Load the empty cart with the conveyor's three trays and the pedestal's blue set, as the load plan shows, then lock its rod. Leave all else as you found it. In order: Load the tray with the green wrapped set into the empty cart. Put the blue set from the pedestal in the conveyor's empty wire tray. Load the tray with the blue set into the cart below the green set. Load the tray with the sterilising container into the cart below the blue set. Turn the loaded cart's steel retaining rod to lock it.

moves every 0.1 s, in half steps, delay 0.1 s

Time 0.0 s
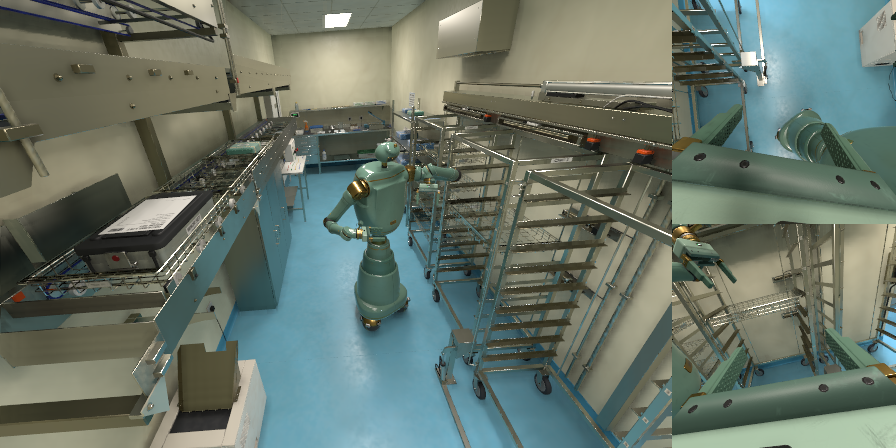C528 R559719619600507498498500400110e475728685 L635695662488590458404500527110e698670723

hold
B500500499
B500500495
B501499489
B501498484
B501498479
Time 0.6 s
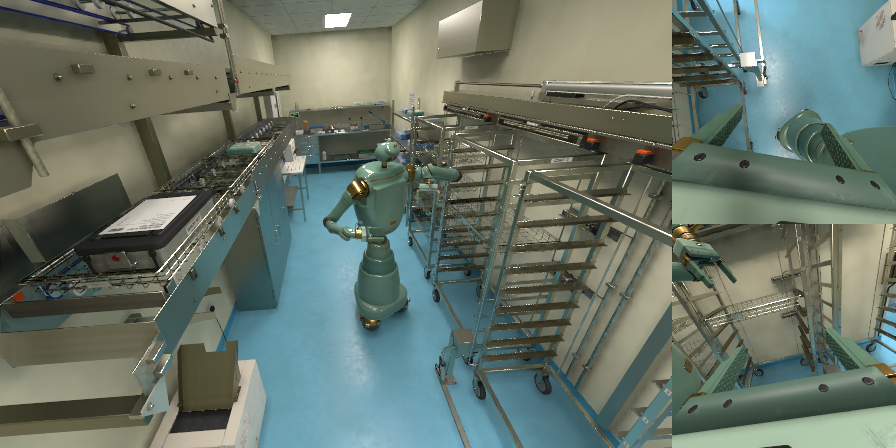C528 R558719619600507496496500400110e475728686 L634695660487590458404500528110e698670721

B501498473
B501497468
B502496463
B502496458
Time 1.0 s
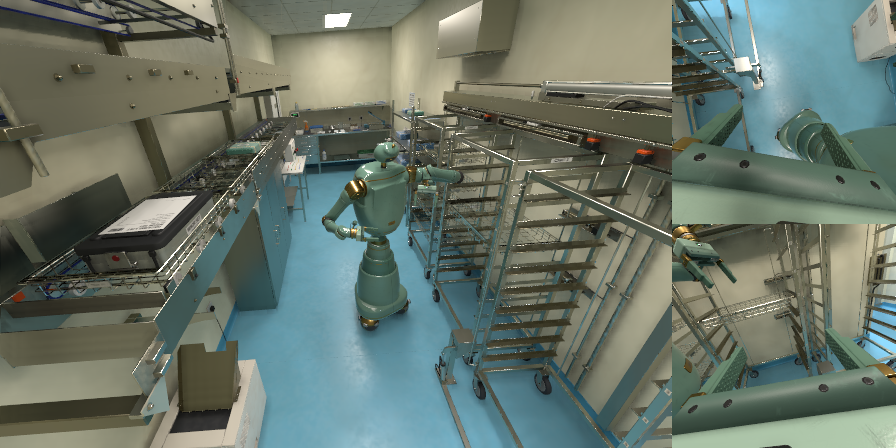C528 R550719619599507489489500401110e472728692 L629695655484590459406500535110e697670710

B502496453
B502495448
B502495445
B502495440
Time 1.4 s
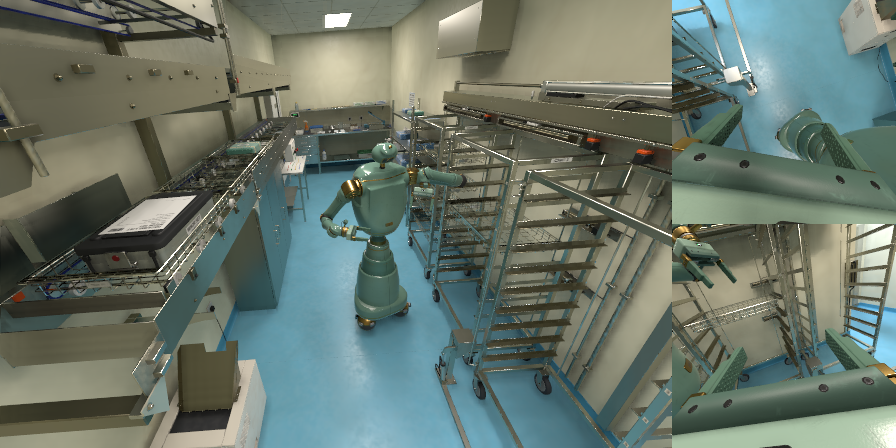C528 R536719620597507476475500403110e468728703 L619695645479590462412500547110e694670691

B503494436
B503493432
B503493429
B503493425
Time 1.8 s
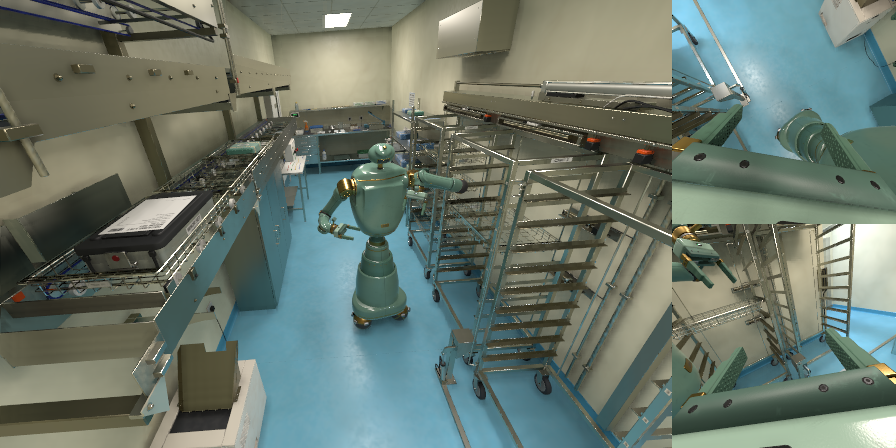C528 R516719625591507458458500409110e465728719 L603695634472590466422500563110e685669665

B503493422
B503493420
B504492418
B504492415
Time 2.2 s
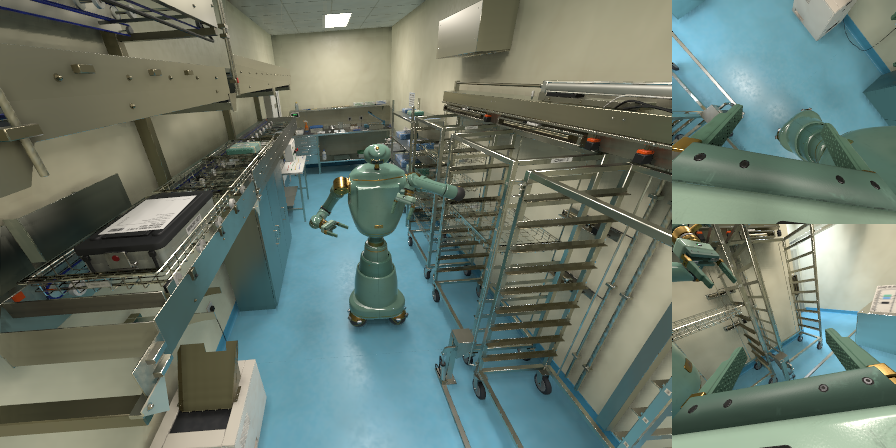C528 R495719635579507439439500421110e466728738 L581695625466590473438500578110e668669637

B503492414
B503492413
B504492412
B504492411
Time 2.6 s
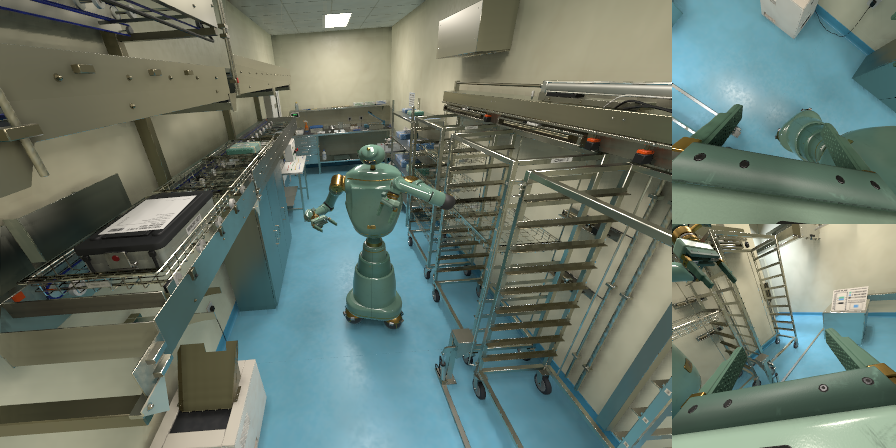C528 R474719653561507421421500439110e472728759 L555695621460590483460500591110e643670611

B504491410
B503491410
B503492411
B504492411
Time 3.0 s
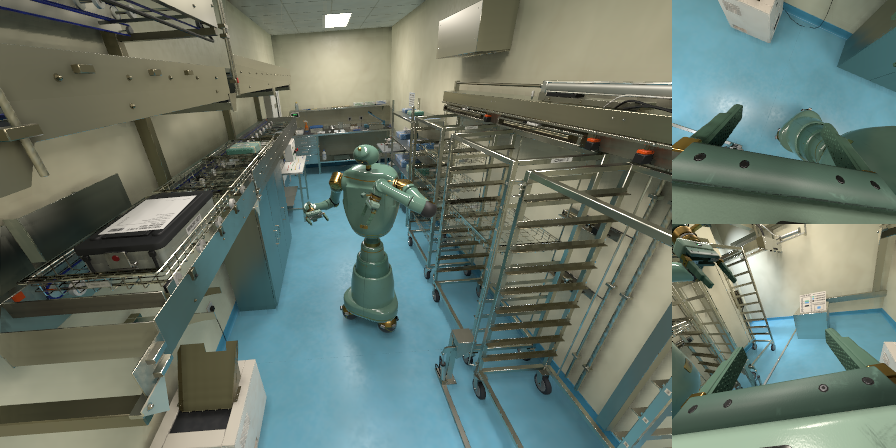C528 R458719675539507408408500461110e484728779 L528695623457590494485500599110e610670592

B504491411
B503491414
B503492416
B503493417
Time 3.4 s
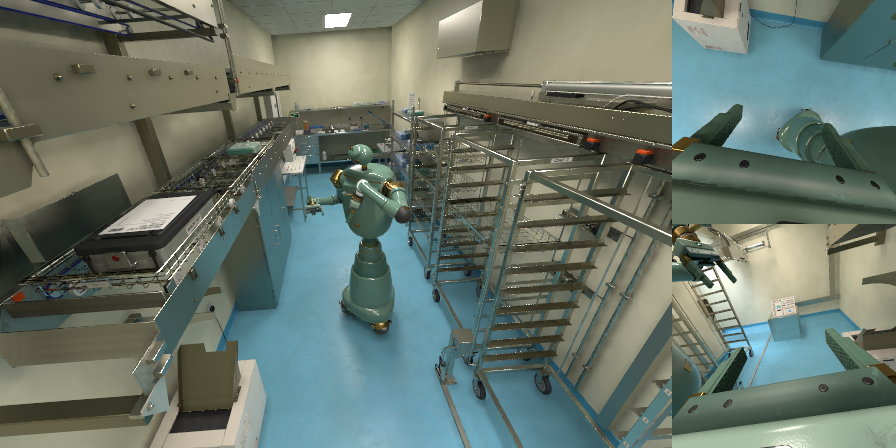C528 R448719701514507401401500486110e500728794 L503695633457590505510500599110e574670581

B503493419
B504493422
B504493424
B503493427
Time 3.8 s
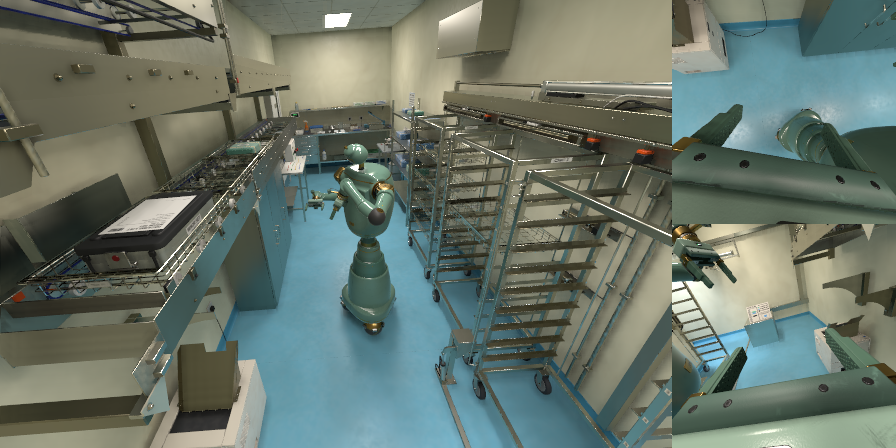C528 R446719726490507401400500510110e517728805 L483695647459590515533500594110e539669580

B502493431
B503494435
B503494439
B502495443
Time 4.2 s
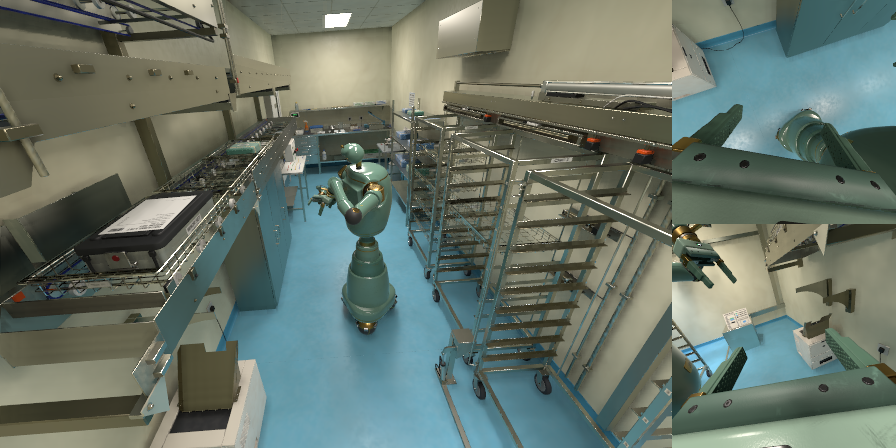C528 R448719748470507405405500530110e534728810 L468695663463590523552500585110e510669586

B502495446
B502495451
B502496456
B502497461
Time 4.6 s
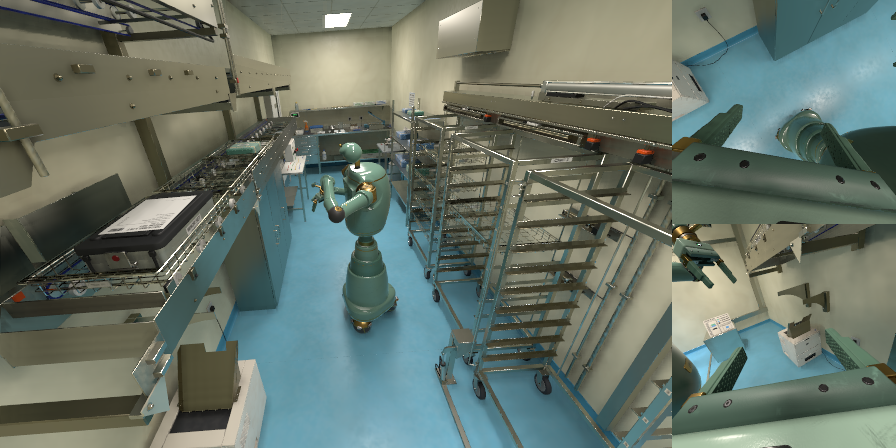C528 R453719764456507411410500544110e548728812 L459695677467590528565500576110e488669594

B502497466
B501497471
B501498477
B501498482
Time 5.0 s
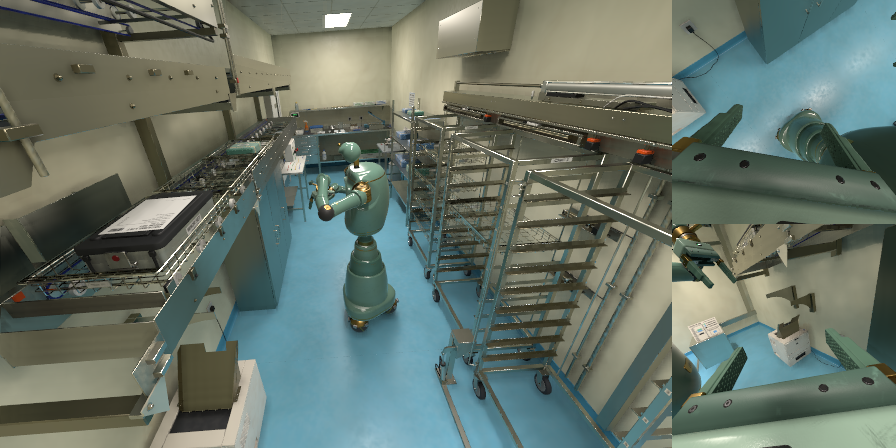C528 R457719774447507416415500553110e557728812 L455695687470590532572500569110e475669601

B501499487
B500499492
hold
hold
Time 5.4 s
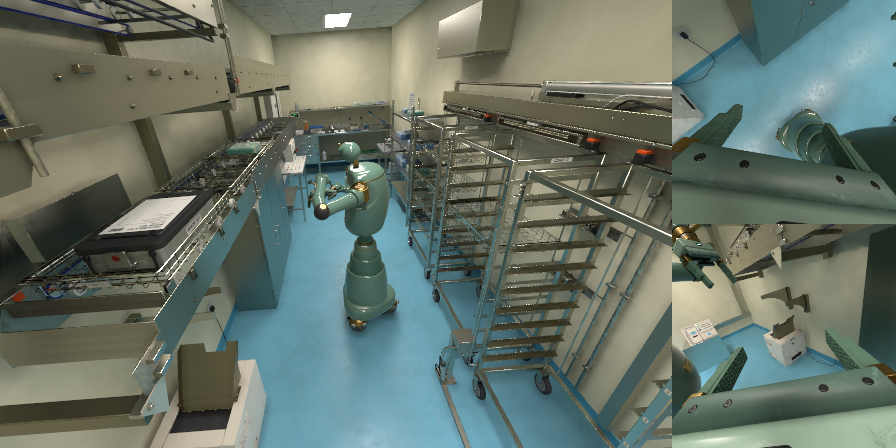C528 R459719777443507418418500557110e560728812 L453695691472590533575500566110e470669605

hold
hold
R500498500 L500498500
R502494501 L502494501
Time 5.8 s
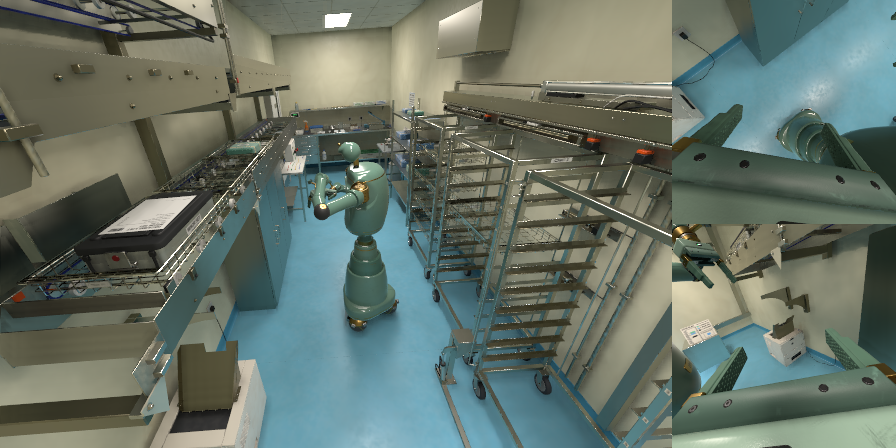C528 R459719778443507418418500557110e561728812 L453695691472590533575500566110e470669605

R502486501e502484507 L502486501e503484500
R501480498e504472511 L501480498e507474498
R501474498e504464511 L501472498e510468497
R503468500e503462510 L503468500e508464499
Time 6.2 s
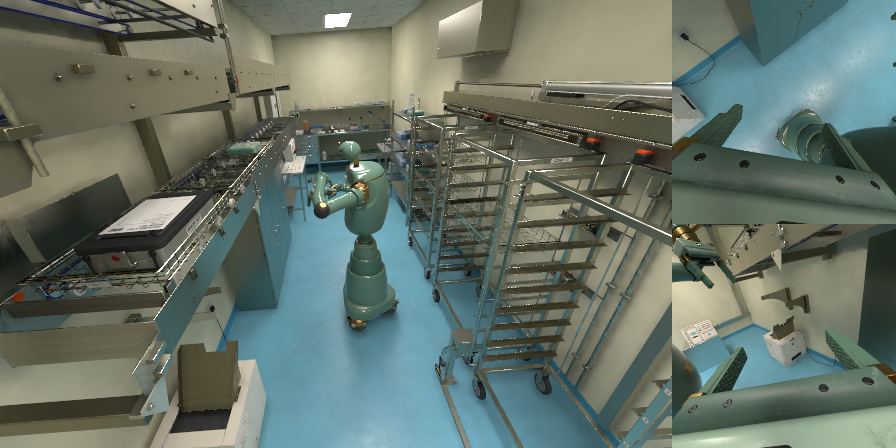C528 R459716778443507418418500557110e561725813 L453692691471590533575500566110e471666605

R500460500e503458510 L502460501e508456499
R500454500e501456511 L502454501e508452499
R500446500e500454513 L500446500e507448501
R502448501e501454511 L500448500e507450501
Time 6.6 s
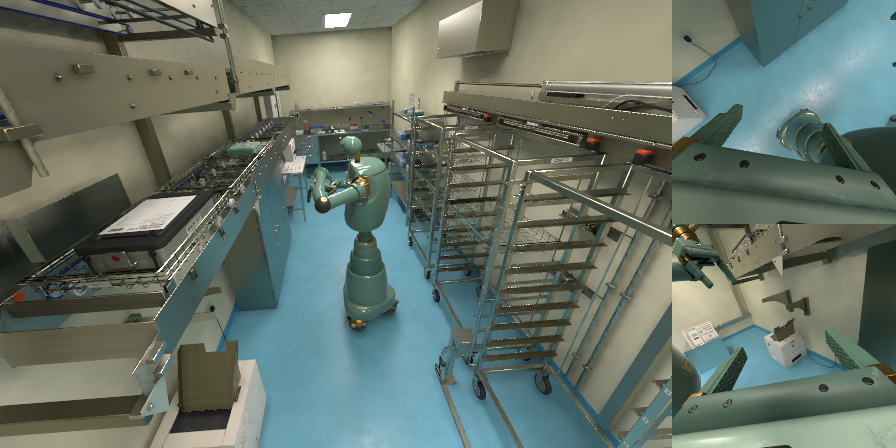C528 R459708778443507418418500557110e561717815 L453684691472590533575500566110e473658605

R500452500e501456508 L500452500e508452499
R500456500e501456506 L500458500e508456499
R500454500e501454506 L501454498e508454499
R500456500e502454504 L501456498e507454501
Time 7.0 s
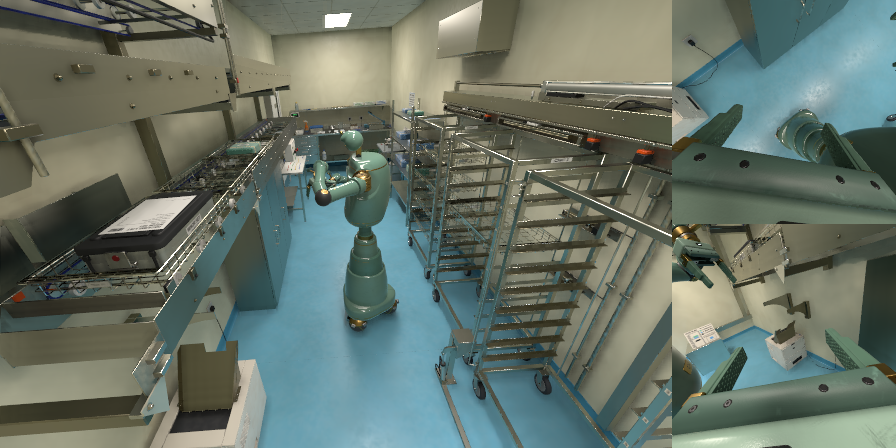C528 R460698778443507418418500557110e561707817 L453674691472590533575500566110e474647605

R501452498e502454507 L500452500e507452501
R500456500e501456506 L500456500e506454499
R500456500e501456506 L500456500e506454499
R500458500e502456504 L502458501e506458499
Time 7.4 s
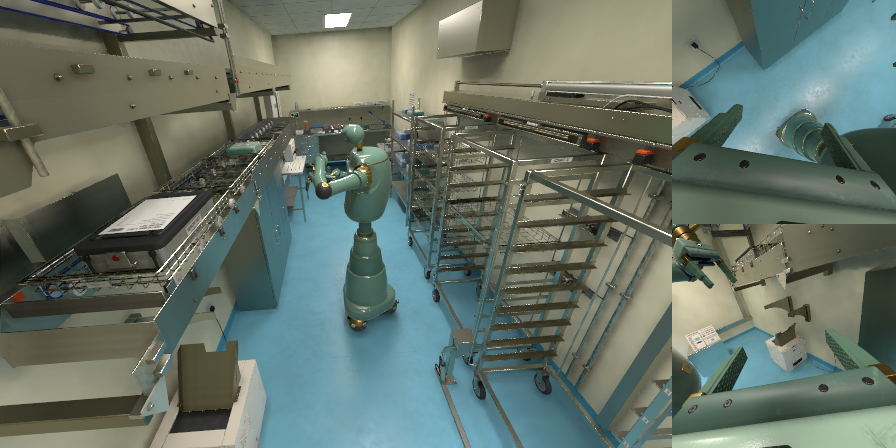C528 R460688778443507418418500557110e561697819 L453664691472590533575500566110e476637605

R502456501e502454504 L502454501e504456501
R502458501e502454504 L500456500e506456499
R500454500e501454506 L500456500e506454499
R500456500e500456503 L500456500e504456498
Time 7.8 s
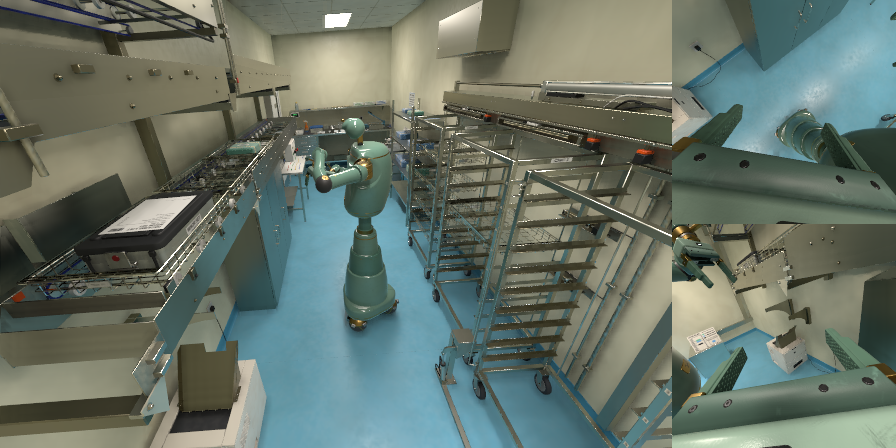C528 R460679778443507418418500557110e562688819 L453655691472590533575500566110e477628605

R500458500e500456503 L500458500e503456500
R500456500e502456504 L500456500e503456500
R501456498e501456506 L501456498e503456500
R501458498e500458503 L501458498e503458500
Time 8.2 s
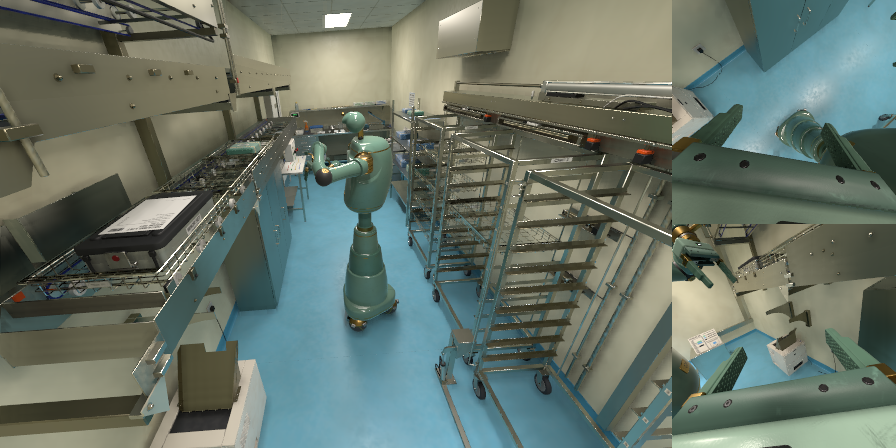C528 R459670778443507418418500557110e562679820 L453646691472590533575500566110e477619605

R500458500e500458503 L500460500e503458500
R500460500e500456503 L500460500e503458500
R500456500e500454503 L500456500e502456501
R500454500e500454503 L500454500e502456501
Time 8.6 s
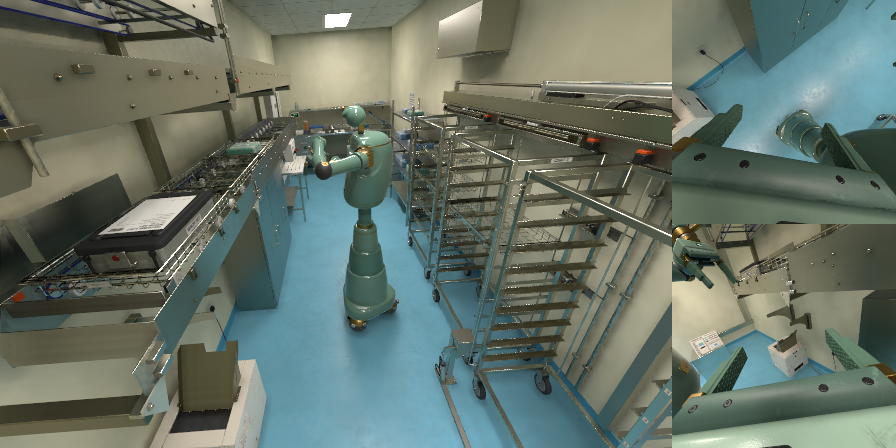C528 R459661778443507418418500557110e562669821 L453637691472590533575500566110e478610605

R500456500e500454503 L500458500e503456500
R500458500e500454503 L500458500e503456500
R500458500e502454501 L500458500e501456498
R502454501e502452504 L500452500e500454500
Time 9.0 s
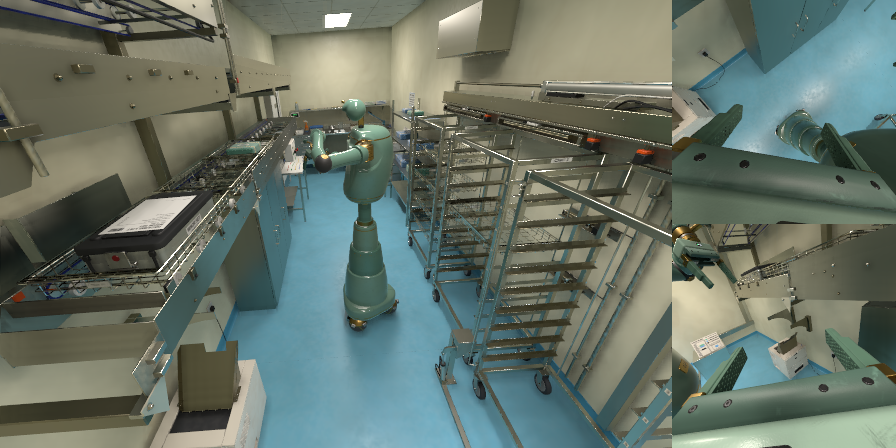C528 R459652778443507418418500557110e562660822 L453629691472590533575500566110e478600605

R503456500e502454504 L503454500e500456500
R501458498e500456503 L503458500e500458500
R500458500e500456503 L500460500e501458498
R500454500e500454503 L500456500e500454500
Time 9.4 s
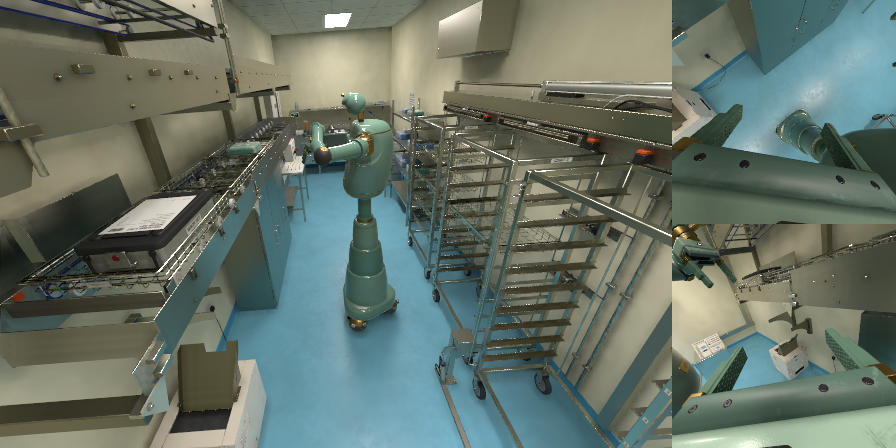C528 R460644778443507418418500557110e562650822 L453620691472590533575500566110e478591605

R500456500e500454503 L500454500e500456500
R500456500e500452503 L500454500e500454500
R500456500e502452504 L500456500e501456498
R500460500e502454504 L500460500e501456498
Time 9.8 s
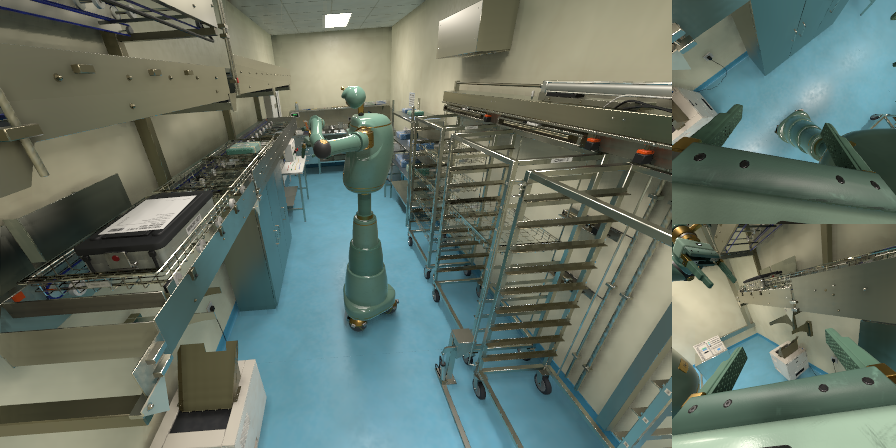C528 R459634778443507418418500557110e562640823 L453610691472590533575500566110e478582605

R500466500e502456501 L500466500e501462498
R500472500e503464500 L501472498e501468498
R501478498e502474501 L501480498e501478498
R503486500e502484504 L503488500e500486500
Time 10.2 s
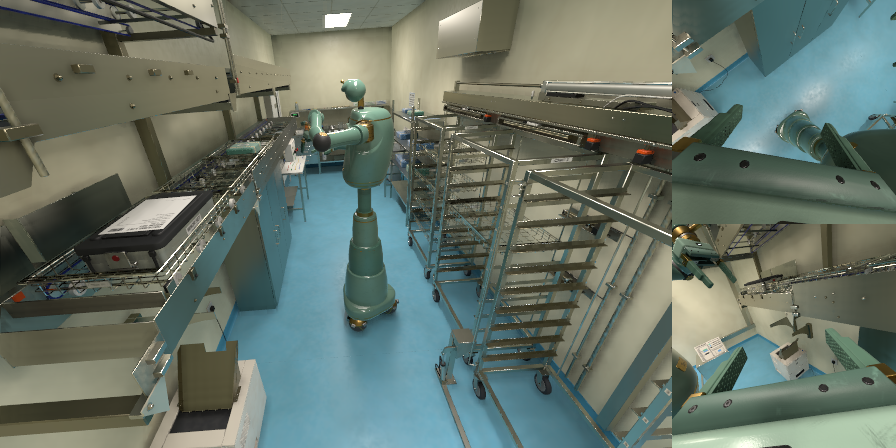C528 R459627778443507418418500557110e562631823 L453603691471590533575500566110e479574604

Re502492504 L502494501
L500496500
hold
hold
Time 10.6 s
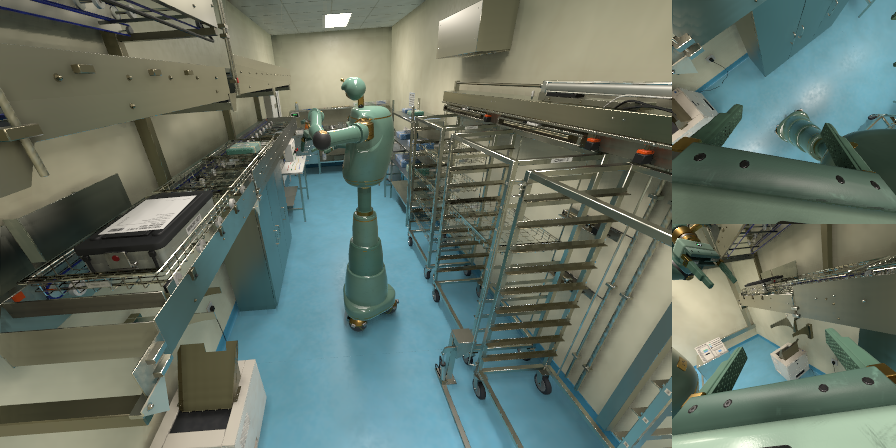C528 R460625778443507418418500557110e562629824 L453601691472590533575500566110e479572604

hold
L502498501
L505498504501504498500
L508498509504510498500
L513498516508516499500e505502494
L518494522512524497500e507500491
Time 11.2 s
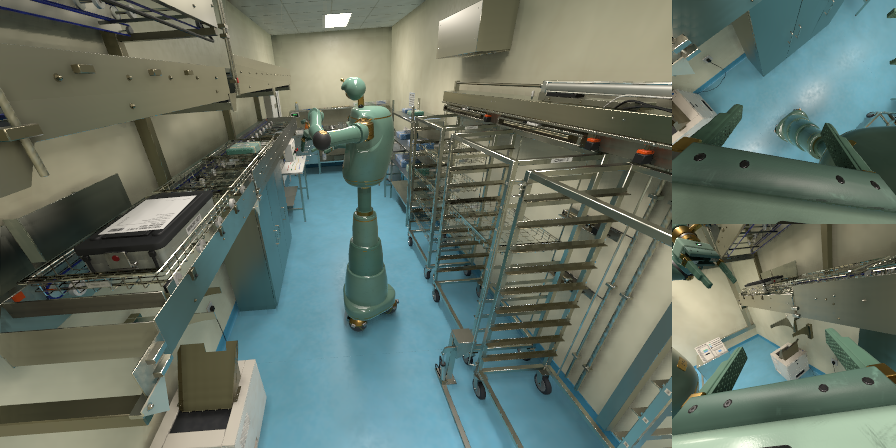C528 R460625778443507418418500557110e562629824 L454601692473590535577498564110e479572604

L526490528518530497500e510502490
L532484533524534496500e513506487
L537476540531536497500e517508482
L539466544538538497500e517508485
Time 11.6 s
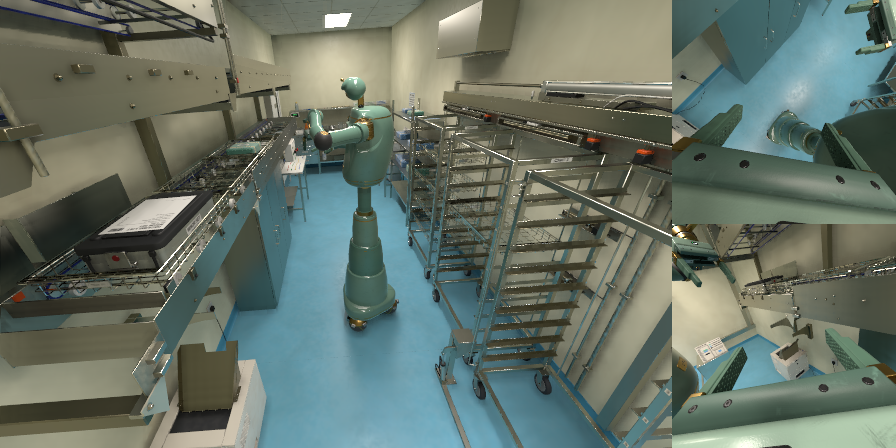C528 R460625778443507418418500557110e562629824 L459599697484585550588490546110e481573602

L539452547546536501500e521510481
L535436546554532502500e523510480
L529420544560528505500e523510480
L517404537566520507500e526514477
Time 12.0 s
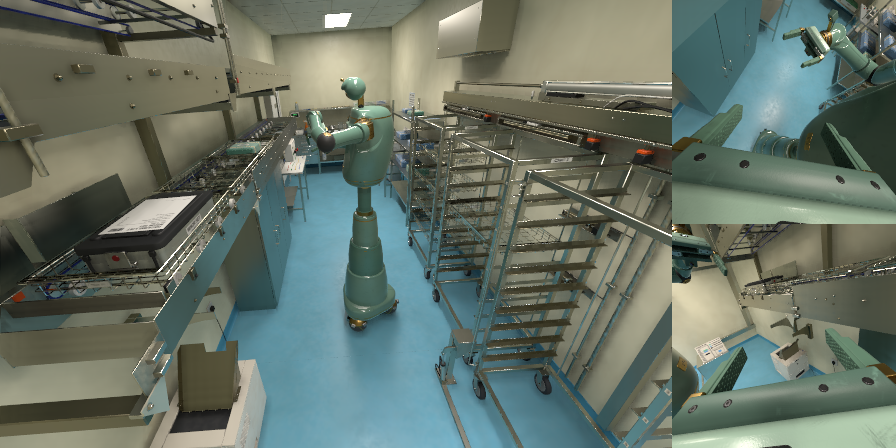C528 R460625778443507418418500557110e562629824 L467590707499566575597481517110e485574599

L500392526572508509500e529512480
L478382511574494510500e533510475
L455380492572480512500e532510479
L432384474568466511500e531510481
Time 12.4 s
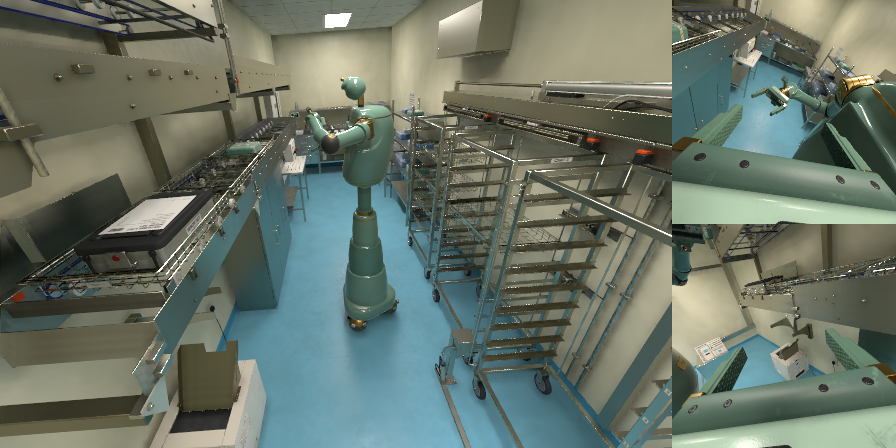C528 R460625778443507418418500557110e562629824 L467569713502523597599483502110e490576594

L409396453562452509500e533510478
L391418431552442506500e533512478
L380442410542432502500e533512481
L377470394528426497500e533510481
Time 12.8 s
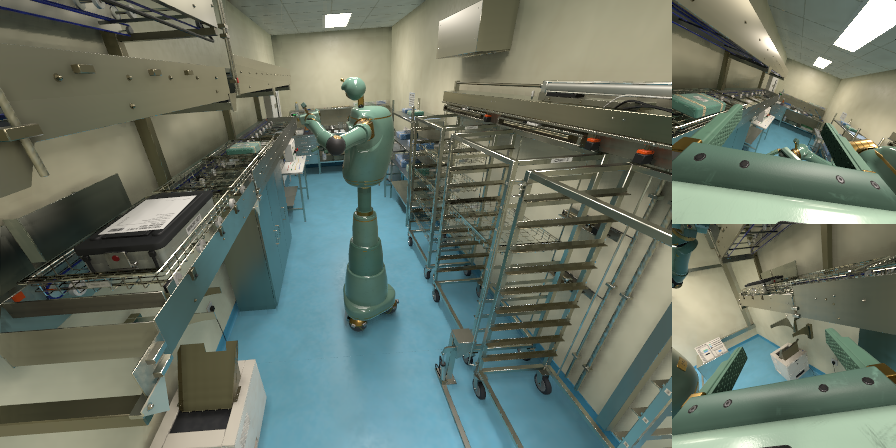C528 R460625778443507418418500557110e562629824 L449548704472481594595485526110e497577590

L380498381516422490500e532504485
R500500500 L391526374504422483500e530504485
L409550371493424479500e528504487
L426570375486432473500e526504490
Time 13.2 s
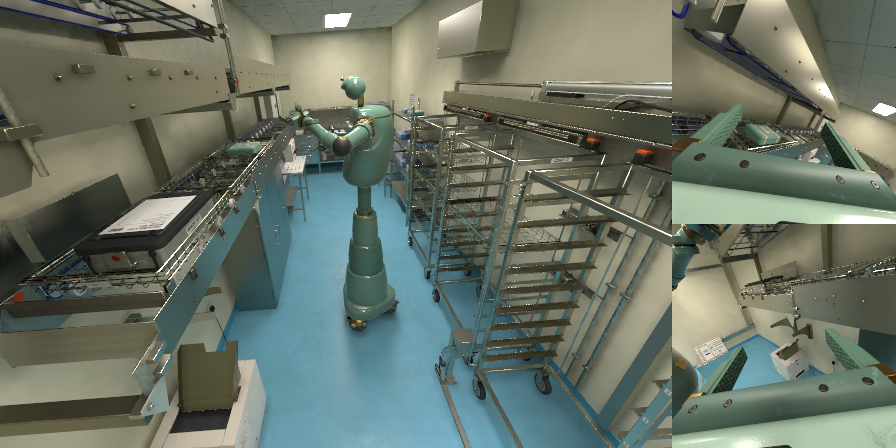C528 R460625778443507418418500557110e562629824 L428545683432472568573476564110e504578587

L447574381478438470500e527492488
L465584387473446466500e526496490
L483582399472456465500e521500493
L495578414472464465500
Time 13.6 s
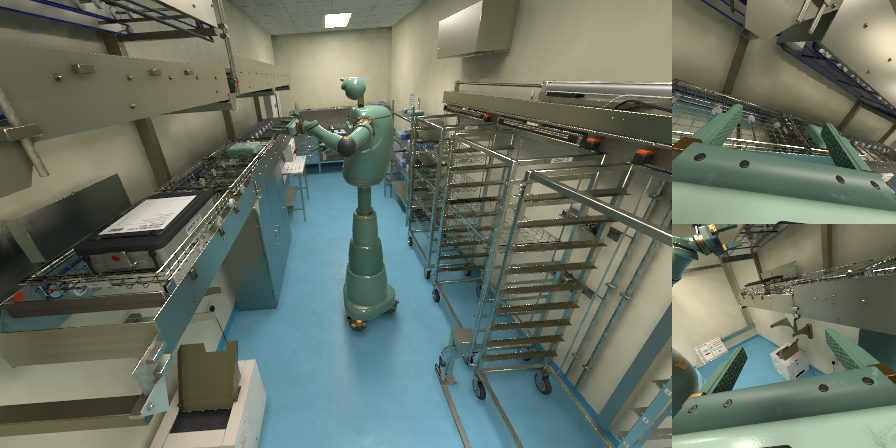C528 R459625778443507418418500557110e562629824 L413561655404497527527478594110e509578584

L503570426474470469500
L507558439477476471500
L512546453480484477500
L512534466487488482500
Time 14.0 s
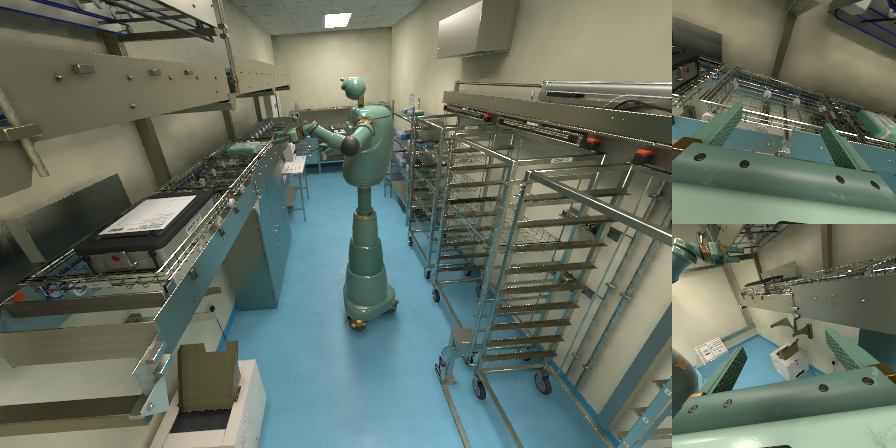C528 R460625778443507418418500557110e562629824 L413574640402519506505491599110e513577583

L509522479492492488500
L503510490
hold
hold
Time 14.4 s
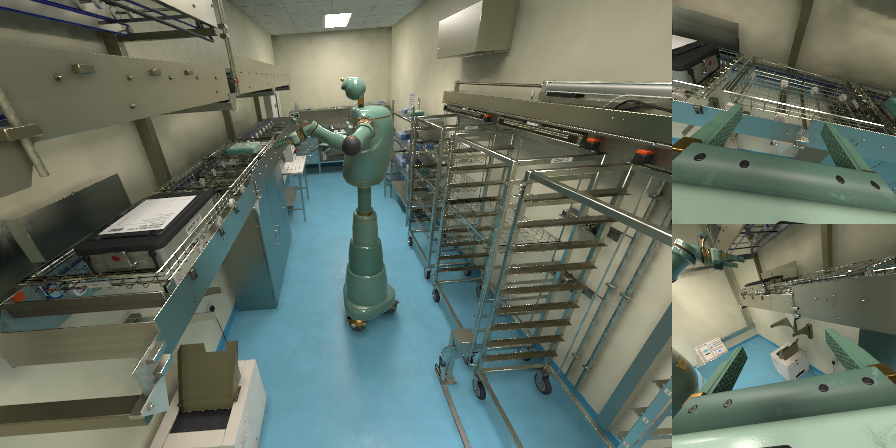C528 R460625778443507418418500557110e562629824 L415581634405530497496500600110e514577582

hold
R500498500
R497494498499500502500
R489484491496500505500e489504504
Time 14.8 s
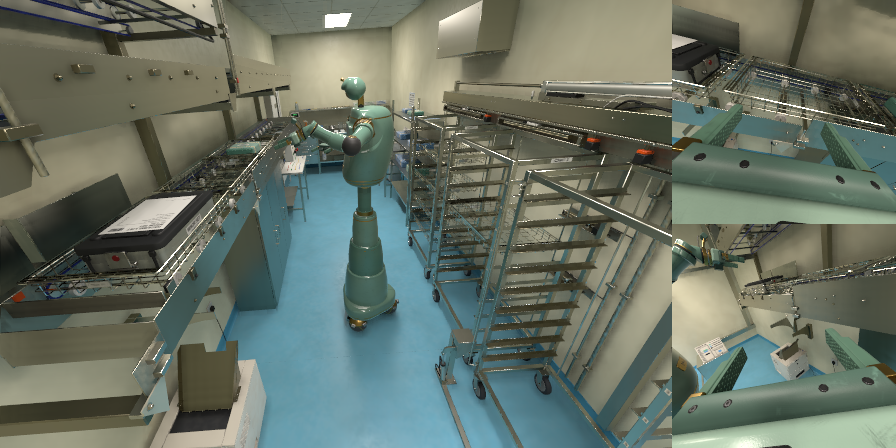C528 R459625778443507418418500557110e562629824 L415581634405531497496500600110e514577582

R478468485493500509500e478506508
R469450481488500516500e466508511
R462436474482500519500e454510512
R457422471479500519500e443510513
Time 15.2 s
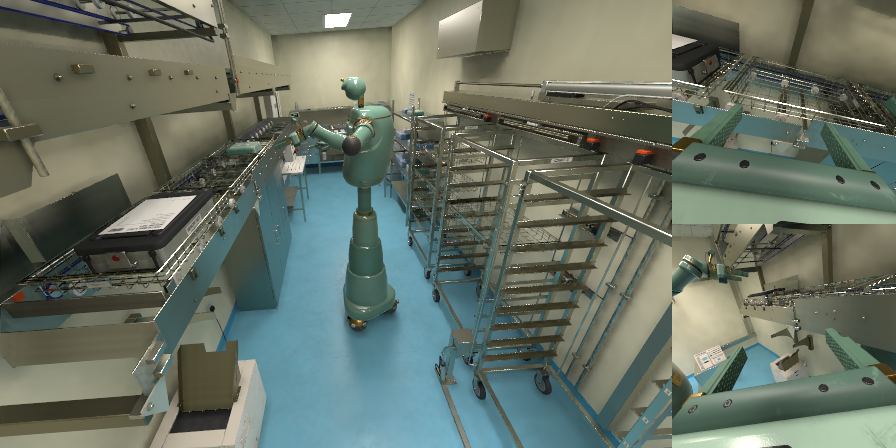C528 R454617774443496418418497557110e558630826 L415581634405531497496500600110e514577582

R452408467477502520500e433508516
R451400466474502520500e424502519
R451394469472502519500e417496521
R450392470470504515500e413488523
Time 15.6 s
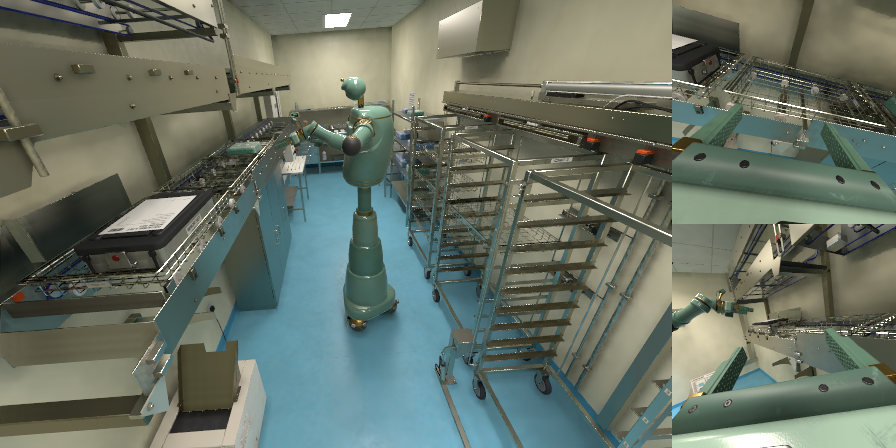C528 R444598767445474421419496558110e543631829 L415581634405531497496500600110e514577582

R450394473473506509500e410480523
R450402473476506501500e410470523
R449412474478508495500e412460524
R446426478485512490500e415448527
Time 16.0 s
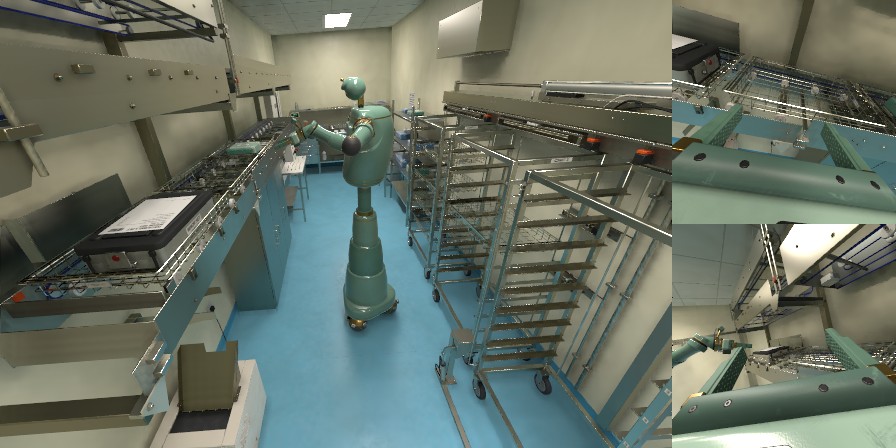C528 R433577761444458429420503561110e524627834 L415581634405531497496500600110e514577582

R444442484491516483500
R443460491497520478500
R444476499506522474500e442424528
R446494510511526470500e455420528
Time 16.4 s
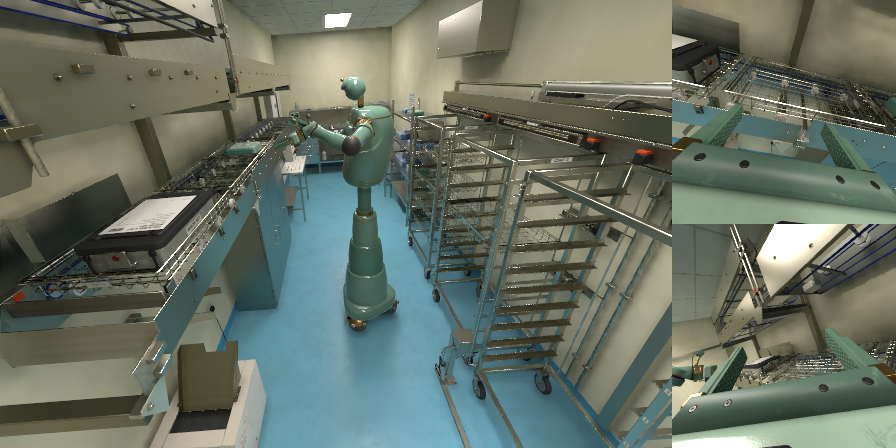C528 R421566758431462438429516569110e508615840 L415581634405531497496500600110e514577582

R448510523518530468500e466416527
R454518538521534468500e477416525
R463526553523536467500e490422525
R472530564525536469500e498428522
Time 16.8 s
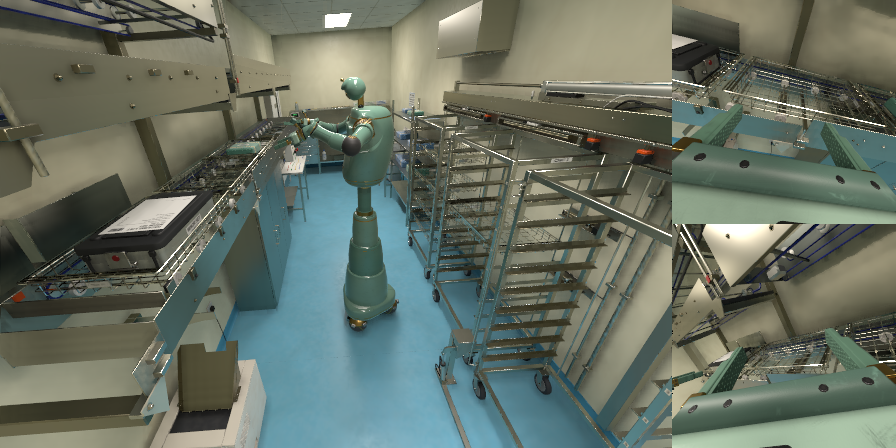C528 R411569763414486452450520584110e500599845 L415581634405531497496500600110e514577582

R481532572525536469500e505436519
R490532574524534470500e511444519
R498528573521530473500e511454512
R502524571519528477500e513462510
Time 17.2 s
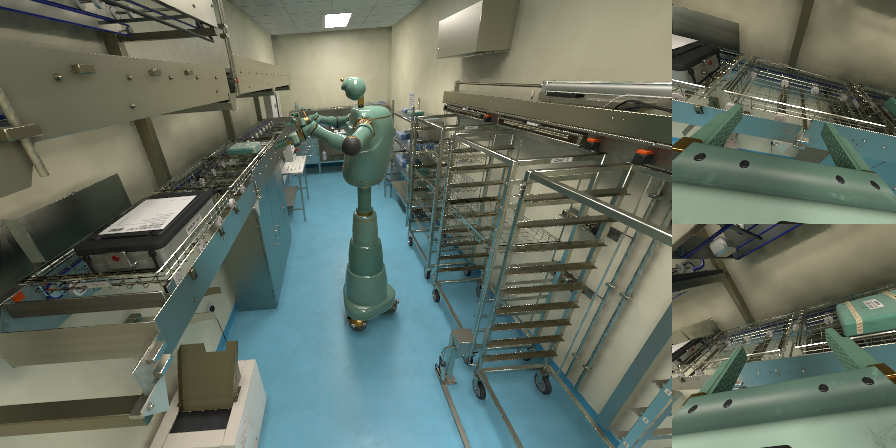C528 R407576778404512474476512596110e501585849 L415581634405531497496500600110e514577582

R507520565516524480500e514468508
R510518554514520483500e514474508
R510514542511516486500e508482503
R508508529507512491500e506488502 Le497506500
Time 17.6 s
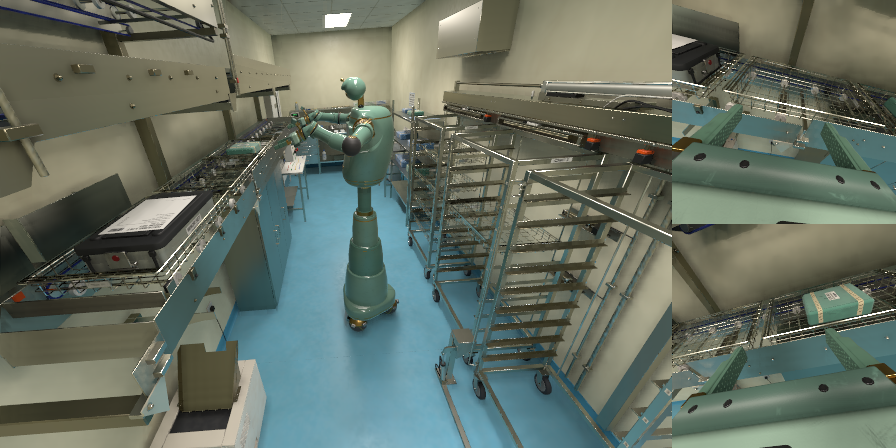C528 R409580790404528492492503600110e504579851 L415581634405531497496500600110e514577582

R505504517504506495500
hold
hold
hold
hold
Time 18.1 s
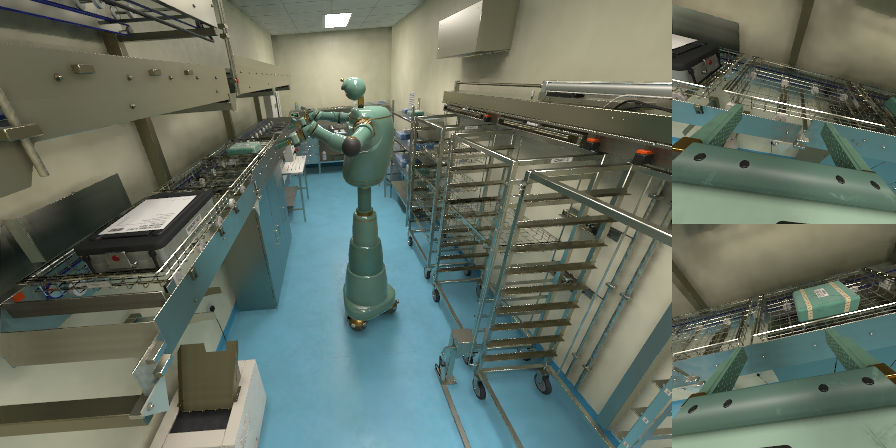C528 R409581793405531496496500600110e505577852 L415581634405531497496500600110e514577583

B501498500
B504495500
B506492500
L496500505498500499500 B508489499
B511486499
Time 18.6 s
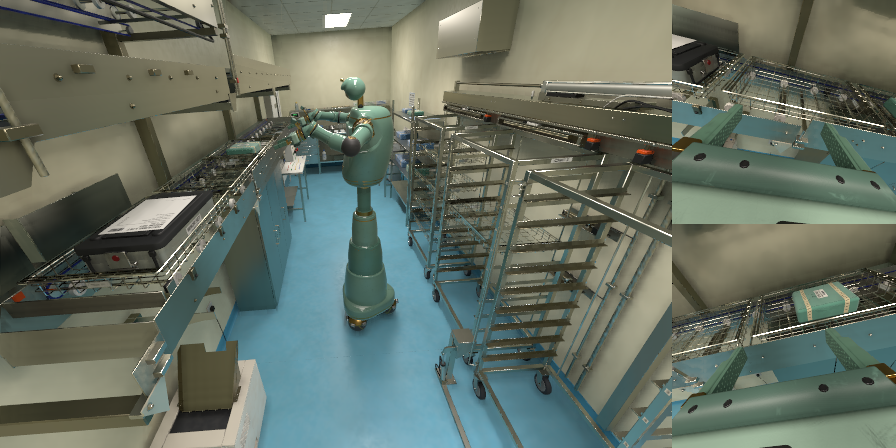C528 R408581795405531497496500600110e504577854 L414581635405530497496499600110e513577584

B513483500
B515480500
B518477500
L500498503 B520474500
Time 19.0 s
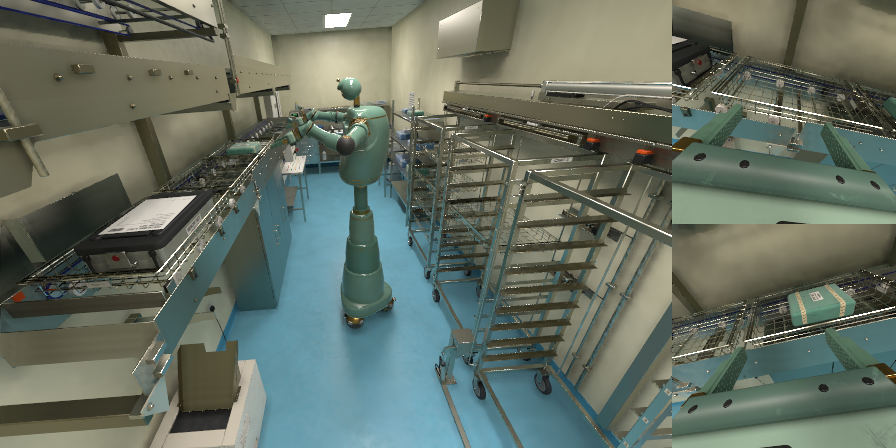C528 R403581802405531497497500600110e499577860 L408581642405531497497500600110e507577591

B521471500
B523469499
B526466499
B527465499
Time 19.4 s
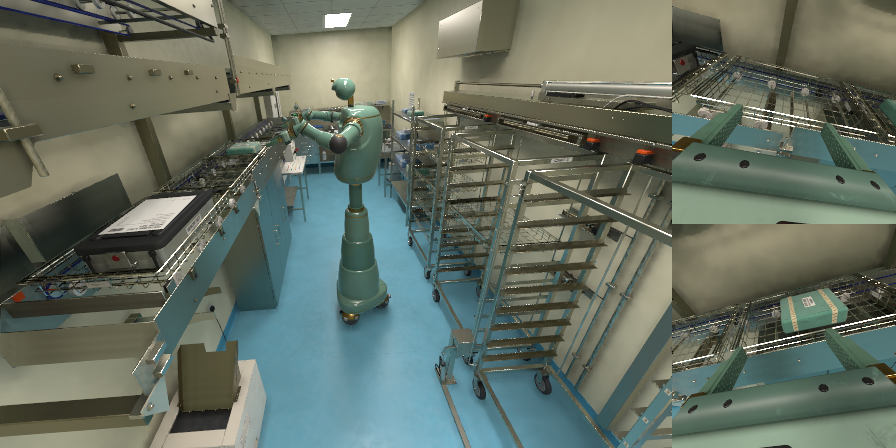C528 R395581812405531497497500600110e490577872 L400581652405531497497500600110e497577603

B528463500
B529461500
B530459499
B531458499
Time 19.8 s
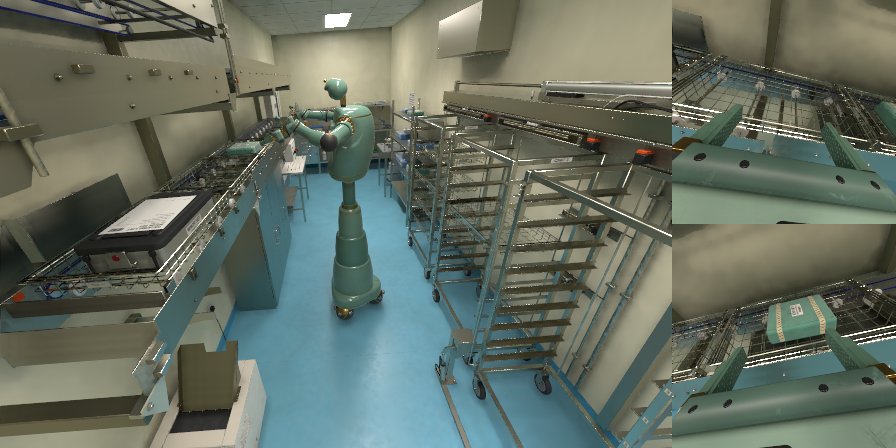C528 R381581828405531497497500600110e478577887 L386581669405531497497500600110e485577618

B532458499
B533457500
B533456500
B533456499
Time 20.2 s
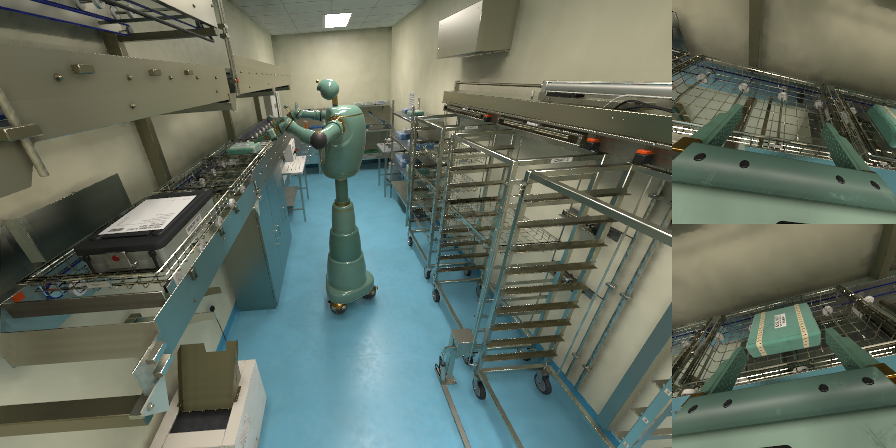C528 R368581846405531497497500600110e464577904 L372581687405531497497500600110e471577635

B533456499
B533456499
B533457500
B532458500
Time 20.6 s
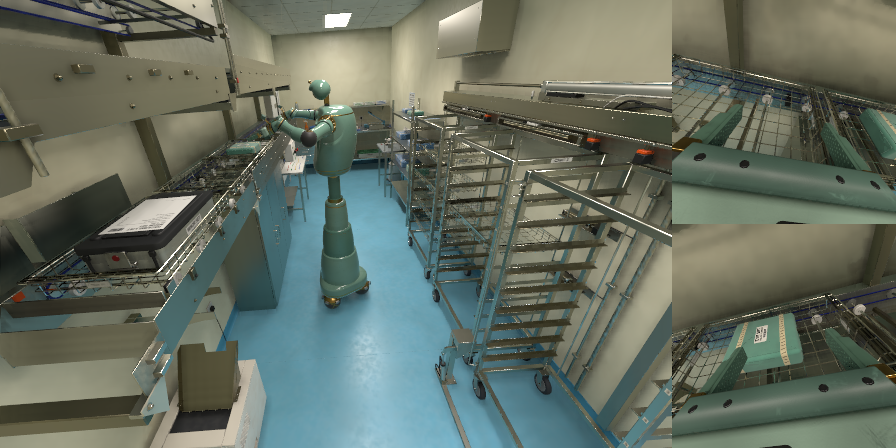C528 R353581865405531497497500600110e450577923 L358581705405531497497500600110e456577653

B532458499
B531459499
B530460499
B528463500
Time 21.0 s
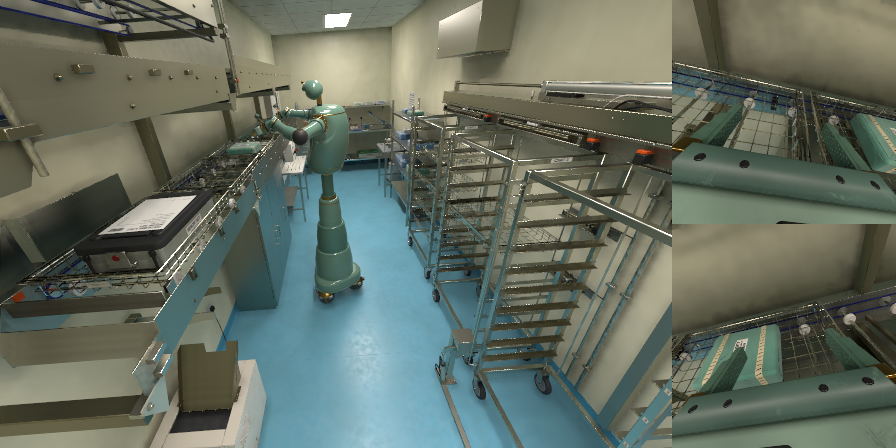C528 R340581882405531497497500600110e436577940 L344581723405531497497500600110e442577671

B527465500
B525466500
B523469499
B522471499
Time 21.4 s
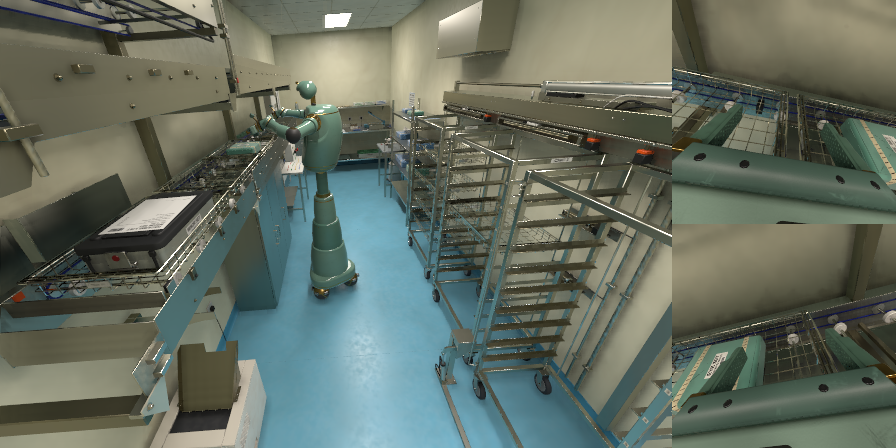C528 R328581897405531497497500600110e425577955 L332581738405531497497500600110e430577686

B520473499
B518476500
B516479500
B514482500
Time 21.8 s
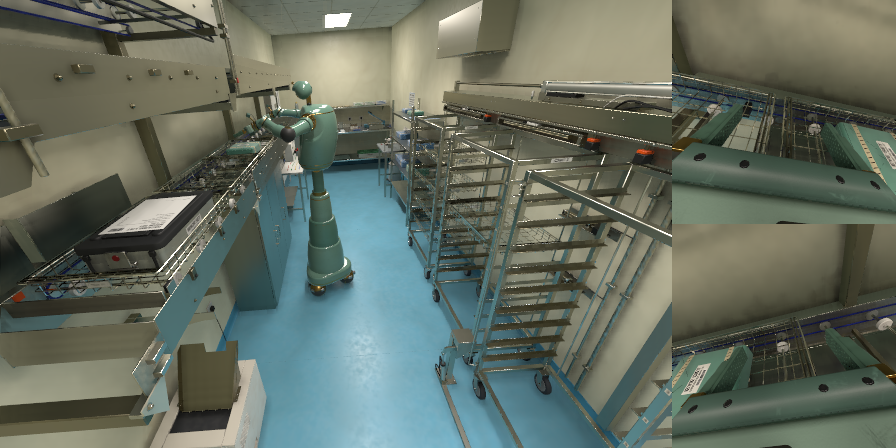C528 R320581908405531498498500600110e416577966 L324581748405531498498500600110e421577697

B511485500
B509488500
B507491500
B504495500
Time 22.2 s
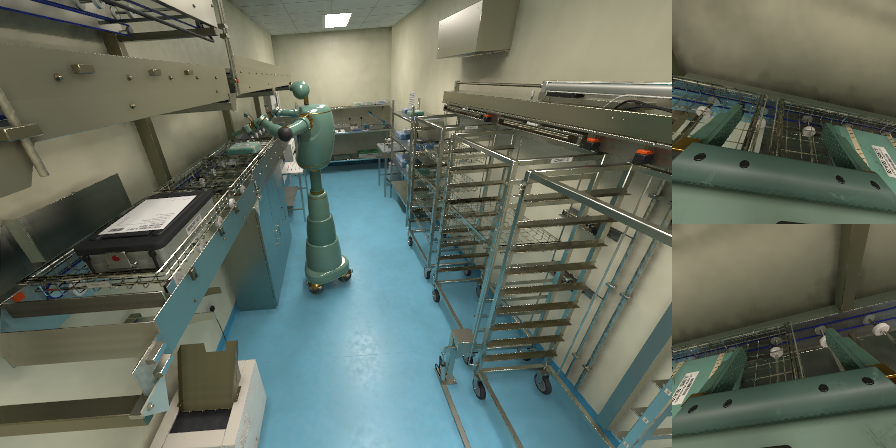C528 R314581915405531498498500600110e411577972 L318581756405531498498500600110e416577703

hold
hold
hold
hold
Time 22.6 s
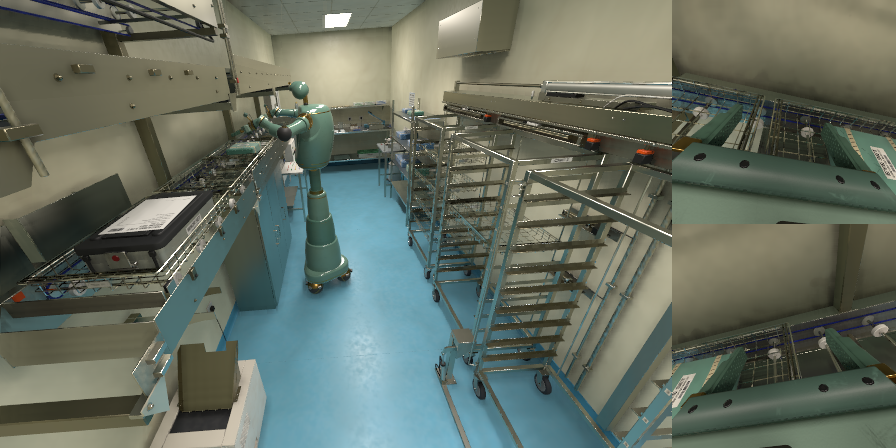C528 R313581917405531498498500600110e410577974 L317581757405531498498500600110e415577705

hold
hold
R494504501500500497500 L504504501500500497500
R487510497501500493500 L508510499501500493500
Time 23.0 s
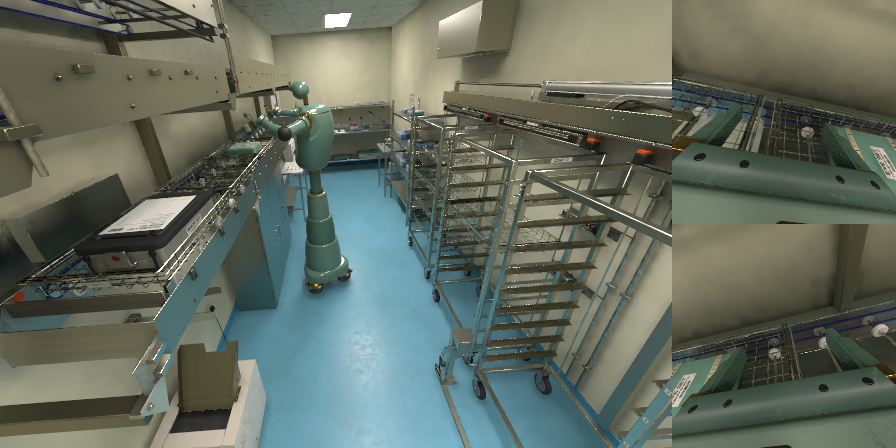C528 R313581916405531498498500600110e410577974 L317581757405531498498500600110e415577704

R473520496501500486500 L517520498501500486500
R460530496501498480500 L521530499501498480500
R446540498500498472500 L526540500501498473500
R437546499501498467490 L529546502501498467490
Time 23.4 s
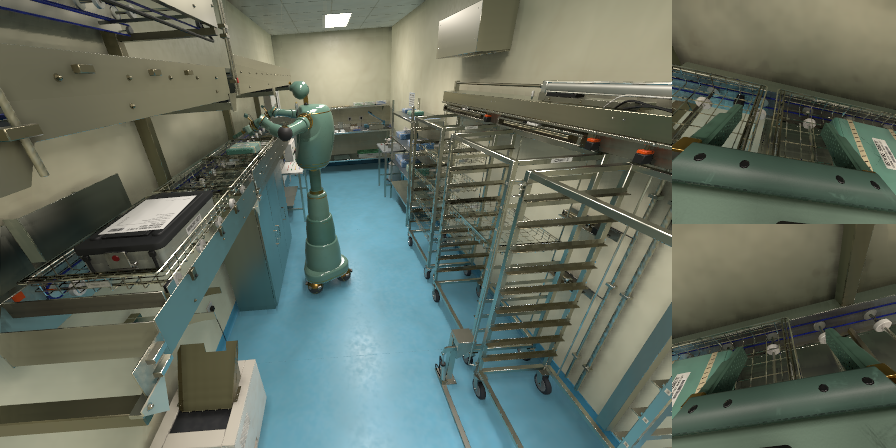C528 R308585916408539497497500600110e405578971 L320585757408540497497500600110e416577704

R433548498501498467500 L533548501499500466500
R437548496501500467485 L534548499501500467480
R447542496501500470500 L532542498501498470500
R457534496502498476467 L528536500500498474467
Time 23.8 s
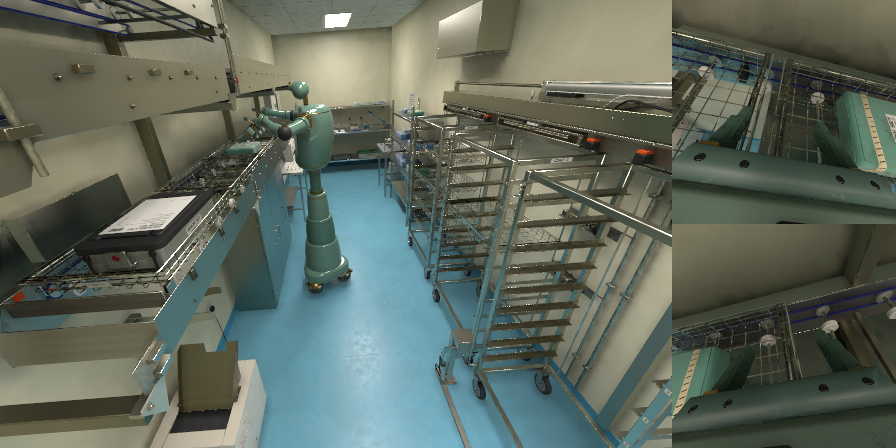C528 R296594916418557496496500600087e391579964 L325594757418557497497500600087e416576704

R470522499501498483500 L519524502501498483500
R482514501500500490500 L512514502502500488500
R492506501 L507506501501500493500
R498500499
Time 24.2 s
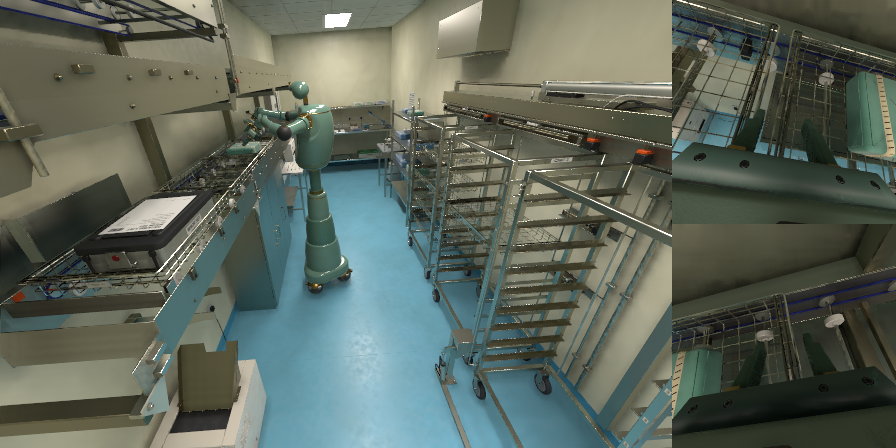C528 R287601915429571496495500600052e384579958 L330601757429570497495500600052e415576704

hold
hold
hold
hold
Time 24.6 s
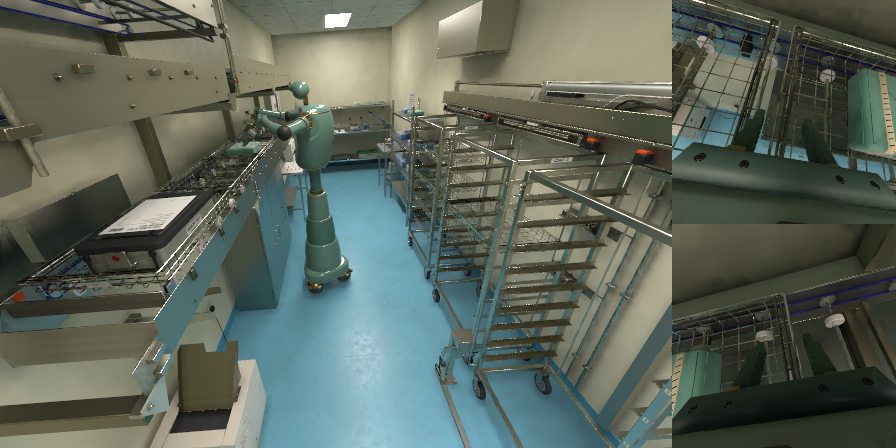C528 R286601915429571497495500600052e383579957 L331601757430571497495500600052e415576705

hold
R500498503
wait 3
R502508501 L500508500
R502518501 L497518500
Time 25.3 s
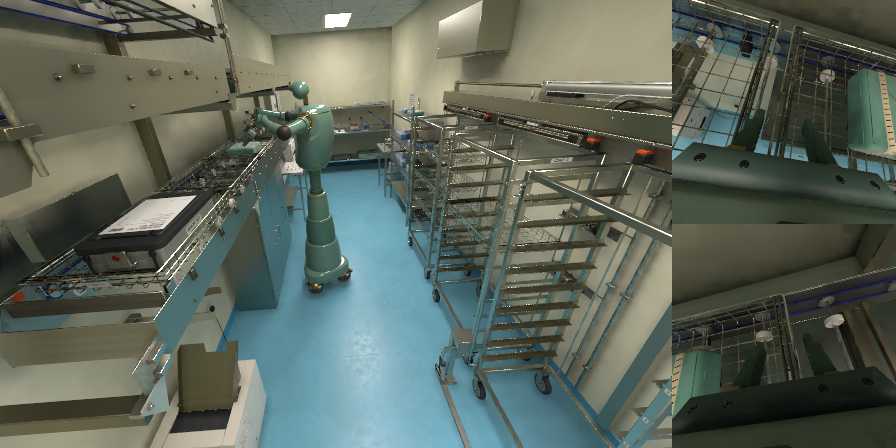C528 R286601915429571497495500600052e383579957 L331601757430571497495500600052e415576705

R500534500 L496534502
R499548502501498498500 L494546501
R499560502 L493558499499500502500
R500564503 L494562501
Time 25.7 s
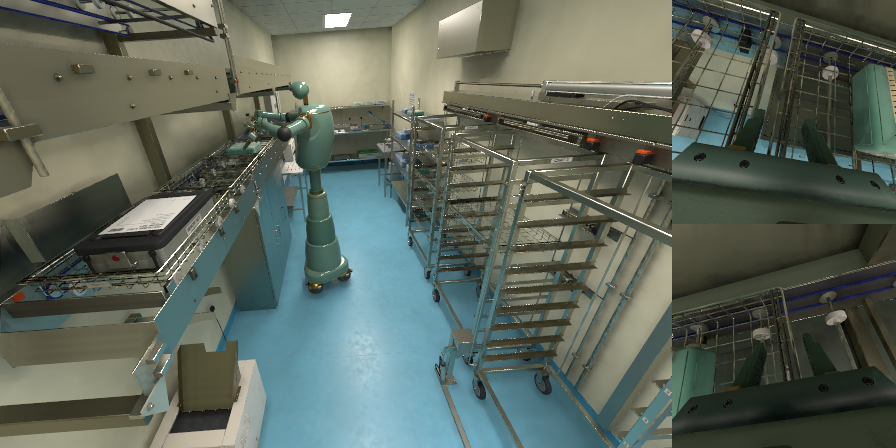C528 R286608915429571496495500600052e384582958 L330608757430571497495500600052e415578705

R502560501 L497560500
R502550501 L500552500
R500538500 L500540500
R500530500 L503528500
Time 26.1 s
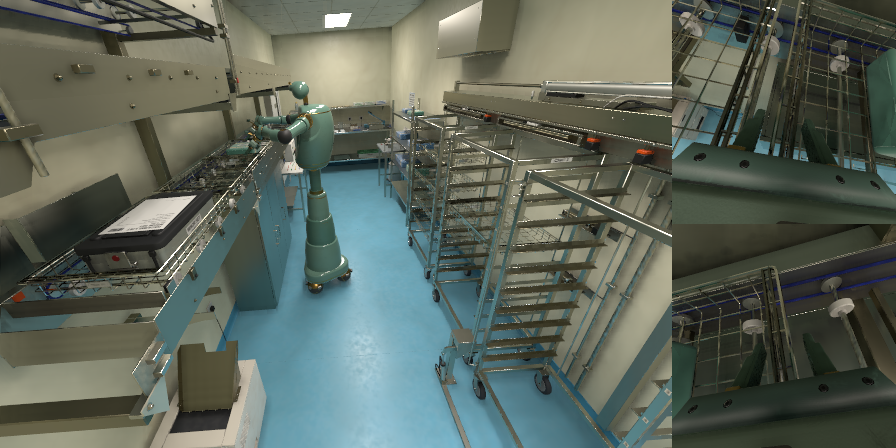C528 R286620916430571496494500600052e385587958 L329620757429570496495501600052e415582705

R500518500 L501516498
R502510501 L501510498
hold
L502502501
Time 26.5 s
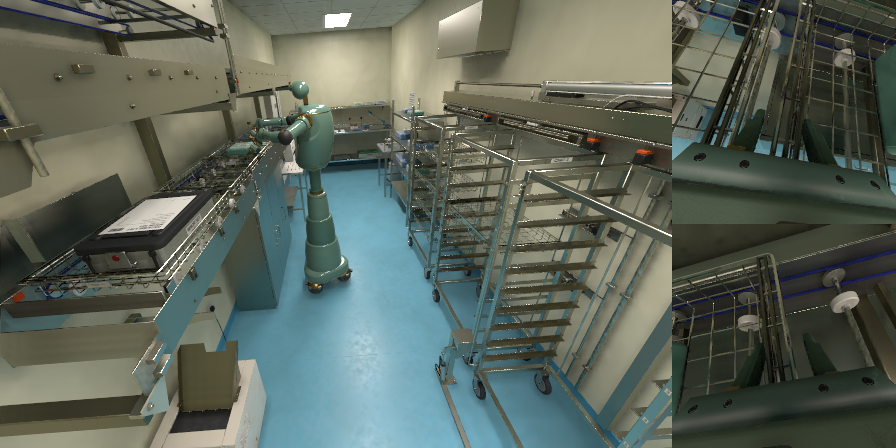C528 R286624915430571496494500600052e385588958 L329624757429570496495501600052e415583705

hold
R501498498500500500460 L502500501500500500460
R500498500500500500460 L502500501500500500460
R502500501500500500465 L500500500499500502463
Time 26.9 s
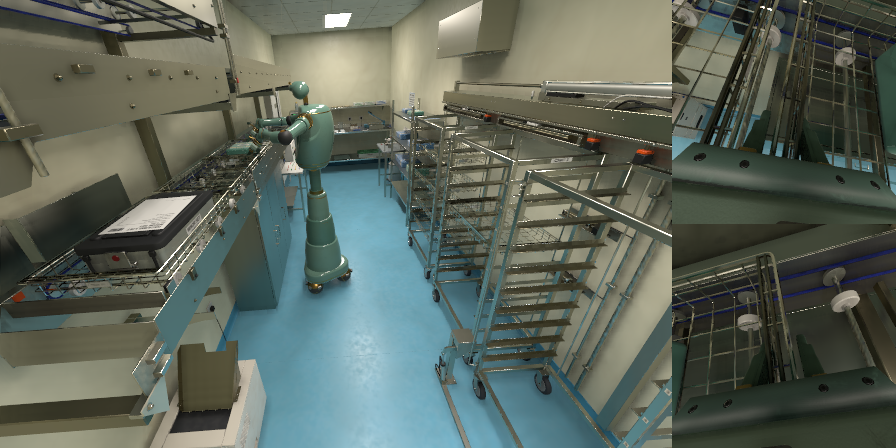C528 R286625915430571496494500600029e385589958 L329624758430571497496500600029e415583705

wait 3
L501500496
hold
hold
R499496507 L501498496
R499492507502498501500 L501494496
R499480507 L501484496499500504500
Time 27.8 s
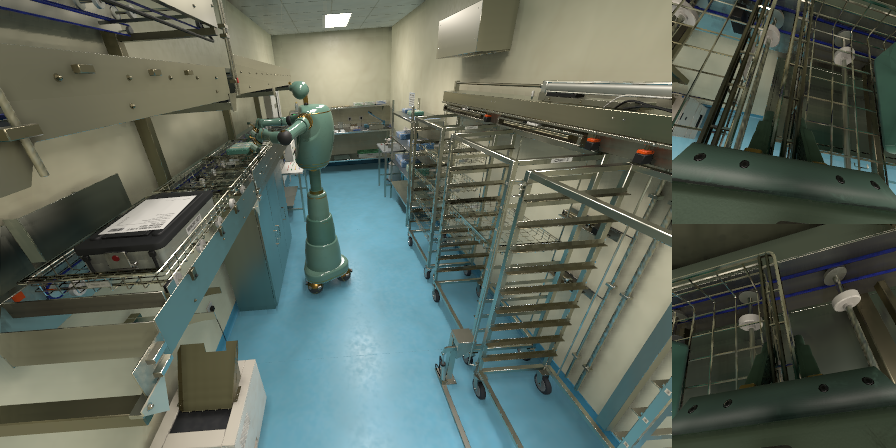C528 R286625915430571496495500600030e385589957 L329624758430571497496501600029e415583705

R501466506500498503500 L501470496
R502444507 L501448496
R508428506499498507500 L504432495498500509500
R518418507499500507500 L512424494
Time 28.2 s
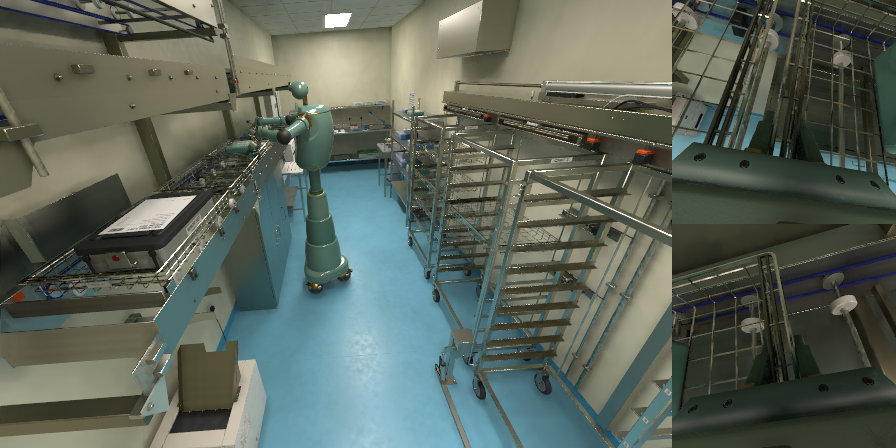C528 R286619915431572497495500600030e385587957 L328619758431572497496500600029e415582705

R528418507499500507500 L518424494498502509500
R534424509 L521426496
R535434510498500506500 L522434497497502508500
R538446510499502504500 L522448497498502506500
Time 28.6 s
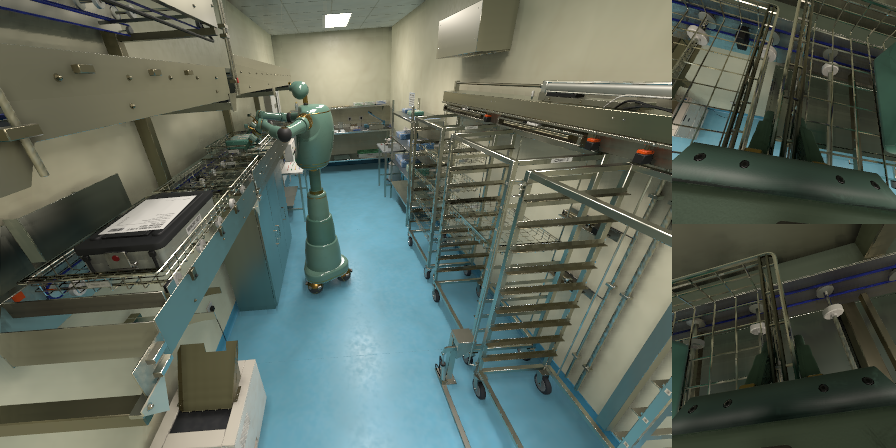C528 R291606916430571498496499600030e386582960 L331607758430571498497500600029e416578704

R538458510 L522460497498502506500
R531470509 L521472496498502506500
R522476507499500504500 L515478494
R513482506 L509484495
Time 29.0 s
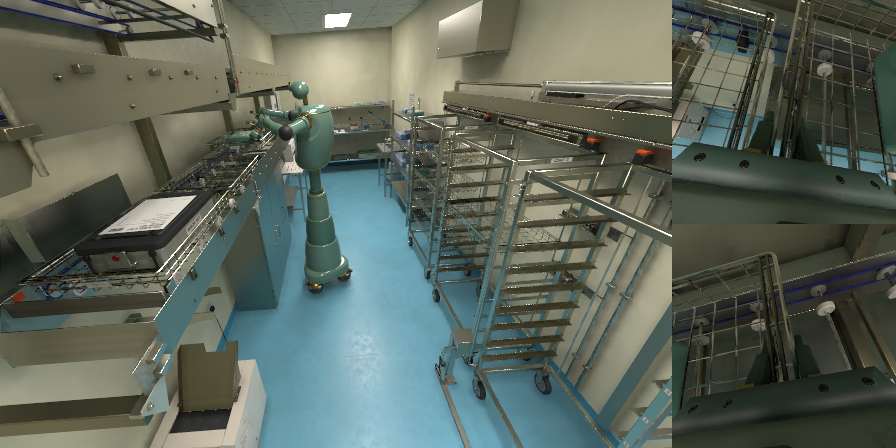C528 R297601917430571499498499600030e390579963 L335602758430571499499500600029e418576704

hold
L502488494498500506500
hold
hold
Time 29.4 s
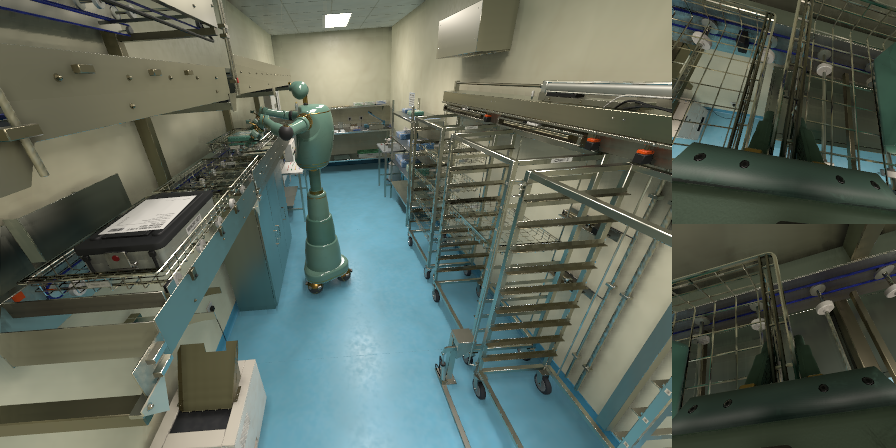C528 R298601917429571499498499600030e391579963 L335602758430571499499500600029e419576703

L507486495
B499501499
B498502497
B496504494
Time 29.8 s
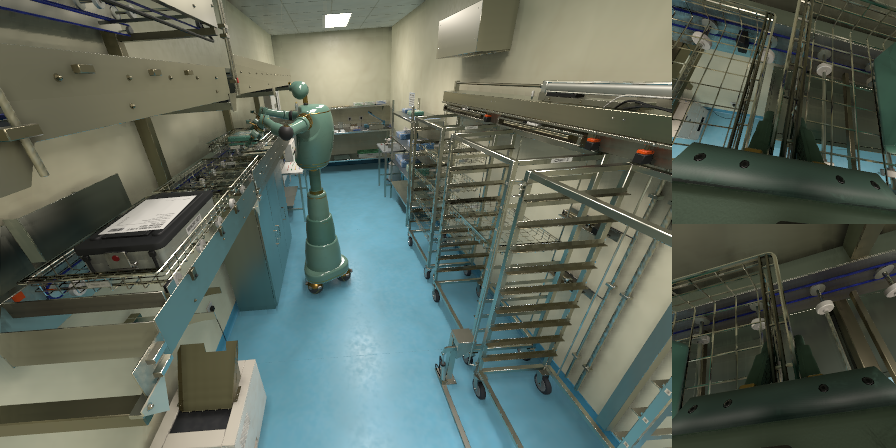C528 R298601917429571499498499600030e391579963 L335602758430571499499500600029e419576703

B494506492
B492509490
B490510487
B488512485
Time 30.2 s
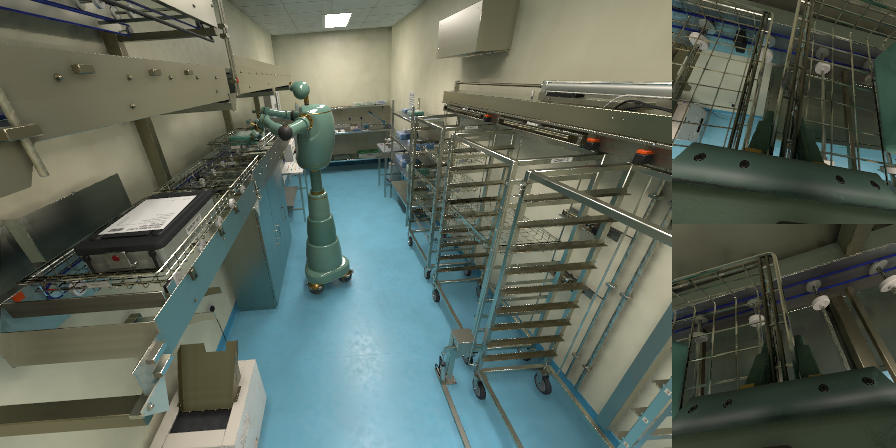C528 R303601918430571501501499600030e396579962 L336602759430571501502500600029e418576701

B486514483
B485516481
B484517478
B482519476
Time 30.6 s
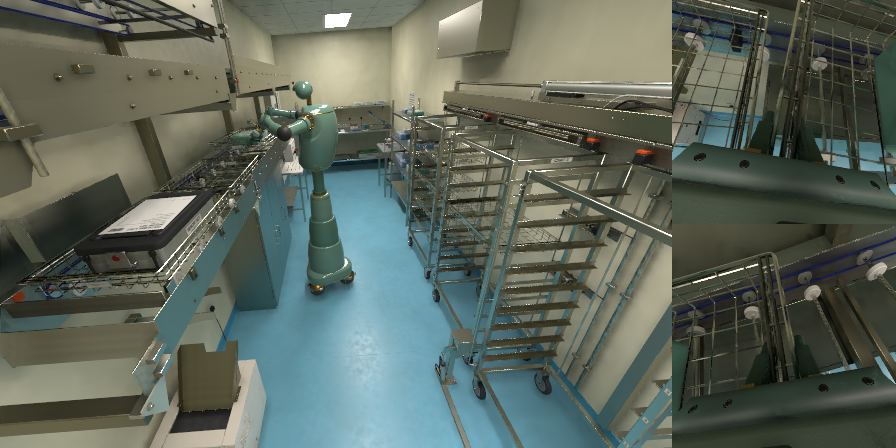C528 R313601919430571505506499600030e408579959 L338601758430571505507500600029e417576697

B480521474
B479522472
B477524470
B476525468
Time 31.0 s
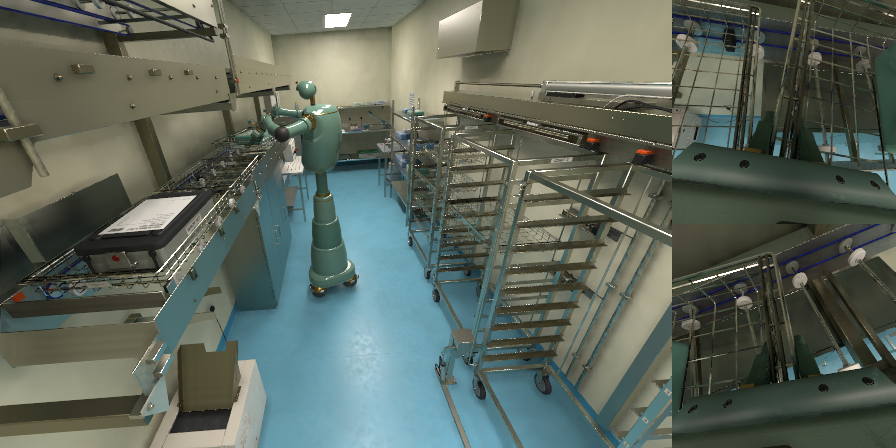C528 R328601920430571510514499599030e425579952 L340602758430571510515500599029e414576691

B475526467
B474528465
B473530464
B471531463
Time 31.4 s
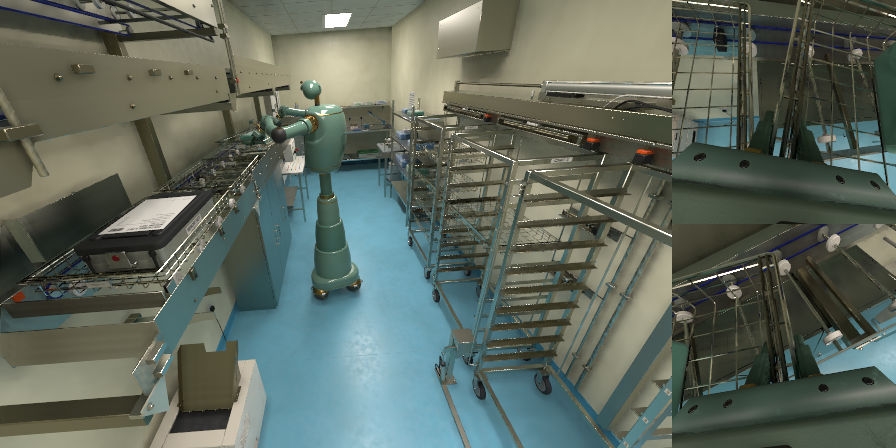C528 R348601920432571517524499597030e447579943 L343601757432571517524500597029e411576683

B470531462
B470532459
B469533458
B468535457
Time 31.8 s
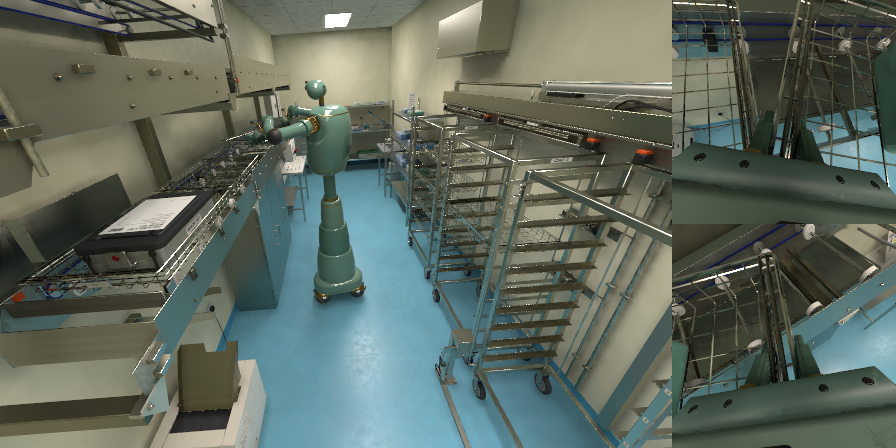C528 R370601917434571525535499594030e470579928 L347601755434571525535500594029e406576675

B467536457
B467536456
B467536456
B466537455
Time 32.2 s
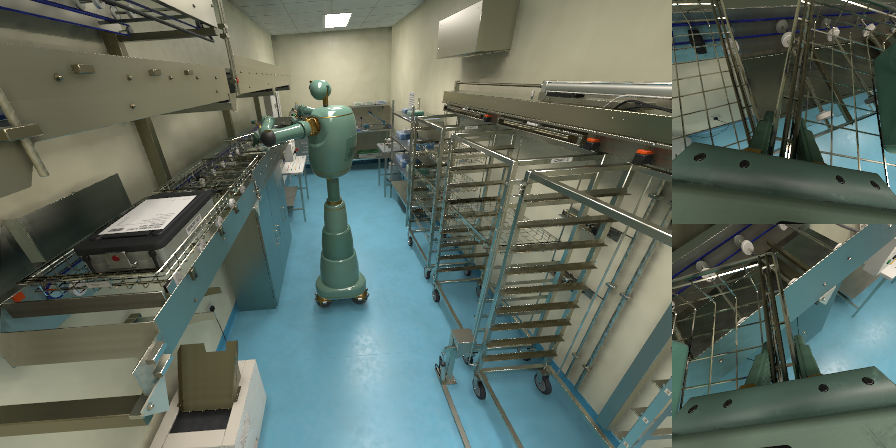C528 R394601910438571533546499589030e495579909 L351602753438571533547500588029e399576666

B466537455
B466537454
B466537454
B466537454
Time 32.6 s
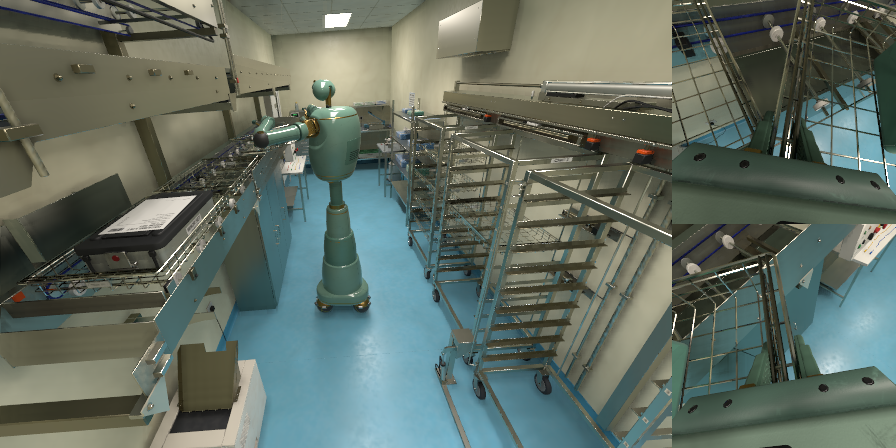C528 R418601901443571541558499582030e518579886 L355601751443571541558500581029e390576658

B466537455
B466537455
B466536455
B467536455
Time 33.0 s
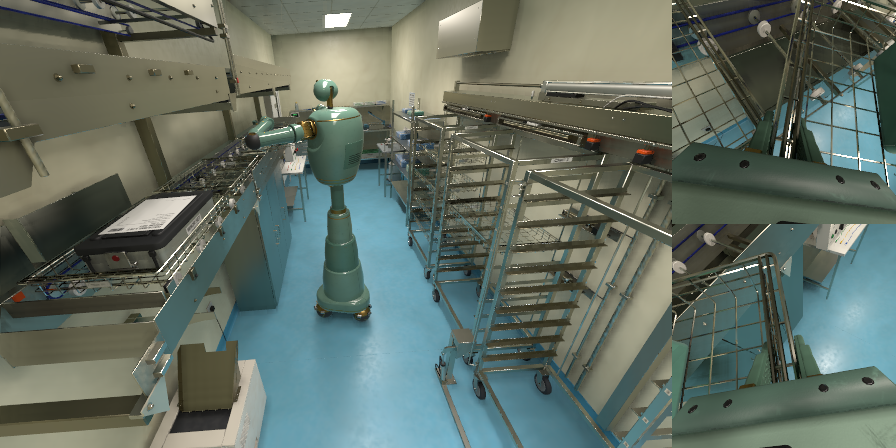C528 R440601887449571548568499573030e538579860 L358601747449571548569500573029e381576651

B467536456
B468535457
B468534458
B469533459
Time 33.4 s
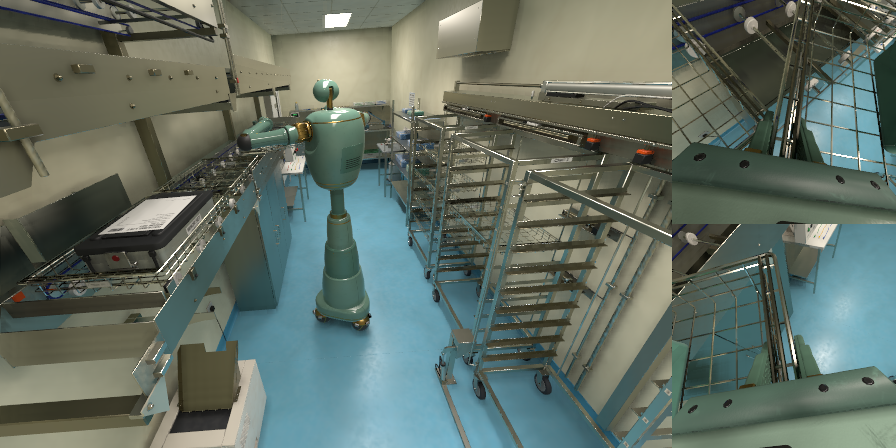C528 R461601873455571555577499564030e553579833 L360601744455571554577500563029e371576645

B470533460
B471531461
B472530463
B473529465
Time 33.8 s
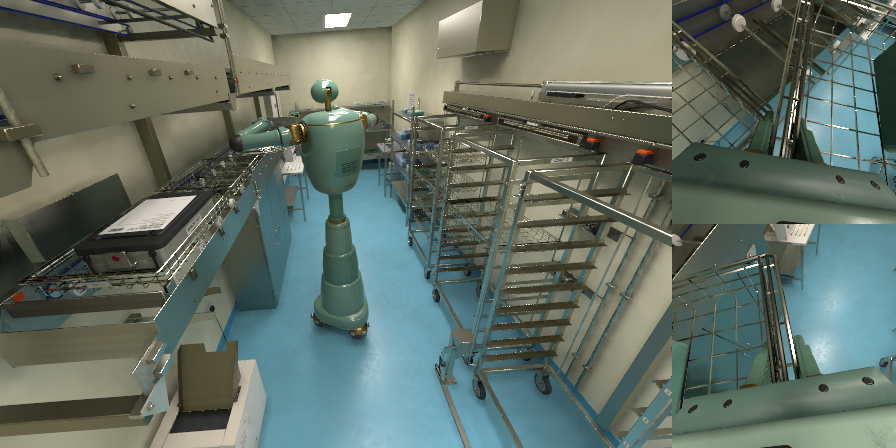C528 R477601857462571559584499555030e564579806 L362602741462571559584500554029e361576641

B473528465
B475526467
B477525469
B478524471
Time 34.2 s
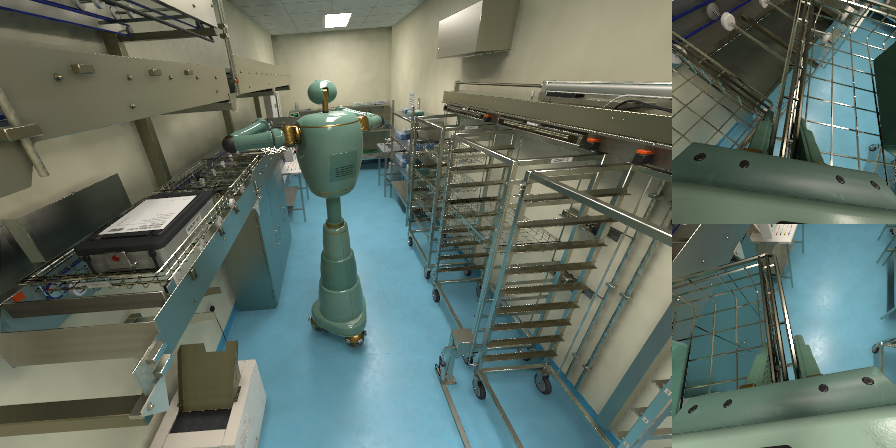C528 R489601842468571563589499546030e571579782 L364601737468571563589500545029e352576639

B479522473
B481520475
B482519477
B483517478
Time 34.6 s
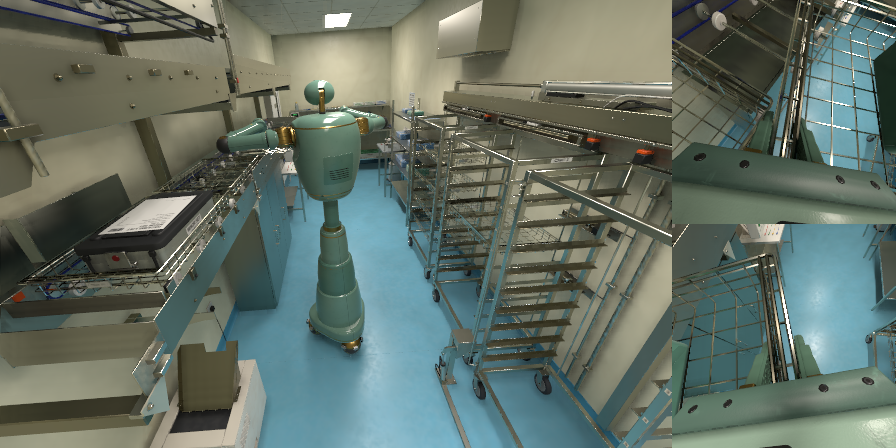C528 R497601829473571565592499539030e575579763 L364602735473571565592500538029e345576637

B485515481
B487513483
B489511486
B491510488
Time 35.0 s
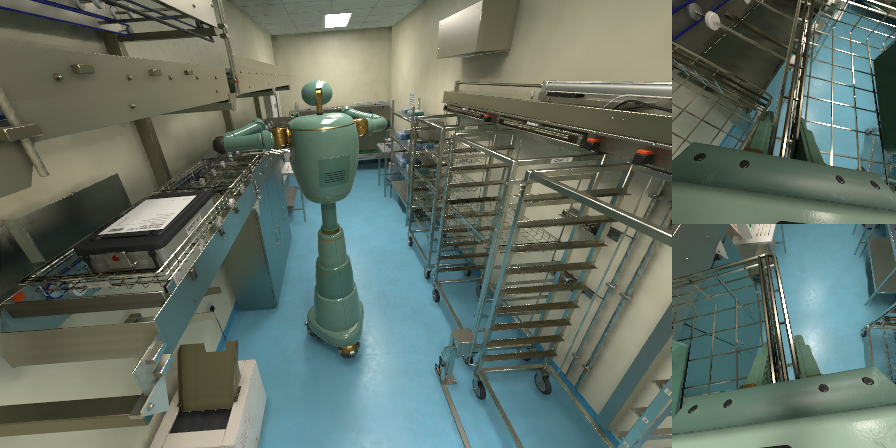C528 R503601820477571567594499534030e577579748 L365601733477571566594500533029e340576637

B493508490
B494506492
B496504495
hold
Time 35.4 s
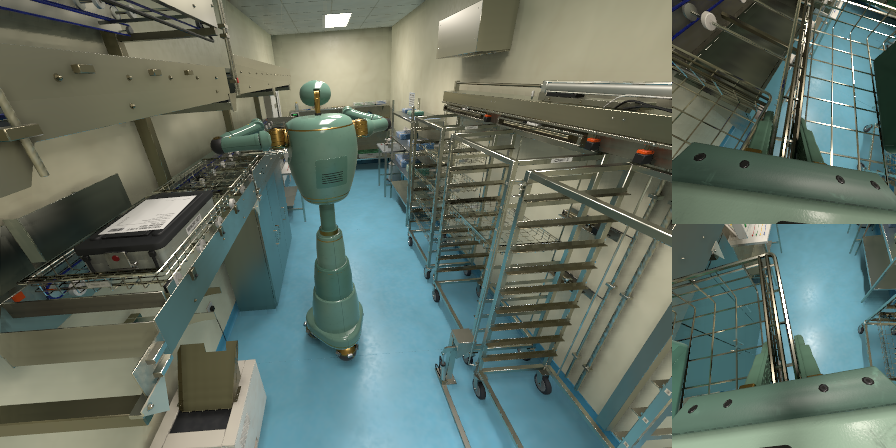C528 R505601815478571567595499531030e577579741 L365602733478571567595500531029e338576637

hold
hold
R502498497500500500500 L502498497500500500500
B497499497
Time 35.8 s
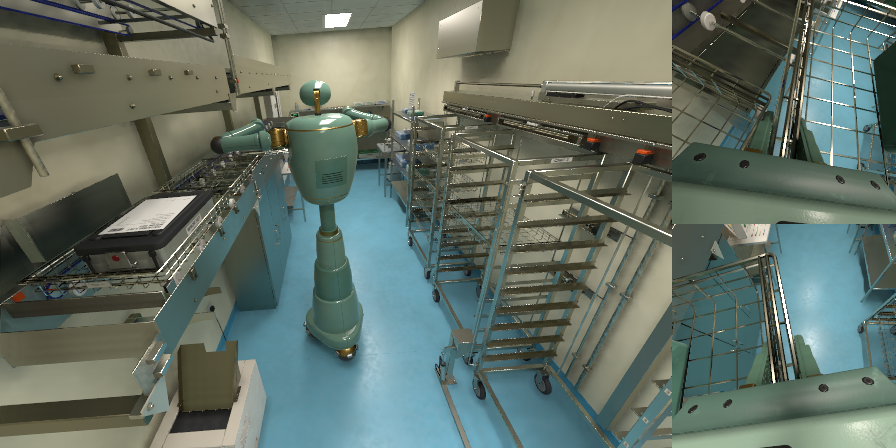C528 R506601815479571567595499531030e577579740 L365602733479571567595500531029e337576637

B492498492
B486497486
B480496481
R508482486 B475495475
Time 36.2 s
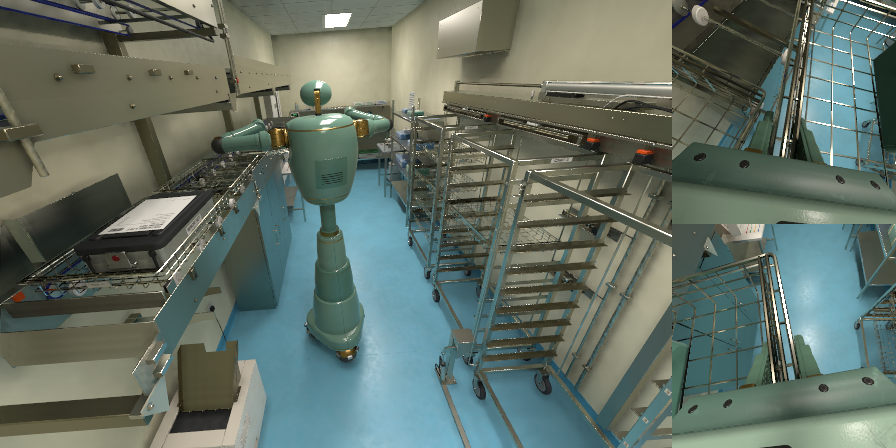C528 R512602811481572567596499528030e581579735 L369603733481572566596499528029e338576637

L506484489 B470494470
R502488491505500504500 L502486491505500504500 B464494465
B459493461
R500490490 B454492455
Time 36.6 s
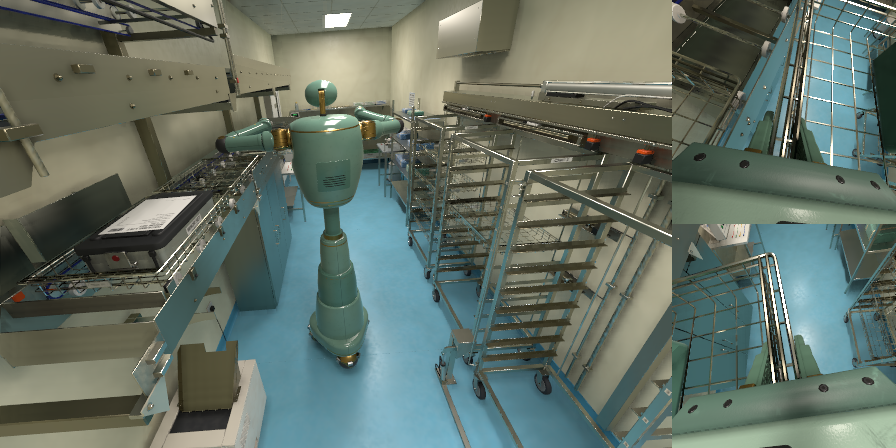C528 R533602795487571569598500520030e593579715 L383602730487571569598500519029e343576638

B451491452
B447491448
B443491445
B439490441
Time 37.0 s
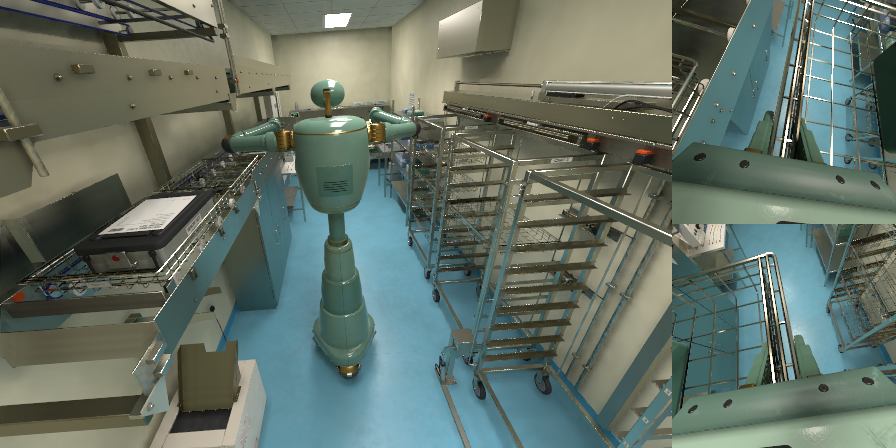C528 R562601766497571570600499505030e610579679 L405602723497571570600500505029e352576637

B436490438
B434490436
R499488489504500501500 L499492489504500501500 B433489435
B431489433
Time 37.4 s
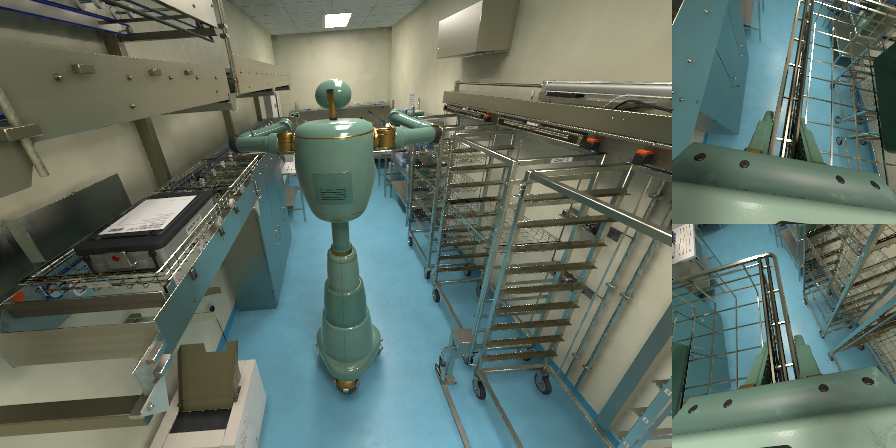C528 R592601723510571569599499487030e623579631 L430602709510571569599500486029e362576635

B430489432
B429489431
B430489432
B430489433
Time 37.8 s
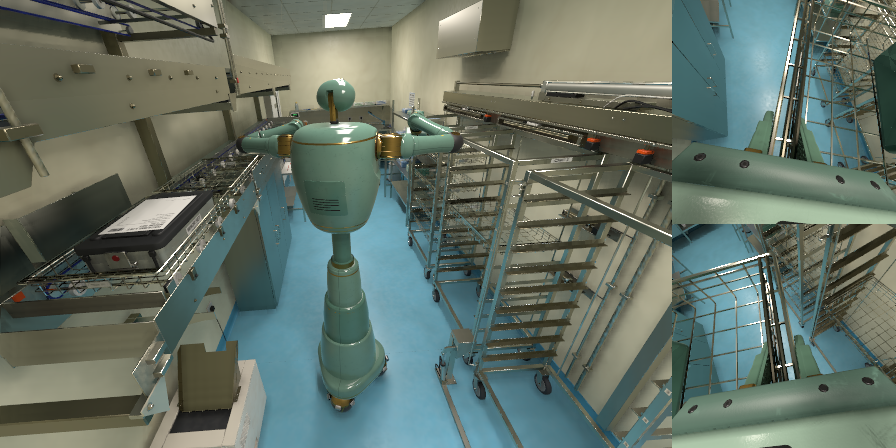C528 R617601671523571566595500468030e629579575 L455602690523571566594500467029e373576631

B432490434
B433490434
B435490437
B437489439
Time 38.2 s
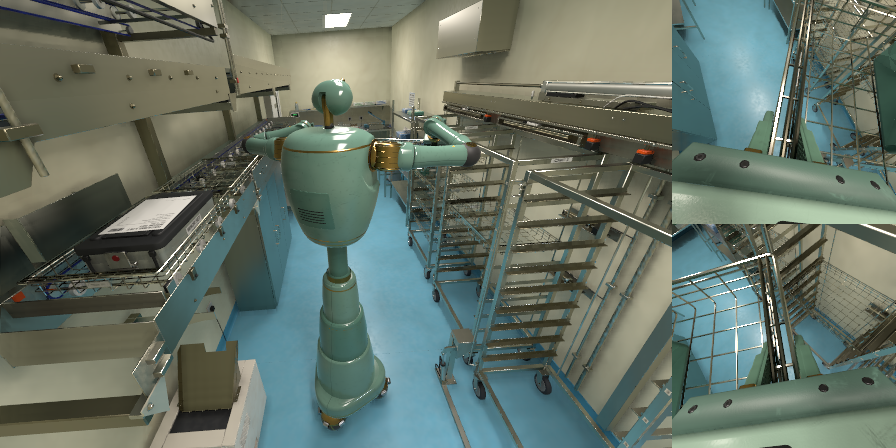C528 R629601617535571561587500450030e623579521 L474602667536571561586500450029e383576625

B440490442
L495492496 B443491445
B447491449
B452491453
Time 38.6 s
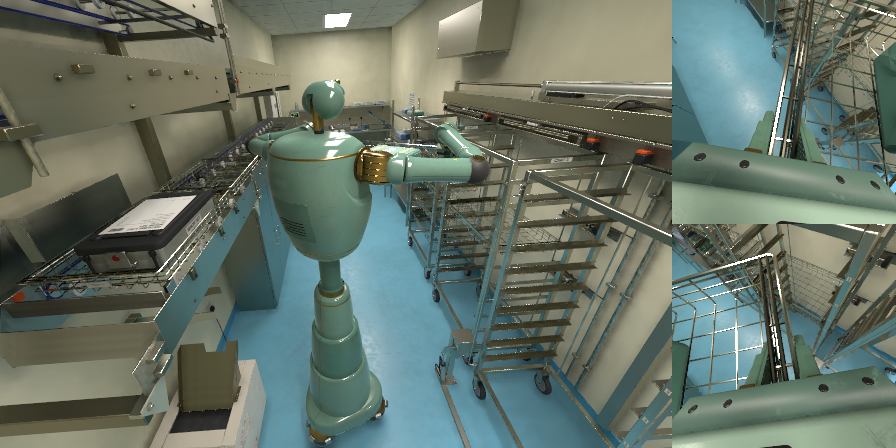C528 R632601569545571554577500436030e609579474 L487601643545571554577500436029e390576617

B456492457
B461493462
B466494467
B471495471
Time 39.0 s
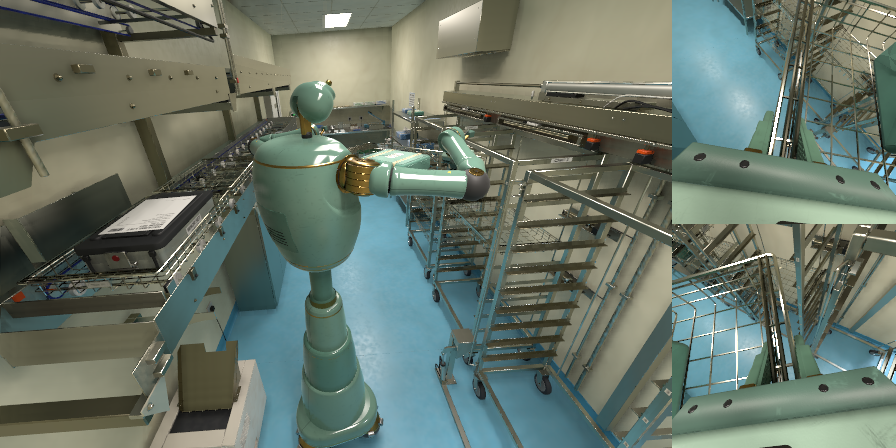C528 R628601535551571548569500427030e593579441 L494601626551571548568500427029e395576611

B476495477
B482496482
B487498488
B493499493
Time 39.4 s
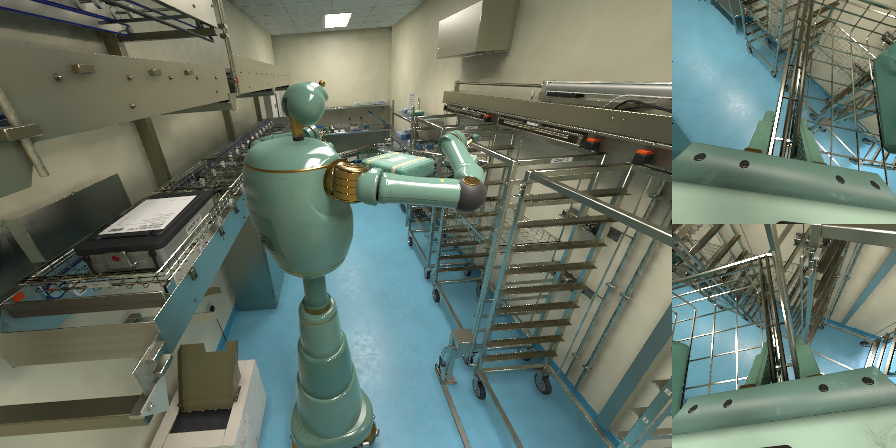C528 R625601517554571545564500423030e583579424 L496601617554571545564500423029e397576608

hold
hold
hold
hold
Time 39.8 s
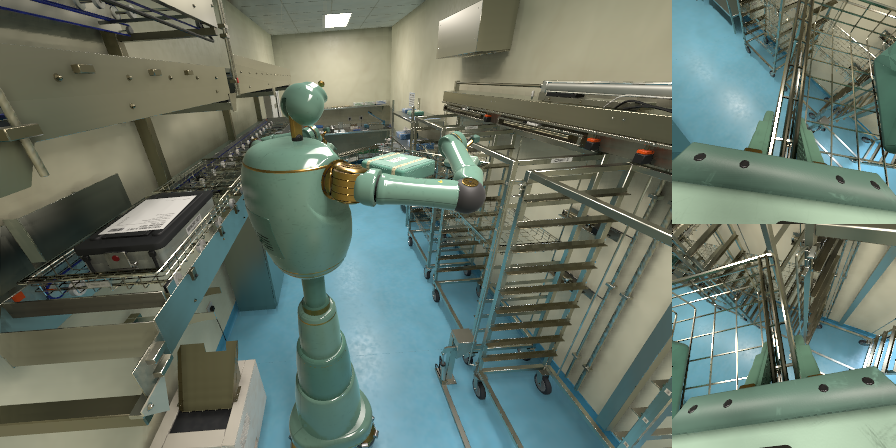C528 R625601516555571544563499423030e581579421 L497602616555571544563500422029e397576607

hold
hold
hold
hold
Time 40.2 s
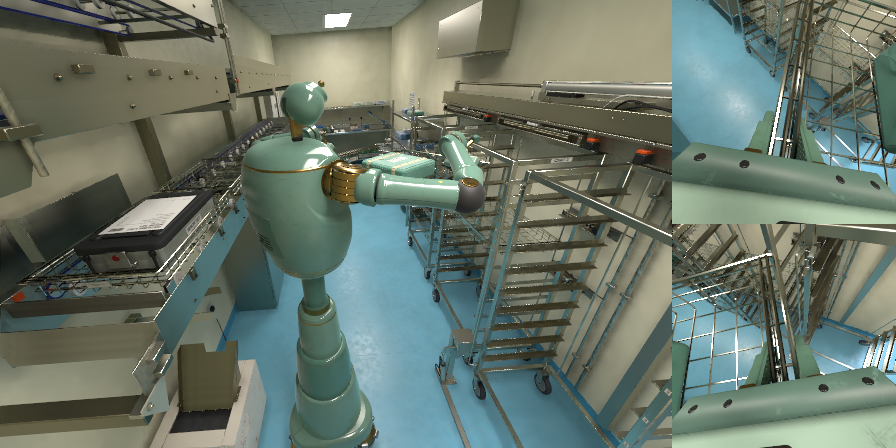C528 R625601515555571544564500423030e581579421 L497602616555571544563500422029e397576607

hold
R495492496 L495494496 B499499498
B498494493
B496488485
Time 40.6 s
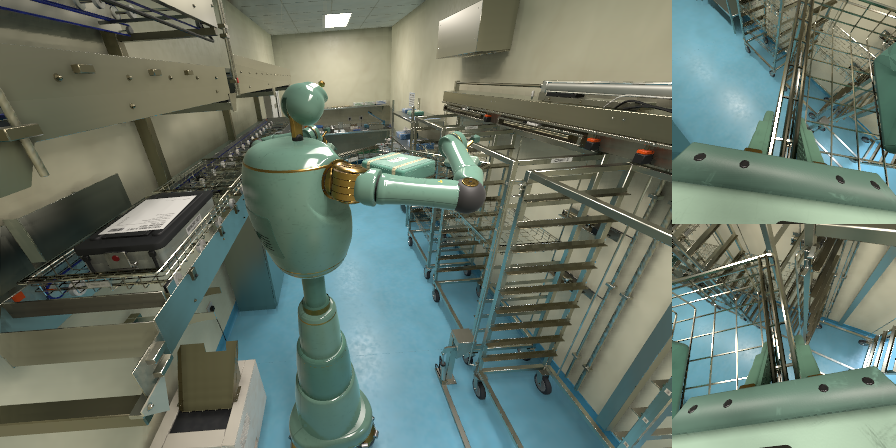C528 R625601515555571544563499423030e581579421 L497602616555571544563500422029e397576607

B494482477
B491477470
B489471464
B487467458
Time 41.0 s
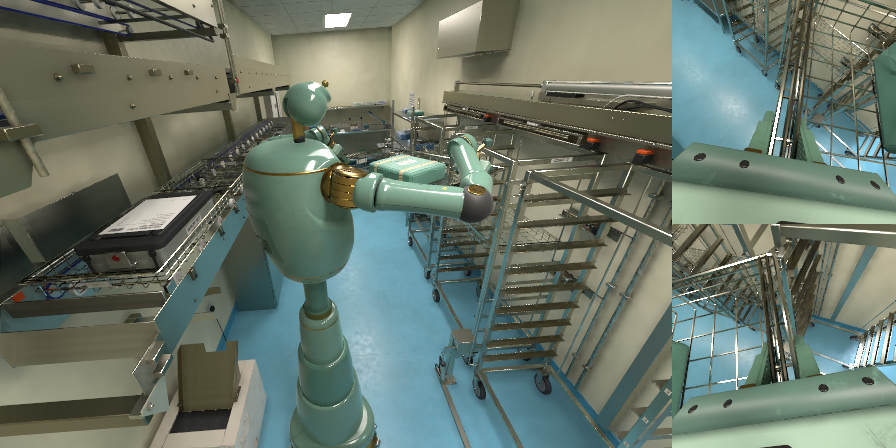C528 R629601495558571540557499418030e579579407 L510602605558571540557500418029e407576604

B486463453
B484460449
B484459448
B483459447
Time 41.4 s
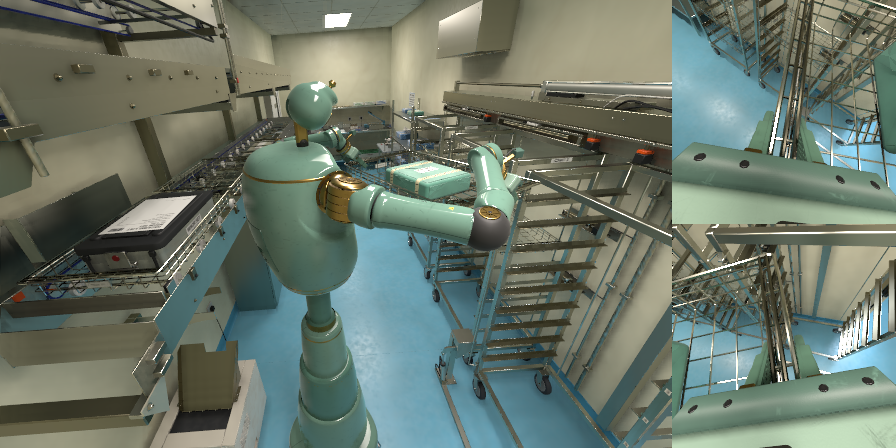C528 R634601455563571532546499411030e572579376 L531602581563571531545500411029e428576595

B483459447
B484459448
B485462451
B486465455
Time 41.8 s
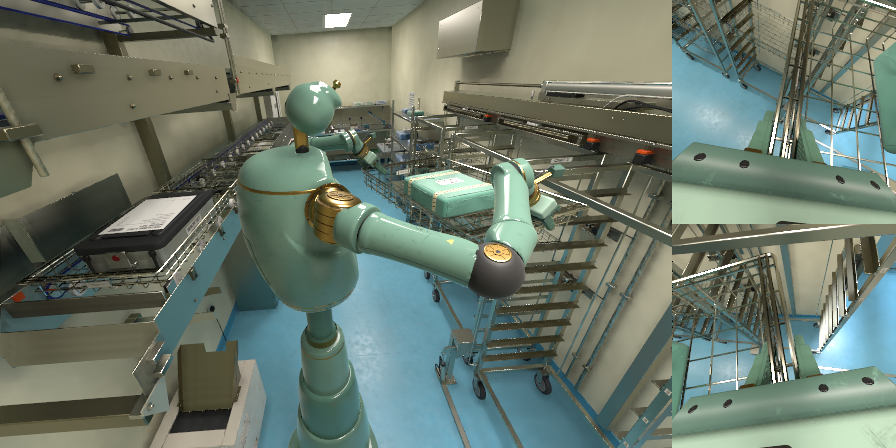C528 R632601412567571522532500405030e559579343 L549602552567571522531500405029e451576581

B488469460
B491474468
B493480475
L494494508 B495486482
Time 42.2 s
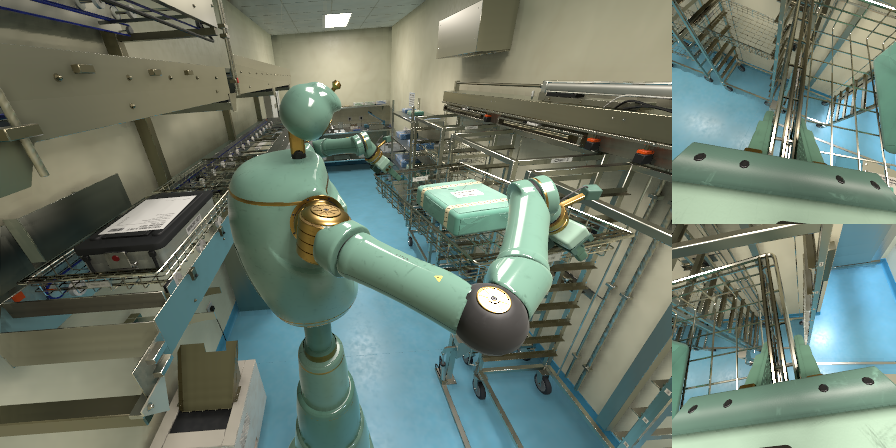C528 R627601381569571515521500402030e546579320 L560602529569571514520500402029e466576569

B497492490
hold
hold
hold
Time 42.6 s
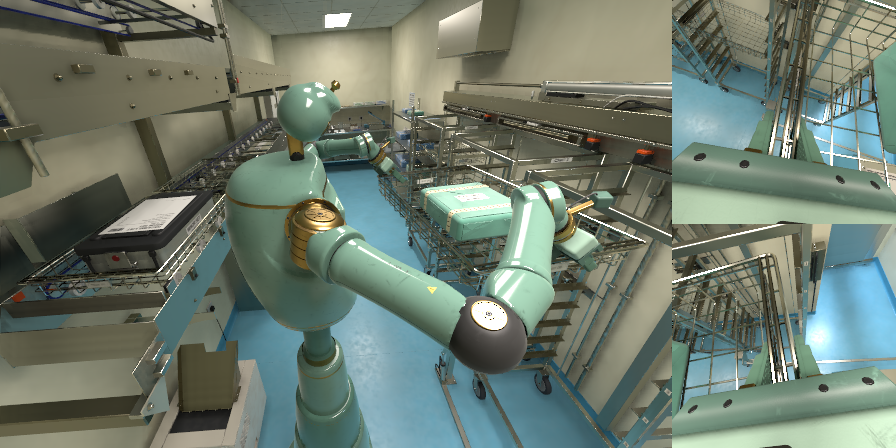C528 R626601374569571513519500402030e542579313 L562602524569571513518500402029e470576565

hold
hold
hold
B501500499
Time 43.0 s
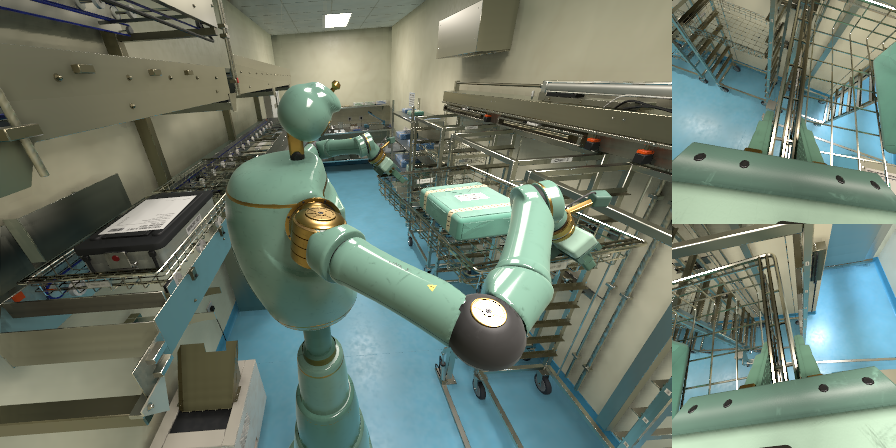C528 R626601375569571513519500402030e542579313 L562602525569571513518500402029e470576565

B504500498
R494492501 B508501495
R497494500 L497494500 B512502493
B516502490
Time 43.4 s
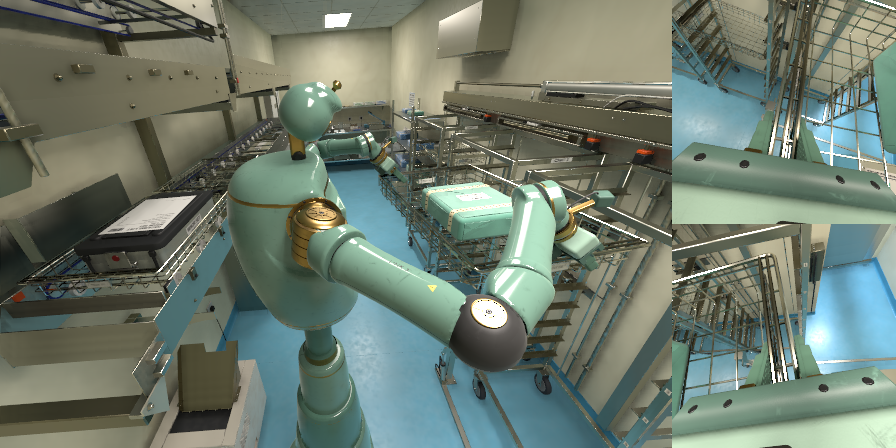C528 R627601374570571512518500402030e543579313 L564602524569571512517500401029e473576565

B520502488
B524503486
B526503484
B527503483
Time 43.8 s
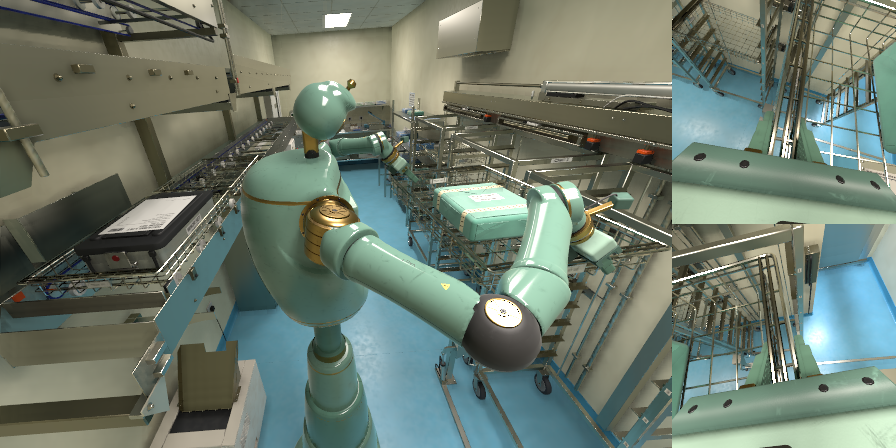C528 R634601371570571510514500401030e547579313 L577602523570571509513500401029e485576568

B528504483
B529504483
B528503483
B527503484
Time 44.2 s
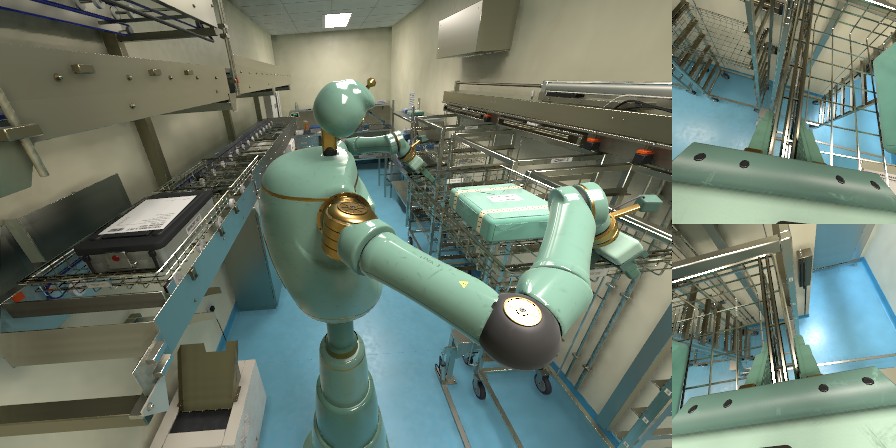C528 R642601366570571506509499400030e552579313 L593602522570571506509500400029e503576570

B526503485
B524503486
B520502487
B516502490
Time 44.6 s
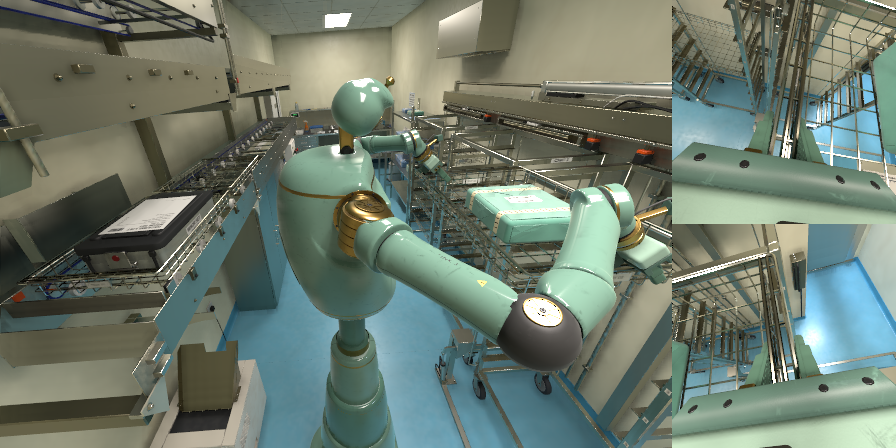C528 R650601362570571503505500400030e557579313 L607602519570571503504500400029e520576572

B512502493
B508501495
hold
hold
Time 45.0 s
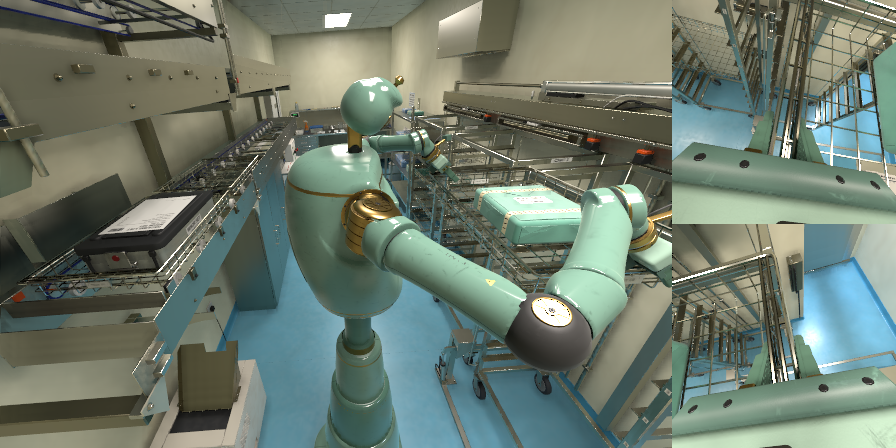C528 R653601360570571502503499400030e560579312 L613602518570571501502500400029e529576572

hold
R493500502 L493500502
R498510506 L495510506
R501526511 L497526510
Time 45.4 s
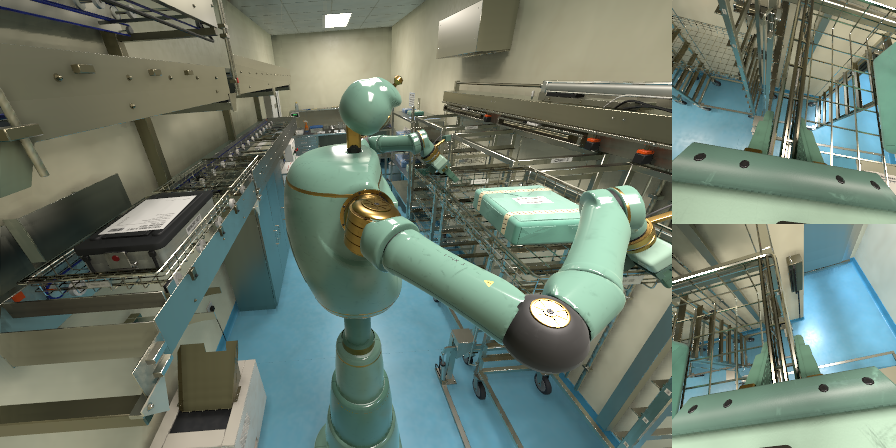C528 R652602360571571502503500400030e560579312 L613603518570571502502500400029e529576572

R502536514 L499536514502500497500
R502548517502500497500 L499546517502500497500
R502550520 L498548519
R501550518 L496548517502498497500
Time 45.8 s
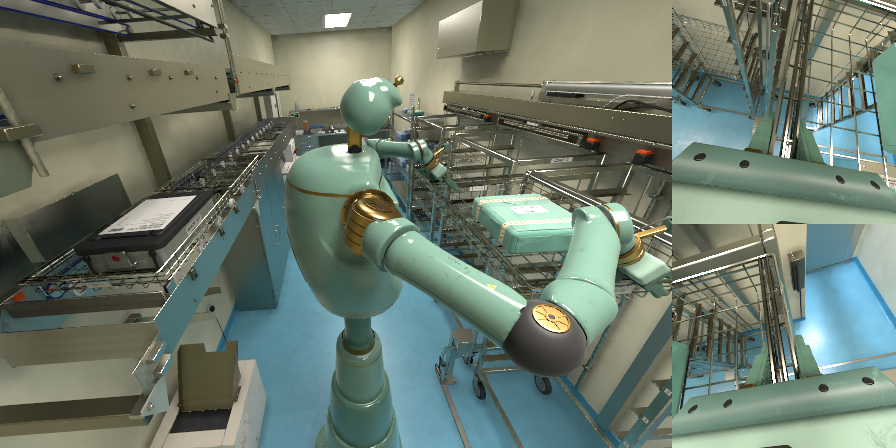C528 R654612363571570502503500400030e561583313 L614612521571570502502500400029e526577573

R500544516501498498500 L496542515
R500530513 L494530511
R498516509501500496500 L494516508
R495502503501500496500 L495504503
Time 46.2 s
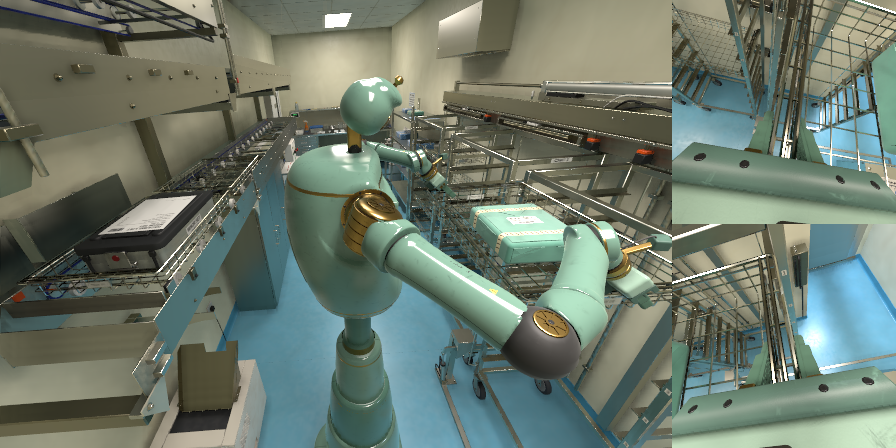C528 R656622367571570503504500400030e562588315 L615621524571570503503501400029e523579573

hold
hold
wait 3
L493492499
R492488501 L490490500
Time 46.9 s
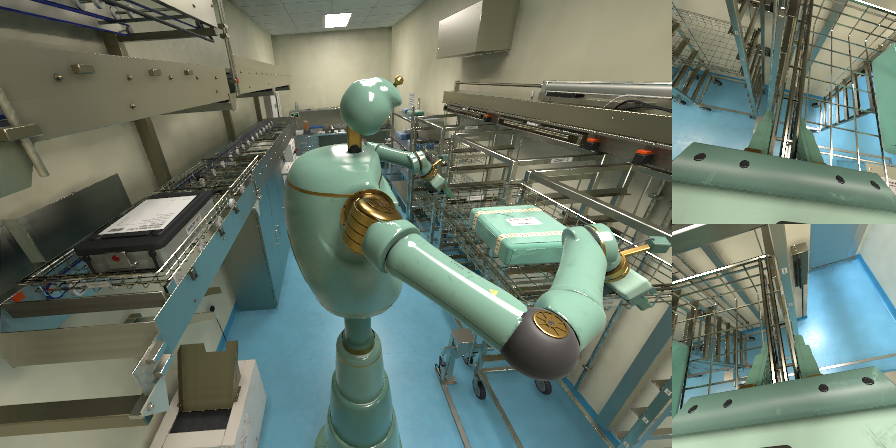C528 R655623367571570503504500400030e562588316 L615622524571570503503501400029e523579573

hold
hold
hold
hold
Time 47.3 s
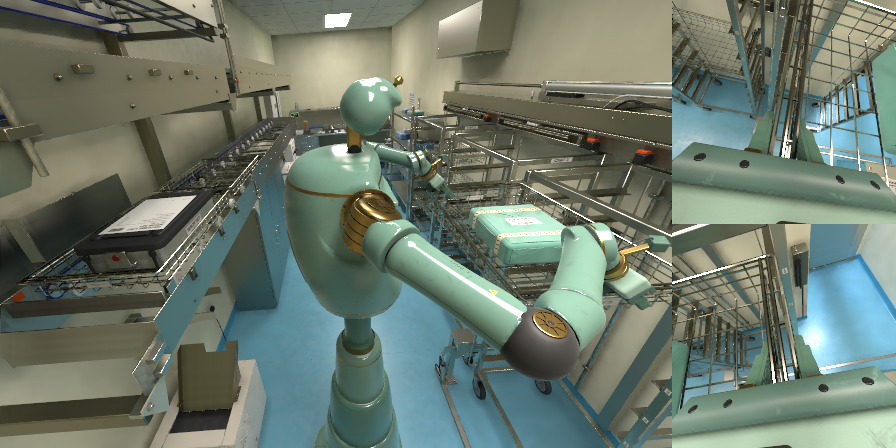C528 R655622367571570503504500400030e562588316 L614622524571570503503501400029e523579573

R494492501
R494496501 L494498501
R493504499e498514499 L494506501e500514500
R493514499e500526500 L494516501e500526500
R494522501e498534499 L494524501e500536500
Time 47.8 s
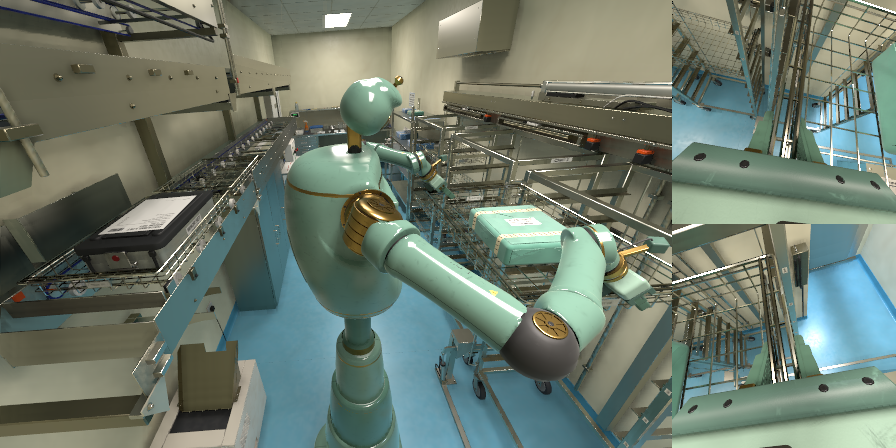C528 R655623367571570503504500400030e562589316 L614623524572570503503501400029e523580573

R497526500e500538500 L496528499e500538500
R494536501e498546499 L494536498e500546500
R493542499e498552499 L496542499e500550500
R494546501e497552500 L493550499e500552500
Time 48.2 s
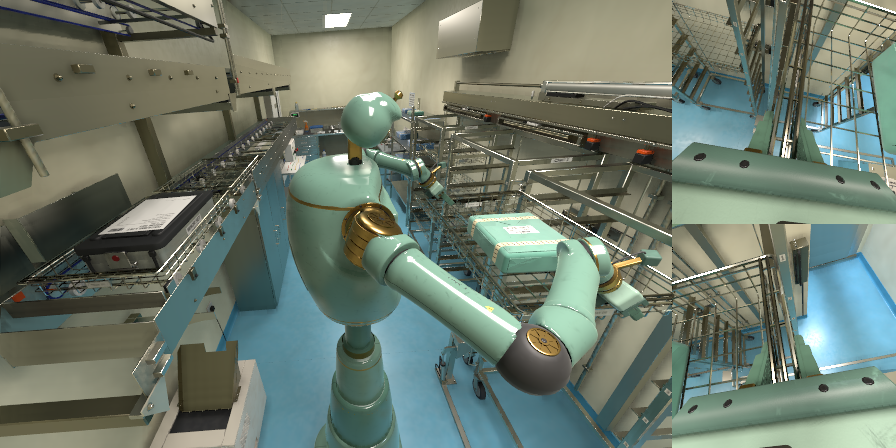C528 R655631367571570503504500400030e562597316 L614631524571570503503501400029e523588573

R494548501e497550500 L494548501e500550500
R494540501e498546499 L494542501e500546500
R494534501e500546500 L494536501e500544500
R494536501e498548499 L493538499e500546500
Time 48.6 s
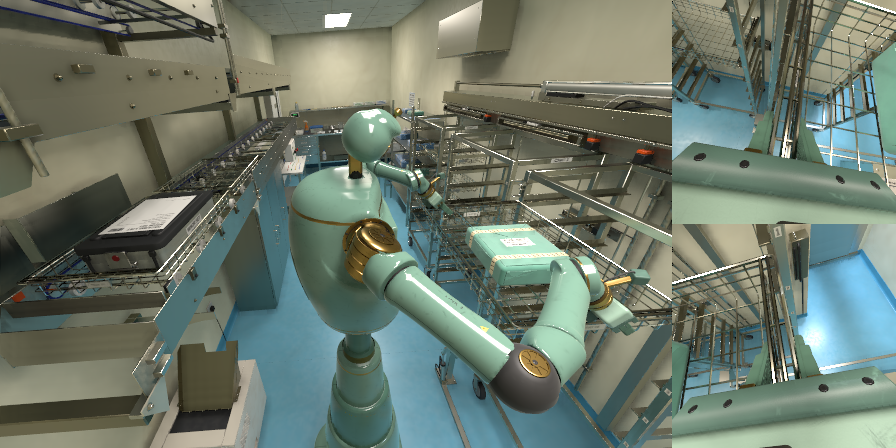C528 R655643367571570503504500400030e562608316 L614642524571570503503501400029e523599573

R493538499e498548499 L494540498e500548500
R493538499e498546499 L496540499e500548500
R494534501e500544500 L496534499e500544500
R494536501e500544500 L494536501e500542500
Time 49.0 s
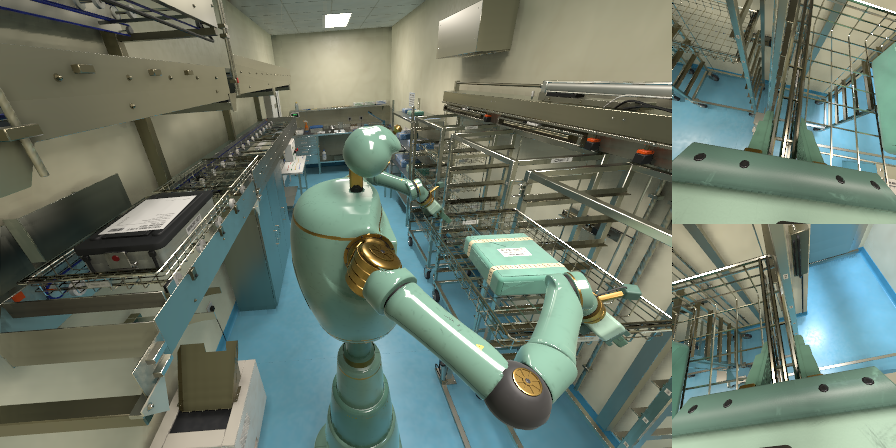C528 R655652367571570503504500400030e562618316 L614652524571570503503501400029e523609573

R494534501e500544500 L494536501e500542500
R494534501e500544500 L494536501e500542500
R494530501e501542498 L496532499e500542500
R494536501e501544498 L496536499e500544500
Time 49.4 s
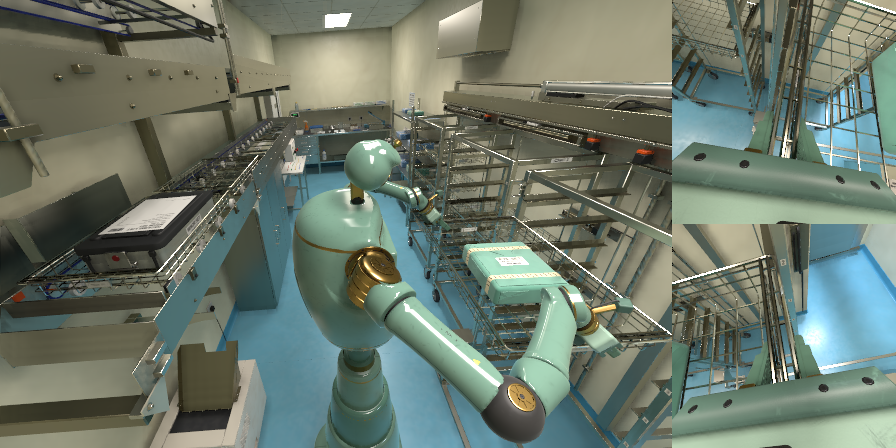C528 R655661367571570503504500400030e562627316 L614661524571570503503501400029e523618573

R494538501e501546498 L496540499e500546500
R494540501e500548500 L496542499e500546500
R494534501e500544500 L496536499e500542500
R494528501e501538498 L494530501e500538500
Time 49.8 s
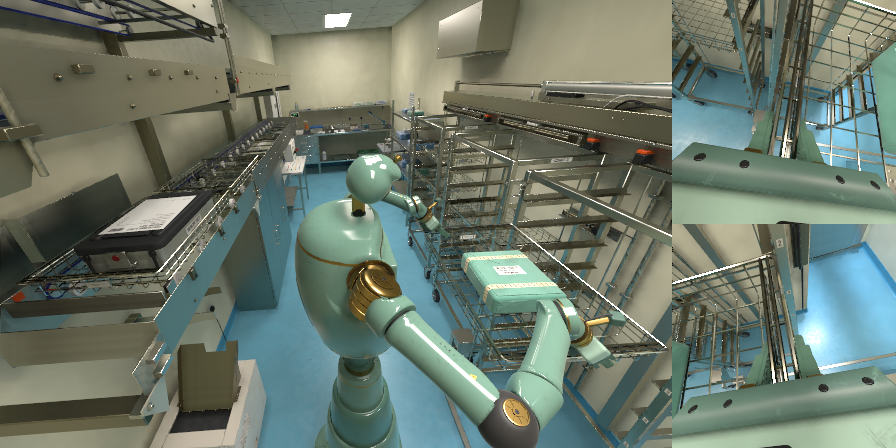C528 R655671367571570503504500400030e562637315 L614671524571570503503501400029e523627573

R494532501e501542498 L494534501e502540501
R494536501e501546498 L496538499e502544501
R494540501e501548498 L496540499e502546501
R497536500e501546498 L496538499e502544501
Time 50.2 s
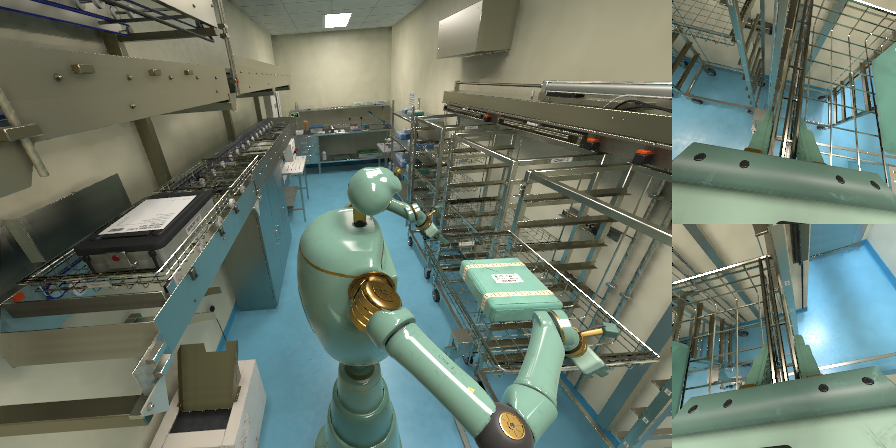C528 R655679367571570503504500400030e563646315 L614678524571570503503501400029e523636573

R494538501e501548498 L496538499e502544501
R494536501e501548498 L494536501e502544501
R494538501e501548498 L494540501e502546501
R496536502e502546497 L496540499e502544501
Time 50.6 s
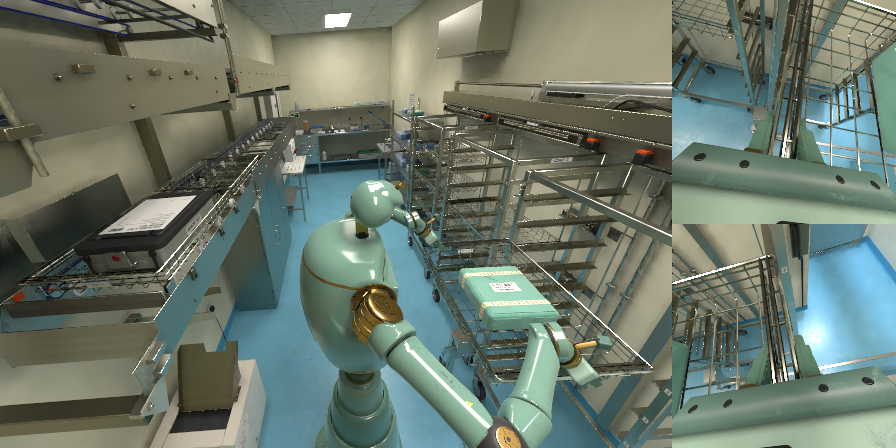C528 R655690367571570503504500400030e563657315 L614689524571570503503501400029e523646574

R494538501e502546497 L496538499e502542501
R494534501e502548497 L496534499e502542501
R494528501e504546498 L496530499e502540501
R494520501e504536498 L496522499e502534501
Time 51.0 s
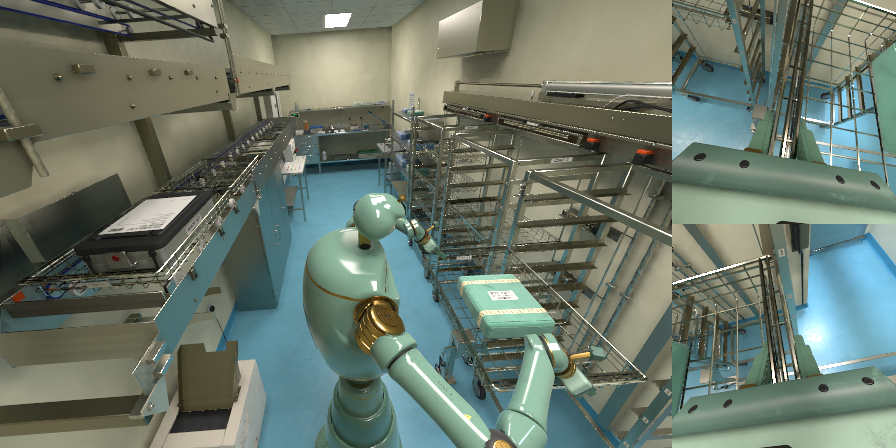C528 R655699367571570503504500400030e564667314 L614699524571570503503501400029e524655574

R496510502e503526500 L496512499e502524501
R494502501e500516500 L494504501e500514500
Le498506499
hold
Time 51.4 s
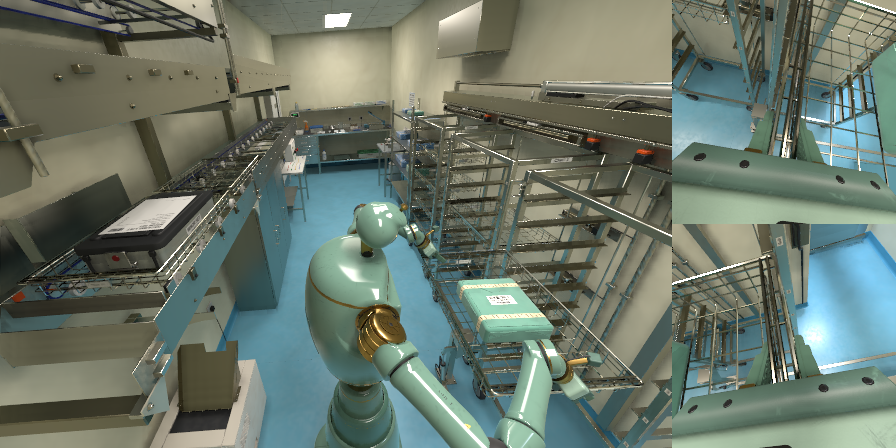C528 R655703367571570503504500400030e564673314 L614703524571570503503501400029e524660574

L496494499
hold
hold
R499492502 L499494502
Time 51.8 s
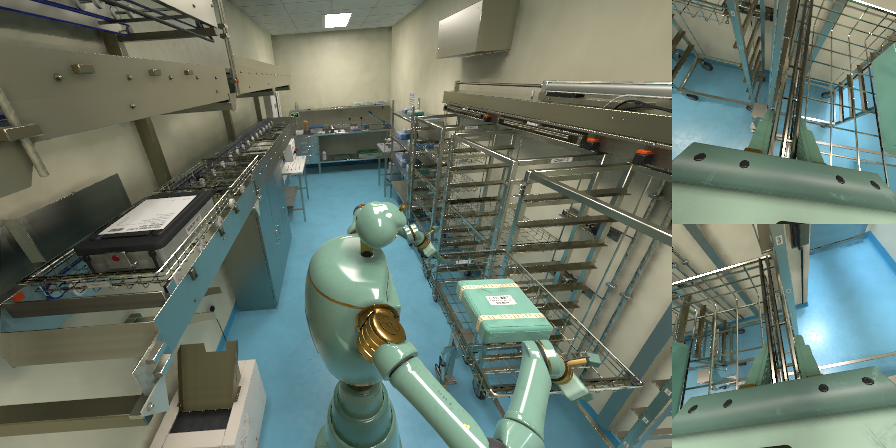C528 R655704367571570503504500400030e564673314 L614703524571570503503501400029e524660574

R502492504 L502492501
R509492505502500494500 L508492503
R515494507 L513494506
R524494509 L519494508502498497500
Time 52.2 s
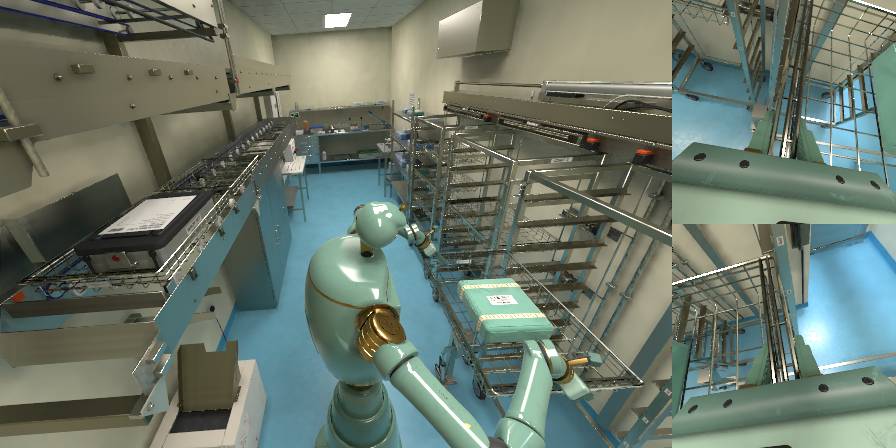C528 R656704367572570503504501400030e565673315 L615703525571570503503501400029e524661574

R528494510 L527494508
R533492506 L535494507
R537492504 L539494506e533522491
R543492504 L543492504
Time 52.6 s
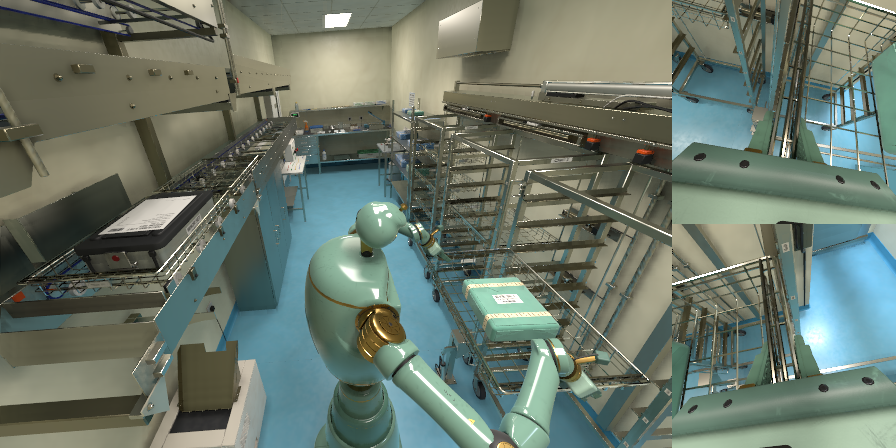C528 R663705369572569503504501400030e569674319 L622704526571570503503501400029e528666573

R546492503 L546492503
R550492502 L552494503
R554492502 L554494502
R560492502 L559494503
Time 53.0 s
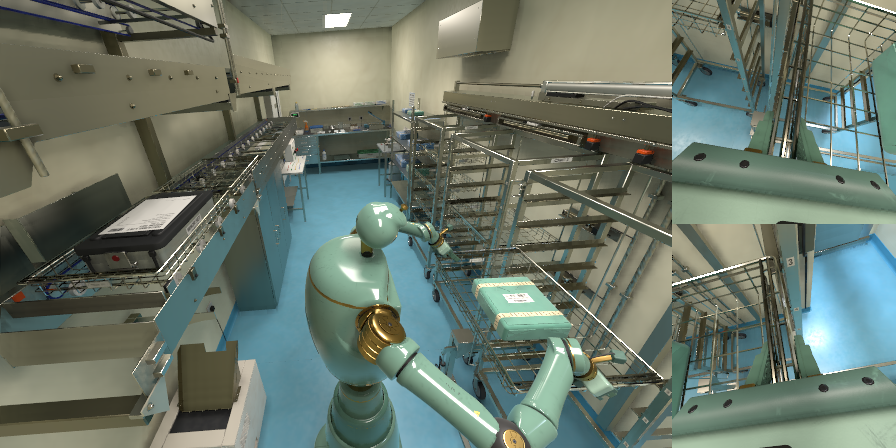C528 R674705370572569503504501400030e575675325 L632704527571570503503501400029e536671570

R560492502 L560496505
R556494501 L557496505
R548498500 L549498503
R537502499 L536502503
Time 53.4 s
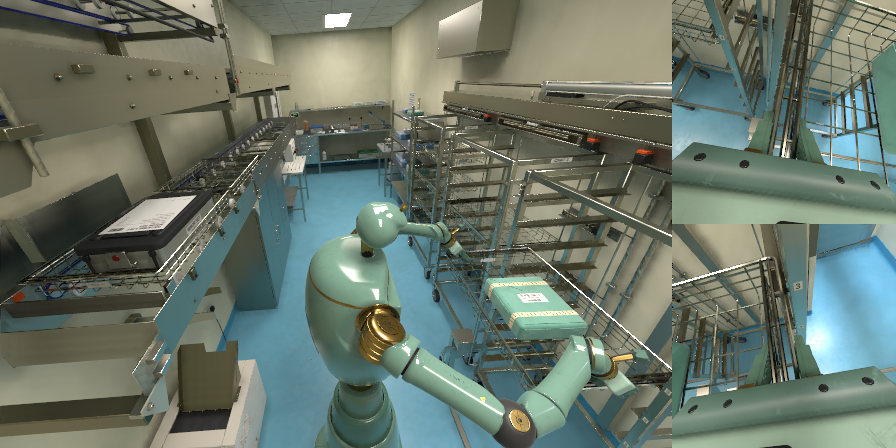C528 R687706370572569503504501400030e583675334 L646705528571570503503501400029e546677565

R524504499 L526504503
R512506497501500498500 L513504503
R504506498 L504504501501498498500
R500508497 L500502503
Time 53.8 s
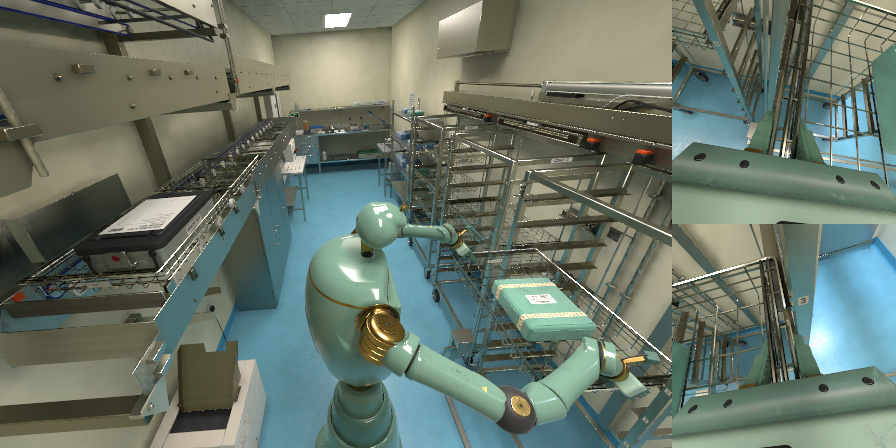C528 R694708371573569503504501400030e587674341 L653708528572570503503501400029e551680561

R500510497502500501500 L500500503
hold
R500510497
L497494500
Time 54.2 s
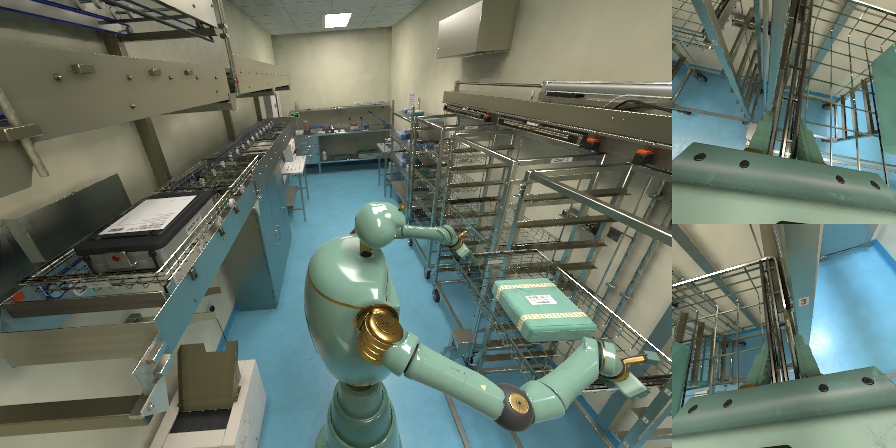C528 R695708371573568503504501400030e587675342 L653709528572569503503501400029e551681561

hold
R498496499502500497500
hold
hold
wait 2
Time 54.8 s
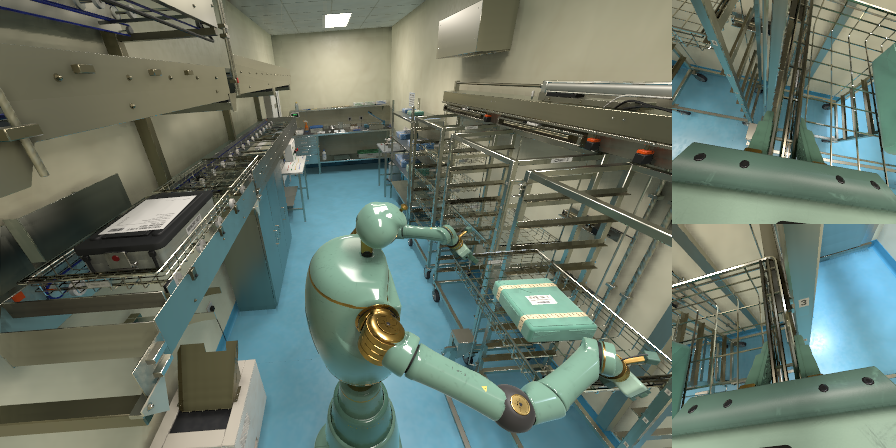C528 R695708371573568503504501400030e587675341 L654709528572569503503501400029e551681561

R496492499
hold
hold
R496492499501500496500
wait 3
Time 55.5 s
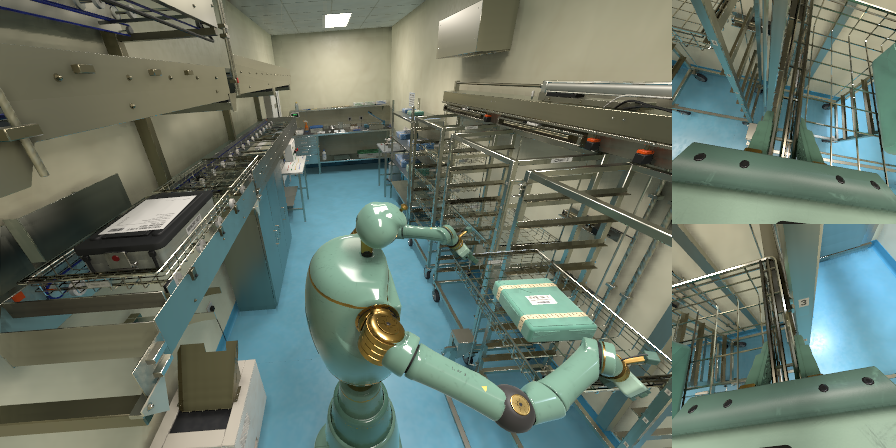C528 R695708371573568503504501400030e587675341 L654709528572569503503501400029e551681561

hold
R496496499500500500523
hold
hold
hold
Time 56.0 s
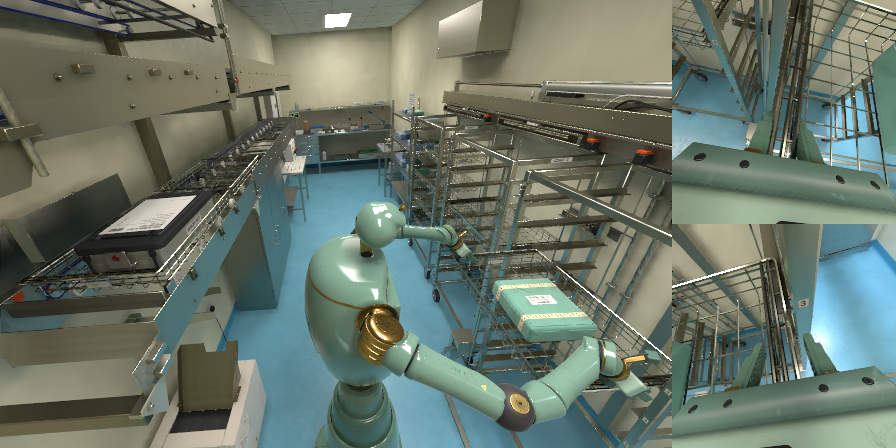C528 R694708371573568503503501400053e587674341 L654709528572569503503501400029e552680561

hold
R494502498500500503500
R487502497501500506500
R474486497
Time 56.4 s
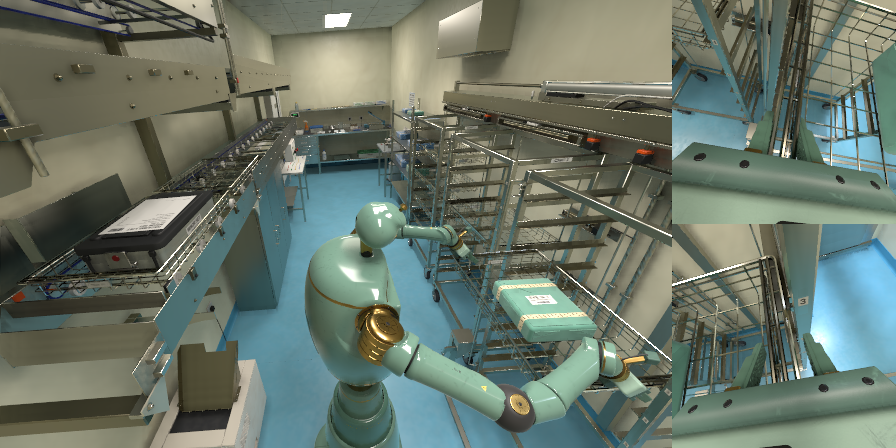C528 R694709370572569503504501400053e587674341 L654709528572569503503501400029e551681561

R460468496
R441456497
R426454497
R411464496500498503500
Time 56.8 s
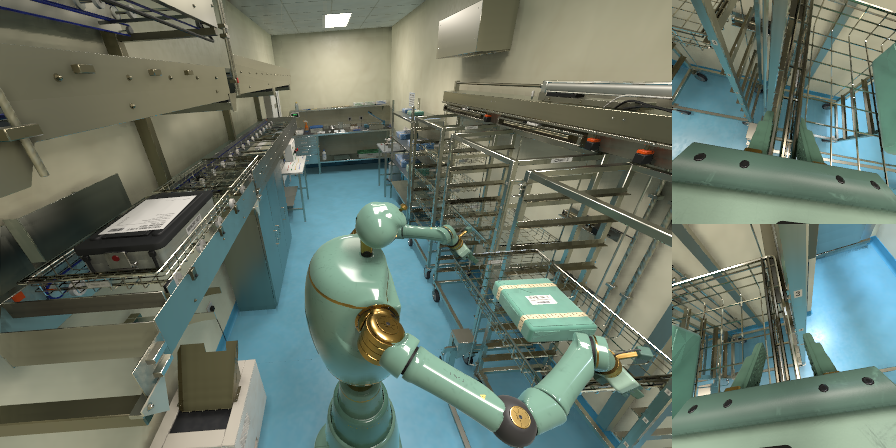C528 R685702370572570503504501400053e583673334 L654709528572569503503501400029e551681561

R401476495
R394486495
R388492495498500503500
R387494494
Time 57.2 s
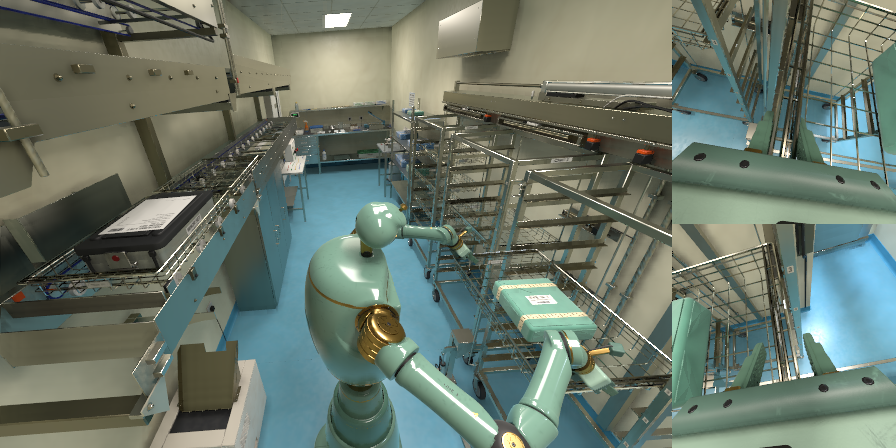C528 R664698369571570504504501400053e573672321 L654709528572569503503501400029e551681561

R387496494
R388498495500500503500
R392498498499500504500
R405504506
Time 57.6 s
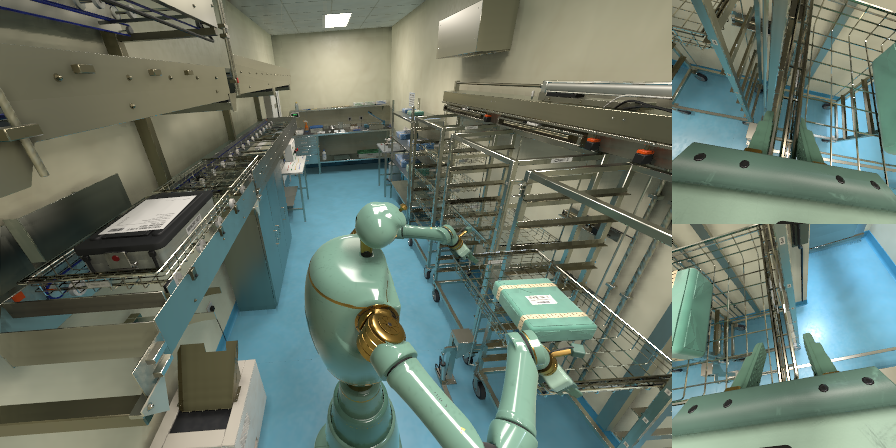C528 R641697368571571503504500400053e560669310 L654709528572569503503501400029e551681561

R422512517
R448522530500500500500
R469532542500500497500
R488538550501500496500
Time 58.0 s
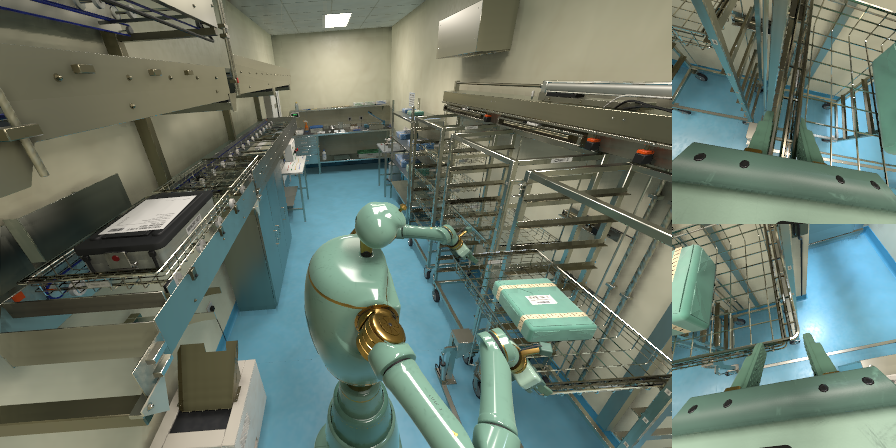C528 R628700372570571502504499400053e554668307 L654709528572570503503501400029e552681561

R498536550501500496500
R509530543500498497500 L503494502
R521520532500498497500 L512494502
R535512517 L524494502
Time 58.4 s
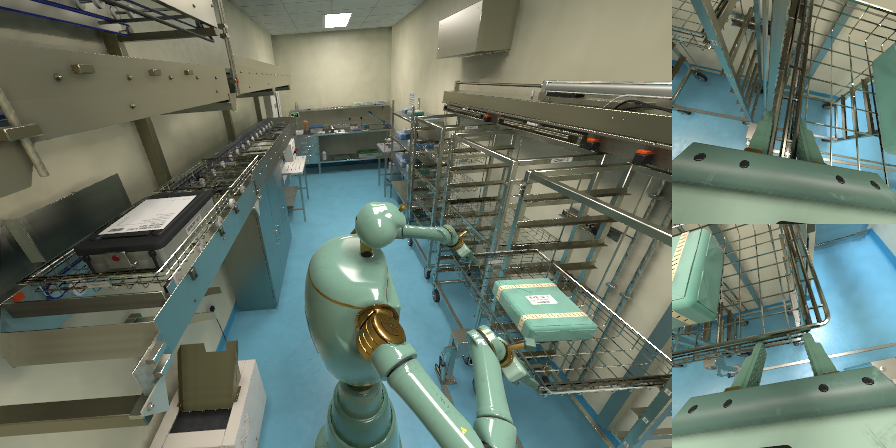C528 R628707382572569503505499400053e561675312 L654709528572570503503501400029e552681561

R549506509 L538496500
R559502503 L550496499
R563500501 L560494499
R563500501 L561494500
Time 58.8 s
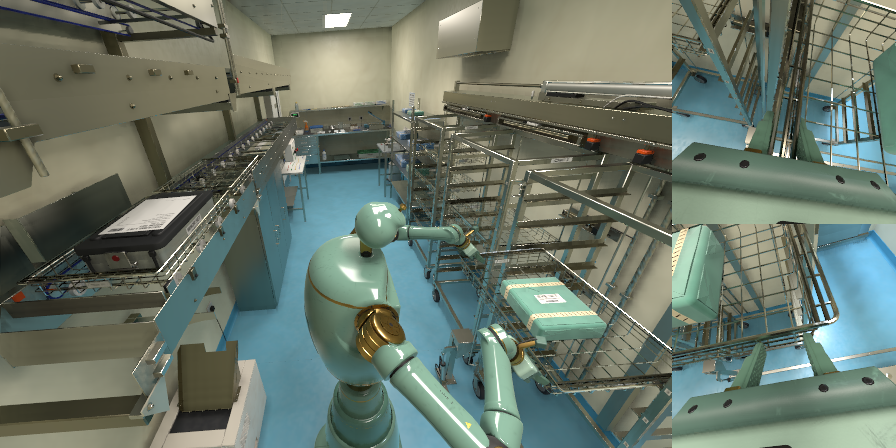C528 R639708384573569503505499400053e566678317 L663709529572570503503501400029e558682557

R563498501 L561494500
R563498501 L561496500
R563500501 L563498501
R557500502 L558500501
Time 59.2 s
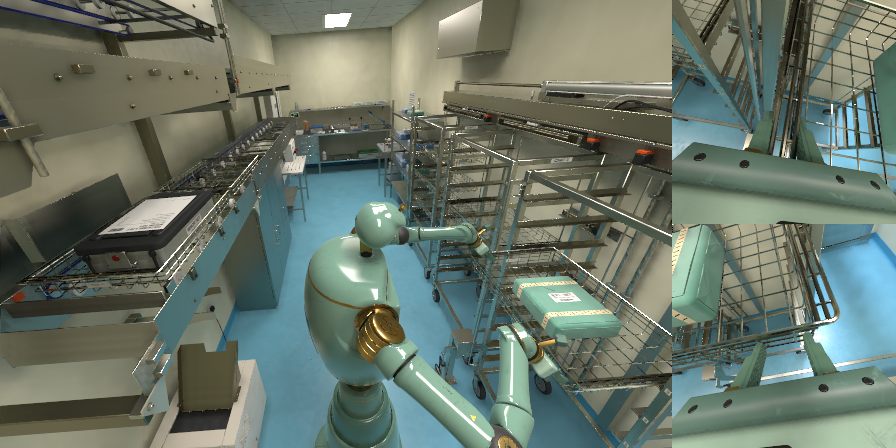C528 R651708385573569503505499400053e571678322 L675709529571570503503501400029e568681548

R550500502 L550500499
R536500500 L537502499
R523500500 L524504499500500500523
R512500502 L513506500
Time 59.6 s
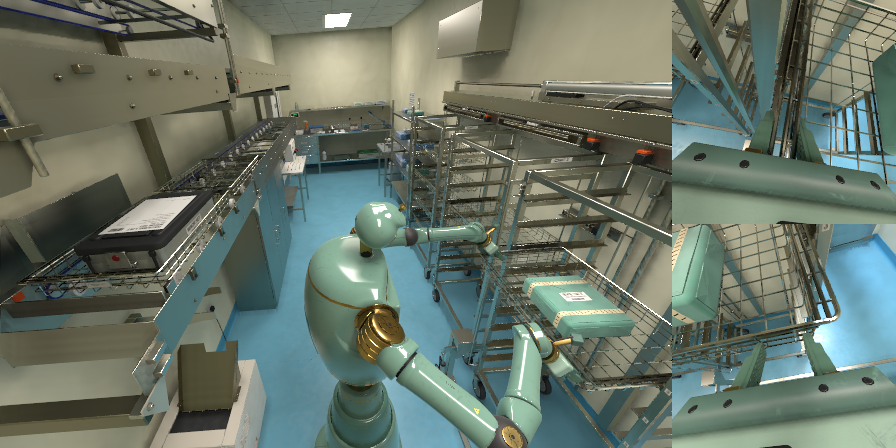C528 R661709385573569503505499400052e576678327 L686709530571570503503501400029e576679540

hold
hold
L501504498501500498500
hold
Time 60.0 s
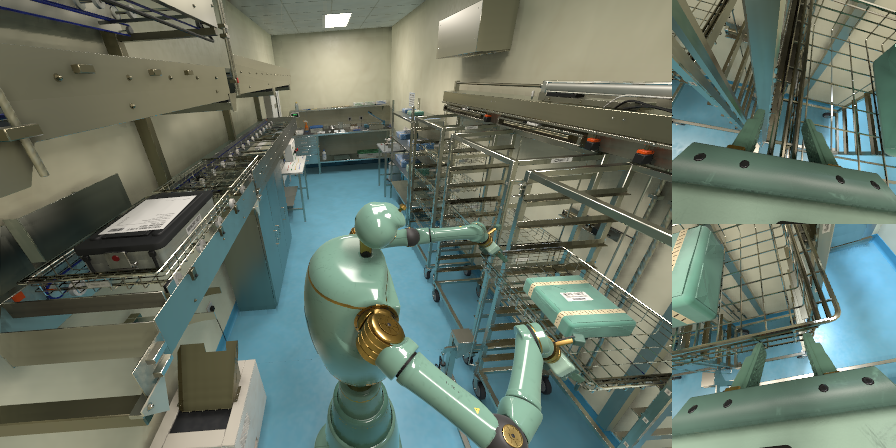C528 R662709385573569503505499400053e577678328 L687709530571571503504501400052e577678538

hold
L493498499
L486490499
L473474499
L458464498
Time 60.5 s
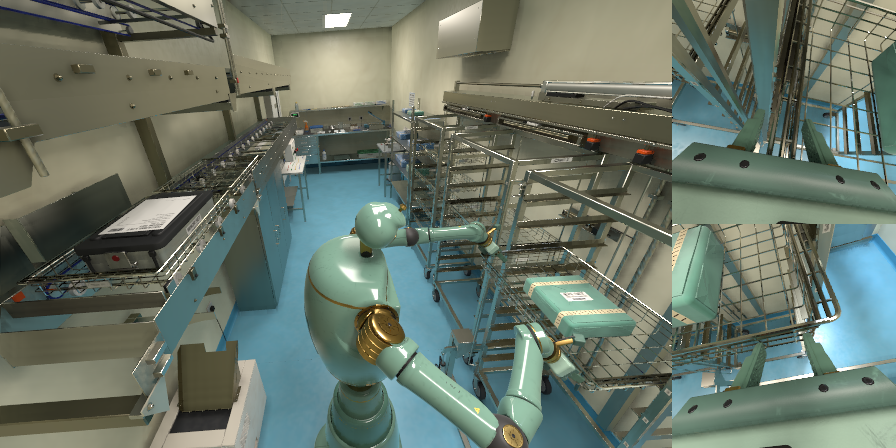C528 R662709385573569503505499400053e576678328 L686708530571570503503501400052e576679540

L441456497
L428458497
L415468494499500502500
L411480490498500503500
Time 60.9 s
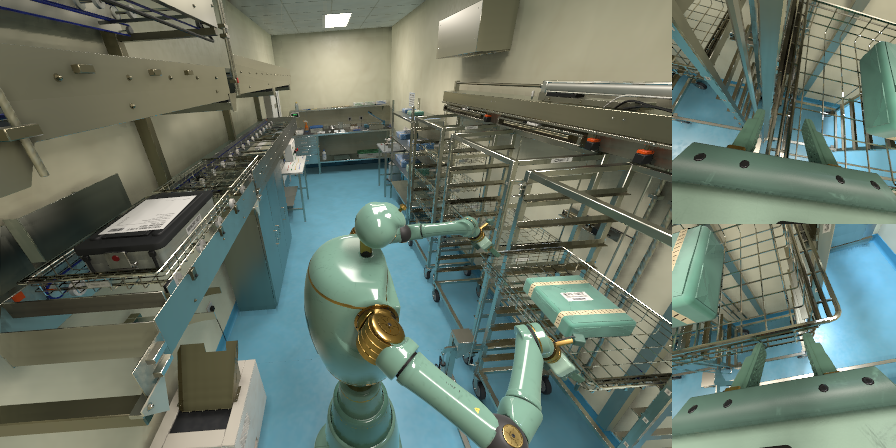C528 R662709385573569503505499400053e577678328 L674700529572570504504501400052e569678549

L418496484
L433510475499498502500
L456524462
L479532453498500499500
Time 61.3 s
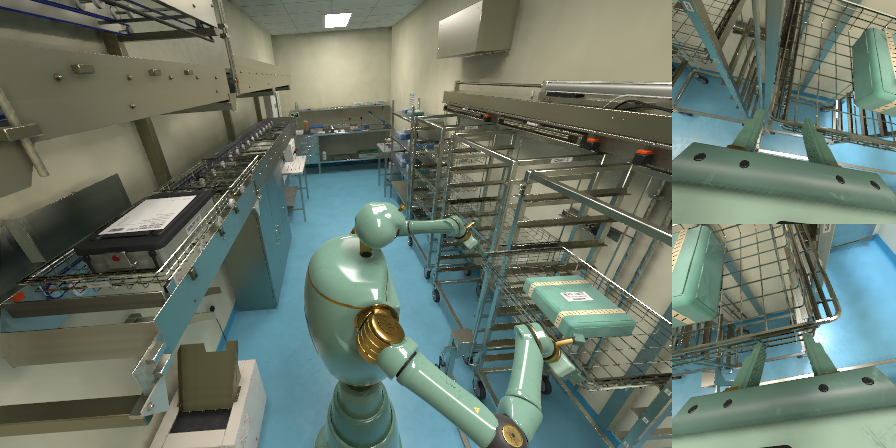C528 R662709385573569503505499400053e577678328 L658698526571570504505501400052e558677558

R501498498 L497536449500500497500
R503498500 L506536448501500496500
R507496501500502497500 L515530458501500496500
R514496501499502494500 L527522470499500494500
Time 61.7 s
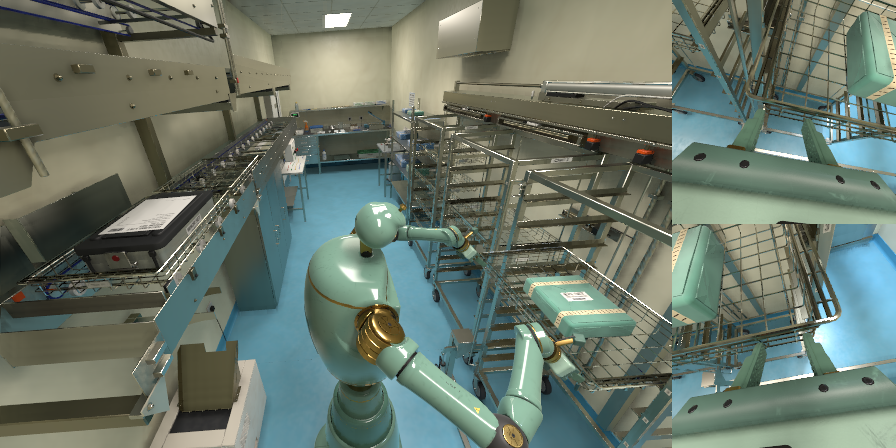C528 R663709385573569503505499400052e577678328 L656705516573568504505500400052e559682555

R530496501502500491500 L542514485501500493500
R546496503502500488500 L554506497500500490500
R559498503500500487500 L566504501499500489500
R569500504501500486500 L574502503500500487500
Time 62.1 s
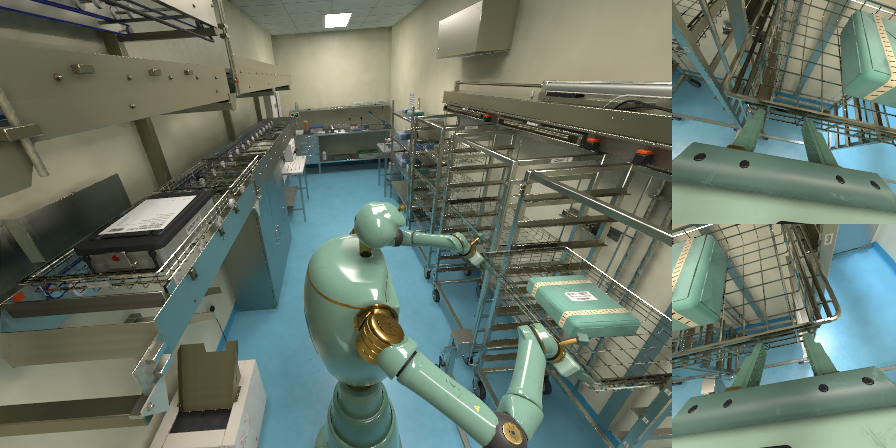C528 R668708385576565503504500400052e578679330 L664708512576565504505500400052e564685550

R576502501500502484500 L577500503501500486500
R576502501500502484500 L576500504501500483500
R576500501501500483500 L576500504501500483500
R573500502501500483500 L576498504501500483500
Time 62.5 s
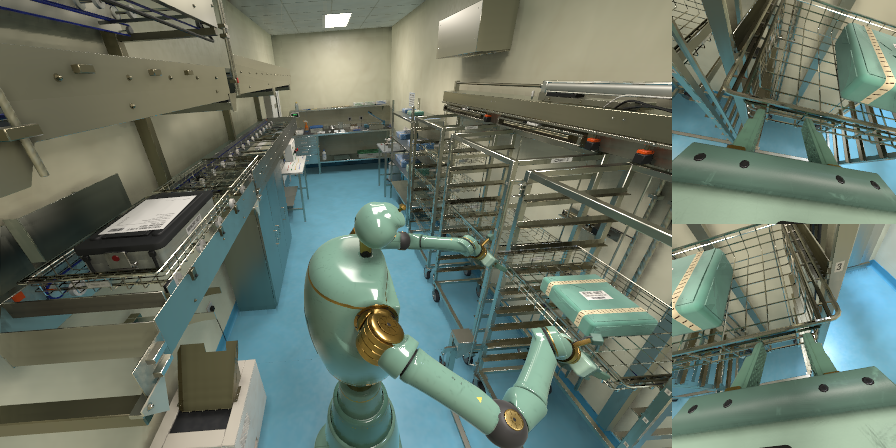C528 R683708386582557502503499400052e583680337 L679709512582557504505500400052e570686543

R573500502500500484500 L576498504502500484500
R574500500501500486500 L574500503501500486500
R570502502502500488500 L570502505500498487500
R563502501500500490500 L562500503500498490500
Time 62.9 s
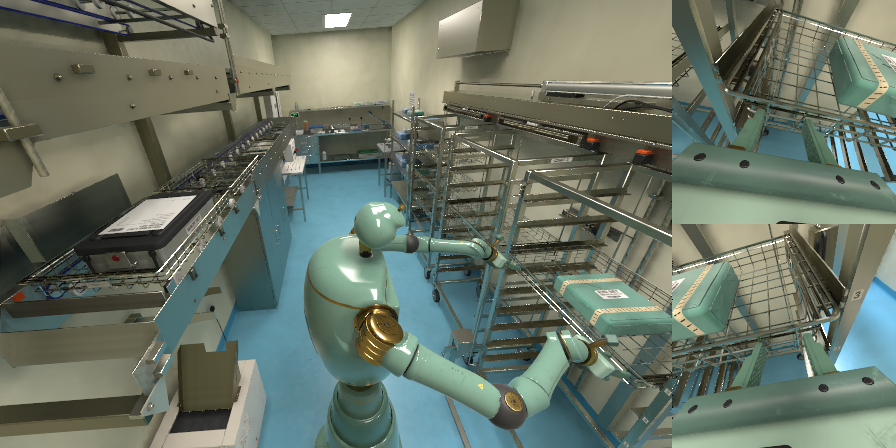C528 R698708387588547503504500400053e588680347 L694709513588548504504500400052e578685533

R548502500 L549502503
R534500499500502497500 L536500503501500496500
R521500499 L523500503
R513500500 L512498502
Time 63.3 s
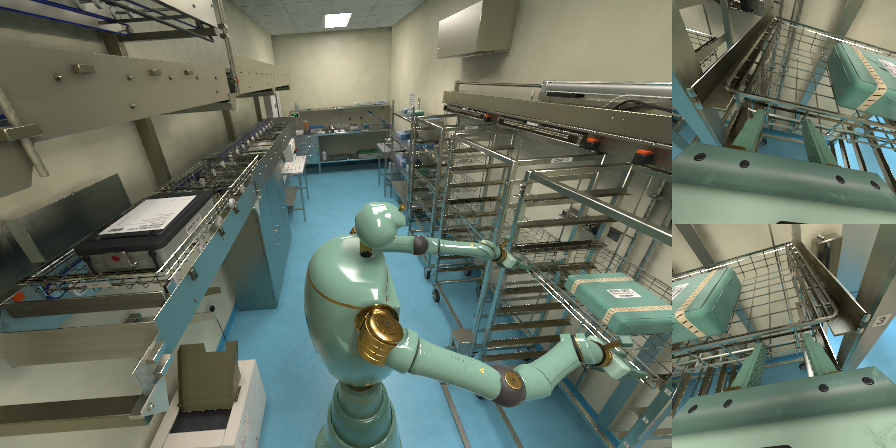C528 R708708387590543504504500400053e592678357 L704709513590543504504500400053e584681524

R504500501501500498500 L504498501500498500500
L503498500
hold
hold
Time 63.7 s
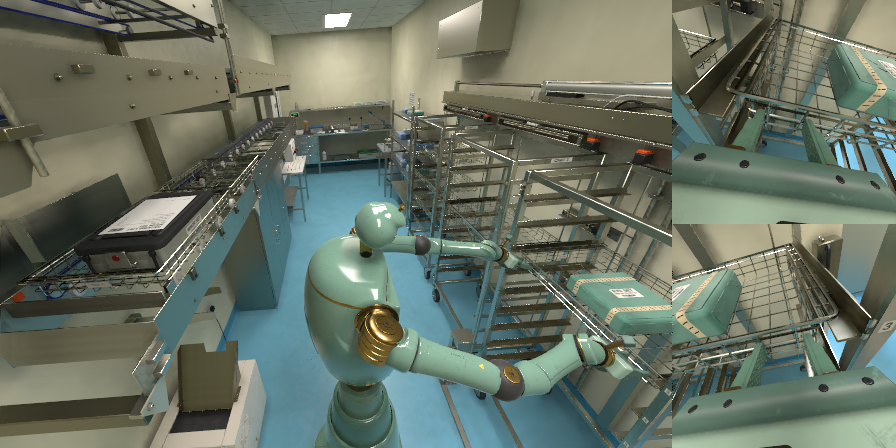C528 R710708387591542504504500400053e593677359 L706709513590543504504500400052e585680522

R493498499 L493498499
R483496499 L483496499
R466494498 L464496500
R449490500500500500505 L448488497500500500505
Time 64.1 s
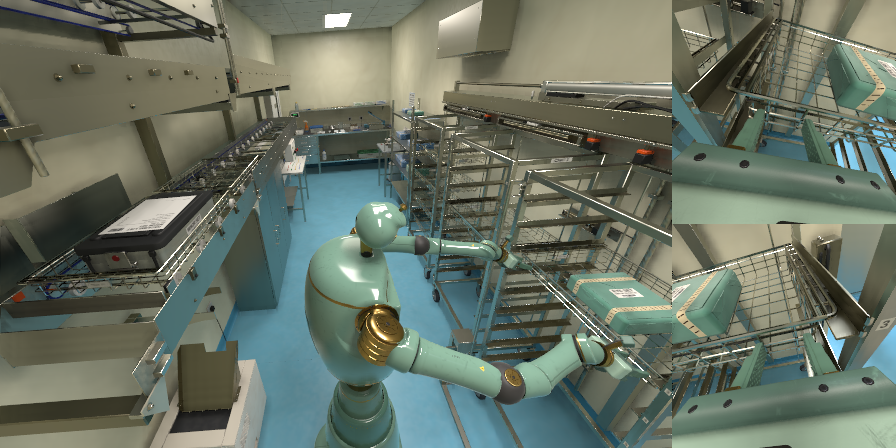C528 R708708387590542503504500400053e592678357 L705709513590543504505500400052e584681524

R433482500500498503500 L433484495498502503500
R423478503502496507500 L425476489496504505500
R420470508505494509500 L418470481494506511500
R418462514509492515500 L417462469490508515500e464498548
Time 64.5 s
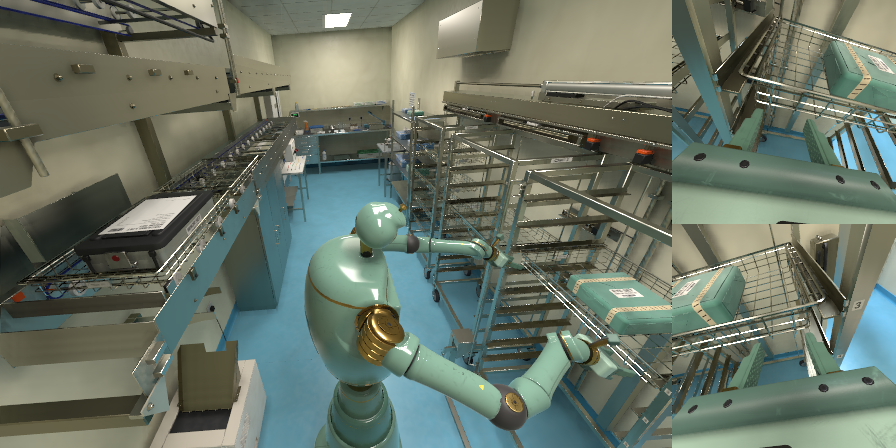C528 R696705387590544505505501400058e586681344 L692705512590544503504499400057e575686536

R421454519511490522500 L422454460488512518500
R427450521513486526503 L428450453486516524503
R433446526513484528500 L434444448483518528500
R436442528516482531503 L437440442483518530505
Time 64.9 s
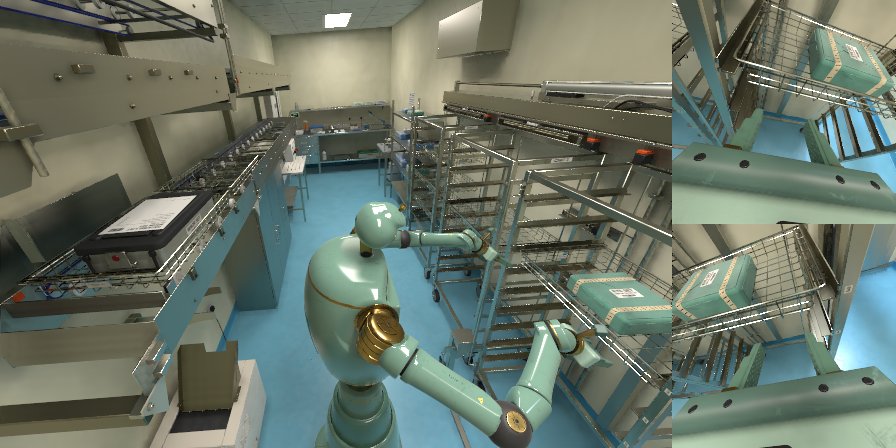C528 R679696390583555514511509401060e581676333 L676696505583555493497491400057e570683545

R437438531518482532500 L438438440482520532500
R437436531518482532500 L438436440482520532508
R437436531515482532500 L437436442481520531500
R438436530515482532500 L437438442481518531500
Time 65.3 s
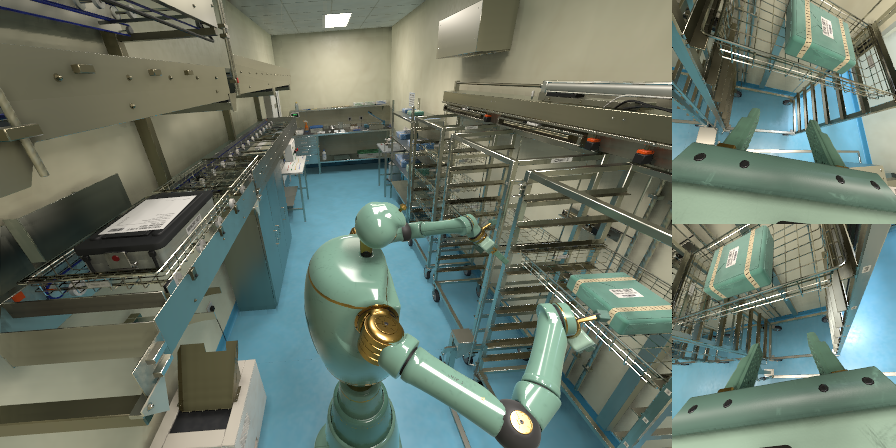C528 R668686395569567528519521404063e581667329 L665686494570567477489479403065e573674546

R439440528516482531500 L440440444482518529500
R444446525516484528505 L445446451484518526500
R454454519513488523500 L454454458487514523500
R463462517509490517500 L464462468489510520500
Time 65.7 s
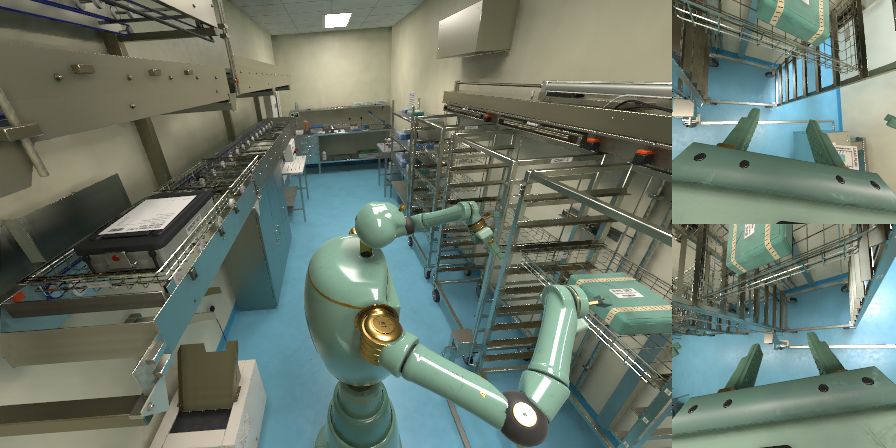C528 R654672401547576545524538410065e582659329 L651672482550576459482462409065e576665545

R474474513507492513497 L475472477493508512500
R484484508504494508500 L484482485497506508500
R492490504502498504500
L497496498499502502500
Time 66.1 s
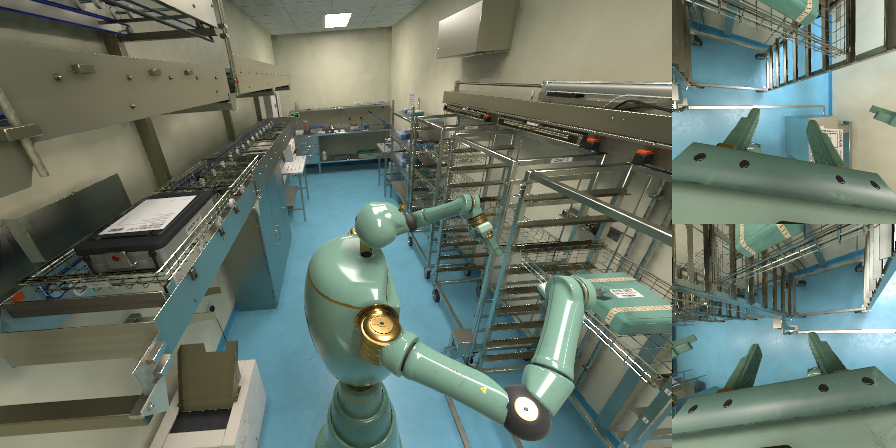C528 R648667404537578551525544414065e582655329 L646666476540578452481456412065e578661544

hold
hold
hold
hold
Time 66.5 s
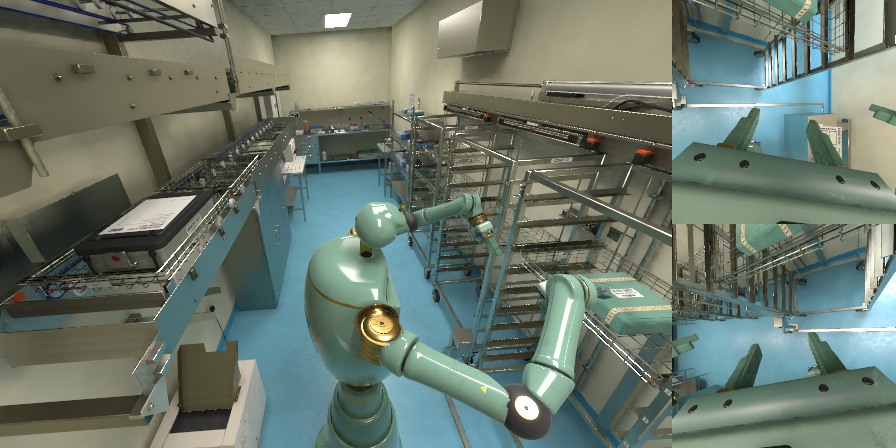C528 R648666404536578551524545414065e582655329 L645666476539578451481455413065e578661543

hold
R500500500
R502502501 L500500500
L500502500
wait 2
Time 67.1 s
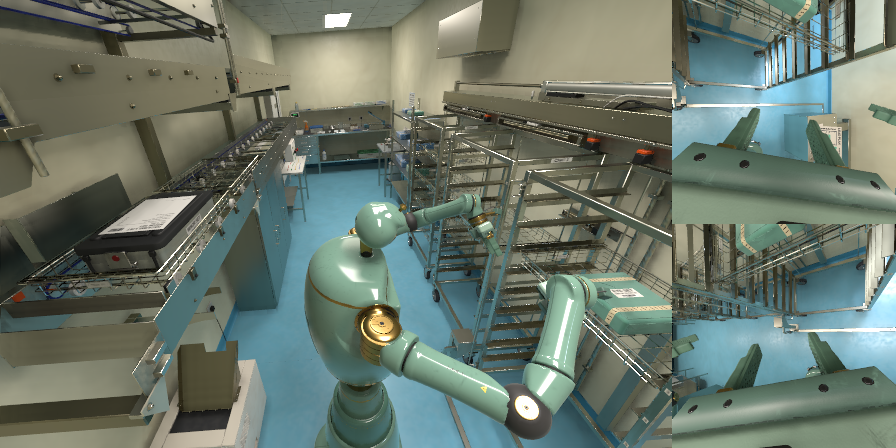C528 R648666404536578551524545414065e583655329 L646666476539578451481455413065e578661543

hold
B501499499
B502497495
B505493489
B508489483
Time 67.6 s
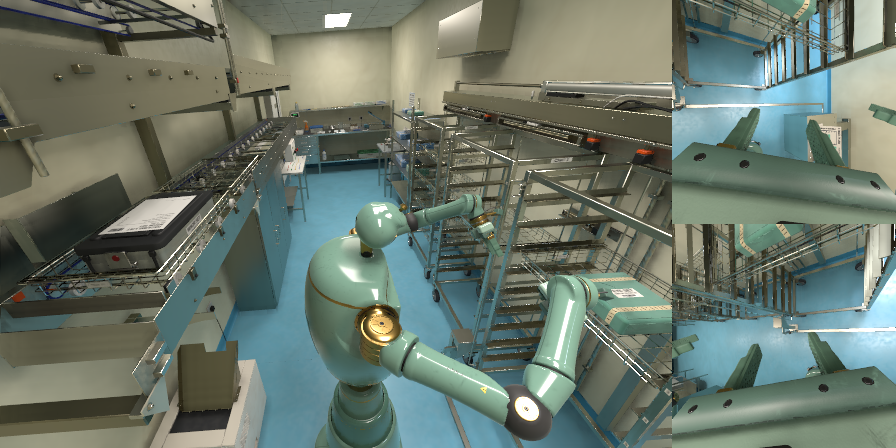C528 R649666402537578550524545414065e582655328 L646666474539578451480455413065e579661543

B510485477
B512482471
B515479466
B517475461
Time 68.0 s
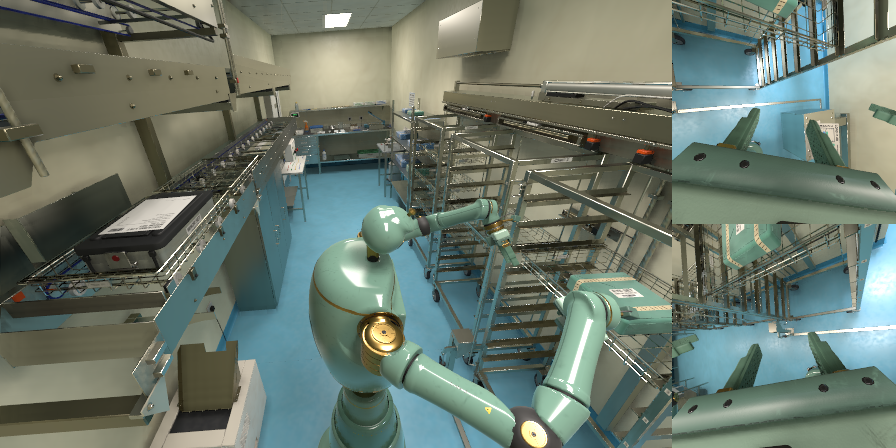C528 R651666385541578548517545412065e579655318 L654666457535578448474455415065e590661532

B519472457
B520470453
B521467449
B523465446
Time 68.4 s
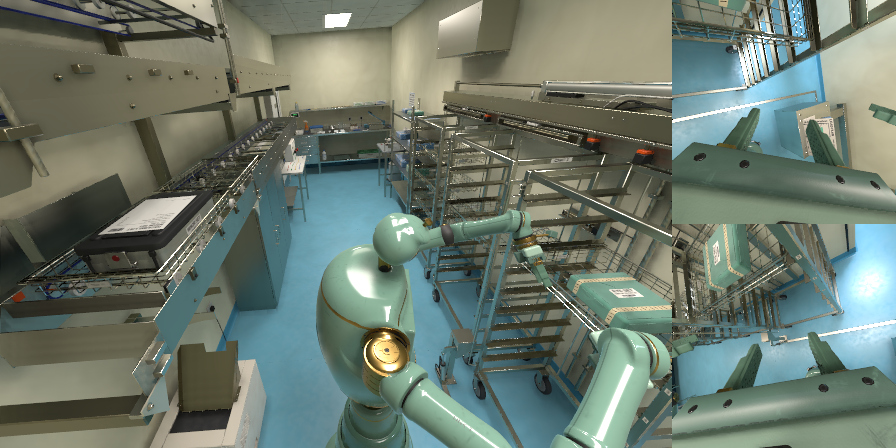C528 R651667355546578542506545411065e572655299 L664666426528578444463455419065e608661510

B524464444
B525462441
B525462441
B525461440
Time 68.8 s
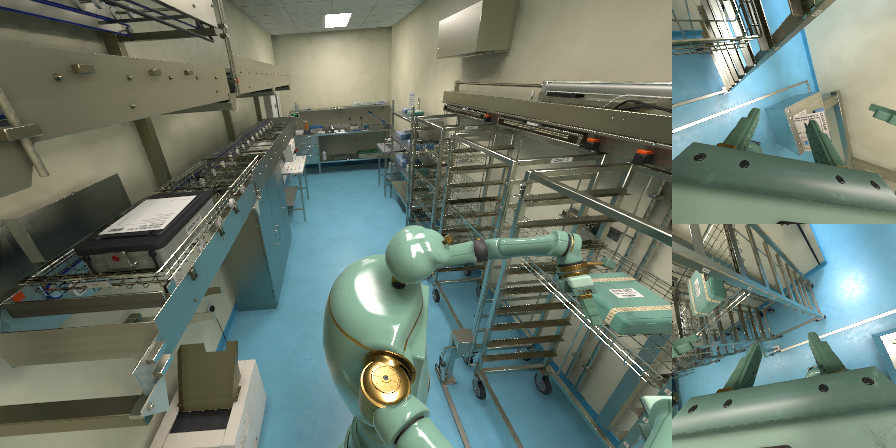C528 R646666317553578534491545411065e559655275 L670666385518578440450455426065e629661477

B524462441
B525462441
B524463443
B523464445
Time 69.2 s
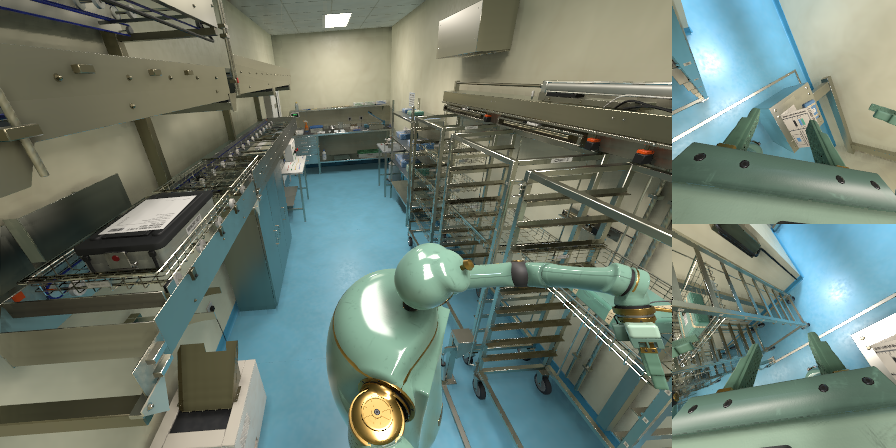C528 R634666279558578524476545414065e541655252 L669666342508578438438455436065e645661439

B522466447
B521469451
B519471455
B518474459
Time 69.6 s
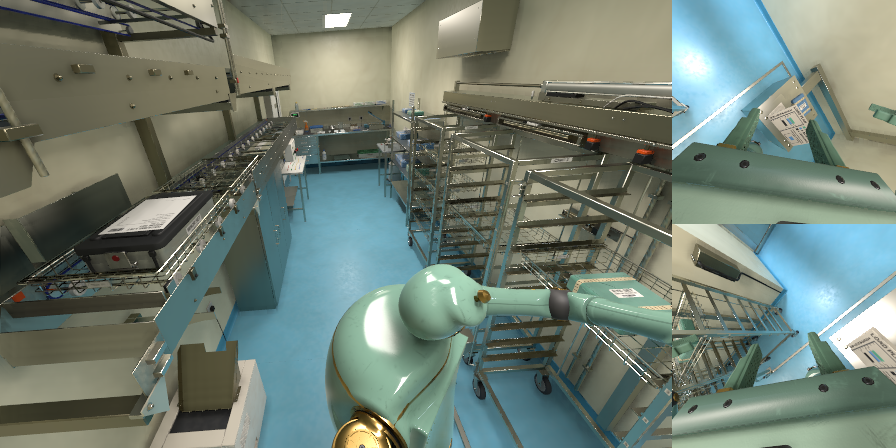C528 R618666248561578515463545419065e522655235 L662666305498578438429455446065e653661404

B516477464
B514480469
B511483474
B509487480
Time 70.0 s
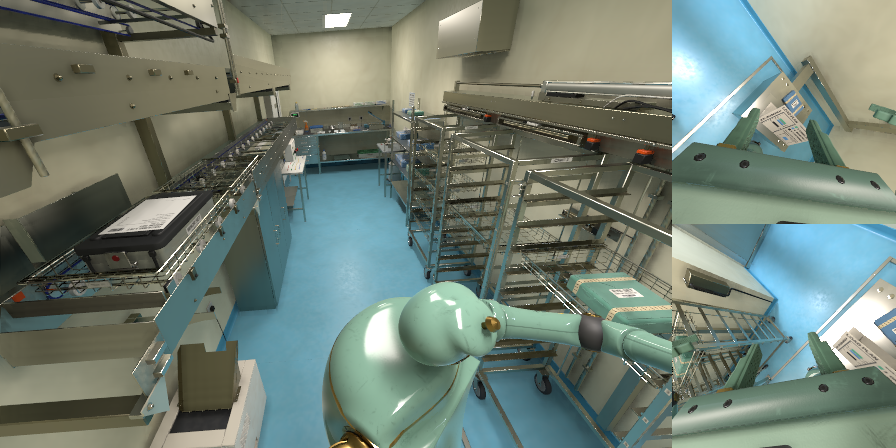C528 R605667228562578509455545423065e507655225 L655666280492578438424455453065e656661378

B506491486
B504495492
hold
hold
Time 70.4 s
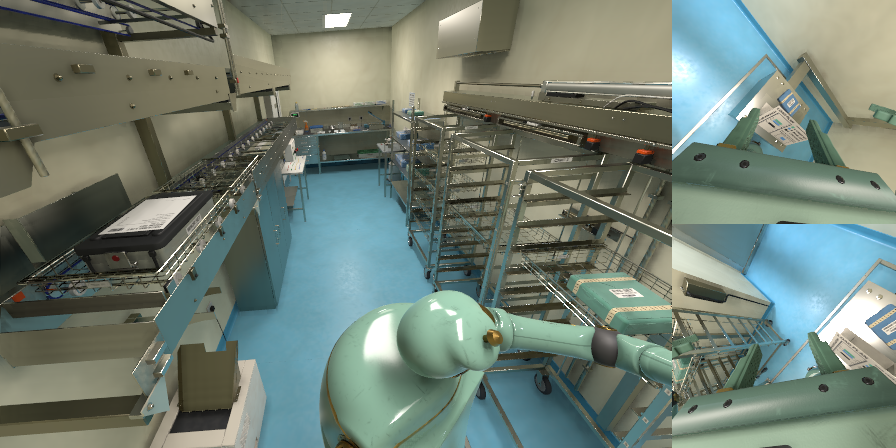C528 R599666222562578507452545424065e500655221 L651666272490578438422455456065e656661368

L500498503
hold
hold
hold
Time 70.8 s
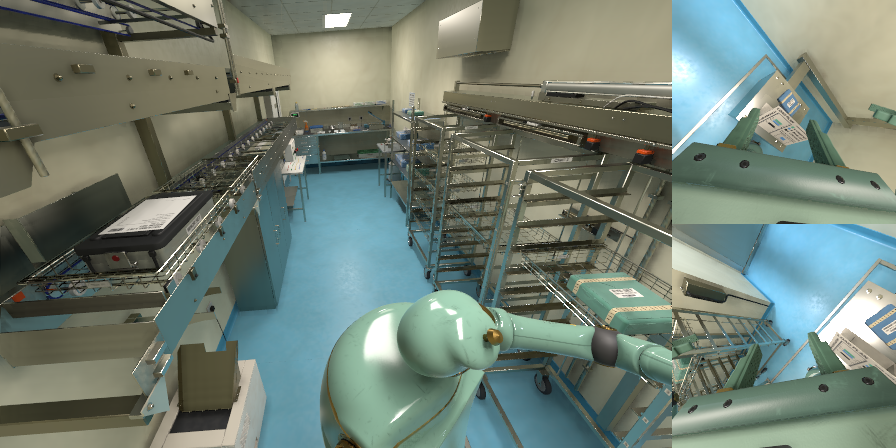C528 R600666222562578507452545424065e500655221 L651666272490578438422455456065e656661368

hold
hold
B501501493
B504503481
B507505467
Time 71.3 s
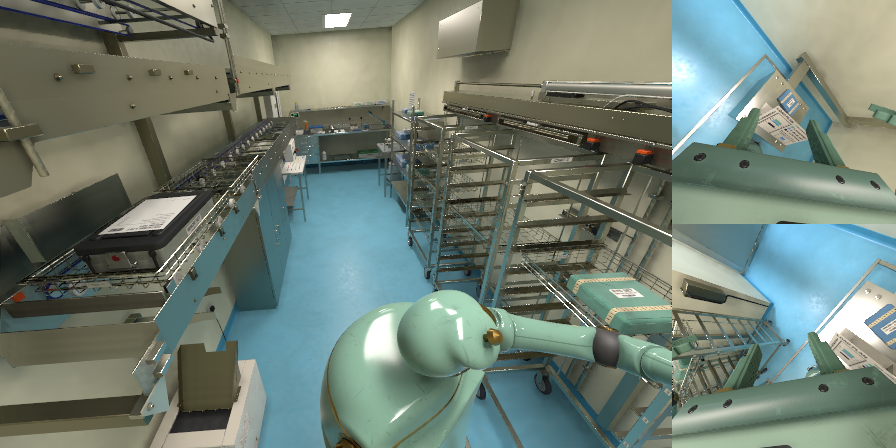C528 R598666221562578506451545425065e500655221 L651666271489578438422455457065e656661367

B509507454
B512508442
B514509433
B515510427
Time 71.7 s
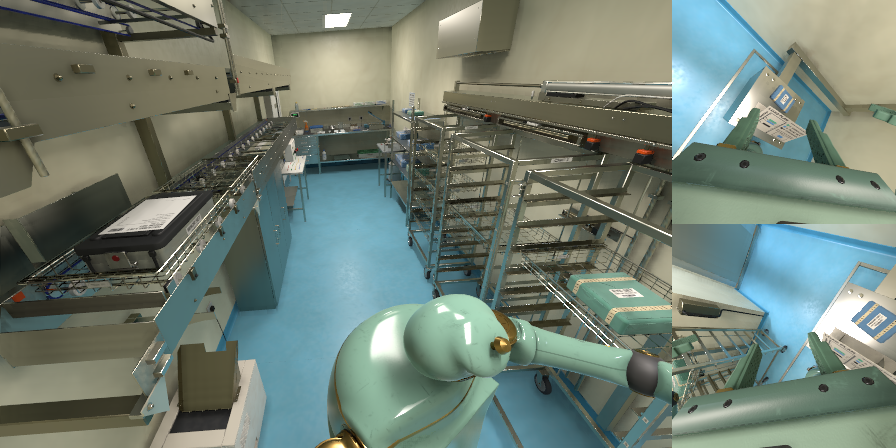C528 R585666211562578497441545433065e488655225 L644666253480578440416455469065e662661350

B515511424
B515511425
B514510428
B513509435
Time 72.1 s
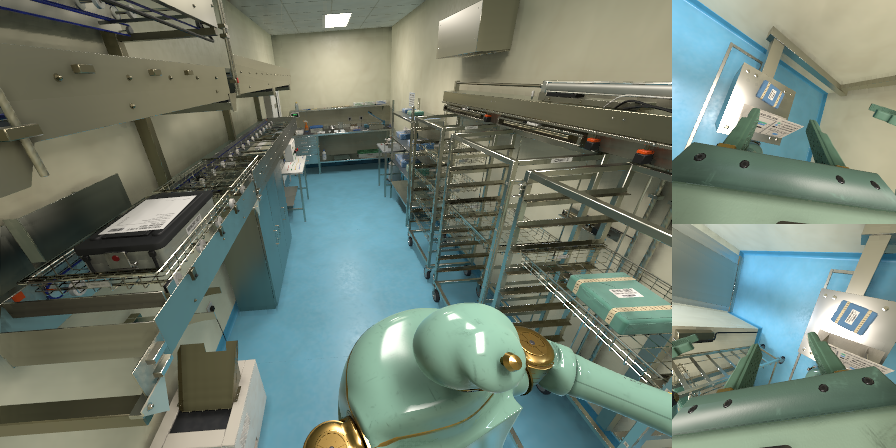C528 R561666200560578484428545447065e470655235 L628666228468578446412455487065e667661319

B511508445
B509507457
B506504472
B503502486
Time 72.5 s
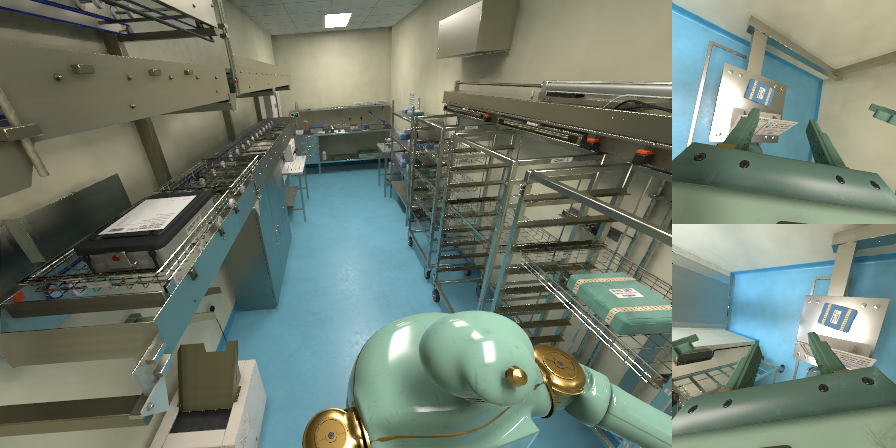C528 R544666196557578475421545458065e458655244 L614666214460578452411455501065e666661296

hold
hold
hold
hold
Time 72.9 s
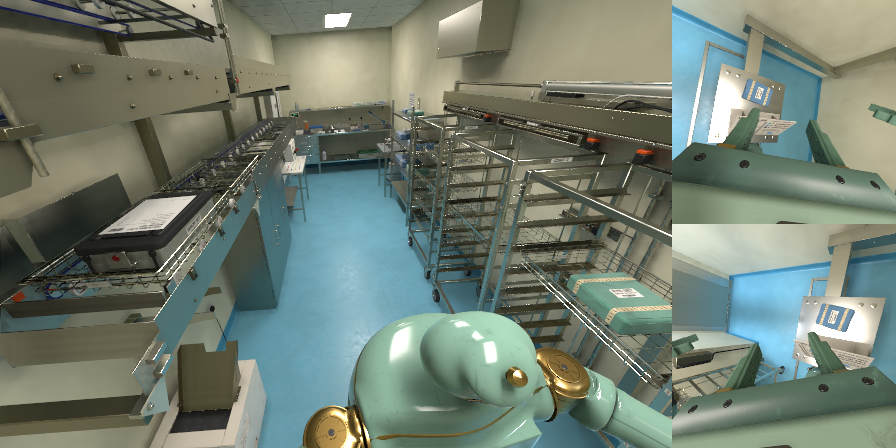C528 R542666196557578474420545459065e456655246 L613666213460578452411455502065e665661292

hold
hold
hold
R500504500 L500504500
R500514500e502520497 L500514500e501514498
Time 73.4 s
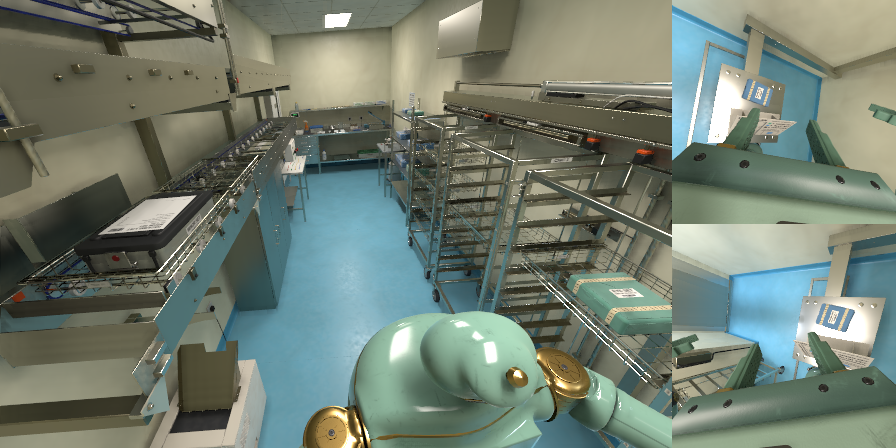C528 R542666196557578474420545459065e456655246 L613666213460578452411455502065e665661292

R500526500e502534494 L500524500e502526497
R500536500e503544492 L500536500e504538495
R500542500e501550493 L500544500e504544495
R502552501e499554494 L500552500e505550497
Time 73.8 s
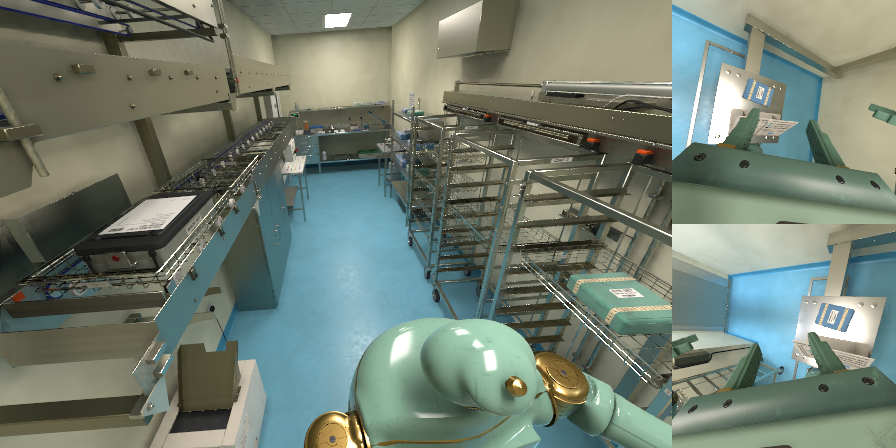C528 R542672196557578474420545459065e457661245 L613671212460578452411455502065e666666292

R500550500e498550493 L500548500e505546497
R500542500e499546492 L500542500e507542495
R499540502e499546492 L502540501e505542494
R499538502502500501500e499544492 L502540501502500501500e505542494
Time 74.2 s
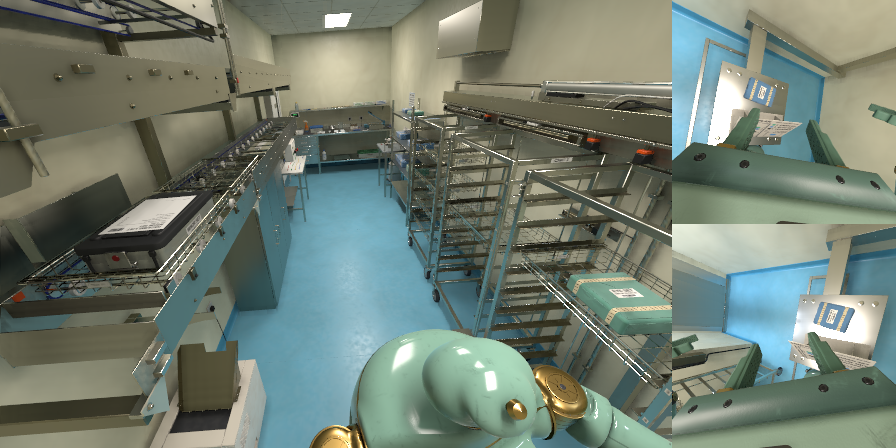C528 R543682195557578474420545459065e456672244 L613682212460578452411455502065e667676291

R500538500e499542492 L500538500e505540494
R502540501e499544492 L499540502e506540492
R502542501e496546492 L499542502e508542493
R500542500e496546492 L499544502e508544493
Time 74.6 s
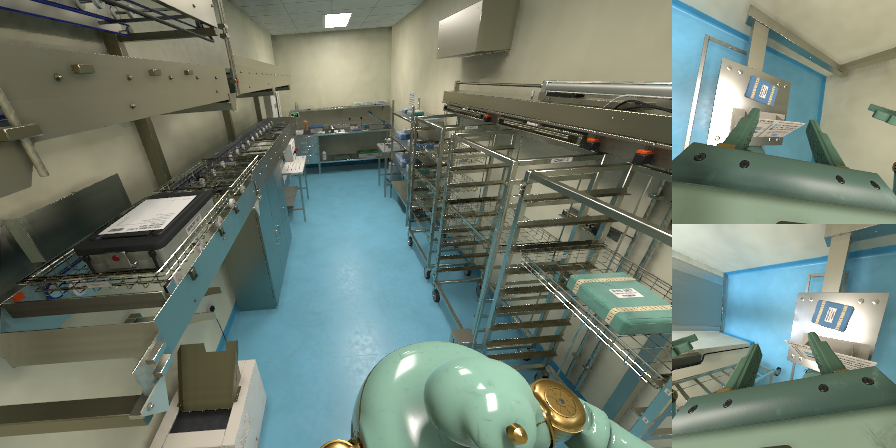C528 R543691195557578475420545460065e456682242 L613690212459578452411455502065e668685290

R500542500e496546492 L499542502e506544492
R500538500e496544492 L502538501e506540492
R499540502e496544492 L502538501e508540493
R500538503e497544490 L500538500e506540492
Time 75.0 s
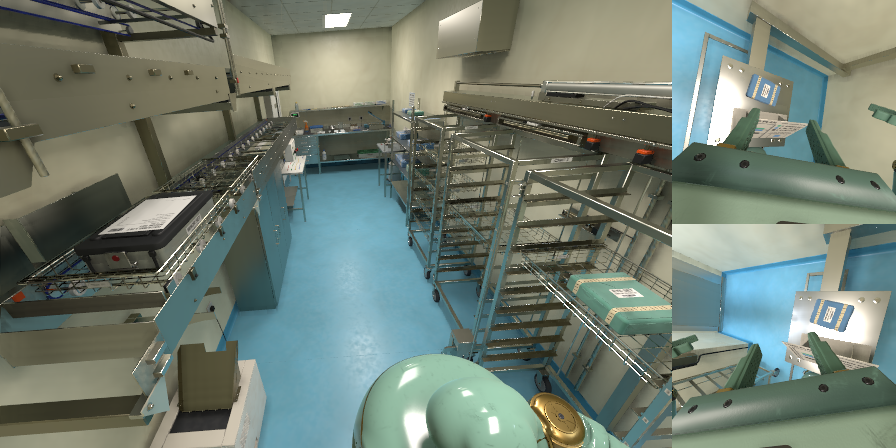C528 R543699195557578474420545460065e456691240 L613699212459578453411455502065e670694289

R502538501e497542490 L499538502e506540492
R502534501e497538490 L499536502e506536492
R500534503e495538491 L499534502e508536493
R499536502e495540491 L500536503e509538492
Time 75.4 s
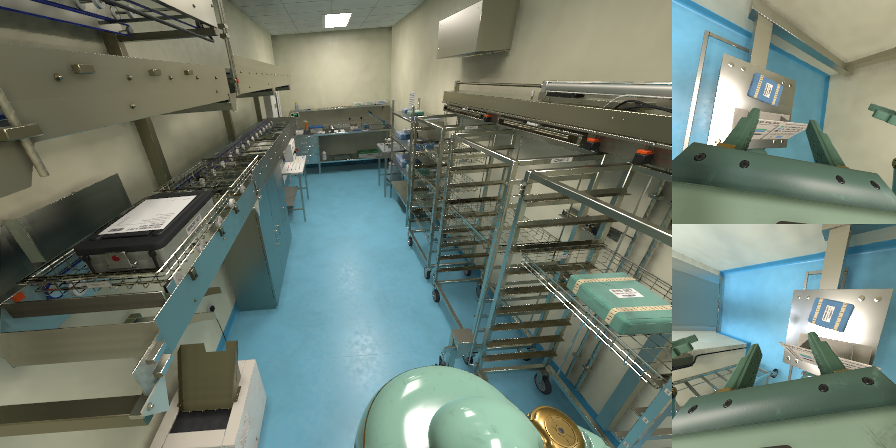C528 R543708195557578474420545460065e455700238 L613707212459578453411455502065e672702287

R499540502e496546489 L500540503e509542492
R499538502e496544489 L502540501e509540492
R500534503e496540489 L499534502e507536491
R500526503e497534488 L498524503498500499500e509530489
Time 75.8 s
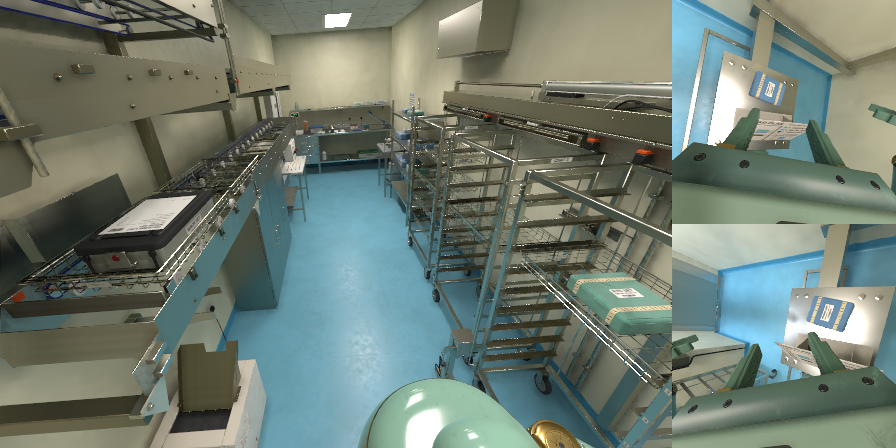C528 R542716195557578475420545460065e454709236 L613716212459578453411455502065e674711286

R500516503498500499500e497524490 L499514504e506520492
R499504504e498512496
hold
hold
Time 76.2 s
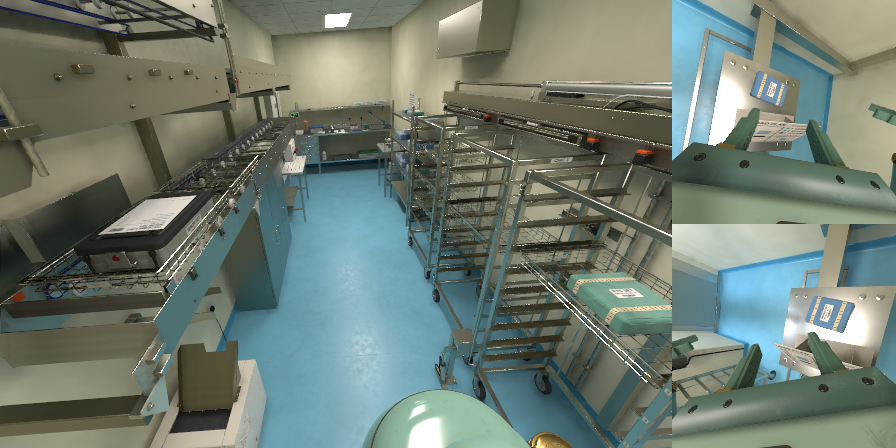C528 R543720196557578474420545459065e454714234 L613719212460578452411455502065e675715284

hold
hold
hold
R500506500 L499506502
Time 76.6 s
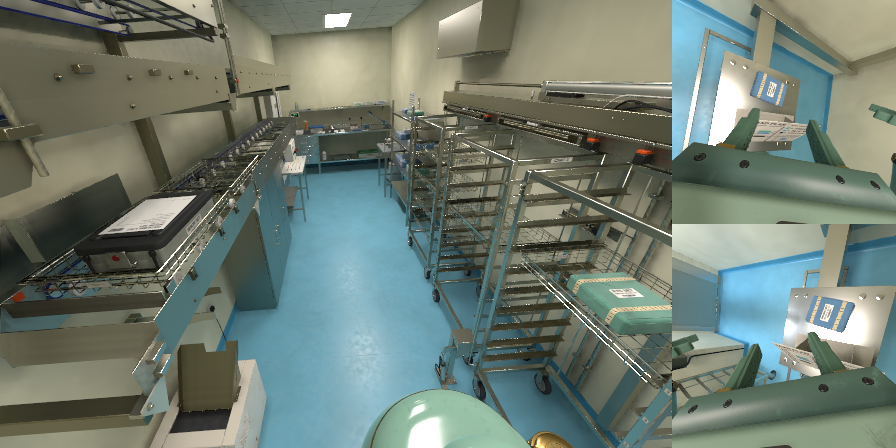C528 R542719196557578474420545459065e454714234 L613719212460578452411455502065e675715284

R500518500e499516494 L500516500e502516497
R501530498e499530492 L501530498e506528492
R500540497502500501500e498540486 L500542497502500501500e507538491
R501546498e497544488 L500546497e509544492
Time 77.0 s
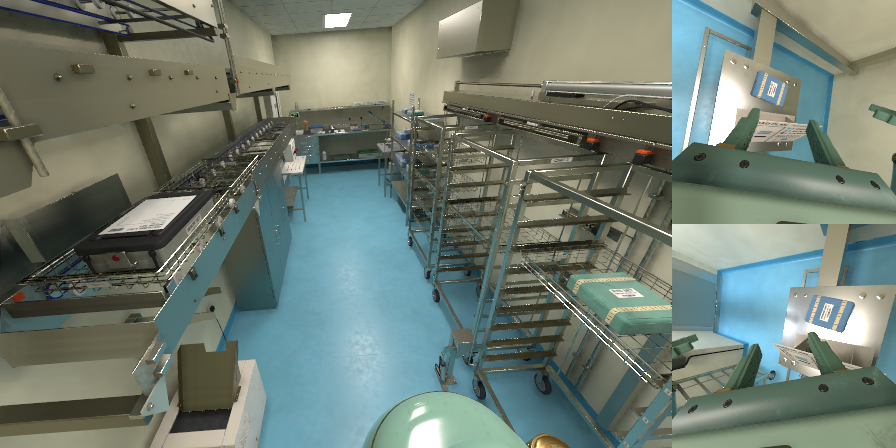C528 R542723196557578474420545460065e453717233 L613723212460578452411455502065e676718284

R500554500e496550489 L500554500e511550493
R500550500e494548488 L502550501e509548492
R500548500e496548486 L502548501e510546490
R500544500e497546485 L499544502e510544487
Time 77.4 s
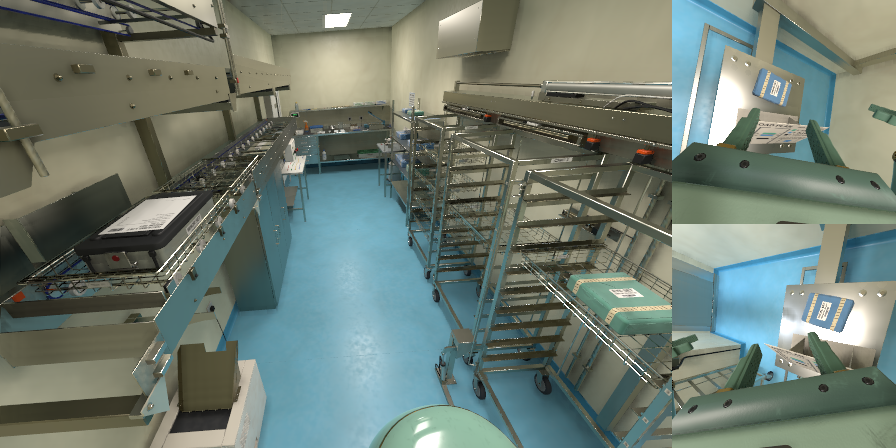C528 R542733195557578474420544460065e452727231 L613732212460578452411455502065e678728282

R500546500e497548485 L499546502e508546486
R502546501e497548485 L500546500503500500500e508546486
R502544501503500500500e497546485 L500544500e508544486
R500542503e497544485 L500542500e509542489
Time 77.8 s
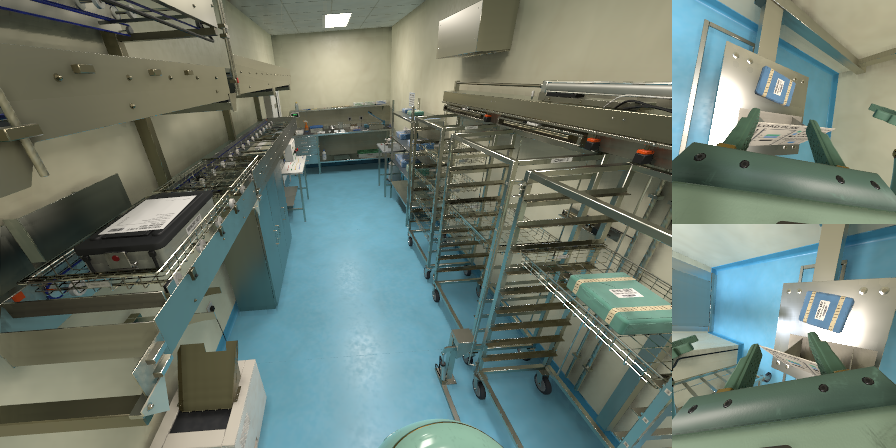C528 R543744195557578474420545460065e452737228 L613744212460578453411455501065e680738280

R499540502e496542486 L500540503e510542490
R499540502e496542486 L499540502e510542490
R500540500e496542486 L499542502e510542490
R502538501e497540485 L499540502e510542490
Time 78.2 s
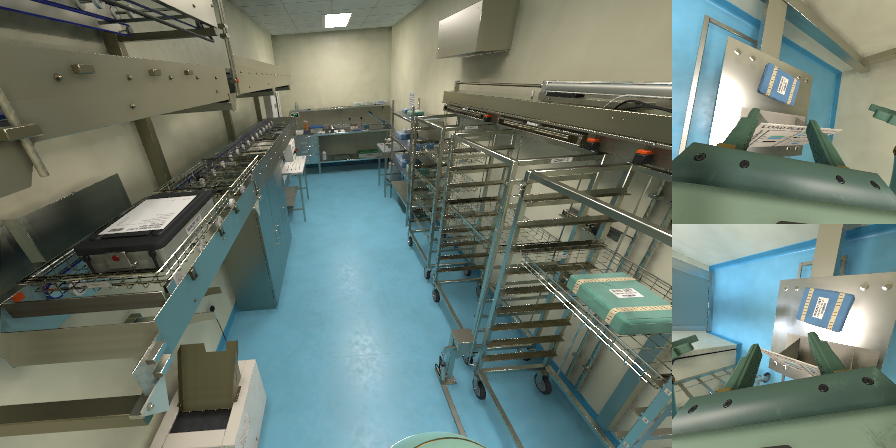C528 R543753195557579475420545460065e451746225 L613752212460579453411455501065e682747277

R500538503e497540485 L502538501e509540489
R499540502e496542486 L500540503e509542489
R499540502e496542486 L499538502e509540489
R500538503e497540485 L499538502e509538489
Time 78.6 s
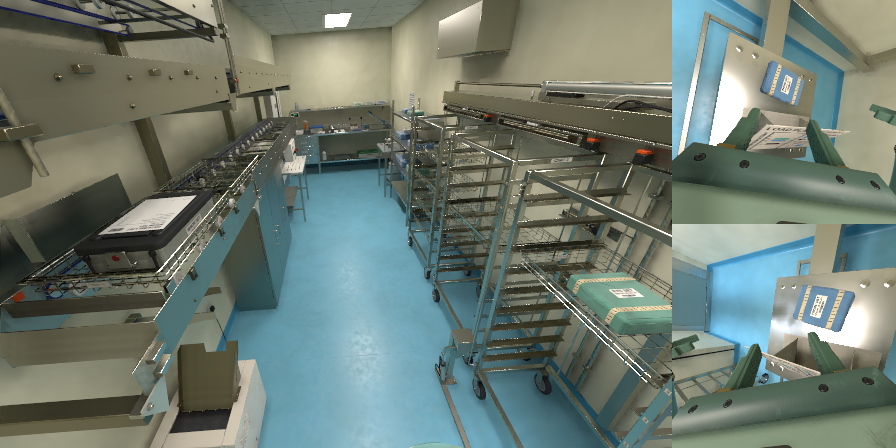C528 R543761195557579475420545460065e450755222 L613761212460579453411455501065e684755275

R500536503e496538486 L500538503498500499500e510538490
R500538503498500499500e496538486 L499538504e510540490
R499532504e497536485 L498532503e510536487
R499522504e500530484 L498522503e508528486
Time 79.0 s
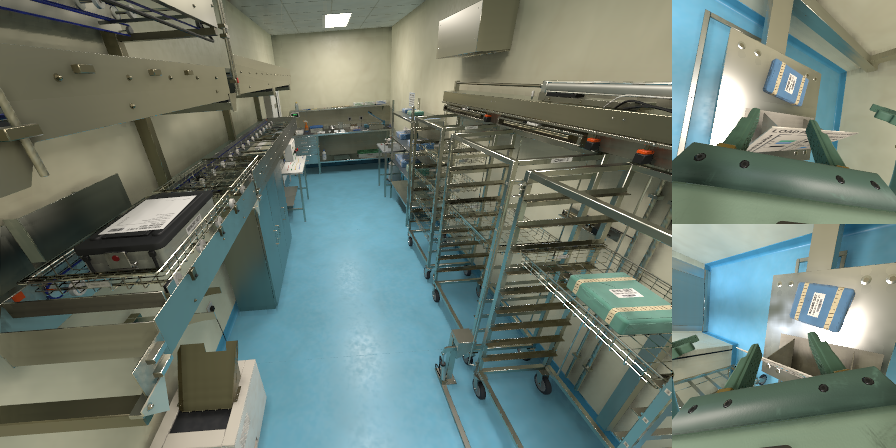C528 R543769195557578475420545460065e449763219 L613769212460578452411455501065e686763273

R499510504e502516488 L499510504e506516492
R499502504497498500500 L499500504497500500500
R500498503 L500498503
R502500501500500500500
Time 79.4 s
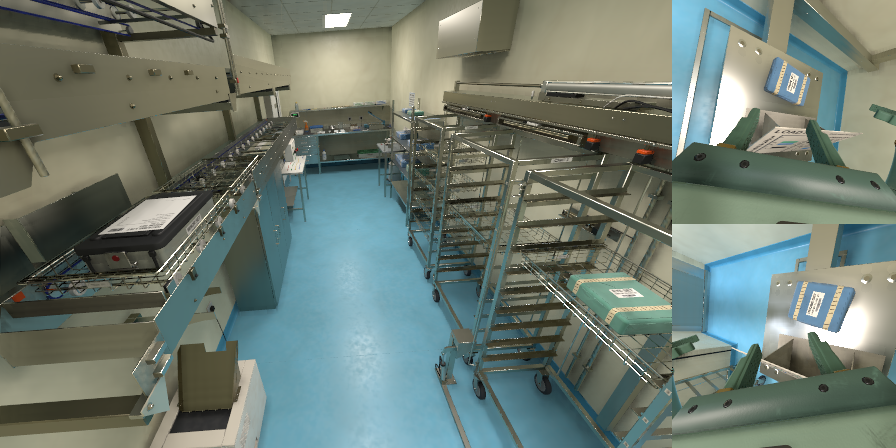C528 R542772196557578474420545459065e449767217 L613772212460578452411455501065e687767271

R500502500
hold
R498500499 L497500498500502500500
R498502496503502500500 L493502489503504500500
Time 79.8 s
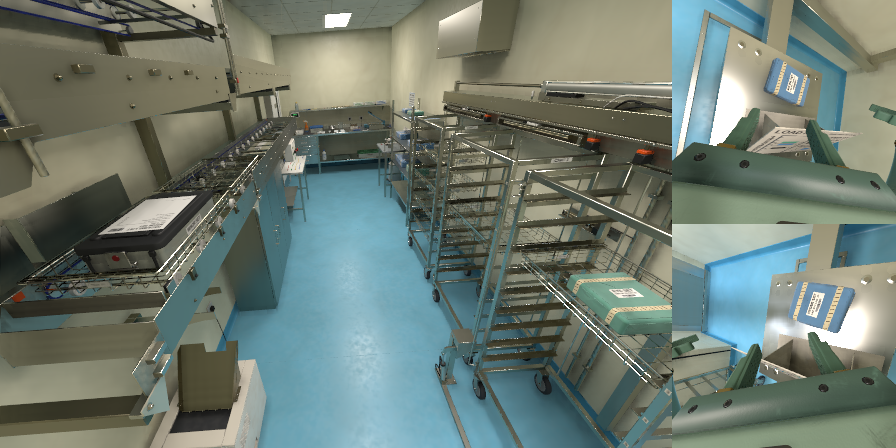C528 R542772196557578474420545459065e449767217 L613772213460578452411455502065e687767271

R494506488507506501500 L486506473503506500500
R490510477513510500500 L475510454504510501500
R488514467517514501500 L464514436506514499500
R486518460520516501500 L457516419507516501500
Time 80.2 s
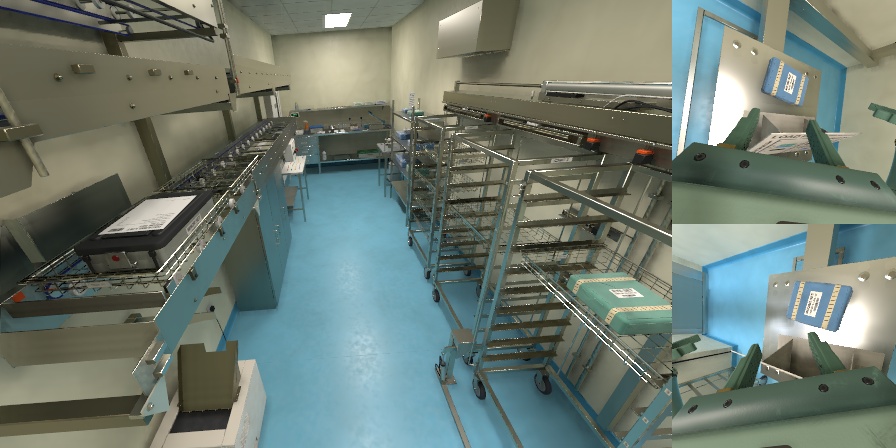C528 R541773193556579476419547465065e449767217 L610773207458579455411455505065e684768265

R484516456522518502500 L451518410507518501500
R482518455524518502500 L451518407507518501500
R484518456524520502500 L448518408506518502500
R482520455522520502500 L450520409504518501500
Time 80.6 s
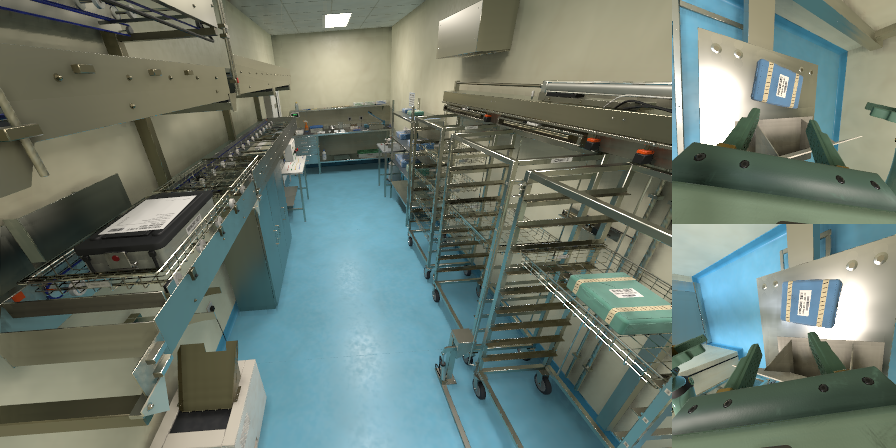C528 R538777184552583482415550483065e450767216 L600777189452581466412454513065e671771249

R484524459520518501500 L453526414504518501500
R486538466517514501500 L462538429504514501500
R492552475513512500500 L471552446503510500500
R494562485507508501500 L483560466500506500500
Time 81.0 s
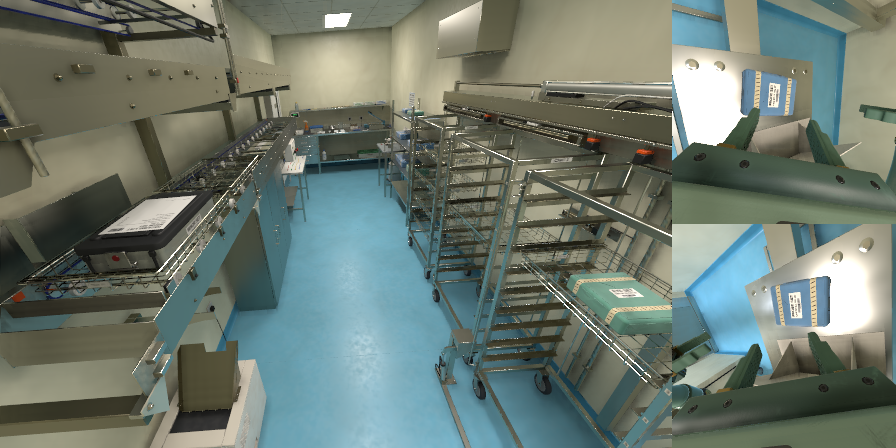C528 R535783175550586489414550502065e452769215 L591783171448582477415452522065e654772237

R495558493 L492558484
R498544499 L499544494
R502528501 L500526500
R500512503500500500500 L499512502500500500500
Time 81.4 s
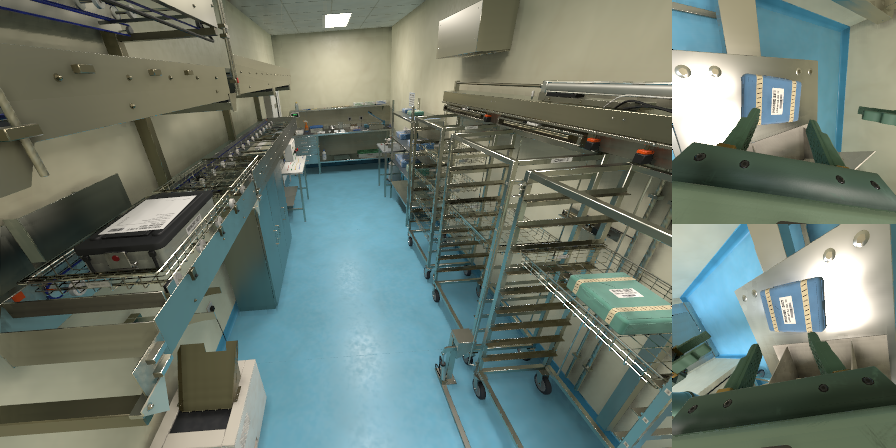C528 R534795173549586491414550506065e451775216 L589795167447582479416452525065e650779236

R499502502
hold
hold
Re497488500
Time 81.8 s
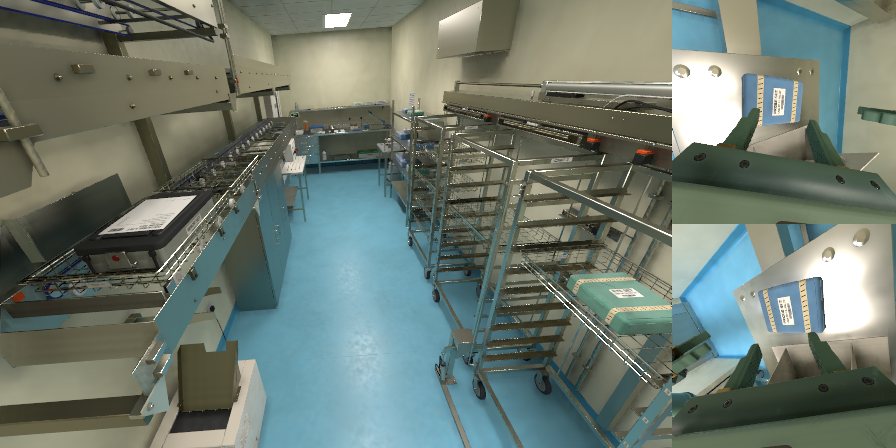C528 R534797173549586491414550506065e451775217 L589797167447582479416452525065e650780236

Re490470503
Re482448506
Re484444508
R500496500e485444509
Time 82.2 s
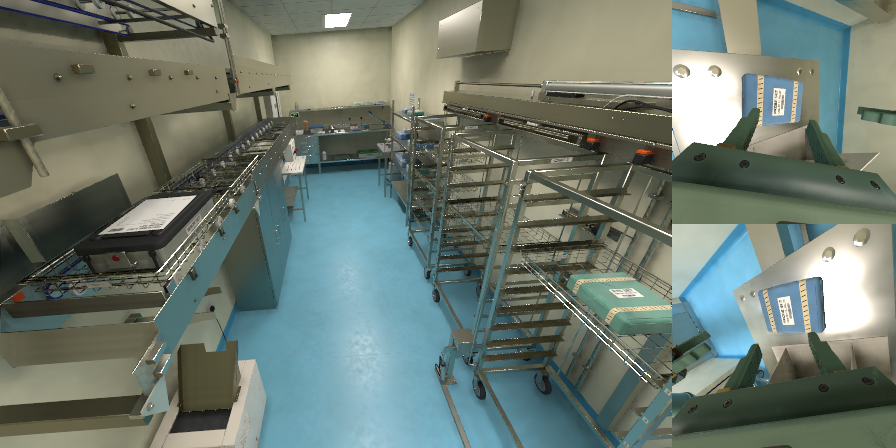C528 R534797173549587491413550506065e449770217 L589797167447582479416452524065e650780236

Re492444507
Re495448506
Re497450508
Re498448509
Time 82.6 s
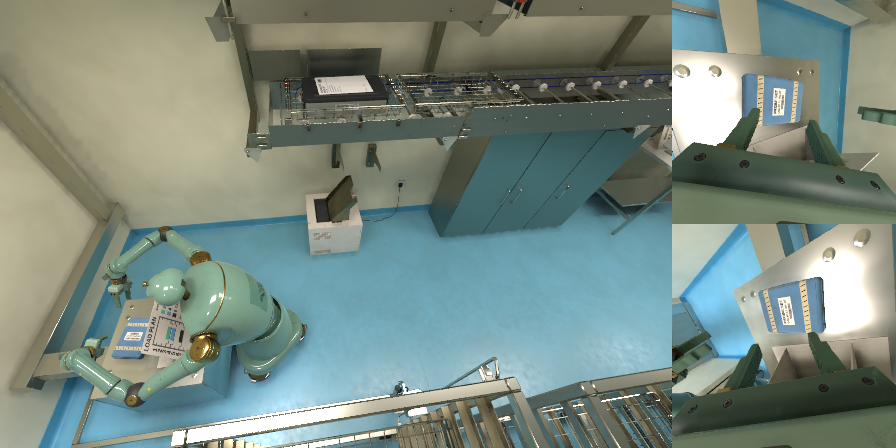C550 R226868409496587450497550587065e262829500 L225868355474582550515452587065e301851301

Re508448500
Re508446497
R503498500e510444496
R501496499e511444491 Le500500500
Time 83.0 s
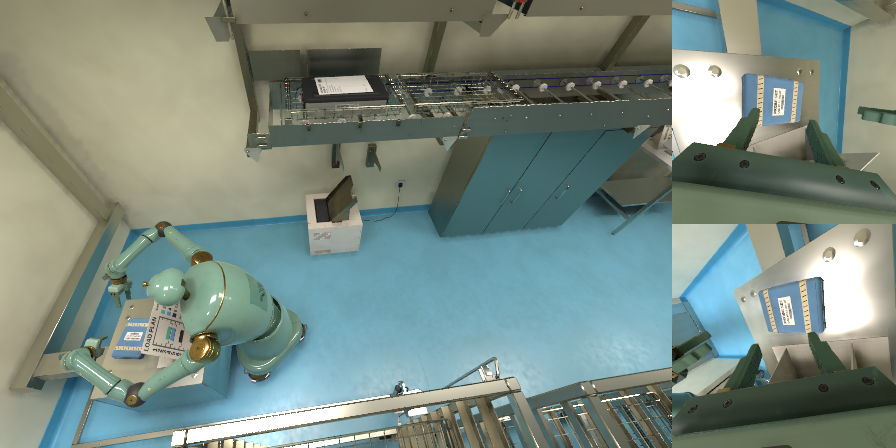C550 R226868409496587450497550587065e264818500 L225868355474582550515452587065e301851301

Re510444484
R500498500499500501500e514442486
Re513442479
R503498500e513444476
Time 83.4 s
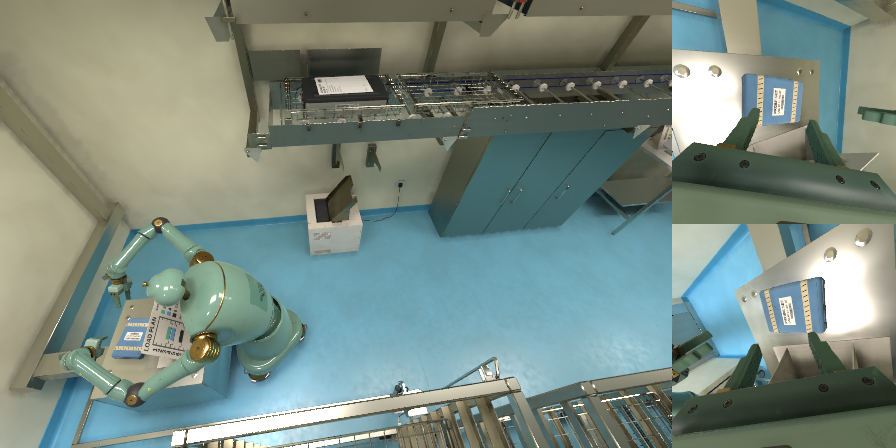C550 R226868409496586450497550586065e266806498 L225868355474582550515452587065e301851301

R501496501e510458479
hold
hold
hold
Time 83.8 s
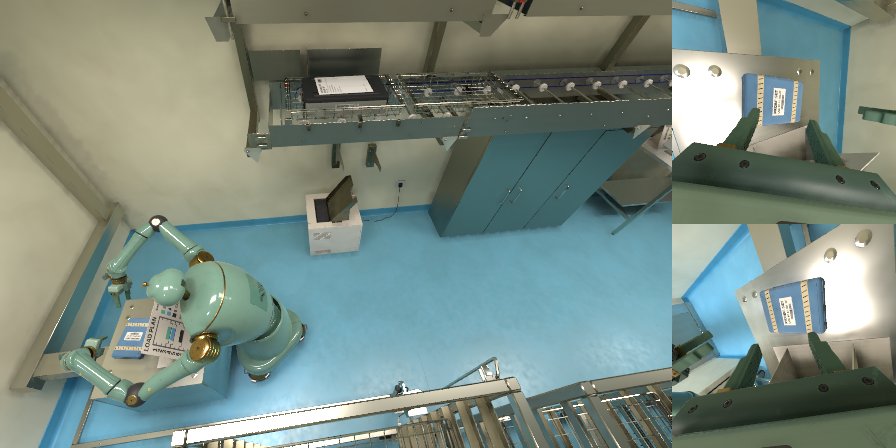C550 R226868409496586450497550586065e268798494 L225868355474582550515452587065e301851301

hold
R503510500 L501508499
R503524500e492518503 L500522500
R501544501e484536507 L500544500
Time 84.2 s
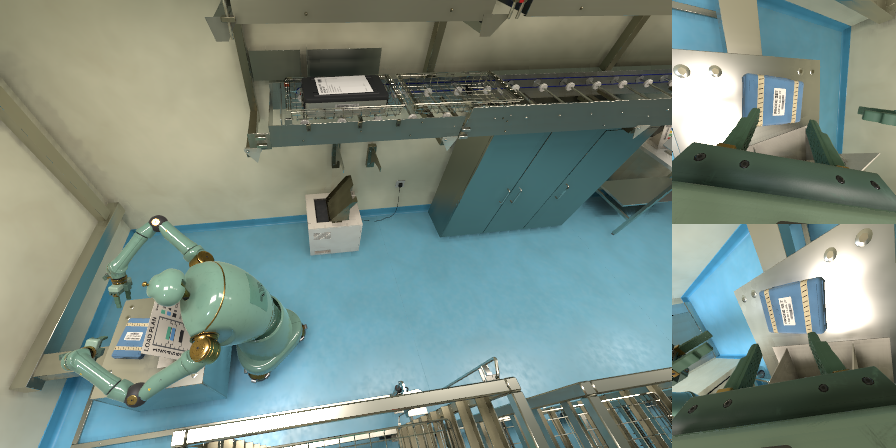C550 R226869409496586450497550587065e268798494 L225869354474582550515452587065e301851301

R500562500e477554509 L501562501
R500582500e475566509 L501582501
R501596501e476580510 L501594501
R503606503e477584506 L499602501
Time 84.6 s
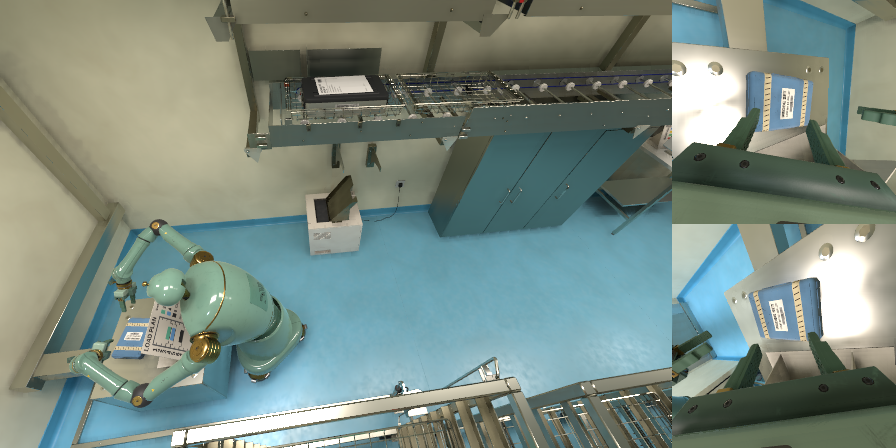C550 R226883409496586450497550587065e264808495 L226884355474583550515452587065e303858302

R501604501501502501500e480582500 L499600501
R501598501 L501596504500500503500
R501594499 L501594504
R501582493 L500580508
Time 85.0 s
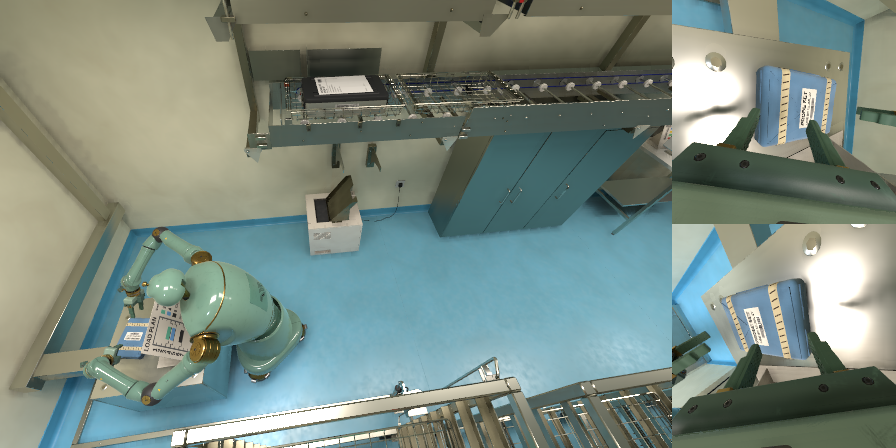C550 R226905409496587450497550587065e259825495 L225905355474582550516452586065e307870305

R500570489e487548482 L501568513
R500550486 L502550518
R501534482500500500500 L500534520
R500518477 L500518523
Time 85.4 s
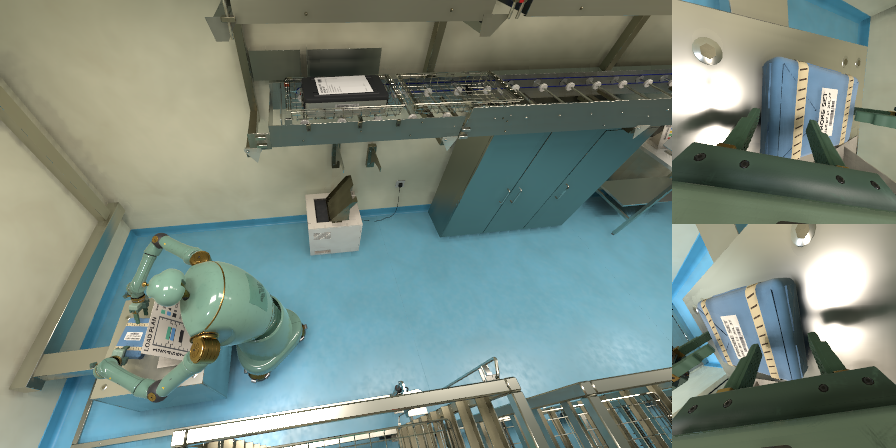C550 R227919406496587450498550587065e256834491 L225918358474582550516452586065e309877309

R501510476 L502508524
R500504477 L502504521500498500500
R501502482 L502502518
R500500483 L502502518
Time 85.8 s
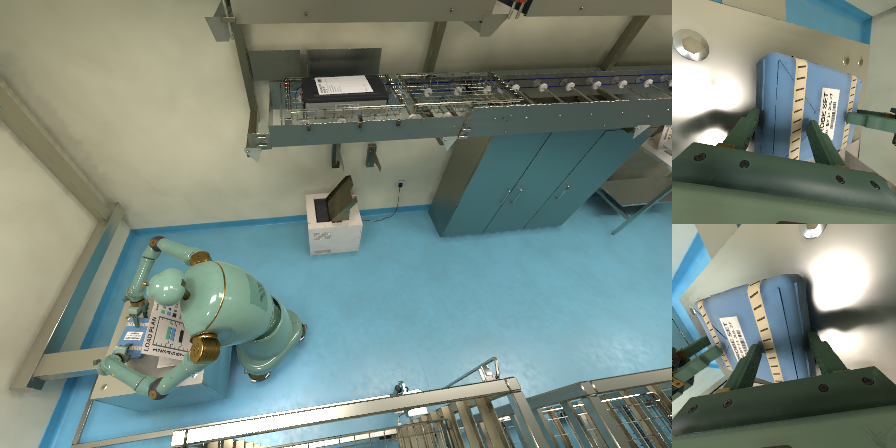C550 R227921402496587451498549587067e254836487 L225920362473583549515453587067e308878312

R501502482 L502502521
hold
hold
hold
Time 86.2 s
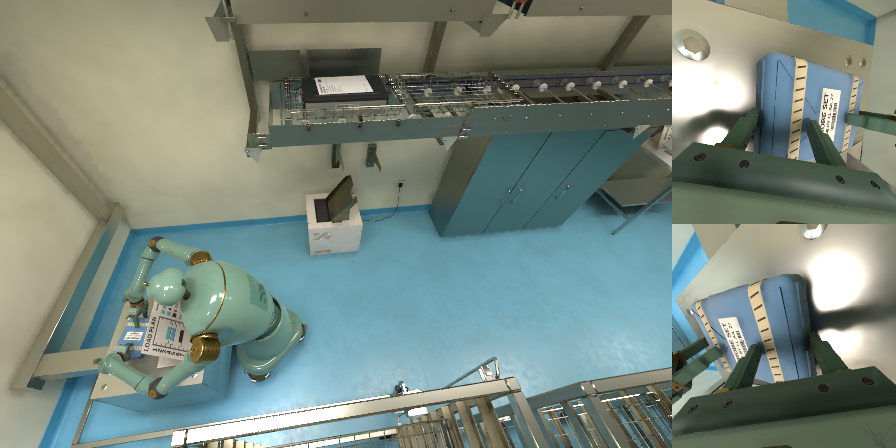C550 R227921402496588453498547588068e254835485 L225920362472584547515455588068e308878312

R501498482 L503498520
R501492482 L503494520
R503478483 L503480520
R501462484492498500507 L504464521508502500507
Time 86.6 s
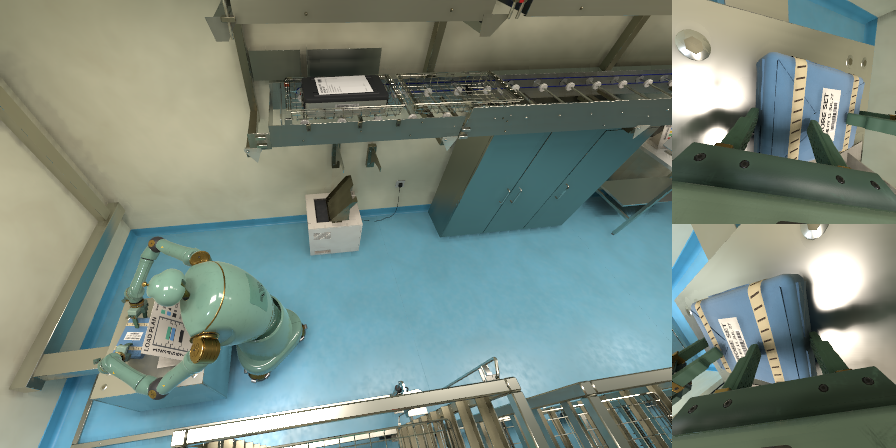C550 R226921402496588453498547588069e253835485 L225920362473584547514455588069e308878312

R501440484492496500500 L504442521508500500500
R500424483492494500500e507470513 L506426520507498501500
R500408483492494500500e509464514 L509410520507498501500
R499396484492492500500e510462516 L510396521508496500500
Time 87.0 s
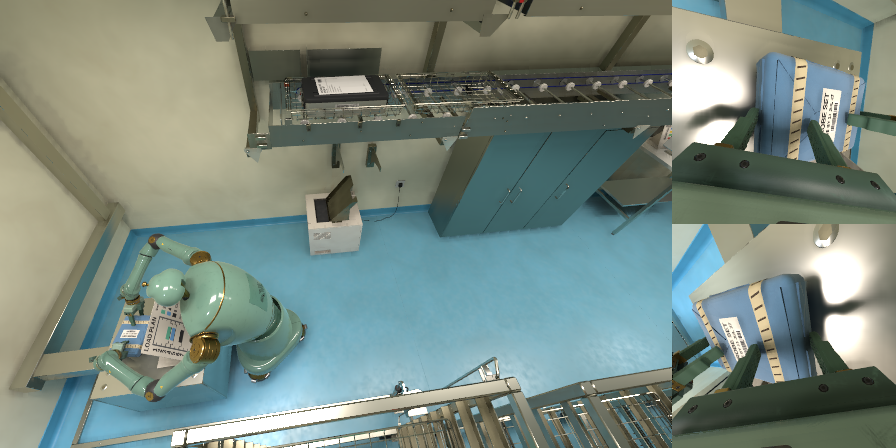C550 R226909402497588453495547588069e255830487 L226909362471584546512456589069e307875309

R499386484492490500500e511460514 L510388521508496500500
R499380484492490500500 L509382520508496500500
R500378483492490500500 L510380521508496500500
R500378483493490499500 L513380521508494500500
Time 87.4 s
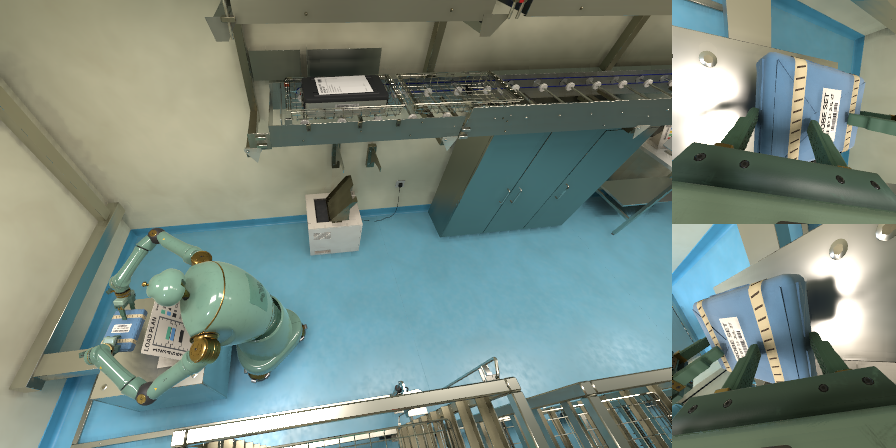C550 R225887402500588453490547588069e257821490 L227887362468584544507456589069e304865305

R506380483493488499500e508460497 L518382518510492501500
R514382480492486500500e510456496 L528384517510490501500
R524388476490484499500 L542390514507488501500
R537400472492482497500e501478490 L554402511507488501500
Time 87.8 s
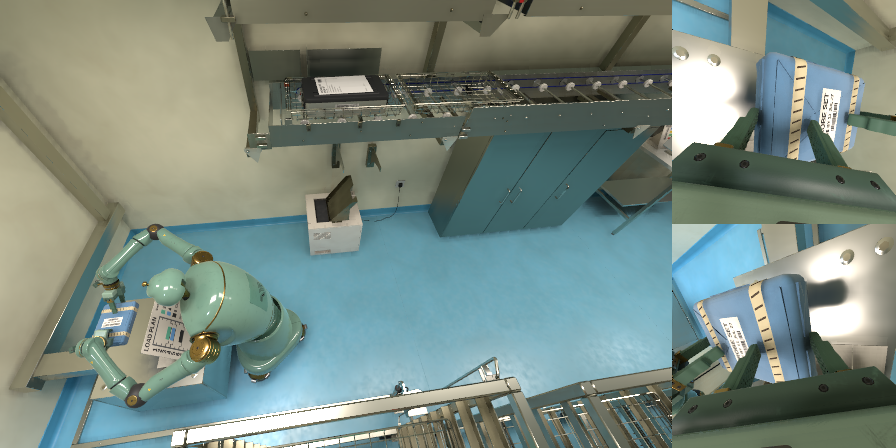C550 R225864401503588453482547587069e259812490 L231864362464584541498455589069e302851301

R552414467493482499500e497494492 L569416507508488500500
R571426463493482499500e496498493 L583430501508490500500
R585446460492486497500e496502496 L596448497508492500500
R596460457490488496500e496500496 L602462494507494501500
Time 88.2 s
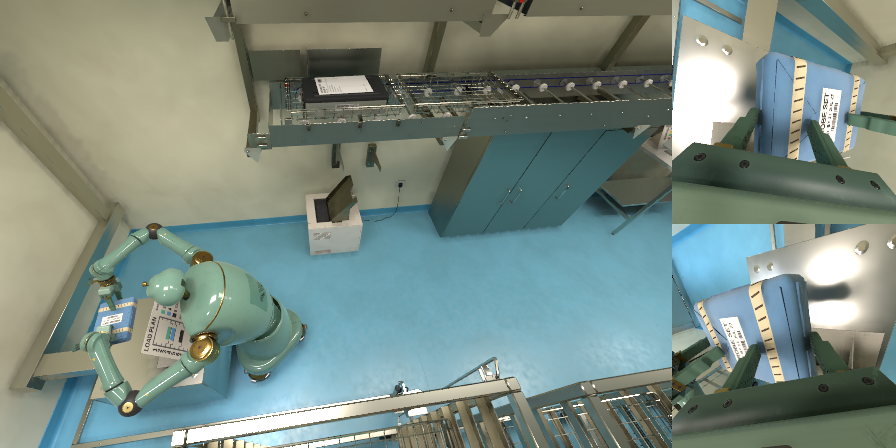C550 R235848397509588454472546584069e260808489 L245848359459583537488455589069e306840292

R600474459 L600478492
R599484460493494496500 L593488491506502500500
R586492464493496496500 L578494495
R571494469e493506490 L561498498
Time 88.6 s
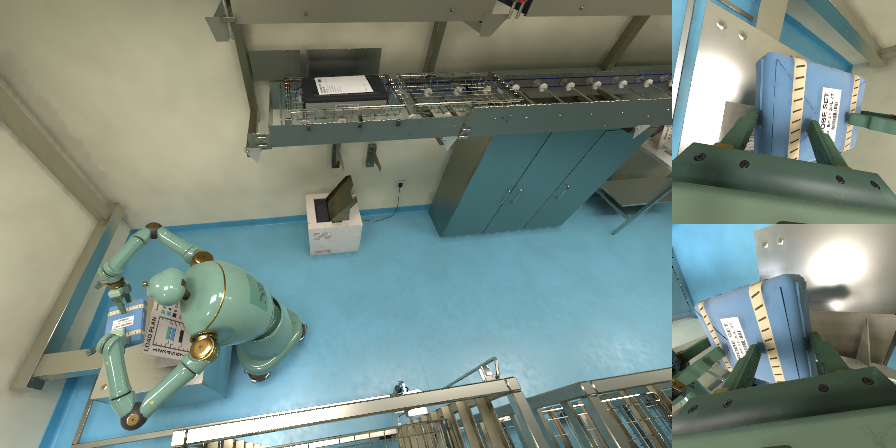C550 R253844392510588455469546583070e260806488 L265844354458583535485455588070e317834281

R552494476e491512492 L542498505
R537496480 L530498510
R523496483
hold
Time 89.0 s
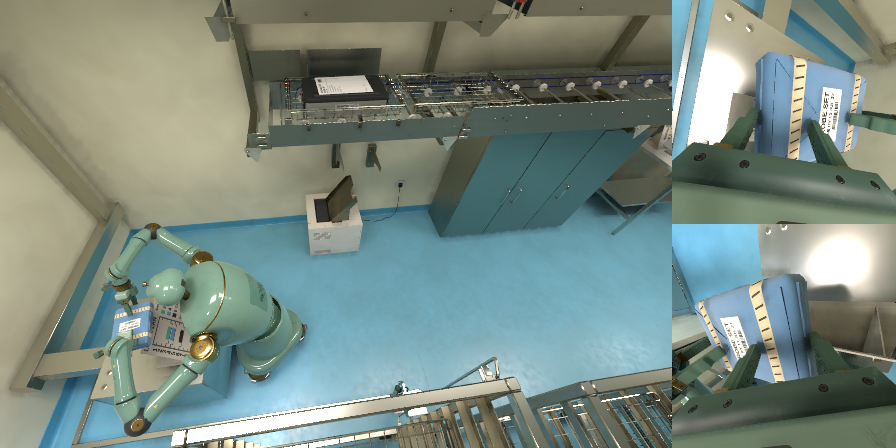C550 R261844390511588455468546583070e260806487 L273844352458584535485455588070e323833276

hold
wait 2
R510492487 L503492517
R510484487e496510499 L503484517e503496503
R511474489e496510499 L503476517e507486504
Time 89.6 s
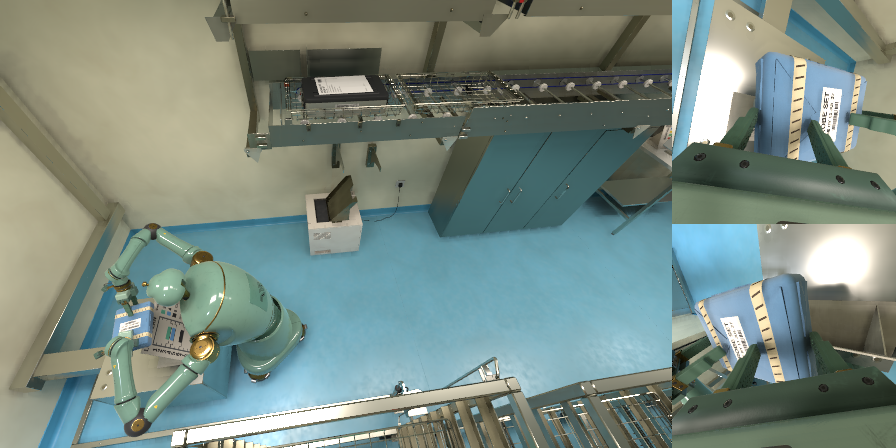C550 R261844389511588455468546583070e260806486 L273844352458584535485456588070e323832276

R511468489490500499500e499502499 L503468517e511480506
R510462487e503492497 L503464517e511476508
R510456487e506484494 L500456517e513470510
R511450489e508478494 L502452518508504503500e514464511
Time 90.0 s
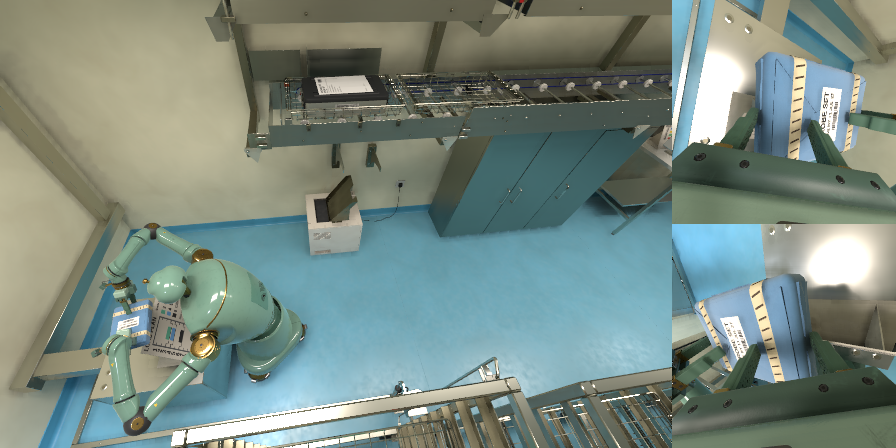C550 R261838390511588454468547582070e260804486 L273838352458584535485456588070e326826277

R510444487e510474493 L500446517e514460511
R510438487e508472491 L501438516e513456513
R510442487e510470493 L501442516e513458513
R510450487493500499500e511470494 L502450518e513464513
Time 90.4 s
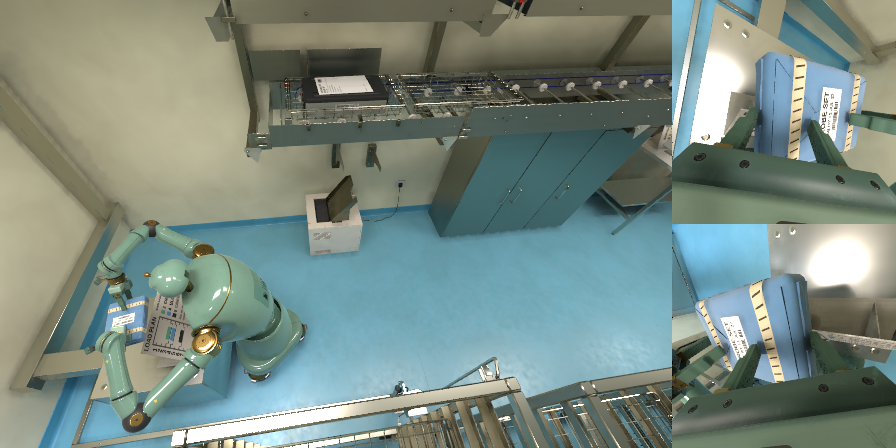C550 R262827390511588454468547582070e262797485 L273826352458583535485455588069e330815279

R510452487e511470494 L502454518506502503500e511464511
R508454486e511472494 L500456517e511466511
R510454487e511472497 L500454517e511468511
R510454487e513472496 L500452517e511468511
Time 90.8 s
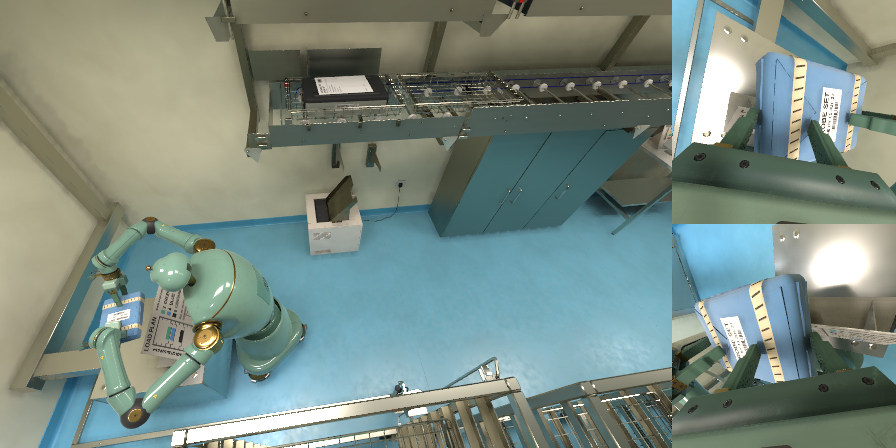C550 R262817390510588454468546583070e265789484 L274817352457584535485456588070e333805281

R510450487e513468496 L500450517508504503500e511464511
R510454487e511470494 L500454517e511468511
R510456487e511472494 L500458517e510470513
R508452486e513470496 L500456517e510466513
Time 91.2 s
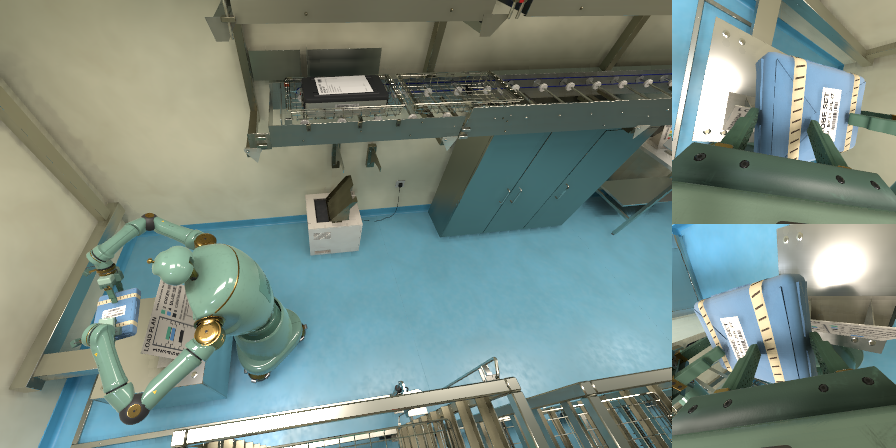C550 R262807390510588454468546583070e268781483 L274807352457583535485455588069e336795283

R510454487e511470494 L502454518e510466513
R510454487e511468494 L500454517e509464514
R510450487e511466494 L500450517e509462514
R510452487e511468494 L500454517e507464513
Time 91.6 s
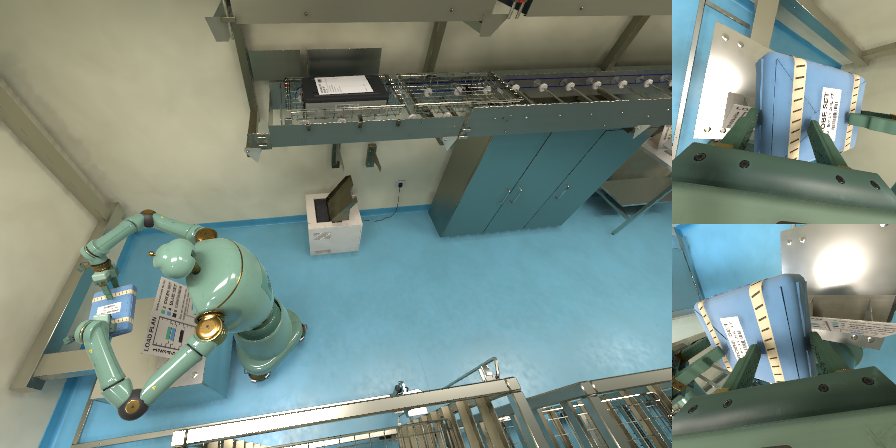C550 R262798390510588454468547582069e271773482 L274798352457583535485455588069e339786285

R510460487e511474494 L500460517e507470513
R508458486e511472494 L500458517e507468513
R510452487e513468493 L500452517e507464513
R510450487e511468491 L502450518e507462513
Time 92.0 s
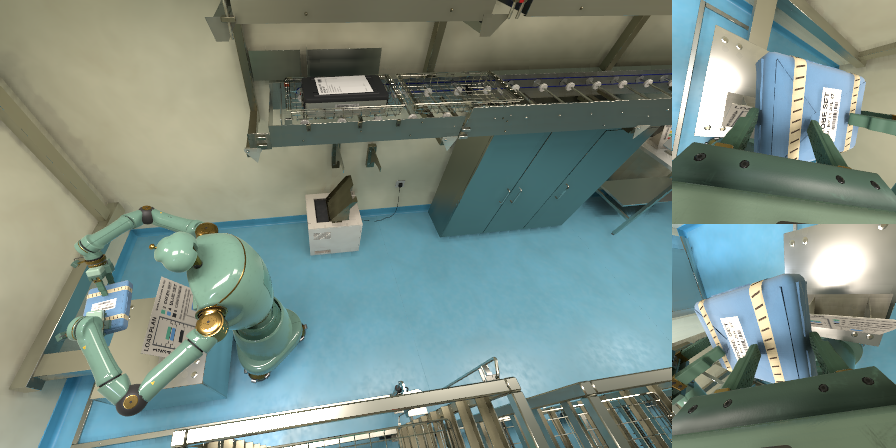C550 R261790390510588454468547582069e274765481 L273789352457583535485455588069e341777287

R510452487e511468491 L500454517507504501500e507464513
R508454486e511468491 L500456517e507464513
R508452486493500496500e511466491 L500452517e506462514
R510450487e511466491 L500450517e506460514
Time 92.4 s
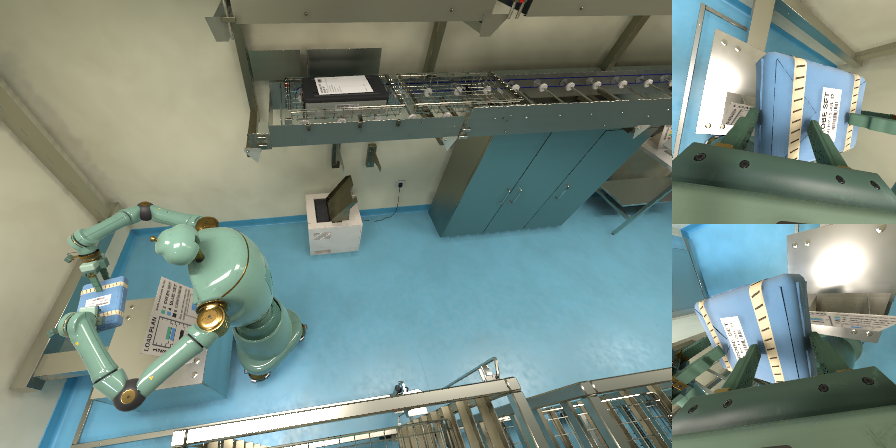C550 R261780390510588454468547582069e277757480 L273780352457583535485455588069e344768289

R510452487e511466491 L500452517e504462513
R508454486e510470493 L500454517e504466513
R507456487e510470493 L499458516e504466513
R508454489e510468493 L499456518e504464513
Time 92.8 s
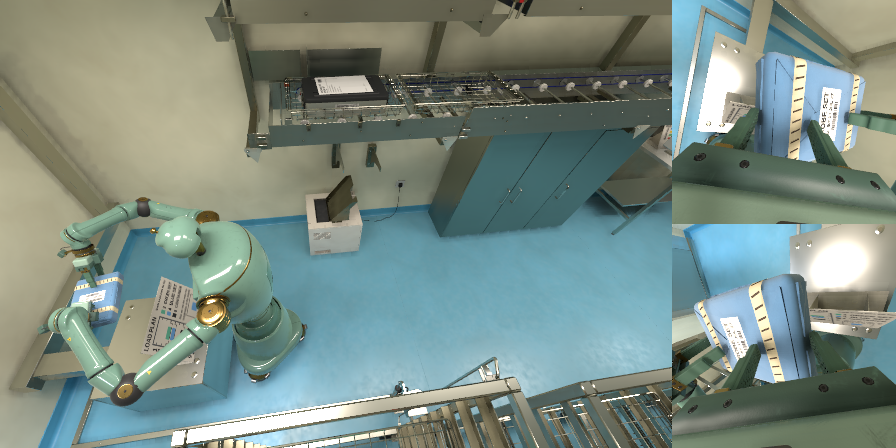C550 R261771390510588454469547583069e279749478 L273770352458583535485455588069e345758292

R510452487e510468490 L500454517e504462513
R510454487e508470489 L500454517e504464513
R508460486e508472491 L499460516e503468511
R508468486e507478493 L500468517e503474511
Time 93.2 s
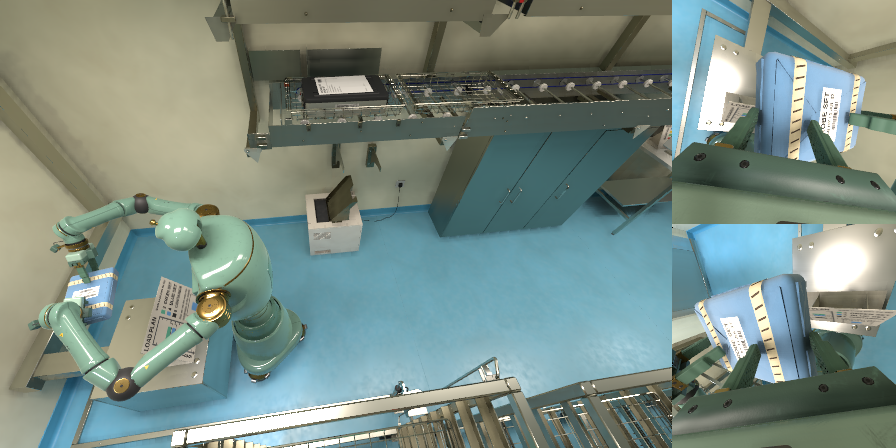C550 R261761390510588454469547583069e282741477 L273761352458583535485455588069e347749294

R508476486 L500476517508502500500e499484510
R508484486493498496500e503500492 L500482517e499492507
R510492487e499510493
Re499510496 L497494517506504503500
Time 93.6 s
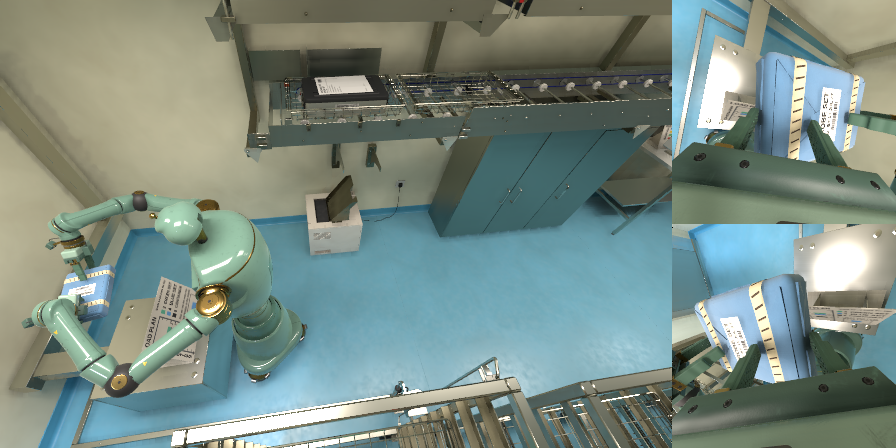C550 R261757389511588454469547582069e283737476 L273757352458584536484455588069e348744295

R510496487494500497500
R510492487
hold
hold
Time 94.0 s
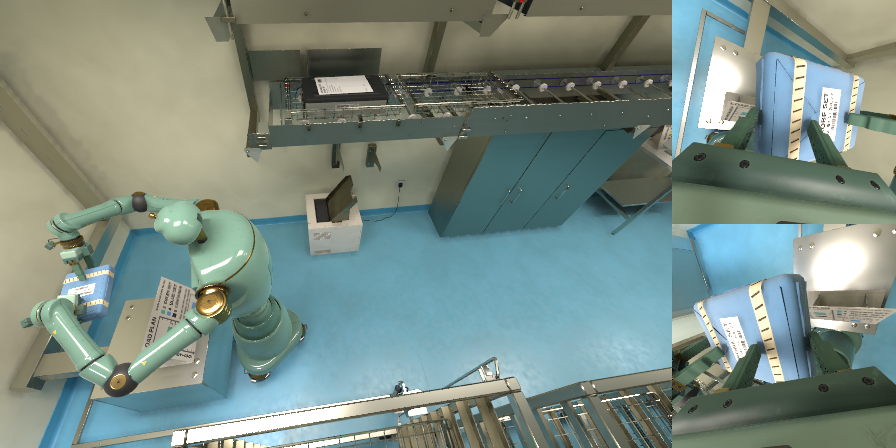C550 R261757389511588454469547583069e283737475 L273757352458584535485455588069e348744295

hold
R511488489e500504497 L502490518e500502503
R513480487e501498496 L503482517e499494504
R513472487e503490494 L503474517e500486506
R513468487e506484494 L503468517e501480507
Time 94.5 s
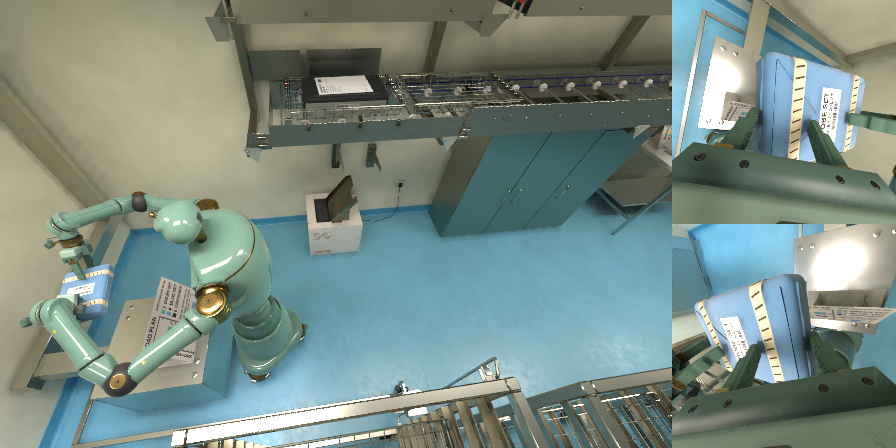C550 R261755389511588454469547583069e283736475 L273755352458584535485455588069e348742295

R510460487e507476493 L502460518e503472508
R511454489e507470493 L502454518e501468510
R511446489493498499500e508466491 L502448518e501464510
R510444487e508462491 L500444517e501460510
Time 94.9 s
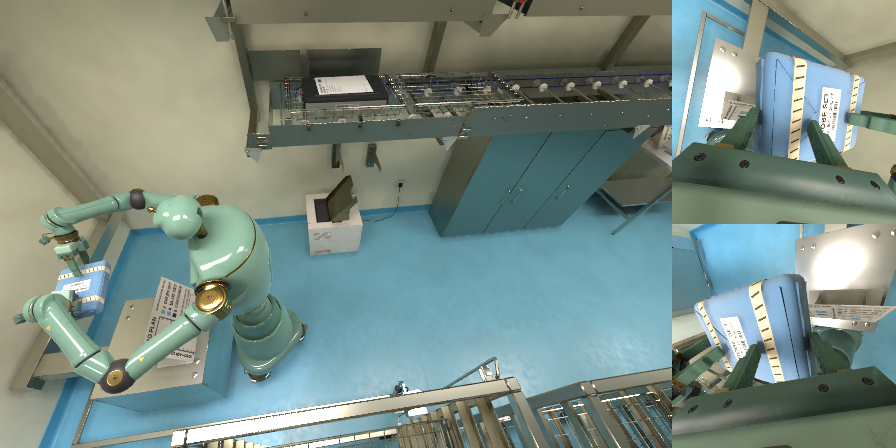C550 R261749389511588454469547583069e284730474 L273749352458584535485455588069e349735296

R511448486e508462491 L500446517e501460510
R511452486e507464493 L500450517e501462510
R510452487e507464493 L500452517e503464508
R510450487e507462493 L500452517e503462508
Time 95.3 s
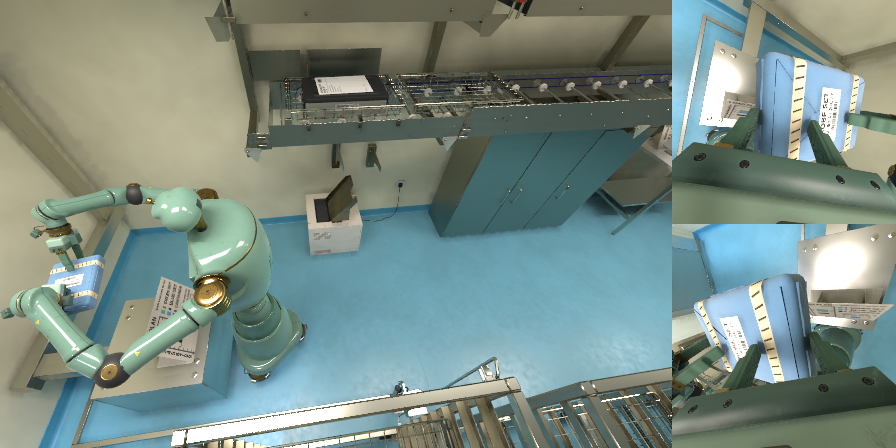C550 R261739390511588454469547583069e286721473 L273739352458584535485455588069e350726298

R510450487e506462494 L502450518e503462508
R510452487e506462494 L502450518e501462507
R510458487e506470494 L500458517e500470506
R510462487e504476496 L500464517e500476506
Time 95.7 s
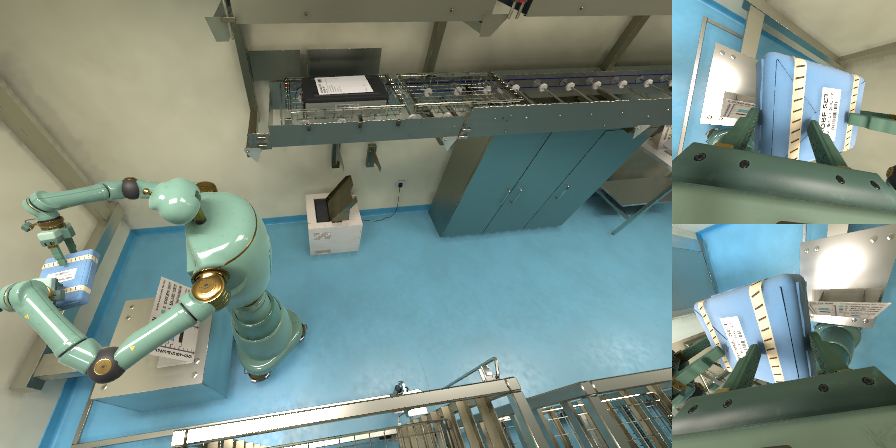C550 R261728390511588454469547582069e288711472 L273728352458584535485455588069e350716299

R510464487e504476496 L500464517e500476506
R511464486e504474496 L500464517e500474506
R511464486e504474496 L500464517e500474506
R510464487e504474496 L502464518e500474506
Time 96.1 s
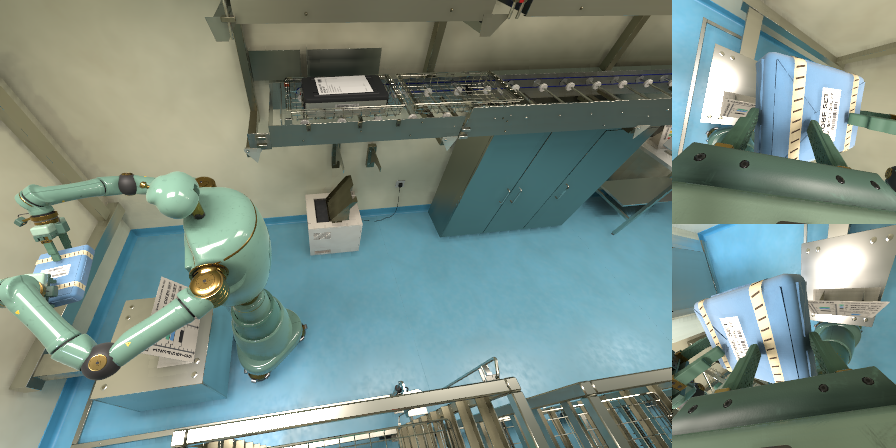C550 R261722389511588454469547582069e288705471 L273721352458584536485455588069e351709300

R510456487e504468496 L500456517e500468506
R510456487e503470494 L500458517e500470506
R510462487e503472494 L500462517e500472506
R510458487e504468496 L500458517e500468506
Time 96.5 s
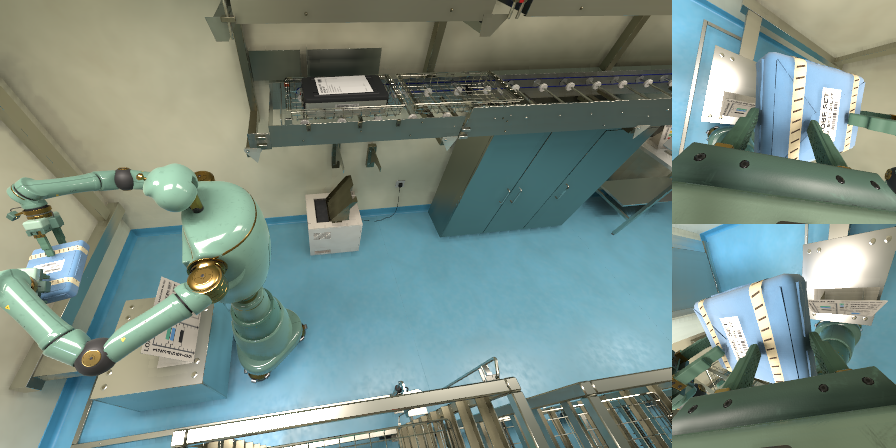C550 R261714389511588454469547583069e289697470 L273714352458584535485455588069e351702301

R510450487e504460496 L500450517e499460507
R510448487e503460494 L502448518e499460507
R510448487e503460494 L502448518e500460506
R511450486e503460494 L500450517e500460506
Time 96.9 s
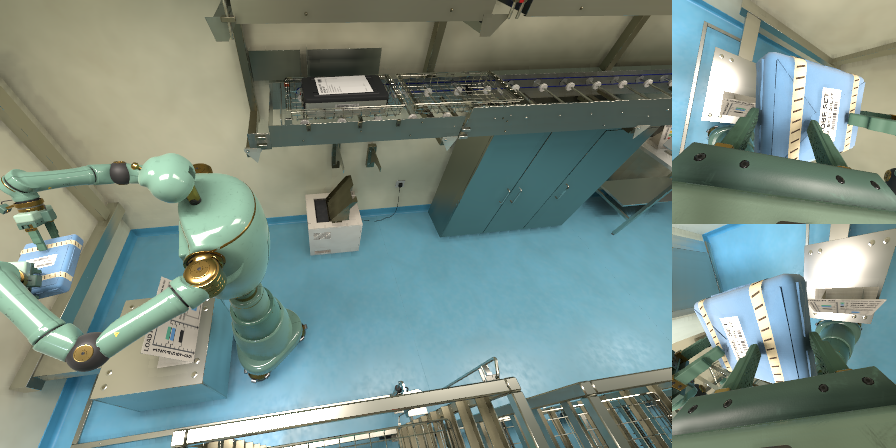C550 R261705389511588454469547582069e290689470 L273705352458584535485455588069e352693302

R511450486e501460496 L500452517e499460504
R510454487e501466496 L500454517e499466504
R510460487e501472496 L500460517e499472504
R511458486e501472496 L500460517e499472504
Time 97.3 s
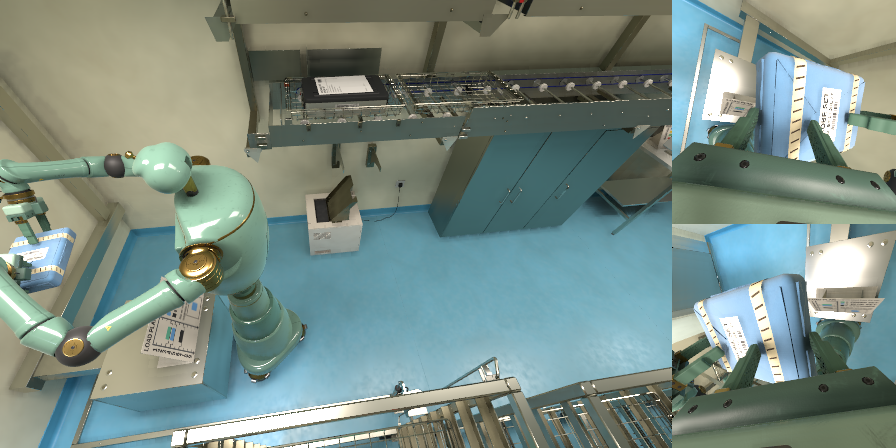C550 R261696389511588454469547583069e291679469 L273695352458584535485455588069e352683302

R511454486e501466496 L500456517e499468504
R510454487e501464496 L502454518e497466506
R511456489e499466496 L502456518e499466501
R511456489e499468496 L502456518e499466501
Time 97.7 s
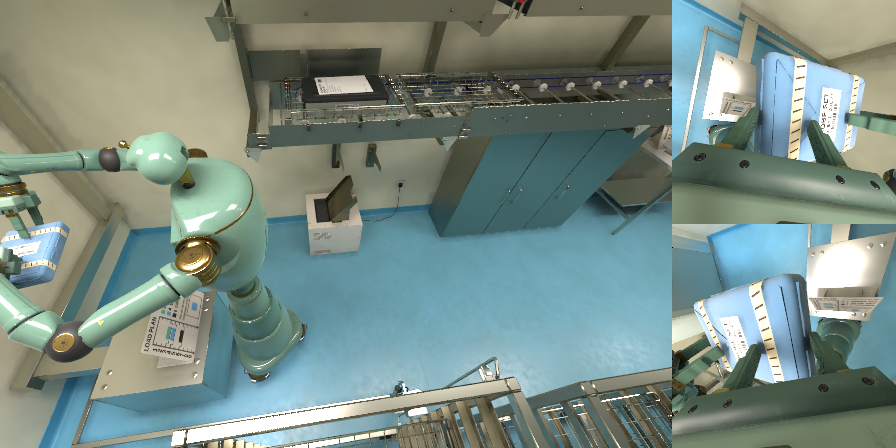C550 R261688389511588454469547583069e291671469 L273687351458584535485455588069e352676303

R510452487e500464497 L500452517e497464506
R510452487e500462494 L502452518e499464504
R510450487e500462494 L502450518e499460504
R510454487e500466497 L502454518e499464501
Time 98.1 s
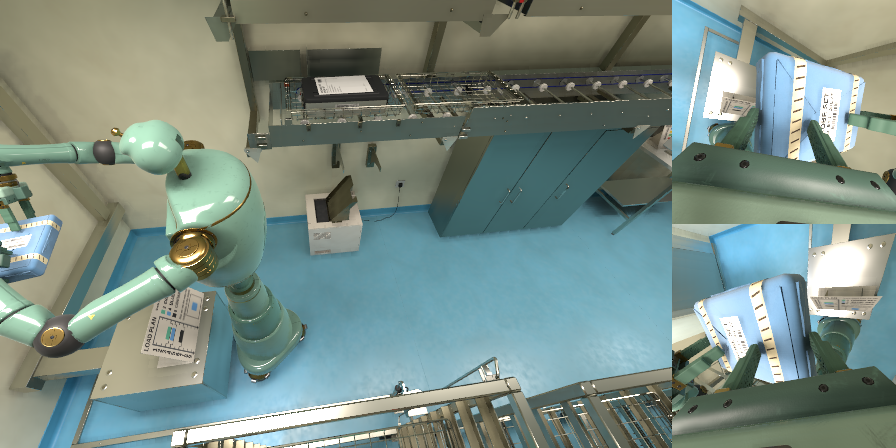C550 R261679389511588454469547582069e291663469 L273679352458584535485455588069e352667303

R510458487e500468497 L500460517e496468504
R510466487e500474497 L500466517e500478503
R510474487 L500474517e496484504
R510482487e500494497 L502482518e497492503
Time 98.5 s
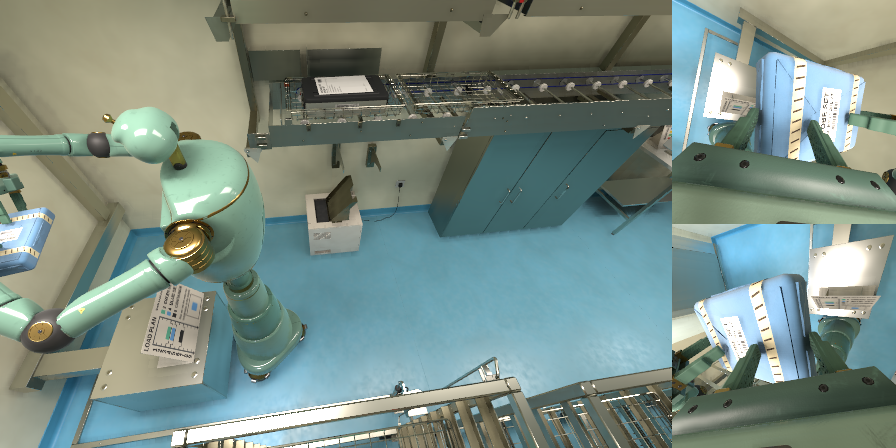C550 R261671389511588454469547582069e291655469 L273671352458584535485455588069e352659303

L502490518
hold
hold
hold
B500500498
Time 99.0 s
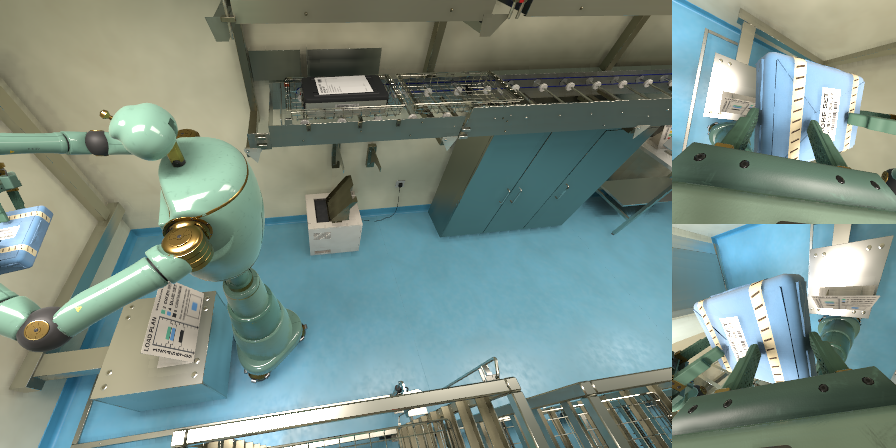C550 R261669389511588454469547582069e291654468 L273669352458584535485455588069e352657303

B500500496
B500500494
B500500491
B500500488
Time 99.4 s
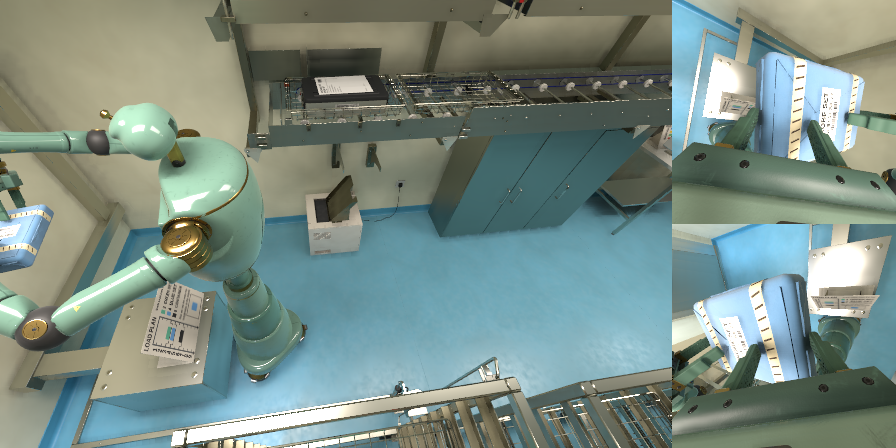C550 R260669391510588454470547583069e292654469 L272669353459584536486455588069e351657303

B500500486
B500500484
B500500483
B500500483
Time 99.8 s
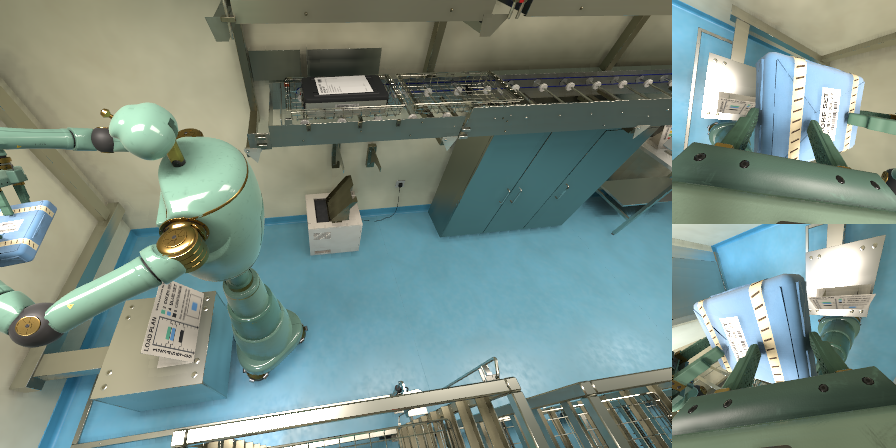C550 R259669396509588453473547584069e294654473 L270669358460584537489455589069e346657305

B500500483
R511494486 B500500484
B500500485
B500500486
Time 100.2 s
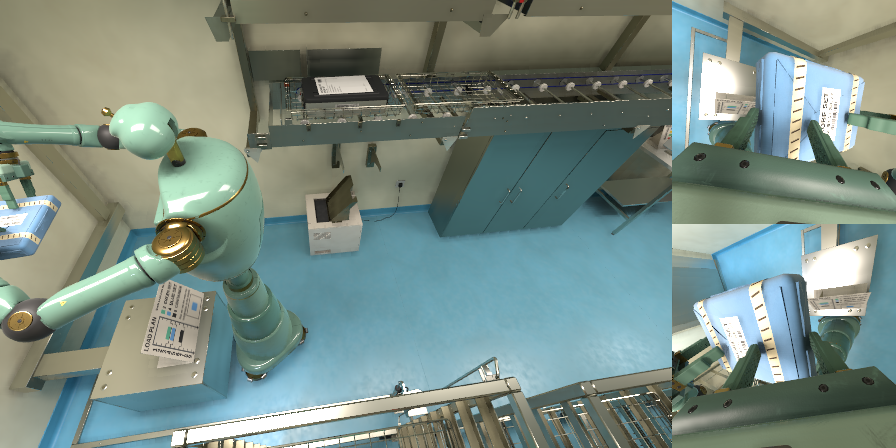C550 R259669403506588453478547585069e297654478 L267669365462584539494455589069e341657307

B500500488
B500500490
R508494486 B500500493
B500500496
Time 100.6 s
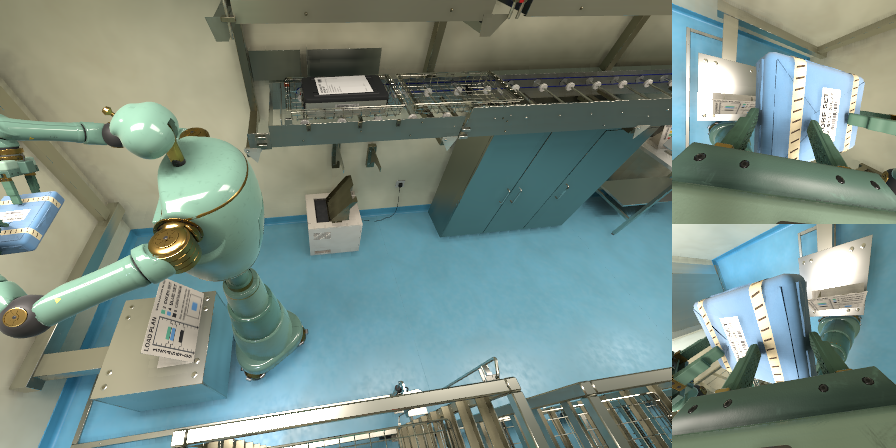C550 R258669408504588453480547586069e299654482 L265669369463584541497455589069e337657309

hold
hold
hold
B499500500
B496500500
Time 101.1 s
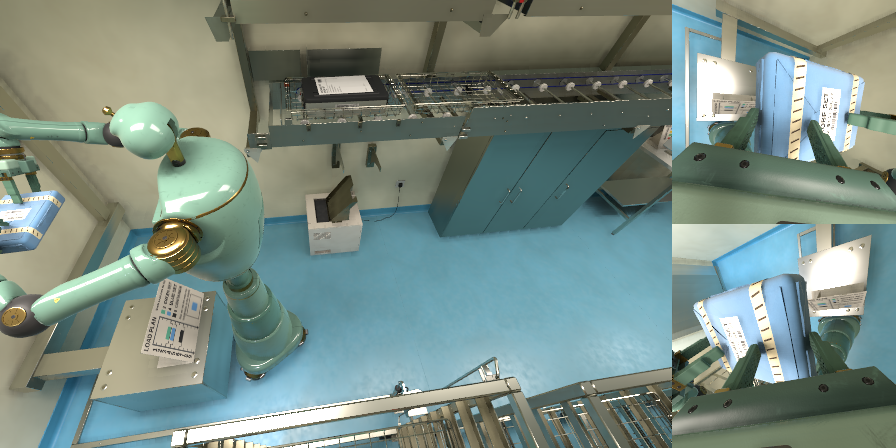C550 R258669408504588453481547586069e300654483 L265669369464584541497455589069e337657310

B492500500
B488500500
B485500500
B482500500
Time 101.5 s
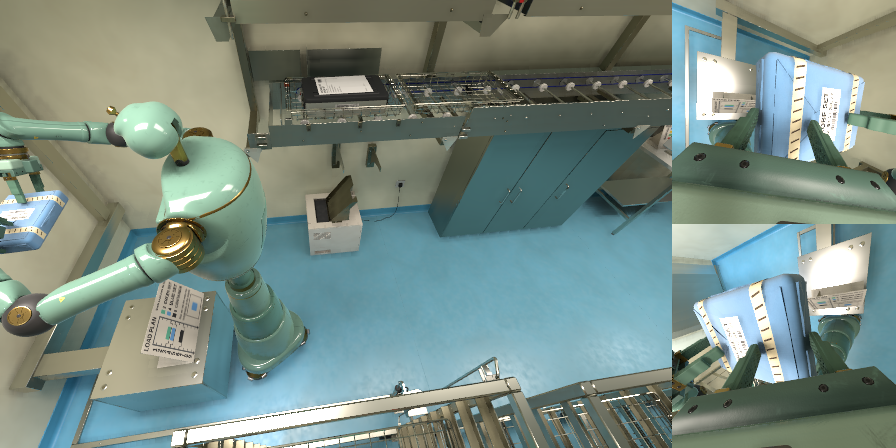C550 R262669409504588453481547586069e303654483 L268669370464584541497455589069e339657310

B478500500
B474500500
B471500500
B468500500
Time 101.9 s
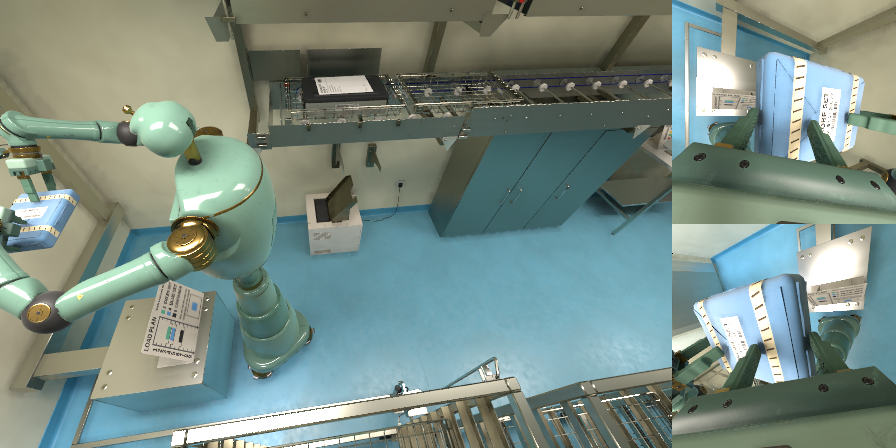C550 R271669411504588453481547586069e311654485 L278669372464584541497455589069e348657312

B465500500
B462500500
B459500500
B456500500
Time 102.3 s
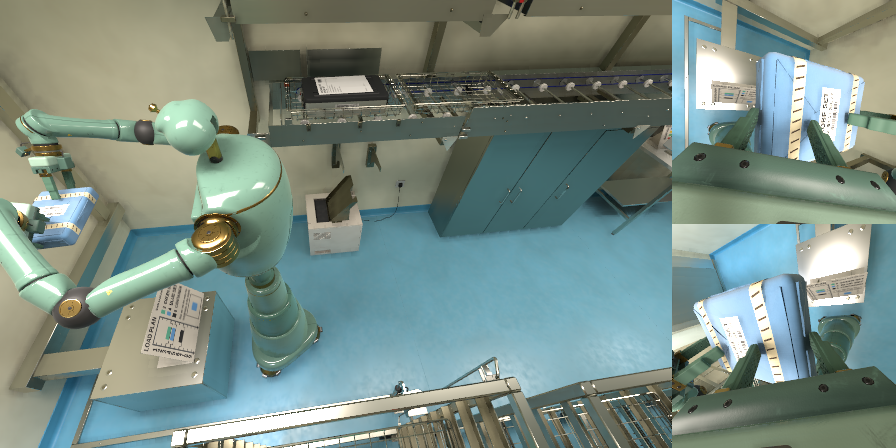C550 R286669414504588453481547586069e326654488 L293669375464584541497455589069e362657315

B452500500
B449500500
B447500500
B445500500
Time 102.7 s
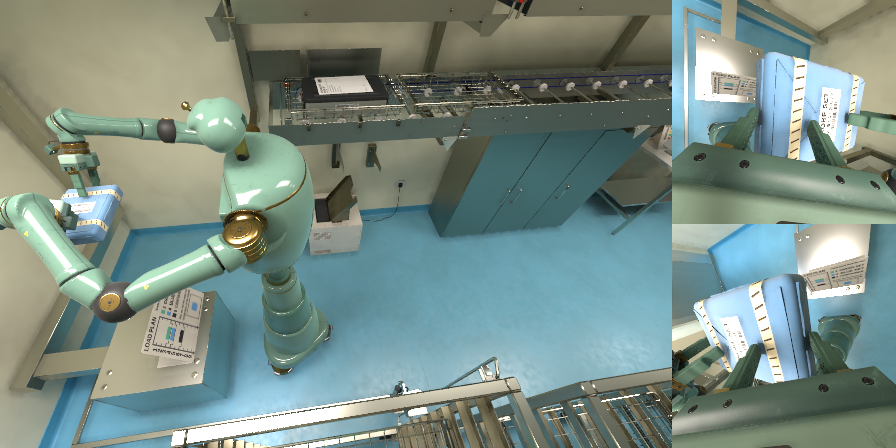C550 R306669418504588453481547586069e345654491 L313669379464584541497455589069e382657319

B441500500
B439500500
B438500501
B435500501
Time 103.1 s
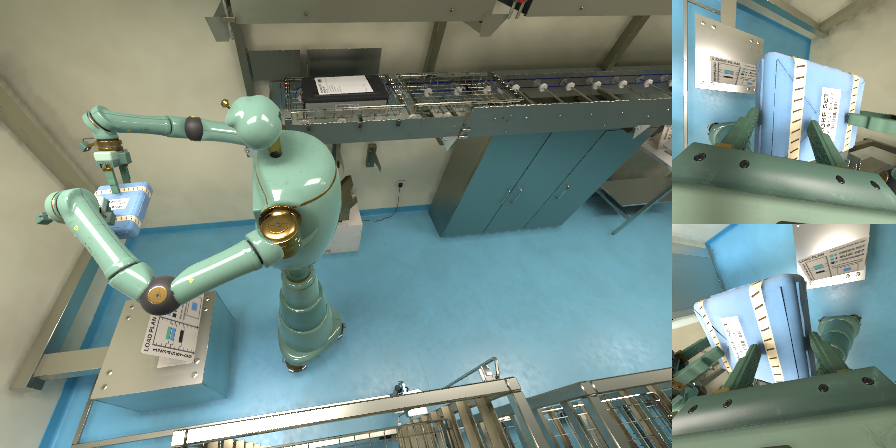C550 R330669423504588453481547586069e368654496 L337669383464584541497455589069e405657323

B433500500
B431500500
B429500500
B428500500
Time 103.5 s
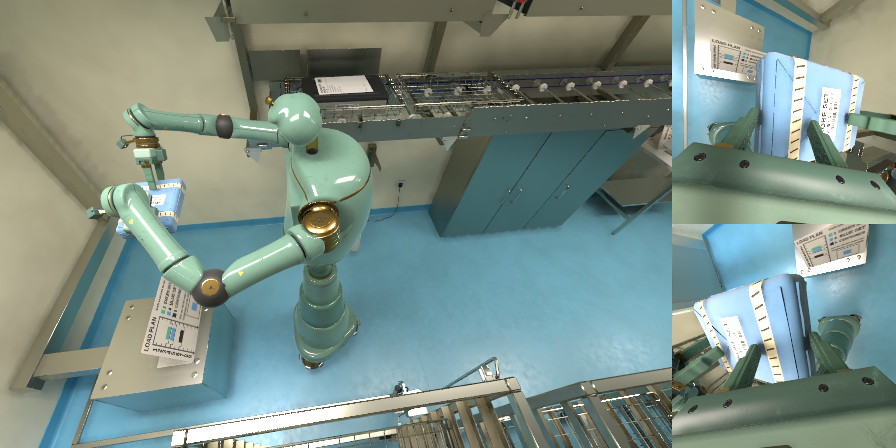C550 R358669428504588453481547586069e396654501 L365669389464584541497455589069e433657329

B427500500
B425500500
B424500500
B423500500
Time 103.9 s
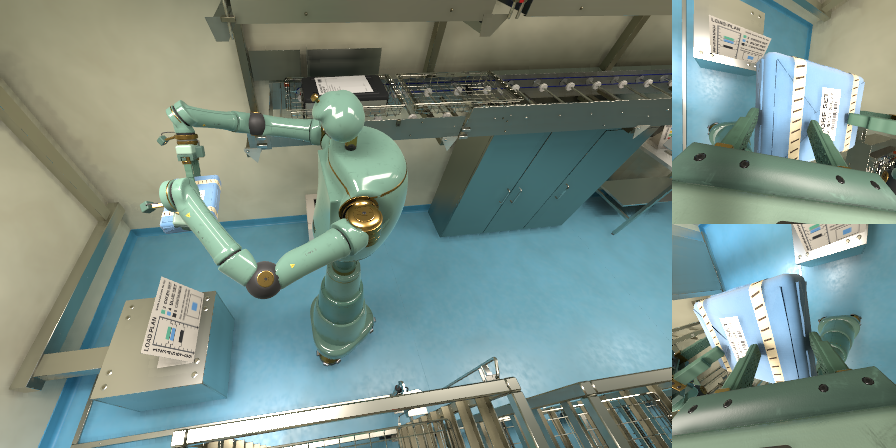C550 R388669434504588453481547586069e426654507 L395669395464584541497455589069e463657334

B422500500
B422500500
B421500500
B421500500
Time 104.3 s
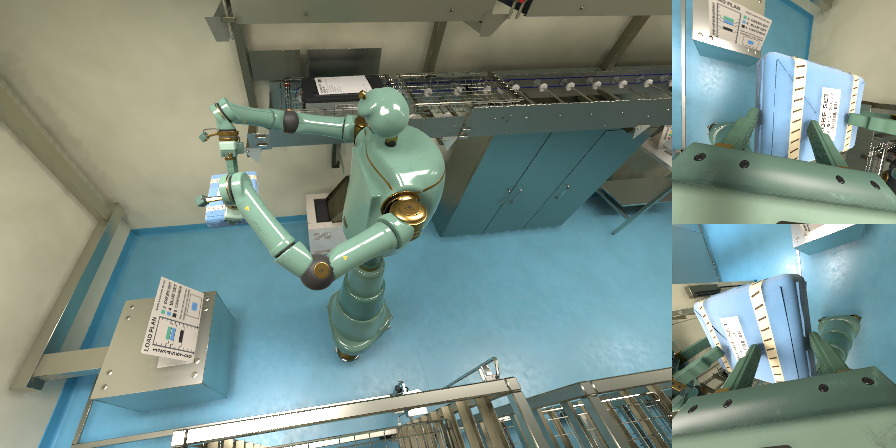C550 R421669440504588453481547586069e458654513 L428669401463584541497455589069e495657341

B420500500
B420500500
B419500500
B421500501
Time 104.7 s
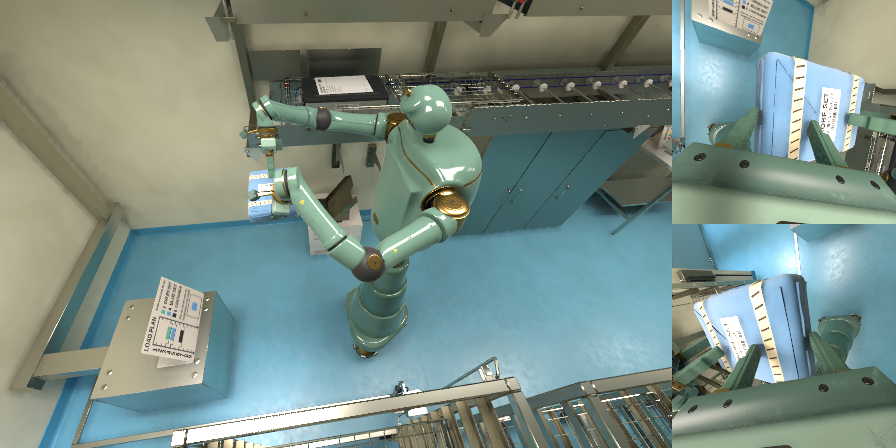C550 R454669447504588453481547586069e491654520 L460669407464584541497455589069e528657347

B421500501
B422500500
B423500500
B423500500
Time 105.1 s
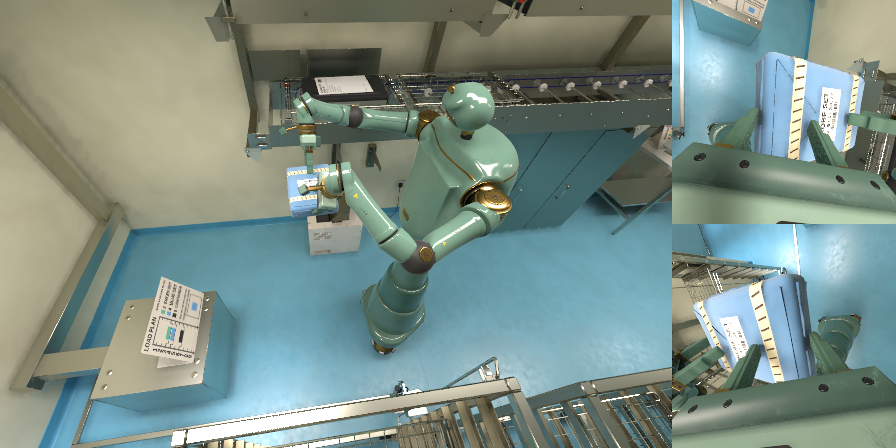C550 R486669453504588453481547586069e523654526 L493669414464584541497455589069e561657353

B425500500
B424500500
B426500500
B429500500
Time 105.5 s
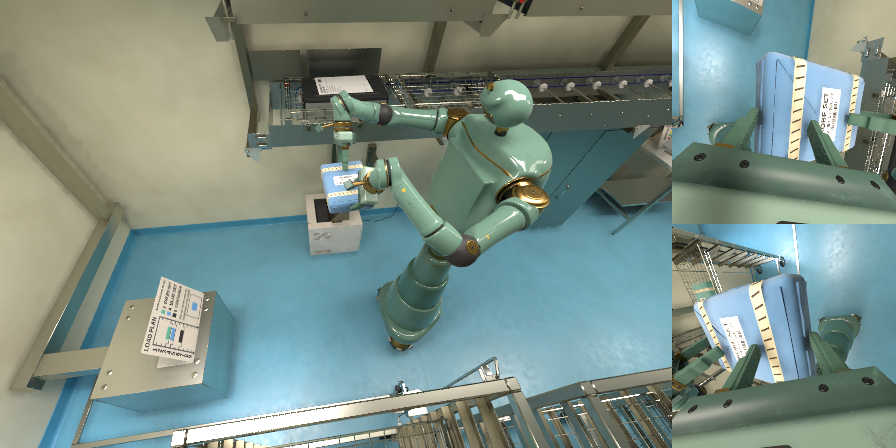C550 R518669459504588453480547586069e555654532 L524669420463584541497455589069e592657360

B430500500
B431500500
B433500500
B436500500
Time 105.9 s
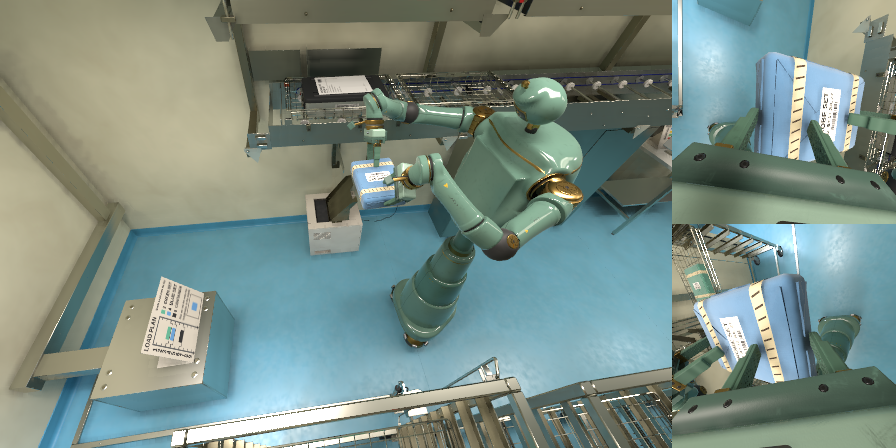C550 R546669465504588453481547586069e584654538 L553669425464584541497455589069e621657365

B438500500
B439500500
B442500500
B445500500
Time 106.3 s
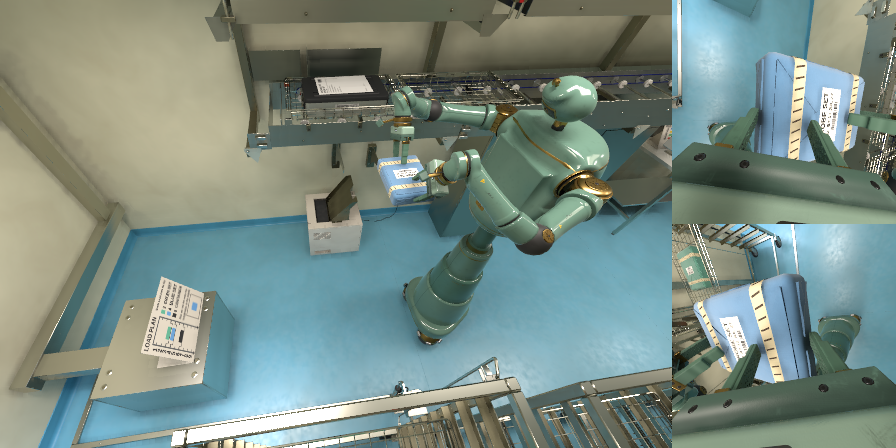C550 R572669470504588453481547586069e610654543 L578669431463584541497455589069e647657371

B448500500
B450500500
B453500501
B456500501
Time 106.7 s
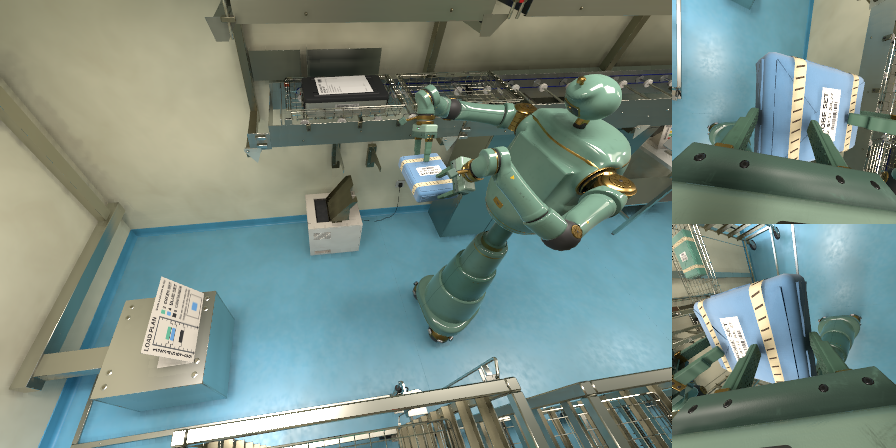C550 R593669474504588453480547586069e631654547 L600669435463584541497455589069e669657375

B459500500
B462500500
B465500500
B468500500
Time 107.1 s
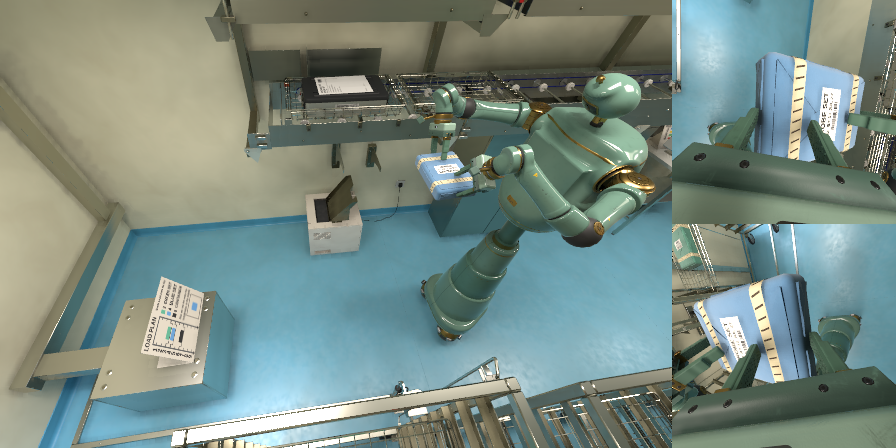C550 R610669477504588453480547586069e648654551 L617669438463584541497455589069e686657378

B472500500
B476500500
B479500500
B482500500
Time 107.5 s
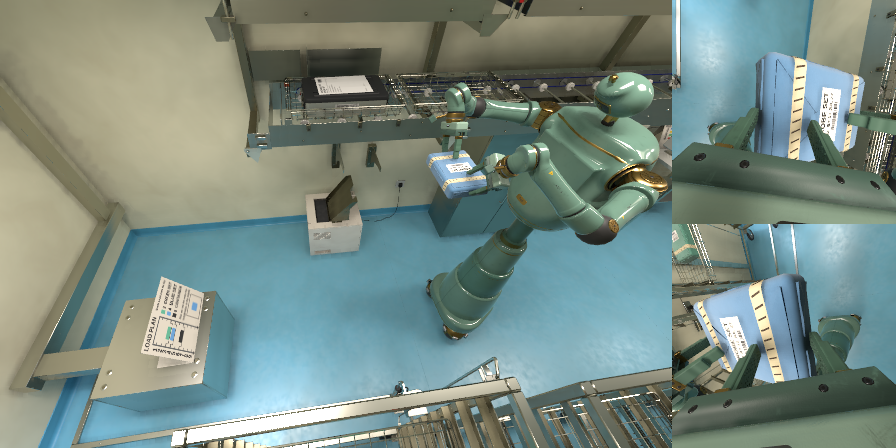C550 R620669479504588453480547586069e660654553 L627669440463584541497455589069e698657381

B486500500
B489500500
B492500500
hold
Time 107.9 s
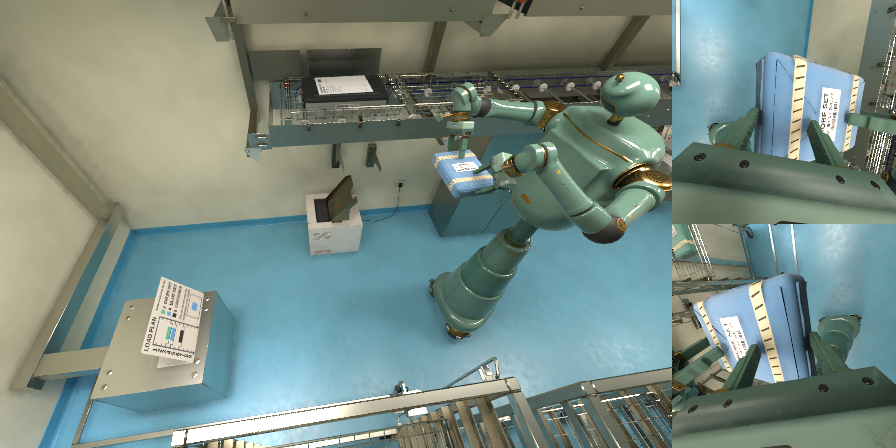C550 R626669480504588453480547586069e667654554 L633669441463584541497455589069e704657382

hold
hold
hold
B501500498
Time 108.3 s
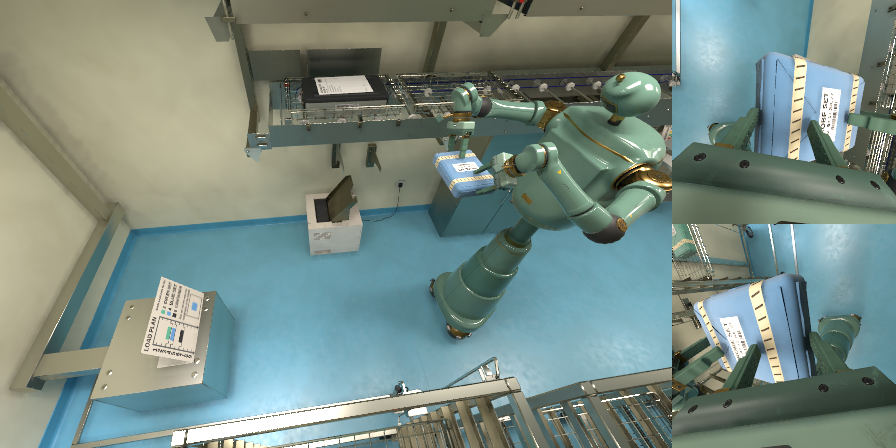C550 R626669480504588453480547586069e668654555 L633669441463584541497455589069e705657382

B501500496
B502499493
B504499491
B505499488
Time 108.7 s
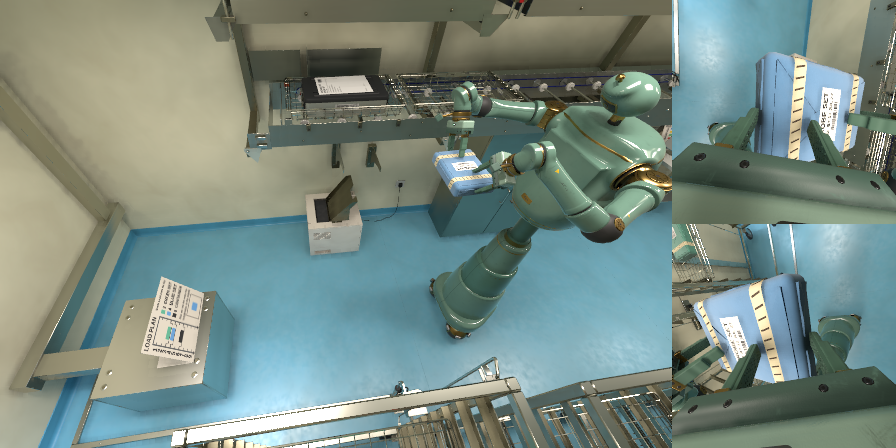C550 R626669482504588453481547586069e668654556 L633669443464584541498455589069e704657383

B505499486
B505499484
B506499484
B506499483
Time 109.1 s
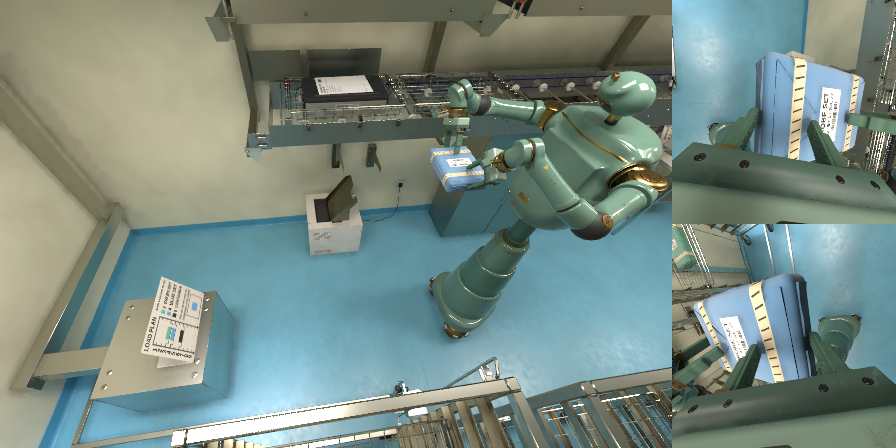C550 R623669488502588453485547587069e668654559 L628669449466584543502455589069e697657385

B506499483
B506499483
B506499484
B506499485
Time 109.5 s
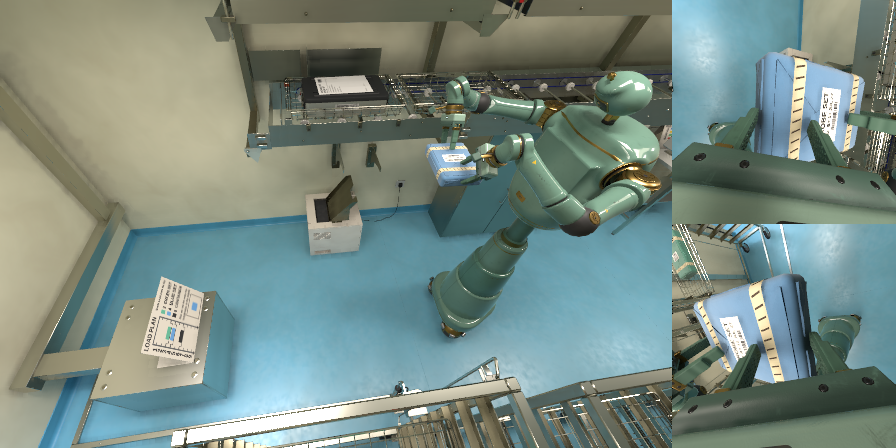C550 R621669495499588453490547588069e669654564 L624669455468584544506455589069e690657388

B505499487
B504499489
B503499492
B502500495
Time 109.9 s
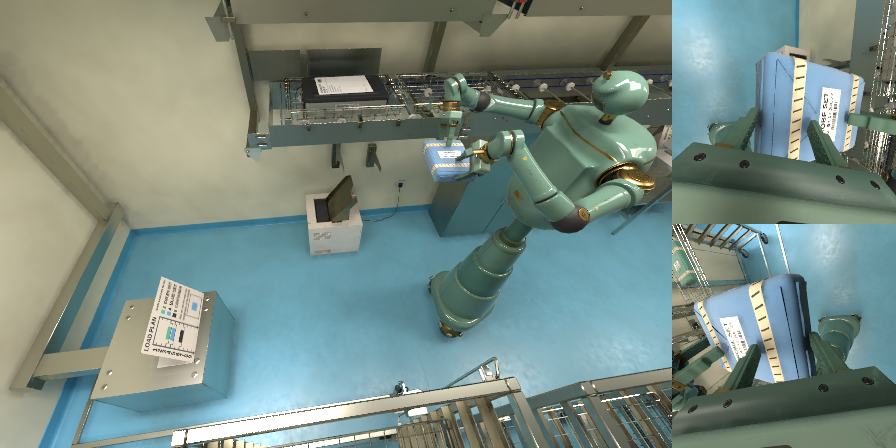C550 R619669500498588453493547588069e670654567 L621669460470584546510455589069e684657391

hold
B500500498
B501499496
B502499494
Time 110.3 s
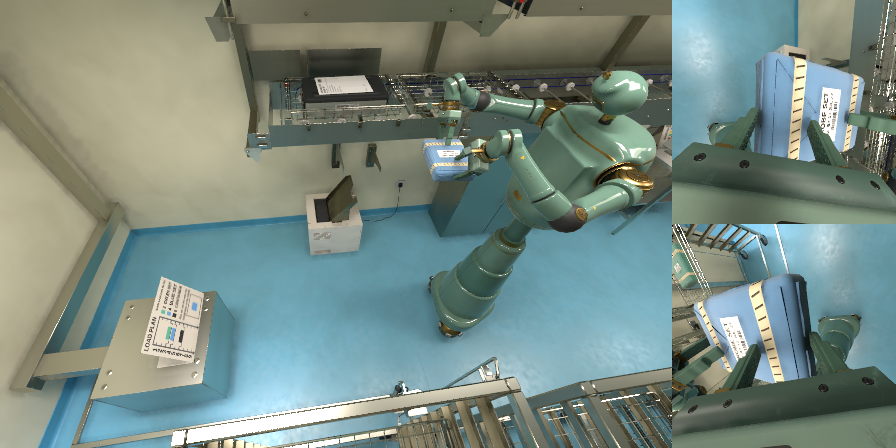C550 R619669501497588453494547588069e671654568 L620669461470584546510455589069e682657392

B503500492
B504500489
B505499486
B506499485
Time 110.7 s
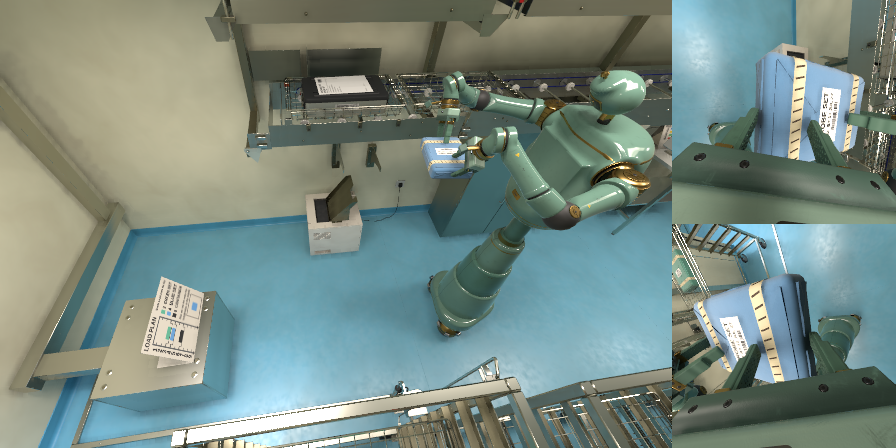C550 R618669505496588453496547588069e671654570 L618669465471584547513455588069e679657394

B506499484
B506499483
B506498482
B506498483
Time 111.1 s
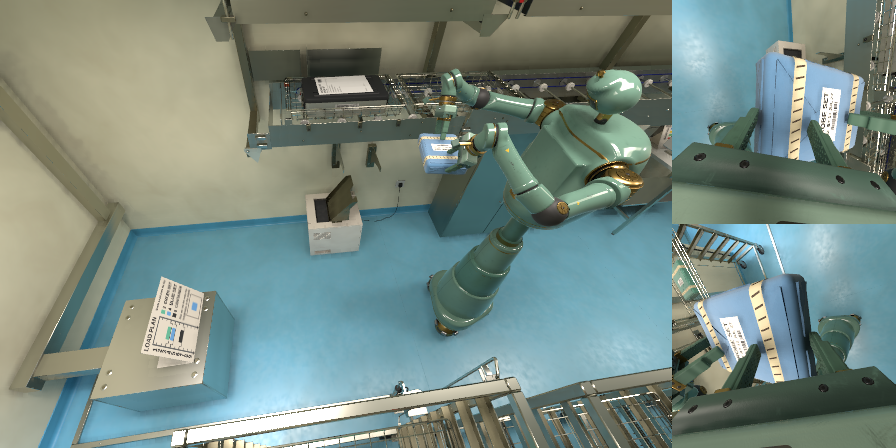C550 R617669511494588453500547588069e673654574 L615669471473584548516455588069e672657398

B506499484
B506499485
B505499486
B504499489
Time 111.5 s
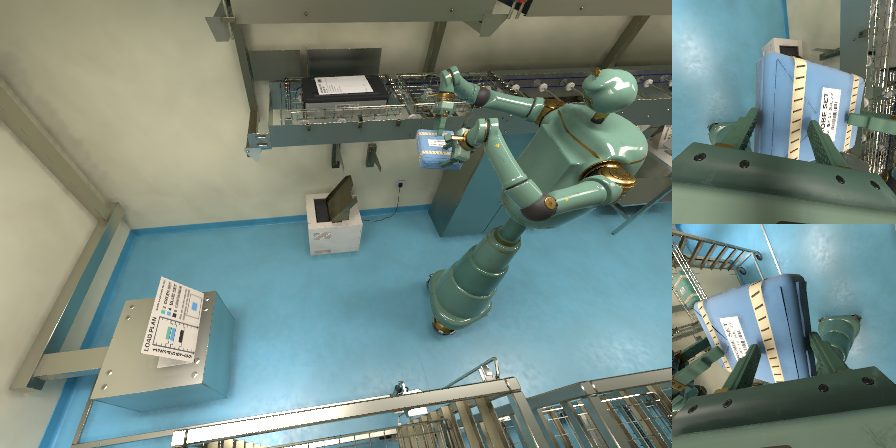C550 R615669519492588453504547588069e674654579 L611669479476584549521455587069e665657402

B503500491
B502500494
B501500496
hold
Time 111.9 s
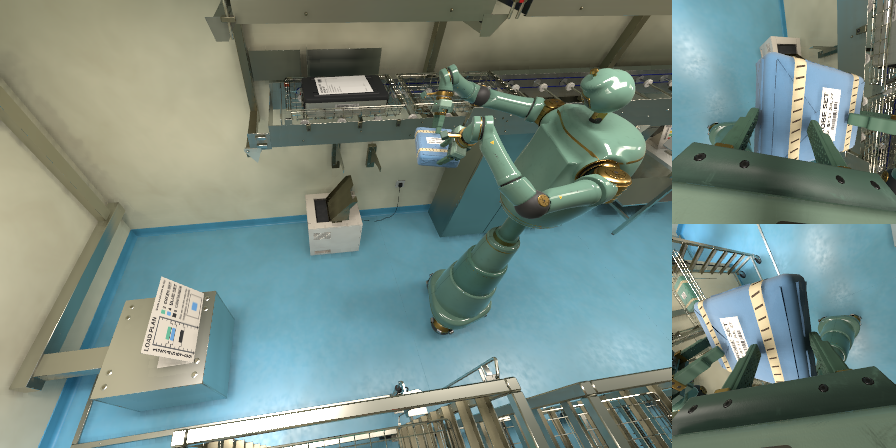C550 R615669522490588453506547588069e676654581 L610669483477584550523455586069e662657405

B501500498
B502499495
B503499492
B504499489
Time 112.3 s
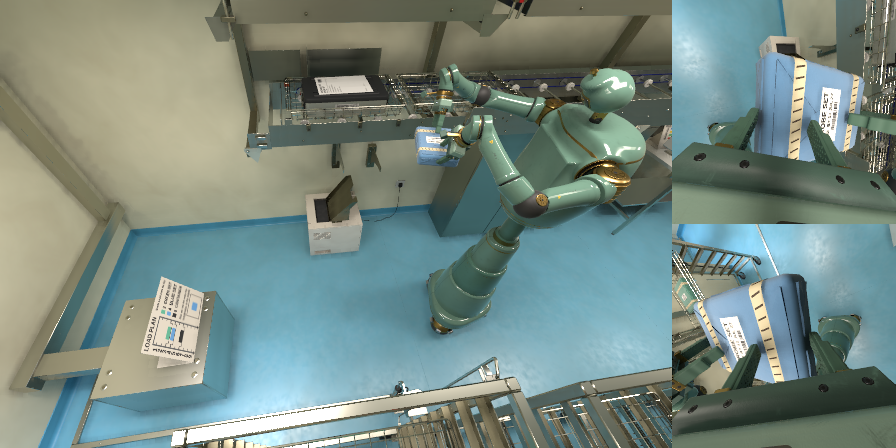C550 R615669524490588454507547588069e676654582 L610669484477584550524455586069e660657406

B505499487
B505499486
B506499484
B506499483
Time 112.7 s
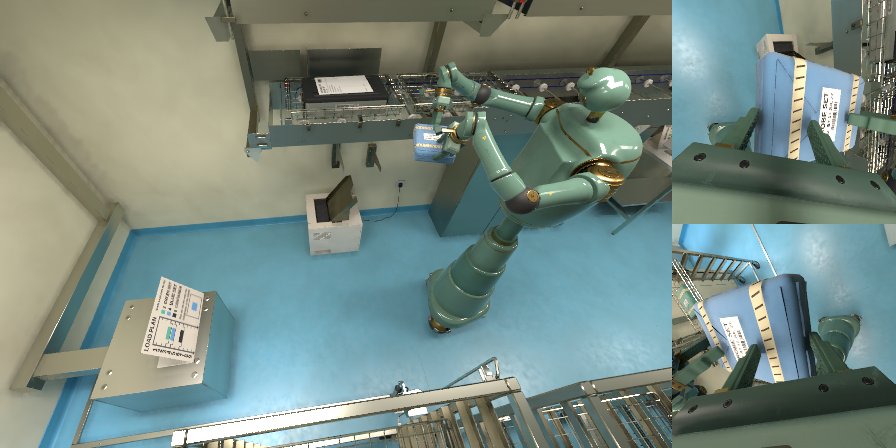C550 R614669529488588454511547588069e678654585 L607669490479584551527455585069e656657410

B506499483
B506499483
B506499483
B506499484
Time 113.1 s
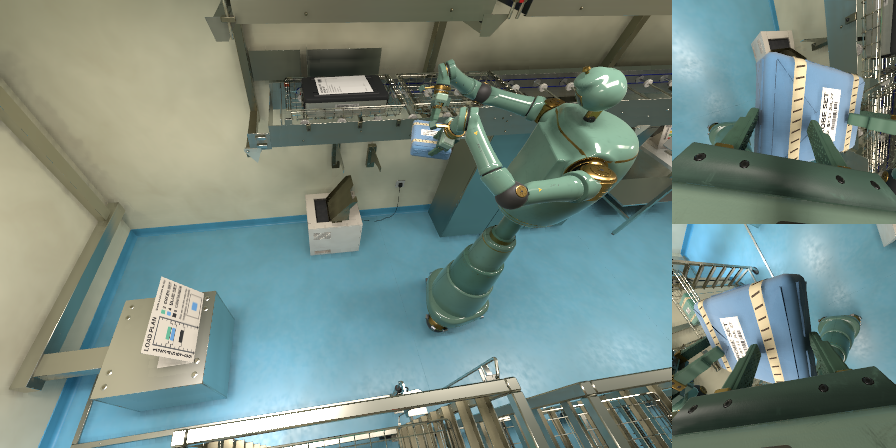C550 R614669537486588455515547587069e680654589 L605669498482584552532455584069e649657415

B505499486
B504499488
B504499490
B503500493
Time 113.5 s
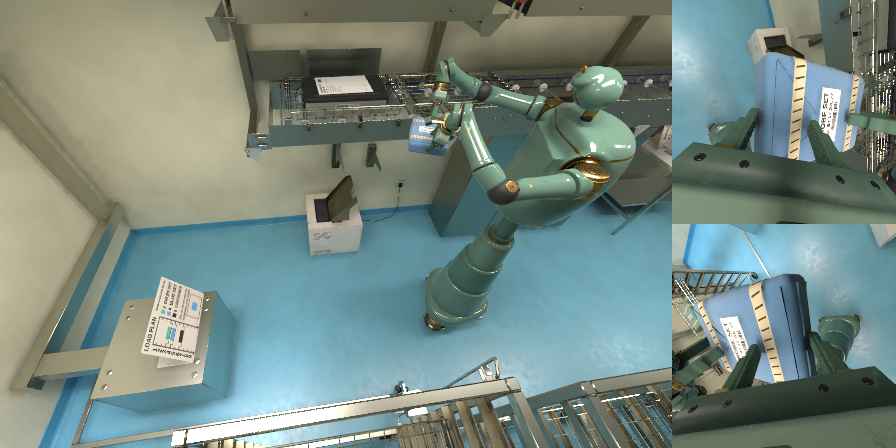C550 R614669543484588455518547586069e682654592 L603669504484584552535455582069e644657420

B502500496
hold
B501500498
B501500496
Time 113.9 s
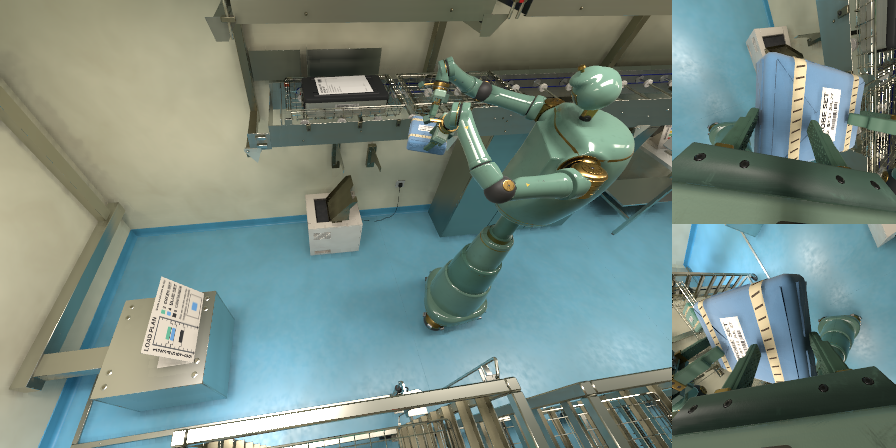C550 R613669544484588455519547586069e683654593 L603669506485584553536455582069e642657422

B502499493
B503499490
B505499488
B505499486
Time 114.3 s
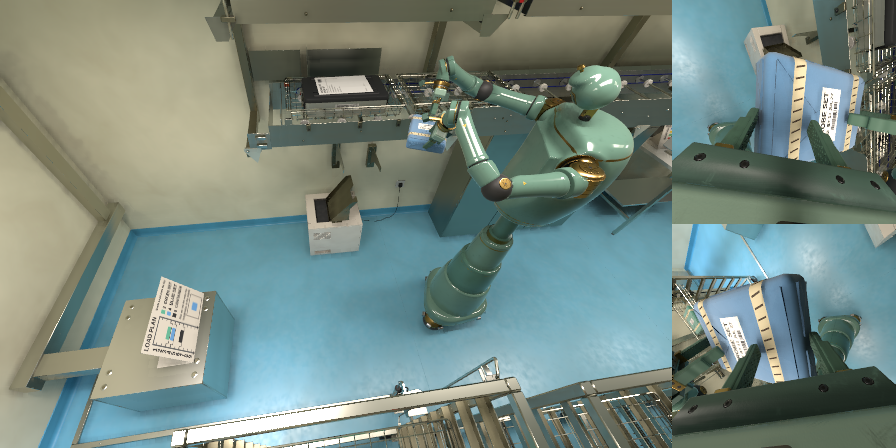C550 R614669548483588456521547586069e684654595 L602669510486584553538455581069e640657424

B506499484
B506499484
B506499483
B506499483
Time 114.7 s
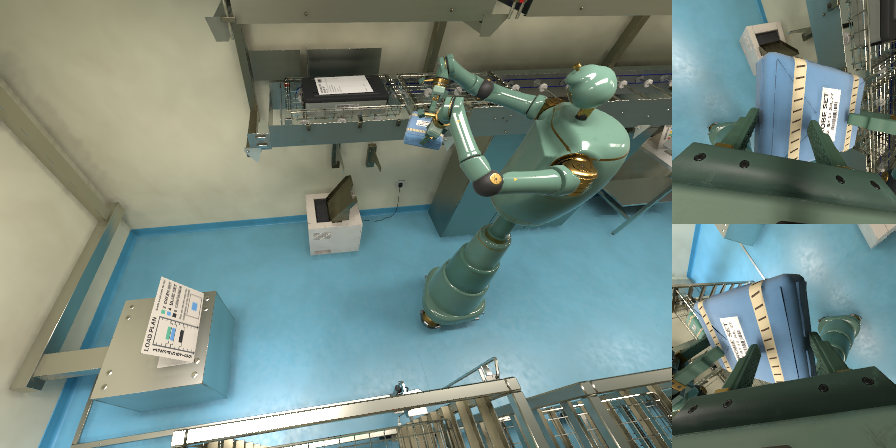C550 R614669554481588457525547585069e686654598 L601669517488584554541455579069e635657429

B506499483
B506499484
B505499486
B505499487
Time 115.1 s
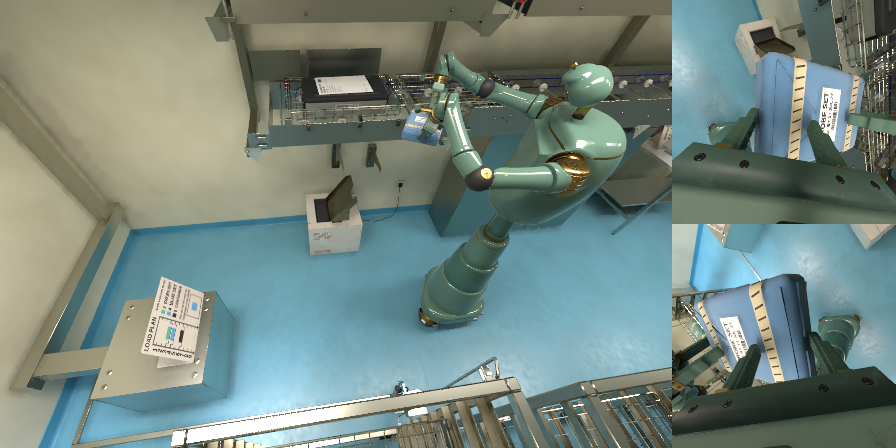C550 R615669561479588458529547583069e689654602 L600669525491584554545455577069e630657435

B504499489
B503499492
B502500495
hold
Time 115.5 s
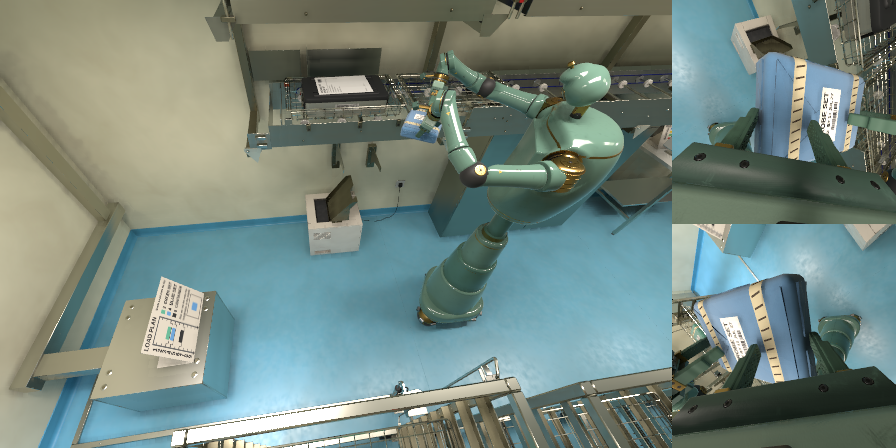C550 R616669566477588458532547582069e691654604 L600669529492584554547455576069e627657440

B500500498
B501499497
B502499494
B503500491
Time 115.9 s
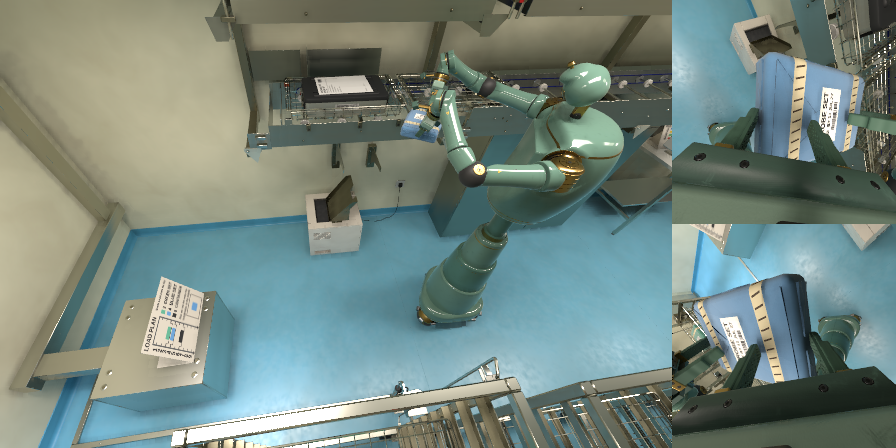C550 R616669566477588459532547582069e692654605 L600669530493584554548455575069e626657441

B504500488
B505499487
B506499485
B506499484
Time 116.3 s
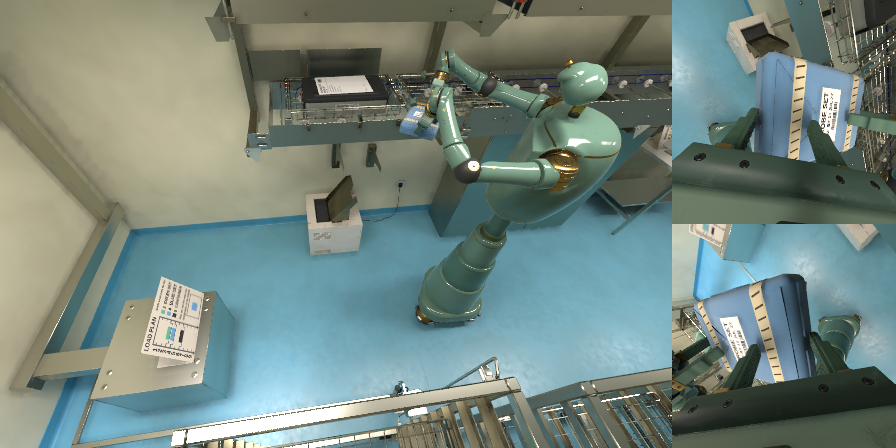C550 R617669572476588459535547581069e694654607 L599669536495584555550455574069e623657445

B506499483
B506498482
B506498483
B506499484
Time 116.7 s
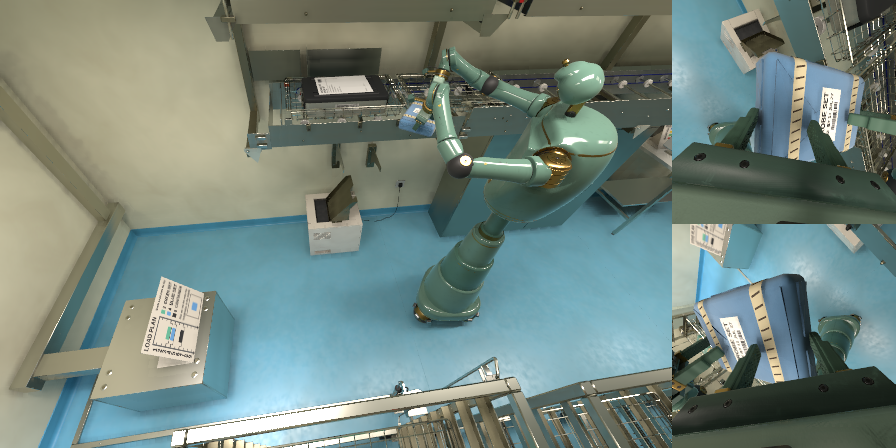C550 R619669579474588461539547579069e697654610 L599669544497584555554455571069e618657452

B506499485
B505499487
B504499489
B503500491
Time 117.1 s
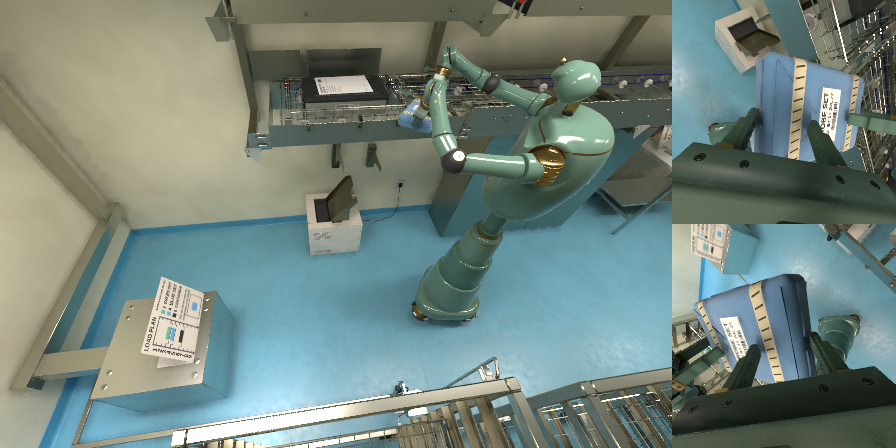C550 R620669585472588462542547577069e700654613 L599669551500584555557455569069e614657459

B502500494
hold
B501500498
B501500497
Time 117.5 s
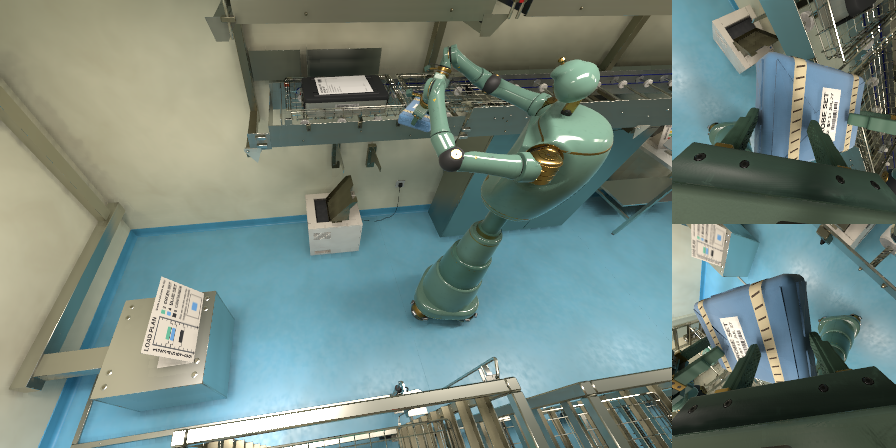C550 R621669587471588462544547577069e701654614 L600669553501584555558455568069e613657461

B502499495
B503499492
B504499489
B505499487
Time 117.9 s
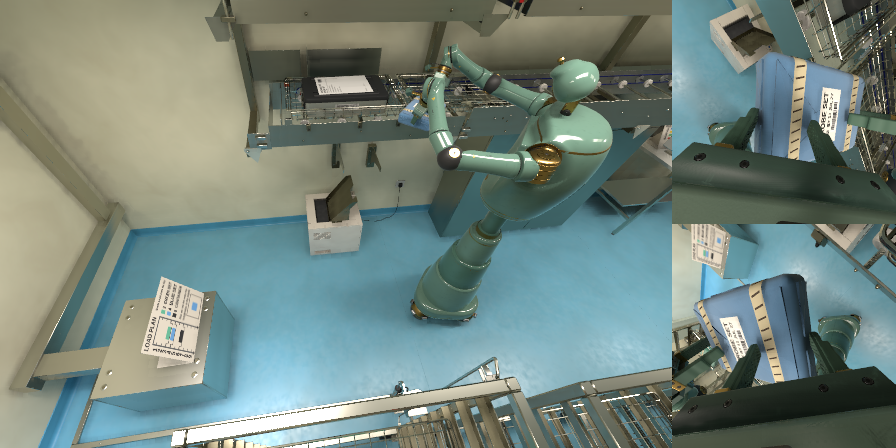C550 R622669589471588463545547576069e702654615 L600669556502584555559455567069e612657463

B505499485
B506499484
B506499483
B506499483
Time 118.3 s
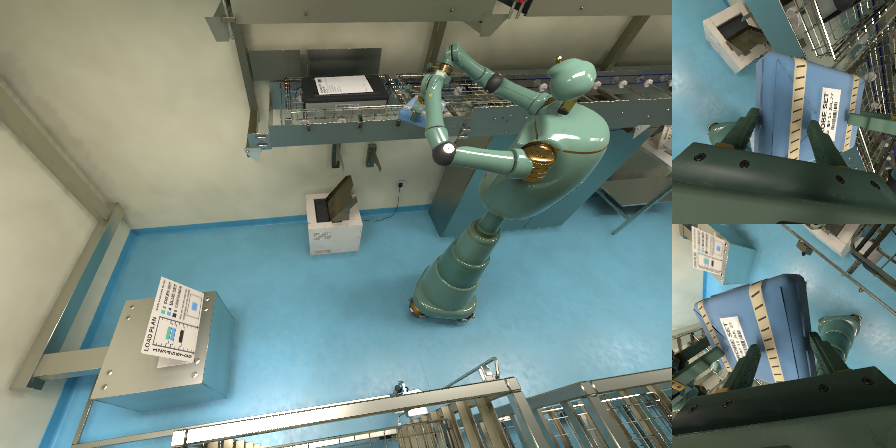C550 R624669596469588464548547574069e706654617 L601669563504584555562455564069e609657470

B506499483
B506499484
B506499484
B505499486
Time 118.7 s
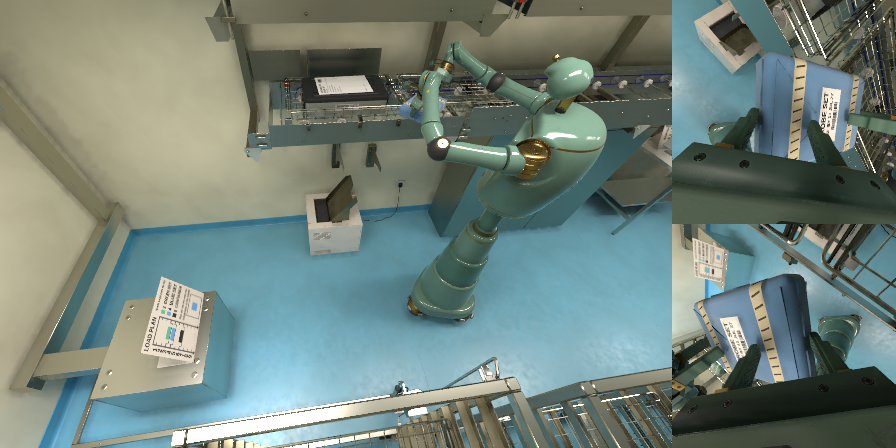C550 R627669602467588466552547571069e709654620 L602669571507584554565455561069e605657477

B504499488
B503499491
B503500493
hold
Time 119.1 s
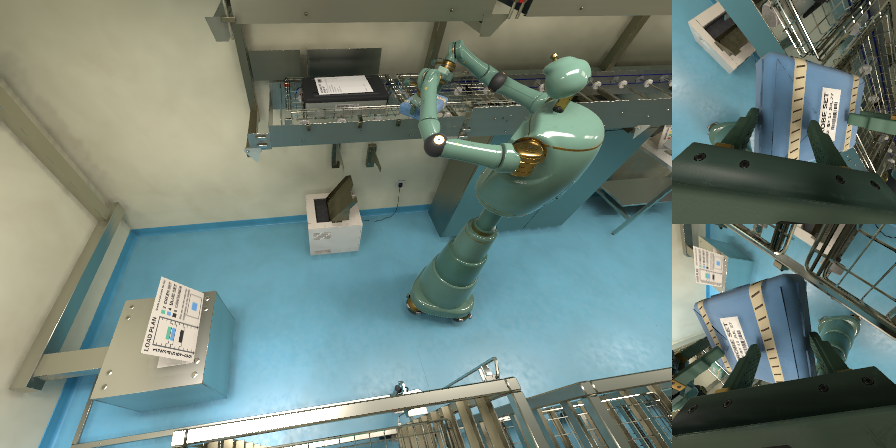C550 R629669607466588467554547570069e712654622 L603669577508584554567455559069e603657483

B501500498
B501499498
B501499495
B502500493
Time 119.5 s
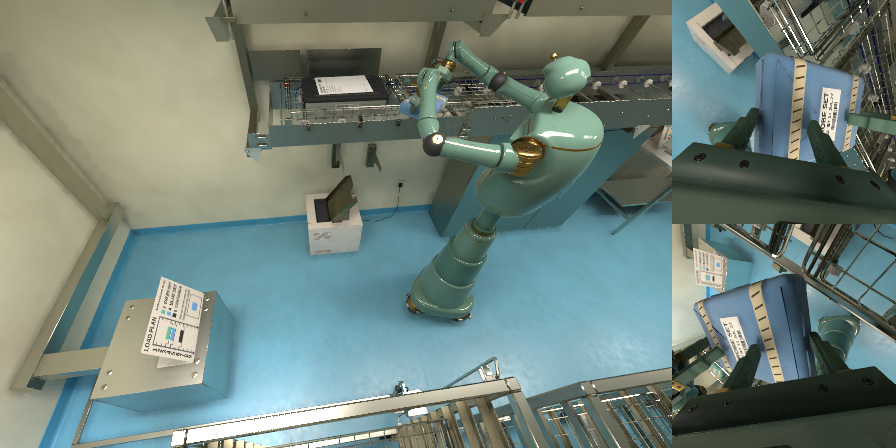C550 R629669607466588467555547569069e713654622 L603669578509584554568455558069e603657485

B504500490
B505499488
B505499486
B505499485
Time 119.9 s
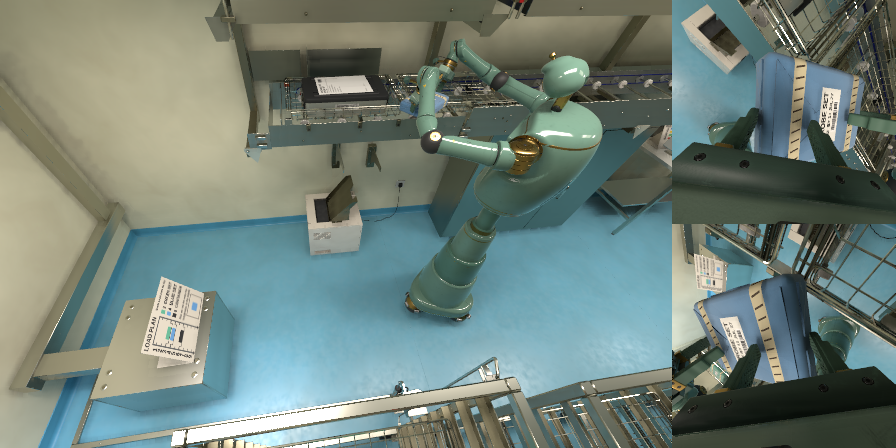C550 R632669611465588468557547568069e715654623 L605669582510584554569455556069e601657489

B506499483
B506499483
B506499482
B506498483
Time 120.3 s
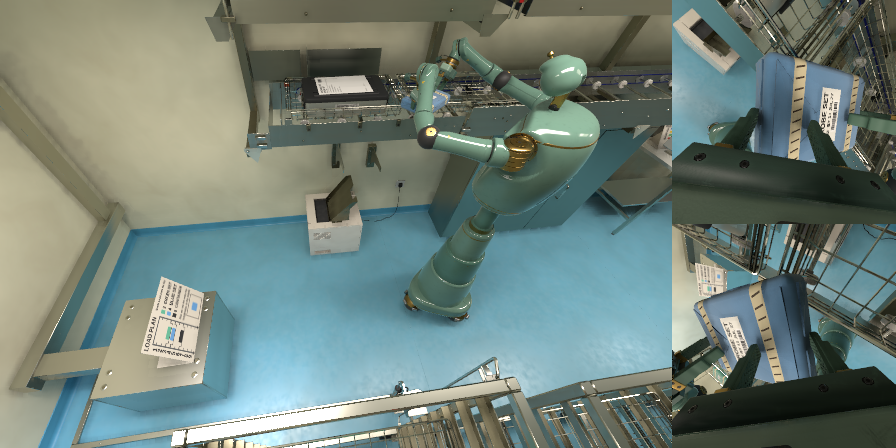C550 R636669618463588470560547565069e719654625 L607669590513584553572455553069e599657496

B506498484
B506499485
B505500487
B504499489
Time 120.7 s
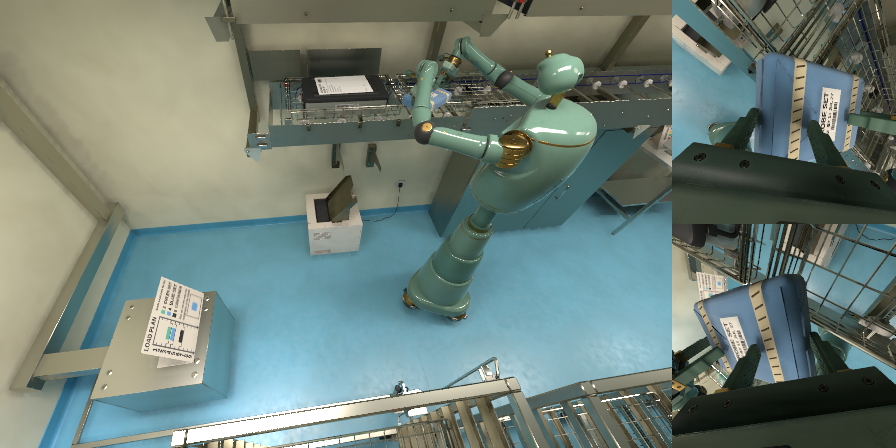C550 R639669624462588471563547562069e723654627 L610669597516584552574455549069e597657504

B503499491
B502500494
B501500496
hold
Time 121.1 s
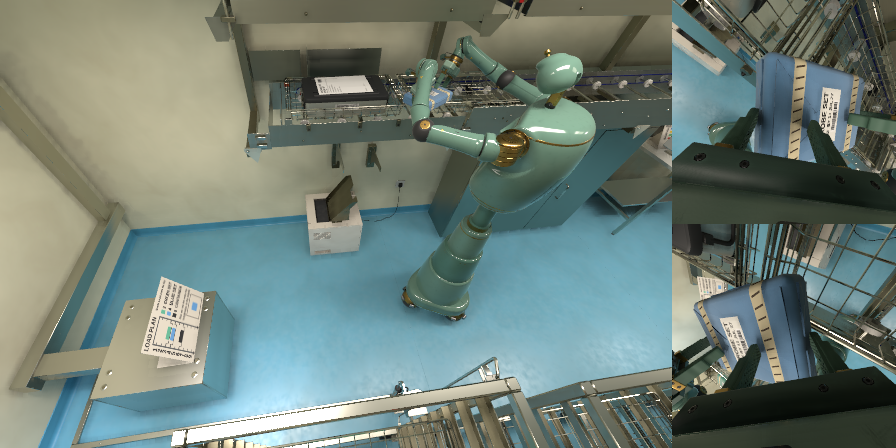C550 R641669626461588472564547560069e726654628 L611669601517584552576455548069e596657508

B501500498
B502500495
B503499492
B504499490
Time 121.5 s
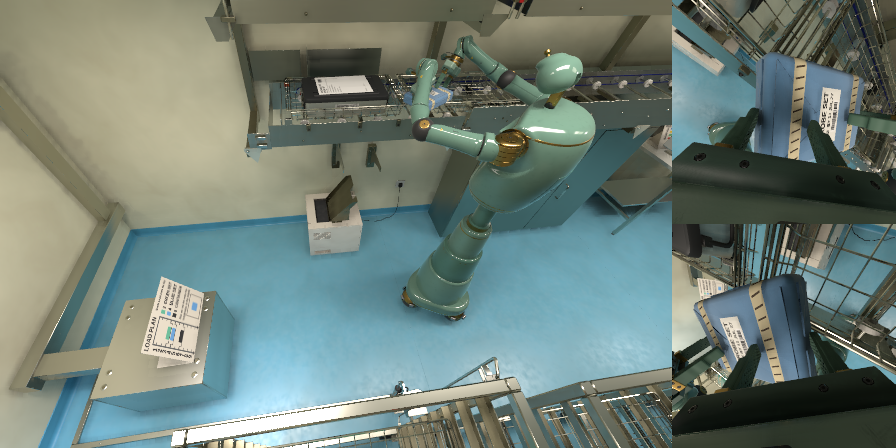C550 R642669627461588473565547560069e726654629 L611669602517584552576455547069e596657510

B505499488
B505499486
B506499484
B506499483
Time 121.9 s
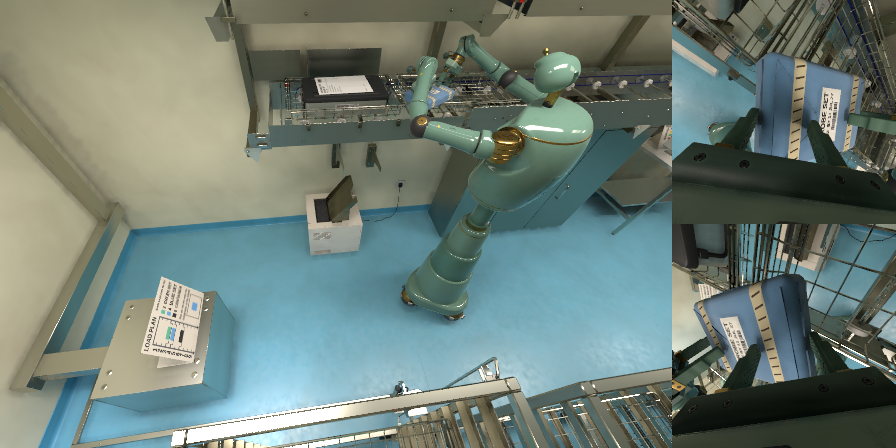C550 R645669632460588474567547557069e730654630 L614669608519584551578455544069e595657516

B506499483
B506499483
B506499483
B506499484
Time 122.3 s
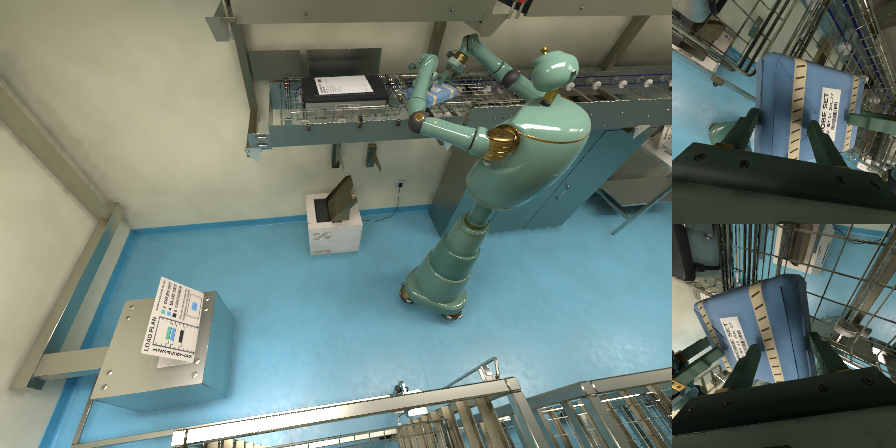C550 R650669638459588476570547554069e734654631 L617669615522584550580455540069e594657524

B506499485
B505499487
B504499489
B503499492
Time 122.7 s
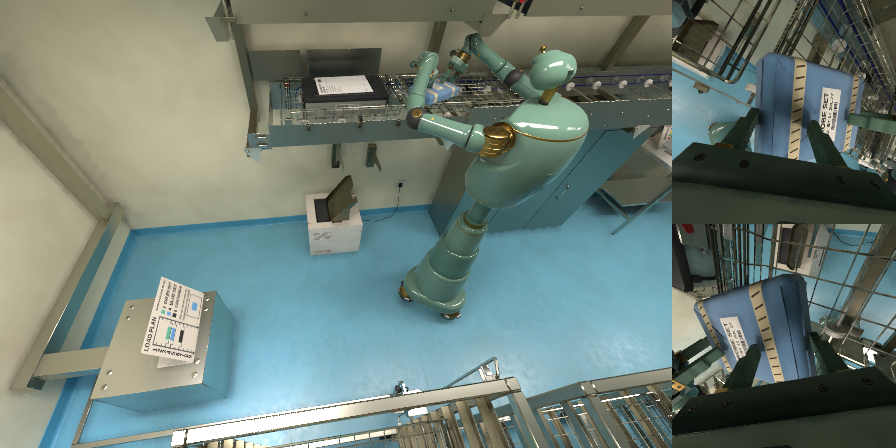C550 R654669642458588478572547551069e738654632 L620669621524584549581455537069e593657531

B502500494
hold
B500500498
B501499497
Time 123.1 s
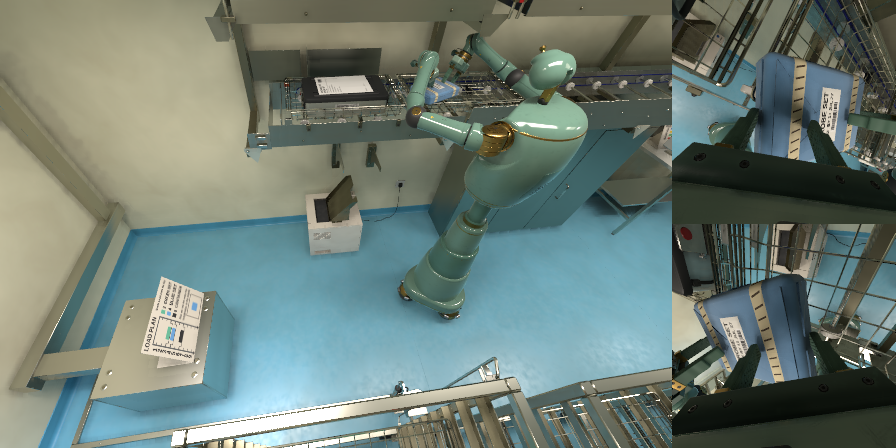C550 R656669644458588479573547550069e740654633 L622669623525584549582455536069e593657534

B502499495
B503499492
B504499488
B505499486
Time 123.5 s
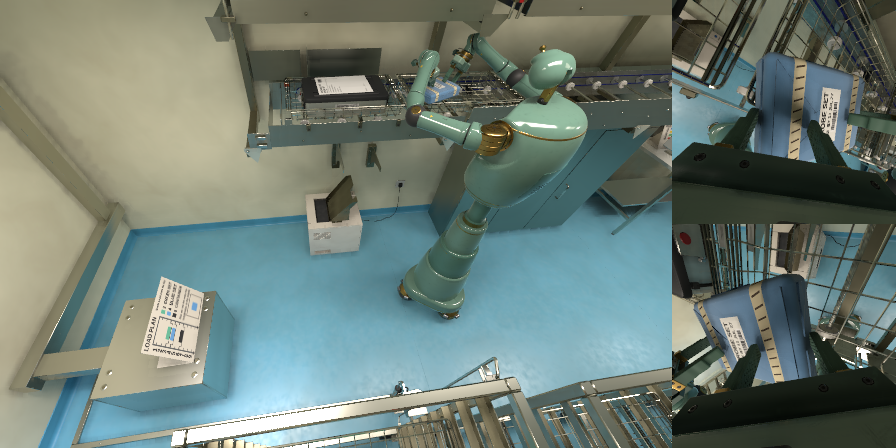C550 R658669646457588479574547548069e741654633 L623669626525584549583455534069e593657537

B506499483
B507499481
B508499479
B509499477
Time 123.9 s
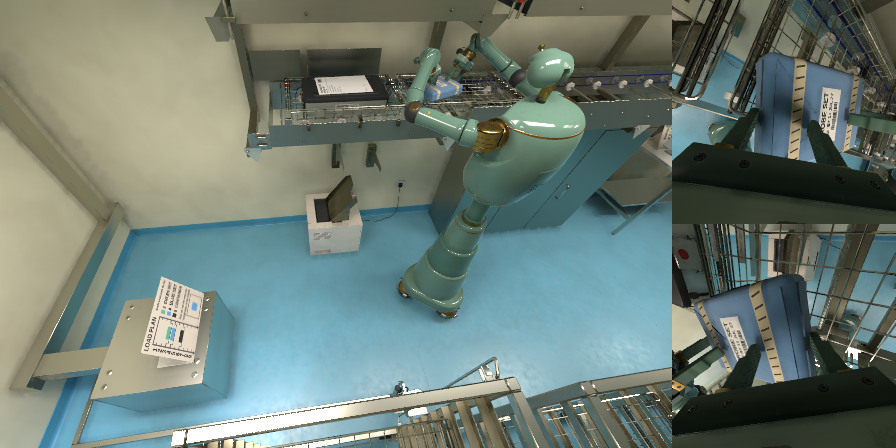C550 R663669651456588482576547545069e746654634 L628669632528584547584455530069e593657545

B509498475
B509498474
B510498472
B510498471
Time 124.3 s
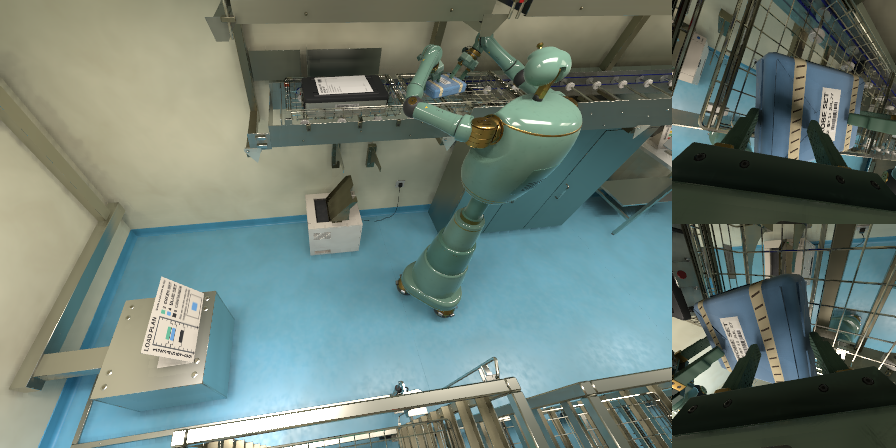C550 R671669658455588485579547539069e752654635 L635669642531584545586455524069e594657557

B511498471
B511498471
B510498471
B510497471
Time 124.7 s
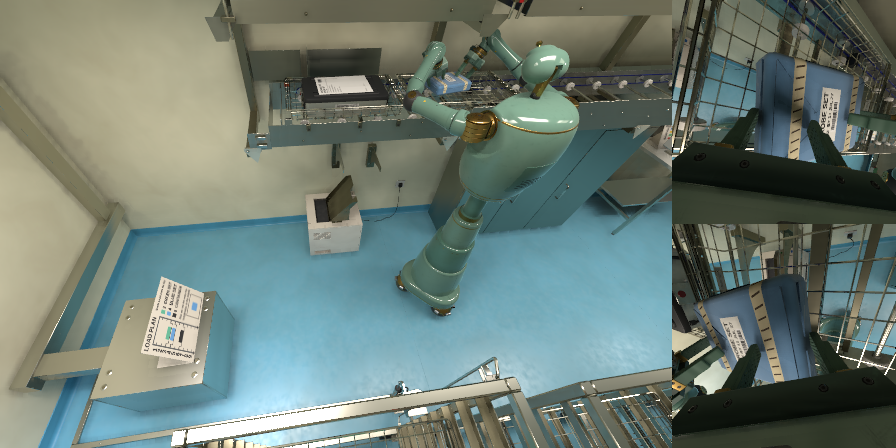C550 R681669665454588489582547532069e760654635 L644669653535584542588455516069e596657571

B510498472
B510498473
B510498474
B509498475
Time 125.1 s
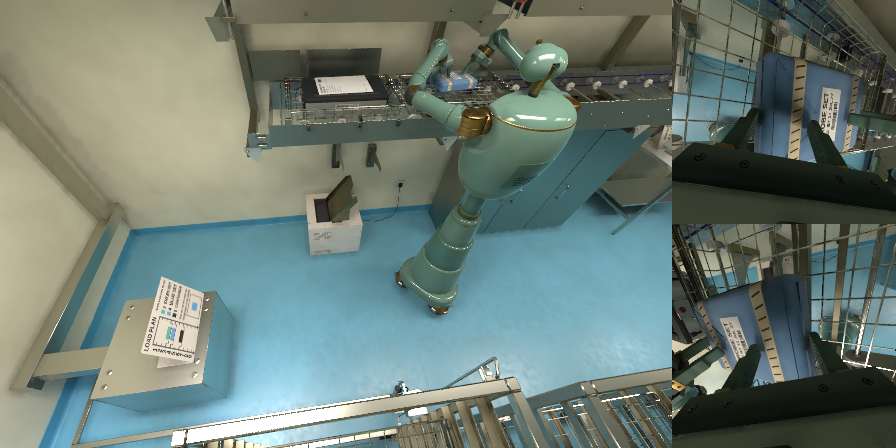C550 R692669671453588493584547525069e768654635 L654669662538584539589455509069e599657584

B508498477
B508499479
B507499481
B506499483
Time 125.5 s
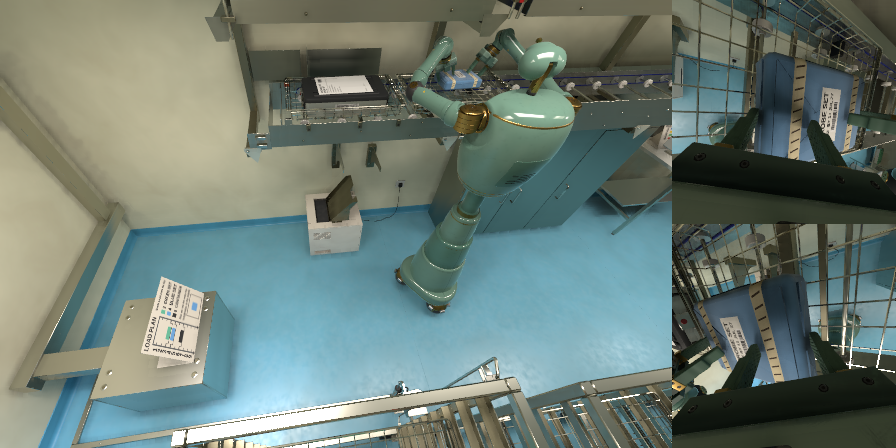C550 R701669675453588496586547520069e774654634 L662669669541584537589455503069e602657595

B505499486
B504499489
B503499492
B502500495
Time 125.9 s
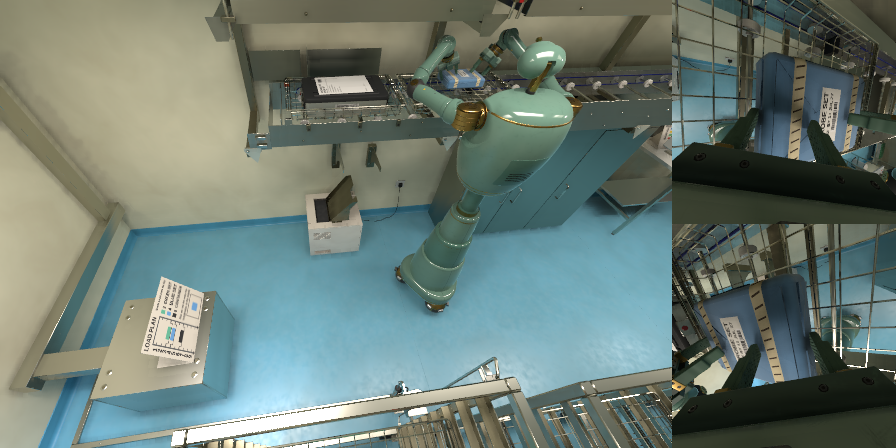C550 R706669678453588497587547516069e778654634 L667669672542584535589455500069e604657602

hold
hold
hold
hold
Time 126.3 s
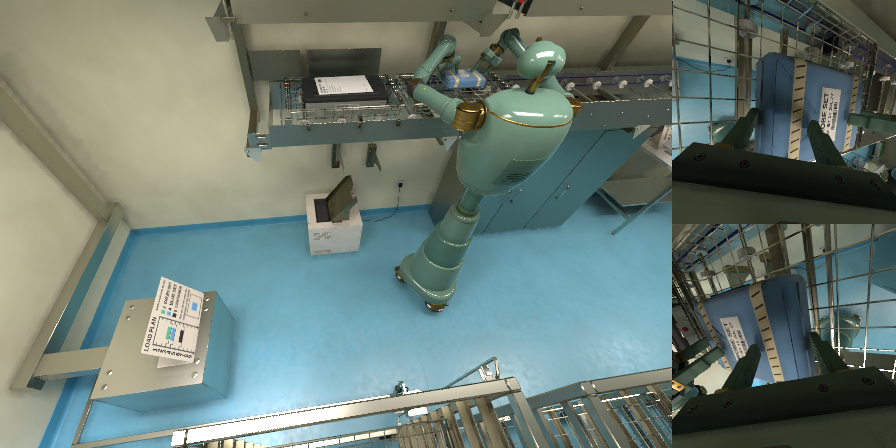C550 R707669678453588498587547516069e779654634 L667669673542584535589455499069e605657604

hold
R503504506500500500500 L501504504500500500500
R503512514 L501512513
R502524524 L503524525
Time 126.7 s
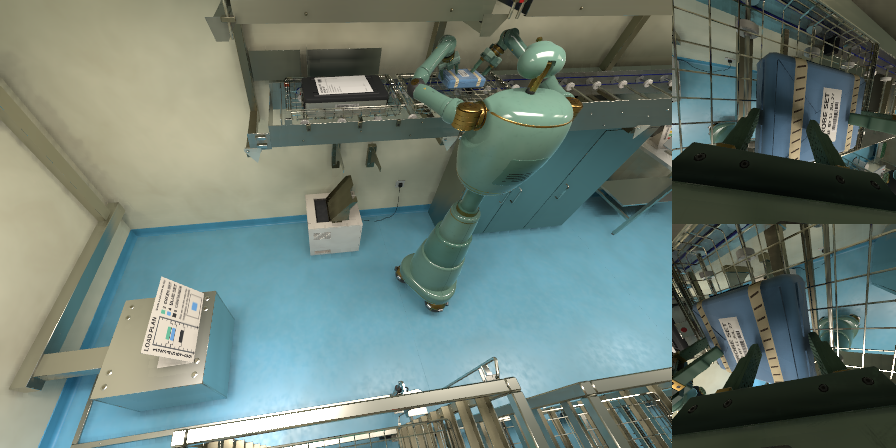C550 R707670679453588498587547516066e779654634 L667670673542584535590456499066e605657604

R502534533 L502534533
R506548537 L499546535
R507554532 L499556530500498500500
R506558517501498499500 L499558516
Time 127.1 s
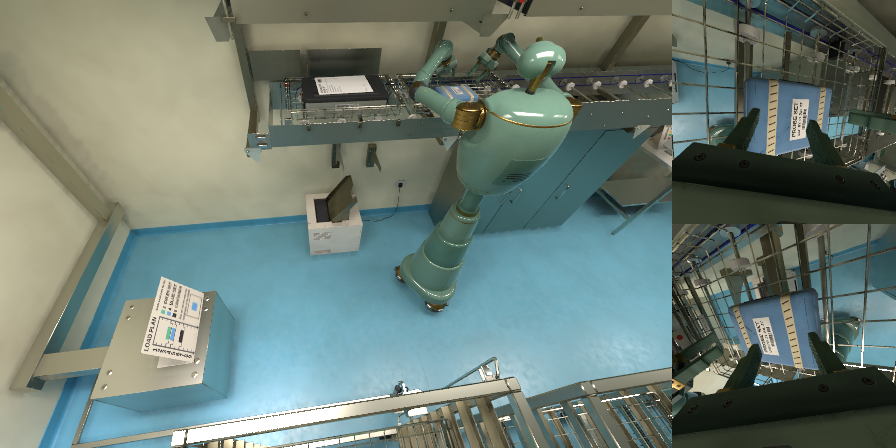C550 R708678686453588497587547516066e775657634 L667678680542584534589455499065e609661606

R506556506 L499554504
R503550500 L497548500
R503540500 L497542497
R503530500 L500536497
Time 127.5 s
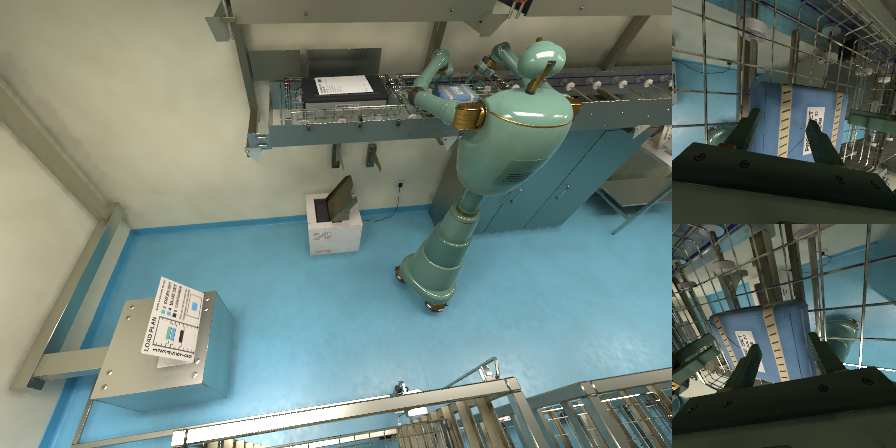C550 R708690687453588497587547517066e775664634 L667688682542583535589455499064e609668605

R501522501 L501542499
R500514503 L504544501496500499500
R500510503 L504546501
hold
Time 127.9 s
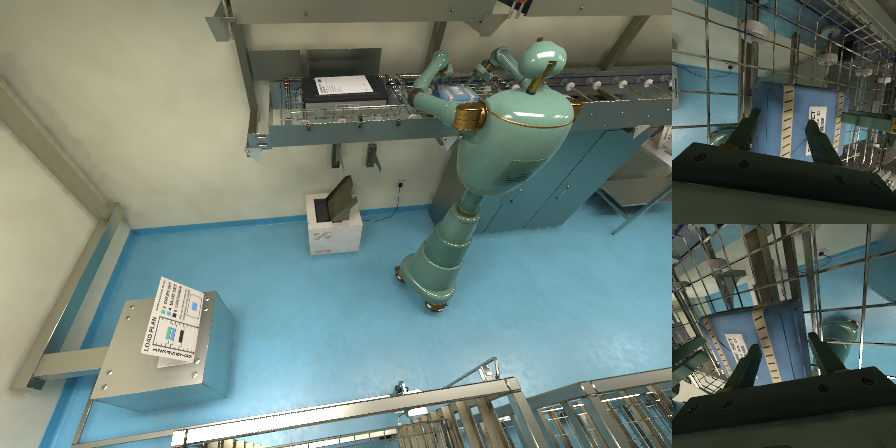C550 R709694686453588497587547517066e776667633 L666688681541583538590456498062e608669604

hold
R499500507
hold
L503544503
R503500506 L500544503
R507500507 L496542501
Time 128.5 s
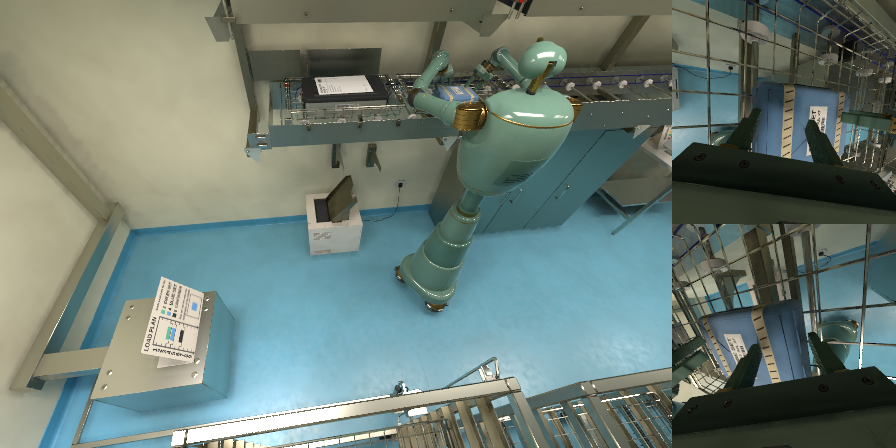C550 R709694686453588497587547517066e776667633 L666688681541583538590456498062e608669604

R514498508 L487522501
R524488504 L477488494
R533472498 L470470487
R535456498 L467454487
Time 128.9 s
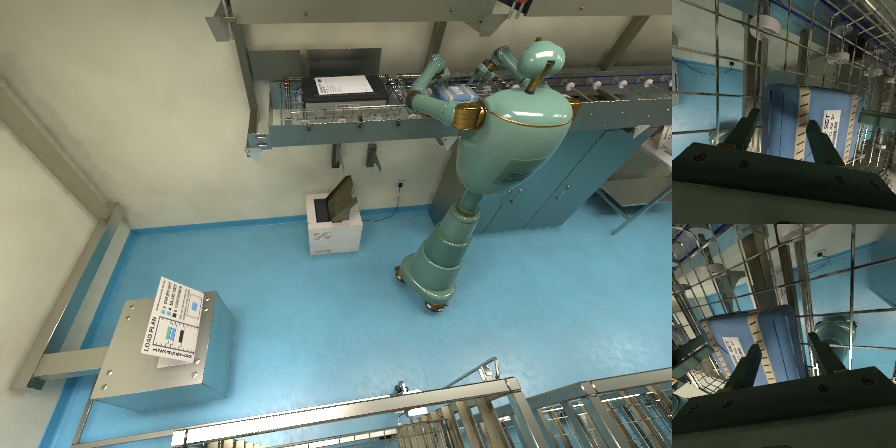C550 R712693689453588497587547517066e778667633 L663694682542584535589455500065e607671603

R535440504 L463438489501498501500
R535430510503502500500 L463430492
R540434514510504496500 L458436486503498506500
R547446518516504493500 L455448478507496510500
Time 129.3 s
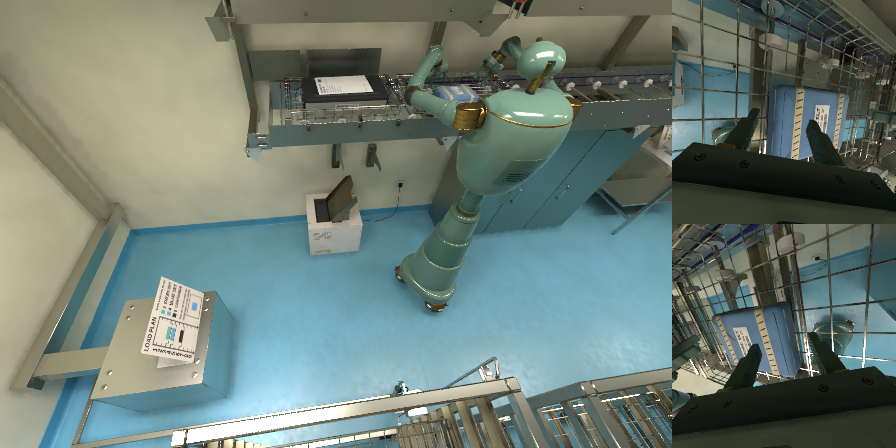C550 R720680690453588499587546517066e781660633 L655680679541584536590456500065e603665601

R554466520521506490500 L449468466511492514500
R558482524527508487503 L442484462513490518503
R562492528531508486500 L438494461514490520500
R564496532532508484494 L438498461516490521494
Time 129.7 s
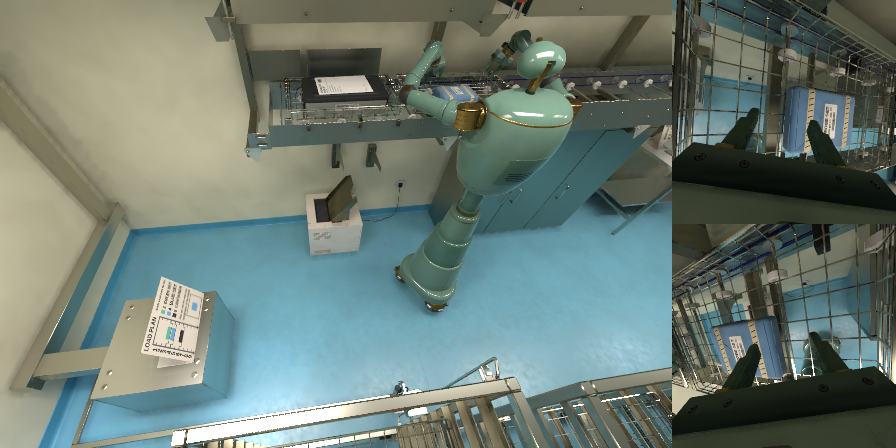C550 R732674695461590517591536519069e787656632 L644674672529584546594466502068e594661595

R564496532532508484500 L438500461516490521500
R564494532534508486500 L438500461514488520500
R565494531534508486500 L439500459514488520500
R565494531532510484496 L438498458516488521496
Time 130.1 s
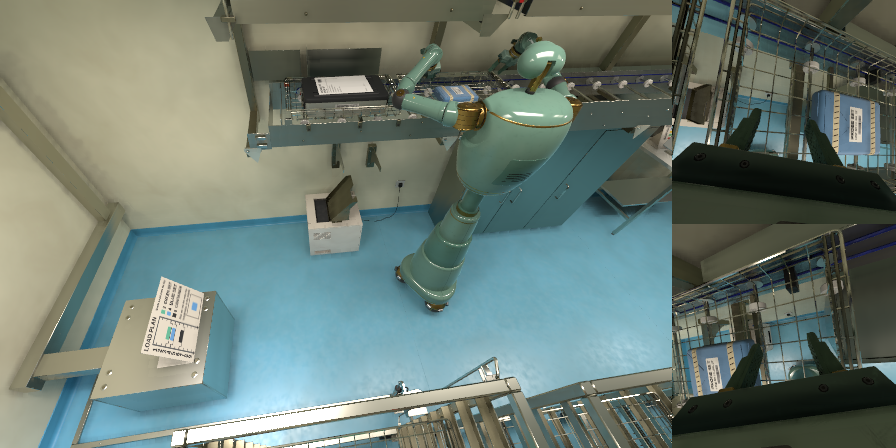C550 R745673702472587540595521521063e796660629 L630674665513581557598480507062e585662584

R564494529531510486500 L438498458516490521500
R562492528532508487500 L439498459514490520500
R557492525530508487500 L445498465513490518500
R547494521523506489494 L456498471510492516494
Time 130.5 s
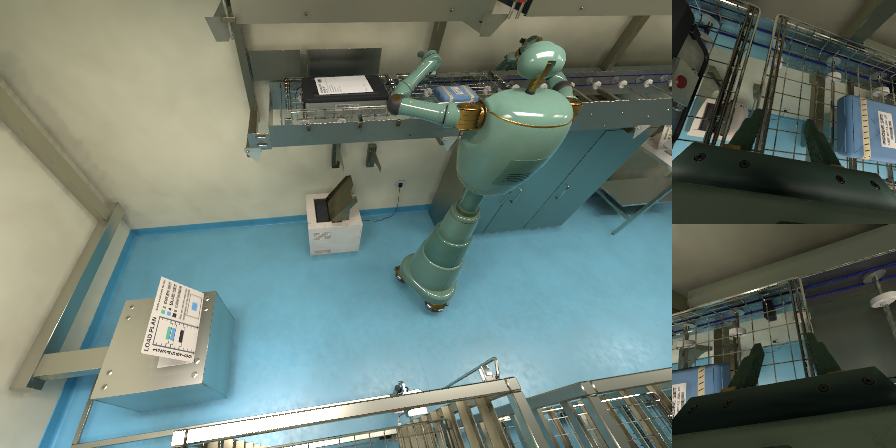C550 R758671708483578561598507518059e804664625 L618673656497575566599493513058e577662571

R534496517517504491500 L467498479507494510500
R521498510511504494500 L479500487504496507500
R510498504
L497500497
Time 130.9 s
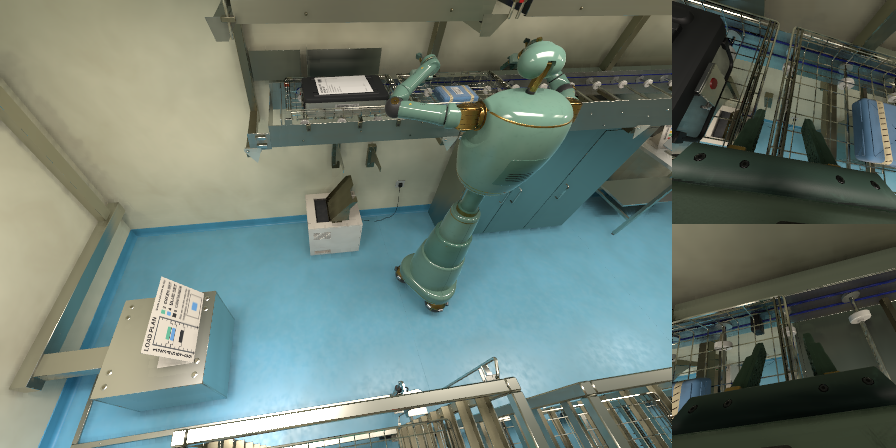C550 R764671711489571569599500515053e808666622 L611673652489571570599500516052e574662564

hold
hold
R494500494499498501504 L507500501499500499505
R484502490496496504503 L517500506497502494504
R470504482493496507500 L531502511493506490500
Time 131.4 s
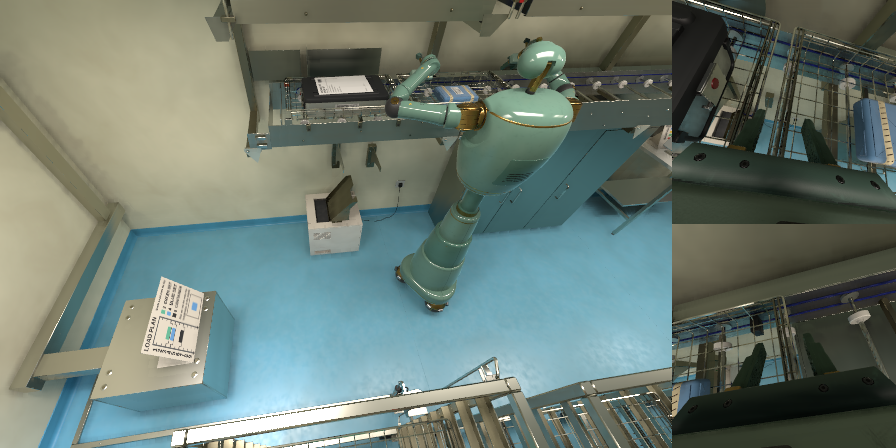C550 R764671711489572569599500516056e808666622 L612673652489571569599500516057e574662564

R457506472487494510500 L543506517490508487500
R445508465483490511500 L554508522487508485500
R438510461482488513504 L562506525487510482503
R435510458480488514500 L568504525486510480500
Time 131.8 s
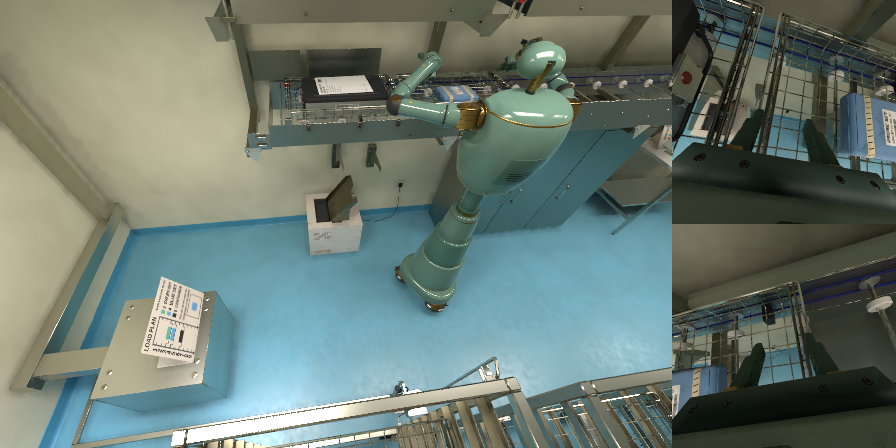C550 R756672706481576562598508520056e807666623 L620674656498576565599492512056e577662571

R433510456479490516500 L568506525486510480500
R432510455479490516500 L568506525487510479500
R432510455480488514503 L568506525487510479504
R435508455480488514500 L565504525487510482500
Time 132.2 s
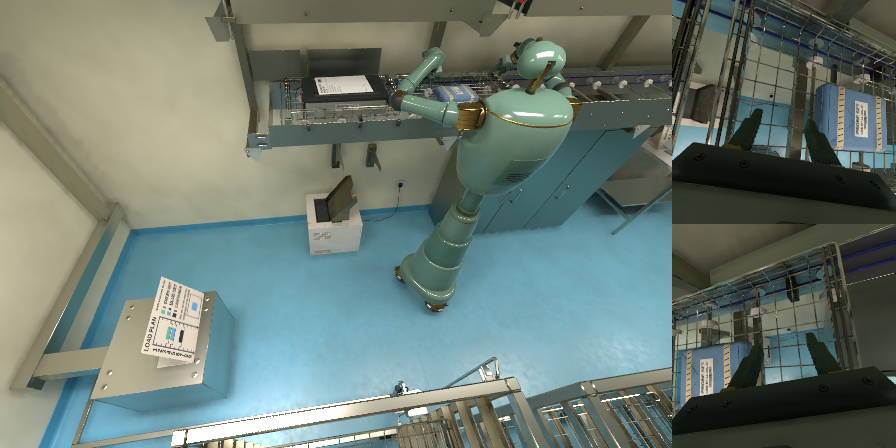C550 R742674697469581549594521525060e803666625 L634676661514582556597478506059e583662582

R435508455479488516500 L568504525486512480500
R436508456480488514500 L567504524486512480500
R433510456480488514500 L567504524487510479500
R438512458480490514500 L562508522489508480500
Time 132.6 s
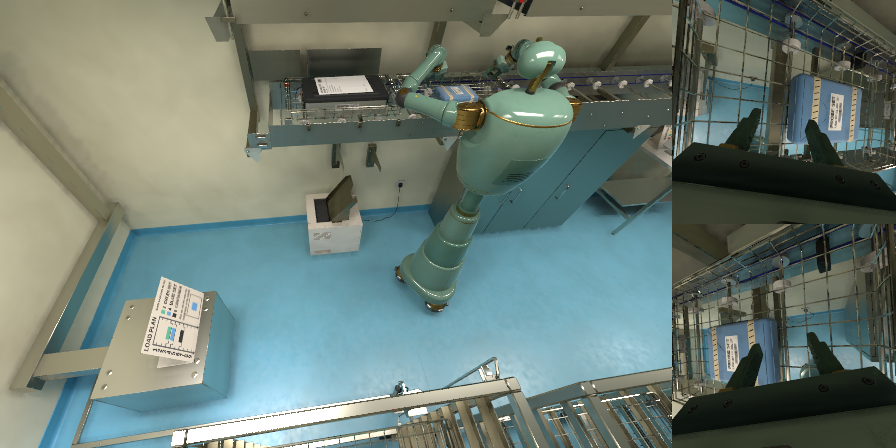C550 R728676688457583534589534529063e799666627 L648677667530584545594465502063e591663592

R445518462482490513505 L557514520489508483505
R456528471487492510500 L544526515493508487500
R467540479490494507500 L534538511494506492497
R477548486496496504497 L523548506497502494500
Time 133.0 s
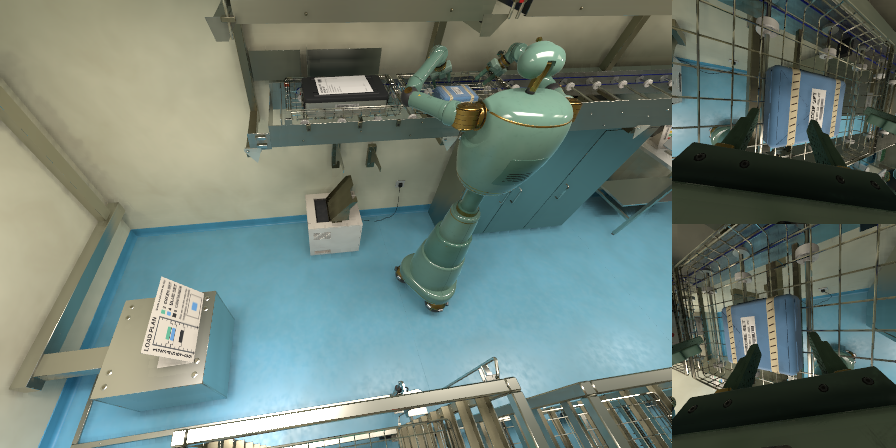C550 R717680680448583521584546530068e795669628 L660680671543583536589454500068e599666598

R483552492 L517552503
R484546496500500500500 L516544501
R480536494 L520534503
R477524494 L523522503
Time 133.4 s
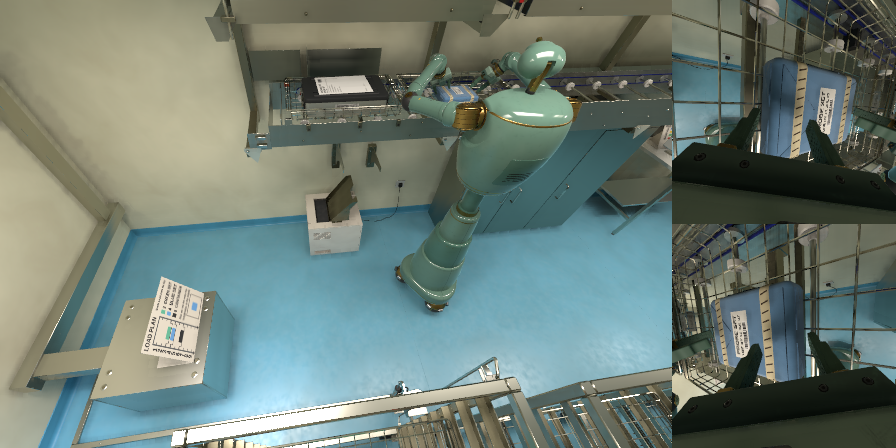C550 R712690679446582518582548530065e794675627 L664690673545582535588452499065e601672599

R476514496 L525514503
R479506496 L523508503
R480504494 L521506501
R480504494 L520504500
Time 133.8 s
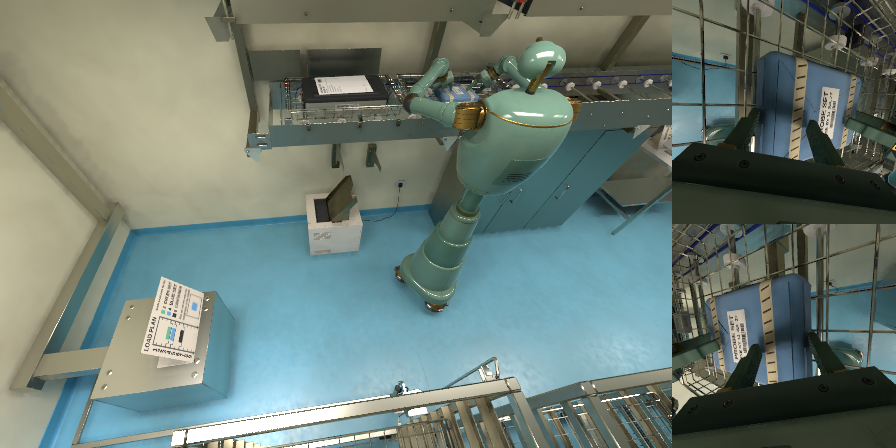C550 R708694678447582519583547530066e791677628 L668694673544582535588453500066e603674600

R479504493 L521504501
L521504501
hold
R480502494497496508507 L520504500500502492507
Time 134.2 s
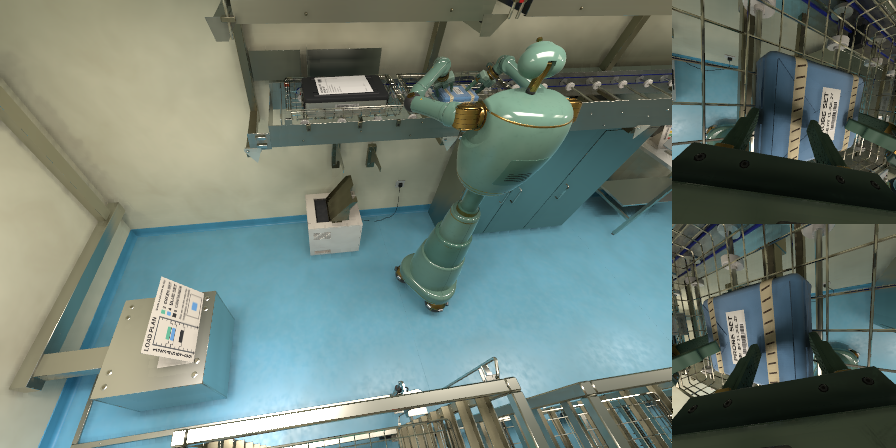C550 R708694678449584520585545529068e790677628 L669694673542584535589455500068e604673601

R480502494497496508500 L520504500500504492500
hold
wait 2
R482498493 L520500500
R480494494 L521494501
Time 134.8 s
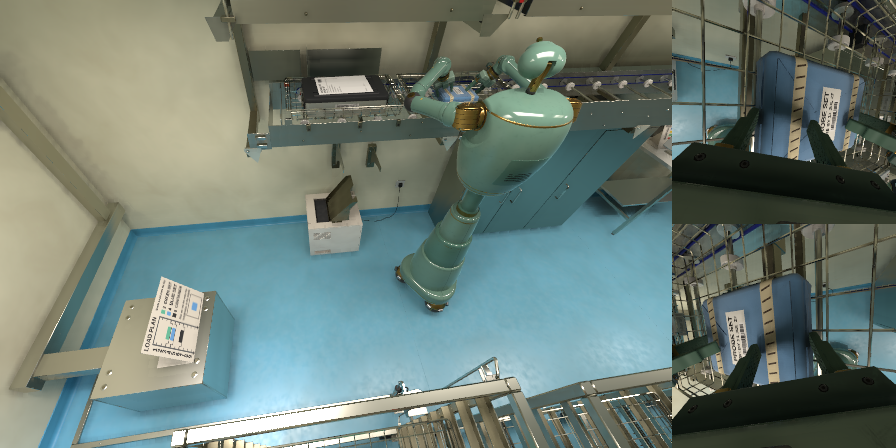C550 R708694678449584520585544529068e790676628 L669694673541584535590456500068e604673601

R480484497 L520486506
R482476502 L520478508
R480476509 L520476517
R480482517 L518480524
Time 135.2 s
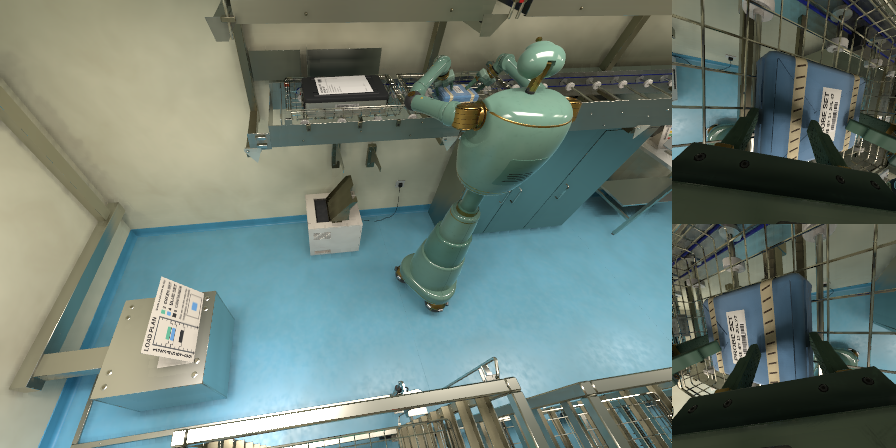C550 R708692680449584519585545529069e789675629 L668693675541584535590456501068e605671602

R480492520 L520490528
R480502520500498508500 L520502528
R480508511 L518508518
R480508500 L520508508
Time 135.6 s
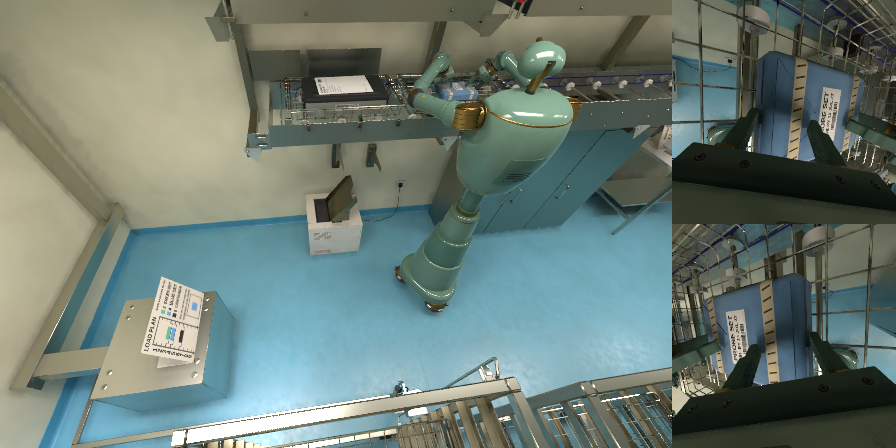C550 R708691685449584520585545529069e786673630 L668691681542584534590456500068e609670605

R482506493 L520506500503504492500
R482502490 L520502497
hold
hold
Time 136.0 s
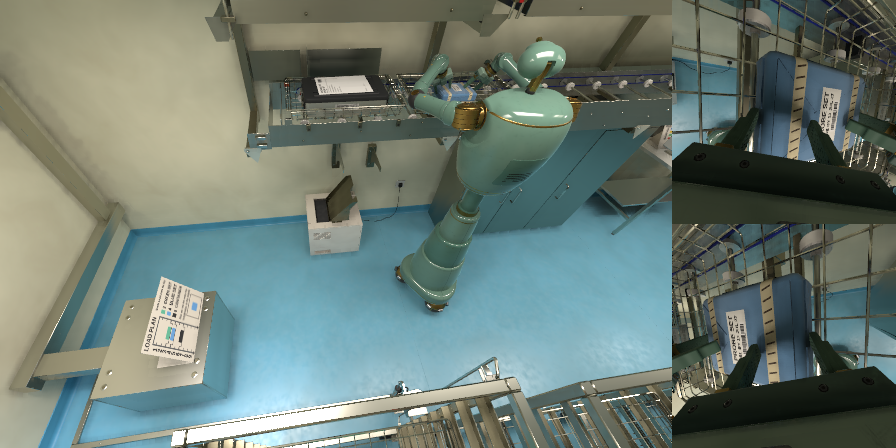C550 R708694686449584520585545528069e785675630 L668694682542584535590455500068e610671605

R484496493 L517496497
R490496493 L511494497
R499492493 L503492494
R510486493 L491486494
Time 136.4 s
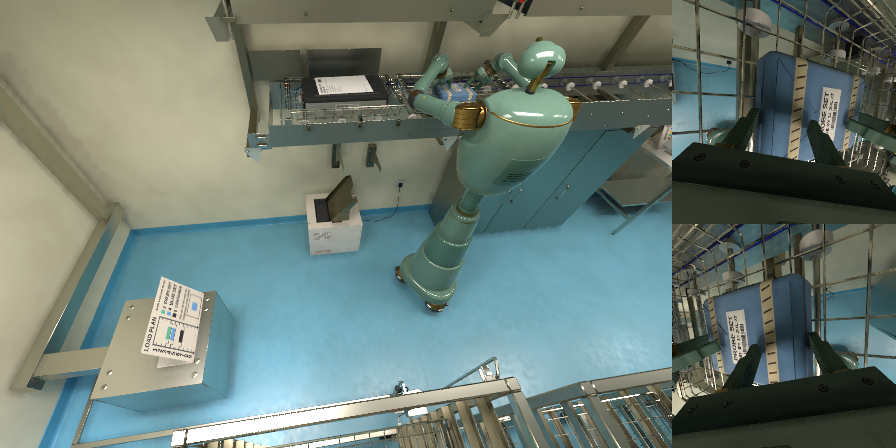C550 R708694687449583520584545529067e786675630 L668694682543584534589455499067e610671605

R521472496499498504500 L480474494
R533460501 L469460494
R537442505500500500500 L462442493
R540430505501502499500 L462430490500498503500
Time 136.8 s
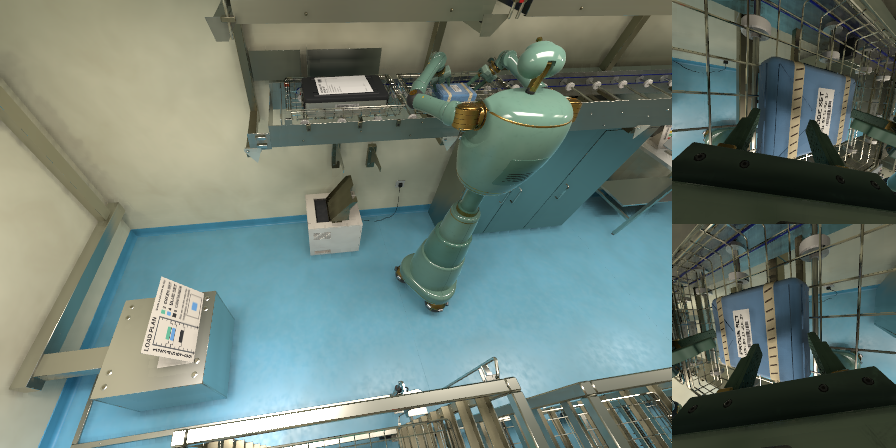C550 R712689686446582519583548529065e789673630 L664689681545582535588452498065e607670604

R545432511507504496500 L455432483504496507500
R554444517511506491500 L448444473509494511500
R565462525517508489500 L438462464511492517500
R572476532521512484500 L429480455516490521500
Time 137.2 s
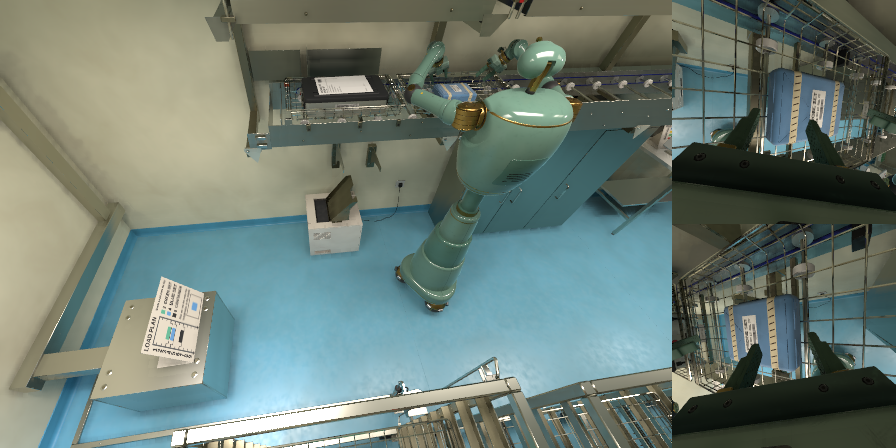C550 R721676689449583524585544529065e793665630 L655676678541583539590456499065e601662601

R579488539524514482500 L421490449518486524500
R582492542527514481497 L418494447519486527497
R584494541528514480507 L419496445519486527507
R585494539528514480500 L419496445519486527500
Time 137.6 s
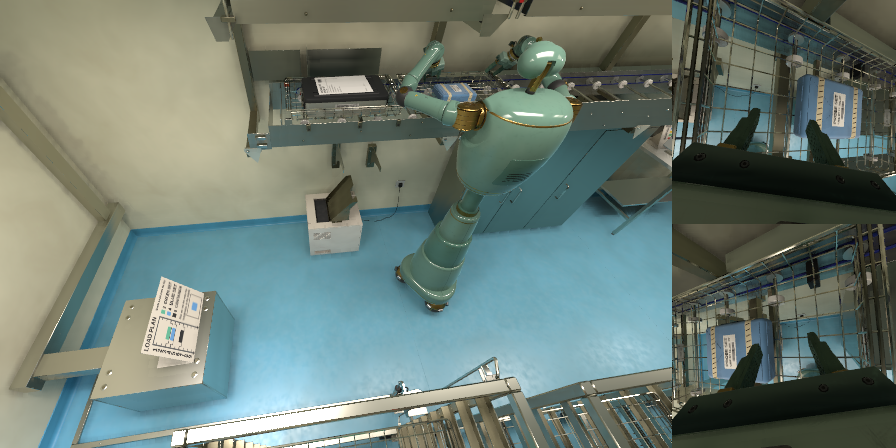C550 R737672697462583542592529527062e800664627 L639672669522582552596472503062e589661589

R585494539527516481500 L419496445519486527500
R582494539527514481495 L419494448517486525495
R572494535524512482500 L428496454516488524500
R560494528520512486495 L442496462511490520494
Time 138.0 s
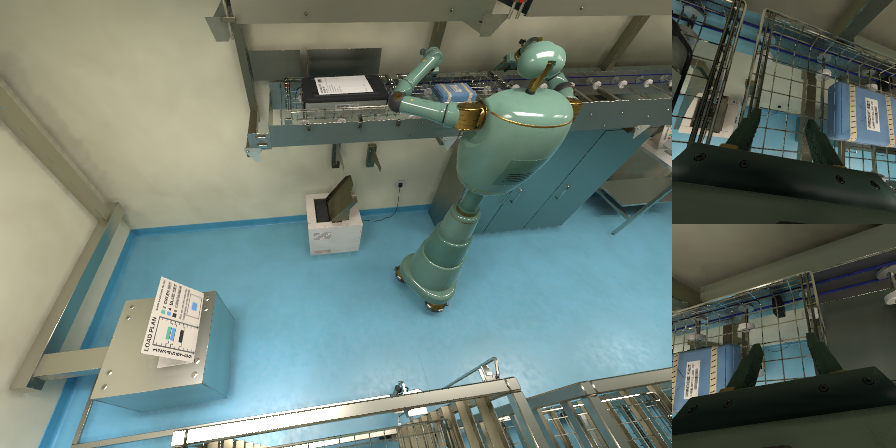C550 R755671706478577561597511522057e806665623 L622671657501576565599489510058e578661574

R541494521514508491500 L459498473509492514500
R528496514508506494500 L473498482506494508500
R514500506504502496500
hold
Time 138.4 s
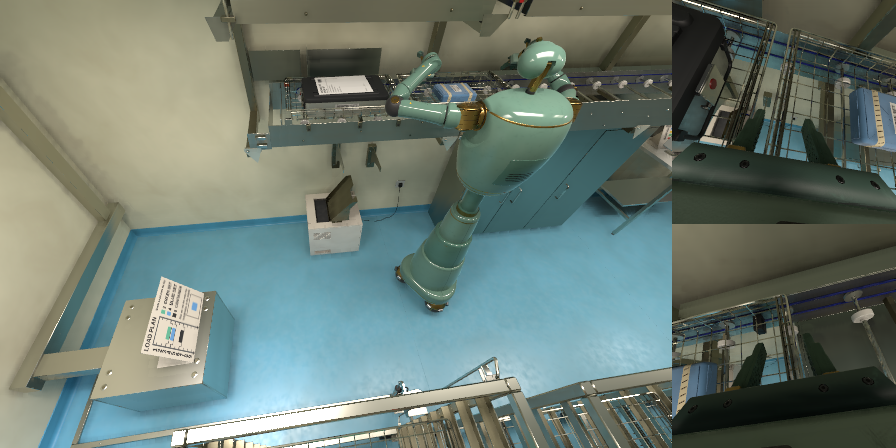C550 R764670711488571569599501516052e809666622 L613670651490571570599499516052e574661564

L500500500
hold
R499500499 L499500499
R499508499 L499508499
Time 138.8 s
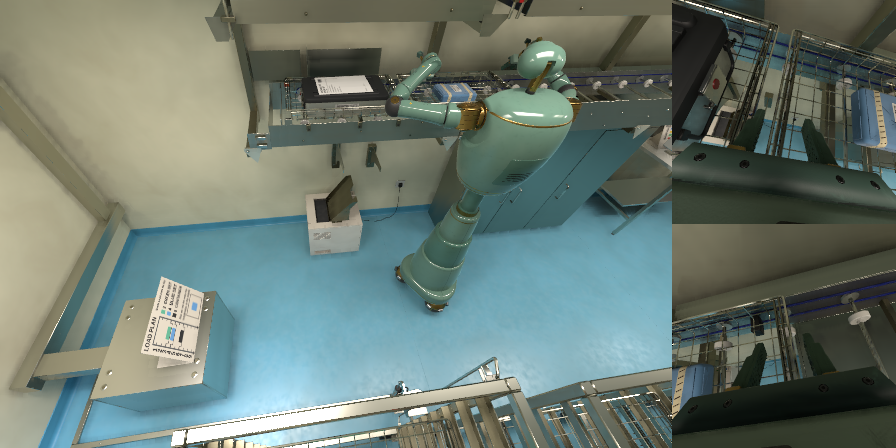C550 R765671711488571570599500516052e810666621 L612670651489571570599499516052e574661564

R499518499 L499518499500500503500
R500536500 L500536500
R501550499 L500552500
R501564499 L499562499
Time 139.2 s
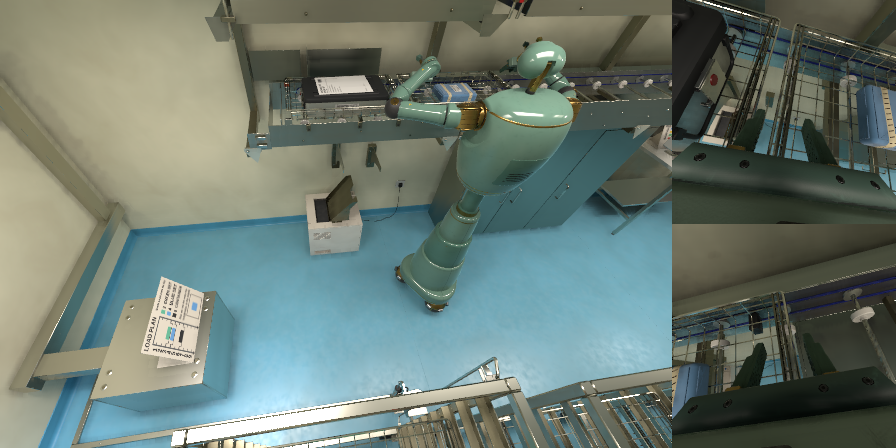C550 R765676711488571570599500516052e810668621 L612676651488571570599501516052e574662563

R500566500501498499500 L499566499
R499564499 L499562499
R500554497 L500554497501502501500
R501542499 L500542497
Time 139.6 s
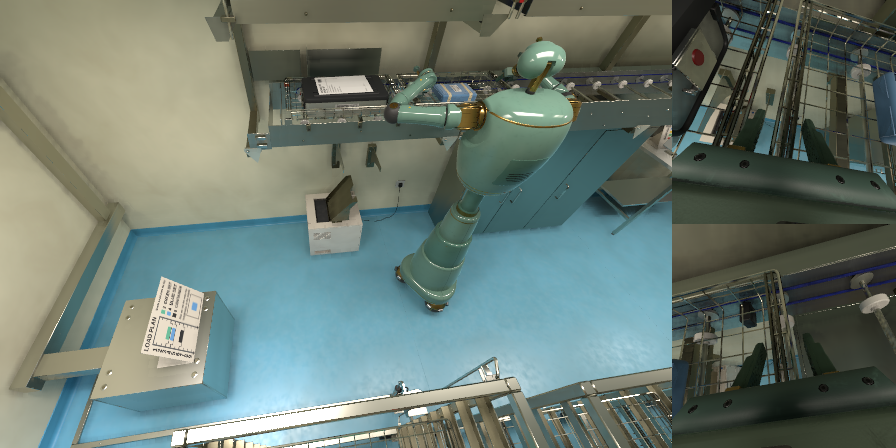C550 R764689711488570570599500517052e812675618 L612689651488571570599501516052e573666559

R501530499 L500532497
R501520499 L499520499
R500510500 L500510500
R500504500
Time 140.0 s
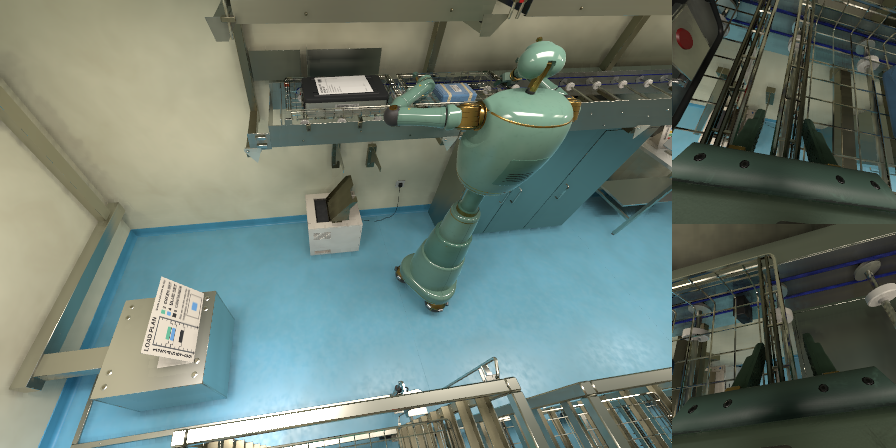C550 R765695711488570570599500517052e813678616 L612695651488570570599501515052e573669557

L500506500500500500500
hold
R500504500500500500460 L499504501501500501460
R500504500500500500460 L499502501501500501460
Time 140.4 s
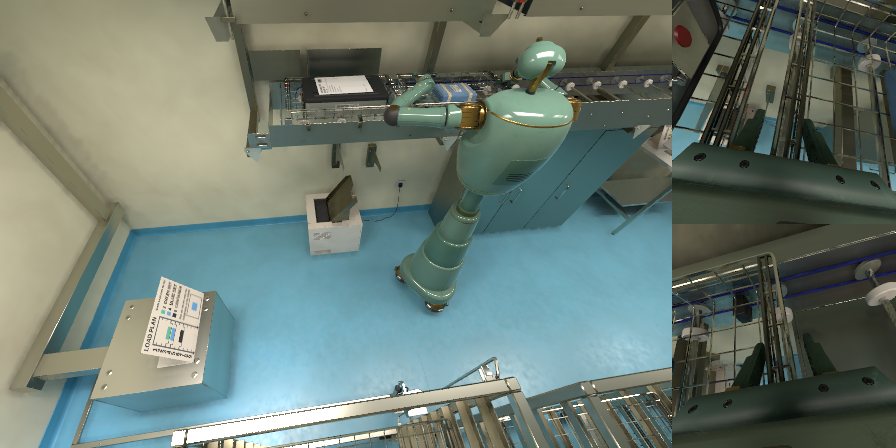C550 R765695711488571570599500517052e813678616 L612695651489571569599501515051e573669558

R500502500503500500460 L499502501501500501462
R508502503503500500470
R507502504503500500500 L494502500
hold
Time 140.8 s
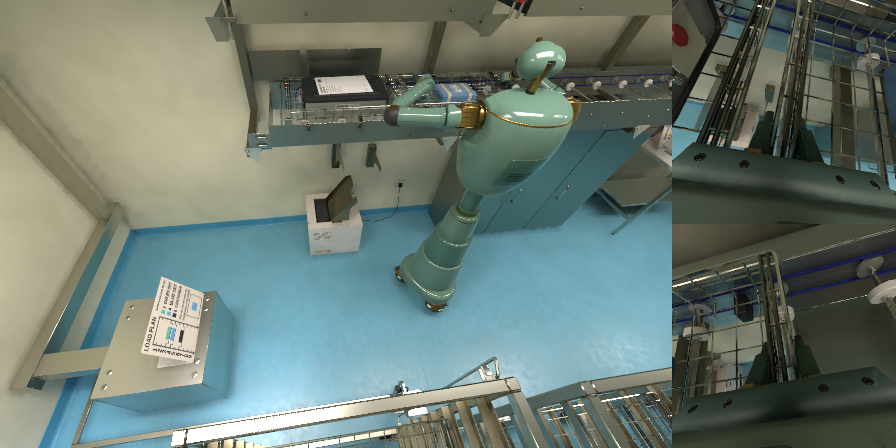C550 R764695710488571569599500517030e812678617 L612695651489572569599501515029e573669558

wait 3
R506498503 L494500500503498503500
R506496503 L494496500
R506486503506498500500 L494488500504498501500
R506476503 L494478500
R506458503 L494462500506498503500
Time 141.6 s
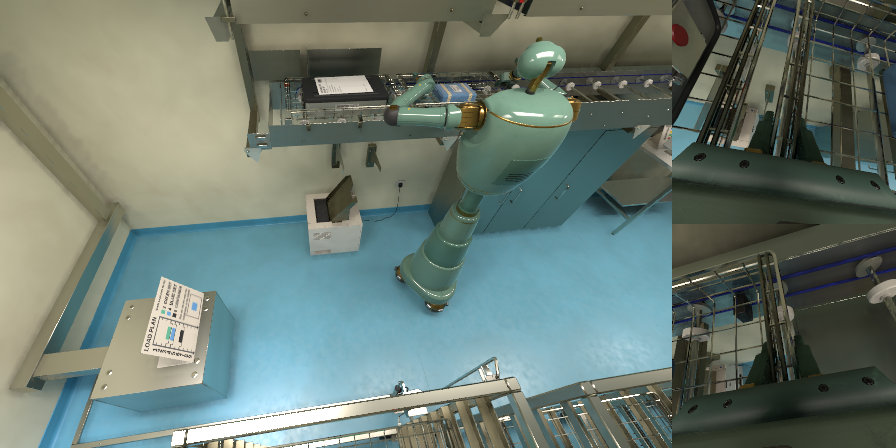C550 R764695710489571569599500516030e812678617 L612695651489572569599501515029e573669558

R507440499 L494446497
R507428493507498501500 L493434493
R506422489 L493426490507500504500
R506424489507498501500 L493428490
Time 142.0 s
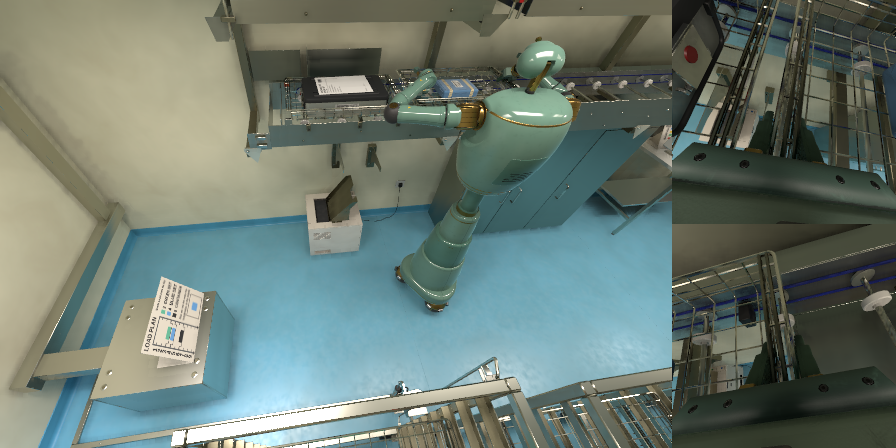C550 R764687711489571569599500516030e811674618 L612688651489571569599500515029e573666560

R506430489 L491432492506500503500
R504438490 L491442492
R503448489 L491452492
R504462487 L493464490
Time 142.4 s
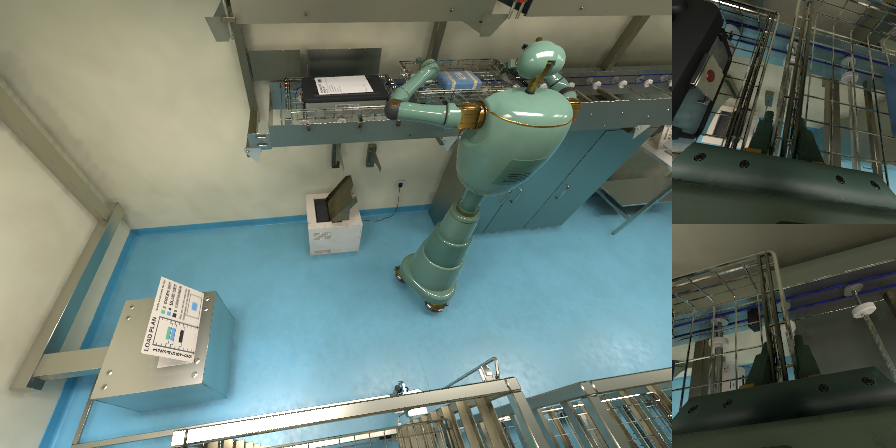C550 R764676709489571570599500515030e811669620 L612676650490571570599500514029e573663561

R506472489 L493472490
R506480491
hold
hold
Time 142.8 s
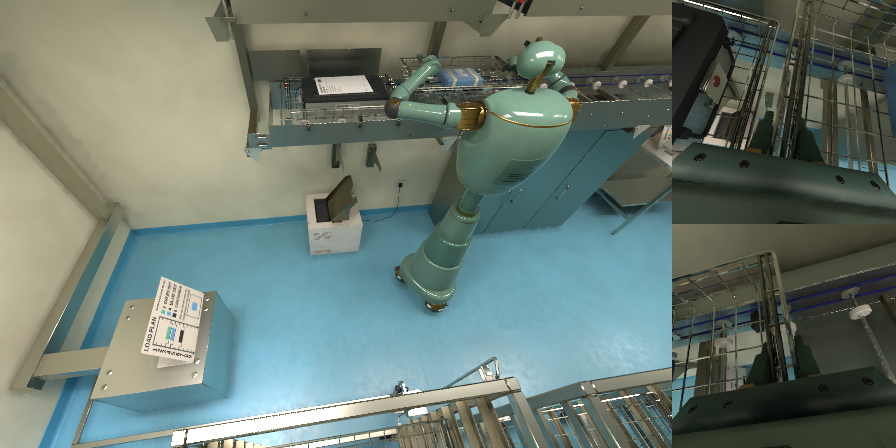C550 R764672708489570570599500515030e811667620 L612672650490570570599501514029e573661561

hold
B499501498
B497501496
B494502492
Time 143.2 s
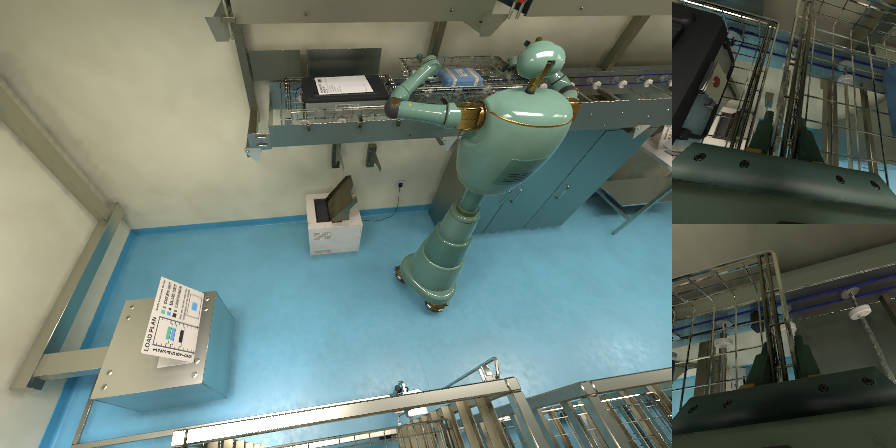C550 R764672708490570570599500515030e812667620 L612673650490570570599501514029e573661561

B491504489
B488505486
B485506482
B483507479
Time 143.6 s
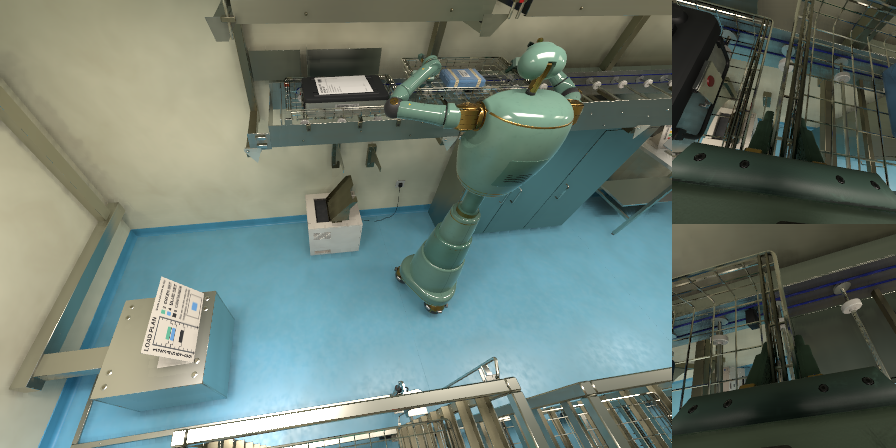C550 R768672702492570571599500512030e813667613 L614673649492570570599501511029e573661561

B481508476
B478509473
B476510470
B474511467
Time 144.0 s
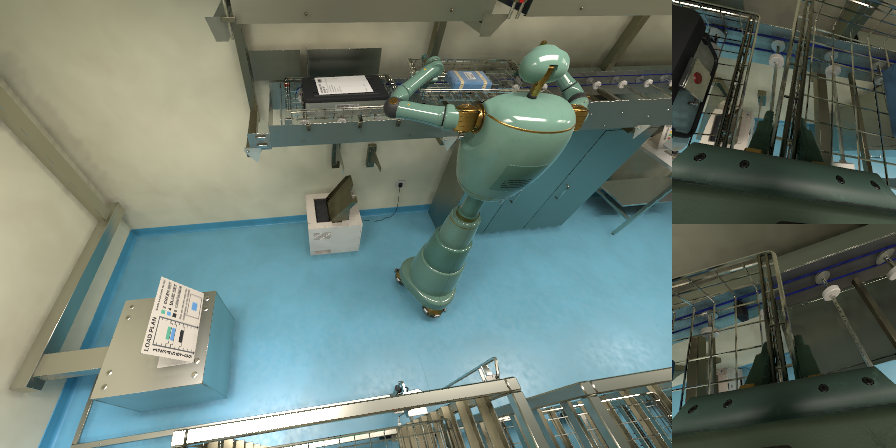C550 R777672690497570571600500505030e815667597 L620673647497570571600501504029e572661562

B471512464
B468514460
B466515457
B464515455
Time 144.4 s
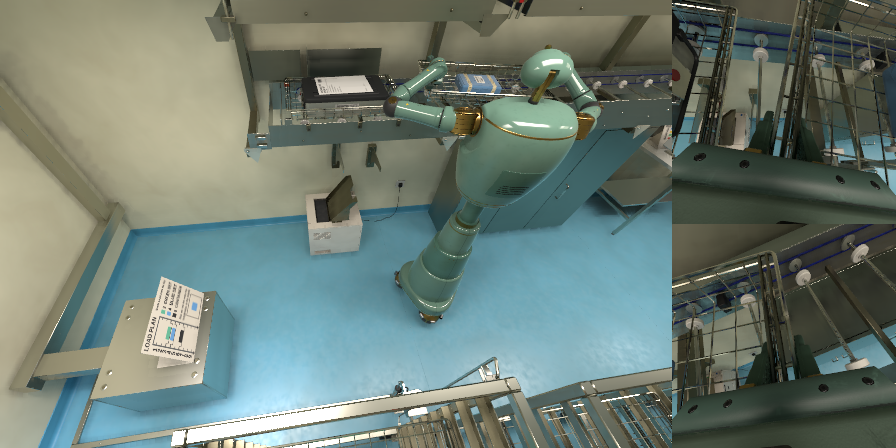C550 R788672669504570571600500494030e817667573 L628673643504570571600501494029e572661564

B463516453
B460518450
R501484493504498499500 B459519448
B457519446
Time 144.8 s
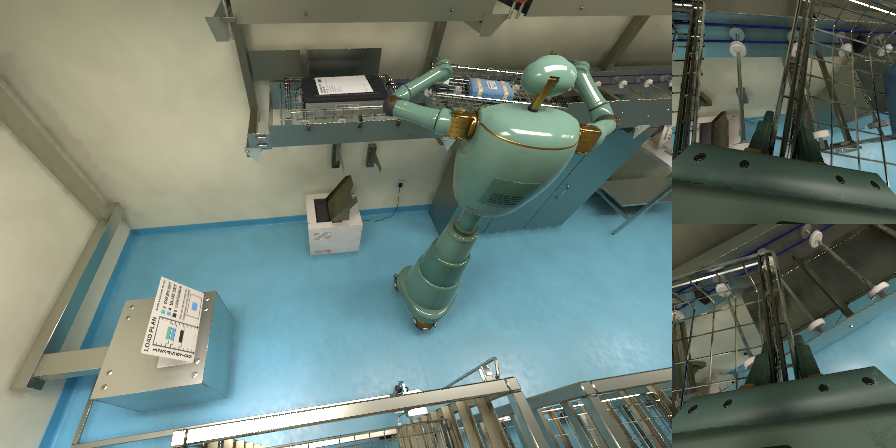C550 R801672640514570570598500481030e816667541 L638673637514570570598501480029e571661566

B455520443
B453521441
B452522439
B450523437
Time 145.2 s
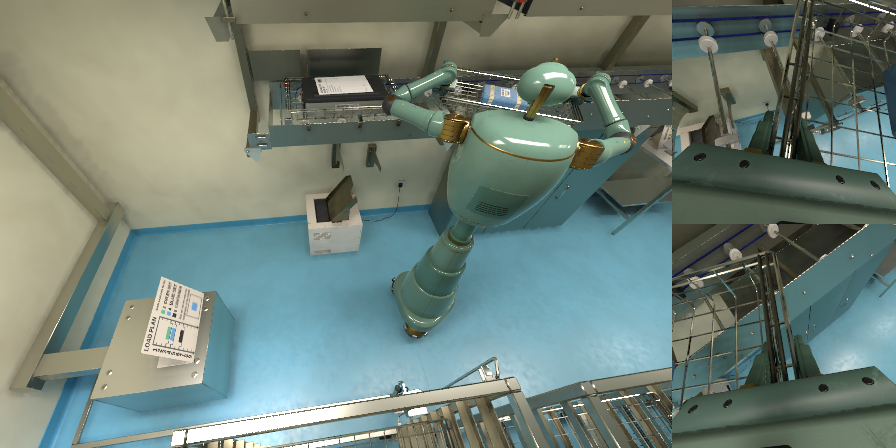C550 R809672604525570567594500465030e808667504 L648673627525570566593500464029e571661568

R500486494 B449523436
B448524433
B447525432
B446525431
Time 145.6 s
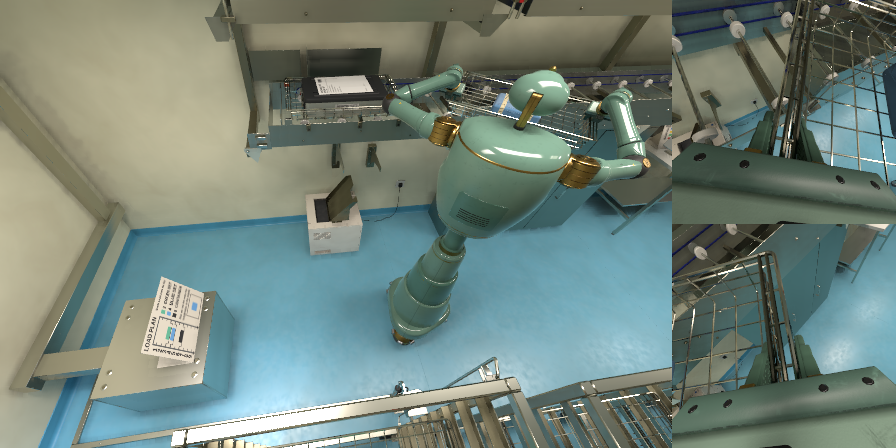C550 R812672562537570561585500448030e792667464 L658673615537570561585501447029e571661572

B445525430
B444526429
B443526428
B443527427
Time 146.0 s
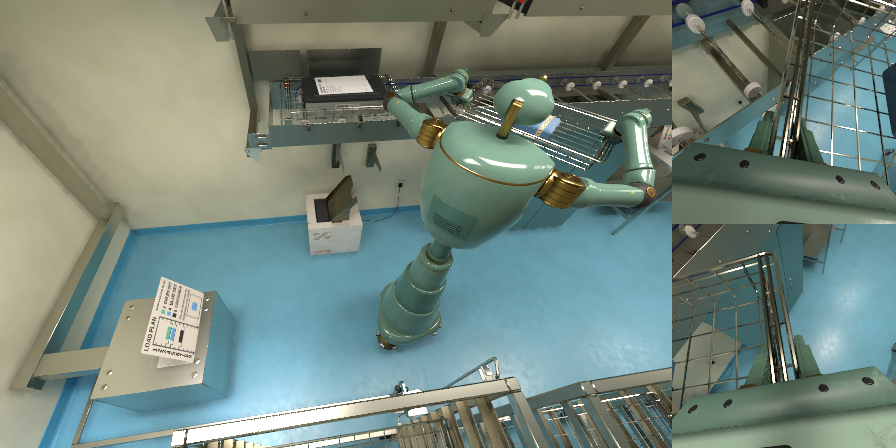C550 R806672516549570552573500432029e766667424 L666673599549570552572501431029e572661575

B443527427
B442527426
B441527426
B441528425
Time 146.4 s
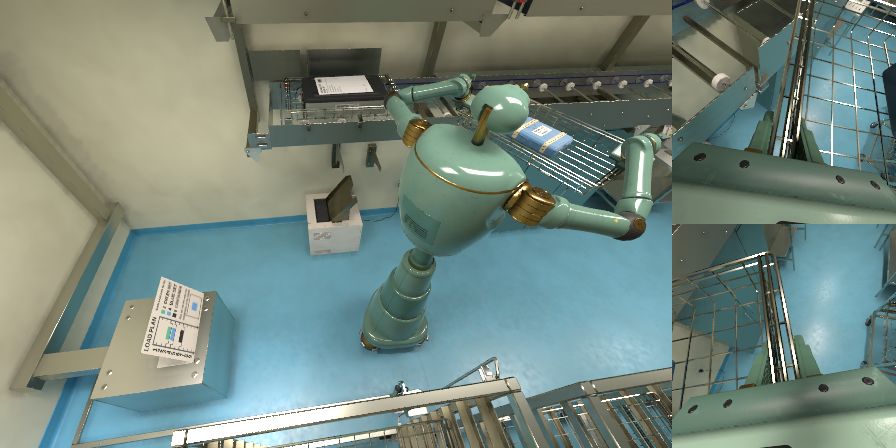C550 R789672470559570540557500418029e731667389 L670673582559570540556501417029e574661578

L490488504 B441528425
B442527426
B442527426
B443527427
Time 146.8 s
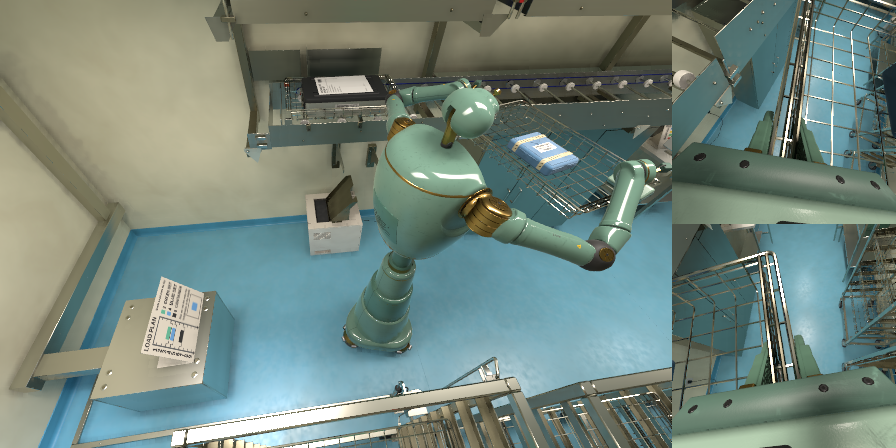C550 R763672428566570526537500407029e688667362 L671672563566570526537501407029e576661580

B442527426
B443526428
B443526428
B444526429
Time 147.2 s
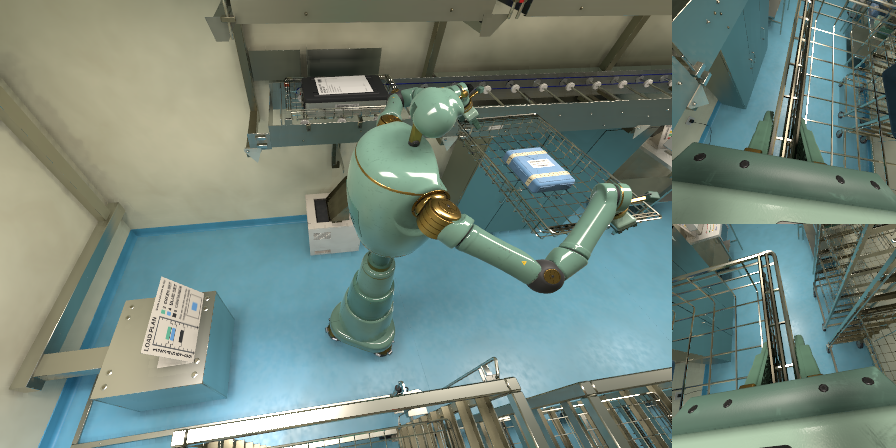C550 R729672394570570512517500401029e642667345 L668673545570570512516501401029e578661582

B445526430
B446525432
B447524433
B448524434
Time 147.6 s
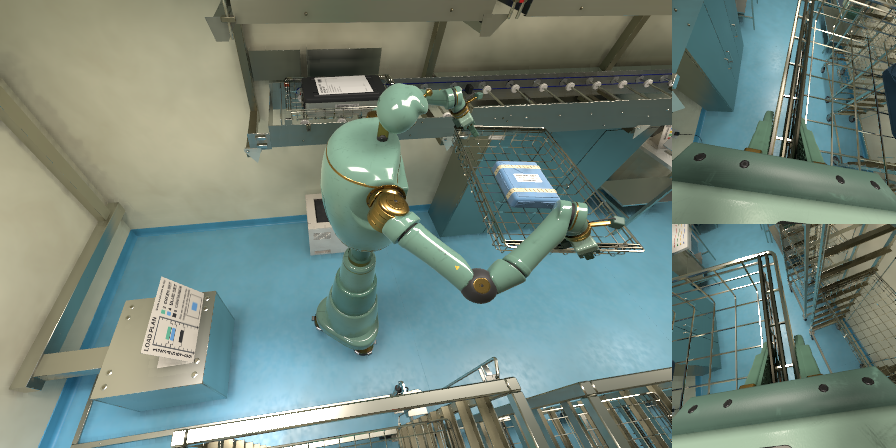C550 R690672369571570497496500400029e595667339 L661672529571570497496501400029e581661584

B450523437
B452522439
B453521440
B454521441
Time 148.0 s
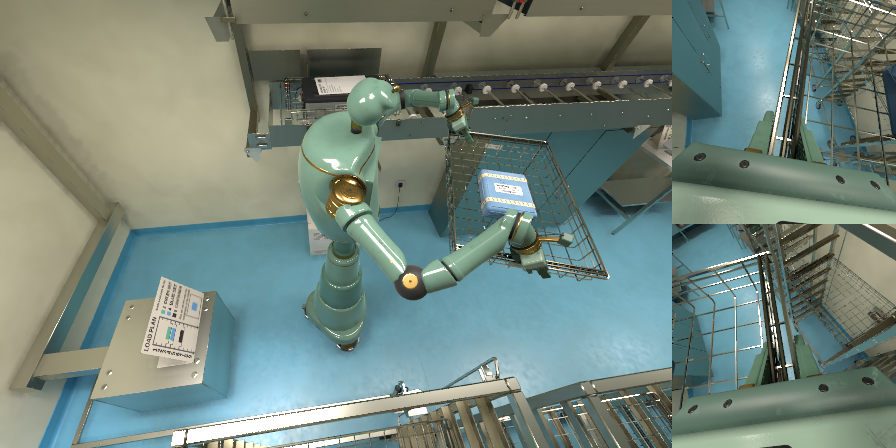C550 R651672353569570484478500402029e553667341 L652672516569570484477501403029e584661585

B456520445
B457519446
B460518449
B462517452
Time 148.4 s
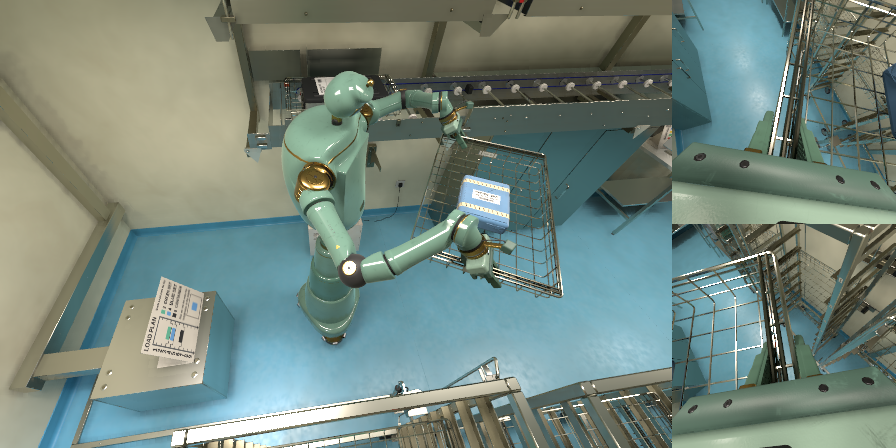C550 R619672346566570474464500407029e515667350 L644673507566570474463501407029e587661585

B464516455
B466515457
B468514460
B470512463
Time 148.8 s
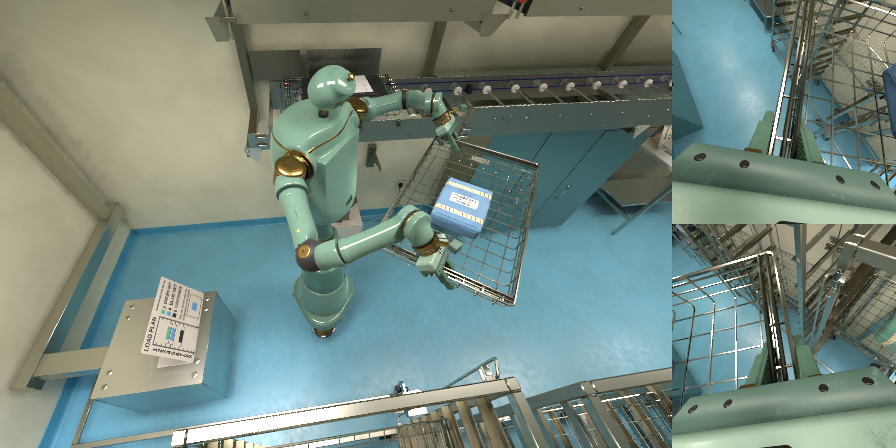C550 R585672344562570464450500414029e486667362 L634672499561570464449501414029e589661585

B472512465
B474511468
B477510471
B480508474
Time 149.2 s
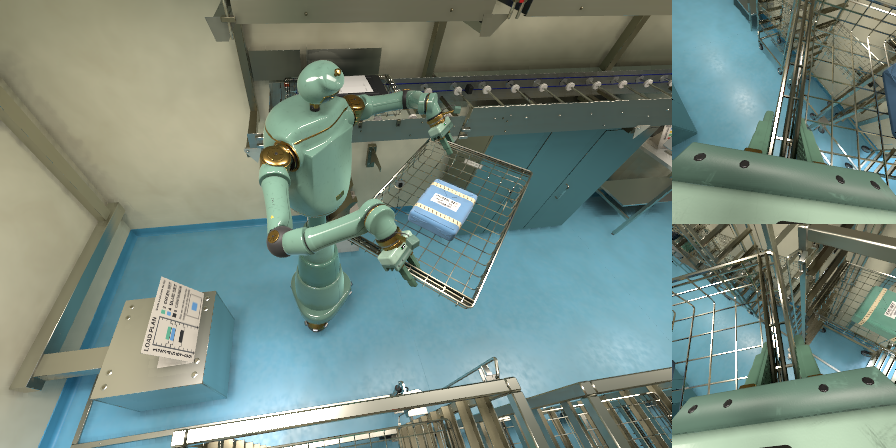C550 R561672345558570458441500419029e465667373 L627672495557570458441501420029e591661585

B482507477
B484506481
B487505485
B490504488
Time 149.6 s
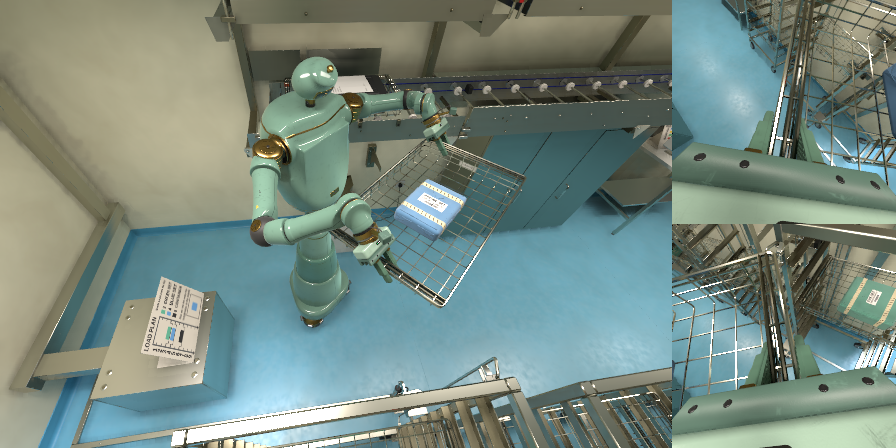C550 R546672348555570454436500423029e452667382 L622673492554570454435500424029e592661584

B493503491
B495502494
hold
hold
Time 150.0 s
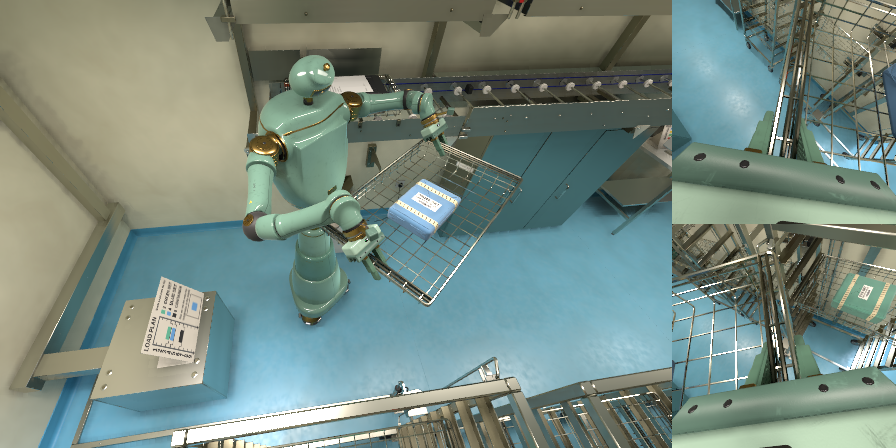C550 R540672349553570453434500425029e447667386 L619672491553570453433500426029e592661584

hold
B500500497
B500499488
B500498474
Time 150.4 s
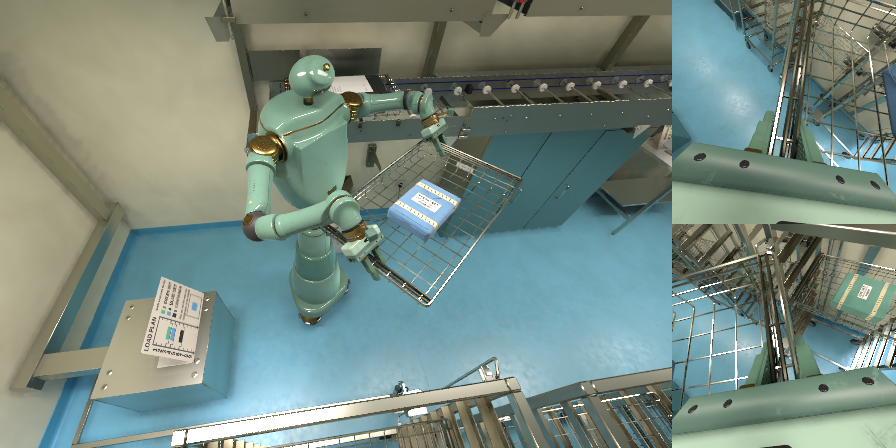C550 R539672349553570453433500425029e446667386 L619673491553570453433501426029e592661584

B499497460
B499495447
B499494436
B499494429
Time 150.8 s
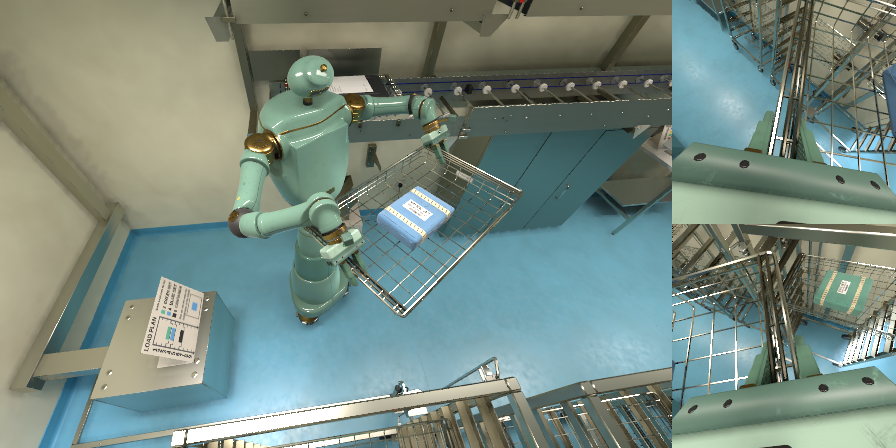C550 R521672343548570447426500433029e432667389 L616673475547570447425500434029e598661570

B499494425
B499494423
B499494426
B499494432
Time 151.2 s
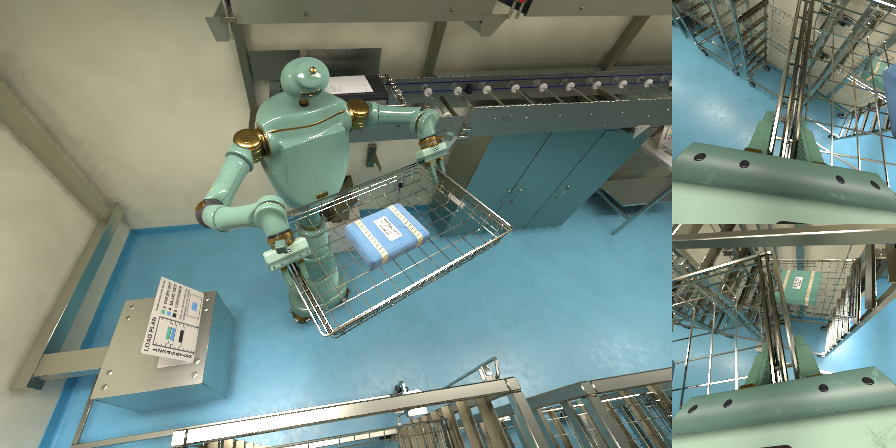C550 R481672335535570438413500450029e405667400 L602673444535570438413500451029e606661541

B499495439
B499496450
B499497464
B500498478
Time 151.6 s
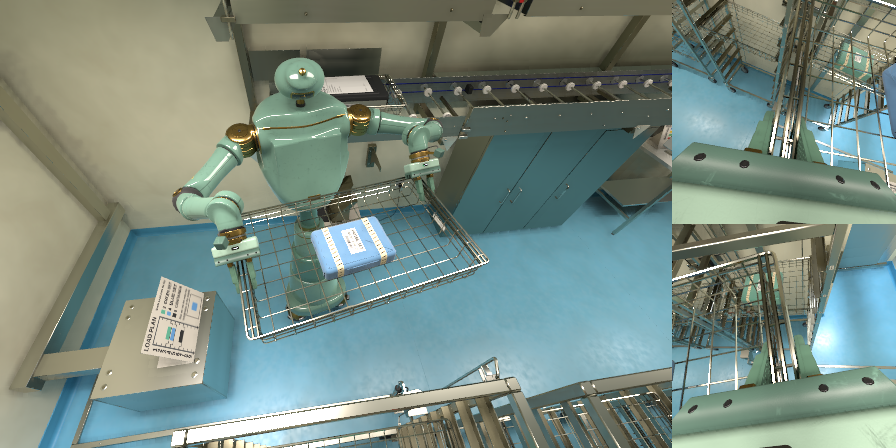C550 R448672335524570433406500467029e384667413 L586672422524570433406501467029e607661517

hold
hold
hold
hold
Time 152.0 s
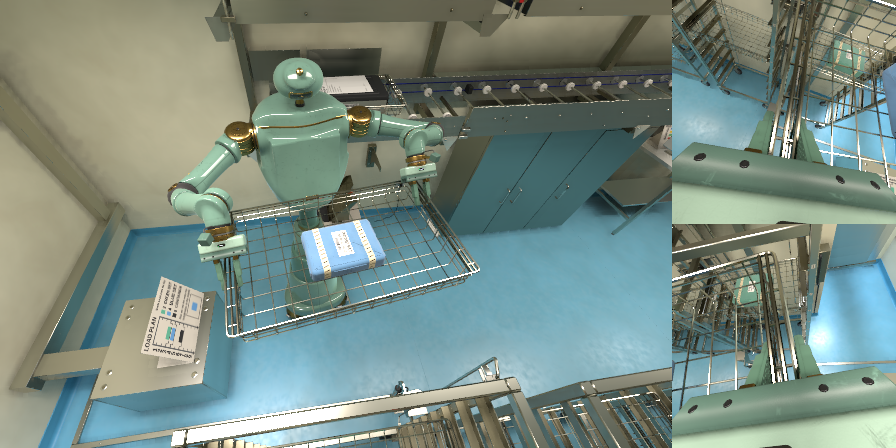C550 R441672337521570432405500470029e380667416 L582673417521570432404501471029e607661511

hold
R496498504500500500500 L496496504500500500500
L499498504 B501500499
B505501497
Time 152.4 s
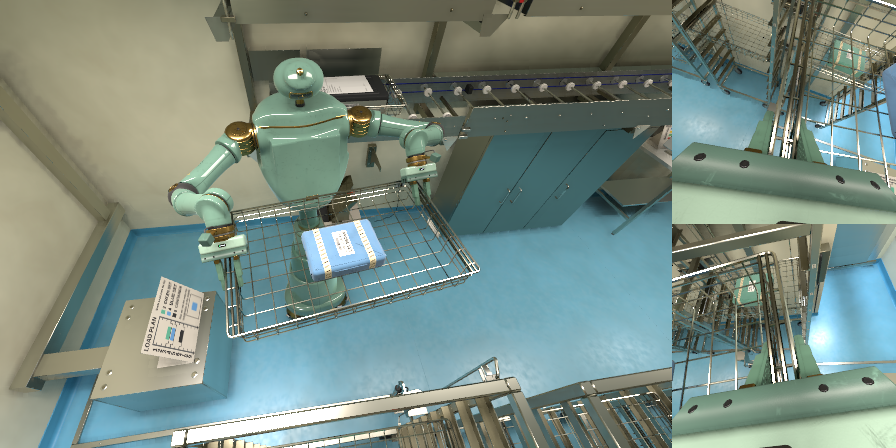C550 R441673337521571433405500470029e381667416 L582673417521571433404500471029e607661511

B509501495
B513501493
R499492501 L499488501 B516501491
R497488503 L497488503 B519502488
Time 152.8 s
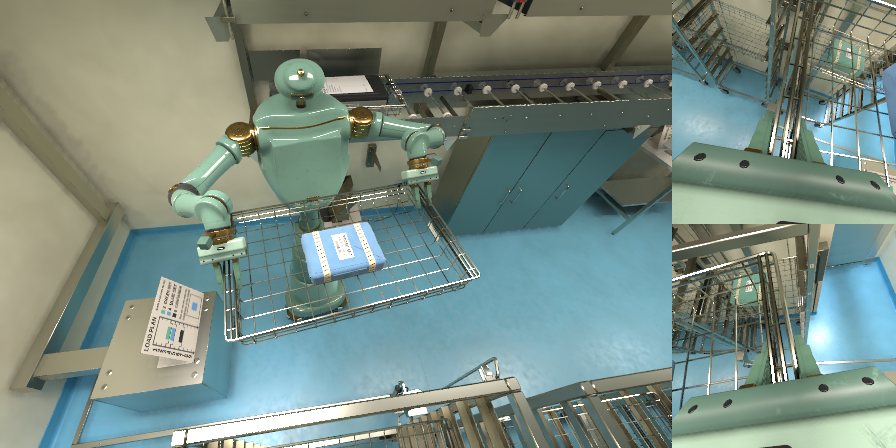C550 R440673334520571433404500471029e381667414 L583673413520571433404500472029e608661506

L499492504496500499500 B522502487
R500490506496500499500 L500494506 B525502486
B526503485
B527503484
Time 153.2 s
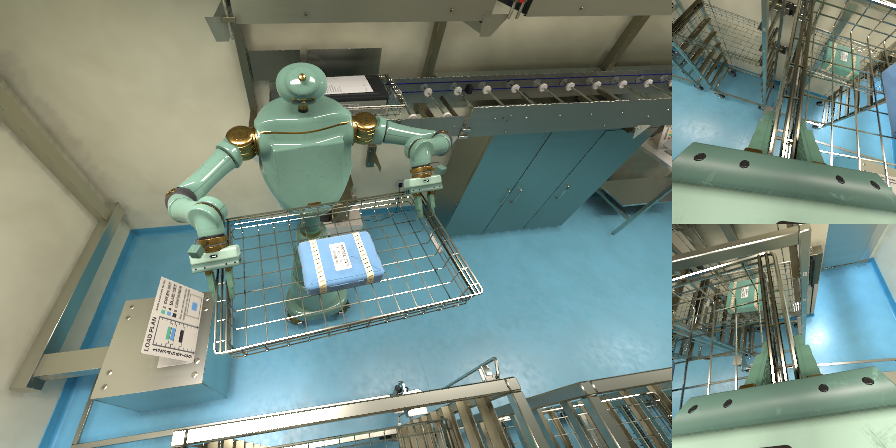C550 R437672327518571431403500475029e381667409 L582673401517571431403500476029e611661493

B528502484
B528502484
B526503484
R497492506496500499500 L497492506496500499500 B524503485
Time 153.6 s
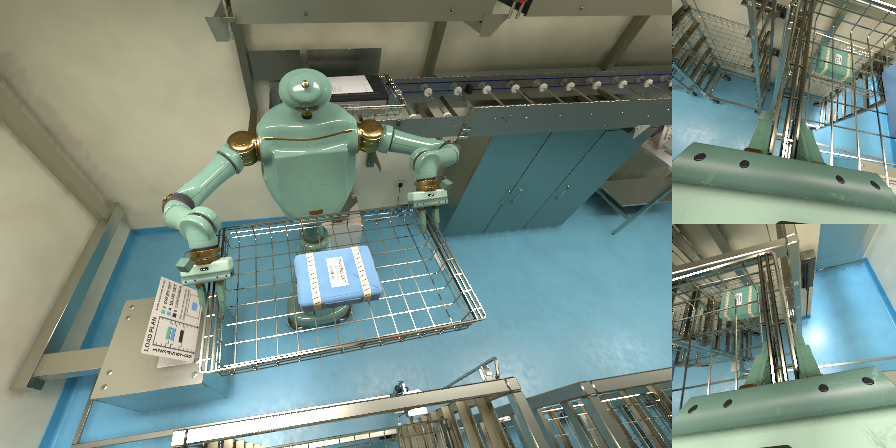C550 R433672318514571431402500480029e380667403 L582673385514571431402500480029e615661476

L500492508 B523502487
B520501489
B517501490
B514502492
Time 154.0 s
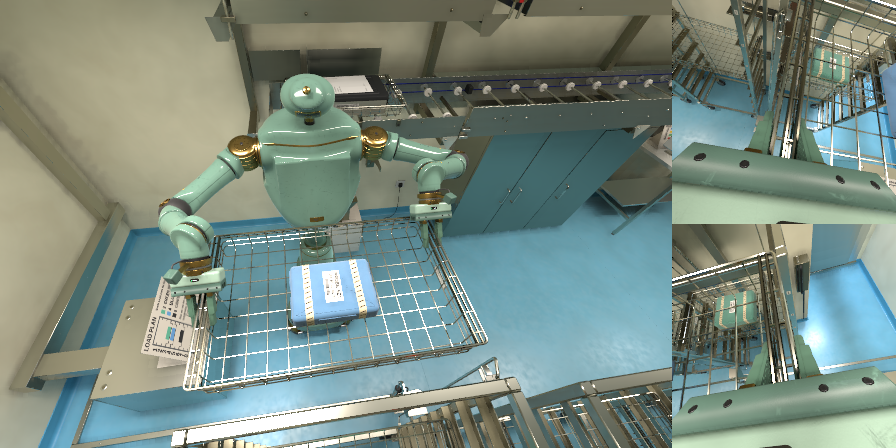C550 R429672310512570430401500483029e380667398 L581673371512570430401500484029e617661461

B510501494
B506500497
hold
hold
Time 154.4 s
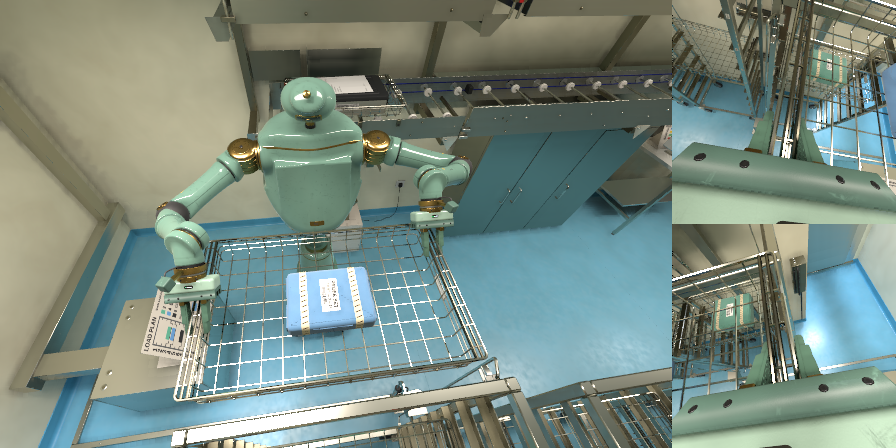C550 R427672307510570430401500485029e379667395 L580673365510570430401500486029e618661454

hold
hold
hold
R501502504 L501502504
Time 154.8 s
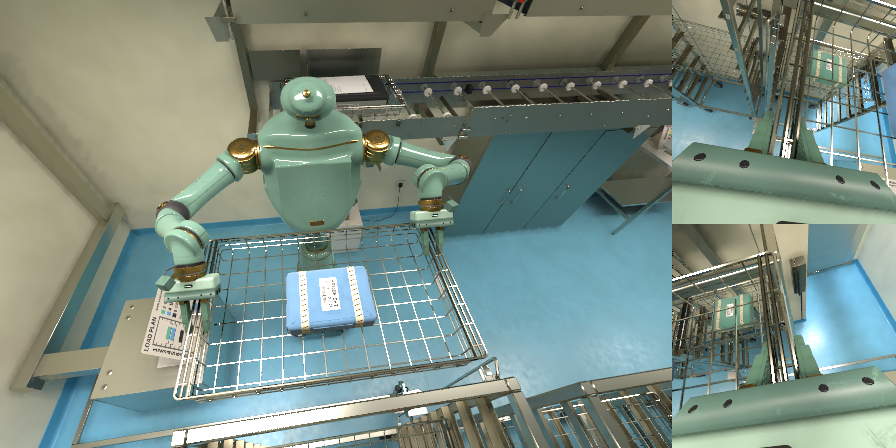C550 R427672307510570430401500485029e379667395 L579673365510570430401500486029e618661454

R501512507 L501512507
R503526508 L503526508
R504540510 L504540510
R507560510 L509558508
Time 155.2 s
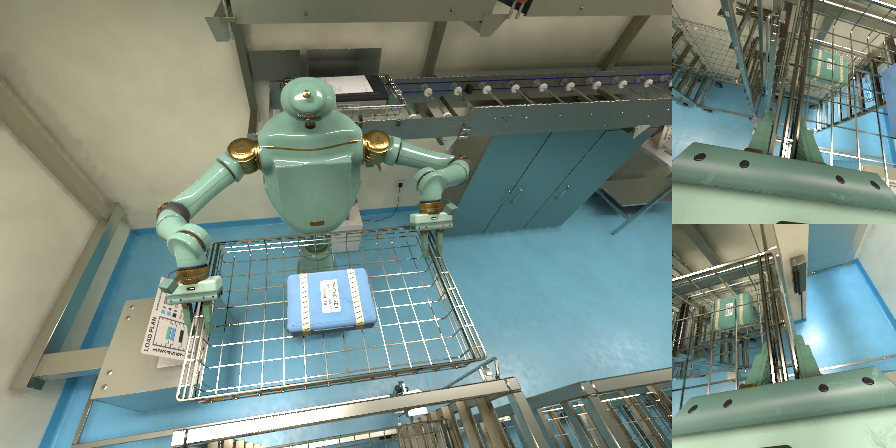C550 R428676307511570429401500485029e379669396 L580676365510570429401500486029e619663456

R509576508500500500500 L510574507500500500500
R511588508 L511586508
R511596508 L513594510
R513594510 L513590510
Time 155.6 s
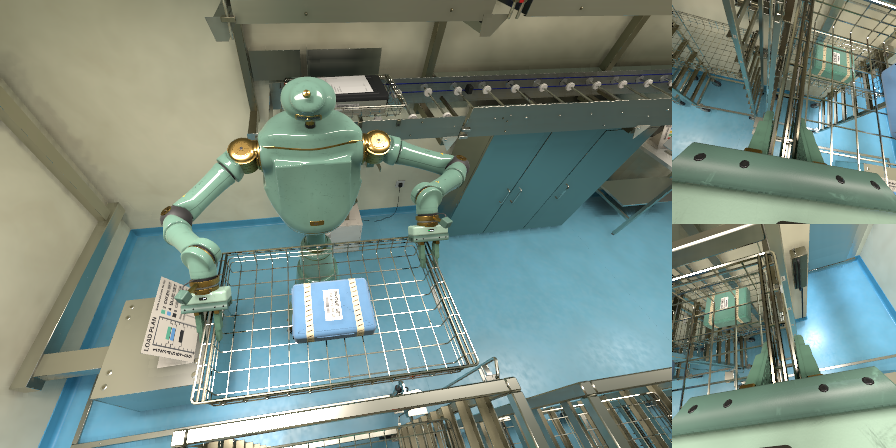C550 R430692308511570429401500486029e378676399 L582692366510570429401500486029e619667462

R511582511501500501500 L510580510
R507566510 L509566508
R506552508 L506550508
R504534507 L504532507
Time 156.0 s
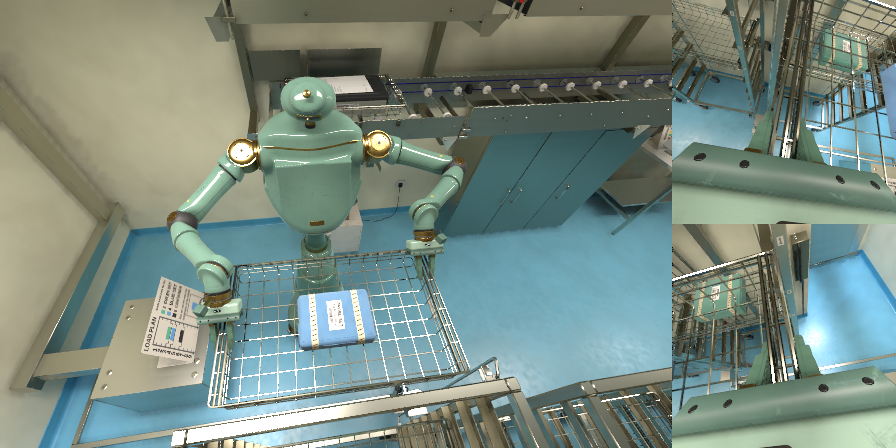C550 R432711309511570430401501486029e378684401 L585711366510570429401500486029e619671465

R501518507 L503518506
L501504504499500499500
R500496506 L500496506
R500492506 L500492506
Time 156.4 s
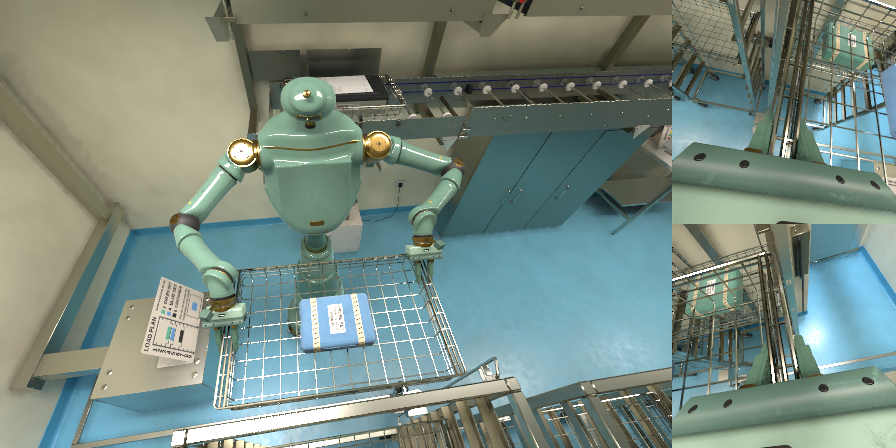C550 R433717309510571430401500486030e379687402 L585717367510571430401500487029e619672466

hold
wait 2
L499492504
R499490507
hold
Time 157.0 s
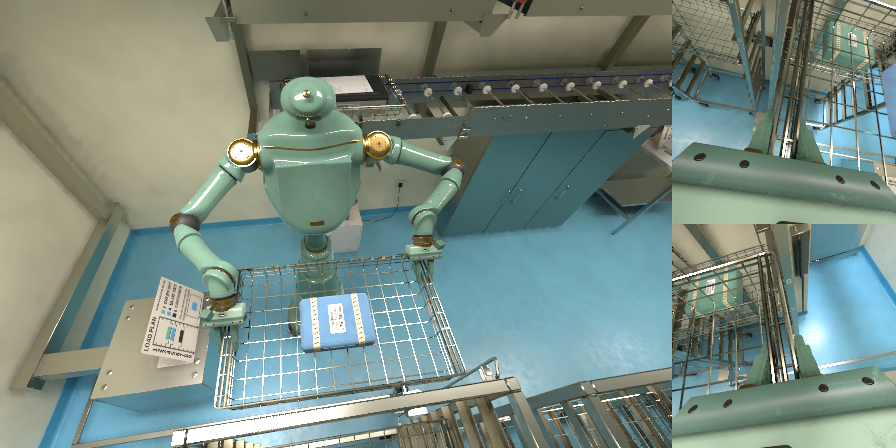C550 R433717309510571430401500486030e379687402 L585717367510571430401500487029e619672466

L500492506
hold
hold
R499494504 L499494504
R499500504e500504500 L499500504e501504499
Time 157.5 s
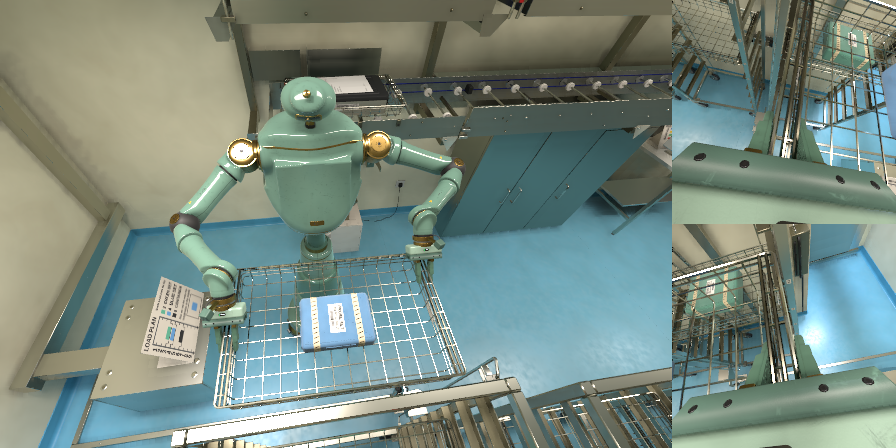C550 R433717310510571430401500486030e379686402 L585716367510571430401500487029e619672466

R499506504e499512499 L499508504e500514500
R499514504e499518499 L499514504e500522500
R499520504e497524500 L499520504e500530500
R500528506e497530500 L499526504e500536500
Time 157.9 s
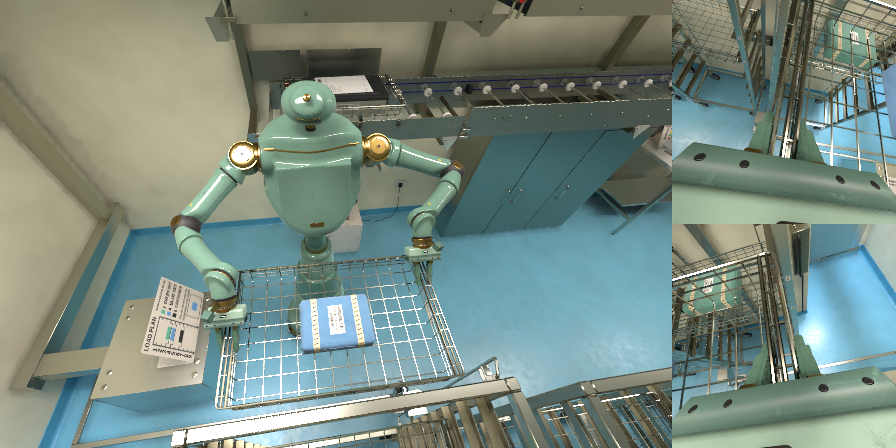C550 R433720309510571430401500486030e379689402 L585720367510571430401501486029e619675466

R500534506e497538500 L500536506e500542500
R500538506e499542499 L499540504e500546500
R499546504e499546501 L499546504e500550500
R499546504e499546501 L499546504e500548500
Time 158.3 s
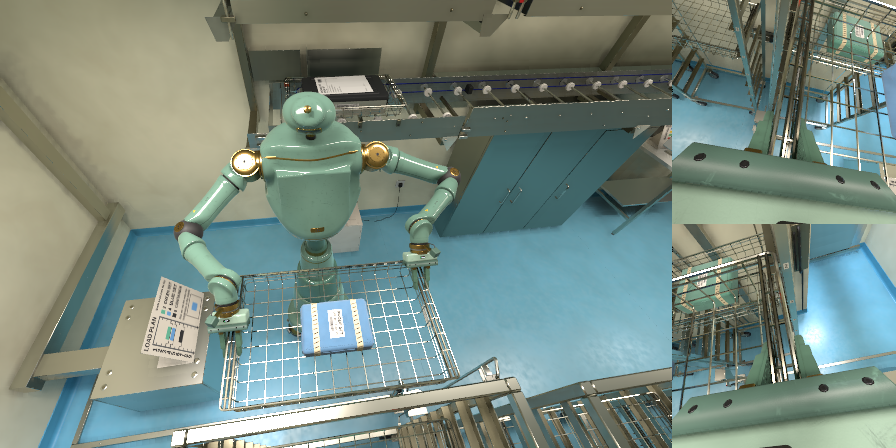C550 R433729310510571430401500486030e378696402 L585729367510571430401501487029e619683466

R499544504e500544500 L499544504e500546500
R500536506e499540499 L499536504e500542500
R500536506e499540499 L499536504e500542500
R500536506e499540499 L499536504e500542500
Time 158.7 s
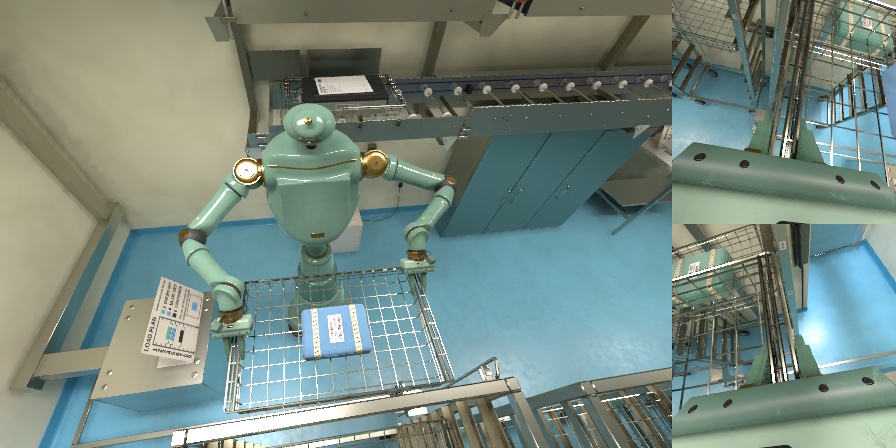C550 R433740310510571430401500486030e378706402 L585739367510571430401501487029e619693466

R499534504e499540499 L499534504e500542500
R499534504e499540499 L499534504e500542500
R499534504e499540499 L499534504e500540500
R500534506e499540499 L500534506e501540499
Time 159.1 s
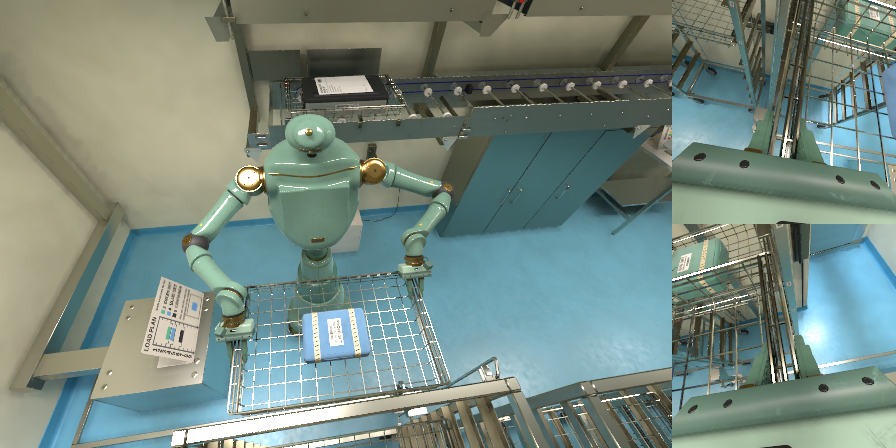C550 R433749310510571430401500486030e378715401 L585748367510571430401501487029e619702466

R500536506e499542499 L501536504e501542499
R499538504e499544499 L500540503e501544499
R500538503e499542499 L500538503e501544499
R500536503e497542497 L499536504e501542499
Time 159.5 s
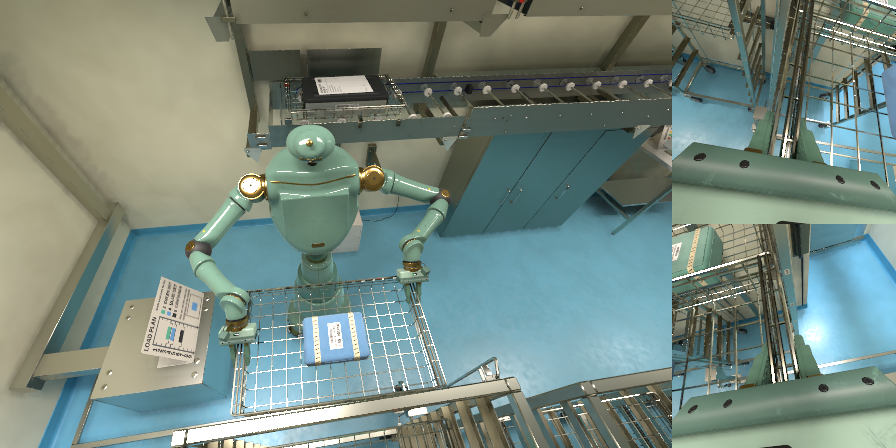C550 R433758310510571430401500486030e378724401 L585758367510571430401501487029e619711466

R499536504e497544497 L499538504e501542499
R500540506e497546497 L499540504e501544499
R500542506e497546497 L499542504e501546499
R500542503e497546497 L499542504e501546499
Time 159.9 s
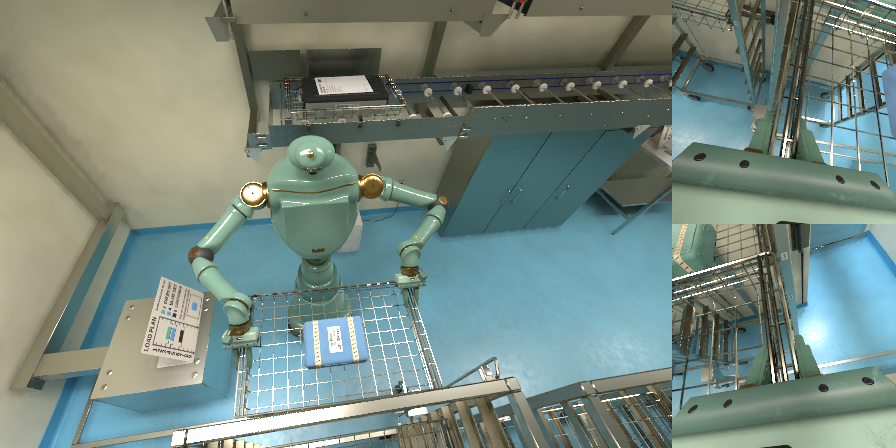C550 R433766310510571430401500486030e377733401 L585766367510571430401501487029e620721465

R500540503e497546497 L499542504e501546499
R499540504e497546497 L500540503e501546499
R499538504e497546497 L500538503e501544499
R499538504e497546497 L500538503e503542497
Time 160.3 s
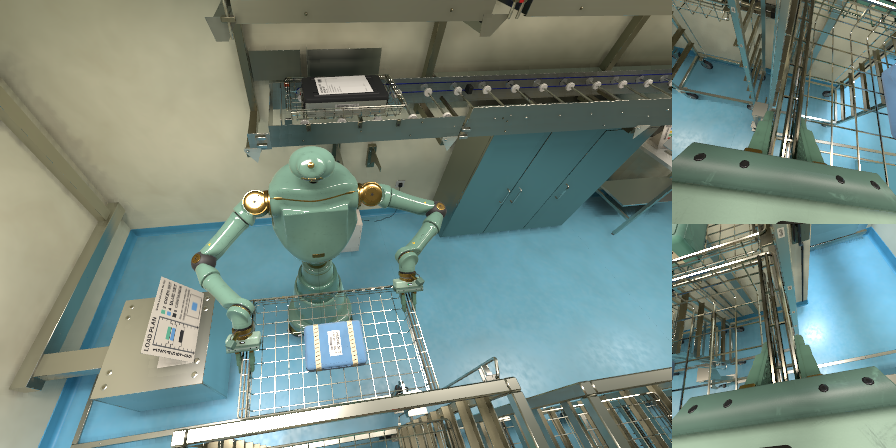C550 R433778310510571430401500486030e377743400 L585777367510571430401501487029e620730465

R499538504e496544496 L500538503e503542497
R500538503e496544496 L499540504e503542497
R500542503e496546496 L499542504e501544499
R500540506e496546496 L500538503e503542497
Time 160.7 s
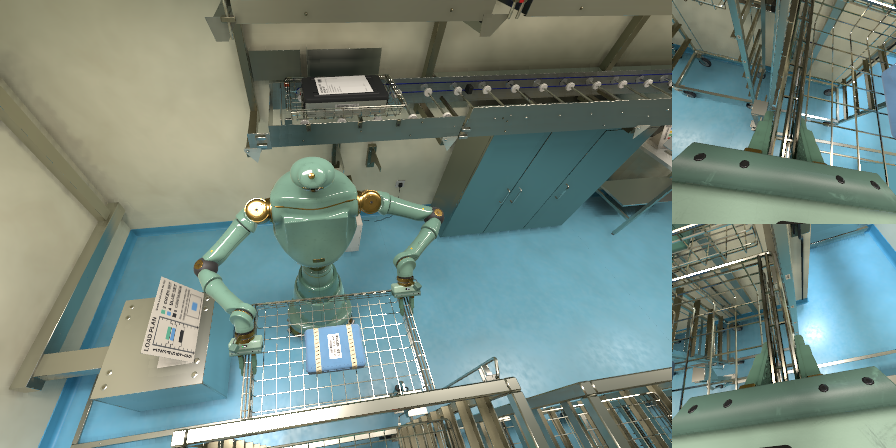C550 R433786309510571430401500486030e376752399 L585786367510571430401501487029e621740465

R500540506e496546496 L500540503e503542497
R499538504e496546496 L499540504e503542497
R500538503e496544496 L499540504e503542497
R500536503e496542496 L499536504e503540497
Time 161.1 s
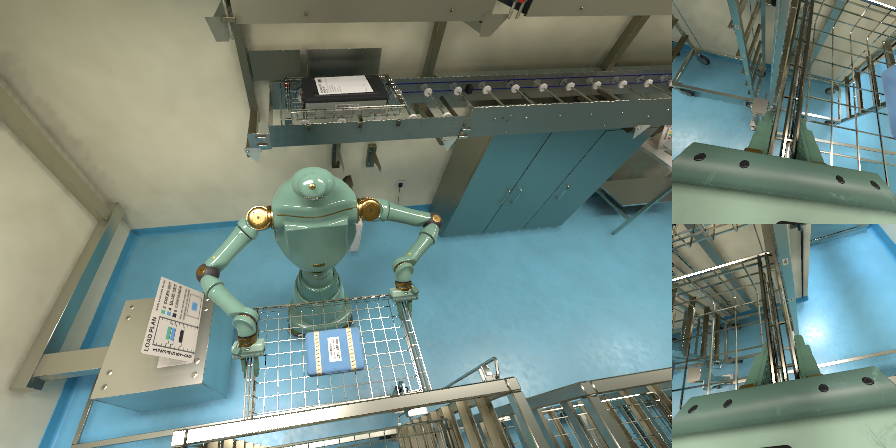C550 R433796310510571430401500486030e375762398 L585796367510571430401501487029e621749464

R500534503e496540496 L500534503e503538497
R499528504e494538494 L499530504e503534497
R500522506e493536493 L499524504e504532499
R499514504e494528494 L499514504e504524499
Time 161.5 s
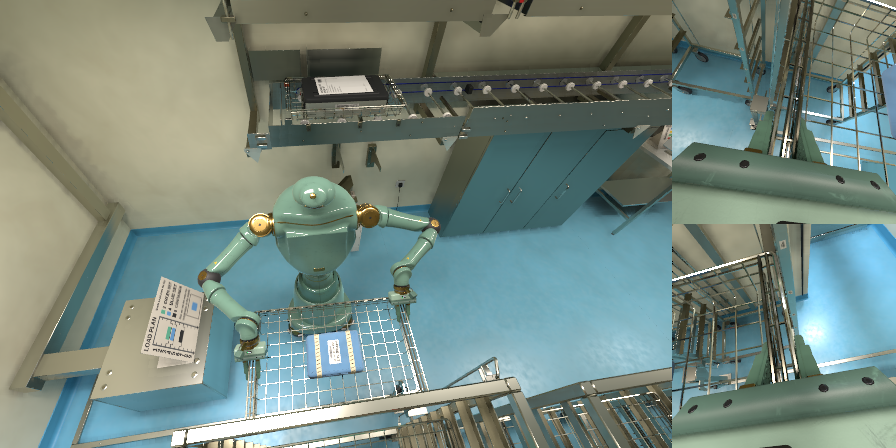C550 R433805310510571431401500486030e374771397 L585805367510571430401501486029e622757464

R500508503e497520497 L500508503e499518499
Le499508501
R500496506
hold
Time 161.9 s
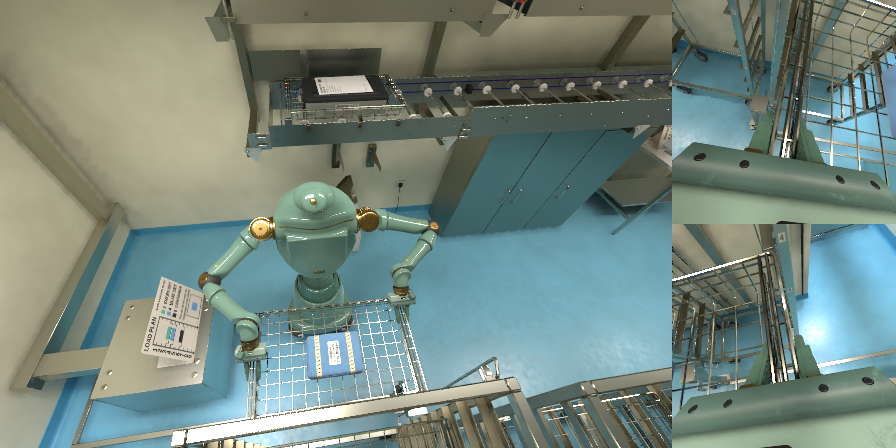C550 R433807310510571430401500486030e373775396 L585807367510571430401501487029e622761464

hold
hold
hold
R501494501 L501494501
R501494496 L503494497
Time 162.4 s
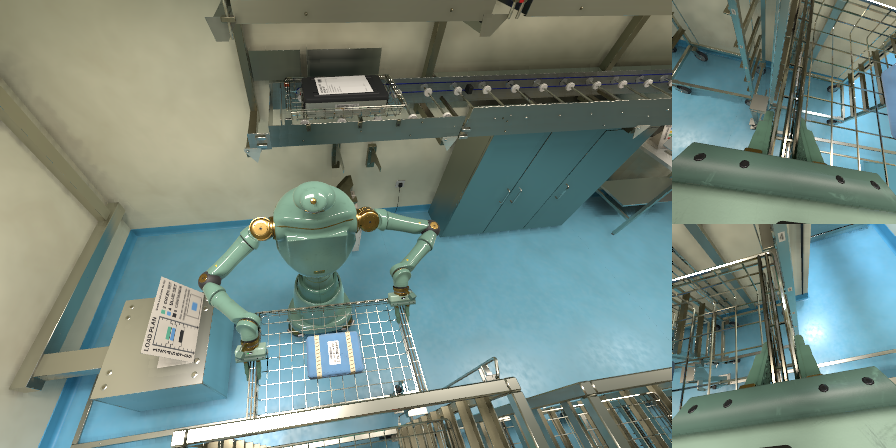C550 R433808310510571430401500486030e373775396 L585807367510571430401501487029e622761464

R504496487 L504496490497498500500
R507496479494498500500 L506496483
R508496472 L507496473496498499500
R508494463 L508496466
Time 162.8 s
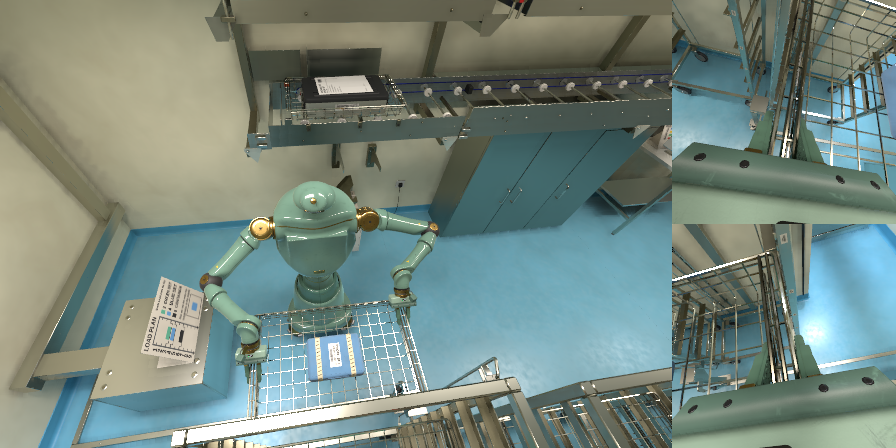C550 R434808307511571430401500485030e375776395 L586808365510571430401501486029e622763462

R508494458 L508496460
R508494455 L508494455
R508494449 L510494448
R510494445 L510494445
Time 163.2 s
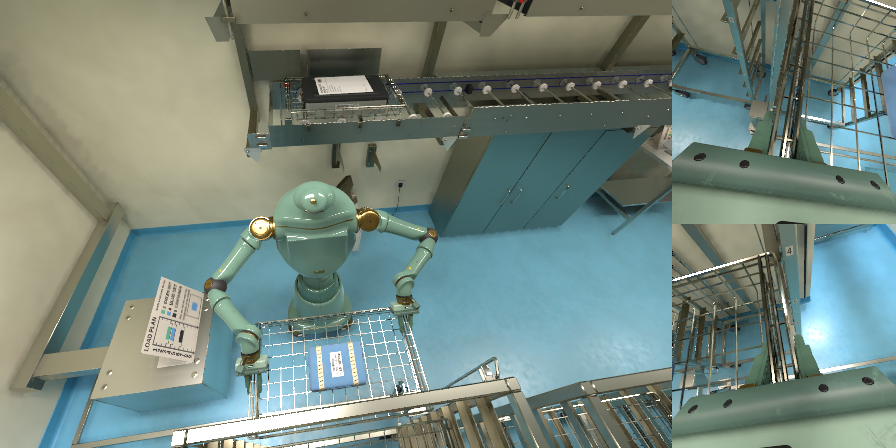C550 R436809297511571430401500485030e381776390 L588808356511571430401501486029e620768456

R510494439 L511496438
R510494436 L511496435
R510496436 L510496436
R510498442 L510498442
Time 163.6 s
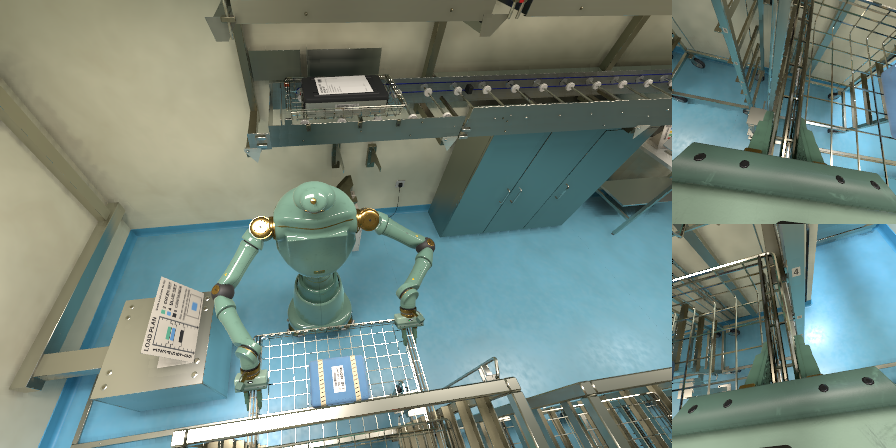C550 R438810284511571430401500485030e392776383 L590809342510571430401501486029e616774446

R507502453497498500500 L508504455
R505506466 L505506466497498500500
R503508480 L506506480
R500508492500500500500 L504506490500498500500
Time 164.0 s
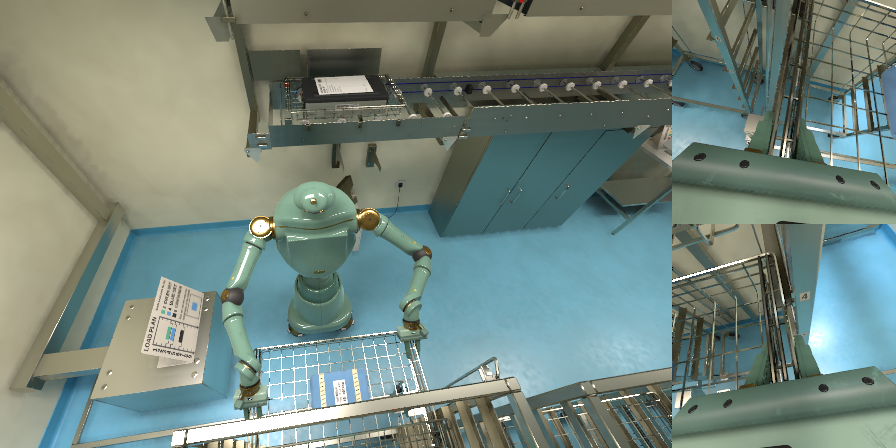C550 R440812272511571430401500485030e404773377 L592812331511571430401501486029e611778437

R499508499 L501504499
R499510499 L500502500
L500502500
hold
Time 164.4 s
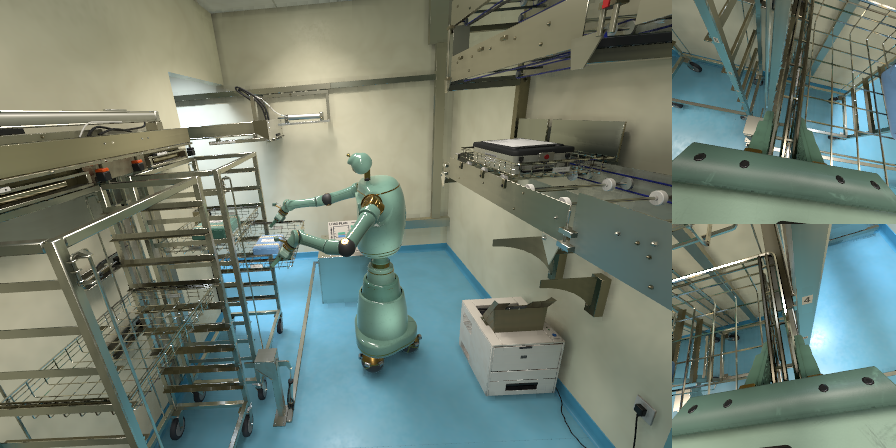C519 R366691793429570500501500600030e476651811 L401692634429570500501501600029e504657601

R502510501
hold
R502496501500500503500
hold
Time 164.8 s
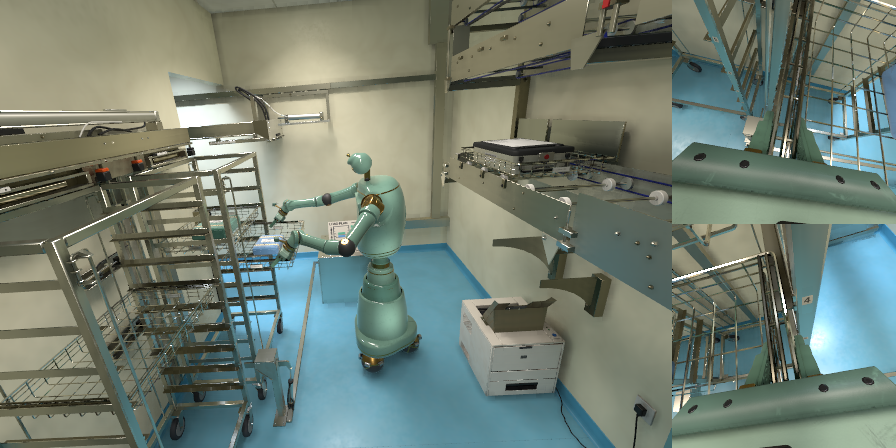C519 R366691793428570500501500600030e476652811 L401692634429570500501501600029e504658601

hold
hold
R504494501500500503500
hold
hold
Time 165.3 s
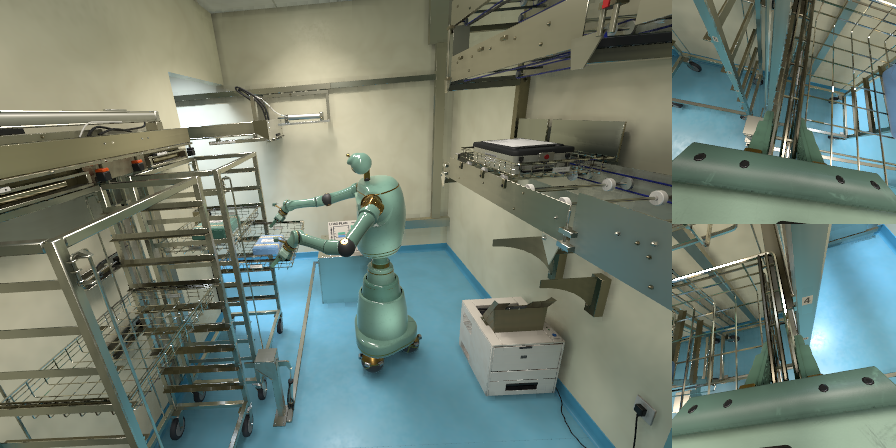C519 R366691793428569500501500600030e476652812 L401692634429570500501501600029e504658601

hold
R503494500500500503523
R502498501500500500500
hold
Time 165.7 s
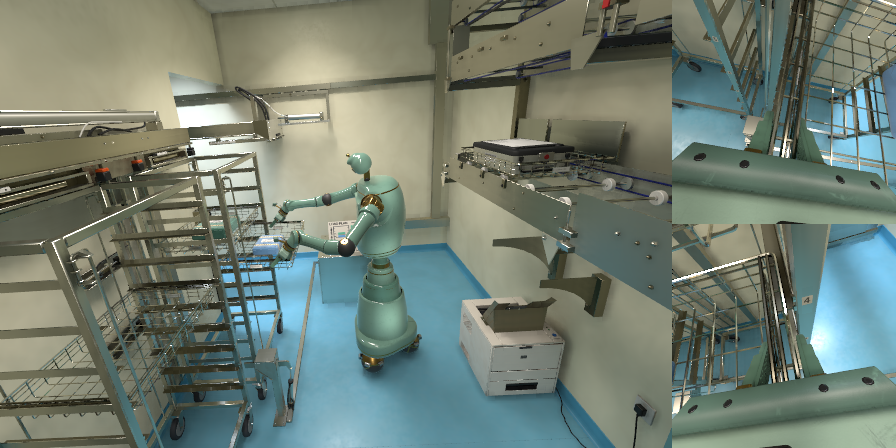C519 R366691793428569500501500600035e476652812 L401692634429571501501501600029e504657601

hold
hold
R506500499500500497500
R512500501499498494500
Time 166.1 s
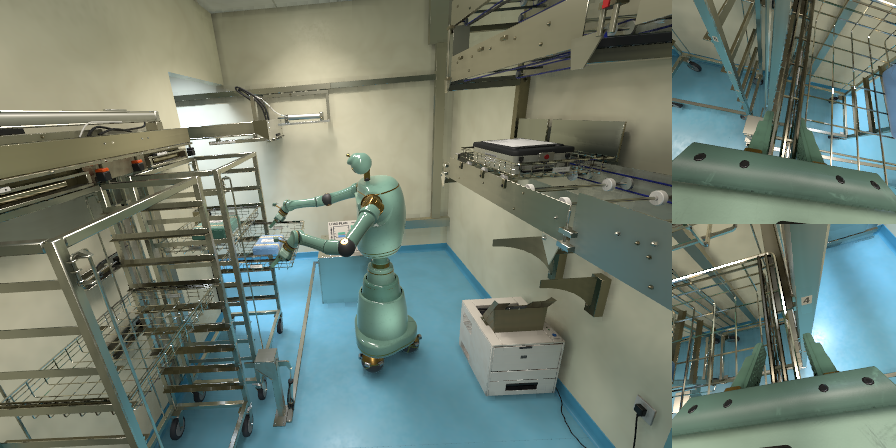C519 R366691793428570500501500600053e476652811 L401692634429571500501501600029e504657601

R524486500
R539468501
R554456500
R570454502
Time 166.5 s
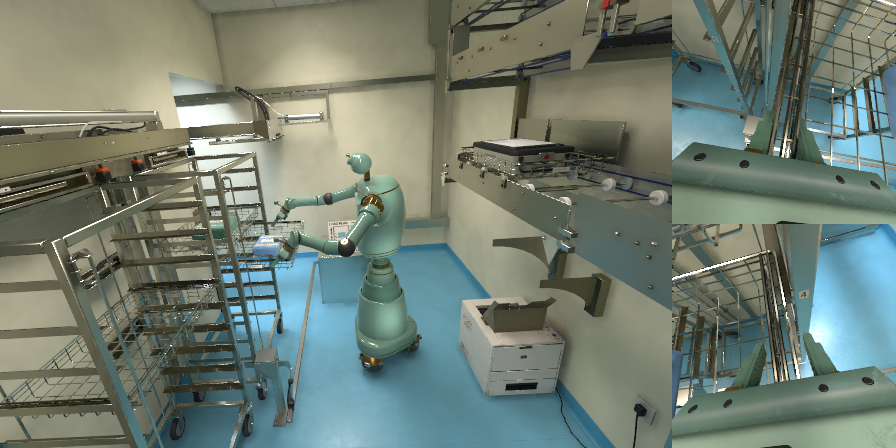C519 R372687793430571500500500600053e479652816 L401692634429571501501501600029e504658601

R585464502
R596474501
R603486501
R610492501
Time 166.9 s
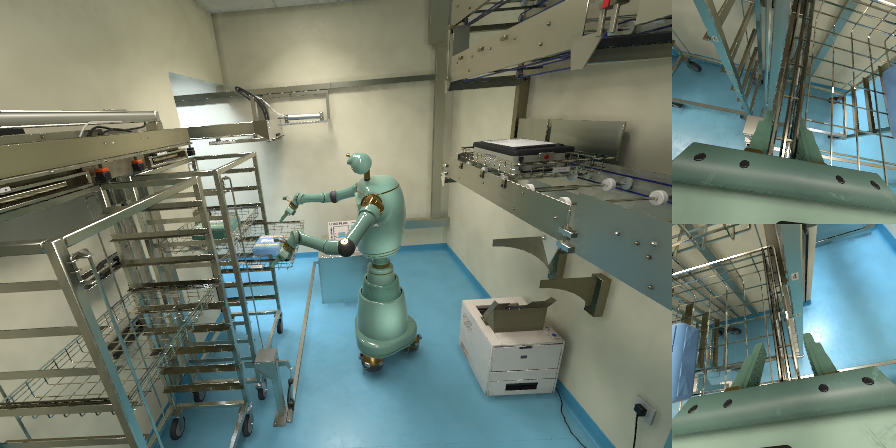C519 R390681793429571500500500600053e488652830 L401692634429571501501501600029e504657601

R613496501
R613496501500498497500
R613498501
R612498500
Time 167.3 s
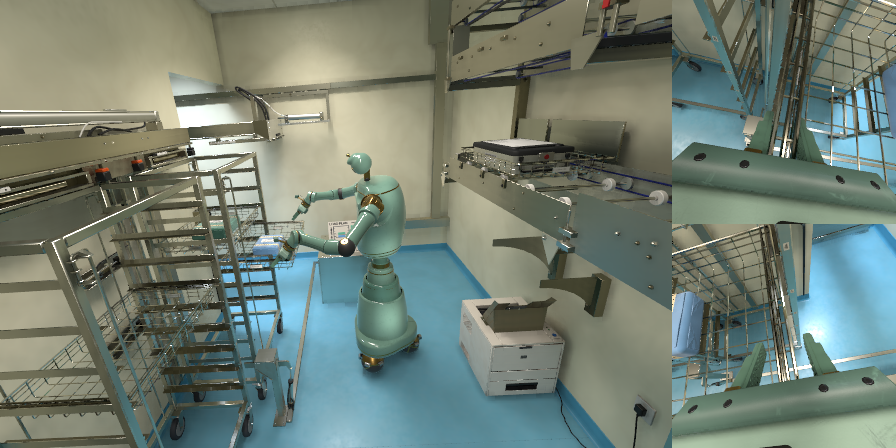C519 R413679794429571499499500600053e502651843 L401692634429571501501501600029e504657601

R599504493501500498500
R581512484
R554522470500500500500
R532530456500500503500
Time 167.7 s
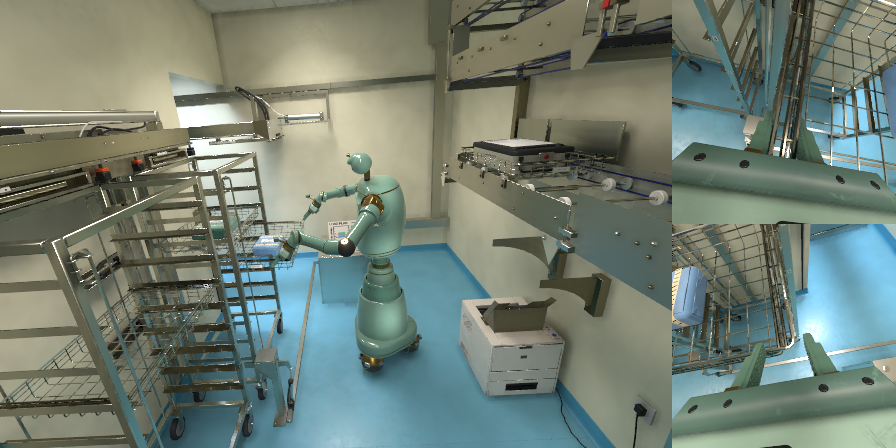C519 R432681792429571500499500600053e513647850 L401692634429571501501501600029e504657601

R512536449500500503500
R502538450499500504500
R489532457499500504500 L497496500
R479522468 L490496500
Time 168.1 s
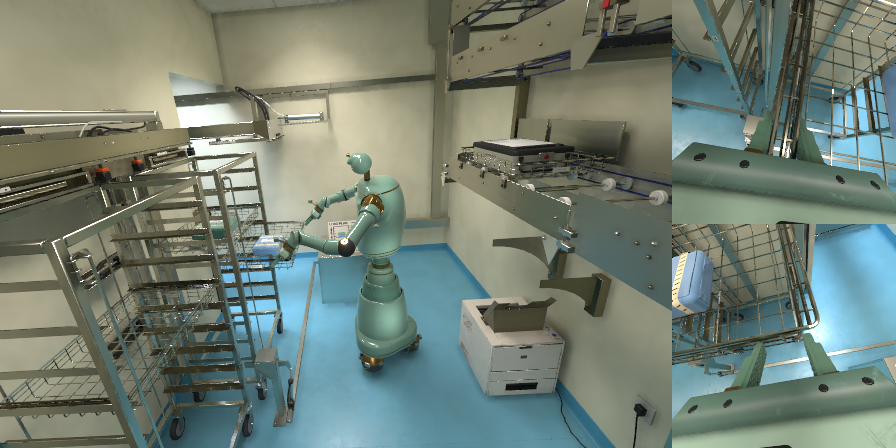C519 R434688781428569499499500600053e510654846 L401692634429571501501501600029e504657601

R465514480 L477496501
R453506490 L462494502
R444502496 L450494504
R438500500 L442494502
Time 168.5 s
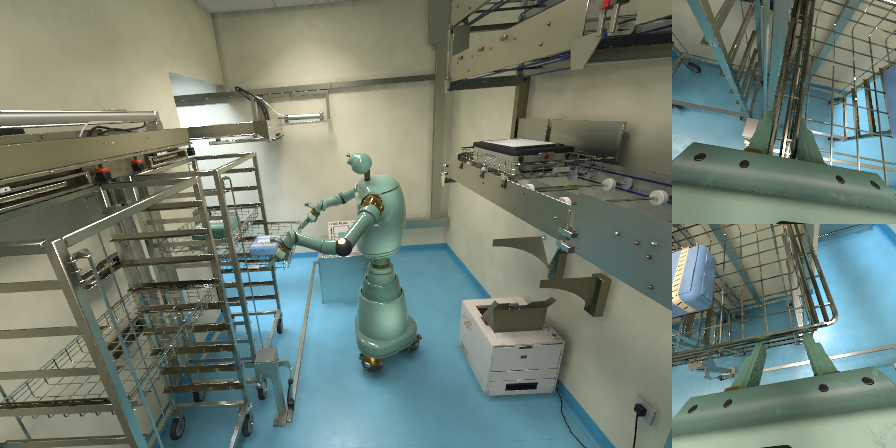C519 R426691778427568500500500600053e504659840 L395693634430571500501501600029e500658604

R437500501 L440496501
R437498501 L437496501
R436498500 L436496500
R436498500500500503500 L436498500
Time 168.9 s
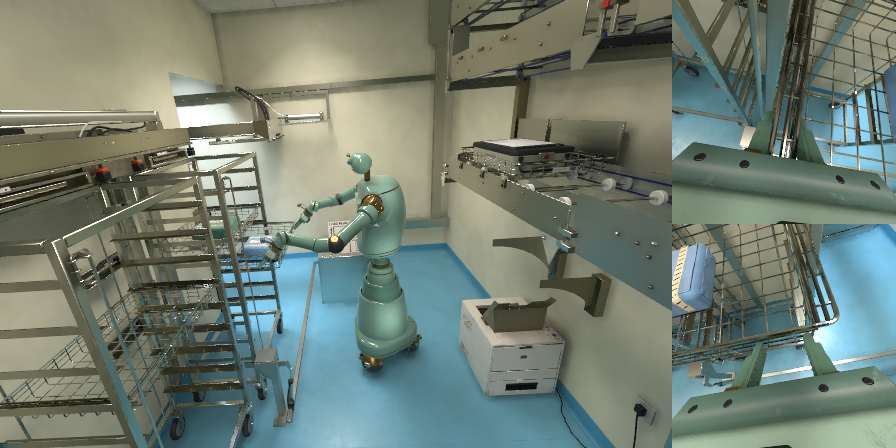C519 R412691777427569500499500600053e498660835 L381692634430571500501501600029e491657612

R442500502 L440500501
R449500502 L447502501
R460498501 L460502501
R473498500 L474502501499498502523
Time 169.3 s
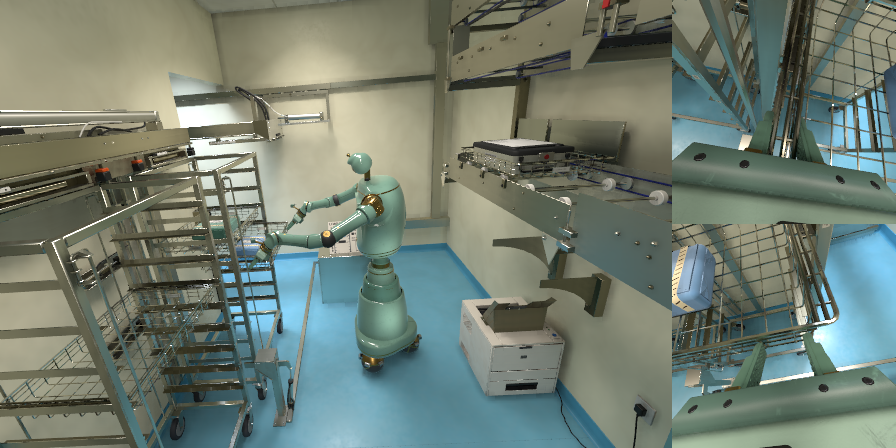C519 R400691778427568500500500600053e492659830 L370692634430571500501500600029e481654624

R486500499 L484506501500500500500
L493504500
R498500499
hold
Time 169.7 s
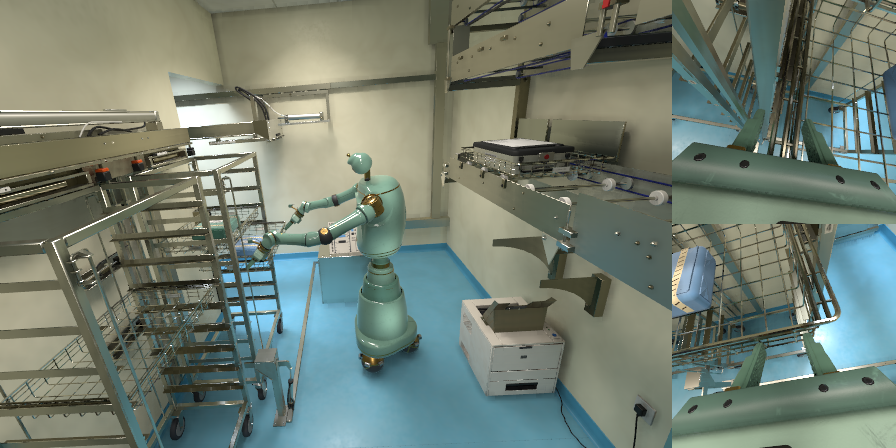C519 R398691778426568500500500600053e490659828 L367692634430572501501500600052e477652628

hold
L506498499
L516490499
L531474498
L546458501
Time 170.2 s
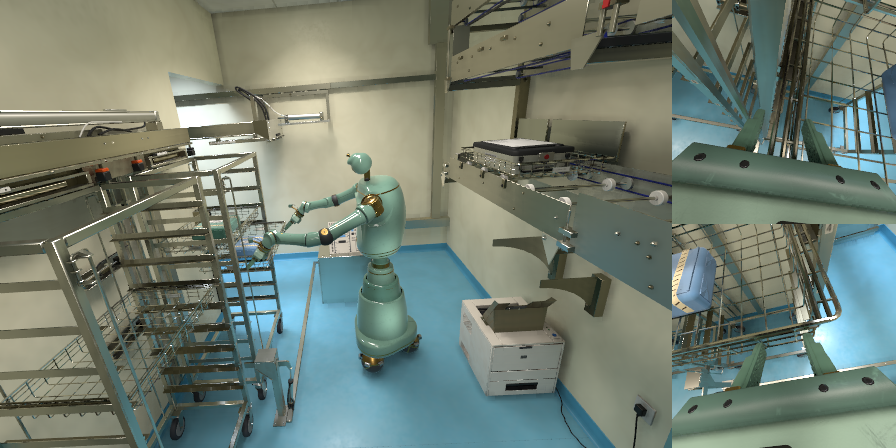C519 R398691778426568500500500600053e490659828 L368691634430572500501501600052e478652626

L563454501
L578458502500498500500
L589470503
L595484509500498500500
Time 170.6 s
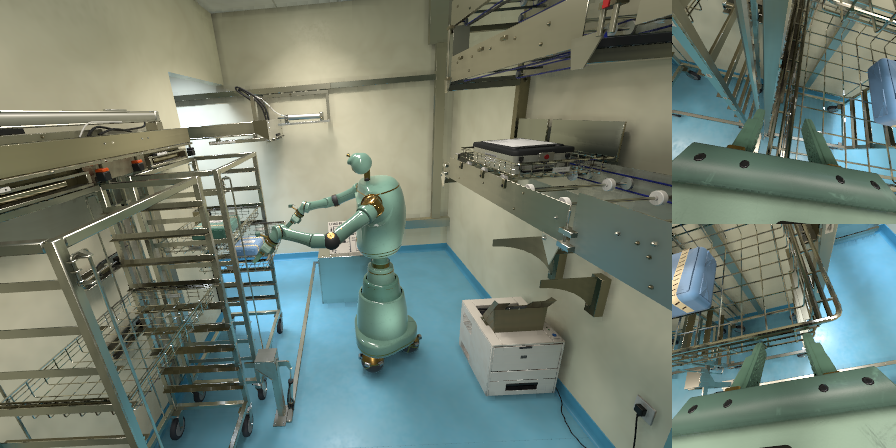C519 R398691777426568500500500600053e490659828 L380682634429571500500501600052e487653613

L582502520
L564514531502498501500
L538528543500500503500
L517536552500500503500
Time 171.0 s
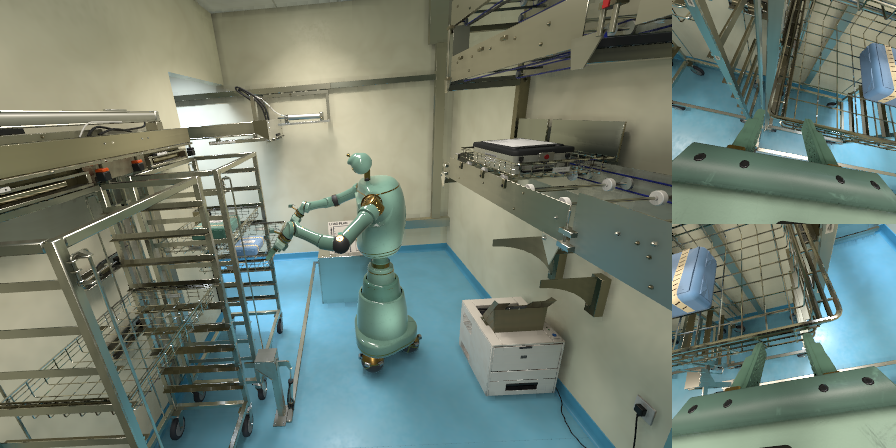C519 R398691777426568500499500600053e490659828 L397681638428570499498501600052e498655604

L500538554500500503500
R497500500 L490534547499500504500
R487500501499500502500 L477526535499500504500
R473500500499500504500 L464516523500500507500
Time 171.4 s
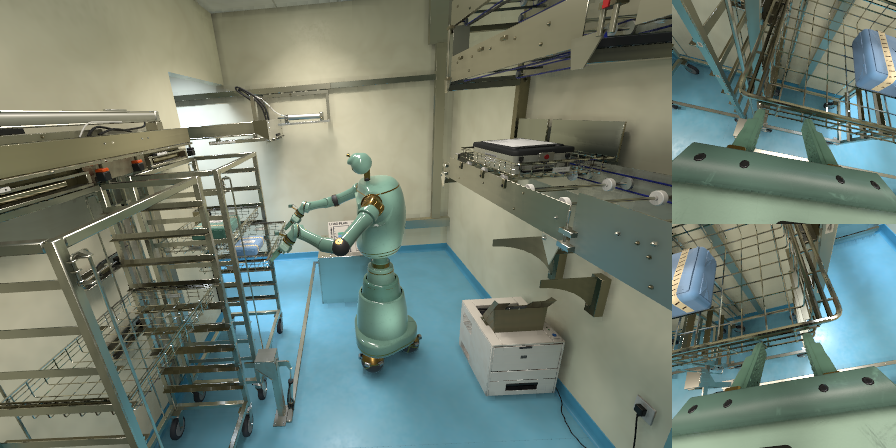C519 R397691777427568500500500600052e490659828 L398689648426568498498501600052e497660608

R454500499501500508500 L446506510500500510500
R443502500501500513500 L434504502501500513500
R431502499499500514500 L426502500501500516500
R426502500500500517500 L421502500500500517500
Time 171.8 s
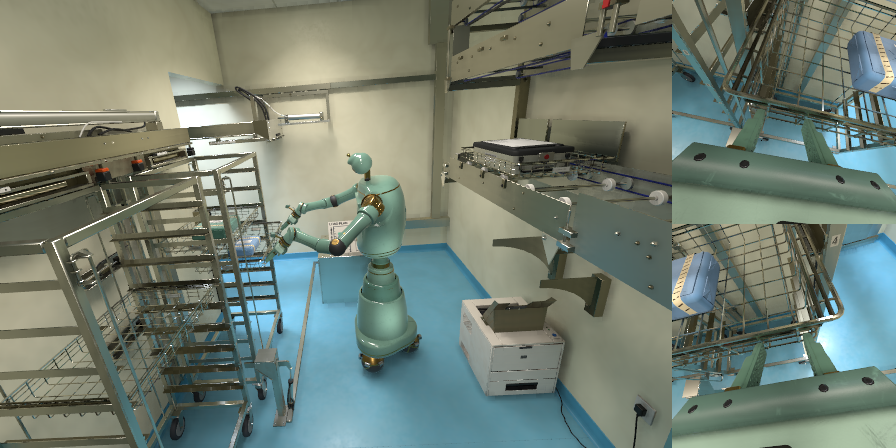C519 R389691777423564500499500600052e487660824 L388691651422563498498501600052e491662615

R421500500500498517500 L420500498500500517500
R423502501500498517500 L421500497500500517500
R423500501500500517500 L421500497500498517500
R423502501500500517500 L420500498500498517500
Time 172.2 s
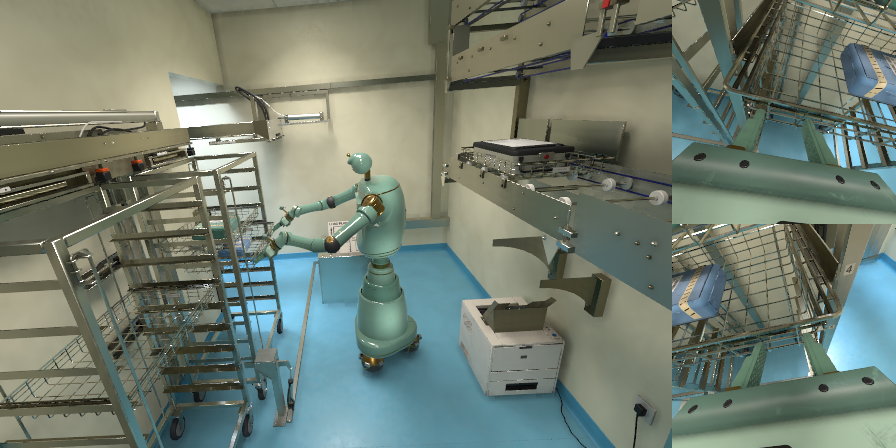C519 R373692777416555499499500600053e481659815 L372691651416554499499500600052e484662624

R428502500501500516500 L427500499498500516500
R436502500501500513500 L434502499499500512500
R448500500 L447502498500498507500
R460500501499500504500 L461500499499498504500
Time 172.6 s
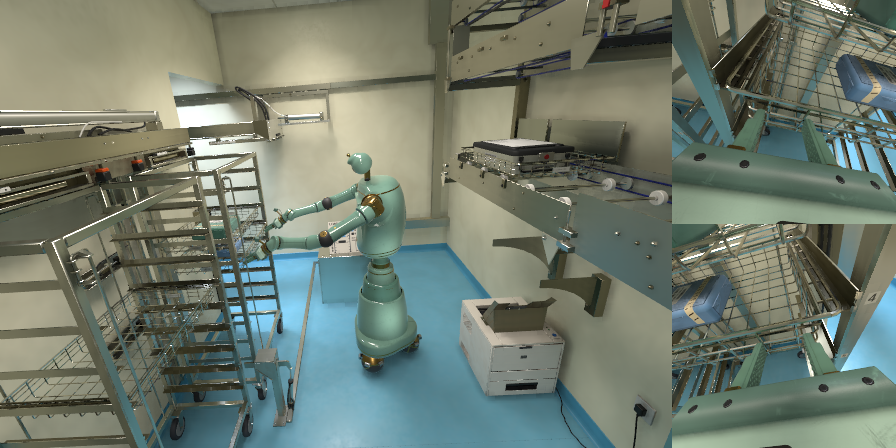C519 R359692777411545499499500600053e475657802 L357692651411545499499500600052e476657637

R476500500 L474498498
R486498499 L484498498
hold
hold
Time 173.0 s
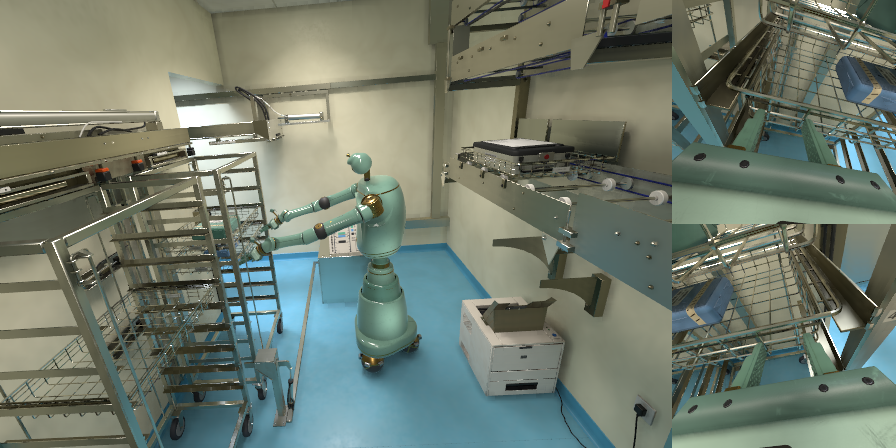C519 R352692777410544499499500600053e471653793 L351692651410543499499501600052e471651649

hold
hold
R500500500
R497500500
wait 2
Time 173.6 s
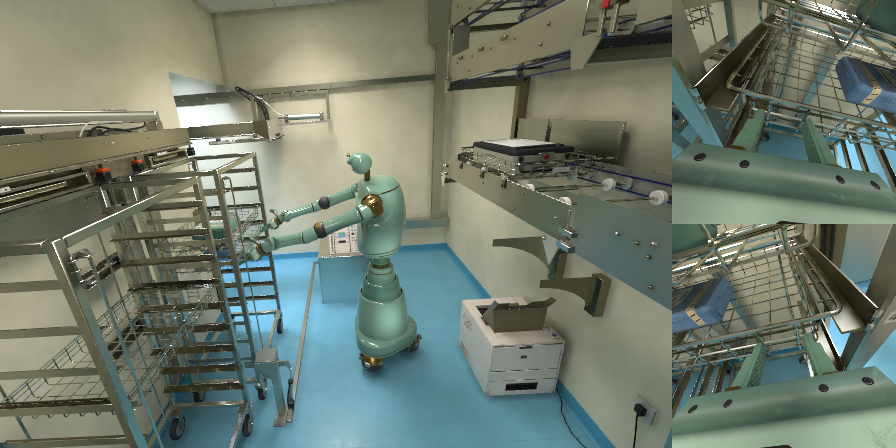C519 R352692777410544499499500600052e471653792 L351692651410543499499501600052e470651650

R500502500 L500498500
hold
hold
R508500499 L507500500
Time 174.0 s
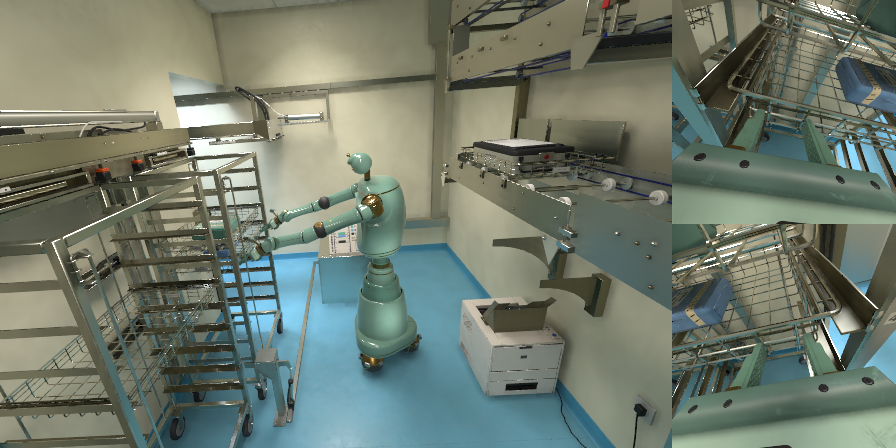C519 R352692777410544500499500600053e471652791 L350691651410543498499501600052e470651650

R518498499 L518498499
R533496499 L536494499
R550490499 L550488499
R565484505 L564484500
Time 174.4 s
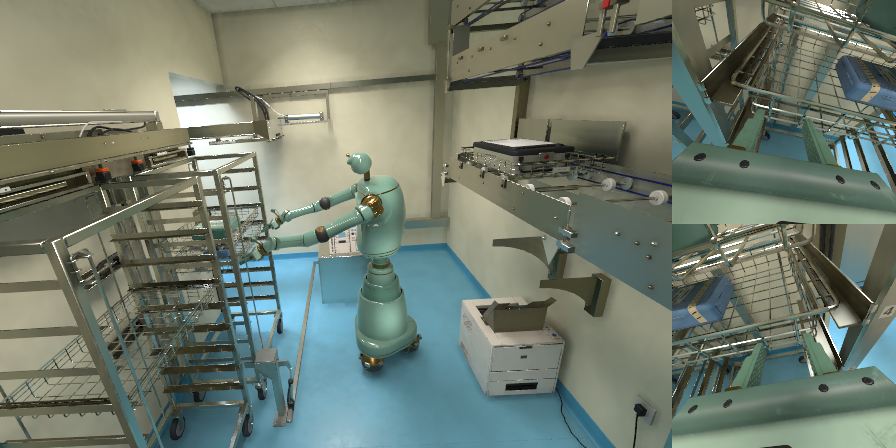C519 R355692777410544499499500600053e473655798 L354691651410543498498501600052e474655640

R575478512 L576480501
R580472523 L583472501
R582466533 L586466501
R577458541498500499500 L582458503504502498500
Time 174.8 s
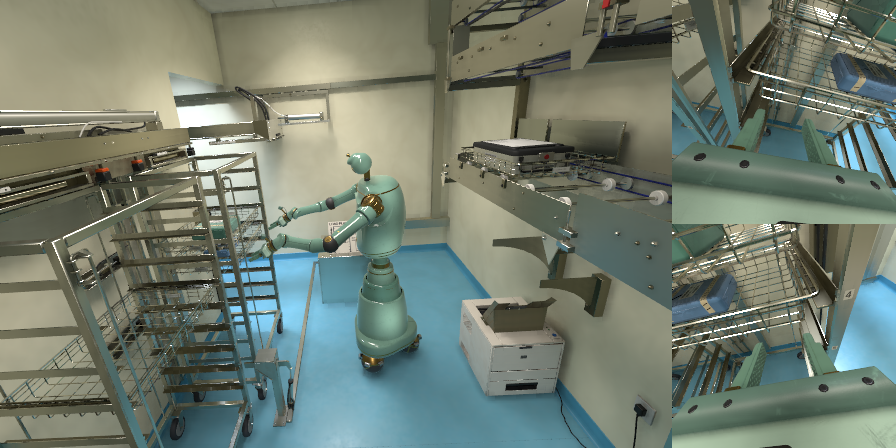C519 R370688780410544500499500600053e483661816 L369687651410543498498501600052e485663624

R566452548494498498500 L578456502506504495500
R554448549491498496500 L574450497509504491500
R544446549488498493500 L575450492512506487500
R534442542481498491500 L574448487516508482500
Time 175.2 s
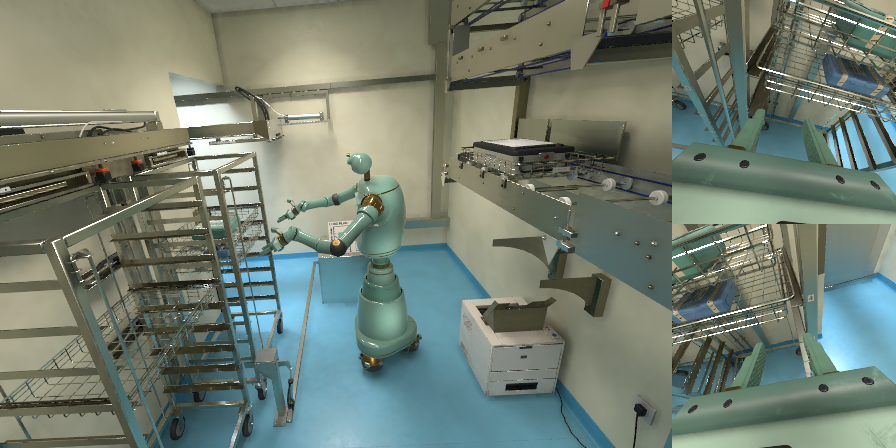C519 R384678789411545497499503600053e493657832 L385677651411545501500497600052e494662611

R530440537478496489500 L579446483521510478500
R525440530475496490500 L583446481525510476500
R521438525474496488500 L584444480526510474500
R520440524472496487500 L584444477526512472500
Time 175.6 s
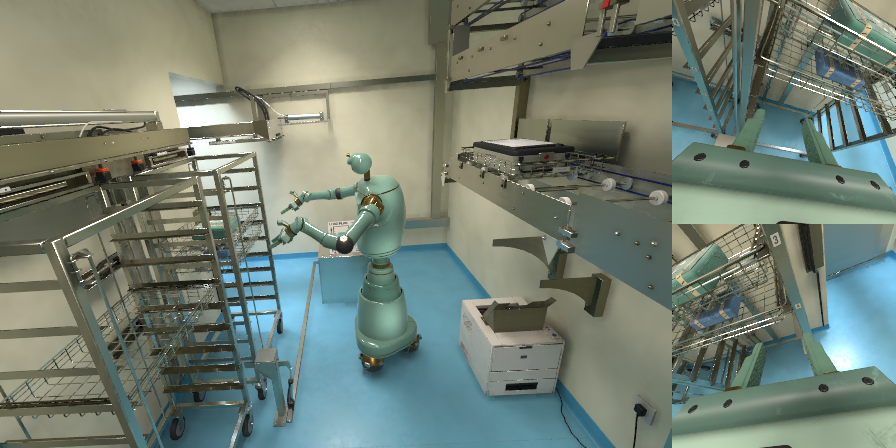C519 R391666797414549489498518598053e499649841 L402666647418556513504483598052e503652598

R521440525472494487504 L584444477528512471504
R521440525472494487500 L585444478528512471500
R522440524472496487500 L585442478527512473497
R521440522472496487497 L585440478527512473500
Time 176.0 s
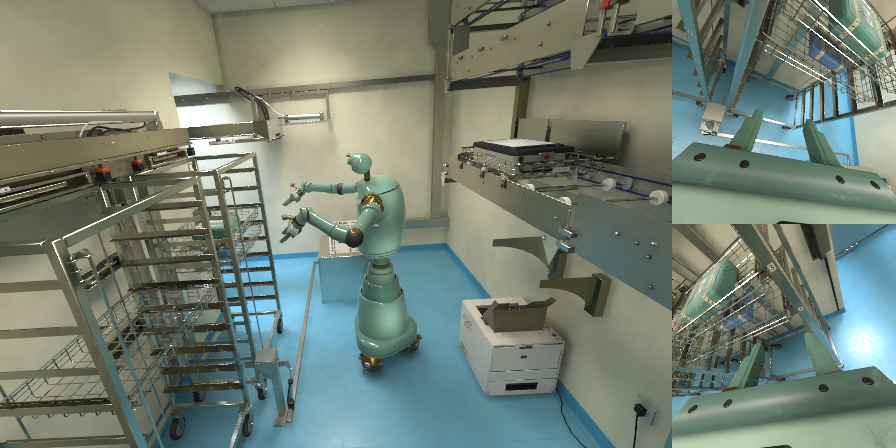C519 R395654802419554476497537593057e503641846 L419655642431566530505464593056e515639589

R520440524474496488500 L585440478527512473500
R519444521475496490500 L580444479526512474500
R518450520478496489500 L571448480524512478500
R515460516481496491500 L558456485521510481500
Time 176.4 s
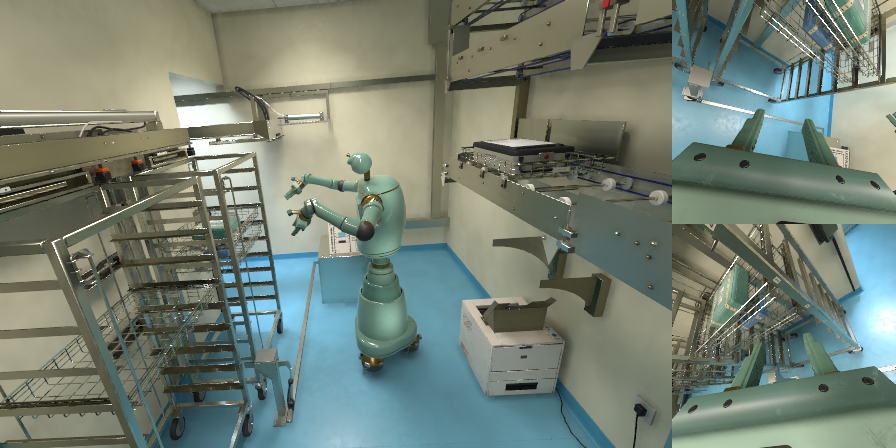C519 R399642807425555463499554584054e505636849 L437643638446570547503447585053e528630584

R511466513485498494500 L545464489516506485500
R507476507489498495500 L533474492513504489500
R505486504 L521482495507504493500
R503494502498500499500 L510492497
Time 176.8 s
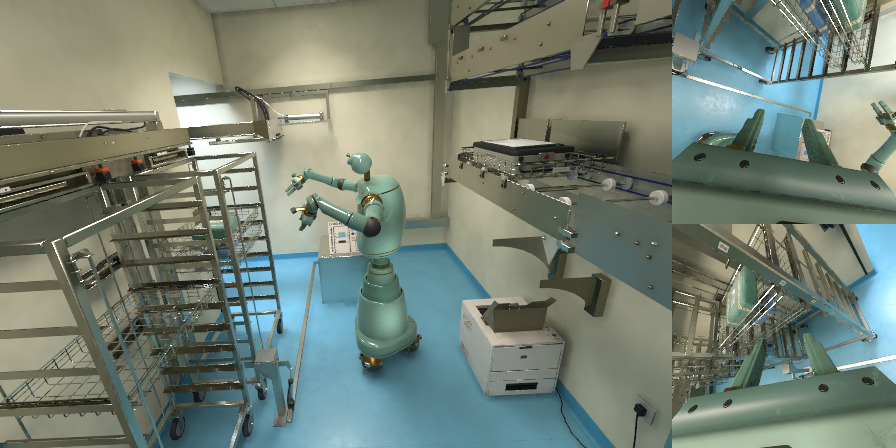C519 R401635810428554456500563577054e506634849 L447636635456570557501437578053e534626583

R500498503498500499500
L500498500
hold
hold
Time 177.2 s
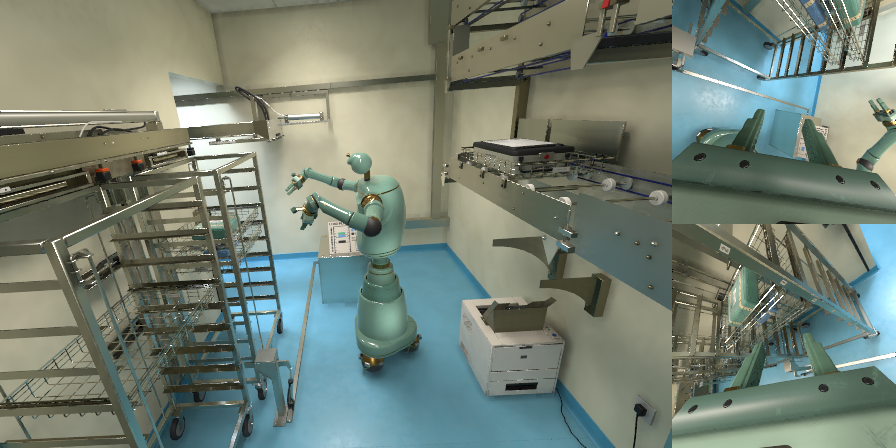C519 R402634810429554455500564577054e506633849 L448635635458570558501436577053e534626583

R501494498 L502494501
R503488500e500494497 L503488500e502492501
R503480500e501490496 L503482500e502484501
R503474500e501482496 L503474500e502478501
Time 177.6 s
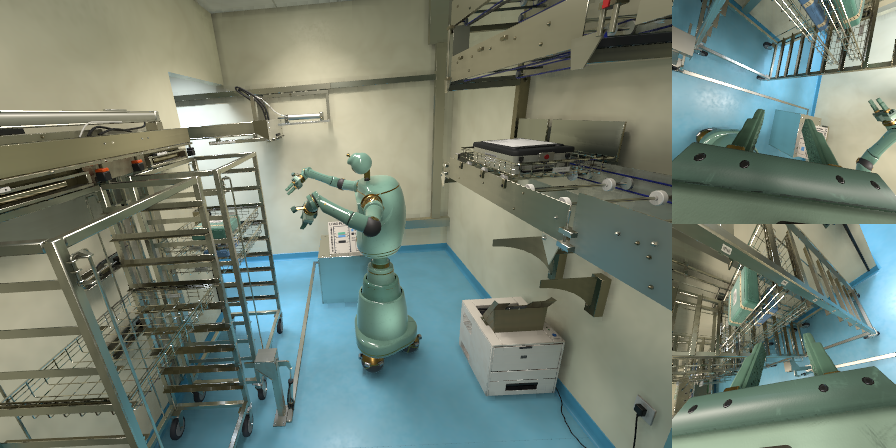C519 R402633810429554455500564577054e505633849 L448634635458569558501436577053e534625583

R502468501e499476494 L502468501e499474502
R502462501e500470493 L500460500e496472502
R500454500e499464492 L500456500e496468502
R503448500e497462490 L503450500e493470503
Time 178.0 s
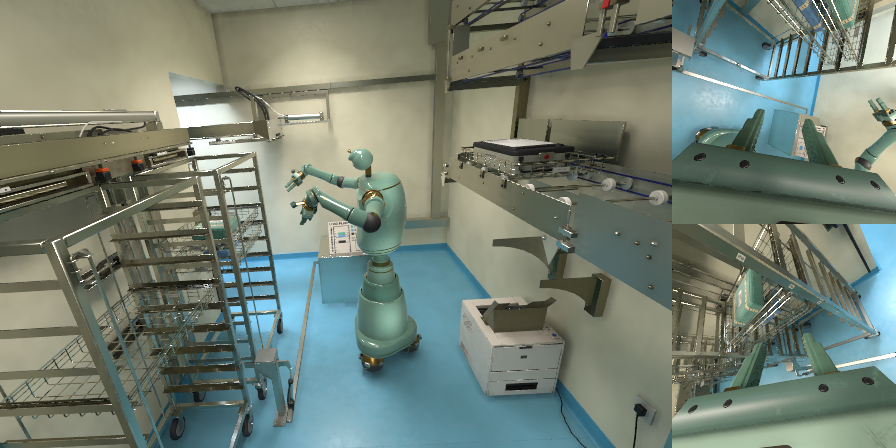C519 R402626810429554455500564577054e505628848 L448627635458569558501436577053e534620583

R503448500502500501500e499460492 L503448500502500501500e495468504
R500450500e500456493 L500450500e496464502
R500456500e500458493 L500454500e496462502
R500456500e500458493 L500454500e496462502
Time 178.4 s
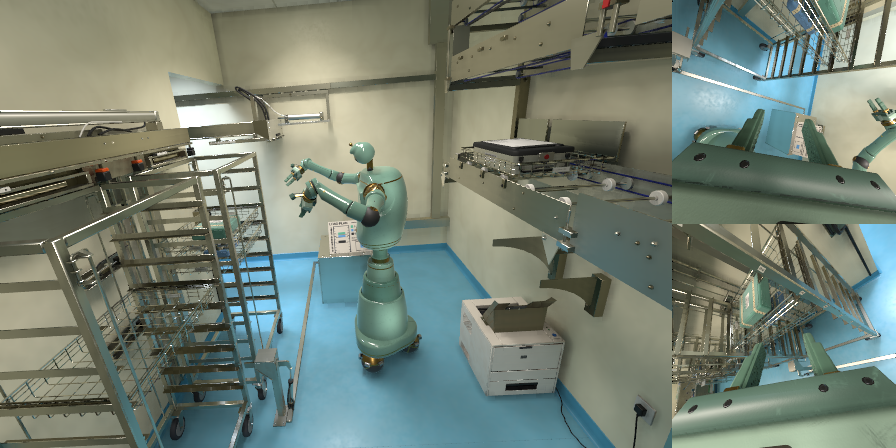C519 R402616810429554455500564577054e505619846 L448617635458569559501435576053e532613584

R500456500e500458493 L500456500e498460503
R502450501e499456494 L500454500e498460503
R502454501e499460494 L502456501e498462503
R500460500e501462496 L502460501e498464503
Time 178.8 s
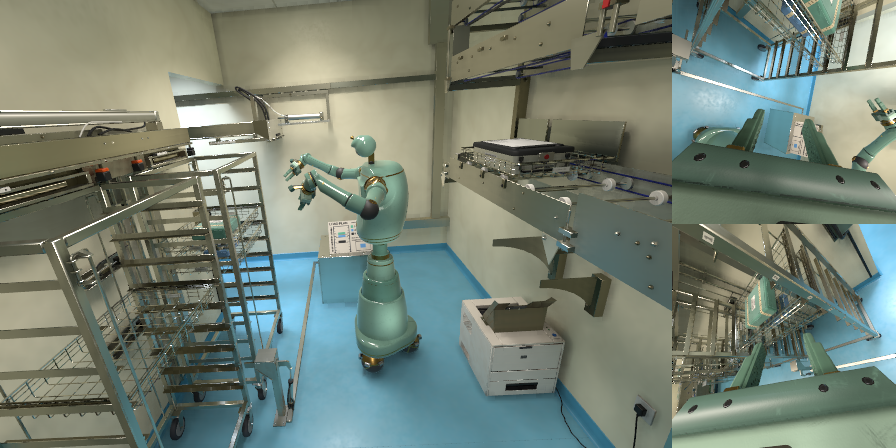C519 R402606810429554455500564577054e505610844 L448607635458569559501435576053e532605584

R500462500e501462496 L500460500e498464503
R501462498e501462496 L500460500e499464502
R503460500e501462496 L501460498e499462502
R502460501e501460496 L503460500e499462502
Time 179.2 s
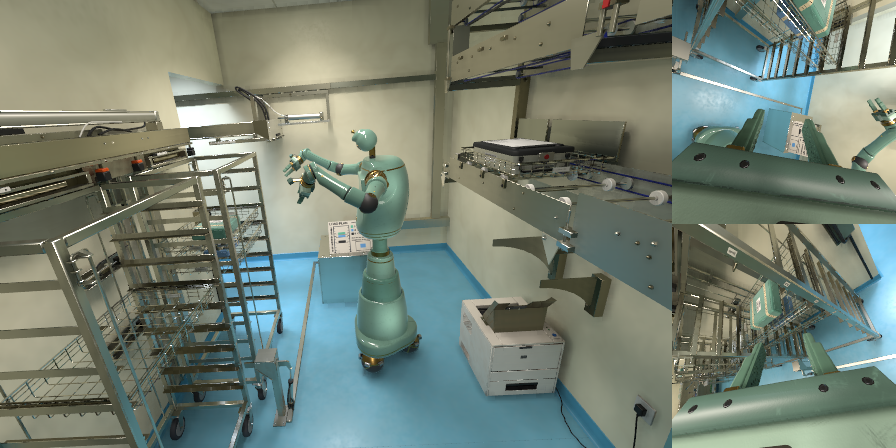C519 R402598810429554455500564577054e505602843 L448599635458569559501435576053e531597585

R500454500e499458494 L502456501e498460503
R500452500e497456493 L500452500e495458504
R500452500e499454494 L500452500e495458504
R500454500e500454497 L500454500e499456502
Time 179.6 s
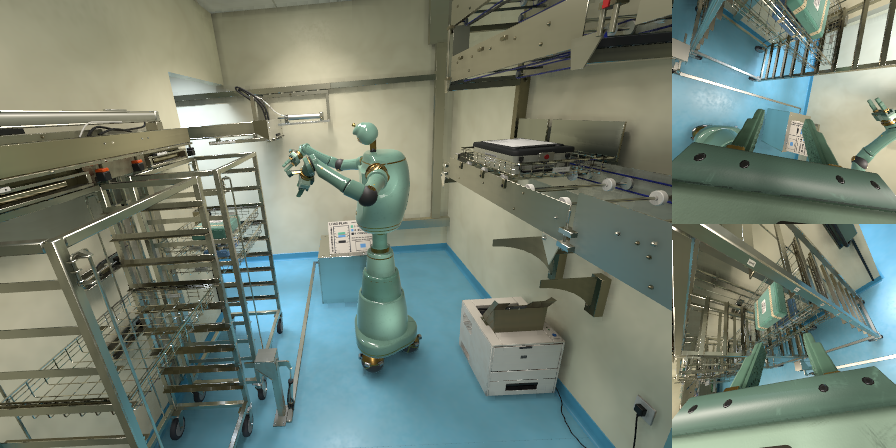C519 R402590810429554455500564577054e504594842 L448591635458569559501435576053e531589585

R500462500e500460497 L500460500e499460502
R502460501e500462497 L500458500e498462503
R502456501e500460497 L500458500e499460502
R501458498e498460496 L502458501e499462502
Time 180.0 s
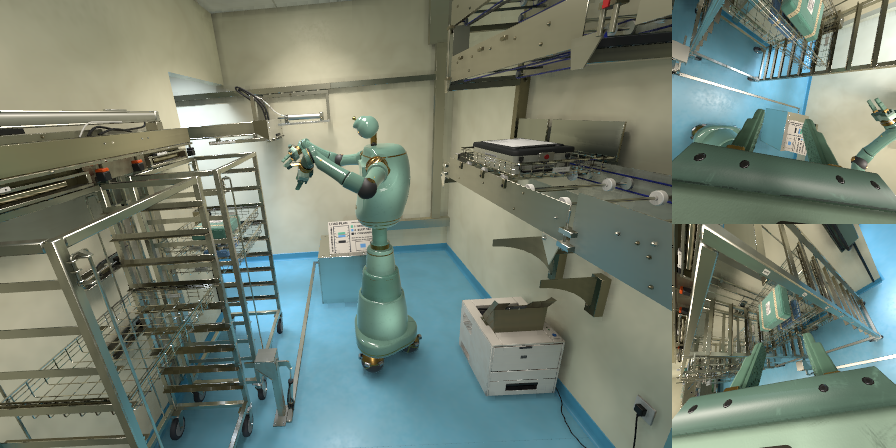C519 R402580810429554455500564577054e504585841 L448581635458569559501435576053e531581586

R501458498e498458496 L503456500e499460502
R500454500e498456496 L500454500e499456502
R502452501e498456496 L500454500e497456500
R500454500e500456497 L502456501e497458500
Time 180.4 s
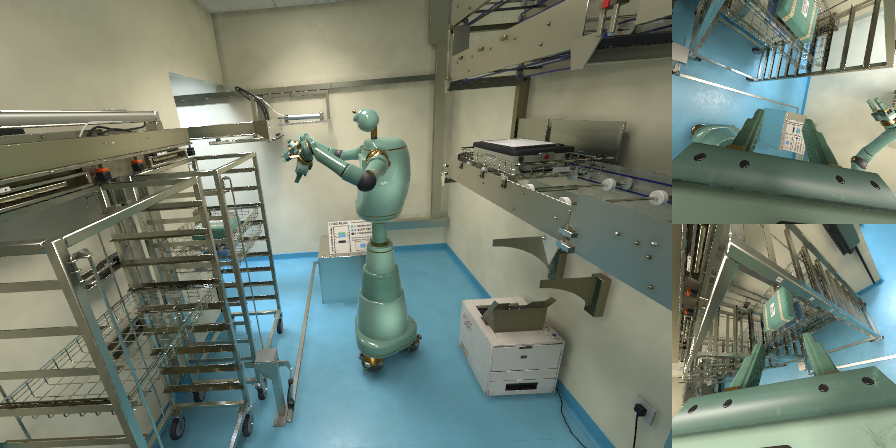C519 R402571810429554455500564577054e504576841 L448572635458569559501436576053e530572586

R500456500e500458497 L500456500e497460500
R500460500498500499500e500462497 L500460500e499460502
R503460500e500462497 L501458498e497460500
R501460498e500462497 L503458500e499462502
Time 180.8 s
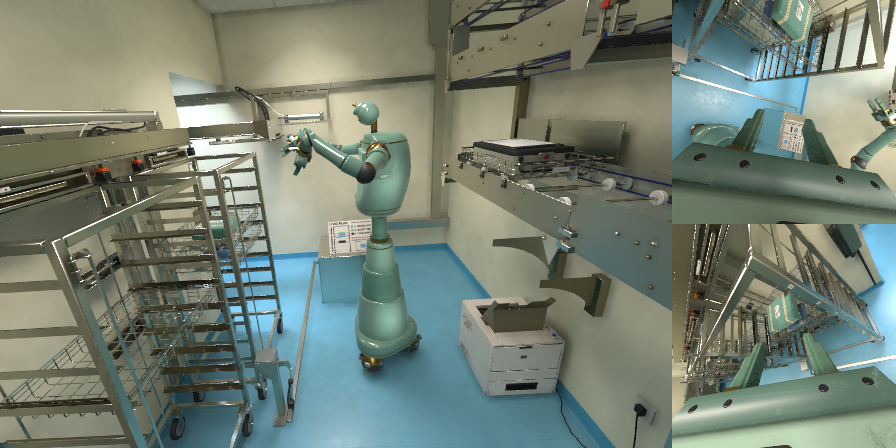C519 R402562810429554455500564577054e504567840 L448563635458569559501435576053e530563586

R500456500e500458497 L502456501e497458500
R500456500e498458499 L502458501e498460503
R502458501e500460497 L500458500e497460500
R502456501e500460497 L500456500e499456502
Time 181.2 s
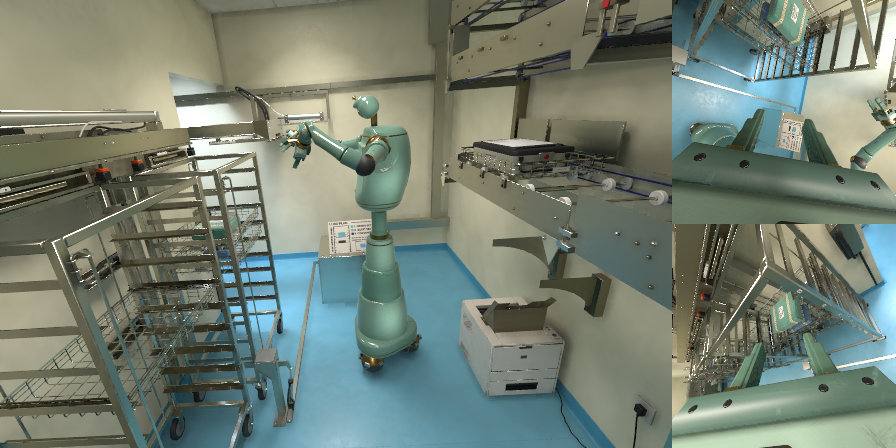C519 R402553810429554455500564576054e504559840 L448554635458569559501435576053e530555586

R500456500e500458497 L501456498e500454500
R500460500e501460498 L501460498e503456500
R502468501e503466500 L503468500e503464500
R503476500e500476500 L502476501e500474500
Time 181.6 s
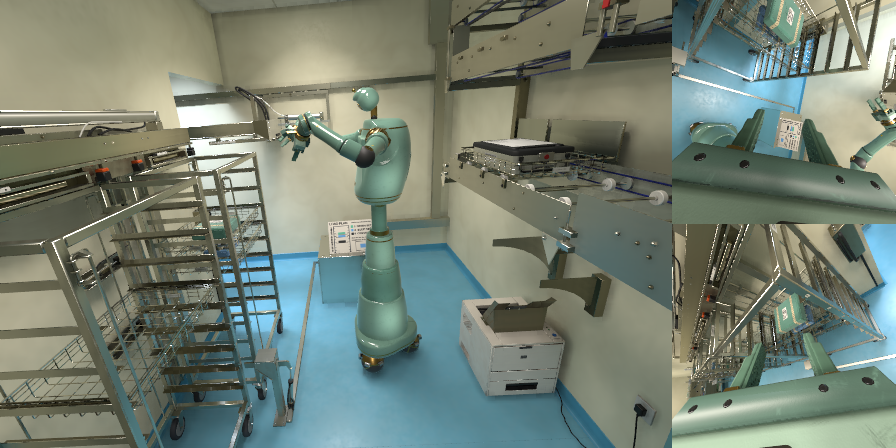C519 R401544810429554455500564576054e504550839 L448545635458569559501435576053e530546587

R501484498e498486499 L502484501e497484500
R500490500e497494498 L500488500e496492502
hold
hold
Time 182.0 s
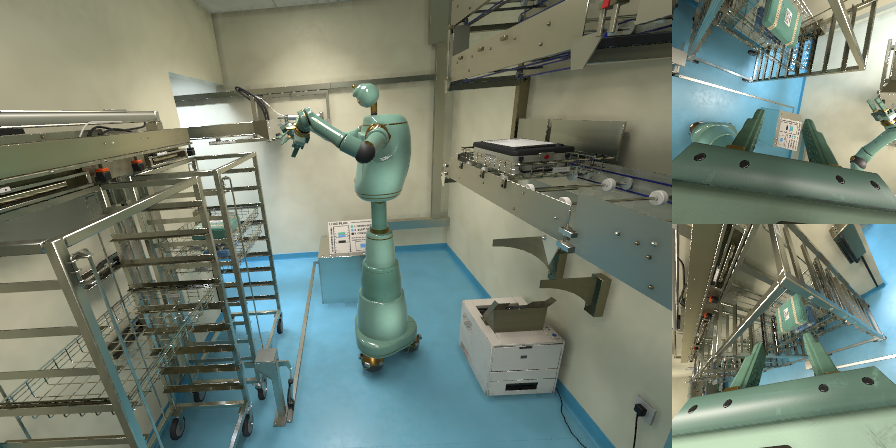C519 R402541810429554455500564576054e504547839 L448542635458569559501436576053e530542587

hold
hold
B500500501
B500499504
B500498508
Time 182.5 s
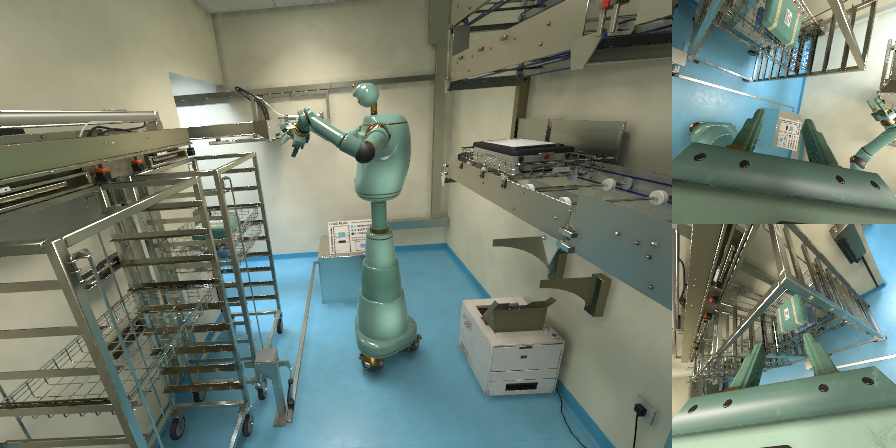C519 R401541810429554455500564576054e503547839 L448542635457569559501436576053e530542587

B500496513
B499495518
R502498501 B499494523
B500493528
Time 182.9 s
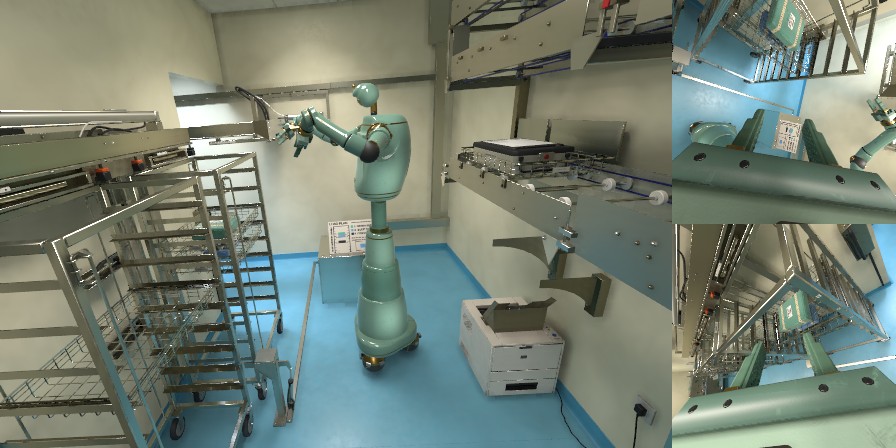C519 R398541805431554452497564576054e499547838 L452542632455569557498436576053e535542587

B500491533
B499490537
B499489542
B499488546
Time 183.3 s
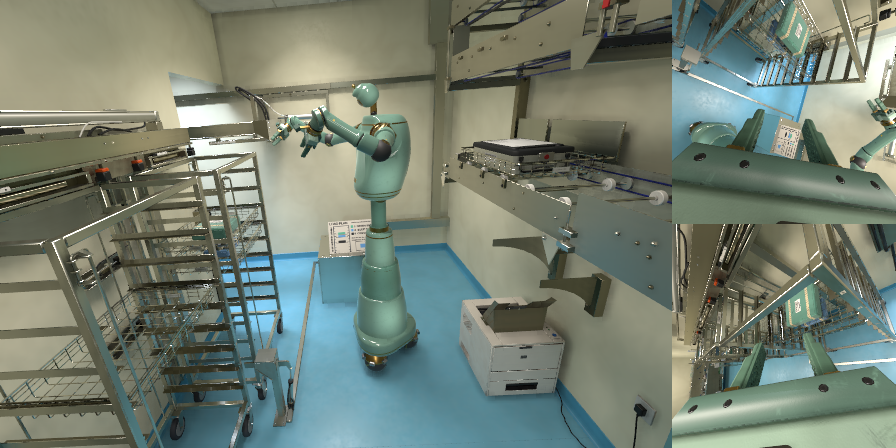C519 R390541792436554445489564576054e489547836 L461542625450569552490435576053e548542589

B499487550
B499486554
B499485559
B499484561
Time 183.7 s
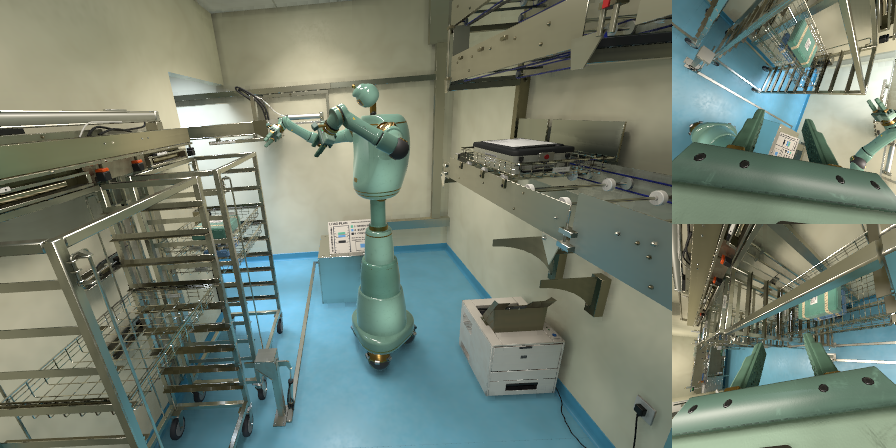C519 R382541771445554436478564573054e473547830 L477542617442569544479435573053e567542594

B499483565
B499481569
B500481572
B500480574
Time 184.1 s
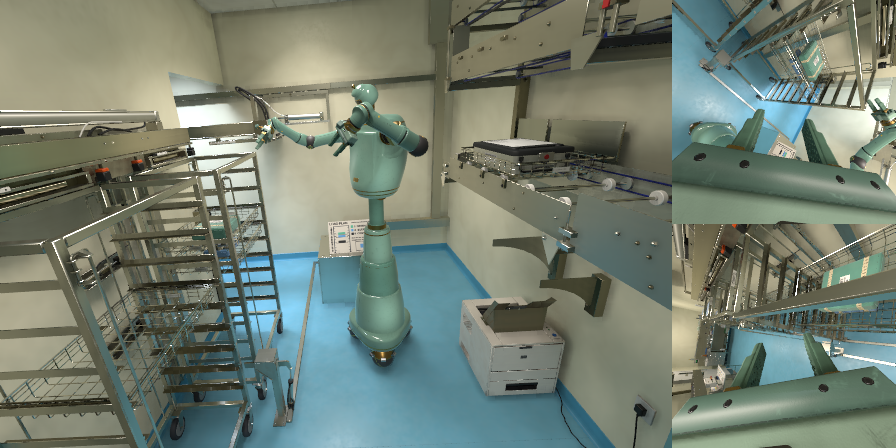C519 R376541743458554427464564568054e455547819 L499542610435569532465435568053e591542605

B499480576
B499479580
B499478583
B499478584
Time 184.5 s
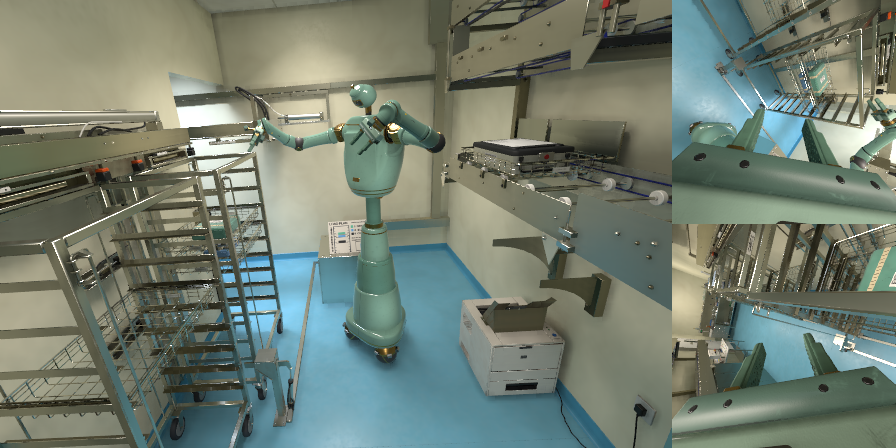C519 R375541710476554419450564558054e435547801 L525542608429569516451435558053e616542623

B499478585
B500477587
B500476589
L500500500501500498500 B499476590
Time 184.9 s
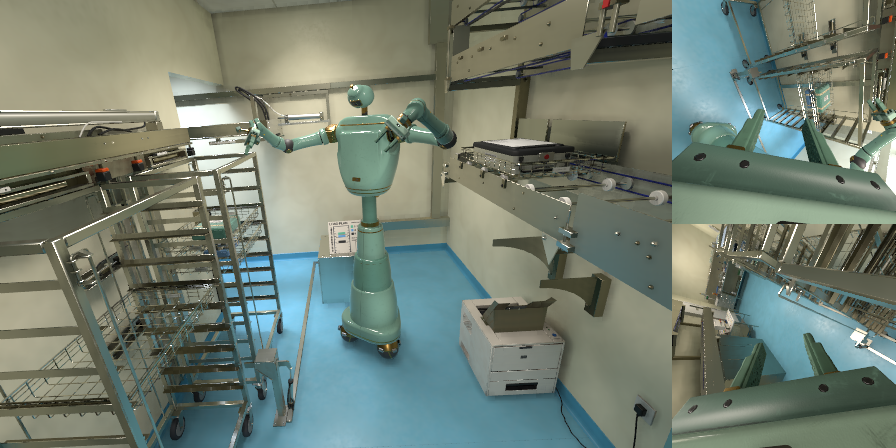C519 R384540674497554416437564544054e419547777 L554542613427569498438435544053e638542649

B499476589
B499476591
B500476591
B500476590
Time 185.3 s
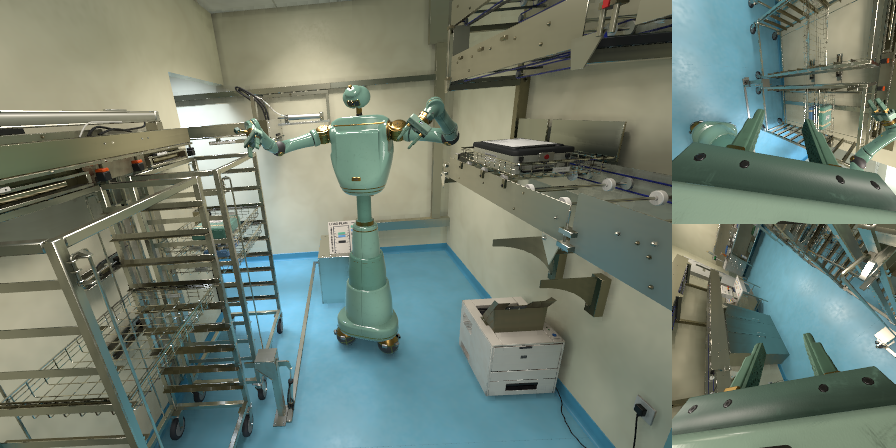C519 R402541640519554418428564526054e409547749 L582542625431569480428436526053e653542682

B499476591
B499477588
B500477588
B500477587
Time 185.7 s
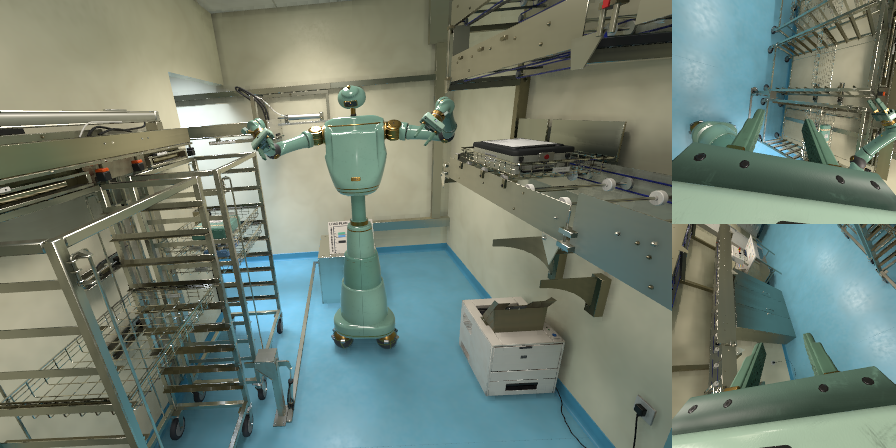C519 R428541611540554426424564506054e407547719 L606542644438569463424436506053e660542718

B499477587
B499478585
B499478582
B499479579
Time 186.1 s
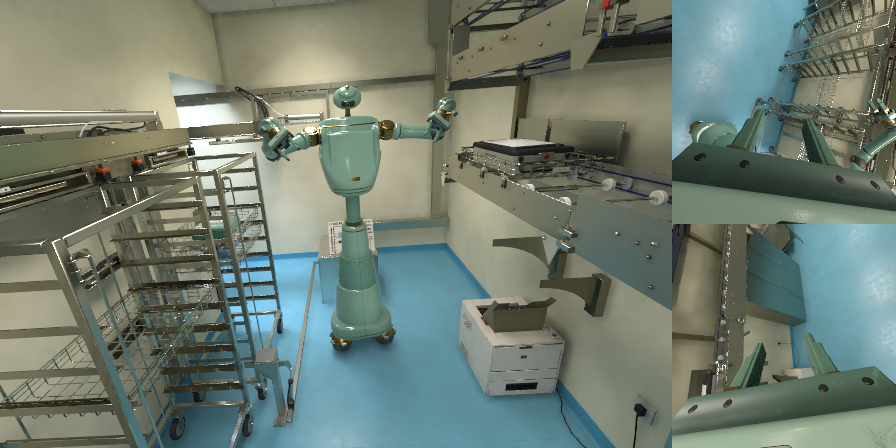C519 R459541591557554438425564487054e412547690 L624542667450569448425436487053e657542753

B499480578
B500480574
B499480572
B499482569
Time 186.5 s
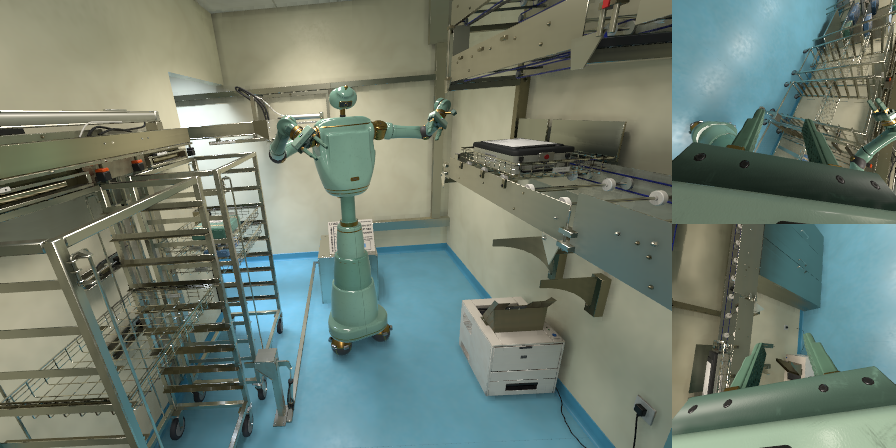C519 R490540581569554452429564471054e422547666 L634542691462569438429435471053e648542782

B499483566
B499484562
B499485559
B500486555
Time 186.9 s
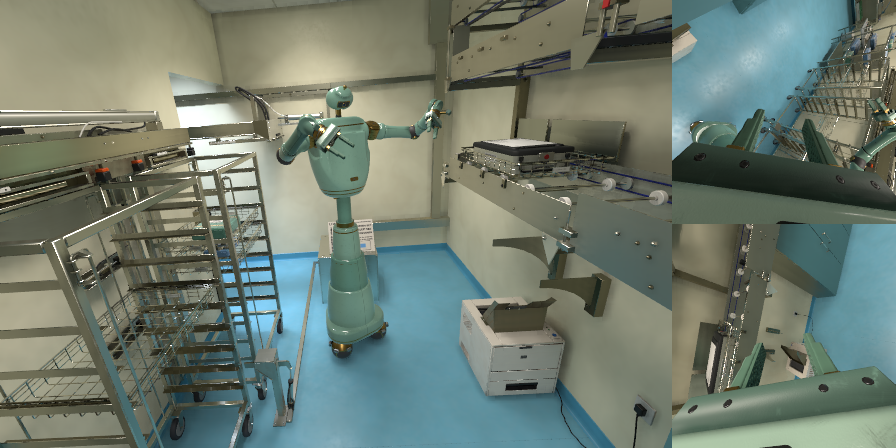C519 R518541577577554466436564458054e436547648 L638542713475569432436436458053e634542806

B500486550
B499487546
B499489542
B499490537
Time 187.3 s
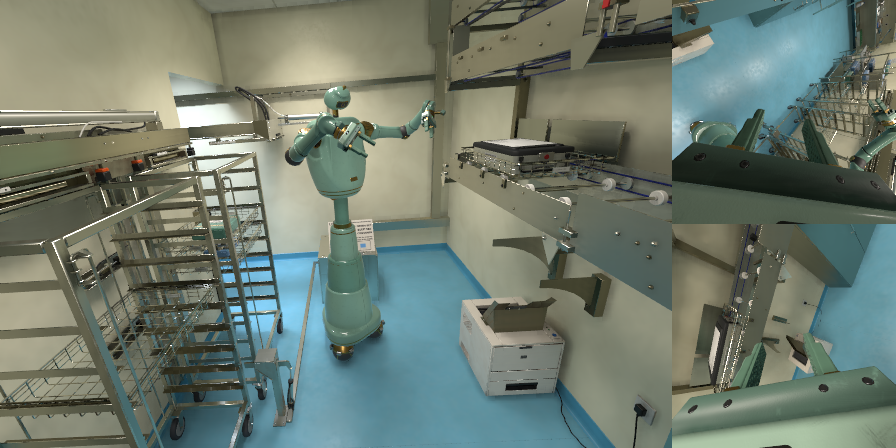C519 R540541578581554478443564449054e448547635 L638542730485569430443436449053e621542821

B499491533
B499493529
B500494524
B500495519
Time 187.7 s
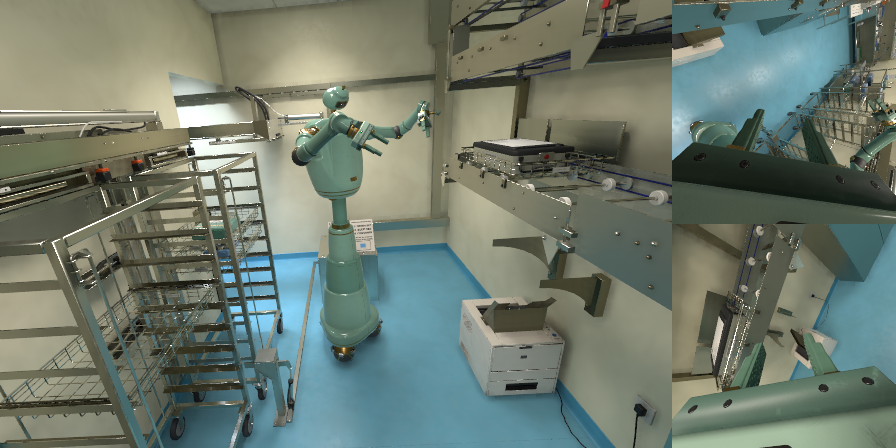C519 R553541581583554485448564444054e458547629 L637542741491569428448436444053e611542831

B500496514
B500498509
hold
hold
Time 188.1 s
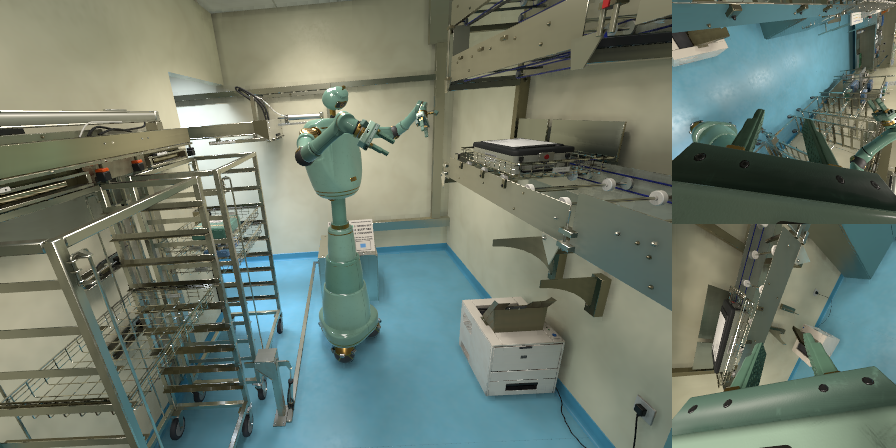C519 R558541582583554488450564442054e462547626 L637542745494569428450436442053e606542835

hold
hold
hold
hold
B501500501
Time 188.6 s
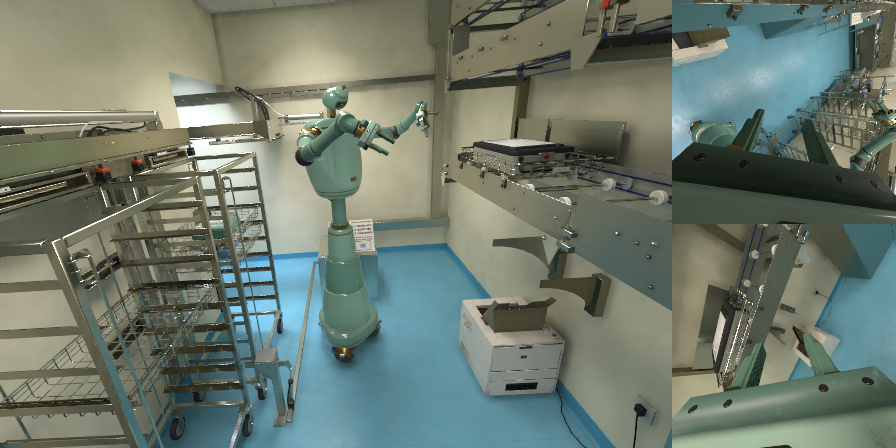C519 R558541582583554488450564442054e462547626 L637542745494569428450436442053e606542835

B503499502
B504498504
B506497505
B508497506
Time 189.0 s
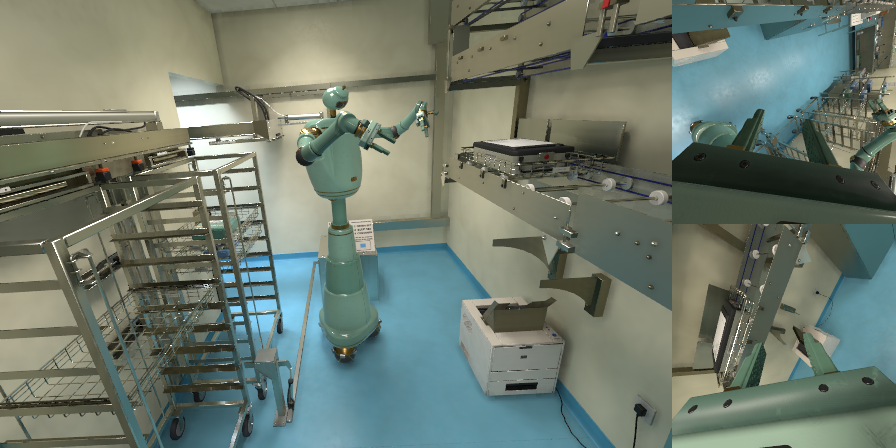C519 R560540581583554489450564442054e463547625 L637542745494569428450436442053e606542834

B509497507
B510496508
B512495510
B514495511
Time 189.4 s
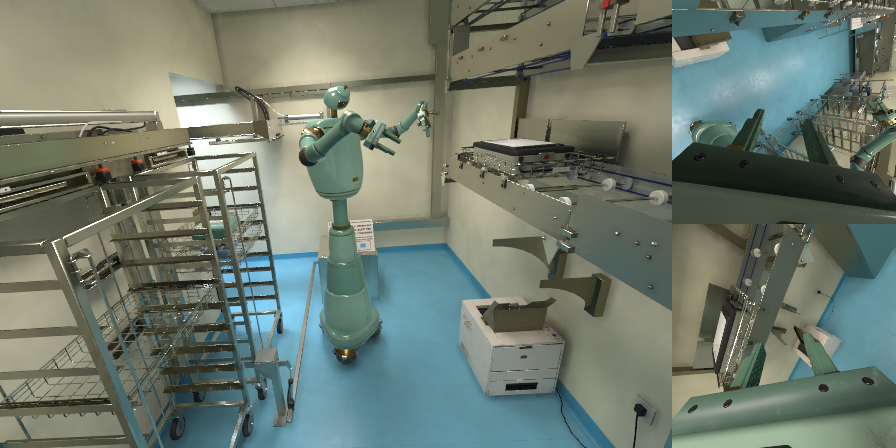C519 R565541579584554490452564441054e468547621 L639542744496569428451436441053e606542833

B515495512
B516494513
B518493515
B519493516
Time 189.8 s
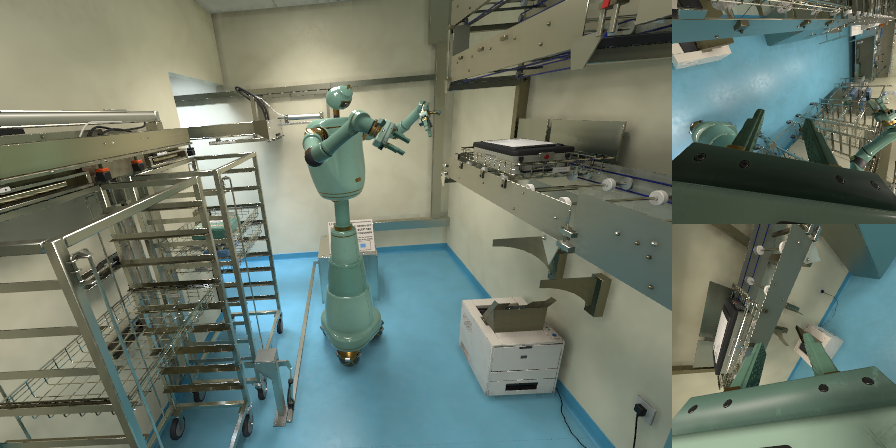C519 R574541576584554493454564439054e476547614 L643542744498569428454436439053e606542831

B520492516
B522492517
B523492518
B524491519
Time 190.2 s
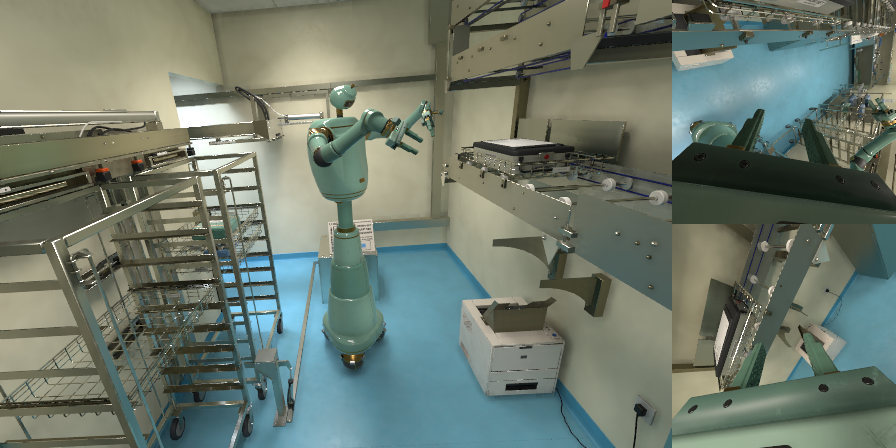C519 R587540572584554497457564437054e487547605 L647542743502569428456436437053e607542829

B525490520
B526490521
B527491522
B528490522
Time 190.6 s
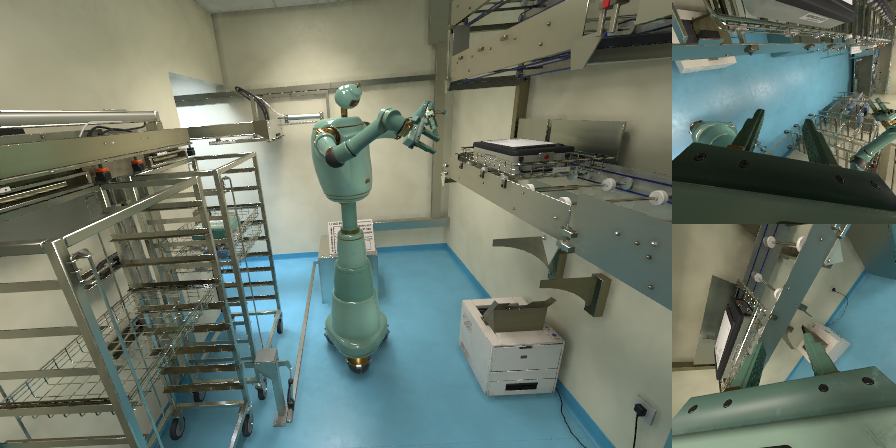C519 R603541568584554502460564435054e501547595 L653542742506569428460436435053e608542825

B529490523
B529489523
B529489524
B530489524
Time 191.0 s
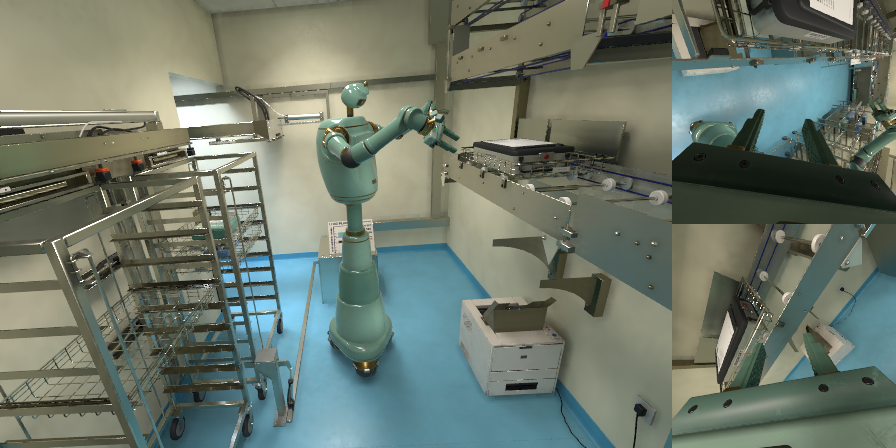C519 R622541565584554508465564432054e518547585 L660542742511569429465436432053e609542822

B531489524
B531489525
B531489525
B531489525
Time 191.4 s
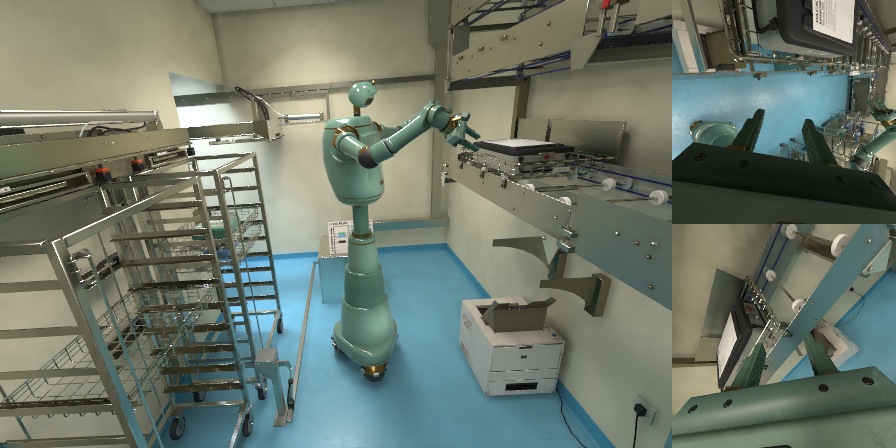C519 R642540562583554514470564430054e537547575 L667542742516569430470436430053e611542818

B532488525
B532488525
B532489525
B532489526
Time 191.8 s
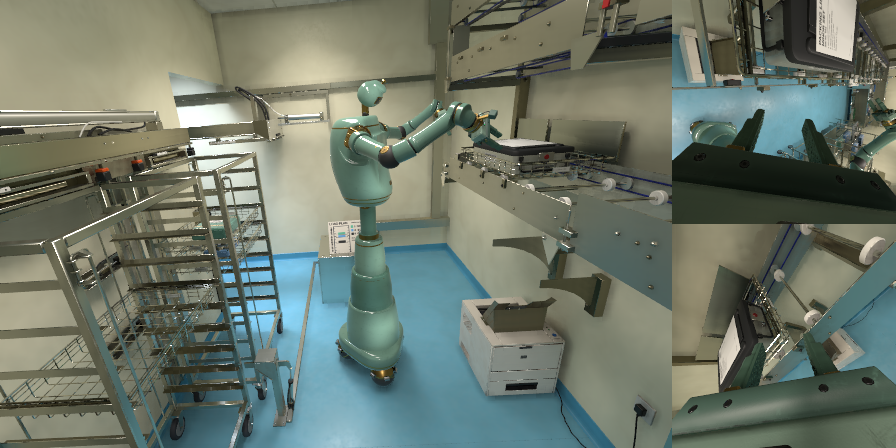C519 R662540561582554520475564428054e557547567 L675542742521569431475436428053e613542814

B531488525
B530489525
B531489525
B530489524
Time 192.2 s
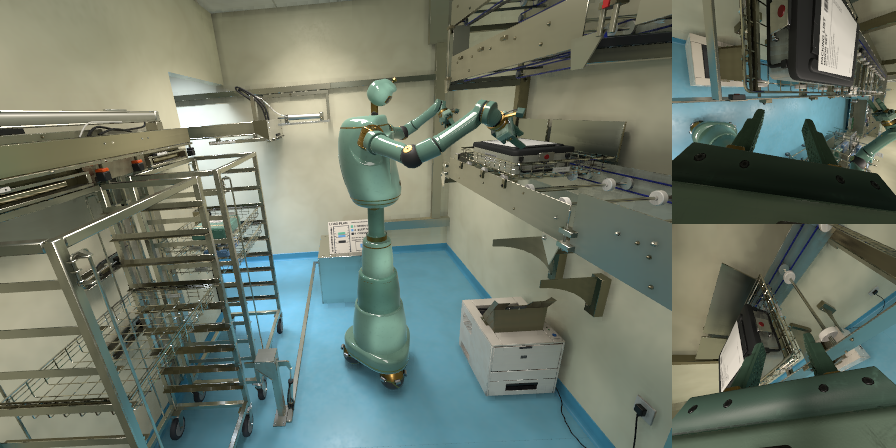C519 R683541562580554526480564426054e577547560 L682542743526569433480436426053e615542810

B530489523
B529490523
B528490522
B527490522
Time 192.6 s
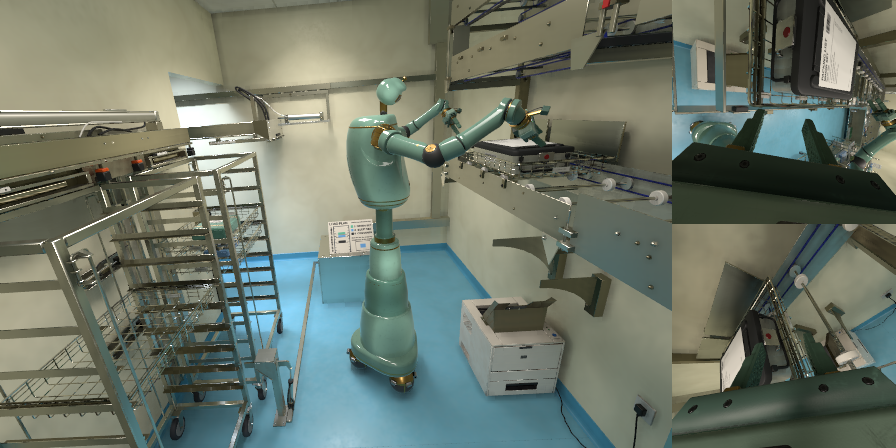C519 R703541564578554531485564425054e597547554 L689542745530569435485436425053e618542807

B526490521
B526490521
B524491520
B523492519
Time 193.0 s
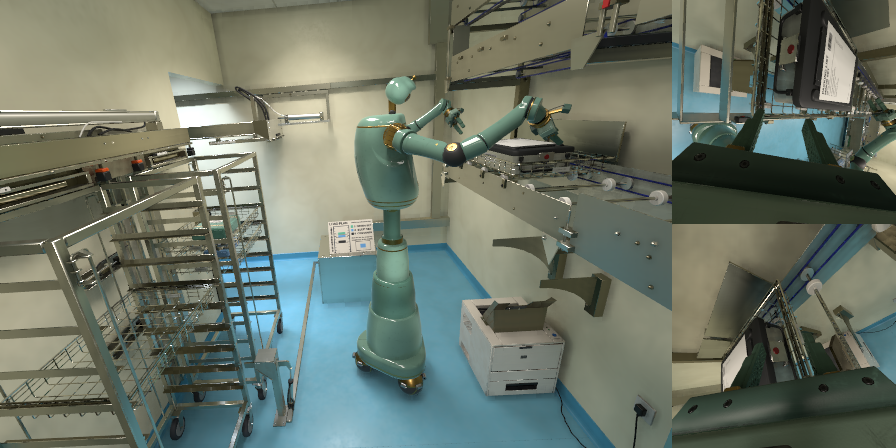C519 R720540567576554536490564424054e615547551 L695542746534569437490436424053e620542804

B522492517
B521492516
B520493516
B519493515
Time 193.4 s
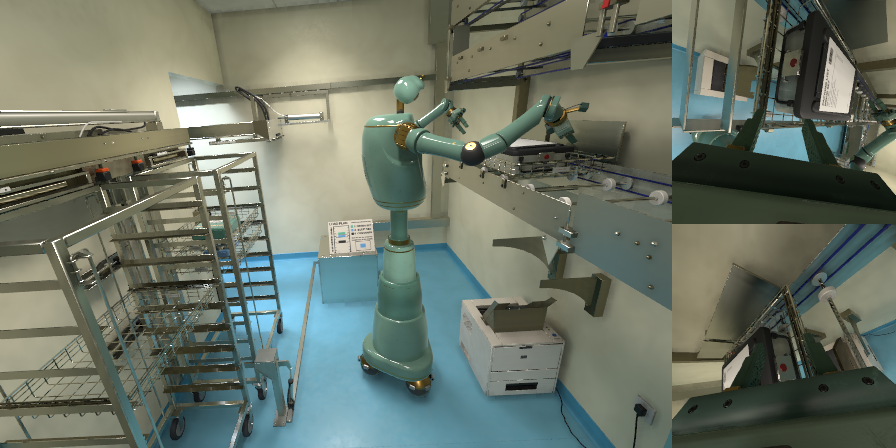C519 R734541570574554540494564424054e630547549 L700542748538569438494436424053e622542802

B517493514
B515494512
B514495511
B513495510
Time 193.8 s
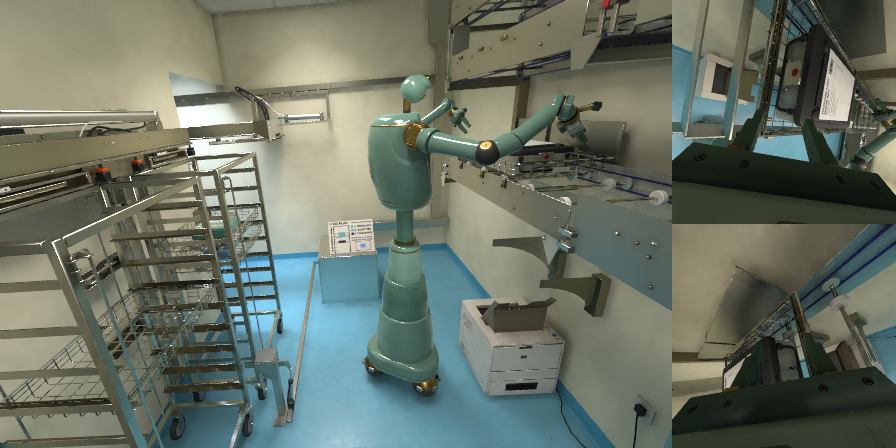C519 R746541573572554543497564424054e642547547 L704542750540569440497436424053e624542800

B512496510
B510496508
B508497506
B506498505
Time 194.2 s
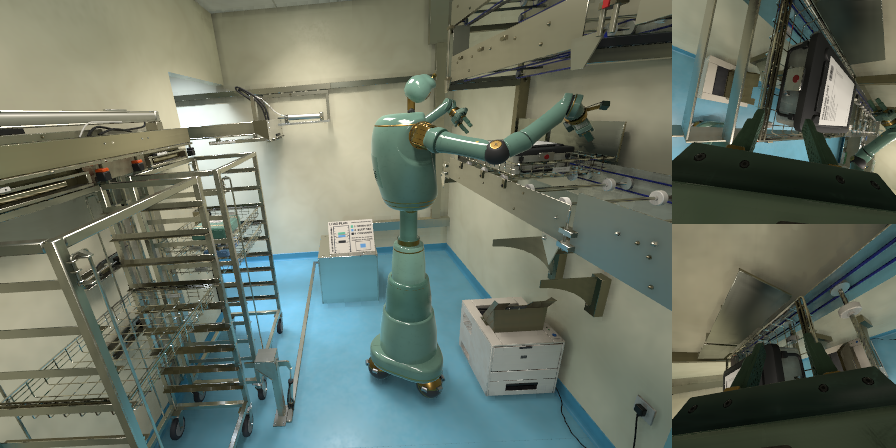C519 R753541576571554545499564424054e651547547 L707542751542569441499436424053e625542799

B505498504
B503498503
hold
hold
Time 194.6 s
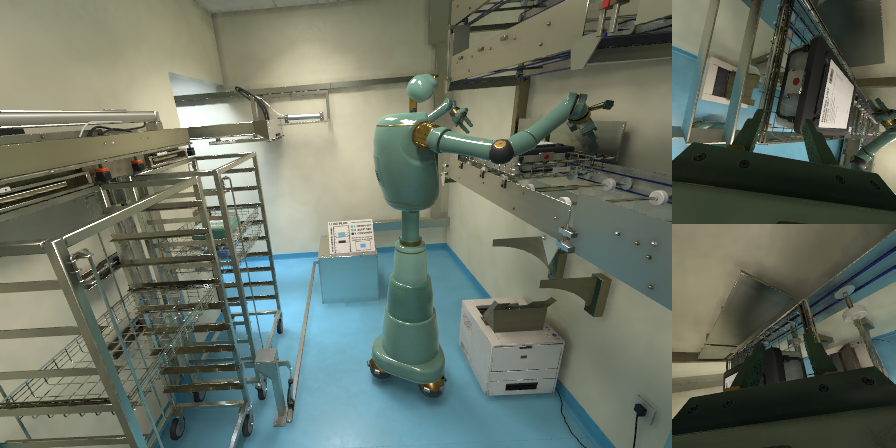C519 R756540577571554546500564424054e654547547 L708542752543569442500436424053e625542799

hold
hold
hold
hold
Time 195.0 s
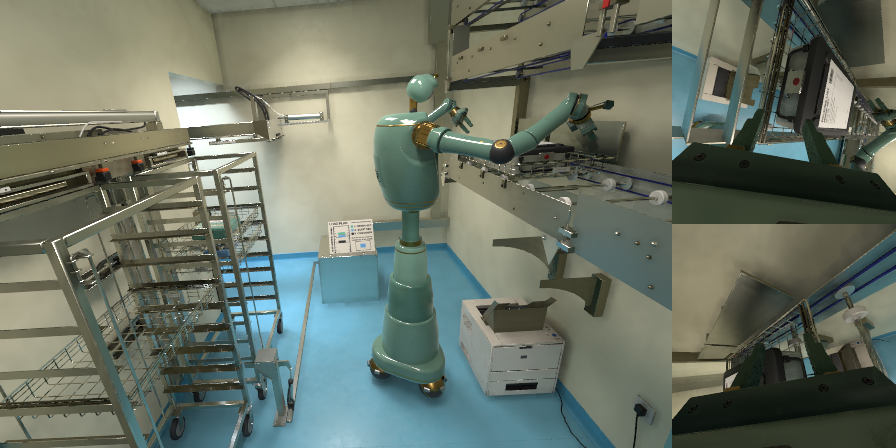C519 R756540577571554546500564424054e654547547 L708542752543569442500436424053e625542799

R498510499 L498508499
R494522498 L497520498
R490540497498500499500 L494540495
R487556498 L492556494
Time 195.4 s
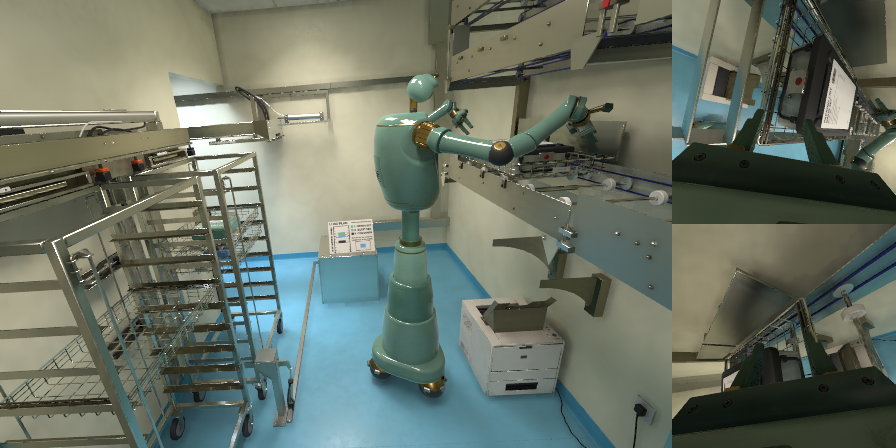C519 R755544577571554546500564424054e653548546 L708545751543569442500436424053e624543799

R487572501 L491570489
R488578506498500499500 L492574484502500501500
R491572513 L494570478
R494564522 L496562472
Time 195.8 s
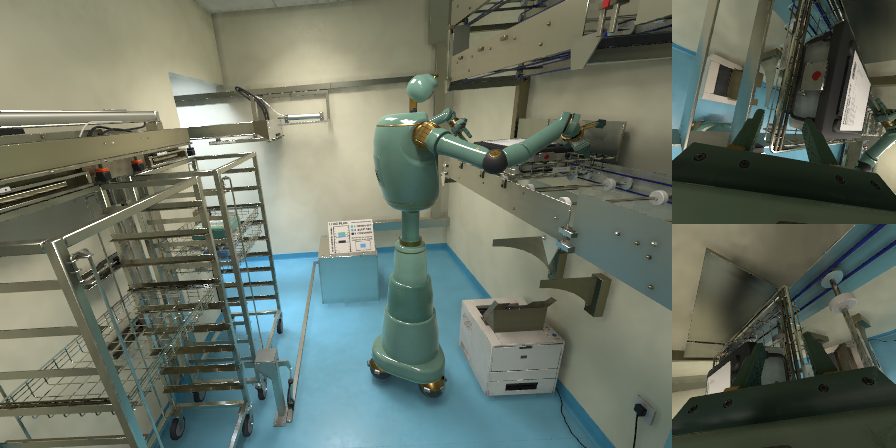C519 R753559577571554545501563423054e648555544 L706559748542570442501436423053e618544800

R497552528 L497550470
R499542529 L500540470
R498530526 L499530474
R500522520 L498522479
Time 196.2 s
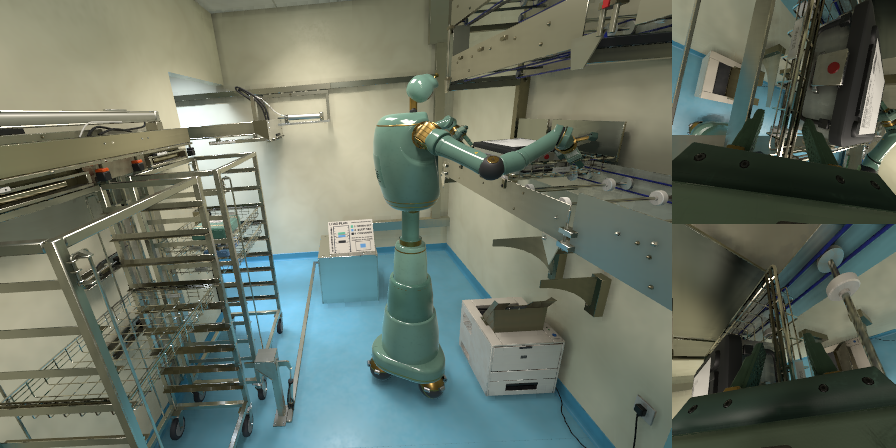C519 R752569583571554545501563423054e645561545 L706570742542570442500436423053e617548800

R499514512 L498514489
R500508507 L500508493
R498508506 L500504497
hold
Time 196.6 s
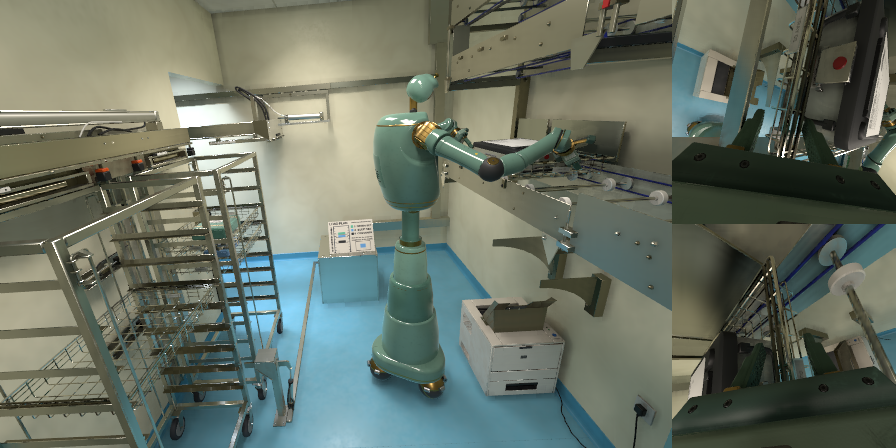C519 R752571585571554545501564423054e646562545 L706572740542570442500436423053e618550799

hold
R499506504500502497460 L499498502500500500460
R499506504500502497460 L499498502500500500460
R500506503500502497467 L499500502500500500460
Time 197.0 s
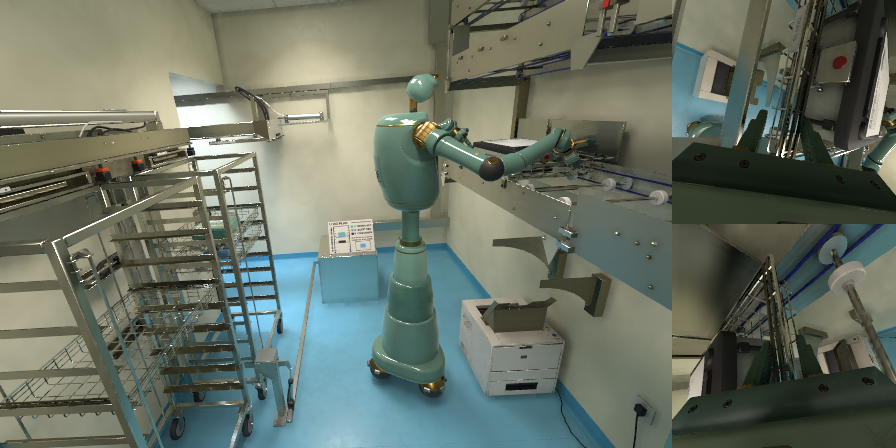C519 R752571586570554546501564423027e646562545 L706571739542569441500435424033e618550799

R500510493 L497512510502500501473
hold
hold
R500508493 L499512509
R500506497 L499512504
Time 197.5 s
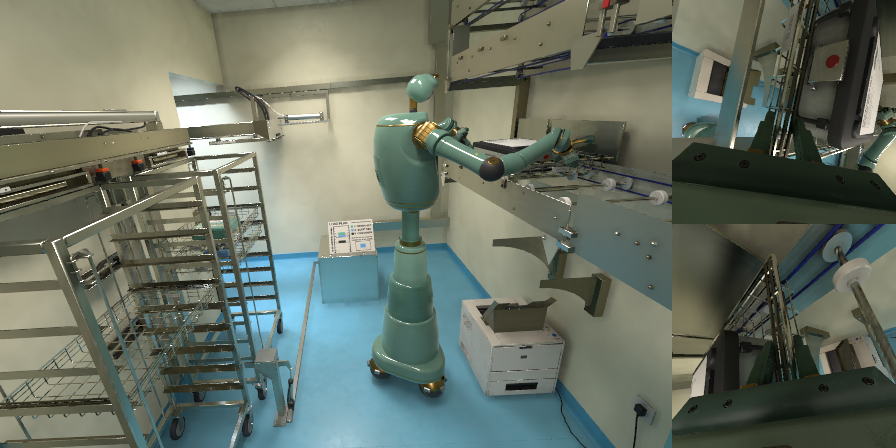C519 R752571586570554546501564423027e646562546 L706571739543568441500435424026e618550799

R498502503 L501508498504500501500
R496494509498502496500 L503502492506500499500
R494482515 L504492488
R495464516497502493500 L504474488502500497500
R497442515499500492500 L501454488
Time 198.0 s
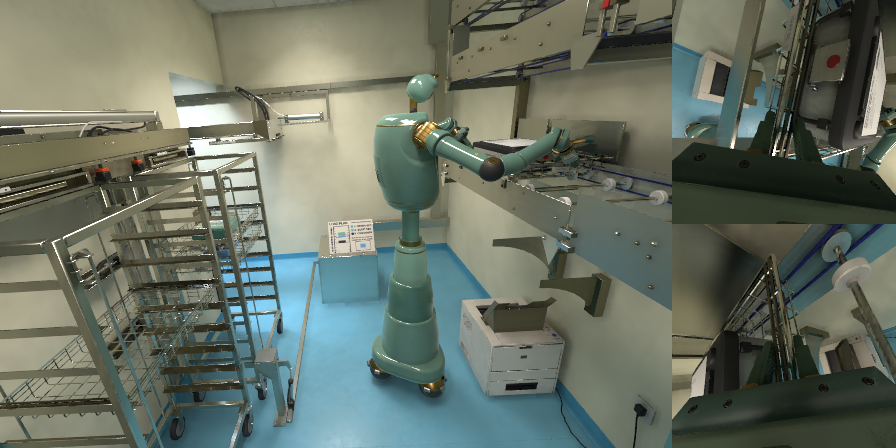C519 R752571586570555546500564423027e646562545 L706571739543570443500437423027e619550799

R497418515 L495434489499500494500
R494408518500498483500 L490426493
R493410520 L487424498499502492500
R492416521 L488428499
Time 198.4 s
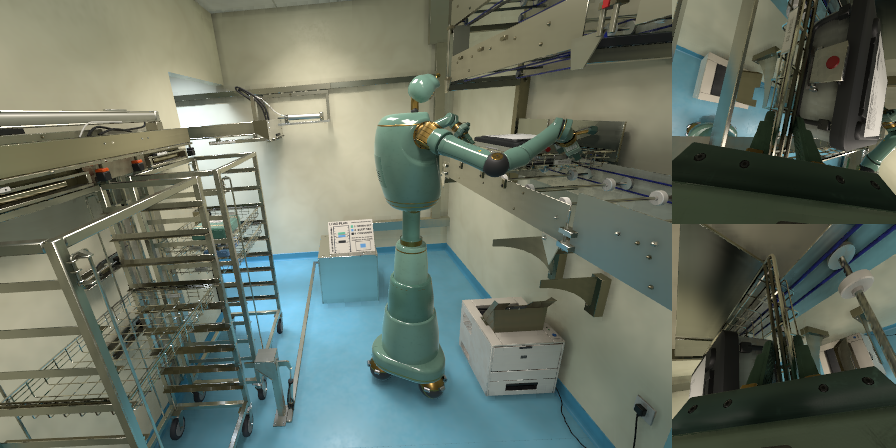C519 R753562586569556545499563422027e648557545 L707562739543570443501437423027e620548799

R495426521 L493438500499502494500
R498438520 L494448498
R497452518502498487500 L492460497
R494460515 L492470494
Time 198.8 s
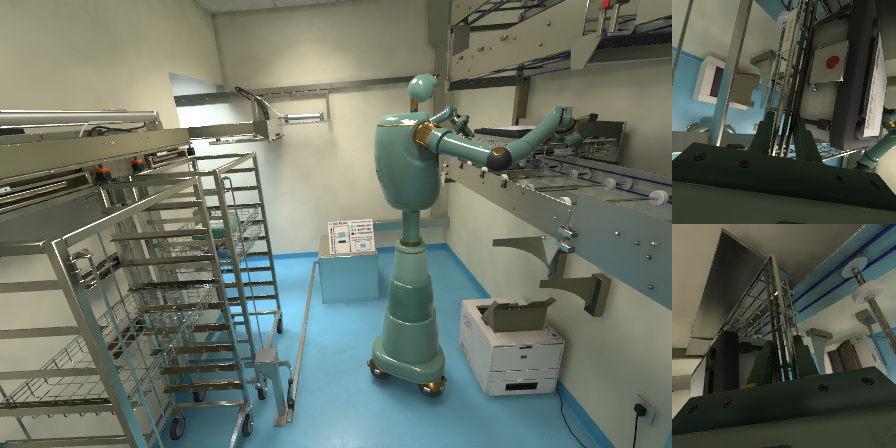C519 R753551589570556545500563422027e652553546 L707553741544569443500437423027e622545799

R491466513 L489478492
hold
hold
L491484491
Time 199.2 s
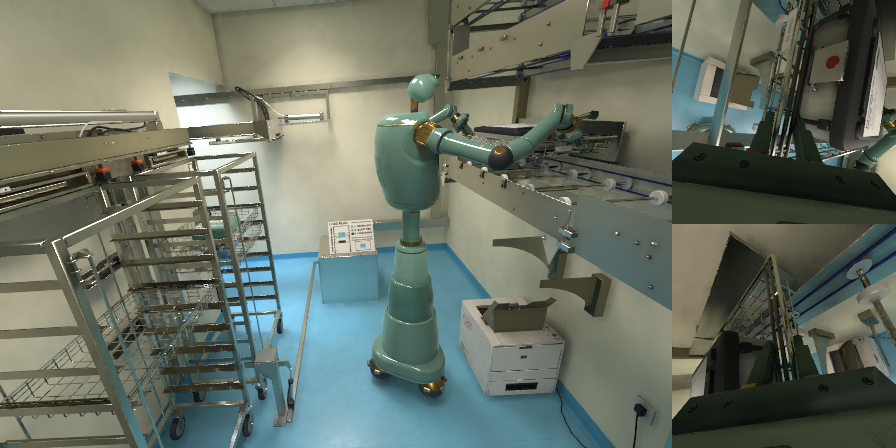C519 R754550589570555546501563423027e653552547 L707551741545569444500437423027e622545799

hold
B498503496
B496507490
B493513483
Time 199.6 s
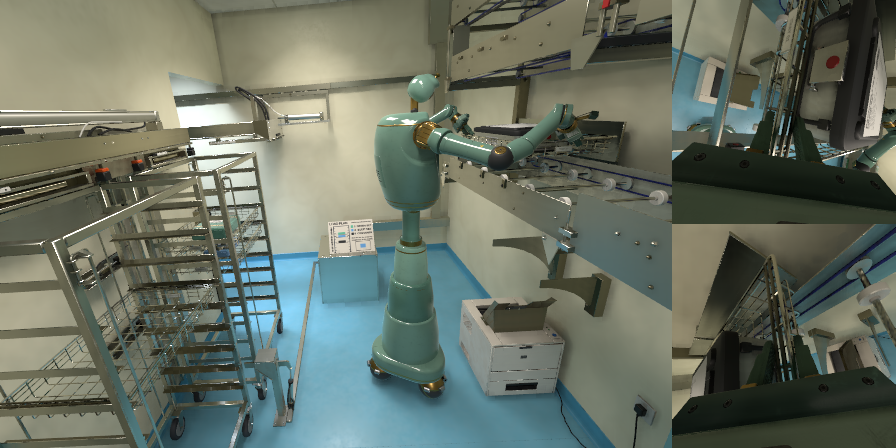C519 R754550589570555545500563423027e652553547 L707551741545569443500437423027e622545800

B489518476
B486523469
B485527464
B483532459
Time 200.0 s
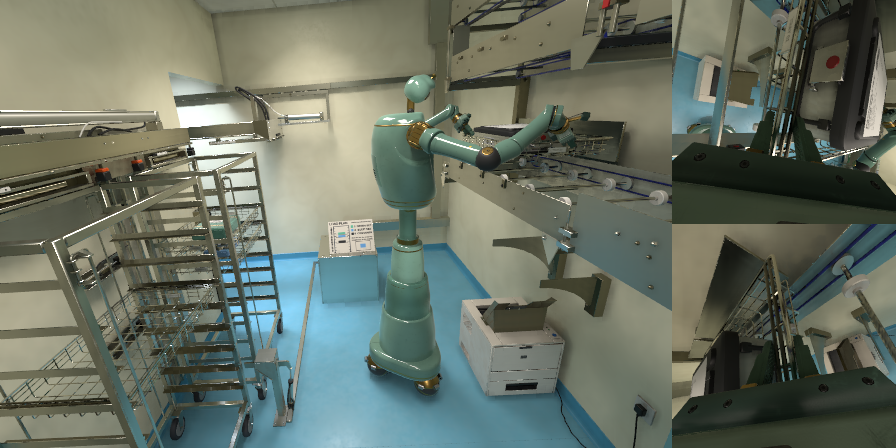C519 R744550586573555541495563423027e640553551 L708551741541569441495437423027e627545805

B481535454
B479537451
B478539449
B478540448
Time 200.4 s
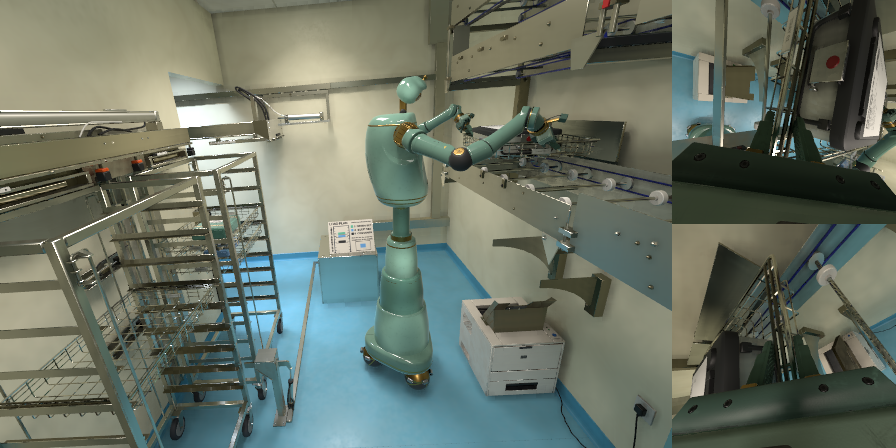C519 R725550582577555531485563424027e617553560 L709551740533569436485437424027e637545814

B479539448
B479538449
B480536452
B481534456
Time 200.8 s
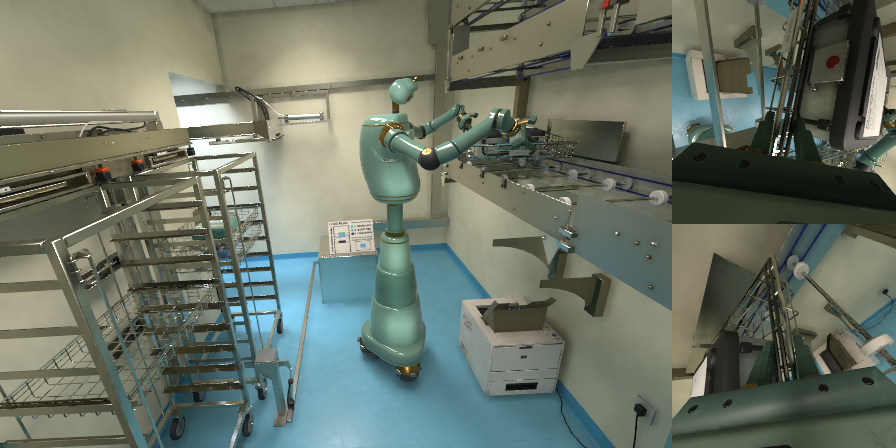C519 R702549580581555519474563427027e593553575 L710551739523569432474437427027e651545822

B483531460
B485527465
B487522471
B490517477
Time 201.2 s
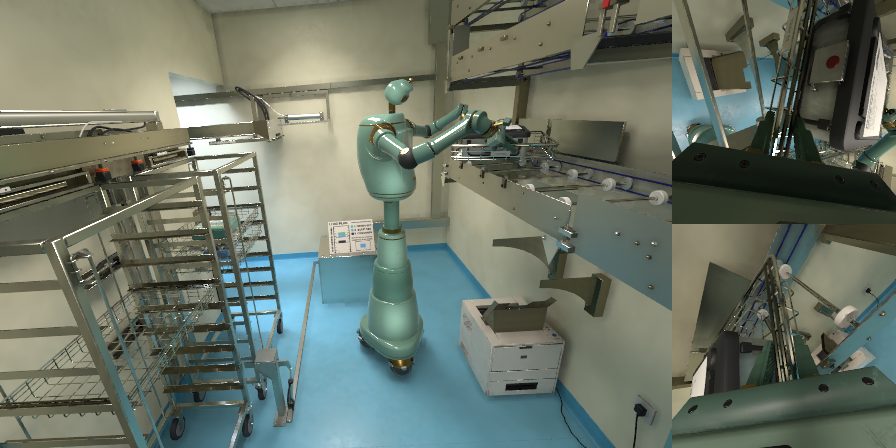C519 R684549582583555509466563431027e575553589 L711551739514569429465437431027e662545828

B493511484
B496506492
hold
hold
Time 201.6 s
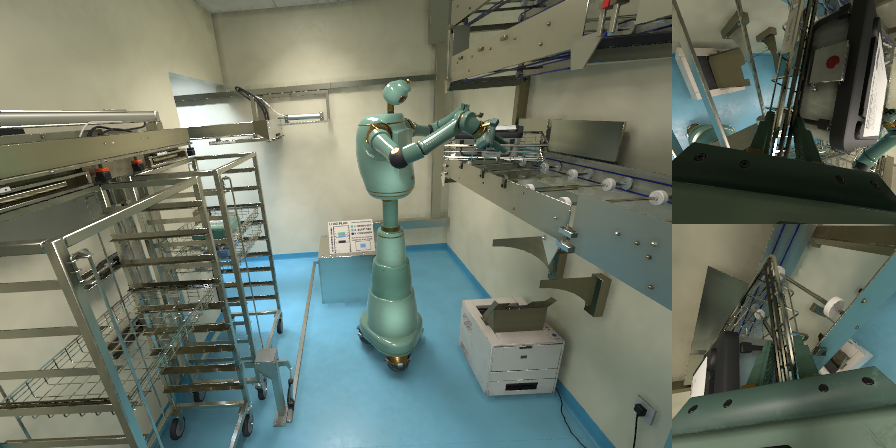C519 R677549583583555505462563432027e568553596 L712551738511569429462437433027e667545830

hold
hold
hold
hold
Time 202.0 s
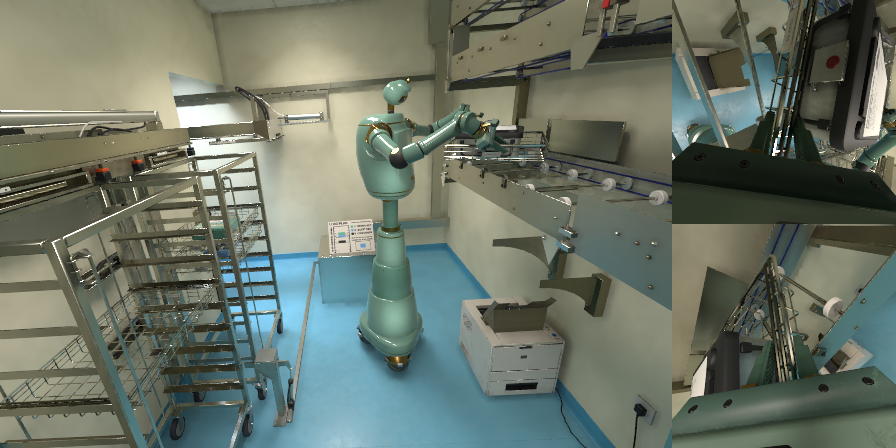C519 R677550582583555505462563433027e568553596 L712551738511569429462437433027e667545830

hold
hold
hold
B500500497
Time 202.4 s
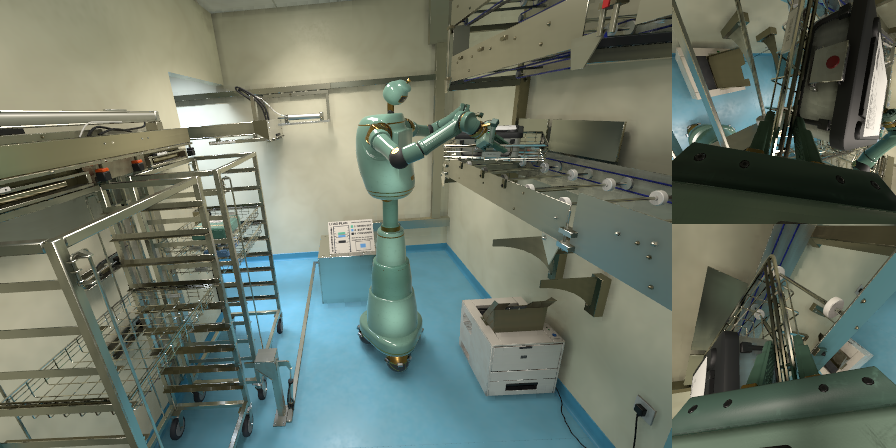C519 R677550582583555505462563433027e568553596 L712551738511569429462437433027e667545830

B500501493
B500501488
B499501484
B499502479
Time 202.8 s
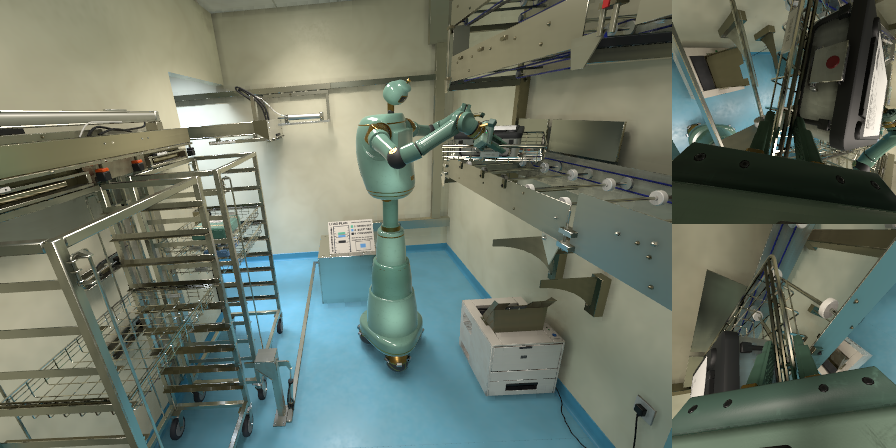C519 R674550580583555503461563433027e566553596 L712551735509569429460437434027e669545828

B499502474
B500502469
B500503464
B499504460
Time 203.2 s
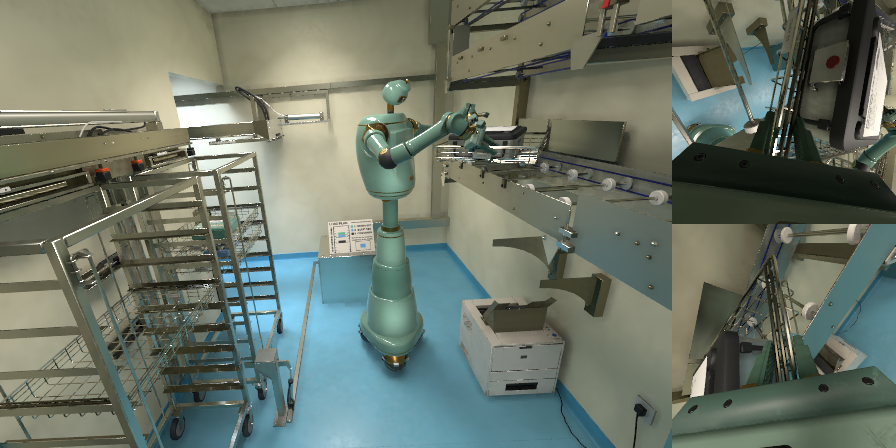C519 R662550574583555496455563437027e556553598 L712551725503569428455437437027e676545822

B499503456
B499504451
B499504447
B499504444
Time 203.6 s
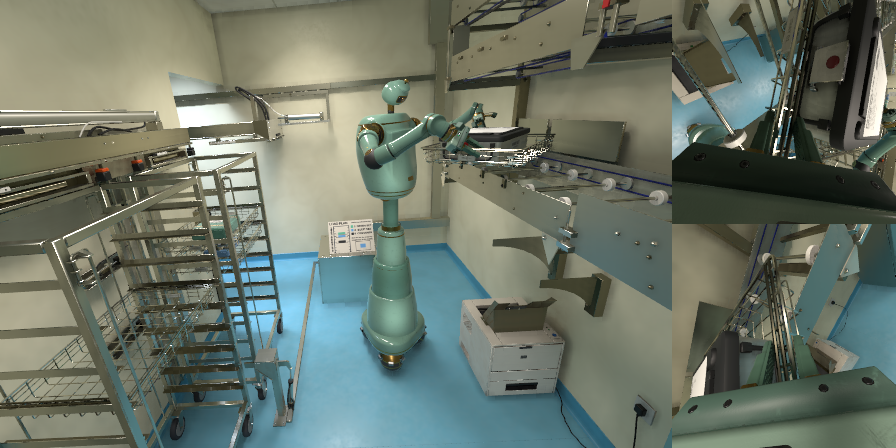C519 R642550566582555485447563443027e541553603 L712551709494569428447437443027e688545810

B499505440
B498505436
B498505433
B499506430
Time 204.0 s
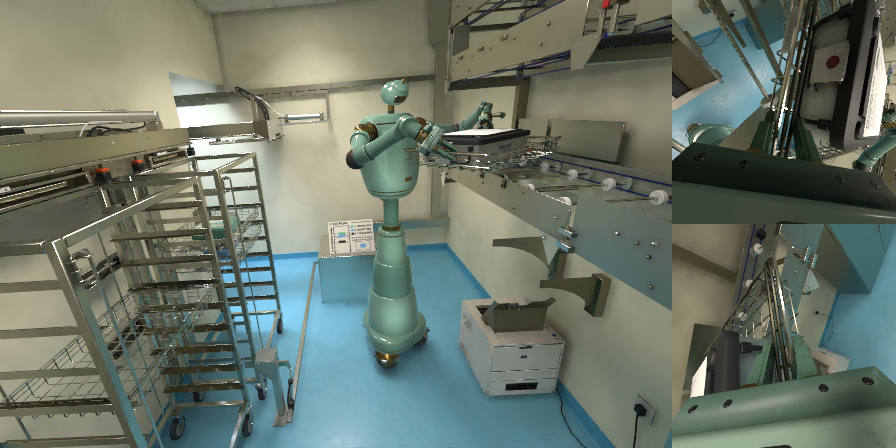C519 R613550559578555471438563454027e521553614 L707551687481569431438437454027e702545792

B499506427
B498506424
B498506421
B499507419
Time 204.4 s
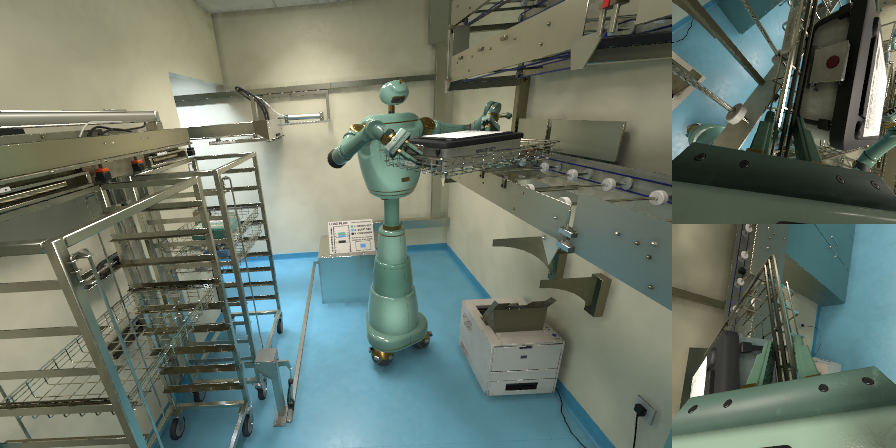C519 R577550558570555455430563468027e499553630 L697551662467569436429437468027e714545767

B499507417
B498507416
B498507414
B499507412
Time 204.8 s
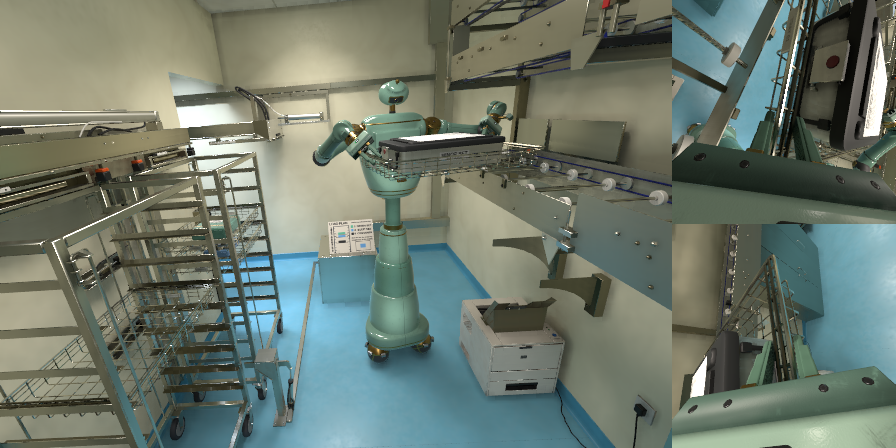C519 R537550565557555439424563486027e480553655 L679551638452569446424437486027e721545736

B499507411
B498507411
B498507410
B499507410
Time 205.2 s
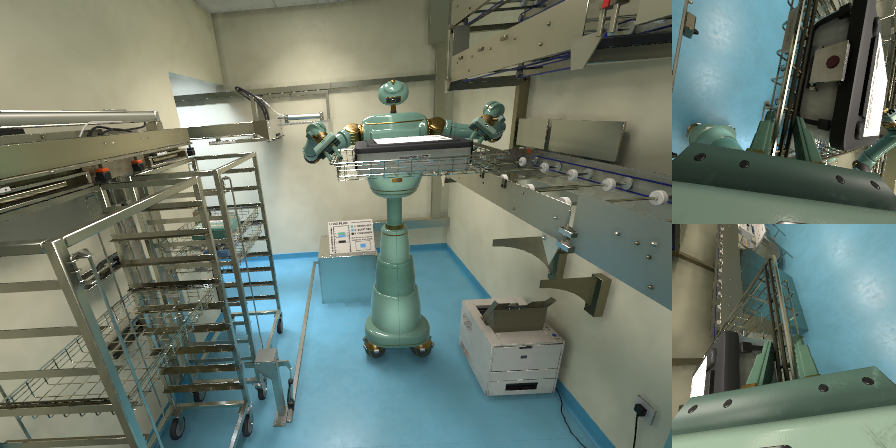C519 R503550581542555428423563503027e466553685 L658551620441569459423437504027e720545702

B499507409
B498507409
B498507409
B498507410
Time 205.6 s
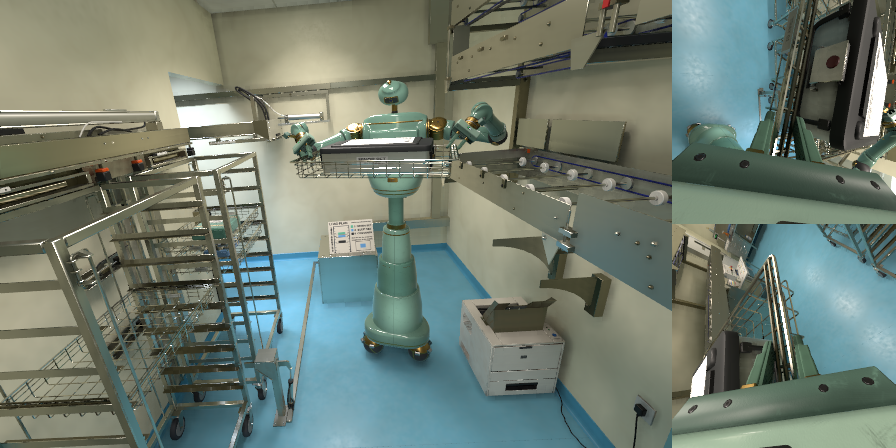C519 R465550613519555419427563526027e460553718 L624551604432569478427437526027e710545668

B498507412
B498507414
B499507415
B499507416
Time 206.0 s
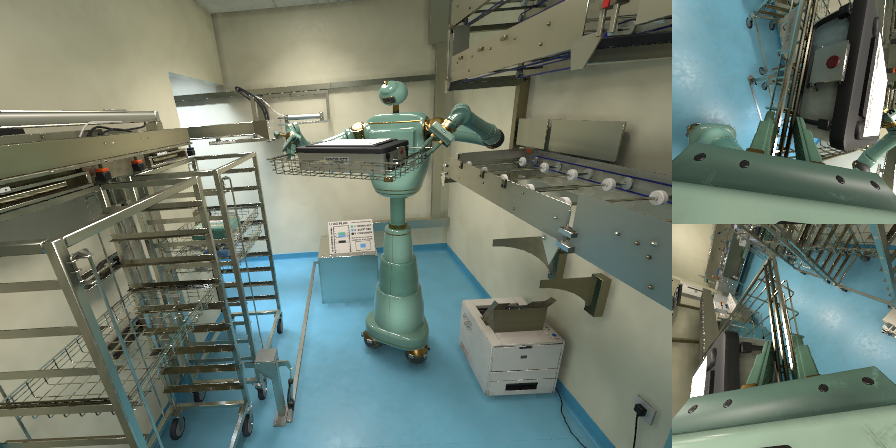C519 R441550648498555417436563544027e464553752 L593551600428569496436437544027e691545639

B499507418
B498506421
B498506423
B498506425
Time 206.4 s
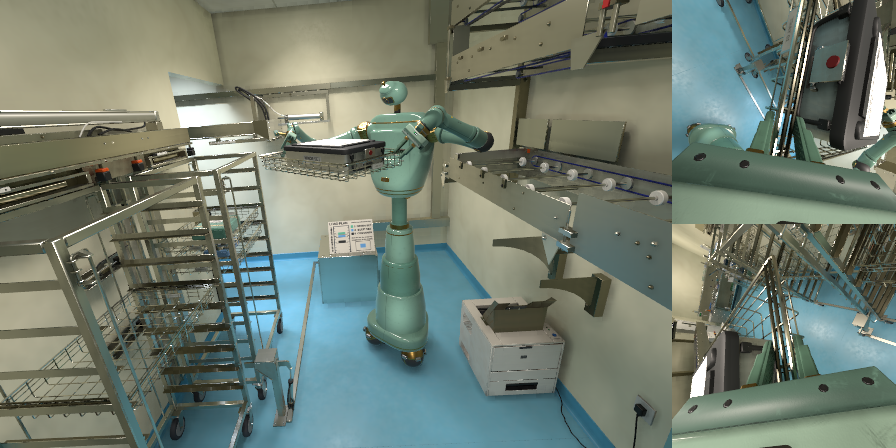C519 R429550680480555419446563556027e474553781 L567551601429569511447437556027e669545617

B499506429
B499505432
B499505436
B499505439
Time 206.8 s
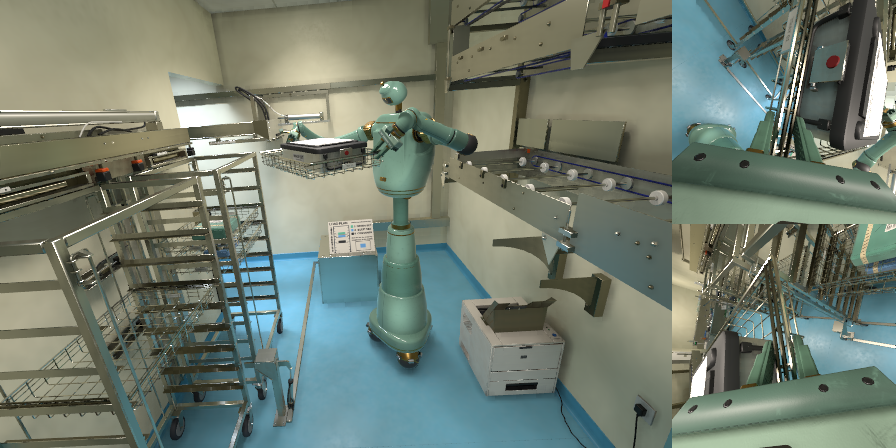C519 R424550719462555426461563567027e489553804 L540551610433569527461437567027e645545603

B499505441
B499504446
B499504451
B499504455
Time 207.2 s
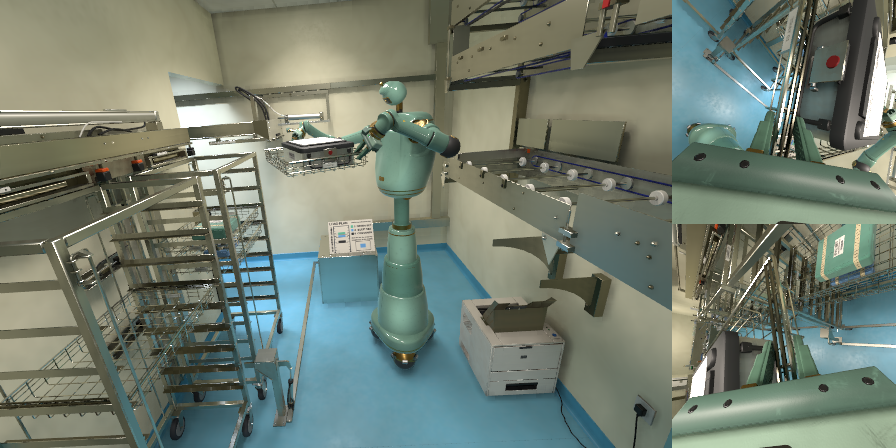C519 R425550746450555433473563572027e504553820 L522551620439569538473437572027e623545595

B499503458
B499503463
B499503468
B499502472
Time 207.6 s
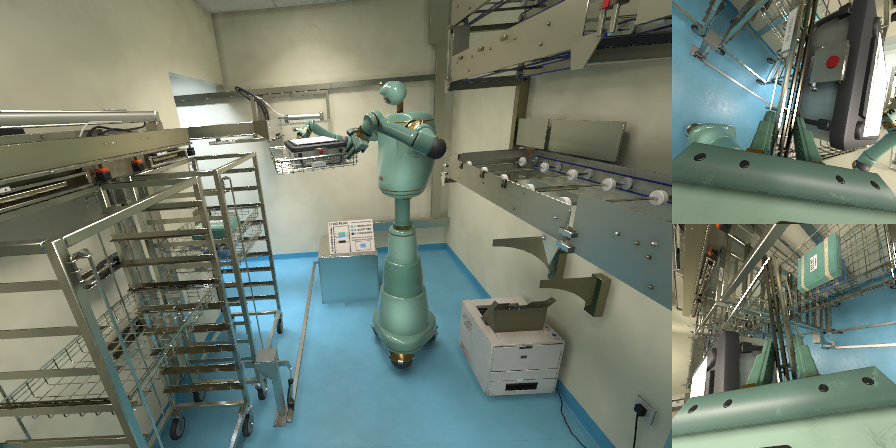C519 R429550765443555439481563575027e517553829 L510551628444569545481437575027e608545592

B500501476
B500501482
B500501487
B500501492
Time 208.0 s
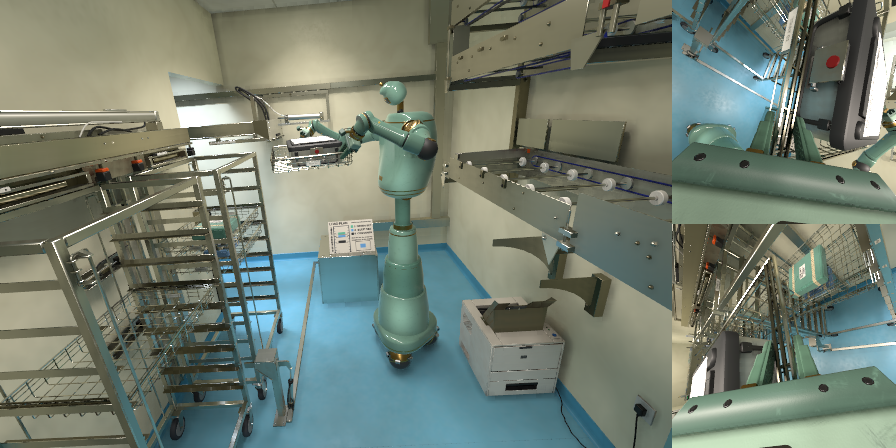C519 R432550776439555443486563576027e524553834 L504551634447570548486437576027e598545591

B500501496
hold
hold
hold
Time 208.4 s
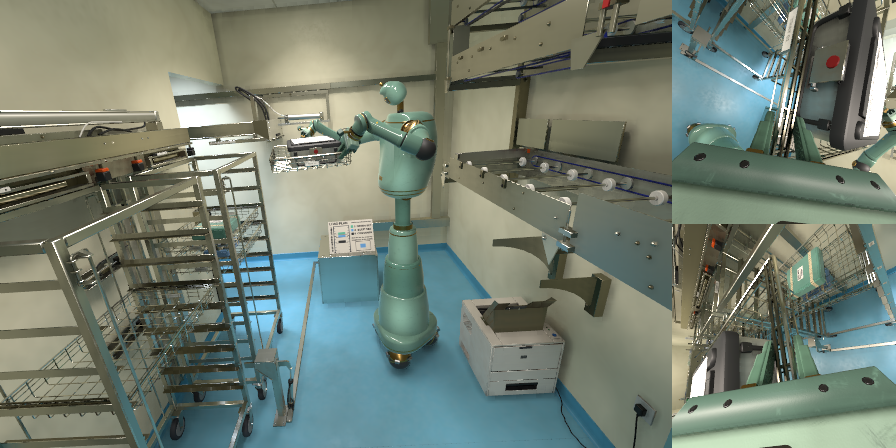C519 R433550777438555444487563576027e526553835 L504551634447569549487437576027e596545591

hold
R508496503500500500500 L508496503500500500500
R509496501 L509496501 B502500499
B505501497
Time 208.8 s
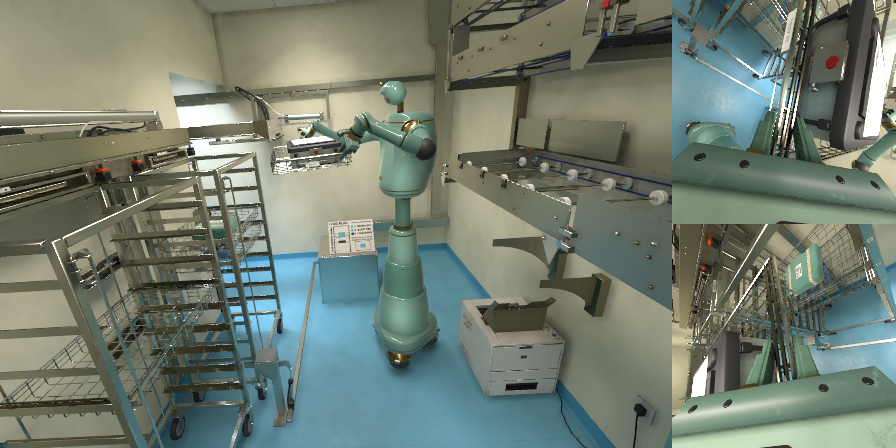C519 R433552777440557444489564576027e526552835 L504552634448570549485436575027e596545591

B509501494
B513501491
L507476500 B517502489
R506470505 B521502488
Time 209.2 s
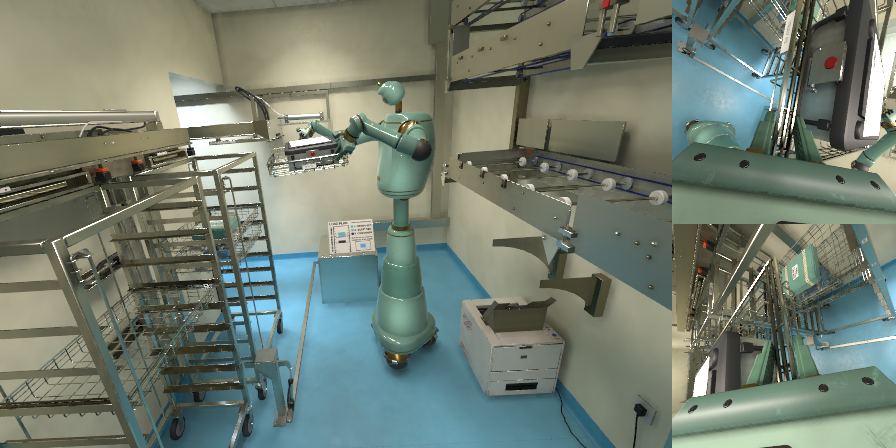C519 R431552779440557445491564576027e524553835 L499552635449570550487436576027e591545590

B524502486
B525503484
B526503483
B528503483
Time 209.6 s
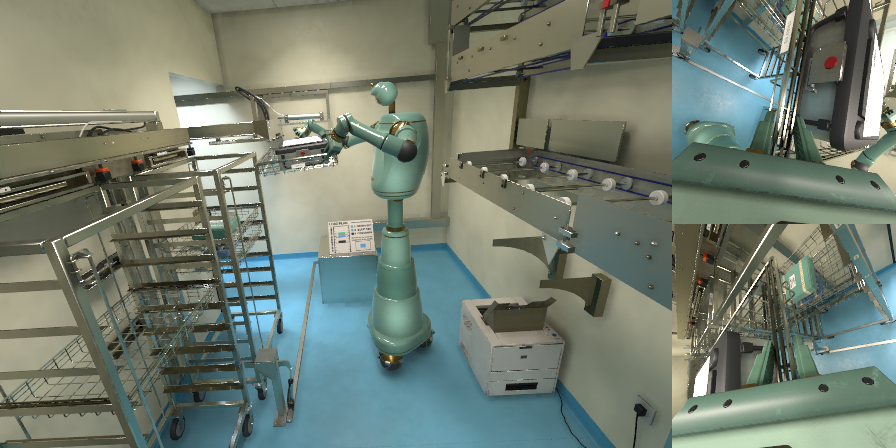C519 R422551784437557448494564577027e519552835 L484551637451570552490436576027e576545588

B528503483
B527503483
R509484501 B527502483
B525502484
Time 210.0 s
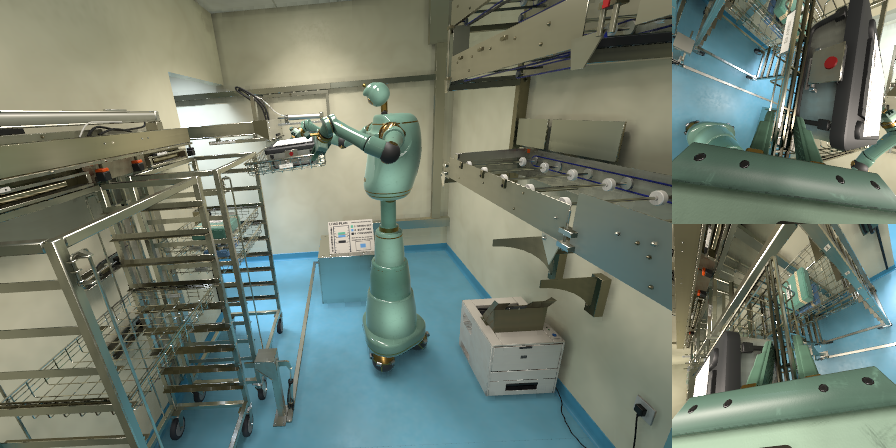C519 R414550789434557451498564577027e513552836 L468551639453570555494436577027e558545586

B523502486
B520502488
B516502490
B512502492
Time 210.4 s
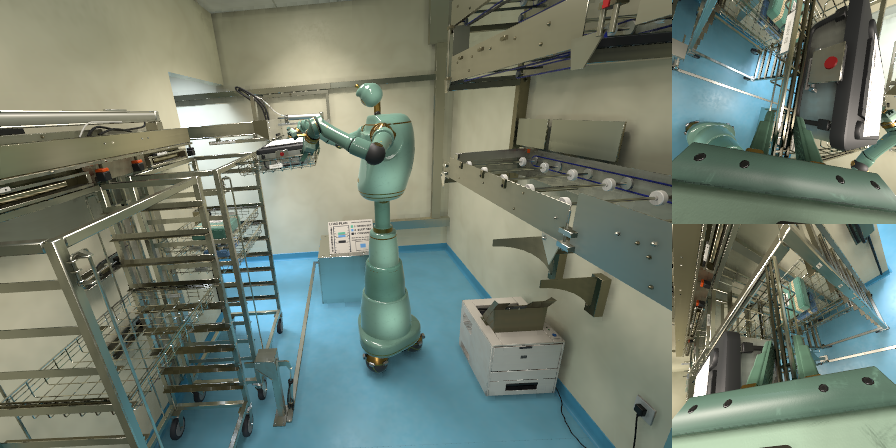C519 R407550795432557453501564577027e508552837 L456551643456570557497436577027e542545586

B509501494
hold
hold
hold
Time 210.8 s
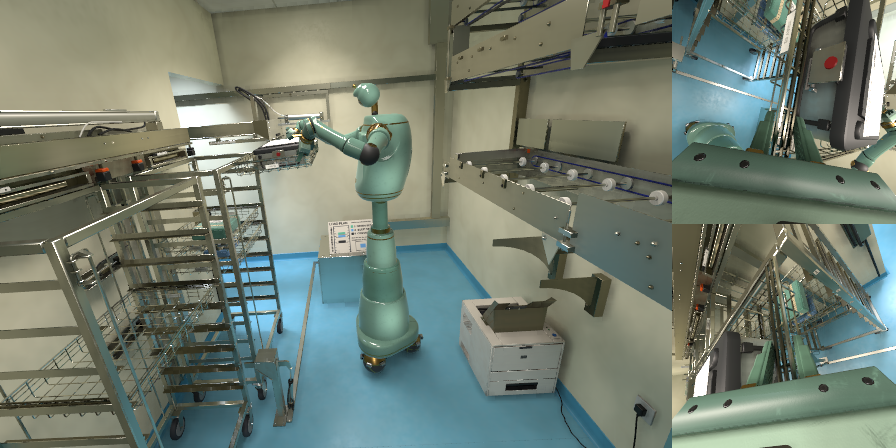C519 R405550796432557454502564577027e507552838 L451551643456570557498436577027e536545586

hold
hold
hold
hold
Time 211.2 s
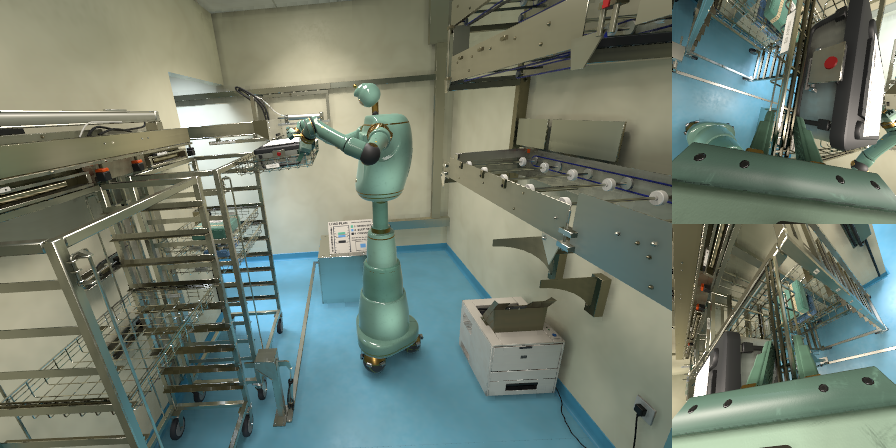C519 R406550796432557454502564577027e507552838 L452551643456569557499436577027e536545586

hold
hold
R513494502500500500500 L512496497500500500500
R513504499 L511504495
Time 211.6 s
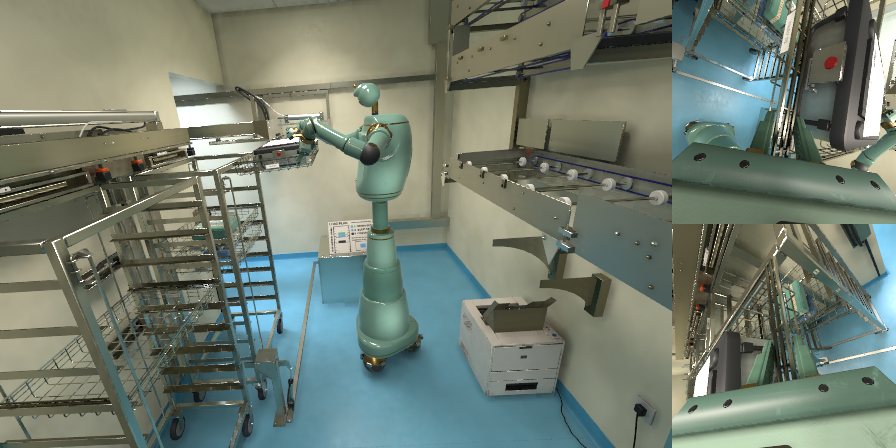C519 R406550796432557454502564577027e507552838 L452551644456569557498436577027e536545586

R510520497501500506500 L509520494498500503500
R507530497 L507532493494502508500
R510546497503500510500 L510548493495502506500
R511560495 L511562491495502506500
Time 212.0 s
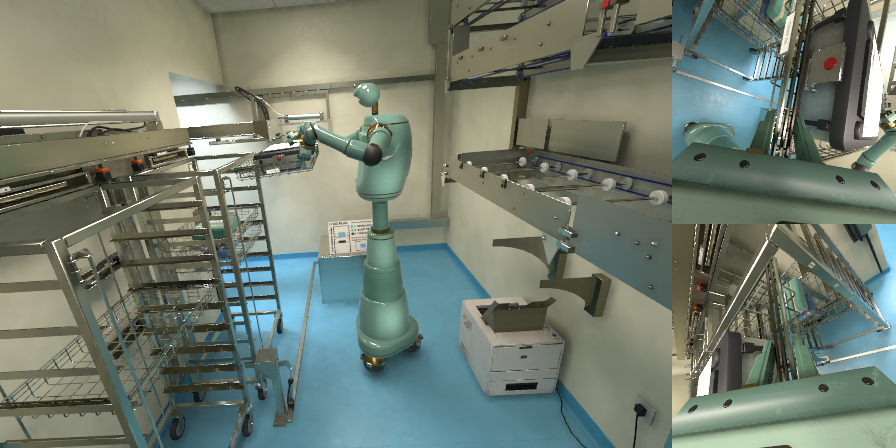C519 R406557795432556453502565576027e508555838 L452558643456569557498435576027e539545585

R512576494503500507500 L511576491495500506500
R511582491 L511584488497500508500
R511580491504500505500 L510580490
R510570493503500507500 L510570490
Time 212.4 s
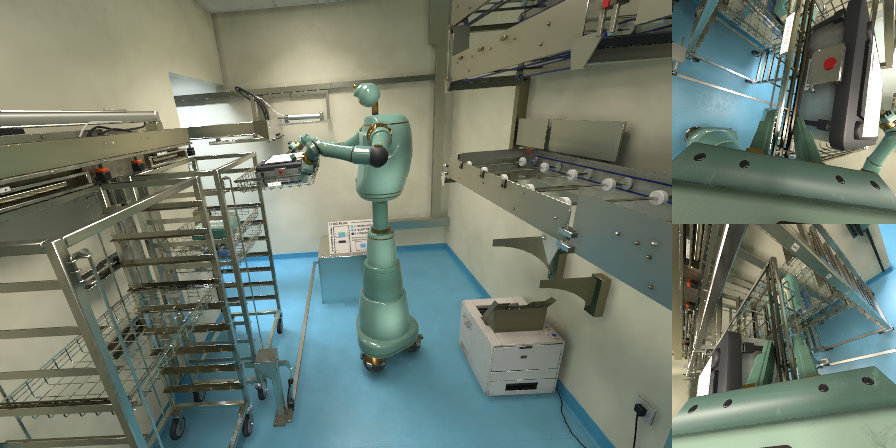C519 R406575794430554453501566575027e512563837 L452577641454568557500436577027e545547584

R511552495 L510554493495500506500
R511540495504500508500 L509542494
R511522498 L510522497
R511510498 L510510497
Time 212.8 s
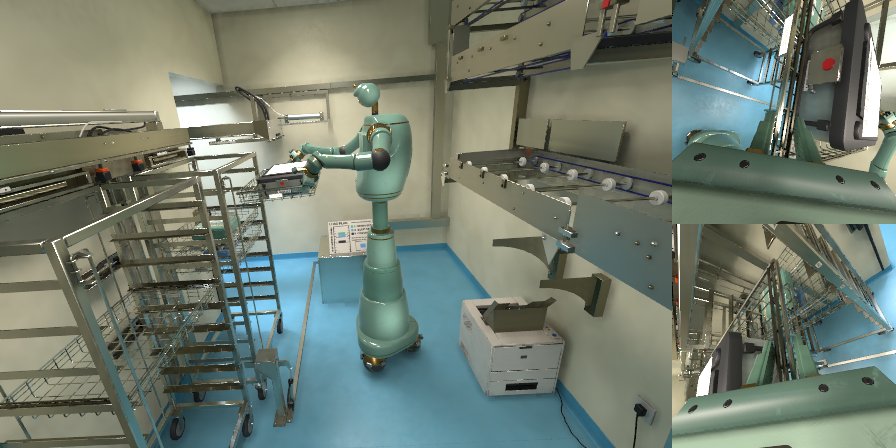C519 R406589793430554454500566575027e515570835 L452590640453568557501436577027e547551585

L508500499
hold
hold
R510486500 L510488500
hold
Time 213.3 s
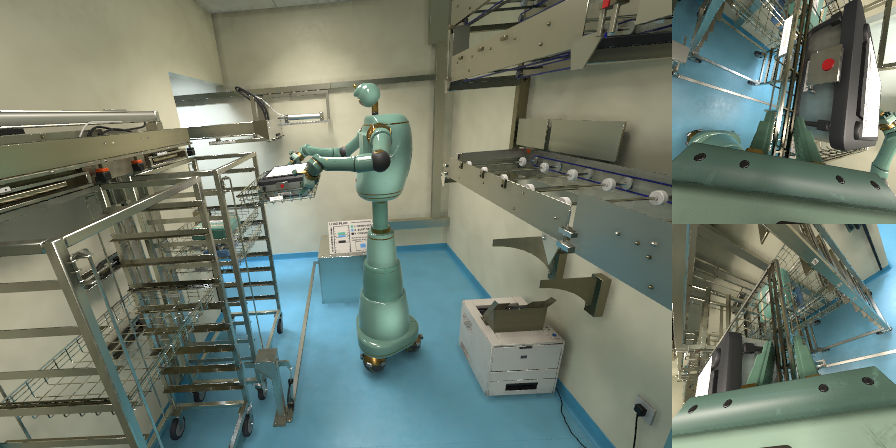C519 R406591792430554454501565576027e515571835 L452592639453568557500436577027e547552585

hold
hold
R507488500 L507492500
R507496500e503510502 L507498500e501504498
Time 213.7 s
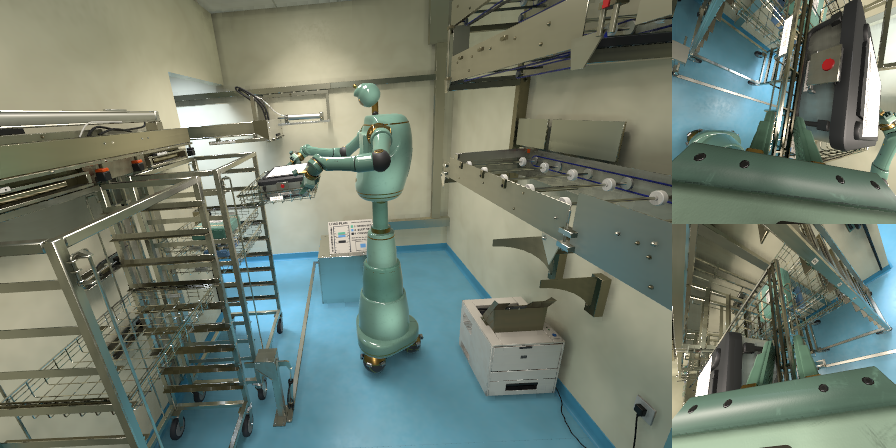C519 R406591792430554454501565576027e516571835 L452592639453568557500436577027e547552585

R508506499e504520505 L507508500e501516498
R510514500e504528505 L508516499e501524498
R508520499e504532505 L507522500e501530498
R507528500e504538505 L509530501e501538498
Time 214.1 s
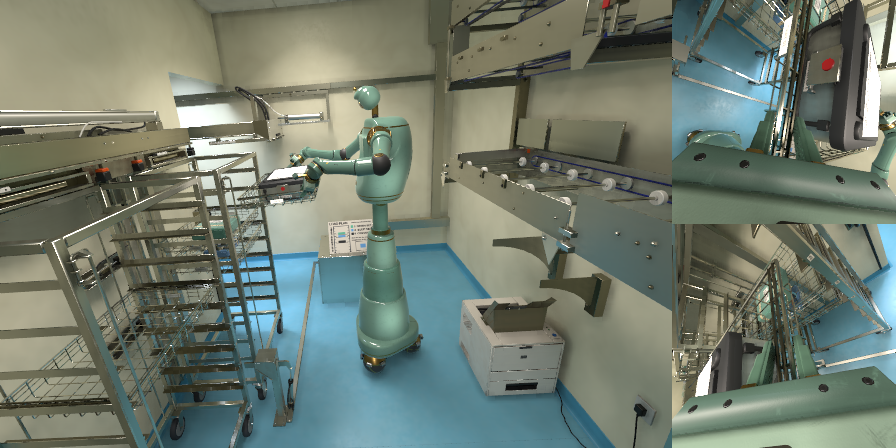C519 R406596792430554454501565576027e516575835 L452597639453568557500436577027e547556585

R510536500e504544505 L509538501e501544498
R510540500e505548504 L507544500e502548501
R508538499e505546504 L508542499e502544501
R508532499e505542504 L508534499e501538498
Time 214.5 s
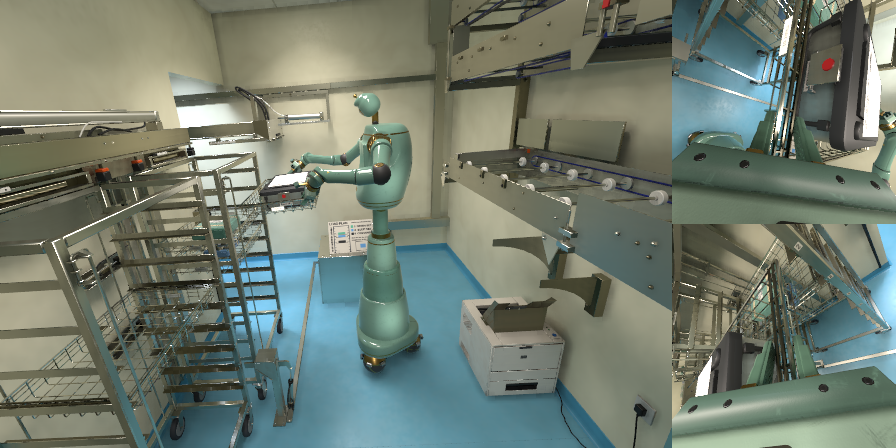C519 R406606792430554454501565576027e516584835 L452608639453568557500436577027e547567585

R508526499e504540505 L507528500e501536498
R509526501e504540505 L509528501e501536498
R507526500e504540505 L509528501e501536498
R507528500e504540505 L507530500e501536498
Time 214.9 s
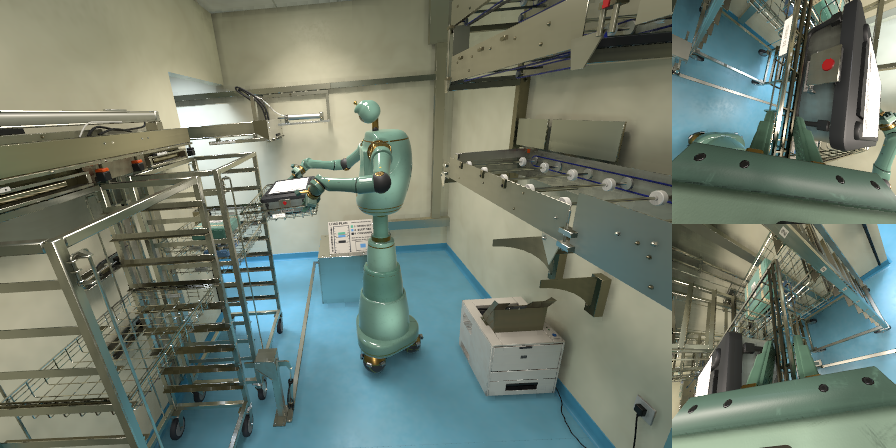C519 R406614792430554454501565576027e516593836 L452615639453568557500436577027e547576585

R508526499e504542505 L507530500e500536497
R508530499e504544505 L507532500e500536497
R508532499e504544505 L508534499e501538498
R507530500e504542505 L507532500e501536498
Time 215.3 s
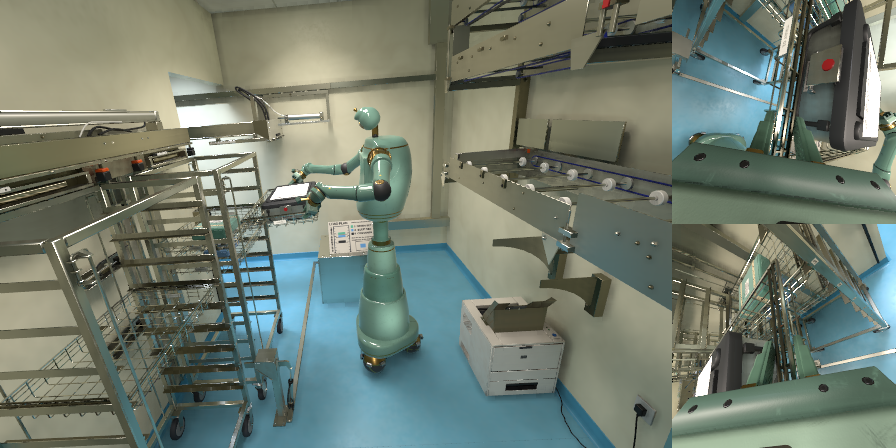C519 R406625792430554454501565576027e516601836 L452626639453568557500436577027e547585585

R507526500e504540505 L507530500e500534497
R507524500e504540505 L507528500e500532497
R508526499e504540505 L507528500e500532497
R507526500e504540505 L509526501e500532497
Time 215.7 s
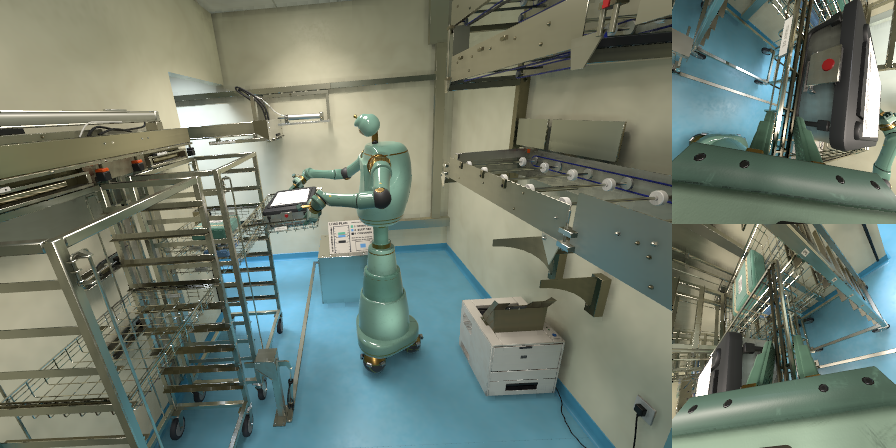C519 R406633792430554454501565576027e515610836 L452635639453568557500436577027e547594585

R507530500501498506500e504542505 L509530501e500532497
R507528500e503542507 L507530500e500534497
R510530500e504542508 L507532500e500534497
R508528499e504542508 L507530500e500532497
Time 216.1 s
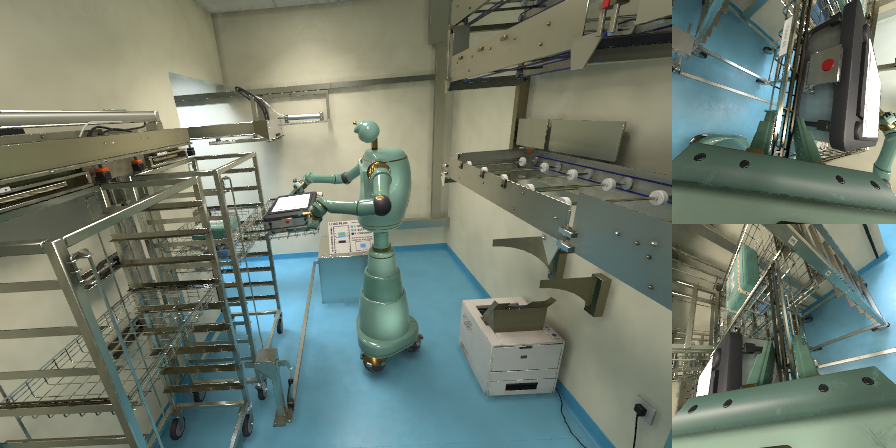C519 R406642792430554454501566575027e515619837 L452643640453568557500436577027e547602585

R508532499e503542507 L508532499e500532497
R507532500e503542507 L507532500e500534497
R507530500e503542507 L507532500e498532496
R507532500e503544507 L507534500e498532496
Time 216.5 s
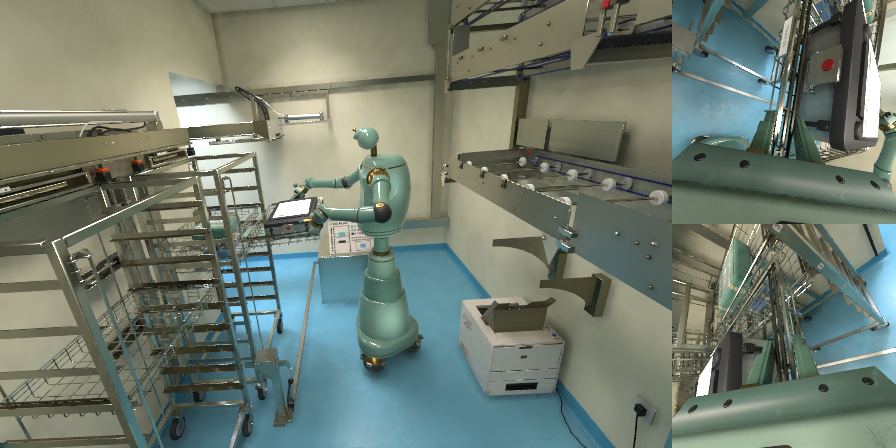C519 R406652792430554454501566575027e515628838 L452653639453568556500436577027e547611585

R507530500e503542507 L506532499e498530496
R507528500e504540508 L506530499e498530496
R507526500e503538510 L507530500e498528496
R507528500e503540510 L507530500e499528494
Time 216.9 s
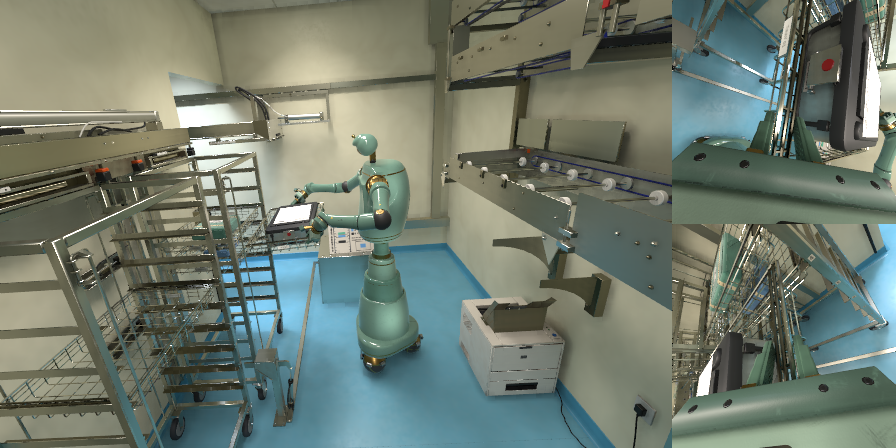C519 R406661792430554454501566575027e515637839 L452662639453568557500436577027e547619584

R507524500e503538510 L507524500e499526494
R507516500e502534511 L506516499e499520494
R507506500e503524510 L507510500e500514497
R507496500e504516505 L507502500e499520502
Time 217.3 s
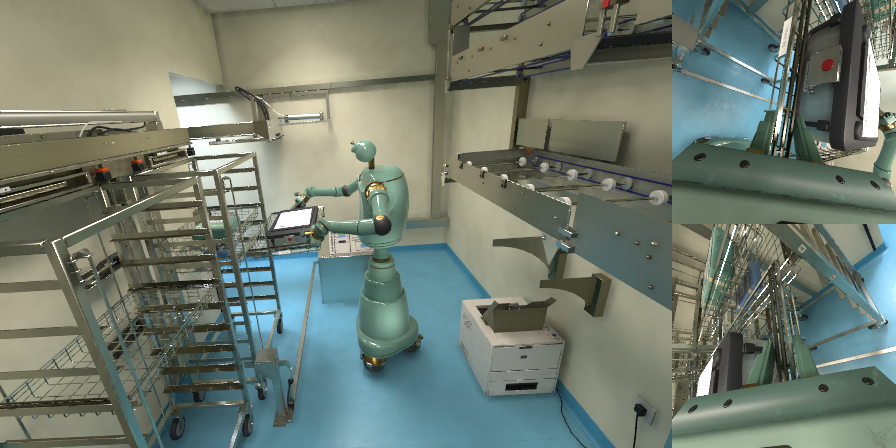C519 R406668792430554454501566575027e514645840 L452669639453568557500436577027e547625583

Re503504502 Le499514502
hold
hold
hold
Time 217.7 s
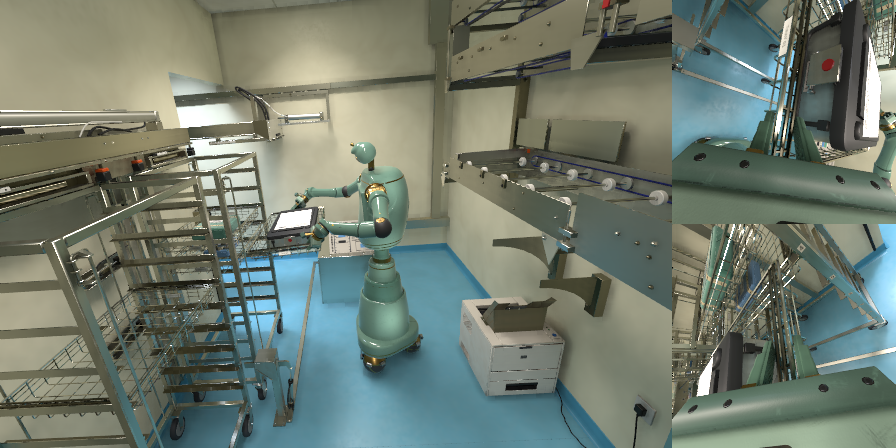C519 R406668792430554454501566575027e514647841 L452670639453568557500436577027e547628584

R507490500
R507494500 L506494499
R507502500e504508508 L506502499e500508500
R507510500e503516510 L506512499e498520499
R506520502e503526510 L504520501e500530500
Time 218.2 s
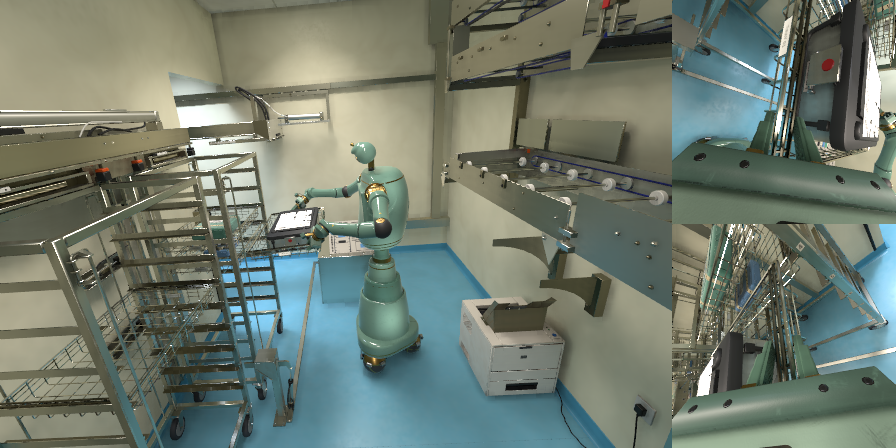C519 R407670792430554453501566575027e514647841 L452671639453568556500436577027e547629584

R504524501e501532508 L504524501e500538500
R506532502e503540510 L506534502e500548500
R507538500e501544508 L507540500e500556503
R506544499e503546507 L504546501e499562504
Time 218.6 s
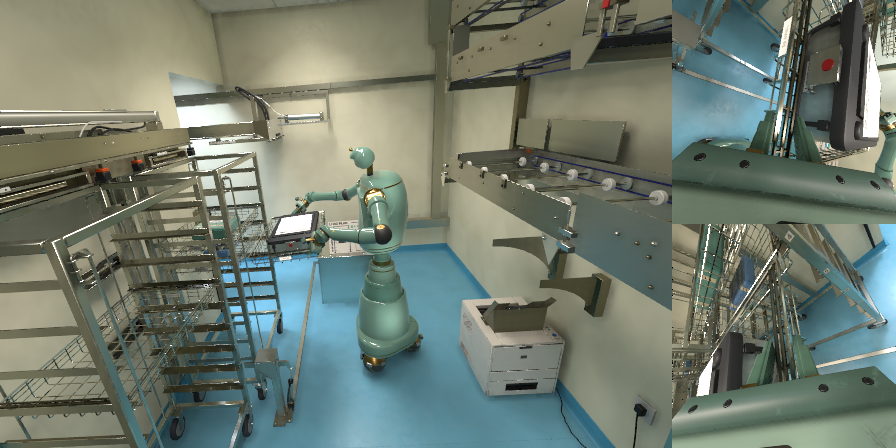C519 R406678792430554453501566575027e514654842 L452679639453568556500436577027e547638584

R506542499e503542507 L506544499e499558504
R506536502e501540508 L504538501e500554503
R507530500e500538510 L506530502e499552502
R506530502e500538510 L506530502e500556503
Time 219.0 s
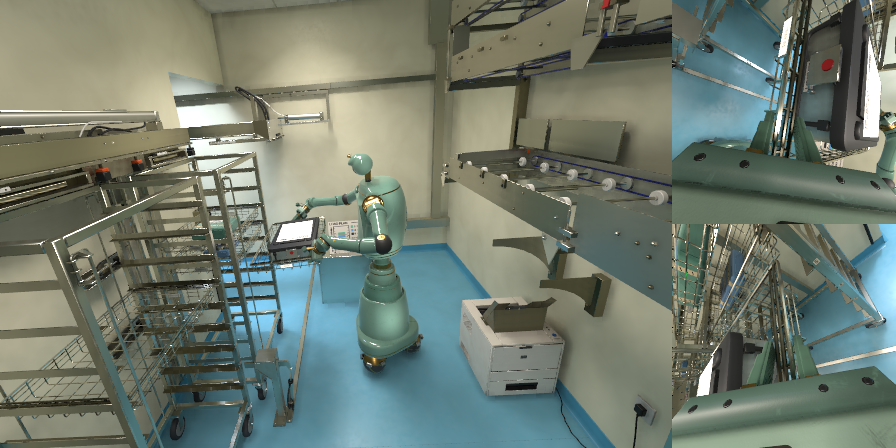C519 R406689792430554454501566575027e513663843 L452690639453568556500436577027e547651584

R506532499e500538510 L506534499e499556504
R506532499e500540510 L506536499e499556504
R506534499e500540510 L506536499e499558504
R506532502e500538510 L506534502496504502500e499558504
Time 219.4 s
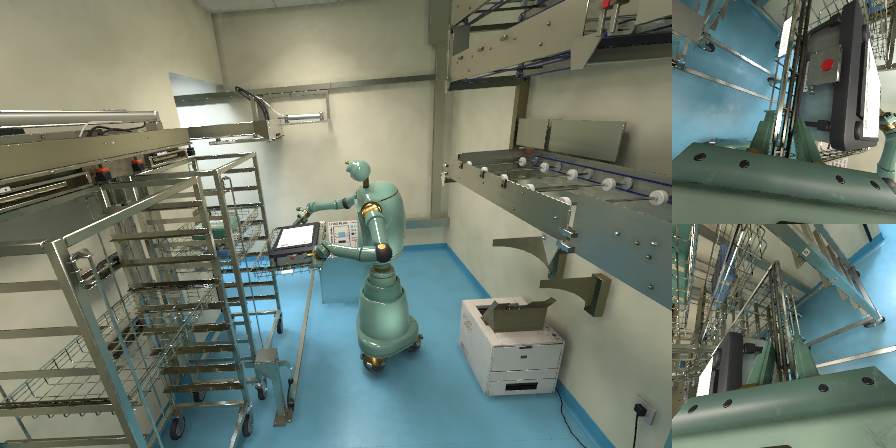C519 R406699792430554454501566575027e513672845 L452699639453568556500436577027e547662585

R506528502e500536510 L506530502e499554504
R506530502e500536510 L506532502e501554506
R506532499e500536510 L506532499e502552504
R504530501e499536509 L506532499e502552504
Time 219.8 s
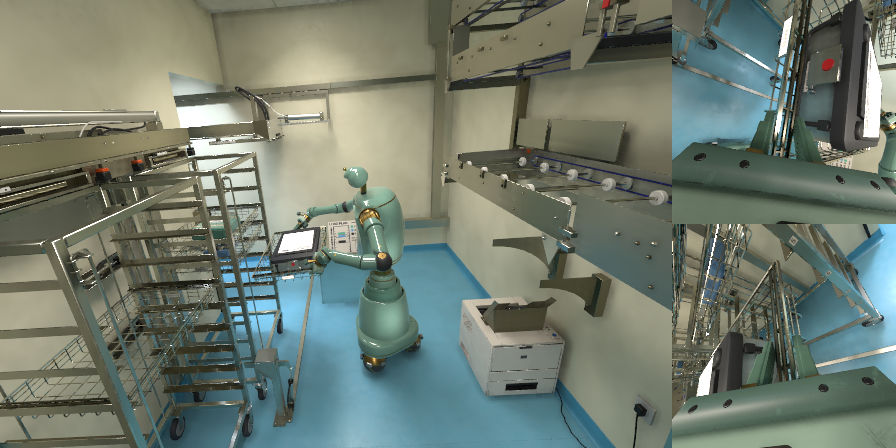C519 R406708792430554454501566575027e512680847 L452709639454569556500437577027e547674586

R504528501e499534509 L504532501e501552506
R506528502e500532510 L506532502e503552507
R507530500e500530510 L507530500e504548505
R506526499e497530510 L507528500e502548504
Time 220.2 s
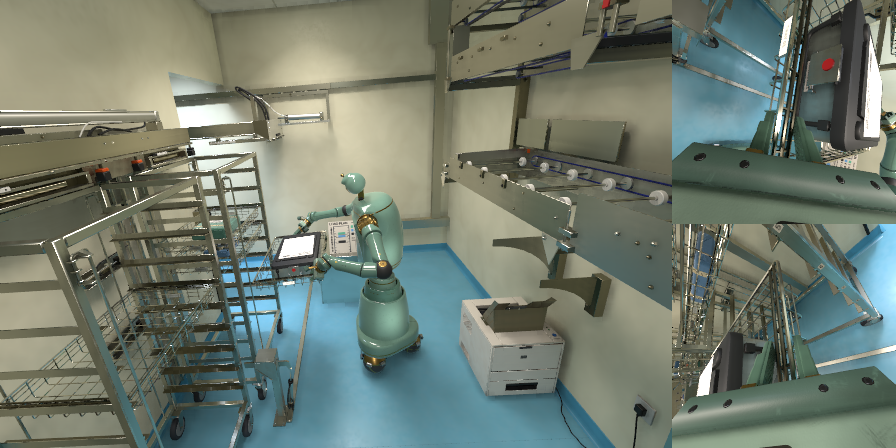C519 R406717792430554454501566575027e512688848 L452718640454569556500437577027e547686588

R504528501e497532510 L507530500e503552507
R504526501e497530510 L504528501e501550506
R504528501e497530510 L504528501e501548506
R504530501e497530510 L507534500e503550507
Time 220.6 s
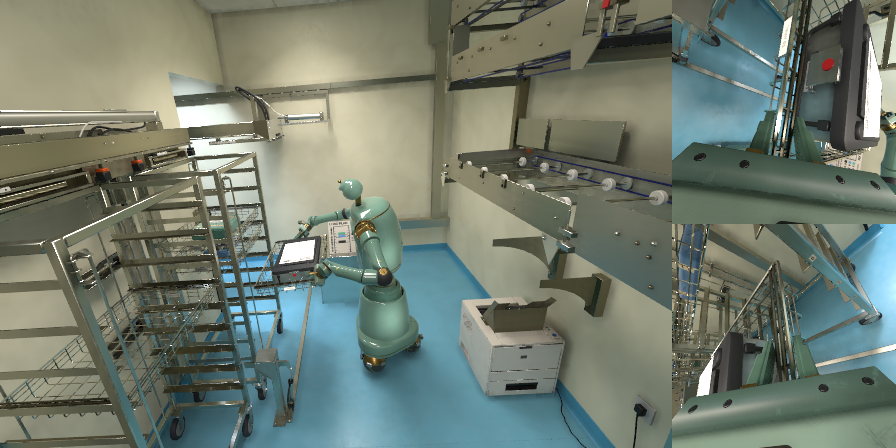C519 R406726792430554454501566575027e511695850 L452726639454569556500437577028e547696589

R506530499e497530510 L507534500e504552508
R506530502e499528512 L506532499e501550508
R504530501e497526510 L504530501e501550508
R504528501e497524510 L506530499496502505500e501548508
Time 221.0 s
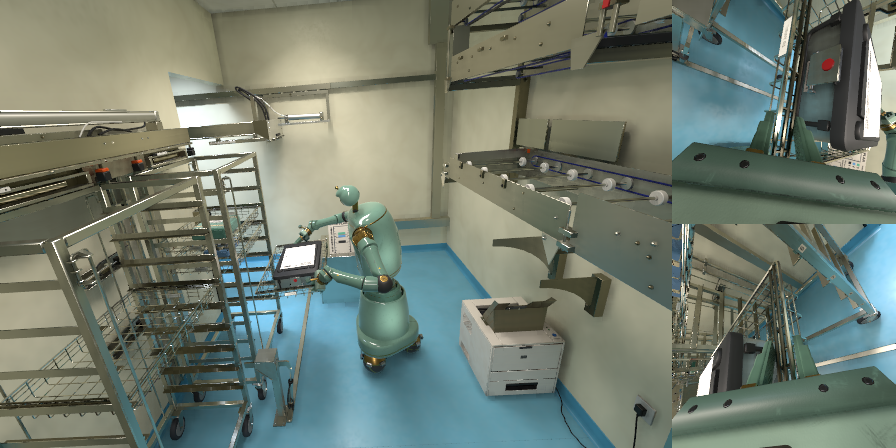C519 R406734792430554454501566575027e510702852 L452735639454569556500436577028e548707590

R506528499e497522510 L506530499e504548508
R507526500e497520510 L507530500e503548510
R506524502e497518510 L507528500e503546510
R504516501e496512512 L506520502e501542506
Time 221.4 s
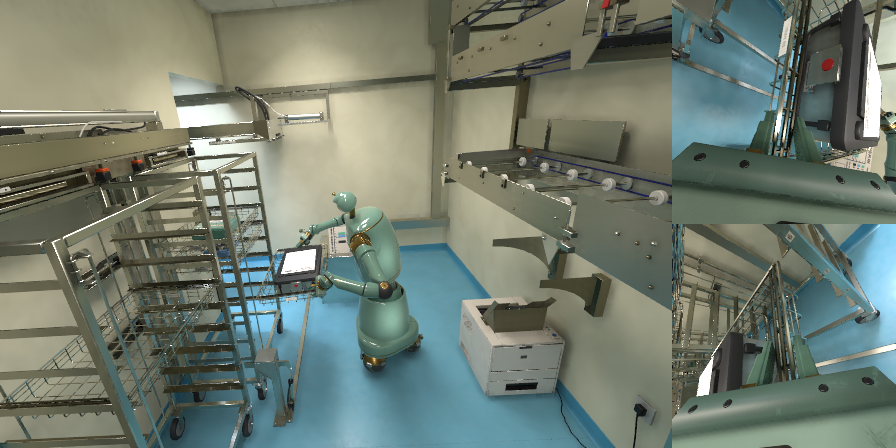C519 R407743792430554454501566575027e509707854 L452744639454568556500436577028e548717592

R504506501503498507500e497506510 L506512499496502505500e501534506
R506498499e498506506 L506502499e503522507
Re502502501
R507488500 L507490500496502505500
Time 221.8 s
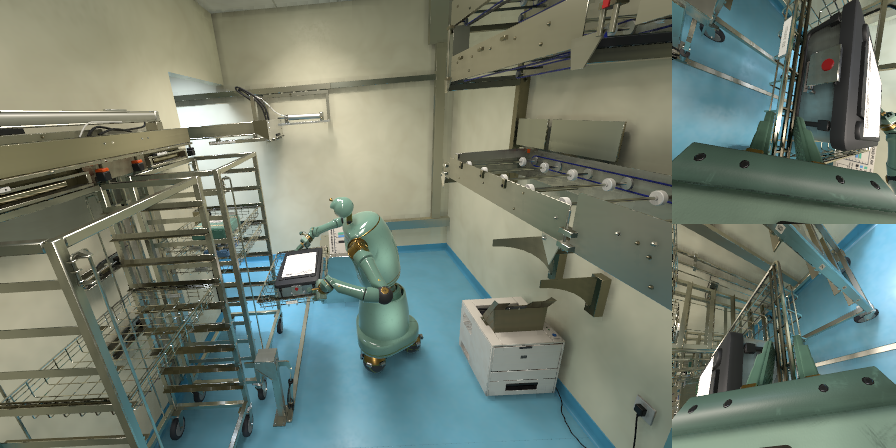C519 R407748792430554454501566575027e508710855 L452749639453568556500436577028e548725594

R504488501 L504490501
hold
hold
R501488498501498508500 L504490501
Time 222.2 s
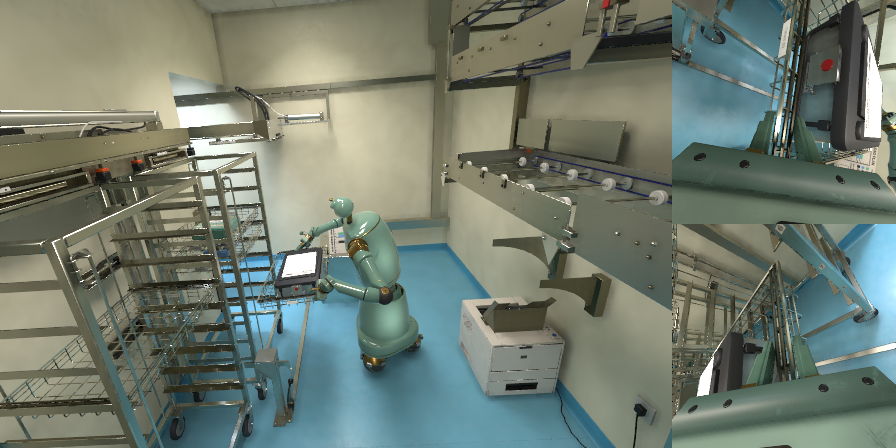C519 R407747792430554454501566575027e508710855 L452749639453568556501437578028e548725594

R497486498 L500488500498502506500
R490484497502498511500 L496484499497502508500
R485482497501498513500 L488482499496502509500
R478480496499498514500 L483480500496502509500
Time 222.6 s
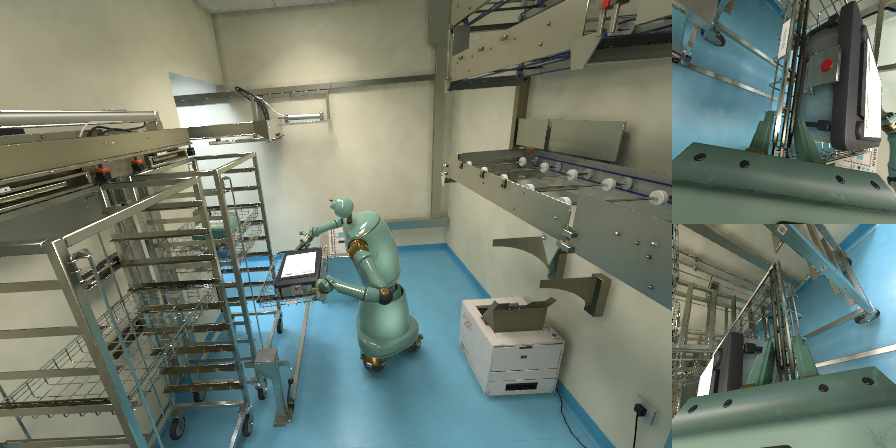C519 R405747792429553453500566575027e507712855 L451748639451568555501437578028e548725594

R474480496499498514500e483520490 L477480498496502509500
R466480495501498513500e478526486 L471482499497502508500
R462482497501498513500e473528483 L466484500497502508500
R458484499e469526482 L461486499
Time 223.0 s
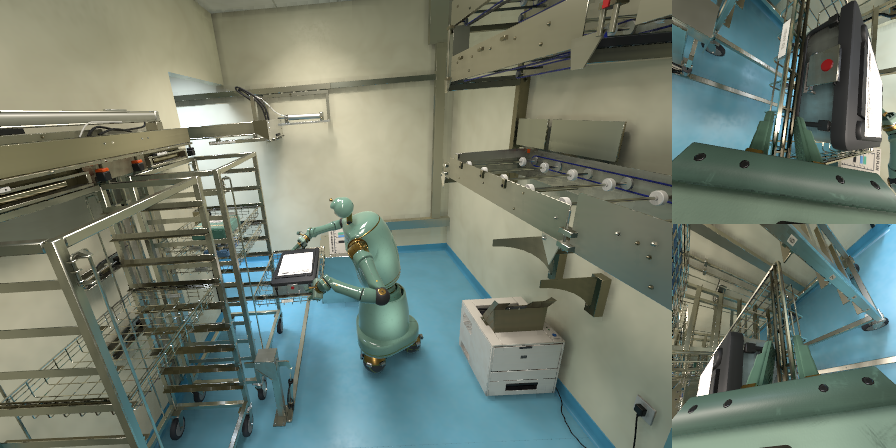C519 R399746791428549452497567574027e503716853 L445747639448567554504439579028e543724592

R456488500e465526480 L458486499
R450488498e459526475 L451486499
R444488499e455526470 L444488502499504504500
R441488499e453524466 L440488504
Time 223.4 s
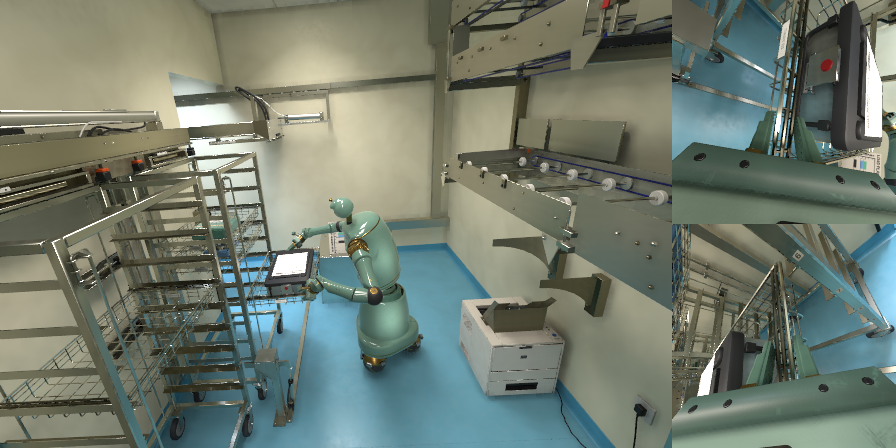C519 R389746791428549451495567574027e495722848 L435747638448566554504439579028e533720587

R440488498e451522465 L440488504e430442481
R442488498e453518463 L443486500e434454489
R449490495e457514467 L448488497e446502503
R454490496e462510467 L452488498e454544516
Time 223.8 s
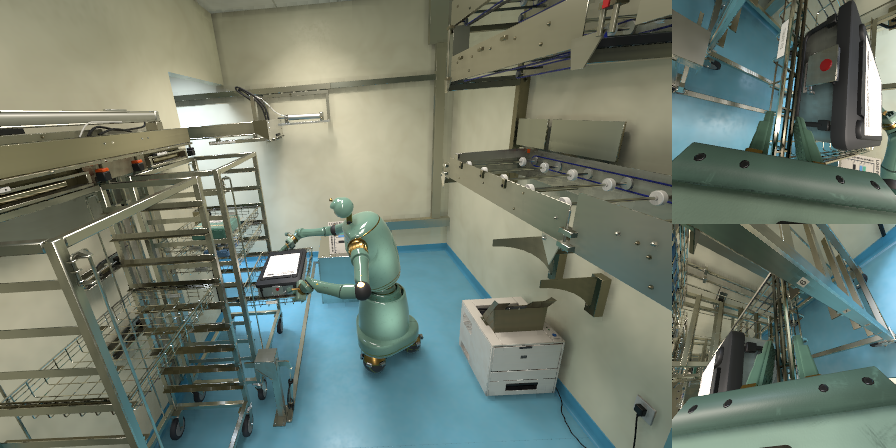C519 R375746791428549451495567574027e484726841 L422748639449566554504439579028e519709583

R460496498503502507500e465510470 L457492501e456552520
R468502499e473508473 L466496503498500503500e463540517
R478506499501502506500e481508479 L479500502499500502500e472528514
R490506497501502506500e489508485 L489502502499502502500e480518510
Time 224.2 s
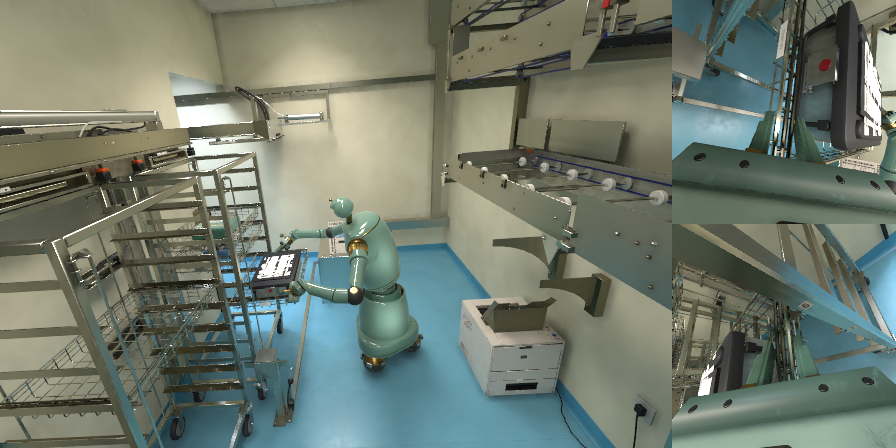C519 R365748791428549451495567574027e476727834 L412749638449566554504439579028e510718587

R495506496502502504500e493508490 L496504499499502502500e485510507
R500506497e495504494 L498500499499502502500e489506505
R502502497502500501500e496502495 L502496501499502502500e493504503
Re496502495 Le494500501
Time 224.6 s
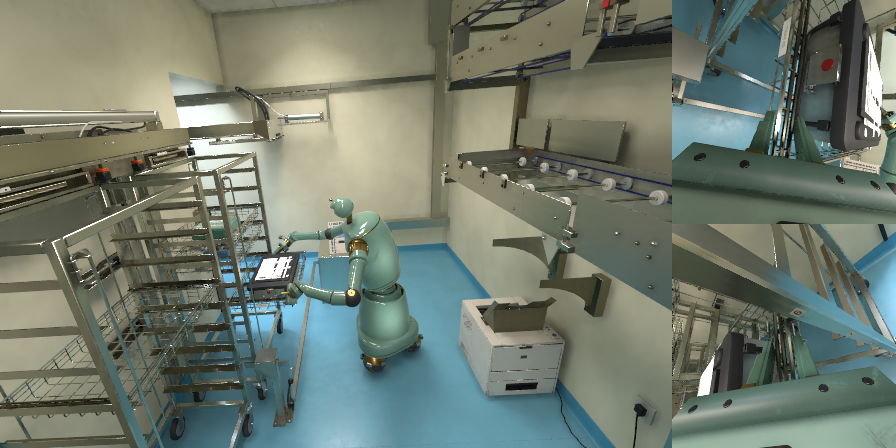C519 R362752791427548452496567574027e474729832 L409753638450567554503439579028e507722589

L504486501
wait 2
R507496497 L504484498
R506496499
L504484495
R504504501504498501534
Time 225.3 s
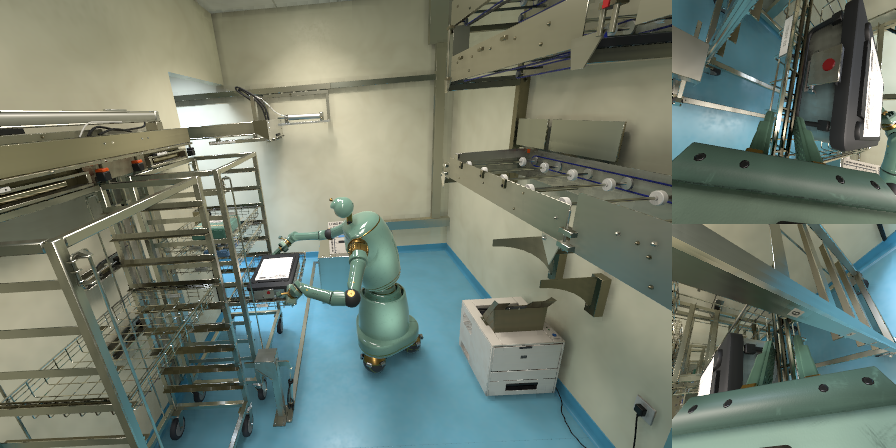C519 R362752791427548452496568574027e474729831 L409753638450567554503439579027e507722589

hold
hold
R504500501500498500500
hold
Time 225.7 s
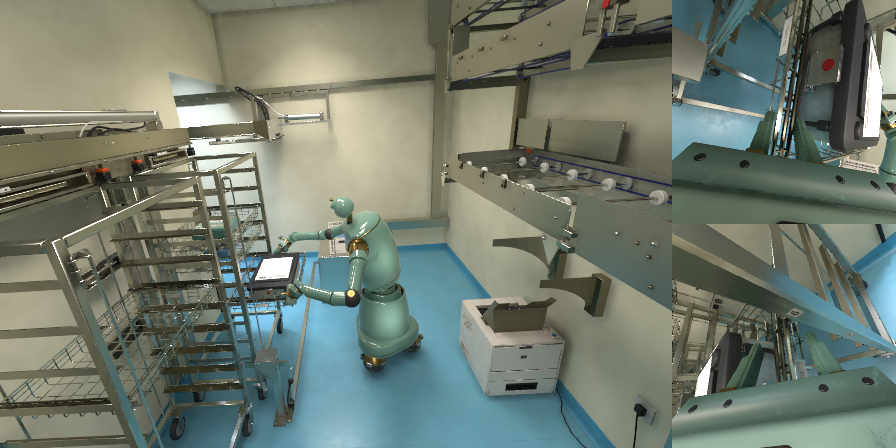C519 R362753791427549452496566575061e474729831 L409753638450567555503438579027e506723589

hold
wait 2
R506496502
R507496500
hold
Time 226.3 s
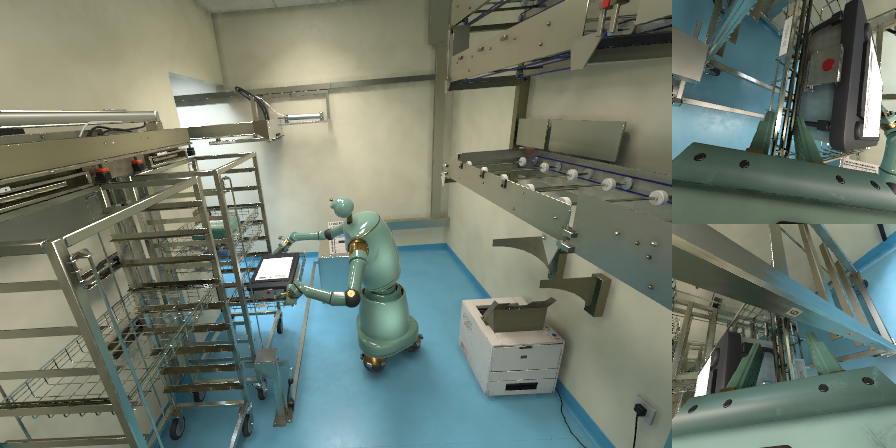C519 R362753791427549452495567574061e474729831 L409753638450567555503438579027e506723589

hold
hold
R511490505
R519484511
R534474522 L506486495
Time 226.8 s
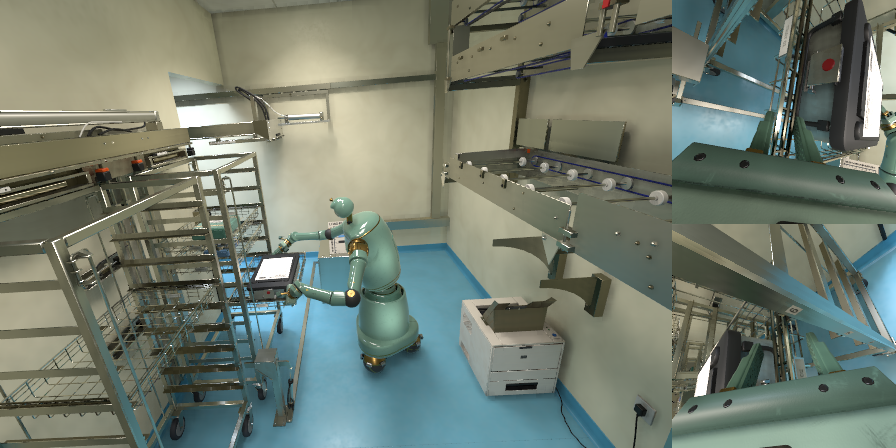C519 R363753791427549452495567574061e475729832 L409753638450567555503438579027e506723589

R547468527
R562464530504500498500
R571466525511498495500
R581474514517496490500
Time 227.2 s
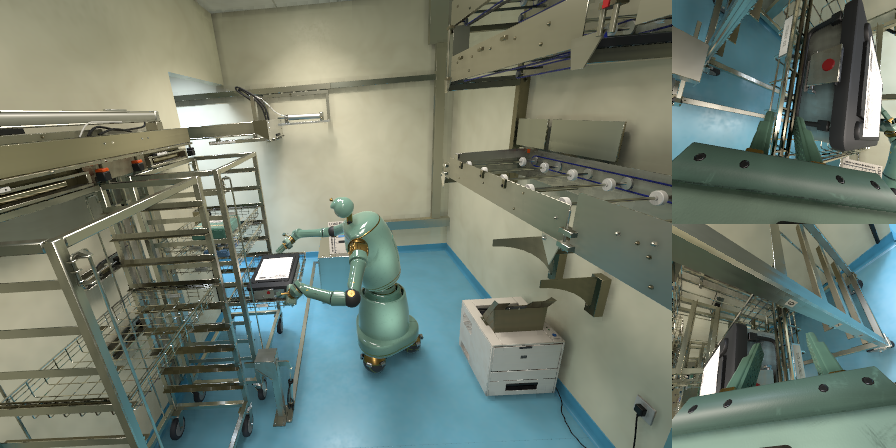C519 R372748797427550453496566575061e483726840 L409753638450567555503438579027e507723589

R586484504523496485500
R588490495527494483500
R590494491531494481503
R591496490532494479500
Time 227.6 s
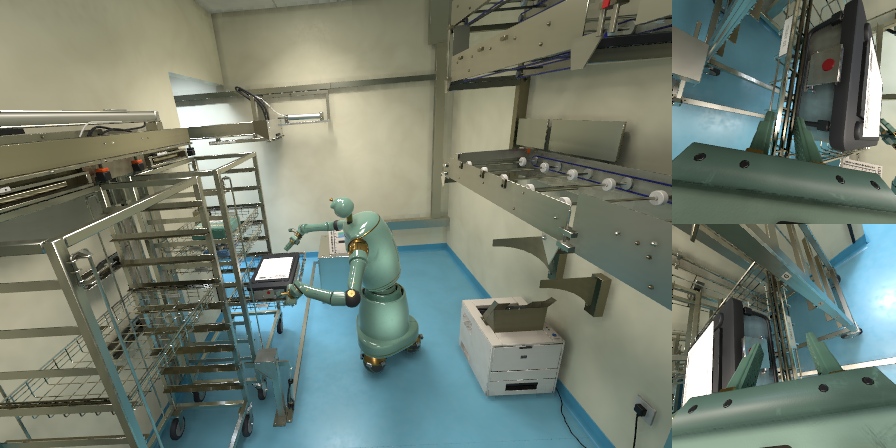C519 R389744798434563460499553585061e492717849 L409753638450567555503438579027e507723589

R591496490532494479496
R591498490532494479500
R591496490531494478494
R591496490531494478500
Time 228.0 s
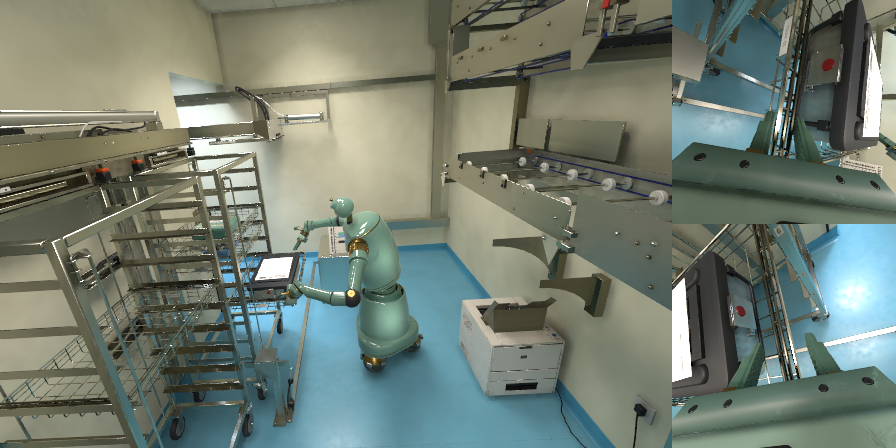C519 R405744796443578472502535594058e496709853 L409753638450567555503438579027e507723589

R591496490532494479500
R584500487531494481500
R570504482526496484500
R553514472518498489500
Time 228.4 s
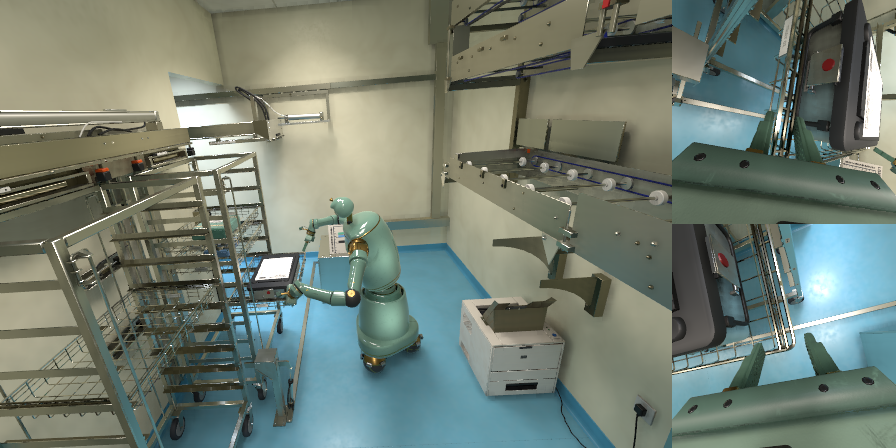C519 R425744794457590491501510600056e495706853 L409753638450567555503438579027e507723589

R534524460512498494496
R516532450507498500500
R504536446 L504486495
R492532453499500504500 L501486496
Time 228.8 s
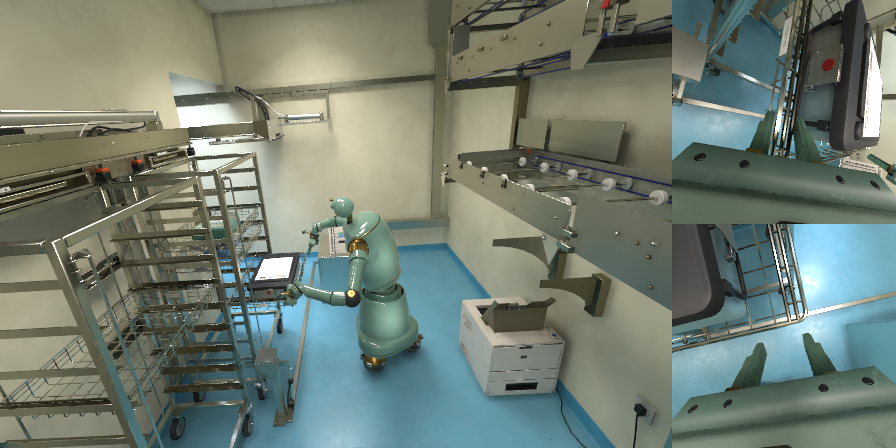C519 R432749786461592500500500600052e488710849 L409753638450567555503438579027e507723589

R484524464501500506500 L496486495
R471514479500500507500 L485486497
R458506489500500510500 L471488496
R448500497499500512500 L456488500
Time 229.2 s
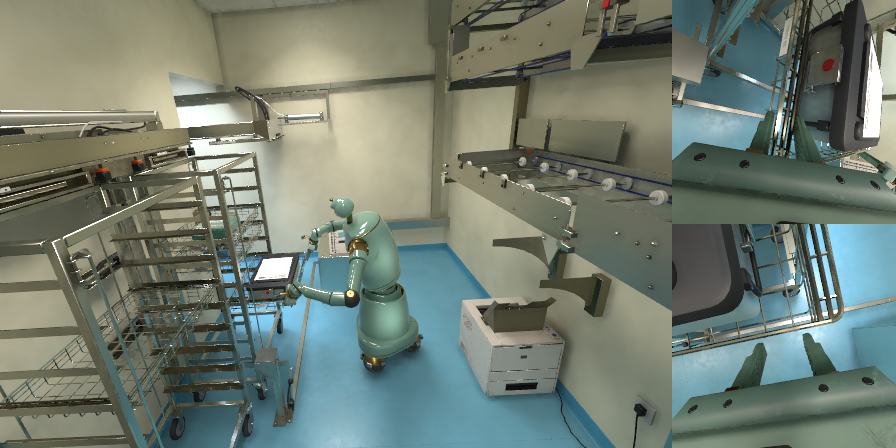C519 R429755778458591501500499600052e481717843 L407753638450567555503439579027e505724590

R438498500499500514500 L444488502
R434496502498500516500 L440486501
R436496503498498516500 L441486499
R436496503501498516500 L440484498
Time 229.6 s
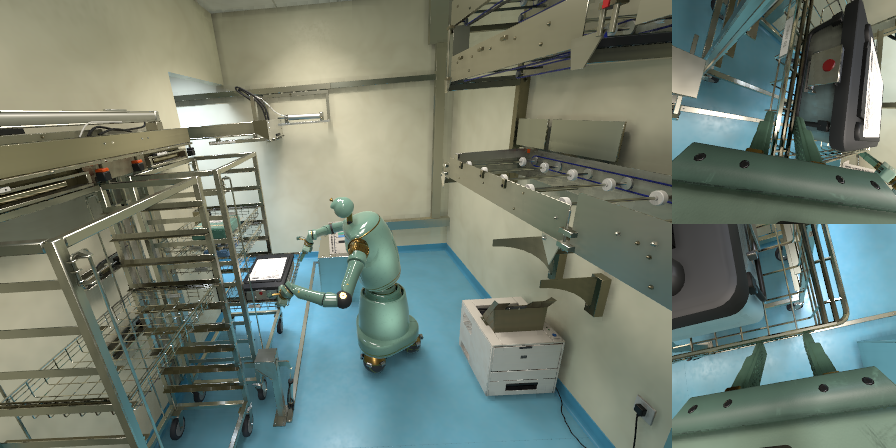C519 R416756777451587500500500600052e478721840 L396753638450567555503438579027e494728596

R437496501501500516500 L440486498
R443496500499500514500 L446486500
R454496501499500512500 L456486500
R470496500499500509500 L470484500
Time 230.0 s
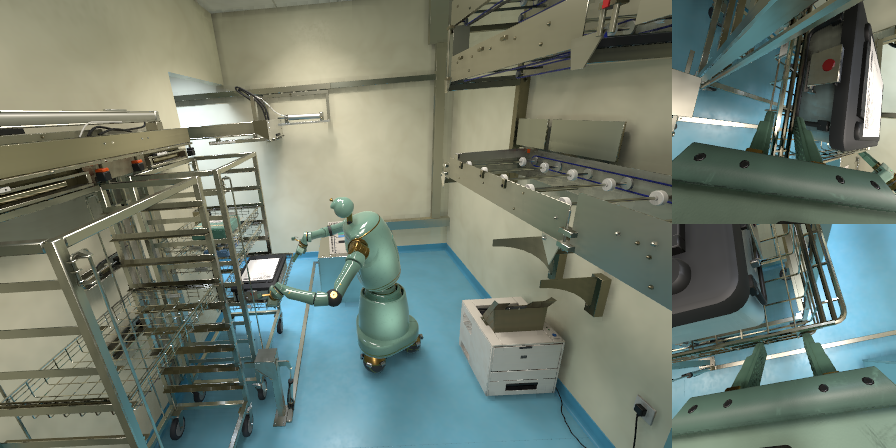C519 R403756777442581501500499600052e476723836 L383753638450567555503438579027e482729604

R482496501498500506500 L480492503499500502533
R492496501 L492492501
L501498498
L502508497497500500500
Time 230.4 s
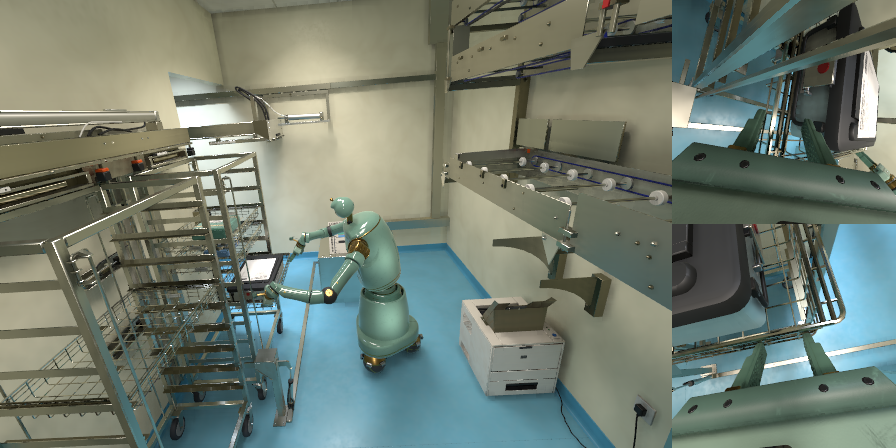C519 R398755777438579500500500600052e475724835 L378751638450566555504438578060e476728607

hold
L502500501
L502500501
hold
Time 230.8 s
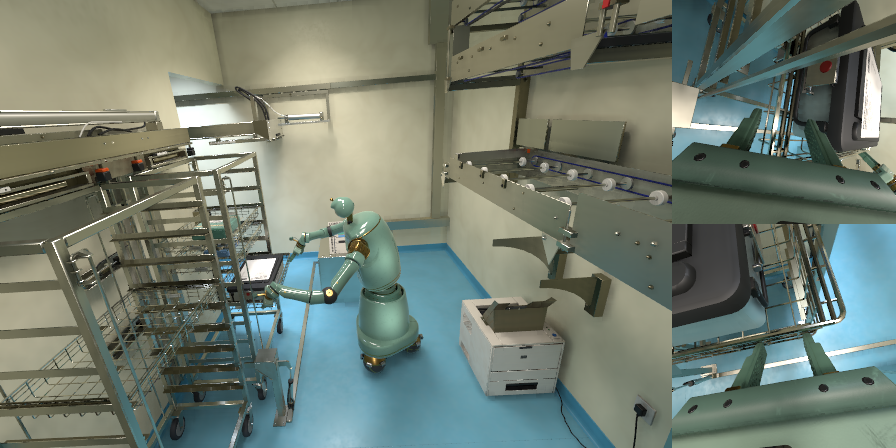C519 R398755777439579500500500600052e475724835 L378752638449567554504439579060e476728607

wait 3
L500500500
L498500499
hold
hold
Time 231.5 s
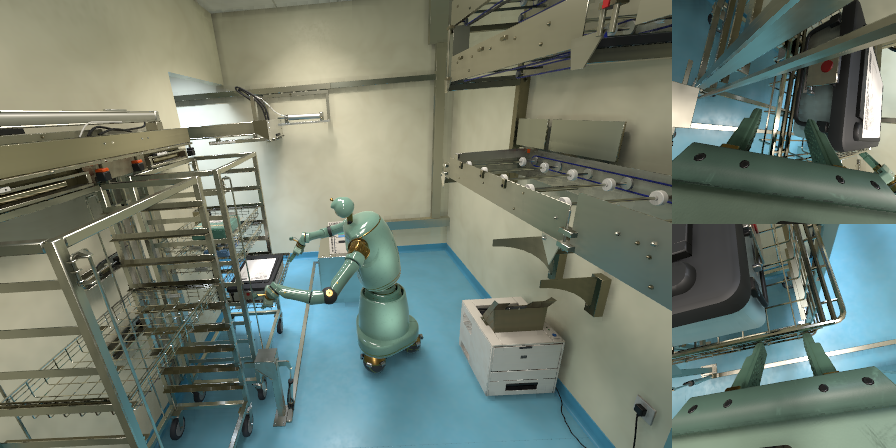C519 R398755777439579500500500600052e475724835 L378753638450567554504439579060e476728607

hold
L506492495
L512482487
L522470476
L530462470
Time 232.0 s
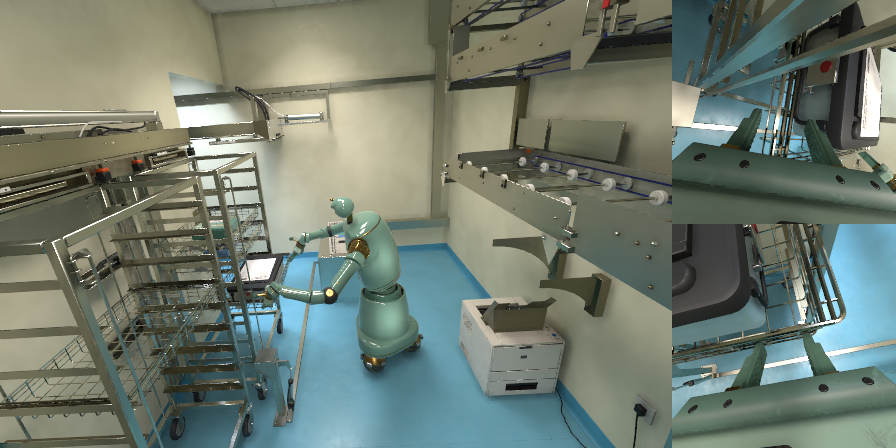C519 R398755777439579500500500600052e475724835 L379751636449567554504439579060e477728606

L535458469494500501500
L539462474488498503500
L536474484480496508500
L531488495476496510500
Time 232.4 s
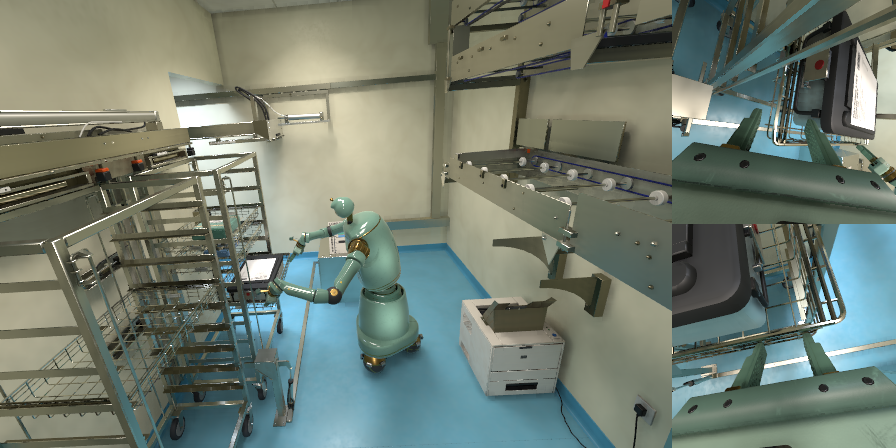C519 R398755777439579500500500600052e475724835 L385744630448569551504442582060e484724599

L527498507470496510500
L525504513466494513503
L525506513463492513500
L525506513465494511493
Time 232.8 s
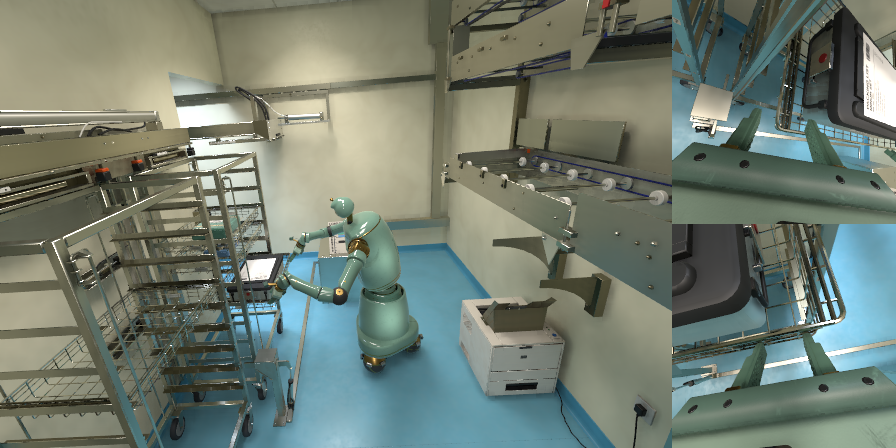C519 R398755777439579500500500600052e475724835 L391743631441573534504461592063e491722594

L524504515465494511500
L524506515466494513500
L520510520470494510500
L517516527476494510497
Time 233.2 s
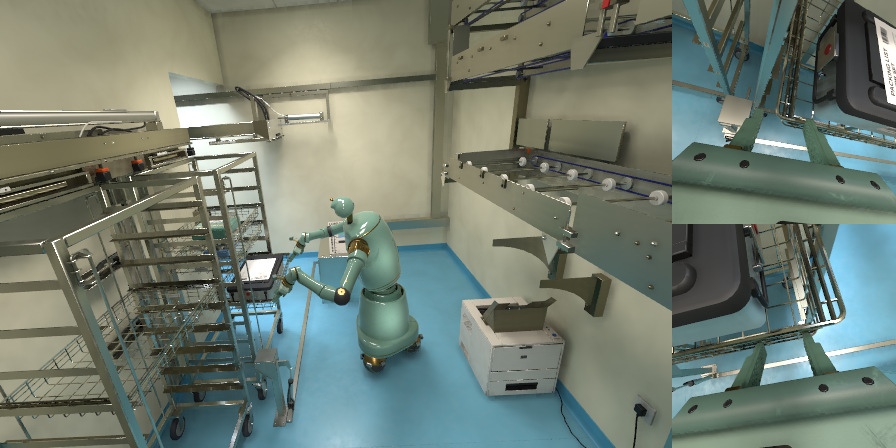C519 R398755777439579500500500600052e475724835 L396744634433573511502487599056e494722593

L511524540483496510500
L505530548491498509500
R500500500500500503500 L498534553496500505500
R497500500501500506500 L494536552499500504500
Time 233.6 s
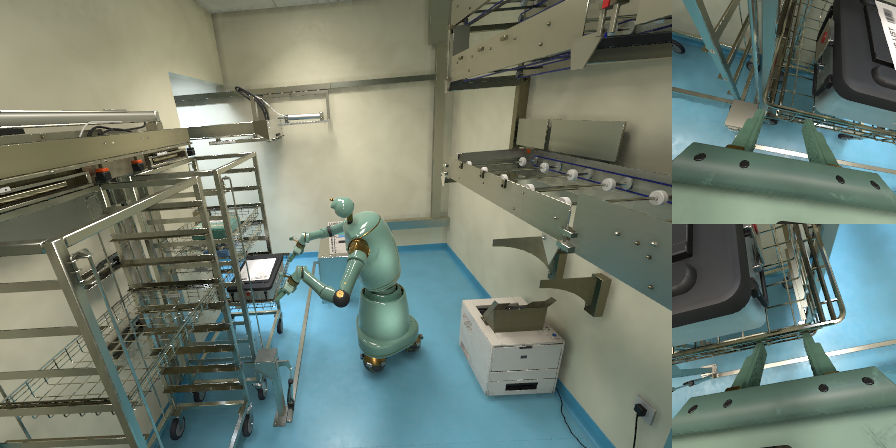C519 R398755777439579500500500600052e475724835 L399749641428569500500500600053e492727597

R494502501502500511500 L489530542499500504500
R490502500500500517500 L483522530499500504503
R480502500500500524500 L470512518501500506500
R466500500498500526500 L456504510500500507500
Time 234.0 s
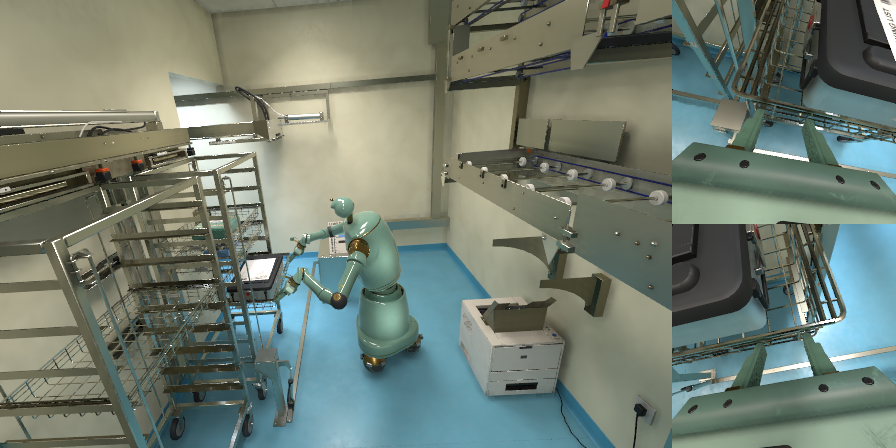C519 R397755777434575500500499600052e476726835 L397755650426567499499500600053e489734603

R448500500501500523500 L442502502500500510496
R436500500500500520500 L431500499501500513500
R428500500500500517500 L424500499501500516500
R426500500500500517500 L421498500500500517506
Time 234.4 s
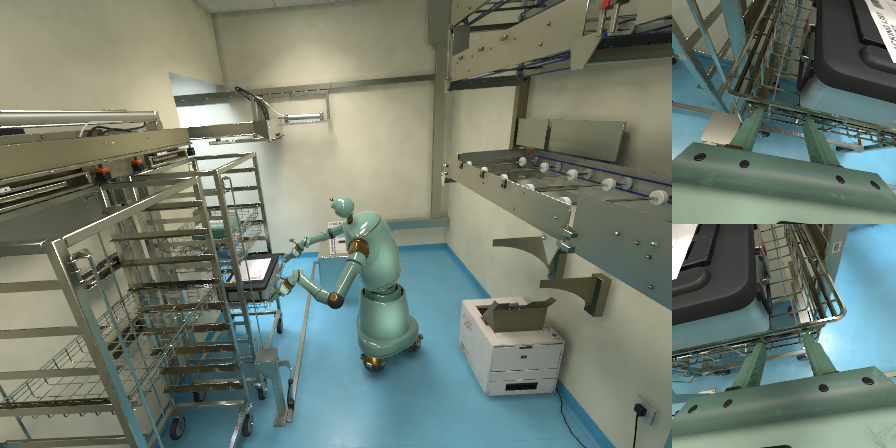C519 R387756777422562500500499600052e476729833 L385756651422562500500500600056e484737608

R423500501500498517500 L420498498500498520500
R423498501500498517500 L422498498500498517500
R424498502500500517500 L424498499500500517500
R426500500500500517500 L427498499501500516500
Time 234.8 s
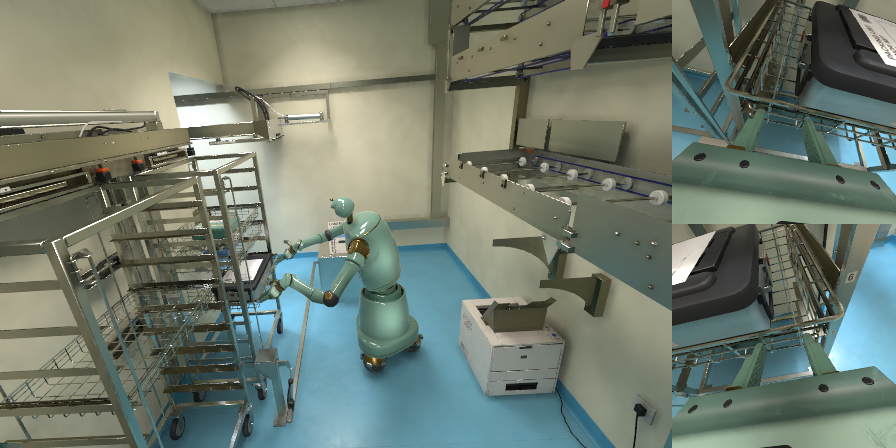C519 R373756777416554500500500600052e471730827 L371756651416554500500500600052e477737615

R434498499499500514500 L434498499499500514500
R441498499500500510500 L440496498499500512500
R453498500500500507500 L451496499501500508500
R463498500 L461498499
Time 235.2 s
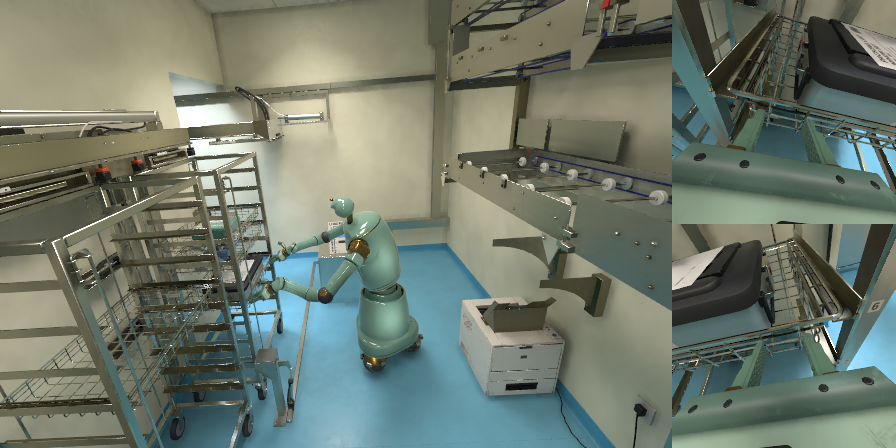C519 R357756777410544500500499600052e465731819 L355756651410544500500501600052e470736622

R478498499 L477498501
R487498501 L487498501
hold
R497500500
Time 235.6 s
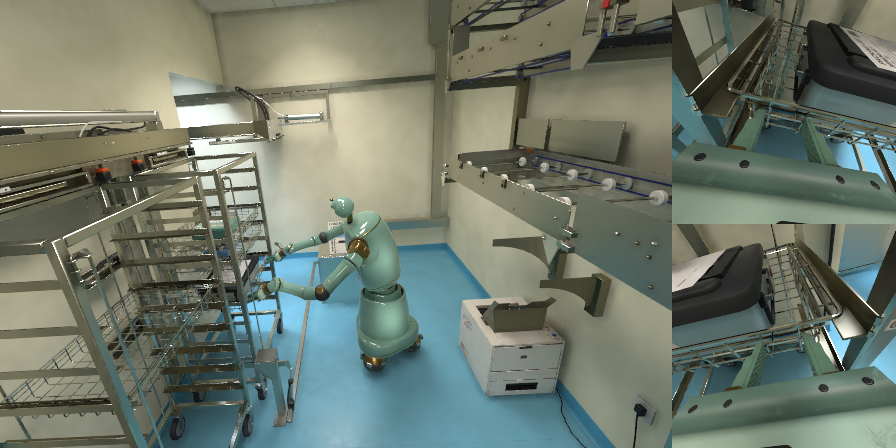C519 R351756777409542500500500600052e462729816 L349756651409542500500500600052e466734625

hold
hold
R510498500 L510496500
R524494500 L526494499
R552490500 L551490498
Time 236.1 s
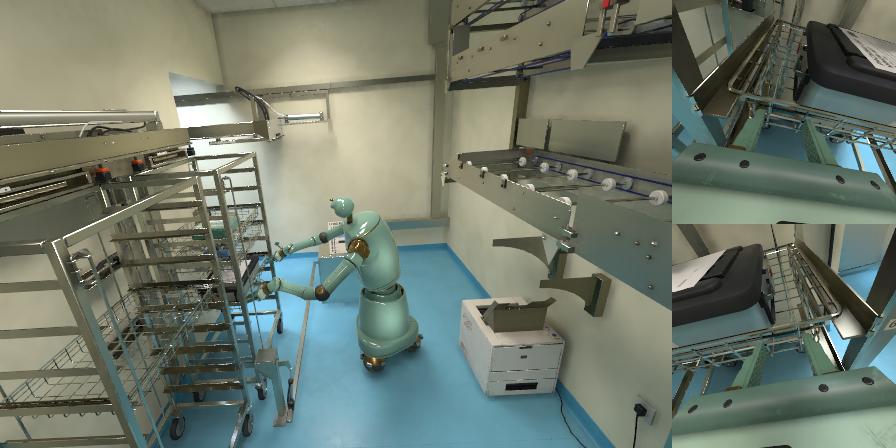C519 R352756777409542500500500600052e462730816 L350756651409542500500500600052e466734625

R572484500 L570484499e549526464
R587480499 L586480498500496500500
R592480500500500497500 L589478493499492502490
R584478500500500493500 L577472482499486502500
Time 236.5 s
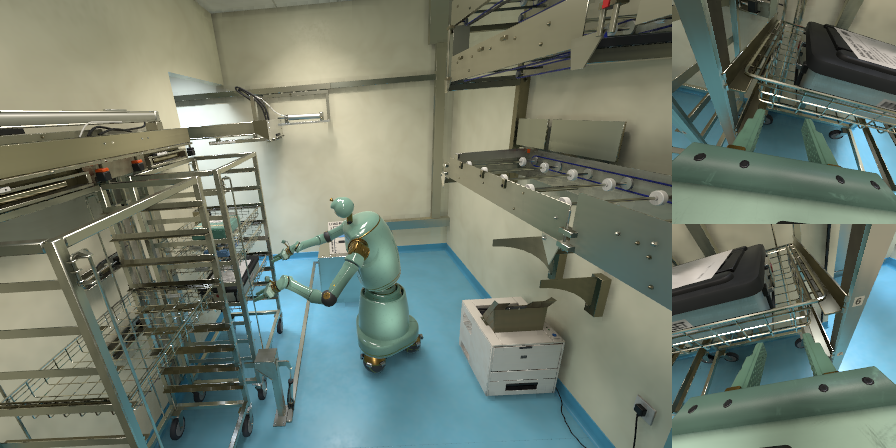C519 R367753777409542500500500600052e470732825 L365753651409542498498500600052e475739618

R570476499500500490500 L559472474499478502485
R557478500501500486500 L539470467499470502500
R549478501500500483500 L527468460498464503493
R543478499500500483500 L522466456499460504500
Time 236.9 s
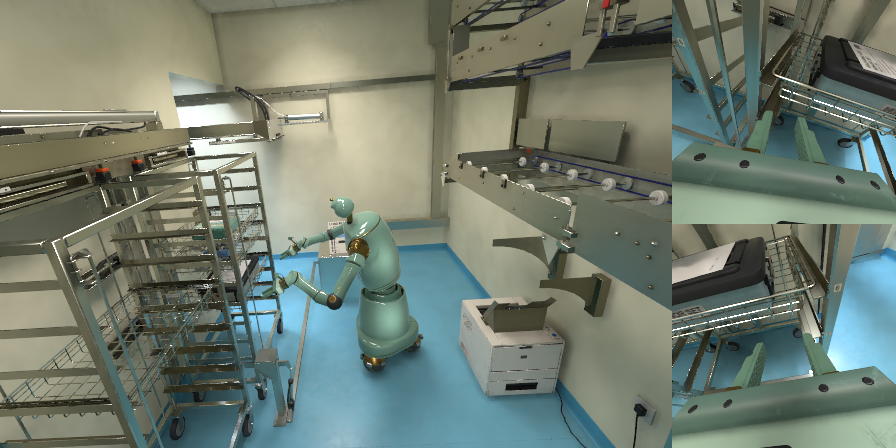C519 R381748777413549500500500600052e476730832 L376746645410540483482501598025e482743615

R541478498500500483500 L523466455499460504495
R542478501500500483500 L523466455498460503500
R542476501499500482500 L522466456498460503495
R542476501499500482500 L522466456498460503500
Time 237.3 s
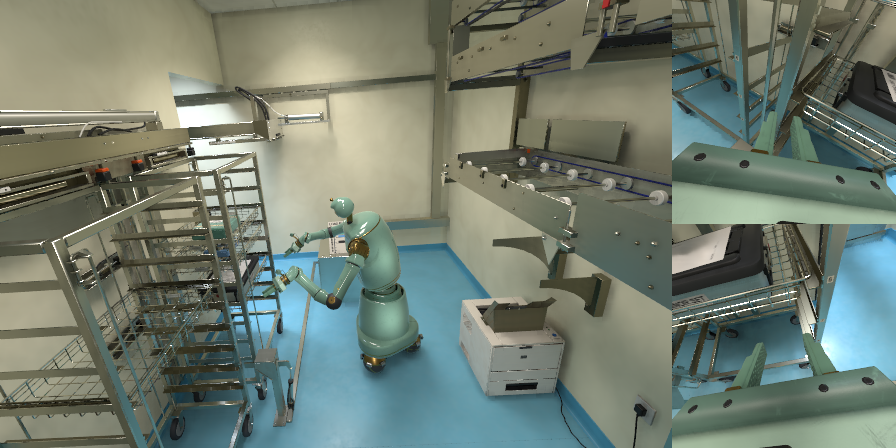C519 R390744777419559500499500600052e476727834 L380740636417537458455501589015e481746620

R541476498501502481500 L520466455498460503494
R537480500502502484500 L513470455498464503500
R530484500499500487500 L502476457499472502500
R520488500499500492500 L489484455499482502500
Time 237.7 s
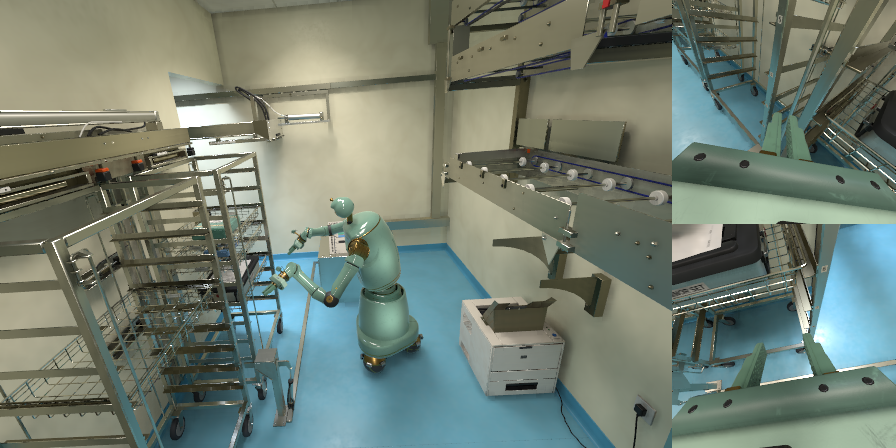C519 R398739777427568500500499600052e475723836 L383733627430535438434500575009e477748628

R510492500499500494500 L476490455499490502491
R506496499 L465494457
L461498465500498500500
L465498477
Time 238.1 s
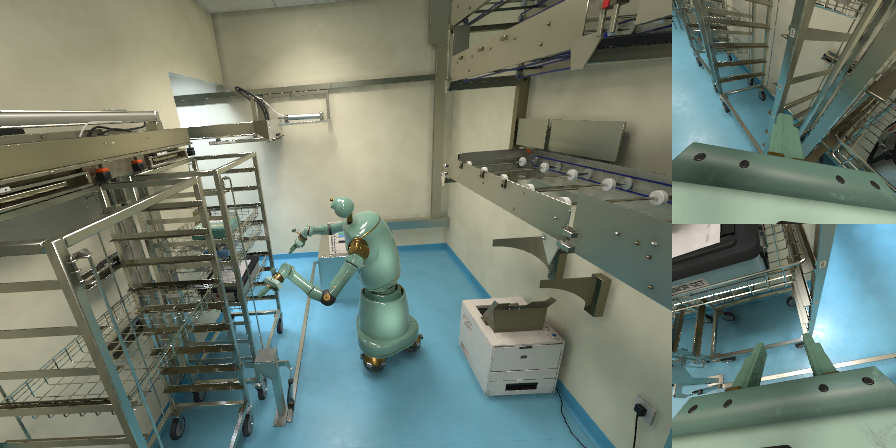C519 R400738777429570500500500600052e475721837 L377732618434534433429500570000e473744627

L470498493
L479498512
L486498527
L493498534
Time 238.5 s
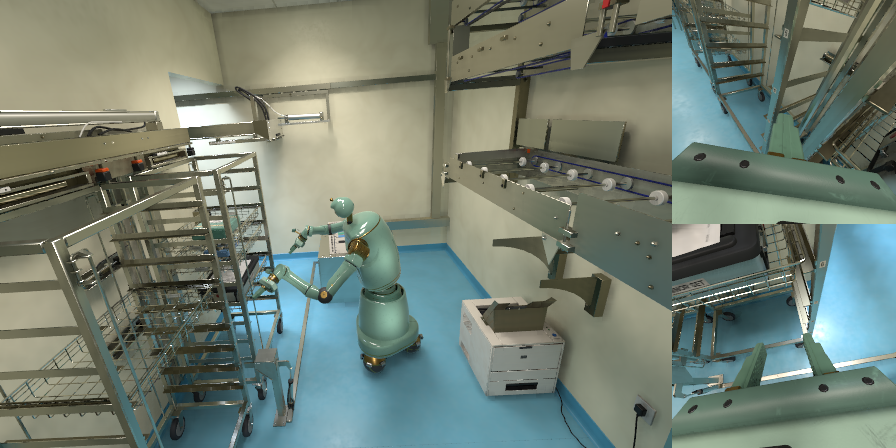C519 R400738777429571500500500600052e475721837 L371732617434534433429500570000e469741628

L496498536
L490500537
L483500537
L475500534
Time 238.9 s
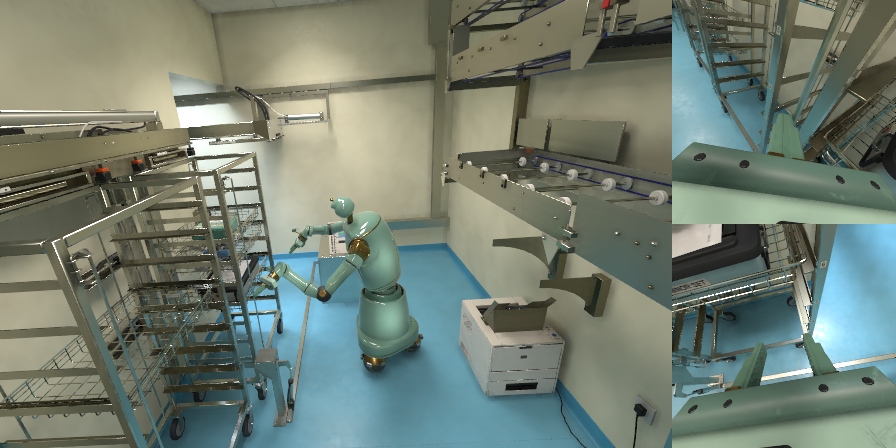C519 R400738777429570500499500600052e474721836 L371731623435534432428501569000e467741633

L470500528
L471500516
L479502512
hold
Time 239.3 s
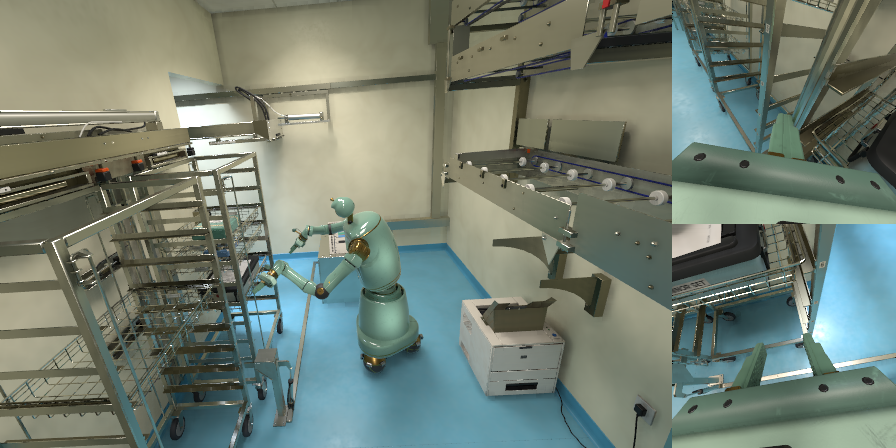C519 R400738777429570500500500600052e475721837 L369730629435534432428501569000e464740637

hold
hold
L494506501
hold
hold
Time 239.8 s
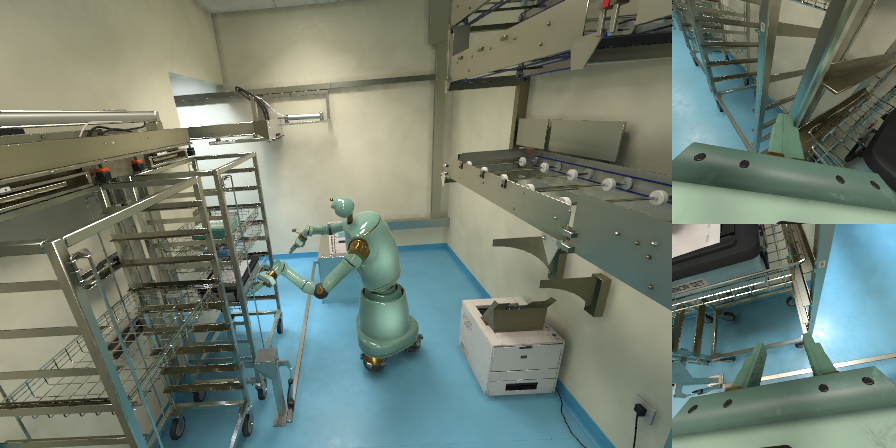C519 R400738777429570500500500600052e475721837 L367731629434534433429500570000e463739638

R497502500
R496504499
hold
R498500499
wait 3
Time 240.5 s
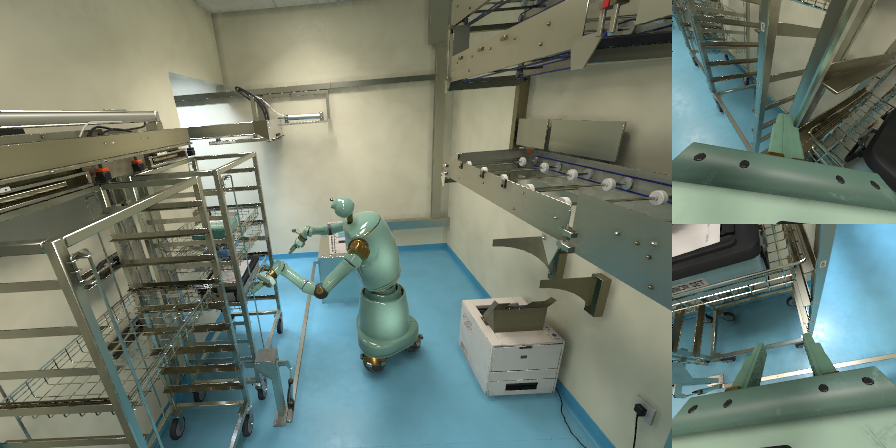C519 R399738777429570500500500600052e474721836 L367731629434534433429500570000e463739638

L494506501
L490506503
L488506503
L485508504
L486506505
L485506507502500501500
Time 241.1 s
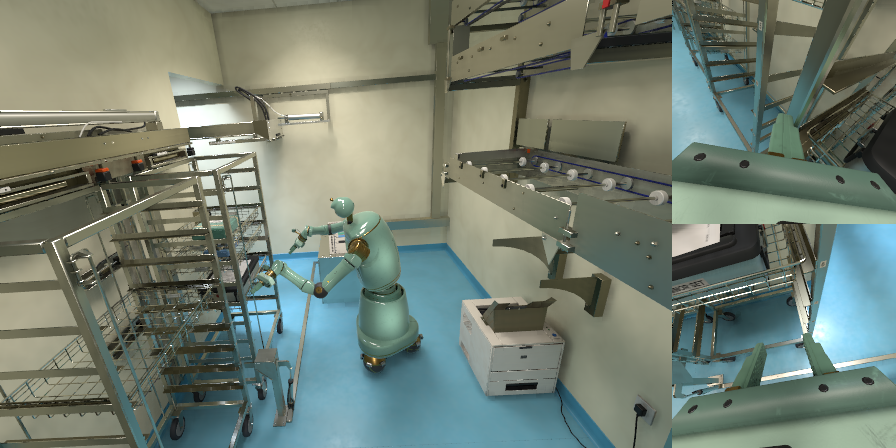C519 R399739777429570500500500600052e474721836 L365731629434534433429500570000e462738638

L489502505
L490500503
L489500502
L487500501
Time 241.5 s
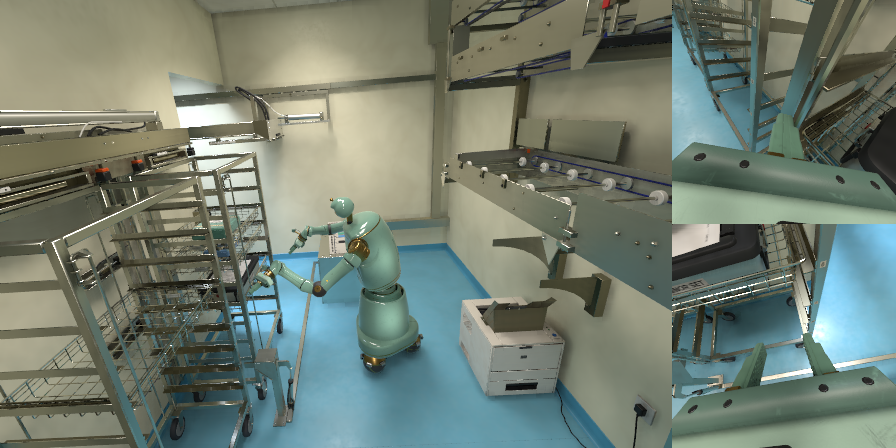C519 R399739777429570500500500600052e474721836 L363732631434534433429500570000e461737640

L488500499
L489500502
L489500502
L490500503
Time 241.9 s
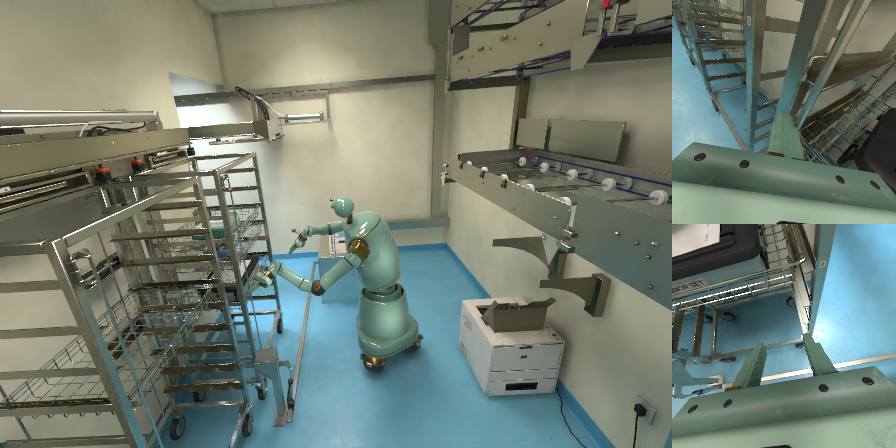C519 R399739777429570500500500600052e474721836 L360732631434534433429500570000e459735641

L492498504
L494498505
L495498506
L498498506
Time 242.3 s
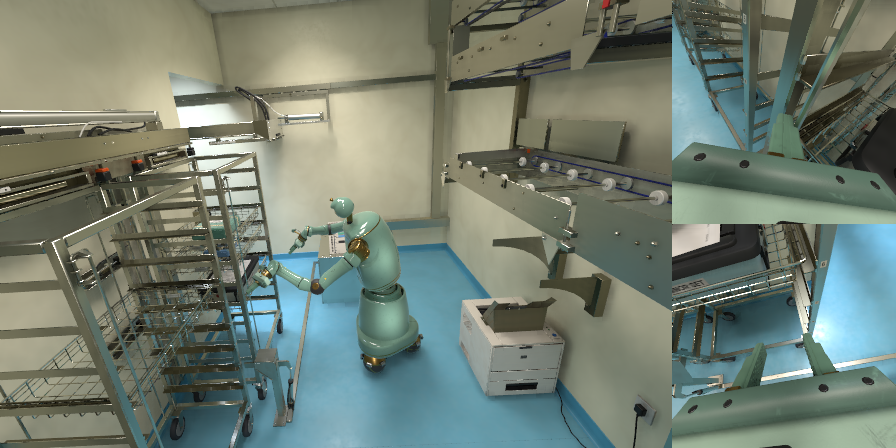C519 R399739777429571500500500600052e474721836 L358732632434534433428500570000e458734642

L498498506500500500500
L499498509
hold
hold
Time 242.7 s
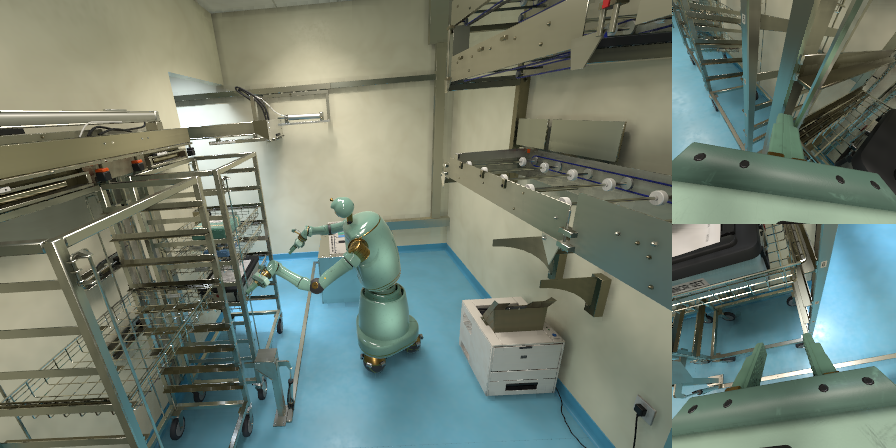C519 R399739777429570500500500600052e474721836 L358732632435534432428500569000e458734643

L502498501
L503498502
hold
L502498504500500500500
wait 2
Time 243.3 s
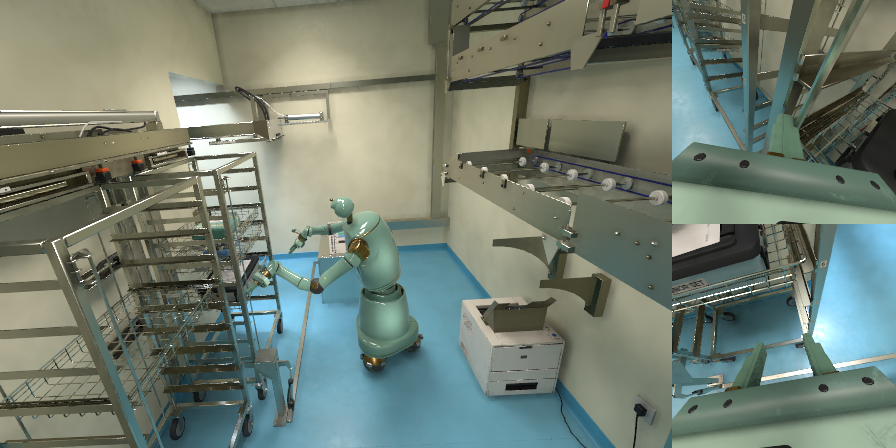C519 R399739777429570500500500600052e474721836 L358732632435534432428500569000e458734643

L506498505500502500500
L510498503
L518496499
L526496494501502498500
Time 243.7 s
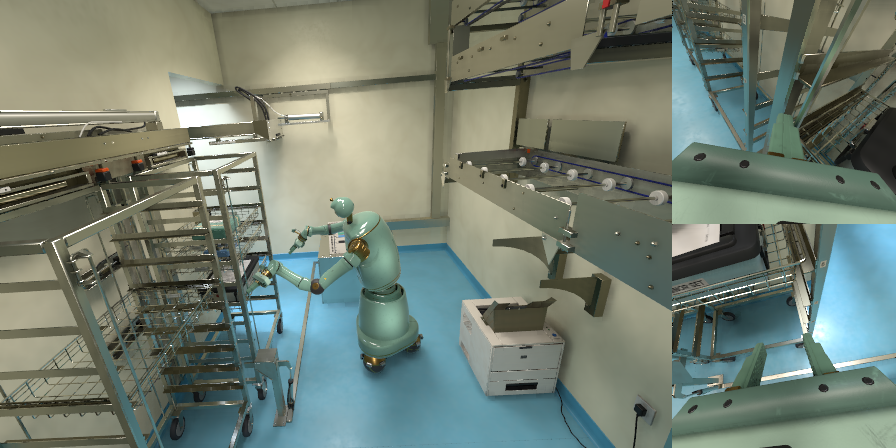C519 R399739777429571500500500600052e474721836 L359732633434534433429500570000e458734642

L542496503
L553498519500502500514
L562498533501504498510
L564498541501508496508
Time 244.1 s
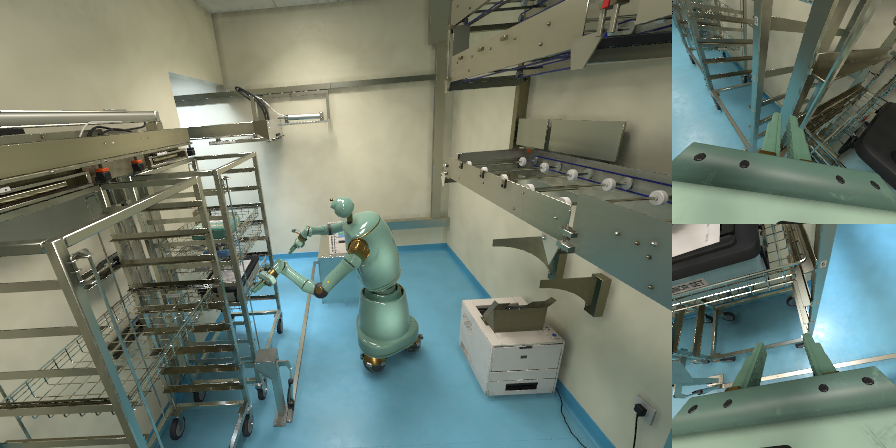C519 R399739777429571500500500600052e474721836 L368732635433535434430500571013e463740640

L561496539503516492500
L552496530505524489510
L545496520505530486500
L540496517505532484508
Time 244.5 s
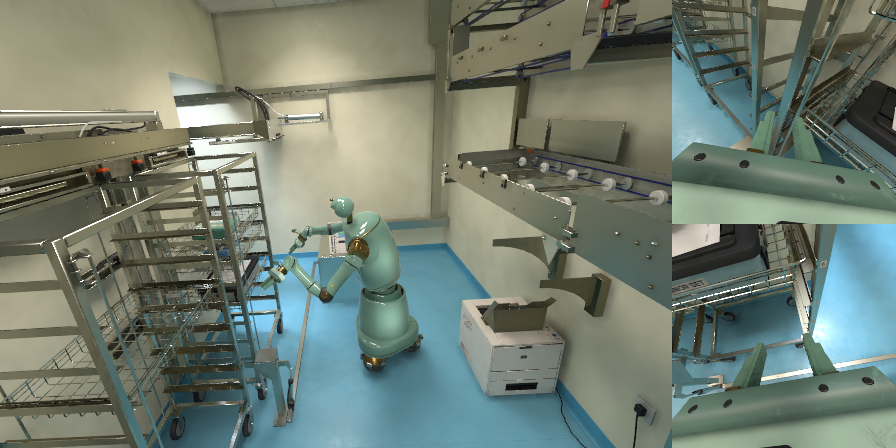C519 R399739777429571500500500600052e474721836 L380731642427541445441502580026e470747640

L539494514506534482500
L539494514507534483509
L539494514507536483500
L539496514507536483509
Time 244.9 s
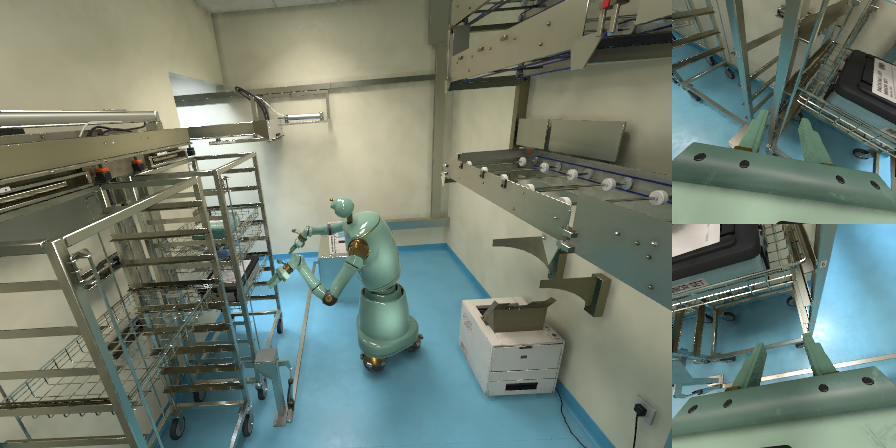C519 R399739777429571500500500600052e474721836 L387730645422550463459504591043e475750635

L539494514507536483500
L542494513507534483500
L538494513506532485500
L532496511505528486500
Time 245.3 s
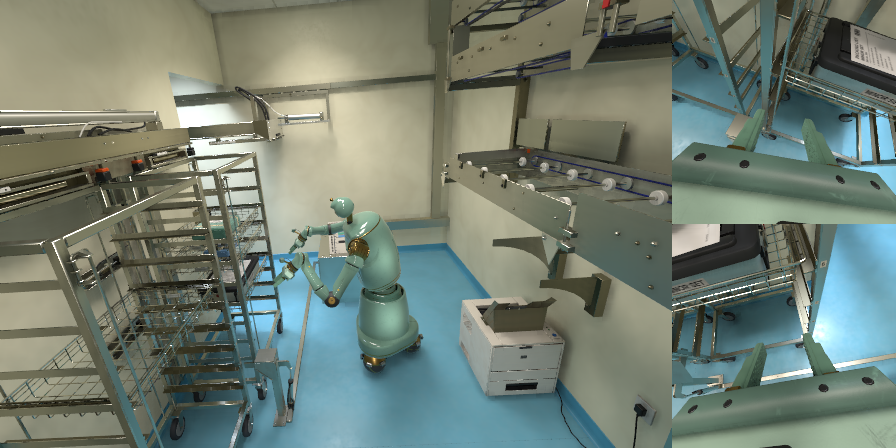C519 R399739777429571500500500600052e474721836 L396729648423562488487502599052e478751633

L524498508504520491500
L516498505502512494500
hold
L502498501501502498500
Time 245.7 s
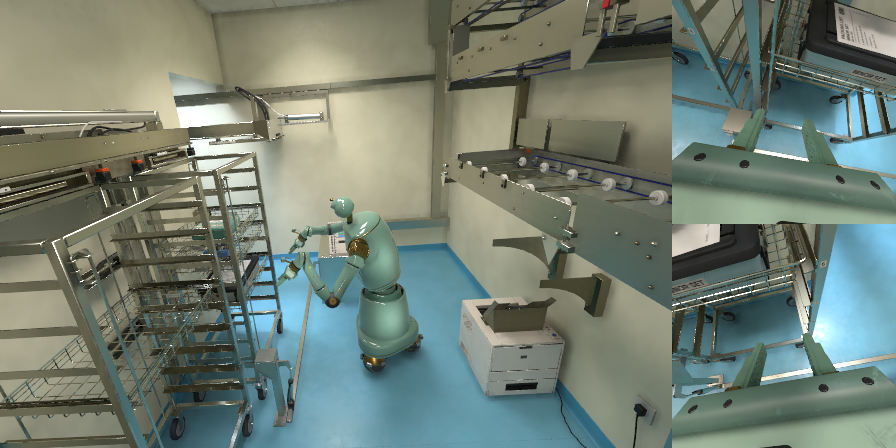C519 R399739777429571500500500600052e474721836 L400729649426567500500500600052e479751631

hold
hold
hold
hold
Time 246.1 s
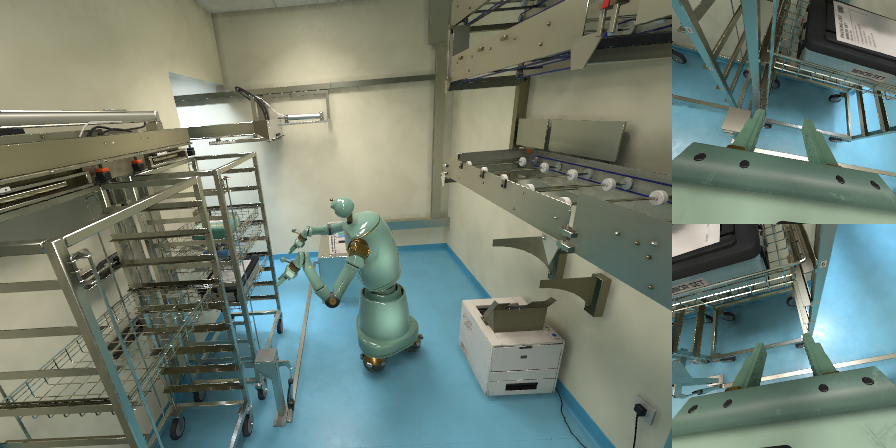C519 R399739777429571500500500600052e474721836 L400729649426567500500500600052e479751630

hold
hold
hold
hold
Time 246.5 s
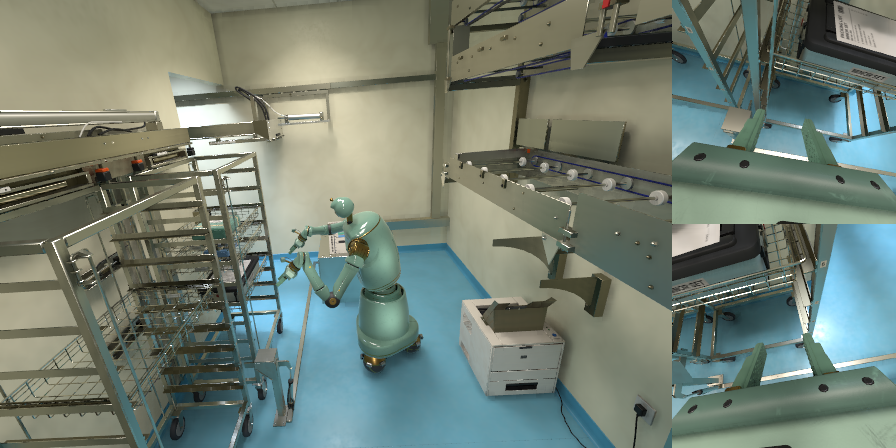C519 R399739777429571500500500600052e474721836 L400729649426567500500500600052e479751631

hold
hold
hold
hold
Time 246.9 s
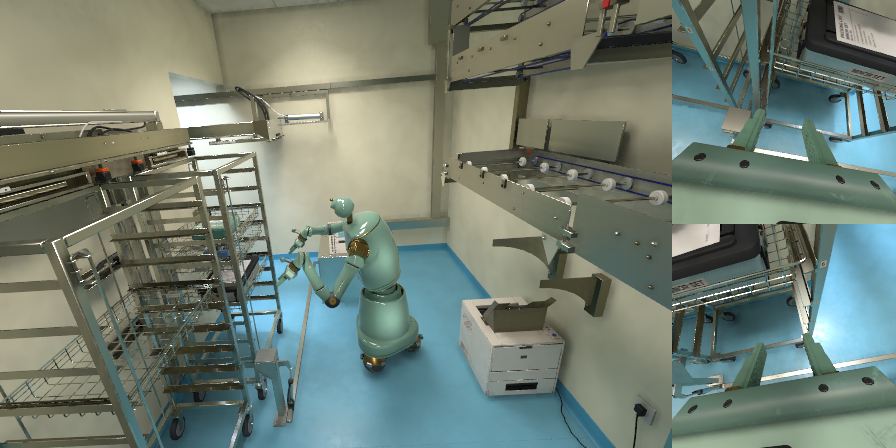C519 R399739777429571500500500600052e474721836 L400729649426567500500500600052e479751631

done
